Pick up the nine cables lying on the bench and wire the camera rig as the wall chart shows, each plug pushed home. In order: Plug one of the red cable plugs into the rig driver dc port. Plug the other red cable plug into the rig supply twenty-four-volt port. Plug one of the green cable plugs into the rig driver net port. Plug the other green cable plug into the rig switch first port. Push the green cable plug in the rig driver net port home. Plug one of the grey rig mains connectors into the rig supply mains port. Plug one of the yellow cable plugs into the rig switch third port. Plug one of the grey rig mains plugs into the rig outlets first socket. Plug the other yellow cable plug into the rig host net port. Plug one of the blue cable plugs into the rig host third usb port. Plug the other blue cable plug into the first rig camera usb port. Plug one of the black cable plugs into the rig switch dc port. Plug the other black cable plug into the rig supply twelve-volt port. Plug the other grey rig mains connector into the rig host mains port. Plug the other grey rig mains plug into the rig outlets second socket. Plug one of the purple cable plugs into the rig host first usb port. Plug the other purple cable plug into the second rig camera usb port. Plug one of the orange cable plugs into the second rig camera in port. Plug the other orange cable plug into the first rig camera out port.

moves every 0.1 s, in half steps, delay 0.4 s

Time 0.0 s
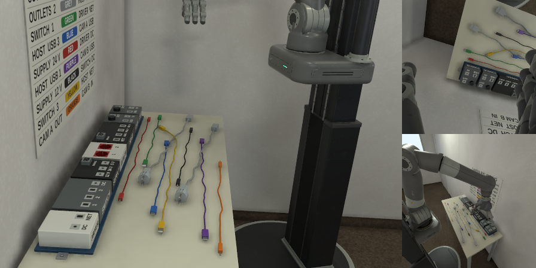C522 R489558706500600500523500403152t500408676i530590678m500590678r470590678e576455672

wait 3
R500502500500502500500
R500504500
R500506500500504500500
R499508502
R497510501501504498500
R498512499501506498500
R500514500501508498500e491500495
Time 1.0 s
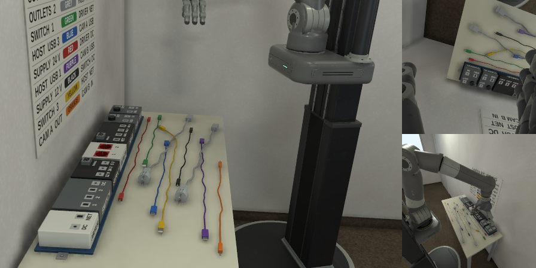C522 R489559706500600500521500402152t500408676i530590678m500590678r470590678e575455672

R500514500501508498500
R498516499503508499500
R499518502503510499500
R499520502501510498500e488502500
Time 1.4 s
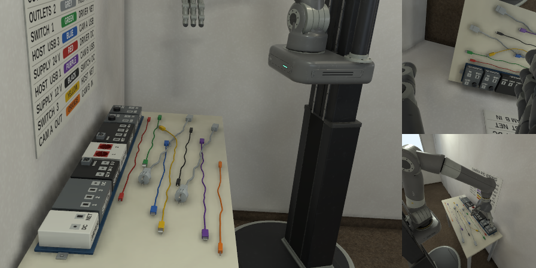C522 R489562706501600500517500401152t500408676i530590678m500590678r470590678e574456673

R499522502501510498500e485502498
R498524499503512499500e487504499
R500524500503514499500e488504500
R502524501503514499500e485504498
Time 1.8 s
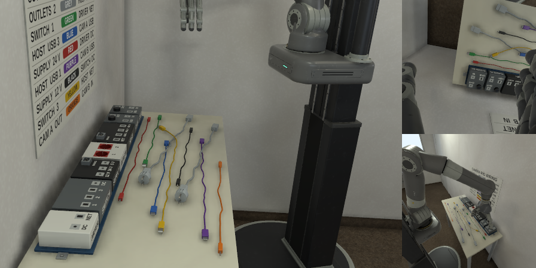C522 R489566706503600501510501400152t500408676i530590678m500590678r470590678e572457673

R500526500504512498500e482504499
R498530499504514498500e481504500
R500530500504516498500e480504498
R503530499504516498500e481506496
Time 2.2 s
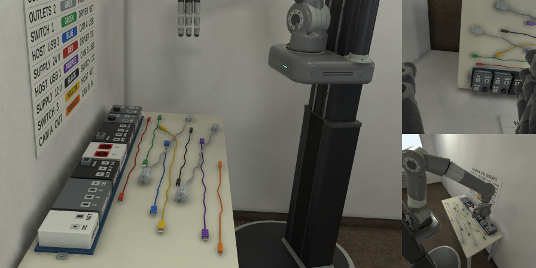C522 R488571706504600503499503400152t500408676i530590678m500590678r470590678e568457673

R503530499505516499500e480506495
R503532499505516499500e479504492
R502532501507516500500e477506491
R502532501508518498500e477506491
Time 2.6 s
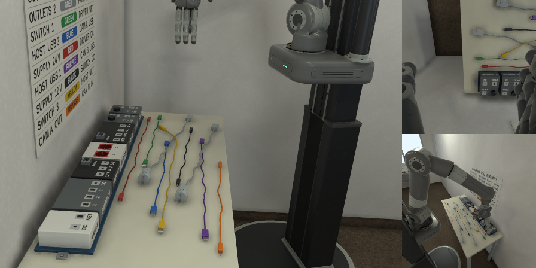C522 R489578706507600505488506401152t500408676i530590678m500590678r470590678e564459673

R504532500508518498500e476506490
R504532500508518498500e477506488
R504532500510518499500e476508486
R503530502509518501500e476506481
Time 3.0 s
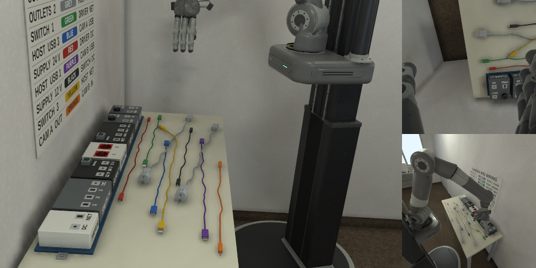C522 R489584707508599509477510403152t500408676i530590678m500590678r470590678e560459672

R506528501511518502500e476506481
R508528502512520500500e477506479
R507526504513520501500e474508477
R504524505512518503500e476508474
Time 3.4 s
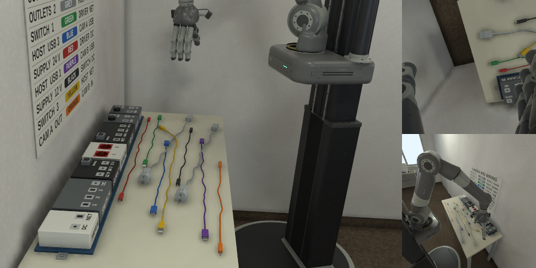C522 R490592707511598514461518410152t500408676i530590678m500590678r470590678e553462669

R506524506512518503500e477508472
R506520506514520504500e478508471
R505516508516520505500e480508467
R505514508516518505500e479508464
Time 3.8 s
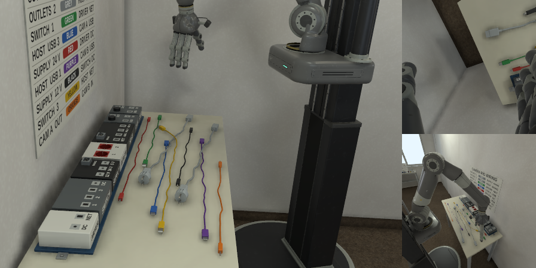C522 R491598708513597521448525418152t500408676i530590678m500590678r470590678e548463664

R504512509516518508500e480508463
R501508510516518508500e483506462
R501506510516516508500e484508460
R501502510517516510500e486508457
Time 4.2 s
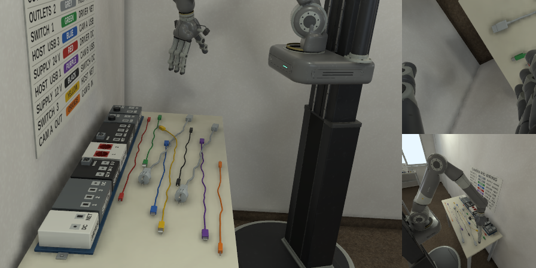C522 R493602710514595529437531429152t500408676i530590678m500590678r470590678e544465659

R500498512518516513500e490508454
R500498516518514513500e488510453
R502500520519508511500e487512452
R504502528519500511500e484516449
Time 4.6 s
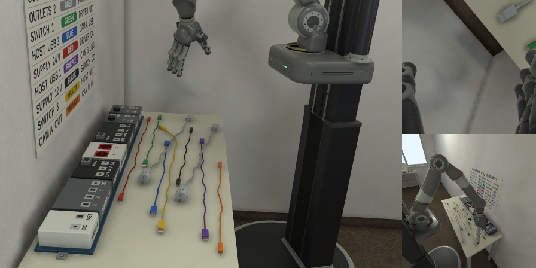C522 R493604713512591540424534445152t500408676i530590678m500590678r470590678e539467648

R511504537520490510500e483520443
R512504538519482507500
R514502534518478506500
R514500527514474504500
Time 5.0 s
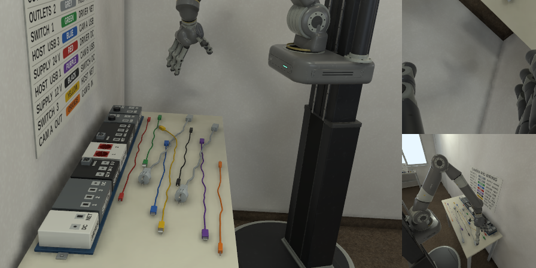C522 R493603718506586551418533454152t500408676i530590678m500590678r470590678e536470638

R511498521511472502500
R506494517509472501500
R497492512509470501500
R487490506506470501500e484532456
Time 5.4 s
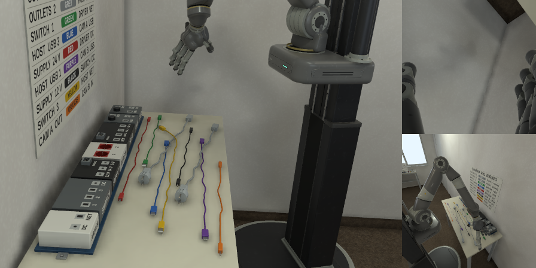C522 R496604726494579561424536446152t500408676i530590678m500590678r470590678e533474628

R478488501503470502500e488528465
R473488498499468502500e489524472
R472488492497468501500e488524477
R473490484497470498500e488522477
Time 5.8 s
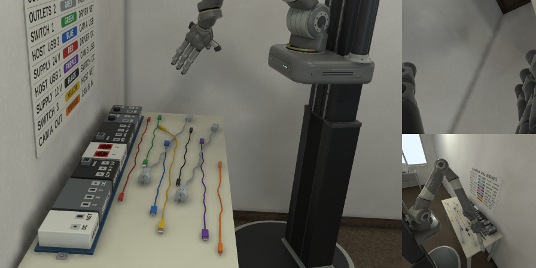C522 R494602728479575562437538432152t500408676i530590678m500590678r470590678e530480619

R477492479495472497500e489522479
R483494478493472496500e490522482
R489496475491472495500e491522483
R493498473490474494500e492518486
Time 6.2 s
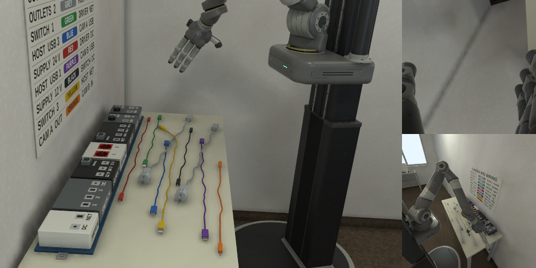C522 R488599726465576554455537419152t500408676i530590678m500590678r470590678e528484613

R496498472489476491500e492516490
R496498472490478489500e492514490
R500498472488478488500e490514494
R503498472487480487500e491512499
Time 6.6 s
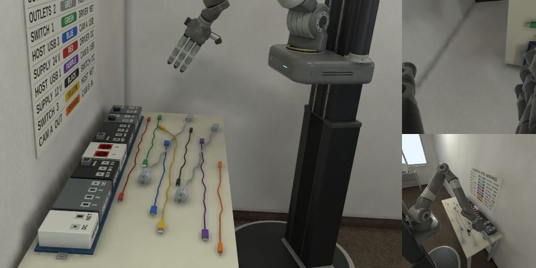C522 R485598720458581541475533409152t500408676i530590678m500590678r470590678e526489609

R505498475488482486500e492510502
R508496479488484486500e491510504
R511494481489484484500e490510506
R515496483490486482500e490508506
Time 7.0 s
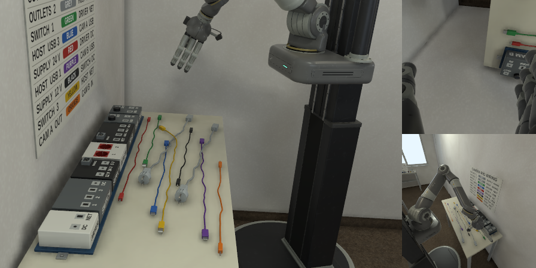C522 R485598713460588527494527404152t500408676i530590678m500590678r470590678e525492608

R517494487490488482500e489508507
R519494488490490482500e490508508
R522492490490490482500e490508508
R523492493491492483500e491506507
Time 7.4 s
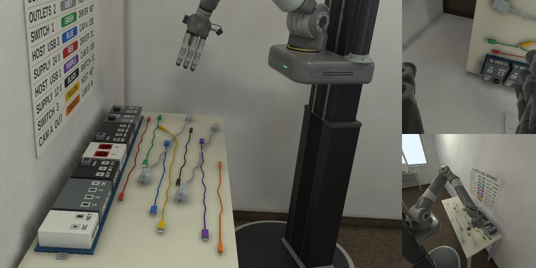C522 R488597708469594515508519402152t500408676i530590678m500590678r470590678e523494608

R522490494493494484500e492506505
R522490494493494484500e492506505
R521492496495496485500
R520492498497498486500
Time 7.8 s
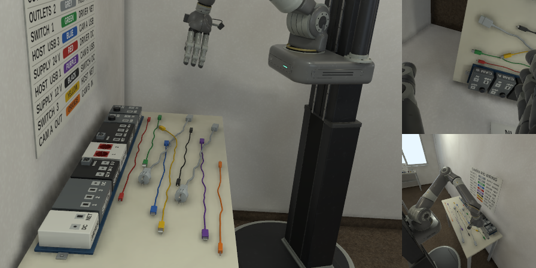C522 R493595706481598507518510402152t500408676i530590678m500590678r470590678e521496609

R518490497496496488500
R515492498496496491500e495504501
R513494498498498492500e494508499
R510496499498500492500e496506500
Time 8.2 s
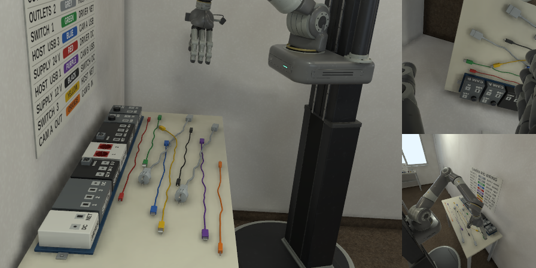C522 R498594705492600503521504402152t500408676i530590678m500590678r470590678e520497610

R507496500499500495500
R504496500
hold
hold
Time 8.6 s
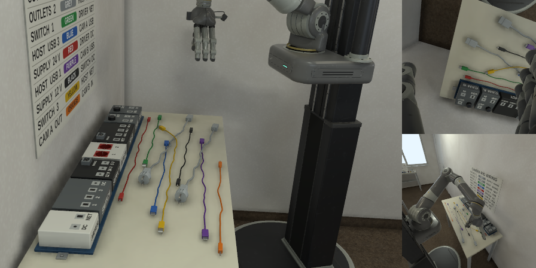C522 R501592704499600500523501403152t500408676i530590678m500590678r470590678e519498610

hold
B500500503
B501500509
B503500516
B504500524
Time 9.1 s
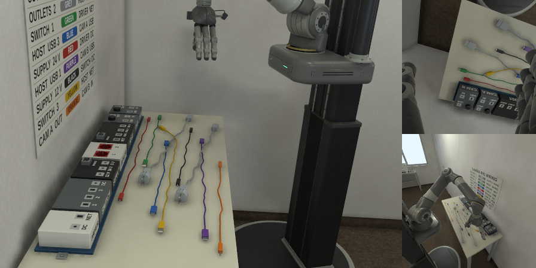C522 R502591704500600500523500403152t500408676i530590678m500590678r470590678e519498610

B504500532
R501500498 B505500540
B506500546
B507500552
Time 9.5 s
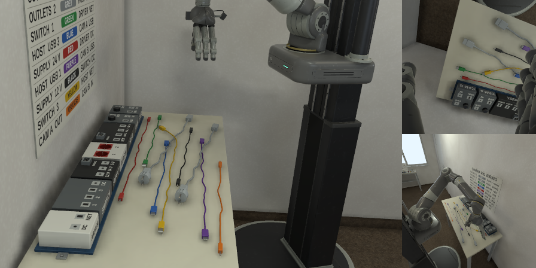C522 R499591700500600500527500404152t500408676i530590678m500590678r470590678e520498606

B508500558
R501500498 B509501563
B510501568
B510501572
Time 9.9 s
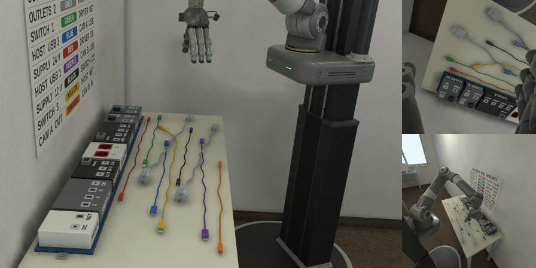C522 R492592685500600500539500408152t500408676i530590678m500590678r470590678e525498593

B511501575
R500500500500498500500 B511501577
B511501580
B511501581
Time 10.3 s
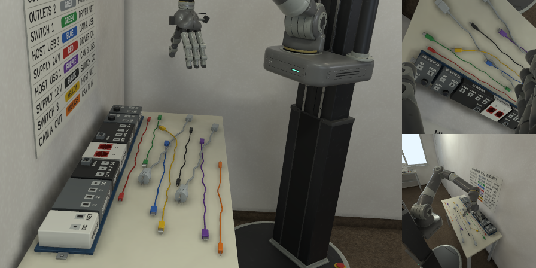C522 R484592660500600500557500418152t500408676i530590678m500590678r470590678e535498576

B511501581
B511501581
B511501580
B511501577
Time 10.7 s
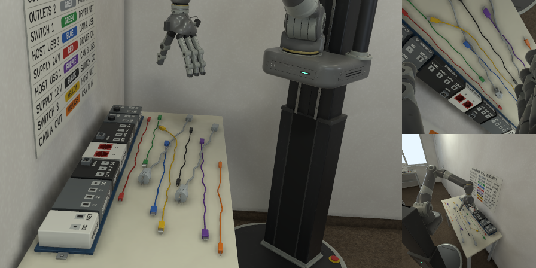C522 R481592628500600500576500434152t500408676i530590678m500590678r470590678e552498559

B511501574
B510501572
B509501568
B509501563
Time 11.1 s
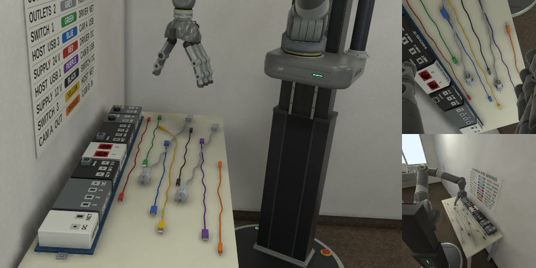C522 R486592596500600500589500455152t500408676i530590678m500590678r470590678e572498547

B508501558
B507501552
B506500546
R499498502 B506500539
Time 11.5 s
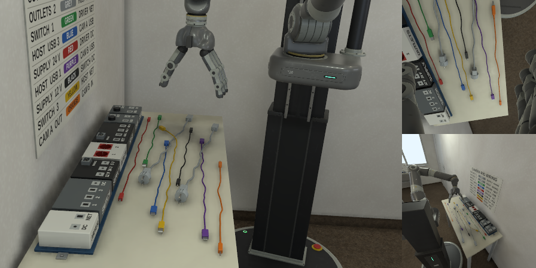C522 R497592569500600500597500476152t500408676i530590678m500590678r470590678e591498540

B505500532
B503500525
R499500502 B502500518
R498500503500502500500 B501500510
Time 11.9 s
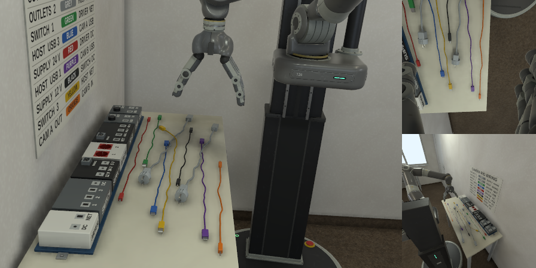C522 R509592552500600500600500491152t500408676i530590678m500590678r470590678e605498538

B503500503
B511500500
B523500499
B535500498
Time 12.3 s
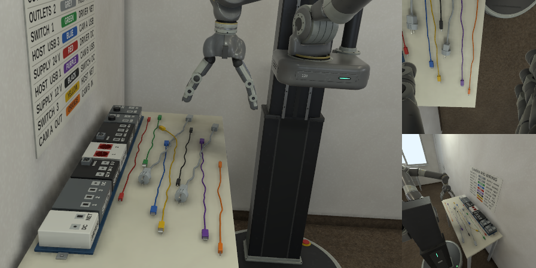C522 R514591546500600500600500498152t500408676i530590678m500590678r470590678e610498538

B545500498
B553500498
B559500498
B562500499
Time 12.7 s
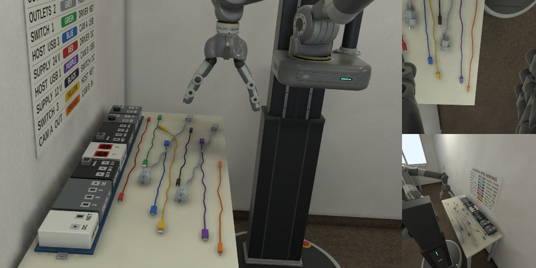C522 R514591539500600500600500497152t500408676i530590678m500590678r470590678e610498528

B561500499
B557500499
B552500500
B544500500
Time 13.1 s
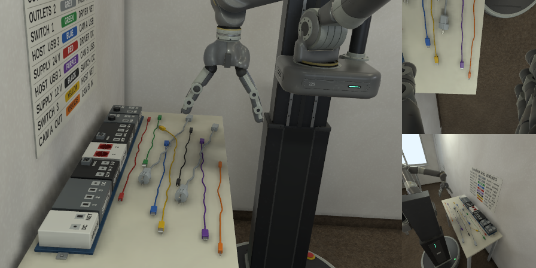C522 R513592514500600500600500497152t500408676i530590678m500590678r470590678e609498503

B533500500
B521500500
hold
hold
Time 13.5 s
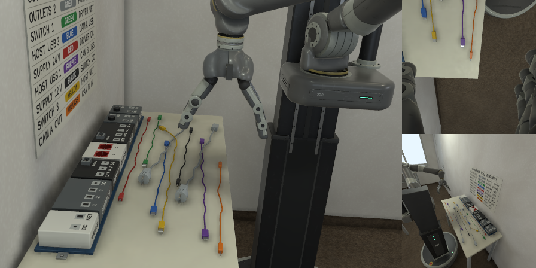C522 R513592490500600500600500497152t500408676i530590678m500590678r470590678e608498480

hold
hold
hold
R473506533 B500500500
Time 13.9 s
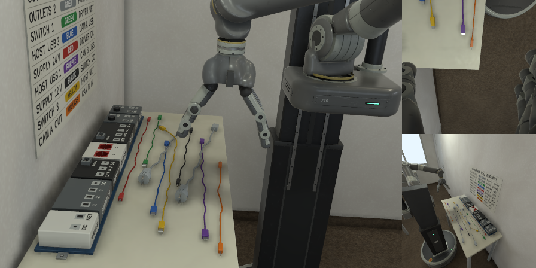C522 R512592482500600500600500497152t500408676i530590678m500590678r470590678e608498474

R445512569
R433516581
R435516578
R438514577e412514492
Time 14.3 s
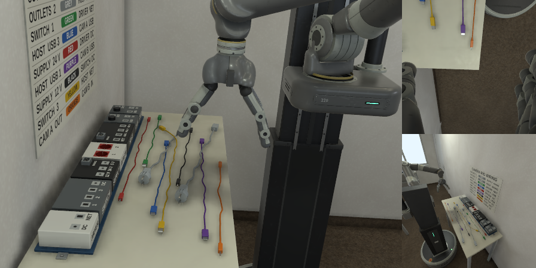C522 R512592483500600500600500497152t500408676i530590678m500590678r470590678e605498474

R437516579e410518495
R435516578e407516503
R437514579e408514510
R438514577e407516515
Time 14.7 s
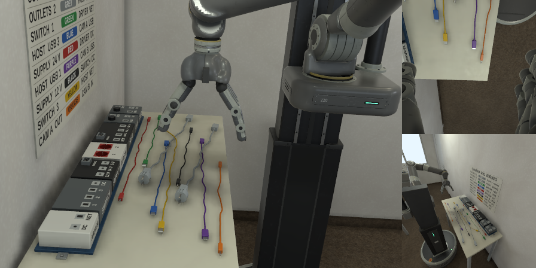C522 R497595501500600500600500497152t500408676i530590678m500590678r470590678e585499472

R438516577e409518520
R438516577e413518525
R437514579e412520531
R438514577499502502500e413520536
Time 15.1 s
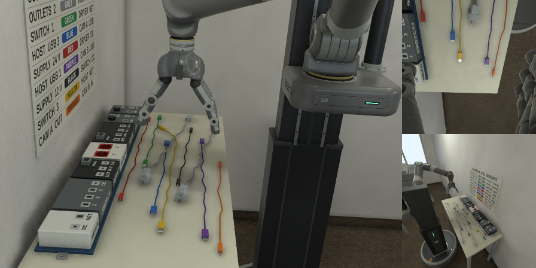C522 R483599518500600500600500497152t500408676i530590678m500590678r470590678e563503474

R436514576
R435516578
R437516579
R438514577
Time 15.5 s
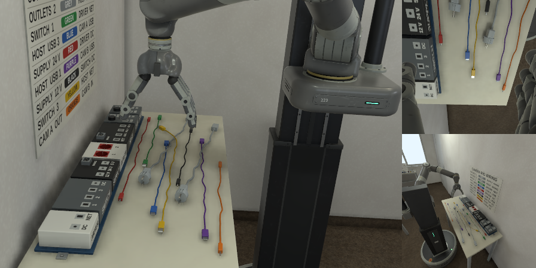C522 R469602536501600500600499497152t500408676i530590678m500590678r470590678e543507481

R438514577
R438514577
R441514572
R464508544
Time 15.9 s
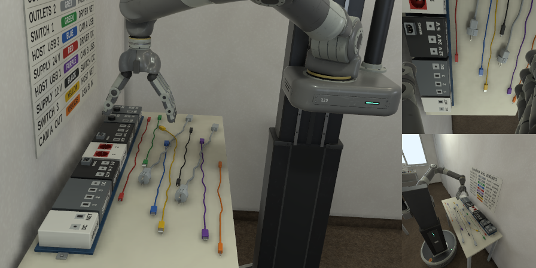C522 R454606553501600500600499496152t500408676i530590678m500590678r470590678e524511493

R488502512
hold
R502498497
hold
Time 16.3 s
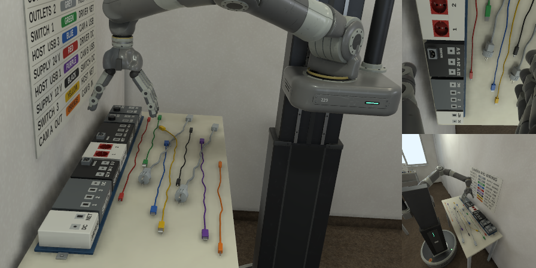C522 R441609569501600500600499496152t500408676i530590678m500590678r470590678e512516506

hold
Ri500502499r500502499
Ri500511495r500511495
Ri500517491r500517491
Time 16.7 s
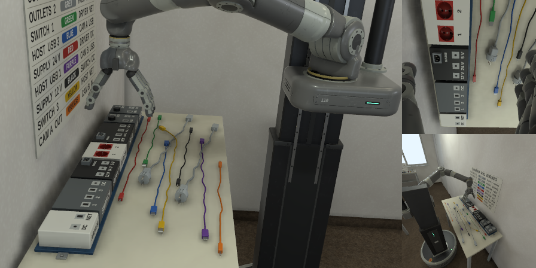C522 R441609569500600500600500496152t500408676i530590678m500590678r470590678e512516506

Ri500523487r500523487
Ri500521487r500521487
Ri500518487r500518487
hold
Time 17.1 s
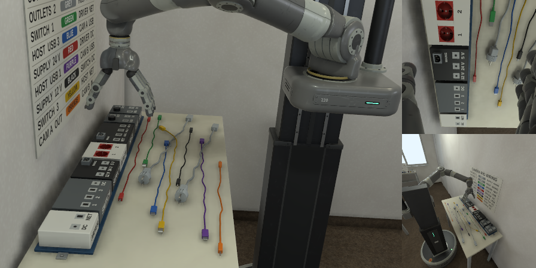C522 R441609569500600500600500496152t500408676i530597675m500590678r470597675e513516506

hold
hold
R522526471500500496500e512516472
R542552441500500493500e525526450
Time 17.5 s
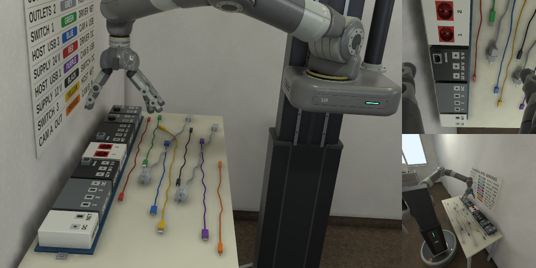C522 R441609569500600500600500496152t500407676i530622660m500590678r470622660e513516506

R551562426500498493500
R550560428501498491500
R549560434501500491500
R550562432501500491500
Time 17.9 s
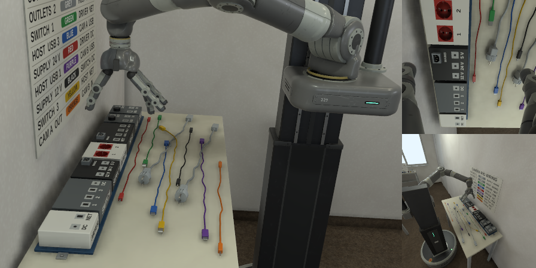C522 R444613565502600500600498496152t500407676i530625657m500590678r470625657e515519500

R550560432501498491500
R551560430499498490500
R550560432498498492500
R547556437500498493500e529528466
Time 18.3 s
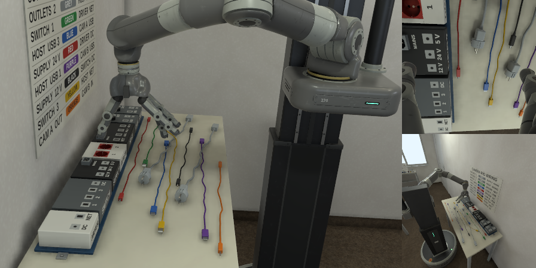C522 R455627549508600500600492497152t500407676i530625657m500590678r470625657e522523490

R530534462
hold
R499498502
hold
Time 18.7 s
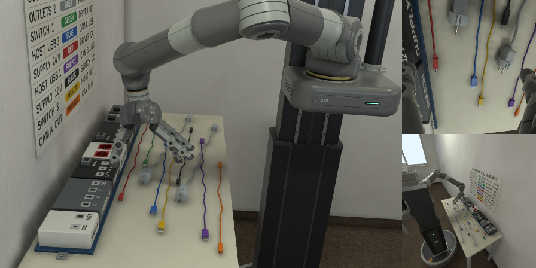C522 R467640534514599500599486498152t500407676i530625657m500590678r470625657e530529482

hold
hold
R492538498
R484570495
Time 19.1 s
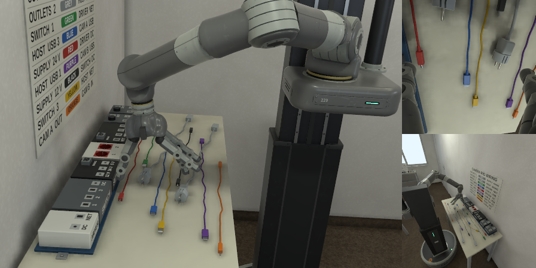C522 R469643531515599500599485498152t500407676i530625657m500590678r470625657e530529481

R488562497
R496536500
R504518500
R512510500
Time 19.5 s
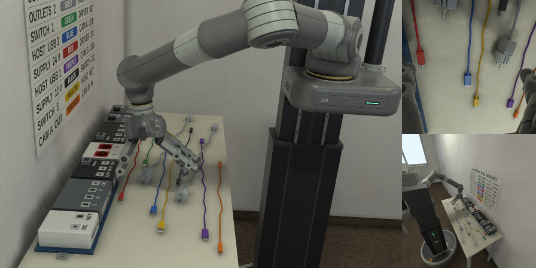C522 R468649531516599500599484498152t500407676i530625657m500590678r470625657e528535482

R522508499499500497500
R533506499499500495500
R542504500500500493500t500505502
R545502499501500491500t500507503e513500489
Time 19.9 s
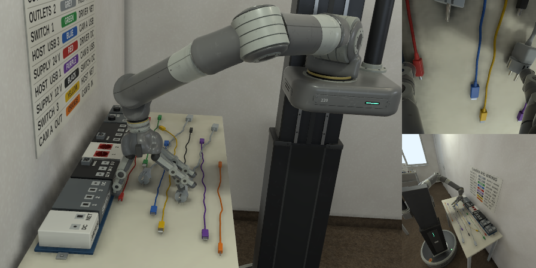C522 R467656530515599500599485499152t500406675i530625657m500590678r470625657e527538482

R545500499501500491500t500508504e513500489
R539494500501500491500t500508504e512496491
R522472499t500508504
R502452501t500507503
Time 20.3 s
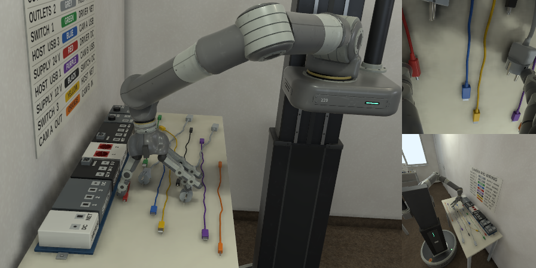C522 R474656530516599500599484498152t500403674i530625657m500591678r470625657e530536479

R495462501t500501500
R497488501499500497500t500497499
hold
Rt500497499
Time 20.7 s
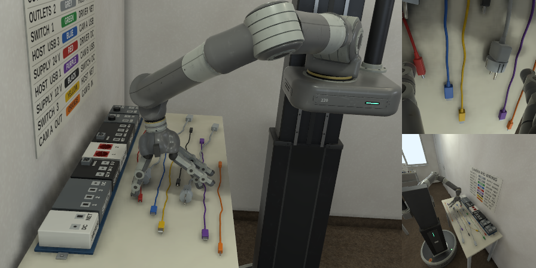C522 R479651530519598500598481498152t500410677i530625657m500591678r470625657e533532478

R506498501
R534492506
R561484511
R574482512
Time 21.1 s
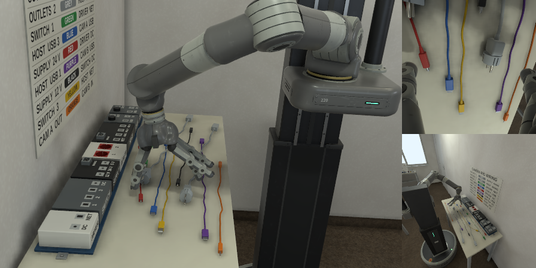C522 R479648530521598500598479498152t500408676i530625657m500591678r470625657e533531479

R574482512e540480480
R573482514e539484481
R567484512e534484486
R542490509
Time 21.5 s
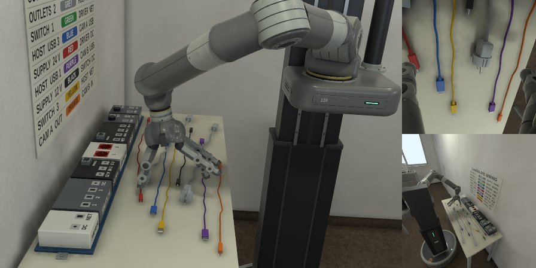C522 R488646532520598500598480498152t500407676i530625657m500591678r470625657e539527476

hold
R500500500
hold
R503504499
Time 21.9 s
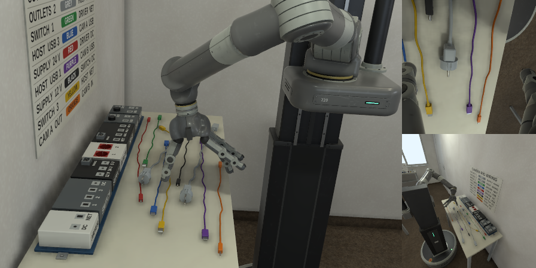C522 R503642535520598500598480498152t500407676i530625657m500591678r470625657e546523472

R514530499
R524556498
R519554500
R510536499
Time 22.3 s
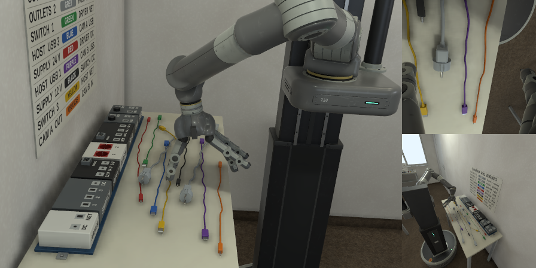C522 R504642535520598500598480498152t500407676i530625657m500591678r470625657e546523472

R505526499
R508520498
R521510496
R534502494e523502488
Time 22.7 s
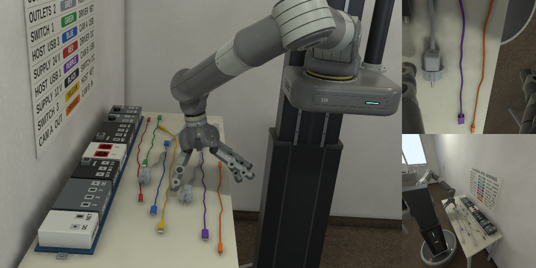C522 R507652534521598500598479498152t500407676i530625657m500591678r470625657e545530471

R536498494
R536500494
R535500493
R535496493
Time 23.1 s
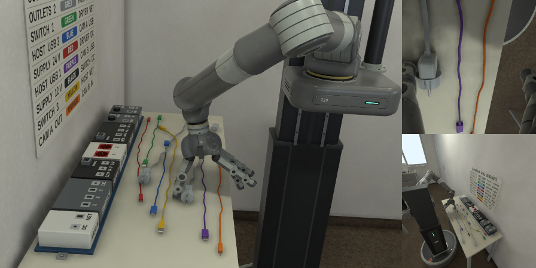C522 R511656534521598500598479498152t500407676i530625657m500591678r470625657e547531470

R526482495
R513466498
R500452500
R495448501e517468503
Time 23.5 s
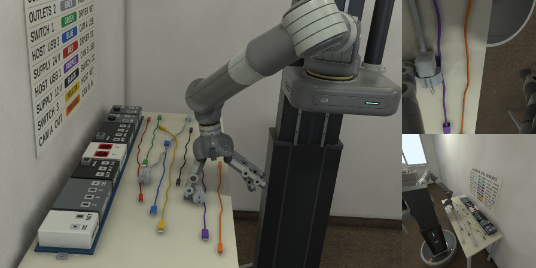C522 R519656532520598500598480498152t500407676i530625657m500591678r470625657e552529468

R496466500
hold
hold
hold
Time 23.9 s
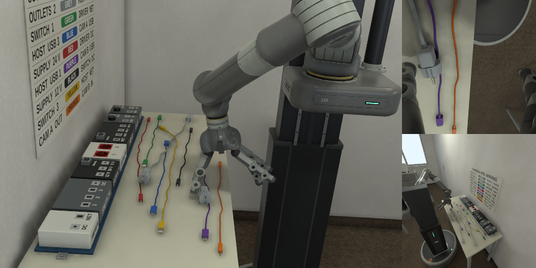C522 R521647532520598500598480498152t500407676i530625657m500591678r470625657e557522468

R468504499499498502500t500504500m500496500
R436506499500496504500t500512500m500488500
R425508497500496507500m500488500
R429508497500496507500t500509499m500489500
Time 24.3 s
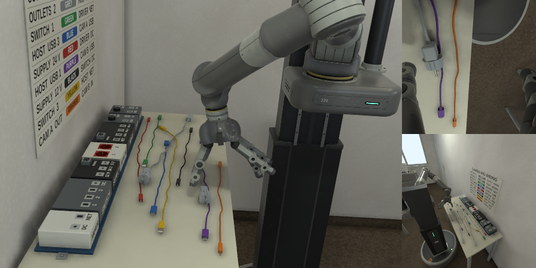C522 R521644532520598500598480498152t500407676i530625657m500591678r470625657e557521468

R434506498499496506500t500508499m500489500e474518505
R434506498499496506500t500507499m500489499
R437508497500496507500t500506500m500489500
R439506496500496507500t500507500m500488500
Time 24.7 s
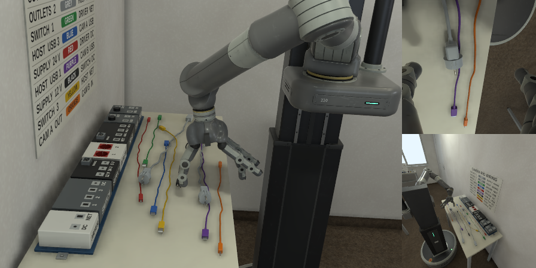C522 R509646531518598500598482500139t500417677i530625657m500580678r470625657e552523470

R443506498499496506500t500508500m500488500
R444506499499496506500t500508500m500488500
R447506499500496507500t500509500m500488500
R449504495500498507500t500509500m500488495e485518505
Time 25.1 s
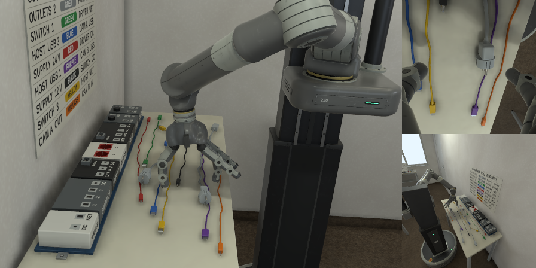C522 R495647531514599500599486504117t500426676i530625657m500566678r470625657e545527472

R453504497499498506500t500509500m500488490
R454506498499496506500t500510499m500487483
R457504498t500510499m500489487
R462504498500498504500t500509500m500490493
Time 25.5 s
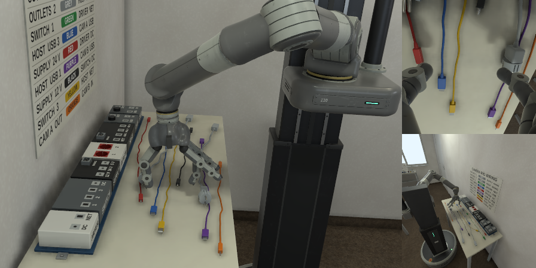C522 R481649530509600501599491507091t500435676i530625657m500550678r470625657e539531474

R466504498500498504500t500511493m500490498
R469504500500498504500t500512488m500489499
R472502500t500512485m500494500
R478502498501498503500t500512488m500495500
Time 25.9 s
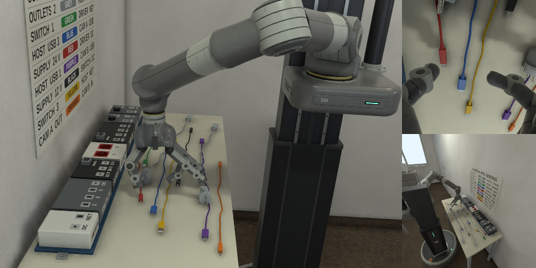C522 R471650530506600500599494509063t500446676i530625657m500533661r470625657e534533477

R482502499t500509493
R488500500501500503500t500507497
R493500500t500506500
R498500499t500505500
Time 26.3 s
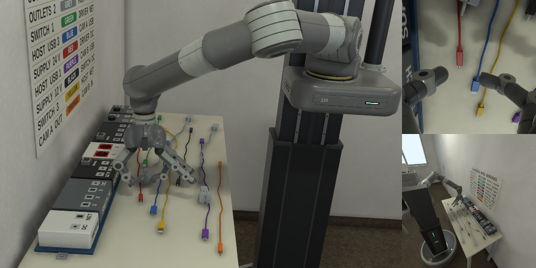C522 R464650529504600500599496511038t500462663i530625657m500523660r470625657e532535479

Rt500507500
hold
R500504500t500501500m500498499
R502530501t500502500m500501500
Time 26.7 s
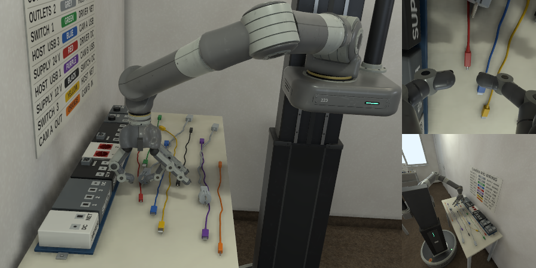C522 R461651529503600501599497511026t500471658i530625657m500520660r470625657e531535479

R504556500t500502499i500499501m500496498r500499501e493538500
R504560500500498500500t500505498i500496504m500492497r500496504e493546500
R500548500t500501500i500500499m500501500r500500499
R502536501i500501499m500504502r500501499
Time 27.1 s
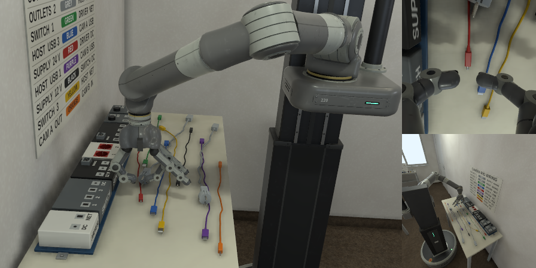C522 R461652529502600501599498511021t500475658i530625657m500520660r470625657e530537479

R502528501
R500514500
hold
hold
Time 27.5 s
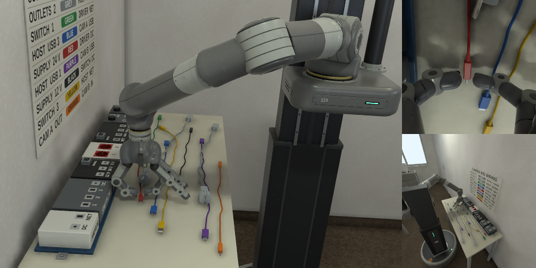C522 R462664529503600501599497512015t500478657i530622659m500517658r470622659e529545479

Rt500504502m500496501
hold
R503508499
Rt500503501m500495500
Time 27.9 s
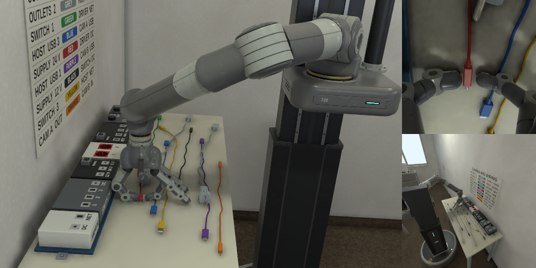C522 R462666529502600501599498512018t500478656i530625657m500520659r470625657e529546480

hold
Rt500498501m500499500
Rt500501500i500498502m500497499r500498502
Rt500502499i500495505m500494497r500495505
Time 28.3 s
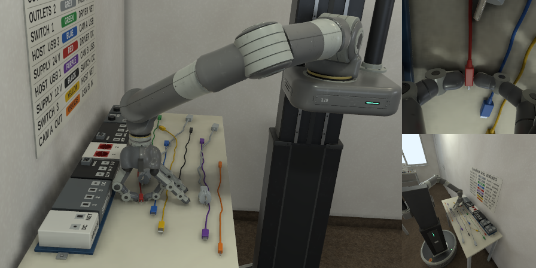C522 R462666529502600500599498512010t500482657i530625657m500515660r470625657e529545480

Rt500504499i500493506m500493497r500493506
Ri500492507r500492507
R503494499i500492506r500492506
R502474501501496498500i500492506r500492506
R499458502503488499500i500493505m500493497r500493505
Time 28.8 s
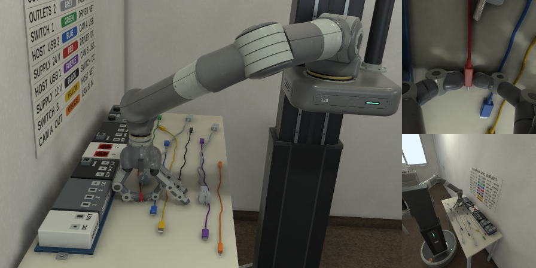C522 R462666529502600501599498512008t500482656i530620661m500514659r470620661e529546480

R497452501506474501500
R498456503509466501500
R496460502508464498500
R496462502508464498500t500504499i500502499r500502499
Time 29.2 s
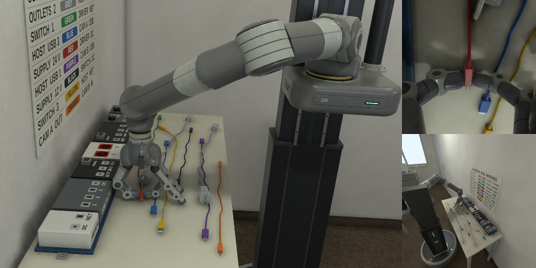C522 R462661529503600502599497516007t500483657i530608670m500514659r470608670e530543479

R495462504508466498500e524500484
R498462503509466496500
R496462502509464496500
R494464506509464496500
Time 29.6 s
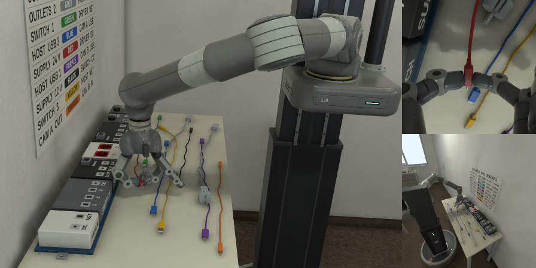C522 R461651530501600508591495542007t500483657i530606672m500513659r470606672e535540476

R492470509510466494500
R488476512510466494500
R485480514510466494500
R484488519510466492500
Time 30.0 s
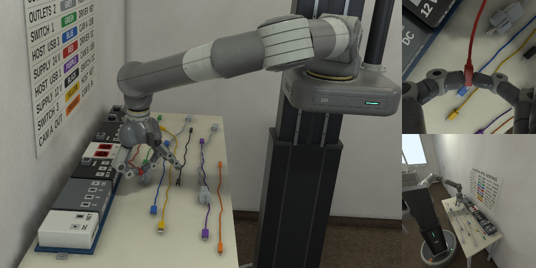C522 R460643531501599516575489565007t500483657i530608670m500513660r470608670e539540473

R478494524510466492500
R476498528510466492500e487528506
R475500527510466492500
R475502527510466492500
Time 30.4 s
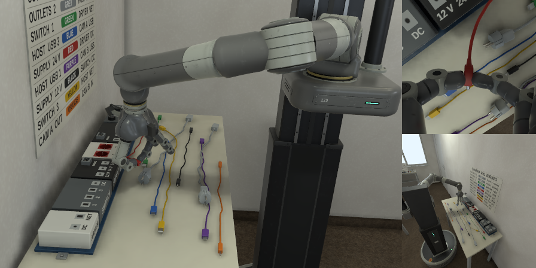C522 R457638535501597524555480581007t500483657i530608670m500513660r470608670e539542473

R477506526510466492500
R478512524508466491500
R480518521509466489500
R481528516510470492500
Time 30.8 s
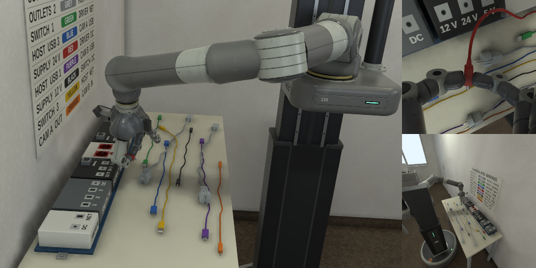C522 R452638541500595531530470591007t500483657i530608670m500513660r470608670e536547475

R478542513509478493500
R483538506505486496500
R492520502501494498500
hold
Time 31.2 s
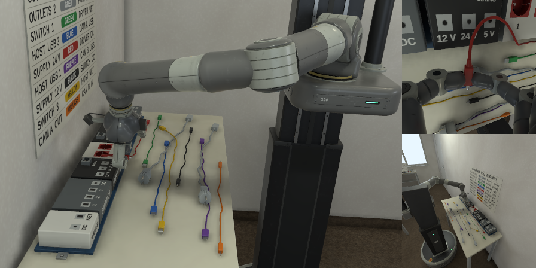C522 R447642545499593536506464593007t500483657i530608670m500513660r470608670e533552476

hold
hold
R499502502
R499512506
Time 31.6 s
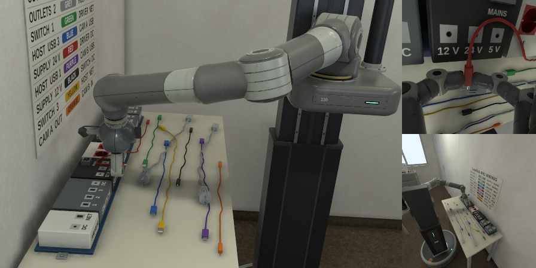C522 R444648547499592539497461592007t500483657i530608670m500513660r470608670e531558478

R498522511
R498522511
R499516509
R500514507
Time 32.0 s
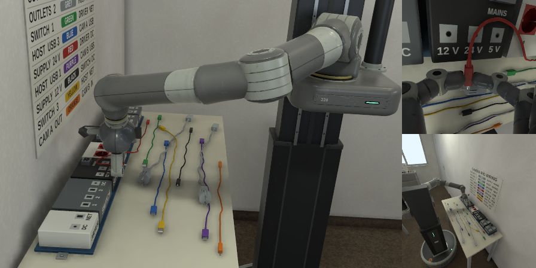C522 R444649547499592539497461592007t500483657i530608670m500513660r470608670e531559479

R500516507
R500518507e501518503
R500516507
R501516505
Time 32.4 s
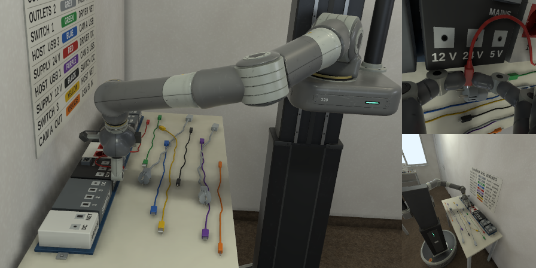C522 R444653549499592539497461592007t500483657i530608670m500514660r470608670e530561480

R499514506
hold
hold
R500500500
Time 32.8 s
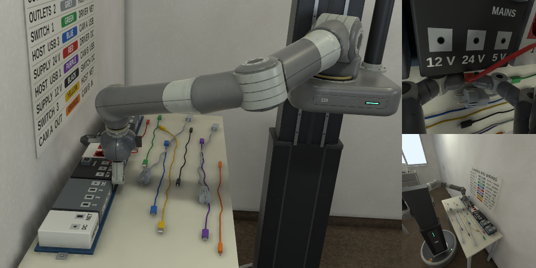C522 R444657551499592539497461592007t500483657i530608670m500513660r470608670e529564481

hold
R500502500t500506497i500501499m500490495r500501499
Rt500511494i500503498m500482489r500503498
R502498501t500516491i500501499m500474483r500501499
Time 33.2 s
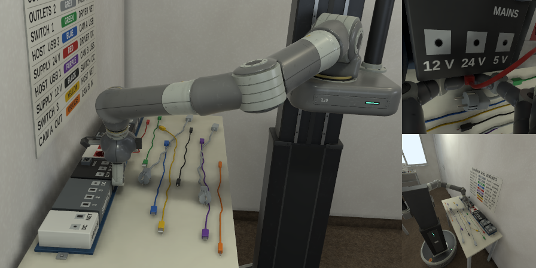C522 R444658551498592539497461592007t500483657i530608670m500513660r470608670e529565481

R505480499t500516490i500498501r500498501
R510462492499502502500t500516490i500498501r500498501
R505454468499510506500i500496503m500474483r500496502
R498456441497518512500i500495503r500495503
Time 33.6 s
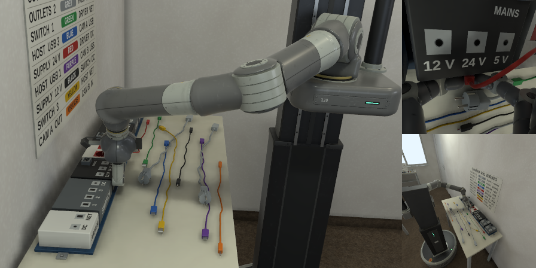C522 R444658551498592539497461592006t500484657i530610669m500512659r470610669e529565481

R487468420497524517500i500497502r500495503
R483478408498528520500i500500499r500495503
R480486404496528519500t500517490i500500499e527494481
R479488403493528519500i500498501r500498501e523500486
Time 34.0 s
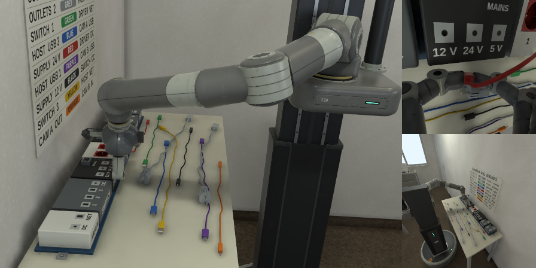C522 R445649544496592538506462592005t500484657i530606672m500512659r470605672e533558477

R479490403493528519500i500494503e522496487
R479490403493528519500
R480490402492528521500
R479490403492530521500i500496501r500499500
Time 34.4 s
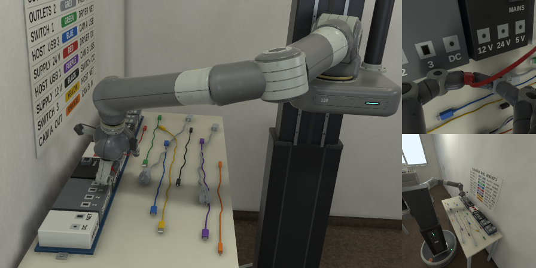C522 R441645526491593536528467590005t500484657i530604672m500512659r470601674e538556473

R479490403490530520500
R480490404490528520500i500497501r500498500
R479490403490528520500r500497501
R481494407491526518500r500496501
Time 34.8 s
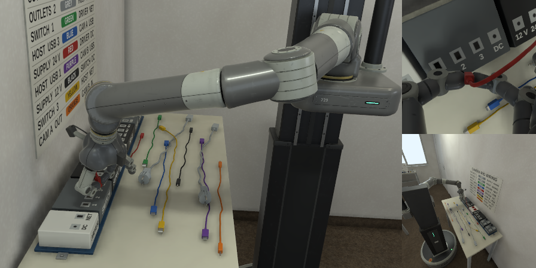C522 R436643501484593534555480581005t500484657i530597675m500513659r470600675e543555471

R485512428492520514500
R489530449492514509500
R494524475494508506500
hold
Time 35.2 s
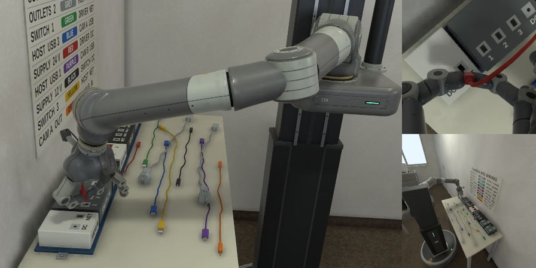C522 R432641480478592532573494568005t500484657i530595676m500513659r470596675e542555471

hold
hold
R499512502503492495500
R500522504504488489500
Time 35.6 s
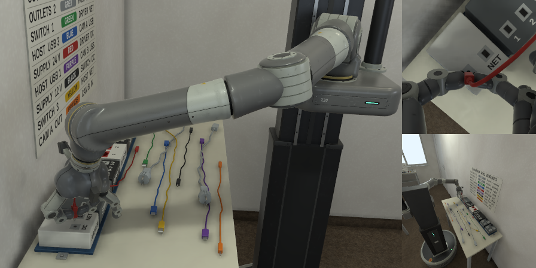C522 R430645473476592531578500562005t500484657i530594676m500513659r470594676e540558472

R500516504502492492500
hold
hold
hold
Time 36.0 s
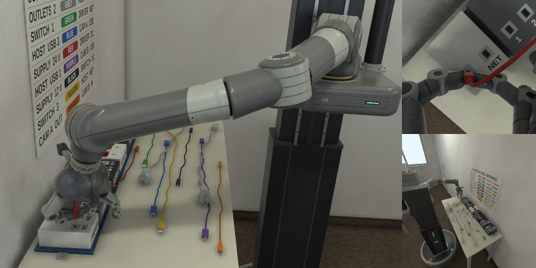C522 R430647473478593531575496566005t500484657i530594676m500513659r470594676e539559473

hold
hold
hold
hold
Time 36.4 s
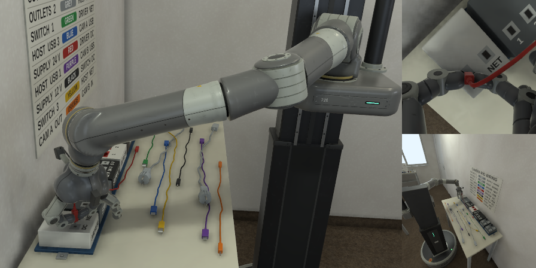C522 R430648473478593531574495567005t500484657i530594676m500513659r470594676e538559474

R500504500501498498500
R500508500
R500508500
R500506500
R500506500
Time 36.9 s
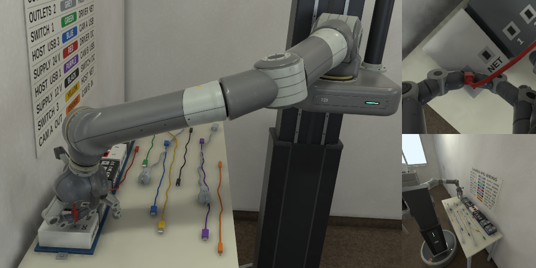C522 R430648473479593531573495568005t500484657i530594676m500513659r470594676e538559474

R502508501
R502510501
R500510500
hold
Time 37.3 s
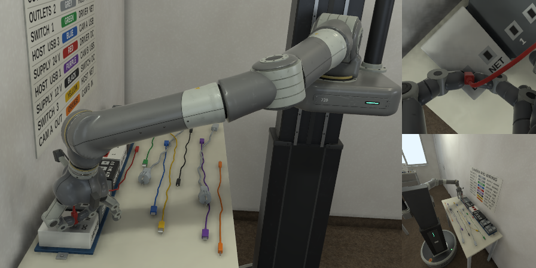C522 R430650473479593531573494568005t500484657i530594676m500513659r470594676e537560474

hold
R501512503t500517489m500472481
R501518503t500518489
R498522503
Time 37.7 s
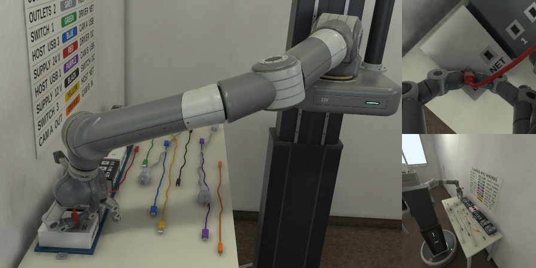C522 R430650473479593531573494568005t500484657i530594676m500513659r470594676e537561475

R498526503500500500500
R500528504
R499528506
hold
hold
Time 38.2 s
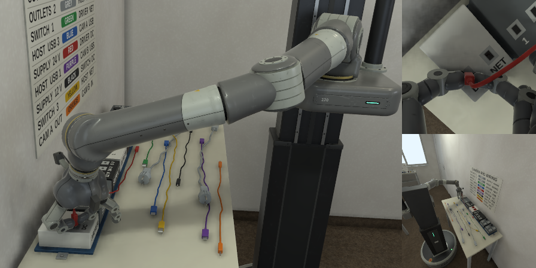C522 R430652473478593531573495568005t500484657i530594676m500513659r470594676e537562475

R500520504
R501510503
R502502501
R502496501503500499500
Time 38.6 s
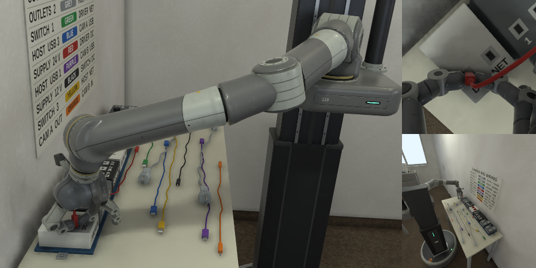C522 R430652473477593530573496568006t500485656i530594676m500514659r470594676e537562475

R502494501
hold
hold
Rt500514492m500478487
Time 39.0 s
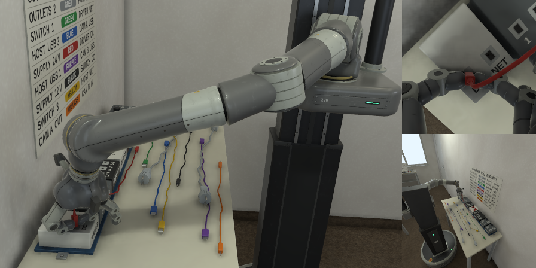C522 R430652473478593530573495568005t500484657i530594676m500513659r470594676e538561474

Rt500505497m500492496
Rt500499500m500501500
Rt500498500m500502500
Rt500497499m500502499
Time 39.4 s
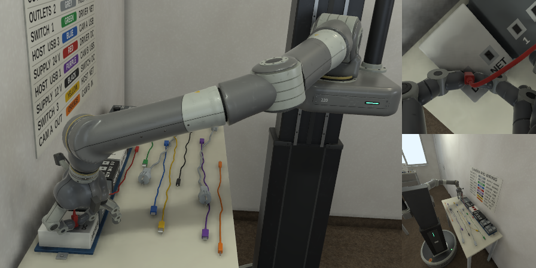C522 R430652473478593531573495568005t500484657i530594676m500513659r470594676e538561474

Rt500496499m500503499
Rt500494500i500514493m500506499r500514493
Rt500496500i500517491m500505500r500517491
Rt500498501i500517490r500521488
Ri500516489m500501501r500514490
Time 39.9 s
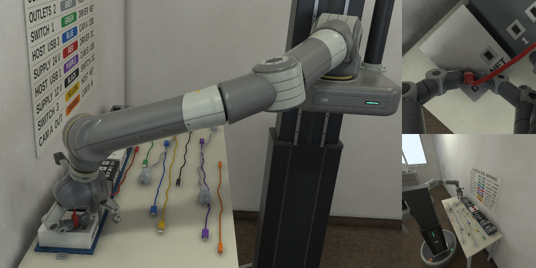C522 R430651473478592531573495568011t500481657i530594676m500516660r470594676e538561474

R501498498i500513490r500512491
R503484495i500509492r500508493
R508468491i500505496
R512454488r500503498e520480486
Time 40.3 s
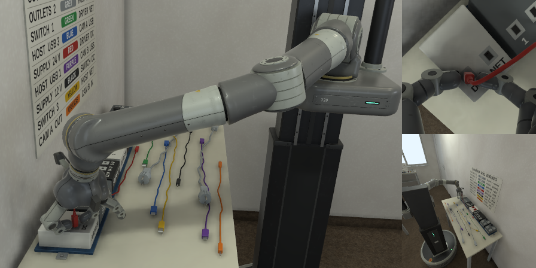C522 R430651473478593531573495568020t500477658i530612667m500521659r470614665e538561474

R512444488i500501499
R512430488
R511418493
R514410497
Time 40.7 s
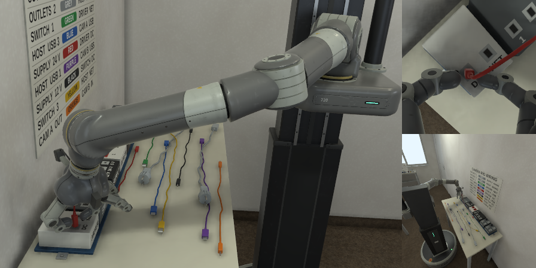C522 R431646472478593531573495568021t500477658i530624657m500521660r470623658e540558472

R514414497
R508448498
hold
hold
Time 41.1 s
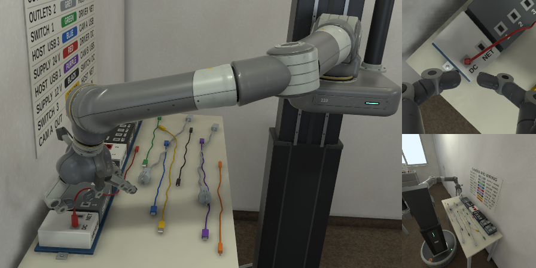C522 R434630470478593531573495568021t500477658i530624657m500521660r470625657e545548469

hold
R511500544497506498500t500496500m500504500
R524498589492512498500t500487501m500512500
R527498607490514497500t500484506m500520511
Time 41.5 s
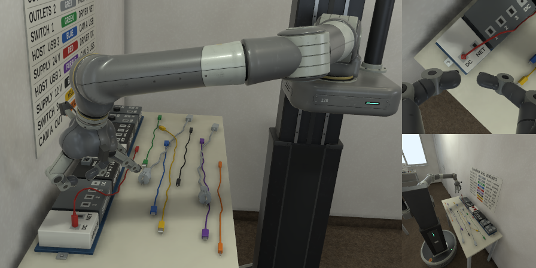C522 R435621470478593531573495568021t500477658i530624657m500521660r470625657e546544469

R526500604490516497500t500479515m500525517e505484499
R525500603491516495500t500474516m500521513
R526500604493516496500t500471511m500526507
R526498604493516496500t500471505m500527503
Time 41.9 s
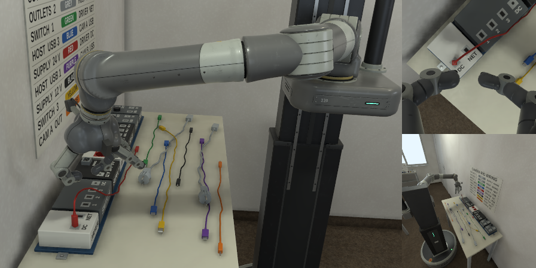C522 R438621482481594528577497564035t500470659i530624657m500528661r470625657e549540467

R526500604493516496500t500471501m500529501
R525500603493514496500t500472499m500525499
R523498605494514494500m500516499e463486522
R525498603494516494500e459486526
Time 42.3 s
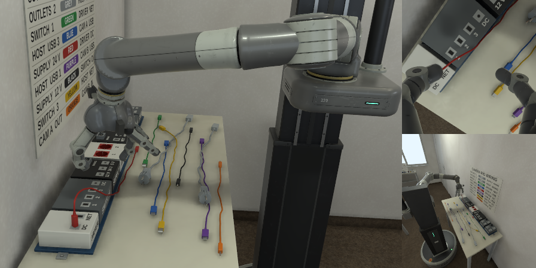C522 R444621505486596524584499554097t500440676i530624657m500560678r470625657e548535469

R525498603494516494500e456484530
R525498603494516494500t500499500e452488534
R525500603493516496500e449490539
R525500603493516496500e445490546
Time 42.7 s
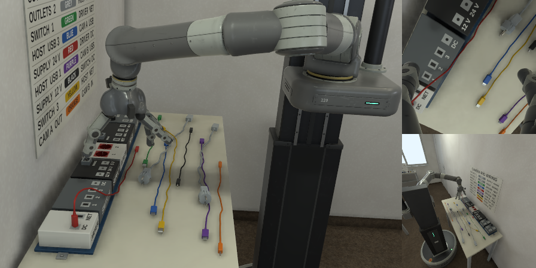C522 R449620529492598519589498545152t500409676i530624657m500590678r470625657e540531474

R526498604494516494500e444490551
R525498603494516494500e445490553
R525502603495516492500e445494558
R525506603495516492500e443498564
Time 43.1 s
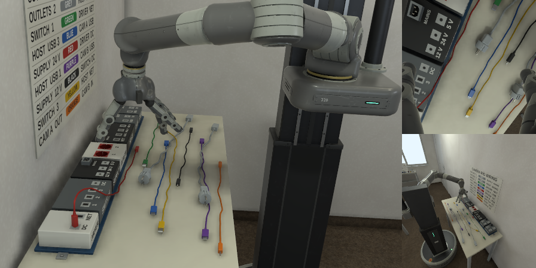C522 R455621551498599514594497533152t500407676i530624657m500591678r470625657e529528482

R526512601494516494500e442506570
R525524599494516494500e442518573
R522538595495516492500e446526575
R519554588497516493500
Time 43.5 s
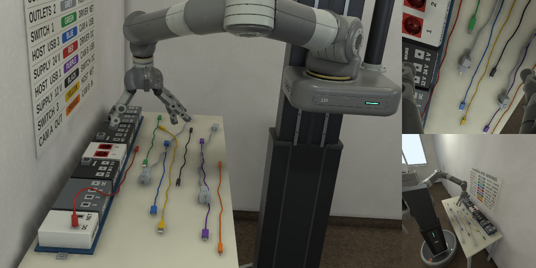C522 R461621575504599510597494522152t500407676i530624657m500591678r470625657e516527496

R519564581497516493500
R519570577497516493500
R517568569497514493500
R510542541498508496500
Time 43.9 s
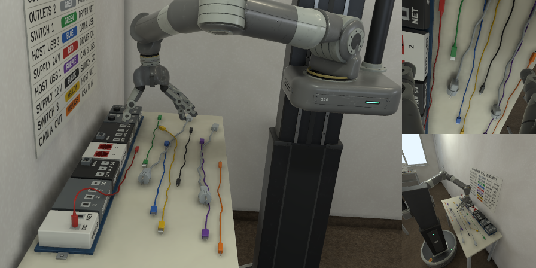C522 R466628596510599504599489510152t500407676i530624657m500591678r470625657e504532513

hold
hold
hold
R525536501
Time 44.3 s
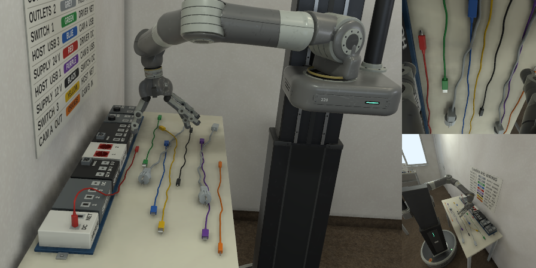C522 R470642612517599500599483499152t500407676i530624657m500591678r470625657e496540529

R547568500
R539562498
R515538498e500530496
R506524501
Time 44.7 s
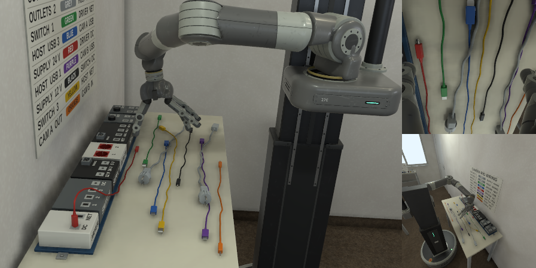C522 R470643613516599500599484499152t500407676i530624657m500591678r470625657e496542528

R504518500
R514508499
R523500500
R531496500501500498500
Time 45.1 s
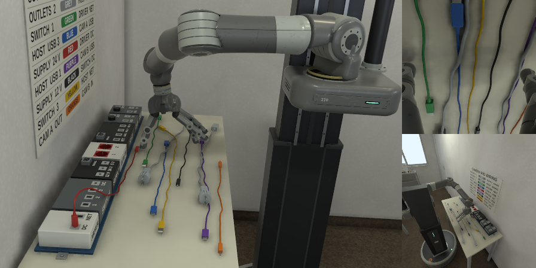C522 R477655612516599500599484499152t500407676i530624657m500591678r470625657e496547527

R536496498500502496500
R539496498499500495500
R538494499499500495500
R526482499500500496500
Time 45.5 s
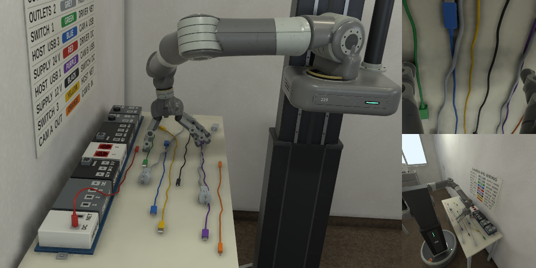C522 R481657613516599500599484499152t500407676i530624657m500591678r470625657e497549526

R504470500
R458474500500500500500
R417490502500500504500e494498518
R403504503501500505500
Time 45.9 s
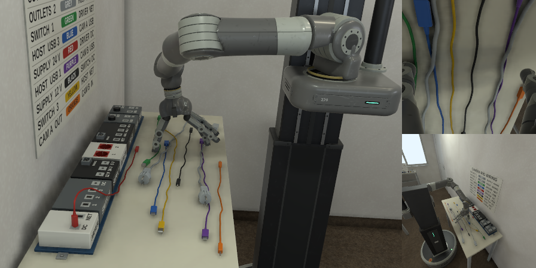C522 R489656612520598499598480499152t500407676i530624657m500591678r470625657e497547525

R413514502501500505500
R448520501500500504500
R483524501
R502520501
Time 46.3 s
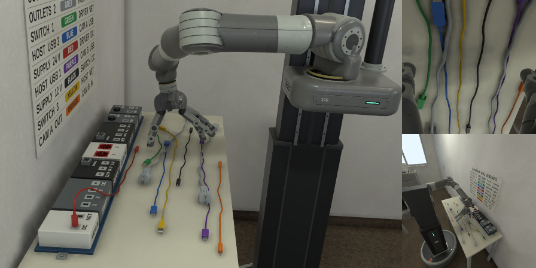C522 R477652612518598500598482499152t500407676i530624657m500591678r470625657e496546528

R510512499
R523510497
R536506498499500495500t500503501
R543504498499500490500
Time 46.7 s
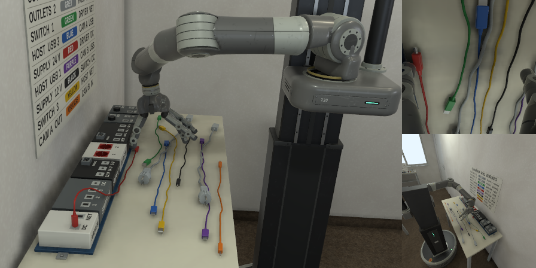C522 R468656613516599500599484499152t500406675i530624657m500591678r470625657e496548531

R545502499t500507503
R545500499499500490500t500508504
R540494499499500490500t500508504
R522472499t500508504
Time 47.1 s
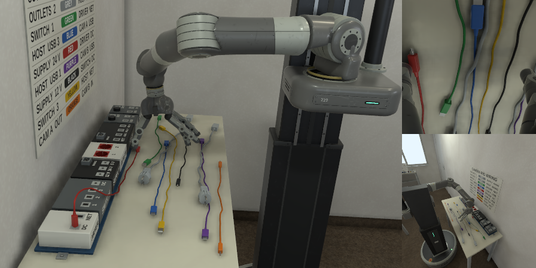C522 R471656613515599500599485499152t500402673i530624657m500591678r470625657e496548529

R503454499e503482490
R496464500500500496500t500501500e502488497
R498488499t500497499
hold
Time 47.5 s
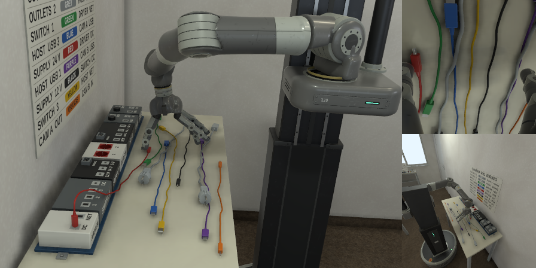C522 R481654612519598500598481499152t500408676i530624657m500591678r470625657e497546527

R500498500t500497499
hold
hold
hold
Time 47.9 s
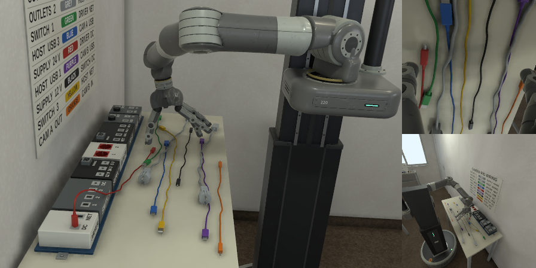C522 R480648612521598500598479499152t500409677i530624657m500591678r470625657e497544526

R501500498
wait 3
R492502502501504503500t500508500m500491500
R482502503501506505500t500512500m500487500
R480502502500506507500m500488500
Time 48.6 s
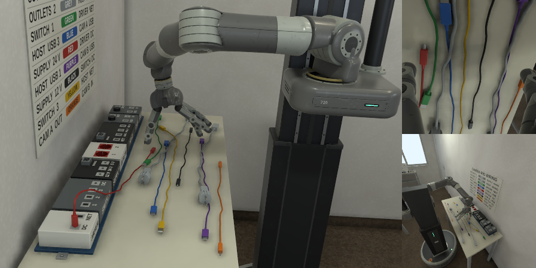C522 R480648612521598500598479499152t500407676i530624657m500591678r470625657e497544526

R480504502500506507500t500509499m500489500
R482504503501506505500t500507499m500489500
R482502503501506505500t500507500m500489500
R483502501500506507500t500507500m500489500
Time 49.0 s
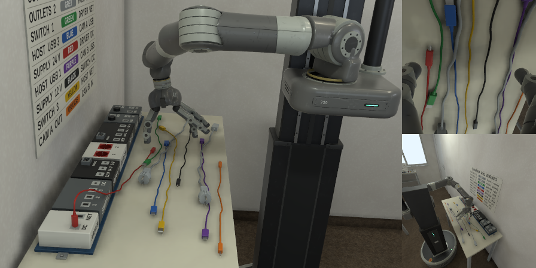C522 R477649613518598500598482496140t500417677i530624657m500580678r470625657e497544527

R483502501500506507500t500507500m500488500
R483502501501506505500t500508500m500488500
R484502500501506505500t500508499m500488500
R486502501501506505500t500509499m500488498
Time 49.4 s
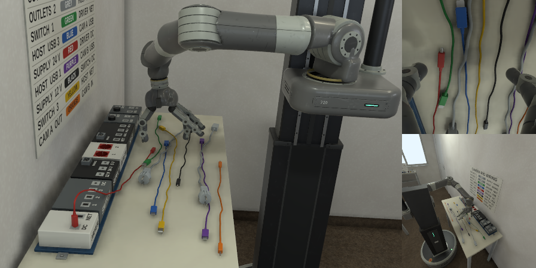C522 R473649613513599499599487491115t500426676i530624657m500565678r470625657e496543528

R487502502500504504500t500509500m500488493
R487502502500504504500t500509500m500488487
R487502502500504504500t500510500m500488485
R487502502500504504500t500510500m500489489
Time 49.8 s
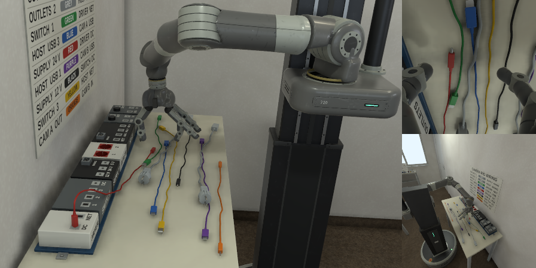C522 R469650613509600500599491486091t500435676i530624657m500550678r470625657e496543529

R489500503501504503500t500510498m500490495
R492500502501504503500t500512490m500491498
R493500500501504503500t500512486m500494499
R493502500501502503500t500511485m500495500
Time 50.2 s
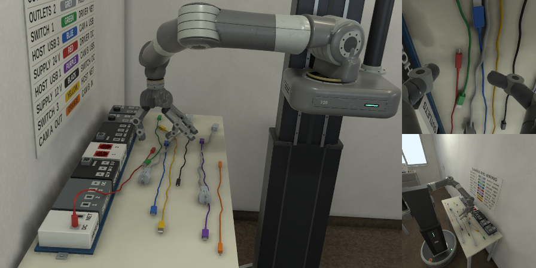C522 R466650614506600499598494483064t500446676i530624657m500533662r470625657e496542530

R493502500501502503500t500511490m500495500
R495500501501502503500t500508495
R496500500t500507499
Rt500505500
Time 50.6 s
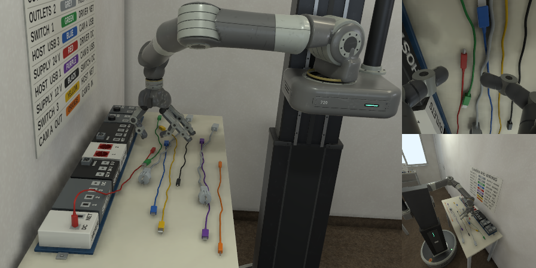C522 R464651614504600499598496480040t500462663i530624657m500525660r470625657e496542531

Rt500506500
Rt500506500
hold
R500504500t500501500i500500501m500497499
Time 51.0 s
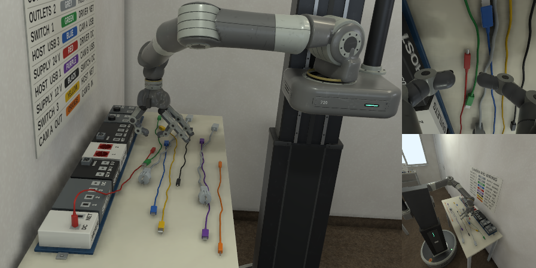C522 R463651614503600500598497479027t500471658i530624657m500521660r470625657e496542531

R499530502t500502500m500499500
R499554502t500502499i500498502m500495498r500499501
R500558500t500502500i500499500m500501501r500500499e497544505
R500548500t500501500i500501499m500502501
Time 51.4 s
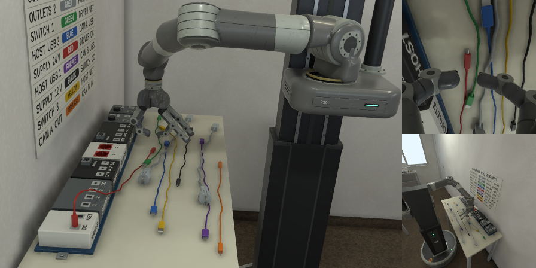C522 R463651614503600500598497479021t500476658i530625657m500520660r470625657e496543531

R502538501m500503501r500501499
R502528501i500501499r500503497
R500514500r500503497
Rr500504496
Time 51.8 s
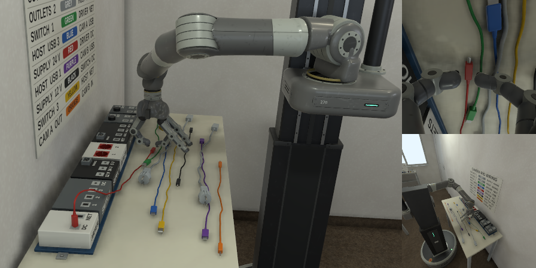C522 R463663614503600500598497479019t500477658i530623658m500519660r470622660e495551532

Rr500503497
Rm500500502r500504496
Rt500504501m500502502
hold
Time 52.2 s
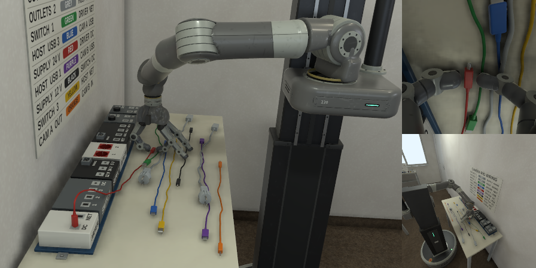C522 R463665614503600500598497479020t500478657i530624657m500520658r470621660e495552533

Rt500504501
Rt500503500
Rt500503500
hold
Rt500503501
hold
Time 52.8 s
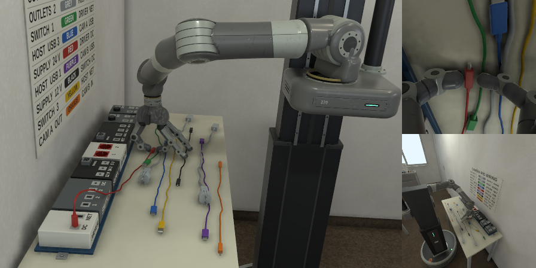C522 R463665614503600500598497479017t500481657i530624657m500521659r470621660e495552533

Rt500502501
Rt500503501
hold
Rt500503501
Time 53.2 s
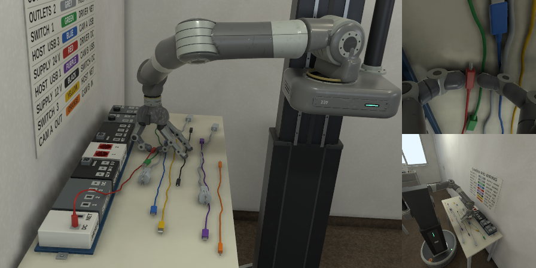C522 R463665614503600500598497479014t500484657i530624657m500521658r470621660e495552533

hold
Rt500499500i500500501m500500501r500504497
Rt500500499i500497503m500496500r500501499
Rt500502498i500493506m500493499r500496503
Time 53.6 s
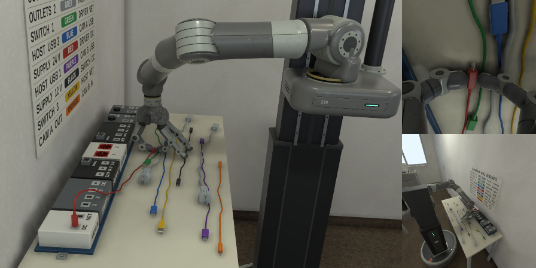C522 R463665614503600500598497479011t500487658i530624657m500521658r470621660e495552533

R500506500i500493506m500494499r500492506
R498488499499502502500i500492506r500492506
R498466496499506502500i500492506m500495499r500492506
R497446489497516501500i500492506r500492506
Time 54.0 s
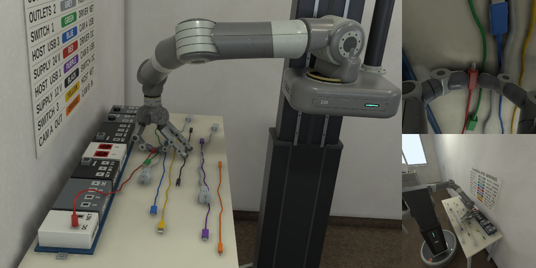C522 R463666614503600500598497479010t500487657i530623658m500521658r470622660e495553533

R495434481493528500500t500503498i500492505m500495498r500492505
R493432477491534499500i500492505r500492505
R494436475491534499500t500504498i500492505m500495498r500492505
R492444470489534498500i500492505r500492505
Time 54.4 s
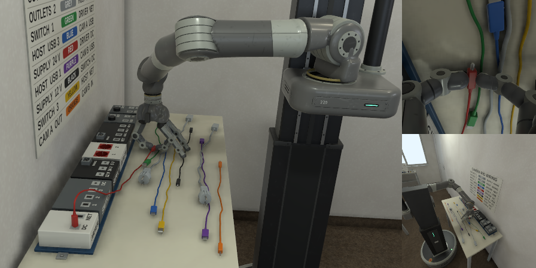C522 R463661613503600499597497476008t500488657i530613666m500519658r470613666e495547532

R491452464490534497500i500493504
R490464459490534497500i500496502
R488474451489534496500r500499500e509474489
R486484445490534494500e508482486
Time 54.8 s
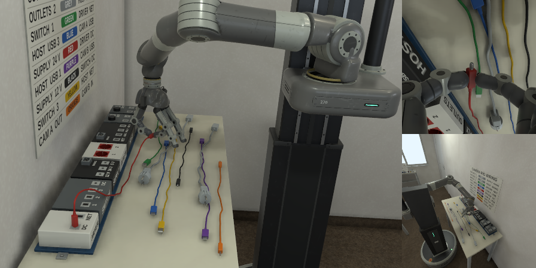C522 R461646608501600492588495452008t500488657i530604672m500518658r470604672e497533532

R484492441490532494500i500498500r500499500e510478487
R481496438490532494500r500497501
R482500436490534494500i500497501
R482500436490534494500r500497501
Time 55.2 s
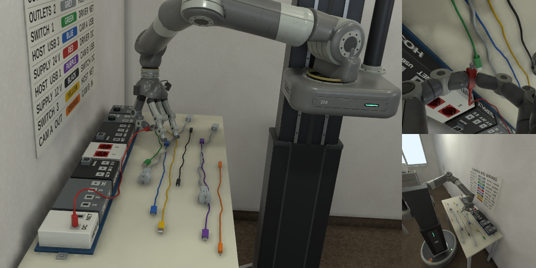C522 R459639598500599484571489431007t500488657i530598675m500518658r470599675e499527529

R483500434490534494500
R483500434490532494500
R483502434489532491500
R482504436489532491500
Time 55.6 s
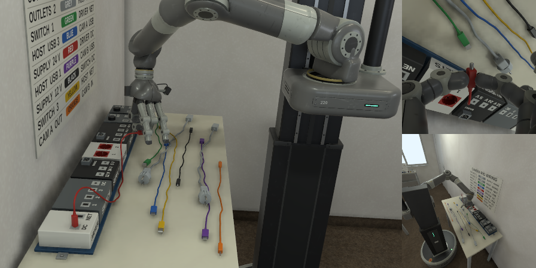C522 R455638584500597477550480416007t500488657i530596676m500518658r470596676e501522526

R483506439489532491500
R486514438488532488500
R486524442490532489500
R480536455491524492500e492526498
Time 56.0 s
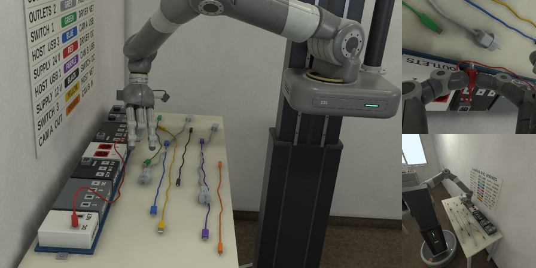C522 R451639569499595470526471408007t500488657i530595676m500518658r470595676e503519524

R477544468492516493500
R486530485497510498500
hold
R502498501
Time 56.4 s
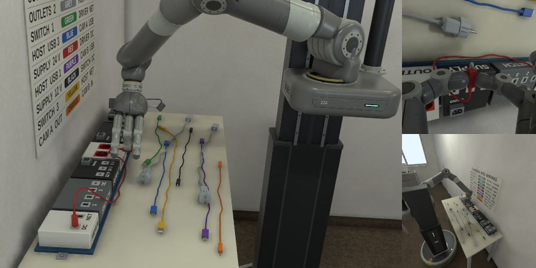C522 R447643555498593463500463407007t500488657i530595676m500518658r470595676e503521523

hold
hold
hold
hold
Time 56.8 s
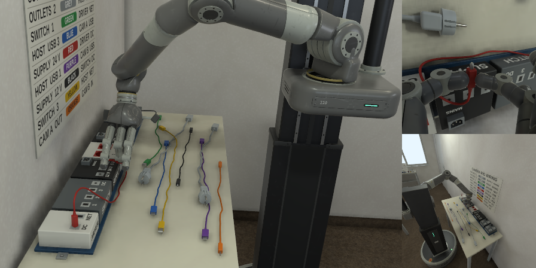C522 R445648552497592461494461408007t500488657i530595676m500518658r470595676e502524523

hold
hold
hold
R499512495
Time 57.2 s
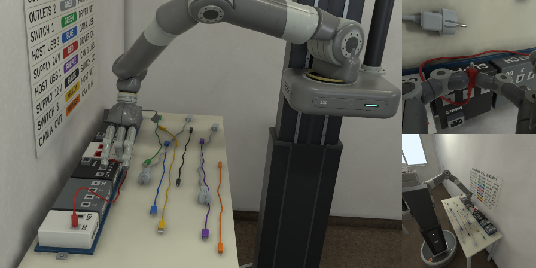C522 R445648552497592461494461408007t500488657i530595676m500518658r470595676e502524523

R496524491
R496526491
R498520492
R500516493
R500516493
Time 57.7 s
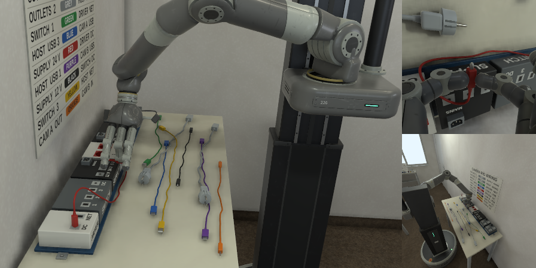C522 R445650552497592461494461408007t500488657i530595676m500518658r470595676e501526523

R501518491
R501520491
R500520493
R500514493
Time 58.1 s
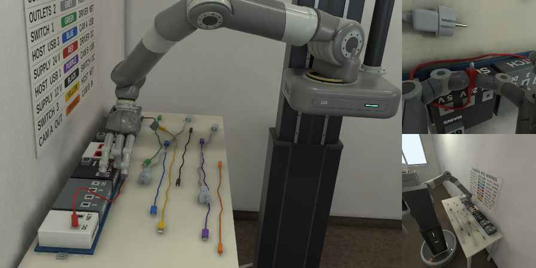C522 R444653550497592461494461408007t500488657i530595676m500519658r470595676e501528523

R500508496
hold
hold
hold
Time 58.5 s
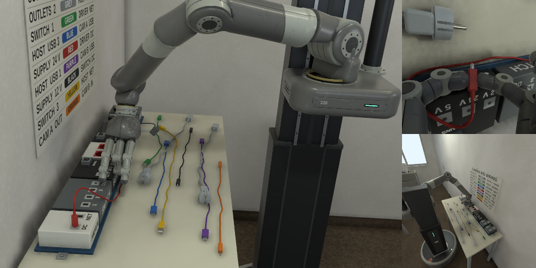C522 R444657549497592461494461408008t500488657i530595676m500519659r470595676e500531522

hold
hold
hold
Rt500505498i500502499m500491497r500502499
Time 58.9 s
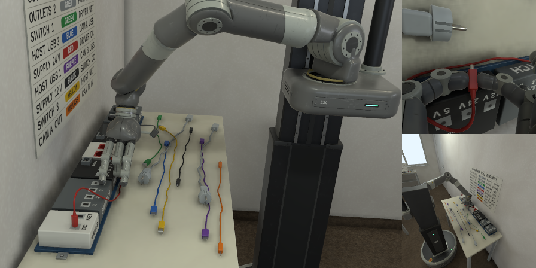C522 R444658548497592461494461408008t500488657i530595676m500519659r470595676e500531522

R500498500t500510494i500505498m500483492r500505498
R504482500t500515491i500504498m500476486r500504498
R509464501502498501500t500515490i500501500m500476485r500501500
R502456501503492511500i500498501m500476486r500498501
R492462502505488519500t500515490i500497501r500497501
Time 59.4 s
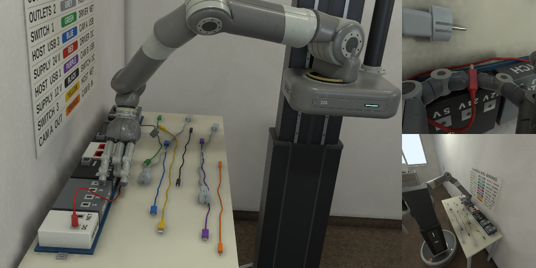C522 R444658548497592461494461408007t500488657i530596676m500519659r470596676e500531522

R481470505508484526500i500497501r500497501
R475478503509482528500
R475482503510484529500
R475484503510484529500e515496472
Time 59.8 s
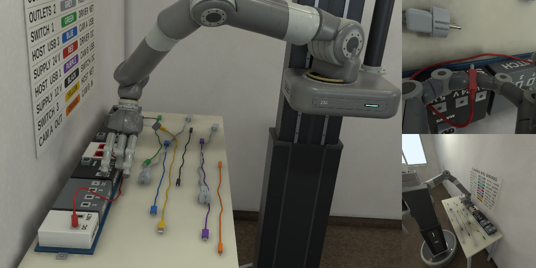C522 R444650549491592463502463407006t500489657i530597676m500518658r470597675e503524519

R475482503513482529500
R474482505513482529500
R475484503513484529500
R475486506514486527500
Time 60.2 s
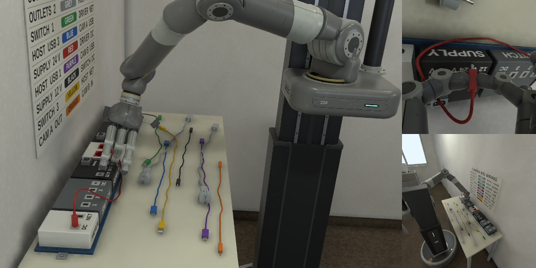C522 R438645549476591467522472406006t500489657i530595676m500518658r470595676e507521514

R478506501512488523500
R485524502510490518500
R492520502
hold
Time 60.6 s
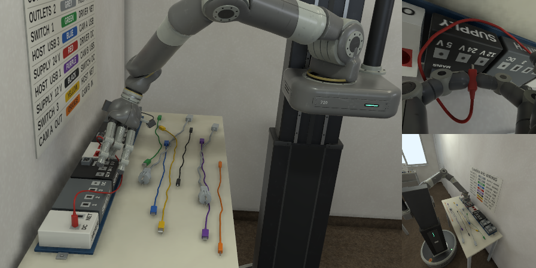C522 R432641550460588472538489408006t500489657i530595676m500518658r470595676e509521508

hold
R501500498499500502500
hold
R500500500
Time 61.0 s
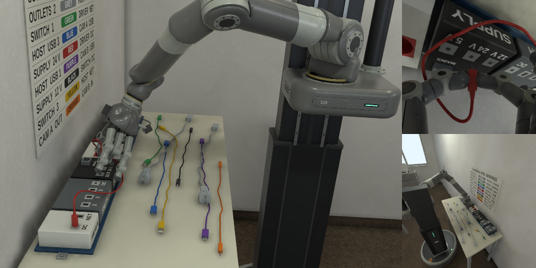C522 R429645551455586475543496410006t500489657i530595676m500518658r470595676e509525507

hold
hold
hold
hold
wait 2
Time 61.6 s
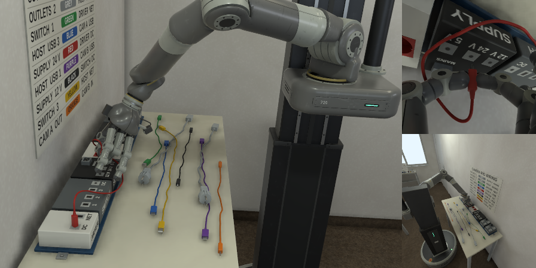C522 R429645551454585474543496410006t500489657i530595676m500518658r470595676e509525507

R500510500502502504500
R500518500505502508500
R500512500
hold
R501500503
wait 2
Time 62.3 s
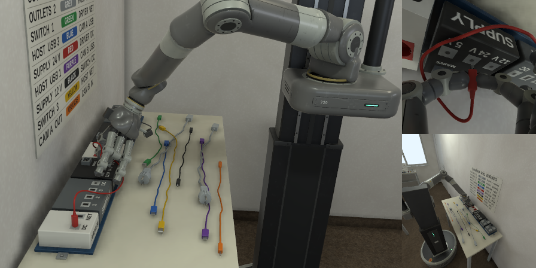C522 R429647551451584476543499410006t500489657i530595676m500518658r470595676e509527505

hold
hold
hold
hold
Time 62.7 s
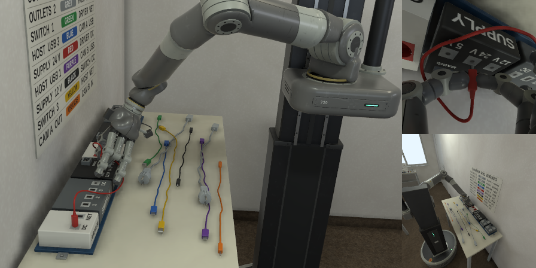C522 R429647551451584476543499410006t500489657i530595676m500518658r470595676e509528505

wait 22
R502504501499500502500
R502508501
R502508501499500502500
R500506500
R500506500
R500508500
R500508500
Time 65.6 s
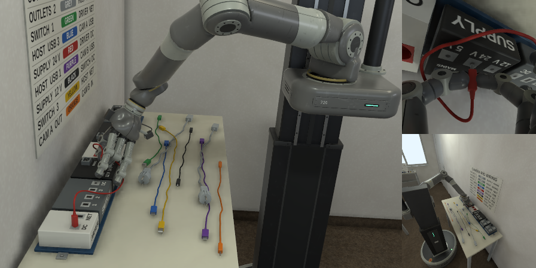C522 R429648551451584476543499410006t500489657i530595676m500518658r470595676e509528506

R500510500
hold
hold
hold
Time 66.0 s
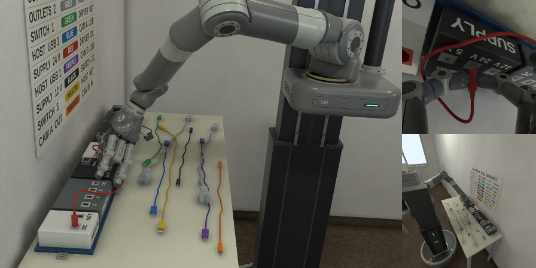C522 R429649551450583476543499410006t500489657i530595676m500518658r470595676e508529506

R500512500t500516489m500474484
R498518499m500473484
R497522498e498522496
R497524498
R495524497
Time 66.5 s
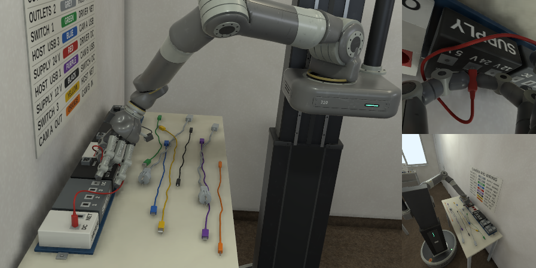C522 R429650551450583476543499410006t500489657i530595676m500518658r470595676e508530506

R495526497
R495526497
hold
hold
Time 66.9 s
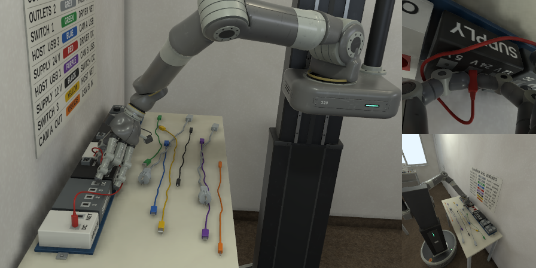C522 R429652551450583476543499410006t500489656i530595676m500519658r470595676e508532506

R499518497
R501510498
R501502498
R503496499
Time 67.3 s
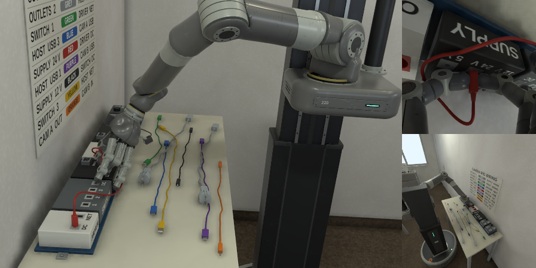C522 R429652551450583476543499410006t500490655i530595676m500519657r470595676e508532506

R503496499
hold
hold
Rt500514491i500502499m500475486r500502499
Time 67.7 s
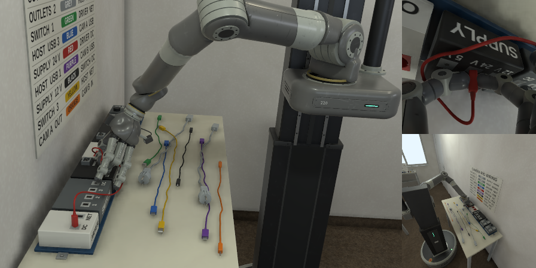C522 R429651551451583476543499410006t500489656i530595676m500518658r470595676e508531506

Rt500504496i500514493m500485493r500513493
Rt500492501i500517491m500498500r500525485
Rt500488501i500521487m500503501r500521487
Rt500488502i500516489m500504502r500515489
Rt500492501i500511491m500504502r500508493
Rt500497500i500506495
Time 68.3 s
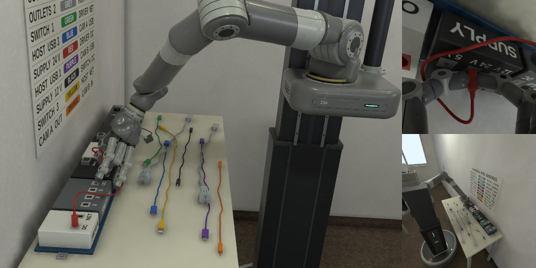C522 R429651551450583476543499410006t500488657i530603672m500518659r470603672e508531506

Ri500505496
R505492503m500500499
R513476505
R520462510
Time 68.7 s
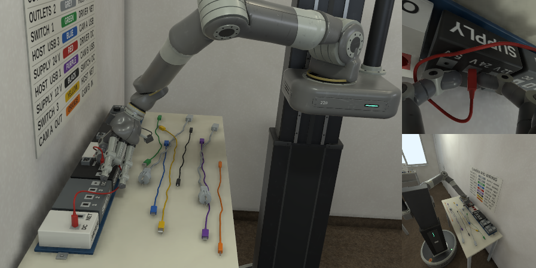C522 R429651551450583476543499410021t500477658i530621661m500521661r470623658e508531506

R522452511
R523440509e519456492
R520424505
R519412504
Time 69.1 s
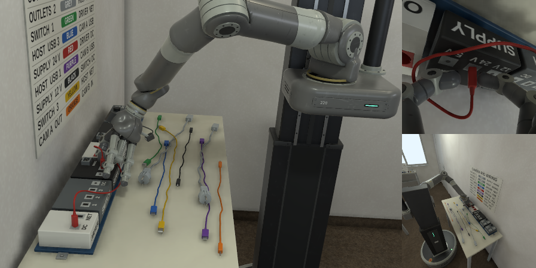C522 R431648552450583476543499410022t500476658i530623658m500521660r470624657e510526506

R516408505
R512430503
R506468501
hold
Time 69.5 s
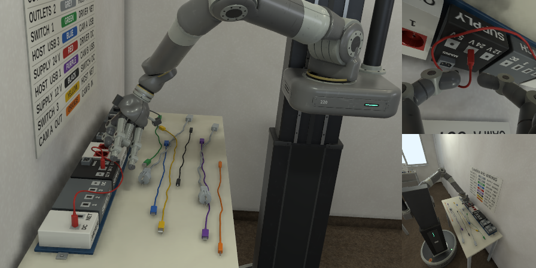C522 R436633554450583476543499410022t500476658i530623658m500521660r470624657e515514504

R498500499
hold
B504500500
B516500500
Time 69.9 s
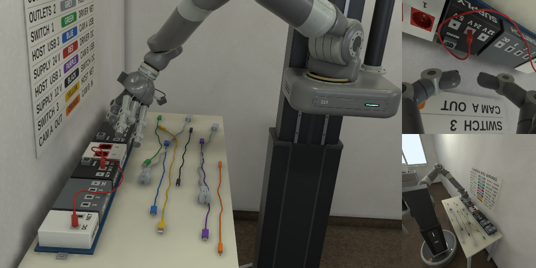C522 R438621554450583476543499410022t500476658i530623658m500521660r470624657e519507504

B532500499
B543500499
B546500500
B542500500
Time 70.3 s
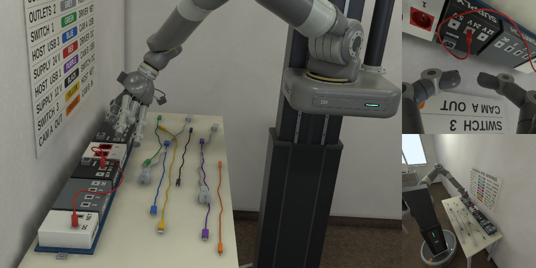C522 R438621553450583476543499410022t500476658i530623658m500521660r470624657e519507502

B530500500
B514500500
hold
hold
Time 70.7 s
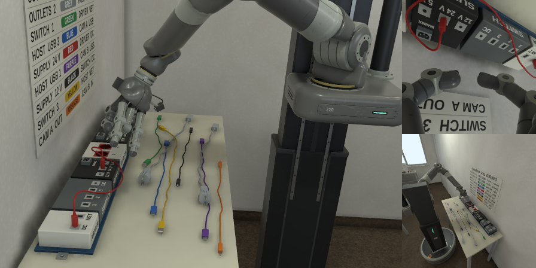C522 R438621534450583476543499410022t500476658i530623658m500521660r470624657e518507482

R500500500
hold
hold
hold
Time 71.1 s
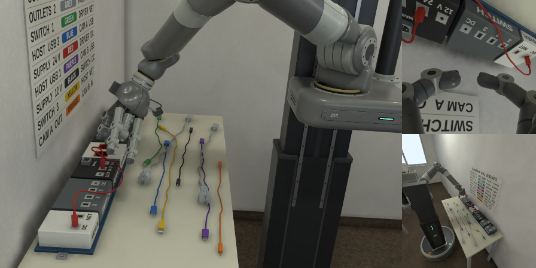C522 R437621529450583476542499409022t500476658i530623658m500521660r470624657e518507479

hold
hold
R520500526508490495500t500492500m500508500
R540498554517478491500t500485503m500516505
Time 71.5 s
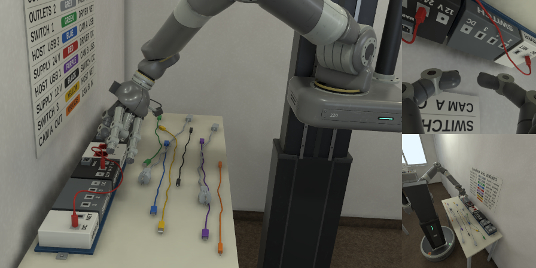C522 R437621529450583476542499409022t500476658i530623658m500521660r470624657e518507479

R547498565521474489500t500483511m500523518
R546498563519474488500t500473517m500520515
R545500562517474487500t500472514m500522509e481518512
R544500563517474487500t500471507m500526503e481522512
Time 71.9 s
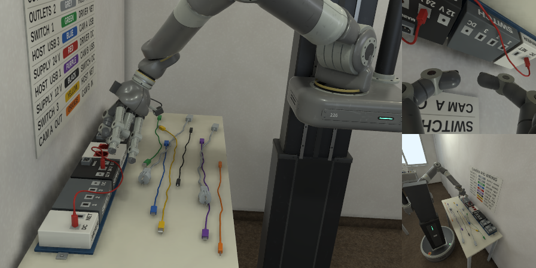C522 R440621533454586477547502412029t500473658i530623658m500525660r470624657e517507480

R544500563515472486500t500472502m500530502e480518518
R545500562515472486500t500472500m500530501e480520518
R545498562514472488500t500481500m500521500e480524514
R545498562513472487500t500488500
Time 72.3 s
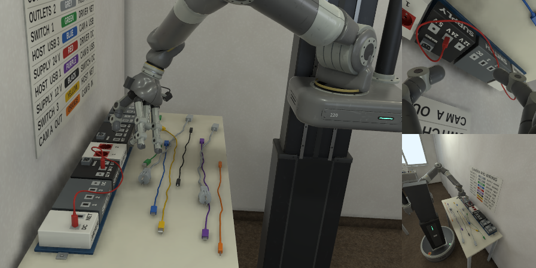C522 R451621547466592481565509424087t500443675i530623658m500554677r470624657e513510483

R543502561511472486500
R543504561511474486500t500496499
R541510557511472486500
R536518552511472486500
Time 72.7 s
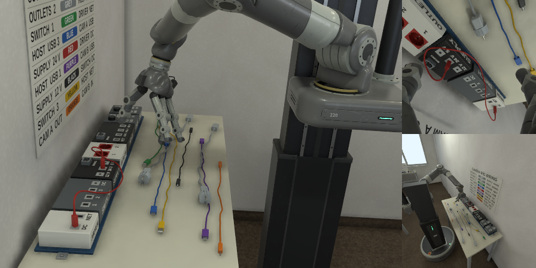C522 R461620561479597486581509442152t500412677i530623658m500589678r470625657e509515487

R535530547509472485500
R531540542508472484500
R525552536508472484500e479564511
R523560532506472482500e481572508
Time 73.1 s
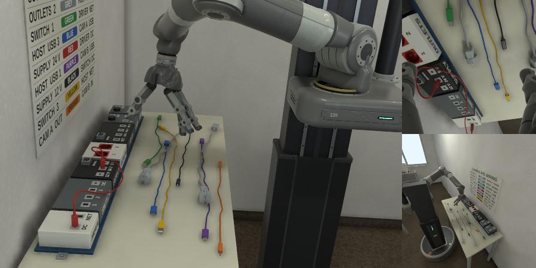C522 R471622574492599491592504462152t500408676i530623658m500590678r470625657e504521493

R520566528505472484500
R518564525504474486500
R511540513503484490500
R502512504
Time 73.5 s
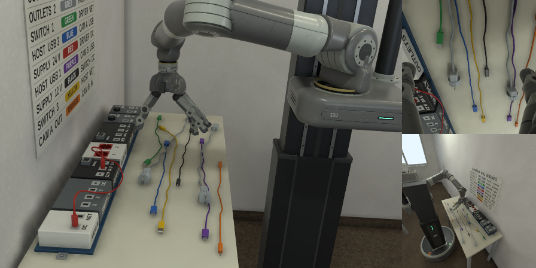C522 R477632583506600496598493483152t500407676i530623658m500590678r470624657e499535496

hold
hold
R490502501501508503500t500505501m500496500
R478506501501516505500t500513501m500488500
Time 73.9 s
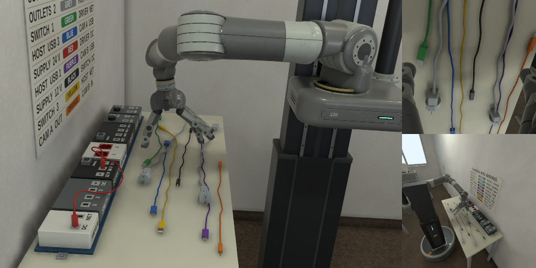C522 R480643588516599500599484499152t500407676i530623658m500590678r470624657e497544498

R474510501501520505500t500512500
R476510502502520504500t500510499m500490499
R476508502502518504500t500507499m500490499
R478508501501516505500t500507500m500489500
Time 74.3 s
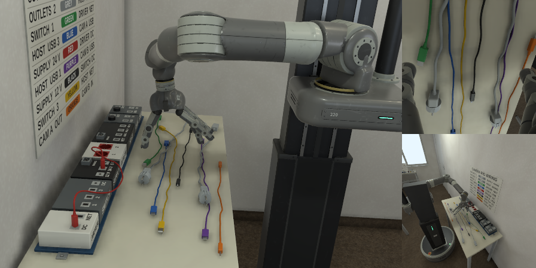C522 R479643588514599500599486494152t500410676i530623658m500587679r470624657e497543499

R478508501501516505500t500506500m500488500
R481508500502516504500t500507500m500488500
R481508500502516504500t500507499m500488500
R481506500500514504500t500508499m500488500
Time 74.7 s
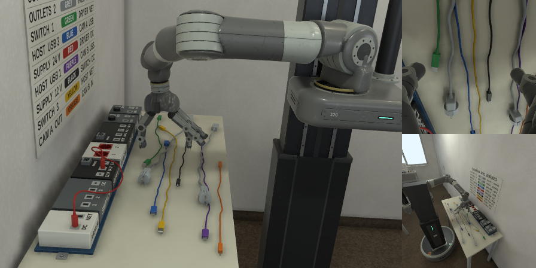C522 R473646588511599499597489479125t500423676i530623658m500572678r470624657e496543501

R483506501500514504500t500508500m500488500
R483506501501514503500t500509500m500488495
R484506500501512503500t500509500m500488490
R486506501501512503500t500510500m500487483
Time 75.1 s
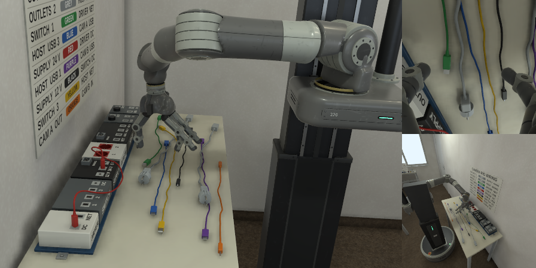C522 R469647588508600499594492467103t500431676i530623658m500557678r470624657e496543503

R487506502501512503500t500510500m500489487
R487504502501510503500t500510499m500490492e499510502
R488504500501508503500t500511492m500490498e499508502
R488504500501508503500t500512488m500495500
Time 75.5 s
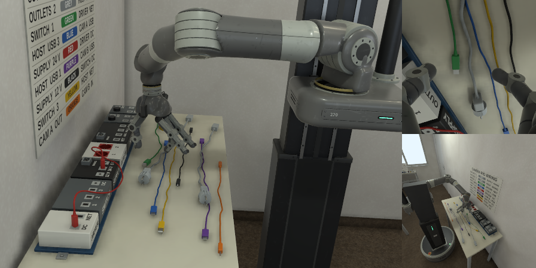C522 R465649588506600499590494458076t500441676i530623658m500540671r470624657e495543504

R490502501501508503500t500512484m500495500
R493502500501506503500t500512488m500496500
R496502500499504502500t500509493m500496500
R496502500t500507498
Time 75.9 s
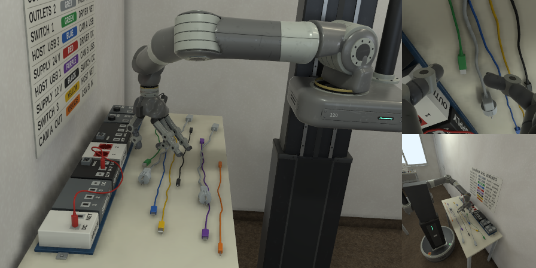C522 R462650588504600499587496451050t500454672i530623658m500527660r470625657e495544505

R497500501500502500500t500505500
Rt500505501
Rt500503500i500501499m500498499
R500500500t500505499i500499501m500493497r500496504
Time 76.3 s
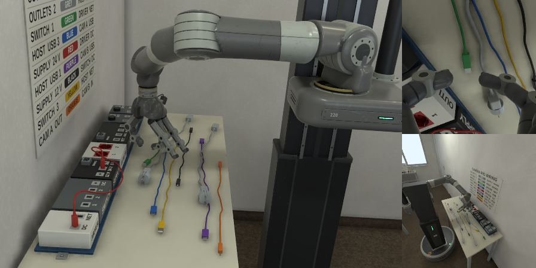C522 R461650588502600498585497447031t500468657i530623658m500523660r470624657e495544506

R500506500t500501500i500502498m500498500r500500501
R501530498t500504499i500499500m500495498r500496503
R502556497500498500500t500501501i500503497m500504502r500501499
R501560498i500504496r500503497
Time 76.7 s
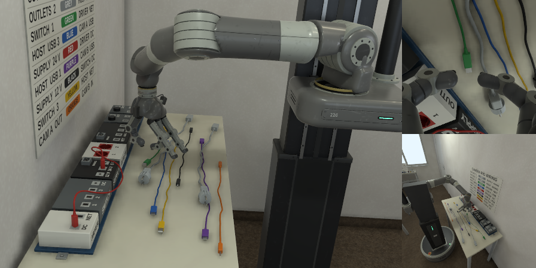C522 R460650588502600498584497447025t500473658i530623659m500521660r470624657e495544506

R503550499i500505496r500505496
R503538499i500505496r500505496
R501528498m500501500
R500516500i500501499r500501499
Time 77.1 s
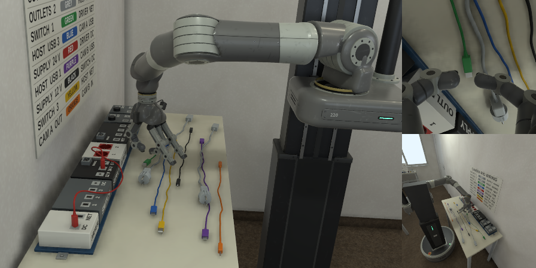C522 R461659588503600498585497447020t500476658i530620661m500519659r470620661e494550507

Ri500501499r500501499
R500512500r500502498
Ri500502498m500500503
Rt500504500m500503503r500502498
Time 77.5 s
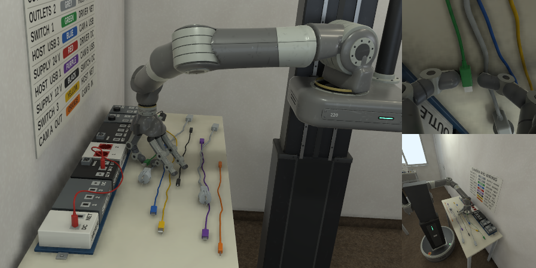C522 R461665588503600498585497447023t500475658i530624658m500522658r470624658e494553508

Rt500505500
Ri500502498m500503502
Rt500504500r500502498
Rm500503503
Rt500503500m500503503
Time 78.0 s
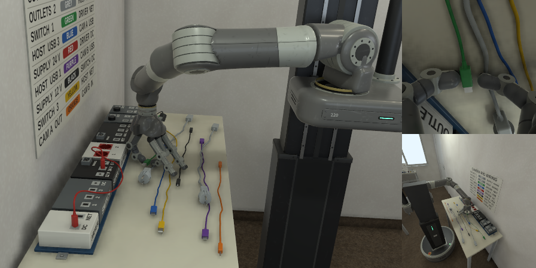C522 R461665588503600498585497447022t500476658i530623659m500522658r470623659e494553508

hold
Rt500502500m500503503
Rt500502500
Rt500502500
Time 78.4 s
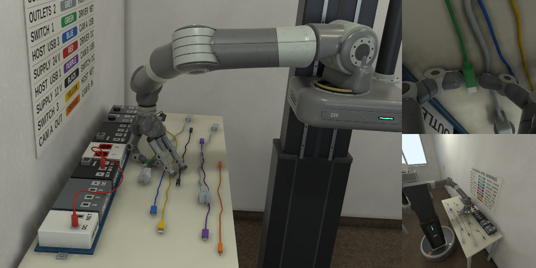C522 R461665588503600498585497447018t500481657i530622659m500523657r470622660e494553508

Rt500502500
hold
Rt500502500
hold
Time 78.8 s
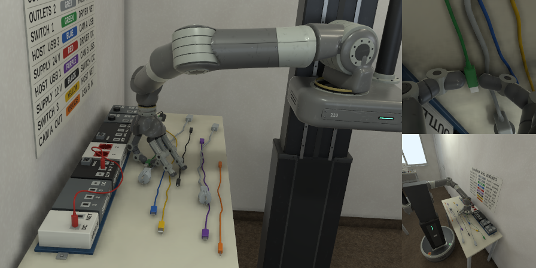C522 R461665588503600498585497447016t500483657i530622659m500523657r470622660e494553508

Rt500497500
Rt500499500i500502498m500500502r500502498
Rt500501499i500499501m500497501r500499501
Rt500503498i500494505m500496500r500494505
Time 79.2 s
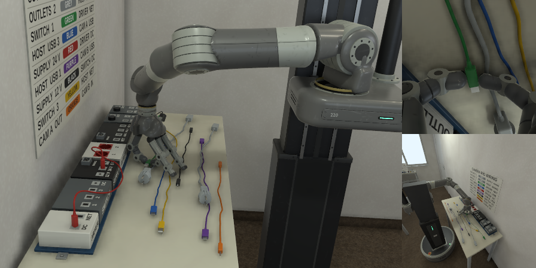C522 R461665588503600498585497447015t500485657i530622659m500523657r470622660e494553508

R500506500i500492507r500492506
R500488500502496501500t500502499i500491507r500491507
R497468501503492502500i500493505m500497501r500493505e504488481
R499462502503482502500t500502499i500495503m500497500r500493505e505490480
R500466500504470500500t500503499i500497502m500496500r500496503
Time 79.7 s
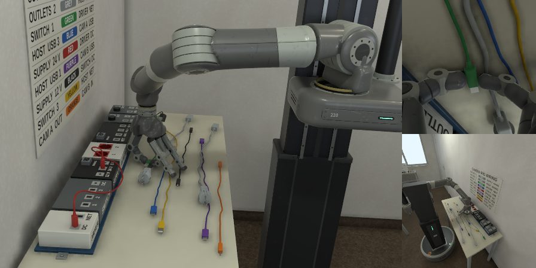C522 R461666588503600498585496447013t500485656i530618663m500522656r470618663e494553508

R499472502506464501500r500496502
R498474503507464500500m500496499r500499501
R497474501505466499500t500504499m500495499
R499476502505466499500
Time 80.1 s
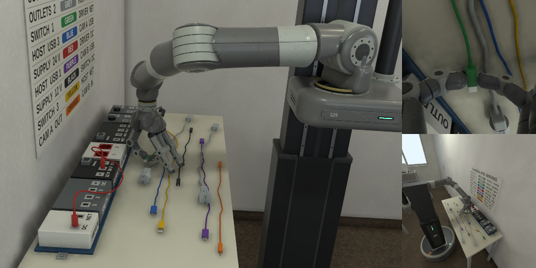C522 R461659588502600500590498457012t500485656i530606671m500521658r470609669e495551504

R499476502505466499500
R497476501507466497500t500504498m500495498
R497476501507466497500
R499478502507464497500e508510479
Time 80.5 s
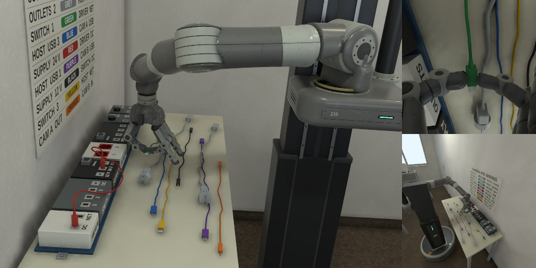C522 R460654588502600505598499480011t500486657i530606672m500520658r470605672e496550501

R498476503507466497500e510514476
R499476502507466497500e509506477
R497474501508466495500e509502482
R499476502506466494500e508508484
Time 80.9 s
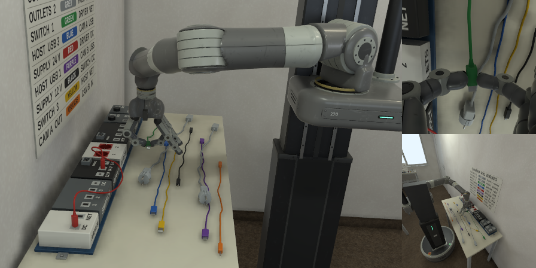C522 R459648589501599511599498510011t500486657i530606672m500520659r470606672e498551495

R495480504506466494500e506506485
R496486507506466494500e506512490
R492484509506466494500
R491490511507466492500
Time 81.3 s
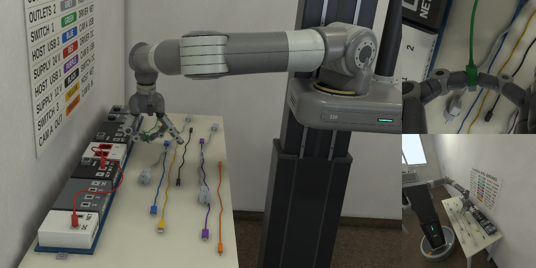C522 R459642590501599517593493536011t500486657i530606672m500520659r470606672e500552491

R487496513507466492500
R485496514507466492500
R485498517507466492500
R484500519507466492500
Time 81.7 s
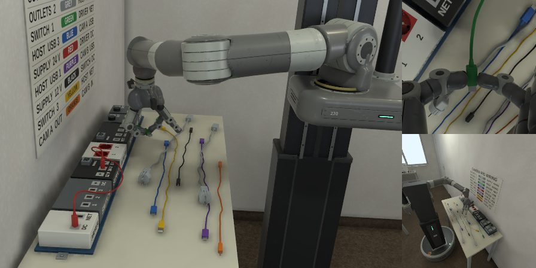C522 R458639591501598521580487559011t500486657i530606672m500520659r470606672e501555490

R484502519507466492500
R485500517507466492500
R487502518508468491500
R485504517508468491500e501532505
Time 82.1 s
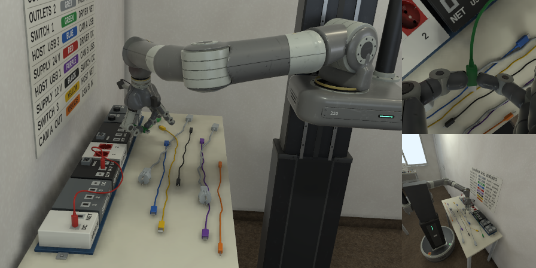C522 R454638595500596527560478577011t500486657i530606672m500520659r470606672e500559491

R486508515508468491500
R490510513506466490500
R491514511506466490500
R489522510507468488500
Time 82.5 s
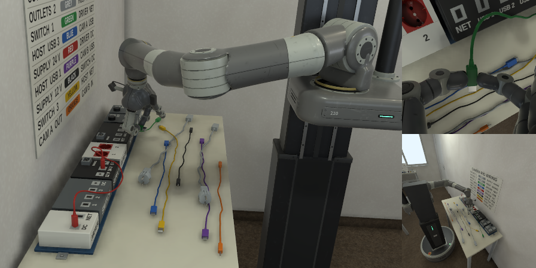C522 R451639599500595532536470588011t500486657i530606672m500520659r470606672e501565492

R484532507506474490500
R484540504504482493500
R489528503504490498500
hold
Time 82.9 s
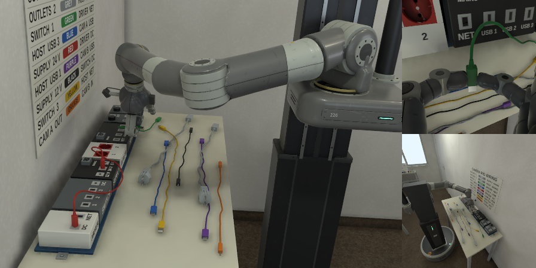C522 R448642602499593536510464593011t500486657i530606672m500520659r470606672e501571493

hold
hold
R500510504
R499522509
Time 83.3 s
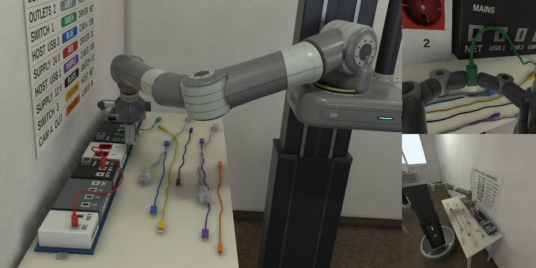C522 R445648603499592539496461592011t500486657i530606672m500520659r470606672e502576495

R498522511
R498516508
R500514504
R501516505m500494497
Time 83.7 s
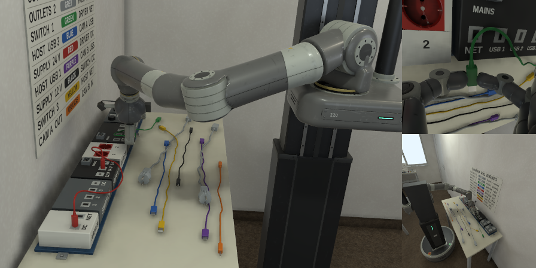C522 R445649603499592539497461592011t500486657i530606672m500520659r470606672e502577496

R500518507
R499516506
R499516506e502514508
R500514504e502514508
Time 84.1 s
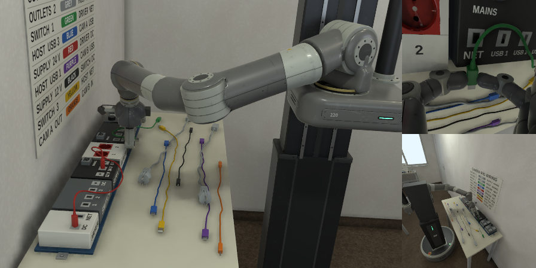C522 R445653605499592539497461592011t500487657i530606672m500521659r470606672e502578497

R500508504
hold
hold
hold
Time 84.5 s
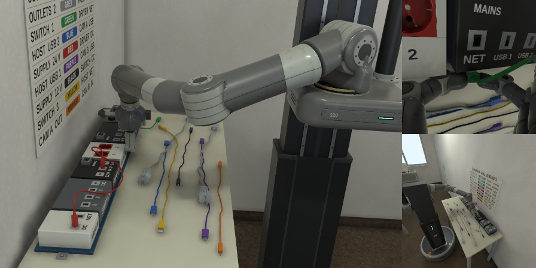C522 R445657606499592539497461592010t500487657i530606672m500520658r470606672e502581499

Rt500508496i500504497m500488495r500504497
R500498500t500513492i500505496m500480489r500505497
R505480499t500515490i500504497m500476486r500504497
R512460496499502502500t500515491i500503498r500502498
R510438483500508504500m500476487
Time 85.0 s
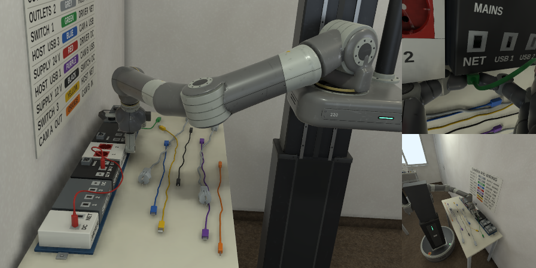C522 R445657607498592539497461592010t500487657i530606672m500520658r470606672e502581499

R505424468501518505500r500495503
R497414454502526508500i500503498r500493504e504452458
R492410447501530510500e509450454
R491416437502532513500t500515490r500495503
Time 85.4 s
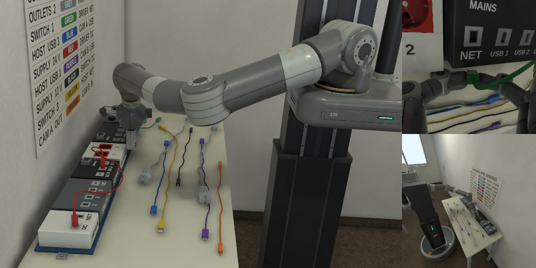C522 R447651606498592539499461592009t500488657i530605672m500519658r470608670e502577496

R488424427502534513500r500496502
R486440417502534513500
R484458409502534513500
R482476401502532513500r500498501e535484446
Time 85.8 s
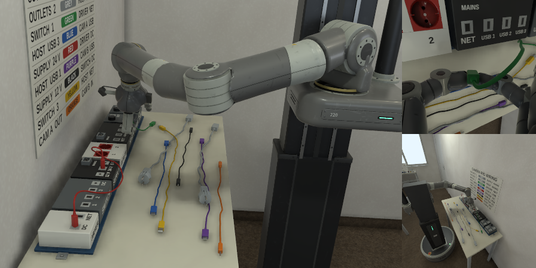C522 R446632595498591540520461590009t500488657i530605672m500519658r470602673e504566485

R482488394502532513500e539494446
R483496392502532513500
R482500394502530513500
R484502395502530513500
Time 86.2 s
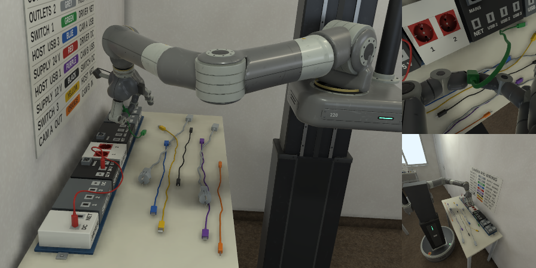C522 R443621577499591542547463581009t500488657i530605672m500519658r470598675e511558473

R485500393502530513500e536492463
R485500393502530515500e530494469
R484500395502532515500e527494474
R482500394501532514500e524492479
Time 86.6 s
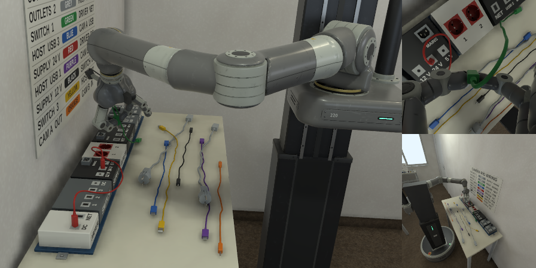C522 R440620556499590544566468568009t500488657i530605672m500519658r470597676e517557464

R482500394501530514500e519490484
R482508394501530514500e517492487
R484516397502532515500e506498494
R484530402502532515500e504506498
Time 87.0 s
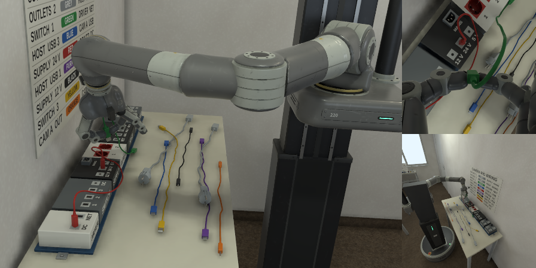C522 R436620529500589546585476547008t500488657i530605672m500519658r470597676e526555456

R484546406501532517500e498516503
R486560415501530517500
R487568425501528514500
R493572449501520510500
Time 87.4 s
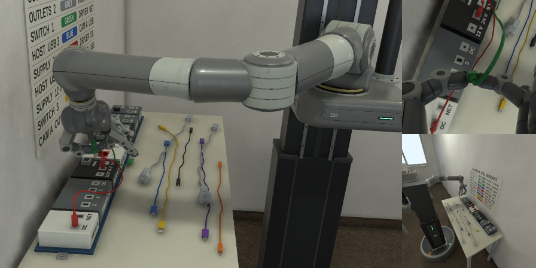C522 R432622505500588547596487524008t500488657i530605672m500519658r470597676e528555454

R494564471500512507500
R498540487
hold
R500500500497500501500
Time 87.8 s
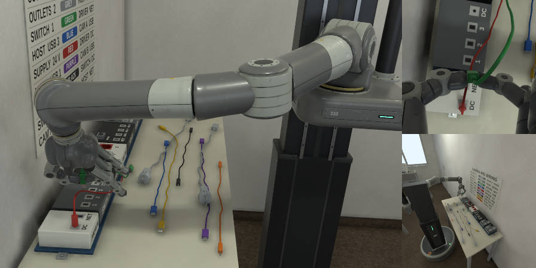C522 R429636487501587549600498502008t500488657i530605672m500519658r470597676e526561457

hold
hold
R499512497486498496500
R499522495475498495500
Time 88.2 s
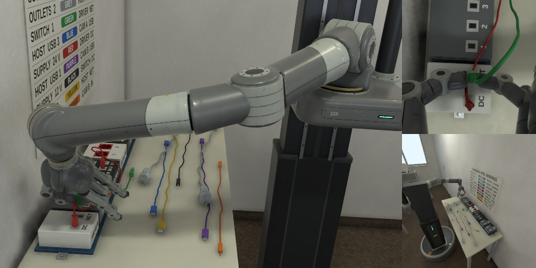C522 R429643485501587549600500499008t500488657i530605672m500519658r470597676e525564458

R498516499
hold
R499500497498500499500
hold
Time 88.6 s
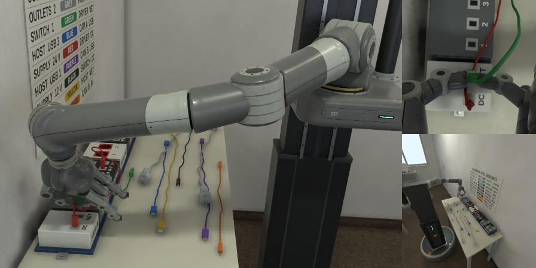C522 R429645484502590543600498499008t500488657i530605672m500519658r470597676e524562459

hold
hold
hold
R502506501501500498500
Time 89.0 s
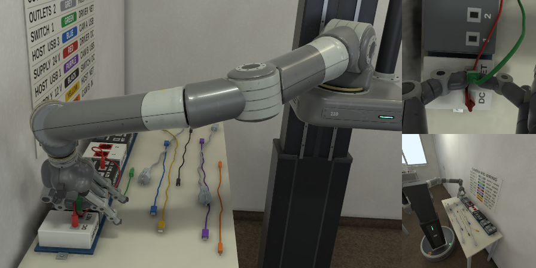C522 R429646484503592538600497499008t500488657i530605672m500519658r470597676e523562460

R503510502502498497500
R503510502
R502510501
R502512501
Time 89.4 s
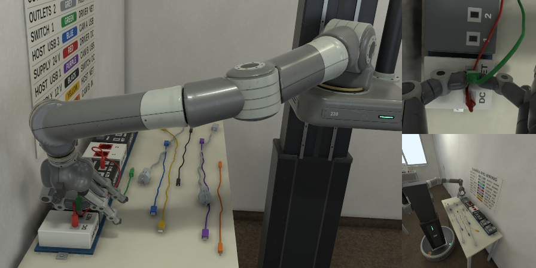C522 R429646484503592538600497499008t500488657i530605672m500519658r470597676e522562460

R502514501
R502516501
R502516501
R503514502498500499500
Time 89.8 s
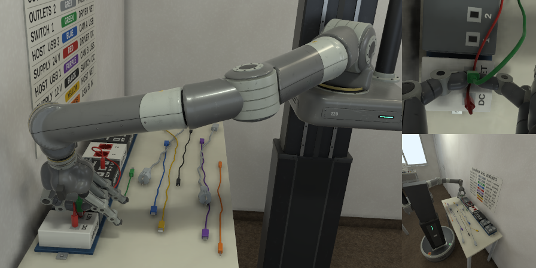C522 R429648484504592539600496500009t500488656i530605672m500520658r470597676e522563461

hold
hold
hold
hold
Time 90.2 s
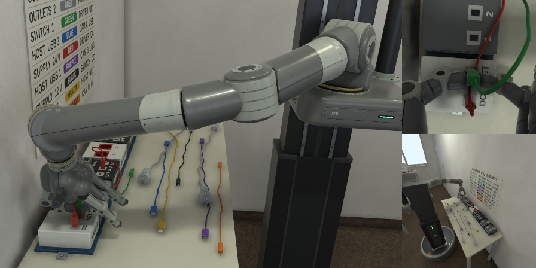C522 R429649484504592539600495500009t500487657i530605672m500519657r470597676e522563461

R503514502t500517489m500475486r500499500
R502522504t500518489m500474486
R504526505r500499500
R503530507t500517490r500498500
R504534509
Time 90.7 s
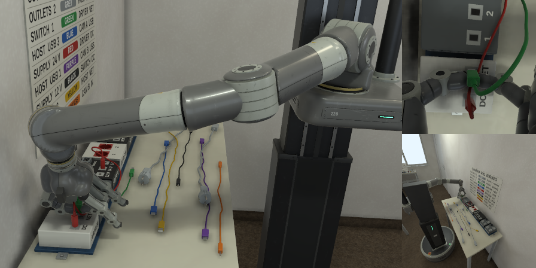C522 R429649484504592539600496500009t500487656i530605672m500519657r470597676e522563461

R503534511
R502532513
hold
hold
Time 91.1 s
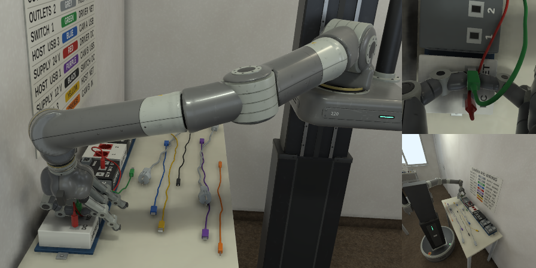C522 R429651483504592539600496501008t500488655i530605672m500520657r470594676e522564462

hold
hold
hold
hold
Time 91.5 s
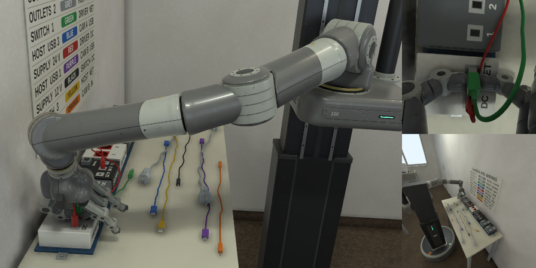C522 R429653483504592539600495501007t500489654i530605672m500519655r470594676e521565462

hold
hold
hold
hold
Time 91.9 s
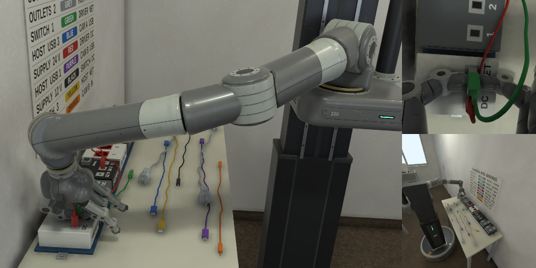C522 R429653483504592539600495501007t500489654i530605672m500519655r470594676e521565462

hold
hold
hold
R503514514
R503508511
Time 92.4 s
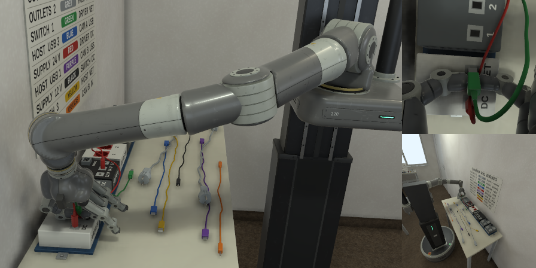C522 R429653483504592539600495501007t500489654i530605672m500520655r470594676e521565462

R503502511
R502498508
hold
R501504505
hold
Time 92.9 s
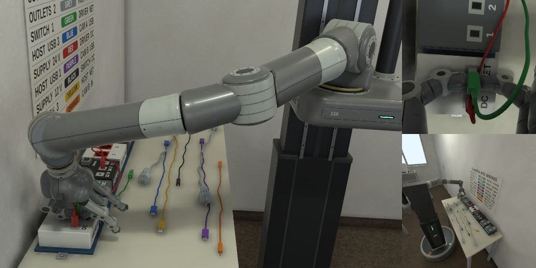C522 R429652483504592539600495500008t500489654i530605672m500520656r470594676e521564462

hold
R495496504
R489490503496500500500
R489490503482500499500
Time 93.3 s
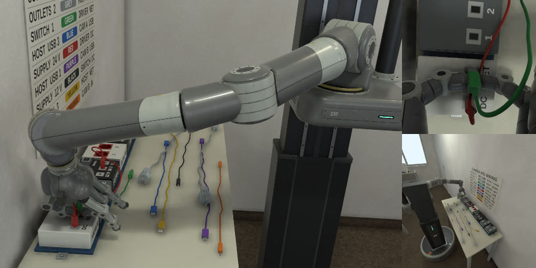C522 R429651484504592539600495500008t500489655i530605672m500520657r470594676e522564461

R493494500471502499500
R494496499468502499500e491474507
R496498500468500499500
R495498501466500498500
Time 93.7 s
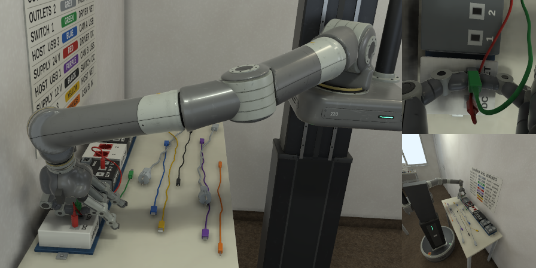C522 R427650484505593536600495500008t500489656i530605672m500520658r470594676e520562463

R495496501464502497500
R495498501466502498500
R496500500468502499500
R497498501
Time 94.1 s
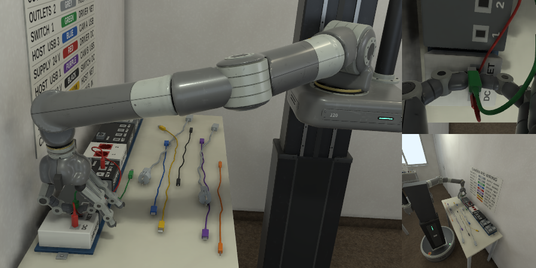C522 R426649483506599512600494501008t500489656i530605672m500520658r470594676e517555465

R499498502494500499500
hold
hold
R513500498504500498500
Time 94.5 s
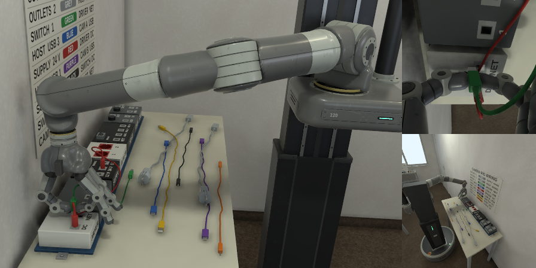C522 R425649483507599488600493501008t500489656i530605672m500520658r470594676e512550470

R525498497508502495500
R520498498507502497500
hold
hold
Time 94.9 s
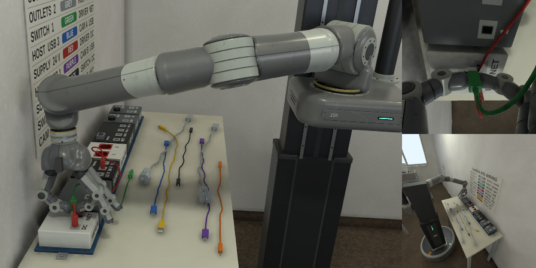C522 R425649483508599488600492501008t500489656i530605672m500520658r470594676e512550470

hold
hold
R502504501501502498500
R502508501
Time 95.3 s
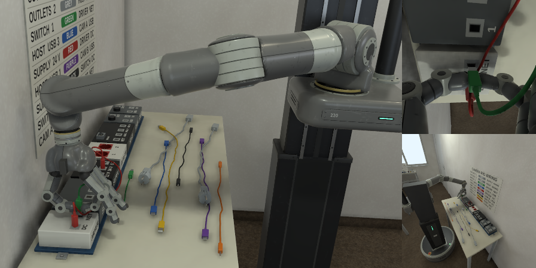C522 R428649483509599491600491500008t500489656i530605672m500520658r470594676e514550468

R502510501
R500508500
R500506500
R500508500
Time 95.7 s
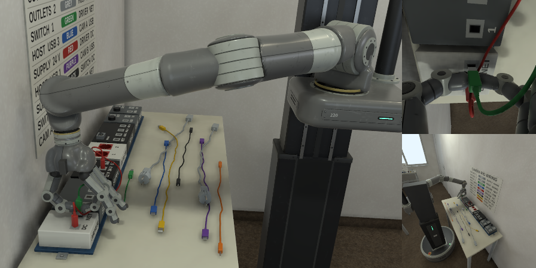C522 R429649483510599491600490499008t500489656i530605672m500520658r470594676e513550469

R502510501
R502512501
hold
hold
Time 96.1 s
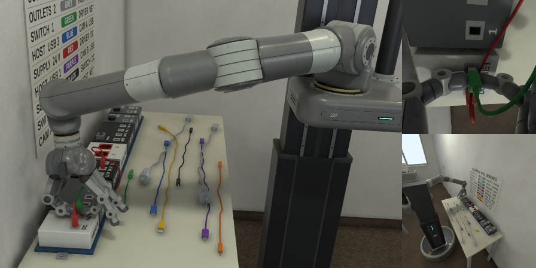C522 R429651483510599491599490499008t500489656i530605672m500520658r470594676e513551469

hold
Rt500513492i500505497m500475486r500503499
Rt500504497i500505496m500484493r500512494
Rt500493501i500512491m500496500r500522488
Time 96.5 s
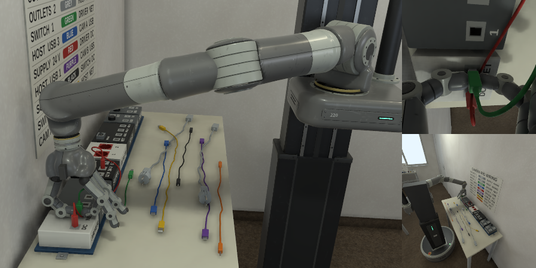C522 R429652483510599491599490499008t500489656i530605672m500520658r470594676e513552469

Rt500489502m500500502r500521487
Rt500490502i500512491m500501502r500516489
Rt500492502i500509492r500511491
R499502502m500501502
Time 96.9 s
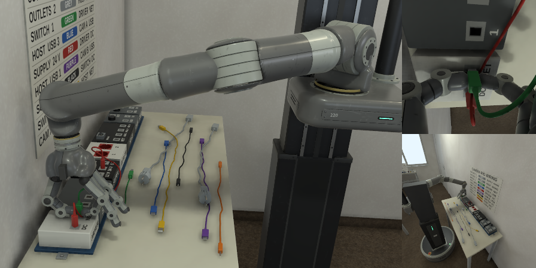C522 R429652483510599491599490499010t500486656i530611668m500519658r470606670e513552469

R500498500m500501502
R500496500m500501502
R500494500t500499501
R500492500t500501500
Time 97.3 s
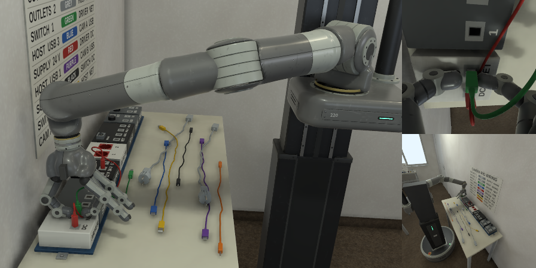C522 R429652483510599491600490499019t500478657i530623658m500520659r470623658e513552469

Rt500502499
Rm500500499
Rm500499499
Rt500501500
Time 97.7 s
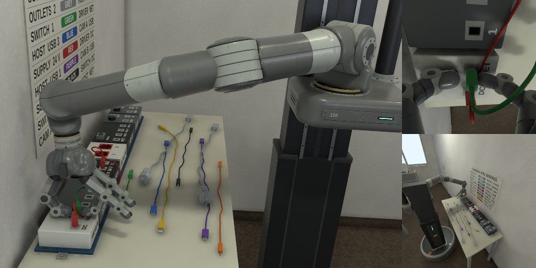C522 R429651483510599491599490499022t500476659i530624657m500521661r470624657e513551469

Rt500505500m500494499
hold
Rm500499499
Rt500504500
hold
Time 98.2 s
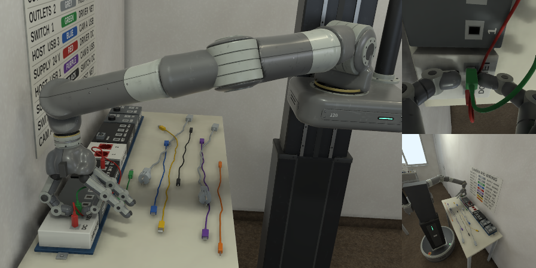C522 R429650483510599491599490499018t500478658i530624657m500520661r470625657e513551469

Rt500503500
Rt500504500
Rt500505497i500497503m500489495r500497503
R500500500t500511492i500495505m500478487r500493506
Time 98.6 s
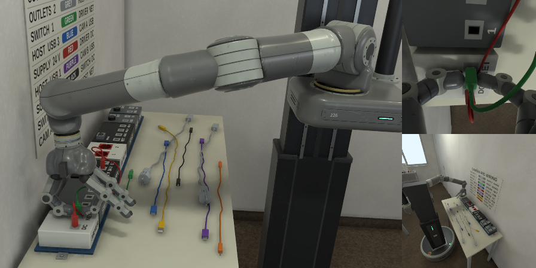C522 R429650483510599491599490499014t500483658i530624657m500520660r470625657e513551469

Rt500517488i500493506m500470480r500493506
Ri500492506r500492506
Ri500492506m500471481r500492506
Ri500492506r500492506
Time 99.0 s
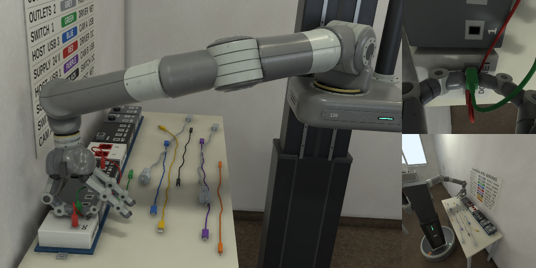C522 R429651483510599491599490499010t500485658i530623658m500519660r470623658e513551469

Ri500492505r500492505
Ri500492505r500492505
Ri500492505r500492505
R500500500i500492505r500492505
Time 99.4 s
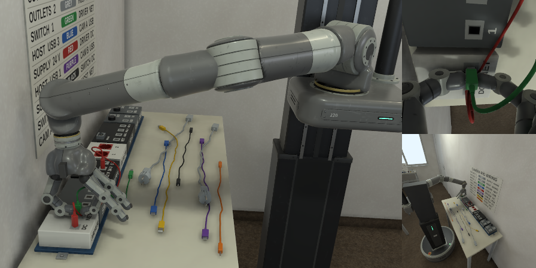C522 R429651483510599491599490499008t500486657i530613666m500517659r470612667e513551469

R500506500i500492504r500493503
R500512500
R500516500r500497501
R500520500i500497501r500497501
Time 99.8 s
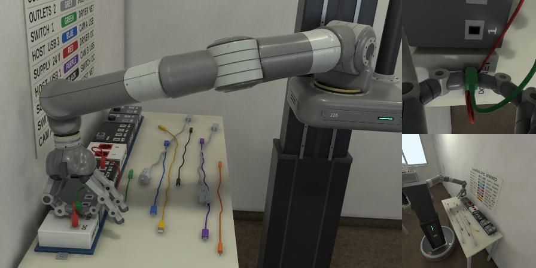C522 R429651483510599491599490499008t500486657i530603673m500518659r470602673e513551469

R502524501
R502528501
R502530501
R502528501
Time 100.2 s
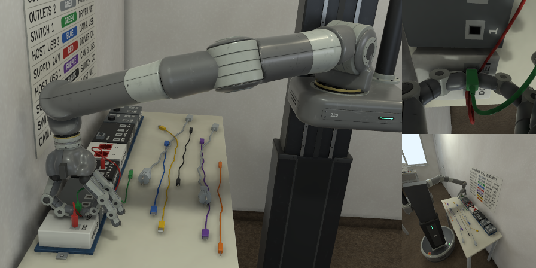C522 R429651483510599491600490499009t500486656i530597675m500518659r470597675e513551469

R502528501
hold
hold
R502518501
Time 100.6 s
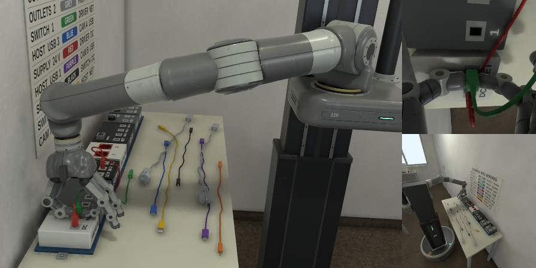C522 R429653483509599491600491499009t500486655i530595676m500519658r470595676e513552469

R502510501
R501502503
R501496503
R501496503
R499496502
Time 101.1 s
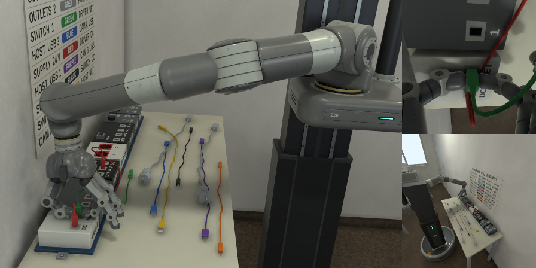C522 R429652483510599491600490499009t500486655i530595676m500518658r470595676e513552469

hold
hold
Rt500514491i500502499m500473484r500502499
Rt500505496i500514493m500485492r500513494
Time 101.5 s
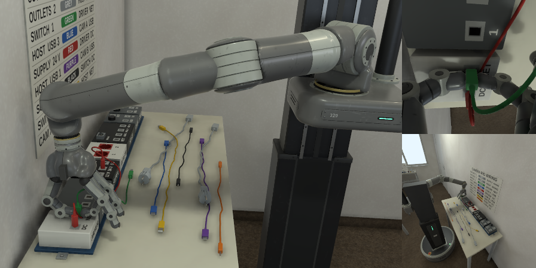C522 R429652483510599491599490499008t500486656i530595676m500518659r470595676e513551469

Rt500493501i500517491m500499499r500522487
Rt500490501i500521487m500505501r500521487
Rt500489502i500516489m500506501r500516489
Rt500493501i500512491m500506501r500510492
Rt500497501
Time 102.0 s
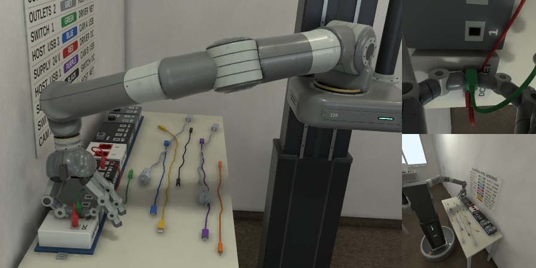C522 R429652483510599491599490499010t500484657i530607670m500517659r470607670e513551469

Ri500504497r500503497
R500492500
R499476502t500501500e502490497
R498458503m500499500r500504496e502482497
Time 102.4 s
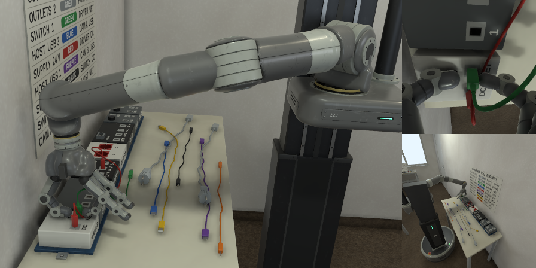C522 R429652483510599491599490499026t500475658i530622659m500524660r470622659e513551469

R498446503m500498500
R501436503
R505424503
R508414502
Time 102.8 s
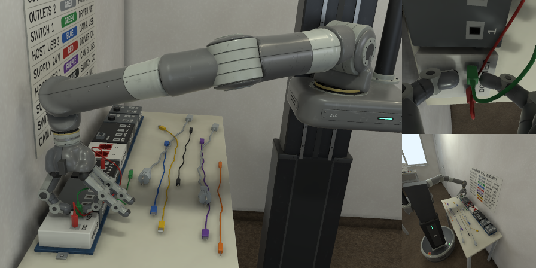C522 R428646484510599491599490499026t500475658i530624658m500524660r470622659e513549468

R509410501
R507430500
R504468500
hold
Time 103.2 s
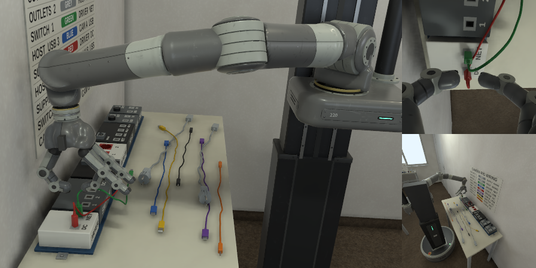C522 R429630484509599491600491499024t500476658i530624658m500523660r470622659e516538467

hold
hold
R520500537t500491500m500509500e507502492
R539500575503500499500t500485504m500517508
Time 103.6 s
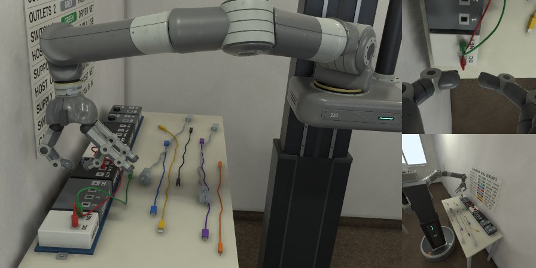C522 R430621484510599491600490499024t500476658i530624658m500523660r470622659e517532467

R547500589t500482513m500523518
R547500589502500497500t500475516m500521514
R546500586t500473512m500524508
R545500588504500498500t500472506m500527502e496504502
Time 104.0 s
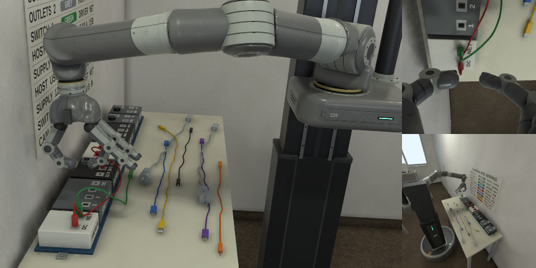C522 R434621492510599492599490499038t500469659i530624658m500530662r470622659e518532465

R548500587504500498500t500469502m500529501e496508502
R546500586504500498500t500470500m500524501e490508508
R544500587504500498500t500481501m500519500
R545500588504500498500m500510500
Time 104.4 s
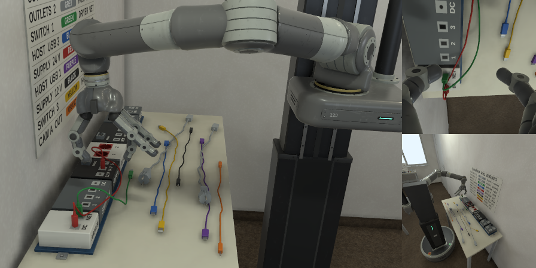C522 R444621512511599493599489499100t500439676i530624658m500562678r470622659e518531466

R546502586504500498500t500496500
R546508586504500498500t500497499e478520522
R545522585505500496500
R542536578
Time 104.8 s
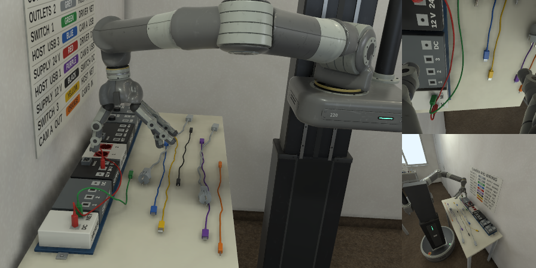C522 R453621529512599495599488499152t500411677i530624658m500589678r470622659e517532467

R538552569504500498500
R533564562
R528576554504500498500e480564521
R524574545
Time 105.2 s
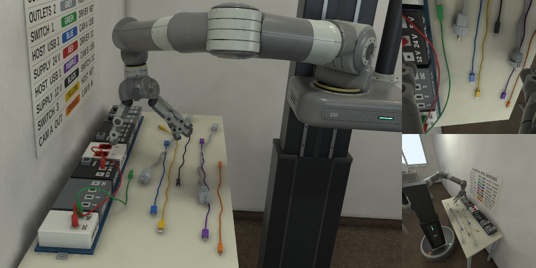C522 R464626550514599497599486499152t500408676i530624658m500591678r470622659e511537473

R515548525
hold
hold
hold
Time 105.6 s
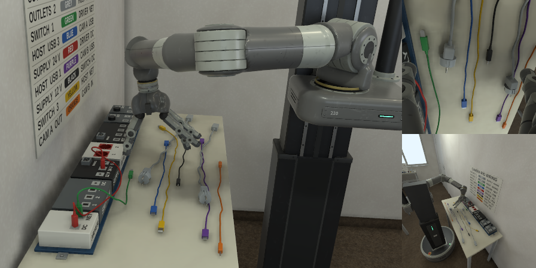C522 R471641562516599499599484499152t500408676i530624658m500591678r470622659e506549479

hold
hold
R513534478
R525566459
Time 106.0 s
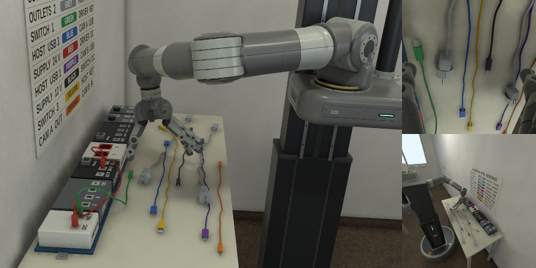C522 R471643563516599499599484499152t500408676i530624658m500591678r470622659e506551479

R520560467
R510538487
R505526499
R504518500
R510508499
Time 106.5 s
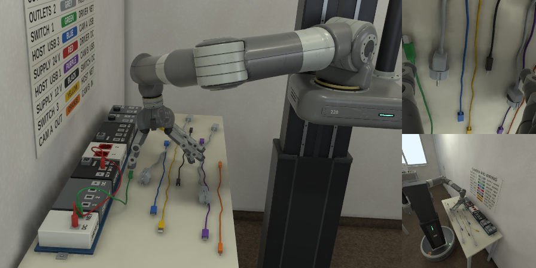C522 R475652558516599499599484499152t500408676i530624658m500591678r470622659e509555475

R520500498501500498500e508510491
R531498500
R536498498500500496500
R538496499
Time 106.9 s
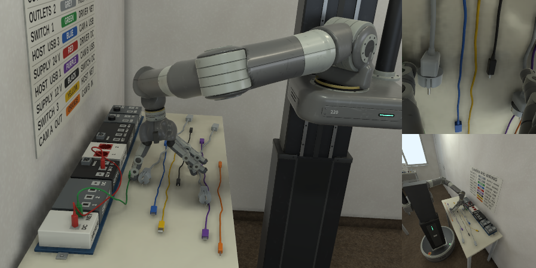C522 R476657557516599499599484499152t500408676i530624658m500591678r470622659e509557475

R539496500500500496500
R539498500500500496500
R533494499500500496500
R508478502
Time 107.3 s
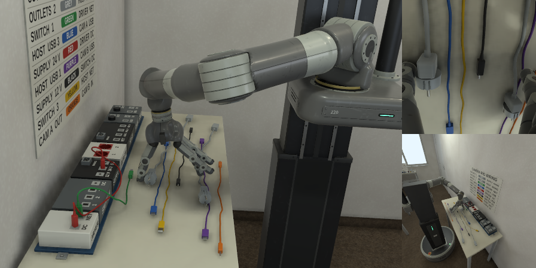C522 R483657557518598500598482499152t500407676i530624658m500591678r470622659e511558472

R477464507
R439476517499500502500e476490532
R412496527499500506500e468502546
R409512527e467508550
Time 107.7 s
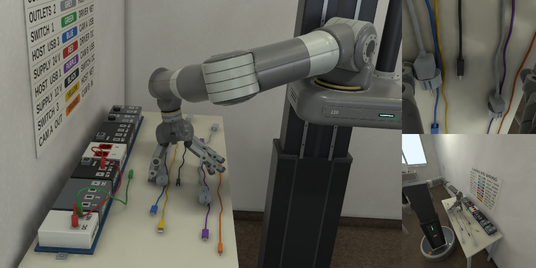C522 R490655557520598500598480499152t500407676i530624658m500591678r470622659e512557470

R424516522501500505500
R455520513
R486522503
R504518500
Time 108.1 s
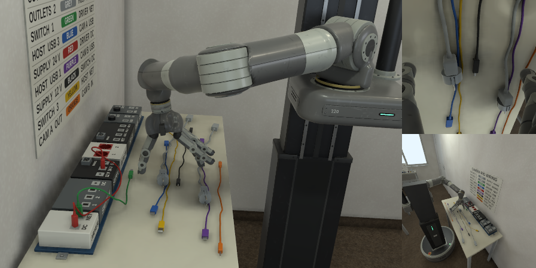C522 R475652561518598500598482499152t500407676i530624658m500591678r470622659e506556479

R512512500499500502500
R522508499499500497500
R533504499
R540502499500500493500t500505503
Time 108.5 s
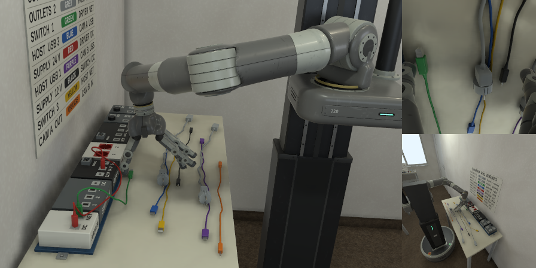C522 R467656564516599500599484499152t500407676i530624658m500591678r470622659e505558482

R539498498501500491500t500502501
R536494498500502493500
R533488499499500495500
R516468500e503486490
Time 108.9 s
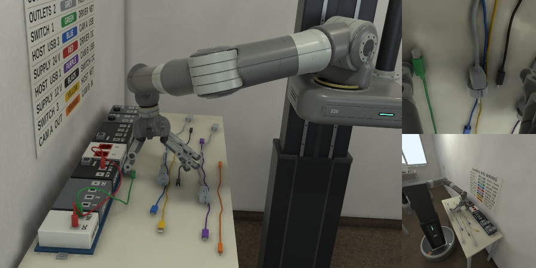C522 R473657564516599500599484499152t500406675i530624658m500591678r470622659e506559480

R497450501e501482494
R494464499e499480497
R498488499e498492503
Re499500502
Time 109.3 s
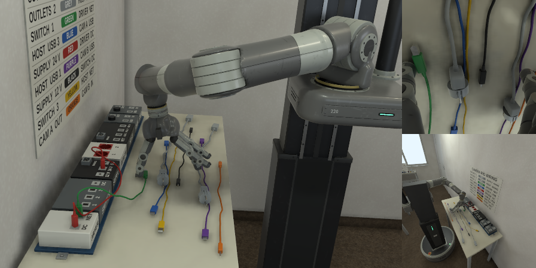C522 R480655563520598500598480499152t500408676i530624658m500591678r470622659e507557478

R499500502
hold
hold
hold
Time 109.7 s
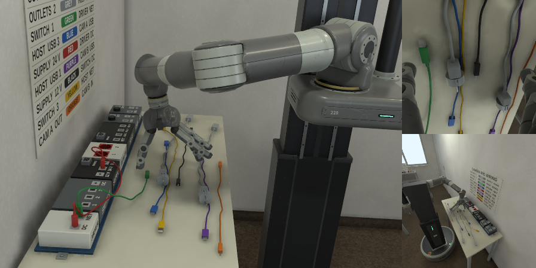C522 R479648563520598500598480499152t500408676i530624658m500591678r470622659e507554478

R463486508506502513500
R424474518511502528500
R412472519514500532500
R411478521514500534500e509514489
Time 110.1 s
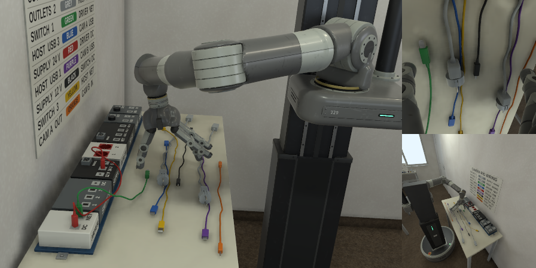C522 R479648563520598499598480499152t500408676i530624658m500591678r470622659e507554478

R408482522514502534500
R406486521514502534500
R405488522513500536500
R411492521514500534500e508534495
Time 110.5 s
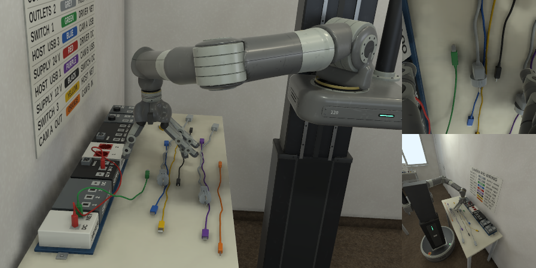C522 R463644567502600507600499497152t500407676i530624658m500591678r470622659e508554477

R434518517511500525500
R460542509506500517500
R481540505
R496528502502500504500
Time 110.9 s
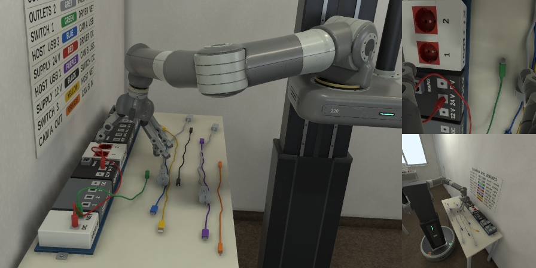C522 R442640572477596517597524497152t500407676i530624658m500591678r470622659e508559477

R501522498
R501518498
R503514499
R506512501
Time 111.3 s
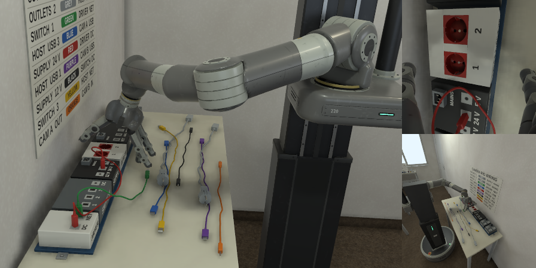C522 R434647574468592521594534498152t500407676i530624658m500591678r470622659e509565478

R513508501r500502498
R518506501r500503498
R518506501r500503497
R516506500r500503497
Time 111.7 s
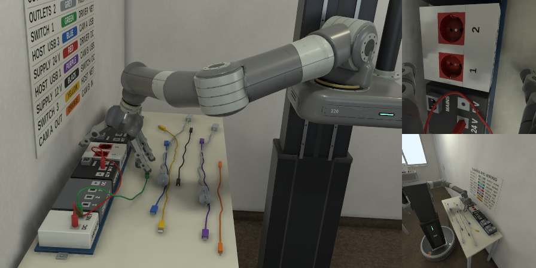C522 R434650574467592521594534499152t500407676i530624658m500591678r470622659e509567478

R518504501
R516498500r500500499e508510491
R511476502r500499501e503492490
R504454500e498472492
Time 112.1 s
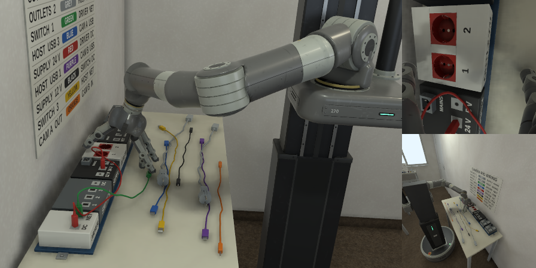C522 R437651574468592521594533498152t500408676i530624658m500591678r470625657e510567477

R502440501e498464492
R500442500e499470495
R500464500e499482497
Re498490499
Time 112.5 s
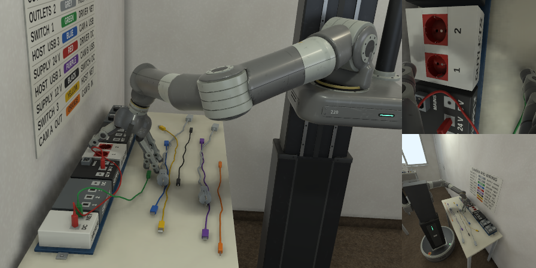C522 R440648574467592521594534499152t500408676i530624658m500591678r470626656e510565475

hold
R500500500
R503494499t500504500m500496500
R509468496497498493500t500512500m500488500
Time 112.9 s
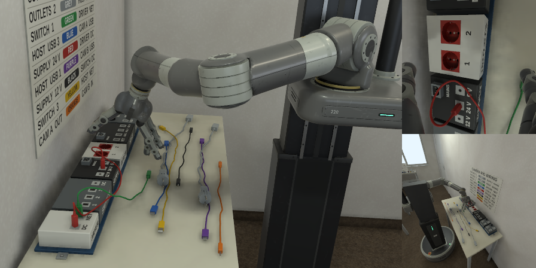C522 R440638574467592521594534499152t500408676i530624658m500591678r470625657e510560474

R517442494494496490500
R526438492494496487500t500510499m500490499
R535446488493496484500t500508499m500490499e498456499
R541456485493496484500t500507500m500489500e499466497
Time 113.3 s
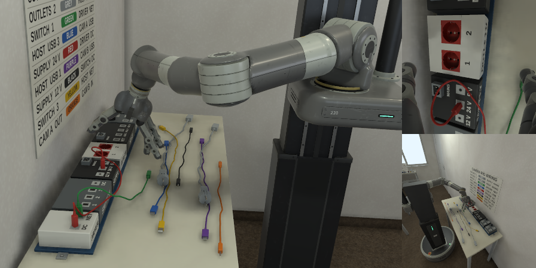C522 R441637574468592521594533499152t500410676i530624658m500587679r470625657e510558474

R544466484492496486500t500506500m500488500
R543494486492496486500t500507500m500488500
R540524487494496487500t500507500m500488500
R535536488494496487500t500508500m500488500
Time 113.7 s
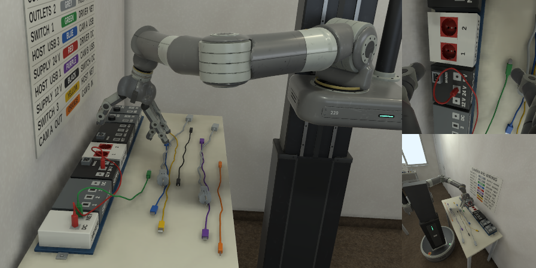C522 R447625572476596516597524501125t500423676i530624658m500572678r470625657e509548474

R531538488494496487500t500508500m500488500
R523540493493496489500t500509500m500488496
R515546495493496491500t500509499m500488490
R508546498495496492500t500510500m500487483e490526513
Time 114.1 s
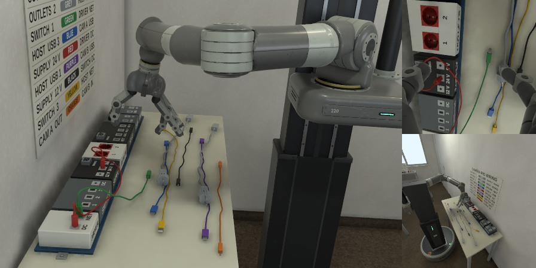C522 R457625568485598510599514503103t500431676i530624658m500557678r470625657e510546473

R508544498496498491500t500510500m500489487
R507538497495498492500t500510500m500489492
R504536498496498495500t500511493m500490497
R504536500497498493500t500512488m500494499
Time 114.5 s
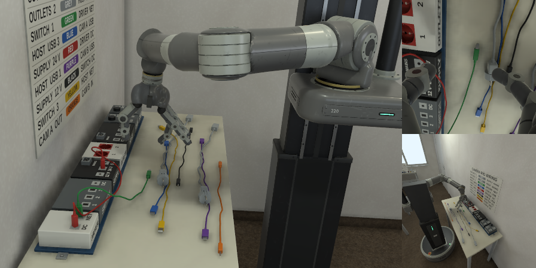C522 R461635567493600505600507505077t500440676i530624658m500541671r470625657e508549476

R503532499497498493500t500512484m500495500
R503526499498498496500t500512487m500496500
R503522499499498497500t500509492
R503518499499500497500t500507497m500498500
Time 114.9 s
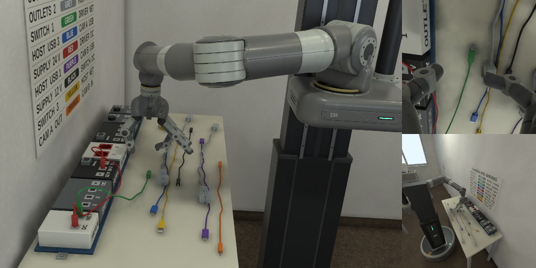C522 R463644566498600503600501507050t500454673i530624658m500527660r470625657e506553479

R502512501498500499500t500505500
R502506501t500505501
Rm500499499
Rt500506499i500499501m500493497r500495504
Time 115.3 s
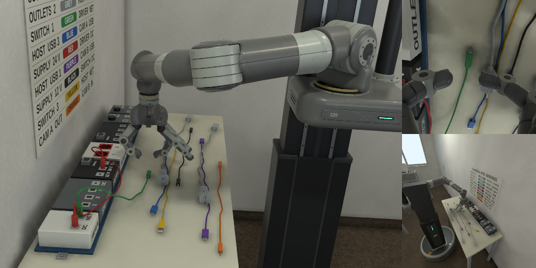C522 R463649566502600501600498508033t500467658i530624658m500523660r470625657e505555480

Rt500501500i500501499m500499500r500499500
R496496500499500502500t500504498i500499501m500494498r500497503
R476484493495502513500t500501501i500502498m500503502r500503498
R456472488489502526500
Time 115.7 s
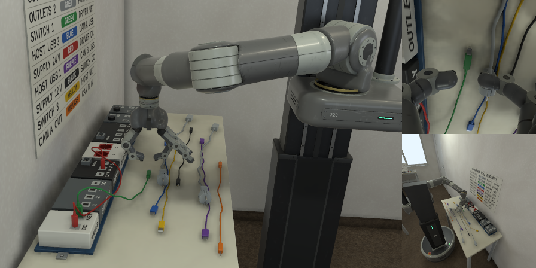C522 R464651566502600500600498508026t500473658i530624658m500522659r470625657e505556481

R447466487488502532500t500500501
R445466486487502534500
R446468484487502534500m500501500
R447468487485504533500e495468513
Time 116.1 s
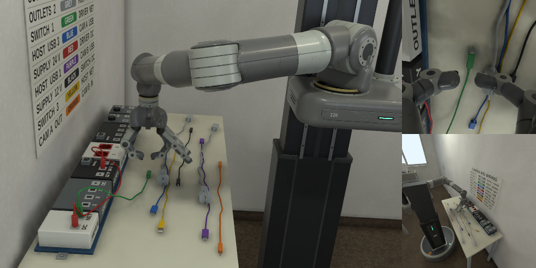C522 R460649565495600497600505507020t500476657i530623659m500519659r470624658e504551482

R447468487485504533500
R448474485486502531500
R462506489491502523500
R478536494494500515500
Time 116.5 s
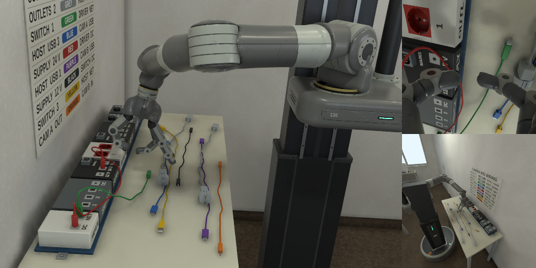C522 R447641562470595488595530504023t500476658i530623659m500522660r470625657e503543484

R490540497
R497526501
R503518499
R503516499
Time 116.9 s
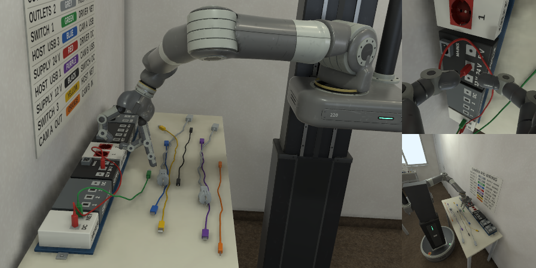C522 R437639559453586481588548499023t500476658i530623659m500522660r470625657e502542488

R497512501
R493510500
R488510500
R484508500i500502498
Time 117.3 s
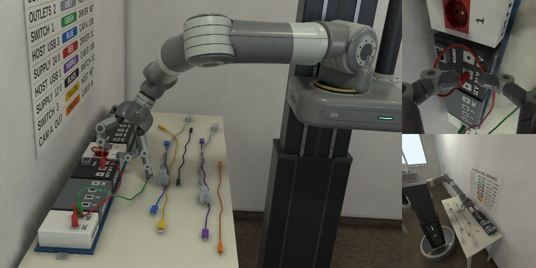C522 R437645559451585480587550499023t500476658i530623659m500522660r470625657e501544489

R481506500i500499501
R481506500i500498501
R483506501i500498501
R483504501i500498501
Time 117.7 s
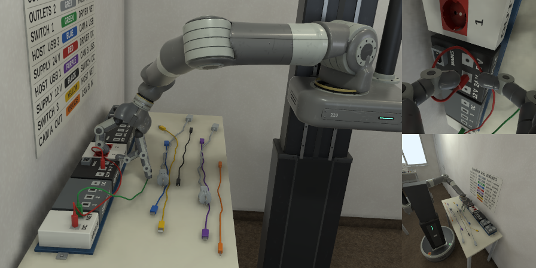C522 R435646559453586480588548499023t500476658i530626656m500522660r470625657e500545489

R488484500i500497503
R496460500i500497502e504480493
R500440500i500503497
R500440500
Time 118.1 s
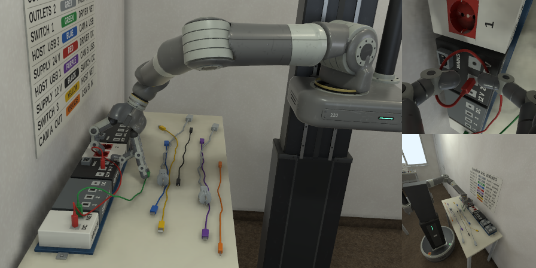C522 R432646559453586480588547499023t500476658i530626656m500522660r470625657e500546490

R500464500i500505496
Ri500505496
Ri500505496
hold
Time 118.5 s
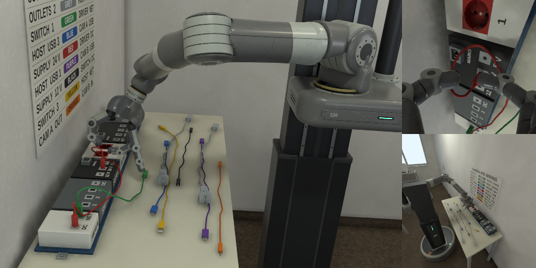C522 R430637559451585480587550499023t500476658i530619662m500522660r470625657e501540489

hold
hold
Ri500502498
R502496501t500498500m500503500
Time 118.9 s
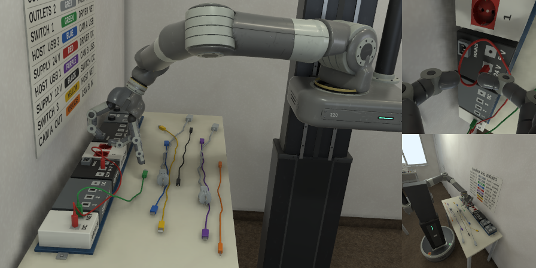C522 R430634559451585480587550499023t500476658i530624658m500522660r470625657e501539489

R521472503503502490500t500489500m500511500
R551442505506502478500t500485505m500519510
R575438507508500472500t500481515i500503497m500522518
R587454510509500470500t500472517m500526515e519478472
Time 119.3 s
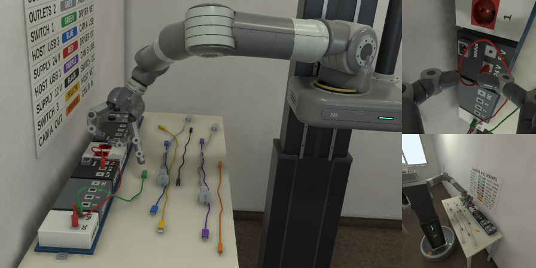C522 R430634559451585480587550499023t500476658i530623659m500522660r470625657e501538489

R593472512510502468500t500469512m500526507
R599488510508502467500t500469505m500526502
R601506511507502469500t500473501m500526500
R598522512508502467500t500476500m500525500e507530476
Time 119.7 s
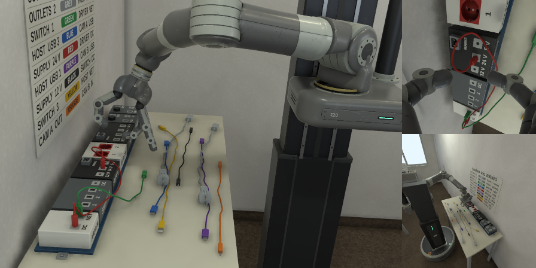C522 R440625560462591484592538500055t500462664i530622659m500541671r470625657e504532485

R587544510509500466500
R575564507511500467500
R559582507510502468500t500495499
R544590505509502470500
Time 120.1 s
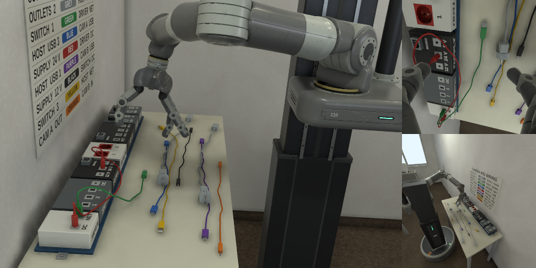C522 R465622563486599491599514500133t500421677i530622659m500578679r470625657e508533479

R524562503507502481500e498556499
R509522501504500493500
hold
hold
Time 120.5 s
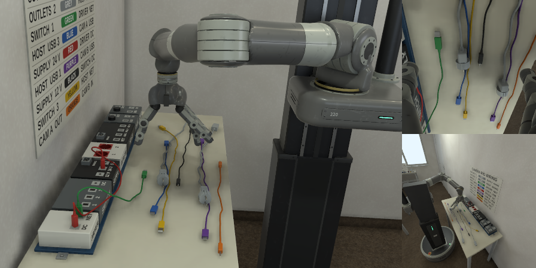C522 R480638565510600498600490499152t500409676i530622659m500590678r470625657e507547477

R481534500
R467564501
R474558501
R488538500
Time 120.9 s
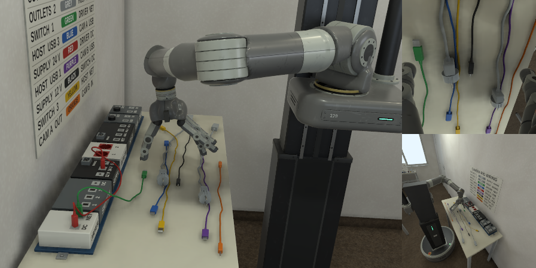C522 R482643565515599500599485498152t500407676i530622659m500590678r470625657e508550476

R498524499
R501518498
R504512500
R511502502500500500500e502510501
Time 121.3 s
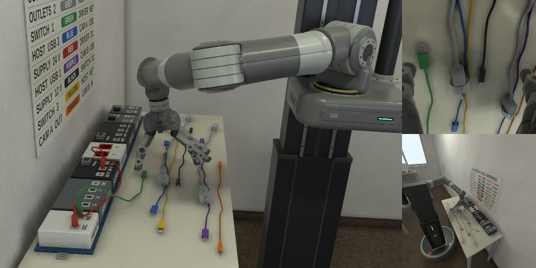C522 R477654565516599500599484499152t500407676i530622659m500590678r470625657e506556480

R516488500499500495500
R514478499499500490500
R504464500500500493500
R496454500
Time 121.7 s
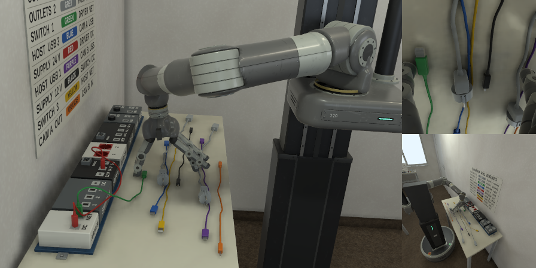C522 R478657565516599500599484499152t500407676i530622659m500590678r470625657e506558480

R496468500
hold
hold
hold
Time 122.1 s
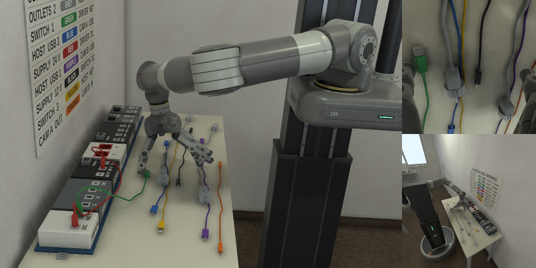C522 R480651565520598500598480499152t500407676i530622659m500590678r470625657e506554480

hold
hold
hold
R493500500501498503500t500505501i500502498m500496500
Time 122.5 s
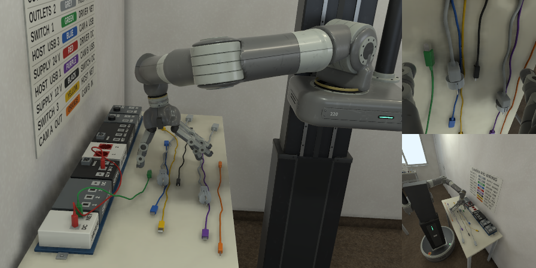C522 R479648565520598500598480499152t500407676i530622659m500590678r470625657e506553480

R486502501500498504500t500513501m500488500
R483502501499498506500t500512500
R482502503500496507500t500510499i500503497m500490499
R483502501500496507500t500507499m500490499
R486502501499496506500t500507500m500489500
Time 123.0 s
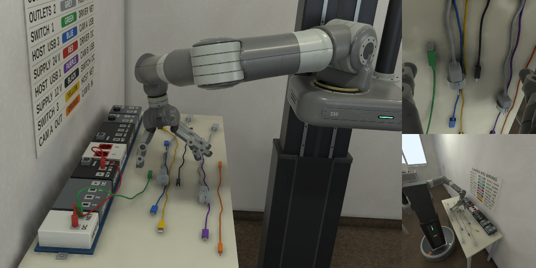C522 R478649565519598500598481500148t500413677i530622660m500584679r470625657e506553480

R486502501500496504500t500506500m500488500
R486504501501498505500t500507500m500488500
R486504501500498507500t500507500m500488500
R487502502499498506500t500508499m500488500
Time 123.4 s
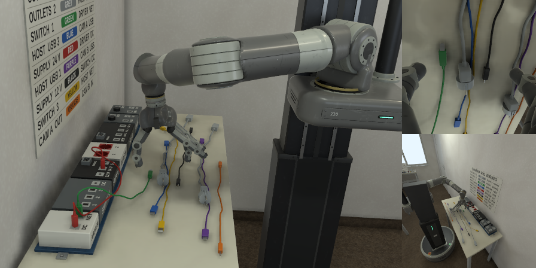C522 R474649565514599500599486503123t500424676i530621660m500570678r470625657e505553480

R487500502500498504500t500508499m500488500e501508498
R488502500500496504500t500509499m500488495
R489502498500496504500t500509500m500488490
R489500503501498505500t500510500m500487483
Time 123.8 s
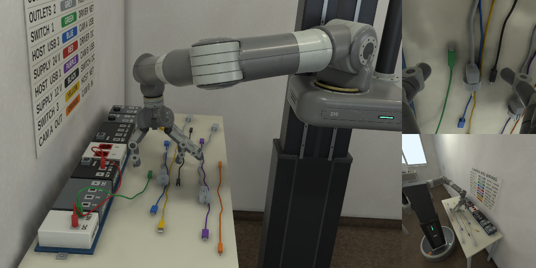C522 R471650566510600500599490504100t500432676i530621661m500555678r470625657e505553481

R489502503t500510500m500489487
R491502499500498504500t500510499m500489492
R491500499t500512492m500490498
R493500500501498503500t500512487m500495499
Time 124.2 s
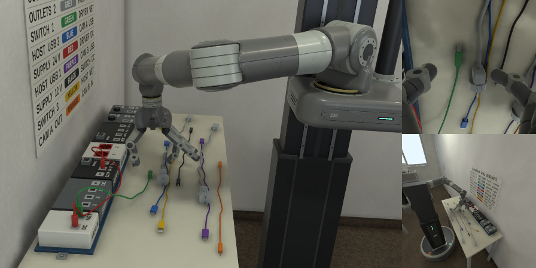C522 R468650566506600500600494507073t500442676i530621661m500538668r470625657e505555480

R495500501501498503500t500512484m500495500
R496502500t500511489m500496500
R497500501499500502500t500509494
R497500501t500507498
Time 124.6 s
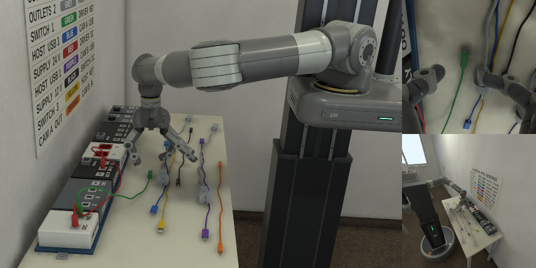C522 R466651566504600500600496508046t500457669i530621661m500526660r470625657e505555481

Rt500505500
Rt500505501
R500500500t500503500m500498499
Rt500506498i500501499m500492496r500497503
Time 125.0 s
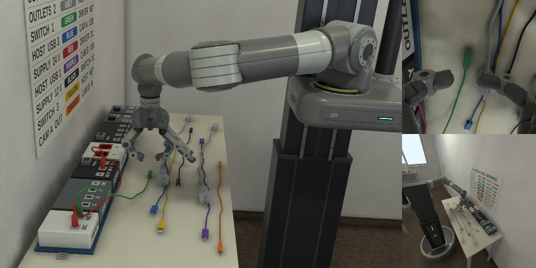C522 R465651566503600500600497509030t500469657i530621661m500523660r470625657e505555481

R500506500t500501500i500504496m500498500r500499500
R502530501t500504499i500502498m500494498r500498502
R503554502t500501501i500505496m500504502r500502498
R503560502
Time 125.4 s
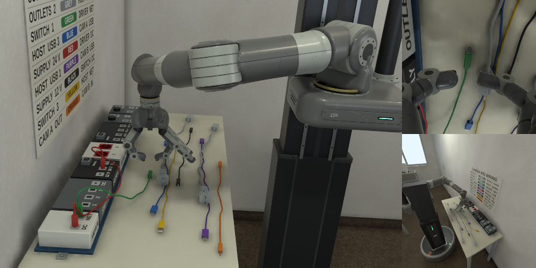C522 R465651566503600500600497509025t500473658i530621661m500521659r470625657e505555481

R502550501m500505502
R503536499i500504496r500503497
R502528501e504526500
R500520500e504516498
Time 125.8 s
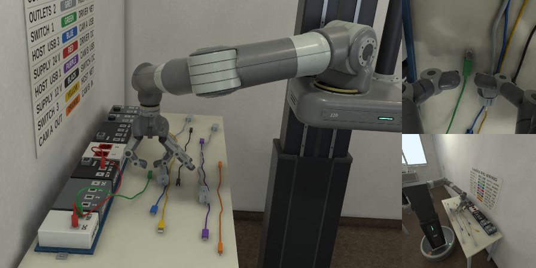C522 R465661566503600500600497509020t500476658i530621660m500520659r470623659e505560483

Ri500504496m500502502e504510498
Ri500503497m500502503
Rt500499501m500502504
hold
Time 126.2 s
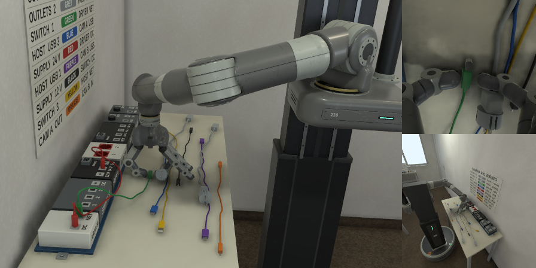C522 R465665566504600500600496509022t500476657i530622660m500521658r470622660e505564483

Rt500504501m500499503r500503497
Rm500497502
Rt500505500m500497501
Rt500504500m500497501
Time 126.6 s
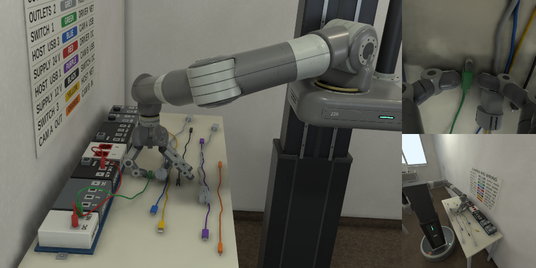C522 R465665566504600500600496509022t500476657i530621661m500521659r470622660e505564483

Rt500503500m500497501
Rt500503500
Rm500497502
Rt500498501m500501502
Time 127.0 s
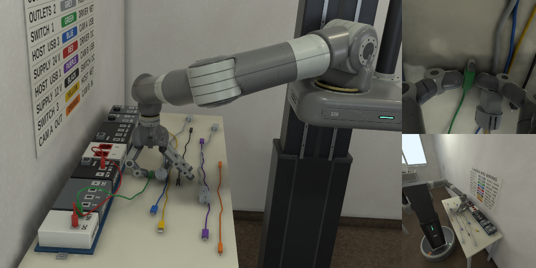C522 R466665566504600500600496509016t500480658i530621661m500520659r470621660e505564483

Rt500500499i500503497m500499501r500503497
Rt500502499i500500499m500496499r500499500
R500508500501502503500t500504498i500496503m500494498r500495504
R501490498i500494505r500493505
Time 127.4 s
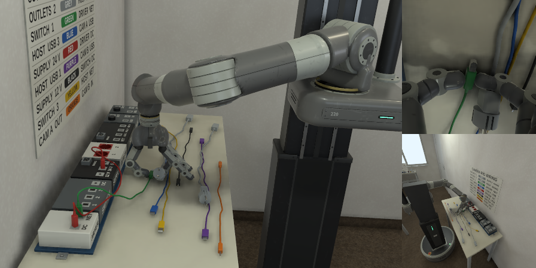C522 R465665566504600500600496509011t500483657i530621661m500517658r470621660e505564483

R498466496499504502500i500495504r500495504
R496438495496516502500i500496502r500497502
R497418493495528501500t500503499i500497502m500496499r500499500
R498410492493532500500t500502499i500498502m500497499
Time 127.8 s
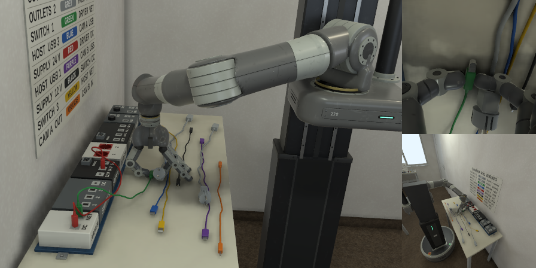C522 R466665566504600500600496508009t500483657i530615666m500516657r470615665e505564483

R496408491493534500500t500503499i500494503m500496499r500496502e499426502
R494408490492536498500i500497502r500493504
R494410490490536497500i500500499m500495498r500492504
R495410492492536498500t500504498i500505497m500494498r500493504
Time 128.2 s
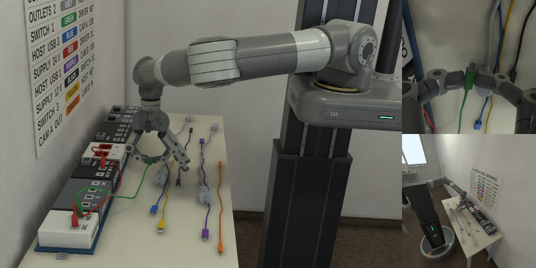C522 R465648565502600496599498490009t500483657i530610669m500516658r470608670e504549483

R494412490493534496500r500495503e510430511
R492418481491534495500r500495502e513436510
R489426475491536495500r500498501e515438509
R483440466491534495500e518442506
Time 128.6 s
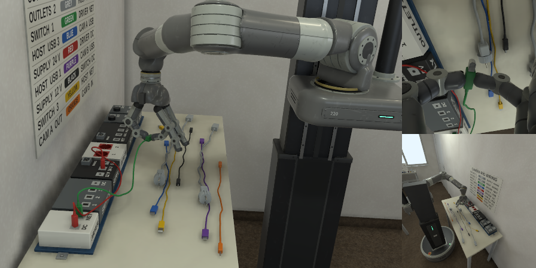C522 R464628563500599490593496463009t500483657i530603673m500516658r470600674e505532484

R478454454490534494500r500498500e518454501
R473472440490534494500
R469486430491534492500
R468498425491534492500
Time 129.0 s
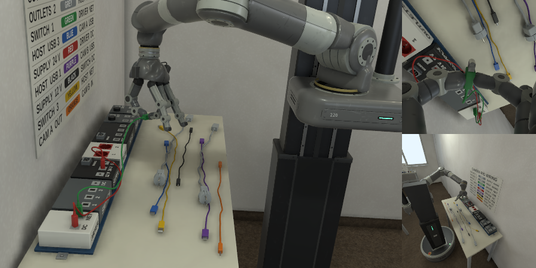C522 R461611557500599484579490439009t500483657i530608671m500515659r470597676e508518485

R467508427492534493500
R470522433491534492500
R476534443491534492500e496512495
R481550458491534492500
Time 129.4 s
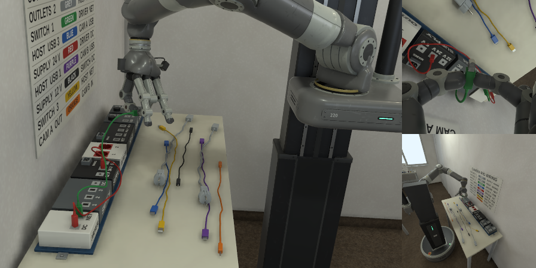C522 R456607544500597478562482423009t500483657i530608671m500515659r470594676e512513484

R485566467491534492500
R489578475489534491500
R492584481489534491500
R494588487492534490500e475546515
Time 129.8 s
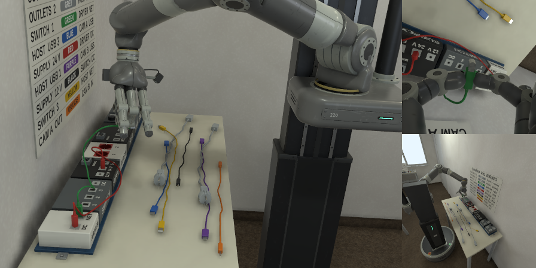C522 R449615529499596471535473410009t500483657i530608671m500515659r470594676e513513482

R494588487492532490500e475552515
R488580488493524491500e475550518
R484568495496516495500e480542518
R489540498e488526512
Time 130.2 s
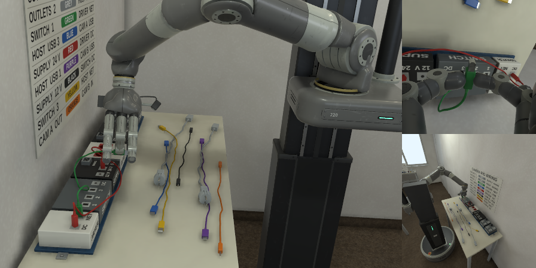C522 R447633524498593464508465407009t500483657i530608671m500515659r470594676e507522485

Re496510502
Rt500504499m500495498
Rt500502499i500501499m500497499r500502500
R500500500t500502500i500503498m500498500r500506498
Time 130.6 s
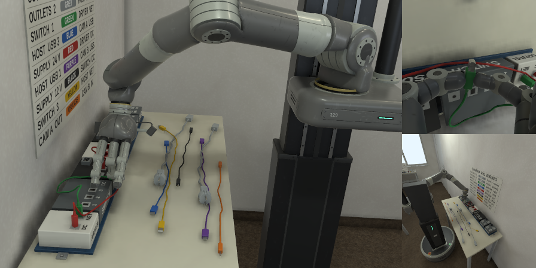C522 R444648523498592461493461408009t500483657i530608671m500515659r470594676e503531489

R498502499i500505496m500498499r500508496
R498512496495500501500i500507495r500508496
R497522493490500501500r500506496
R497522493493500500500
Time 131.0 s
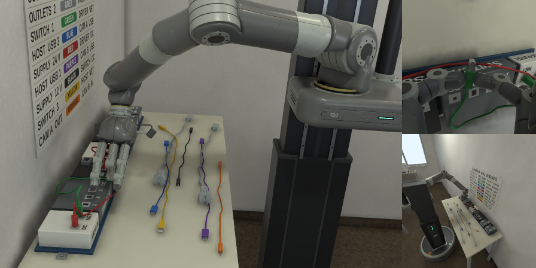C522 R444648522497592461494461408009t500483658i530607671m500516659r470597675e503531488

R499518495496500500500i500505496r500503498
R501516491
R500514493
R500514493
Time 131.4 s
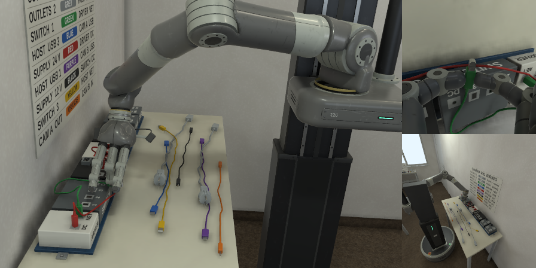C522 R443652521497590457494457410010t500483658i530610669m500516659r470604671e501533491

R500514493
R500514493
R500514493
R500514493
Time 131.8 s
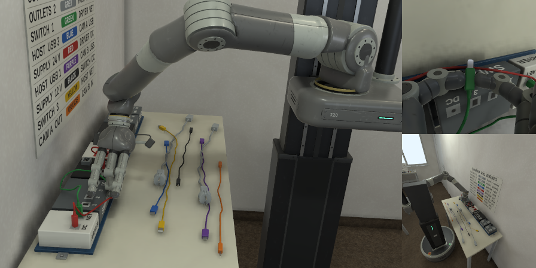C522 R444655520497590456494456410009t500484658i530610669m500516659r470607670e501535492

R500514493
R500508496
hold
hold
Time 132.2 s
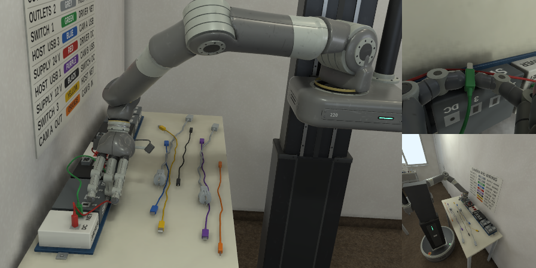C522 R443658518497590456494456410009t500484658i530610669m500516659r470607670e500537491

hold
Rt500503498i500506496m500496499r500501499
R500496500t500505497i500505496m500492497r500501500
R502482501t500508495i500502498m500487494r500497502
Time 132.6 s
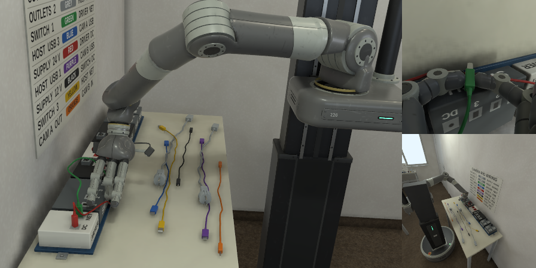C522 R444659517497590456494456410009t500484658i530610669m500516659r470607670e500538491

R504466500t500508495i500499500r500494504
R504460500t500509496i500499500r500492505e509476489
R505460499i500501499m500488494r500492504
R505460499
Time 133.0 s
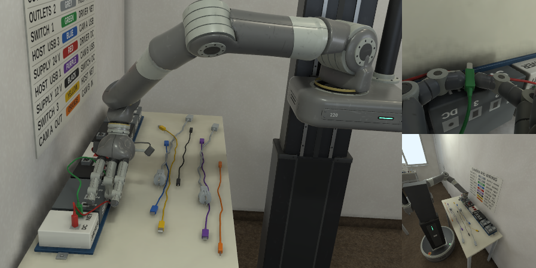C522 R444658517497590456494456410008t500484658i530610669m500515659r470607670e501537491

R504460500i500504497r500496502
R504460500
R505458499
R504448498503500502500r500498501
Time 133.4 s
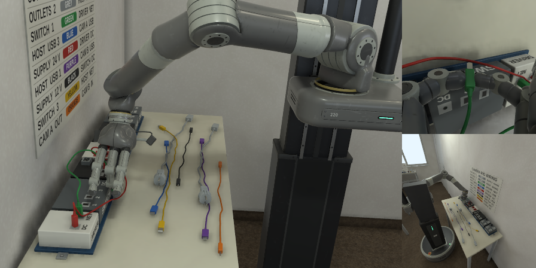C522 R445649517497590456494456410007t500485658i530603673m500515659r470597675e503530489

R500438496509500505500
R493424484515500509500t500509495m500486493e546460446
R481418473523500516500t500511494m500483491
R464438455526498518500t500513492i500506496m500480488
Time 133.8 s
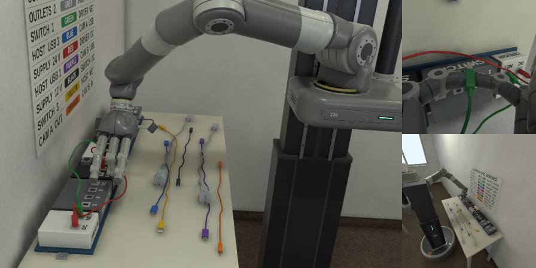C522 R445639517496590457494457410007t500485658i530602674m500515659r470596676e506523487

R453468442528498519500t500514491m500478486
R447508440528500519500t500516490m500475484
R454540445528500519500t500517489m500473482
R468570460528500519500e542590430
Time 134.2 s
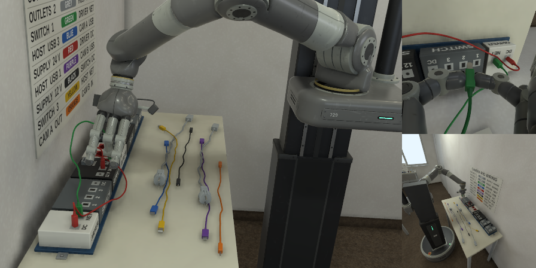C522 R441623512486595471498471404007t500485657i530602674m500515659r470595677e518515473

R480586474526500518500e539598439
R491584488520500514500e525582462
R496568495511500509500e515560479
R500540500
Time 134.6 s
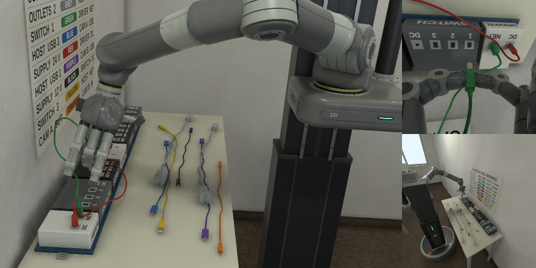C522 R431630501473596491501491400006t500485657i530603673m500515659r470595677e528528458

hold
Rm500474484r500499500
Rt500513492i500503498m500479488r500497501
Rt500510494i500501499m500484491r500495502
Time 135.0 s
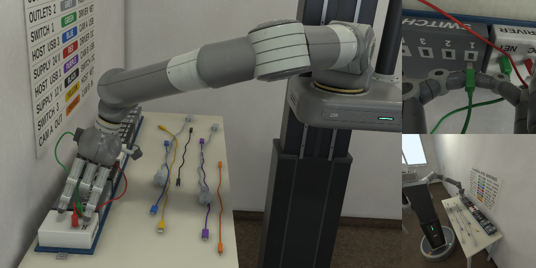C522 R429644499467594501502501400006t500485657i530603673m500515659r470595677e531541452

Rt500508496i500503498m500487494r500497501
Ri500505497r500499500
Ri500507496r500509496
Ri500507496r500518491
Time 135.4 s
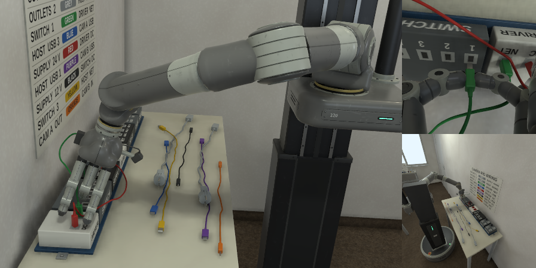C522 R430644499466594500502501400007t500485657i530602674m500515659r470592677e531541452

Ri500507495r500518490
Ri500507495r500517489
Ri500507495r500517488
hold
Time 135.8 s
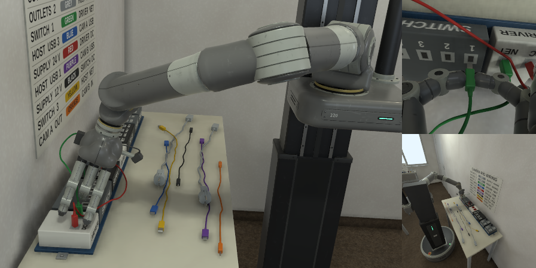C522 R430644499466594500502501400007t500485658i530606672m500515659r470599674e531541452

Ri500507495r500509493
Ri500507495r500506495
Ri500507495
hold
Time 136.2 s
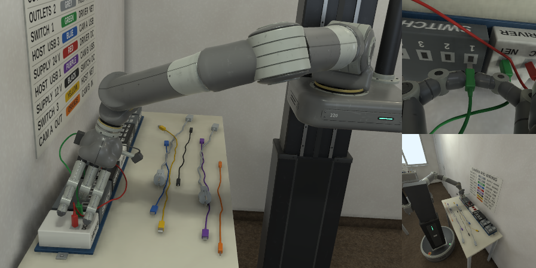C522 R430644499466594500502501400007t500485658i530609670m500515659r470618662e531541452

hold
R501510498495496504500
R499520497492494509500
R499514502493496508500
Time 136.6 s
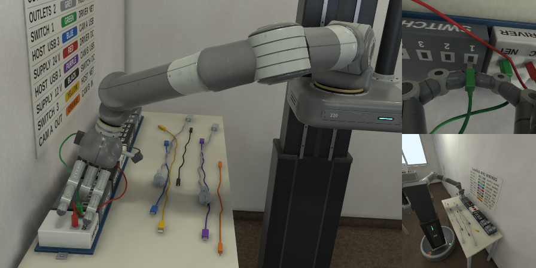C522 R430644499466594500502501400007t500485658i530616665m500515659r470626656e531541452

hold
hold
hold
hold
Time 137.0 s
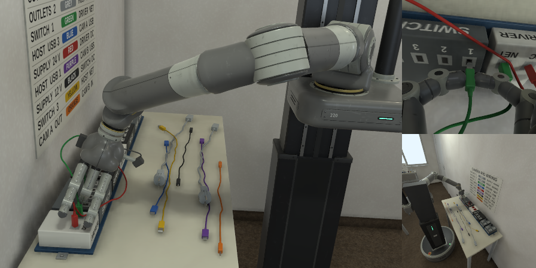C522 R430647498463593496504498400007t500485658i530616665m500515659r470626656e531542452

hold
hold
R500502500500502500500
R503506499497504501500
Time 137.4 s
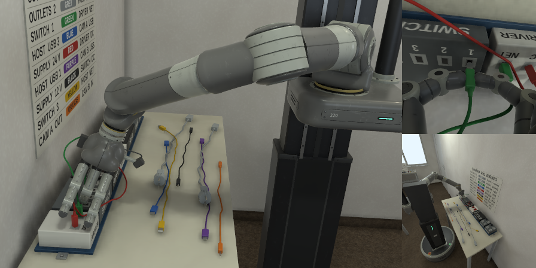C522 R429647499462592495505497400007t500485658i530616665m500515659r470626656e530541453

R503508499497504501500
R500506500
R500508500
R500508500
R500508500
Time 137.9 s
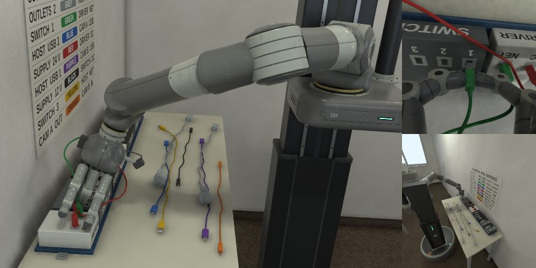C522 R430647499462592495503496400007t500485658i530616665m500515659r470626656e530542453

R498510499
R499510497
R501508498i500506495
hold
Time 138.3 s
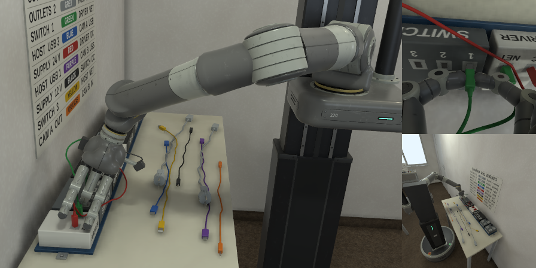C522 R430648499462592495502495400007t500485658i530616665m500515659r470626656e530542453

Ri500506495
Ri500506494
R501508498i500505495
R499514497i500505496
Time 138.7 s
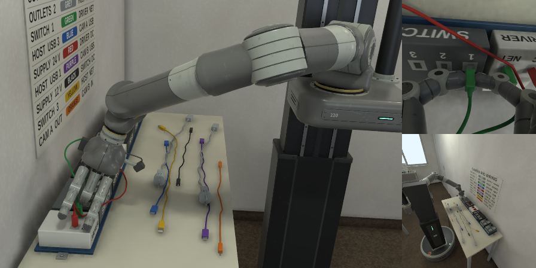C522 R430649499462592494502495400007t500485657i530619662m500515659r470626656e530542453

R498520499i500506494
R497522498
R498526496
R498530496i500499501
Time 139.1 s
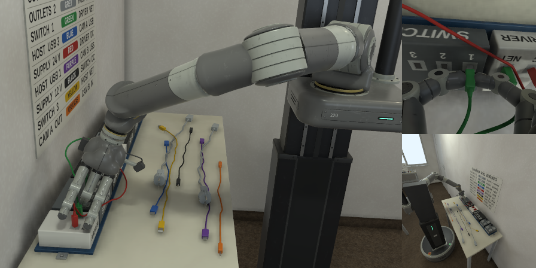C522 R430649499462592494502495400007t500485658i530623658m500515659r470626656e530543453

R498534496
hold
R498526496
hold
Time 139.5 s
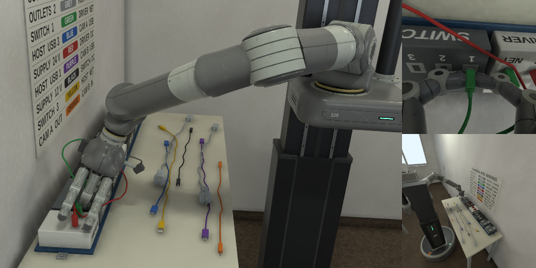C522 R429650499461592493503494400007t500485656i530628654m500516658r470627655e529543454

hold
hold
R498524496
R499516497
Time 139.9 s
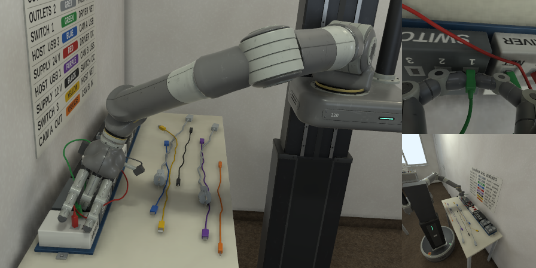C522 R429651499461592492503493400007t500486656i530626655m500516658r470627654e528543454

R500510496e511516490
R502502497
R502496497
hold
R501498498
hold
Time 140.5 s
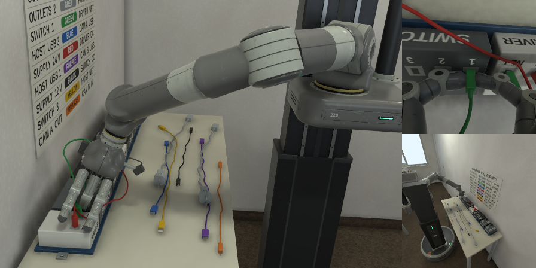C522 R429651499462592493503494400007t500485657i530626655m500515659r470627654e529544454

R501500498
hold
R501506498
R498510499
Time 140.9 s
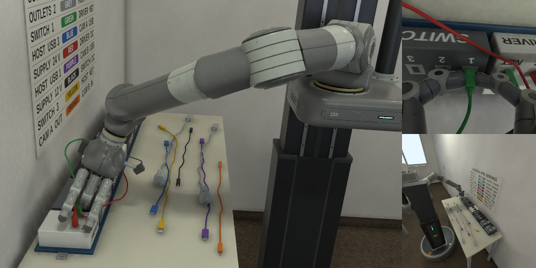C522 R430651499462592494503494400007t500485658i530626655m500515660r470627654e529543453

R498514499
R497520498
R497524498
R497526498
hold
R498526496
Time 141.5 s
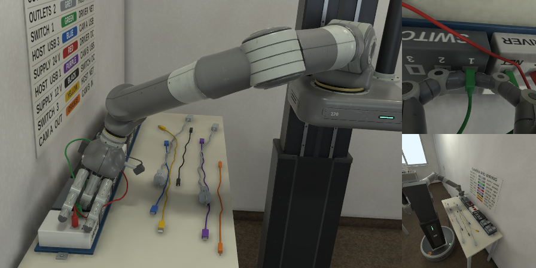C522 R429651499461592493503494400007t500485657i530626655m500515659r470627654e529544454

hold
hold
hold
R499516497
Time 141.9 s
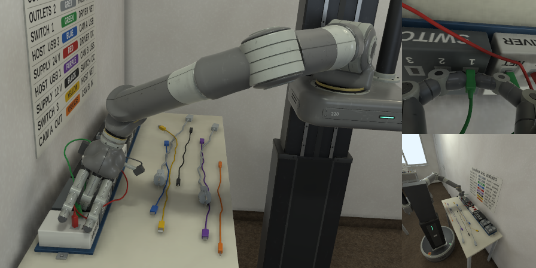C522 R429652499461592493503493400007t500485656i530626655m500516658r470627654e528544454

R499510497
R501502498
R504496498
hold
R501498498
hold
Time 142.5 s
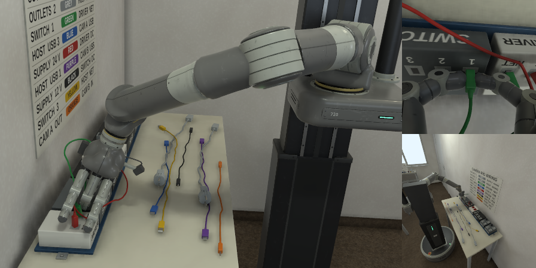C522 R429651499462592493503494400007t500485657i530626655m500515659r470627654e529543454

hold
Rt500505497i500499501m500492496r500497502
Rt500490500m500508501r500497503
Rt500489499i500499501m500509500r500497503
Rt500489500m500510500
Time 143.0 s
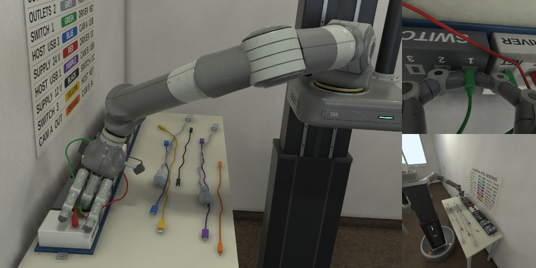C522 R430651499462592494503495400007t500484658i530626656m500515660r470626655e529543453

Rt500496500m500509501
Rt500501500r500498502
Rm500507502
R502492497m500507502
R509478496e516492489
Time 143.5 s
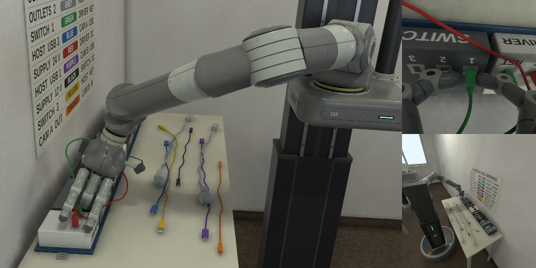C522 R430650499462592494503495400023t500474658i530625657m500520659r470625657e529543453

R514462499m500506502
R518448501m500503502r500500499
R517436503m500498500r500501499
R517426503m500495499r500502498
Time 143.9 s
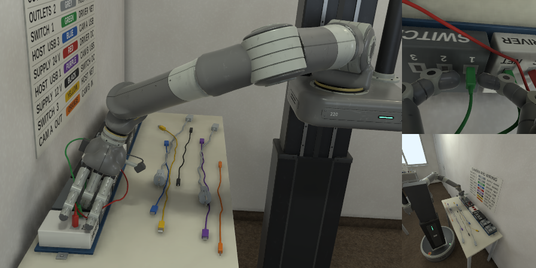C522 R431648499462592494503495400025t500476657i530625657m500524660r470624658e531542452

R518414501m500495499r500505496e526448495
R516410500r500504496e532448493
R512434500r500502498
R504472500
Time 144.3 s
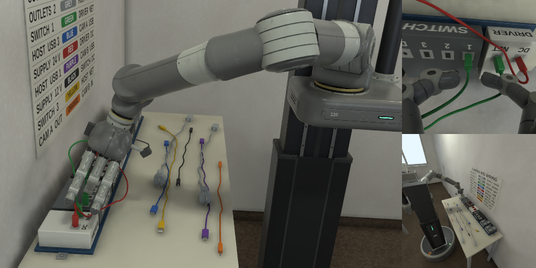C522 R434634499461592495503495400025t500476657i530625657m500525661r470622660e535532451

hold
hold
R500500500501498498500t500499500m500501500
R496500495504486498500t500497500m500502500
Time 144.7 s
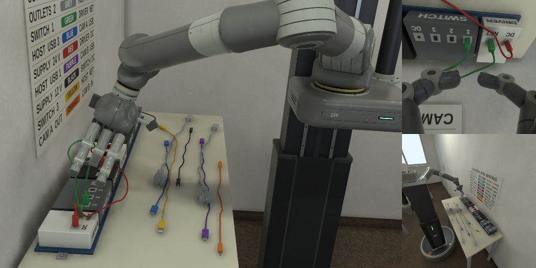C522 R437620499462592495503495400022t500476658i530625657m500522660r470625657e540523450

R493500489508474495500
R490500485507468492500
R490500485506466494500
R492500486506466494500e483508509
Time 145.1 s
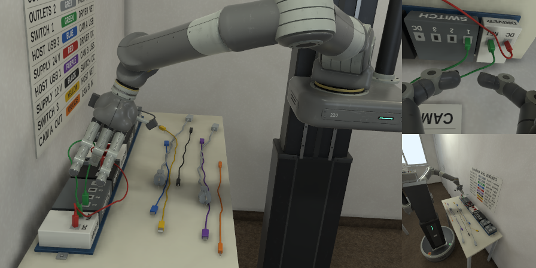C522 R437620499463593494507497400024t500475658i530625657m500523660r470625657e539524450

R492500486506466494500e484510507
R490500485505466496500
R489498487503468495500
R491498488503468495500
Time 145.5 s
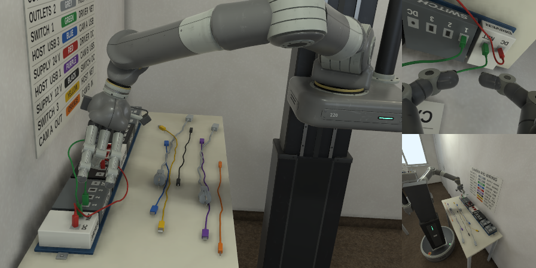C522 R435621495470595491532501405027t500473658i530625657m500524660r470625657e536525452

R492500486502466497500
R492502486502466497500
R493504489502466497500
R493508491501466498500e481512512
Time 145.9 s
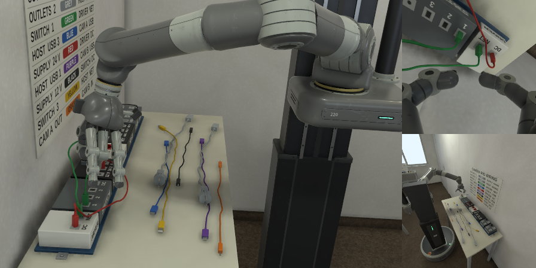C522 R433621492476596488556503417027t500473658i530625657m500524660r470625657e532525455

R494510494501466498500
R496512495499466497500
R496514495499466497500
R497516498498466499500
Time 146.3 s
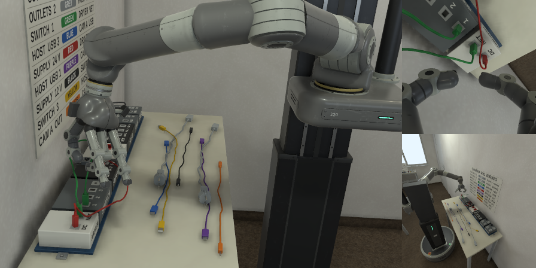C522 R431622489482597484576503435027t500473658i530625657m500524660r470625657e528527458

R499516497498466499500
R499516497498466499500
R497516498498466499500
R497516498496468500500
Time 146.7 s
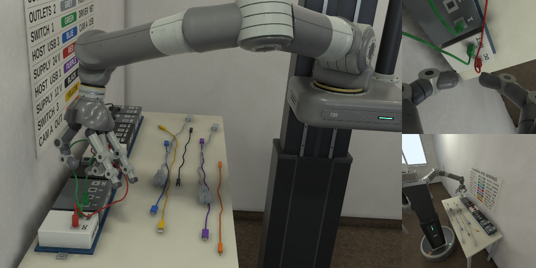C522 R431625488489597480591501458027t500473658i530625657m500524660r470625657e523529461

R497520498496468500500e482522515
R498542499497474501500
R498562499497480501500
R500544500497490501500
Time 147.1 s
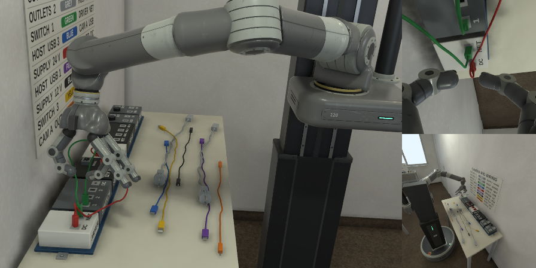C522 R430629487496597476599500483027t500473658i530625657m500524660r470625657e519531465

hold
hold
R501498498500500500500
hold
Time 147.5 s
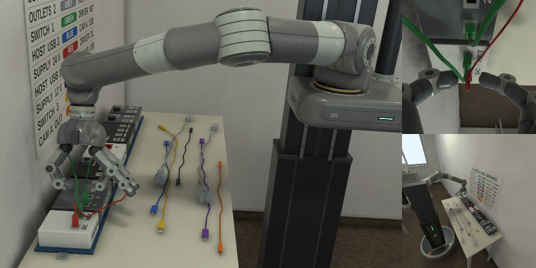C522 R430639487500597474600500499027t500473658i530625657m500524660r470625657e515538468

R500502500
R500512496
R501524491
R501532491
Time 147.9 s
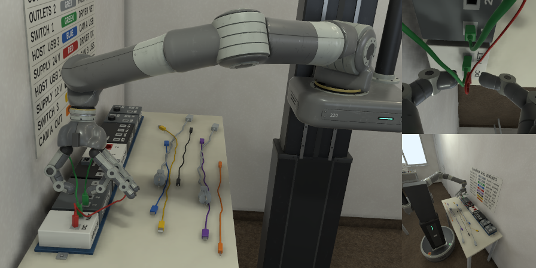C522 R430638487500597474600500499027t500473658i530625657m500524660r470625657e515538468

R501532491
R501530491
R501526491
R503516495
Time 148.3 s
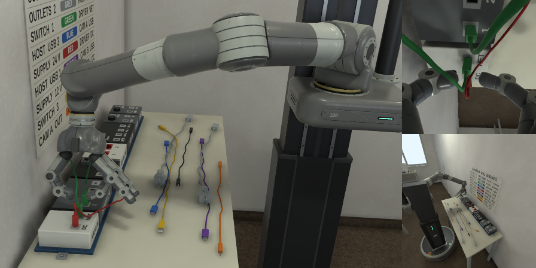C522 R430643486500597474600500499027t500473658i530625657m500524660r470625657e515541467

R501506498
R500500500
hold
Rt500506500m500496500
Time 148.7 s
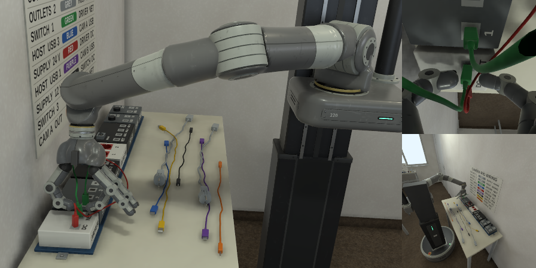C522 R430649484500597474600500499027t500473658i530625657m500524660r470625657e515544467

Rm500495500
Rt500506500m500495500
Rt500499500m500495500
Rm500495500
Rm500495500
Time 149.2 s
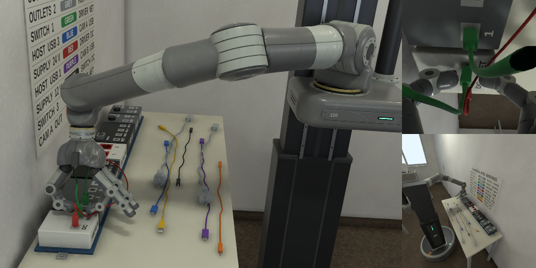C522 R430649484500597474600500498023t500476658i530625657m500522660r470625657e515544467

Rm500495500
Rm500495500
Rt500503499i500499501m500497498r500499501
Rt500510496i500495505m500489493r500495504
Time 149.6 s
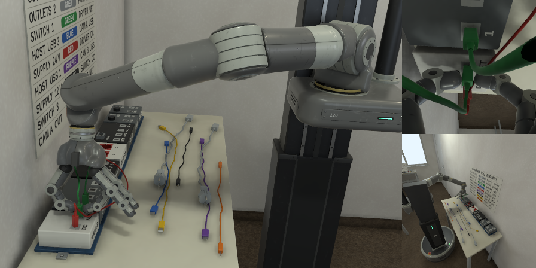C522 R430649484500597474600500498016t500477658i530625657m500516660r470625657e515544467

Rt500516492i500493506m500479485r500493506
Rt500519489i500493506m500474480r500492506
Ri500492506r500492506
Rt500517491i500492506m500471480r500492506
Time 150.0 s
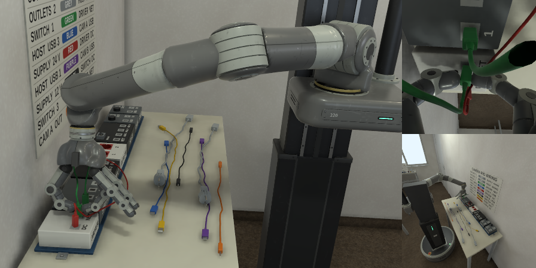C522 R430649484500597474600500498012t500477658i530624657m500512660r470624657e515544467

Ri500492506r500492505
Ri500492505r500492505
Ri500492505r500492505
Ri500494504r500492505
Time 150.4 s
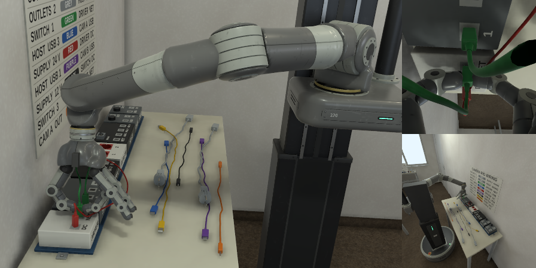C522 R430649484500597474600500498008t500481656i530615665m500512659r470615665e515545467

Ri500494503r500492505
Ri500496502r500493504
R498504499
R498512499i500497501m500470479r500498501
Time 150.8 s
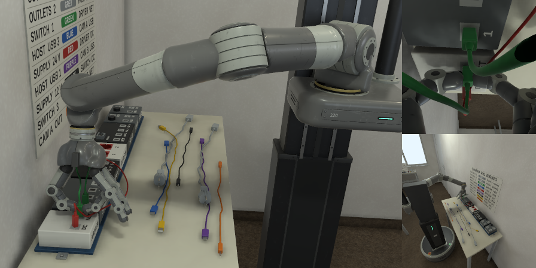C522 R430649484500597474600500499008t500481657i530606671m500513660r470605671e515544467

R498518499
R499522497i500496501r500499500
R499526497t500516492i500496502m500471480
R499532497
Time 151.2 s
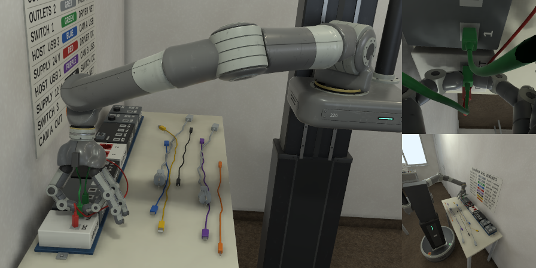C522 R430649484500597474600500499008t500481656i530601674m500513660r470597676e515545467

Rt500517492r500498500
hold
hold
R501520498
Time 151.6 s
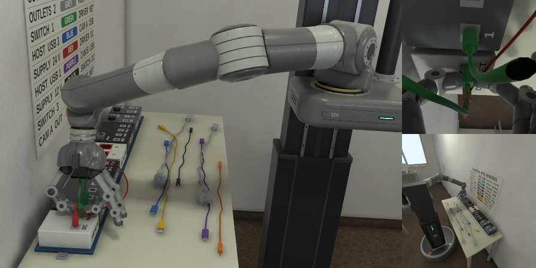C522 R430650484499597474600500498009t500481656i530596676m500514659r470596676e514546468

R501512498
R503504499
R502496501
R502496501
hold
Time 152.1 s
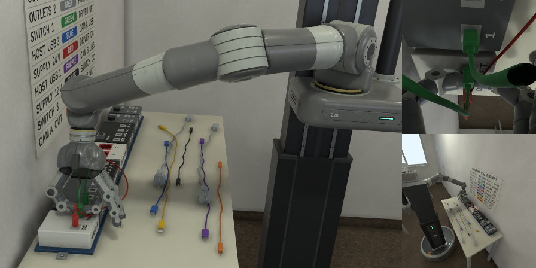C522 R430650484499597474600500498009t500482655i530595677m500514659r470594676e514545467

hold
Rt500509495m500484491
Rt500500499m500499500
Rt500498500m500501500
Rt500497500m500502500
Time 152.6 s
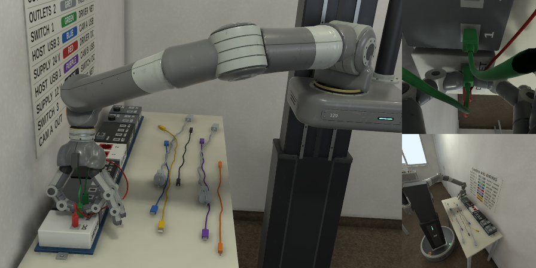C522 R430649484500597474600500498009t500481657i530594677m500513660r470594676e515545467

Rt500497500m500503500
Rt500494500i500509496m500508499r500509496
Rt500494501i500517491r500519490
Rt500498501i500517490m500505500
Ri500514490r500516489
Ri500512491r500513490
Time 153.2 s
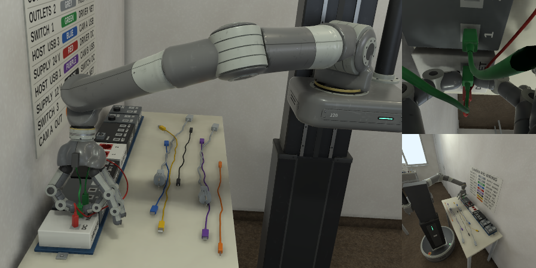C522 R430649484500597474600500498015t500478657i530595677m500517660r470594676e515544467

R499492502i500511491r500510492
R500476504i500508493r500506495e505492496
R501460510r500504497
R503452511
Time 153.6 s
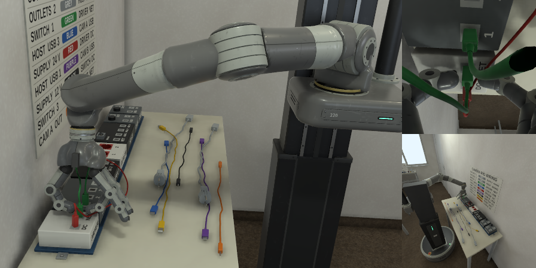C522 R430649484500597474600500498025t500474658i530614665m500523660r470615664e515544467

R504442509
R508430507i500501500
R510420503
R511416504
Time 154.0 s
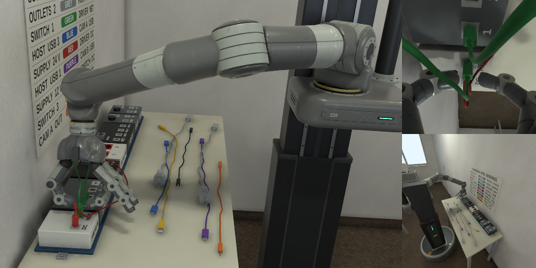C522 R430643485499597474600500498025t500475658i530624657m500523660r470624657e515540467

R510434503
R504470500e507488497
hold
R498502499
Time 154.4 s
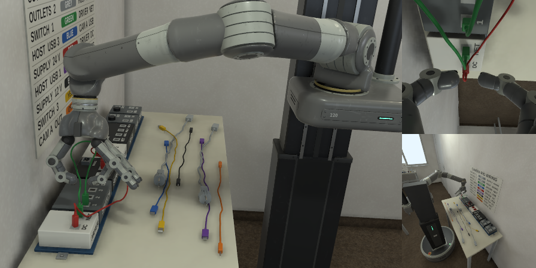C522 R432629487499597474600500498025t500475658i530625656m500523660r470625657e518532466

hold
hold
R536500498
R572500496
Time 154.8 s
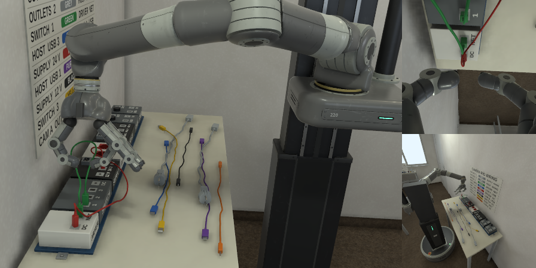C522 R433621487499597474600500498025t500475658i530625657m500523660r470625657e520527466

R588498497
R586498500
R582502500e556486461
R583502498e554490465
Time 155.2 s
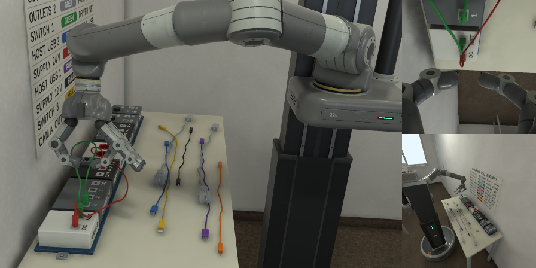C522 R438621487500597474600500498025t500475658i530625657m500523660r470625657e525524461

R585500497e553486469
R578498498e550486474
R547500500
hold
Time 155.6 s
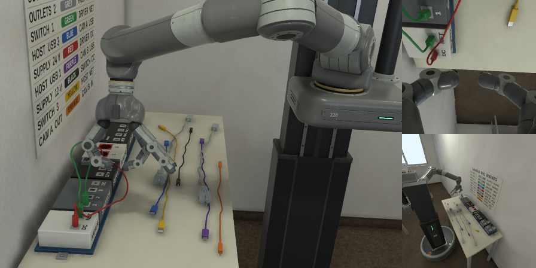C522 R457621487499596474600501498025t500475658i530625657m500523660r470625657e537521453

hold
hold
hold
B495500500
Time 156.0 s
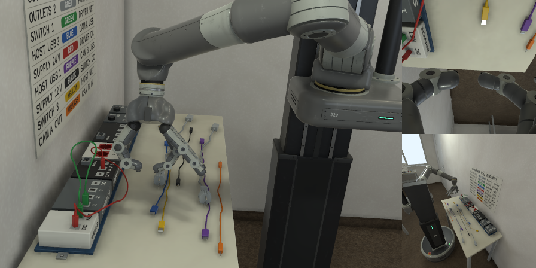C522 R470621487499597474600501498025t500475658i530625657m500523660r470625657e545519449

R500500500 B486500500
B475500500
B465500500
B457500500
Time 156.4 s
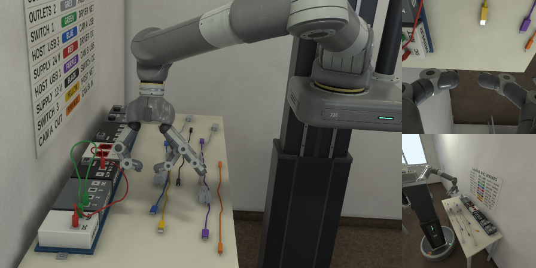C522 R470621487499597474600500498025t500475658i530625657m500523660r470625657e544519450

B450500499
B444500499
B439500500
B435500500
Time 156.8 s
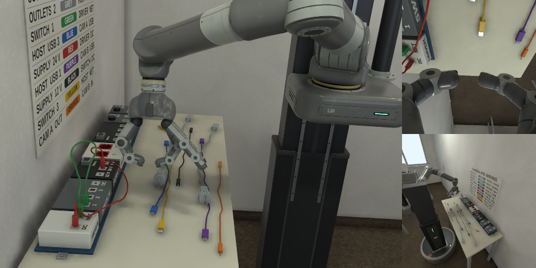C522 R470621497500597474600500498025t500475658i530625657m500523660r470625657e545519459

B433500500
B434500499
B436500499
B439500500
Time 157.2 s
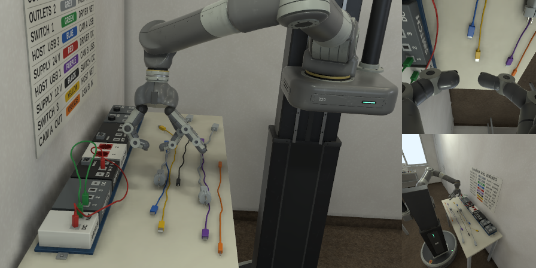C522 R471621525500597474600500498025t500475658i530625657m500523660r470625657e545519491

B443500500
B450500500
B458500500
B466500500
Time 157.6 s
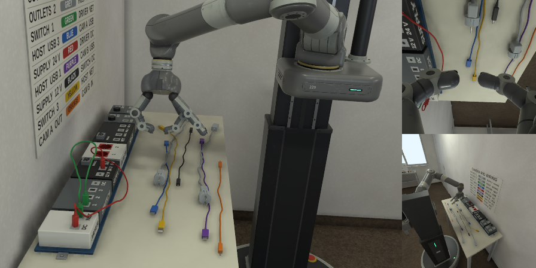C522 R472621554500597474600500498025t500475658i530625657m500523660r470625657e546519520

B475500500
B486500500
hold
hold
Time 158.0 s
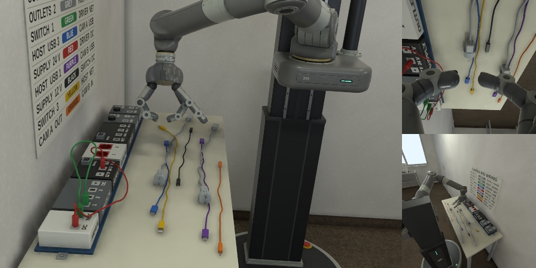C522 R473621575499597474600500498025t500475658i530625657m500523660r470625657e547519539

hold
hold
hold
hold
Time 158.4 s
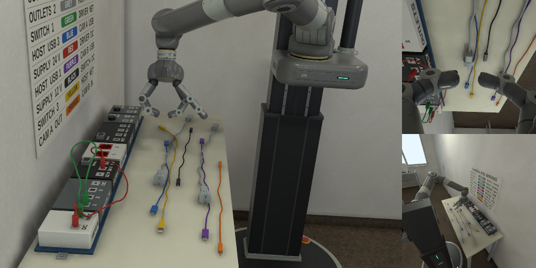C522 R473621580499597474600500498025t500475658i530625657m500523660r470625657e547519543

hold
hold
Rt500500501m500501501
Rt500490511m500511510
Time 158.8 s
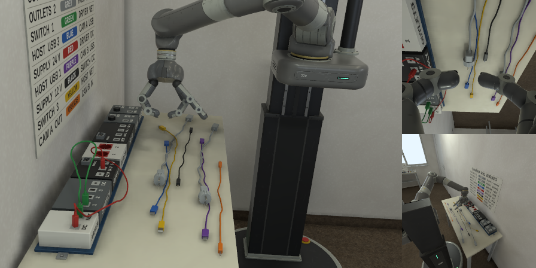C522 R473621580499597474600500498025t500475658i530625657m500523660r470625657e547519543

Rt500470519m500534519
Rt500449519m500553517
Rt500448509m500549508
Rt500464501m500530500
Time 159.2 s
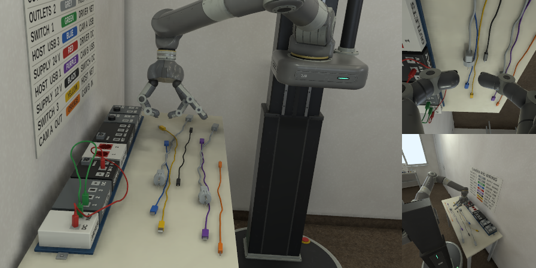C522 R473621580499597474600500498029t500473661i530625657m500526663r470625657e547519543

Rt500479496m500517497
Rt500489497
hold
R501500505501504498500t500503499m500495500
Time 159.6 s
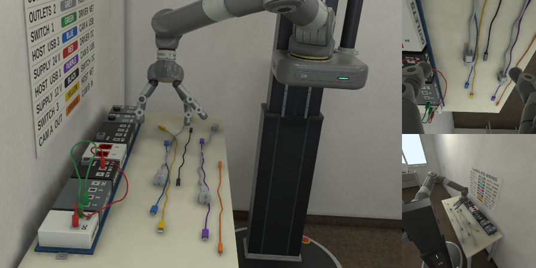C522 R473621580499597474600500498141t500418679i530625657m500582680r470625657e547519543

R504504524502518497500t500511500m500488500
R507508539504532493500t500510499
R508510545503536490500t500509499m500490499
R509508543505534491500t500508499m500490499
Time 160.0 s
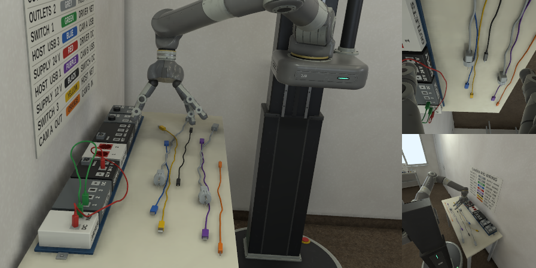C522 R473621581500597474600500497152t500409677i530625657m500589679r470625657e547519543

R508508545505534491500t500507500m500489500
R509508543504536493500t500507500m500488500e484508507
R508510545504536493500t500507500m500488500
R508510545504536493500t500507500m500488500
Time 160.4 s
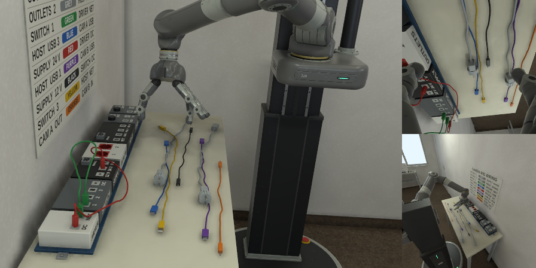C522 R475623590499597477596494471127t500422676i530625657m500573678r470625657e544518545

R508508545506536494500t500508499m500488500
R508508545506534494500t500508499m500488500
R509508543504534493500t500509500m500488500
R509510543504536493500t500509500m500488500
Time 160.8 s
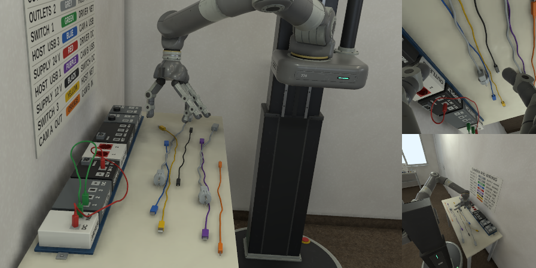C522 R476625600498598480583490446105t500430676i530625657m500558678r470625657e540519547

R508508545506536494500t500510500m500488500e482512510
R508508545505536496500t500510500m500488500
R508508545505536496500t500510500m500489500
R508510545505536496500t500511500m500495500
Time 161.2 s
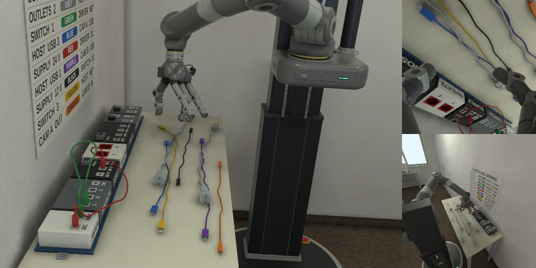C522 R478627610498599484565489425081t500440676i530625657m500544678r470625657e536519550

R508510545505536496500t500512500m500496500
R508508542505536496500t500512500
R509508543504536498500t500512500e480512514
R508508545504536498500t500501500m500497500
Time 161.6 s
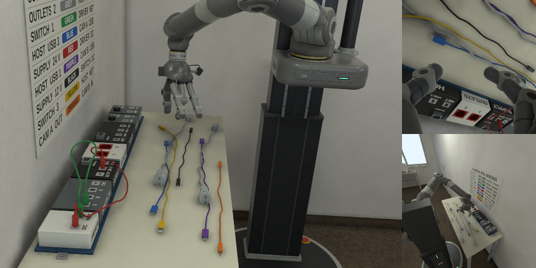C522 R480629620498599488540490409057t500451676i530625657m500531678r470625657e531520553

R508508545504536498500t500509498i500498502m500485496r500496503
R508508545504536498500t500505500i500500499m500500499r500499500
R508508545504536498500t500505500m500504501r500501499
R509508543504536498500
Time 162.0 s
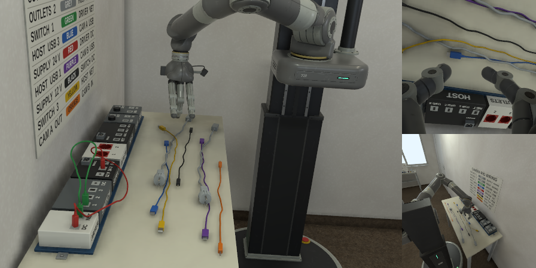C522 R482631630497600491513492401043t500463676i530625657m500529678r470625657e527522557

R509510543504536498500t500502500i500503497
R508510545505536499500i500503497m500501500e482516515
R508508545504536500500t500501500i500503497
R508508545504536500500
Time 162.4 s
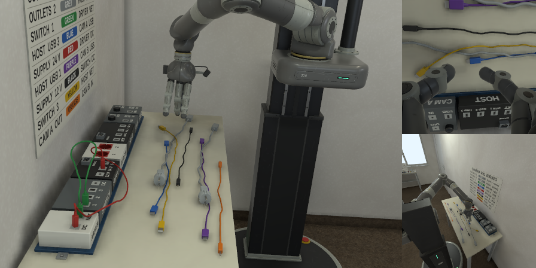C522 R484633640497600494485494401037t500468676i530620661m500528678r470625657e522522562

R508508545503536499500i500503497
R508508545503536499500i500503497
R509508543504536500500i500503497
R509510543504536500500i500503497e482512522
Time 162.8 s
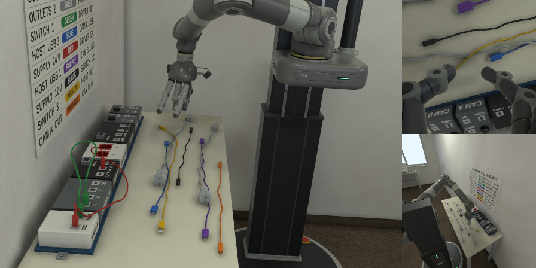C522 R485635650496600498457497410037t500469676i530619662m500529678r470625656e517524566

R509510543503536502500i500505496e481514524
R507508544503536502500
R507508544503536502500i500506495
R508508545503536502500i500505496
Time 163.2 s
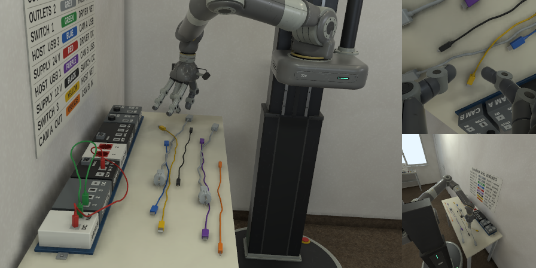C522 R487637660496600502434499425037t500469676i530616664m500529678r470625657e512526572

R508508545503536502500i500504496
R508508545503536502500
R509510543505536503500e486512524
R509510543504536505500e486514524
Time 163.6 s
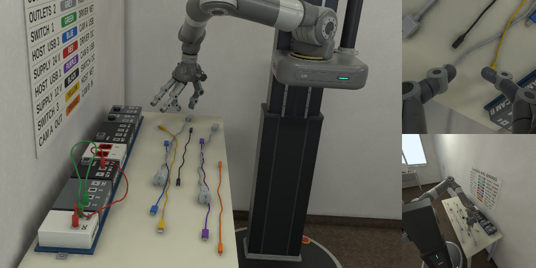C522 R489639670495600505415499447037t500469676i530622660m500529678r470625657e508527579

R509508543502534504500
R508508545502536504500
R507508544504536505500
R507508544504536505500
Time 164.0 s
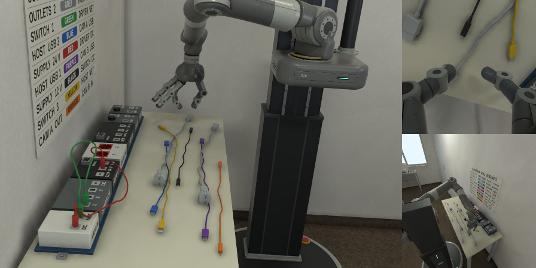C522 R491641680495599509404498473037t500469676i530624657m500529678r470625657e505529586

R508508545504536505500
R507508539501530505500e489508526
R504504521501516503500
R501500505502504501500
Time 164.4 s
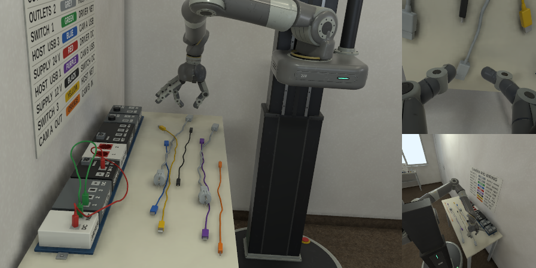C522 R493643690495599512400495501037t500469676i530625657m500529678r470625657e501530593

hold
R501500498
R501504498505500499500
R500512493518502497500
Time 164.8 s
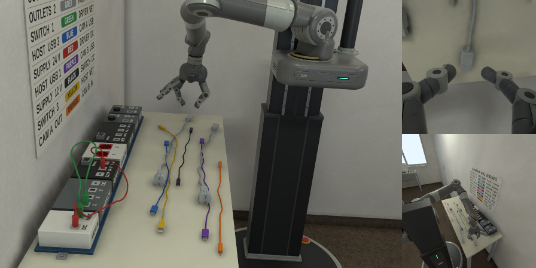C522 R493644695494599514401492515037t500469676i530625657m500529678r470625657e500531598

R498518487529502494500
R498522485536502494500
R498524487538502495500
R498522487536502494500
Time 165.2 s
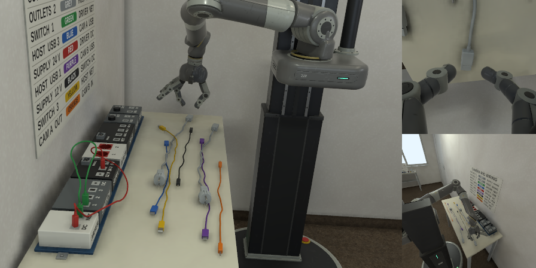C522 R494645695495598520401492515037t500469676i530625657m500529678r470625657e501534592

R497522489536504494500e554586413
R496524488539504493500e562594420
R497524486539502493500e567594431
R498524487536500494500e572600443
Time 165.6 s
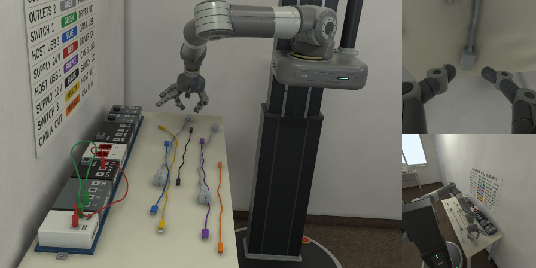C522 R493650692500589545401493515037t500469676i530625657m500529678r470625657e509548572

R499524495534502494500
R498528508524502498500
R499528521513500498500
R503526525
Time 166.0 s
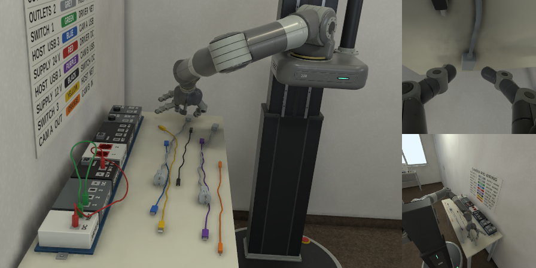C522 R492655690505573568401493515037t500469676i530625657m500529678r470625657e523569557

R504518521e485504517
R501510510e488494509
Re495498504
hold
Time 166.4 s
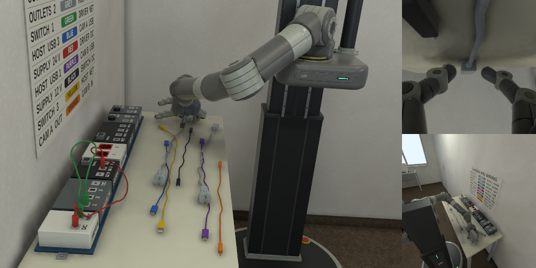C522 R492660694507564576402492516037t500469676i530625657m500529678r470625657e528582558

Rt500498501
Rt500503501m500495500
hold
Rt500503501m500495500
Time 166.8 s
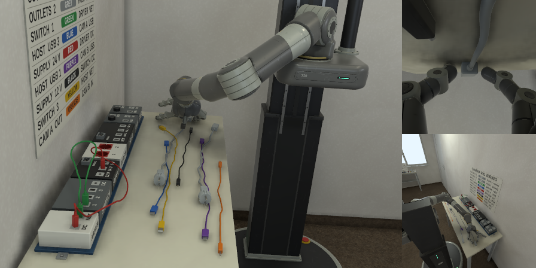C522 R493661695508564576401494516036t500470675i530625657m500529678r470625657e527582559

Rt500504500m500495500
Rt500505500m500495500
Rm500495500
Rt500505500m500495500
Rt500505500m500499500
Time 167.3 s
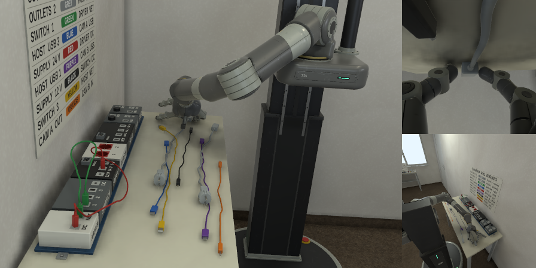C522 R493661695508564576401494516030t500471676i530625657m500524678r470625657e527582559

Rt500503499i500499501m500496498r500499501
Rt500506498i500495505m500490496r500494505
Rt500509497i500493506m500485494r500493506
Rt500510497i500493506m500487495r500492506
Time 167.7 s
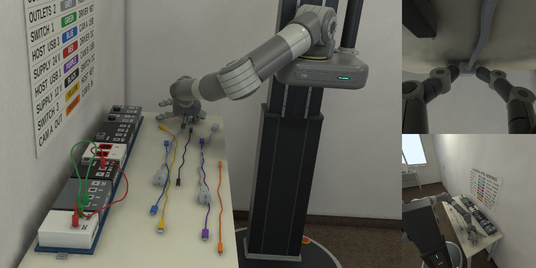C522 R493661695508564576401494516023t500473676i530625657m500519679r470625657e527582559

Ri500492506r500492506
Ri500492506r500492506
R496502500i500492506r500492505
R496482500497496501500i500492506r500492505
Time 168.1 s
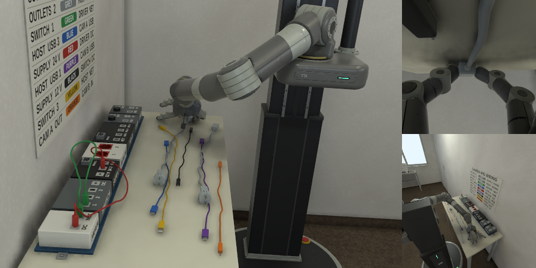C522 R493661695508564577401494516020t500474676i530620661m500517677r470619661e527582559

R497466498494492494500t500510497i500492505m500488496r500492505
R492466493488486486500t500509497i500492505m500490496r500492505
R489476491484480481500t500510497i500492505m500488496r500492504
R487482490482478480500i500492505r500492504
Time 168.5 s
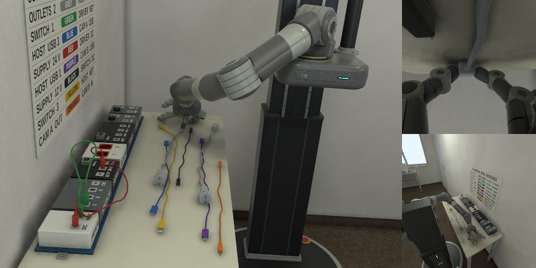C522 R493660695507564576401493515020t500474676i530616664m500517677r470611667e527581559

R487484490481478482500r500494503
R487484490481476482500m500487495r500496502
R487486490481474482500
R486486492482474483500
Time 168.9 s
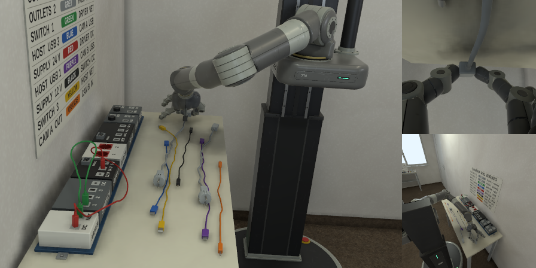C522 R490654694505571571400505502020t500474676i530604672m500518677r470600674e520568560

R486486492481474484500
R487488490481474484500
R487490490481472484500
R484490488480472486500
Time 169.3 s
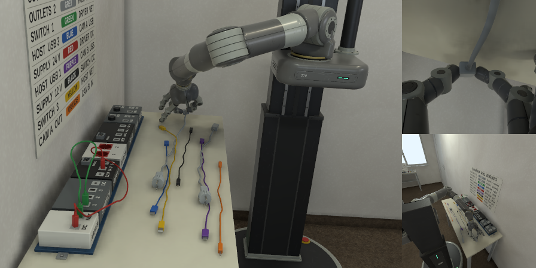C522 R488651691504579561403519482020t500475675i530600674m500518678r470595676e515556564

R484492488482472487500
R484494488483470490500
R486496489483470490500
R484496488481470489500
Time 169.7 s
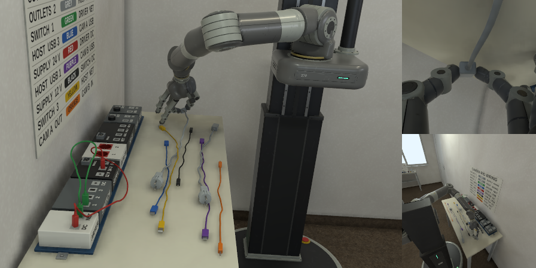C522 R485648689502587550413526459020t500475675i530600674m500518678r470595676e511547569

R485496491483470490500
R483496490484470492500
R484496488482470494500
R484494488482468494500
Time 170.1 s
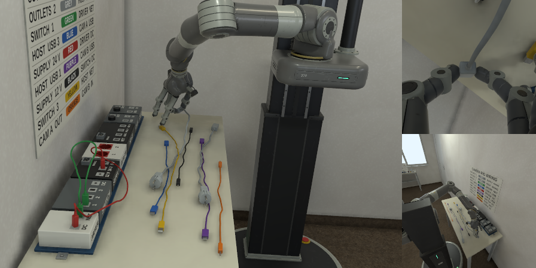C522 R481647686501592538428527437020t500475675i530600674m500518678r470595676e508540575

R484496488482468494500e489482531
R484496488481468496500e490484529
R486496489483468497500e489482533
R485496491482468499500e489478538
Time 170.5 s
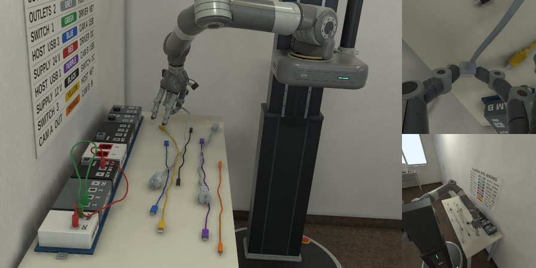C522 R477647683499597526447521418020t500475675i530600675m500518678r470595676e505534582

R484496488484468500500
R484496488484468500500t500508497m500488495
R484496488483468501500i500499500m500489496
R484496488484466504500t500507498
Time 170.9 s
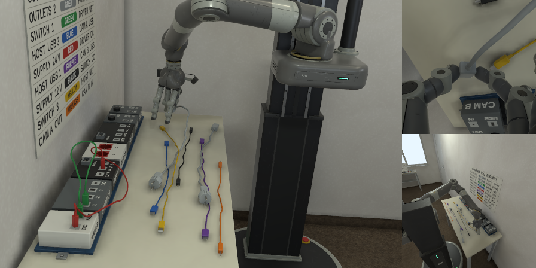C522 R474646680497599513470512405020t500475675i530600675m500518678r470595676e503531589

R484496488484466504500t500508498i500499500m500487496
R486496489484468504500t500509497i500498501m500486495
R483496490485468505500i500497501
R484498488484468507500t500508497i500497501m500487495
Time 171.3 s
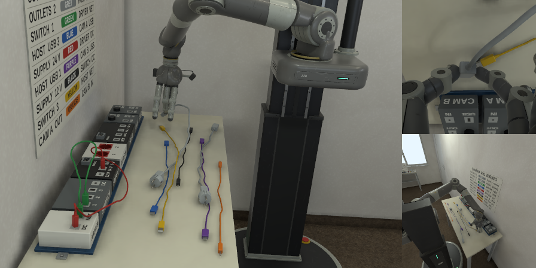C522 R470645677495600500495500400020t500475675i530599675m500518678r470595676e501527597

R484496488484468507500t500507498i500497501m500489496
R485496491485468510500t500506498m500490496
R486496489485468510500t500505499m500491497e495500532
R486496489487468511500
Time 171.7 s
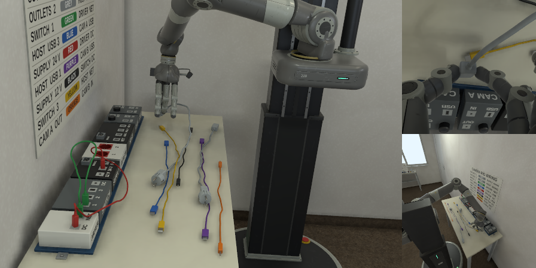C522 R467645674494599489518490402020t500475675i530597675m500518678r470595676e500525603

R484498488486470512500
R484498488485470514500t500503499i500502499m500494498r500502499
R485496491485468514500t500504499i500504498r500504498
R484496488486470515500m500493498
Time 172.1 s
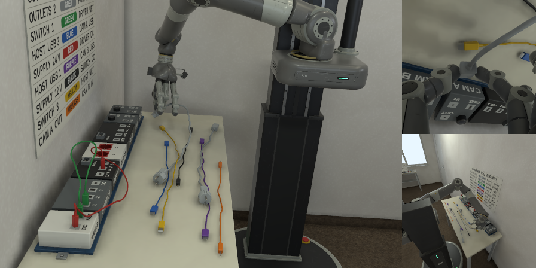C522 R463644671492596474545480413021t500475675i530595676m500519678r470595676e498525612

R484498488485470517500i500504498m500494498r500503498
R484498488485470517500i500503498r500503499
R485496491487472518500m500492497
R484496488486472520500m500493498
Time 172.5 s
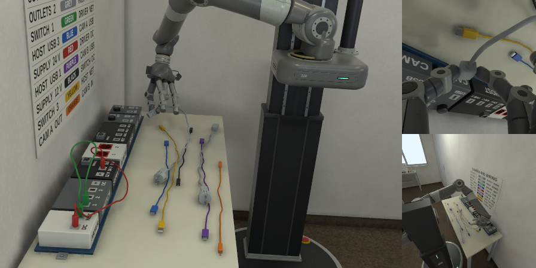C522 R459643668490592462567478429021t500475676i530597675m500519678r470597675e498525620

R485498486486472520500t500504499i500501500
R485498491488474521500i500501500r500501499
R483498490487474522500m500493497
R484498488487474522500i500499501r500499500
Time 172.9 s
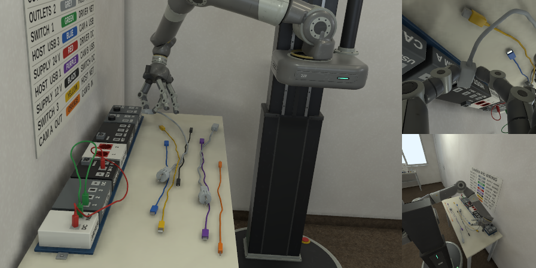C522 R455642665489586450584481448021t500475676i530600673m500519678r470601674e497526628

R486498489487474522500i500500501r500499500
R484498488487476525500m500494498r500501500
R484498488487478525500r500501500
R484498488487478525500i500502498r500501500
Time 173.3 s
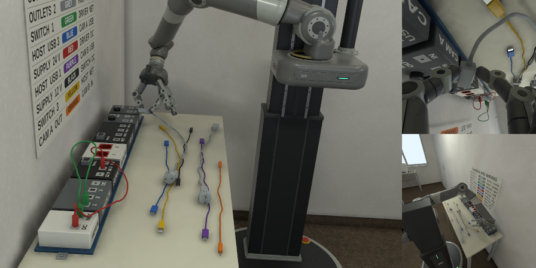C522 R452642662487578439595491469021t500474676i530601673m500519678r470601673e498529636

R483502490487478525500i500503498
R482518491489482522500i500502498
R482528494494490515500i500499500
R490520497498496508500
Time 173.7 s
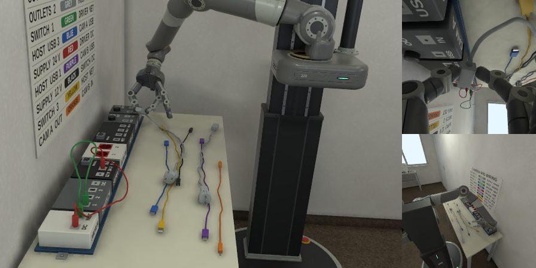C522 R448641659486570430599507488021t500474676i530602674m500519678r470602673e498532643

hold
hold
Rm500492497
R498502499t500506498i500498501m500490497r500497501
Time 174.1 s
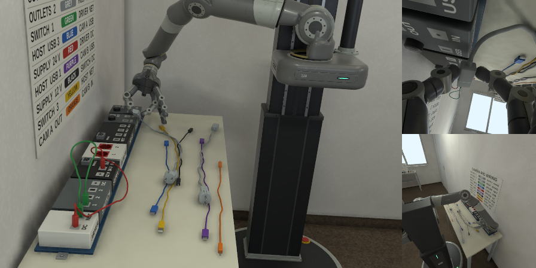C522 R444645657486563424598520498021t500474676i530602672m500519678r470602673e498539648

R498510496t500507498i500496502m500489496r500496502
R499514495t500508497i500495503m500487495r500495502
R499510490t500509497i500495502m500486495r500496502
R498506485
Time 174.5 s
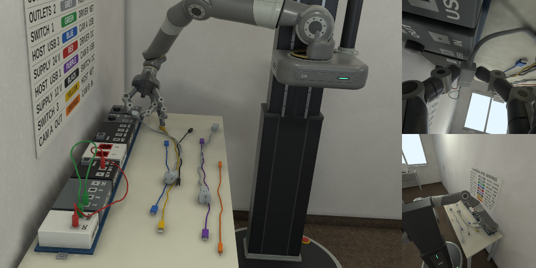C522 R444646657485563424598521498021t500474676i530602673m500519678r470602673e498539648

R500506481i500498501r500498501
R500508481
R499506483
R499508486
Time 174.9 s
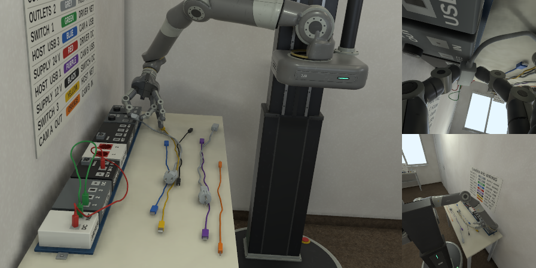C522 R444647656485563424598521498020t500475675i530596675m500519678r470596675e498540647

R499512490
R500516493
R499516495
R500514496
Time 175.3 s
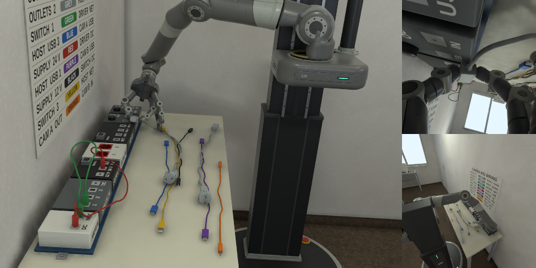C522 R444648652485563424598521498020t500475675i530595676m500518678r470595676e497540644

R500514496
hold
hold
R512488496t500511497i500501499m500482493r500501499e498486487
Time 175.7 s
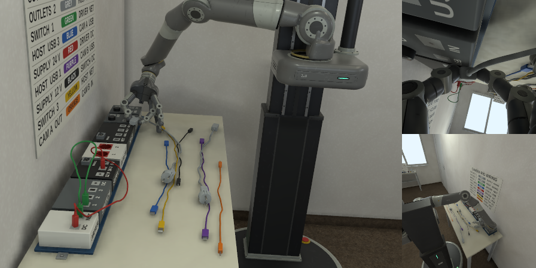C522 R443650651485563424598522498020t500476675i530595676m500518678r470595676e497541644

R524464496500500496500t500519493i500504498m500469485r500504498e500464481
R524450498502504492500t500526489i500502499m500460478r500503499e501452475
R523456500505510484500t500526488r500501500e502454473
R516476500505516475500t500527488i500498501r500498501
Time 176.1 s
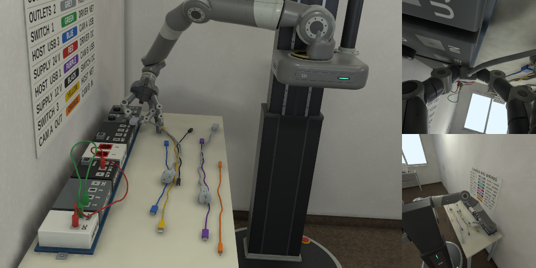C522 R444650651484563424598522498020t500475675i530595676m500518678r470595676e497540643

R507494500508518472500r500497501
R506502501508520472500i500498501m500460477
R506502501508522472500
R504502500509522473500
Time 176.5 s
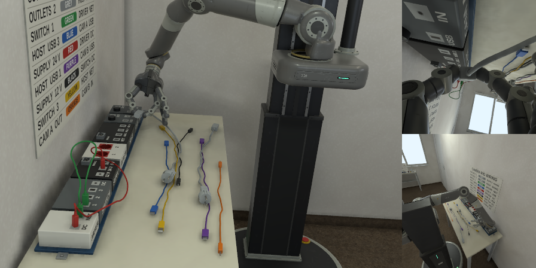C522 R449641651485566426599513492018t500476675i530597675m500518677r470598675e497530637

R504502500511522474500
R504502500510522476500
R507500500508524475500
R506500501510524476500
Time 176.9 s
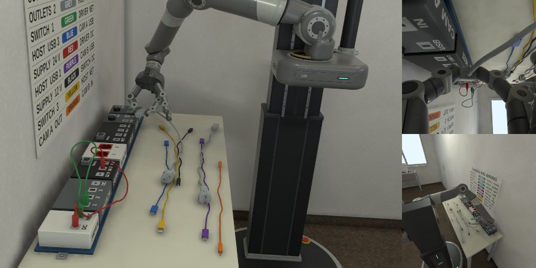C522 R450641651488573432597493476018t500476675i530596676m500518677r470595676e497528632

R504502500512524477500
R505502499512526477500
R504502500512526477500
R506502501511526478500
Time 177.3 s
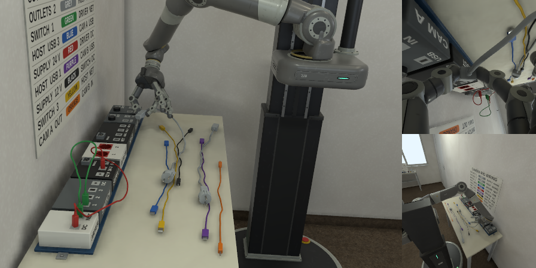C522 R451642651491579439587477457018t500476675i530596676m500518677r470595676e498526626

R505502499511526478500
R504502500512528479500
R504502500511528481500
R506502501511528481500
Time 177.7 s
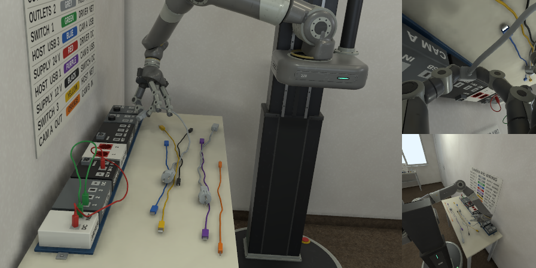C522 R452642652495585448572467439018t500476675i530596676m500518677r470595676e498524620

R506502501511528481500
R505502499513528482500
R505502499513528482500
R504502500512528484500
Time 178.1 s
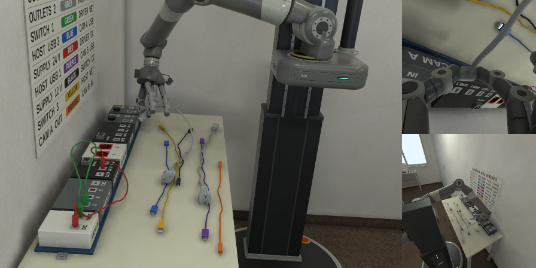C522 R454643652497590456551463422018t500476675i530596676m500518677r470595676e499523614

R506502501514530485500
R505502499514530485500
R503506499513528487500
R495522501511522490500
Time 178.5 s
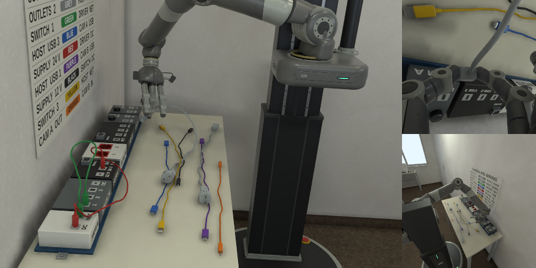C522 R455644652501594465527466410018t500476675i530596676m500518677r470595676e499523608

R486538501509516493500
R482532499e492534498
R484514500t500524490i500498501m500464481r500499501
R487504502500500500500t500523491m500465482r500498501
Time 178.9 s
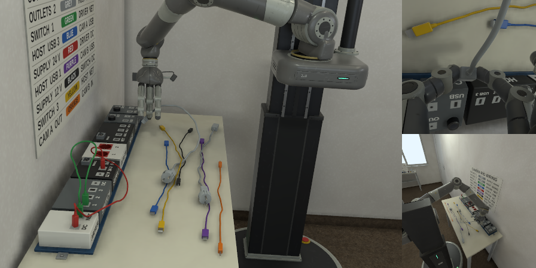C522 R455645653504596473503473404018t500476675i530596676m500518677r470595676e500525603

R488500500t500518493i500496502m500472487r500496502
R488496500502500501500t500512496i500496502m500480492r500495502
R490492501505500503500i500498501m500481492r500498501
R491492499507500504500i500501499r500501499
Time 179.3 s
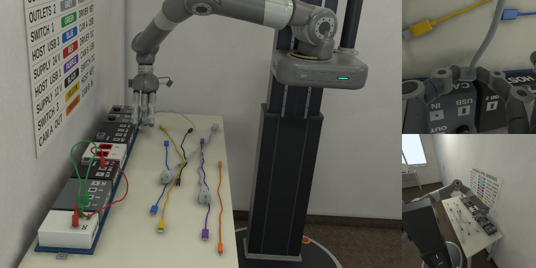C522 R452650653505597476498476403018t500476675i530595676m500518677r470595676e498530603

R489490498507500504500
R489492496510500506500t500515495i500502499m500477490r500503499
R489494496512500512500t500518493i500502499m500473487
R494494494512500523500t500521492m500469485
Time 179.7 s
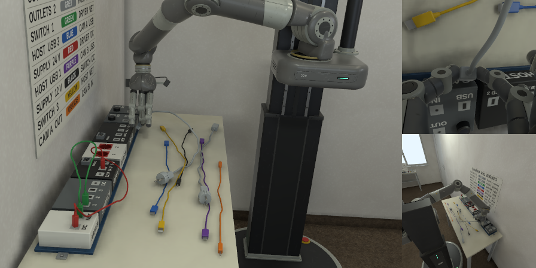C522 R449650653504597478498478402019t500475675i530591678m500518678r470591678e499530602

R496496495512502531500t500523490m500465482
R499498495512502535500t500526488m500462479
R500498496511502537500t500527488m500460478e522484455
R500500496511502537500
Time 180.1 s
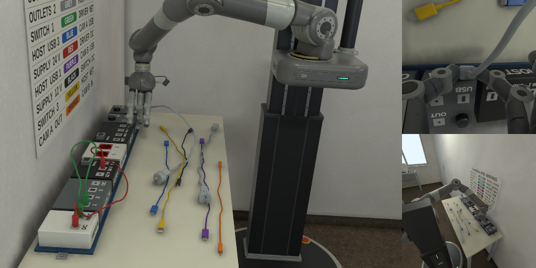C522 R447648652497599485499485401019t500476675i530594676m500518678r470594677e502528594

R498500496510504538500
R499500495508504537500
R500502496508504533500e512518465
R498500499506502522500
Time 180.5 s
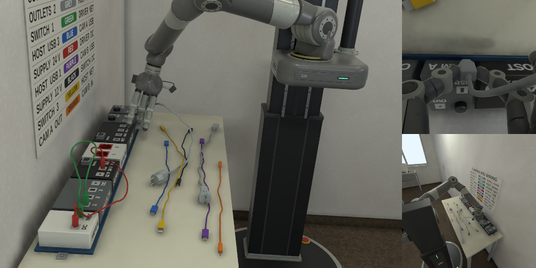C522 R447648652475596492500492400018t500476675i530594676m500518677r470594677e505525587

Rt500523490m500463480
R497500501501500503500t500526488m500460477
hold
hold
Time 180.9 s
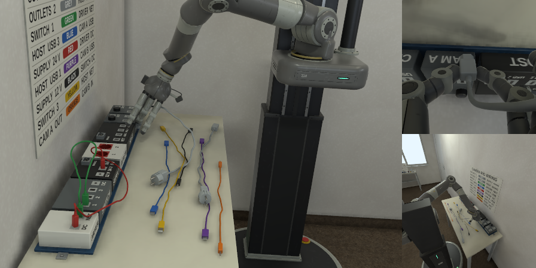C522 R447648651449586500499499400018t500477675i530594676m500518677r470594677e509526579

hold
hold
hold
hold
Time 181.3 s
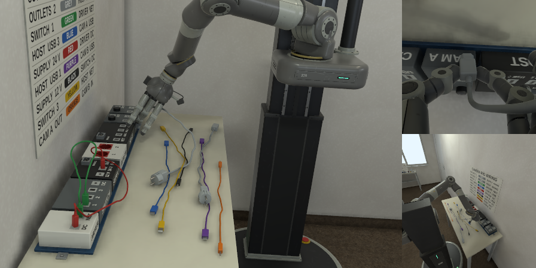C522 R447648651448585501499500400018t500477675i530594676m500518677r470594677e509526578

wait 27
R496502500
hold
hold
hold
R496498500t500528487m500457475
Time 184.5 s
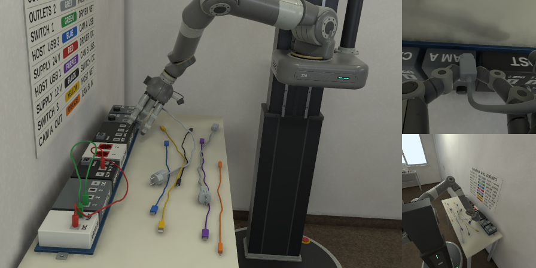C522 R447648651447585501499500400018t500477675i530594676m500518677r470594677e509526578

R501482498
R507460497
R504436486
R499422474499500497500
R493412461499500495500e548428478
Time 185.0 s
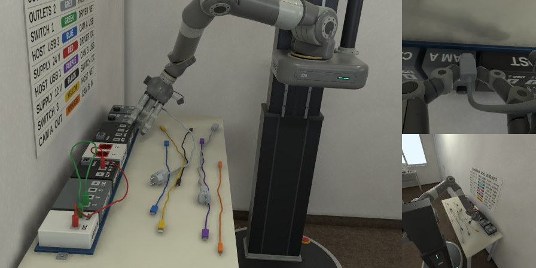C522 R448646651447585501499500400018t500477675i530594676m500518677r470594677e509525578

R486410450497500493500e555430475
R479416438497500493500e558436474
R474428426498500492500e556448473
R470448414498498492500e550468467
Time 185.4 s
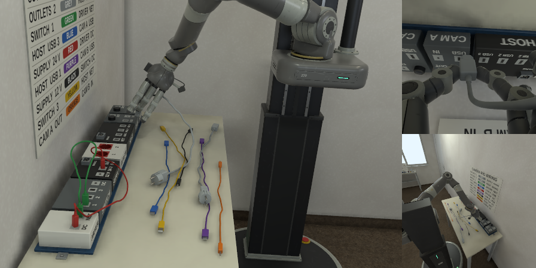C522 R448630646448586500499500400018t500477675i530594676m500518677r470594677e517511574

R468468406500498493500t500527488m500459477
R466486401499500495500t500524490i500499501m500463480r500499500
R466494398499500495500t500518493i500496502m500470486r500496501
R466498398499500495500t500514495m500477490
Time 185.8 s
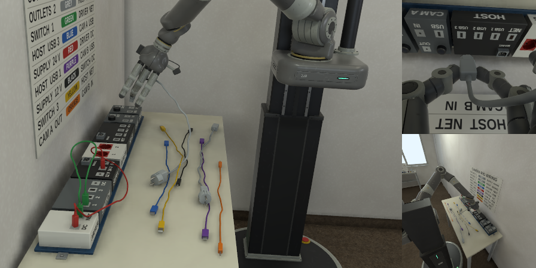C522 R442614630452588498499498400018t500477675i530594676m500518677r470594677e529500568

R466500398497500493500t500513496i500499500m500479491r500499500e517522468
R467500399i500501499r500502499
R466500401498498496500i500503499
R465504400497498493500r500502499
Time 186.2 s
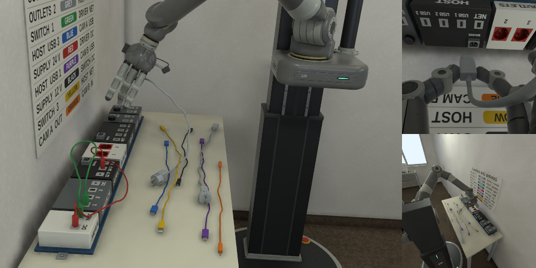C522 R435612607456590498499497400018t500476675i530591678m500518678r470591677e536501561

R466510401r500502500
R467526403499500495500
R470542410497500493500t500516494m500477490r500501500
R472560423496500495500
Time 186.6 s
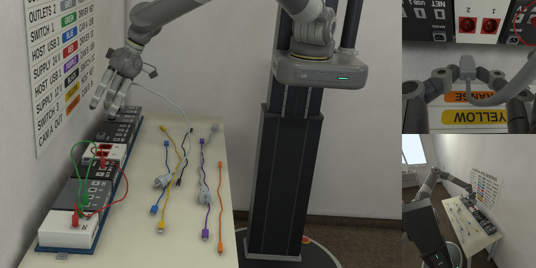C522 R427613585461592496500496400019t500475675i530594677m500518678r470593677e537507555

R478572436498498496500t500519493m500472487
R486574457t500522491m500468484
R491564476498500499500t500524489m500464481
R496536491t500527488m500460478
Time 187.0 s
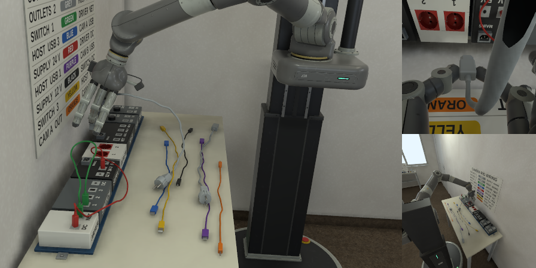C522 R420622564465593495499494400019t500476675i530594677m500518678r470594677e534518552

Rt500529486m500457474
hold
Rt500524489i500499500m500463480r500498500
Rt500519493i500495502m500470486r500495502
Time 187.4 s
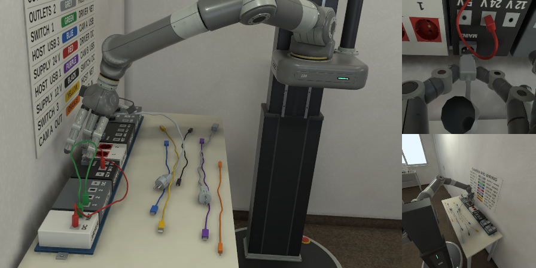C522 R418635558467594495500494400018t500476675i530594677m500518677r470594677e530528551

R500500500t500513496m500478491r500495502
R498506499500500493500i500499501m500479492r500499501
R492514498500500481500i500502499m500479491r500502499
R490516501500500481500
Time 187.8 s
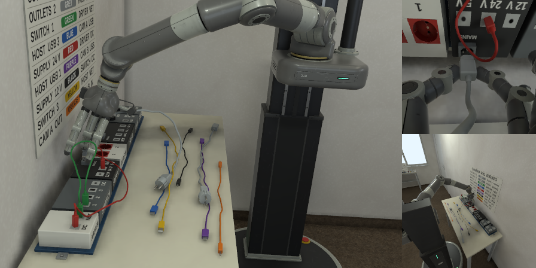C522 R418635558466594494500494400018t500476675i530593677m500518677r470593677e530528551

R495508501501500491500i500503499r500503499
Ri500502499
R503498499t500514495
hold
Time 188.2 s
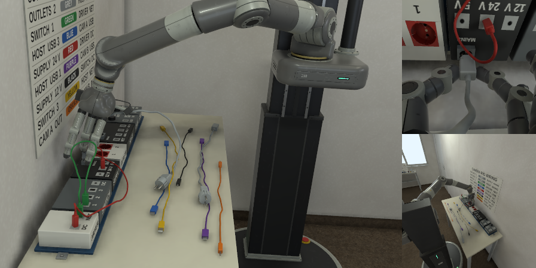C522 R417638558476597494499494400019t500476676i530592678m500518678r470592677e525532555

hold
hold
hold
R504502498500500496500
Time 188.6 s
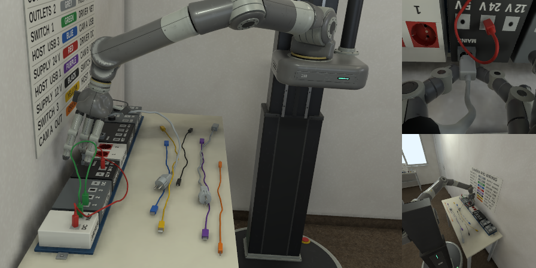C522 R417638558476597494499494400019t500476675i530594677m500518678r470594677e524532556

R504504498502502492500
R501506498
R500508500
R500506500
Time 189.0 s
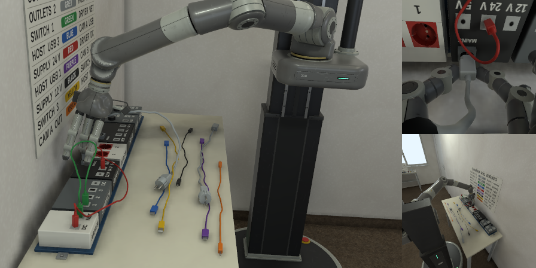C522 R417638557477597494499494400019t500476675i530594677m500518678r470594677e524532556

R501506498t500516494i500501500m500477490
R501508498
R501510498t500519493m500473488r500501499
Rt500521491m500468484
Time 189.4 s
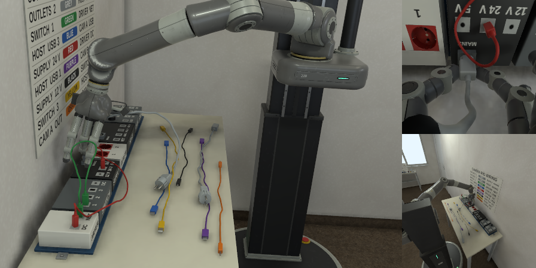C522 R418639557479598496498495400019t500476675i530594677m500518678r470594677e523534557

Rt500524489m500464481
Rt500527488m500460478
Rt500529487m500457475
hold
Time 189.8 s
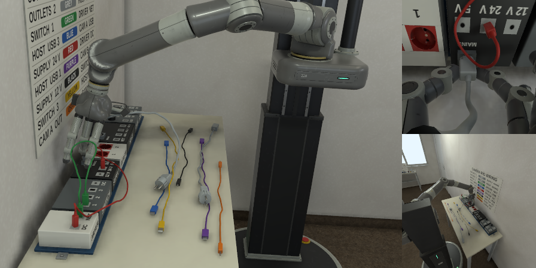C522 R417640557479598496498495400018t500476675i530595676m500518678r470594676e523534557

R503512499
R503516499
R503520499
R503522499
R504526498
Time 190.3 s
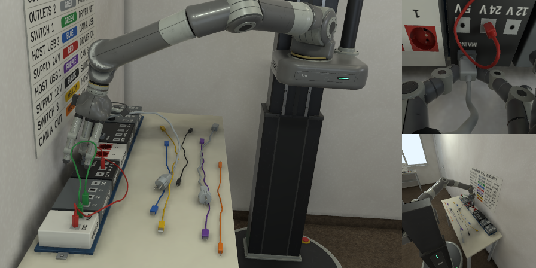C522 R417640557479598496498495400018t500477675i530595677m500518677r470595676e523534557

R504530498
R505534499
R505536499
R504530498
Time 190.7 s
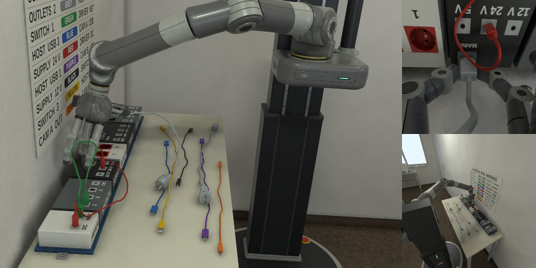C522 R418641557479598496498495400018t500477675i530595677m500518677r470595676e523535556

R504530498500500496500
hold
hold
R504520498
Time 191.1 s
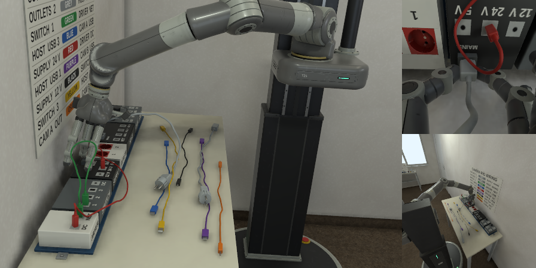C522 R418642557478597495498495400017t500477674i530595677m500518677r470595676e523536556

R504512498
R502502497
R501494498
R501494498
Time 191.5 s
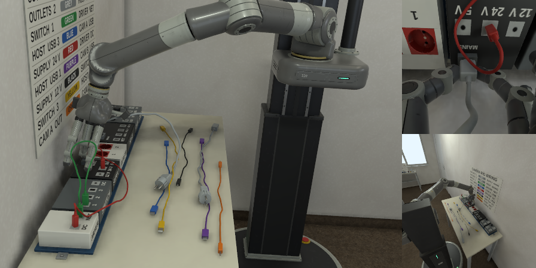C522 R418642557479598495498495400017t500477675i530595677m500518677r470595676e522536557

hold
hold
Rt500515494m500476490
Rt500501500m500499500
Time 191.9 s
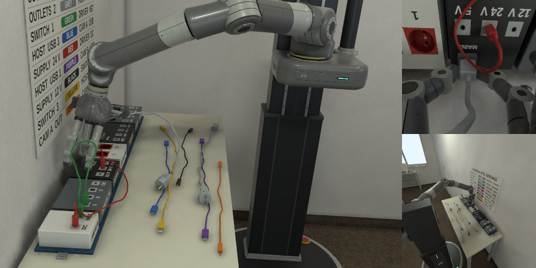C522 R418642557480598496498495400018t500476675i530595677m500517677r470595676e522535557

Rt500499500m500501500
Rt500498500m500502500
Rt500497499m500503499
Rt500493500i500508496m500510500r500508496
Rt500492500i500517491r500519490
Rt500495500i500517490r500520488
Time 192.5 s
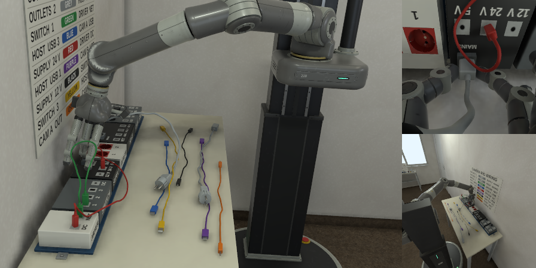C522 R418641557480598496498495400023t500473676i530595677m500519678r470595676e522535557

Rt500499500i500516490m500503500r500517488
Rt500502500i500512491r500512491
R502492501t500502500i500511491r500508493
R506474501r500505496
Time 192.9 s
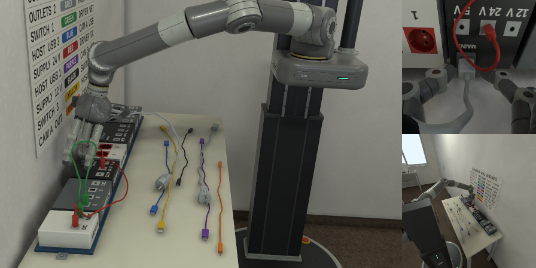C522 R418641557480598496498495400039t500466676i530609669m500529678r470611668e522535557

R511456502i500504496
R513446501i500502498r500504496
R515436502r500502498
R518424501
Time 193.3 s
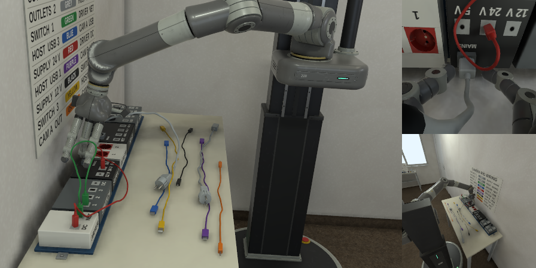C522 R418639557480598496498495400039t500468676i530622659m500530678r470622660e523533556

R518436501r500503497
R510470499
hold
R497502501
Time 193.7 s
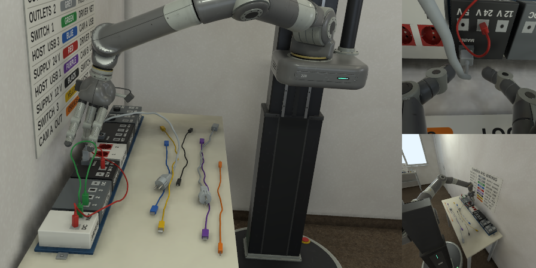C522 R421624558480598495498495400038t500468676i530624657m500530678r470623659e528523555

hold
hold
hold
R519466495
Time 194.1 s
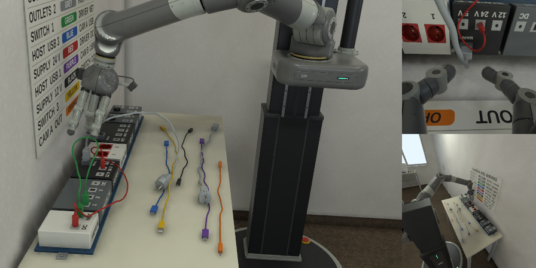C522 R423621557480598496498495400038t500468676i530624657m500530678r470623659e529520555

R538428490
R549410485
R545420487
R525454494
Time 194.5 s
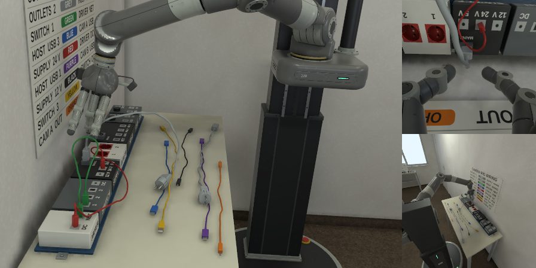C522 R424618557480598496498495400038t500468676i530624657m500530678r470623659e531518554

R507486500
hold
hold
hold
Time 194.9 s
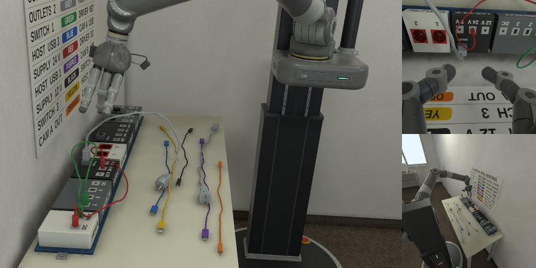C522 R433602555479598495498495400038t500468676i530624657m500530678r470623659e541506553

hold
hold
B506500500
B517500500
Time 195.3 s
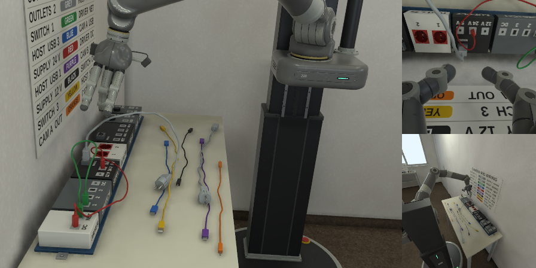C522 R433602555480598496498495400038t500468676i530624657m500530678r470623659e541506553

B530500500
B541500500
B550500500
B556500500
B560500500
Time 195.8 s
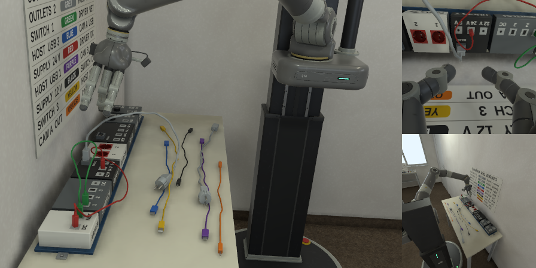C522 R432602551480598495498495400038t500468676i530624657m500530678r470623659e541506546

R501500498 B562500500
B561500500
B556500500
B548500500
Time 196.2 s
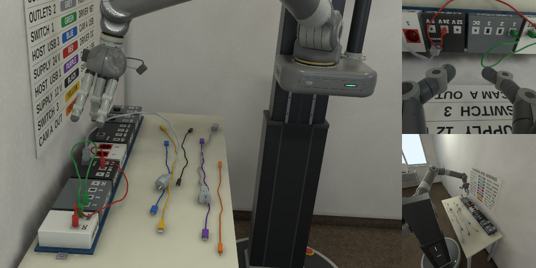C522 R432602527480598495498495400038t500468676i530624657m500530678r470623659e540506521

B538500500
B527500500
B515500500
hold
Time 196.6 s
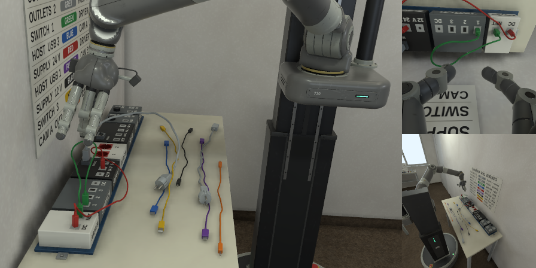C522 R431602501480598496498495400038t500468676i530624657m500530678r470623659e539506496

hold
hold
hold
hold
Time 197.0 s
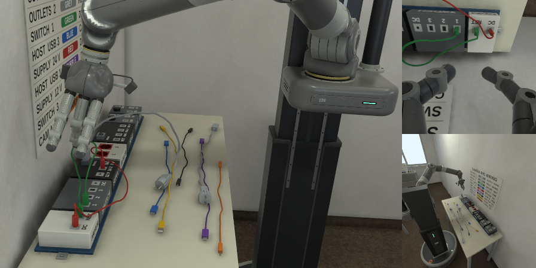C522 R431602491480598496498495400038t500468676i530624657m500530678r470623659e539506489

hold
hold
hold
Rt500499500m500501500
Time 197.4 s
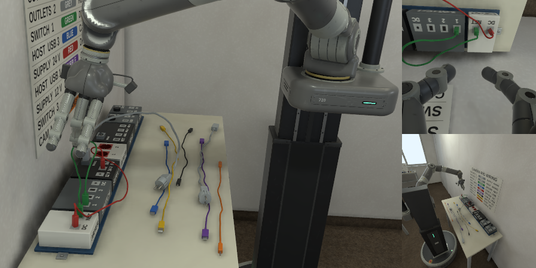C522 R431602491480598496498495400038t500468676i530624657m500530678r470623659e539506489

Rt500491504m500509503
Rt500471506m500528505
Rt500453504m500546503
Rt500450497m500545498
Rm500534495
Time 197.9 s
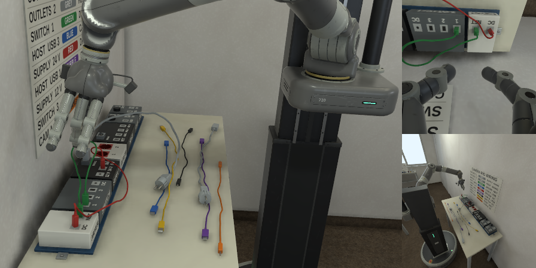C522 R431602491480598496498495400040t500467676i530624657m500530678r470623659e539506489

hold
Rt500491497
Rm500502499
R504502500500498500500t500502499m500496499r500502498
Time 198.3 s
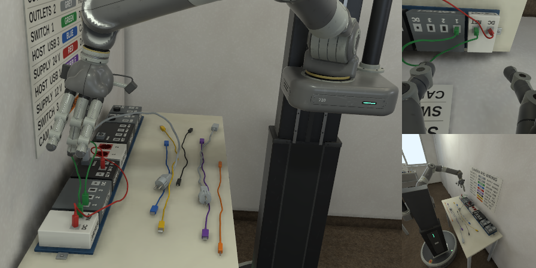C522 R431602491480598496498495400135t500420680i530624657m500579682r470623659e539506489

R524510503504484498500t500511499m500488499
R546520502507470497500
R556526503508466495500t500510499m500489499
R556526503508466495500t500508500m500488500
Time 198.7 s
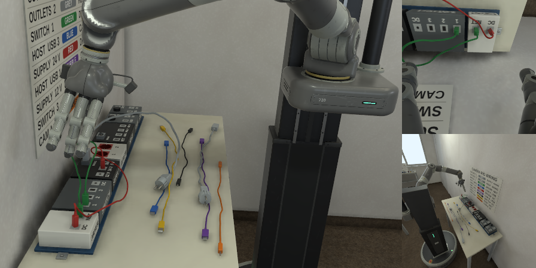C522 R431602491480598496498495400152t500408676i530624657m500590679r470623659e539506489

R555524502508464495500t500508500m500487500
R555524505506464494500t500507500m500487500
R555526505506464494500t500507499m500488500
R556526503506464494500t500507499m500487500
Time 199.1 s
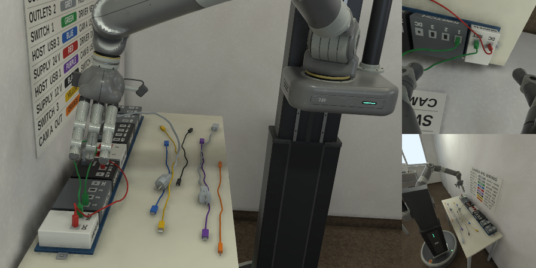C522 R440607492484599496520499402131t500421676i530624657m500575678r470622660e545504487

R555526502506466494500t500508500m500487500
R555526502505466496500t500509500m500488497
R554528504503464495500t500510500m500488491
R549530504504464493500t500510500m500487485
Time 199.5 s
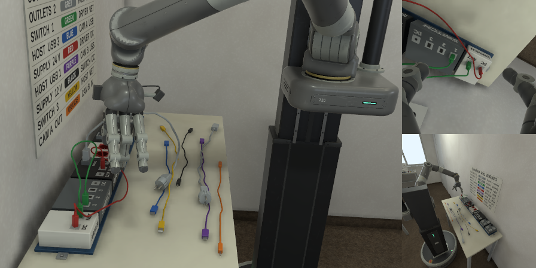C522 R453612493488599497547503412106t500429676i530624657m500559678r470622660e550501485

R542534504504466493500t500510500m500488486
R534540502503466495500t500510500m500489491
R528548500501464494500t500510497m500490497
R522552502501464494500t500512490m500494499
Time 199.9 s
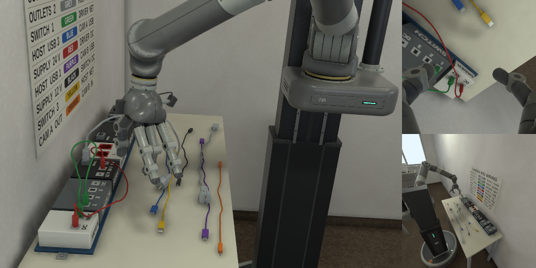C522 R465618494493600497569503428079t500439676i530624657m500542672r470622660e555500484

R517556503501464494500t500512486m500495500
R515558502500464496500t500512485m500495500
R516558500500466496500t500511490
R514558499500466496500t500508495
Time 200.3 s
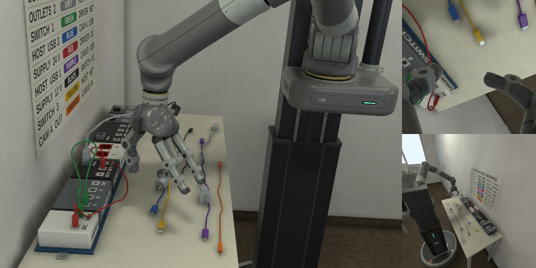C522 R472628494498600498587501450053t500451674i530624657m500528660r470622660e553503483

R513560501499464495500t500506499
R512554503499466495500t500505501
R508532502499480497500t500503501
R503510499t500504499i500499501m500495498r500502498
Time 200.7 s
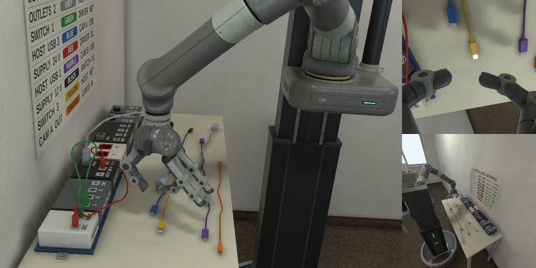C522 R476641495502600499597498476033t500467658i530624657m500523660r470622660e548510481

Rt500503500i500501500m500499500r500503497
Rt500503499i500499501m500496498r500502498
Rt500502501i500501500m500502501r500505496
hold
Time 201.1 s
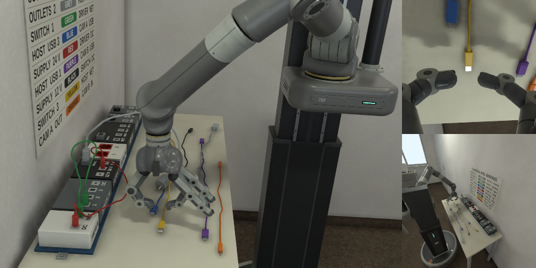C522 R478651495505600500600495496027t500472658i530624657m500522660r470622660e545514481

R502514501500496500500m500503501r500504496
R505544503501486503500r500501499
R507560504500484504500
R507556504500488504500
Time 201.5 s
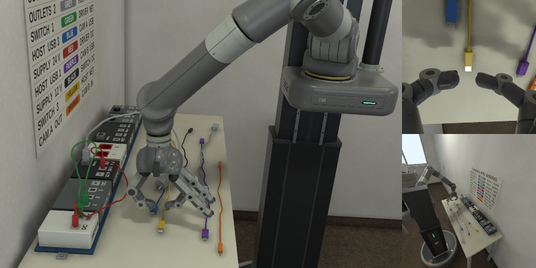C522 R478651495505600500600495495022t500475658i530625657m500520659r470623659e545514481

R503542502501492503500
R503532502
R502522501
hold
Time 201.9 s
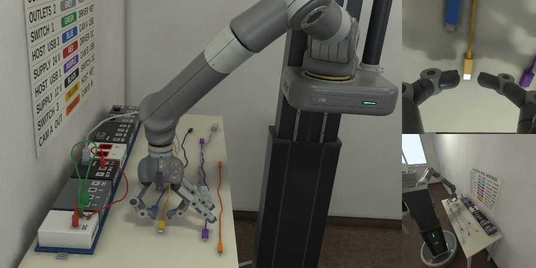C522 R479660495503600500600497504023t500475658i530624658m500522660r470625657e543521479

hold
Rt500503501m500496500
Rt500504501m500495500
hold
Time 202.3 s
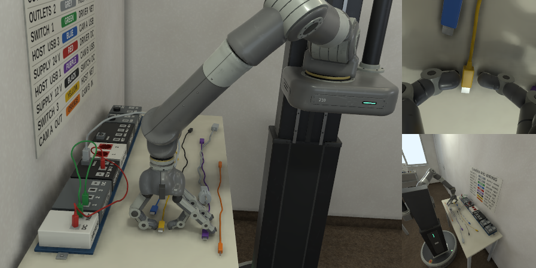C522 R479666496502600501600498507022t500476657i530624658m500522660r470625656e542524479

Rt500503501m500496500
Rm500496500
Rt500502501m500496500
Rt500499501m500499500r500498501
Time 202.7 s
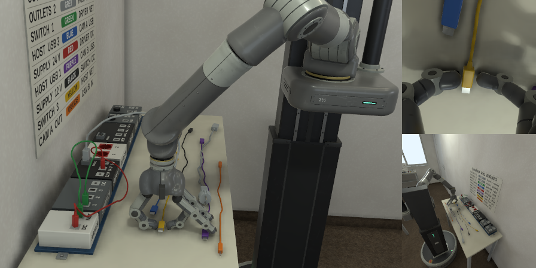C522 R479666496502600500600498507016t500479657i530624658m500518660r470626656e542524479

Rt500500499i500498502m500497498r500495504
Rt500502499i500493505m500494497r500493506
Ri500490508r500493506
R502502501t500504500m500493498r500492506
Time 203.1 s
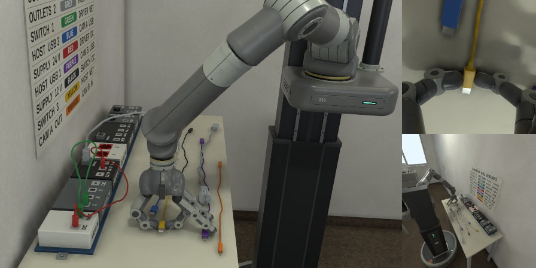C522 R479666496502600500600498507012t500480657i530624658m500516660r470625656e542524479

R500486500500498500500i500492506r500492506
R497466501502494501500i500492506r500492506
R496444502503484502500t500505499i500492505m500493497r500492505
R495434504506474501500i500492505m500492496r500492505
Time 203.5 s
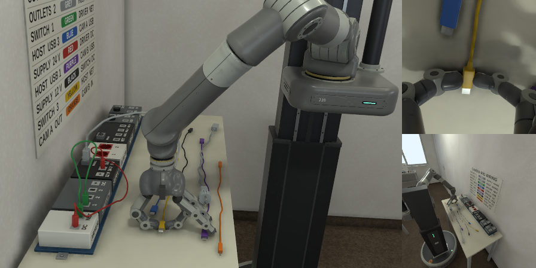C522 R479666496503600500600497507011t500480656i530618663m500514659r470623658e542524479

R491432504507468500500i500493504r500492505
R491436504508466498500i500493504r500493504
R490436506508466498500r500493504
R490436506508466498500i500496502r500494504
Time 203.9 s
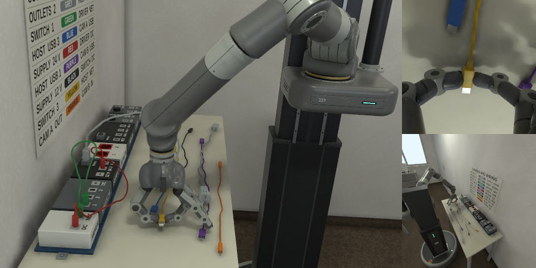C522 R479657496502600502599497516010t500481657i530608670m500515660r470612666e546517479

R490440506509466496500
R489442507509466496500i500497501r500495503
R483448509509466496500i500497501r500493504
R476458513510468494500
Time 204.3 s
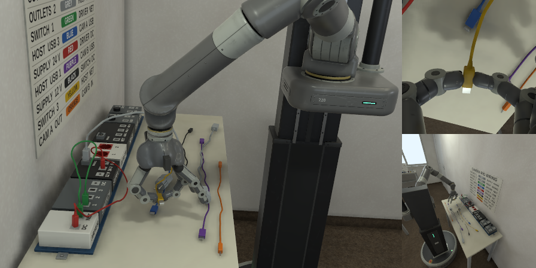C522 R477642497502600509591495541010t500481657i530601674m500515660r470603671e551510480

R468470518510468494500i500497501
R461478523510466494500
R455488529509466493500
R451496531509468493500
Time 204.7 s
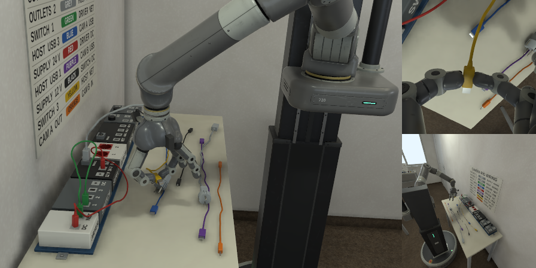C522 R473630499501599516577489563010t500481657i530597675m500515660r470597675e553506481

R448502532509468493500
R449506530509466493500
R453514528509466493500
R460520525508468491500
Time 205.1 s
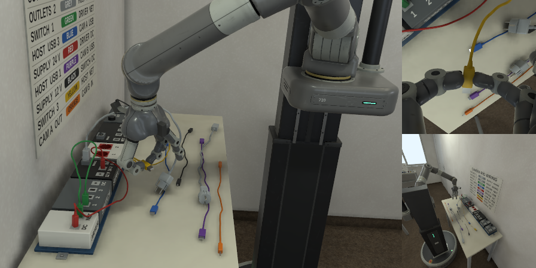C522 R464626505501597523558480579010t500481657i530594676m500515660r470595677e547508483

R467532520508468491500
R472542516508468491500
R478552513510468492500
R480560509508470491500
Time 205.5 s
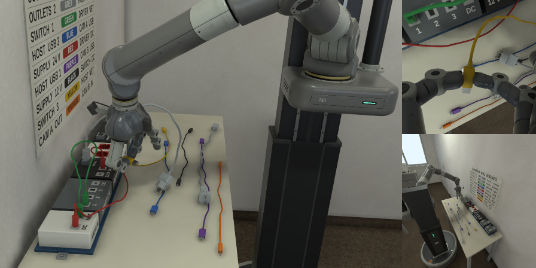C522 R453628511500595530534472590010t500481657i530594676m500515660r470595677e538515485

R479562508507476492500
R480558507505484496500
R489536503501492498500
hold
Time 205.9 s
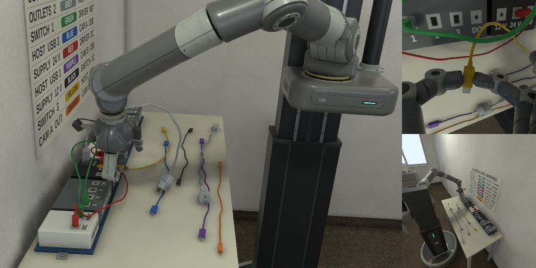C522 R447638515500593537508464593010t500481657i530594676m500515660r470595677e532525485

R500498500
hold
hold
R499510509
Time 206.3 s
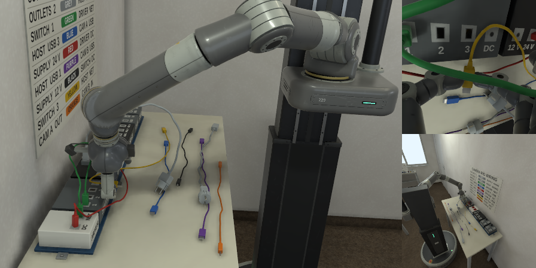C522 R444648516500592539497461592010t500481657i530594676m500515660r470594677e528533486

R500520516
R500524516
R500520512
R500516507
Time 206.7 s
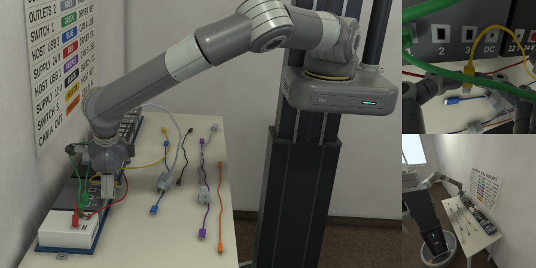C522 R444648516499592539497461592010t500481657i530594676m500515660r470594677e529532486

R501516505
R500518507
R500518507
R500516507
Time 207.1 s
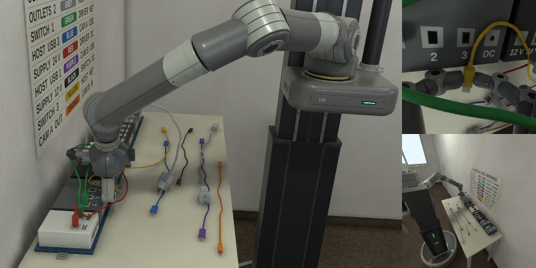C522 R444653519499592539498461592010t500481657i530594676m500515660r470594677e527535487

R500514507
R500510504
R499506502
hold
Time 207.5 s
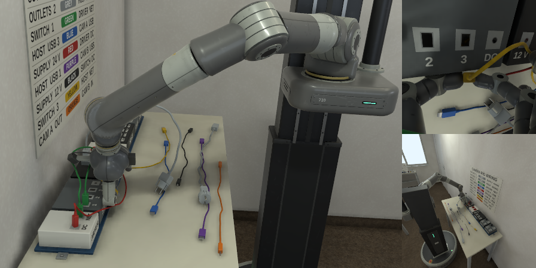C522 R444656521499592539497461592010t500481657i530594676m500514660r470594677e526538487

hold
hold
hold
hold
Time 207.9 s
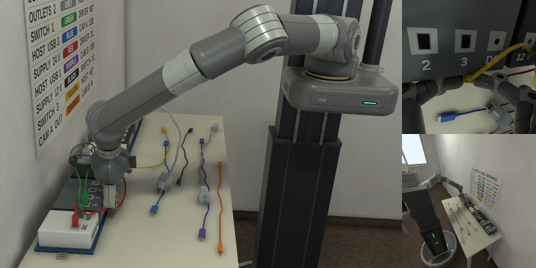C522 R444658521499592540497460592010t500481657i530597675m500514660r470594677e526539487

Rt500506497i500500501m500489495r500502499
R499498502t500512494i500503499m500481489r500505497
R502484501t500517490i500501499m500474483r500504498
R502466501i500499500m500474483r500501499
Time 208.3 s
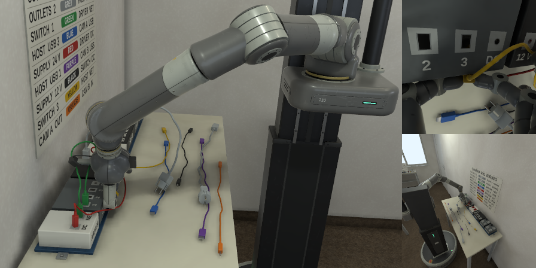C522 R444658521498592540498460592010t500481657i530597675m500514660r470594677e526539487

R504454500t500517490i500498501r500498501
R506454501i500498501m500474483r500497501
R504456500i500497501
R504458500
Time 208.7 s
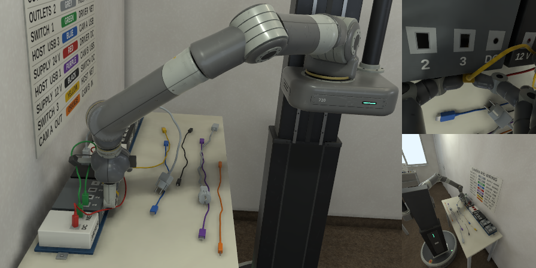C522 R444655522499592539498461592008t500482657i530598675m500513659r470598675e527536487

R505456499
R505454499502502501500
R499462497501514505500
R494474499501526510500
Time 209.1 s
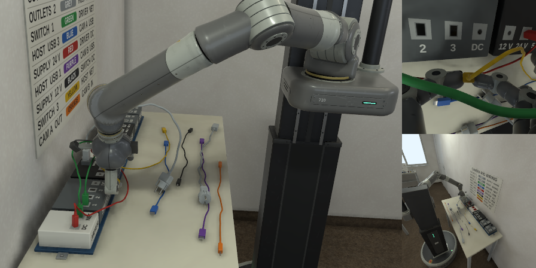C522 R445645522499592539498461592008t500482657i530595676m500513659r470595676e530528486

R489490498503530511500
R488498497503532514500
R488502497503534514500
R489502498503534514500
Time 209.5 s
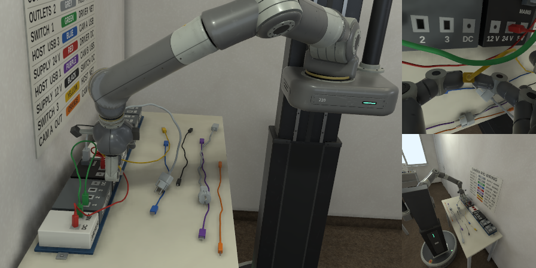C522 R446636521499592539506461592008t500482657i530594676m500513659r470595676e532524486

R487502499502532515500
R488502497501532514500
R489502496502532515500
R488502497502532515500
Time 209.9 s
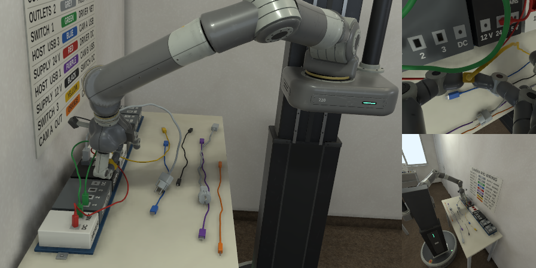C522 R443636521500591541533461586008t500482657i530594676m500513659r470595676e531529485

R488502497502532515500
R488502500502532515500
R488502497502532515500
R488502497502532515500
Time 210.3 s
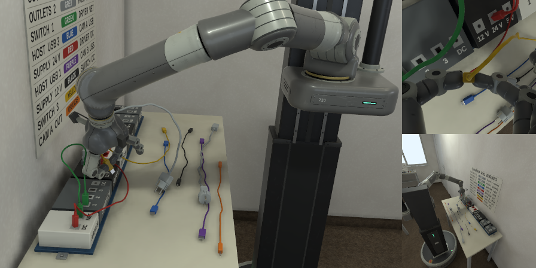C522 R440636520500590543557465574008t500482657i530594676m500513659r470595676e530533485

R488502497502532515500
R488502497502532515500
R489502498502532515500
R488502497502532515500
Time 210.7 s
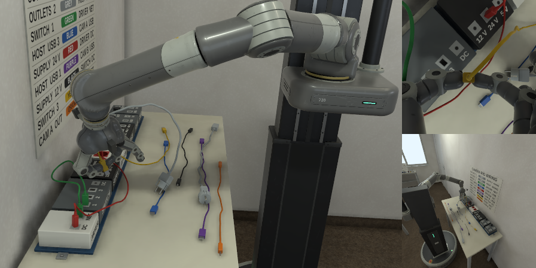C522 R438637520500590545578472556008t500482657i530594676m500513659r470595676e528537485

R488502497502532515500
R488502497504532516500
R488502497504532516500
R488506497502530515500
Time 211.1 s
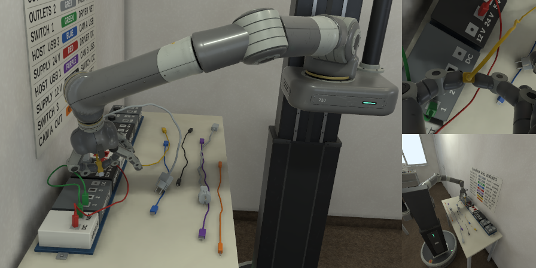C522 R435637519501589546592482534008t500482657i530594676m500513659r470595676e526541487

R491522499501524514500
R494534499501518510500
R498524499501510505500
R500508500
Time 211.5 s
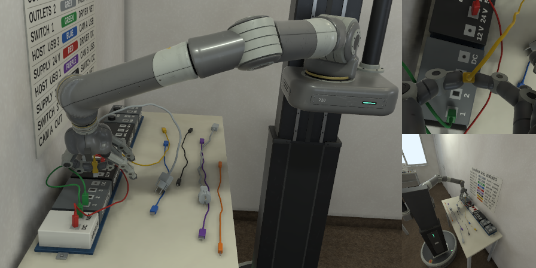C522 R432638518501588548599493509008t500482657i530594676m500513659r470595676e524545488

hold
hold
hold
R498512496503504495500
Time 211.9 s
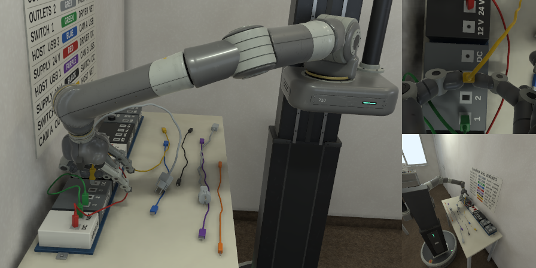C522 R431643518501587549600500497008t500482657i530594676m500513659r470595676e523549489

R497520493505506491500
R497516498504504493500
hold
R503500499
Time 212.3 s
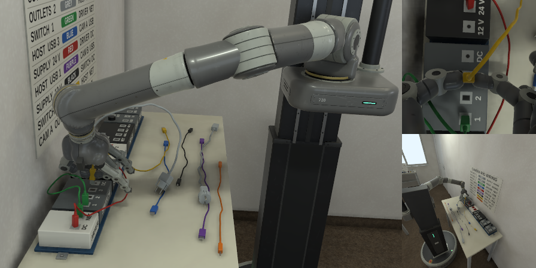C522 R431643518502587549600500497008t500482657i530594676m500513659r470595676e521550491

hold
hold
hold
hold
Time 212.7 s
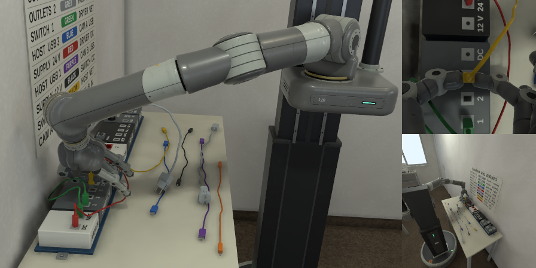C522 R431646517506586551600496495008t500482657i530594676m500513659r470595676e518553494

R499504502
R499508502
R502510501
R502508501
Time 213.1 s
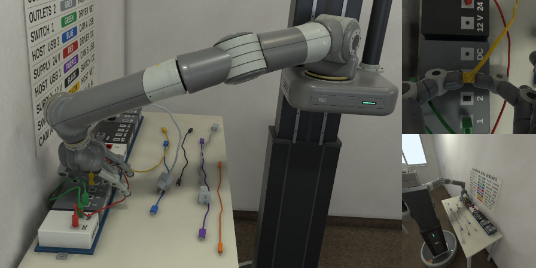C522 R431646517506586551600496495008t500482657i530594676m500513659r470595676e518553494

R500506500
R500508500
R500510500
R501512498
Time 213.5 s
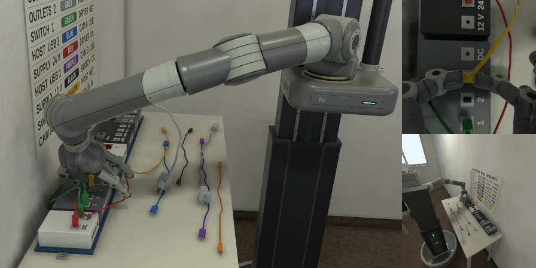C522 R431648518506586551600496495008t500482657i530594676m500513659r470595676e518554494

hold
hold
hold
R500510500t500518489m500472481
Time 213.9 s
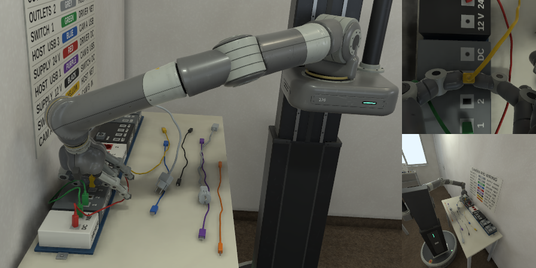C522 R431649518506586551600496495008t500482657i530594676m500514659r470595676e518555494

R499516502r500499501
R501520503498500499500m500471481
R501524503
R501528503
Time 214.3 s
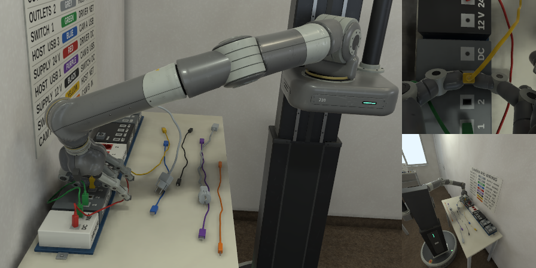C522 R431649518506586551600496495008t500482657i530594676m500514659r470595676e518555494

R501526505
R501526505
hold
hold
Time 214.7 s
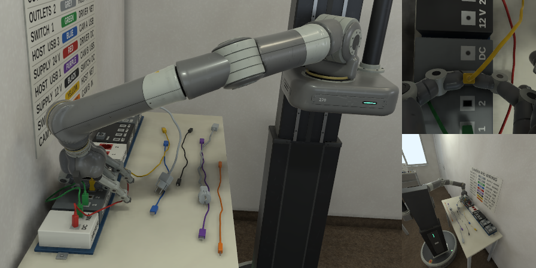C522 R431651518506586550600496495008t500482657i530594676m500514659r470594677e518557495

R501518503
R502510501
R501502498
R501496498
R501494498
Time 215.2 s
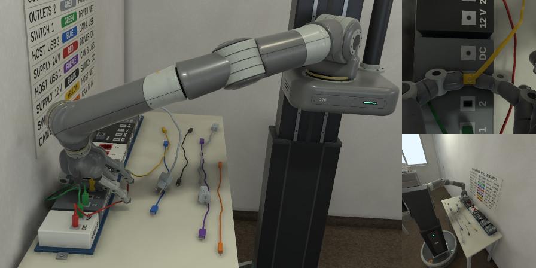C522 R431651518506586550600496495009t500482656i530594676m500514659r470594677e518557495

hold
hold
Rt500519489r500501499
Rt500513492i500508497m500479487r500508496
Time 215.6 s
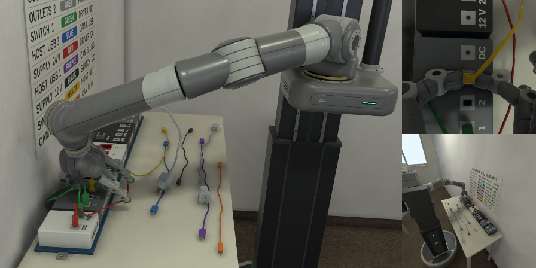C522 R431651518507586550600495495008t500482657i530594676m500513659r470594677e518556495

Rt500502498i500516491m500495496r500519489
Rt500494500i500522487m500507500r500522487
Rt500493500i500519487m500509500
Rt500493501i500513490m500510501r500513490
Rt500496501i500509493m500505501r500509493
Rt500499500m500501500
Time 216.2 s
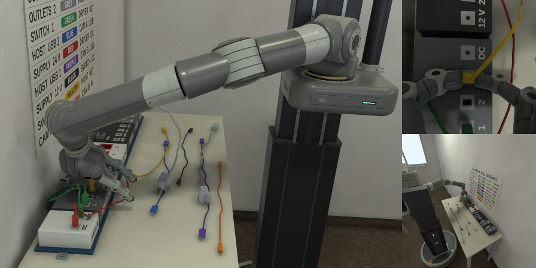C522 R431651518507586550600495495012t500480658i530609668m500515660r470611668e518556495

R500498500
R500486493
R499470483
R499456478
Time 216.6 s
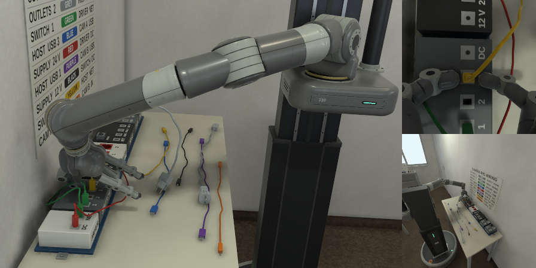C522 R431650518507586550600495495026t500474658i530625657m500524660r470624657e518556495

R501446479
R503434483
R505420487
R510412492
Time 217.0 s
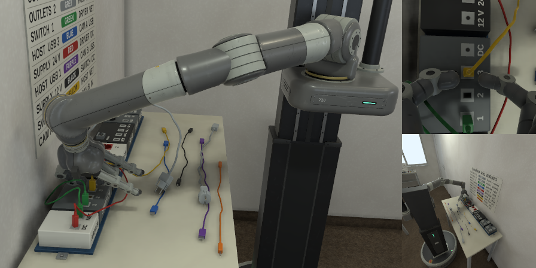C522 R430644515507586550600495495025t500475658i530625657m500523660r470625657e518552494

R510416494
R507448497
hold
hold
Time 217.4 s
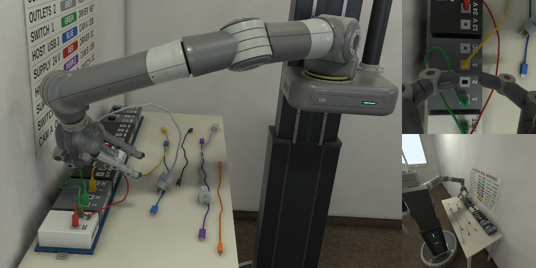C522 R432627512506586550600496495025t500475658i530625657m500523660r470625657e522542491

R500502500
hold
hold
hold
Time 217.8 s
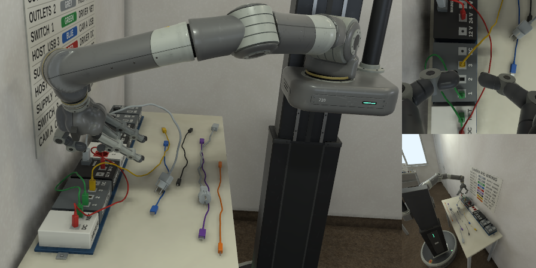C522 R432621511507586550600495495025t500475658i530625657m500523660r470625657e523538490

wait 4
Rt500497504m500503504
Rt500483514m500518514
Rt500458521m500543520
Rt500444515m500557513
Rt500453505m500542504
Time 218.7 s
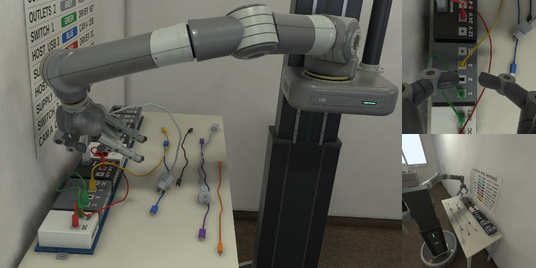C522 R432621511507586550600495495026t500474658i530625657m500524661r470625657e523538490

Rt500470497m500526497
Rt500485497
Rt500493498
Rt500498499m500500499
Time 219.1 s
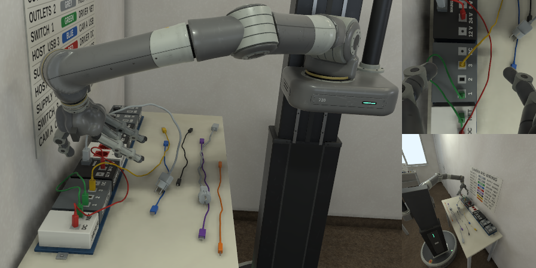C522 R432621511507586550600495495134t500422679i530625657m500579680r470625657e523538490

R515500509498504503500t500508500m500491500
R537500524492508509500t500511499m500488500
R554496535488512512500t500510499m500488500e558450462
R563494542487514513500t500509499m500489500e559444468
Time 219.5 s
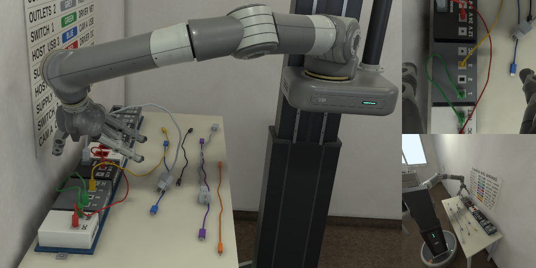C522 R432621511507586550600495495152t500408676i530625657m500589678r470625657e523538490

R569498548487516513500t500507500m500489500
R573500549486518515500t500507500m500489500
R575498550485518514500t500507500m500489500
R573500549484518511500t500508500m500488500
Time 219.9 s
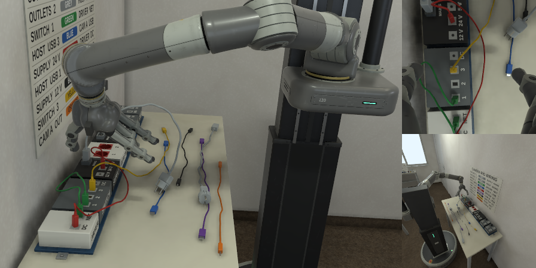C522 R443621518503590543599503486130t500421676i530625657m500574678r470625657e534528483

R569504548484518511500t500508500m500488500
R564512545487518511500t500508500m500488500
R560518540487518511500t500509500m500488500
R553524536485518510500t500509500m500488500
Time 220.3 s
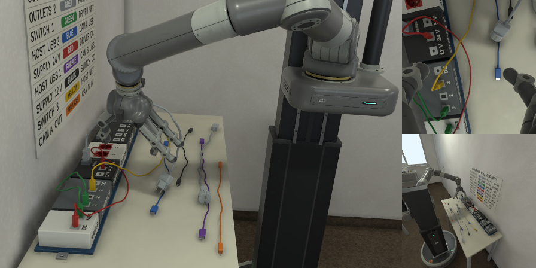C522 R459621529497595531595512472108t500429676i530625657m500560678r470625657e547516479

R548528533486516508500t500510500m500488500
R539534528487514506500t500510500m500489500
R533540522487514506500t500510500m500495500
R526540518488512504500t500510500m500496500
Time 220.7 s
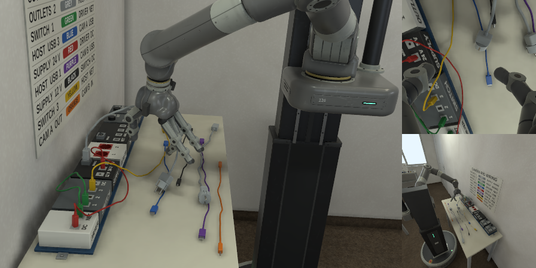C522 R472625538492598521589516458084t500438676i530625657m500545678r470625657e551508481

R521532515491510504500t500511500
R515520509493506503500t500512500
Rt500503500m500498500
R502502501t500507498i500498501m500487497r500498501
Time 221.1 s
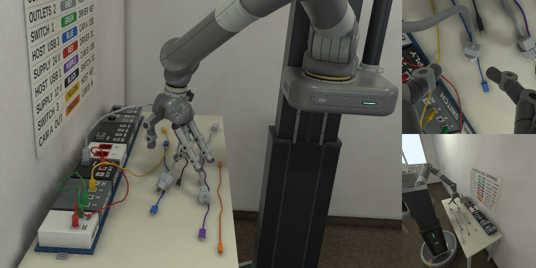C522 R479633543489599512583515447064t500449676i530625657m500536678r470625657e547504485

Rt500504500i500500499m500500499r500500499
Rt500507499i500500499m500494499r500499501
R498518503494506499500t500503500i500505496m500506501r500502499
R494552510485514498500i500505496m500505501
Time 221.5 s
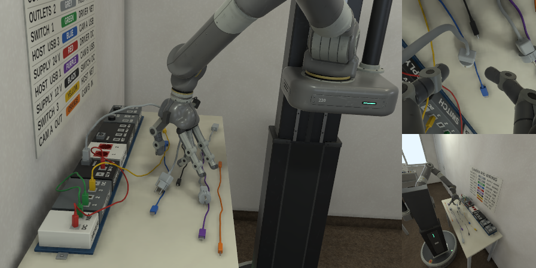C522 R481636545488599509582515444050t500458676i530624658m500531678r470624658e545504487

R492568514483514497500
R493556508488508497500
R499542502494504499500
R500532500
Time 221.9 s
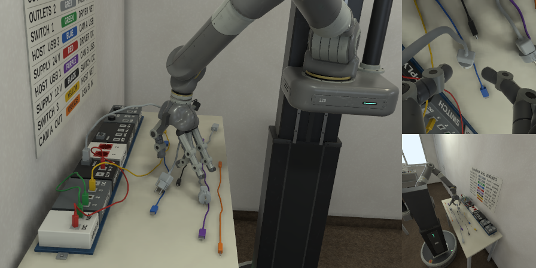C522 R481642545490599505579511440046t500463676i530622659m500532678r470625657e538506490

R499524502
R497510501
hold
hold
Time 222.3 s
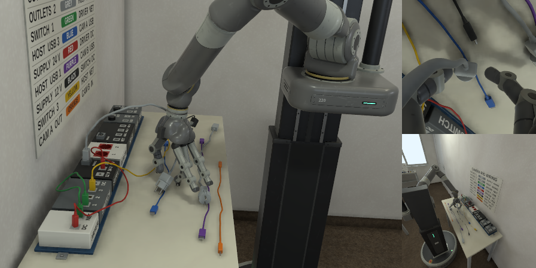C522 R480652546491600500576507436048t500463676i530624657m500534678r470624658e529512493

hold
R500502500t500504500m500495500
hold
R500502500t500505500
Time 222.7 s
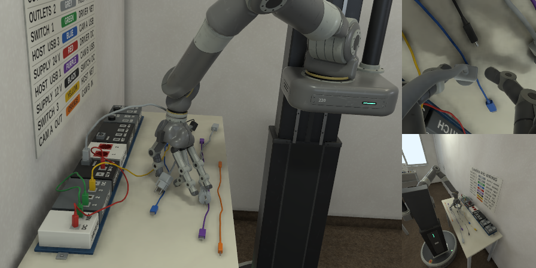C522 R480654546491600500576507436048t500463676i530625657m500534678r470624658e528513494

R500498500t500504500m500495500
R500488500t500504500e509496493
R500474500t500504500m500496500
R500456500t500504500m500499500
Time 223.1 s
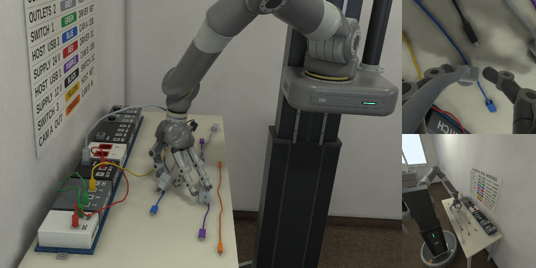C522 R480654546491600500576507436040t500467676i530625657m500530678r470624658e528513494

R500446500t500505499i500499500m500491498
R502464501t500516495i500496503m500473490r500497502
Rt500526489i500493506m500458479r500493506
Rt500529487i500492506m500456476r500491507
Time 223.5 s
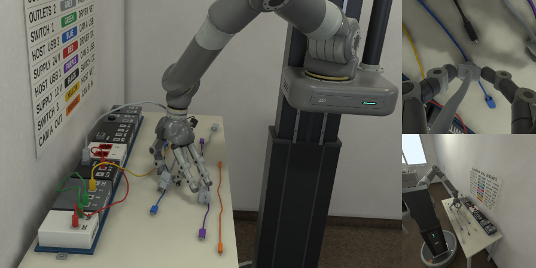C522 R480648546491600500576507436034t500470676i530625657m500528678r470624658e531510493

Rt500531487i500492506m500455477r500493505
Ri500492506r500495504
R499490502503498499500t500529488i500492505r500498501
R488452504513490498500i500492505
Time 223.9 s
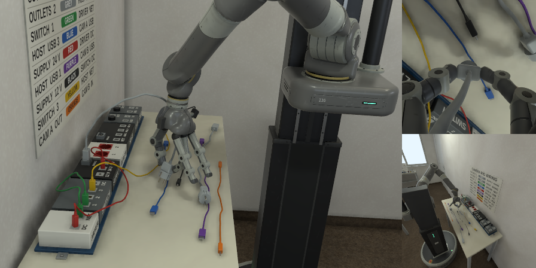C522 R480644547491600500576507436030t500472675i530618662m500525677r470615665e533506494

R476414509521482496500i500492505r500499500
R469398512526480495500i500492505r500495503e557488467
R462402517527478493500i500492504r500493504e546504467
R446418524528478491500i500493503m500455476
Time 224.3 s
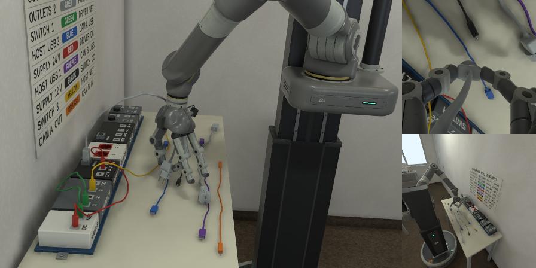C522 R479639547492600504579509439029t500472675i530608669m500525678r470608670e536505492

R432434532529478490500i500494502r500496502
R418458540529478490500i500496502r500497502
R407478547528478489500
R403494549526478488500
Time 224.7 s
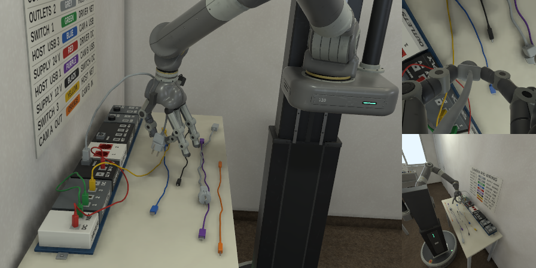C522 R470618551494597522588515455029t500472675i530598675m500525677r470602673e545504486

R402504551526480488500r500500499
R406516549527480486500
R411530544527480486500r500500499
R422556537527480486500r500496502
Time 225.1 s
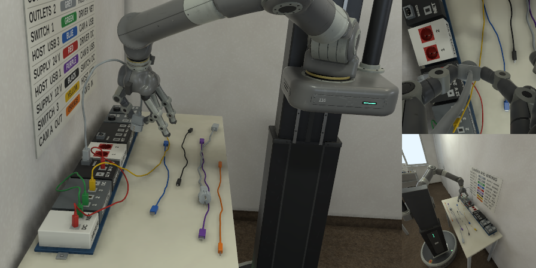C522 R451612561498591541596513474029t500472675i530594676m500525677r470600675e533517488

R438576530524482487500
R460582520517486491500
R480572509509492496500
R493542503
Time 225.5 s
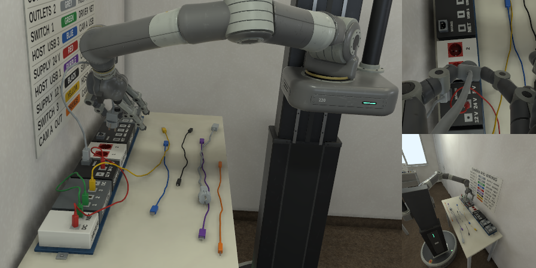C522 R431619571502581559599505490029t500472675i530594676m500525677r470599674e518537495

R500512500500498500500
hold
hold
R498508499490496501500
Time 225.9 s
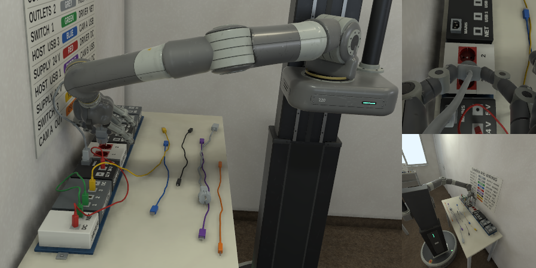C522 R425633574502575566600500497029t500472675i530594677m500525677r470595676e513551500

R500516500479494499500
R501518503476494497500
R500518500473494498500
R500518500475494499500
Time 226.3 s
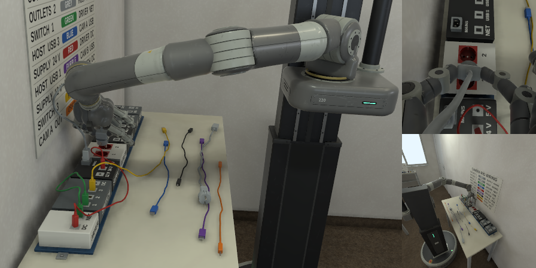C522 R425634574501578563600500499029t500472675i530594677m500525677r470595676e513550500

R500516500477494500500
R502510501485496498500
R500502500494498499500
hold
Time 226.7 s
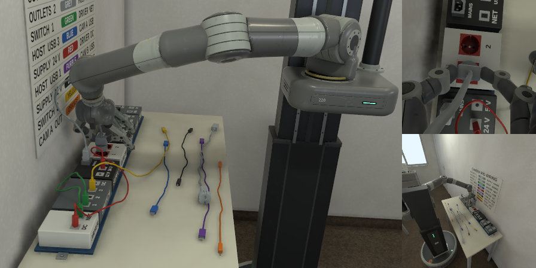C522 R425639574499588548600499504029t500472675i530594677m500525677r470595676e510542504

hold
hold
R501502503500498500500
R502506504500494500500
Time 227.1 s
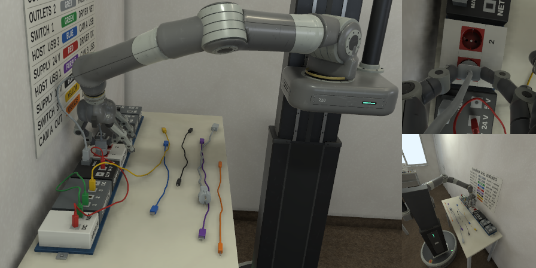C522 R425640574499591542600498506029t500472675i530594677m500525677r470595676e509539507

R501508503
R499506502
R500506500
R502508501
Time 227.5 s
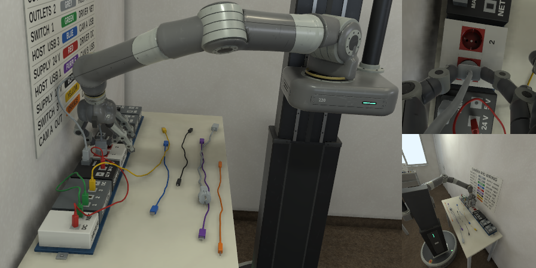C522 R425641574498591541600498508029t500472675i530594677m500525677r470595676e509539507

R500510500
R500512500
hold
hold
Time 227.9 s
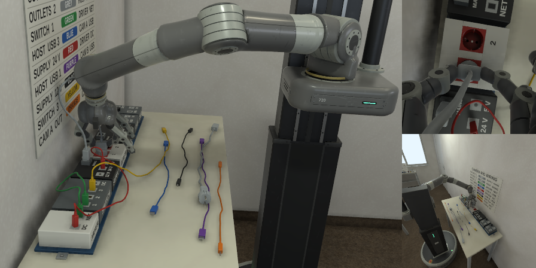C522 R425642575498591541600499509029t500472675i530594677m500525677r470595676e509540507

R502514501
R502520501
R501522503
R501520503
R502524501
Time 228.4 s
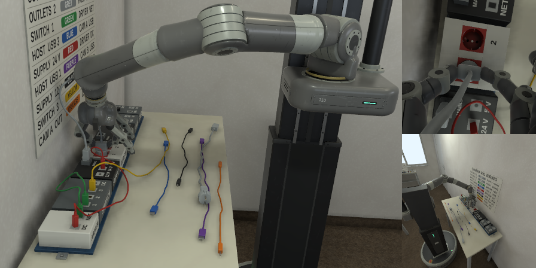C522 R425642575498591542600499509029t500472675i530594677m500525677r470595676e508541507

R501528503
R502532504
R502536504
R502538504
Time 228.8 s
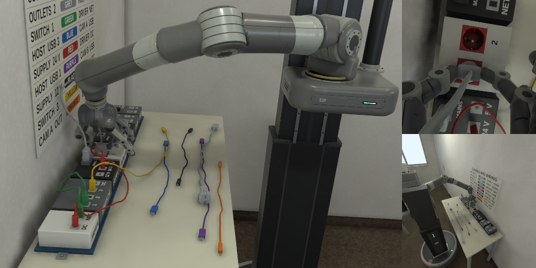C522 R425644575497591542600499508029t500472675i530594677m500525677r470595676e508542507

R502538504
hold
hold
R502526504
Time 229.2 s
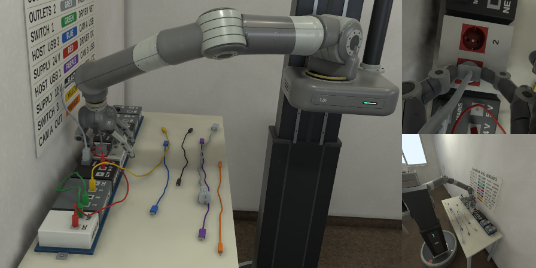C522 R425646575497591542600499509029t500473674i530594677m500525676r470595676e508543507

R503516502
R503504499
R503496499
R502494501
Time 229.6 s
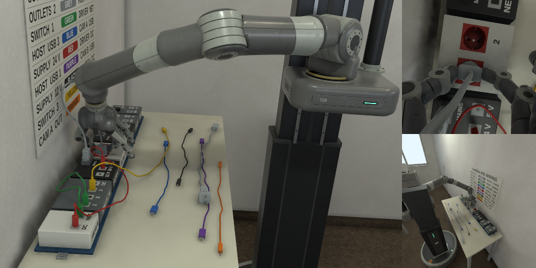C522 R425646575497591542600500509029t500473674i530594677m500526676r470595676e508543507

hold
R502496501
hold
hold
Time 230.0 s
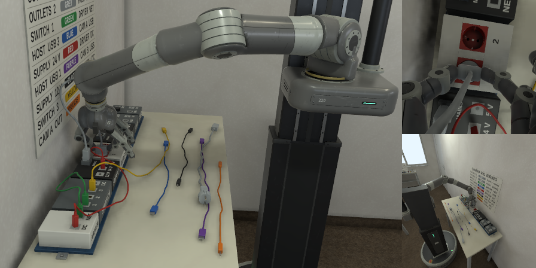C522 R425645575498591541600499508029t500472675i530594677m500525677r470595676e508542507

R502502501
R502506501
R502512501
R501518503
R502522504
R502528504
R502532504
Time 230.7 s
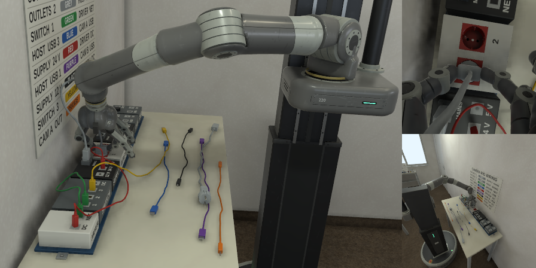C522 R425646575497591542600499509029t500472675i530594677m500525677r470595676e508543507

R502536504498500496500
R502538504
hold
hold
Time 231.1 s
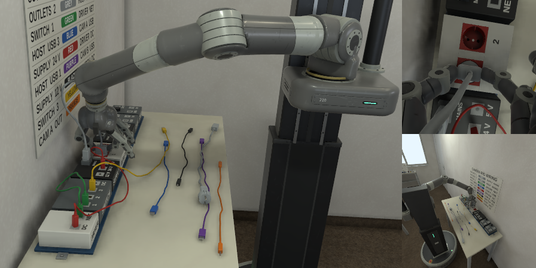C522 R425646575497591542600499509029t500473674i530594677m500525676r470595676e508543507

R509536505
R513536505
R510538511
R504536512m500456479r500499500
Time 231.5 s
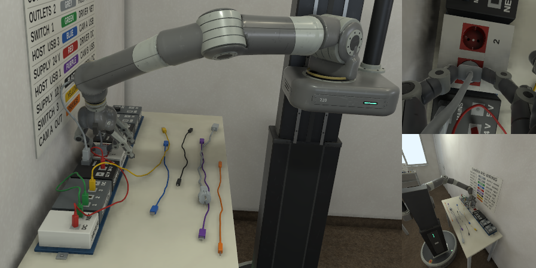C522 R425646575497591541600499508029t500473674i530594677m500526676r470595676e508543508

R500536512
R496536507
R496536502
R498536499
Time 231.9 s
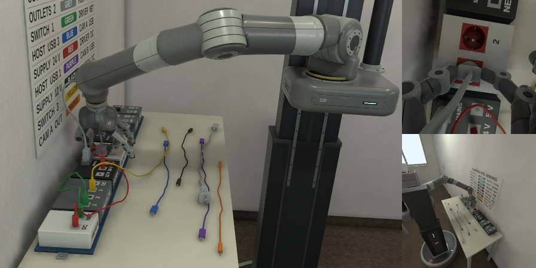C522 R425646575497591541600500509029t500473674i530594677m500525676r470595676e508543508

R502536497
R508536495
R510536499
R512536503
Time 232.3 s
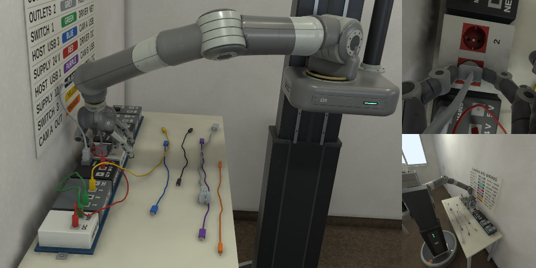C522 R425646575498591541600499508029t500474674i530594677m500526676r470594676e507544508

R509536505
R504536505
R504536505
hold
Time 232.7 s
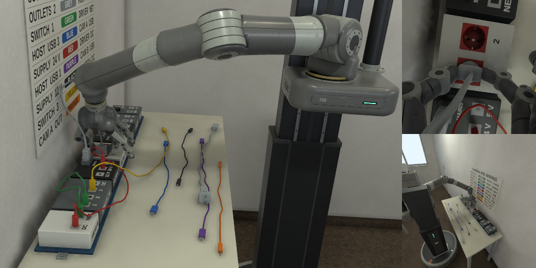C522 R425646575497591541600499508029t500473674i530594677m500526676r470594676e508543508

hold
R503526502
R504514500
R504504498
R504496498
R504496498
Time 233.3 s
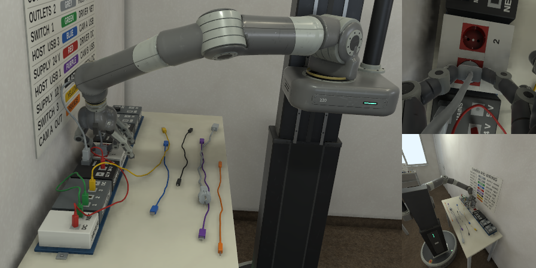C522 R425646575497591541600499508029t500473674i530594677m500526676r470594676e508543508

R501496498500498500500
hold
Rt500531487
hold
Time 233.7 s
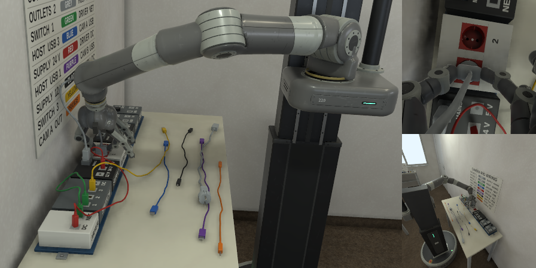C522 R425645575498591541600498508030t500472675i530594677m500524677r470594676e508542507

R501498498t500522492m500468486
Rt500506498m500490497
Rt500499500m500501500
Rt500498500m500502500
Rt500497500m500503500
Rt500496500i500502499m500504500r500502499
Rt500494500i500515492m500506500r500515492
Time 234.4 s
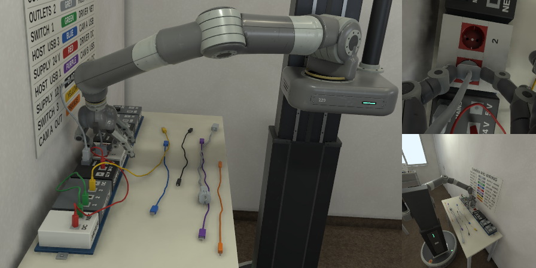C522 R425645574498591541600498509034t500469675i530594677m500526677r470594676e508542507

Rt500496500i500520489r500517491
Ri500520488r500516490
Rt500500501i500515489r500515489
R501496498i500511491r500513490
R502480492
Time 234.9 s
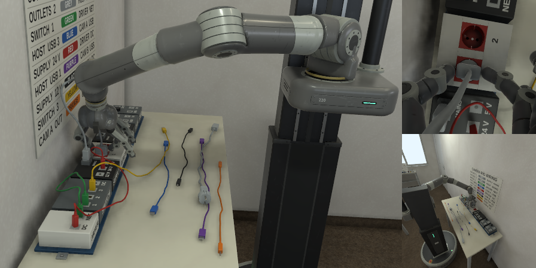C522 R425645574498591541600499509041t500466675i530598675m500530678r470598675e508542507

R501466487r500505496
R501460482i500502498r500503498
R506458482
R522458483
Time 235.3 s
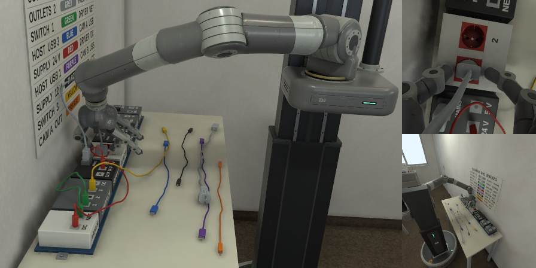C522 R425644574498591541600498509046t500464676i530622659m500533678r470621660e509541506

R544462484
R564472490
R579480496
R585484497e548456463
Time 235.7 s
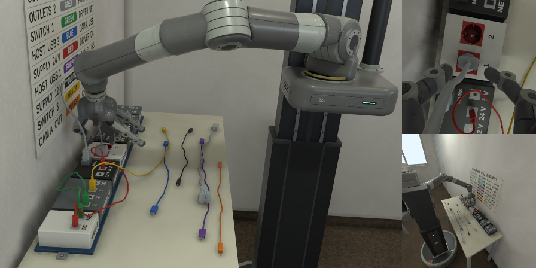C522 R427635570497591541600499509046t500464676i530624657m500533678r470625657e512534503

R586484496
R588484497
R587484498
R585482497
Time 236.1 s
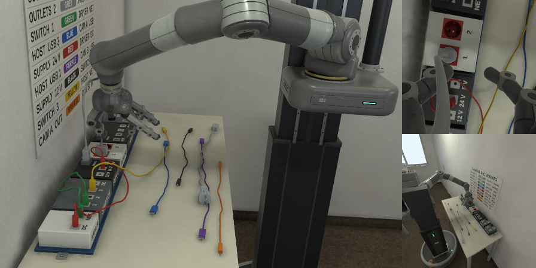C522 R441629568497591541600499509046t500464676i530624657m500533678r470625657e523524494

R578480498
R550478498
hold
hold
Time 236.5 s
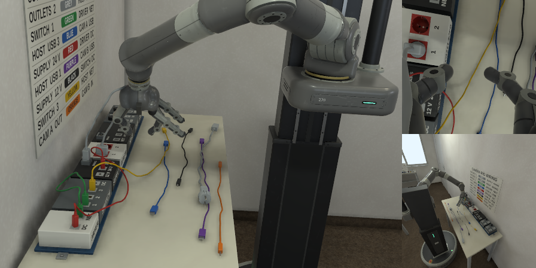C522 R461627568499591540600498509046t500464676i530624657m500533678r470625657e533517488

hold
R506480490
hold
hold
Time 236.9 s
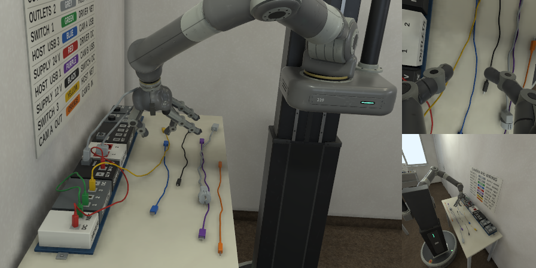C522 R468627569508591541599488507046t500464676i530624657m500533678r470625657e533517488

hold
hold
hold
hold
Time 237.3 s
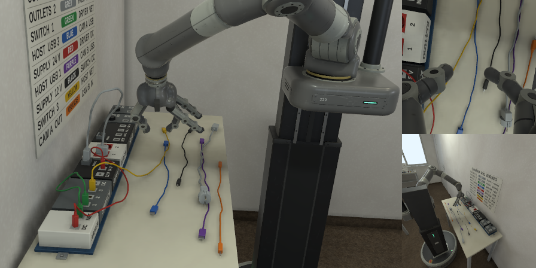C522 R469624567500591541600497509046t500464676i530624657m500533678r470625657e538513486

hold
hold
hold
Rm500501501
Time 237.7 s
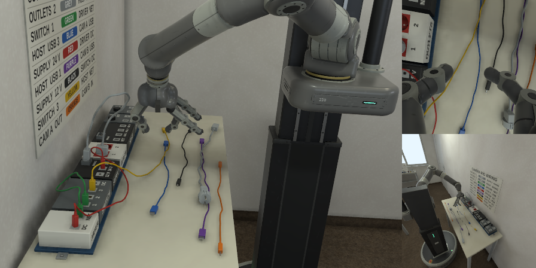C522 R469624567498591541600498509046t500464676i530624657m500533678r470625657e538513486

Rt500494502m500506502
Rt500477505m500522505
Rt500461504m500538503
Rt500452498m500542499
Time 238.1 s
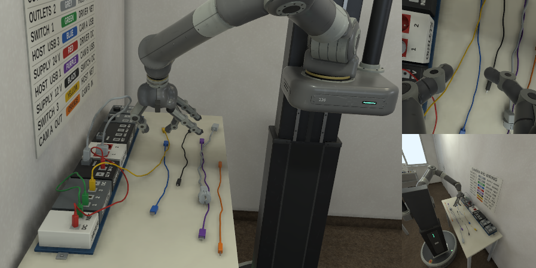C522 R469624568498591541600499509046t500464676i530624657m500533678r470625657e538513486

Rt500463495m500535495
Rt500479495
Rt500490497
hold
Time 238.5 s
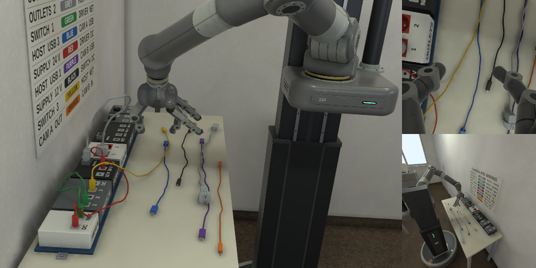C522 R469624568498591541600498509102t500437682i530624657m500563683r470625657e538513486

R503498502t500500499m500498500
R531488507497498498500t500510499m500489500
R566474514492498498500t500511499m500488500
R566476546488496497500t500510499m500489499
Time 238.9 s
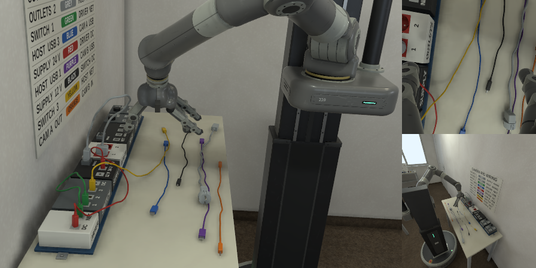C522 R469624568498591541600498509152t500409677i530624657m500589678r470625657e538513486

R542490586488496497500t500508500m500489500
R515500607488498497500t500508500m500488500
R504500610490498497500t500507500m500488500
R501498608490496497500t500507500m500488500
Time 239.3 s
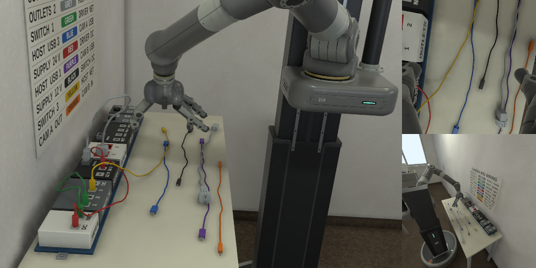C522 R478621570498593537599498511136t500418676i530625657m500578678r470625657e540504489

R497498606489496498500t500507500m500488500
R491498609491498499500t500508499m500488500
R486498606491498499500t500509499m500488499
R485498603491498499500t500509500m500488494
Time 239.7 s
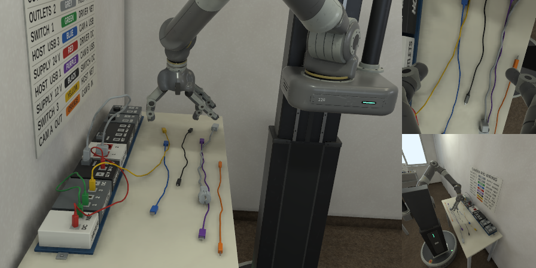C522 R482621593500596529599496514113t500427676i530625657m500564678r470625657e525497509

R483500602491498499500t500509500m500488488
R482502601491498499500t500510500m500487484
R480504600491496499500t500510500m500489488
R480514595490496501500t500510499m500489494
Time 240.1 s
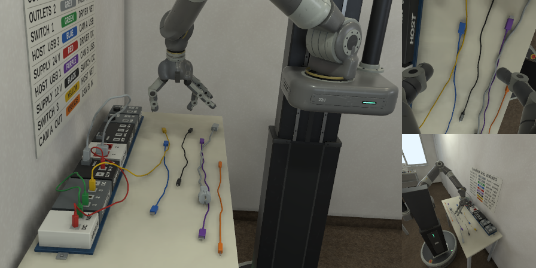C522 R479620617501598522599496516089t500436676i530625657m500549677r470625657e513497531

R482528589490498501500t500512491m500490498
R483544576491496499500t500512487m500495499
R485560563491496499500t500512484m500495500
R489572549490498501500t500511489
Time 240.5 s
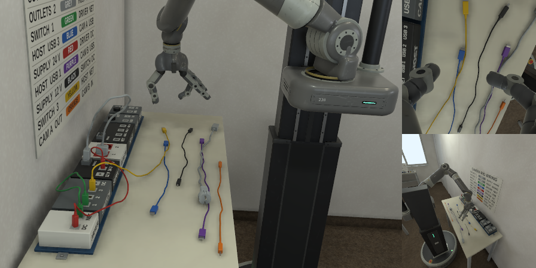C522 R475621639502599514598495519062t500447676i530625657m500532661r470625657e504503554

R493578540492498502500t500509494
R494580529495498501500t500507498
R495576520495498501500t500505500m500499500
R496550511496498502500t500506501
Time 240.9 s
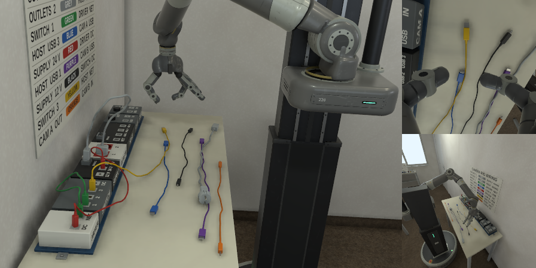C522 R472633655503600507597496522038t500463661i530625657m500524660r470625657e500515573

Rt500504500i500499501m500497499
Rt500501500i500501500m500499500
Rt500501499i500499501m500497498
R500504500500500500500t500501500i500501500m500501500
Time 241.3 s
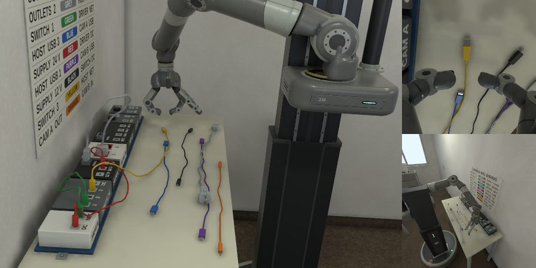C522 R471650661503600501597497524028t500471657i530625657m500522660r470625657e498527584

R501526503t500502501
R502552501m500502501
R502560501t500501500i500499501
R501554503
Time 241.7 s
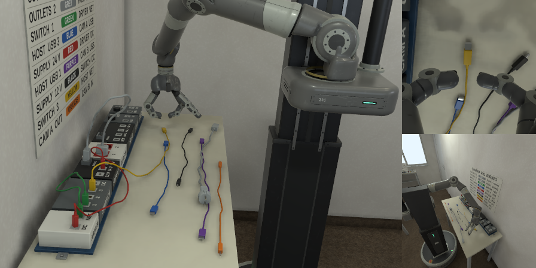C522 R470650661502600501597498524023t500474657i530624657m500520659r470625657e498527584

R502542501
R501530498
R500516500
R502508501
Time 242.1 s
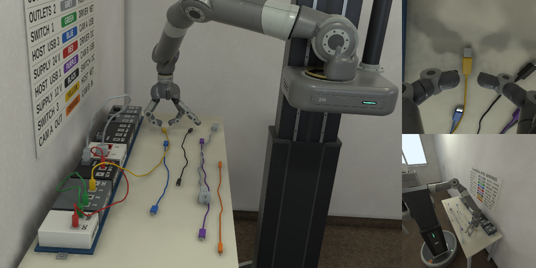C522 R470661662503600500597497524023t500475658i530624658m500522660r470625657e497536587

Rt500499502
hold
Rt500501502m500499501
Rt500504502m500496501
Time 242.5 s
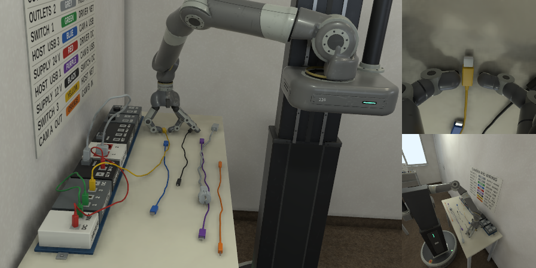C522 R470666662502600501597498524022t500476656i530624657m500522659r470625657e497538587

hold
Rt500503501m500496500
Rt500503501m500495500
hold
Rt500499501m500499501
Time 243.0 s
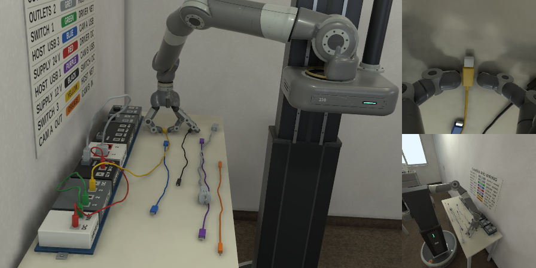C522 R470666662502600501597498524017t500479657i530624657m500519660r470625657e497538587

Rt500499500i500499500m500499499r500499501
Rt500501499i500496503m500496498r500496503
Rt500503499i500493506m500494497r500492507
Ri500492506r500493506
R503490499499502497500t500503500i500492506r500492506
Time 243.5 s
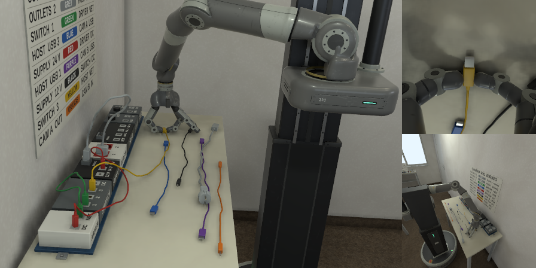C522 R470666662502600501597498524012t500480657i530624657m500516660r470625657e497538587

R502468497498506499500i500492506r500491507
R497452493497516501500t500504499i500492505m500494498r500492506
R497446489496528500500i500492505r500492505
R493450489493534500500i500492505r500496502
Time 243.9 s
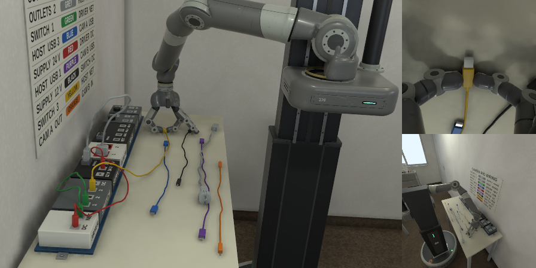C522 R471666662503600501597497524011t500480656i530618663m500514658r470619662e497538587

R494454487491534499500t500504499i500492505m500493497r500499501
R494456487492534498500i500492505r500496502
R494456487492536498500i500492504
R493458484492536498500r500497502
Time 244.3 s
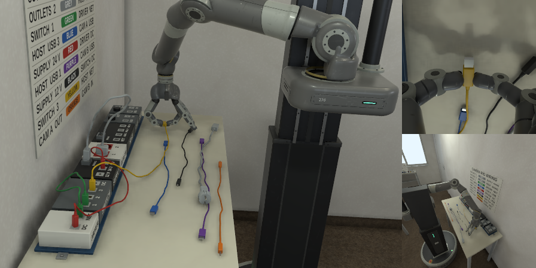C522 R470656660502600498600498508010t500481657i530608669m500515659r470607671e498530586

R491460483492534498500r500496502
R489468479492534498500i500497501
R487476476493534496500r500498501
R485484470491534495500r500498501
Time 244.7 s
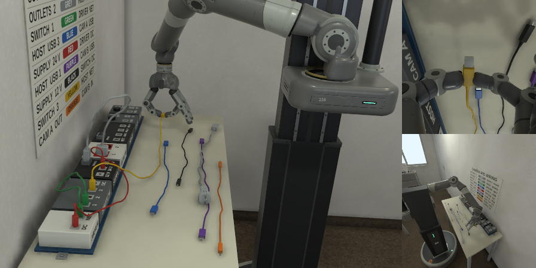C522 R468646657501600492598497481010t500481657i530598675m500515659r470603673e499524585

R483488466491534495500
R483494462491534495500
R481500458491534495500
R481502458491534495500
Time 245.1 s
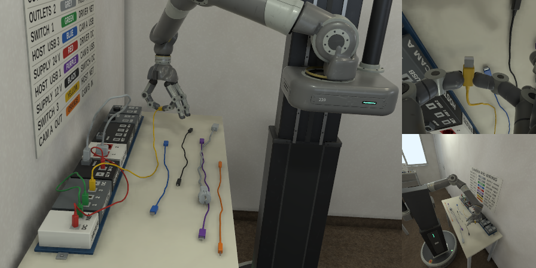C522 R466639652501599486589493455010t500481657i530594676m500515659r470600674e500520584

R481500458492534493500
R481500458491534492500
R481500458491534492500
R480500460491534492500
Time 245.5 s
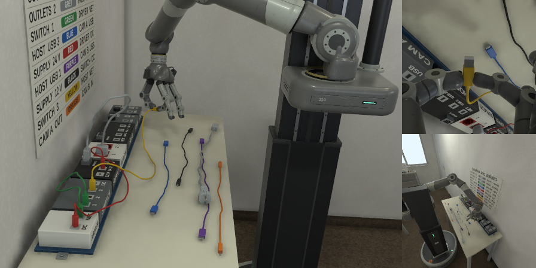C522 R462638643500598480574487434010t500481657i530594676m500515659r470599675e500519581

R481500458491534492500
R481500458492532490500
R480502460492532490500
R480506460492532490500
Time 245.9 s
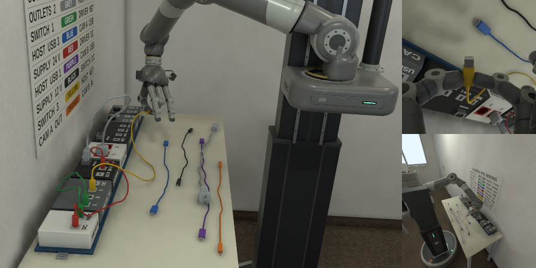C522 R457638633499597474552478418010t500481657i530594676m500515659r470599675e499519579

R483508462492534490500
R485514463490534489500
R484520465490532489500
R480532472492526490500
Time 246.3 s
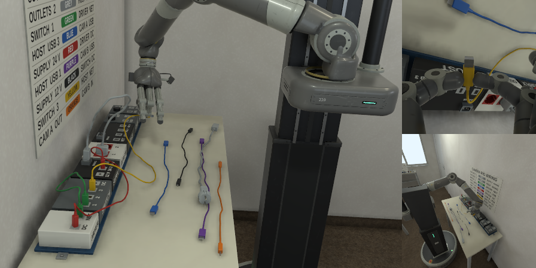C522 R453638625499595469531471409010t500481657i530594676m500515659r470599675e499519577

R476542478495520492500
R484532488498512496500
R493512496498504499500
hold
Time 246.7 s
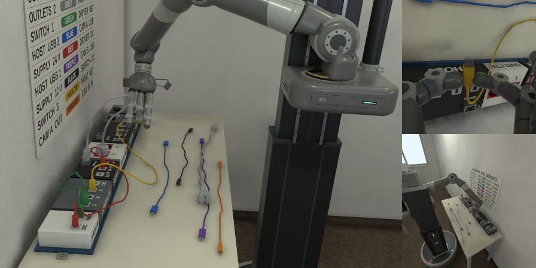C522 R449642616498593463501463407010t500481657i530594676m500515659r470599675e498522577

hold
R499512497496500502500
R498524496492500502500
R500524496493500500500
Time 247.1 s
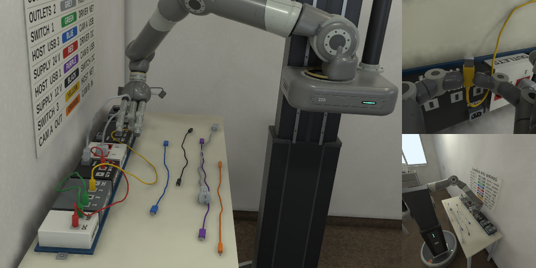C522 R446648614498592461493461408010t500481657i530594676m500515659r470599675e497526578

R500518496496500500500
R501514491
R501512491
R500514493
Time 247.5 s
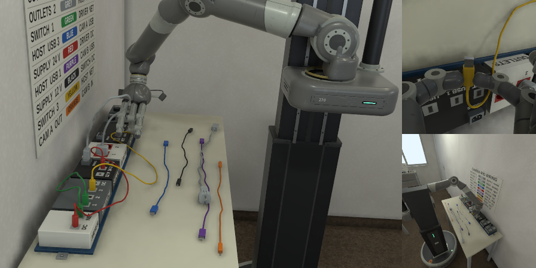C522 R446651613497590457493457410010t500481657i530594676m500515659r470599675e497530581

R500516493
R500516493
R500514493
R500514493
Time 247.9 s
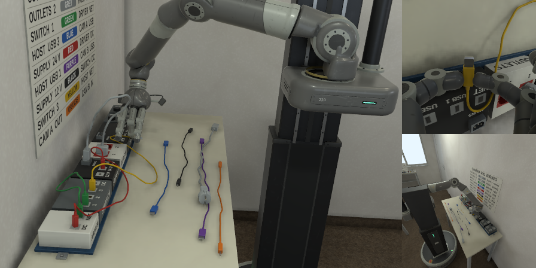C522 R446654611497590456493456410010t500481657i530594676m500515659r470599675e496532581

R500514493
R500508496
hold
R500500500
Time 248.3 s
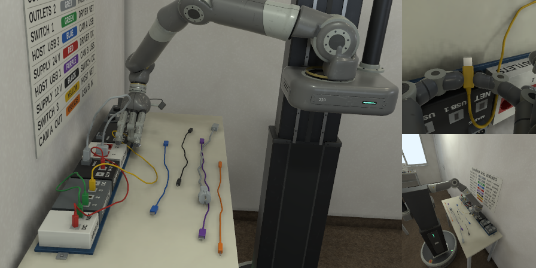C522 R446658610497590456494456410010t500481657i530594676m500515659r470599675e496534580

hold
hold
hold
hold
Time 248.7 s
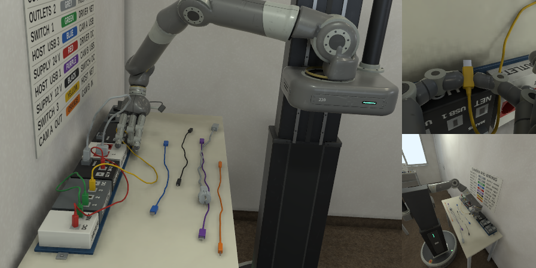C522 R446659609497590456494456410010t500481657i530594676m500515659r470599675e496534580

hold
hold
hold
hold
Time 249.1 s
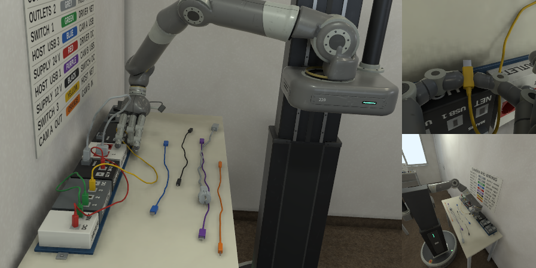C522 R446659609497590456494456410010t500481657i530594676m500515659r470599675e496534580

hold
hold
hold
hold
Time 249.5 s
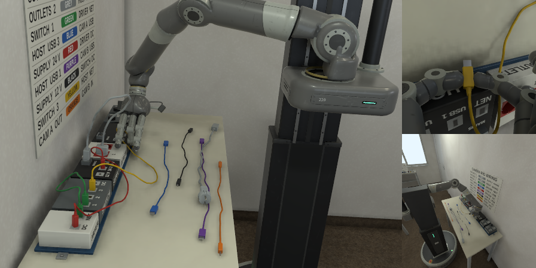C522 R446659609497590456494456410010t500481657i530594676m500515660r470599675e496534580

hold
hold
hold
hold
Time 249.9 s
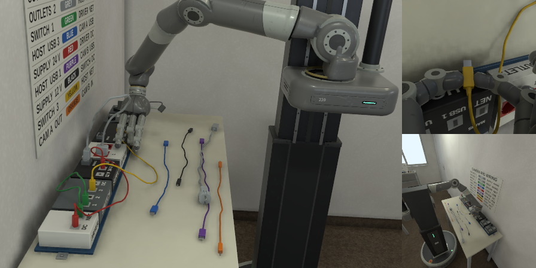C522 R446659609497590456494456410010t500481657i530594676m500515660r470599675e496534580

hold
hold
hold
hold
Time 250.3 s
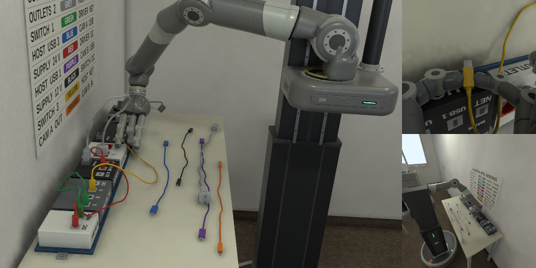C522 R446659609497590456494456410010t500481657i530594676m500515660r470599675e496534580

hold
hold
hold
hold
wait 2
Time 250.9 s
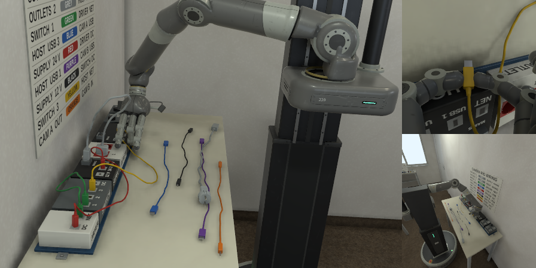C522 R446659609497590456494456410010t500481657i530594676m500515660r470599675e496534580

hold
hold
hold
hold
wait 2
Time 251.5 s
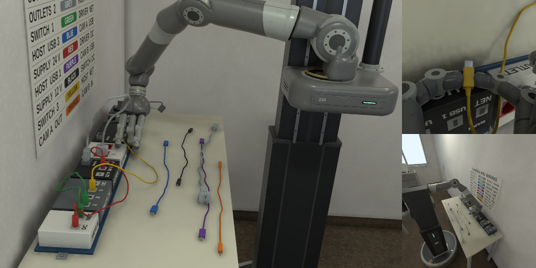C522 R445659609497590456494456410010t500481657i530594676m500515660r470599675e496534580

hold
hold
hold
hold
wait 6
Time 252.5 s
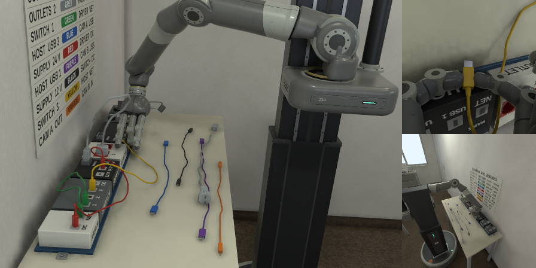C522 R445659609497590456494456410010t500481657i530594676m500515660r470599675e496534580

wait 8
Rt500505497m500493497r500499500
hold
hold
Rt500505498r500498501
hold
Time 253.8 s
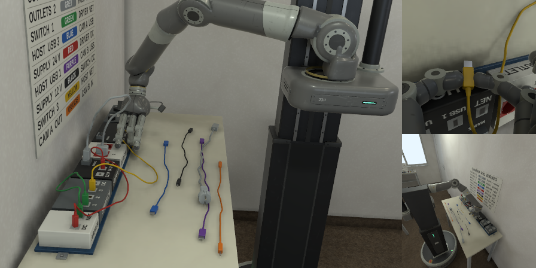C522 R445659609497590456494456410010t500481657i530594676m500515660r470598675e496534580

hold
Rt500506497i500503499m500490496r500501499
R500498500t500511493i500506497m500482490r500504498
R503482499t500517490i500504498m500475484r500503498
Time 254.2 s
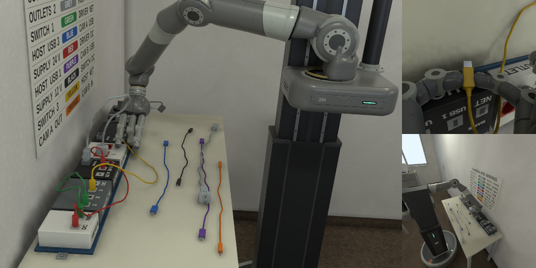C522 R445659609497590456494456410010t500481657i530594676m500515660r470596676e496534580

R504464500i500501500m500475484r500500499
R504456500t500517490i500498501m500475484r500498501
R505456499i500497502r500498501
R505456499i500497501r500498501
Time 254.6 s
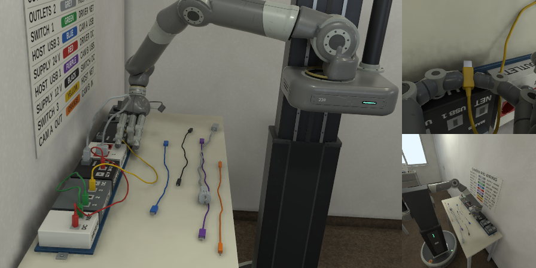C522 R446658609497590456493456410009t500482657i530599674m500514659r470598675e496533580

R505456499
R504454500
R504454500500496500500
R500464500499486506500
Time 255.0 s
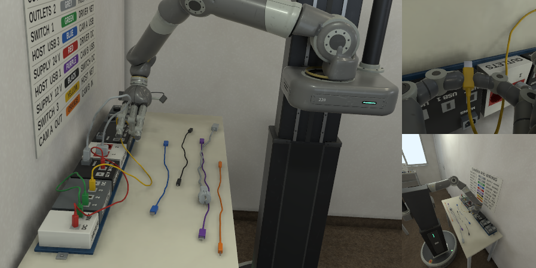C522 R447648609497590456493456410008t500482657i530596676m500514659r470596675e497525578

R494474499497476510500
R489486498496470511500
R488496497496468514500e501506522
R489502498496468514500
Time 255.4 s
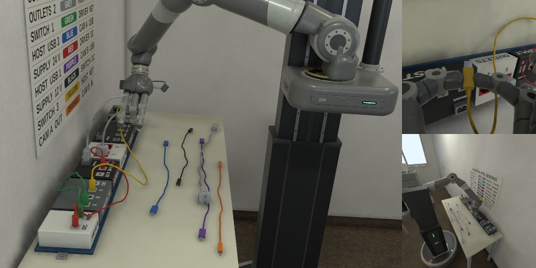C522 R447638609497590456499456410008t500482657i530595676m500514659r470595676e499519576

R489502498495468516500
R488502497495468516500
R488500497495468516500
R488500497495468516500
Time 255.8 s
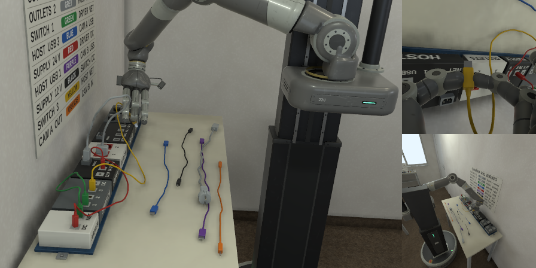C522 R445637608499588453525455414008t500482657i530595676m500514659r470595676e499520580

R489500498495468516500
R489502498495468516500
R488502497494470518500
R487500499494470518500
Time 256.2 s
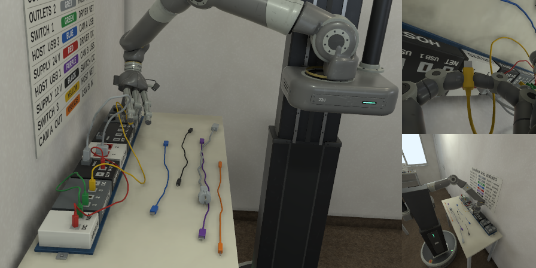C522 R443637608501587450548456424008t500482657i530595676m500514659r470595676e499522582

R488500500494470518500
R488502497494470518500
R488500497494470518500
R489500498494470518500
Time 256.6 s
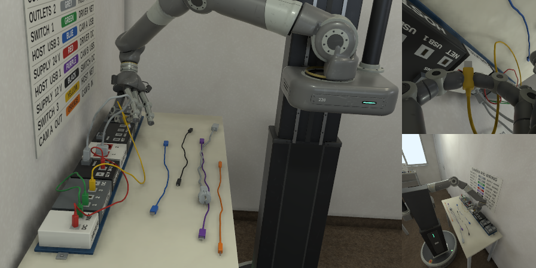C522 R440637607503585447572462443008t500482657i530595676m500514659r470595676e499527586

R489502498493470519500
R488502497491470518500
R488502497491470518500
R488500497493470519500
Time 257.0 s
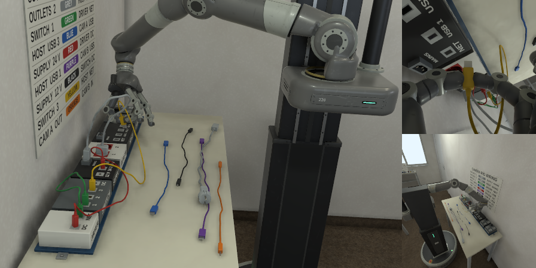C522 R437638607505583444588470464008t500482657i530595676m500514659r470595676e499531590

R489504498493472519500
R491520499495478516500t500517489i500499500m500475485r500499501
R494534499496484511500
R497524498496492507500
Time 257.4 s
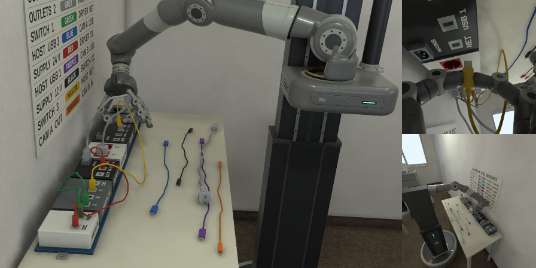C522 R434638606507580441598482488008t500482657i530595676m500514659r470595676e499537594

R500508500
hold
hold
hold
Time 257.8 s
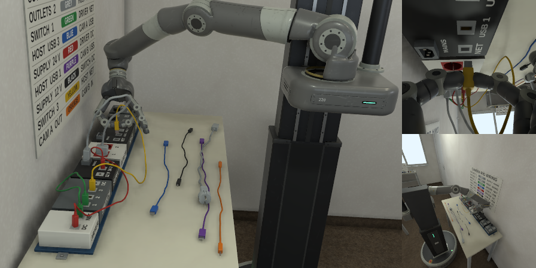C522 R433643606508579439600491501008t500482657i530594676m500514659r470595676e500544596

hold
R498512499505500503500
R496522500509498508500
R498516499t500517490m500474483
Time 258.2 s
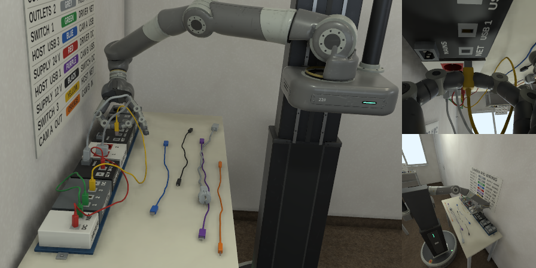C522 R433643606508579439600491501008t500482657i530594676m500514659r470594677e500545597

hold
hold
hold
hold
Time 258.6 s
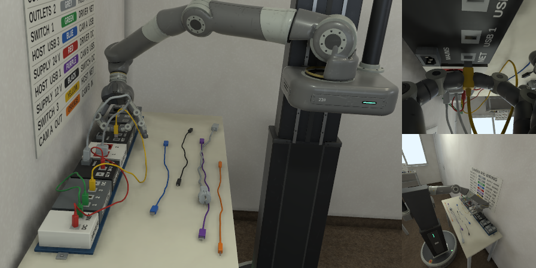C522 R432646606506581442600495502008t500482657i530594676m500514659r470594677e499544594

hold
R500504500496504502500
R500508500493506503500
R502508501
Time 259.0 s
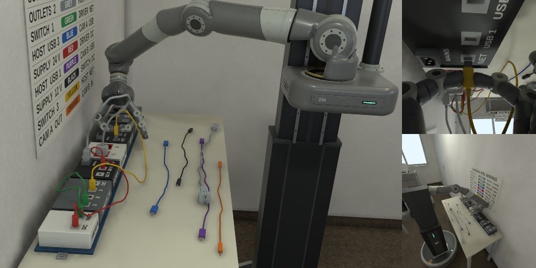C522 R432646606505581442600495502008t500482657i530594676m500514659r470594677e499544594

R500506500
R501508498498500499500
R500508500
R500508500
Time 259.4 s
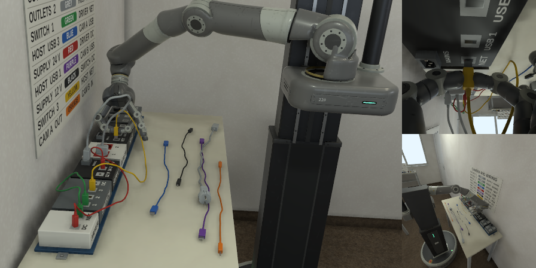C522 R432647606503580440600496499008t500482657i530594676m500514659r470594677e499544595

R498508499
R498508499
hold
hold
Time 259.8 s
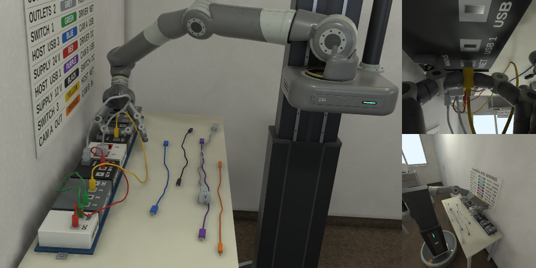C522 R432648606503579439600496500008t500482657i530594676m500514659r470594677e499546596

Rt500515492i500503499m500476486r500503498
Rt500507496i500512494m500487493r500515492
Rt500499499i500522488m500501499r500524485
Rt500496501i500521487m500506501r500521486
Rt500495501i500516489m500506502r500515489
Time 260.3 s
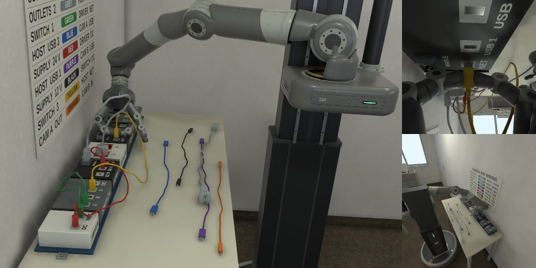C522 R432649606503579439600496500008t500482657i530594676m500514659r470594677e499547596

R501504498i500511491m500506502r500509493
Rm500502501r500506496
hold
R500498500t500499501
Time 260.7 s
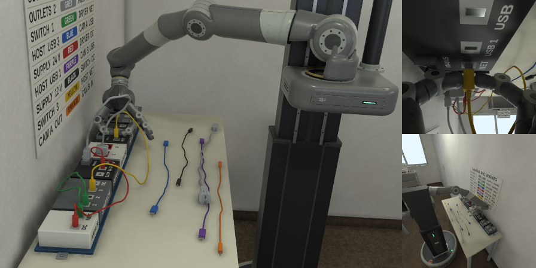C522 R432650606503579439600495499016t500479657i530618663m500519660r470619661e499547596

R502494501
R502490501r500502498
R502488501t500501500
R500490500
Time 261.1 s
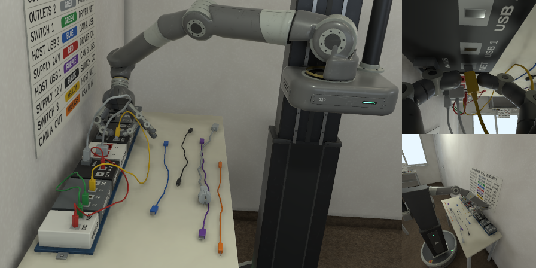C522 R432649606503579439600496499020t500477658i530624657m500521661r470624658e499547596

R500496500
hold
hold
Rt500505500m500494500r500502498
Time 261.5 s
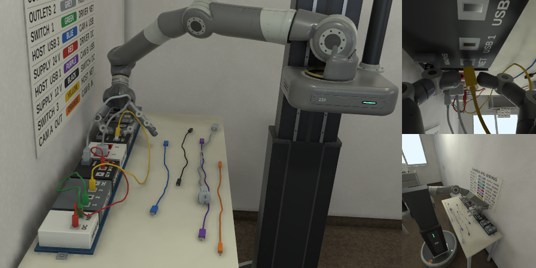C522 R432647606503579439600496499020t500477658i530625657m500521661r470623658e499545596

hold
Rm500494500
Rt500499500m500499499r500502498
Rt500505496i500497503m500488493r500500499
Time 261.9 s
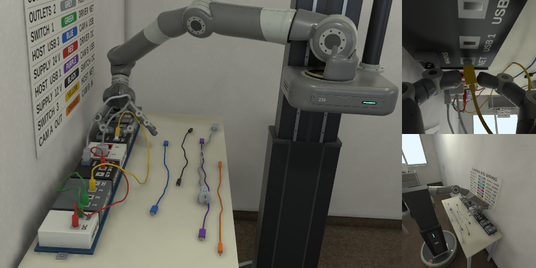C522 R432647606503579439600495499018t500478658i530625657m500520661r470623659e499545596

Rt500512492i500493506m500478486r500497503
Rt500518489i500493506m500472481r500494505
Ri500492506r500493505
Rt500518489i500492506m500473482r500492506
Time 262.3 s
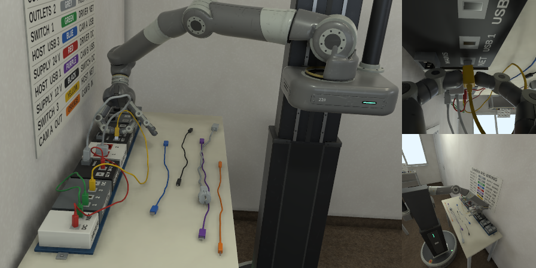C522 R432647606503579439600495499012t500481658i530624657m500516660r470621660e499545596

Ri500492506r500493505
Ri500492505r500492505
Ri500492505r500495503
Ri500492505r500496503
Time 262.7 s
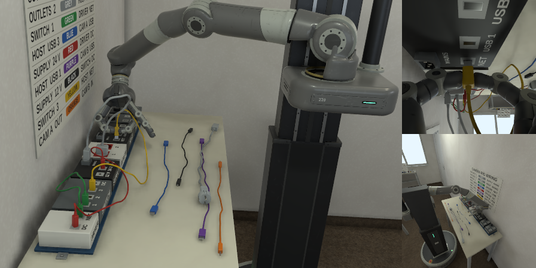C522 R432647606503579439600495499009t500482657i530615665m500514659r470613667e499545596

R500502500i500492505r500495503
R501508498i500493504r500497502
R499512497i500496502m500471481r500501499
R500514496r500501499
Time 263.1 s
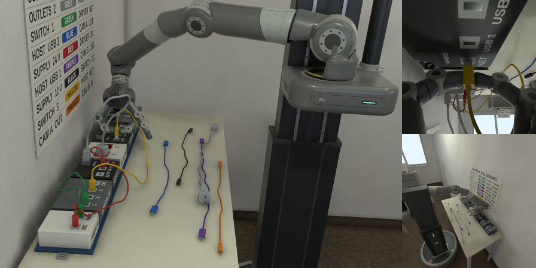C522 R432647606503579439600495499009t500482657i530605671m500514659r470606671e499545596

R500520496
R501524494i500498500r500497501
R501526494
R501526494i500497501m500471481r500496502
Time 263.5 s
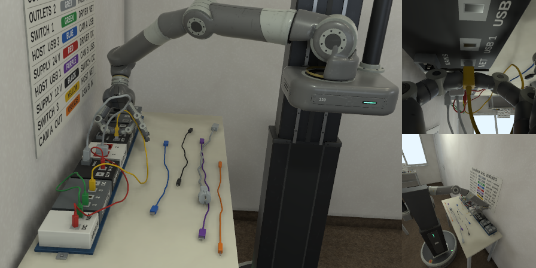C522 R432648606503579439600496499009t500483656i530598675m500514659r470604672e499546596

R501528494t500517491r500495502
hold
Rr500496502
hold
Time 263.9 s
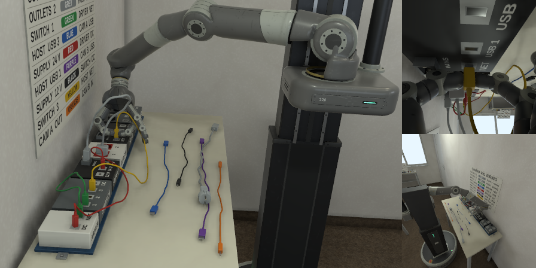C522 R432650605503580439600496500009t500483656i530596675m500515659r470601674e499547595

hold
R503518499
R502510501
R502502504
R501494505
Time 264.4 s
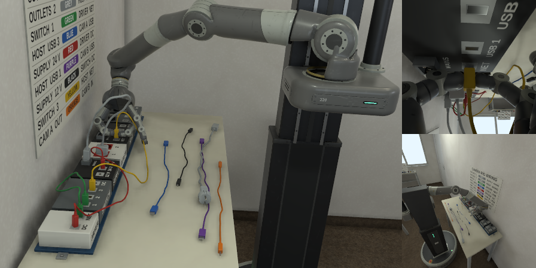C522 R432650605502580440600497499009t500483655i530595676m500515659r470596676e499547595

hold
hold
Rt500517490
Rt500512493i500508496m500479486r500507496
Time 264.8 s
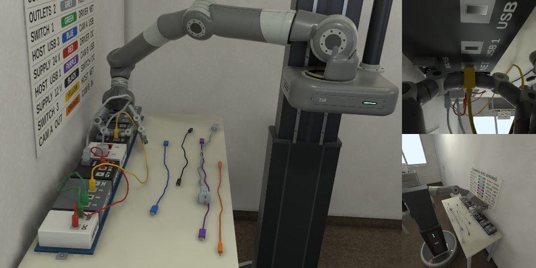C522 R432650605503580440600496499008t500483656i530595676m500515659r470595676e499546595

Rt500501498i500520489m500495495r500517491
Rt500493502i500520488m500506500r500527482
Rt500492502i500516489m500508500
Rt500492502i500514489m500508501r500511491
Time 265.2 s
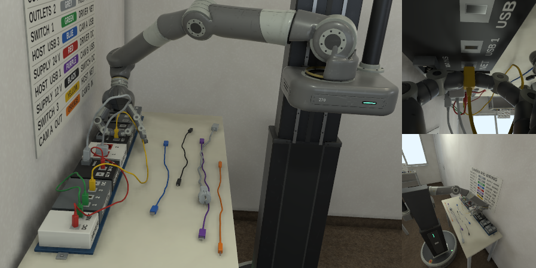C522 R432649605503579439600495499008t500483657i530595676m500515660r470595676e499547595

Rt500496500m500505500r500509492
Rm500501500r500505496
R502496501t500500499r500503497
R501486510r500501499
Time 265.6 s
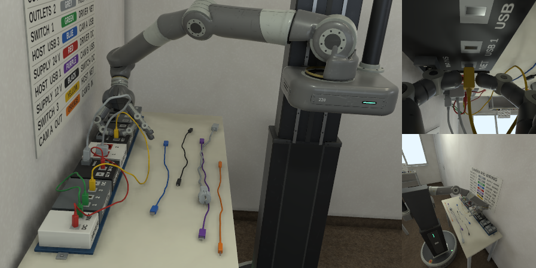C522 R432649606503579439600495499022t500476658i530619661m500522660r470619662e499547596

R499472521t500501500
R500460523
R501452522
R505438519
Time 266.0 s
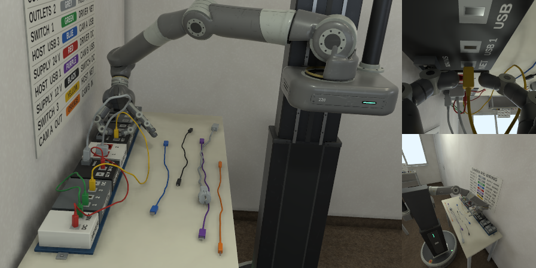C522 R432648607503579439600495499025t500475657i530625657m500523660r470624657e500546596

R507424516e505448491
R510416511
R510420506
R508450502
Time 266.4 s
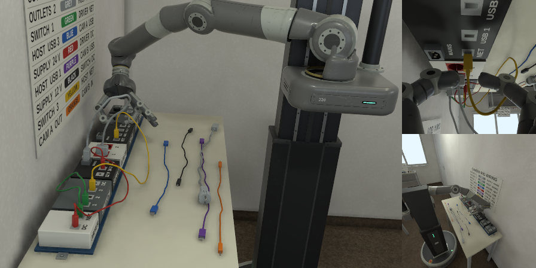C522 R432637612503579439600496499024t500475657i530625657m500523660r470625657e501540598

hold
hold
hold
R499510495513500501500t500498500m500501500
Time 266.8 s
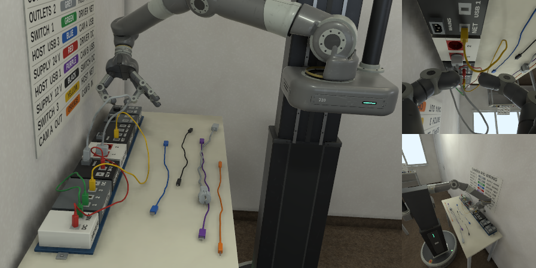C522 R434621613502579439600496499024t500475657i530625657m500523660r470625657e502528596

R496520488524500503500
R494522483528500503500
R497524486531500502500
R496520488533500503500
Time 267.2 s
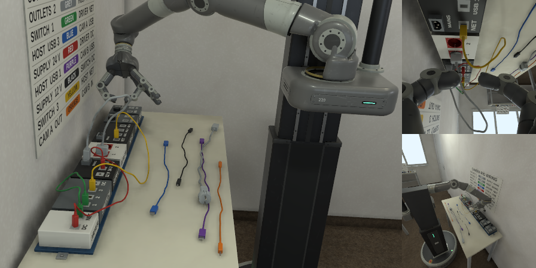C522 R434622613503582442600496499024t500475657i530625657m500523660r470625657e501527594

R497526486531500502500
R497546489525500501500
R497562493518500501500
R499544497
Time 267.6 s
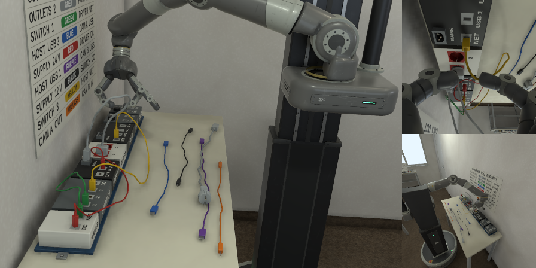C522 R433628610501592461600499498027t500474657i530625657m500524660r470625657e498521577

R501514498504502500500
hold
hold
hold
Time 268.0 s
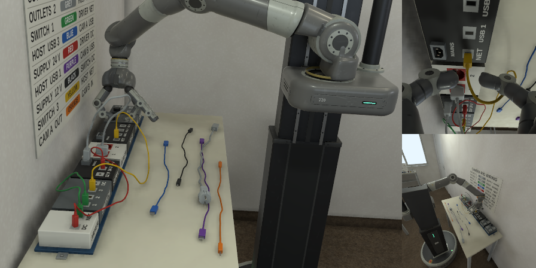C522 R432638609500596473600500498027t500474657i530625657m500524660r470625657e496525568

hold
R500512496
R501526491
R499532490
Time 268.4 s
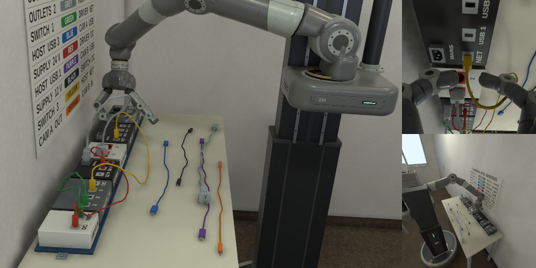C522 R432638609500597474600500498027t500474657i530625657m500524660r470625657e496524567

R499530490
R501528491
R501528491
R500516496
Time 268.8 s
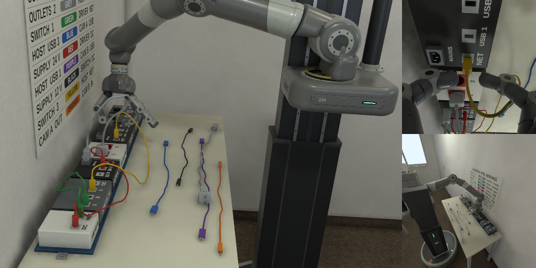C522 R432642608500597474600500498027t500474657i530625657m500524660r470625657e495527566

hold
hold
R500500500
Rt500505500m500496500
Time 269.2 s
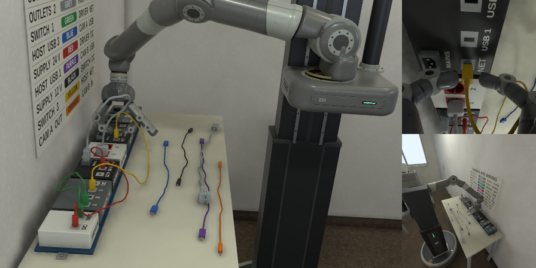C522 R432648606500597474600500498027t500474657i530625657m500524660r470625657e494530566

Rm500495500
Rt500505500
Rt500503500m500495500
Rt500503500m500495500
Rt500503500m500495500
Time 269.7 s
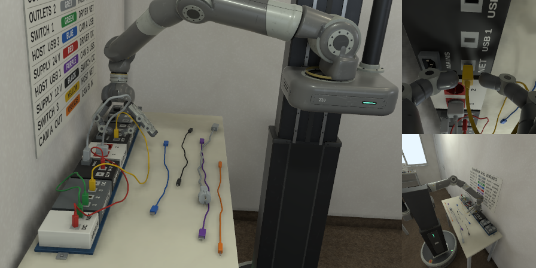C522 R432648606500597474600500498023t500476657i530625657m500522660r470625657e494530566

Rt500504500m500495500
Rt500502499i500499501m500495498r500499501
Rt500508494i500495505m500484490r500496504
Rt500515490i500493506m500475482r500493506
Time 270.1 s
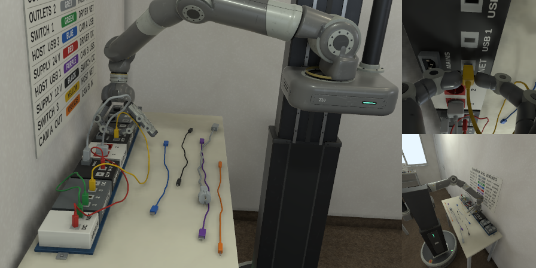C522 R432648606500597474600500498013t500479658i530625657m500516660r470625657e494530566

Rt500517489i500492507m500473481r500491507
Rt500518490i500491507m500472482r500490507
Ri500493505m500472481r500494505
Ri500494504r500498502
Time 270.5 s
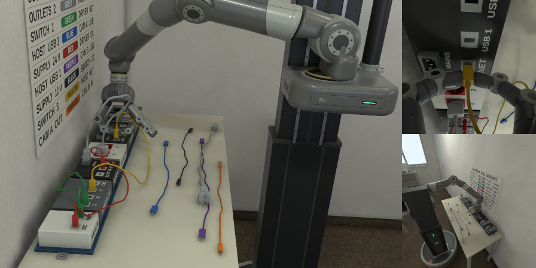C522 R432648606500597474600500498009t500481657i530620661m500514659r470621660e494530566

Ri500495503m500471481
Ri500495503m500471480r500499500
Ri500494503
Rt500518489i500494503r500501499
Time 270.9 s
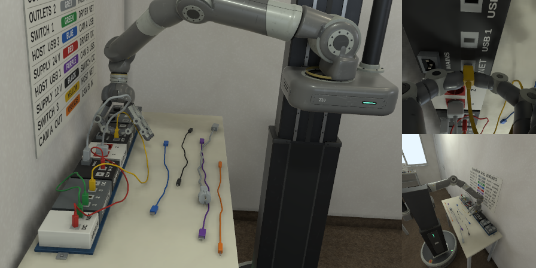C522 R432648606500597474600500498008t500482657i530610669m500514659r470609670e494530566

Ri500494503
R500498500i500494503
R500496500
Ri500495502
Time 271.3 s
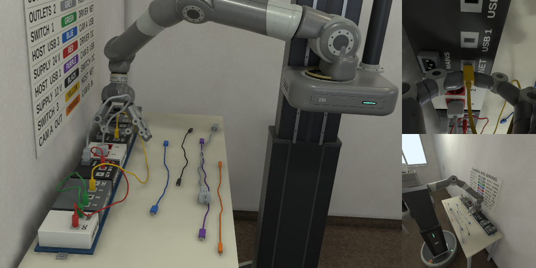C522 R432648606500597474600500498008t500482657i530603672m500514660r470603673e494530566

hold
hold
R500502500
R500508500
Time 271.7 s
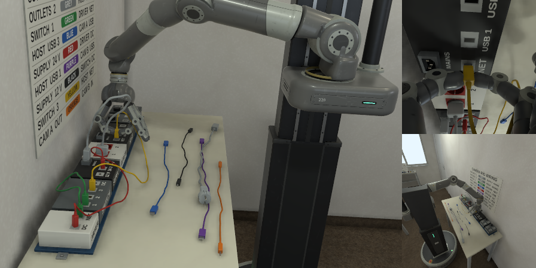C522 R432648606500597474600500498008t500482657i530595676m500514660r470603673e494530566

R501514498
R501518498
R499522497
R501526498
R501528498
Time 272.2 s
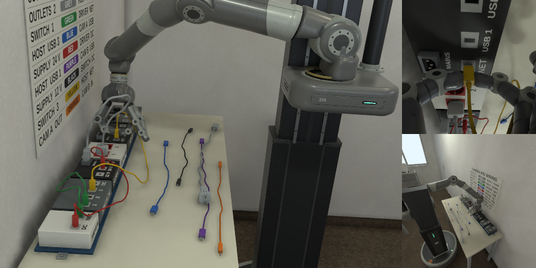C522 R432648606499597474600500498008t500483657i530595676m500514659r470603673e494531566

R501526498
R501524498
hold
hold
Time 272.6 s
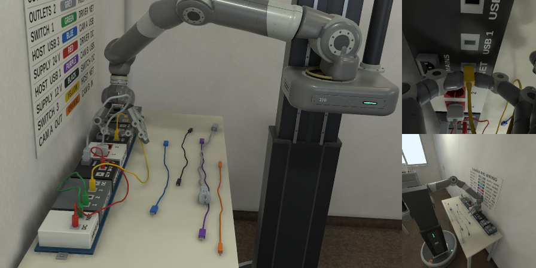C522 R432650606499597475600500498009t500483656i530595676m500515659r470603673e494532566

R503516499
R503508499
R502500501
R502492501
hold
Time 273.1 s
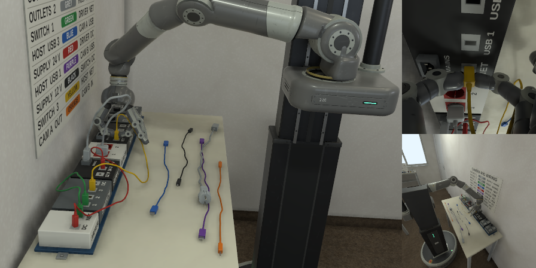C522 R432650606499597475600500498009t500483656i530595676m500515658r470603673e494532566

hold
hold
hold
R501494503
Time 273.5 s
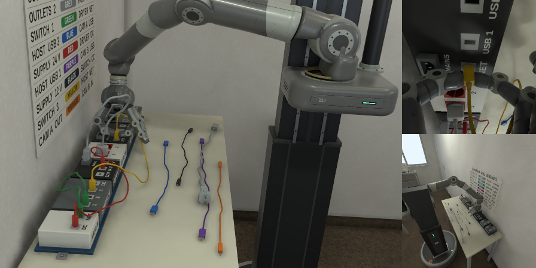C522 R432650606500597474600500498008t500483657i530595676m500514660r470603673e494531565

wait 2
Rr500506496
Rt500512493i500508496m500478486r500510494
Rt500501498i500517491m500495495r500517488
Rt500494501i500522487m500507500r500512491
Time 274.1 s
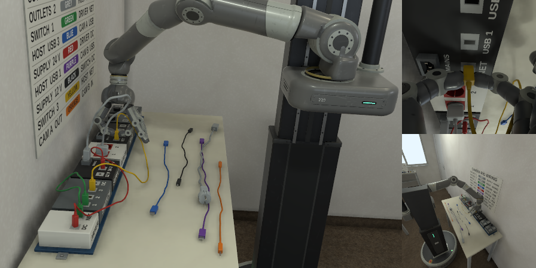C522 R432649606500597474600500498008t500483657i530595676m500514660r470603673e494531566

Rt500493501i500522485m500509500r500513489
Rt500493501m500509500r500508493
Rt500496500m500505500
Rt500499500m500501500
R501498498i500501499r500501499
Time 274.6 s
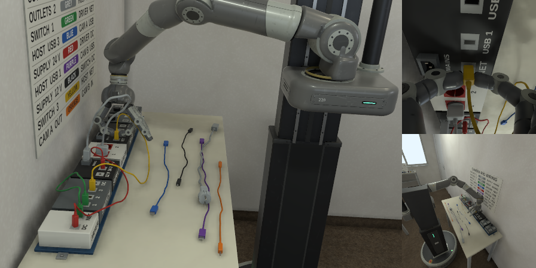C522 R432649606499597474600500498015t500480657i530614666m500517659r470617664e494531566

R501484503
R502468508
R503456511
R504448509
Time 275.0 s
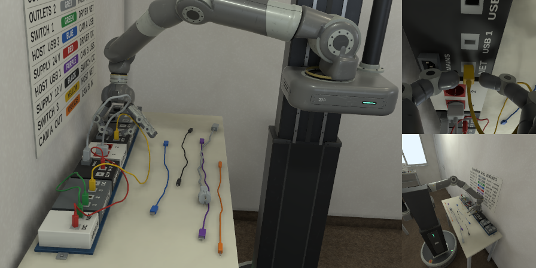C522 R432649606500597474600500498025t500475658i530624658m500524660r470624658e494531566

R505438508
R506426506
R511418504
R512420503
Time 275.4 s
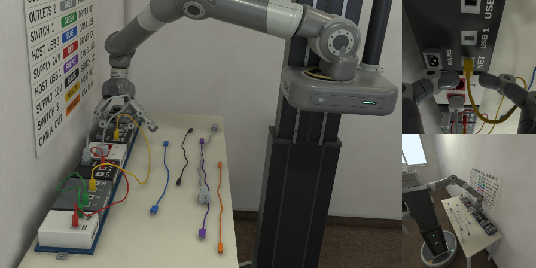C522 R433641608499597475600500498025t500475658i530624657m500523660r470624657e496525566

R507450500
hold
hold
hold
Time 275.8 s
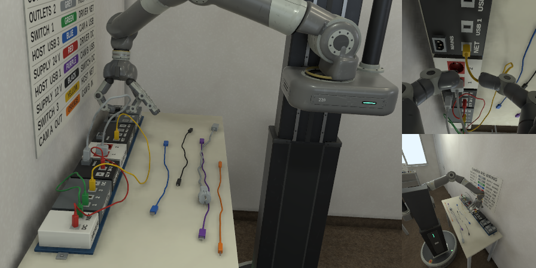C522 R434624609499597475600500497025t500475658i530624657m500523660r470624657e499514564

hold
hold
R500502500
hold
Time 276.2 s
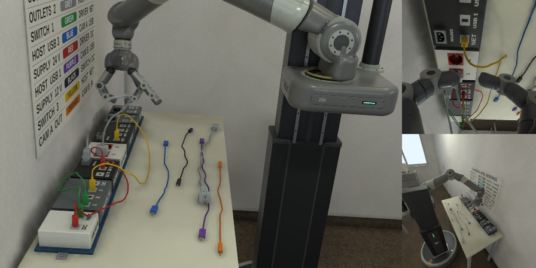C522 R435621609499597474600500498025t500475658i530624657m500523660r470624657e500513564

R500502500
hold
hold
hold
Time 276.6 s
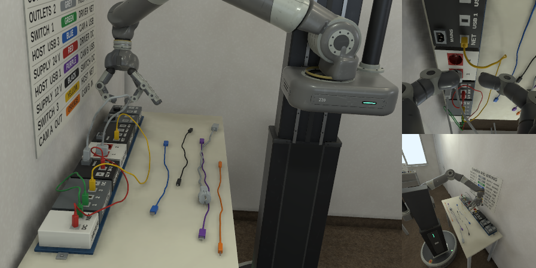C522 R435621609500597474600500498025t500475658i530624657m500523660r470624657e500513564

B496500500
B484500500
B469500500
B456500500
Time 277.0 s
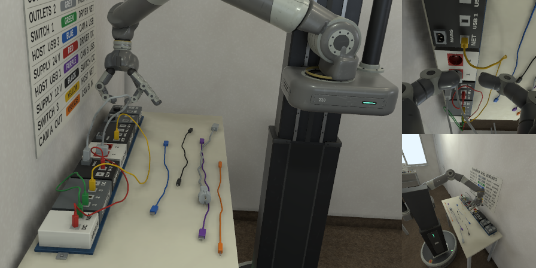C522 R435621609500597474600500498025t500475658i530624657m500523660r470624657e500513564

B450500500
B451500500
B457500500
B469500500
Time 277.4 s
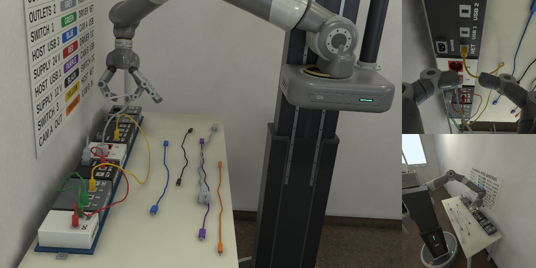C522 R435621618500597475600500498025t500475658i530624657m500523660r470624657e500513571

B485500500
hold
hold
hold
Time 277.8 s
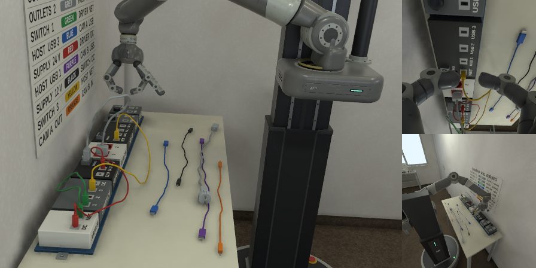C522 R436621641500597474600500498025t500475658i530624657m500523660r470624657e501513595

hold
hold
hold
hold
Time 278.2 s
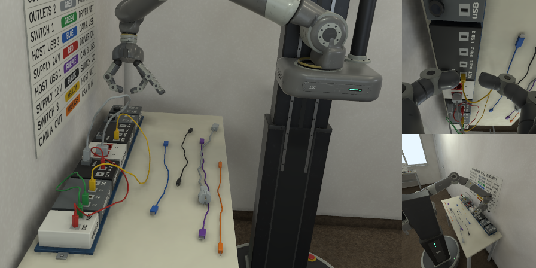C522 R436621641500597474600500498025t500475658i530624657m500523660r470624657e501513596

hold
R537528489507504497500
R573558479514508497500
R589568472518510497500
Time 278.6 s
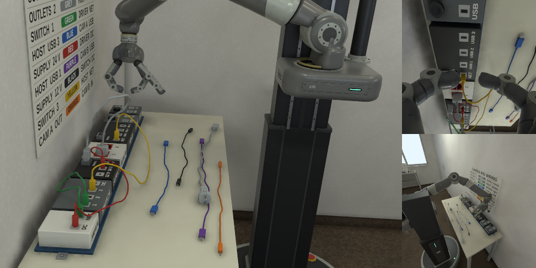C522 R436621641500597474600500498025t500475658i530624657m500523660r470624657e501513596

R588566473518510497500
R587566475516510496500
R586566477517510494500
R585566474519508495500
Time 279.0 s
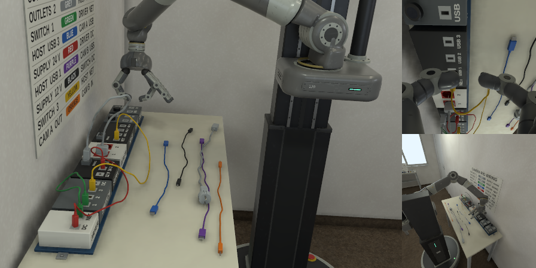C522 R448631637500598482600499493025t500475658i530624657m500523660r470624657e501511584

R580562476516508496500
R549538485511506497500
R516512496
hold
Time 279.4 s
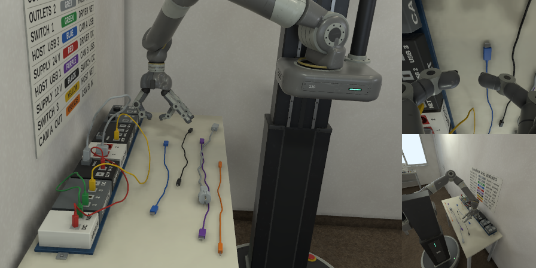C522 R465644633501600493599498486025t500475658i530624657m500523660r470624657e503513573

hold
R498530499498494499500
R498558499500490500500
R497560501500490500500
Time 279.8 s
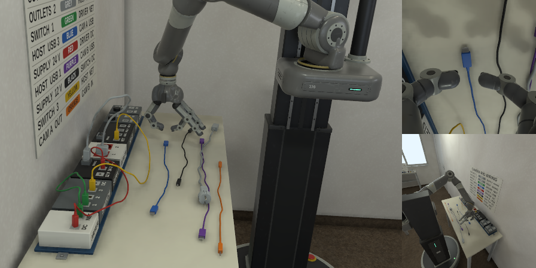C522 R474651631502600500598498482025t500475658i530624657m500523660r470624657e504515565

R499550497
R501538498500498500500
R501526498
R500512500
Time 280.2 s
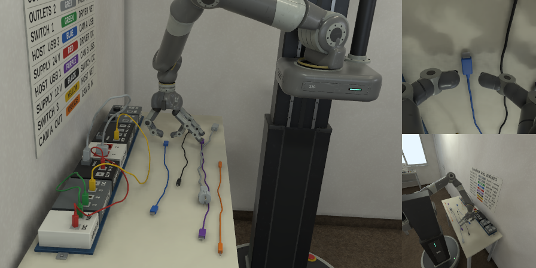C522 R474661630503600499599497488025t500475658i530625657m500523660r470624657e501522566

R503510499500500500500t500498502
Rm500500501
hold
Rt500497503
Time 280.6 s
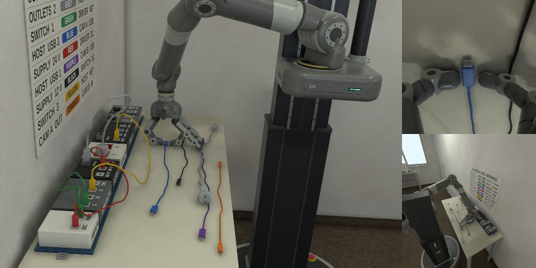C522 R473666630503600500599497489023t500476656i530625657m500523659r470624657e499526567

Rt500502502m500496501
Rt500503502
Rm500496501
Rt500503502m500496501
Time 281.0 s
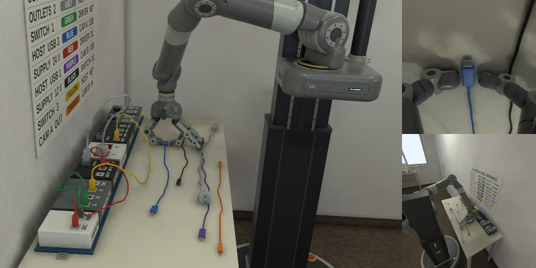C522 R473666630502600500599498489023t500476656i530625657m500523659r470624657e499526567

Rm500496501
Rt500502502m500496501
Rt500499501m500499500
Rt500501500i500496503m500496498r500497503
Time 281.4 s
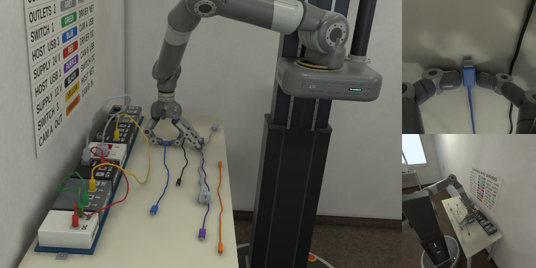C522 R473666630502600500599498489017t500478656i530625657m500519659r470624657e499526567

Rt500503499i500493506m500493497r500493506
Ri500493506m500493497r500493506
R503504499i500492506r500492506
R503486499t500503500i500492506r500492506
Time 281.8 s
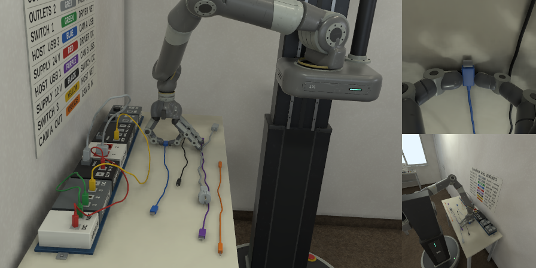C522 R473666630502600500599498489014t500479656i530624657m500517659r470624657e499526567

R500466500497506501500t500504500i500492506m500494498r500492506
R496446500495518501500i500492506m500493498r500492505
R497438501493528500500i500492505r500492505
R496440500493532500500t500505498i500492505r500492505
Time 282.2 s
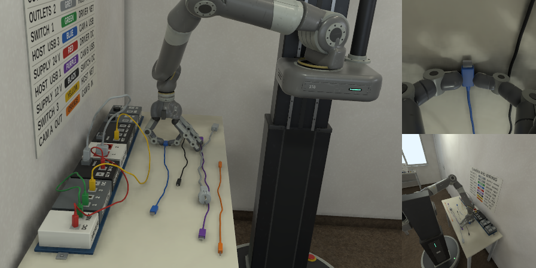C522 R474665630503600500599497489013t500479657i530618662m500515659r470615665e500526567

R494442499491534499500i500492505r500492505
R494444499492534498500i500492505r500494503
R495444501490534497500i500492505m500492496r500497501
R495444501490534497500i500493504r500498501
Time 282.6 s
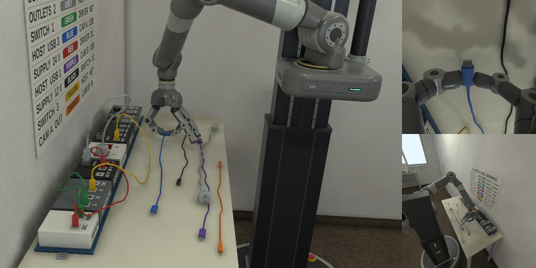C522 R473652630502600495596497471012t500480657i530608669m500515660r470605672e502516569

R493446500490534497500r500497501
R492450498491534495500
R488454497491534495500
R480460495491532495500r500498501
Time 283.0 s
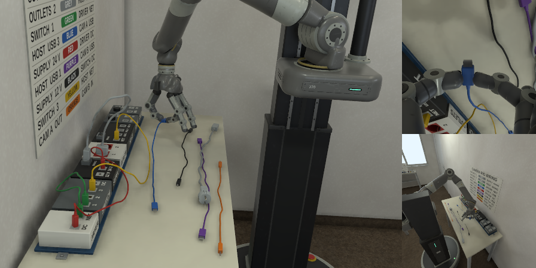C522 R471639630501599488584493447012t500480657i530599675m500515660r470599675e506507572

R473468495490532494500
R465480493490532494500
R457490490490532494500
R454498487491534492500
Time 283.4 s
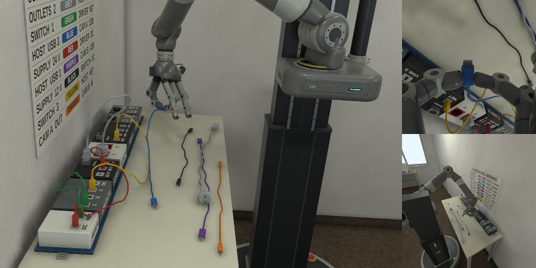C522 R468629629500598482567486427012t500480657i530597676m500515660r470596676e508501574

R454508487491534492500
R460518490491532492500
R465526493491532492500
R474536494491532492500
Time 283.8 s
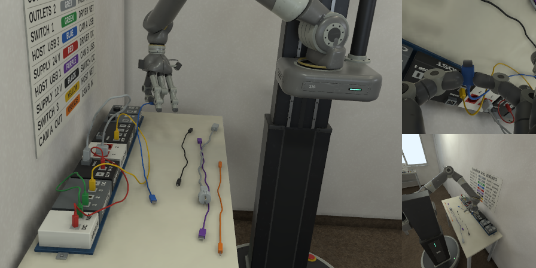C522 R459626627500597474545477414012t500480657i530597676m500515660r470595677e507502579

R480542495489532491500
R485550498489534491500
R487554499491532492500
R483558497492524493500
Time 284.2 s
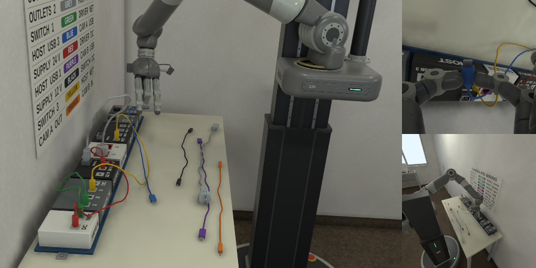C522 R451632624499595468521469407012t500480657i530597676m500515660r470595677e503509584

R482554499496516495500
R488532500
hold
hold
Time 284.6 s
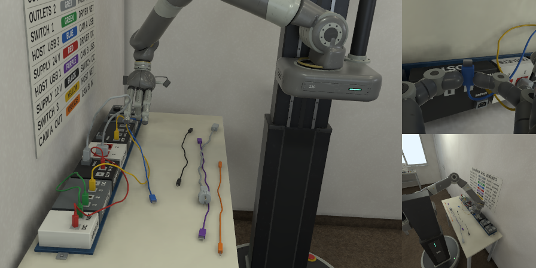C522 R448644624498592462497461408012t500480657i530597676m500515660r470595676e499518591

hold
R500502500500502500500
R498504499
R497512493
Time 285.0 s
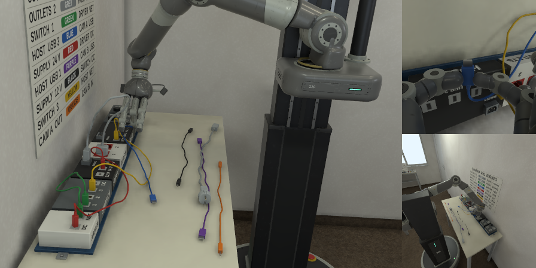C522 R446648624497592461494461408012t500480657i530597676m500515660r470595676e497522592

R496522488
R497524486
R499518490
R501516494
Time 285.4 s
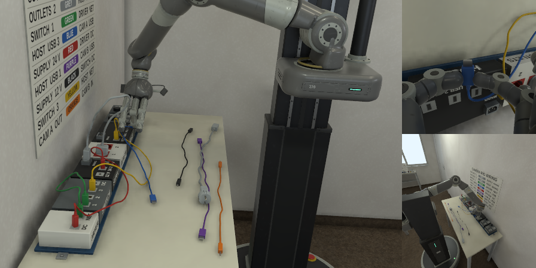C522 R446649623497592461493461408012t500480657i530597676m500515660r470595676e497522592

R500516496
R499516495
R500516493
R500516493
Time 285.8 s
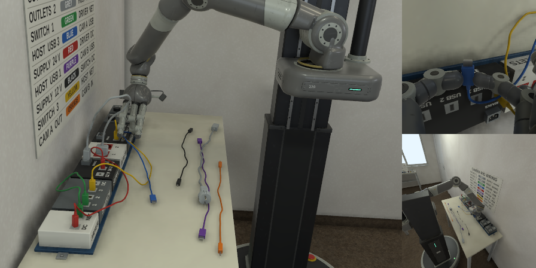C522 R446654621497592461493461408012t500480657i530597676m500515660r470595676e496525591

R500516493
hold
hold
R500502500
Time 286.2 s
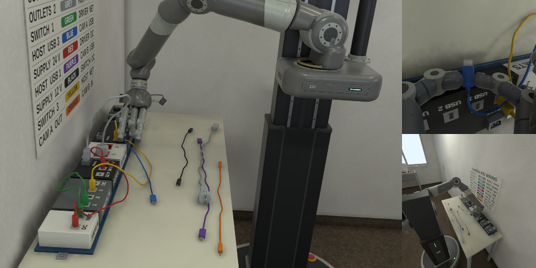C522 R446657619497592461493461408012t500480657i530597676m500515659r470595676e496528591

R499506497498500499500
R499510495494500499500
R499512495493500500500
R497512493495500501500
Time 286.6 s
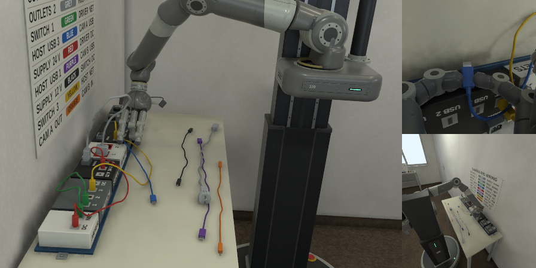C522 R446658619497592461493461408012t500480657i530597676m500515660r470595676e496528591

hold
hold
hold
R499504497501500498500
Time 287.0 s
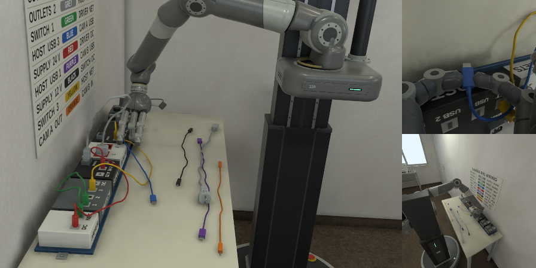C522 R445660618496590456493456410012t500480657i530597676m500515660r470596676e495530594

hold
hold
Rt500509496i500502498m500486492r500502499
R499500497t500515492i500503498m500477486r500503498
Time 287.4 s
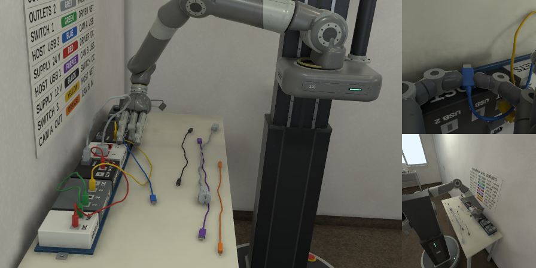C522 R445660618496590456493455411012t500480657i530597676m500515660r470597676e495530595

R502484497t500517491i500501499m500474483r500501499
R504466498i500499501m500474483r500498501
R504456500i500497501m500474483r500497502
R506456501i500497501
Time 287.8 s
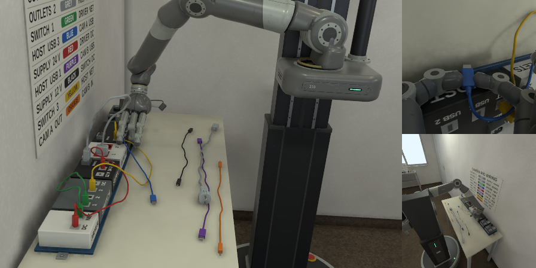C522 R445660618496590456493455411011t500481657i530598675m500515659r470598675e495530594

R504458500r500498501
R504456498
R505456499
R506454501500496500500
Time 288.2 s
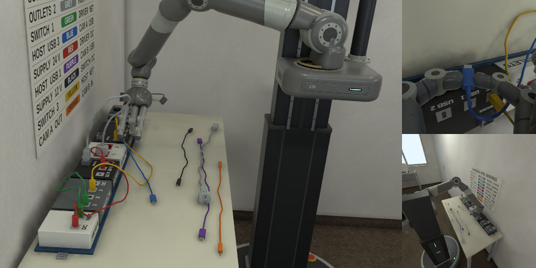C522 R446652618496590456493456410010t500481657i530596676m500515659r470596676e497523592

R504448505501488503500
R499444506500480507500
R496448507500472512500
R496456507500468512500
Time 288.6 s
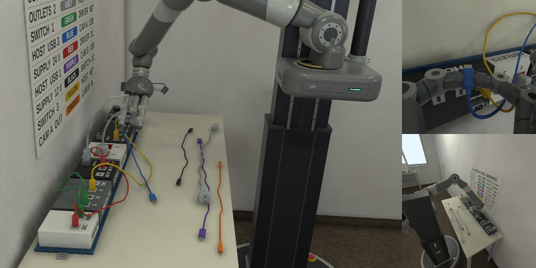C522 R447642617496590457494456410010t500481657i530595676m500515659r470595676e499516591

R495458509500468512500
R491460511501468514500
R491466515501466514500
R489474519500466512500
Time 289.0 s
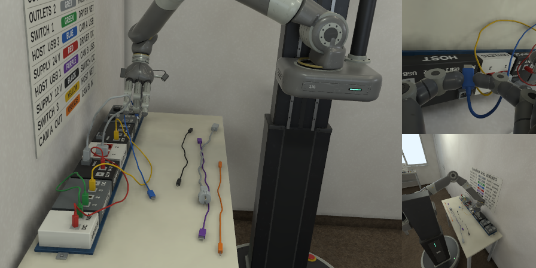C522 R447630619498590457515457411010t500481657i530595676m500515659r470595676e502509591

R484480523499468513500
R482486526501468514500
R480492533501468514500
R477498535499468513500
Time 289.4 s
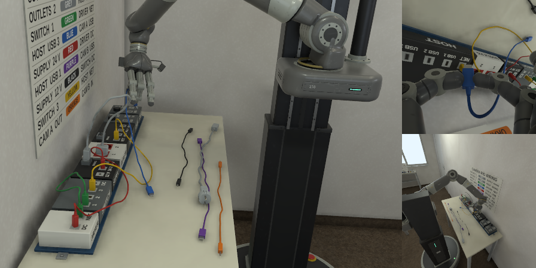C522 R445623622500590457542461418010t500481657i530595676m500515659r470595676e503507593

R478504533499468513500
R479506532501468514500
R482512526501468514500
R484518523499468513500
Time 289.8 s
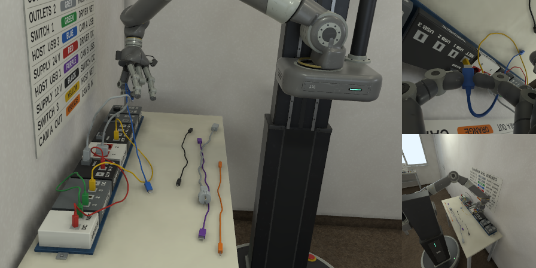C522 R440621629502590457565466432010t500481657i530595676m500515659r470595676e502511599

R488526521499468513500
R491532515500468516500
R492536509500468516500
R495540509499468513500
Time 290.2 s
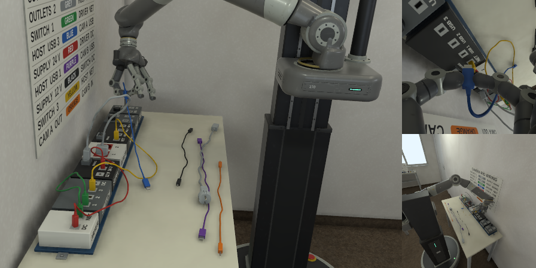C522 R436623634503590457582473449010t500481657i530595676m500515659r470595676e500516604

R495544509499468513500
R495544509499470513500
R497550505500476512500
R498554503500484507500
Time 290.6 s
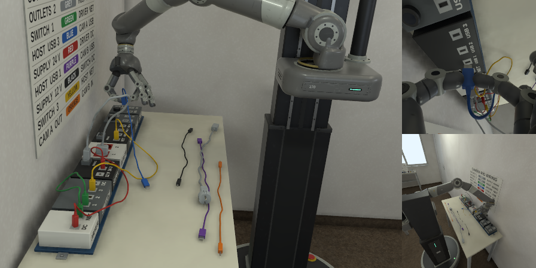C522 R434632638505590458595483475010t500481657i530595676m500515659r470595676e498525610

R499536502
hold
R500498500499500502500
hold
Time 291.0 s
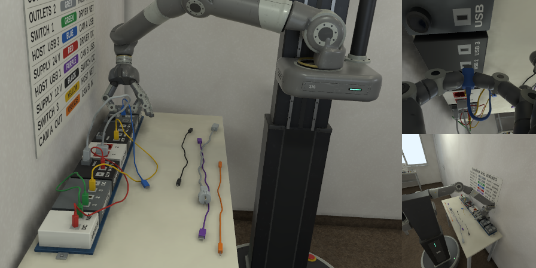C522 R433643639506591458599491494010t500481657i530595676m500515659r470595676e497535612

R500500500
R501502498502500501500
R499510497503498507500
R498516499504496509500
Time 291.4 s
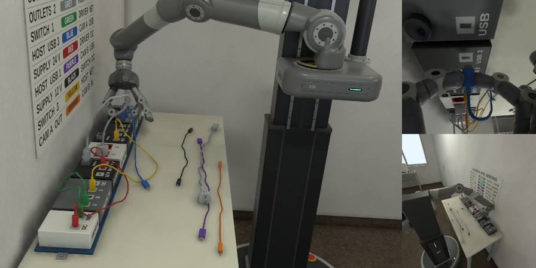C522 R433644639506590458599491495010t500481657i530595676m500515659r470595676e497536613

R500512500503496507500
hold
hold
hold
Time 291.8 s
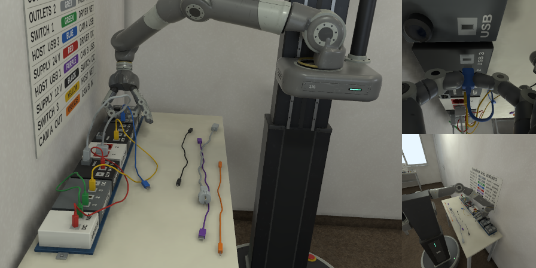C522 R433646639503591459600495497010t500481657i530595676m500515659r470595676e496535611

R500504500503494499500
R500508500503490499500
R500510500503492499500
R500510500
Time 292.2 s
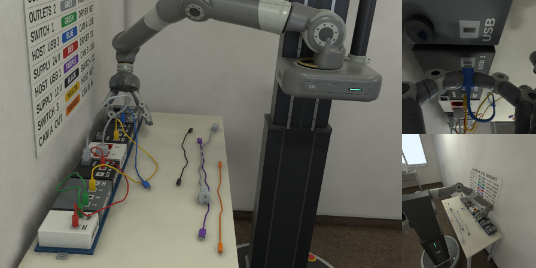C522 R433647639502592460600497497010t500481657i530595676m500515659r470595676e496535610

R500510500500500500500
R502510501
R502510501
hold
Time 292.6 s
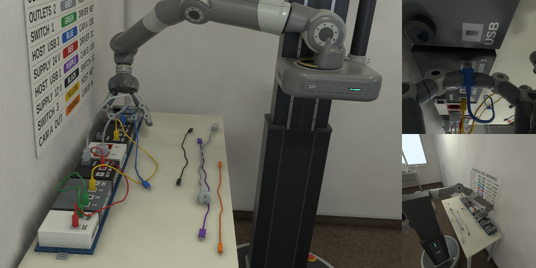C522 R433648639505592462600496503010t500481657i530595676m500515659r470595676e496537610

hold
hold
R501512498t500518490m500472482r500499500
R501518498
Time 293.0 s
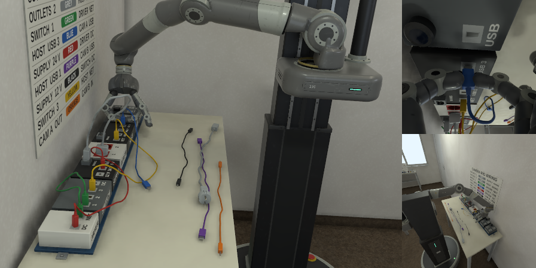C522 R433649639504592461600496503010t500481657i530595676m500515659r470595676e496538610

R502522497m500471482
R502526497m500471481
R500524496
R501526494
R501528494
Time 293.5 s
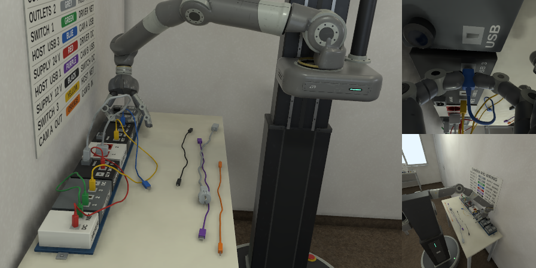C522 R433651639504592462600496503010t500481657i530595676m500515659r470594676e496539610

hold
hold
R502518497
R501510498
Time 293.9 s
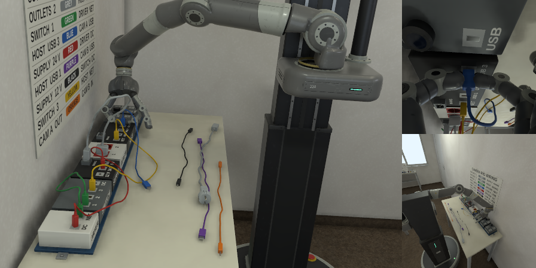C522 R433651639504592462600497503011t500482656i530595676m500516658r470594676e496539610

R503502499
R502496501
R500496500
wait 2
Rt500509495m500484492
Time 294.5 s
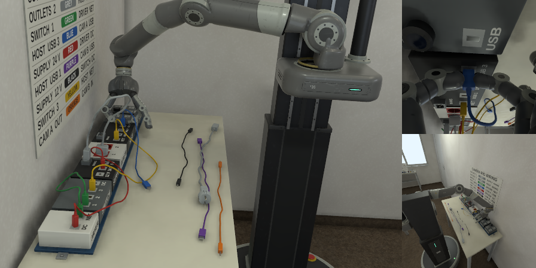C522 R433651639504592462600496502010t500482657i530595676m500515659r470594676e496539610

Rt500499500m500499500
R501498498t500498500m500501500
Rt500497500m500502500
Rt500497499m500503499
R500500500t500494500i500508496m500506500r500509496
Rt500495500i500519490m500506500r500519490
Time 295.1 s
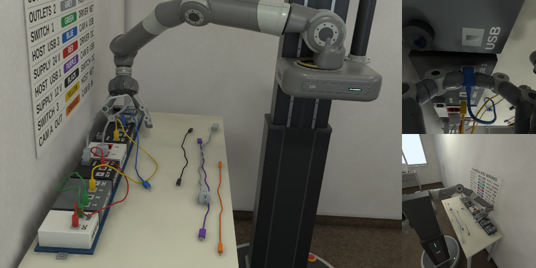C522 R433650639505592461600496502013t500480658i530595676m500516660r470594676e496538610

Rt500498501i500520488r500520489
Ri500518488r500517488
Ri500512491r500512490
R501492503i500508494r500509493
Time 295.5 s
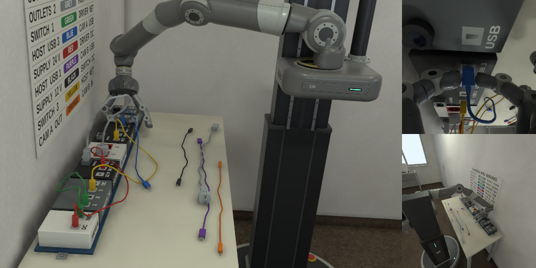C522 R433650639505592461600496502022t500476657i530599674m500521660r470599674e496538610

R499476509i500504497r500506495
R501460514
R501452517r500501499
R502440515i500501499
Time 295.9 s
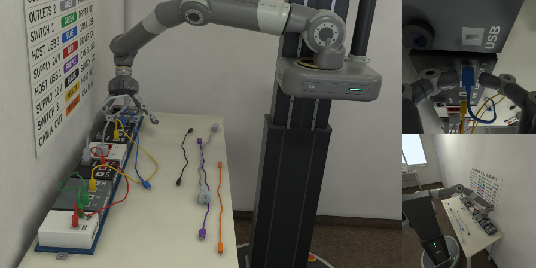C522 R433650639505592461600496502026t500474658i530622660m500524660r470620661e496538610

R506428510
R508416507
R510412506
R510432503
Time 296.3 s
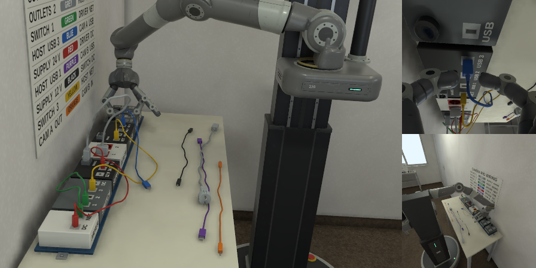C522 R433641642504592462600496502026t500474658i530624658m500524660r470624657e497532611

R504468500
hold
hold
hold
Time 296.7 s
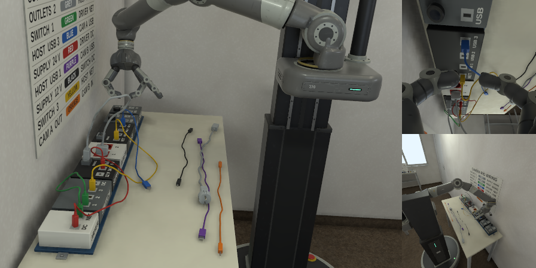C522 R434625644504592462600497502026t500474658i530624657m500524660r470625657e499522610

R534500478502496501500
R566500456505494503500
R583498443507494504500
R589498441508492502500
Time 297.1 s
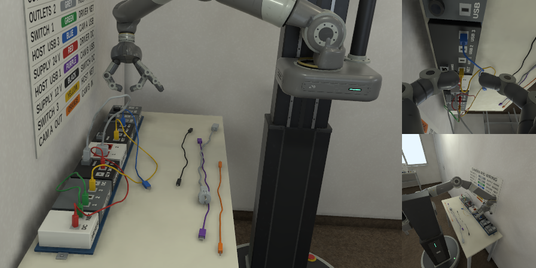C522 R435621644505592462600496502026t500474658i530625657m500524660r470625657e500519610

R589500444506490501500
R589498444506490501500
R590498442507492500500
R590498439507492500500
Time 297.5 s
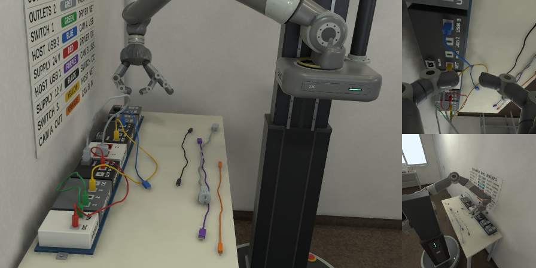C522 R449621634503594465600499506026t500474658i530624657m500524660r470625657e504505592

R585500436506490501500
R579500433506490501500
R571500424509490501500
R561498413509490501500
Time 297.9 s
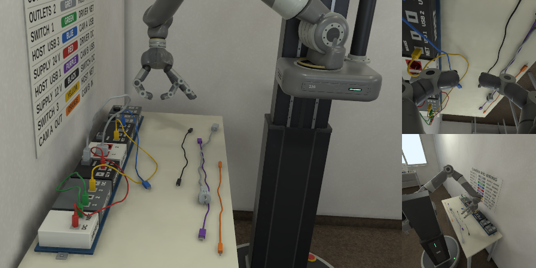C522 R469621622503595470599501513026t500474658i530624657m500524660r470625657e513493577

R545498406509490501500
R529500401507490500500
R515500397507490500500
R505500394506490501500
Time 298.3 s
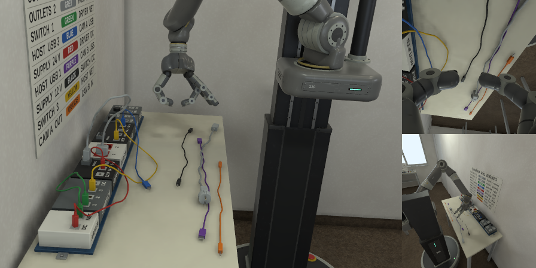C522 R486621606503597476598502520026t500474658i530624657m500524660r470625657e525484562

R499500392506490501500
R495500395506490501500
R484500397506490501500
R472500402506490501500
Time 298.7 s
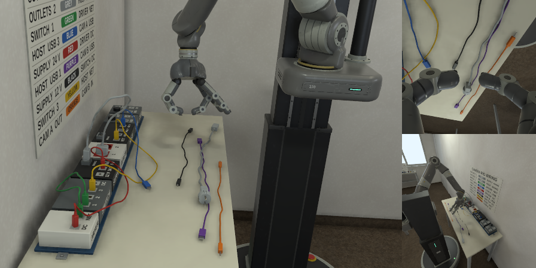C522 R491621584503598482596502527026t500474658i530624657m500524660r470625657e539480548

R448502423508490502500
R421502448508490502500
R410520474507488500500
R415546494506488501500
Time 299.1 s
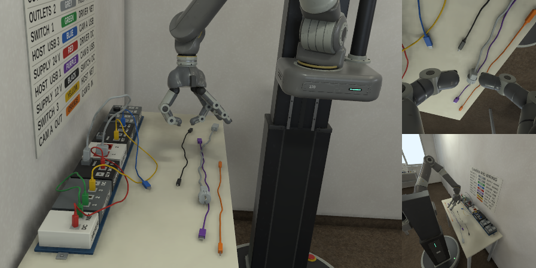C522 R489620561503599487594502535026t500474658i530624657m500524660r470625657e548481537

R434572500508490502500
R460590501508490502500
R476600502505490503500
R483602501505492503500
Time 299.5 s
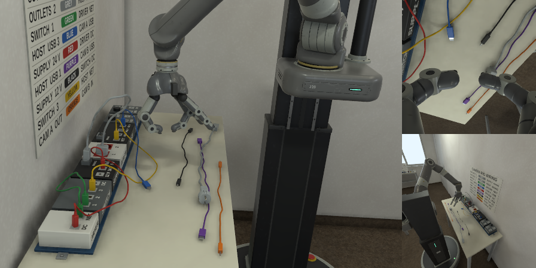C522 R472624551504600494590499543026t500474658i530624657m500524660r470625657e540493530

R490572501502494504500
R497530501501498503500
hold
hold
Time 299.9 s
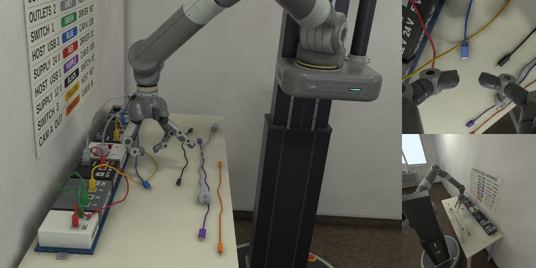C522 R464644551504600500587497550026t500474658i530625657m500524660r470625657e530511526

hold
hold
hold
R501498503
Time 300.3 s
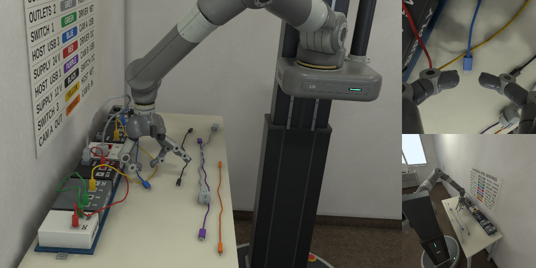C522 R463651551503600501586497551026t500474658i530625657m500524660r470625657e528514526

hold
hold
R503530499
R504560500
R504562500
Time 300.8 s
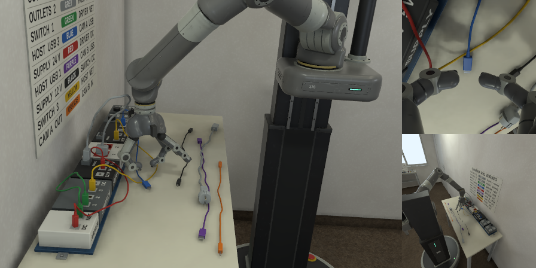C522 R463650551502600501586497551026t500474658i530625657m500524660r470625657e529514526

R503548499
R504536500
R503528499
R500516500
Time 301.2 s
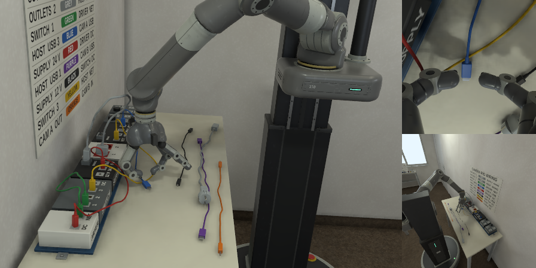C522 R463659551503600501586497551026t500474658i530625657m500524660r470625657e526518526

R503510502500502500500m500499500
hold
R503508502t500498503
hold
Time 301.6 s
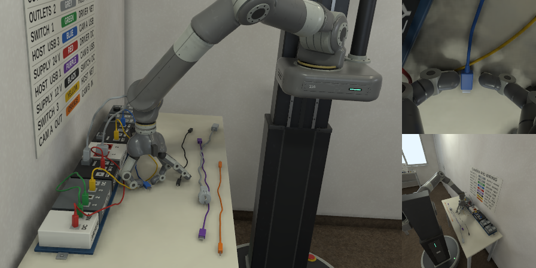C522 R463665551502600501586498551024t500476656i530625657m500524660r470625657e524524526

Rt500498504
Rt500502503m500496501
Rt500503502
Rt500498501m500495500
Rm500495499
Rm500495500
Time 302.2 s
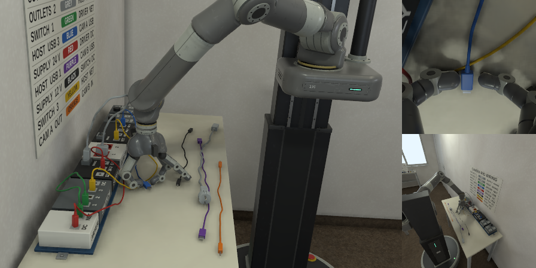C522 R463665551501600501587499550022t500476656i530625657m500522660r470625657e524523526

Rt500498502m500495500
Rm500495500
Rm500498500
Rt500502502i500499501m500497499r500499501
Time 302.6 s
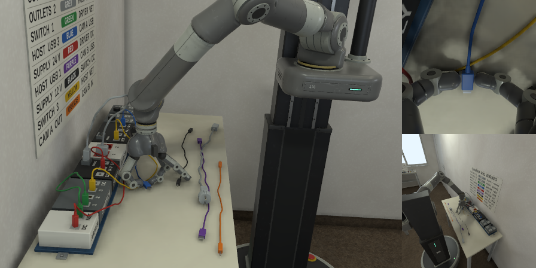C522 R463665551501600501587499550017t500476656i530625657m500517660r470625657e524523526

Rt500504501i500495504m500495497r500494505
R503504502t500505500i500493506m500492496r500493506
R503486502502498497500t500505500i500492506r500492506
R503462502502496497500i500492506r500492506
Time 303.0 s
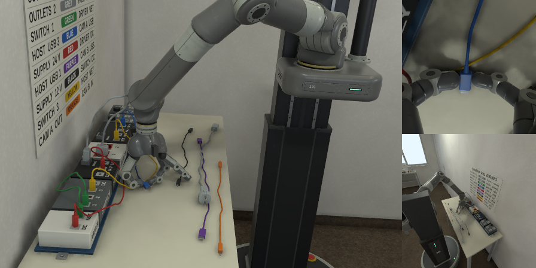C522 R463665551501600501587499550014t500476656i530624657m500513660r470624657e524523526

R504428500503492499500t500506499i500492506m500492496r500492506
R507406500504486500500i500492505m500493497r500492505
R508394498507482500500t500506498i500492505r500492505
R513392498508480498500i500492505r500492505
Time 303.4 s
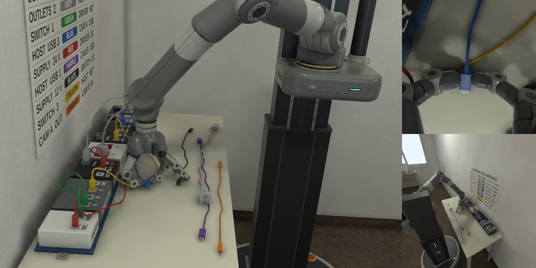C522 R464662551502600501586497551010t500478657i530615664m500511659r470615664e526521525

R524396498508478498500i500492505m500492496r500492505
R540408503508478498500i500492505r500492504
R562440521509476496500i500494503r500493503
R571474545509474496500r500495502
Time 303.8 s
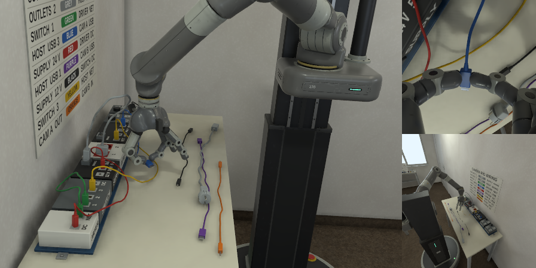C522 R465642551501600505580496560009t500478658i530607670m500511660r470607670e533510524

R551494575509476496500r500496502
R528498598509478496500i500498501
R511500609509480496500
R505500608509482496500
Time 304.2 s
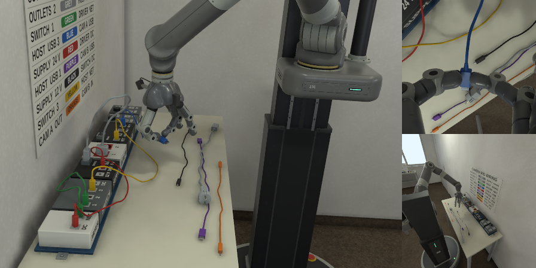C522 R478626556501599512566491575009t500478658i530598675m500511660r470597675e549494524

R502500606509482496500
R497500606507480497500
R489500608507480497500
R482500608509482496500
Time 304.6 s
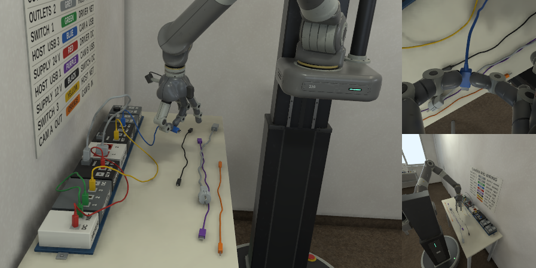C522 R481625579501598518553484583009t500478658i530596676m500511660r470594676e544491529

R472500602509482496500
R459500596509480496500
R450500596509480496500
R443502592508482495500
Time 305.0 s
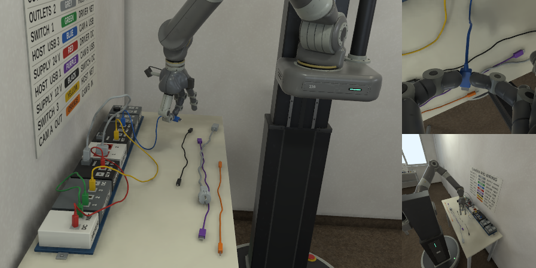C522 R479626604500597524539478589009t500478658i530596676m500511660r470594677e533492538

R439502587508482495500
R435506585508480495500
R436518583509480496500
R440534576509480496500
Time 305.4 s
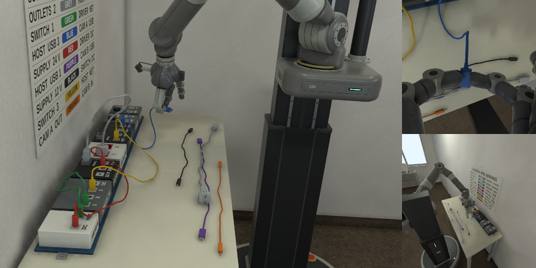C522 R468626625501596529524471593009t500478658i530596676m500511660r470594677e521498548

R450562561508480495500
R462580545507482497500
R470580526505488499500
R476564513504492500500
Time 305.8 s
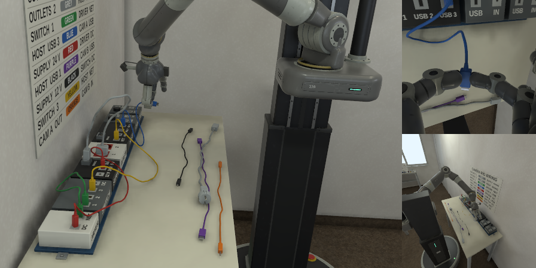C522 R455630644500594535508465593009t500478658i530596676m500511660r470594677e509509559

R486536503
hold
hold
hold
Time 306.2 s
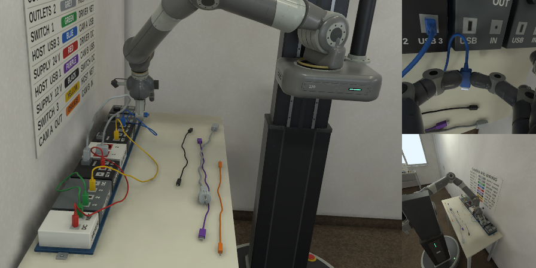C522 R447646651500592539497461592009t500478658i530596676m500511660r470594677e501524565

hold
hold
R501500498
hold
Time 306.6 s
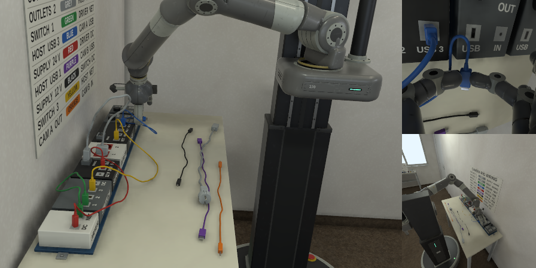C522 R447648651499592539497461592009t500478658i530596676m500511660r470594677e500525565

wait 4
R500502500
R498512503504500500500
R495522509509500501500
R497522510509500501500
R499518509
R500514507
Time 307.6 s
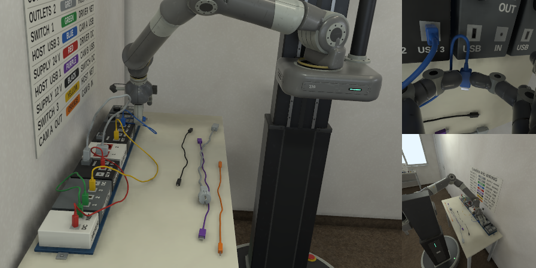C522 R447648651499592539497461592009t500478658i530596676m500511660r470594677e500526565

R500516507
R500516507
R500516507
R499518509
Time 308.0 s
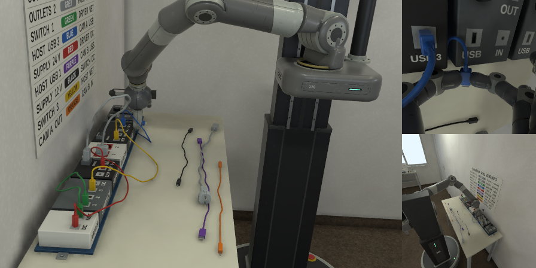C522 R446652653499590544497456590009t500478658i530596676m500511660r470594677e499531563

R501520510
R499520509
R498514508
hold
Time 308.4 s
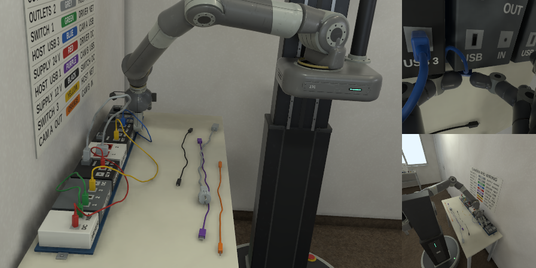C522 R446655654498590544497456590010t500478658i530596676m500511660r470594677e498533565

R498510503
hold
R498508503
Rt500507497i500500499m500488495r500502499
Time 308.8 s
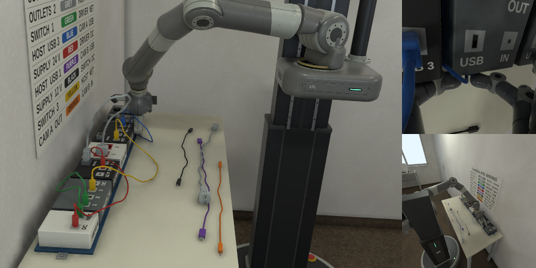C522 R446658656498590544497456590010t500478658i530596676m500511660r470594677e498535566

Rt500511495i500502498m500483491r500504498
R498504503t500513494i500501499m500480489r500502499
R501488503
R501470503i500499501r500499501
R502458501m500480488r500498501e508468495
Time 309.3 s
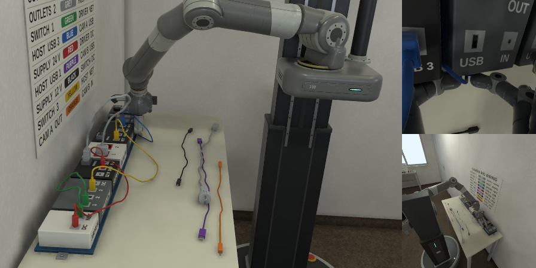C522 R446658656498590544497456590010t500479657i530595676m500512659r470595676e498535566

R505456499e508464498
R506456501t500510495i500498501m500484491r500498501
R506456501t500507497i500498501m500489494r500498501
R504454500r500499500
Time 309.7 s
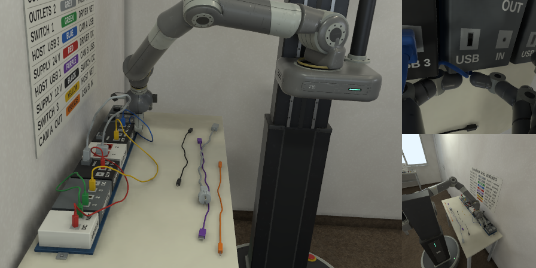C522 R447654656498590544497456590009t500479658i530596676m500511661r470596676e499531566

R505454499500502500500
R499462497500514504500
R494472499499524509500
R491486499499530513500t500508496i500501500m500488493r500501500
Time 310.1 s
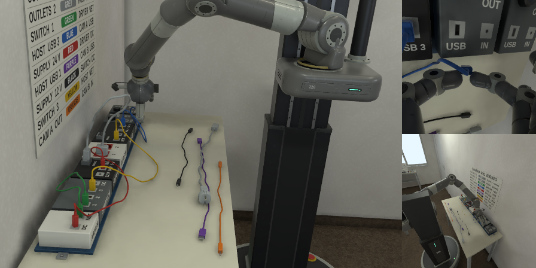C522 R448644656498590544497456590009t500479658i530594677m500511661r470594677e501523565

R488496500498534515500t500509495m500486492
R489500498498534515500t500510494m500484490
R489500498499532513500t500511494m500482489
R488498497501532514500t500513493i500500499m500481488
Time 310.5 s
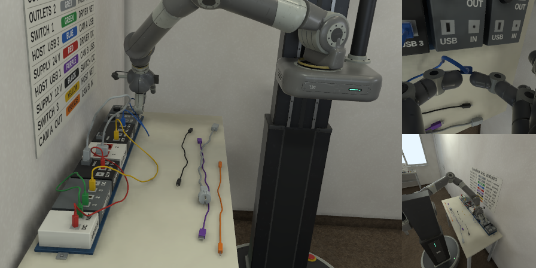C522 R447636656499590543511457590009t500479658i530594677m500511661r470594676e502521563

R488500497500532516500m500480487
R489500498498532515500
R488498500498532515500
R488500500499532513500
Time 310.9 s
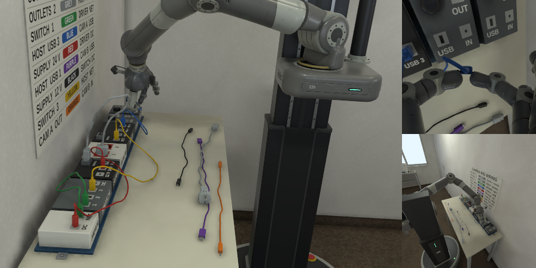C522 R445636655500591542539461584009t500479658i530595677m500511661r470595676e502524562

R489500498499532513500
R489498498500532516500
R489498498498534515500
R489500498499534513500
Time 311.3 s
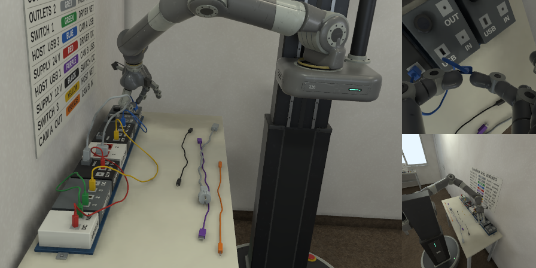C522 R442636655499591542563468571009t500479659i530595676m500511661r470595676e501527562

R487500499499532513500
R488500497499532513500
R489498498499532513500
R489498498501532514500
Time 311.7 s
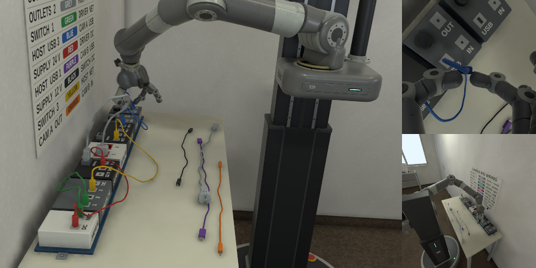C522 R440636655500591541582477552009t500479659i530595676m500511661r470595676e500530562

R489500498501534514500
R488500497499534513500
R488502500499532513500
R493518500498526511500
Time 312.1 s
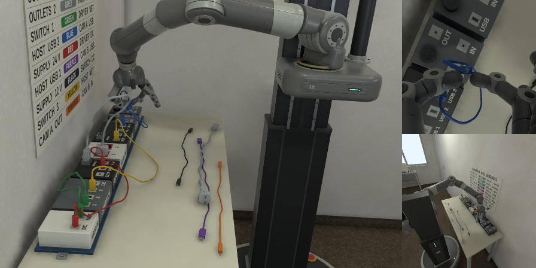C522 R437636654500592540595487530009t500479659i530595676m500511661r470595676e500532562

R494532499499518509500
R496526500500510504500
hold
hold
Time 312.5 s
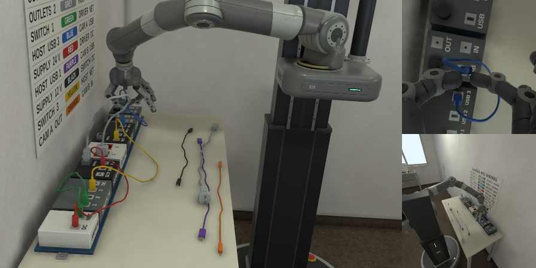C522 R434636654501592539600497505009t500479659i530595676m500511661r470595676e499536563

hold
hold
R501508491504500498500
R500514484507500497500
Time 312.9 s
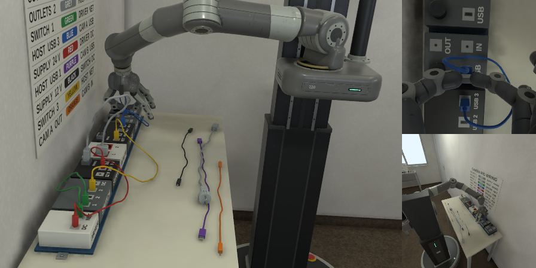C522 R434641654501592539600499498009t500479659i530595676m500511661r470595676e498538564

R499510486505500499500
hold
hold
hold
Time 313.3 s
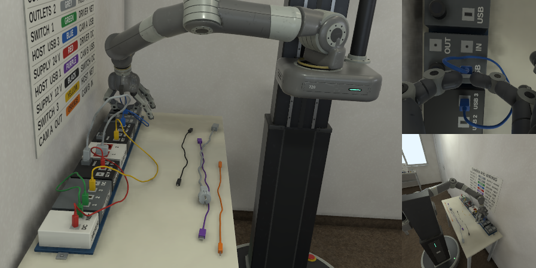C522 R434642652502591540600498498009t500479659i530595676m500511661r470595676e499540562

R500504500500500496500
R499506502500502493500
R501508503
R500506500
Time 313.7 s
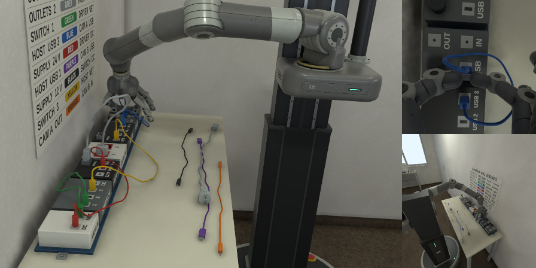C522 R434643651502591542600498498009t500479659i530595676m500511661r470595676e499541561

R501506498
R500506500
R500508500
R500506500
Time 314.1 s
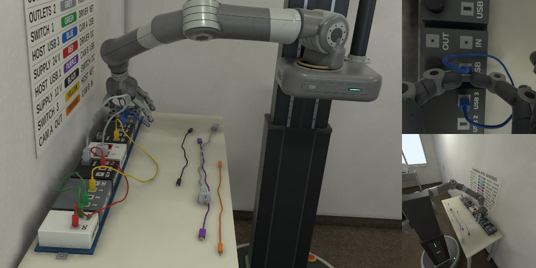C522 R434644652506591542600495497009t500479659i530595676m500511661r470595676e498543563

hold
R502506501
hold
hold
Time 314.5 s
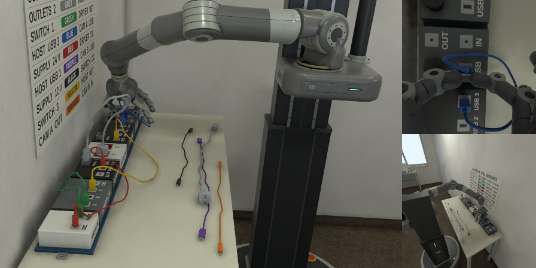C522 R434645652506591542600495497009t500479659i530595676m500511661r470595676e498544563

R502510501t500515491m500477485r500501500
R502516501t500520487m500471479
R502522501
R502524504t500521487m500469478r500499500
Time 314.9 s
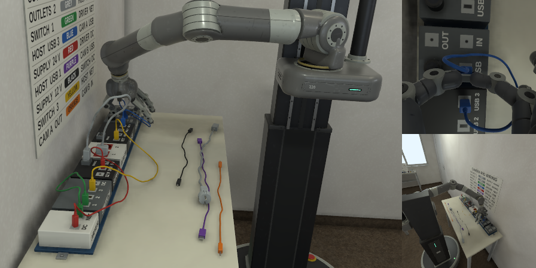C522 R434645652505591542600495497009t500479659i530595676m500511661r470595676e498544563

R502528504m500469477
R502526504t500520488
Ri500499501
R502526504
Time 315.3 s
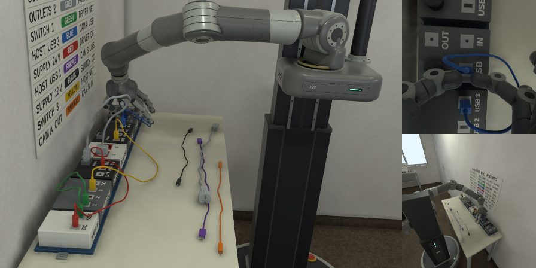C522 R433647652505591542600495497009t500479658i530595676m500511661r470596676e498545563

hold
hold
hold
hold
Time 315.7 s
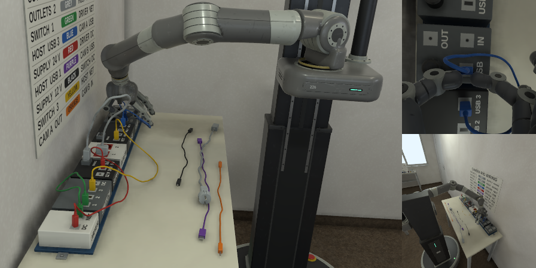C522 R433648652505590542600496497009t500480658i530595676m500512661r470594676e498546563

hold
hold
hold
hold
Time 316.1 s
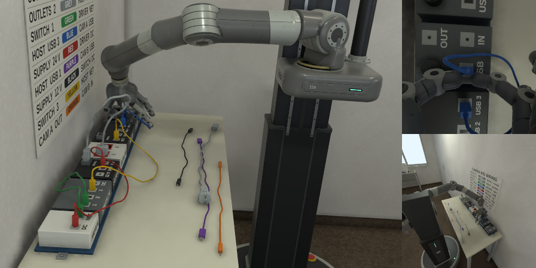C522 R433649652505591542600496497009t500479658i530594677m500512661r470594676e498546563

hold
R501516505
R502520508
hold
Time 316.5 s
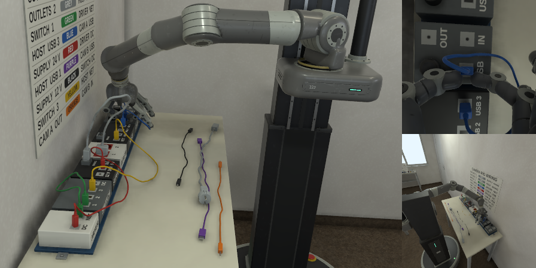C522 R433649652505591542600496497009t500479658i530594677m500512661r470594676e498547563

hold
R501514505
R501508503
R502500501
R501496498
R500494500
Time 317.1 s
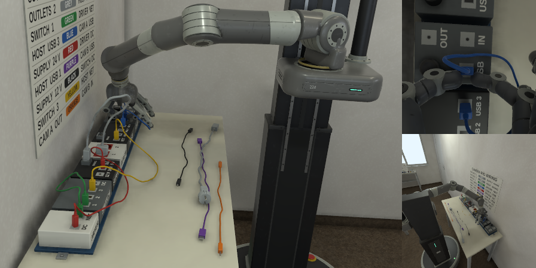C522 R433649652505590542600496497009t500480658i530594677m500512661r470594676e498547563

hold
Rt500521487m500468476
hold
Rt500521487i500501500
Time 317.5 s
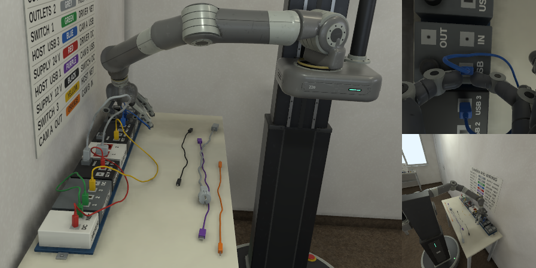C522 R434649651506591542600495497009t500479659i530594677m500511661r470594676e498546563

Rt500515490i500508496m500477483r500508496
Rt500504496i500517491m500496493r500517491
Rt500496499i500527482m500511498r500527483
Rt500494499m500513498r500522484
Rt500493500i500513489m500513500r500513490
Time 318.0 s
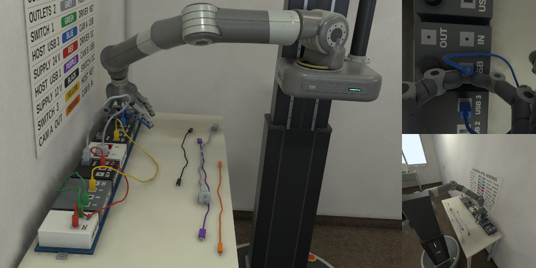C522 R434649651506591542600495497008t500480659i530595677m500511662r470594676e498546563

Rt500496500i500506495m500506500r500504496
Rt500499500m500501500r500505496
R501500498
R501486494r500503497
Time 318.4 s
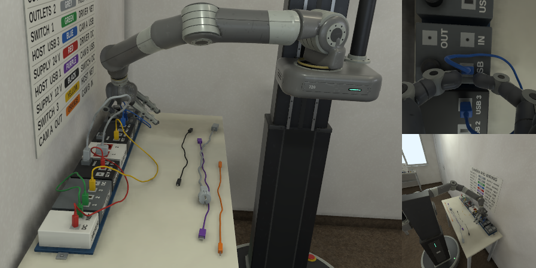C522 R433648652506591542600495497021t500476658i530621660m500521660r470621660e498546563

R498470487
R499458483
R501450482
R504438486
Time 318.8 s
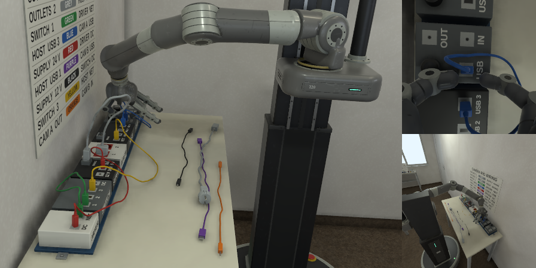C522 R434648651506591542600495497027t500474658i530625657m500524660r470625657e498545563

R506426490
R508418491
R510422494
R508452498
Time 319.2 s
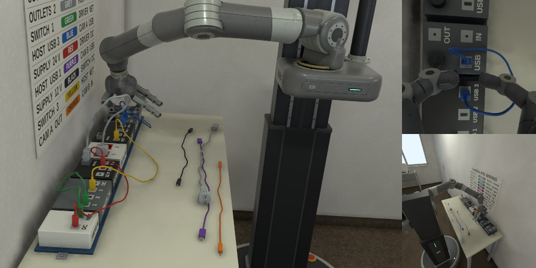C522 R433638648505591542600495497026t500474658i530625657m500524660r470625657e500538559

hold
hold
hold
hold
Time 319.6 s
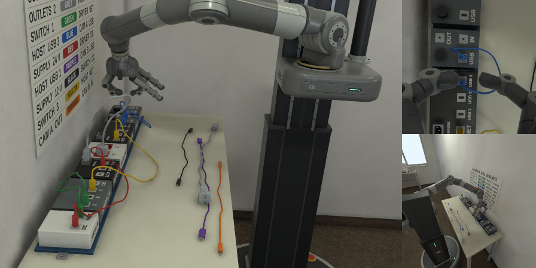C522 R435621646505591542600496497026t500474658i530625657m500524660r470625656e503528556

R500498500
R512498479497500501500t500501499m500498499r500499501
R533500441493502500500t500506497i500496504m500490496r500495504e525468462
R550498413490502501500t500502499i500499500m500498499r500499501e540454445
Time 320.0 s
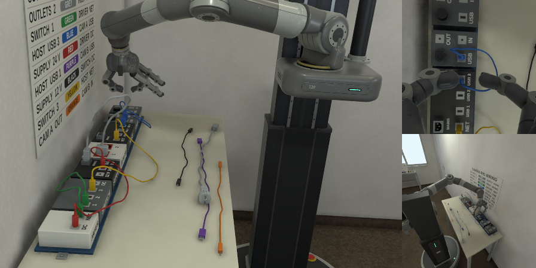C522 R435621646506591542600495497026t500474658i530625657m500524660r470625656e503528556

R555498405490504501500t500507497i500497503m500491496r500496503
R554500406490504501500t500500502i500502498m500503503r500502498
R553500408488504500500t500501500i500499501m500497500r500500501
R554498409488504500500t500498502i500501499m500504503r500503497
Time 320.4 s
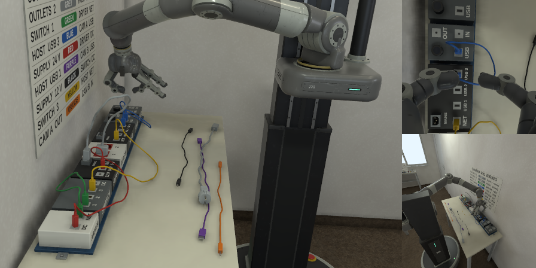C522 R440621638505592538600496497019t500477657i530623658m500519658r470622659e508522548

R554498409488504500500i500504496
R553500408488504500500i500505496
R553500408488504500500i500504496m500502501
R553498408488504500500i500502498
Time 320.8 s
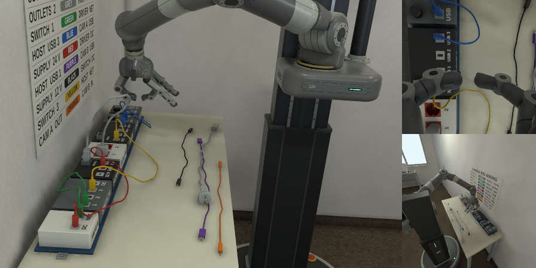C522 R452621617504595531600497494015t500479657i530621661m500517658r470623658e519513536

R553498408488504500500
R553504408488504500500
R552514410488504500500
R549528415487504499500
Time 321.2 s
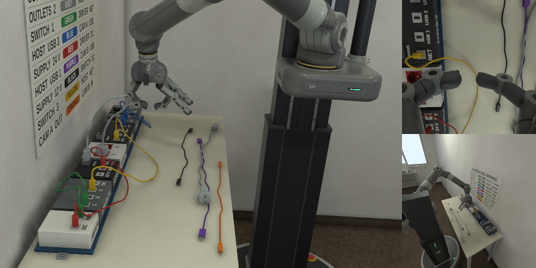C522 R464621596504597523600498492019t500477658i530624657m500520660r470624657e533505527

R546546423487504499500
R540566433487504499500
R531582444487504502500
R528588454487504502500
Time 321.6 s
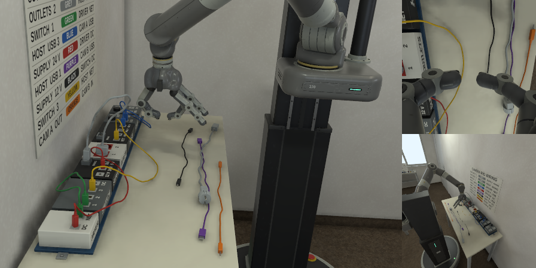C522 R476623576503599514599499489020t500477658i530625657m500520660r470624657e544499522

R526592457487502502500
R518572469490502501500
R508532486
hold
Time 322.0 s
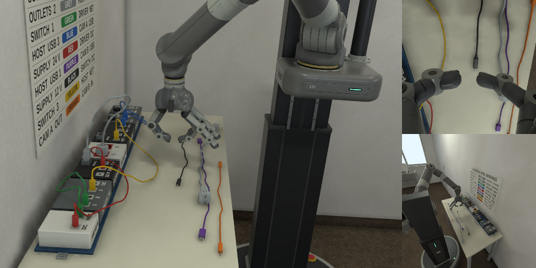C522 R484639561503600505599498486020t500477658i530625657m500521660r470624657e544504520

hold
hold
hold
R500532500
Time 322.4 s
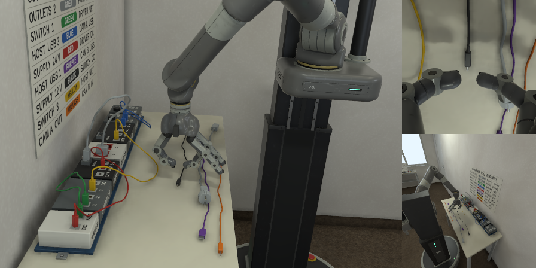C522 R487651556503600500599497484020t500477658i530625657m500521660r470624656e541508519

R500560500500498500500
R500562500
R500548500
R502536501
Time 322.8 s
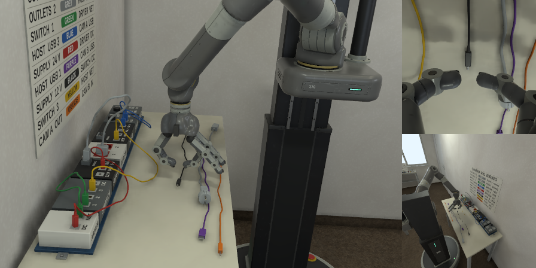C522 R487651556502600500599498484020t500477658i530625657m500521660r470624656e539510519

R502526501
R500514500
hold
hold
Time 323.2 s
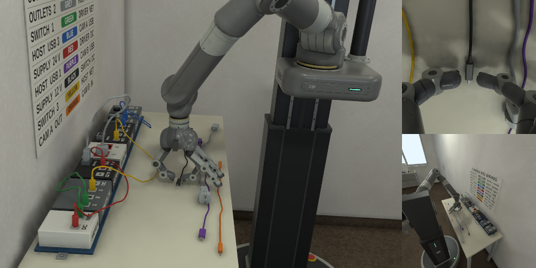C522 R488664556503600500599497485020t500477658i530625657m500521660r470624656e534518519

Rt500504501m500495500
hold
hold
Rt500503501m500496500
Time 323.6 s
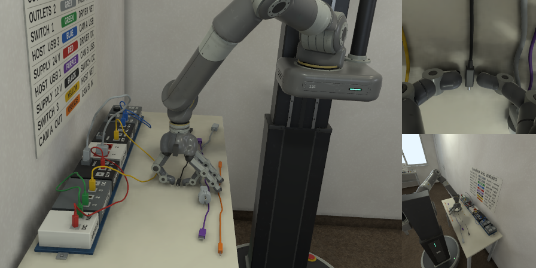C522 R487666556502600500599498485019t500478657i530625657m500521660r470624656e534519519

Rm500496501
Rt500499501m500501500
Rt500499500i500499501m500499499r500500501
Rt500501499i500494505m500496497r500498502
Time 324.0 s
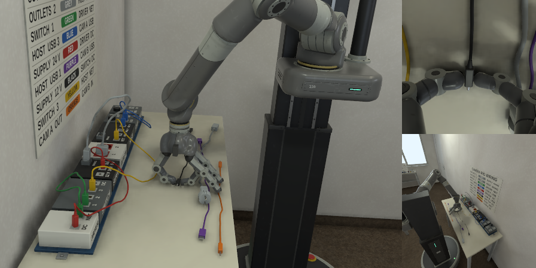C522 R487666556502600500599498485011t500482657i530625657m500516659r470624656e534519519

Rt500502499i500493506m500493497r500493506
Rt500503500i500492506r500493506
R502494501i500492506m500494498r500492506
R499474502500498500500t500503500i500492506r500492506
R497448505502488501500t500504499i500492506m500494497r500492506
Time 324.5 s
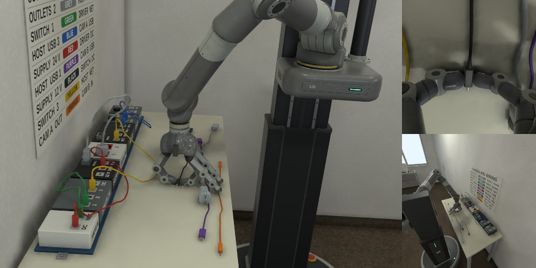C522 R487666556502600500599498485008t500482656i530622659m500514658r470622659e534519519

R494424510504476500500i500492505m500493497r500492505
R494416515507468500500i500492505r500492505
R492416516507466500500i500492505r500492505e544456493
R491418518508464498500i500492505r500492505
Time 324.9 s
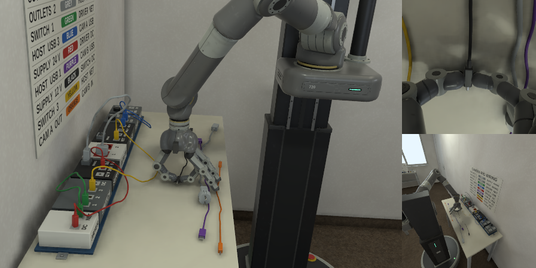C522 R487660557503600500599497489008t500482657i530614665m500513659r470614665e536515519

R489420522508464498500i500492505r500492505
R485428528508464498500i500492504r500491504
R480442537509464496500
R475456546509464496500
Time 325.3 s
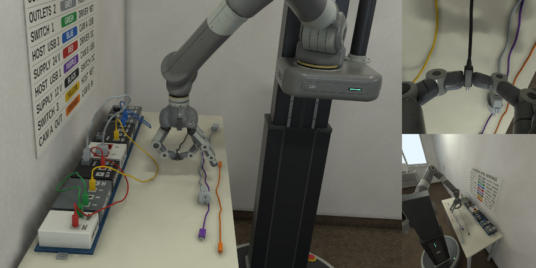C522 R486643560502600505599498511007t500483657i530605671m500513659r470605671e543506519

R472470555509464496500i500497501r500499501
R468484565508464495500
R463494573508464495500
R461498577509466493500
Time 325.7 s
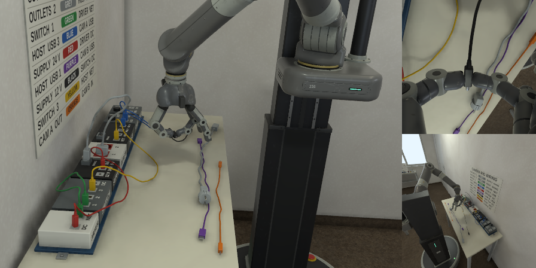C522 R481628568501599513591494542007t500483657i530596676m500513659r470595676e548498521

R461500577510466494500
R462500575509464496500
R462500575509466493500
R459500576509466493500
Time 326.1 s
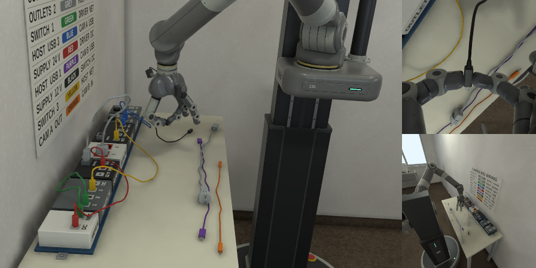C522 R473626584501598519575487564007t500483657i530594676m500513659r470595676e539500526

R456502574509466493500
R453500570510466492500
R449502565510466492500
R450512556508466491500
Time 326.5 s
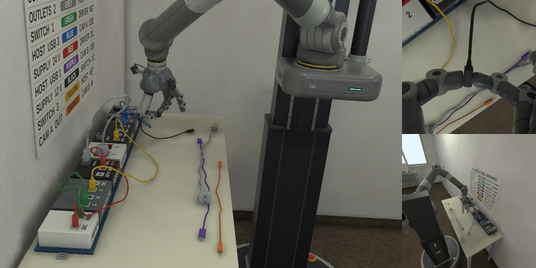C522 R464626601501597525554478581007t500483657i530594676m500513659r470595676e528504532

R459528545508466491500
R469548533508466491500
R482568519511466490500
R485576510510470492500
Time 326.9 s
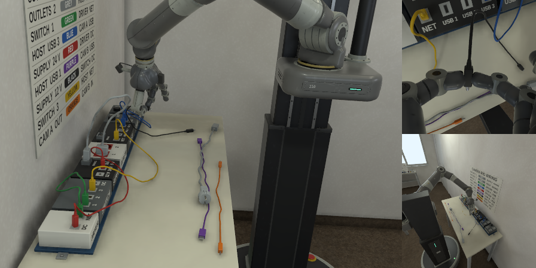C522 R453627616501595532529469591007t500483657i530594676m500513659r470595676e518510540

R484576504506478494500
R486556503502488497500
R495526501
hold
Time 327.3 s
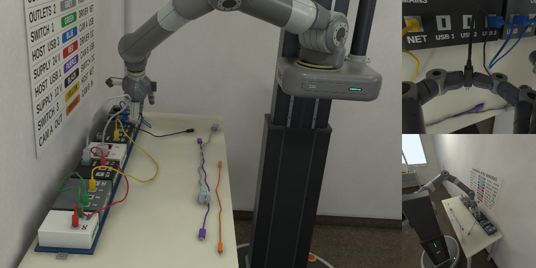C522 R448640622500592538502462592007t500483657i530594676m500513659r470595676e511522542

hold
hold
R499502502
R499512506
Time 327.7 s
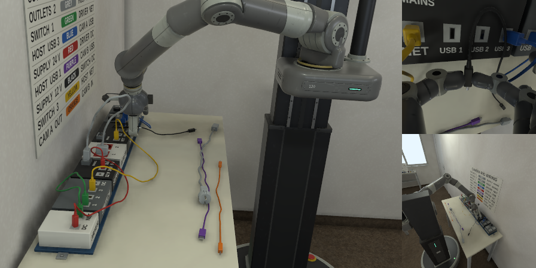C522 R446648622500592539497461592007t500483657i530594676m500513659r470595676e509528544

R498522511
R498522511
R499518509
R501516505
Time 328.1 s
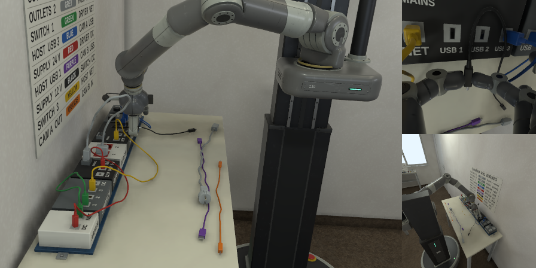C522 R446648622499592539497461592007t500483657i530594676m500513659r470595676e509528544

R501516505
R499518506
R499518506
R499518506
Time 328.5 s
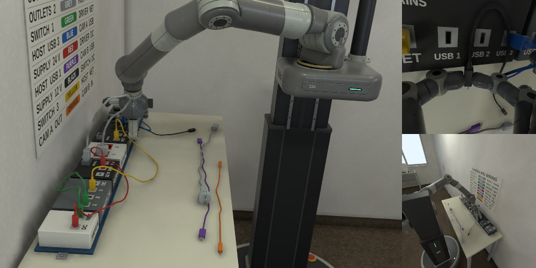C522 R446653625499592539497461592007t500483657i530595676m500513659r470595676e507531546

R499516506
R500510504
hold
hold
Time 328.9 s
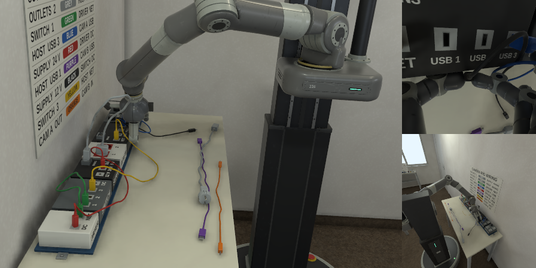C522 R446656626499592539498461592007t500483657i530596675m500513659r470595676e506534547

Rt500506497i500501500m500490495r500502499
R498498499t500511495i500504498m500482490r500505497
R498482499t500516491i500502499m500475484r500504498
R500466500t500517490i500499501m500475483r500501500
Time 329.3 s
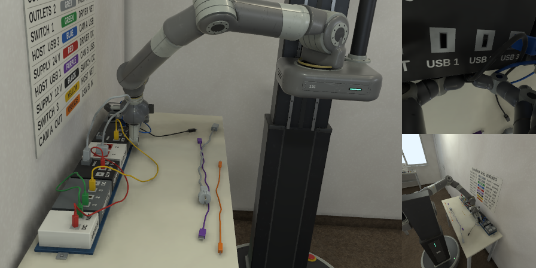C522 R446657627499592539498461592007t500483657i530596675m500513659r470595676e505534547

R504456500i500497502m500475483r500498501
R506456501i500497502r500496502
R504456500500500500500i500497501
R504456500
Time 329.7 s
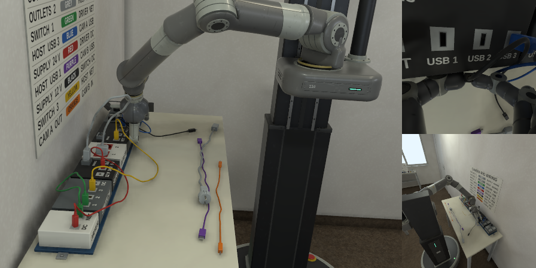C522 R446654627499592539497461592005t500483657i530599674m500512659r470599674e506532547

R505456499
R507452497
R514440497499504502500
R521426492500508504500
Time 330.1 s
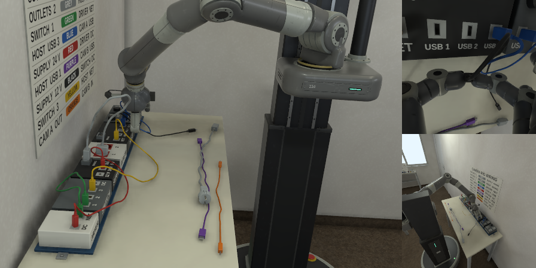C522 R447644627498592539497461592005t500484657i530595676m500512659r470596676e509524545

R541426478500514507500
R559434463499518509500
R576456455499518509500
R586478449499518509500
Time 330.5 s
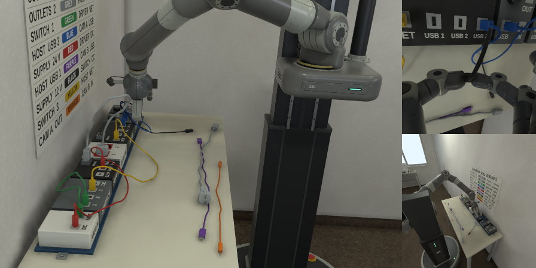C522 R450631626498592539501461592005t500484657i530595676m500512659r470595676e514515543

R586492437499520509500
R578498428499520509500
R562502416499520509500
R545502406499520509500
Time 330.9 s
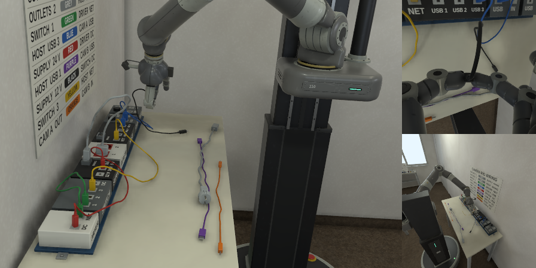C522 R463621618496592538514463592005t500484657i530595676m500512659r470595676e525505536

R527502400499518506500
R513502396499518506500
R503502394499518509500
R499500392499516509500
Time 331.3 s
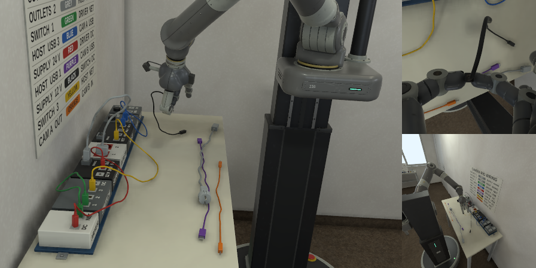C522 R480620598493592538533466588005t500484657i530595676m500512659r470595676e547500520

R498500394498516508500
R495500395498516508500
R495500395498516508500
R495500395497518510500
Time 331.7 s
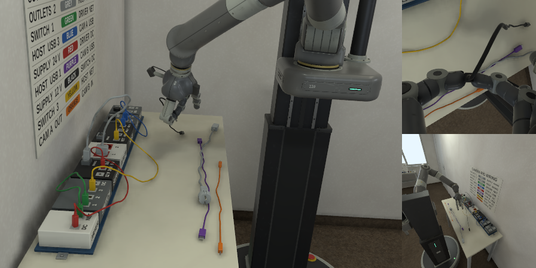C522 R482620574492592538547470583005t500484657i530595676m500512659r470595676e562505510

R490500396497518510500
R479502399497518510500
R458502407496520511500
R434500423495522513500
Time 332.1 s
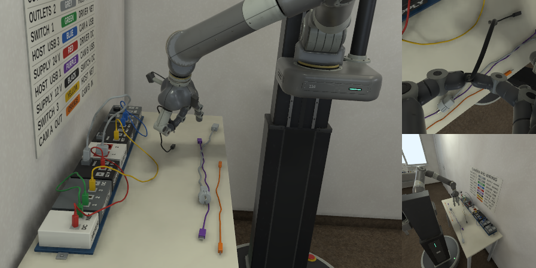C522 R481620550490592538560475576005t500484657i530595676m500512659r470595676e572510505

R413500450496522511500
R400502475494520510500
R393504492494518510500
R392508501496518511500
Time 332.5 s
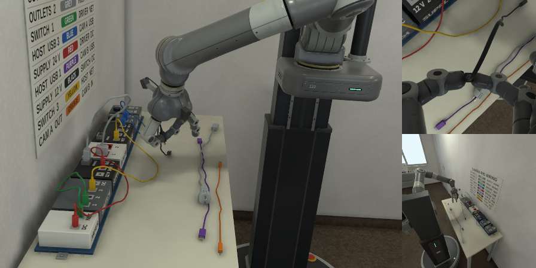C522 R472620530488592537573482566005t500484657i530595676m500512659r470595676e571517502

R397522504496518511500
R405542506495518513500
R424566506495518513500
R447584503494516510500
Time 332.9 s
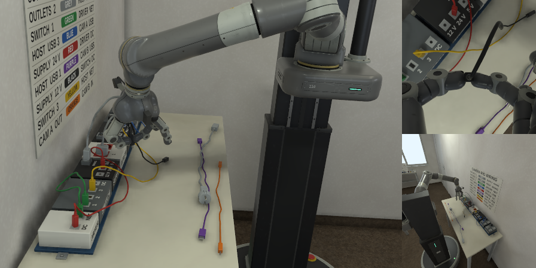C522 R450621526487592537583490555005t500484657i530595676m500512659r470595676e552526505

R468584502496510507500
R484570504497504505500
R493538503
R499512502
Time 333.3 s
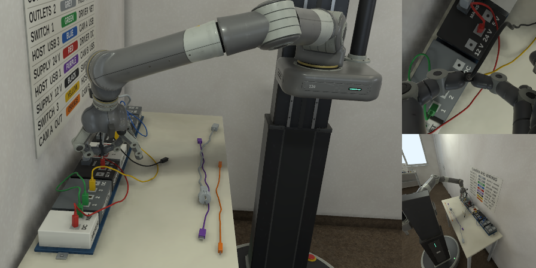C522 R433634527486592536591497542005t500484657i530595676m500512659r470595676e536540511

R500500500499500502500
hold
hold
hold
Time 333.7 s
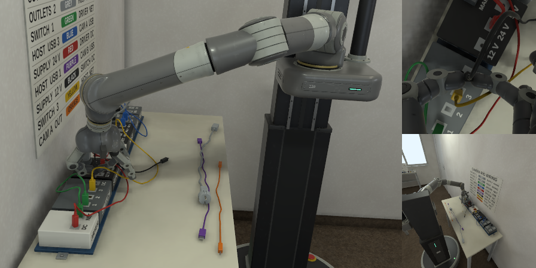C522 R431644527485592536591500541005t500484657i530595676m500512659r470595676e533546513

hold
R500506500511500502500
R500512500522500506500
R501516498526500506500
R501514498523500504500
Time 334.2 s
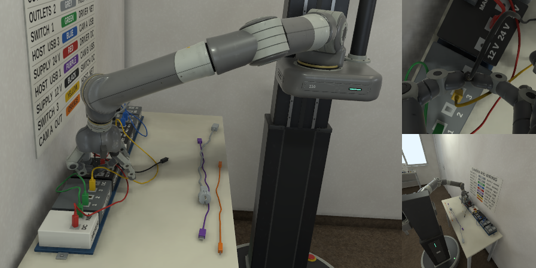C522 R431644527484592535591500540005t500484657i530595676m500512659r470595676e534546513

R500508500514500504500
R502504501
hold
hold
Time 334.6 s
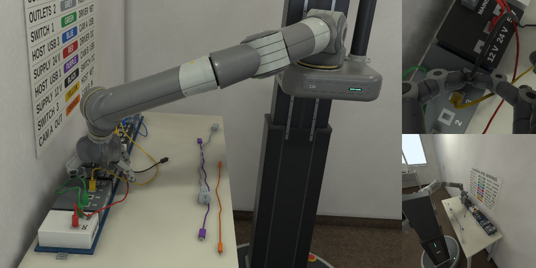C522 R431647527481584551592497540005t500484657i530595676m500512659r470595676e535556512

R500504500
R500508500
R500510500
R500508500
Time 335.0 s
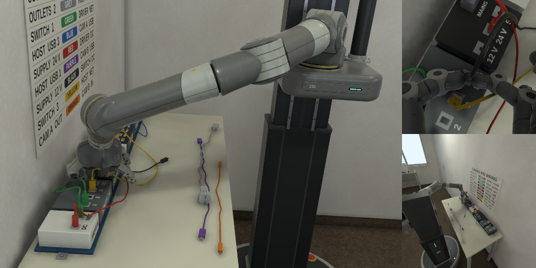C522 R431647527480583552592496540005t500484657i530595676m500512659r470595676e535557512

R500508500
R500508500
R500510500499500497500
R500510500
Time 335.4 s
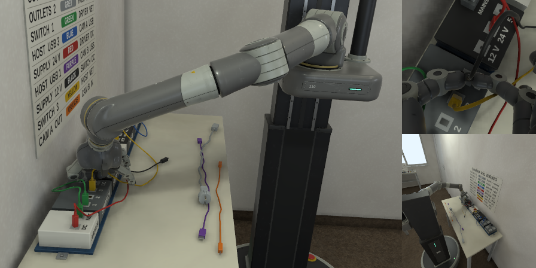C522 R431649527480583552592497540005t500484657i530595676m500512659r470595676e535558512

R500510500500500500500
hold
hold
hold
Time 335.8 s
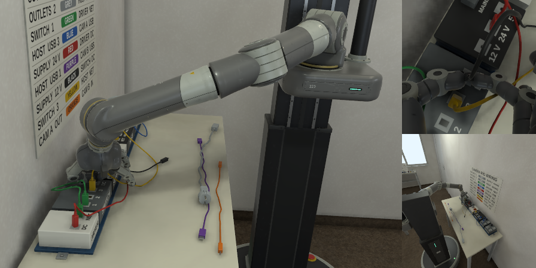C522 R431650527481583552591496540005t500484657i530595676m500512659r470595676e534559513

hold
R501512503t500517490m500472482r500499500
R500518504m500472481
R500522504t500518489
R499526506
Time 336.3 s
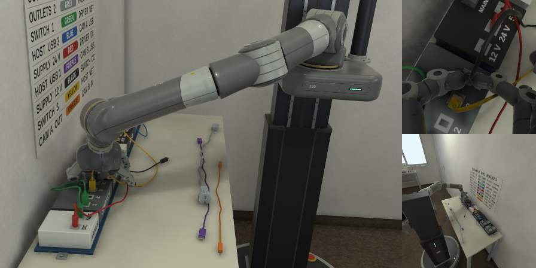C522 R431650527481583552591496540005t500484657i530595676m500512659r470595676e534559513

R499526506
R498528508
hold
R500528507
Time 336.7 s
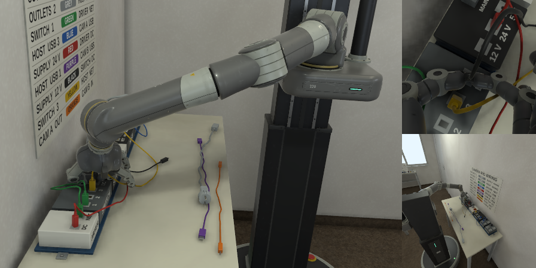C522 R431651527480583552591496540006t500484656i530595676m500513659r470594676e534560513

hold
hold
R501518505
R502510504
R502502501
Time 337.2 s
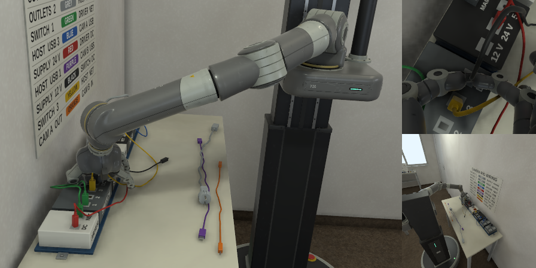C522 R431652527480583552591497541006t500484656i530595676m500514658r470594676e534561513

R502496501
R502494501
hold
hold
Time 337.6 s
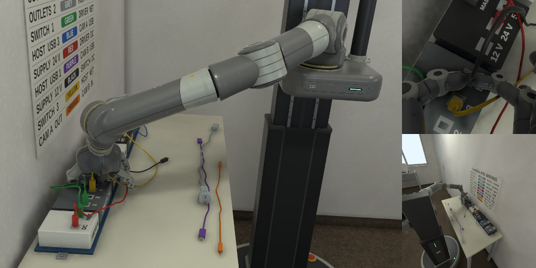C522 R431651527481583552591496540006t500484656i530595676m500513658r470594676e534560513

Rt500518489m500472481r500501500
Rt500512493i500508497m500480487r500508496
Rt500502498i500517491m500495496r500517491
Rt500494501i500521487m500507500r500522487
Rt500493501i500516489m500509501r500520487
Rt500493501i500515489m500509501r500514489
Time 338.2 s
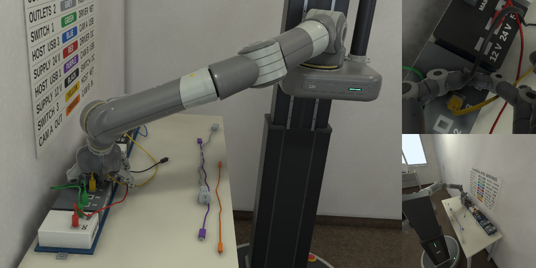C522 R431651527481583552591496540005t500484657i530597675m500512659r470596676e534560513

Rt500496501m500505501r500508493
Rt500499500m500501500
R501498498
R503486490m500499500
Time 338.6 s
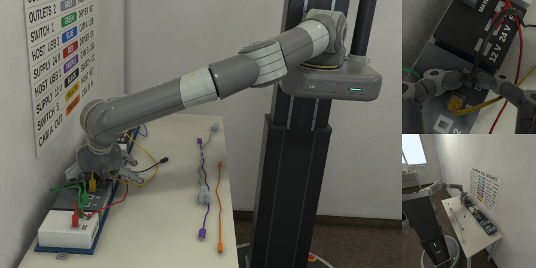C522 R431650527481583552591496540019t500478658i530619662m500520660r470621661e534559513

R506472482
R511456478
R512446479
R511432481
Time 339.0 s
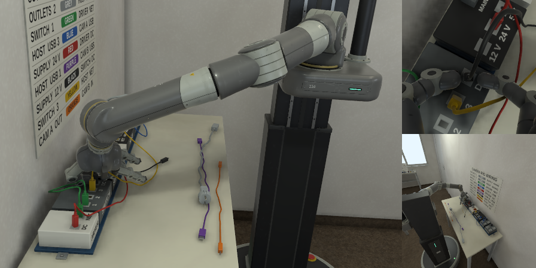C522 R431649526481583552591496540022t500476658i530624657m500521660r470625657e535559512

R512420488
R514410492
R514416497
R508448498
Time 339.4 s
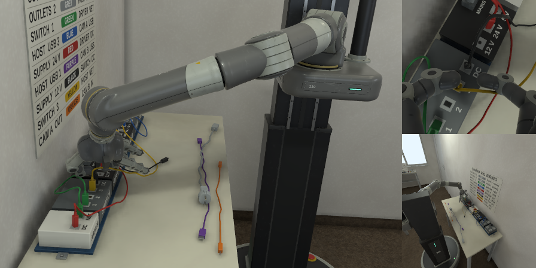C522 R433638522480583552591496540021t500476658i530624657m500521660r470625657e538551510

R501484498
hold
hold
hold
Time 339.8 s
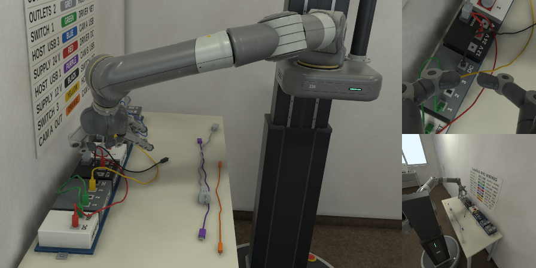C522 R436621521480583552591497540021t500476658i530624657m500521660r470625657e543541507

hold
R547500500492508502500t500501500
R592498502485518505500
R612494504481522508500
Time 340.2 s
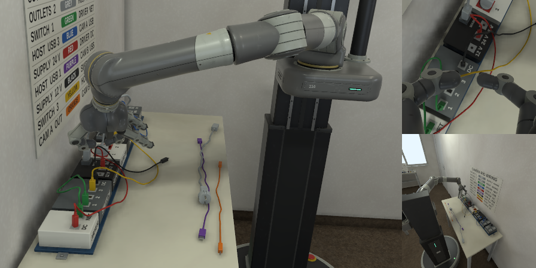C522 R436621520481583552591496540021t500476658i530624657m500521660r470625657e543541507

R606498514480526507500
R593500535481528505500
R581500555481528505500
R563498577480528502500
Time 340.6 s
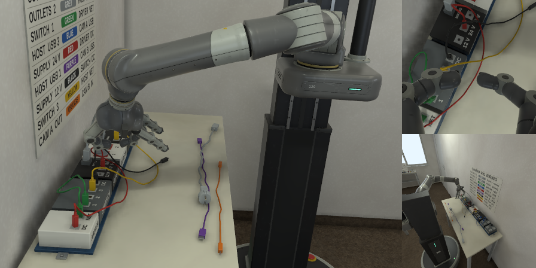C522 R452621521482587546595503530021t500477658i530624657m500521660r470625657e558534501

R541498595481528500500
R522500604483528501500
R511500607483526501500
R508498607484524500500
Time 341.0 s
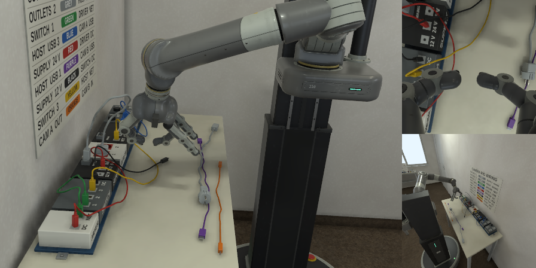C522 R468621530486592536599511512020t500477658i530624657m500521660r470625657e570525500

R505500608487524499500
R504506607487526499500
R506514604484526500500
R507532597482528499500
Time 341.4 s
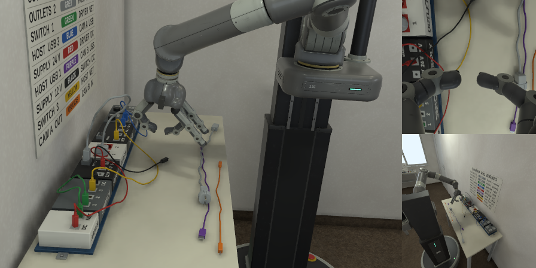C522 R473621553491596525599512490020t500477658i530624657m500521660r470625657e565514504

R505552589483528497500
R502574571486528496500e409530551
R502586555486526496500e413546548
R504594544486526496500
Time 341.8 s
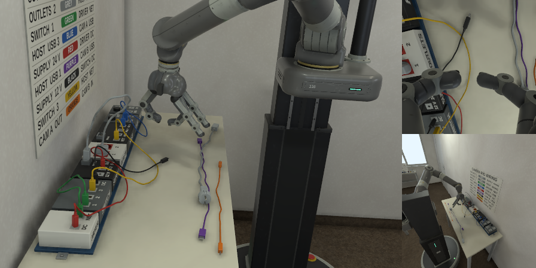C522 R474625579496599513594508466020t500477658i530624657m500521660r470625657e544507517

R501590538488524497500
R501556522492514498500
R501516505
hold
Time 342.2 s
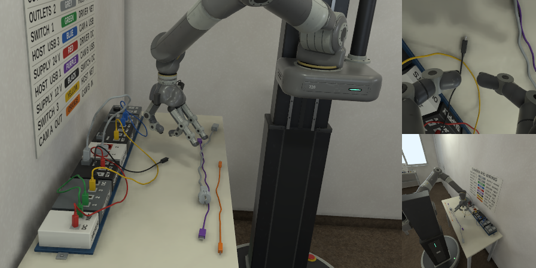C522 R475643592501600502585500447020t500477658i530624657m500521660r470625657e524516529

hold
hold
hold
R499530502
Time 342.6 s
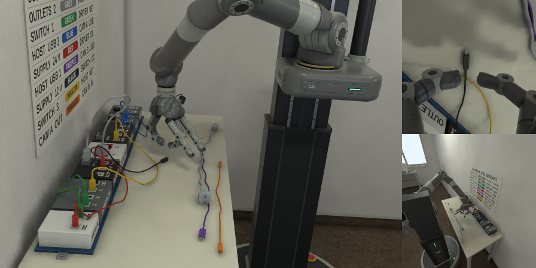C522 R475651594502600498581497442020t500477658i530624657m500521660r470625657e518520533

R498558503
R495562504
R497550501
R503536499
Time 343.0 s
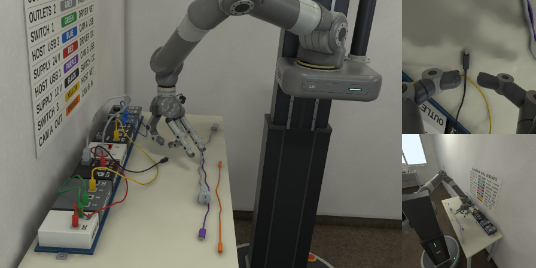C522 R475653595502600498581497442020t500477658i530624657m500521660r470625657e517522534

R502526501
R500514500
R501508498
Rt500498502
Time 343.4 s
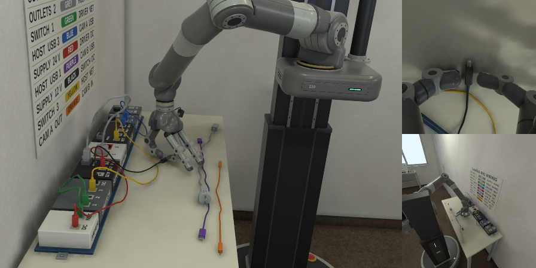C522 R475665595503600498581497442020t500477658i530624657m500521660r470625657e514530535

hold
Rt500500501i500498502m500497499r500498502
Rt500502500i500494505m500494498r500493506
R501504498i500493506m500493497r500493506
R501488498t500503500i500492507m500494498r500492506
R500468500500502500500t500503500m500496499r500492506
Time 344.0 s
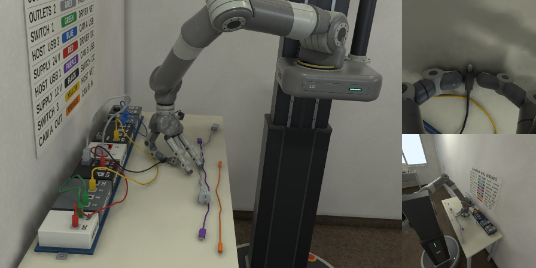C522 R474666595502600498581498442018t500479656i530624657m500520659r470625657e513530536

R497442501496512500500t500503500i500492506m500497500r500492506
R495426501491524499500t500504500i500491507m500497500r500492505
R492422502488530500500t500503502i500509492m500499504r500512490e509438520
R492422502488530500500t500503501m500499503
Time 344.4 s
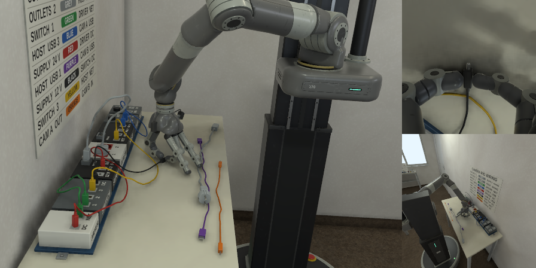C522 R474663595502600498581497441009t500481656i530618663m500513657r470615665e514528535

R492424502489530498500t500504501m500498502
R493454503492518498500t500504500m500495500
R497488501497506498500t500504500m500496500
Rt500504500
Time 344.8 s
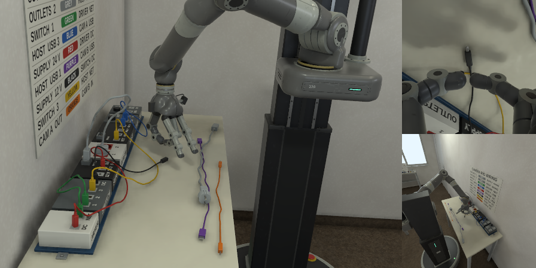C522 R473648595501600491569493428004t500484657i530617663m500511659r470616664e516518538

Rt500501500i500499501m500498499r500500501
Rt500501499i500494505m500496498r500496504
R502504501502496501500m500497498r500495504
R503516499504486500500t500497499i500497502m500501499r500497502
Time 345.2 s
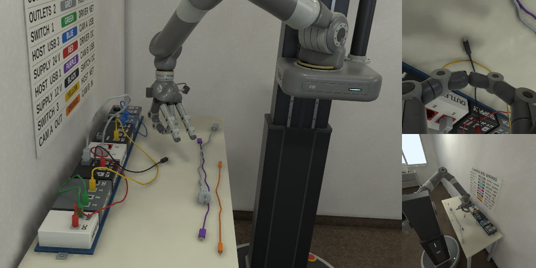C522 R472640595501599487560489421000t500488658i530625657m500508661r470624657e517510542

R507528497509476501500t500492501i500503498m500509500r500502498
R508534498511472502500t500490501i500505496m500512500r500505496
R508534498509472501500t500492500
R508532498509472501500i500501499
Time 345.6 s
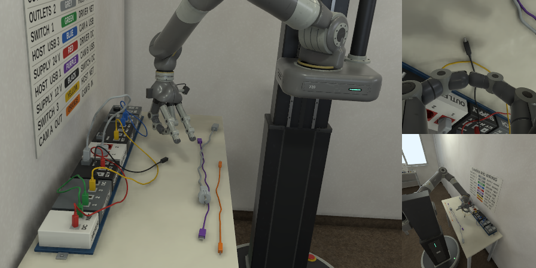C522 R472641596501599488562490422000t500488658i530620661m500508660r470620661e517510542

R505528499509476501500i500503497
R504516498504486500500m500501500
R501504498502496501500
hold
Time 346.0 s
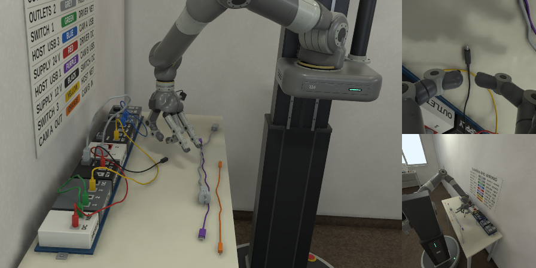C522 R474649595502600496579496439018t500478658i530622659m500519660r470625657e518518536

hold
R499530502
R499558502
R501562503
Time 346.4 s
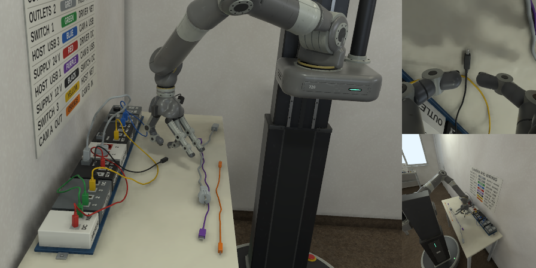C522 R474651595502600499583497444019t500478658i530623659m500520660r470625657e518520534

R499548502
R500536500
R503528499
R501516498
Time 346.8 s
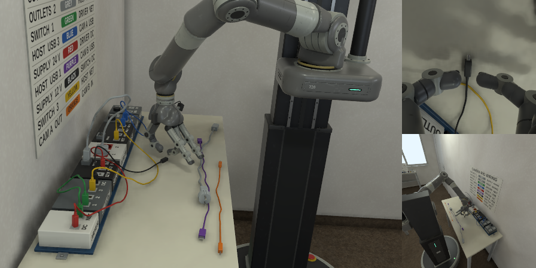C522 R474661595503600499583497444020t500477658i530623659m500520660r470625657e515527535

Ri500503497
Rt500499502
Ri500504496
Rt500502502i500502498m500497501
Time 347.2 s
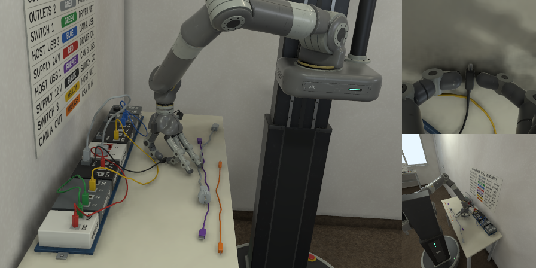C522 R474666596502600499583497444019t500478656i530623658m500520660r470625657e513530536

Rt500503502i500501499m500496501
R504510498t500503502m500496501
Rt500503502m500496501
Rm500496500
Rt500502501m500496500
Rt500498501m500499500
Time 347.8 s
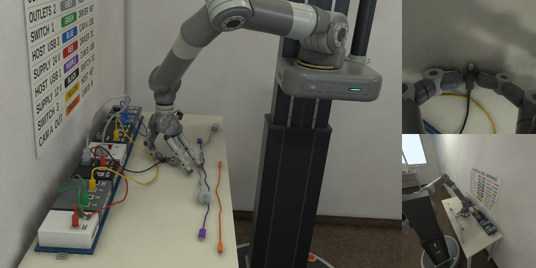C522 R474666596502600499583498444014t500480656i530624658m500518659r470625657e513530536

Rt500501500i500499500m500497499r500497502
Rt500502499i500496504m500494497r500493506
Rt500503499i500492507m500493497r500493506
Ri500489509r500492506
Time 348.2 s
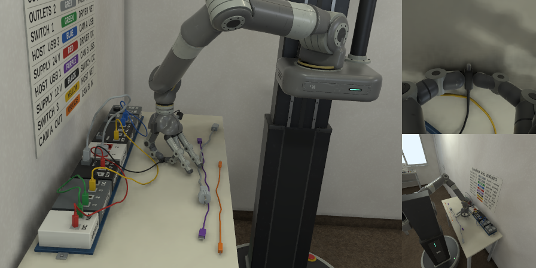C522 R474666596502600499583498444009t500482657i530624658m500515660r470625657e513530536

Rt500503500i500490508r500492506
R503506499i500490508r500492506
R500490500501502503500r500492505
R497470501501504503500m500494497r500492505e511478493
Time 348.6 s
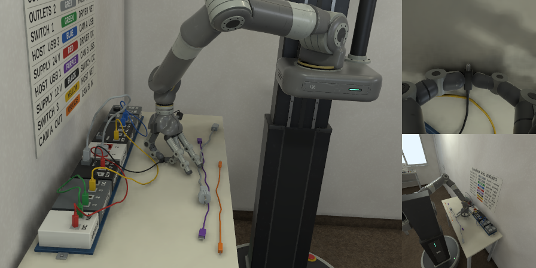C522 R474666595503600498583497444008t500482655i530623659m500513659r470618662e513530536

R495444501496514502500t500504499i500492506m500493497r500492505e512458500
R495426501492524502500i500492505r500492505
R493420503490528501500i500493505r500492505
R492422502489530498500i500493504r500493504
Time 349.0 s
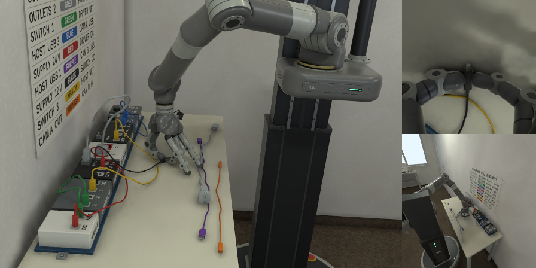C522 R474664595503600498582496443008t500482656i530616664m500513659r470610668e514528536

R489422503488532497500
R487424502488532497500i500499501
R482432503489532496500i500497502
R476442502487530495500i500498501r500499500
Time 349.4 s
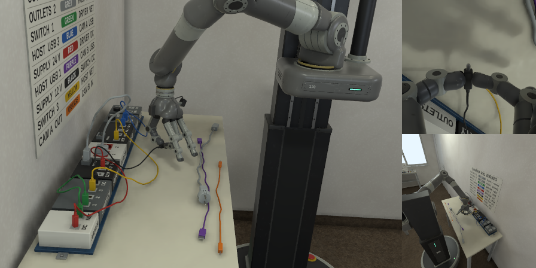C522 R473648595501600492570493429007t500483656i530608670m500513659r470601674e516514540

R463454503487530495500i500502498
R453468505488532493500
R441488502488532493500r500498501
R436508501488530493500
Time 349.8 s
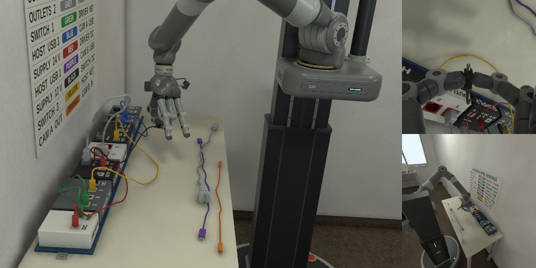C522 R469632596500598482550485415007t500483657i530603674m500513660r470598675e518502548

R442528503486530492500
R454542503485530494500
R470558503487530495500
R478570501488530493500
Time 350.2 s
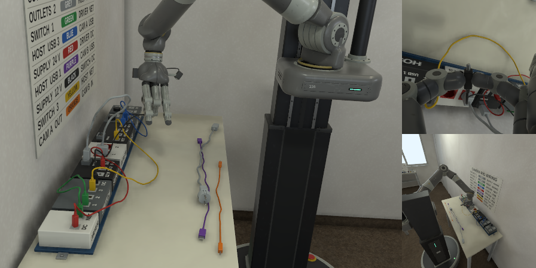C522 R458627596499596474527475407007t500483657i530601675m500513660r470596676e512504557

R479572499490522494500e468558530
R480562502495514497500e474554520
R488536500
R498512499499502502500
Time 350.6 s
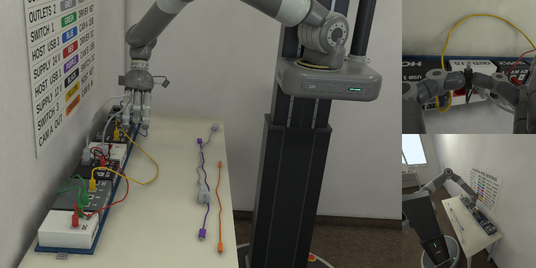C522 R449637596499593465503465407007t500483657i530601674m500513660r470595677e504514567

hold
hold
hold
hold
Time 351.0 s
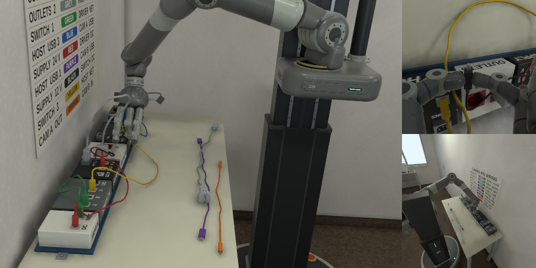C522 R445648596498592461494461408007t500483657i530601674m500513660r470595677e500521569

hold
hold
R498502499
R499512495
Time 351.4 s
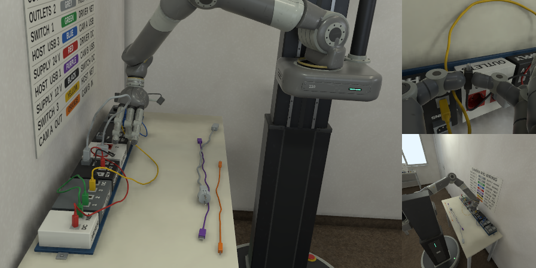C522 R445648596497592461494461408007t500483657i530601674m500513660r470595677e500521569

R498522492
R499524490
R501520491
R500516493
R498516492
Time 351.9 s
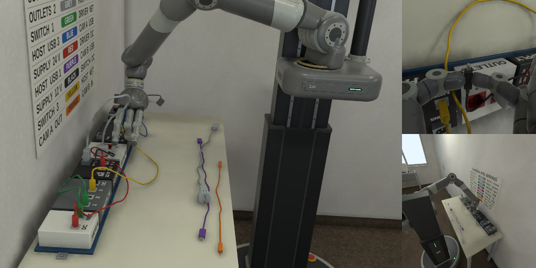C522 R445651595497592461494461408007t500483657i530601674m500513660r470595677e500523569

R498518492
R498518492
R498518492
R497516493
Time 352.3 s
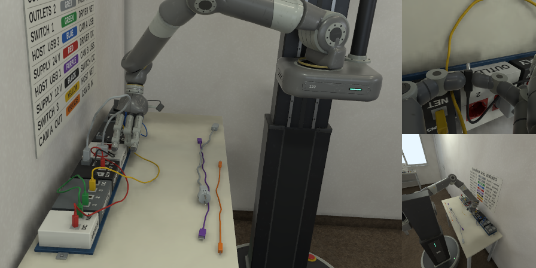C522 R445654594497592461494461408007t500483656i530601674m500513659r470595677e499525569

R499508497
hold
R501502498
hold
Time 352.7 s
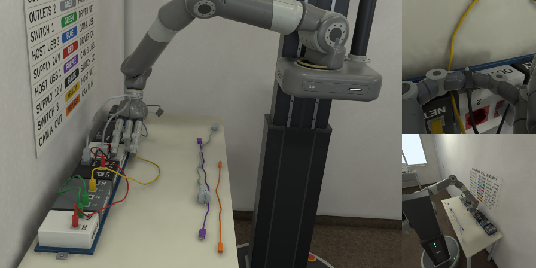C522 R445658592497592461494461408007t500483657i530601674m500513659r470595676e499528568

hold
hold
Rt500506498i500508495m500490495r500502499
R500498500t500511495i500510494m500481489r500505497
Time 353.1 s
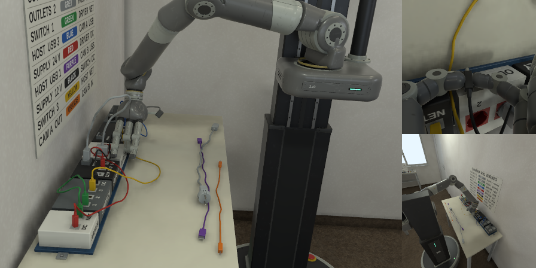C522 R445658592497592461494461408007t500483657i530601674m500513659r470595676e499528568

R503482499t500517490m500472481r500504498
R503464499t500518490i500504497r500500499
R504456500m500472481r500497501
R506456501i500498501
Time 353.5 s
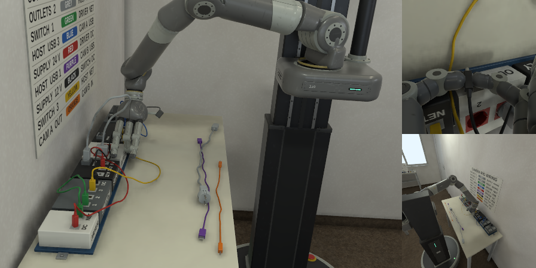C522 R445658592497592461494461408006t500483657i530606672m500513659r470597675e499528568

R504456500i500495503r500498501
R505456499
R505454499i500495503
R507450500
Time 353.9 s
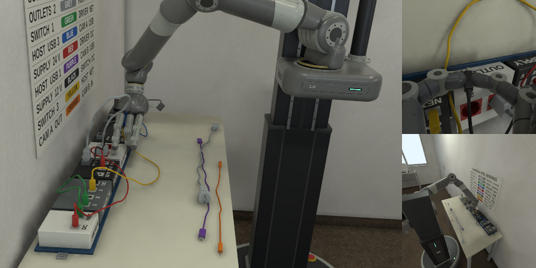C522 R446649592497592461494461408005t500484657i530609669m500513659r470596675e501521567

R516436500503504499500i500497502r500499501
R529424499505506499500
R555426498507510500500
R578438498510512499500e562434451
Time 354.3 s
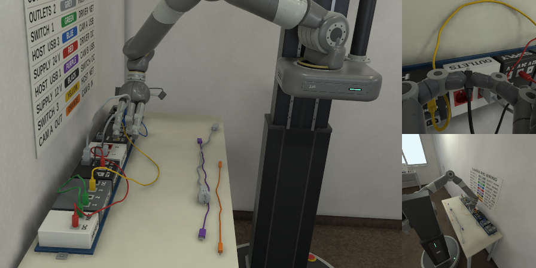C522 R447639592497592461494461408005t500484657i530603673m500513659r470595676e504513566

R594460495510512499500i500501499
R605480493510514499500
R608494487510514499500
R604498474510514499500i500498501
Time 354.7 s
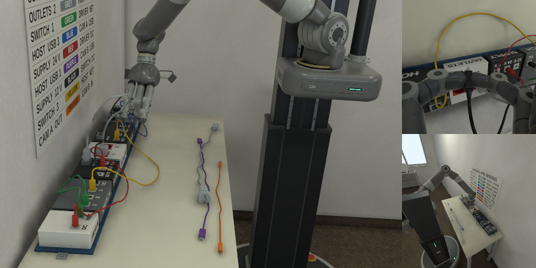C522 R458623592494594467487466407005t500484657i530602674m500513659r470595676e516498558

R586500446513516498500e582468437
R566500421514516499500e594468437
R541502401512514500500e596472445
R520502393511514502500e590486447
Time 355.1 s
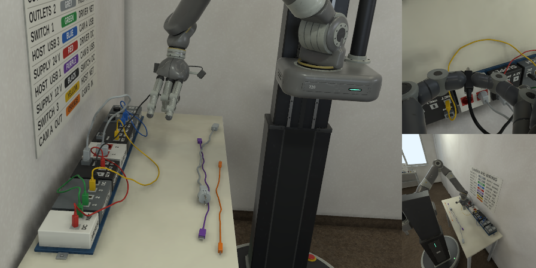C522 R481621589490596474476473407005t500484657i530602673m500513659r470595676e531487548

R504500393511514502500e582498444
R490500392509514501500e571508447
R470500398508514502500e554524448
R449500409509514505500
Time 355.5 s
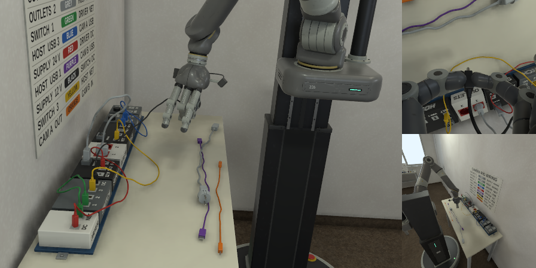C522 R491621569486598485465481408005t500484657i530600674m500513659r470595676e551481535

R424500432510516506500
R407502456509516505500
R396500480507516504500
R392500494507514504500
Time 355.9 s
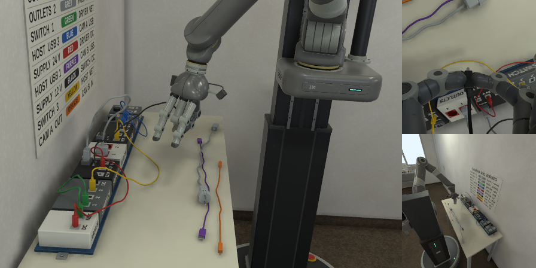C522 R485621547483598494455486412005t500484657i530600674m500513659r470595676e564486523

R392502501508512507500
R394508502507512509500
R397522501507514509500
R404542501507514509500
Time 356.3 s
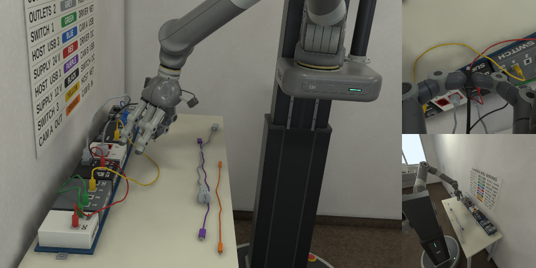C522 R463621540480598503445491417005t500484657i530600674m500513659r470595676e556499516

R423568500507514509500
R443584501505512508500
R466582503503508507500
R482570503
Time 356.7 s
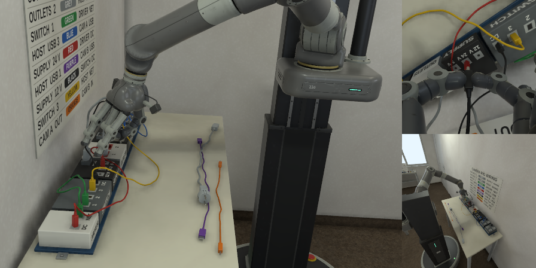C522 R440626540476596511437493422005t500484657i530600674m500513659r470595676e543515514

R495542501498502503500
hold
hold
hold
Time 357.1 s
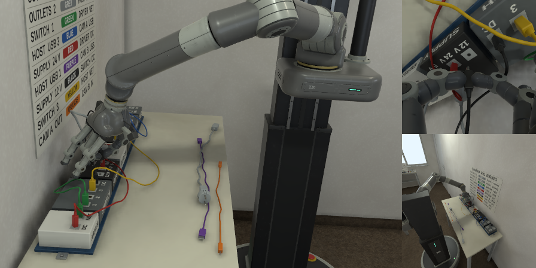C522 R431643541473595517432494427005t500484657i530600674m500513659r470595676e536532513

hold
Rt500518489i500509494m500471480r500509496
Ri500516489r500518490
Ri500517489r500517490
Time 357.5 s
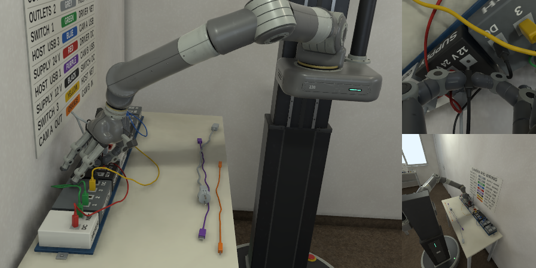C522 R431645541472595516432492427005t500484657i530600674m500513659r470595676e536533513

Ri500516488r500517488
Ri500512490r500516487
Rr500513490
Ri500506494
hold
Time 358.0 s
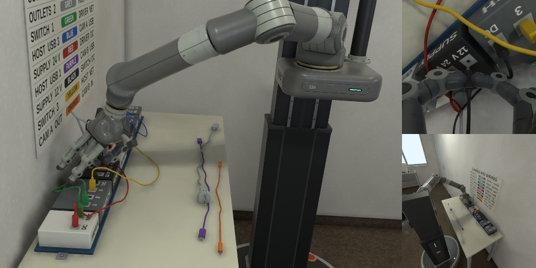C522 R431645541472595516432492427005t500484657i530617663m500513659r470611667e536533513

hold
R498510499506504501500
R498518496511508504500
R499514495
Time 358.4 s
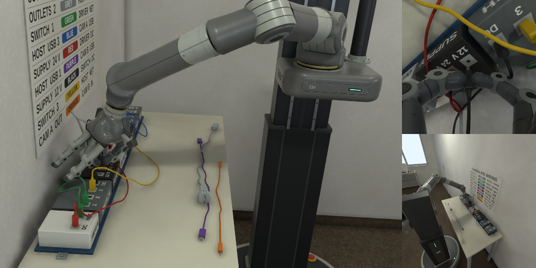C522 R431645541472595516432492427005t500484657i530623658m500513659r470626655e536533513

hold
R500500504502500501500
hold
hold
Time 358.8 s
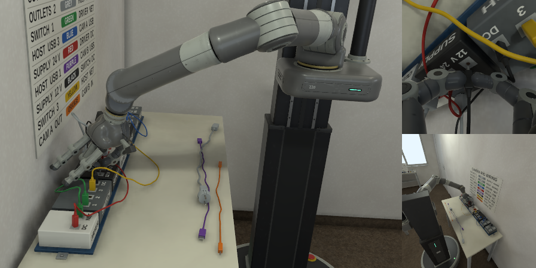C522 R431647540471593522430495429005t500484657i530623658m500513659r470626655e538538511

hold
R500504500501498498500
R501510498501496498500
R501512498
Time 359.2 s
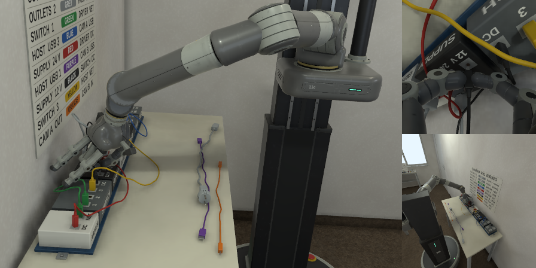C522 R431647540470593523430495429005t500484657i530623658m500513659r470626655e538539510

R500510500
R500508500
R500510500
R500510500
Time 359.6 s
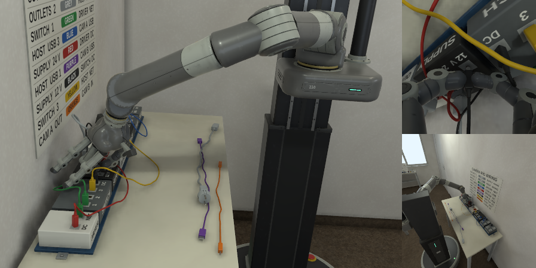C522 R431649540470593523431496428005t500484657i530623658m500513659r470626655e538540510

hold
hold
hold
R500514500
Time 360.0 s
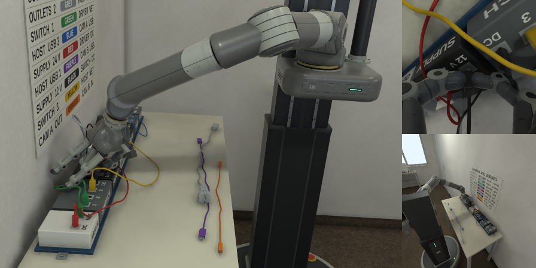C522 R431649540470593523431495428005t500484657i530623658m500513659r470626655e538540510

R497520501
R497522501
R497526501
R496530502
R496528502
Ri500506494
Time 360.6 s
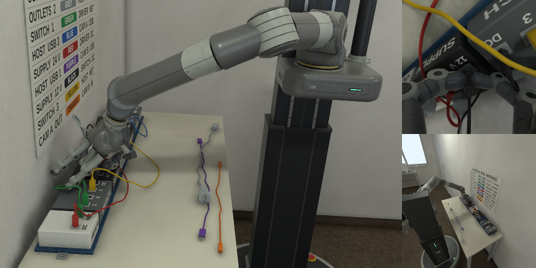C522 R431650540470593523431495428005t500484657i530623658m500513659r470626655e537541511

hold
Ri500506494
Ri500505494
Ri500502498
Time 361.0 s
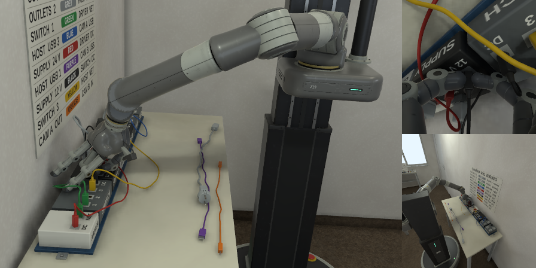C522 R430651540470593522431495428006t500484656i530624658m500513659r470626655e537542511

hold
hold
R497520501
R500510500
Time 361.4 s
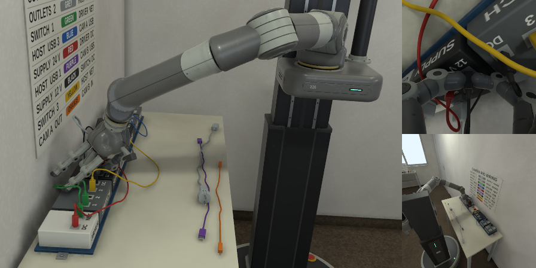C522 R430651540470593523431495428006t500484656i530626655m500513658r470626655e537542511

R500502500
R501496498
R501494498
hold
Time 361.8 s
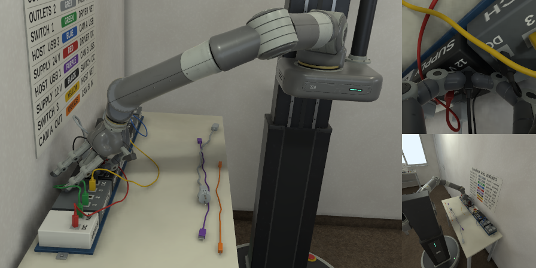C522 R430651540470593523431495428005t500484656i530626655m500512659r470626655e537542511

hold
Rt500493501i500499501m500508500r500498501
R500498500500500500500t500491501m500512500
Rt500490501i500498501m500513500r500499501
Rt500494501m500510501
R502500501t500499500
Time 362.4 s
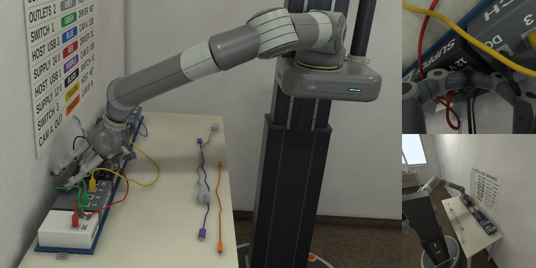C522 R430651540471593523431496428005t500484657i530626656m500512660r470626656e537541511

Rt500501500i500504495m500500501
R503494499t500502500i500503497m500497500
R508480495i500504496m500496500
R511462493i500506493m500496500
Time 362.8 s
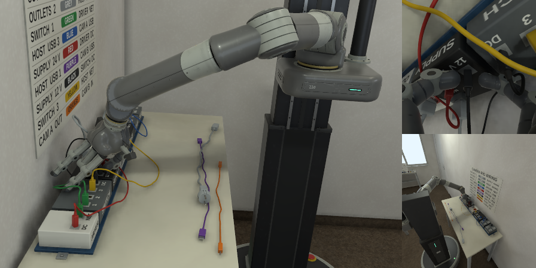C522 R430650540470593523431496428027t500475658i530621660m500525660r470625657e538541510

R513450489i500507493m500497500
R515440490i500506495m500497500
R514428492m500499500
R514418497i500505496
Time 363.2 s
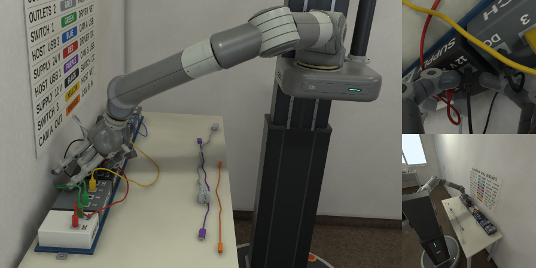C522 R432647540470593523430496428023t500476658i530619662m500523660r470624657e540538509

R515412498i500502498m500501500
R511426497
R505464499
R500494500
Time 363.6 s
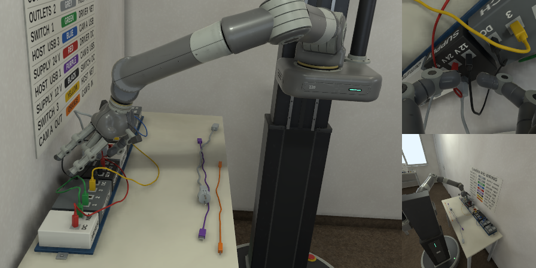C522 R435633537470593523431495428020t500477658i530624658m500520660r470624657e546528508

hold
hold
hold
Rt500498502m500502502
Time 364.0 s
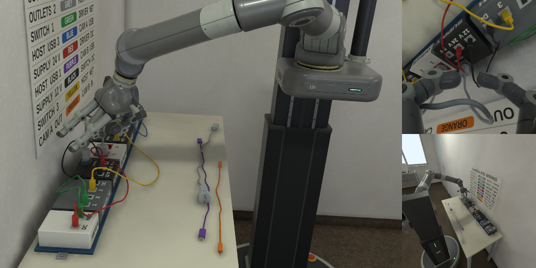C522 R437620537470593523431495428021t500477658i530625657m500521660r470624657e549522508

R500500500t500485513m500515512
Rt500463521m500540520
Rt500446517m500553516
Rt500445505m500547505
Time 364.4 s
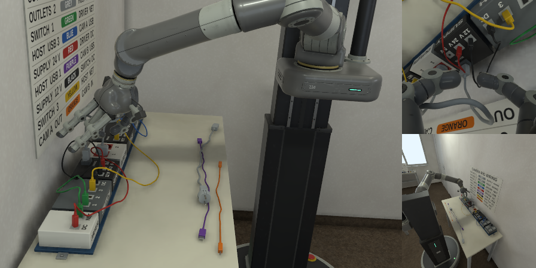C522 R437620537471593523431496428021t500477658i530625657m500521660r470624657e549522508

Rt500466499m500532498
Rt500481496
hold
hold
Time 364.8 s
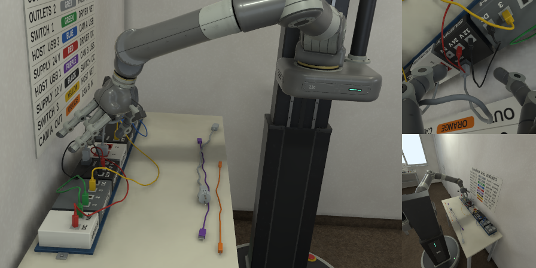C522 R437620537471593523431496428109t500435680i530625657m500567681r470624657e549522508

R548500498506486494500t500506499m500493500
R594500498511472486500t500511499m500488499e563462484
R610496503512468484500t500510499m500490499e570456488
R604498513512470484500t500509499m500490499e565462492
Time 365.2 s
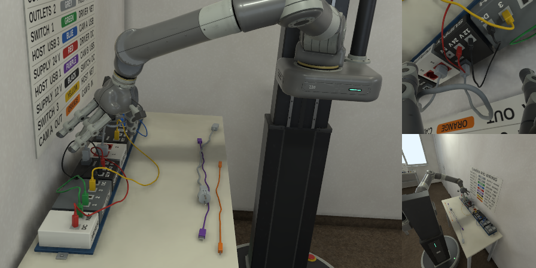C522 R437620537471593523431496428152t500408677i530625657m500590678r470624657e549522508

R591502527513470482500t500508500m500488500e552464499
R581500539511468481500t500507500m500488500e537464504
R574500556511468481500t500506500m500488500e524466510
R563500570511468481500t500506499m500488500e510466515
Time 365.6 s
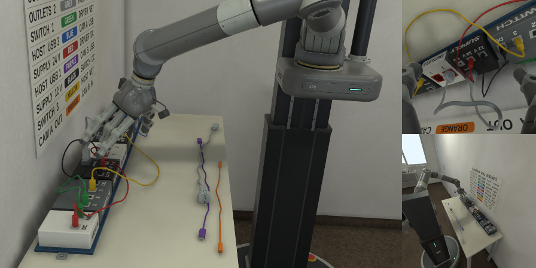C522 R456620538474594524446507416136t500419676i530625657m500578678r470624657e563513506

R550500584510470480500t500507499m500488500e492466521
R543500596510470480500t500508499m500488500e477466526
R540500601509470482500t500509500m500488500e471466529
R537500601509470482500t500509500m500488500e465468531
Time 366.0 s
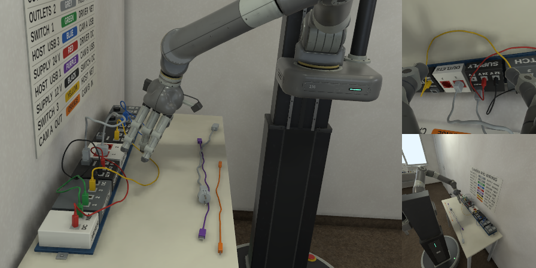C522 R473620548480594527470520407113t500427676i530625657m500563678r470624657e569505508

R536500603509468482500t500510500m500488500
R534500602509468482500t500510500m500488500
R536500603507468481500t500510500m500488500
R536500603506470482500t500509500m500490500
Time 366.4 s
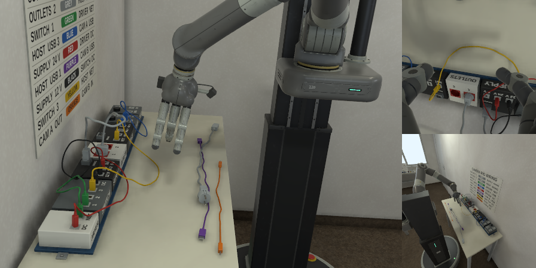C522 R483620570487595529497529404089t500436676i530625657m500548678r470624657e563497515

R536500603506470482500t500512500m500495500e451472555
R537498601507468481500t500512500m500497500e450472561
R536498603505468480500t500512500m500498500e449478563
R536500603504470481500t500512500e448482564
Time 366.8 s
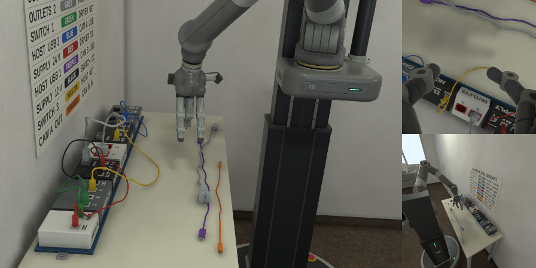C522 R491621593493595531525532409064t500447676i530625657m500534678r470624657e552490525

R536500603504470481500t500502500i500499501m500495499e449484570
R536500603504468481500t500511497i500495504m500481494r500495504
R535506600502468480500t500505500i500499500m500501500r500500499
R535512598502470480500t500510498i500498502m500491498r500498502
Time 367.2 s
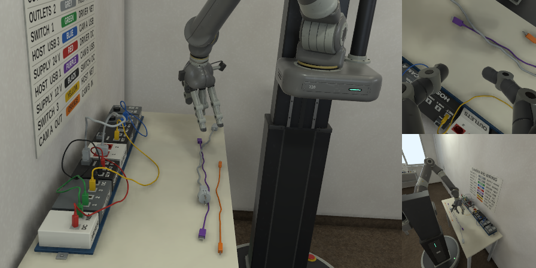C522 R499621616499594534551529419046t500460676i530625657m500530678r470624657e541485540

R531524593502470480500t500501501i500503497m500510503r500503498
R529536587502468480500
R528552582501468479500r500501499
R527564576501470479500
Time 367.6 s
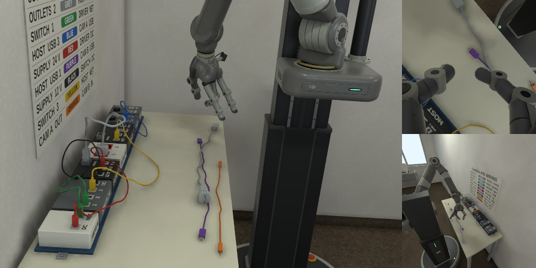C522 R507622639504593536573521435030t500468675i530622659m500521676r470622659e529482558

R525572571500470481500i500501500
R523572563499472483500r500503498
R514546539499484490500
R503514511r500502498
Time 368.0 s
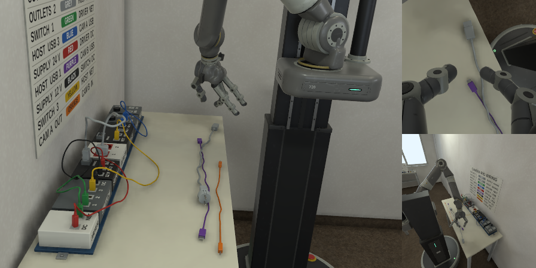C522 R514631659511592538589508455035t500469676i530624657m500528678r470624658e516489578

hold
hold
R499500502500500500500
hold
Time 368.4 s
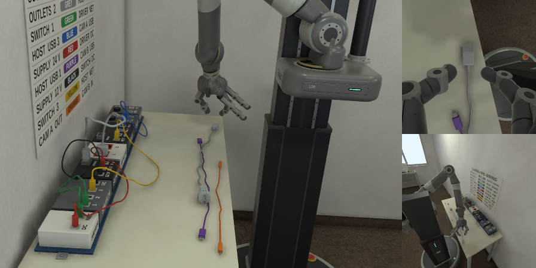C522 R518644670514591539595498470036t500469676i530625657m500529678r470624657e510496591

R502510497508498498500
R501526494522498494500
R499534490531498491500
R498534487532496489500
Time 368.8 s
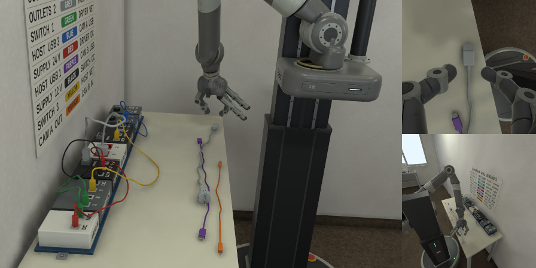C522 R518643670514591540595498470036t500469676i530625657m500529678r470625657e510496591

R501534491531496491500
R503532495528496491500
R502528497527496493500
R502528501522498494500
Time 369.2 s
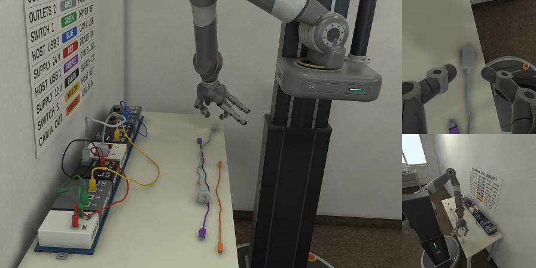C522 R518649668518582554596498471036t500469676i530625657m500529678r470625657e502516568

R504530512514498497500
R507528523508498498500
R508524526
R506516517
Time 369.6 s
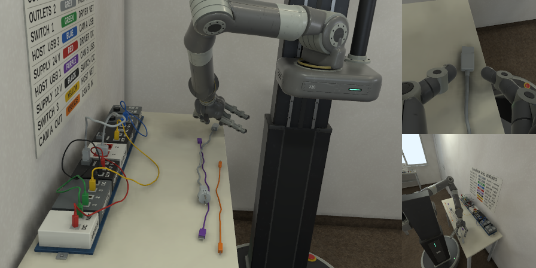C522 R518655668521568570596498474036t500469676i530625657m500529678r470625657e506546543

hold
hold
hold
Rt500504500m500495500
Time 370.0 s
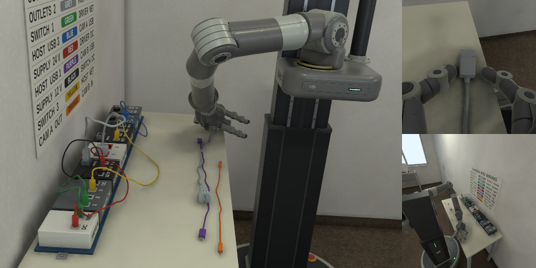C522 R520661672521564574597498474036t500469676i530625657m500529678r470625657e506554545

hold
Rm500495500
Rt500504500m500495500
Rt500504500m500495500
Rt500504500m500495500
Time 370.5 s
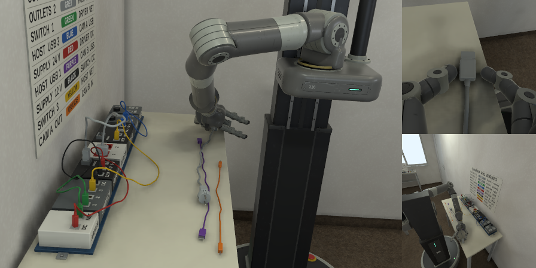C522 R519661673520564574597499474033t500470676i530625657m500526678r470625657e505554545

Rt500505500m500495500
Rt500505500m500499500
R504504500t500503499i500499501m500495498r500499501
Rt500506498i500496503m500490496r500494505
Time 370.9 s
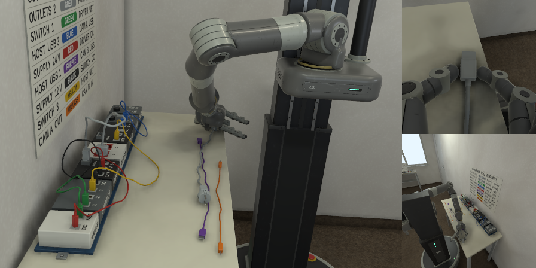C522 R519661673520564574597499474024t500473676i530625657m500521678r470625657e505554545

Rt500509497i500492507m500485494r500493506
Rt500510497i500493506r500493506
Ri500492506m500486495r500492506
Ri500492506r500492506
R500494500i500492505r500492506
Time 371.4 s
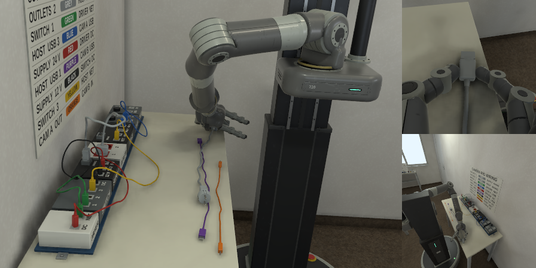C522 R519661673520564574597499474021t500474676i530622660m500518678r470622660e505554545

R496476500i500492505r500492505
R474462501499498502500t500509497i500492505m500489496r500492505
R441460502500494504500t500506498i500492505m500493498r500494504
R416466504500492507500t500505498i500495503m500495498r500495502e505480491
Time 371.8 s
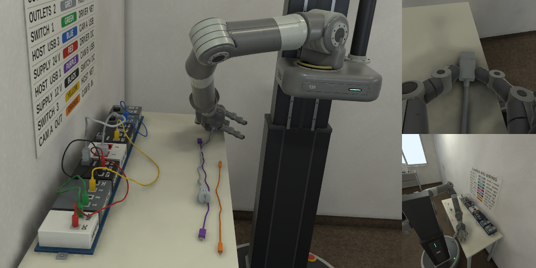C522 R519661673520564574597499474020t500474676i530612667m500517678r470612667e505554545

R404472505502492508500t500504499i500499500m500494498r500499500e503486495
R399478505502490508500e501496498
R397480504501490510500r500499500e500502500
R399482505501490510500e498506503
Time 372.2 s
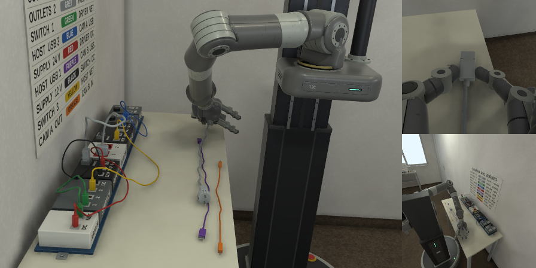C522 R513654673518565574597500476020t500475676i530604672m500518678r470605672e506549544

R398482507501490510500i500499500m500492497r500499500e496506507
R398482507501490510500e495508509
R399480505501488510500m500493498
R399482505501488510500t500505499m500492498
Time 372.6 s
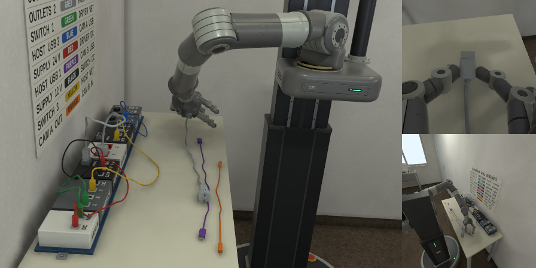C522 R487648674507565576598508484021t500475676i530602673m500519678r470602673e506548544

R399482505503490511500t500504499m500493498r500500501
R408492506504492509500t500505498m500492497
R426512503503492507500t500504498m500493497
R452522502500494504500t500505499m500491497
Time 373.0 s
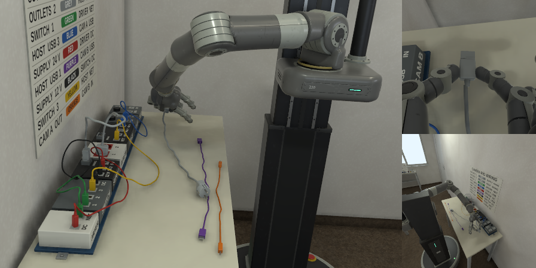C522 R465644675497565576599514492021t500475676i530601673m500519678r470601673e504550547

R478514501t500506498i500497502m500490496r500499500
Rt500507498i500496502m500489496r500498501
Rt500504499i500496502m500493498r500497501
Ri500499500r500498500
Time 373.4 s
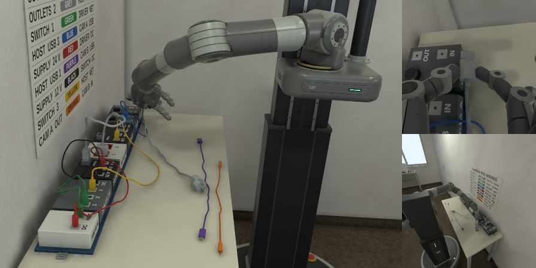C522 R446644676489563577598520498021t500475675i530601673m500519678r470602673e503557550

Ri500502499r500501499
Ri500504498
R500504500
R499512502i500503499r500502499
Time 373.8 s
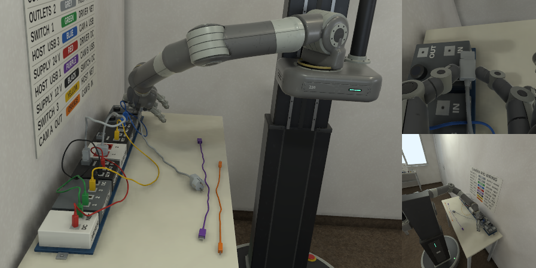C522 R444645676488563577598520498021t500475676i530598675m500519678r470599675e503557550

R498518503
R498518503
R499516502
R497518501t500505499i500499500m500491497
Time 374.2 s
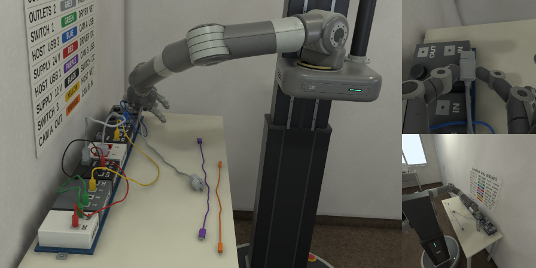C522 R444646676488563576598521498021t500475676i530600673m500519678r470600673e503558551

R498516499500500500500t500506498i500496502m500490496r500498501
R498516499t500507498i500495502m500488495r500496502
Ri500495502m500487495r500495503
Rt500508498i500496502m500485495r500496502
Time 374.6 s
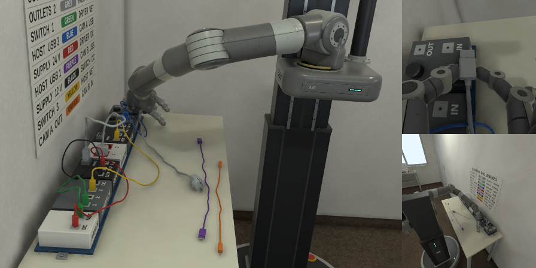C522 R444649676488563577598521498021t500475676i530603673m500519678r470601673e503561551

Rt500509498r500497501
Rt500515495i500502499m500476490r500501499
Rt500524490m500464481r500503499e502518501
Rt500527488i500501500m500460477r500501500e507532497
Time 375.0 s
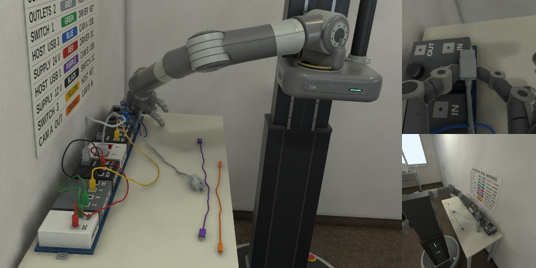C522 R444649676487562577598522498020t500475675i530597675m500519678r470598675e503562551

Ri500499501r500499501e510540494
Ri500497501m500460478r500497501e514544492
Rt500526489e512544496
Re515546495
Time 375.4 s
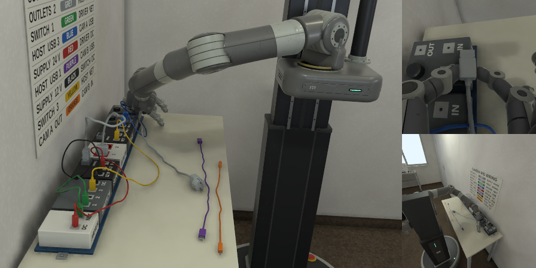C522 R444649677487562577597522498018t500476675i530598675m500517677r470598675e504565550

Re513544498
R500514500e514544499
R504504500e511530497
R514482499e502488489
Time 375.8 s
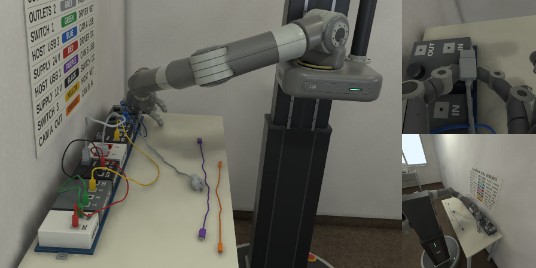C522 R443649676487562577597522498018t500476675i530595676m500518677r470595676e507574548

R524456498499498495500
R524438498497492489500t500523491i500499501m500463481r500499501
R520444498494488483500t500526489m500460478
R509458496491484476500
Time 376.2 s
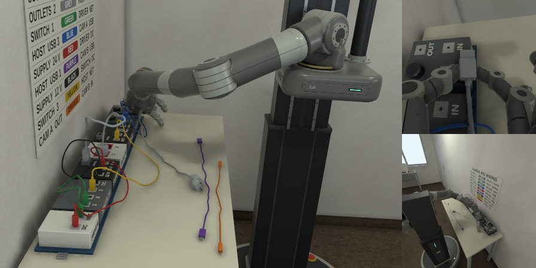C522 R445648676488563577598521498018t500476675i530595676m500518677r470595676e509577546

R505470496491480472500
R504472498491478472500
R504474498490478473500
R504476493489476475500
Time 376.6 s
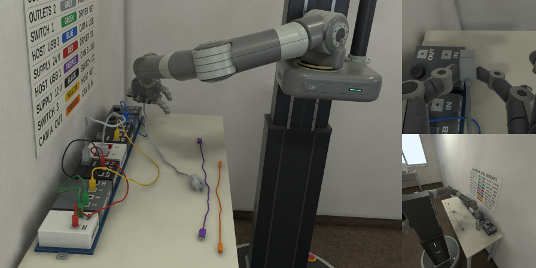C522 R449637676489567573599509507018t500476675i530594676m500518677r470594677e507563544

R506480490488476474500
R507482488488476474500
R506488485489476475500
R509492482488476477500
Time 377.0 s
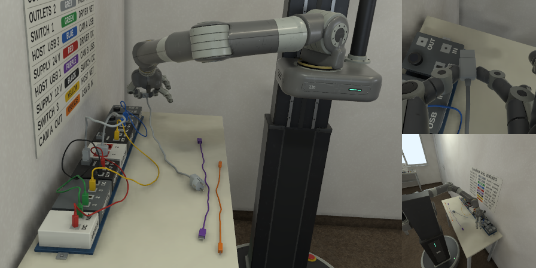C522 R449631674491574566596489525018t500476675i530594677m500518677r470594677e504552547

R512496479488474477500
R514498480489474479500
R512500479487474478500
R511504481487472478500
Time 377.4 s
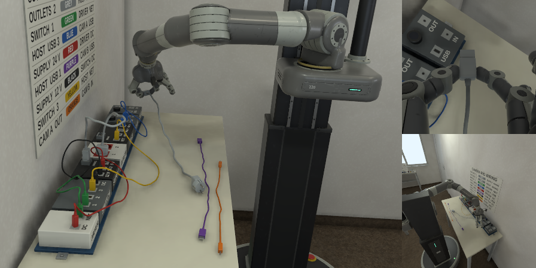C522 R451629672494580560588476542018t500476675i530594677m500518677r470594677e503544549

R509508485487472478500
R507512488486472480500
R505516491487472483500e491492523
R503520495487472483500e491496523
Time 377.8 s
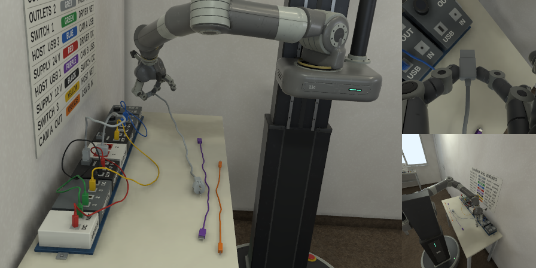C522 R454629666497586550569466563018t500476675i530594677m500518677r470594677e503535552

R500524496487470483500e489490533
R501526498487470483500
R503524499486470485500
R502524497485470486500
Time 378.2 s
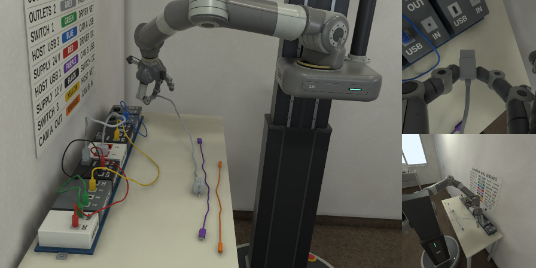C522 R455632664500591542548464580018t500476675i530594677m500518677r470594677e502532556

R501526498485470486500
R501528498485470486500
R497532498486474489500
R487544499491482492500
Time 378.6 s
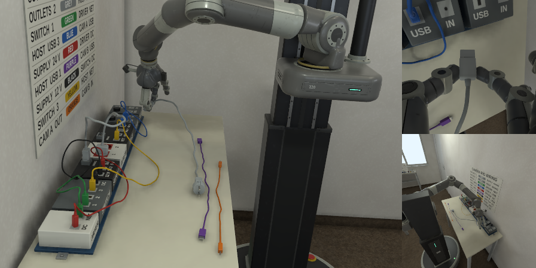C522 R456638663503595532523468592018t500476675i530594677m500518677r470594677e499531564

R481546500
R484526500498498499500t500522491i500499500m500465481r500499500
R487506499499498502500t500518494m500470486
R488498500t500515495m500474489r500499500
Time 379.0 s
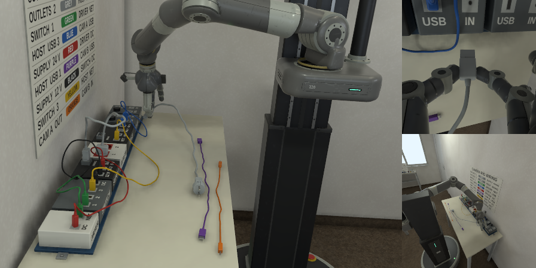C522 R454646663506597524502476597018t500476675i530594677m500517677r470594677e497533572

R487496499t500511497m500481492
R488494500497500501500
R490492501493500503500t500512496i500501500r500501500
R491490504492500505500
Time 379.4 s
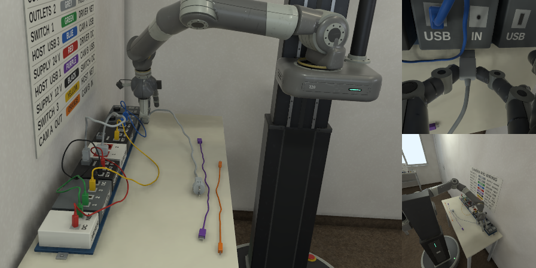C522 R451650663505597524500476597019t500476675i530593677m500517677r470593677e496536574

R489490503491500507500t500514495m500480491
R487490502488500512500t500517494i500501500m500475489r500501500
R489492503489500519500t500520492m500471486
R493496503488500528500t500523491m500468484
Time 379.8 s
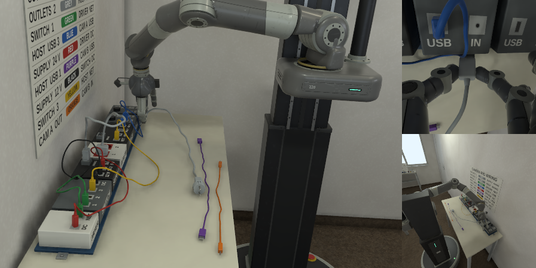C522 R449648663504598520501480598019t500475676i530594677m500517677r470594677e496535577

R496496502490498536500t500525489m500464481e507460520
R498498503492498537500t500527488m500461478
R499500502495498536500
R499500502495500527500
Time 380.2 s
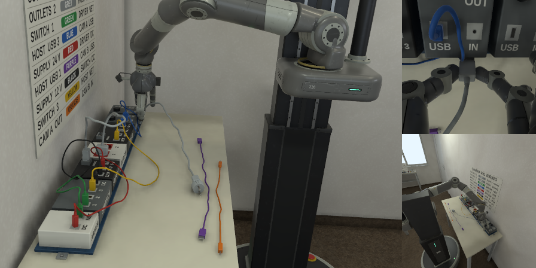C522 R447647664491599512503488599018t500475675i530595676m500517677r470595677e496528583

R503504502496502519500e494526483
R499502502497500517500e484576444
R496500500499498518500e488574451
R496500500498498522500e491574464
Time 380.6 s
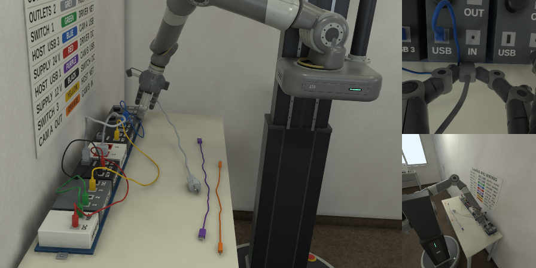C522 R447647664468594507504494600018t500476675i530595676m500517677r470595677e498520587

R496502502495498527500e494586464
R496502502495498532500e496590476
R496502502495496536500
R500502504496496535500
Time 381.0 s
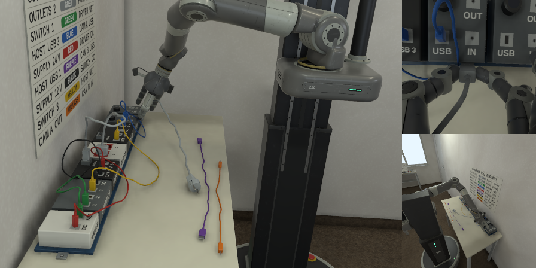C522 R448647664458590506504495600018t500476675i530595677m500517677r470595677e496531579

R500502504498498522500e501550498
hold
hold
hold
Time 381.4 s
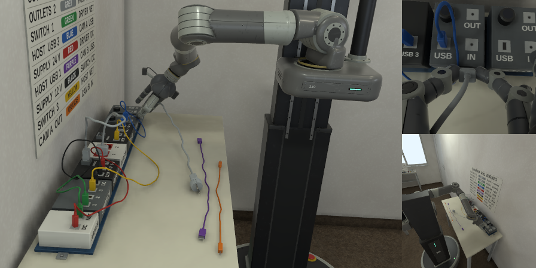C522 R447647665436577502502500600017t500476675i530595677m500517677r470595677e495552575

hold
hold
hold
hold
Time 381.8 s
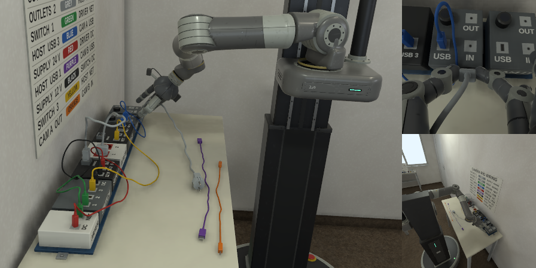C522 R448647665434575502502500600018t500476675i530595677m500517677r470595677e495555574

hold
hold
hold
hold
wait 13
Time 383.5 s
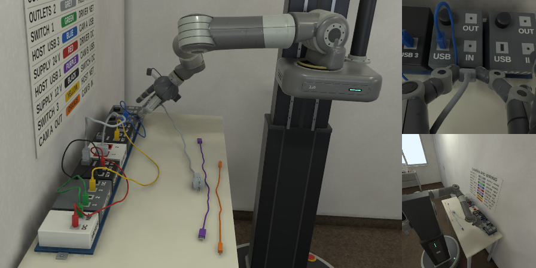C522 R448647665434575502502500600018t500476675i530595677m500517677r470595677e495555574

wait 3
Rt500528487m500459476
R497498498t500529487m500458475
R497482498m500457475e502510492
R498466499e504512481
R501458498e504508481
R503458499e504508486
R505460499t500526488i500499500m500461478e505514484
R504458500t500526489m500462479r500499500e505514484
R506458501t500520492i500497501m500469485r500498501e503512490
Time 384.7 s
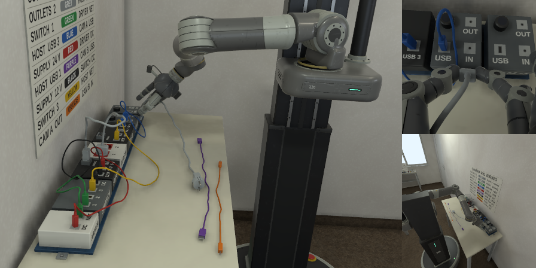C522 R448642665433574502502500600018t500476675i530595677m500517677r470595677e496556571

R504456498t500515495i500496501m500477490r500497501e503508490
R497446489498500499500i500498501e503486483
R491436476498500496500t500513495i500501500m500479491r500500499e505468473
R477434456500500493500t500515494i500503499m500477490e511466458
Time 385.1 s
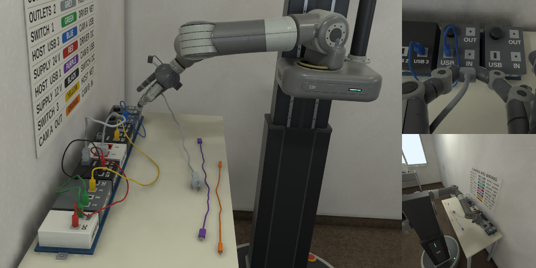C522 R449633665433575502502500600018t500476675i530594677m500517677r470594677e497559568

R465440437500500488500r500502499e519472441
R457456420500498488500t500519493m500473488
R452476413500498488500t500522491m500469484r500502500
R448490411500500488500t500525489m500465481
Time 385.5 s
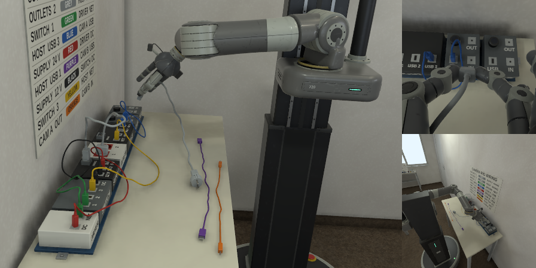C522 R447620661435576501502500600019t500475676i530593677m500517677r470592677e498554561

R448496411500500488500t500527488m500461478
R449502409500500488500t500530486m500457475e529494447
R449508409500500488500e528498456
R452520413500500488500
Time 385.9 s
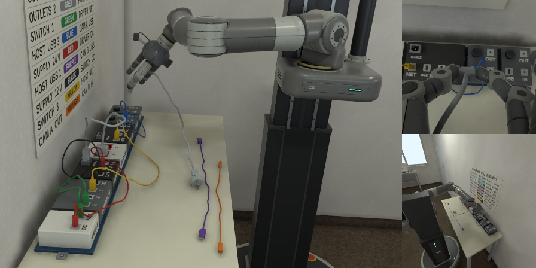C522 R438612643442581501502500600018t500475675i530594677m500517677r470595676e505552546

R456540422500498488500
R464564436500498488500
R471576450499500490500
R483576469499500495500
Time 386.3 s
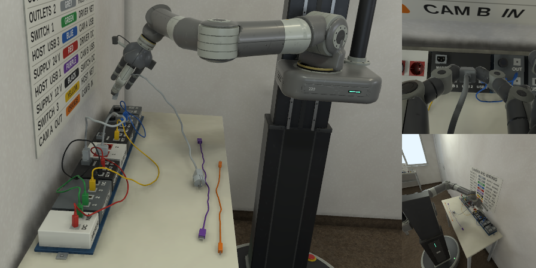C522 R426613623449586501502500600018t500476675i530594677m500517677r470595677e511553536

R493564484499500497500
R499536495e505530499
Re503516499
Rt500527488m500460477r500499500
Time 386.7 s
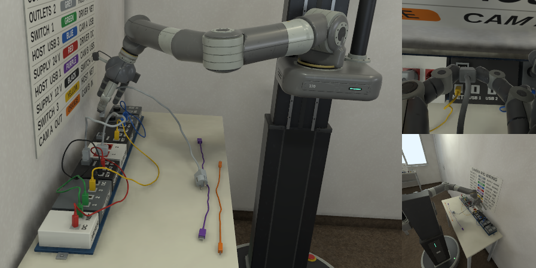C522 R419628610457590500501500600018t500476675i530594677m500517677r470595677e513560535

Rt500522491i500497501m500467483r500497501
Rt500516494i500494502m500474488r500496502
Rt500513496i500497501m500479492r500497501
Ri500501500r500499500
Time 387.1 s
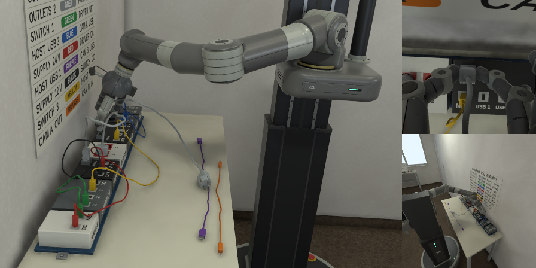C522 R418635608458591500502500600018t500476675i530594677m500517677r470595677e513564535

R499506502503500495500i500503499m500479491r500502499
R496516502506502485500
R497516501506502485500
Rt500515495i500502499m500476490r500502499
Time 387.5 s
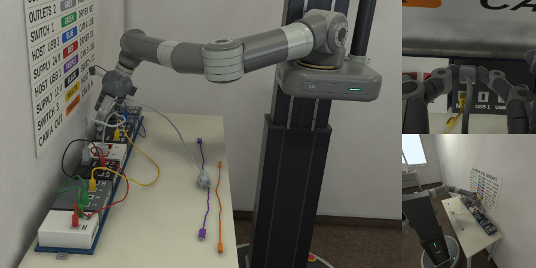C522 R418635609458591500502500600019t500475675i530590678m500518678r470591678e513564535

R500500500501500498500t500514496m500479491
R500498500
hold
R501502498
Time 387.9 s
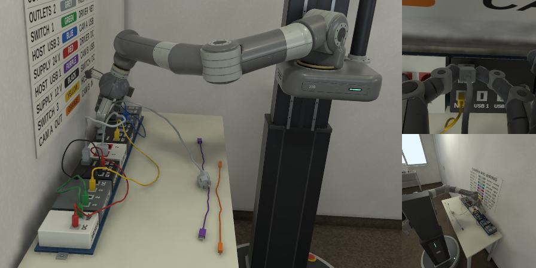C522 R418638609465594504502497600019t500475675i530593677m500518678r470593677e512565537

R501506498
R499508497
R498508499498500499500
R500506500
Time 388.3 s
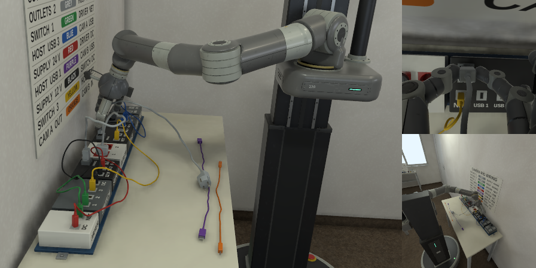C522 R418638609465594504502496600019t500475676i530594676m500518678r470594676e512566537

R502506501
R502508501
R500508500t500515494m500476489
R500508500500500500500t500518493m500472487
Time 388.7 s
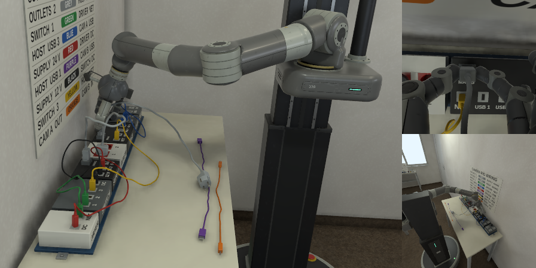C522 R418639609466594504502497600019t500476676i530594676m500518678r470594676e512566537

Rt500521491m500468483
Rt500524490m500463480
Rt500526488m500460477
Rt500529487m500456474
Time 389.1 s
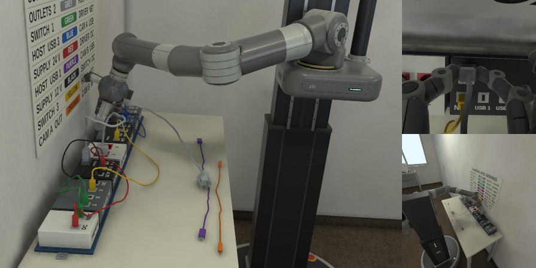C522 R418640609465594503502497600019t500476676i530594676m500518678r470594676e512566537

R502510501
R502514501
R503518499
R503520499
R504524500
R504528500
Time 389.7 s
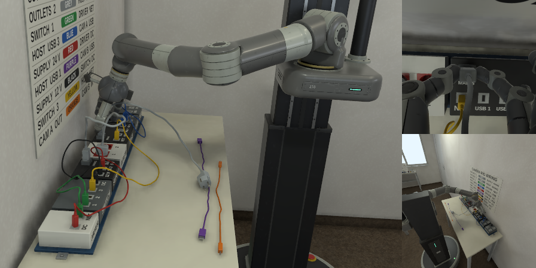C522 R418640609465594503502497600018t500477675i530594676m500518677r470594676e512567537

R504532500
R504534500
R504530500
hold
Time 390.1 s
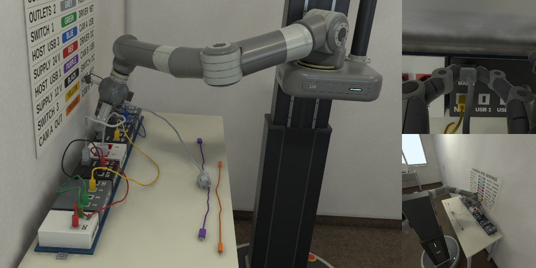C522 R418641609464593503502497600018t500477675i530594676m500518677r470594676e512567537

hold
hold
R502520501
R502512501
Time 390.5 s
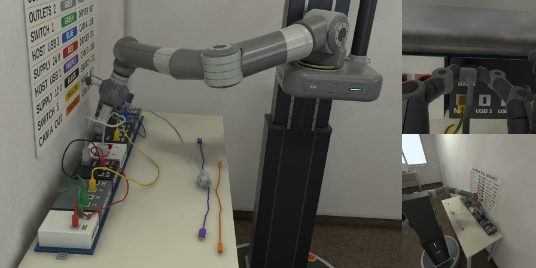C522 R418642609464593504502497600017t500477675i530594676m500518677r470594676e512568537

R500502500
R499496502
R499494502
hold
hold
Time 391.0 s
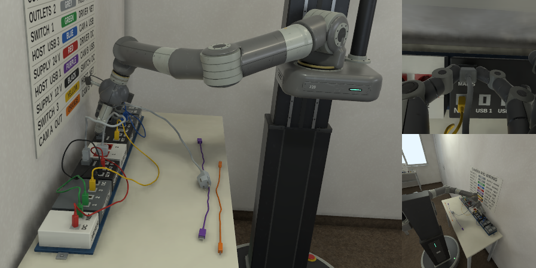C522 R418642609465594503502497600018t500477675i530594676m500518677r470594676e512567537

Rt500515494m500476489
Rt500501500m500499500
Rt500499500m500501500
Rt500498500m500502500
Rt500497499m500503499
Rt500492500i500509496m500510500r500509496
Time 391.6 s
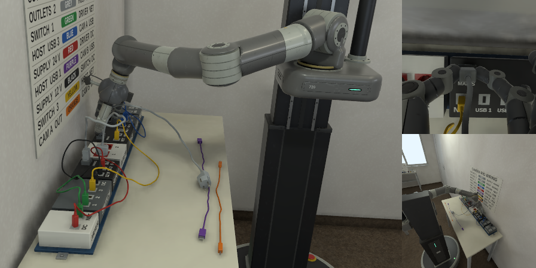C522 R418642609466594503502497600019t500476675i530594676m500518678r470594676e512567537

Rt500492500i500517491r500519490
Rt500496500i500517490r500519489
Ri500516489r500515490
Rt500501500i500514490r500511492
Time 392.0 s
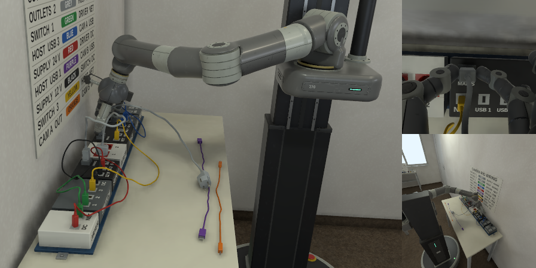C522 R418641609465594503502497600026t500472675i530594676m500521678r470595676e512567537

R505492499i500510492r500509492
R510476499i500507495r500506495
R515458498r500505496
R518446497
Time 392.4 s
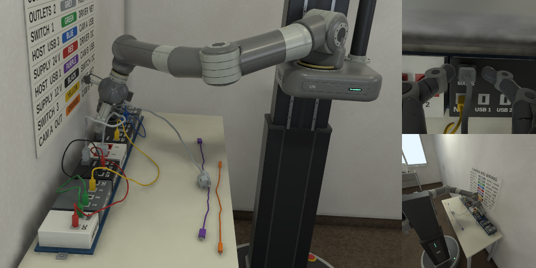C522 R418641609465594503502497600040t500467676i530615664m500530678r470616664e512567537

R523434497i500501499e509468482
R524422498
R519434500
R509468501
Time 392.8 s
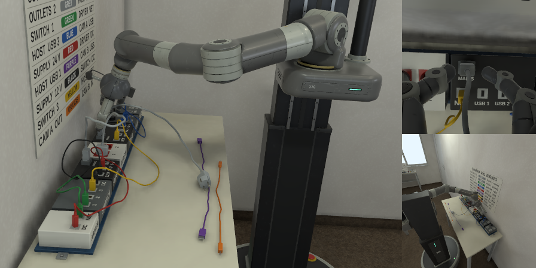C522 R420636609465594504502497600039t500468676i530624658m500530678r470622660e512564536

hold
hold
R500500500
R514478499497506498500t500496500m500505500
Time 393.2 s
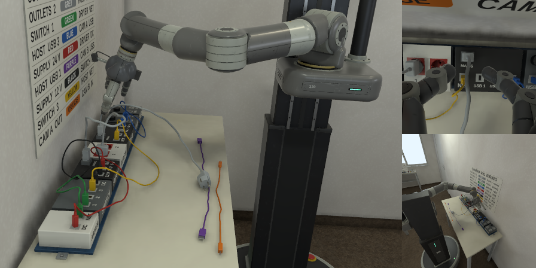C522 R425620608465594504502497600039t500468676i530625657m500530678r470625657e514555532

R536444498491518495500
R561432499488528493500
R583446498487530490500t500498500
R594466495487530490500e528456473
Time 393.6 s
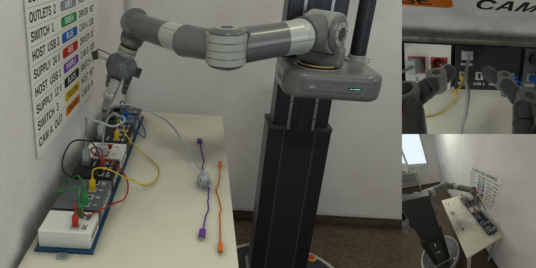C522 R425620608466594503503497600039t500468676i530625657m500530678r470625657e514553532

R599484494488530488500e528472473
R603496484489528487500
R597500470488528488500
R594502456490530489500
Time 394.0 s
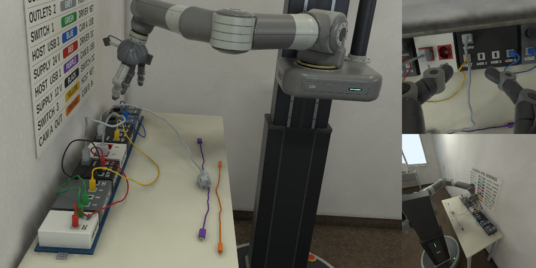C522 R438609608470595502521505598047t500464676i530625657m500535678r470625657e517542528

R589500444491530488500e563478454
R581500434492528486500e566484456
R575500429492528486500
R573500425493528489500
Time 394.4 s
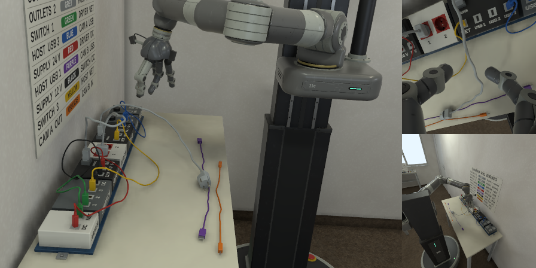C522 R462606603478597499545512588048t500464676i530625657m500535678r470625657e529534518

R571500424493528489500
R570508425494528487500
R566522428494530487500e578490475
R558540434494532487500
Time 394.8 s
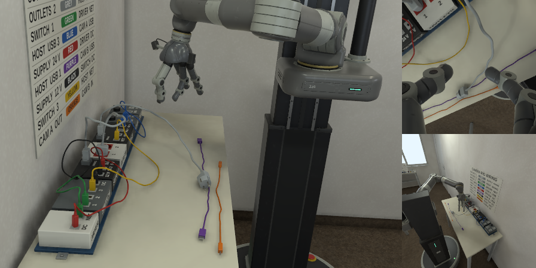C522 R480607589485599497565512575048t500464676i530625657m500535678r470625657e546530507

R549560445495532485500
R539578458495530485500
R527592470496528488500e498524496
R521596477496528488500e483534497
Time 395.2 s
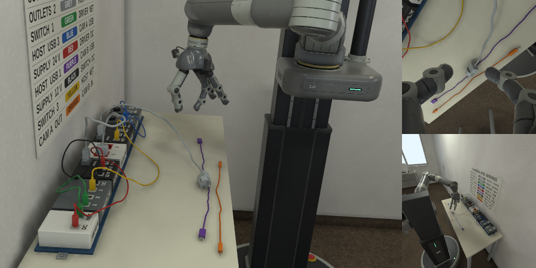C522 R495610573492600495581510558048t500464676i530625657m500535678r470625657e564527501

R520598479497528489500
R514574485498520492500
R506532494498510496500
R501506498
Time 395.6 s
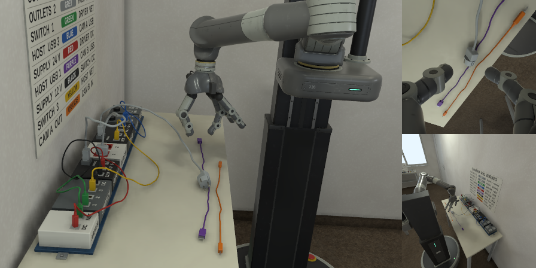C522 R503628564501600492593502537048t500464676i530625657m500535678r470625657e565532499

hold
hold
R501506505486500503500
R504516512473500507500
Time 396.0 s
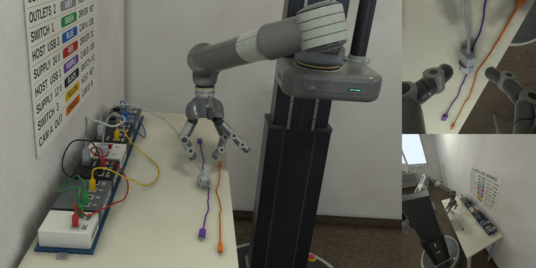C522 R505641561505599490597498524048t500464676i530625657m500535678r470625657e562534500

R504518516470500508500
R503518514469500509500e411496544
R504518512467500508500
R503518514467500508500
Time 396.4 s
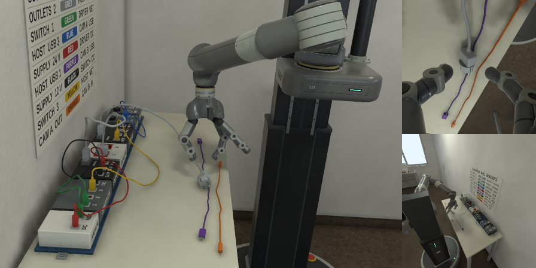C522 R506642562503599483597502524048t500464676i530625657m500535678r470625657e555533503

R502518515467500508500
R503520514469500509500
R501524505473500507500
R500528496478500506500
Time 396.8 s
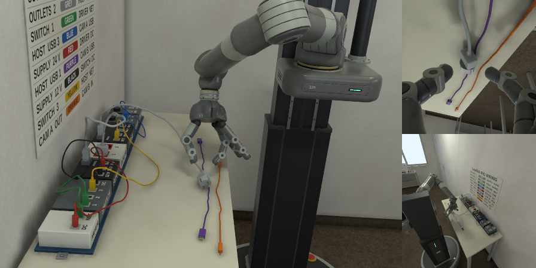C522 R507647564497592460596513523048t500464676i530625657m500535678r470625657e534532514

R500526488486500503500
R499522486
R500520484
R499520486
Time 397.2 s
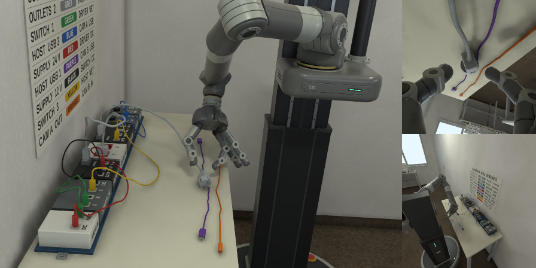C522 R507652566491581441595524519048t500464676i530625657m500535678r470625657e517536530

R499512490
hold
hold
hold
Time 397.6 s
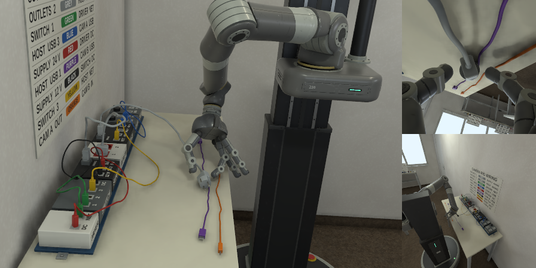C522 R507657562491578438595526518048t500464676i530625657m500535678r470625657e516538530

hold
Rt500504500m500495500
hold
Rt500504500m500495500
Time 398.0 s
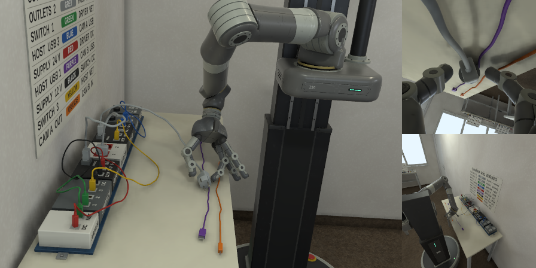C522 R507658561491578438595525518048t500464676i530625657m500535678r470625657e516539530

Rt500504500m500495500
Rt500504500m500495500
Rt500504500m500495500
Rt500504500m500495500
Rt500504500m500495500
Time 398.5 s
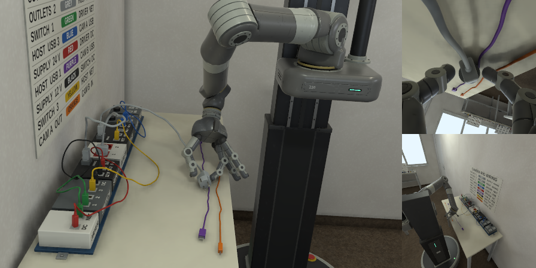C522 R507658561491578438595525518039t500467676i530625657m500530678r470625657e516538530

Rt500504500m500495500
Rt500504500m500495500
Rt500504501m500495500
Rt500504501m500494500
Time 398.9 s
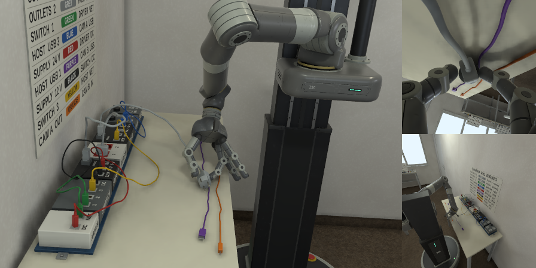C522 R507658561491578438595525518029t500472675i530625657m500524678r470625657e516538530

Rt500505498i500498501m500491496r500499501
Rt500516493i500493506m500474488r500495504
Rt500527487i500493506m500460477r500493506
Rt500529486i500492506m500458475r500493506
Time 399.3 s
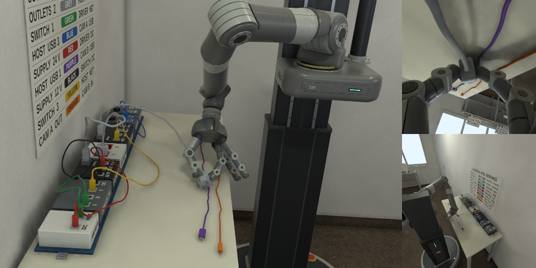C522 R507657561491578438595525518020t500476676i530625657m500519679r470625657e516538530

Rt500530486i500492506m500457474r500492506
R499492502t500529486i500492506r500492506
R499482502i500492505r500492506
R500474500i500492505r500492505
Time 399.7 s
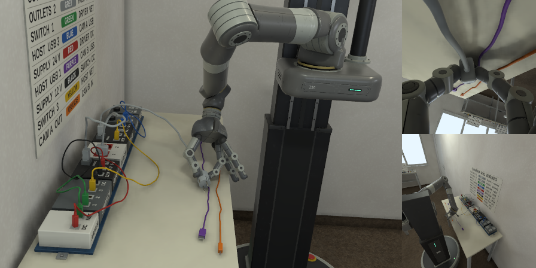C522 R507658561491578438595525518016t500478675i530617663m500517677r470619662e516539530

R501468498i500492505r500493504
R500460500i500492505e514470488
R500458500i500492505r500494503
R500474500i500493503r500494503
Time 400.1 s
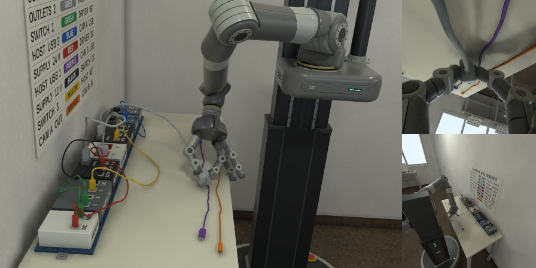C522 R506654561491578438595525518015t500478675i530608669m500517677r470609669e517536530

Rr500494503
Ri500497501r500495502
R500500500i500498501r500495502
hold
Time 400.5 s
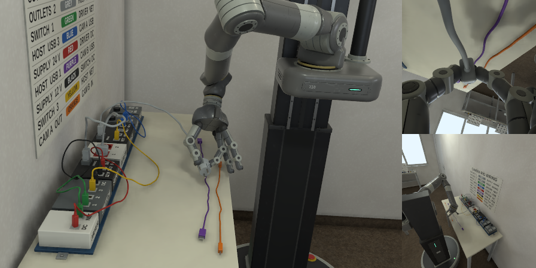C522 R507646561491578438595525518015t500478675i530599675m500517677r470601673e520530528

R499492502502498501500
R488460504509494512500
R477428507516488524500
R474414508520486526500
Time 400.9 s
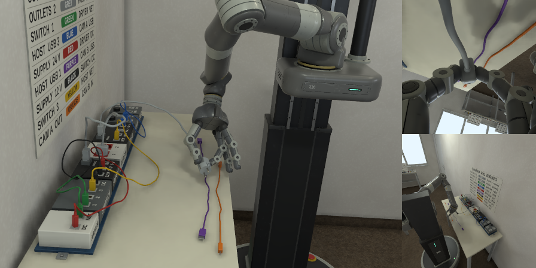C522 R507646561491578438595525518015t500478675i530595676m500517677r470595676e520530528

R471414510521486527500e580462448
R465420512521484527500e576478450
R462428512522484525500
R453442516522484525500
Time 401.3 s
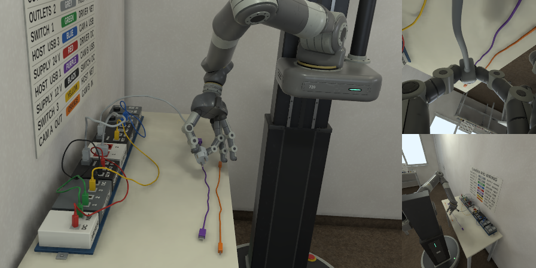C522 R502633563484582446589536528015t500478675i530595676m500517677r470595676e531521521

R444454520522484525500
R435468524523484523500
R429478525525484524500e506550482
R423490528526484523500
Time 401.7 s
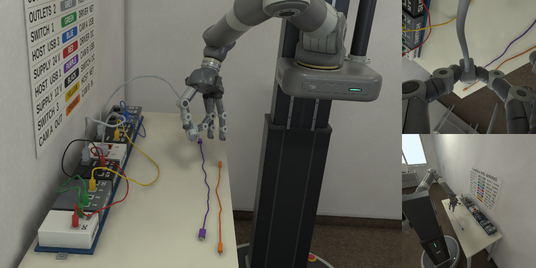C522 R493617566473587458576546546015t500478675i530595676m500517677r470595676e545518511

R417498530526486523500
R413500532526486523500
R413500532527486521500
R416502531527486521500e483572501
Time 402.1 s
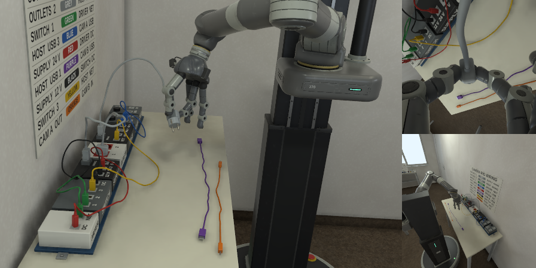C522 R478612572463588470561547564015t500478675i530595676m500517677r470595676e547528507

R416504531528484519500e482576503
R419510531529484517500
R421516530528486519500
R430530528528488519500e497598510
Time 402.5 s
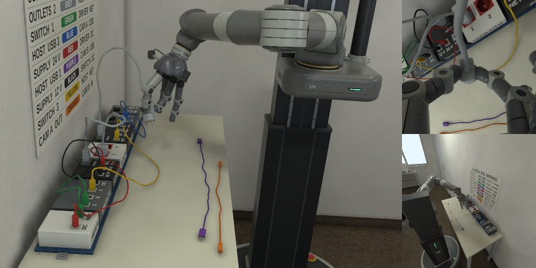C522 R458612579452586483545541579015t500478675i530595676m500517677r470595676e543542507

R435542527531488518500
R442558523532486517500
R451572520530488516500
R466574514523492512500
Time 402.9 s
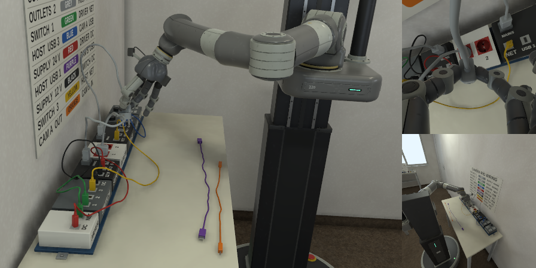C522 R441615586443582495531527591015t500478675i530595676m500517677r470595676e539560510

R481568508514494508500e516548508
R492542505506498506500e507510500
hold
hold
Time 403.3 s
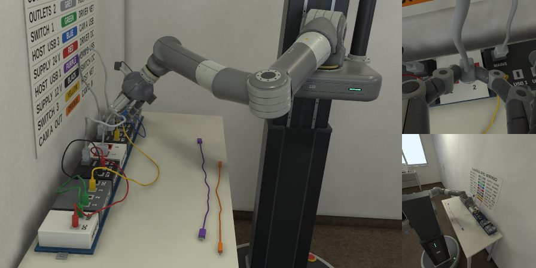C522 R429629590435576507520509598015t500478675i530595676m500517677r470595676e542583514

hold
hold
hold
R502500501
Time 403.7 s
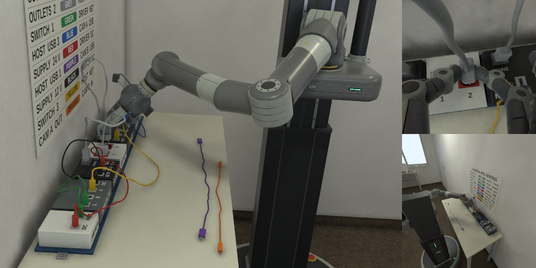C522 R428635590433574508519506598015t500478675i530595676m500517677r470595676e543584514

hold
hold
hold
hold
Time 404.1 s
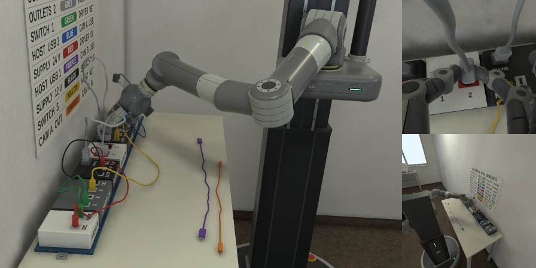C522 R428635590433574508519506598015t500478675i530595676m500517677r470595676e543584514

Ri500510495r500510495
Ri500518490r500518490
Ri500517490r500517490
Ri500517488r500517488
Ri500515488r500515489
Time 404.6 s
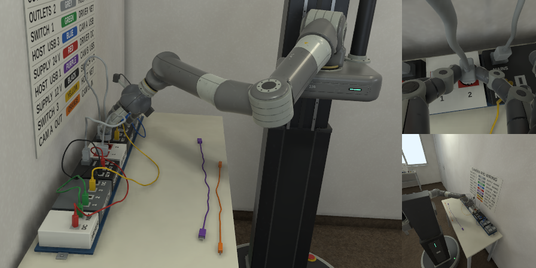C522 R428635591433574508519506598015t500478675i530597675m500517677r470597675e543584514

Ri500512491
Rr500507494
Ri500503497
hold
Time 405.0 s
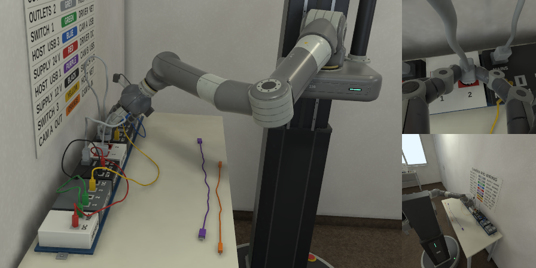C522 R428635591433574508519506598015t500478675i530619661m500517677r470620661e543584514

hold
R499510497
R499520497501500498500
R499524497
R498522499e498498499
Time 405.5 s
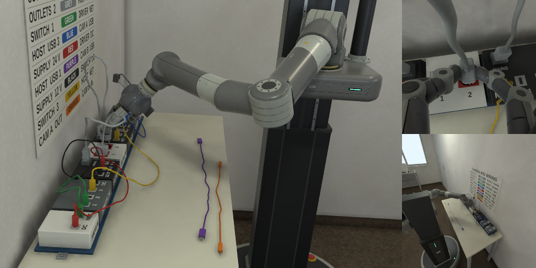C522 R428635591433574508519506598015t500478675i530626656m500517677r470625657e543584514

R498512499e497492498
Re498496499
hold
hold
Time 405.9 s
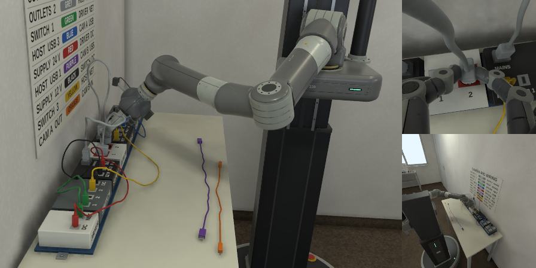C522 R428639590434574508519506598015t500478675i530626655m500517677r470624657e544585514

hold
hold
R499506502
R499508502
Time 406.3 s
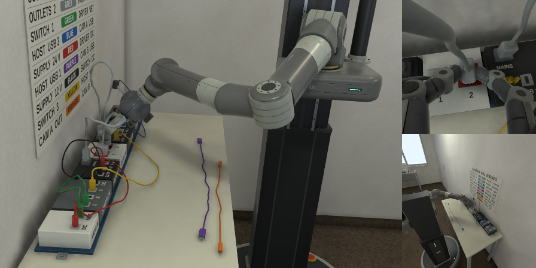C522 R428640590434574509519506598015t500478675i530626655m500517677r470624657e543585514

R500508500
R500508500
R500508500
R499508502
R500508500
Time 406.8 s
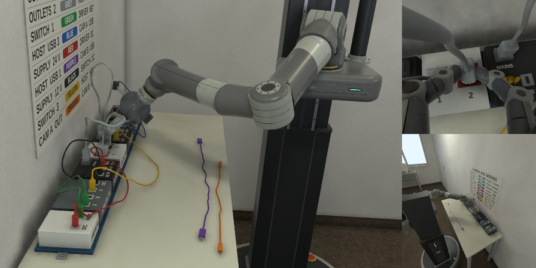C522 R428641590434574509519506598015t500478675i530626655m500517677r470624657e543585514

R500506500
hold
hold
hold
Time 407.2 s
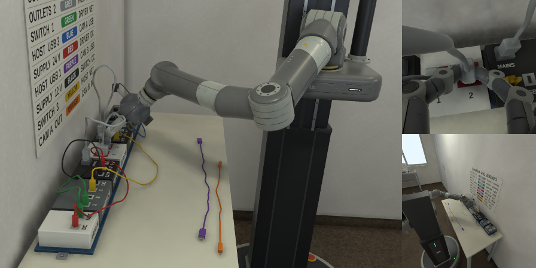C522 R428642590434574509519506598015t500478675i530626655m500517677r470624657e544586515

R497510501e495494501
R497516501e490490501
R497520501498498499500e490490501
R497522501e490490501
R496520500e495496501
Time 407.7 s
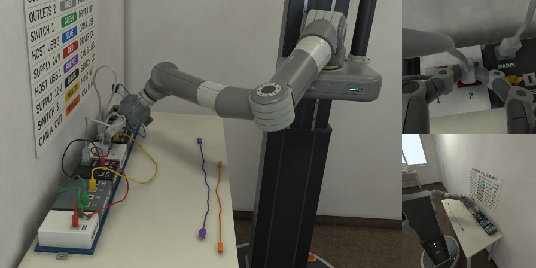C522 R428643590433574509519506598015t500478675i530626655m500517677r470624657e543586515

R496524500e497506505
R495528501e497508505
R495532501e498514508
R495536501499500497500e498516508
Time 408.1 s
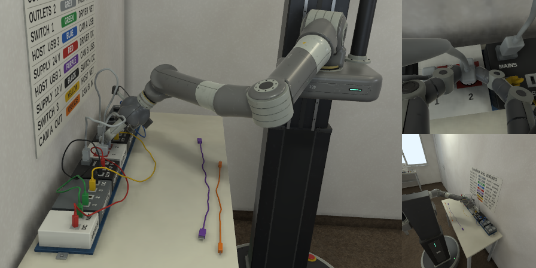C522 R427645590433574508518506598015t500478675i530626655m500517677r470624657e542584514

R493540500r500505495
Rr500506494
hold
hold
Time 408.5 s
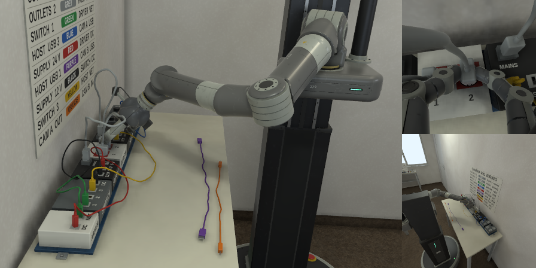C522 R427645590433573508519506598015t500478674i530626655m500517677r470625657e542584515

hold
R497524501
R500514500
R500504500
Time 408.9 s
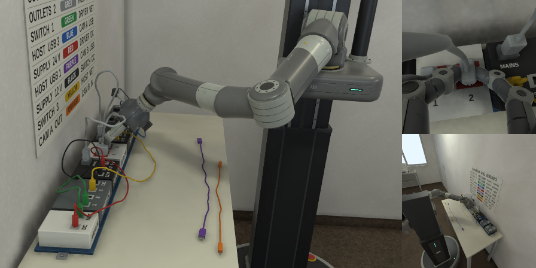C522 R427646590433573509519506598015t500478674i530626655m500517676r470630652e542585515

R503496499r500495505
R503496499
hold
Rr500497503
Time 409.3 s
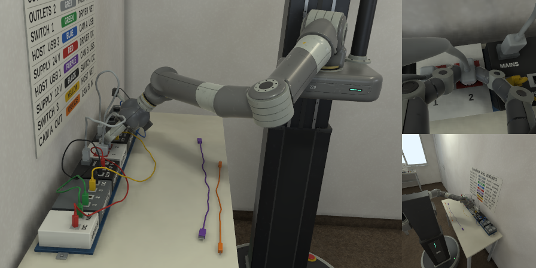C522 R427646590433574508519506598015t500478674i530626655m500517677r470631651e542584514

Rr500496503
Rt500503499i500499502m500482492r500498502
Rt500489501m500515501r500497502
Rt500488501m500518501r500497502
Rt500490501m500519501r500497502
Rt500495501m500513501
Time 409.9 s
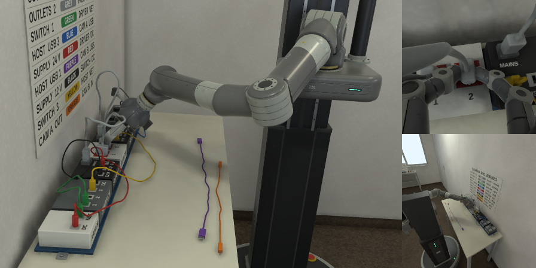C522 R428646590434574508519506598015t500478675i530626655m500516677r470626655e542583514

Rr500501500
hold
Rt500499500m500503500r500499502
Rm500502500
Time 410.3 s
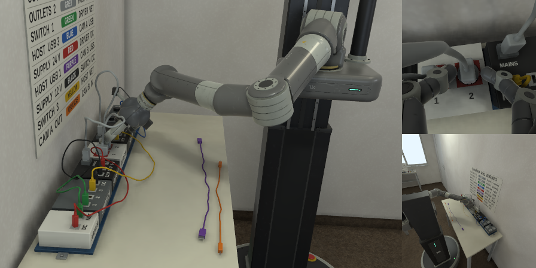C522 R428645590434574508519506598041t500468676i530625657m500532678r470624657e542583514

Rt500499501m500501501r500499501
Rm500500501r500498502
Rm500499501
Rt500500501
Rt500501500m500498500r500497502
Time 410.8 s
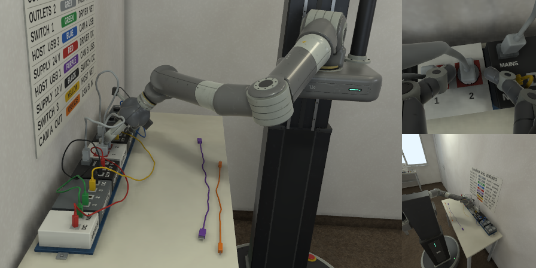C522 R428645590434574508519506598042t500468676i530625657m500533679r470625657e542583514

R502498501m500498500
R512486500r500499500
R523474497t500501499m500499499
R528468496m500499499r500502498
R531466495r500502499
R540466496
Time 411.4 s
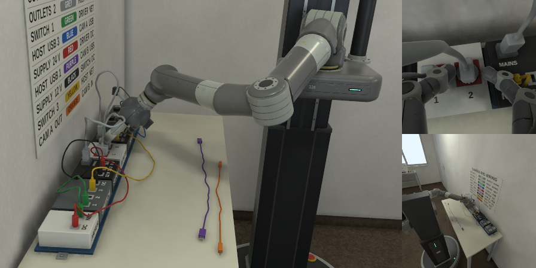C522 R429644590434574508519506598038t500468677i530625657m500530679r470622659e543582513

R550466498
R564466499
R575470499
R581472497
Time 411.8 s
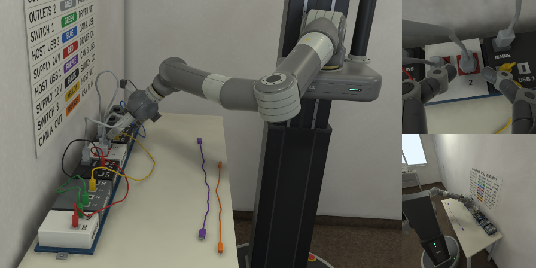C522 R436637589433574508519506598036t500469676i530625657m500529678r470625657e547578509

R583472498
R580472499
R574474500
R547484500
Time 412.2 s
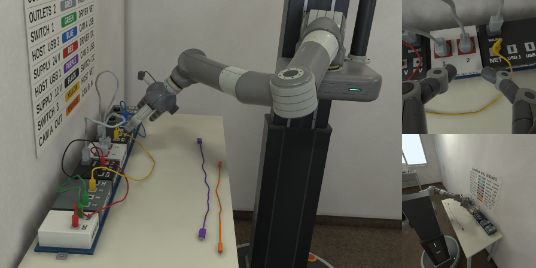C522 R453630589433574508519506598036t500469676i530625657m500529678r470624657e557573503

R514496499
hold
hold
hold
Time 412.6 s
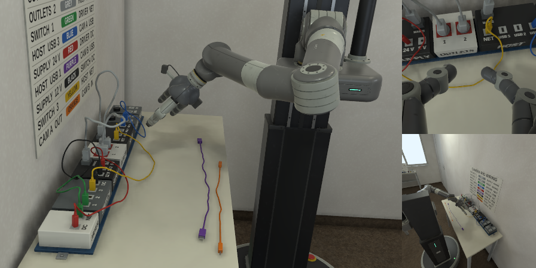C522 R468624588433574508519506598036t500469676i530625657m500529678r470624657e566569499

Rt500491503m500509503
Rt500471507m500529506
Rt500451504m500546503
Rt500448497m500546498
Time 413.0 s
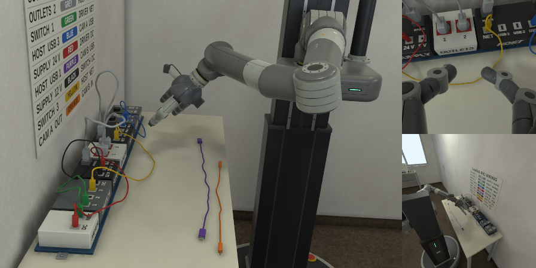C522 R468624588433574508519506598036t500469676i530625657m500529678r470624657e566569499

Rt500464494m500535494
Rt500480494
hold
Rm500502499
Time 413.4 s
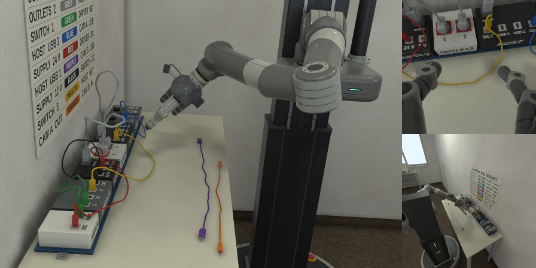C522 R468624588433574508519506598122t500427682i530625657m500572683r470624657e566569499

R503494502498502499500t500502499m500496500
R510464515491510495500t500511499m500488500
R519436530484518488500m500488500
R526432541480522483500t500510499m500489499e435408512
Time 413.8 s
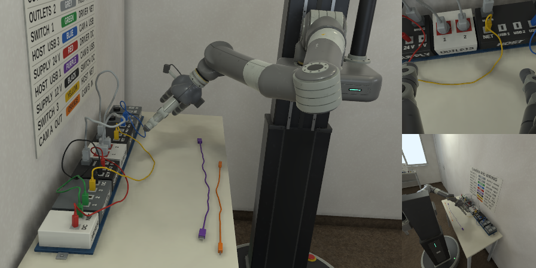C522 R467624588433574508519506598152t500409677i530625657m500590678r470624657e566569499

R532440547480524483500t500508500m500489500
R536454552480526483500t500507500m500488500
R540466559480526483500t500506500m500488500
R544478566482526483500t500507500m500488500
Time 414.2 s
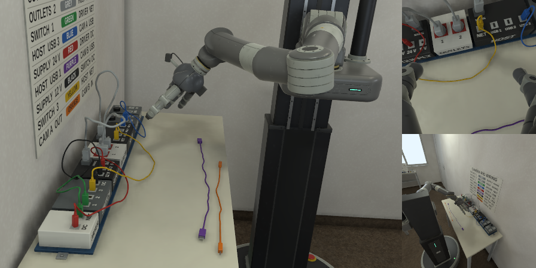C522 R472614594440580507531515594133t500420676i530625657m500576678r470624657e557554501

R548490571485526482500t500507500m500488500
R550496572485526482500t500508500m500488500
R551498575485528482500t500509499m500488499e423472566
R548506571487528483500t500509499m500488493
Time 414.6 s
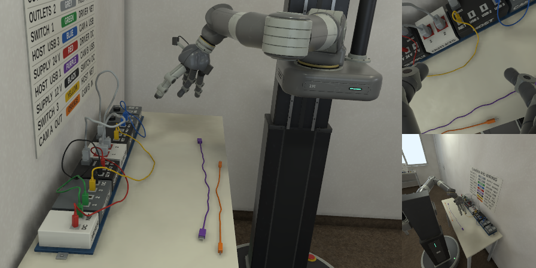C522 R481606607452587506551523583110t500428676i530625657m500562678r470624657e541538508

R544514563489528484500t500510500m500488488
R538528553490528482500t500510500m500487484
R532542547490528482500t500510500m500489489
R524556538491530483500t500510498m500490494
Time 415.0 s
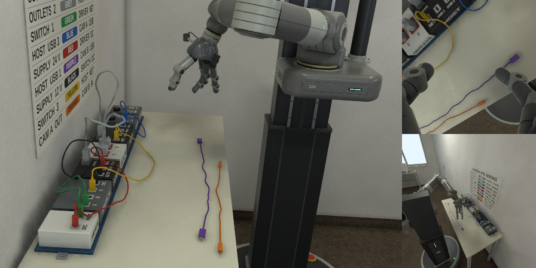C522 R492606623464593504569524568085t500437676i530625657m500546676r470624657e525531522

R518566529492530481500t500512491m500491498e466536533
R514578520494530483500t500512487m500494500e473544526
R511586516494528483500t500512485m500495500e475546527
R510588515496528484500t500511489
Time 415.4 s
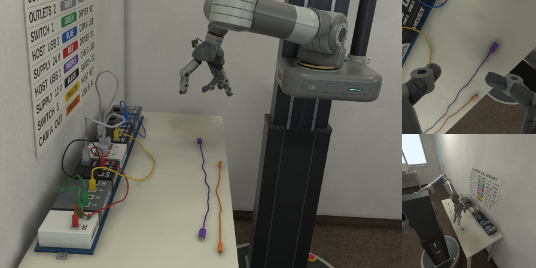C522 R500615634477597503585519549059t500448675i530625657m500531661r470624657e514532534

R510588515497530482500t500509494
R510586515497530482500t500506499
R510580515500528484500t500505501e485548526
R507548509501516491500t500506501e492532514
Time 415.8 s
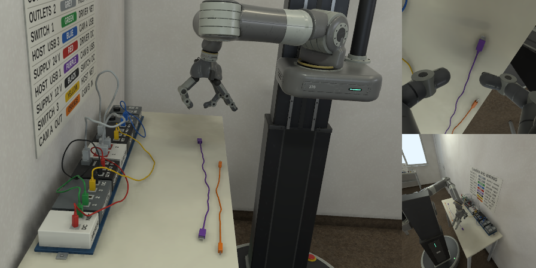C522 R502634638491600501596508527036t500465659i530625657m500524660r470624657e508542541

R502514501t500504500i500499501m500497499e500512500
Rt500503500i500499500m500500499
Rt500501499i500499501m500496499r500499500
R502506501t500501500i500501499m500501501r500500499
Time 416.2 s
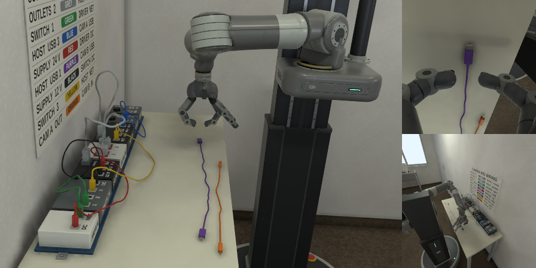C522 R505650641503600500600497509028t500472658i530625657m500523660r470624657e504550547

R502530501500502500500r500501499
R501554503
R501558503i500502498
R502548501m500501500
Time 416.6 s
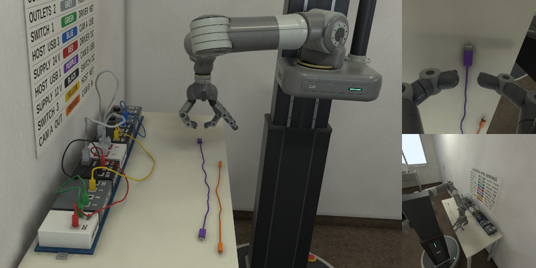C522 R505651640502600500600498509023t500475658i530625657m500521659r470623658e504551547

R503536499
R500526500
R500514500
R502506501
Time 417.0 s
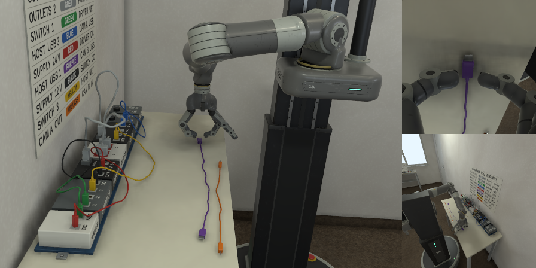C522 R505663641503600500600497508025t500475658i530623659m500522660r470625657e503558549

hold
hold
Rt500504501i500502498m500495500
hold
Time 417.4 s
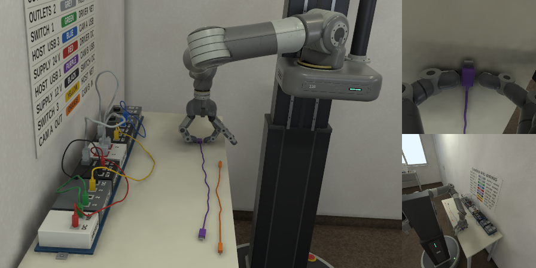C522 R505666641502600500600498508024t500475657i530623659m500523660r470625657e503559550

hold
Rt500503501m500496500
Rm500496500
Rt500499501m500499501
Rt500499500i500502498m500498499r500499501
Rt500501500i500499501m500496498r500493506
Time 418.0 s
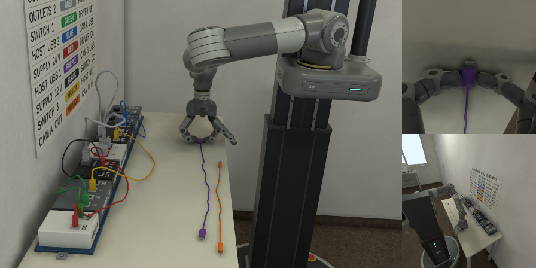C522 R504666641502600500600498508015t500479657i530622659m500518660r470625657e503559550

R503506499t500503499i500494505m500494497
Ri500491507r500492506
Rt500504500i500491507m500494498r500492506
Ri500492506r500492506
R503492499499502497500i500493505r500492505e502504497
R503474499499504497500i500496502m500494498r500492505e500486496
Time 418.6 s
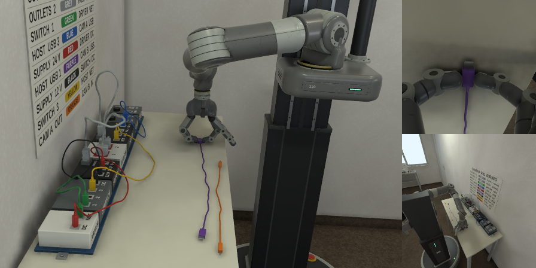C522 R505666641502600500600498508013t500479656i530619662m500516659r470619662e503559550

R496452500498510499500t500505498m500493497r500492505e496464502
R488434497495522501500i500498501r500492505
R486428496493532500500i500494503r500492505
R484430495492534498500i500493504r500494503
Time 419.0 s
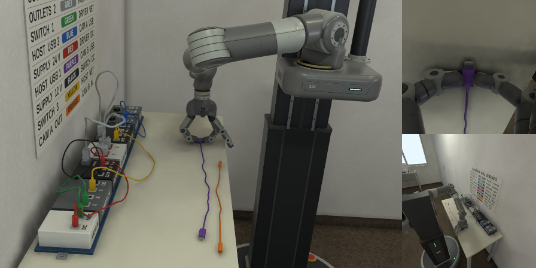C522 R505665641503600500600497507013t500480657i530609670m500516659r470609669e504558549

R483430497492534498500
R483430497492534498500i500495502e501436514
R481434496492536498500r500498500e502442515
R478440494492536498500i500496501r500498501
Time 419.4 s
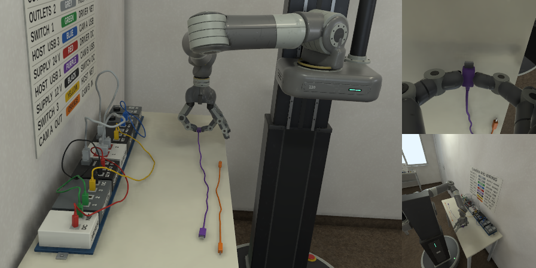C522 R503650640502600496599498488012t500480657i530604672m500515659r470600675e502544551

R472448492490534497500i500497501r500498501
R467456489490534497500
R456468488491534495500
R448480485491534495500
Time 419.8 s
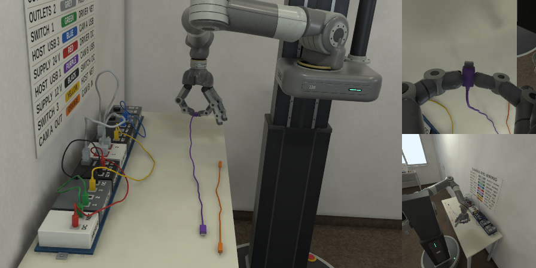C522 R498635639501599490592495462012t500480657i530597675m500515659r470596676e503530554

R440488483491534495500e500480519
R437494481491534495500e499488518
R433498479491534495500
R433502479492534493500
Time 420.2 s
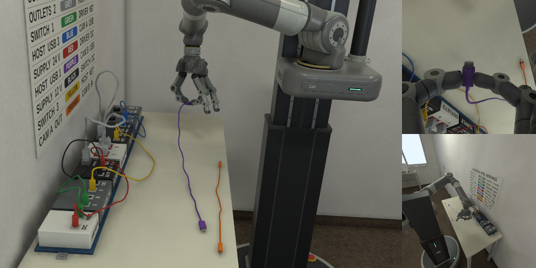C522 R491627637500599484581490442012t500480657i530595676m500515659r470595676e504522557

R435502480491534492500
R435502480491534492500
R437506481492534493500
R440514483491534492500
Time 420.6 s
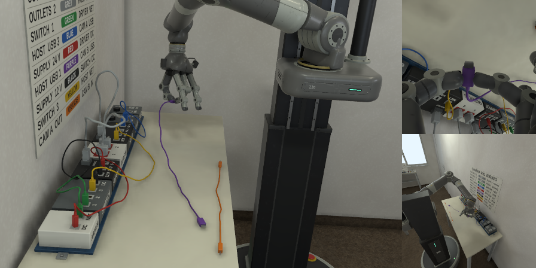C522 R476625632500597477559481421012t500480657i530595676m500515659r470595676e504517563

R448526485491534492500
R456538488491534492500
R462548489491534492500e484534527
R467556489492532490500e483540529
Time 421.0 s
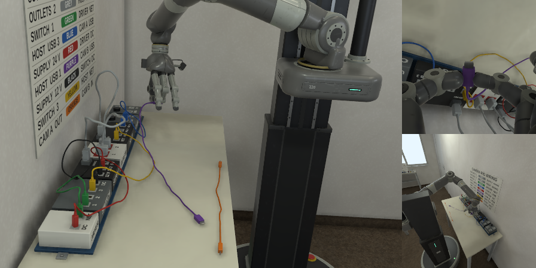C522 R461627627499596471535473410012t500480657i530595676m500515659r470595676e502517570

R470562491492528490500e484546527
R470564496494522494500e484546530
R478550498497512498500e489536522
R491520499
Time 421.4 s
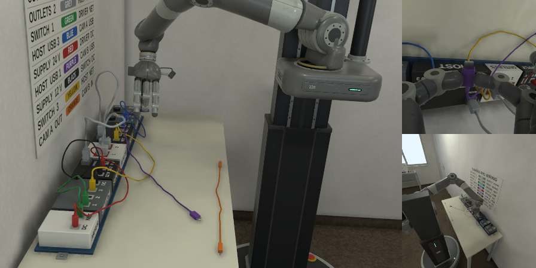C522 R452636624498593464508465407012t500480657i530595676m500515659r470595676e498524576

R500502500
hold
R500500500
R499508497
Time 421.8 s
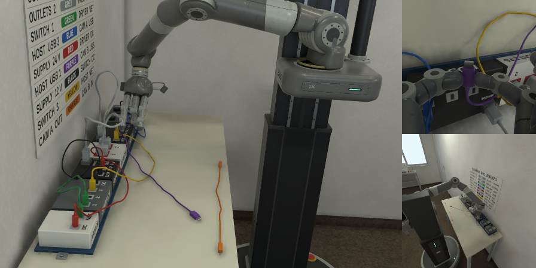C522 R446648623498592461494461408012t500480657i530595676m500515659r470595677e496532581

R499520495
R498524492
R498522492
R500518493
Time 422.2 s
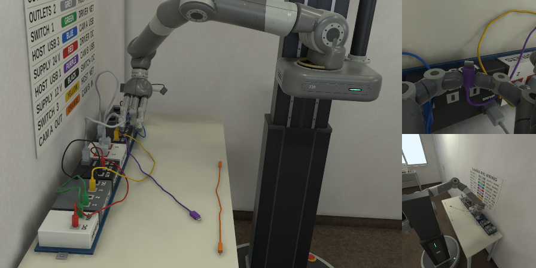C522 R446648623497592461494461408012t500480657i530595676m500515659r470595677e496532581

R500516493
R498520492
R499520490
R499520490
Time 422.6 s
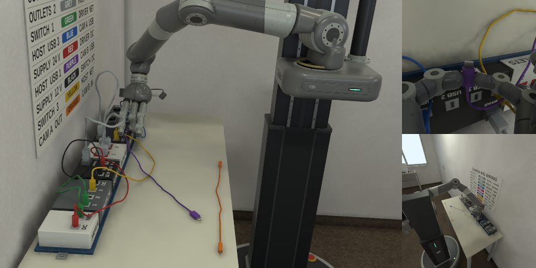C522 R446652621497592461494461408012t500480657i530595676m500516659r470595677e495535580

R499520490
R497514493
hold
R497502498
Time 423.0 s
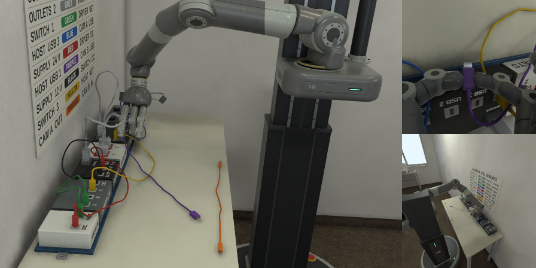C522 R446655620497592462494461408012t500481656i530595676m500516660r470595677e495537580

hold
hold
R496506495494500499500
R495510492488500500500
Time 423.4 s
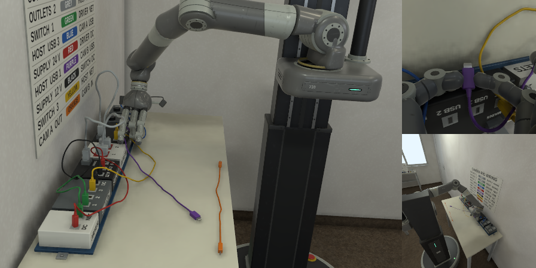C522 R446658619497592461494461408012t500481657i530595676m500516660r470595677e495538580

hold
hold
hold
R497504498
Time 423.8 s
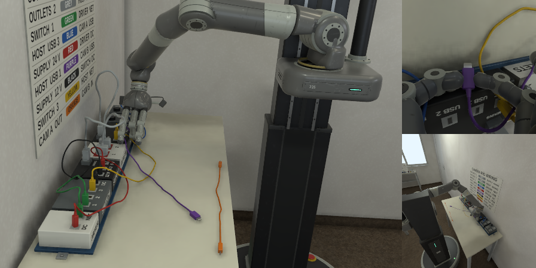C522 R446658619497591459494458409012t500481657i530595676m500516660r470595677e494539582

R497504498t500505498i500502500m500489495r500502499
Rt500511495i500505498m500481490r500505497
R497500498t500516492i500503499m500474484r500504498
R498486499i500499500m500474483r500501499
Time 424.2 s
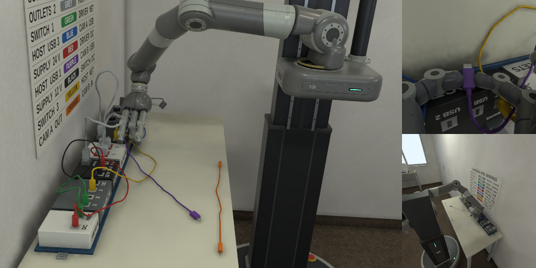C522 R446659618496590457494457410012t500481657i530595676m500516660r470595677e494539583

R501468498t500516491i500497501m500474483r500498501
R503456499r500497501
R504454500i500498501
R504456500
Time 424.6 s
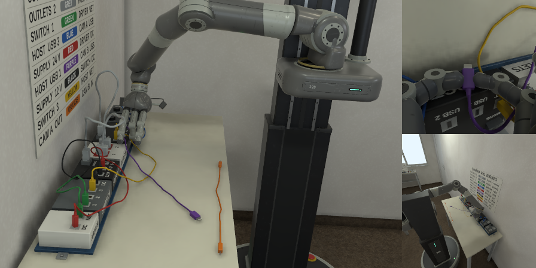C522 R446658618496590457494457410010t500481657i530599675m500515659r470598675e495538583

R505458499
R505456499
R504456500500498500500e506476494
R499462502498488503500e504486498
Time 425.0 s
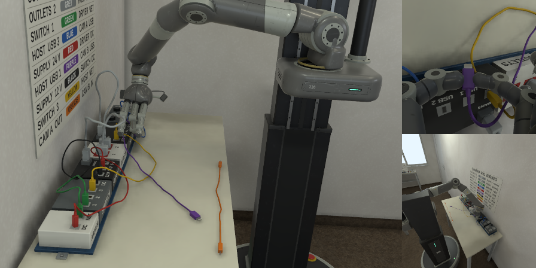C522 R446649618496590457494457410010t500481657i530595676m500515659r470595676e496531581

R494472499497478510500e502490504
R491486499497472512500
R491496499499468513500
R488502500498466515500
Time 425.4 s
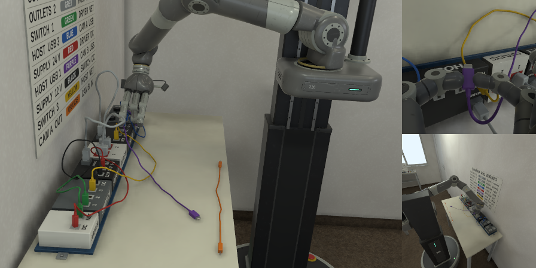C522 R447640618497590457496456410010t500481657i530595676m500515659r470595676e497525579

R487502499498468515500
R488502500498470515500
R488502500498468515500
R488502500498468515500
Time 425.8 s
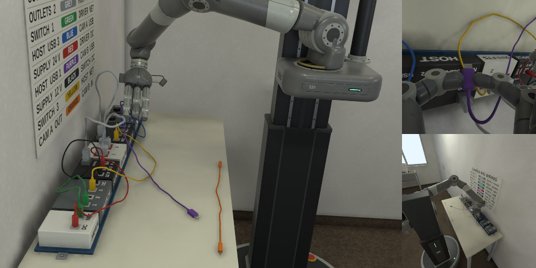C522 R445637618498589455521456413010t500481657i530595676m500515659r470595676e497526581

R488502500496468514500
R488502500495468516500
R488502500497470517500
R489502498497470517500
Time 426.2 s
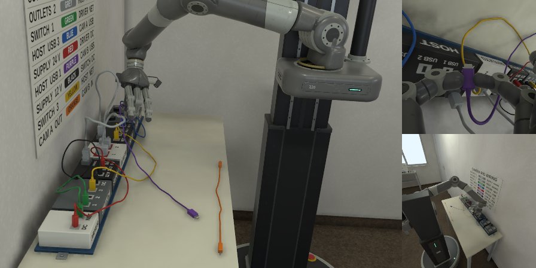C522 R442638618500588453547458422010t500481657i530595676m500515659r470595676e496528583

R489502498497470517500
R488502500497470517500
R488502500497468517500
R487502499497468517500
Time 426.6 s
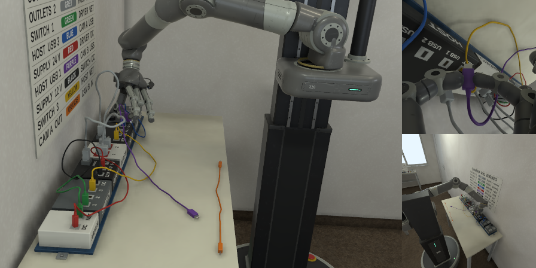C522 R440638617501587451569464437010t500481657i530595676m500515659r470595676e495531586

R487502499497470517500
R488502500497470517500
R490502501495470516500
R489500498494470518500
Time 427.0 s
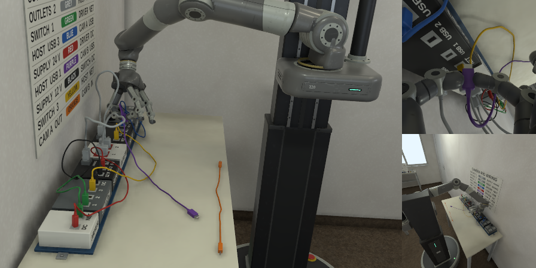C522 R438638617503586449585471455010t500481657i530595676m500515659r470595676e495533588

R489504498496470519500
R491522499496476514500
R493536500497484510500
R496526500499492506500
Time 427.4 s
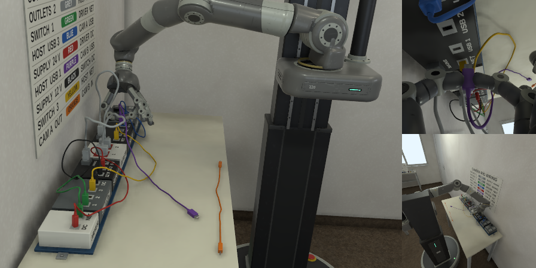C522 R434639617505585447597483481010t500481657i530595676m500515659r470595676e494536592

hold
hold
hold
hold
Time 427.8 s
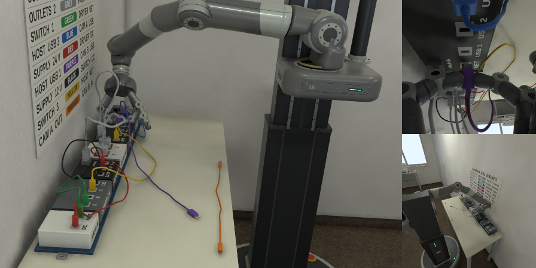C522 R433644617505584446600492498010t500481657i530595676m500515659r470595676e494541595

hold
R502510501500500504500e497514493
R501520503498500508500e499516495
R502516501
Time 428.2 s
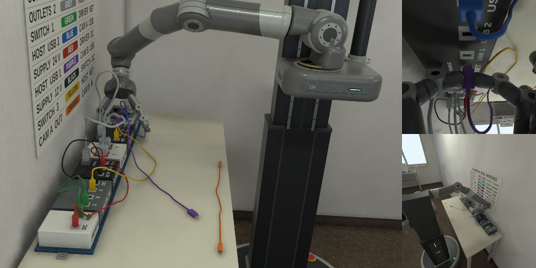C522 R433644617505584446600493498010t500481657i530595676m500515659r470595676e494541594

hold
R500500500
hold
hold
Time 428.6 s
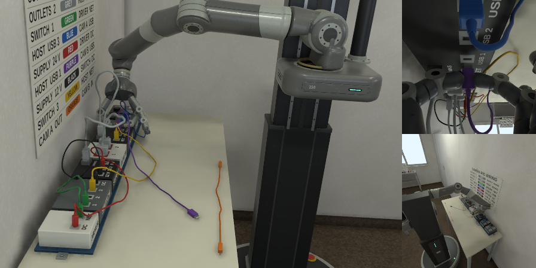C522 R432647617502584445600496498010t500481657i530595676m500515659r470595676e494543594

R501502498499500502500
R499506497
R499508497497498501500
R500508500
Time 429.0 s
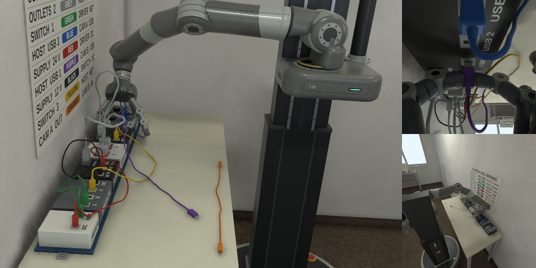C522 R432647617502584445600496498010t500481657i530595676m500515659r470595676e494543594

R500510500500500500500
R501512498
hold
hold
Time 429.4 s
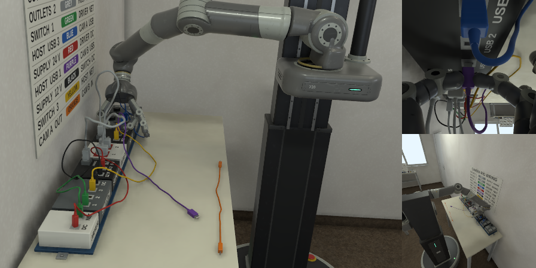C522 R432648617502583444600497499010t500481657i530595676m500515659r470595676e494544595

R499514497t500517491m500472483r500499501
R500520496m500472482
R500522496t500518490m500471482
R500526496
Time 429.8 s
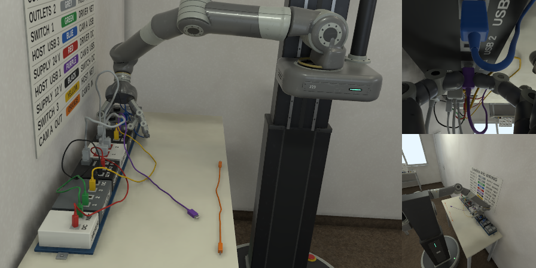C522 R432649617502583444600497499010t500481656i530595676m500515659r470595676e494545595

R500524493
R501528491
hold
hold
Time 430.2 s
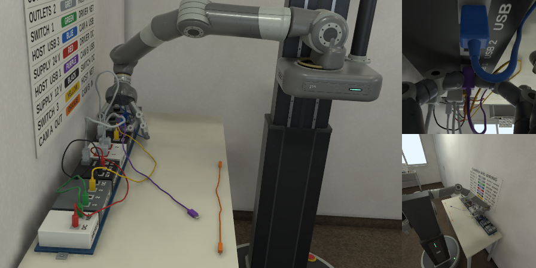C522 R432651617502583445600497499011t500481656i530595676m500515659r470594677e493546595

R501518494
R502510497
R501502498
R500496500
R500496500
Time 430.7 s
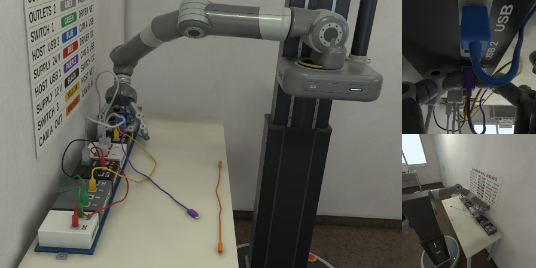C522 R432651617501583445600498498011t500482656i530595676m500516658r470594677e493546594

hold
hold
Rt500509495m500484491
Rt500500499m500499500
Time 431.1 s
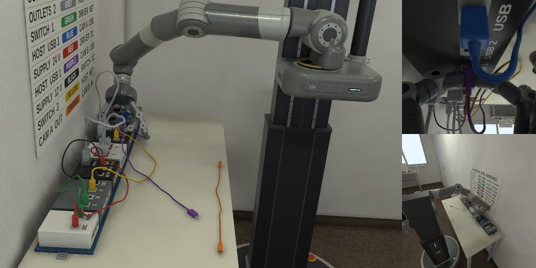C522 R432650617502583445600497498010t500482657i530595676m500515659r470594677e494546595

Rt500498500m500501500
Rt500497500m500502500
Rt500497500m500503500
Rt500494501i500509496m500506500r500509496
Ri500519490m500507500r500517491
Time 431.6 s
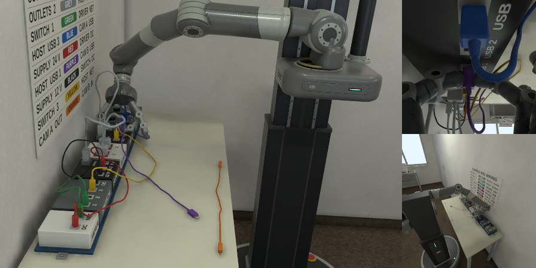C522 R432650617502583444600497498013t500480657i530595676m500516660r470594677e494545595

Rt500497501i500519489m500504500r500517490
Rt500499500i500514491r500516489
Ri500509493r500515489
R501492505i500507494r500511491
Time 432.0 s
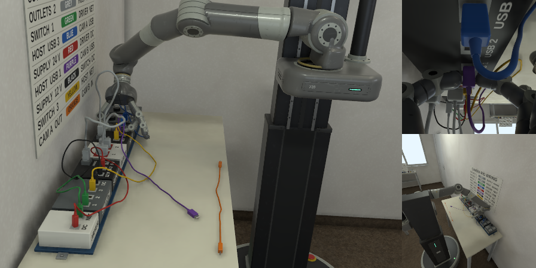C522 R432650617502583444600497498022t500476657i530600674m500521660r470599675e494545595

R501478514i500505496r500506495
R501464522i500505496r500502498
R501454522i500505496
R503442518i500504496r500505496
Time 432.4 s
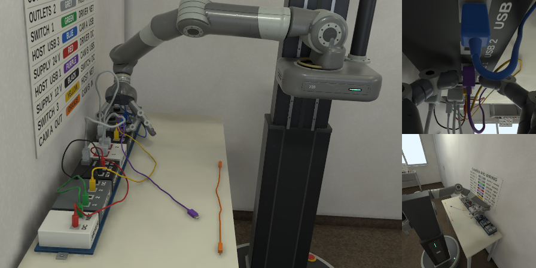C522 R432650617502583444600497498026t500474658i530618663m500524660r470621661e494545595

R507428516
R509418512i500503497r500502498
R510412506i500503497
R508430502
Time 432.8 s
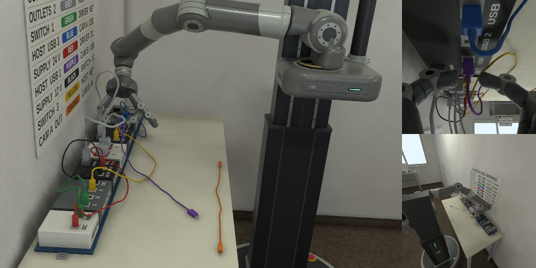C522 R433641621501583444600497498026t500474658i530622659m500524660r470622660e494538597

R505468503
Ri500503497
hold
Ri500503497
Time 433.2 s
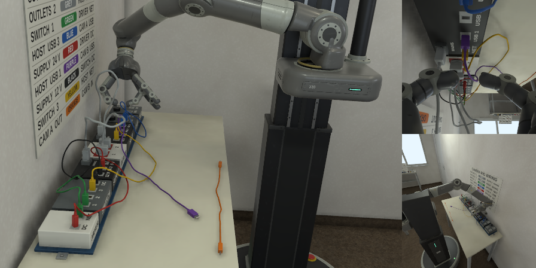C522 R434625623501583445600497498026t500474658i530621660m500524660r470625657e496528596

R524500498502498501500t500501500i500503497m500499500
R568500496507494504500i500503497
R597498493510490506500i500503497e512466418
R607498489510488506500i500503497e515474413
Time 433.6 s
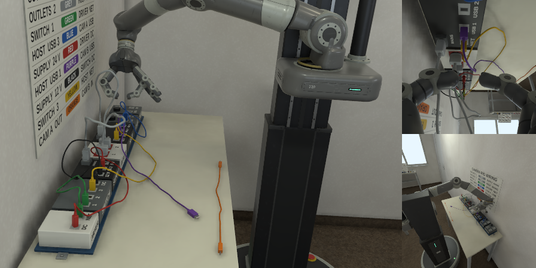C522 R435621624502583444600497498026t500474658i530619662m500524660r470625657e497526596

R605500481513488505500i500504496
R599500463514486504500
R590498439514486504500i500506495
R575500421514486504500
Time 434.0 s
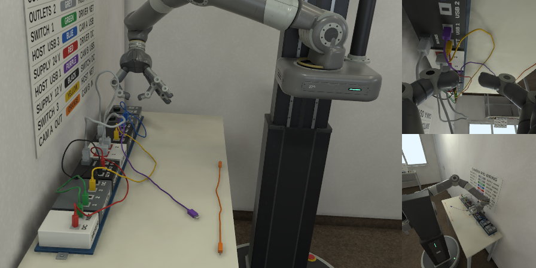C522 R450621623501586449600501503025t500475658i530616664m500523660r470625657e499519581

R559500409514486504500e554494378
R542500399513486501500i500505496e563498379
R531500393512486500500i500505496e572496387
R526500394511486502500i500505496e580494397
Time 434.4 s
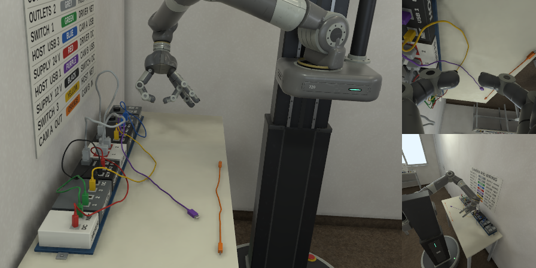C522 R471621613500591458599506513025t500475658i530616664m500523660r470625657e507514557

R526500394510488503500i500504496e588494403
R526498394511488502500e595494412
R526500394511488502500e599498420
R526500394511488502500e603500429
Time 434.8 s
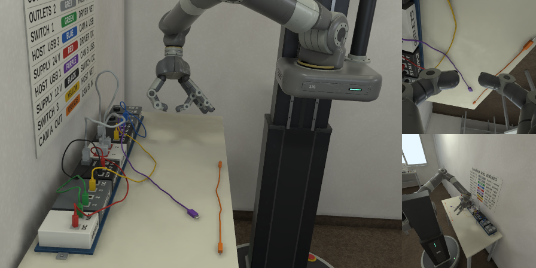C522 R480621591502594467597507524025t500475658i530621660m500523660r470625657e523514532

R524500393511488502500e605502437
R524500393511488502500e604504448
R525504396511486502500e601508456
R525512396511486502500e594514463
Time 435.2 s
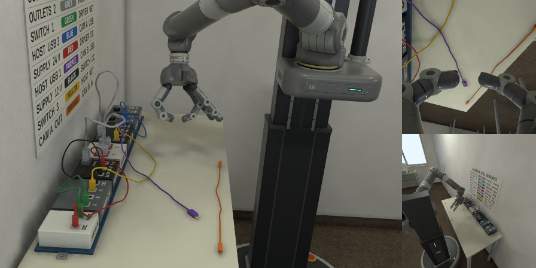C522 R486621568502597476594506533025t500475658i530624657m500523660r470625657e545513514

R523526399511486502500e585524467
R522546408512486503500
R519566418511486502500
R516580430511486502500
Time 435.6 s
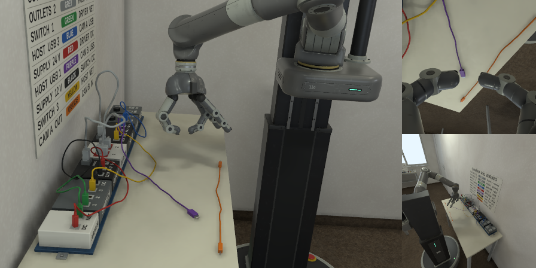C522 R491622544502599485590504542025t500475658i530624657m500523660r470625657e568515504

R513588443511488502500e528570480
R513592447511488502500e522576483
R511574458507490500500e513558489
R505538480e505528496
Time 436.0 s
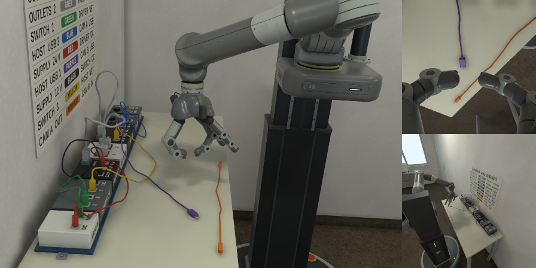C522 R496633525502600494585501552025t500475658i530624657m500523660r470625657e580526498

Re503502499
R499498502499500502500
hold
R498512499
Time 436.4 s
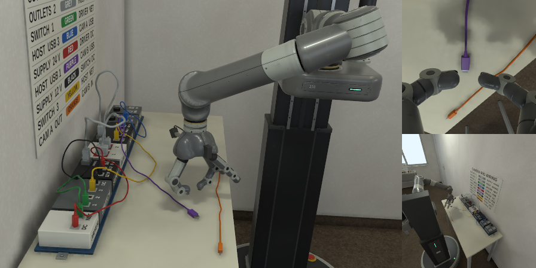C522 R498650515503600502581497558025t500475658i530624657m500523660r470625657e583537495

R499540497502500497500
R499558497
R499556497501500498500
R503544499
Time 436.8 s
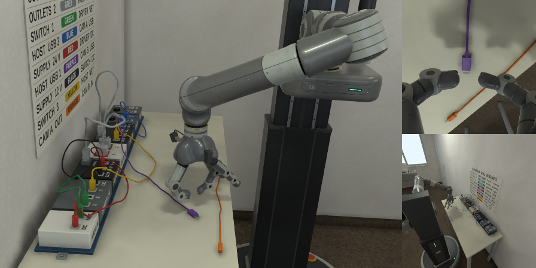C522 R498651514502600502581497559025t500475658i530624657m500523660r470625657e583538495

R502534501500500500500
R502524501
hold
Rt500498502
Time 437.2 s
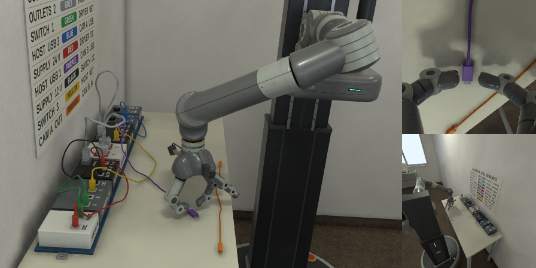C522 R498663514504600503581495559025t500475658i530624657m500523660r470625657e579545495

Rt500498503
hold
Rt500503503m500496501
Rt500503502
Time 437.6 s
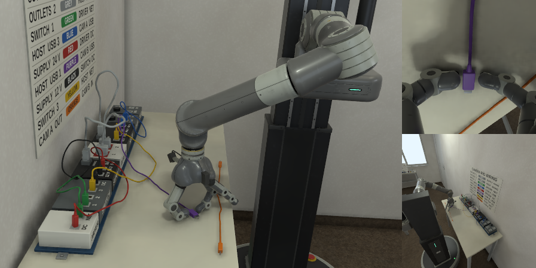C522 R498666514503600502581496559023t500476656i530624657m500523660r470625657e579547495

Rm500495501
Rt500503501m500495500
R503510502m500495500
Rm500499500
Rt500498501i500499501m500498499r500499501
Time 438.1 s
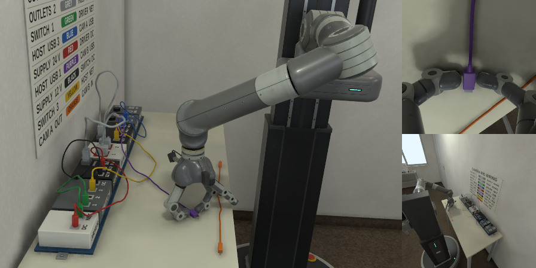C522 R498666514503600502581496559017t500478656i530624657m500519660r470625657e579547495

Rt500500501i500495505m500496498r500495504
Rt500502500i500493506m500493497r500493506
Ri500493506r500492506
Rt500503500i500492506m500493497r500492506
Ri500492506r500492506
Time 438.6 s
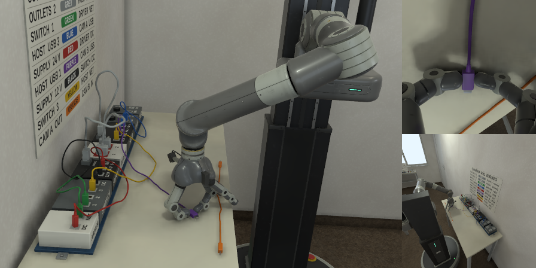C522 R498666514503600502581496559014t500479656i530624657m500517659r470624657e579547495

R502498504r500492505e500506500
R501480505501498498500i500492506r500492505e510494499
R497452512502496501500t500504500i500492506r500492505
R495424527502492501500i500492505m500493497r500492505
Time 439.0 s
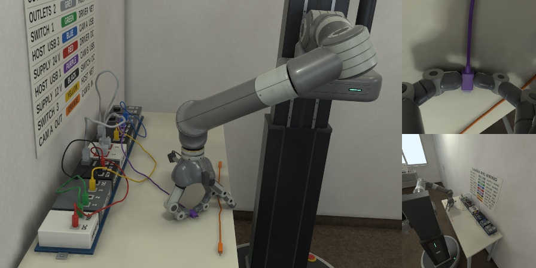C522 R498666514504600503581496559012t500479655i530619662m500515659r470615665e579547495

R491408542503488499500i500492505r500492505
R490406548505486499500r500492504
R489406554507484500500i500494503e504462505
R488412563507484500500e500470504
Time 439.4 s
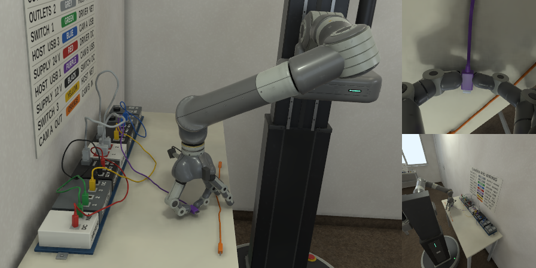C522 R498658516504600504580495560012t500479657i530610669m500515659r470606671e581542495

R485424575505484499500i500496502r500497501e488478504
R480442588507484497500i500496502e471486506
R478462599508484498500e459498506
R478482603507484500500e453516505
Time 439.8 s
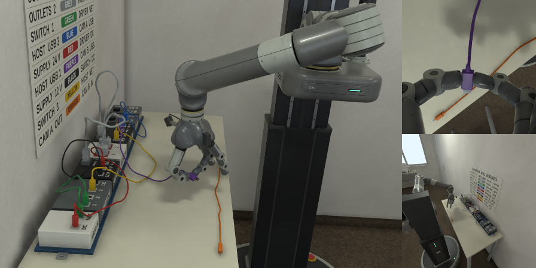C522 R496640525503600507573493568012t500479657i530603673m500515659r470597675e582534496

R479494606505484499500e446524505
R479498606505486499500i500498500
R478500608505486499500
R479500609507486500500
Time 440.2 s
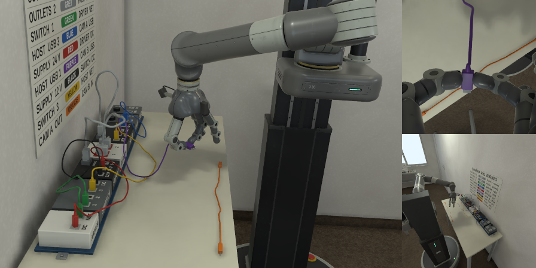C522 R491626548503599512563489577012t500479657i530597675m500515659r470595676e573531498

R480500607507486500500e431532522
R479500606507486497500e426536526
R479502606507486497500e426536530
R479502606507486500500
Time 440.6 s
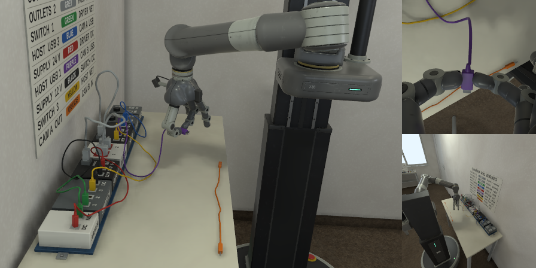C522 R486626572502599516553485583012t500479657i530595676m500515659r470595676e558536501

R480500607507486500500
R479498606507486500500
R478500608505486499500e431532549
R476500607505486499500
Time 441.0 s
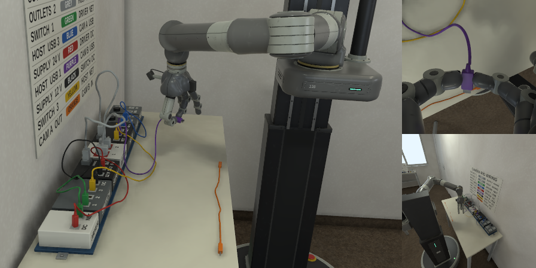C522 R482626596502598521543480588012t500479657i530595676m500515659r470595676e541543508

R474500606507484497500
R468500604508484498500
R464500602507486500500e441530572
R458500601505486499500
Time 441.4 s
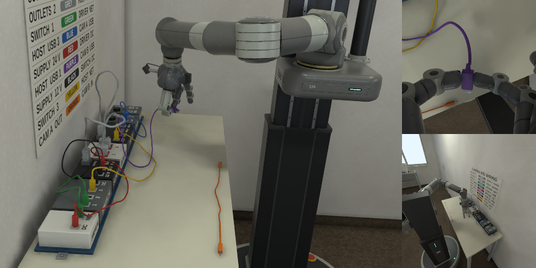C522 R477626617501597525534476591012t500479657i530595676m500515659r470595676e529547517

R451502597507486497500
R446502594508486498500
R443506592508486498500
R444520590508484498500
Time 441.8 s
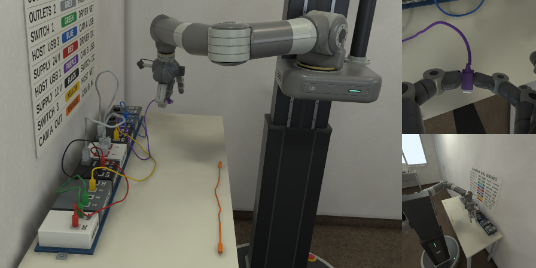C522 R469626643501596530521471593012t500479658i530595676m500515659r470595676e510554537

R450542580508484498500e476548572
R460568560508484498500e488562556
R467582539507486500500e497562540
R472580520504492500500e501552529
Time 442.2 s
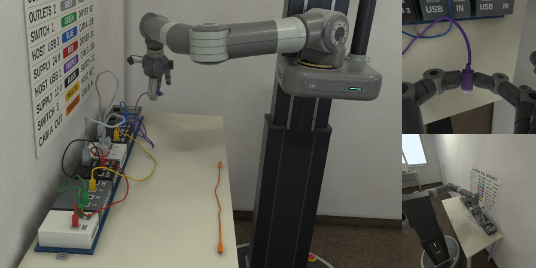C522 R457627664501594534509466594012t500479658i530595676m500515659r470595676e501558556

R479560508502496501500e504538516
R488528500e504520505
Re502504497
hold
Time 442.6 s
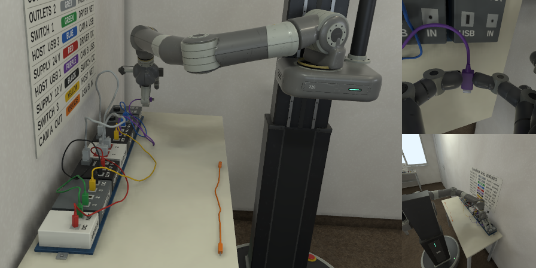C522 R449642677500592538498462592012t500479658i530595676m500515659r470595676e499570567

R500500500502500501500
hold
hold
R498512503504500500500
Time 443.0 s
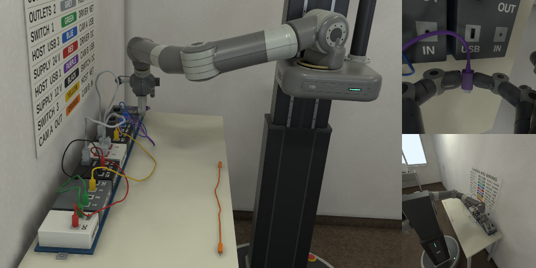C522 R447648678499592539497461592012t500479658i530595676m500515659r470595676e499573568

R497522510509500501500
R497522510507500500500
R498516508504498500500
R500514507
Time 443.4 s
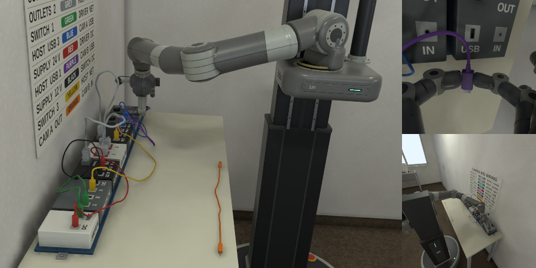C522 R447648678499592540497460592012t500479657i530595676m500515659r470595676e500574567

R500512507
R500514507
R500516507
R500514507
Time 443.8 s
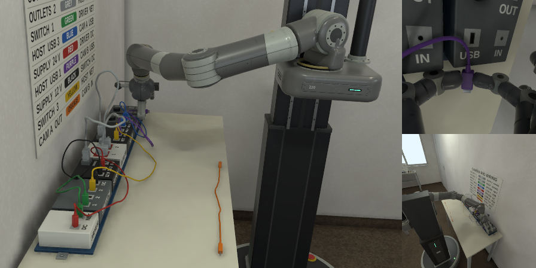C522 R446653680499590544496456590012t500479657i530595676m500515659r470595676e501578568

R499514506
R499516506
R499516506
R498510503
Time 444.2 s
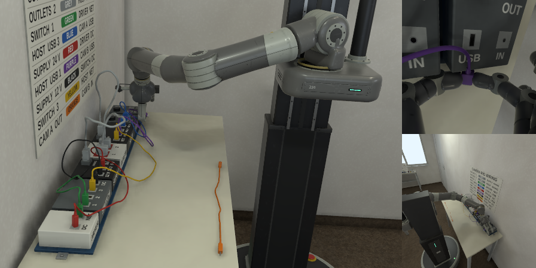C522 R446656682498590544496456590012t500479657i530595676m500514659r470595676e501580570

hold
hold
hold
R497500501t500509496i500504499m500486493r500504498
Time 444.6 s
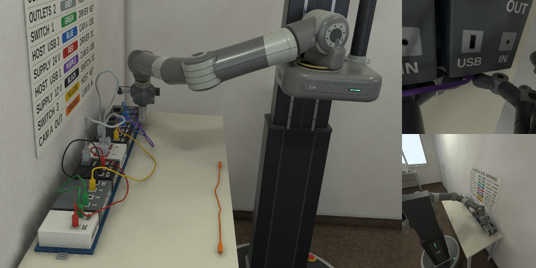C522 R447658683498590544496456590012t500479657i530595676m500514659r470595676e501581571

R497498501t500514492i500505498m500478487r500505498
R500482500t500517491i500501500m500474484r500503499
R503464499i500498501m500474483r500499501
R503454499500502500500t500517491i500497501r500497501
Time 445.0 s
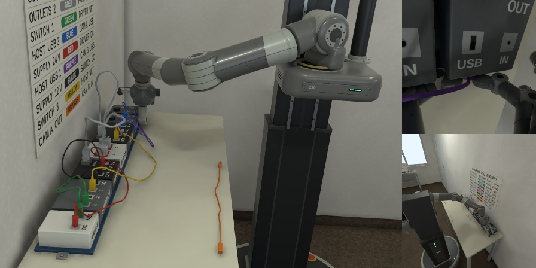C522 R447659683498590544496456590012t500479657i530595676m500514659r470595676e501581571

R504454500t500516491i500496501m500475484r500496501
R504456500t500513493i500495502m500480488r500495502
R507456500t500509496i500494503m500485492r500494503
R507454500t500508496i500497502m500486493r500497502
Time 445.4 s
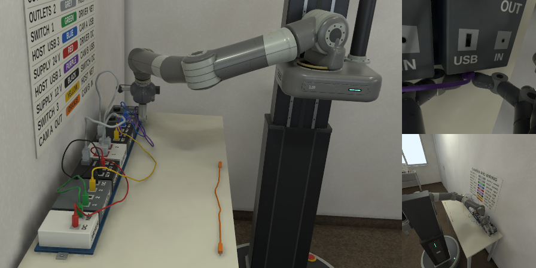C522 R447654683498590544496456590010t500480657i530598675m500514660r470598675e500577570

R504454500500502500500i500501500r500501500
R500464500500514504500e498480496
R494474499498524511500e497484501
R489486498499530513500t500509496i500502499m500485492r500502499e497490505
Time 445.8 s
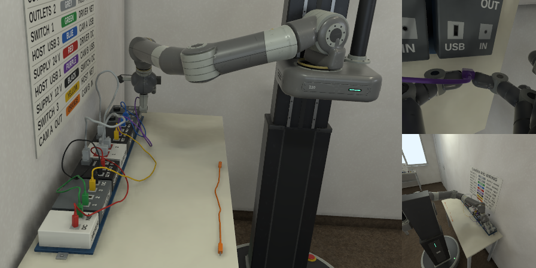C522 R448645683498590544497456590010t500480658i530592677m500514660r470592677e499573568

R489496498498534515500t500511494m500482490
R489500498498534515500t500513493m500480488
R488500497498532515500t500514492m500478486
R488502497498532515500t500516491m500475484
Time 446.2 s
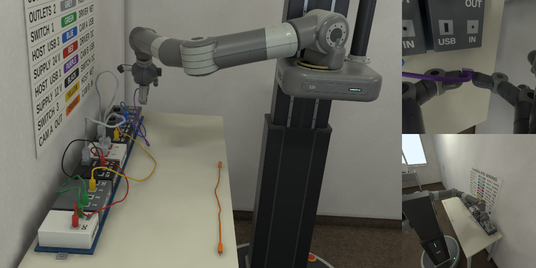C522 R448637683498590543511457590011t500480658i530593677m500514660r470593677e498568568

R488502497499532513500t500518490m500473482
R488500497501532514500
R488500497500532516500m500472482
R489500498498532515500
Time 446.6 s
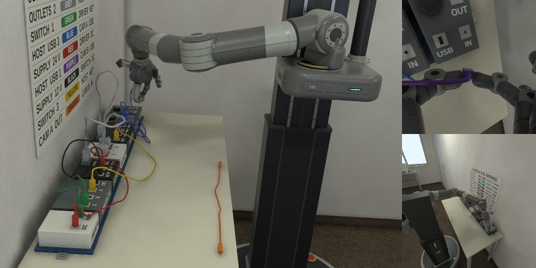C522 R445637682499591542538461584010t500480658i530594677m500514660r470594677e497565570

R489500498498532515500
R488502497499534513500
R488502497499534513500
R488500497498532515500
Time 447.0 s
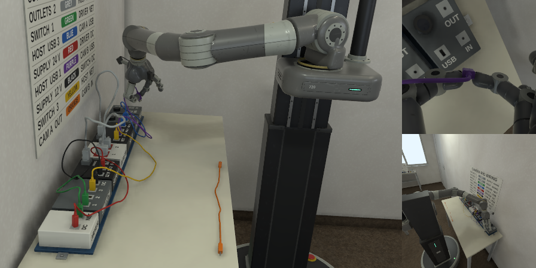C522 R442637682499591542560467573010t500481658i530594677m500514660r470594677e497564570

R489500498498532515500
R489500498499532513500
R488500497499532513500e500506507
R488500497499534513500e500506507
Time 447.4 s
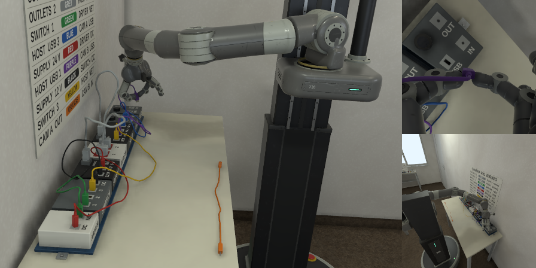C522 R439637681500591541582477553010t500481658i530594676m500514660r470594677e496562573

R489502496499534513500e498494508
R489500498501532514500e496490507
R489504498499532513500e499500509
R492520498498526511500e500512512
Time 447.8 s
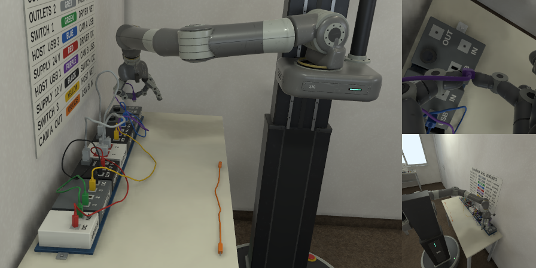C522 R437637681500592540594487530010t500481658i530594676m500514660r470594677e496562575

R494534499499518509500e499514509
R496526500500510504500
R498506499t500517490i500499500m500473482
Rt500515492m500476485r500499500
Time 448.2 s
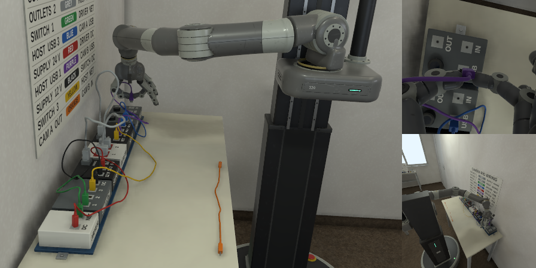C522 R434638680501592539600497505010t500481658i530594676m500514660r470594677e495562577

Rt500512494i500496501m500481489r500496501
R500500500t500509495i500497501m500485492
R500502500i500500501r500499500
R499508497499492495500i500502500r500502500
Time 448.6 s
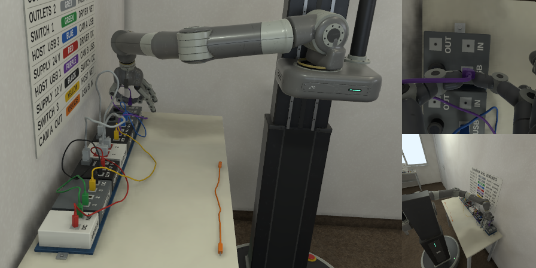C522 R434643680501592539600500499010t500481658i530594677m500514660r470594677e495563578

R497512493497486486500
R498510496t500510495i500501499m500484491r500502499
R500504500499498497500m500484492
Rt500509495m500485492
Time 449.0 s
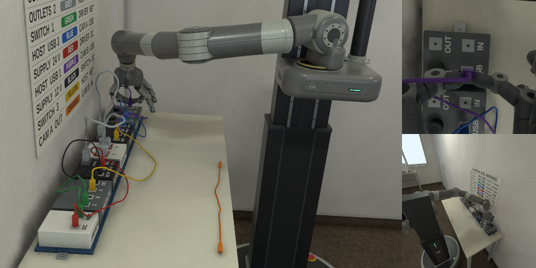C522 R434643680501592539600499500010t500481658i530592677m500514661r470591677e495563578

hold
Ri500501500r500501500
R501504498498498499500
R501506498
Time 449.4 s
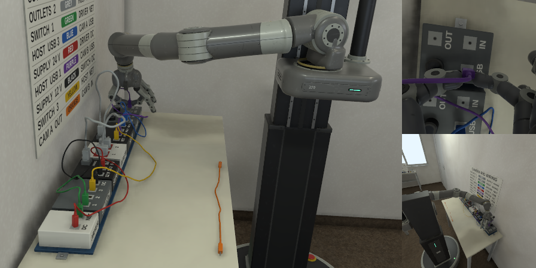C522 R433645679504593538600493505010t500481658i530593677m500514661r470593676e495564580

R500508500
R500508500
R501506498
R501506498
R500508500
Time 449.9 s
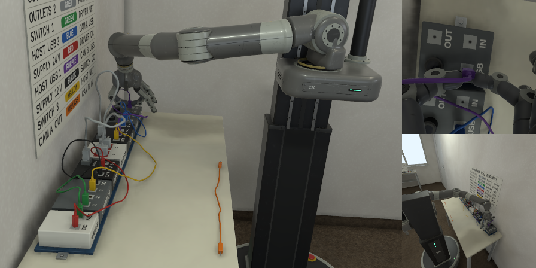C522 R433646679504593537600493506010t500481658i530595677m500514661r470595676e495564581

R500508500
Rt500511494m500482490
R500506500t500513493m500480488
Rt500514492m500477486
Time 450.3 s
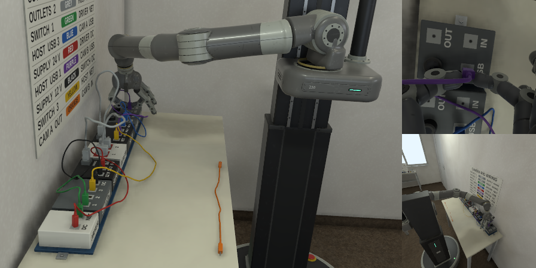C522 R433647679504593537600493506010t500481658i530595677m500514661r470595676e495565581

Rt500516491m500475484
Rt500519489m500470480
R502510501t500519488m500470479
R502516501m500469479
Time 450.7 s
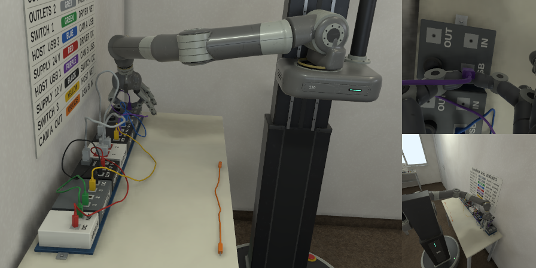C522 R433648679504593537600493506010t500481658i530595677m500514660r470595676e495565581

R501520503
R501522503
R502526504
R502530504
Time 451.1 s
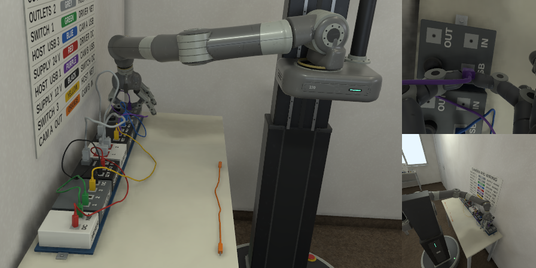C522 R433648679504593537600493506010t500481658i530595677m500514660r470595676e495565581

hold
hold
R501516503498500499500
R502508501
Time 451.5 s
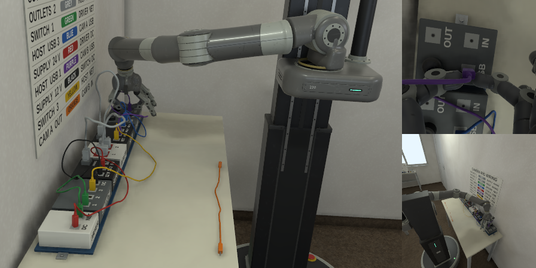C522 R433650679504593537600493506010t500481657i530595677m500515660r470595676e495566581

R500502500
R500496500
R500496500
R500496500t500518490i500499500m500471481r500499500
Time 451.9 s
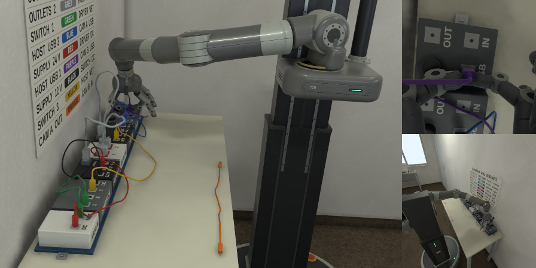C522 R433650679503593537600494506010t500481657i530595677m500515660r470595676e495566581

Rt500518489m500470480
Rt500519488m500469478
Ri500501499m500470479r500501500
Rt500513492i500509496m500478485r500509496
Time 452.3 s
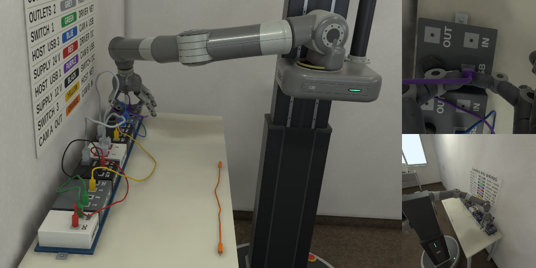C522 R433649679504593537600493506010t500481658i530593677m500514661r470593676e495565581

Rt500502498i500517491m500495495r500517491
Rt500494500i500523487m500508499r500524485
Rt500493500i500519487m500510500r500519487
Rt500493501i500514489m500510500r500514490
Rt500496500i500505496m500505500r500508494
Rt500499500i500507494m500501500
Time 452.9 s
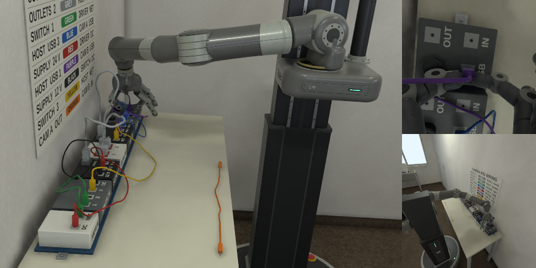C522 R433649679504593537600493506012t500480658i530606671m500515660r470606671e495565581

R501498498i500505496m500499500
R501486494i500503497
R500470488
R499458486
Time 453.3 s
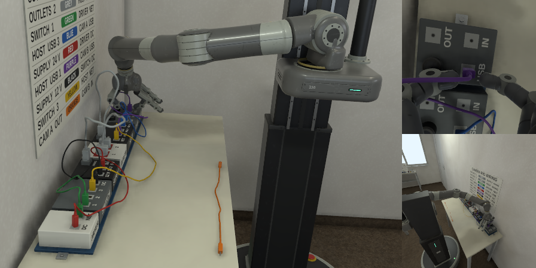C522 R433649679504593537600493506028t500474658i530621661m500525660r470624657e495565581

R501448487
R504436489
R506426490e499464483
R509420493e500458484
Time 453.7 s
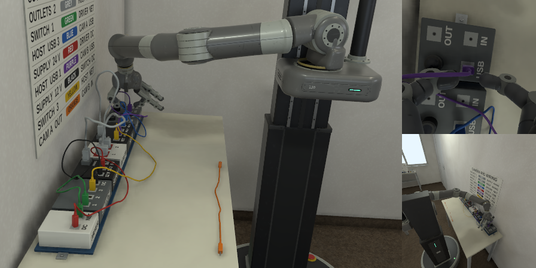C522 R433644677504593537600493506027t500474658i530624657m500524660r470624658e495562578

R510420494e501458487
R507450497
R502484501
hold
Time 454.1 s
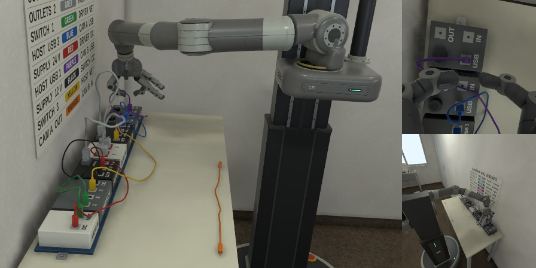C522 R434630674504593537600494506027t500474658i530625657m500524660r470624658e495553574

hold
R538500499
R574502497
R588500497
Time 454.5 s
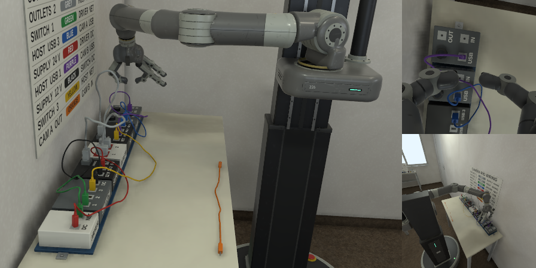C522 R435621674504593537600494506027t500474658i530625657m500524660r470624658e495550573

R585498497
R585500497e512504461
R585502497e512506465
R587500498e510502471
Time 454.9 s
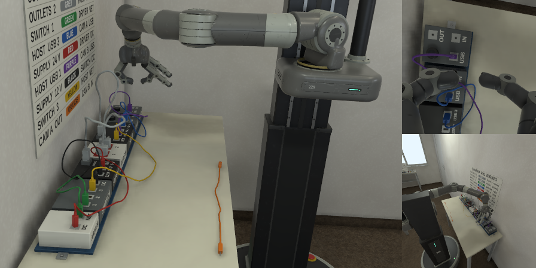C522 R446621674503593537600494506026t500474658i530625657m500524660r470624658e497549565

R580500499e509498477
R547500500e504502489
R514500499
hold
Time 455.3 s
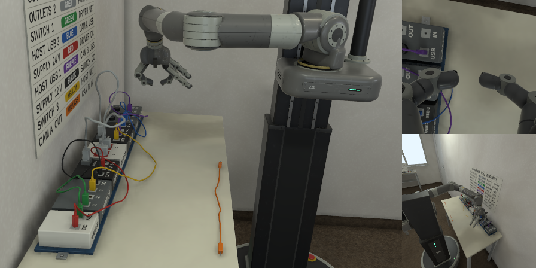C522 R465621674503593537600494506026t500474658i530625657m500524660r470624658e500549556

hold
B499500500
B491500500
B478500500
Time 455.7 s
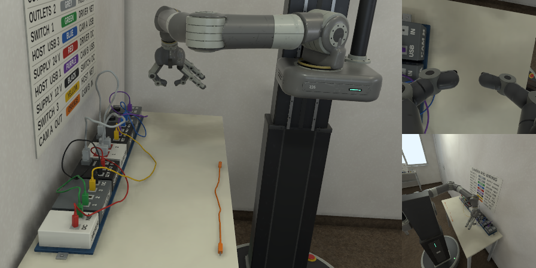C522 R473621674503593537600494506026t500474658i530625657m500524660r470624658e501549554

B463500499
B452500499
B446500499
B447500499
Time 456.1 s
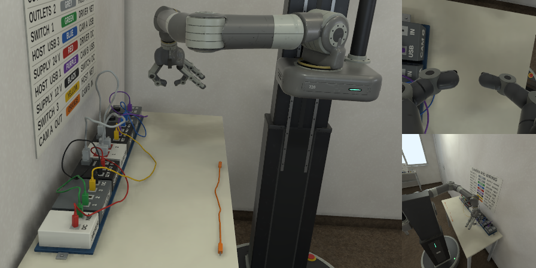C522 R473620675504593537600493506026t500474658i530625657m500524660r470624658e501550559

B452500500
B463500500
B477500500
R500498496500500500500
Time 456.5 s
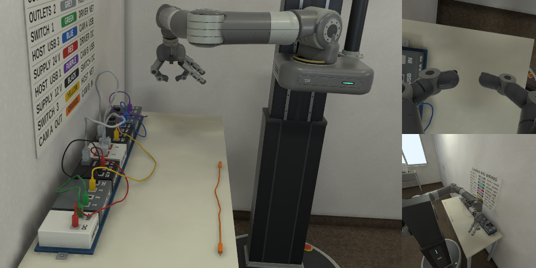C522 R474621695504593537600493506026t500474658i530625657m500524660r470624658e501550575

hold
hold
hold
hold
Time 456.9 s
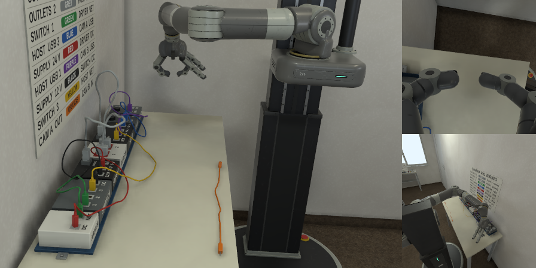C522 R475621712504593536600493506026t500474658i530625657m500524660r470624658e502549593

hold
R517500456497502501500t500501500m500499500
R534500416493502500500t500502499i500499501m500497499
R540498398492502502500t500507497i500495505m500488495r500498502e542478422
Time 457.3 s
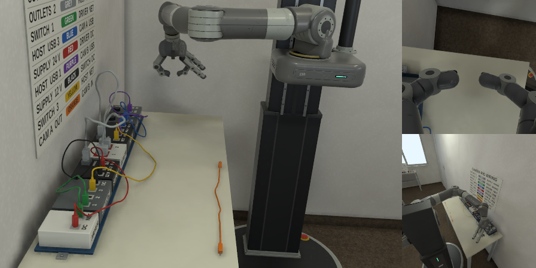C522 R475621712504593536600493506026t500474658i530625657m500524660r470624658e502549593

R539498400492504502500t500501499i500500501m500497499r500501499e546480423
R540498403491504499500t500507497i500496503m500490496r500498501e551480423
R540498403491504499500t500500502i500502498m500504503r500502498
R541500401491504499500t500502500i500501499m500497500r500501499
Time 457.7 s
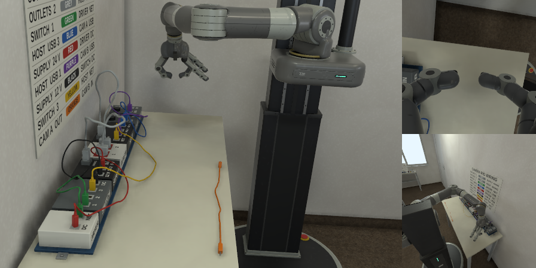C522 R479621699503594534600494505023t500475657i530624657m500522659r470624658e508546580

R538500402491504499500t500498502i500505496m500505503
R538500402491504499500i500505496r500505496e567476438
R539500400491504499500m500504502e574474442
R539498400491504499500e579468445
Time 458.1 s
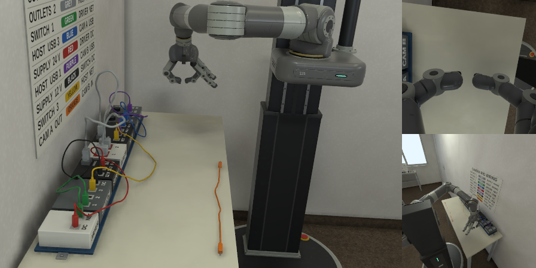C522 R488620677503596528600496503013t500479657i530619662m500516658r470620661e521541564

R541498401491504499500i500502498r500501499e583468452
R540498403489504498500e583468454
R538500402489504498500e587468459
R538500402490504501500e592466467
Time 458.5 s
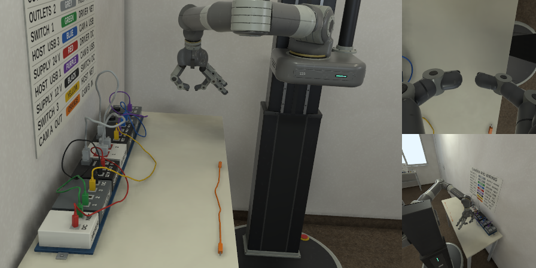C522 R497621655503597523600497500018t500478658i530623658m500519660r470624658e538535550

R541502401490502501500e595470473
R540512403491502499500
R536524405491504499500
R533542413489504498500
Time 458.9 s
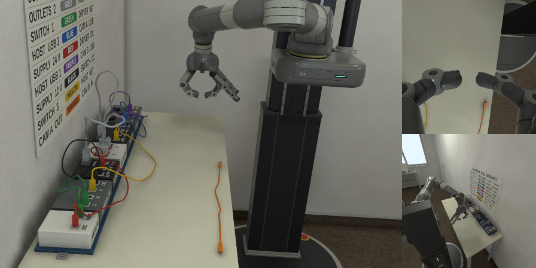C522 R505620633503599516600498497019t500478658i530623659m500520660r470625657e558528541

R531558421489504498500e546500493
R527572432490504501500e529514494
R523582442490504501500e513522494
R521588445490504501500e503528495
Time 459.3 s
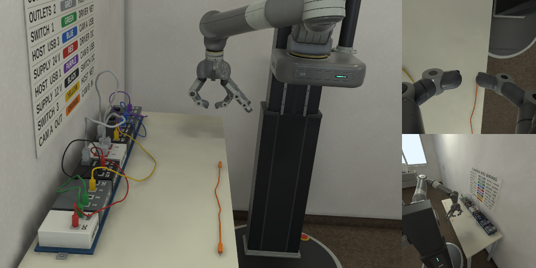C522 R513623614502599511600498495019t500478658i530623659m500520660r470624657e574524537

R518582450491502499500e499530495
R511548469
R503516490497500501500
R500500500497500501500
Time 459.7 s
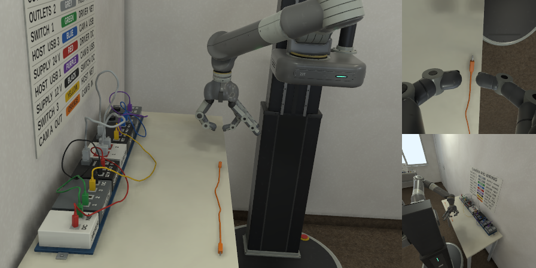C522 R519639599503600504600498492019t500478658i530623659m500520660r470624657e582527535

hold
hold
hold
R498530499
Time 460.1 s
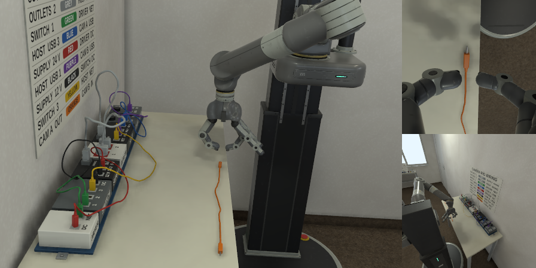C522 R522650592503600500600497491019t500478658i530623659m500520660r470624657e583531534

R497560498
R497562498e481548496
R499548497e490540497
R501536498
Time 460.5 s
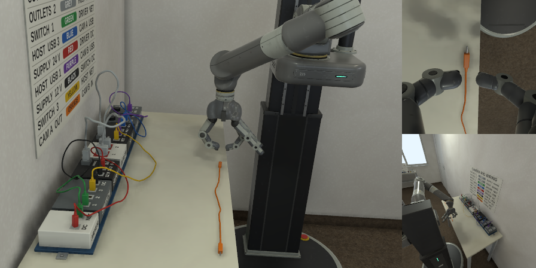C522 R522651591503600500600497491019t500478658i530623659m500520660r470624657e581533534

R502526501
R500514500
hold
hold
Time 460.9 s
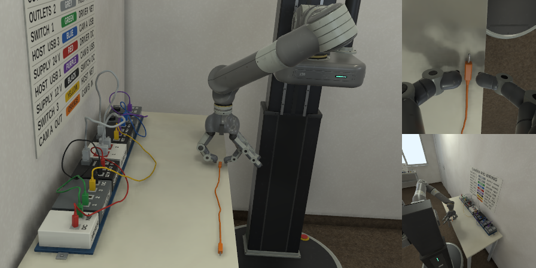C522 R522664591503600500600497491019t500478658i530623659m500520660r470624657e578541533

Rt500504501i500502498m500495500
hold
hold
Rt500503501m500496500
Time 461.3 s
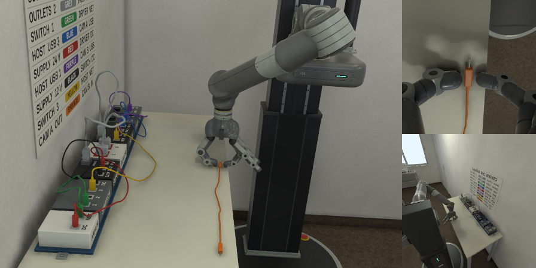C522 R521666591502600500600498491018t500479657i530623659m500520660r470624657e578542533

Rm500496500
Rt500498501m500500501
Rt500499500i500502498m500498499r500498501
Rt500501499i500498501m500495497r500494505
Rt500503499i500494505m500494497r500493506
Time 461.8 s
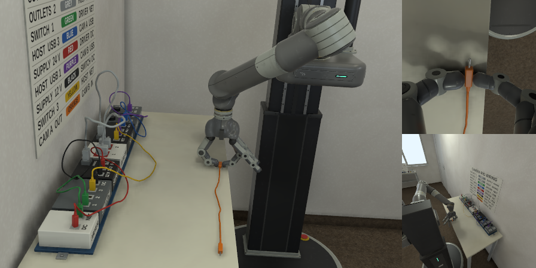C522 R521666591502600500600498491009t500482657i530622660m500515660r470624657e578542533

Ri500493506r500492506
Ri500494504r500492506
Rt500503500i500495503m500495498r500492506
R502492501i500495503r500492505
R499474502500502500500i500493504r500492505
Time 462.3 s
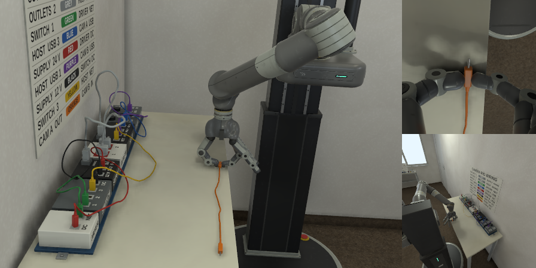C522 R521666591502600500600498491007t500482656i530615665m500513659r470619662e578542533

R491448511497508501500t500504499i500492505m500494498r500492505
R483424525496518500500i500493504r500492505e478442510
R477410535494526499500i500495503m500493497r500492504e464434518
R474406540494530499500e457428525
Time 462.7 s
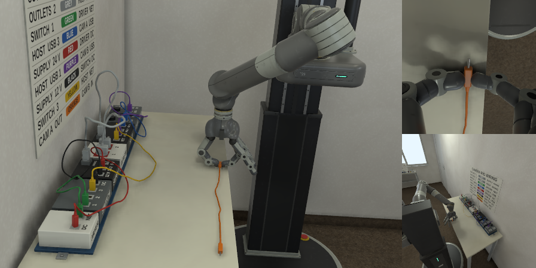C522 R521664591503600500600497491007t500483657i530609669m500513659r470608669e578540533

R469408544492532498500e450428529
R463414550492534498500t500505498i500499500r500497501e438438537
R456426562492534498500e426448542
R450442572492536498500e409462551
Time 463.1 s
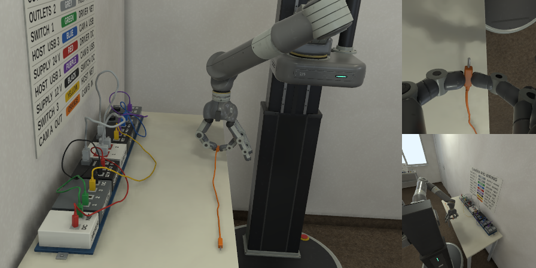C522 R517647597502600496597497476006t500483657i530601674m500512660r470598675e571526537

R443462580493536496500i500497501e394476560
R439482587491534495500e385490568
R438494589491532495500i500496501
R437498590492530498500
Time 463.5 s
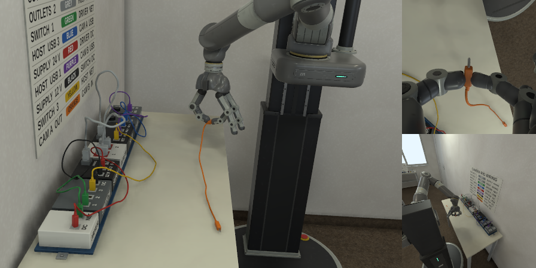C522 R509629609501599489587494452006t500483657i530599675m500512660r470595676e555514547

R438498589494530499500
R438500589493532496500e415506591
R437500590492532493500e421510597
R438500589492530493500e432512599
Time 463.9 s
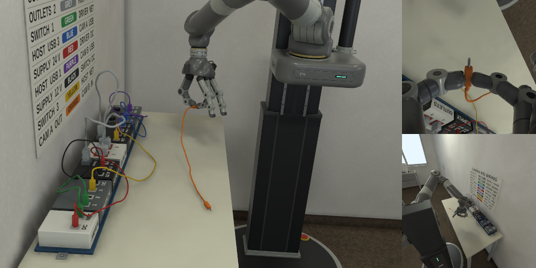C522 R497626625501598483574487434006t500483657i530596676m500513660r470595676e536513559

R438500589493530496500e440514600
R438500589493530496500e448512602
R438502589491532495500e456512609
R438510589492532493500e462520610
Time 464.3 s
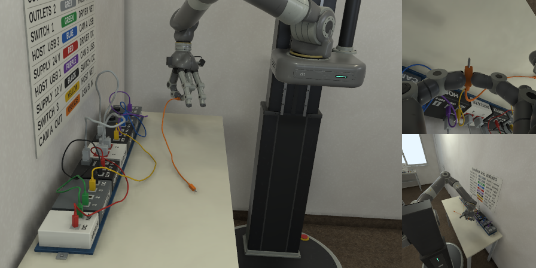C522 R481626648500597476553479418006t500483657i530594676m500513660r470595676e512514586

R441522586492532493500e466534608
R444534583491532492500
R447550578491530492500
R451566571492530493500
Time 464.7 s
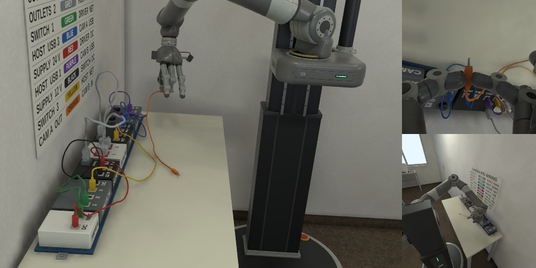C522 R467626668499595470530471409006t500483657i530594676m500513660r470595676e502518610

R457570553494526494500
R463566534496518495500
R474548517498510499500
R488522504
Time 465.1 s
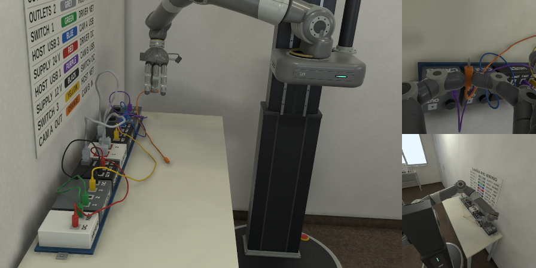C522 R455635686499593463506463407006t500483657i530594676m500513660r470595676e497530635

R497504498
R501500498
hold
hold
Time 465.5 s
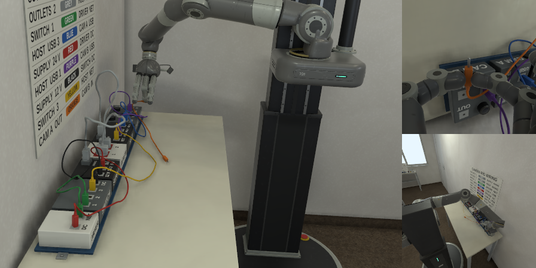C522 R448647692498592460493460408006t500483657i530594676m500513660r470595676e497539646

R497512493497500501500
R496522491493500500500
R498524492493500500500
R498520492495500501500
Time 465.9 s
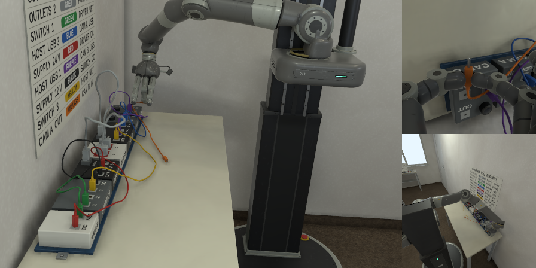C522 R448648692497592461494461408006t500483657i530594676m500513660r470595676e496539645

R499518490
R500516493
R500516493
R500514493
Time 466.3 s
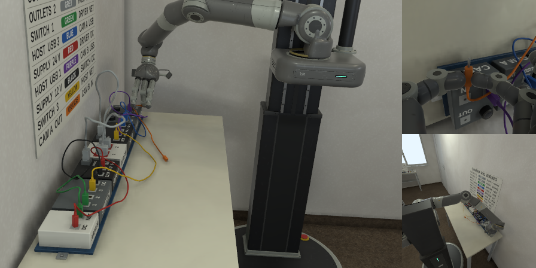C522 R447651691497590457494457410006t500483657i530594676m500513660r470595676e497542648

R500514493
R498516492
R498516492
R498514492
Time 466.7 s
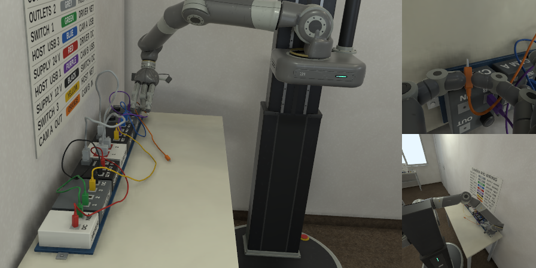C522 R447655689497590456494456410006t500484657i530594676m500513660r470595676e496545647

hold
hold
hold
hold
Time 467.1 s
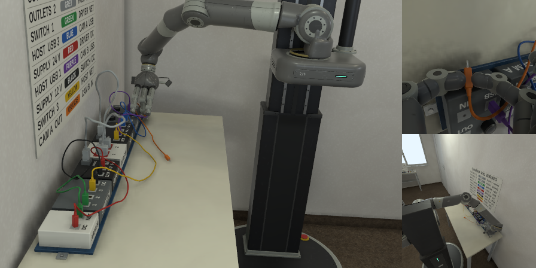C522 R447658687497590456494456410006t500484657i530594676m500513660r470595676e496546647

hold
hold
hold
Rt500506498i500503499m500489495r500501499
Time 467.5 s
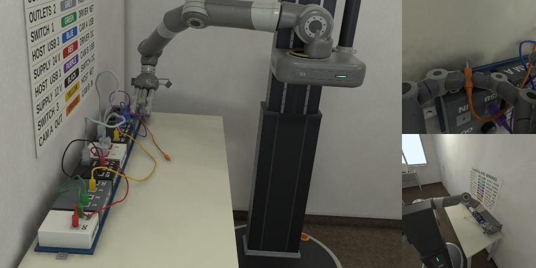C522 R447659687496590456494456410006t500484657i530594676m500513660r470595676e496547647

R498498499t500511495i500506498m500482489r500504498
R501484498t500516491i500504499m500474482r500503499
R503466499i500500501m500474482r500501500
R504456500t500516490i500497501m500474482r500498501
R507456500r500497502
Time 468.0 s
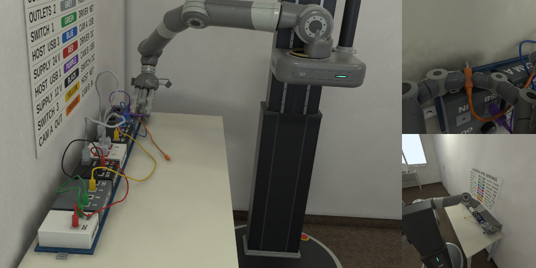C522 R447659687496590456494456410006t500484657i530596675m500513660r470596675e496546647

R507458500r500497501
R504456500i500499501e501476491
R506456501
R504456500499498502500
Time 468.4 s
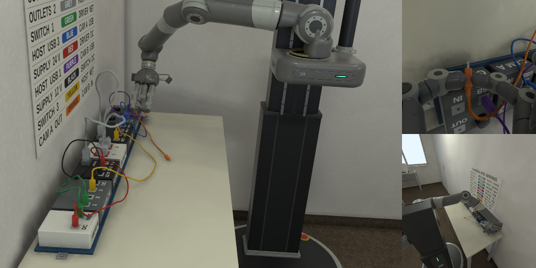C522 R447652687496590456494456410004t500484657i530597676m500512659r470598675e496540644

R495462504503494511500
R487470506506488522500
R481486505507484527500
R478498506509484528500
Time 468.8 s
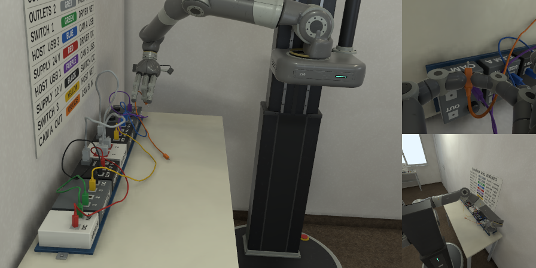C522 R449642687496590457494456410004t500484657i530596676m500512659r470595676e497533642

R476502509509484528500
R474502508510484529500
R477502507512484531500
R477502507512484531500
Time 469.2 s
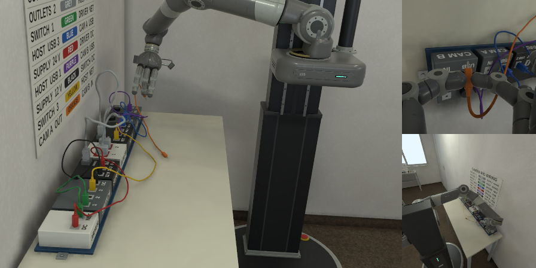C522 R445637688485590460510461409004t500484657i530595677m500512659r470595676e497529639

R477502507513486529500
R477506507513486529500
R481522505512488523500
R486536503510492518500e493532491
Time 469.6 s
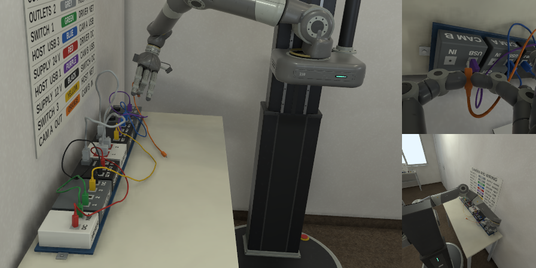C522 R439637690470588464530473408004t500484657i530595677m500512659r470595676e497529636

R492526502506496510500
hold
hold
hold
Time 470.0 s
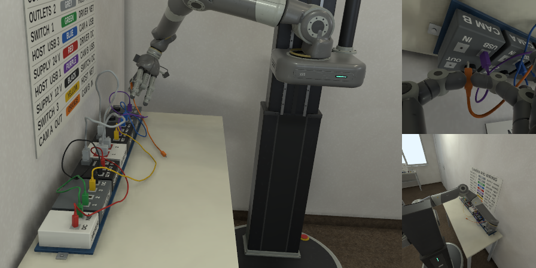C522 R434641691457584468543488410004t500484657i530595677m500512659r470595676e496533635

R500510500505500503500
R500516500510502506500
R501512498
hold
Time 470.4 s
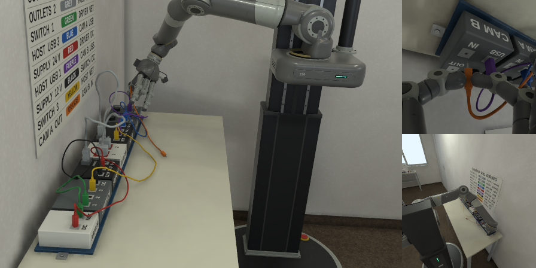C522 R434643692455584469544490411004t500484657i530595677m500512659r470595676e496534635

hold
hold
R502504501501510498500
R503508502502518497500
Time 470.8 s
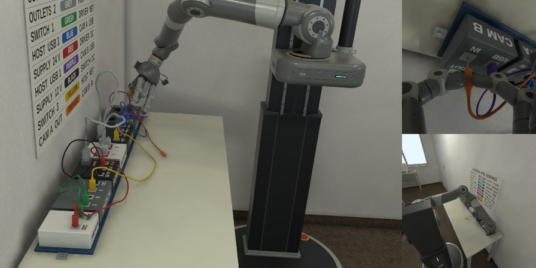C522 R433645692452584473543496410004t500484657i530595677m500512659r470595676e496536632

R503508499501514498500
R500508500
R500508500
R500510500
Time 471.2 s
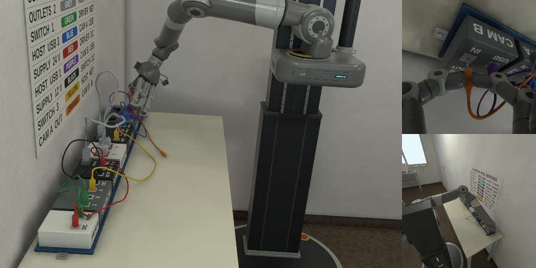C522 R434646692452584476539496408004t500484657i530595677m500512659r470595676e496536630

R502510501
R502510501
hold
hold
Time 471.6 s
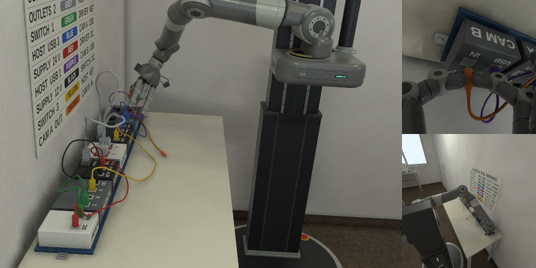C522 R433648692451584478535496406004t500484657i530595677m500512659r470595676e496536629

hold
R500510500t500517490m500472481
R498516499
R498520499m500471480
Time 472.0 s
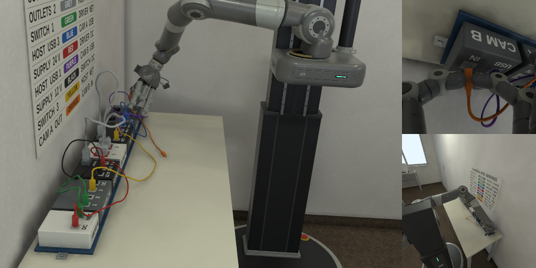C522 R433649692451584478535496406004t500484657i530595677m500512659r470595676e495537629

R497526498501500498500
R497528498
R497526498
R497528498
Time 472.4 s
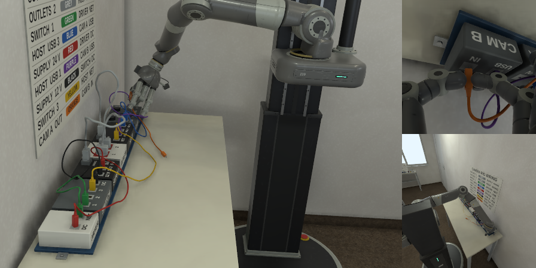C522 R433649692451584478535496406004t500485656i530595677m500512659r470595676e495538630

hold
hold
R499518497
R501510498
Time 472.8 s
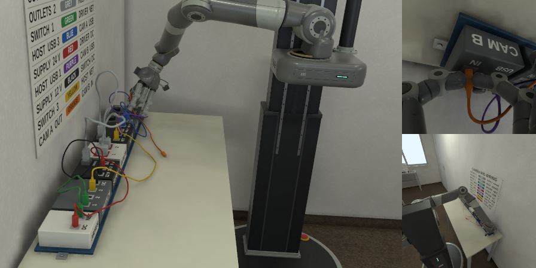C522 R433651692451584479535497406005t500485656i530595677m500513658r470595676e495539630

R503502499
R504494500
hold
R502496501
hold
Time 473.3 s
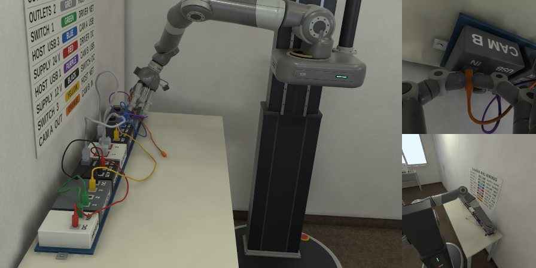C522 R433651692451585479535496406005t500485656i530595677m500513659r470595676e495538629

Rt500518489
Ri500500499
Rt500512492i500508496m500479486r500507497
Rt500502498i500520488m500495496r500520489
Rt500494501i500522486m500507500r500523486
Rt500493501i500519486m500509500r500519487
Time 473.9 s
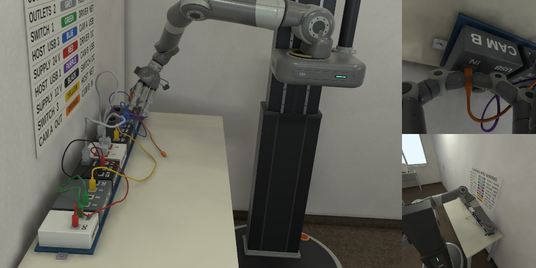C522 R434650692451585478535496406004t500484657i530595677m500512660r470595676e495538629

Rt500493501i500512491m500509500r500513490
Rt500496500m500505500
Rt500499500i500504497m500501500
R502498501
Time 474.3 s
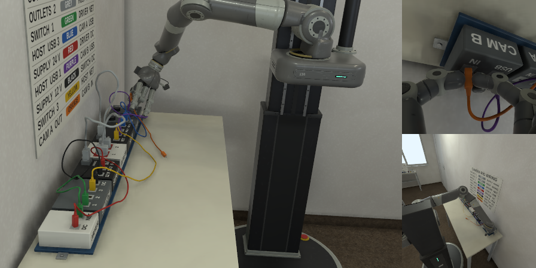C522 R434650692451585478535496406013t500480658i530617663m500517659r470618663e495537629

R510486503
R516472508
R521458508e504474493
R521448508
R520434505
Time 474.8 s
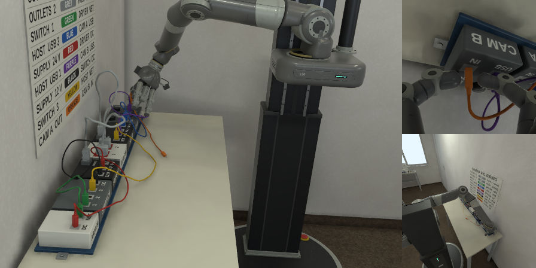C522 R434649692451585478535496406021t500477658i530625657m500521660r470625657e496536629

R520424505
R519414504
R515418502
R509450501
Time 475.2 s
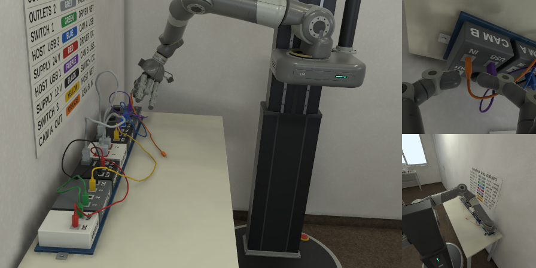C522 R438639694451585479535496406020t500477658i530625657m500521660r470625657e497528628

R503484499
hold
hold
R502500501
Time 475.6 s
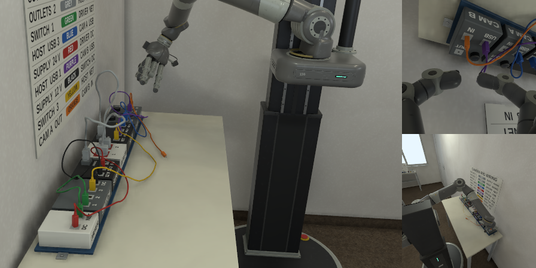C522 R442621695451584479535497406020t500477658i530625657m500521660r470625657e501517626

hold
R501500503
R501500503
hold
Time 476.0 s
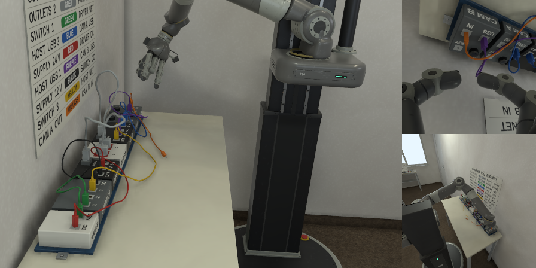C522 R442621695451585478535496406020t500477658i530625657m500521660r470625657e501516626

hold
R519500465510486499500t500501500e502502457
R538500432518472497500m500499500e508498416
R544498415521470496500e515496402
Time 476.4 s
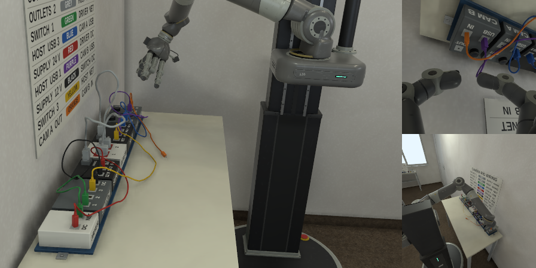C522 R442621695451585478535496406020t500477658i530625657m500521660r470625657e501516626

R544498419522470494500
R544500422520468493500
R545500420519468492500
R544500419517468494500
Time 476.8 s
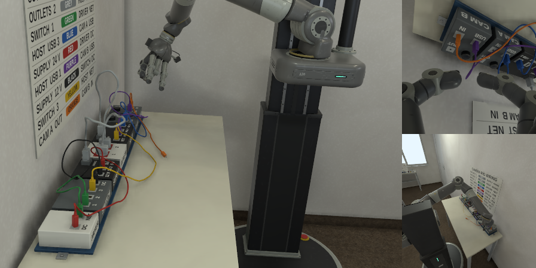C522 R448621686455587480547504412019t500478658i530625657m500521660r470625657e502516612

R543500421516466493500e538512409
R543500421517466491500e544514410
R541502420517466491500e551510414
R537500419514468492500e554510421
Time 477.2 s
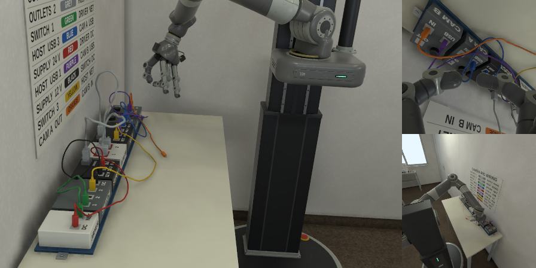C522 R457621670462591484564513425019t500478658i530625657m500520660r470625657e507515596

R532500419512468491500e559514421
R526500418512466491500
R519500414512466491500
R512502414512466491500
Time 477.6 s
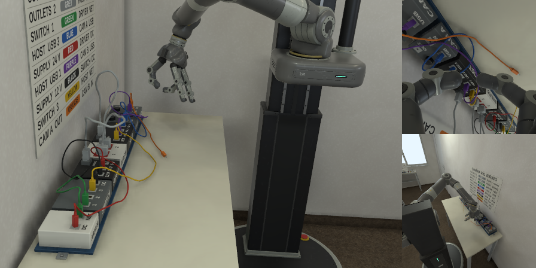C522 R467621650472595488584519449019t500478658i530625657m500520660r470625657e521518571

R506504415511466490500e557522448
R501514424511466490500
R499528432508464491500
R498544445508464491500
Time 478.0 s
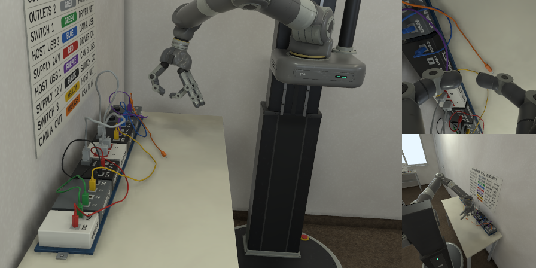C522 R473621632480598491595517474019t500478658i530625657m500520660r470625657e535521556

R497556459508466491500
R499570471506466490500
R498580480506466490500e489564496
R498586485504466489500e488570497
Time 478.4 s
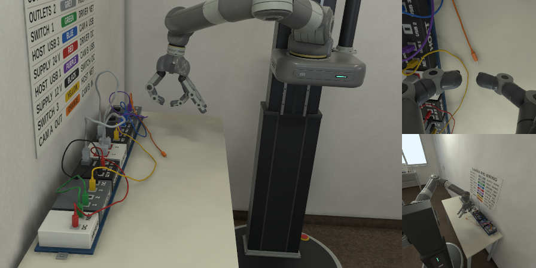C522 R473625615489599495599511502019t500478658i530625657m500520660r470625657e543528548

R500582484503468490500e487566502
R501550491503480495500
R501516498
hold
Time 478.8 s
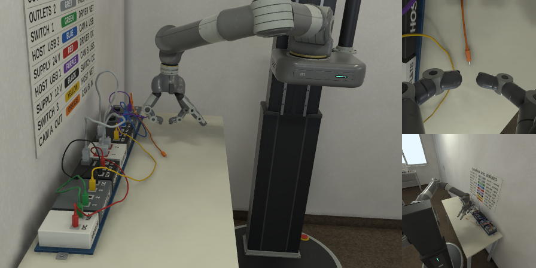C522 R473642609499600499596501529019t500478658i530625657m500520660r470625657e542542546

hold
hold
hold
R500498500
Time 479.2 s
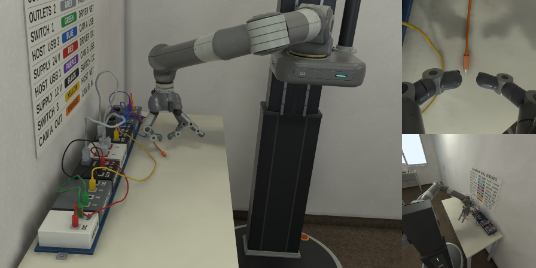C522 R473651608503600502591497541019t500478658i530625657m500520660r470625657e541547546

R498498499
hold
hold
hold
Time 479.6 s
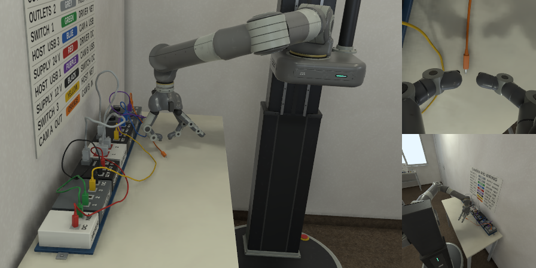C522 R473651608502600501591497540019t500478658i530625657m500520660r470625657e541547546

R499530497
R500558496
R499562497
R501550498
R501536498
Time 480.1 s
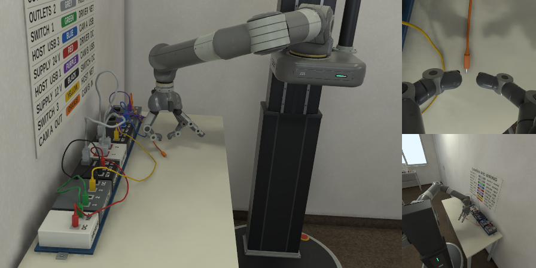C522 R473651607502600501591498540019t500478658i530625657m500520660r470625657e541548546

R501526498
R500514500
Rt500499501
R503506502
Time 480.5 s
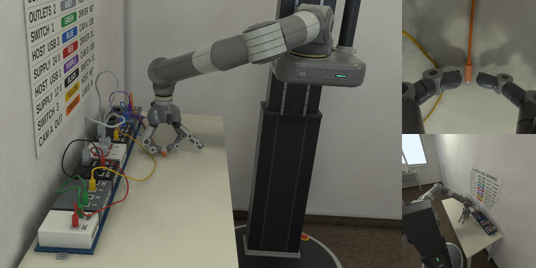C522 R473664607503600501591497540019t500478658i530625657m500520660r470625657e539555548

Rt500498502m500500501
Rt500502502m500497501
Rt500503502m500496501
Rt500504501m500495500
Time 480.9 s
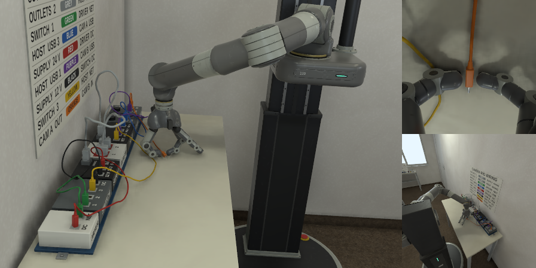C522 R473666606502600501591498541018t500479657i530625657m500520659r470625657e540555548

Rm500495500
Rt500503501m500495500
Rt500503501m500495500
Rt500499500m500499499
Rt500502499i500496503m500495498r500498502
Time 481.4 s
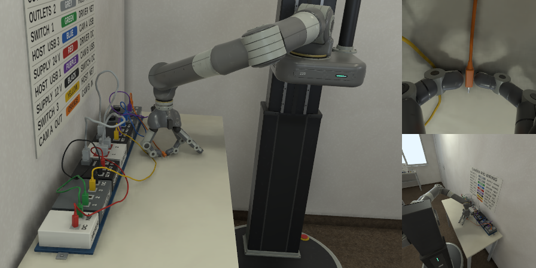C522 R472666607501600501591498540011t500481657i530625657m500516660r470625657e539555548

Rt500504498i500493506m500492496r500493506
Ri500493506r500491508
Ri500492506r500491507
Ri500492506r500492506
R502502501i500492506r500492506
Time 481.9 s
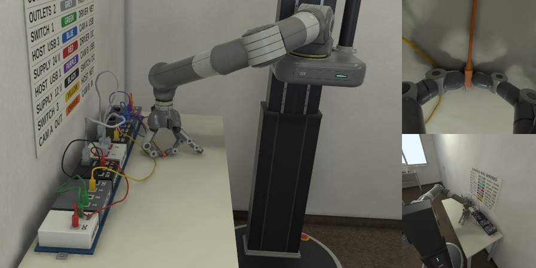C522 R473666607502600501591498540007t500482657i530622659m500513659r470624658e539555548

R500486500500498500500e504500498
R498462503500496500500i500492505r500492506
R496432514502486501500i500492505r500493504
R495412525506478501500i500492505r500497502
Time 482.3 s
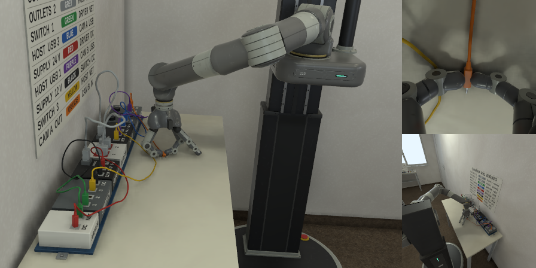C522 R473666607502600501591497540006t500482656i530617664m500512659r470617664e539555548

R491402530510472499500i500492505r500498501
R489400533511468497500i500493503r500496502e507474497
R485406545511466497500e495484504
R484418558511466497500i500497501r500496502e484488511
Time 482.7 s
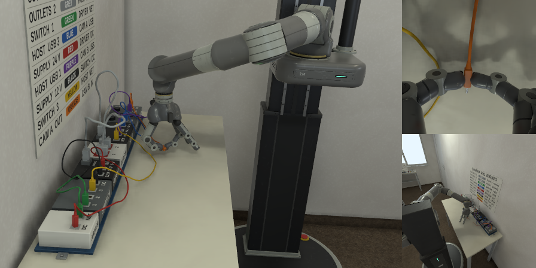C522 R472655609502600503588497547006t500483657i530607670m500512659r470607671e541550546

R479438574510466494500i500496502r500496502e471504518
R475458585510466494500
R469478595512466496500r500496502
R469494603512468496500
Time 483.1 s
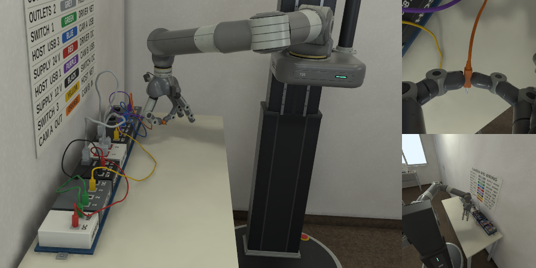C522 R470636616501599510576492564006t500483657i530598675m500512659r470603673e542546546

R471500604510470494500
R469500603510470494500e446542552
R469504603510470494500r500498501
R472510602511468493500
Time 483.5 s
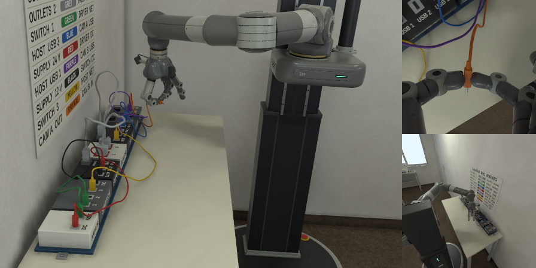C522 R463626638501598520553483583006t500483657i530595676m500512659r470599675e530549555

R471522599513468494500
R471538595513468494500
R475558581512468491500e480574549
R480576565511470493500
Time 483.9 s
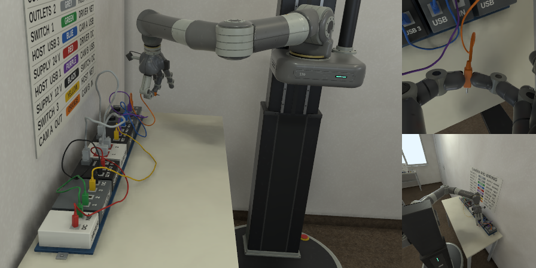C522 R457626661501596527531474591006t500483657i530595676m500512659r470597676e517558567

R481578544509478496500
R480566525507488497500
R487540511503494499500
hold
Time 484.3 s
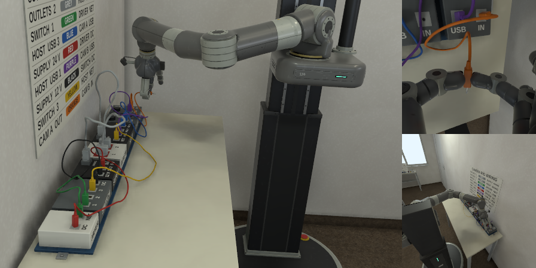C522 R451634678500594535509466593006t500483657i530595676m500512659r470596676e512567577

hold
hold
hold
hold
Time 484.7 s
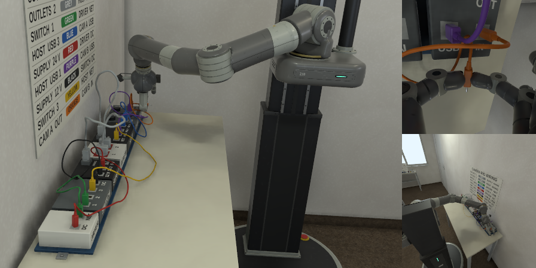C522 R447647686500592539496461592006t500483657i530595676m500512659r470596676e511578583

hold
hold
hold
hold
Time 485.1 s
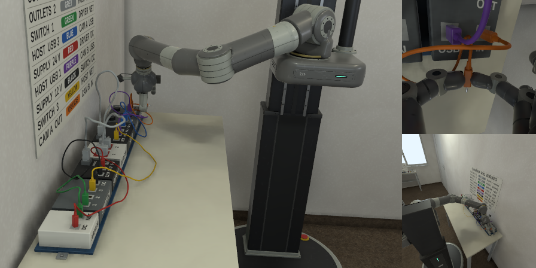C522 R447648685499592539497461592006t500483657i530595676m500512659r470596676e511578583

R498512503506500501500
R494524506511500502500e509522496
R496524507507500500500e504512500
R499518506e498498503
R500516507e498498503
R500516507502500501500
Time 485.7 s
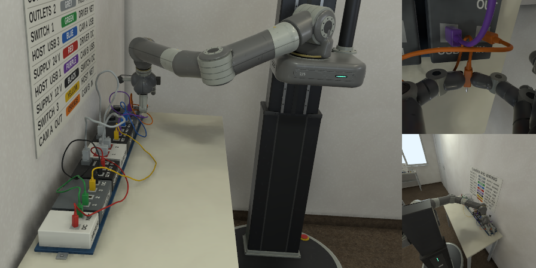C522 R447649686498591541497459591006t500483657i530595676m500512659r470596676e512579583

R500516507
R499516506
R498518508
R498518508e493494508
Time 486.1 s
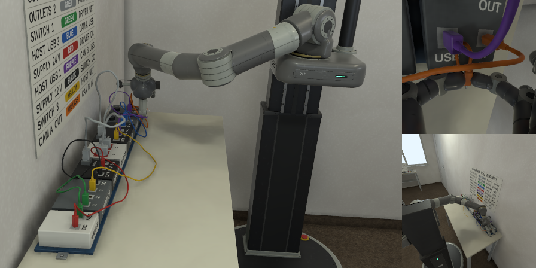C522 R447653688498590543497456590006t500483656i530595676m500512660r470596676e512581584

R499514506e491488507
R499512506e494492506
hold
hold
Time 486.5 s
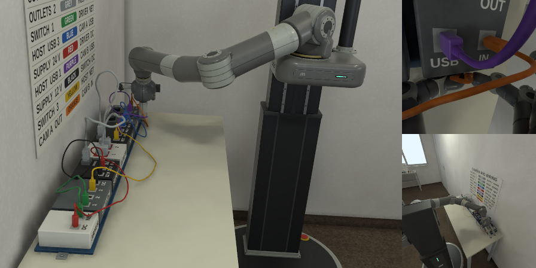C522 R447657689498590544497456590006t500483656i530595676m500512660r470596676e511581585

R498502499
hold
hold
hold
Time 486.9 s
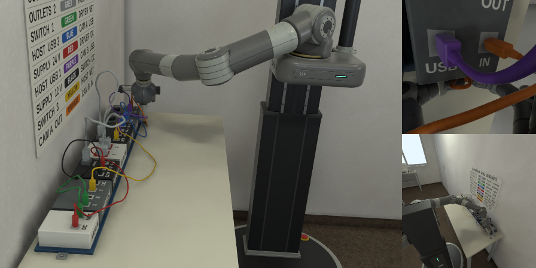C522 R447659690498590544497456590006t500483656i530595676m500512660r470596676e511580585

hold
hold
hold
hold
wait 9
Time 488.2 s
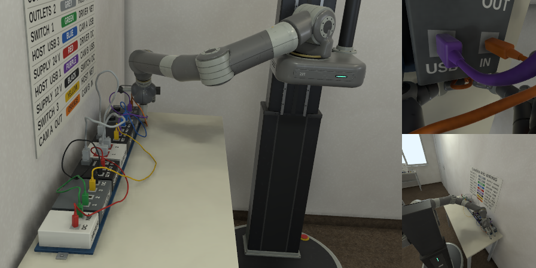C522 R447659690498590544497456590006t500483656i530595676m500512660r470596676e511580585

Rt500506498i500502499m500490495r500501499
R498496499t500511495i500506497m500481489r500504498
R500480500t500517491i500505498m500472481r500503498
R503464499t500518490i500501499m500472480r500500499
R504456500i500497501r500497501
R504454500m500472480
R504454500i500498501r500498501
R507456500
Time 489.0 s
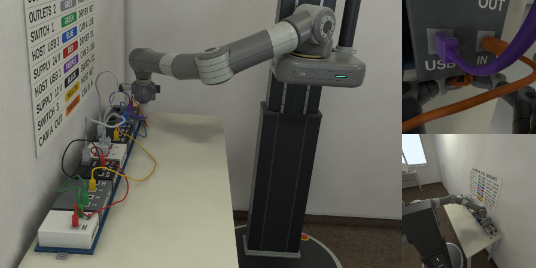C522 R447655690498590544497456590004t500484657i530599674m500511659r470598675e510578585

R505456499
R504452498500502500500
R499440495499510506500
R493432491497520512500e494458494
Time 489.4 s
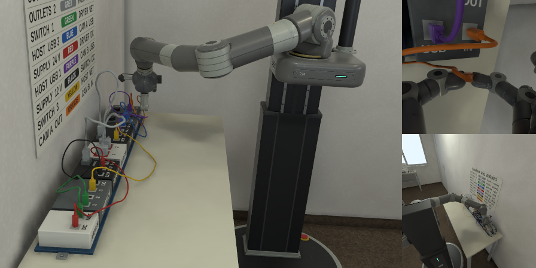C522 R448645690498590544497456590004t500484657i530596676m500512659r470596676e510572582

R484434488495526516500e496460495
R477442484496528519500e495456497
R471458478496530519500e498462496
R466468471496530519500e500472496
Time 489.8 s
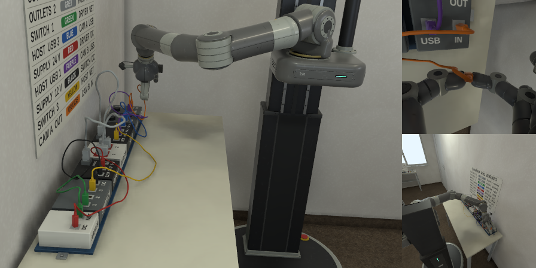C522 R448632689497590543506457590004t500484657i530595676m500512659r470596676e509565580

R458480465494530518500
R453490462493530519500
R449496460493530519500
R450500459493530519500
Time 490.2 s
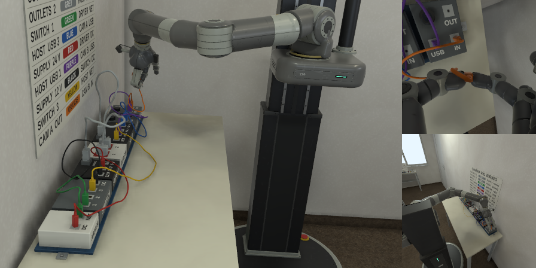C522 R442623685493591541529462588004t500484657i530595676m500512659r470596676e509558580

R454508461493530519500
R458516465493530519500
R464528471493530519500
R470540475491530518500
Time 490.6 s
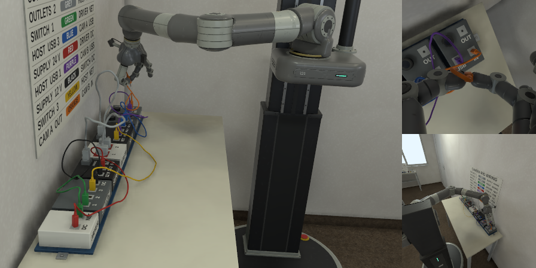C522 R430621675489592538557474578004t500484657i530595676m500512659r470596676e508552580

R477552479490528520500e498526503
R481560484491528518500e502534501
R488566488495522513500
R492562493497514510500
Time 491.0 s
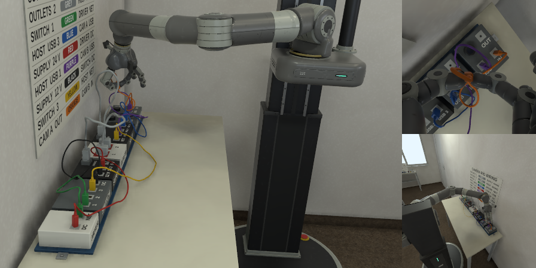C522 R422627668485592536577488563004t500484657i530595676m500512659r470596676e508554580

R497538498497506505500
R498512499
hold
hold
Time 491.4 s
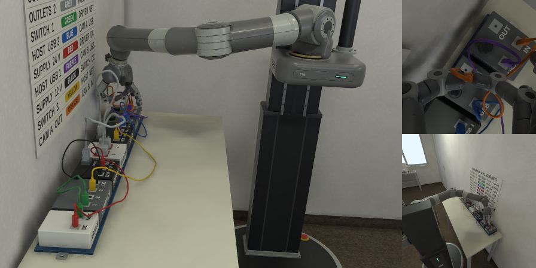C522 R419641665482592535587499549004t500484657i530595676m500512659r470596676e508561581

Rt500518489i500508496m500471480r500508496
Ri500518490r500518490
Ri500517490r500517490
Ri500517489r500517489
Ri500515488r500514489
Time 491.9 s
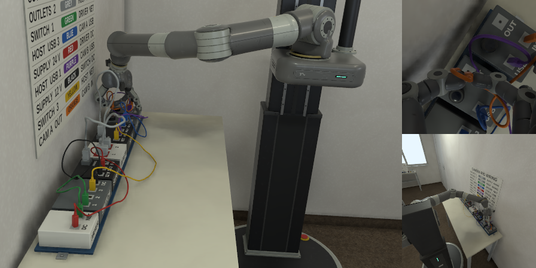C522 R419642665481592534587500549004t500484657i530596676m500512659r470596676e508562582

Ri500512490r500512490
hold
Ri500506494
hold
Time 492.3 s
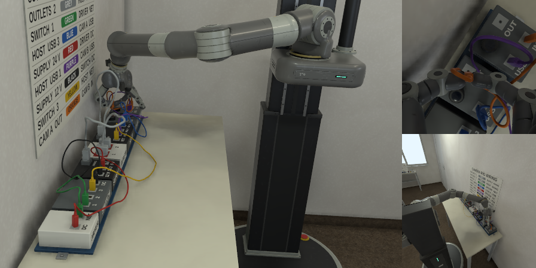C522 R419642665481592534587500549004t500484657i530615665m500512660r470615665e508562582

hold
R500478496
R502454489
R501444487
R502448489
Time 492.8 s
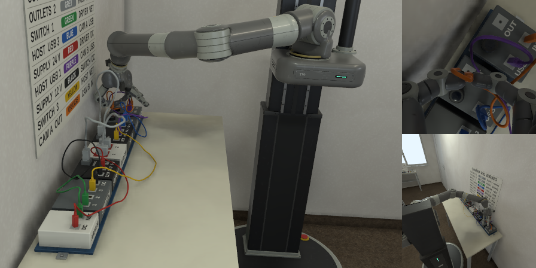C522 R419642665481592534587500549004t500484657i530624658m500512660r470626655e508562582

R497446489
R496450491
R497468493500502500500
hold
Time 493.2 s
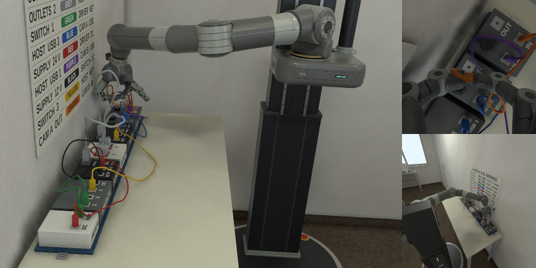C522 R419633663481592534587500549004t500484657i530624658m500512660r470626655e509555579

hold
hold
R498490476e506500490
R500480453e518494474
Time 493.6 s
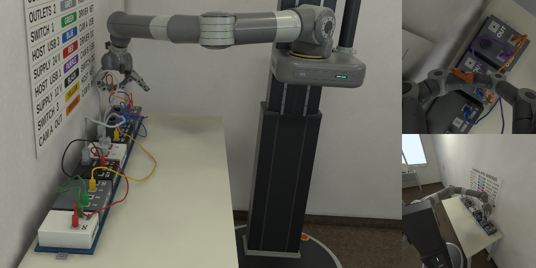C522 R419625662481592534587500549004t500485657i530624658m500512660r470626655e510551578

R501474444e519490472
R503474448
R505476449
R504478451
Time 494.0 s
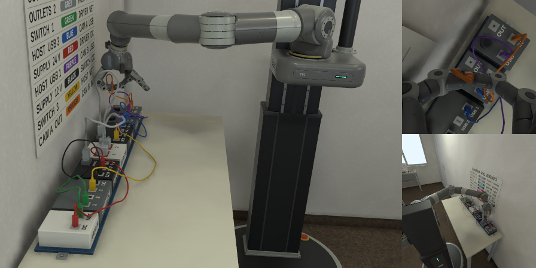C522 R419624658481592534587501549004t500485657i530624658m500512660r470626655e511551575

R502488469
R501496491
hold
hold
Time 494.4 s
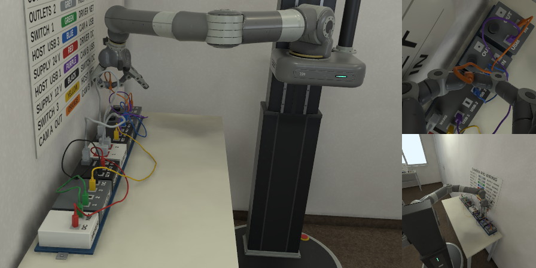C522 R420618646481592534587500548004t500485657i530624658m500512660r470626655e516548569

hold
R498522522503500499500
R498544543505502499500
R497554552
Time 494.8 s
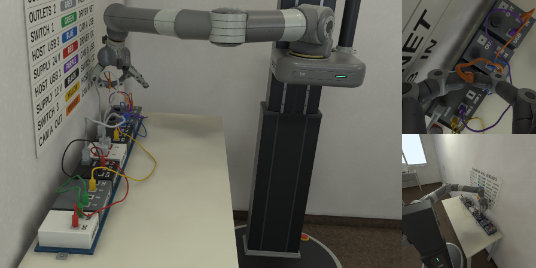C522 R420617644481592534588500548004t500485657i530624658m500512660r470626655e516547568

R498550550504502500500
R499550548505502499500
R496550546504502500500
R497548540504502500500
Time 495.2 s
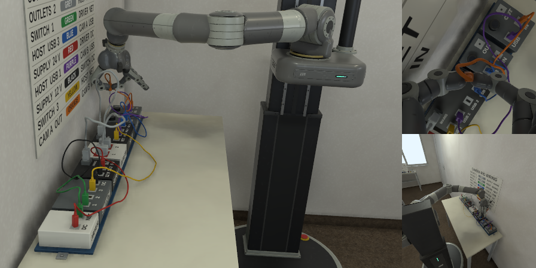C522 R419623650482591536588498548004t500485657i530624658m500512660r470626655e513552572

R496546530e492538521
R496544523
R500536519
R502520508
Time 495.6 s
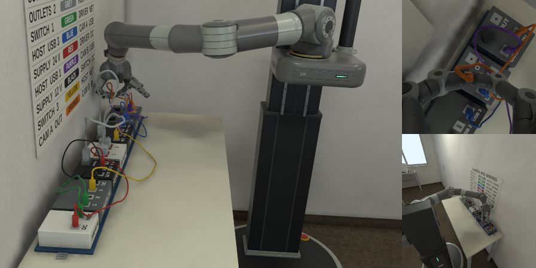C522 R419634661482590539588497547004t500485657i530623658m500512660r470626655e511560577

hold
hold
hold
hold
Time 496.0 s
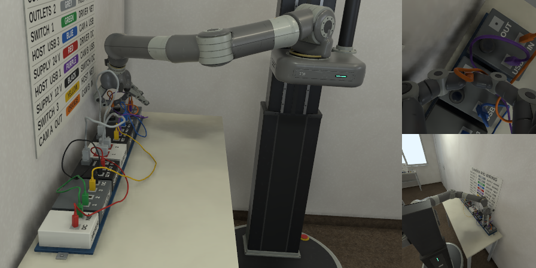C522 R419643665483590540589496546004t500485657i530623658m500512660r470626655e509565580

R500510500
R500518500502500501500
R500514500
hold
hold
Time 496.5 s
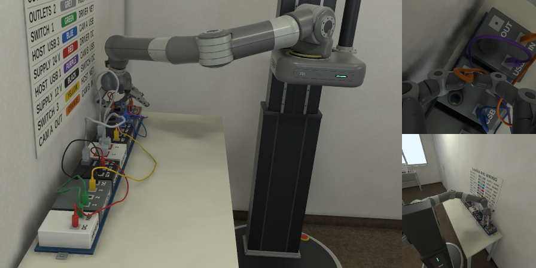C522 R419643665483590540589496546004t500485657i530624658m500512660r470626655e509566581

hold
hold
R500504500
R500508500
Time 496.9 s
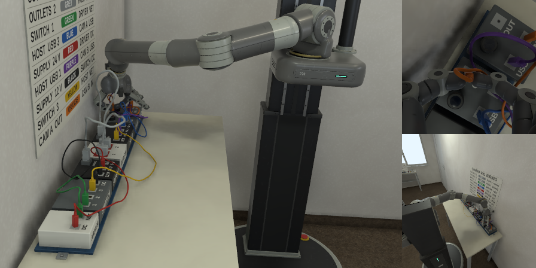C522 R419646665483590541589496546004t500485657i530623658m500512660r470626655e510567580

R500508500
R500506500
R500506500
R500508500
R500508500
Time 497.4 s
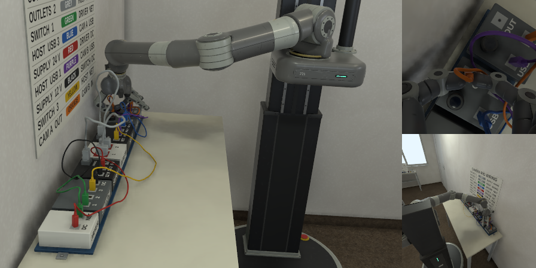C522 R419647665483590541589496546004t500485657i530623658m500512660r470626655e510568581

R500510500
hold
hold
hold
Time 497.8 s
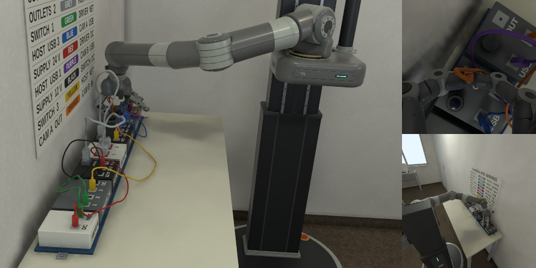C522 R419648665483590541589496546004t500485657i530623658m500512660r470626655e510568581

hold
R499508502
R499512502
R499516502
R499520502
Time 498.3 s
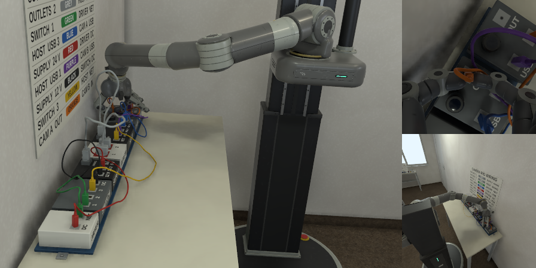C522 R419649665483590541589496546004t500485657i530624658m500512660r470626655e510569581

R498524503498500499500
R498528503
R498526503
R498530503
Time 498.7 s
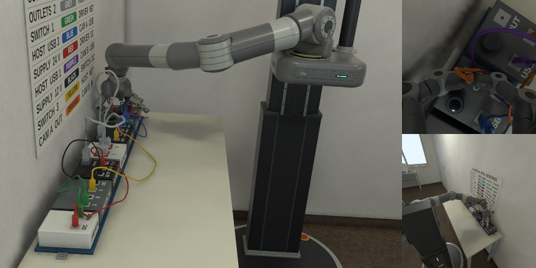C522 R419650666482589541589496546004t500485657i530624658m500512660r470626655e510569581

hold
hold
R499528506
R500528504
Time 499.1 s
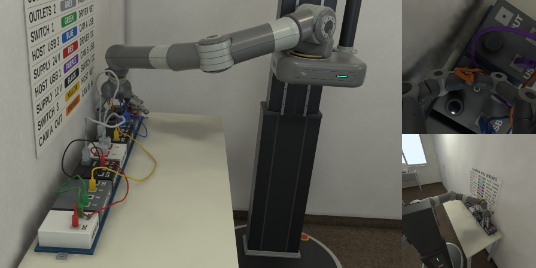C522 R418651666482590541588497547005t500485656i530623658m500513659r470626655e509570582

hold
R499520502
R499510502
R500502500
R501494498
R500494500
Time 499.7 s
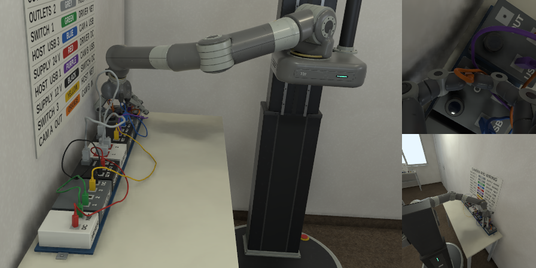C522 R418651666482590540588497547005t500485656i530623658m500513659r470626655e509570582

hold
R500496500
hold
R500496500t500498501i500501499m500490494r500498502
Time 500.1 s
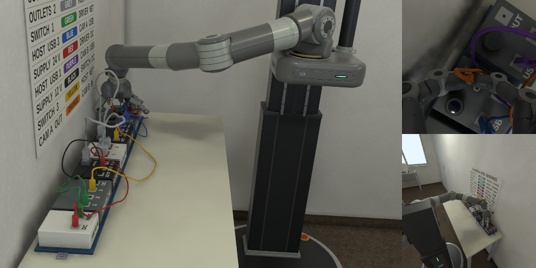C522 R419651665483590540588496547004t500485657i530623658m500512660r470626655e509569582

Rt500491502m500511500
Rt500490502m500513500
Rt500492501i500504497m500514500
R497500498500500500500t500493500m500506501
Ri500502498
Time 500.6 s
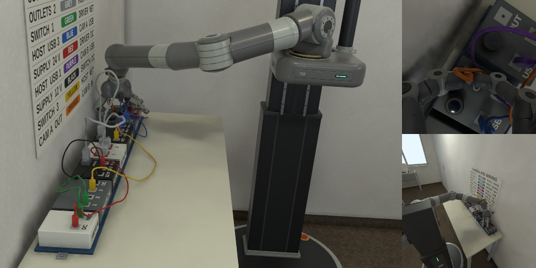C522 R419650666483590541588496546008t500481658i530622659m500513660r470625656e509569582

R496496495m500499500
R497482489t500496500m500498500
R501468482t500497500m500498500
R504456481t500498500m500497500
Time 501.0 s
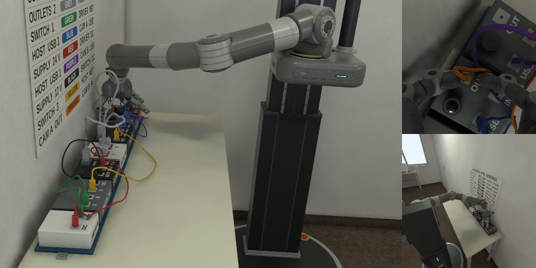C522 R419650666482590541588496547025t500476658i530625657m500524660r470625657e510569581

R509448482e507476481
R511434486t500502500e508468479
R513422489t500503500e508458479
R514414492t500503500e506448482
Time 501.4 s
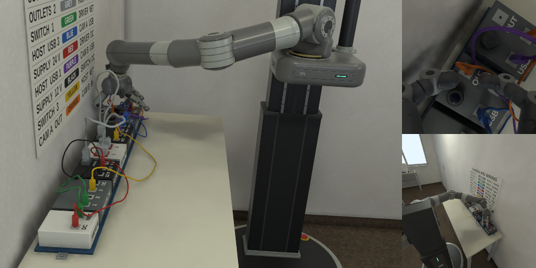C522 R420644663482590541588496547025t500474658i530625657m500522660r470625657e511565578

R514418497e505456487
R508448498e505474491
Rt500501500
hold
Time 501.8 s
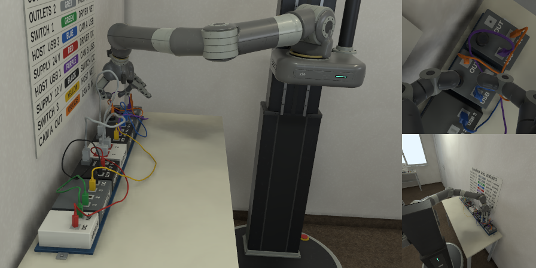C522 R422627661482590541588496547022t500476658i530625657m500521660r470624657e513556573

hold
hold
hold
hold
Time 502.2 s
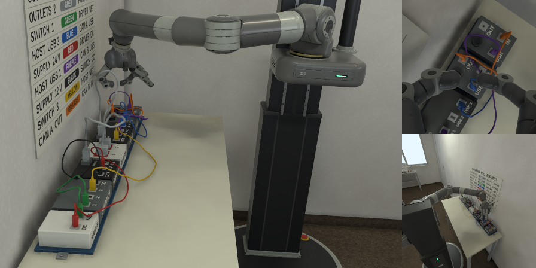C522 R423621660483590541588496547021t500477658i530625657m500521660r470625657e513553572

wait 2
R544482501t500491500m500509500
R587466498t500490500m500510500
R608466495t500492500
R609482497e552490445
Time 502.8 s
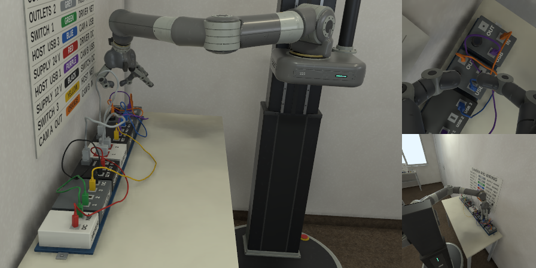C522 R423621660483590541588496547020t500477658i530625657m500521660r470625657e513553572

R608494499e550500451
R610498498e552502452
R611498497
R611502497
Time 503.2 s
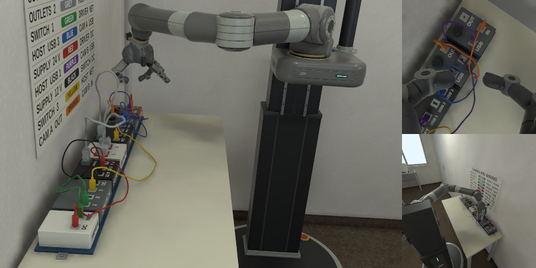C522 R445615660482590540588497547039t500468658i530625657m500530660r470624657e524549560

R610502498
R603500499e550498467
R564500499e529506482
R522500499
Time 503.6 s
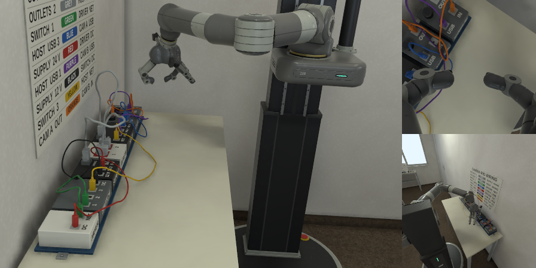C522 R469614660482590541588497547040t500467658i530625657m500530660r470624657e536548550

hold
hold
R500500500
hold
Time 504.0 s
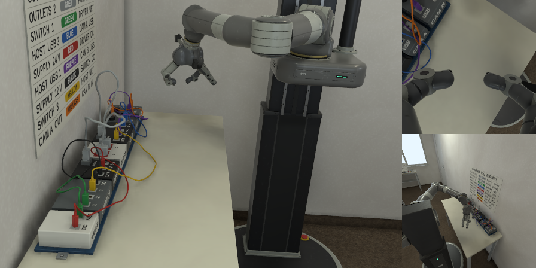C522 R484614659482590541588497547040t500467658i530625657m500531660r470624657e543548545

hold
hold
hold
hold
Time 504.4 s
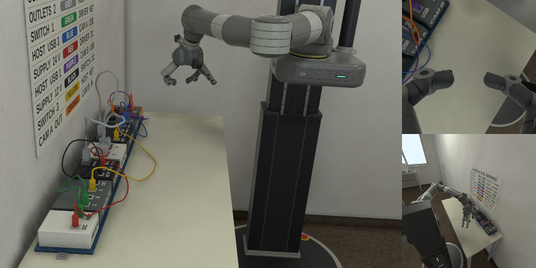C522 R483614659483590541588496547040t500467658i530625657m500531660r470624657e543548545

hold
hold
hold
hold
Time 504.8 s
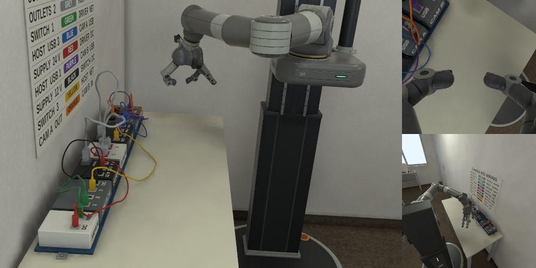C522 R483614659483590541588496547040t500467658i530625657m500531660r470624657e543548545

hold
hold
hold
hold
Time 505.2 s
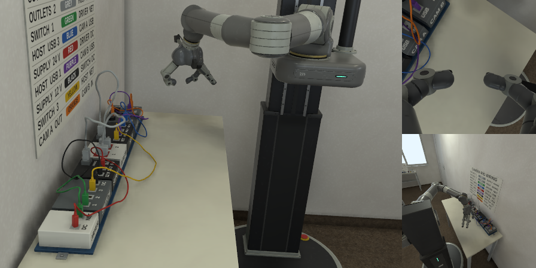C522 R483614659483590541588496547040t500467658i530625657m500531660r470624657e543548545

done
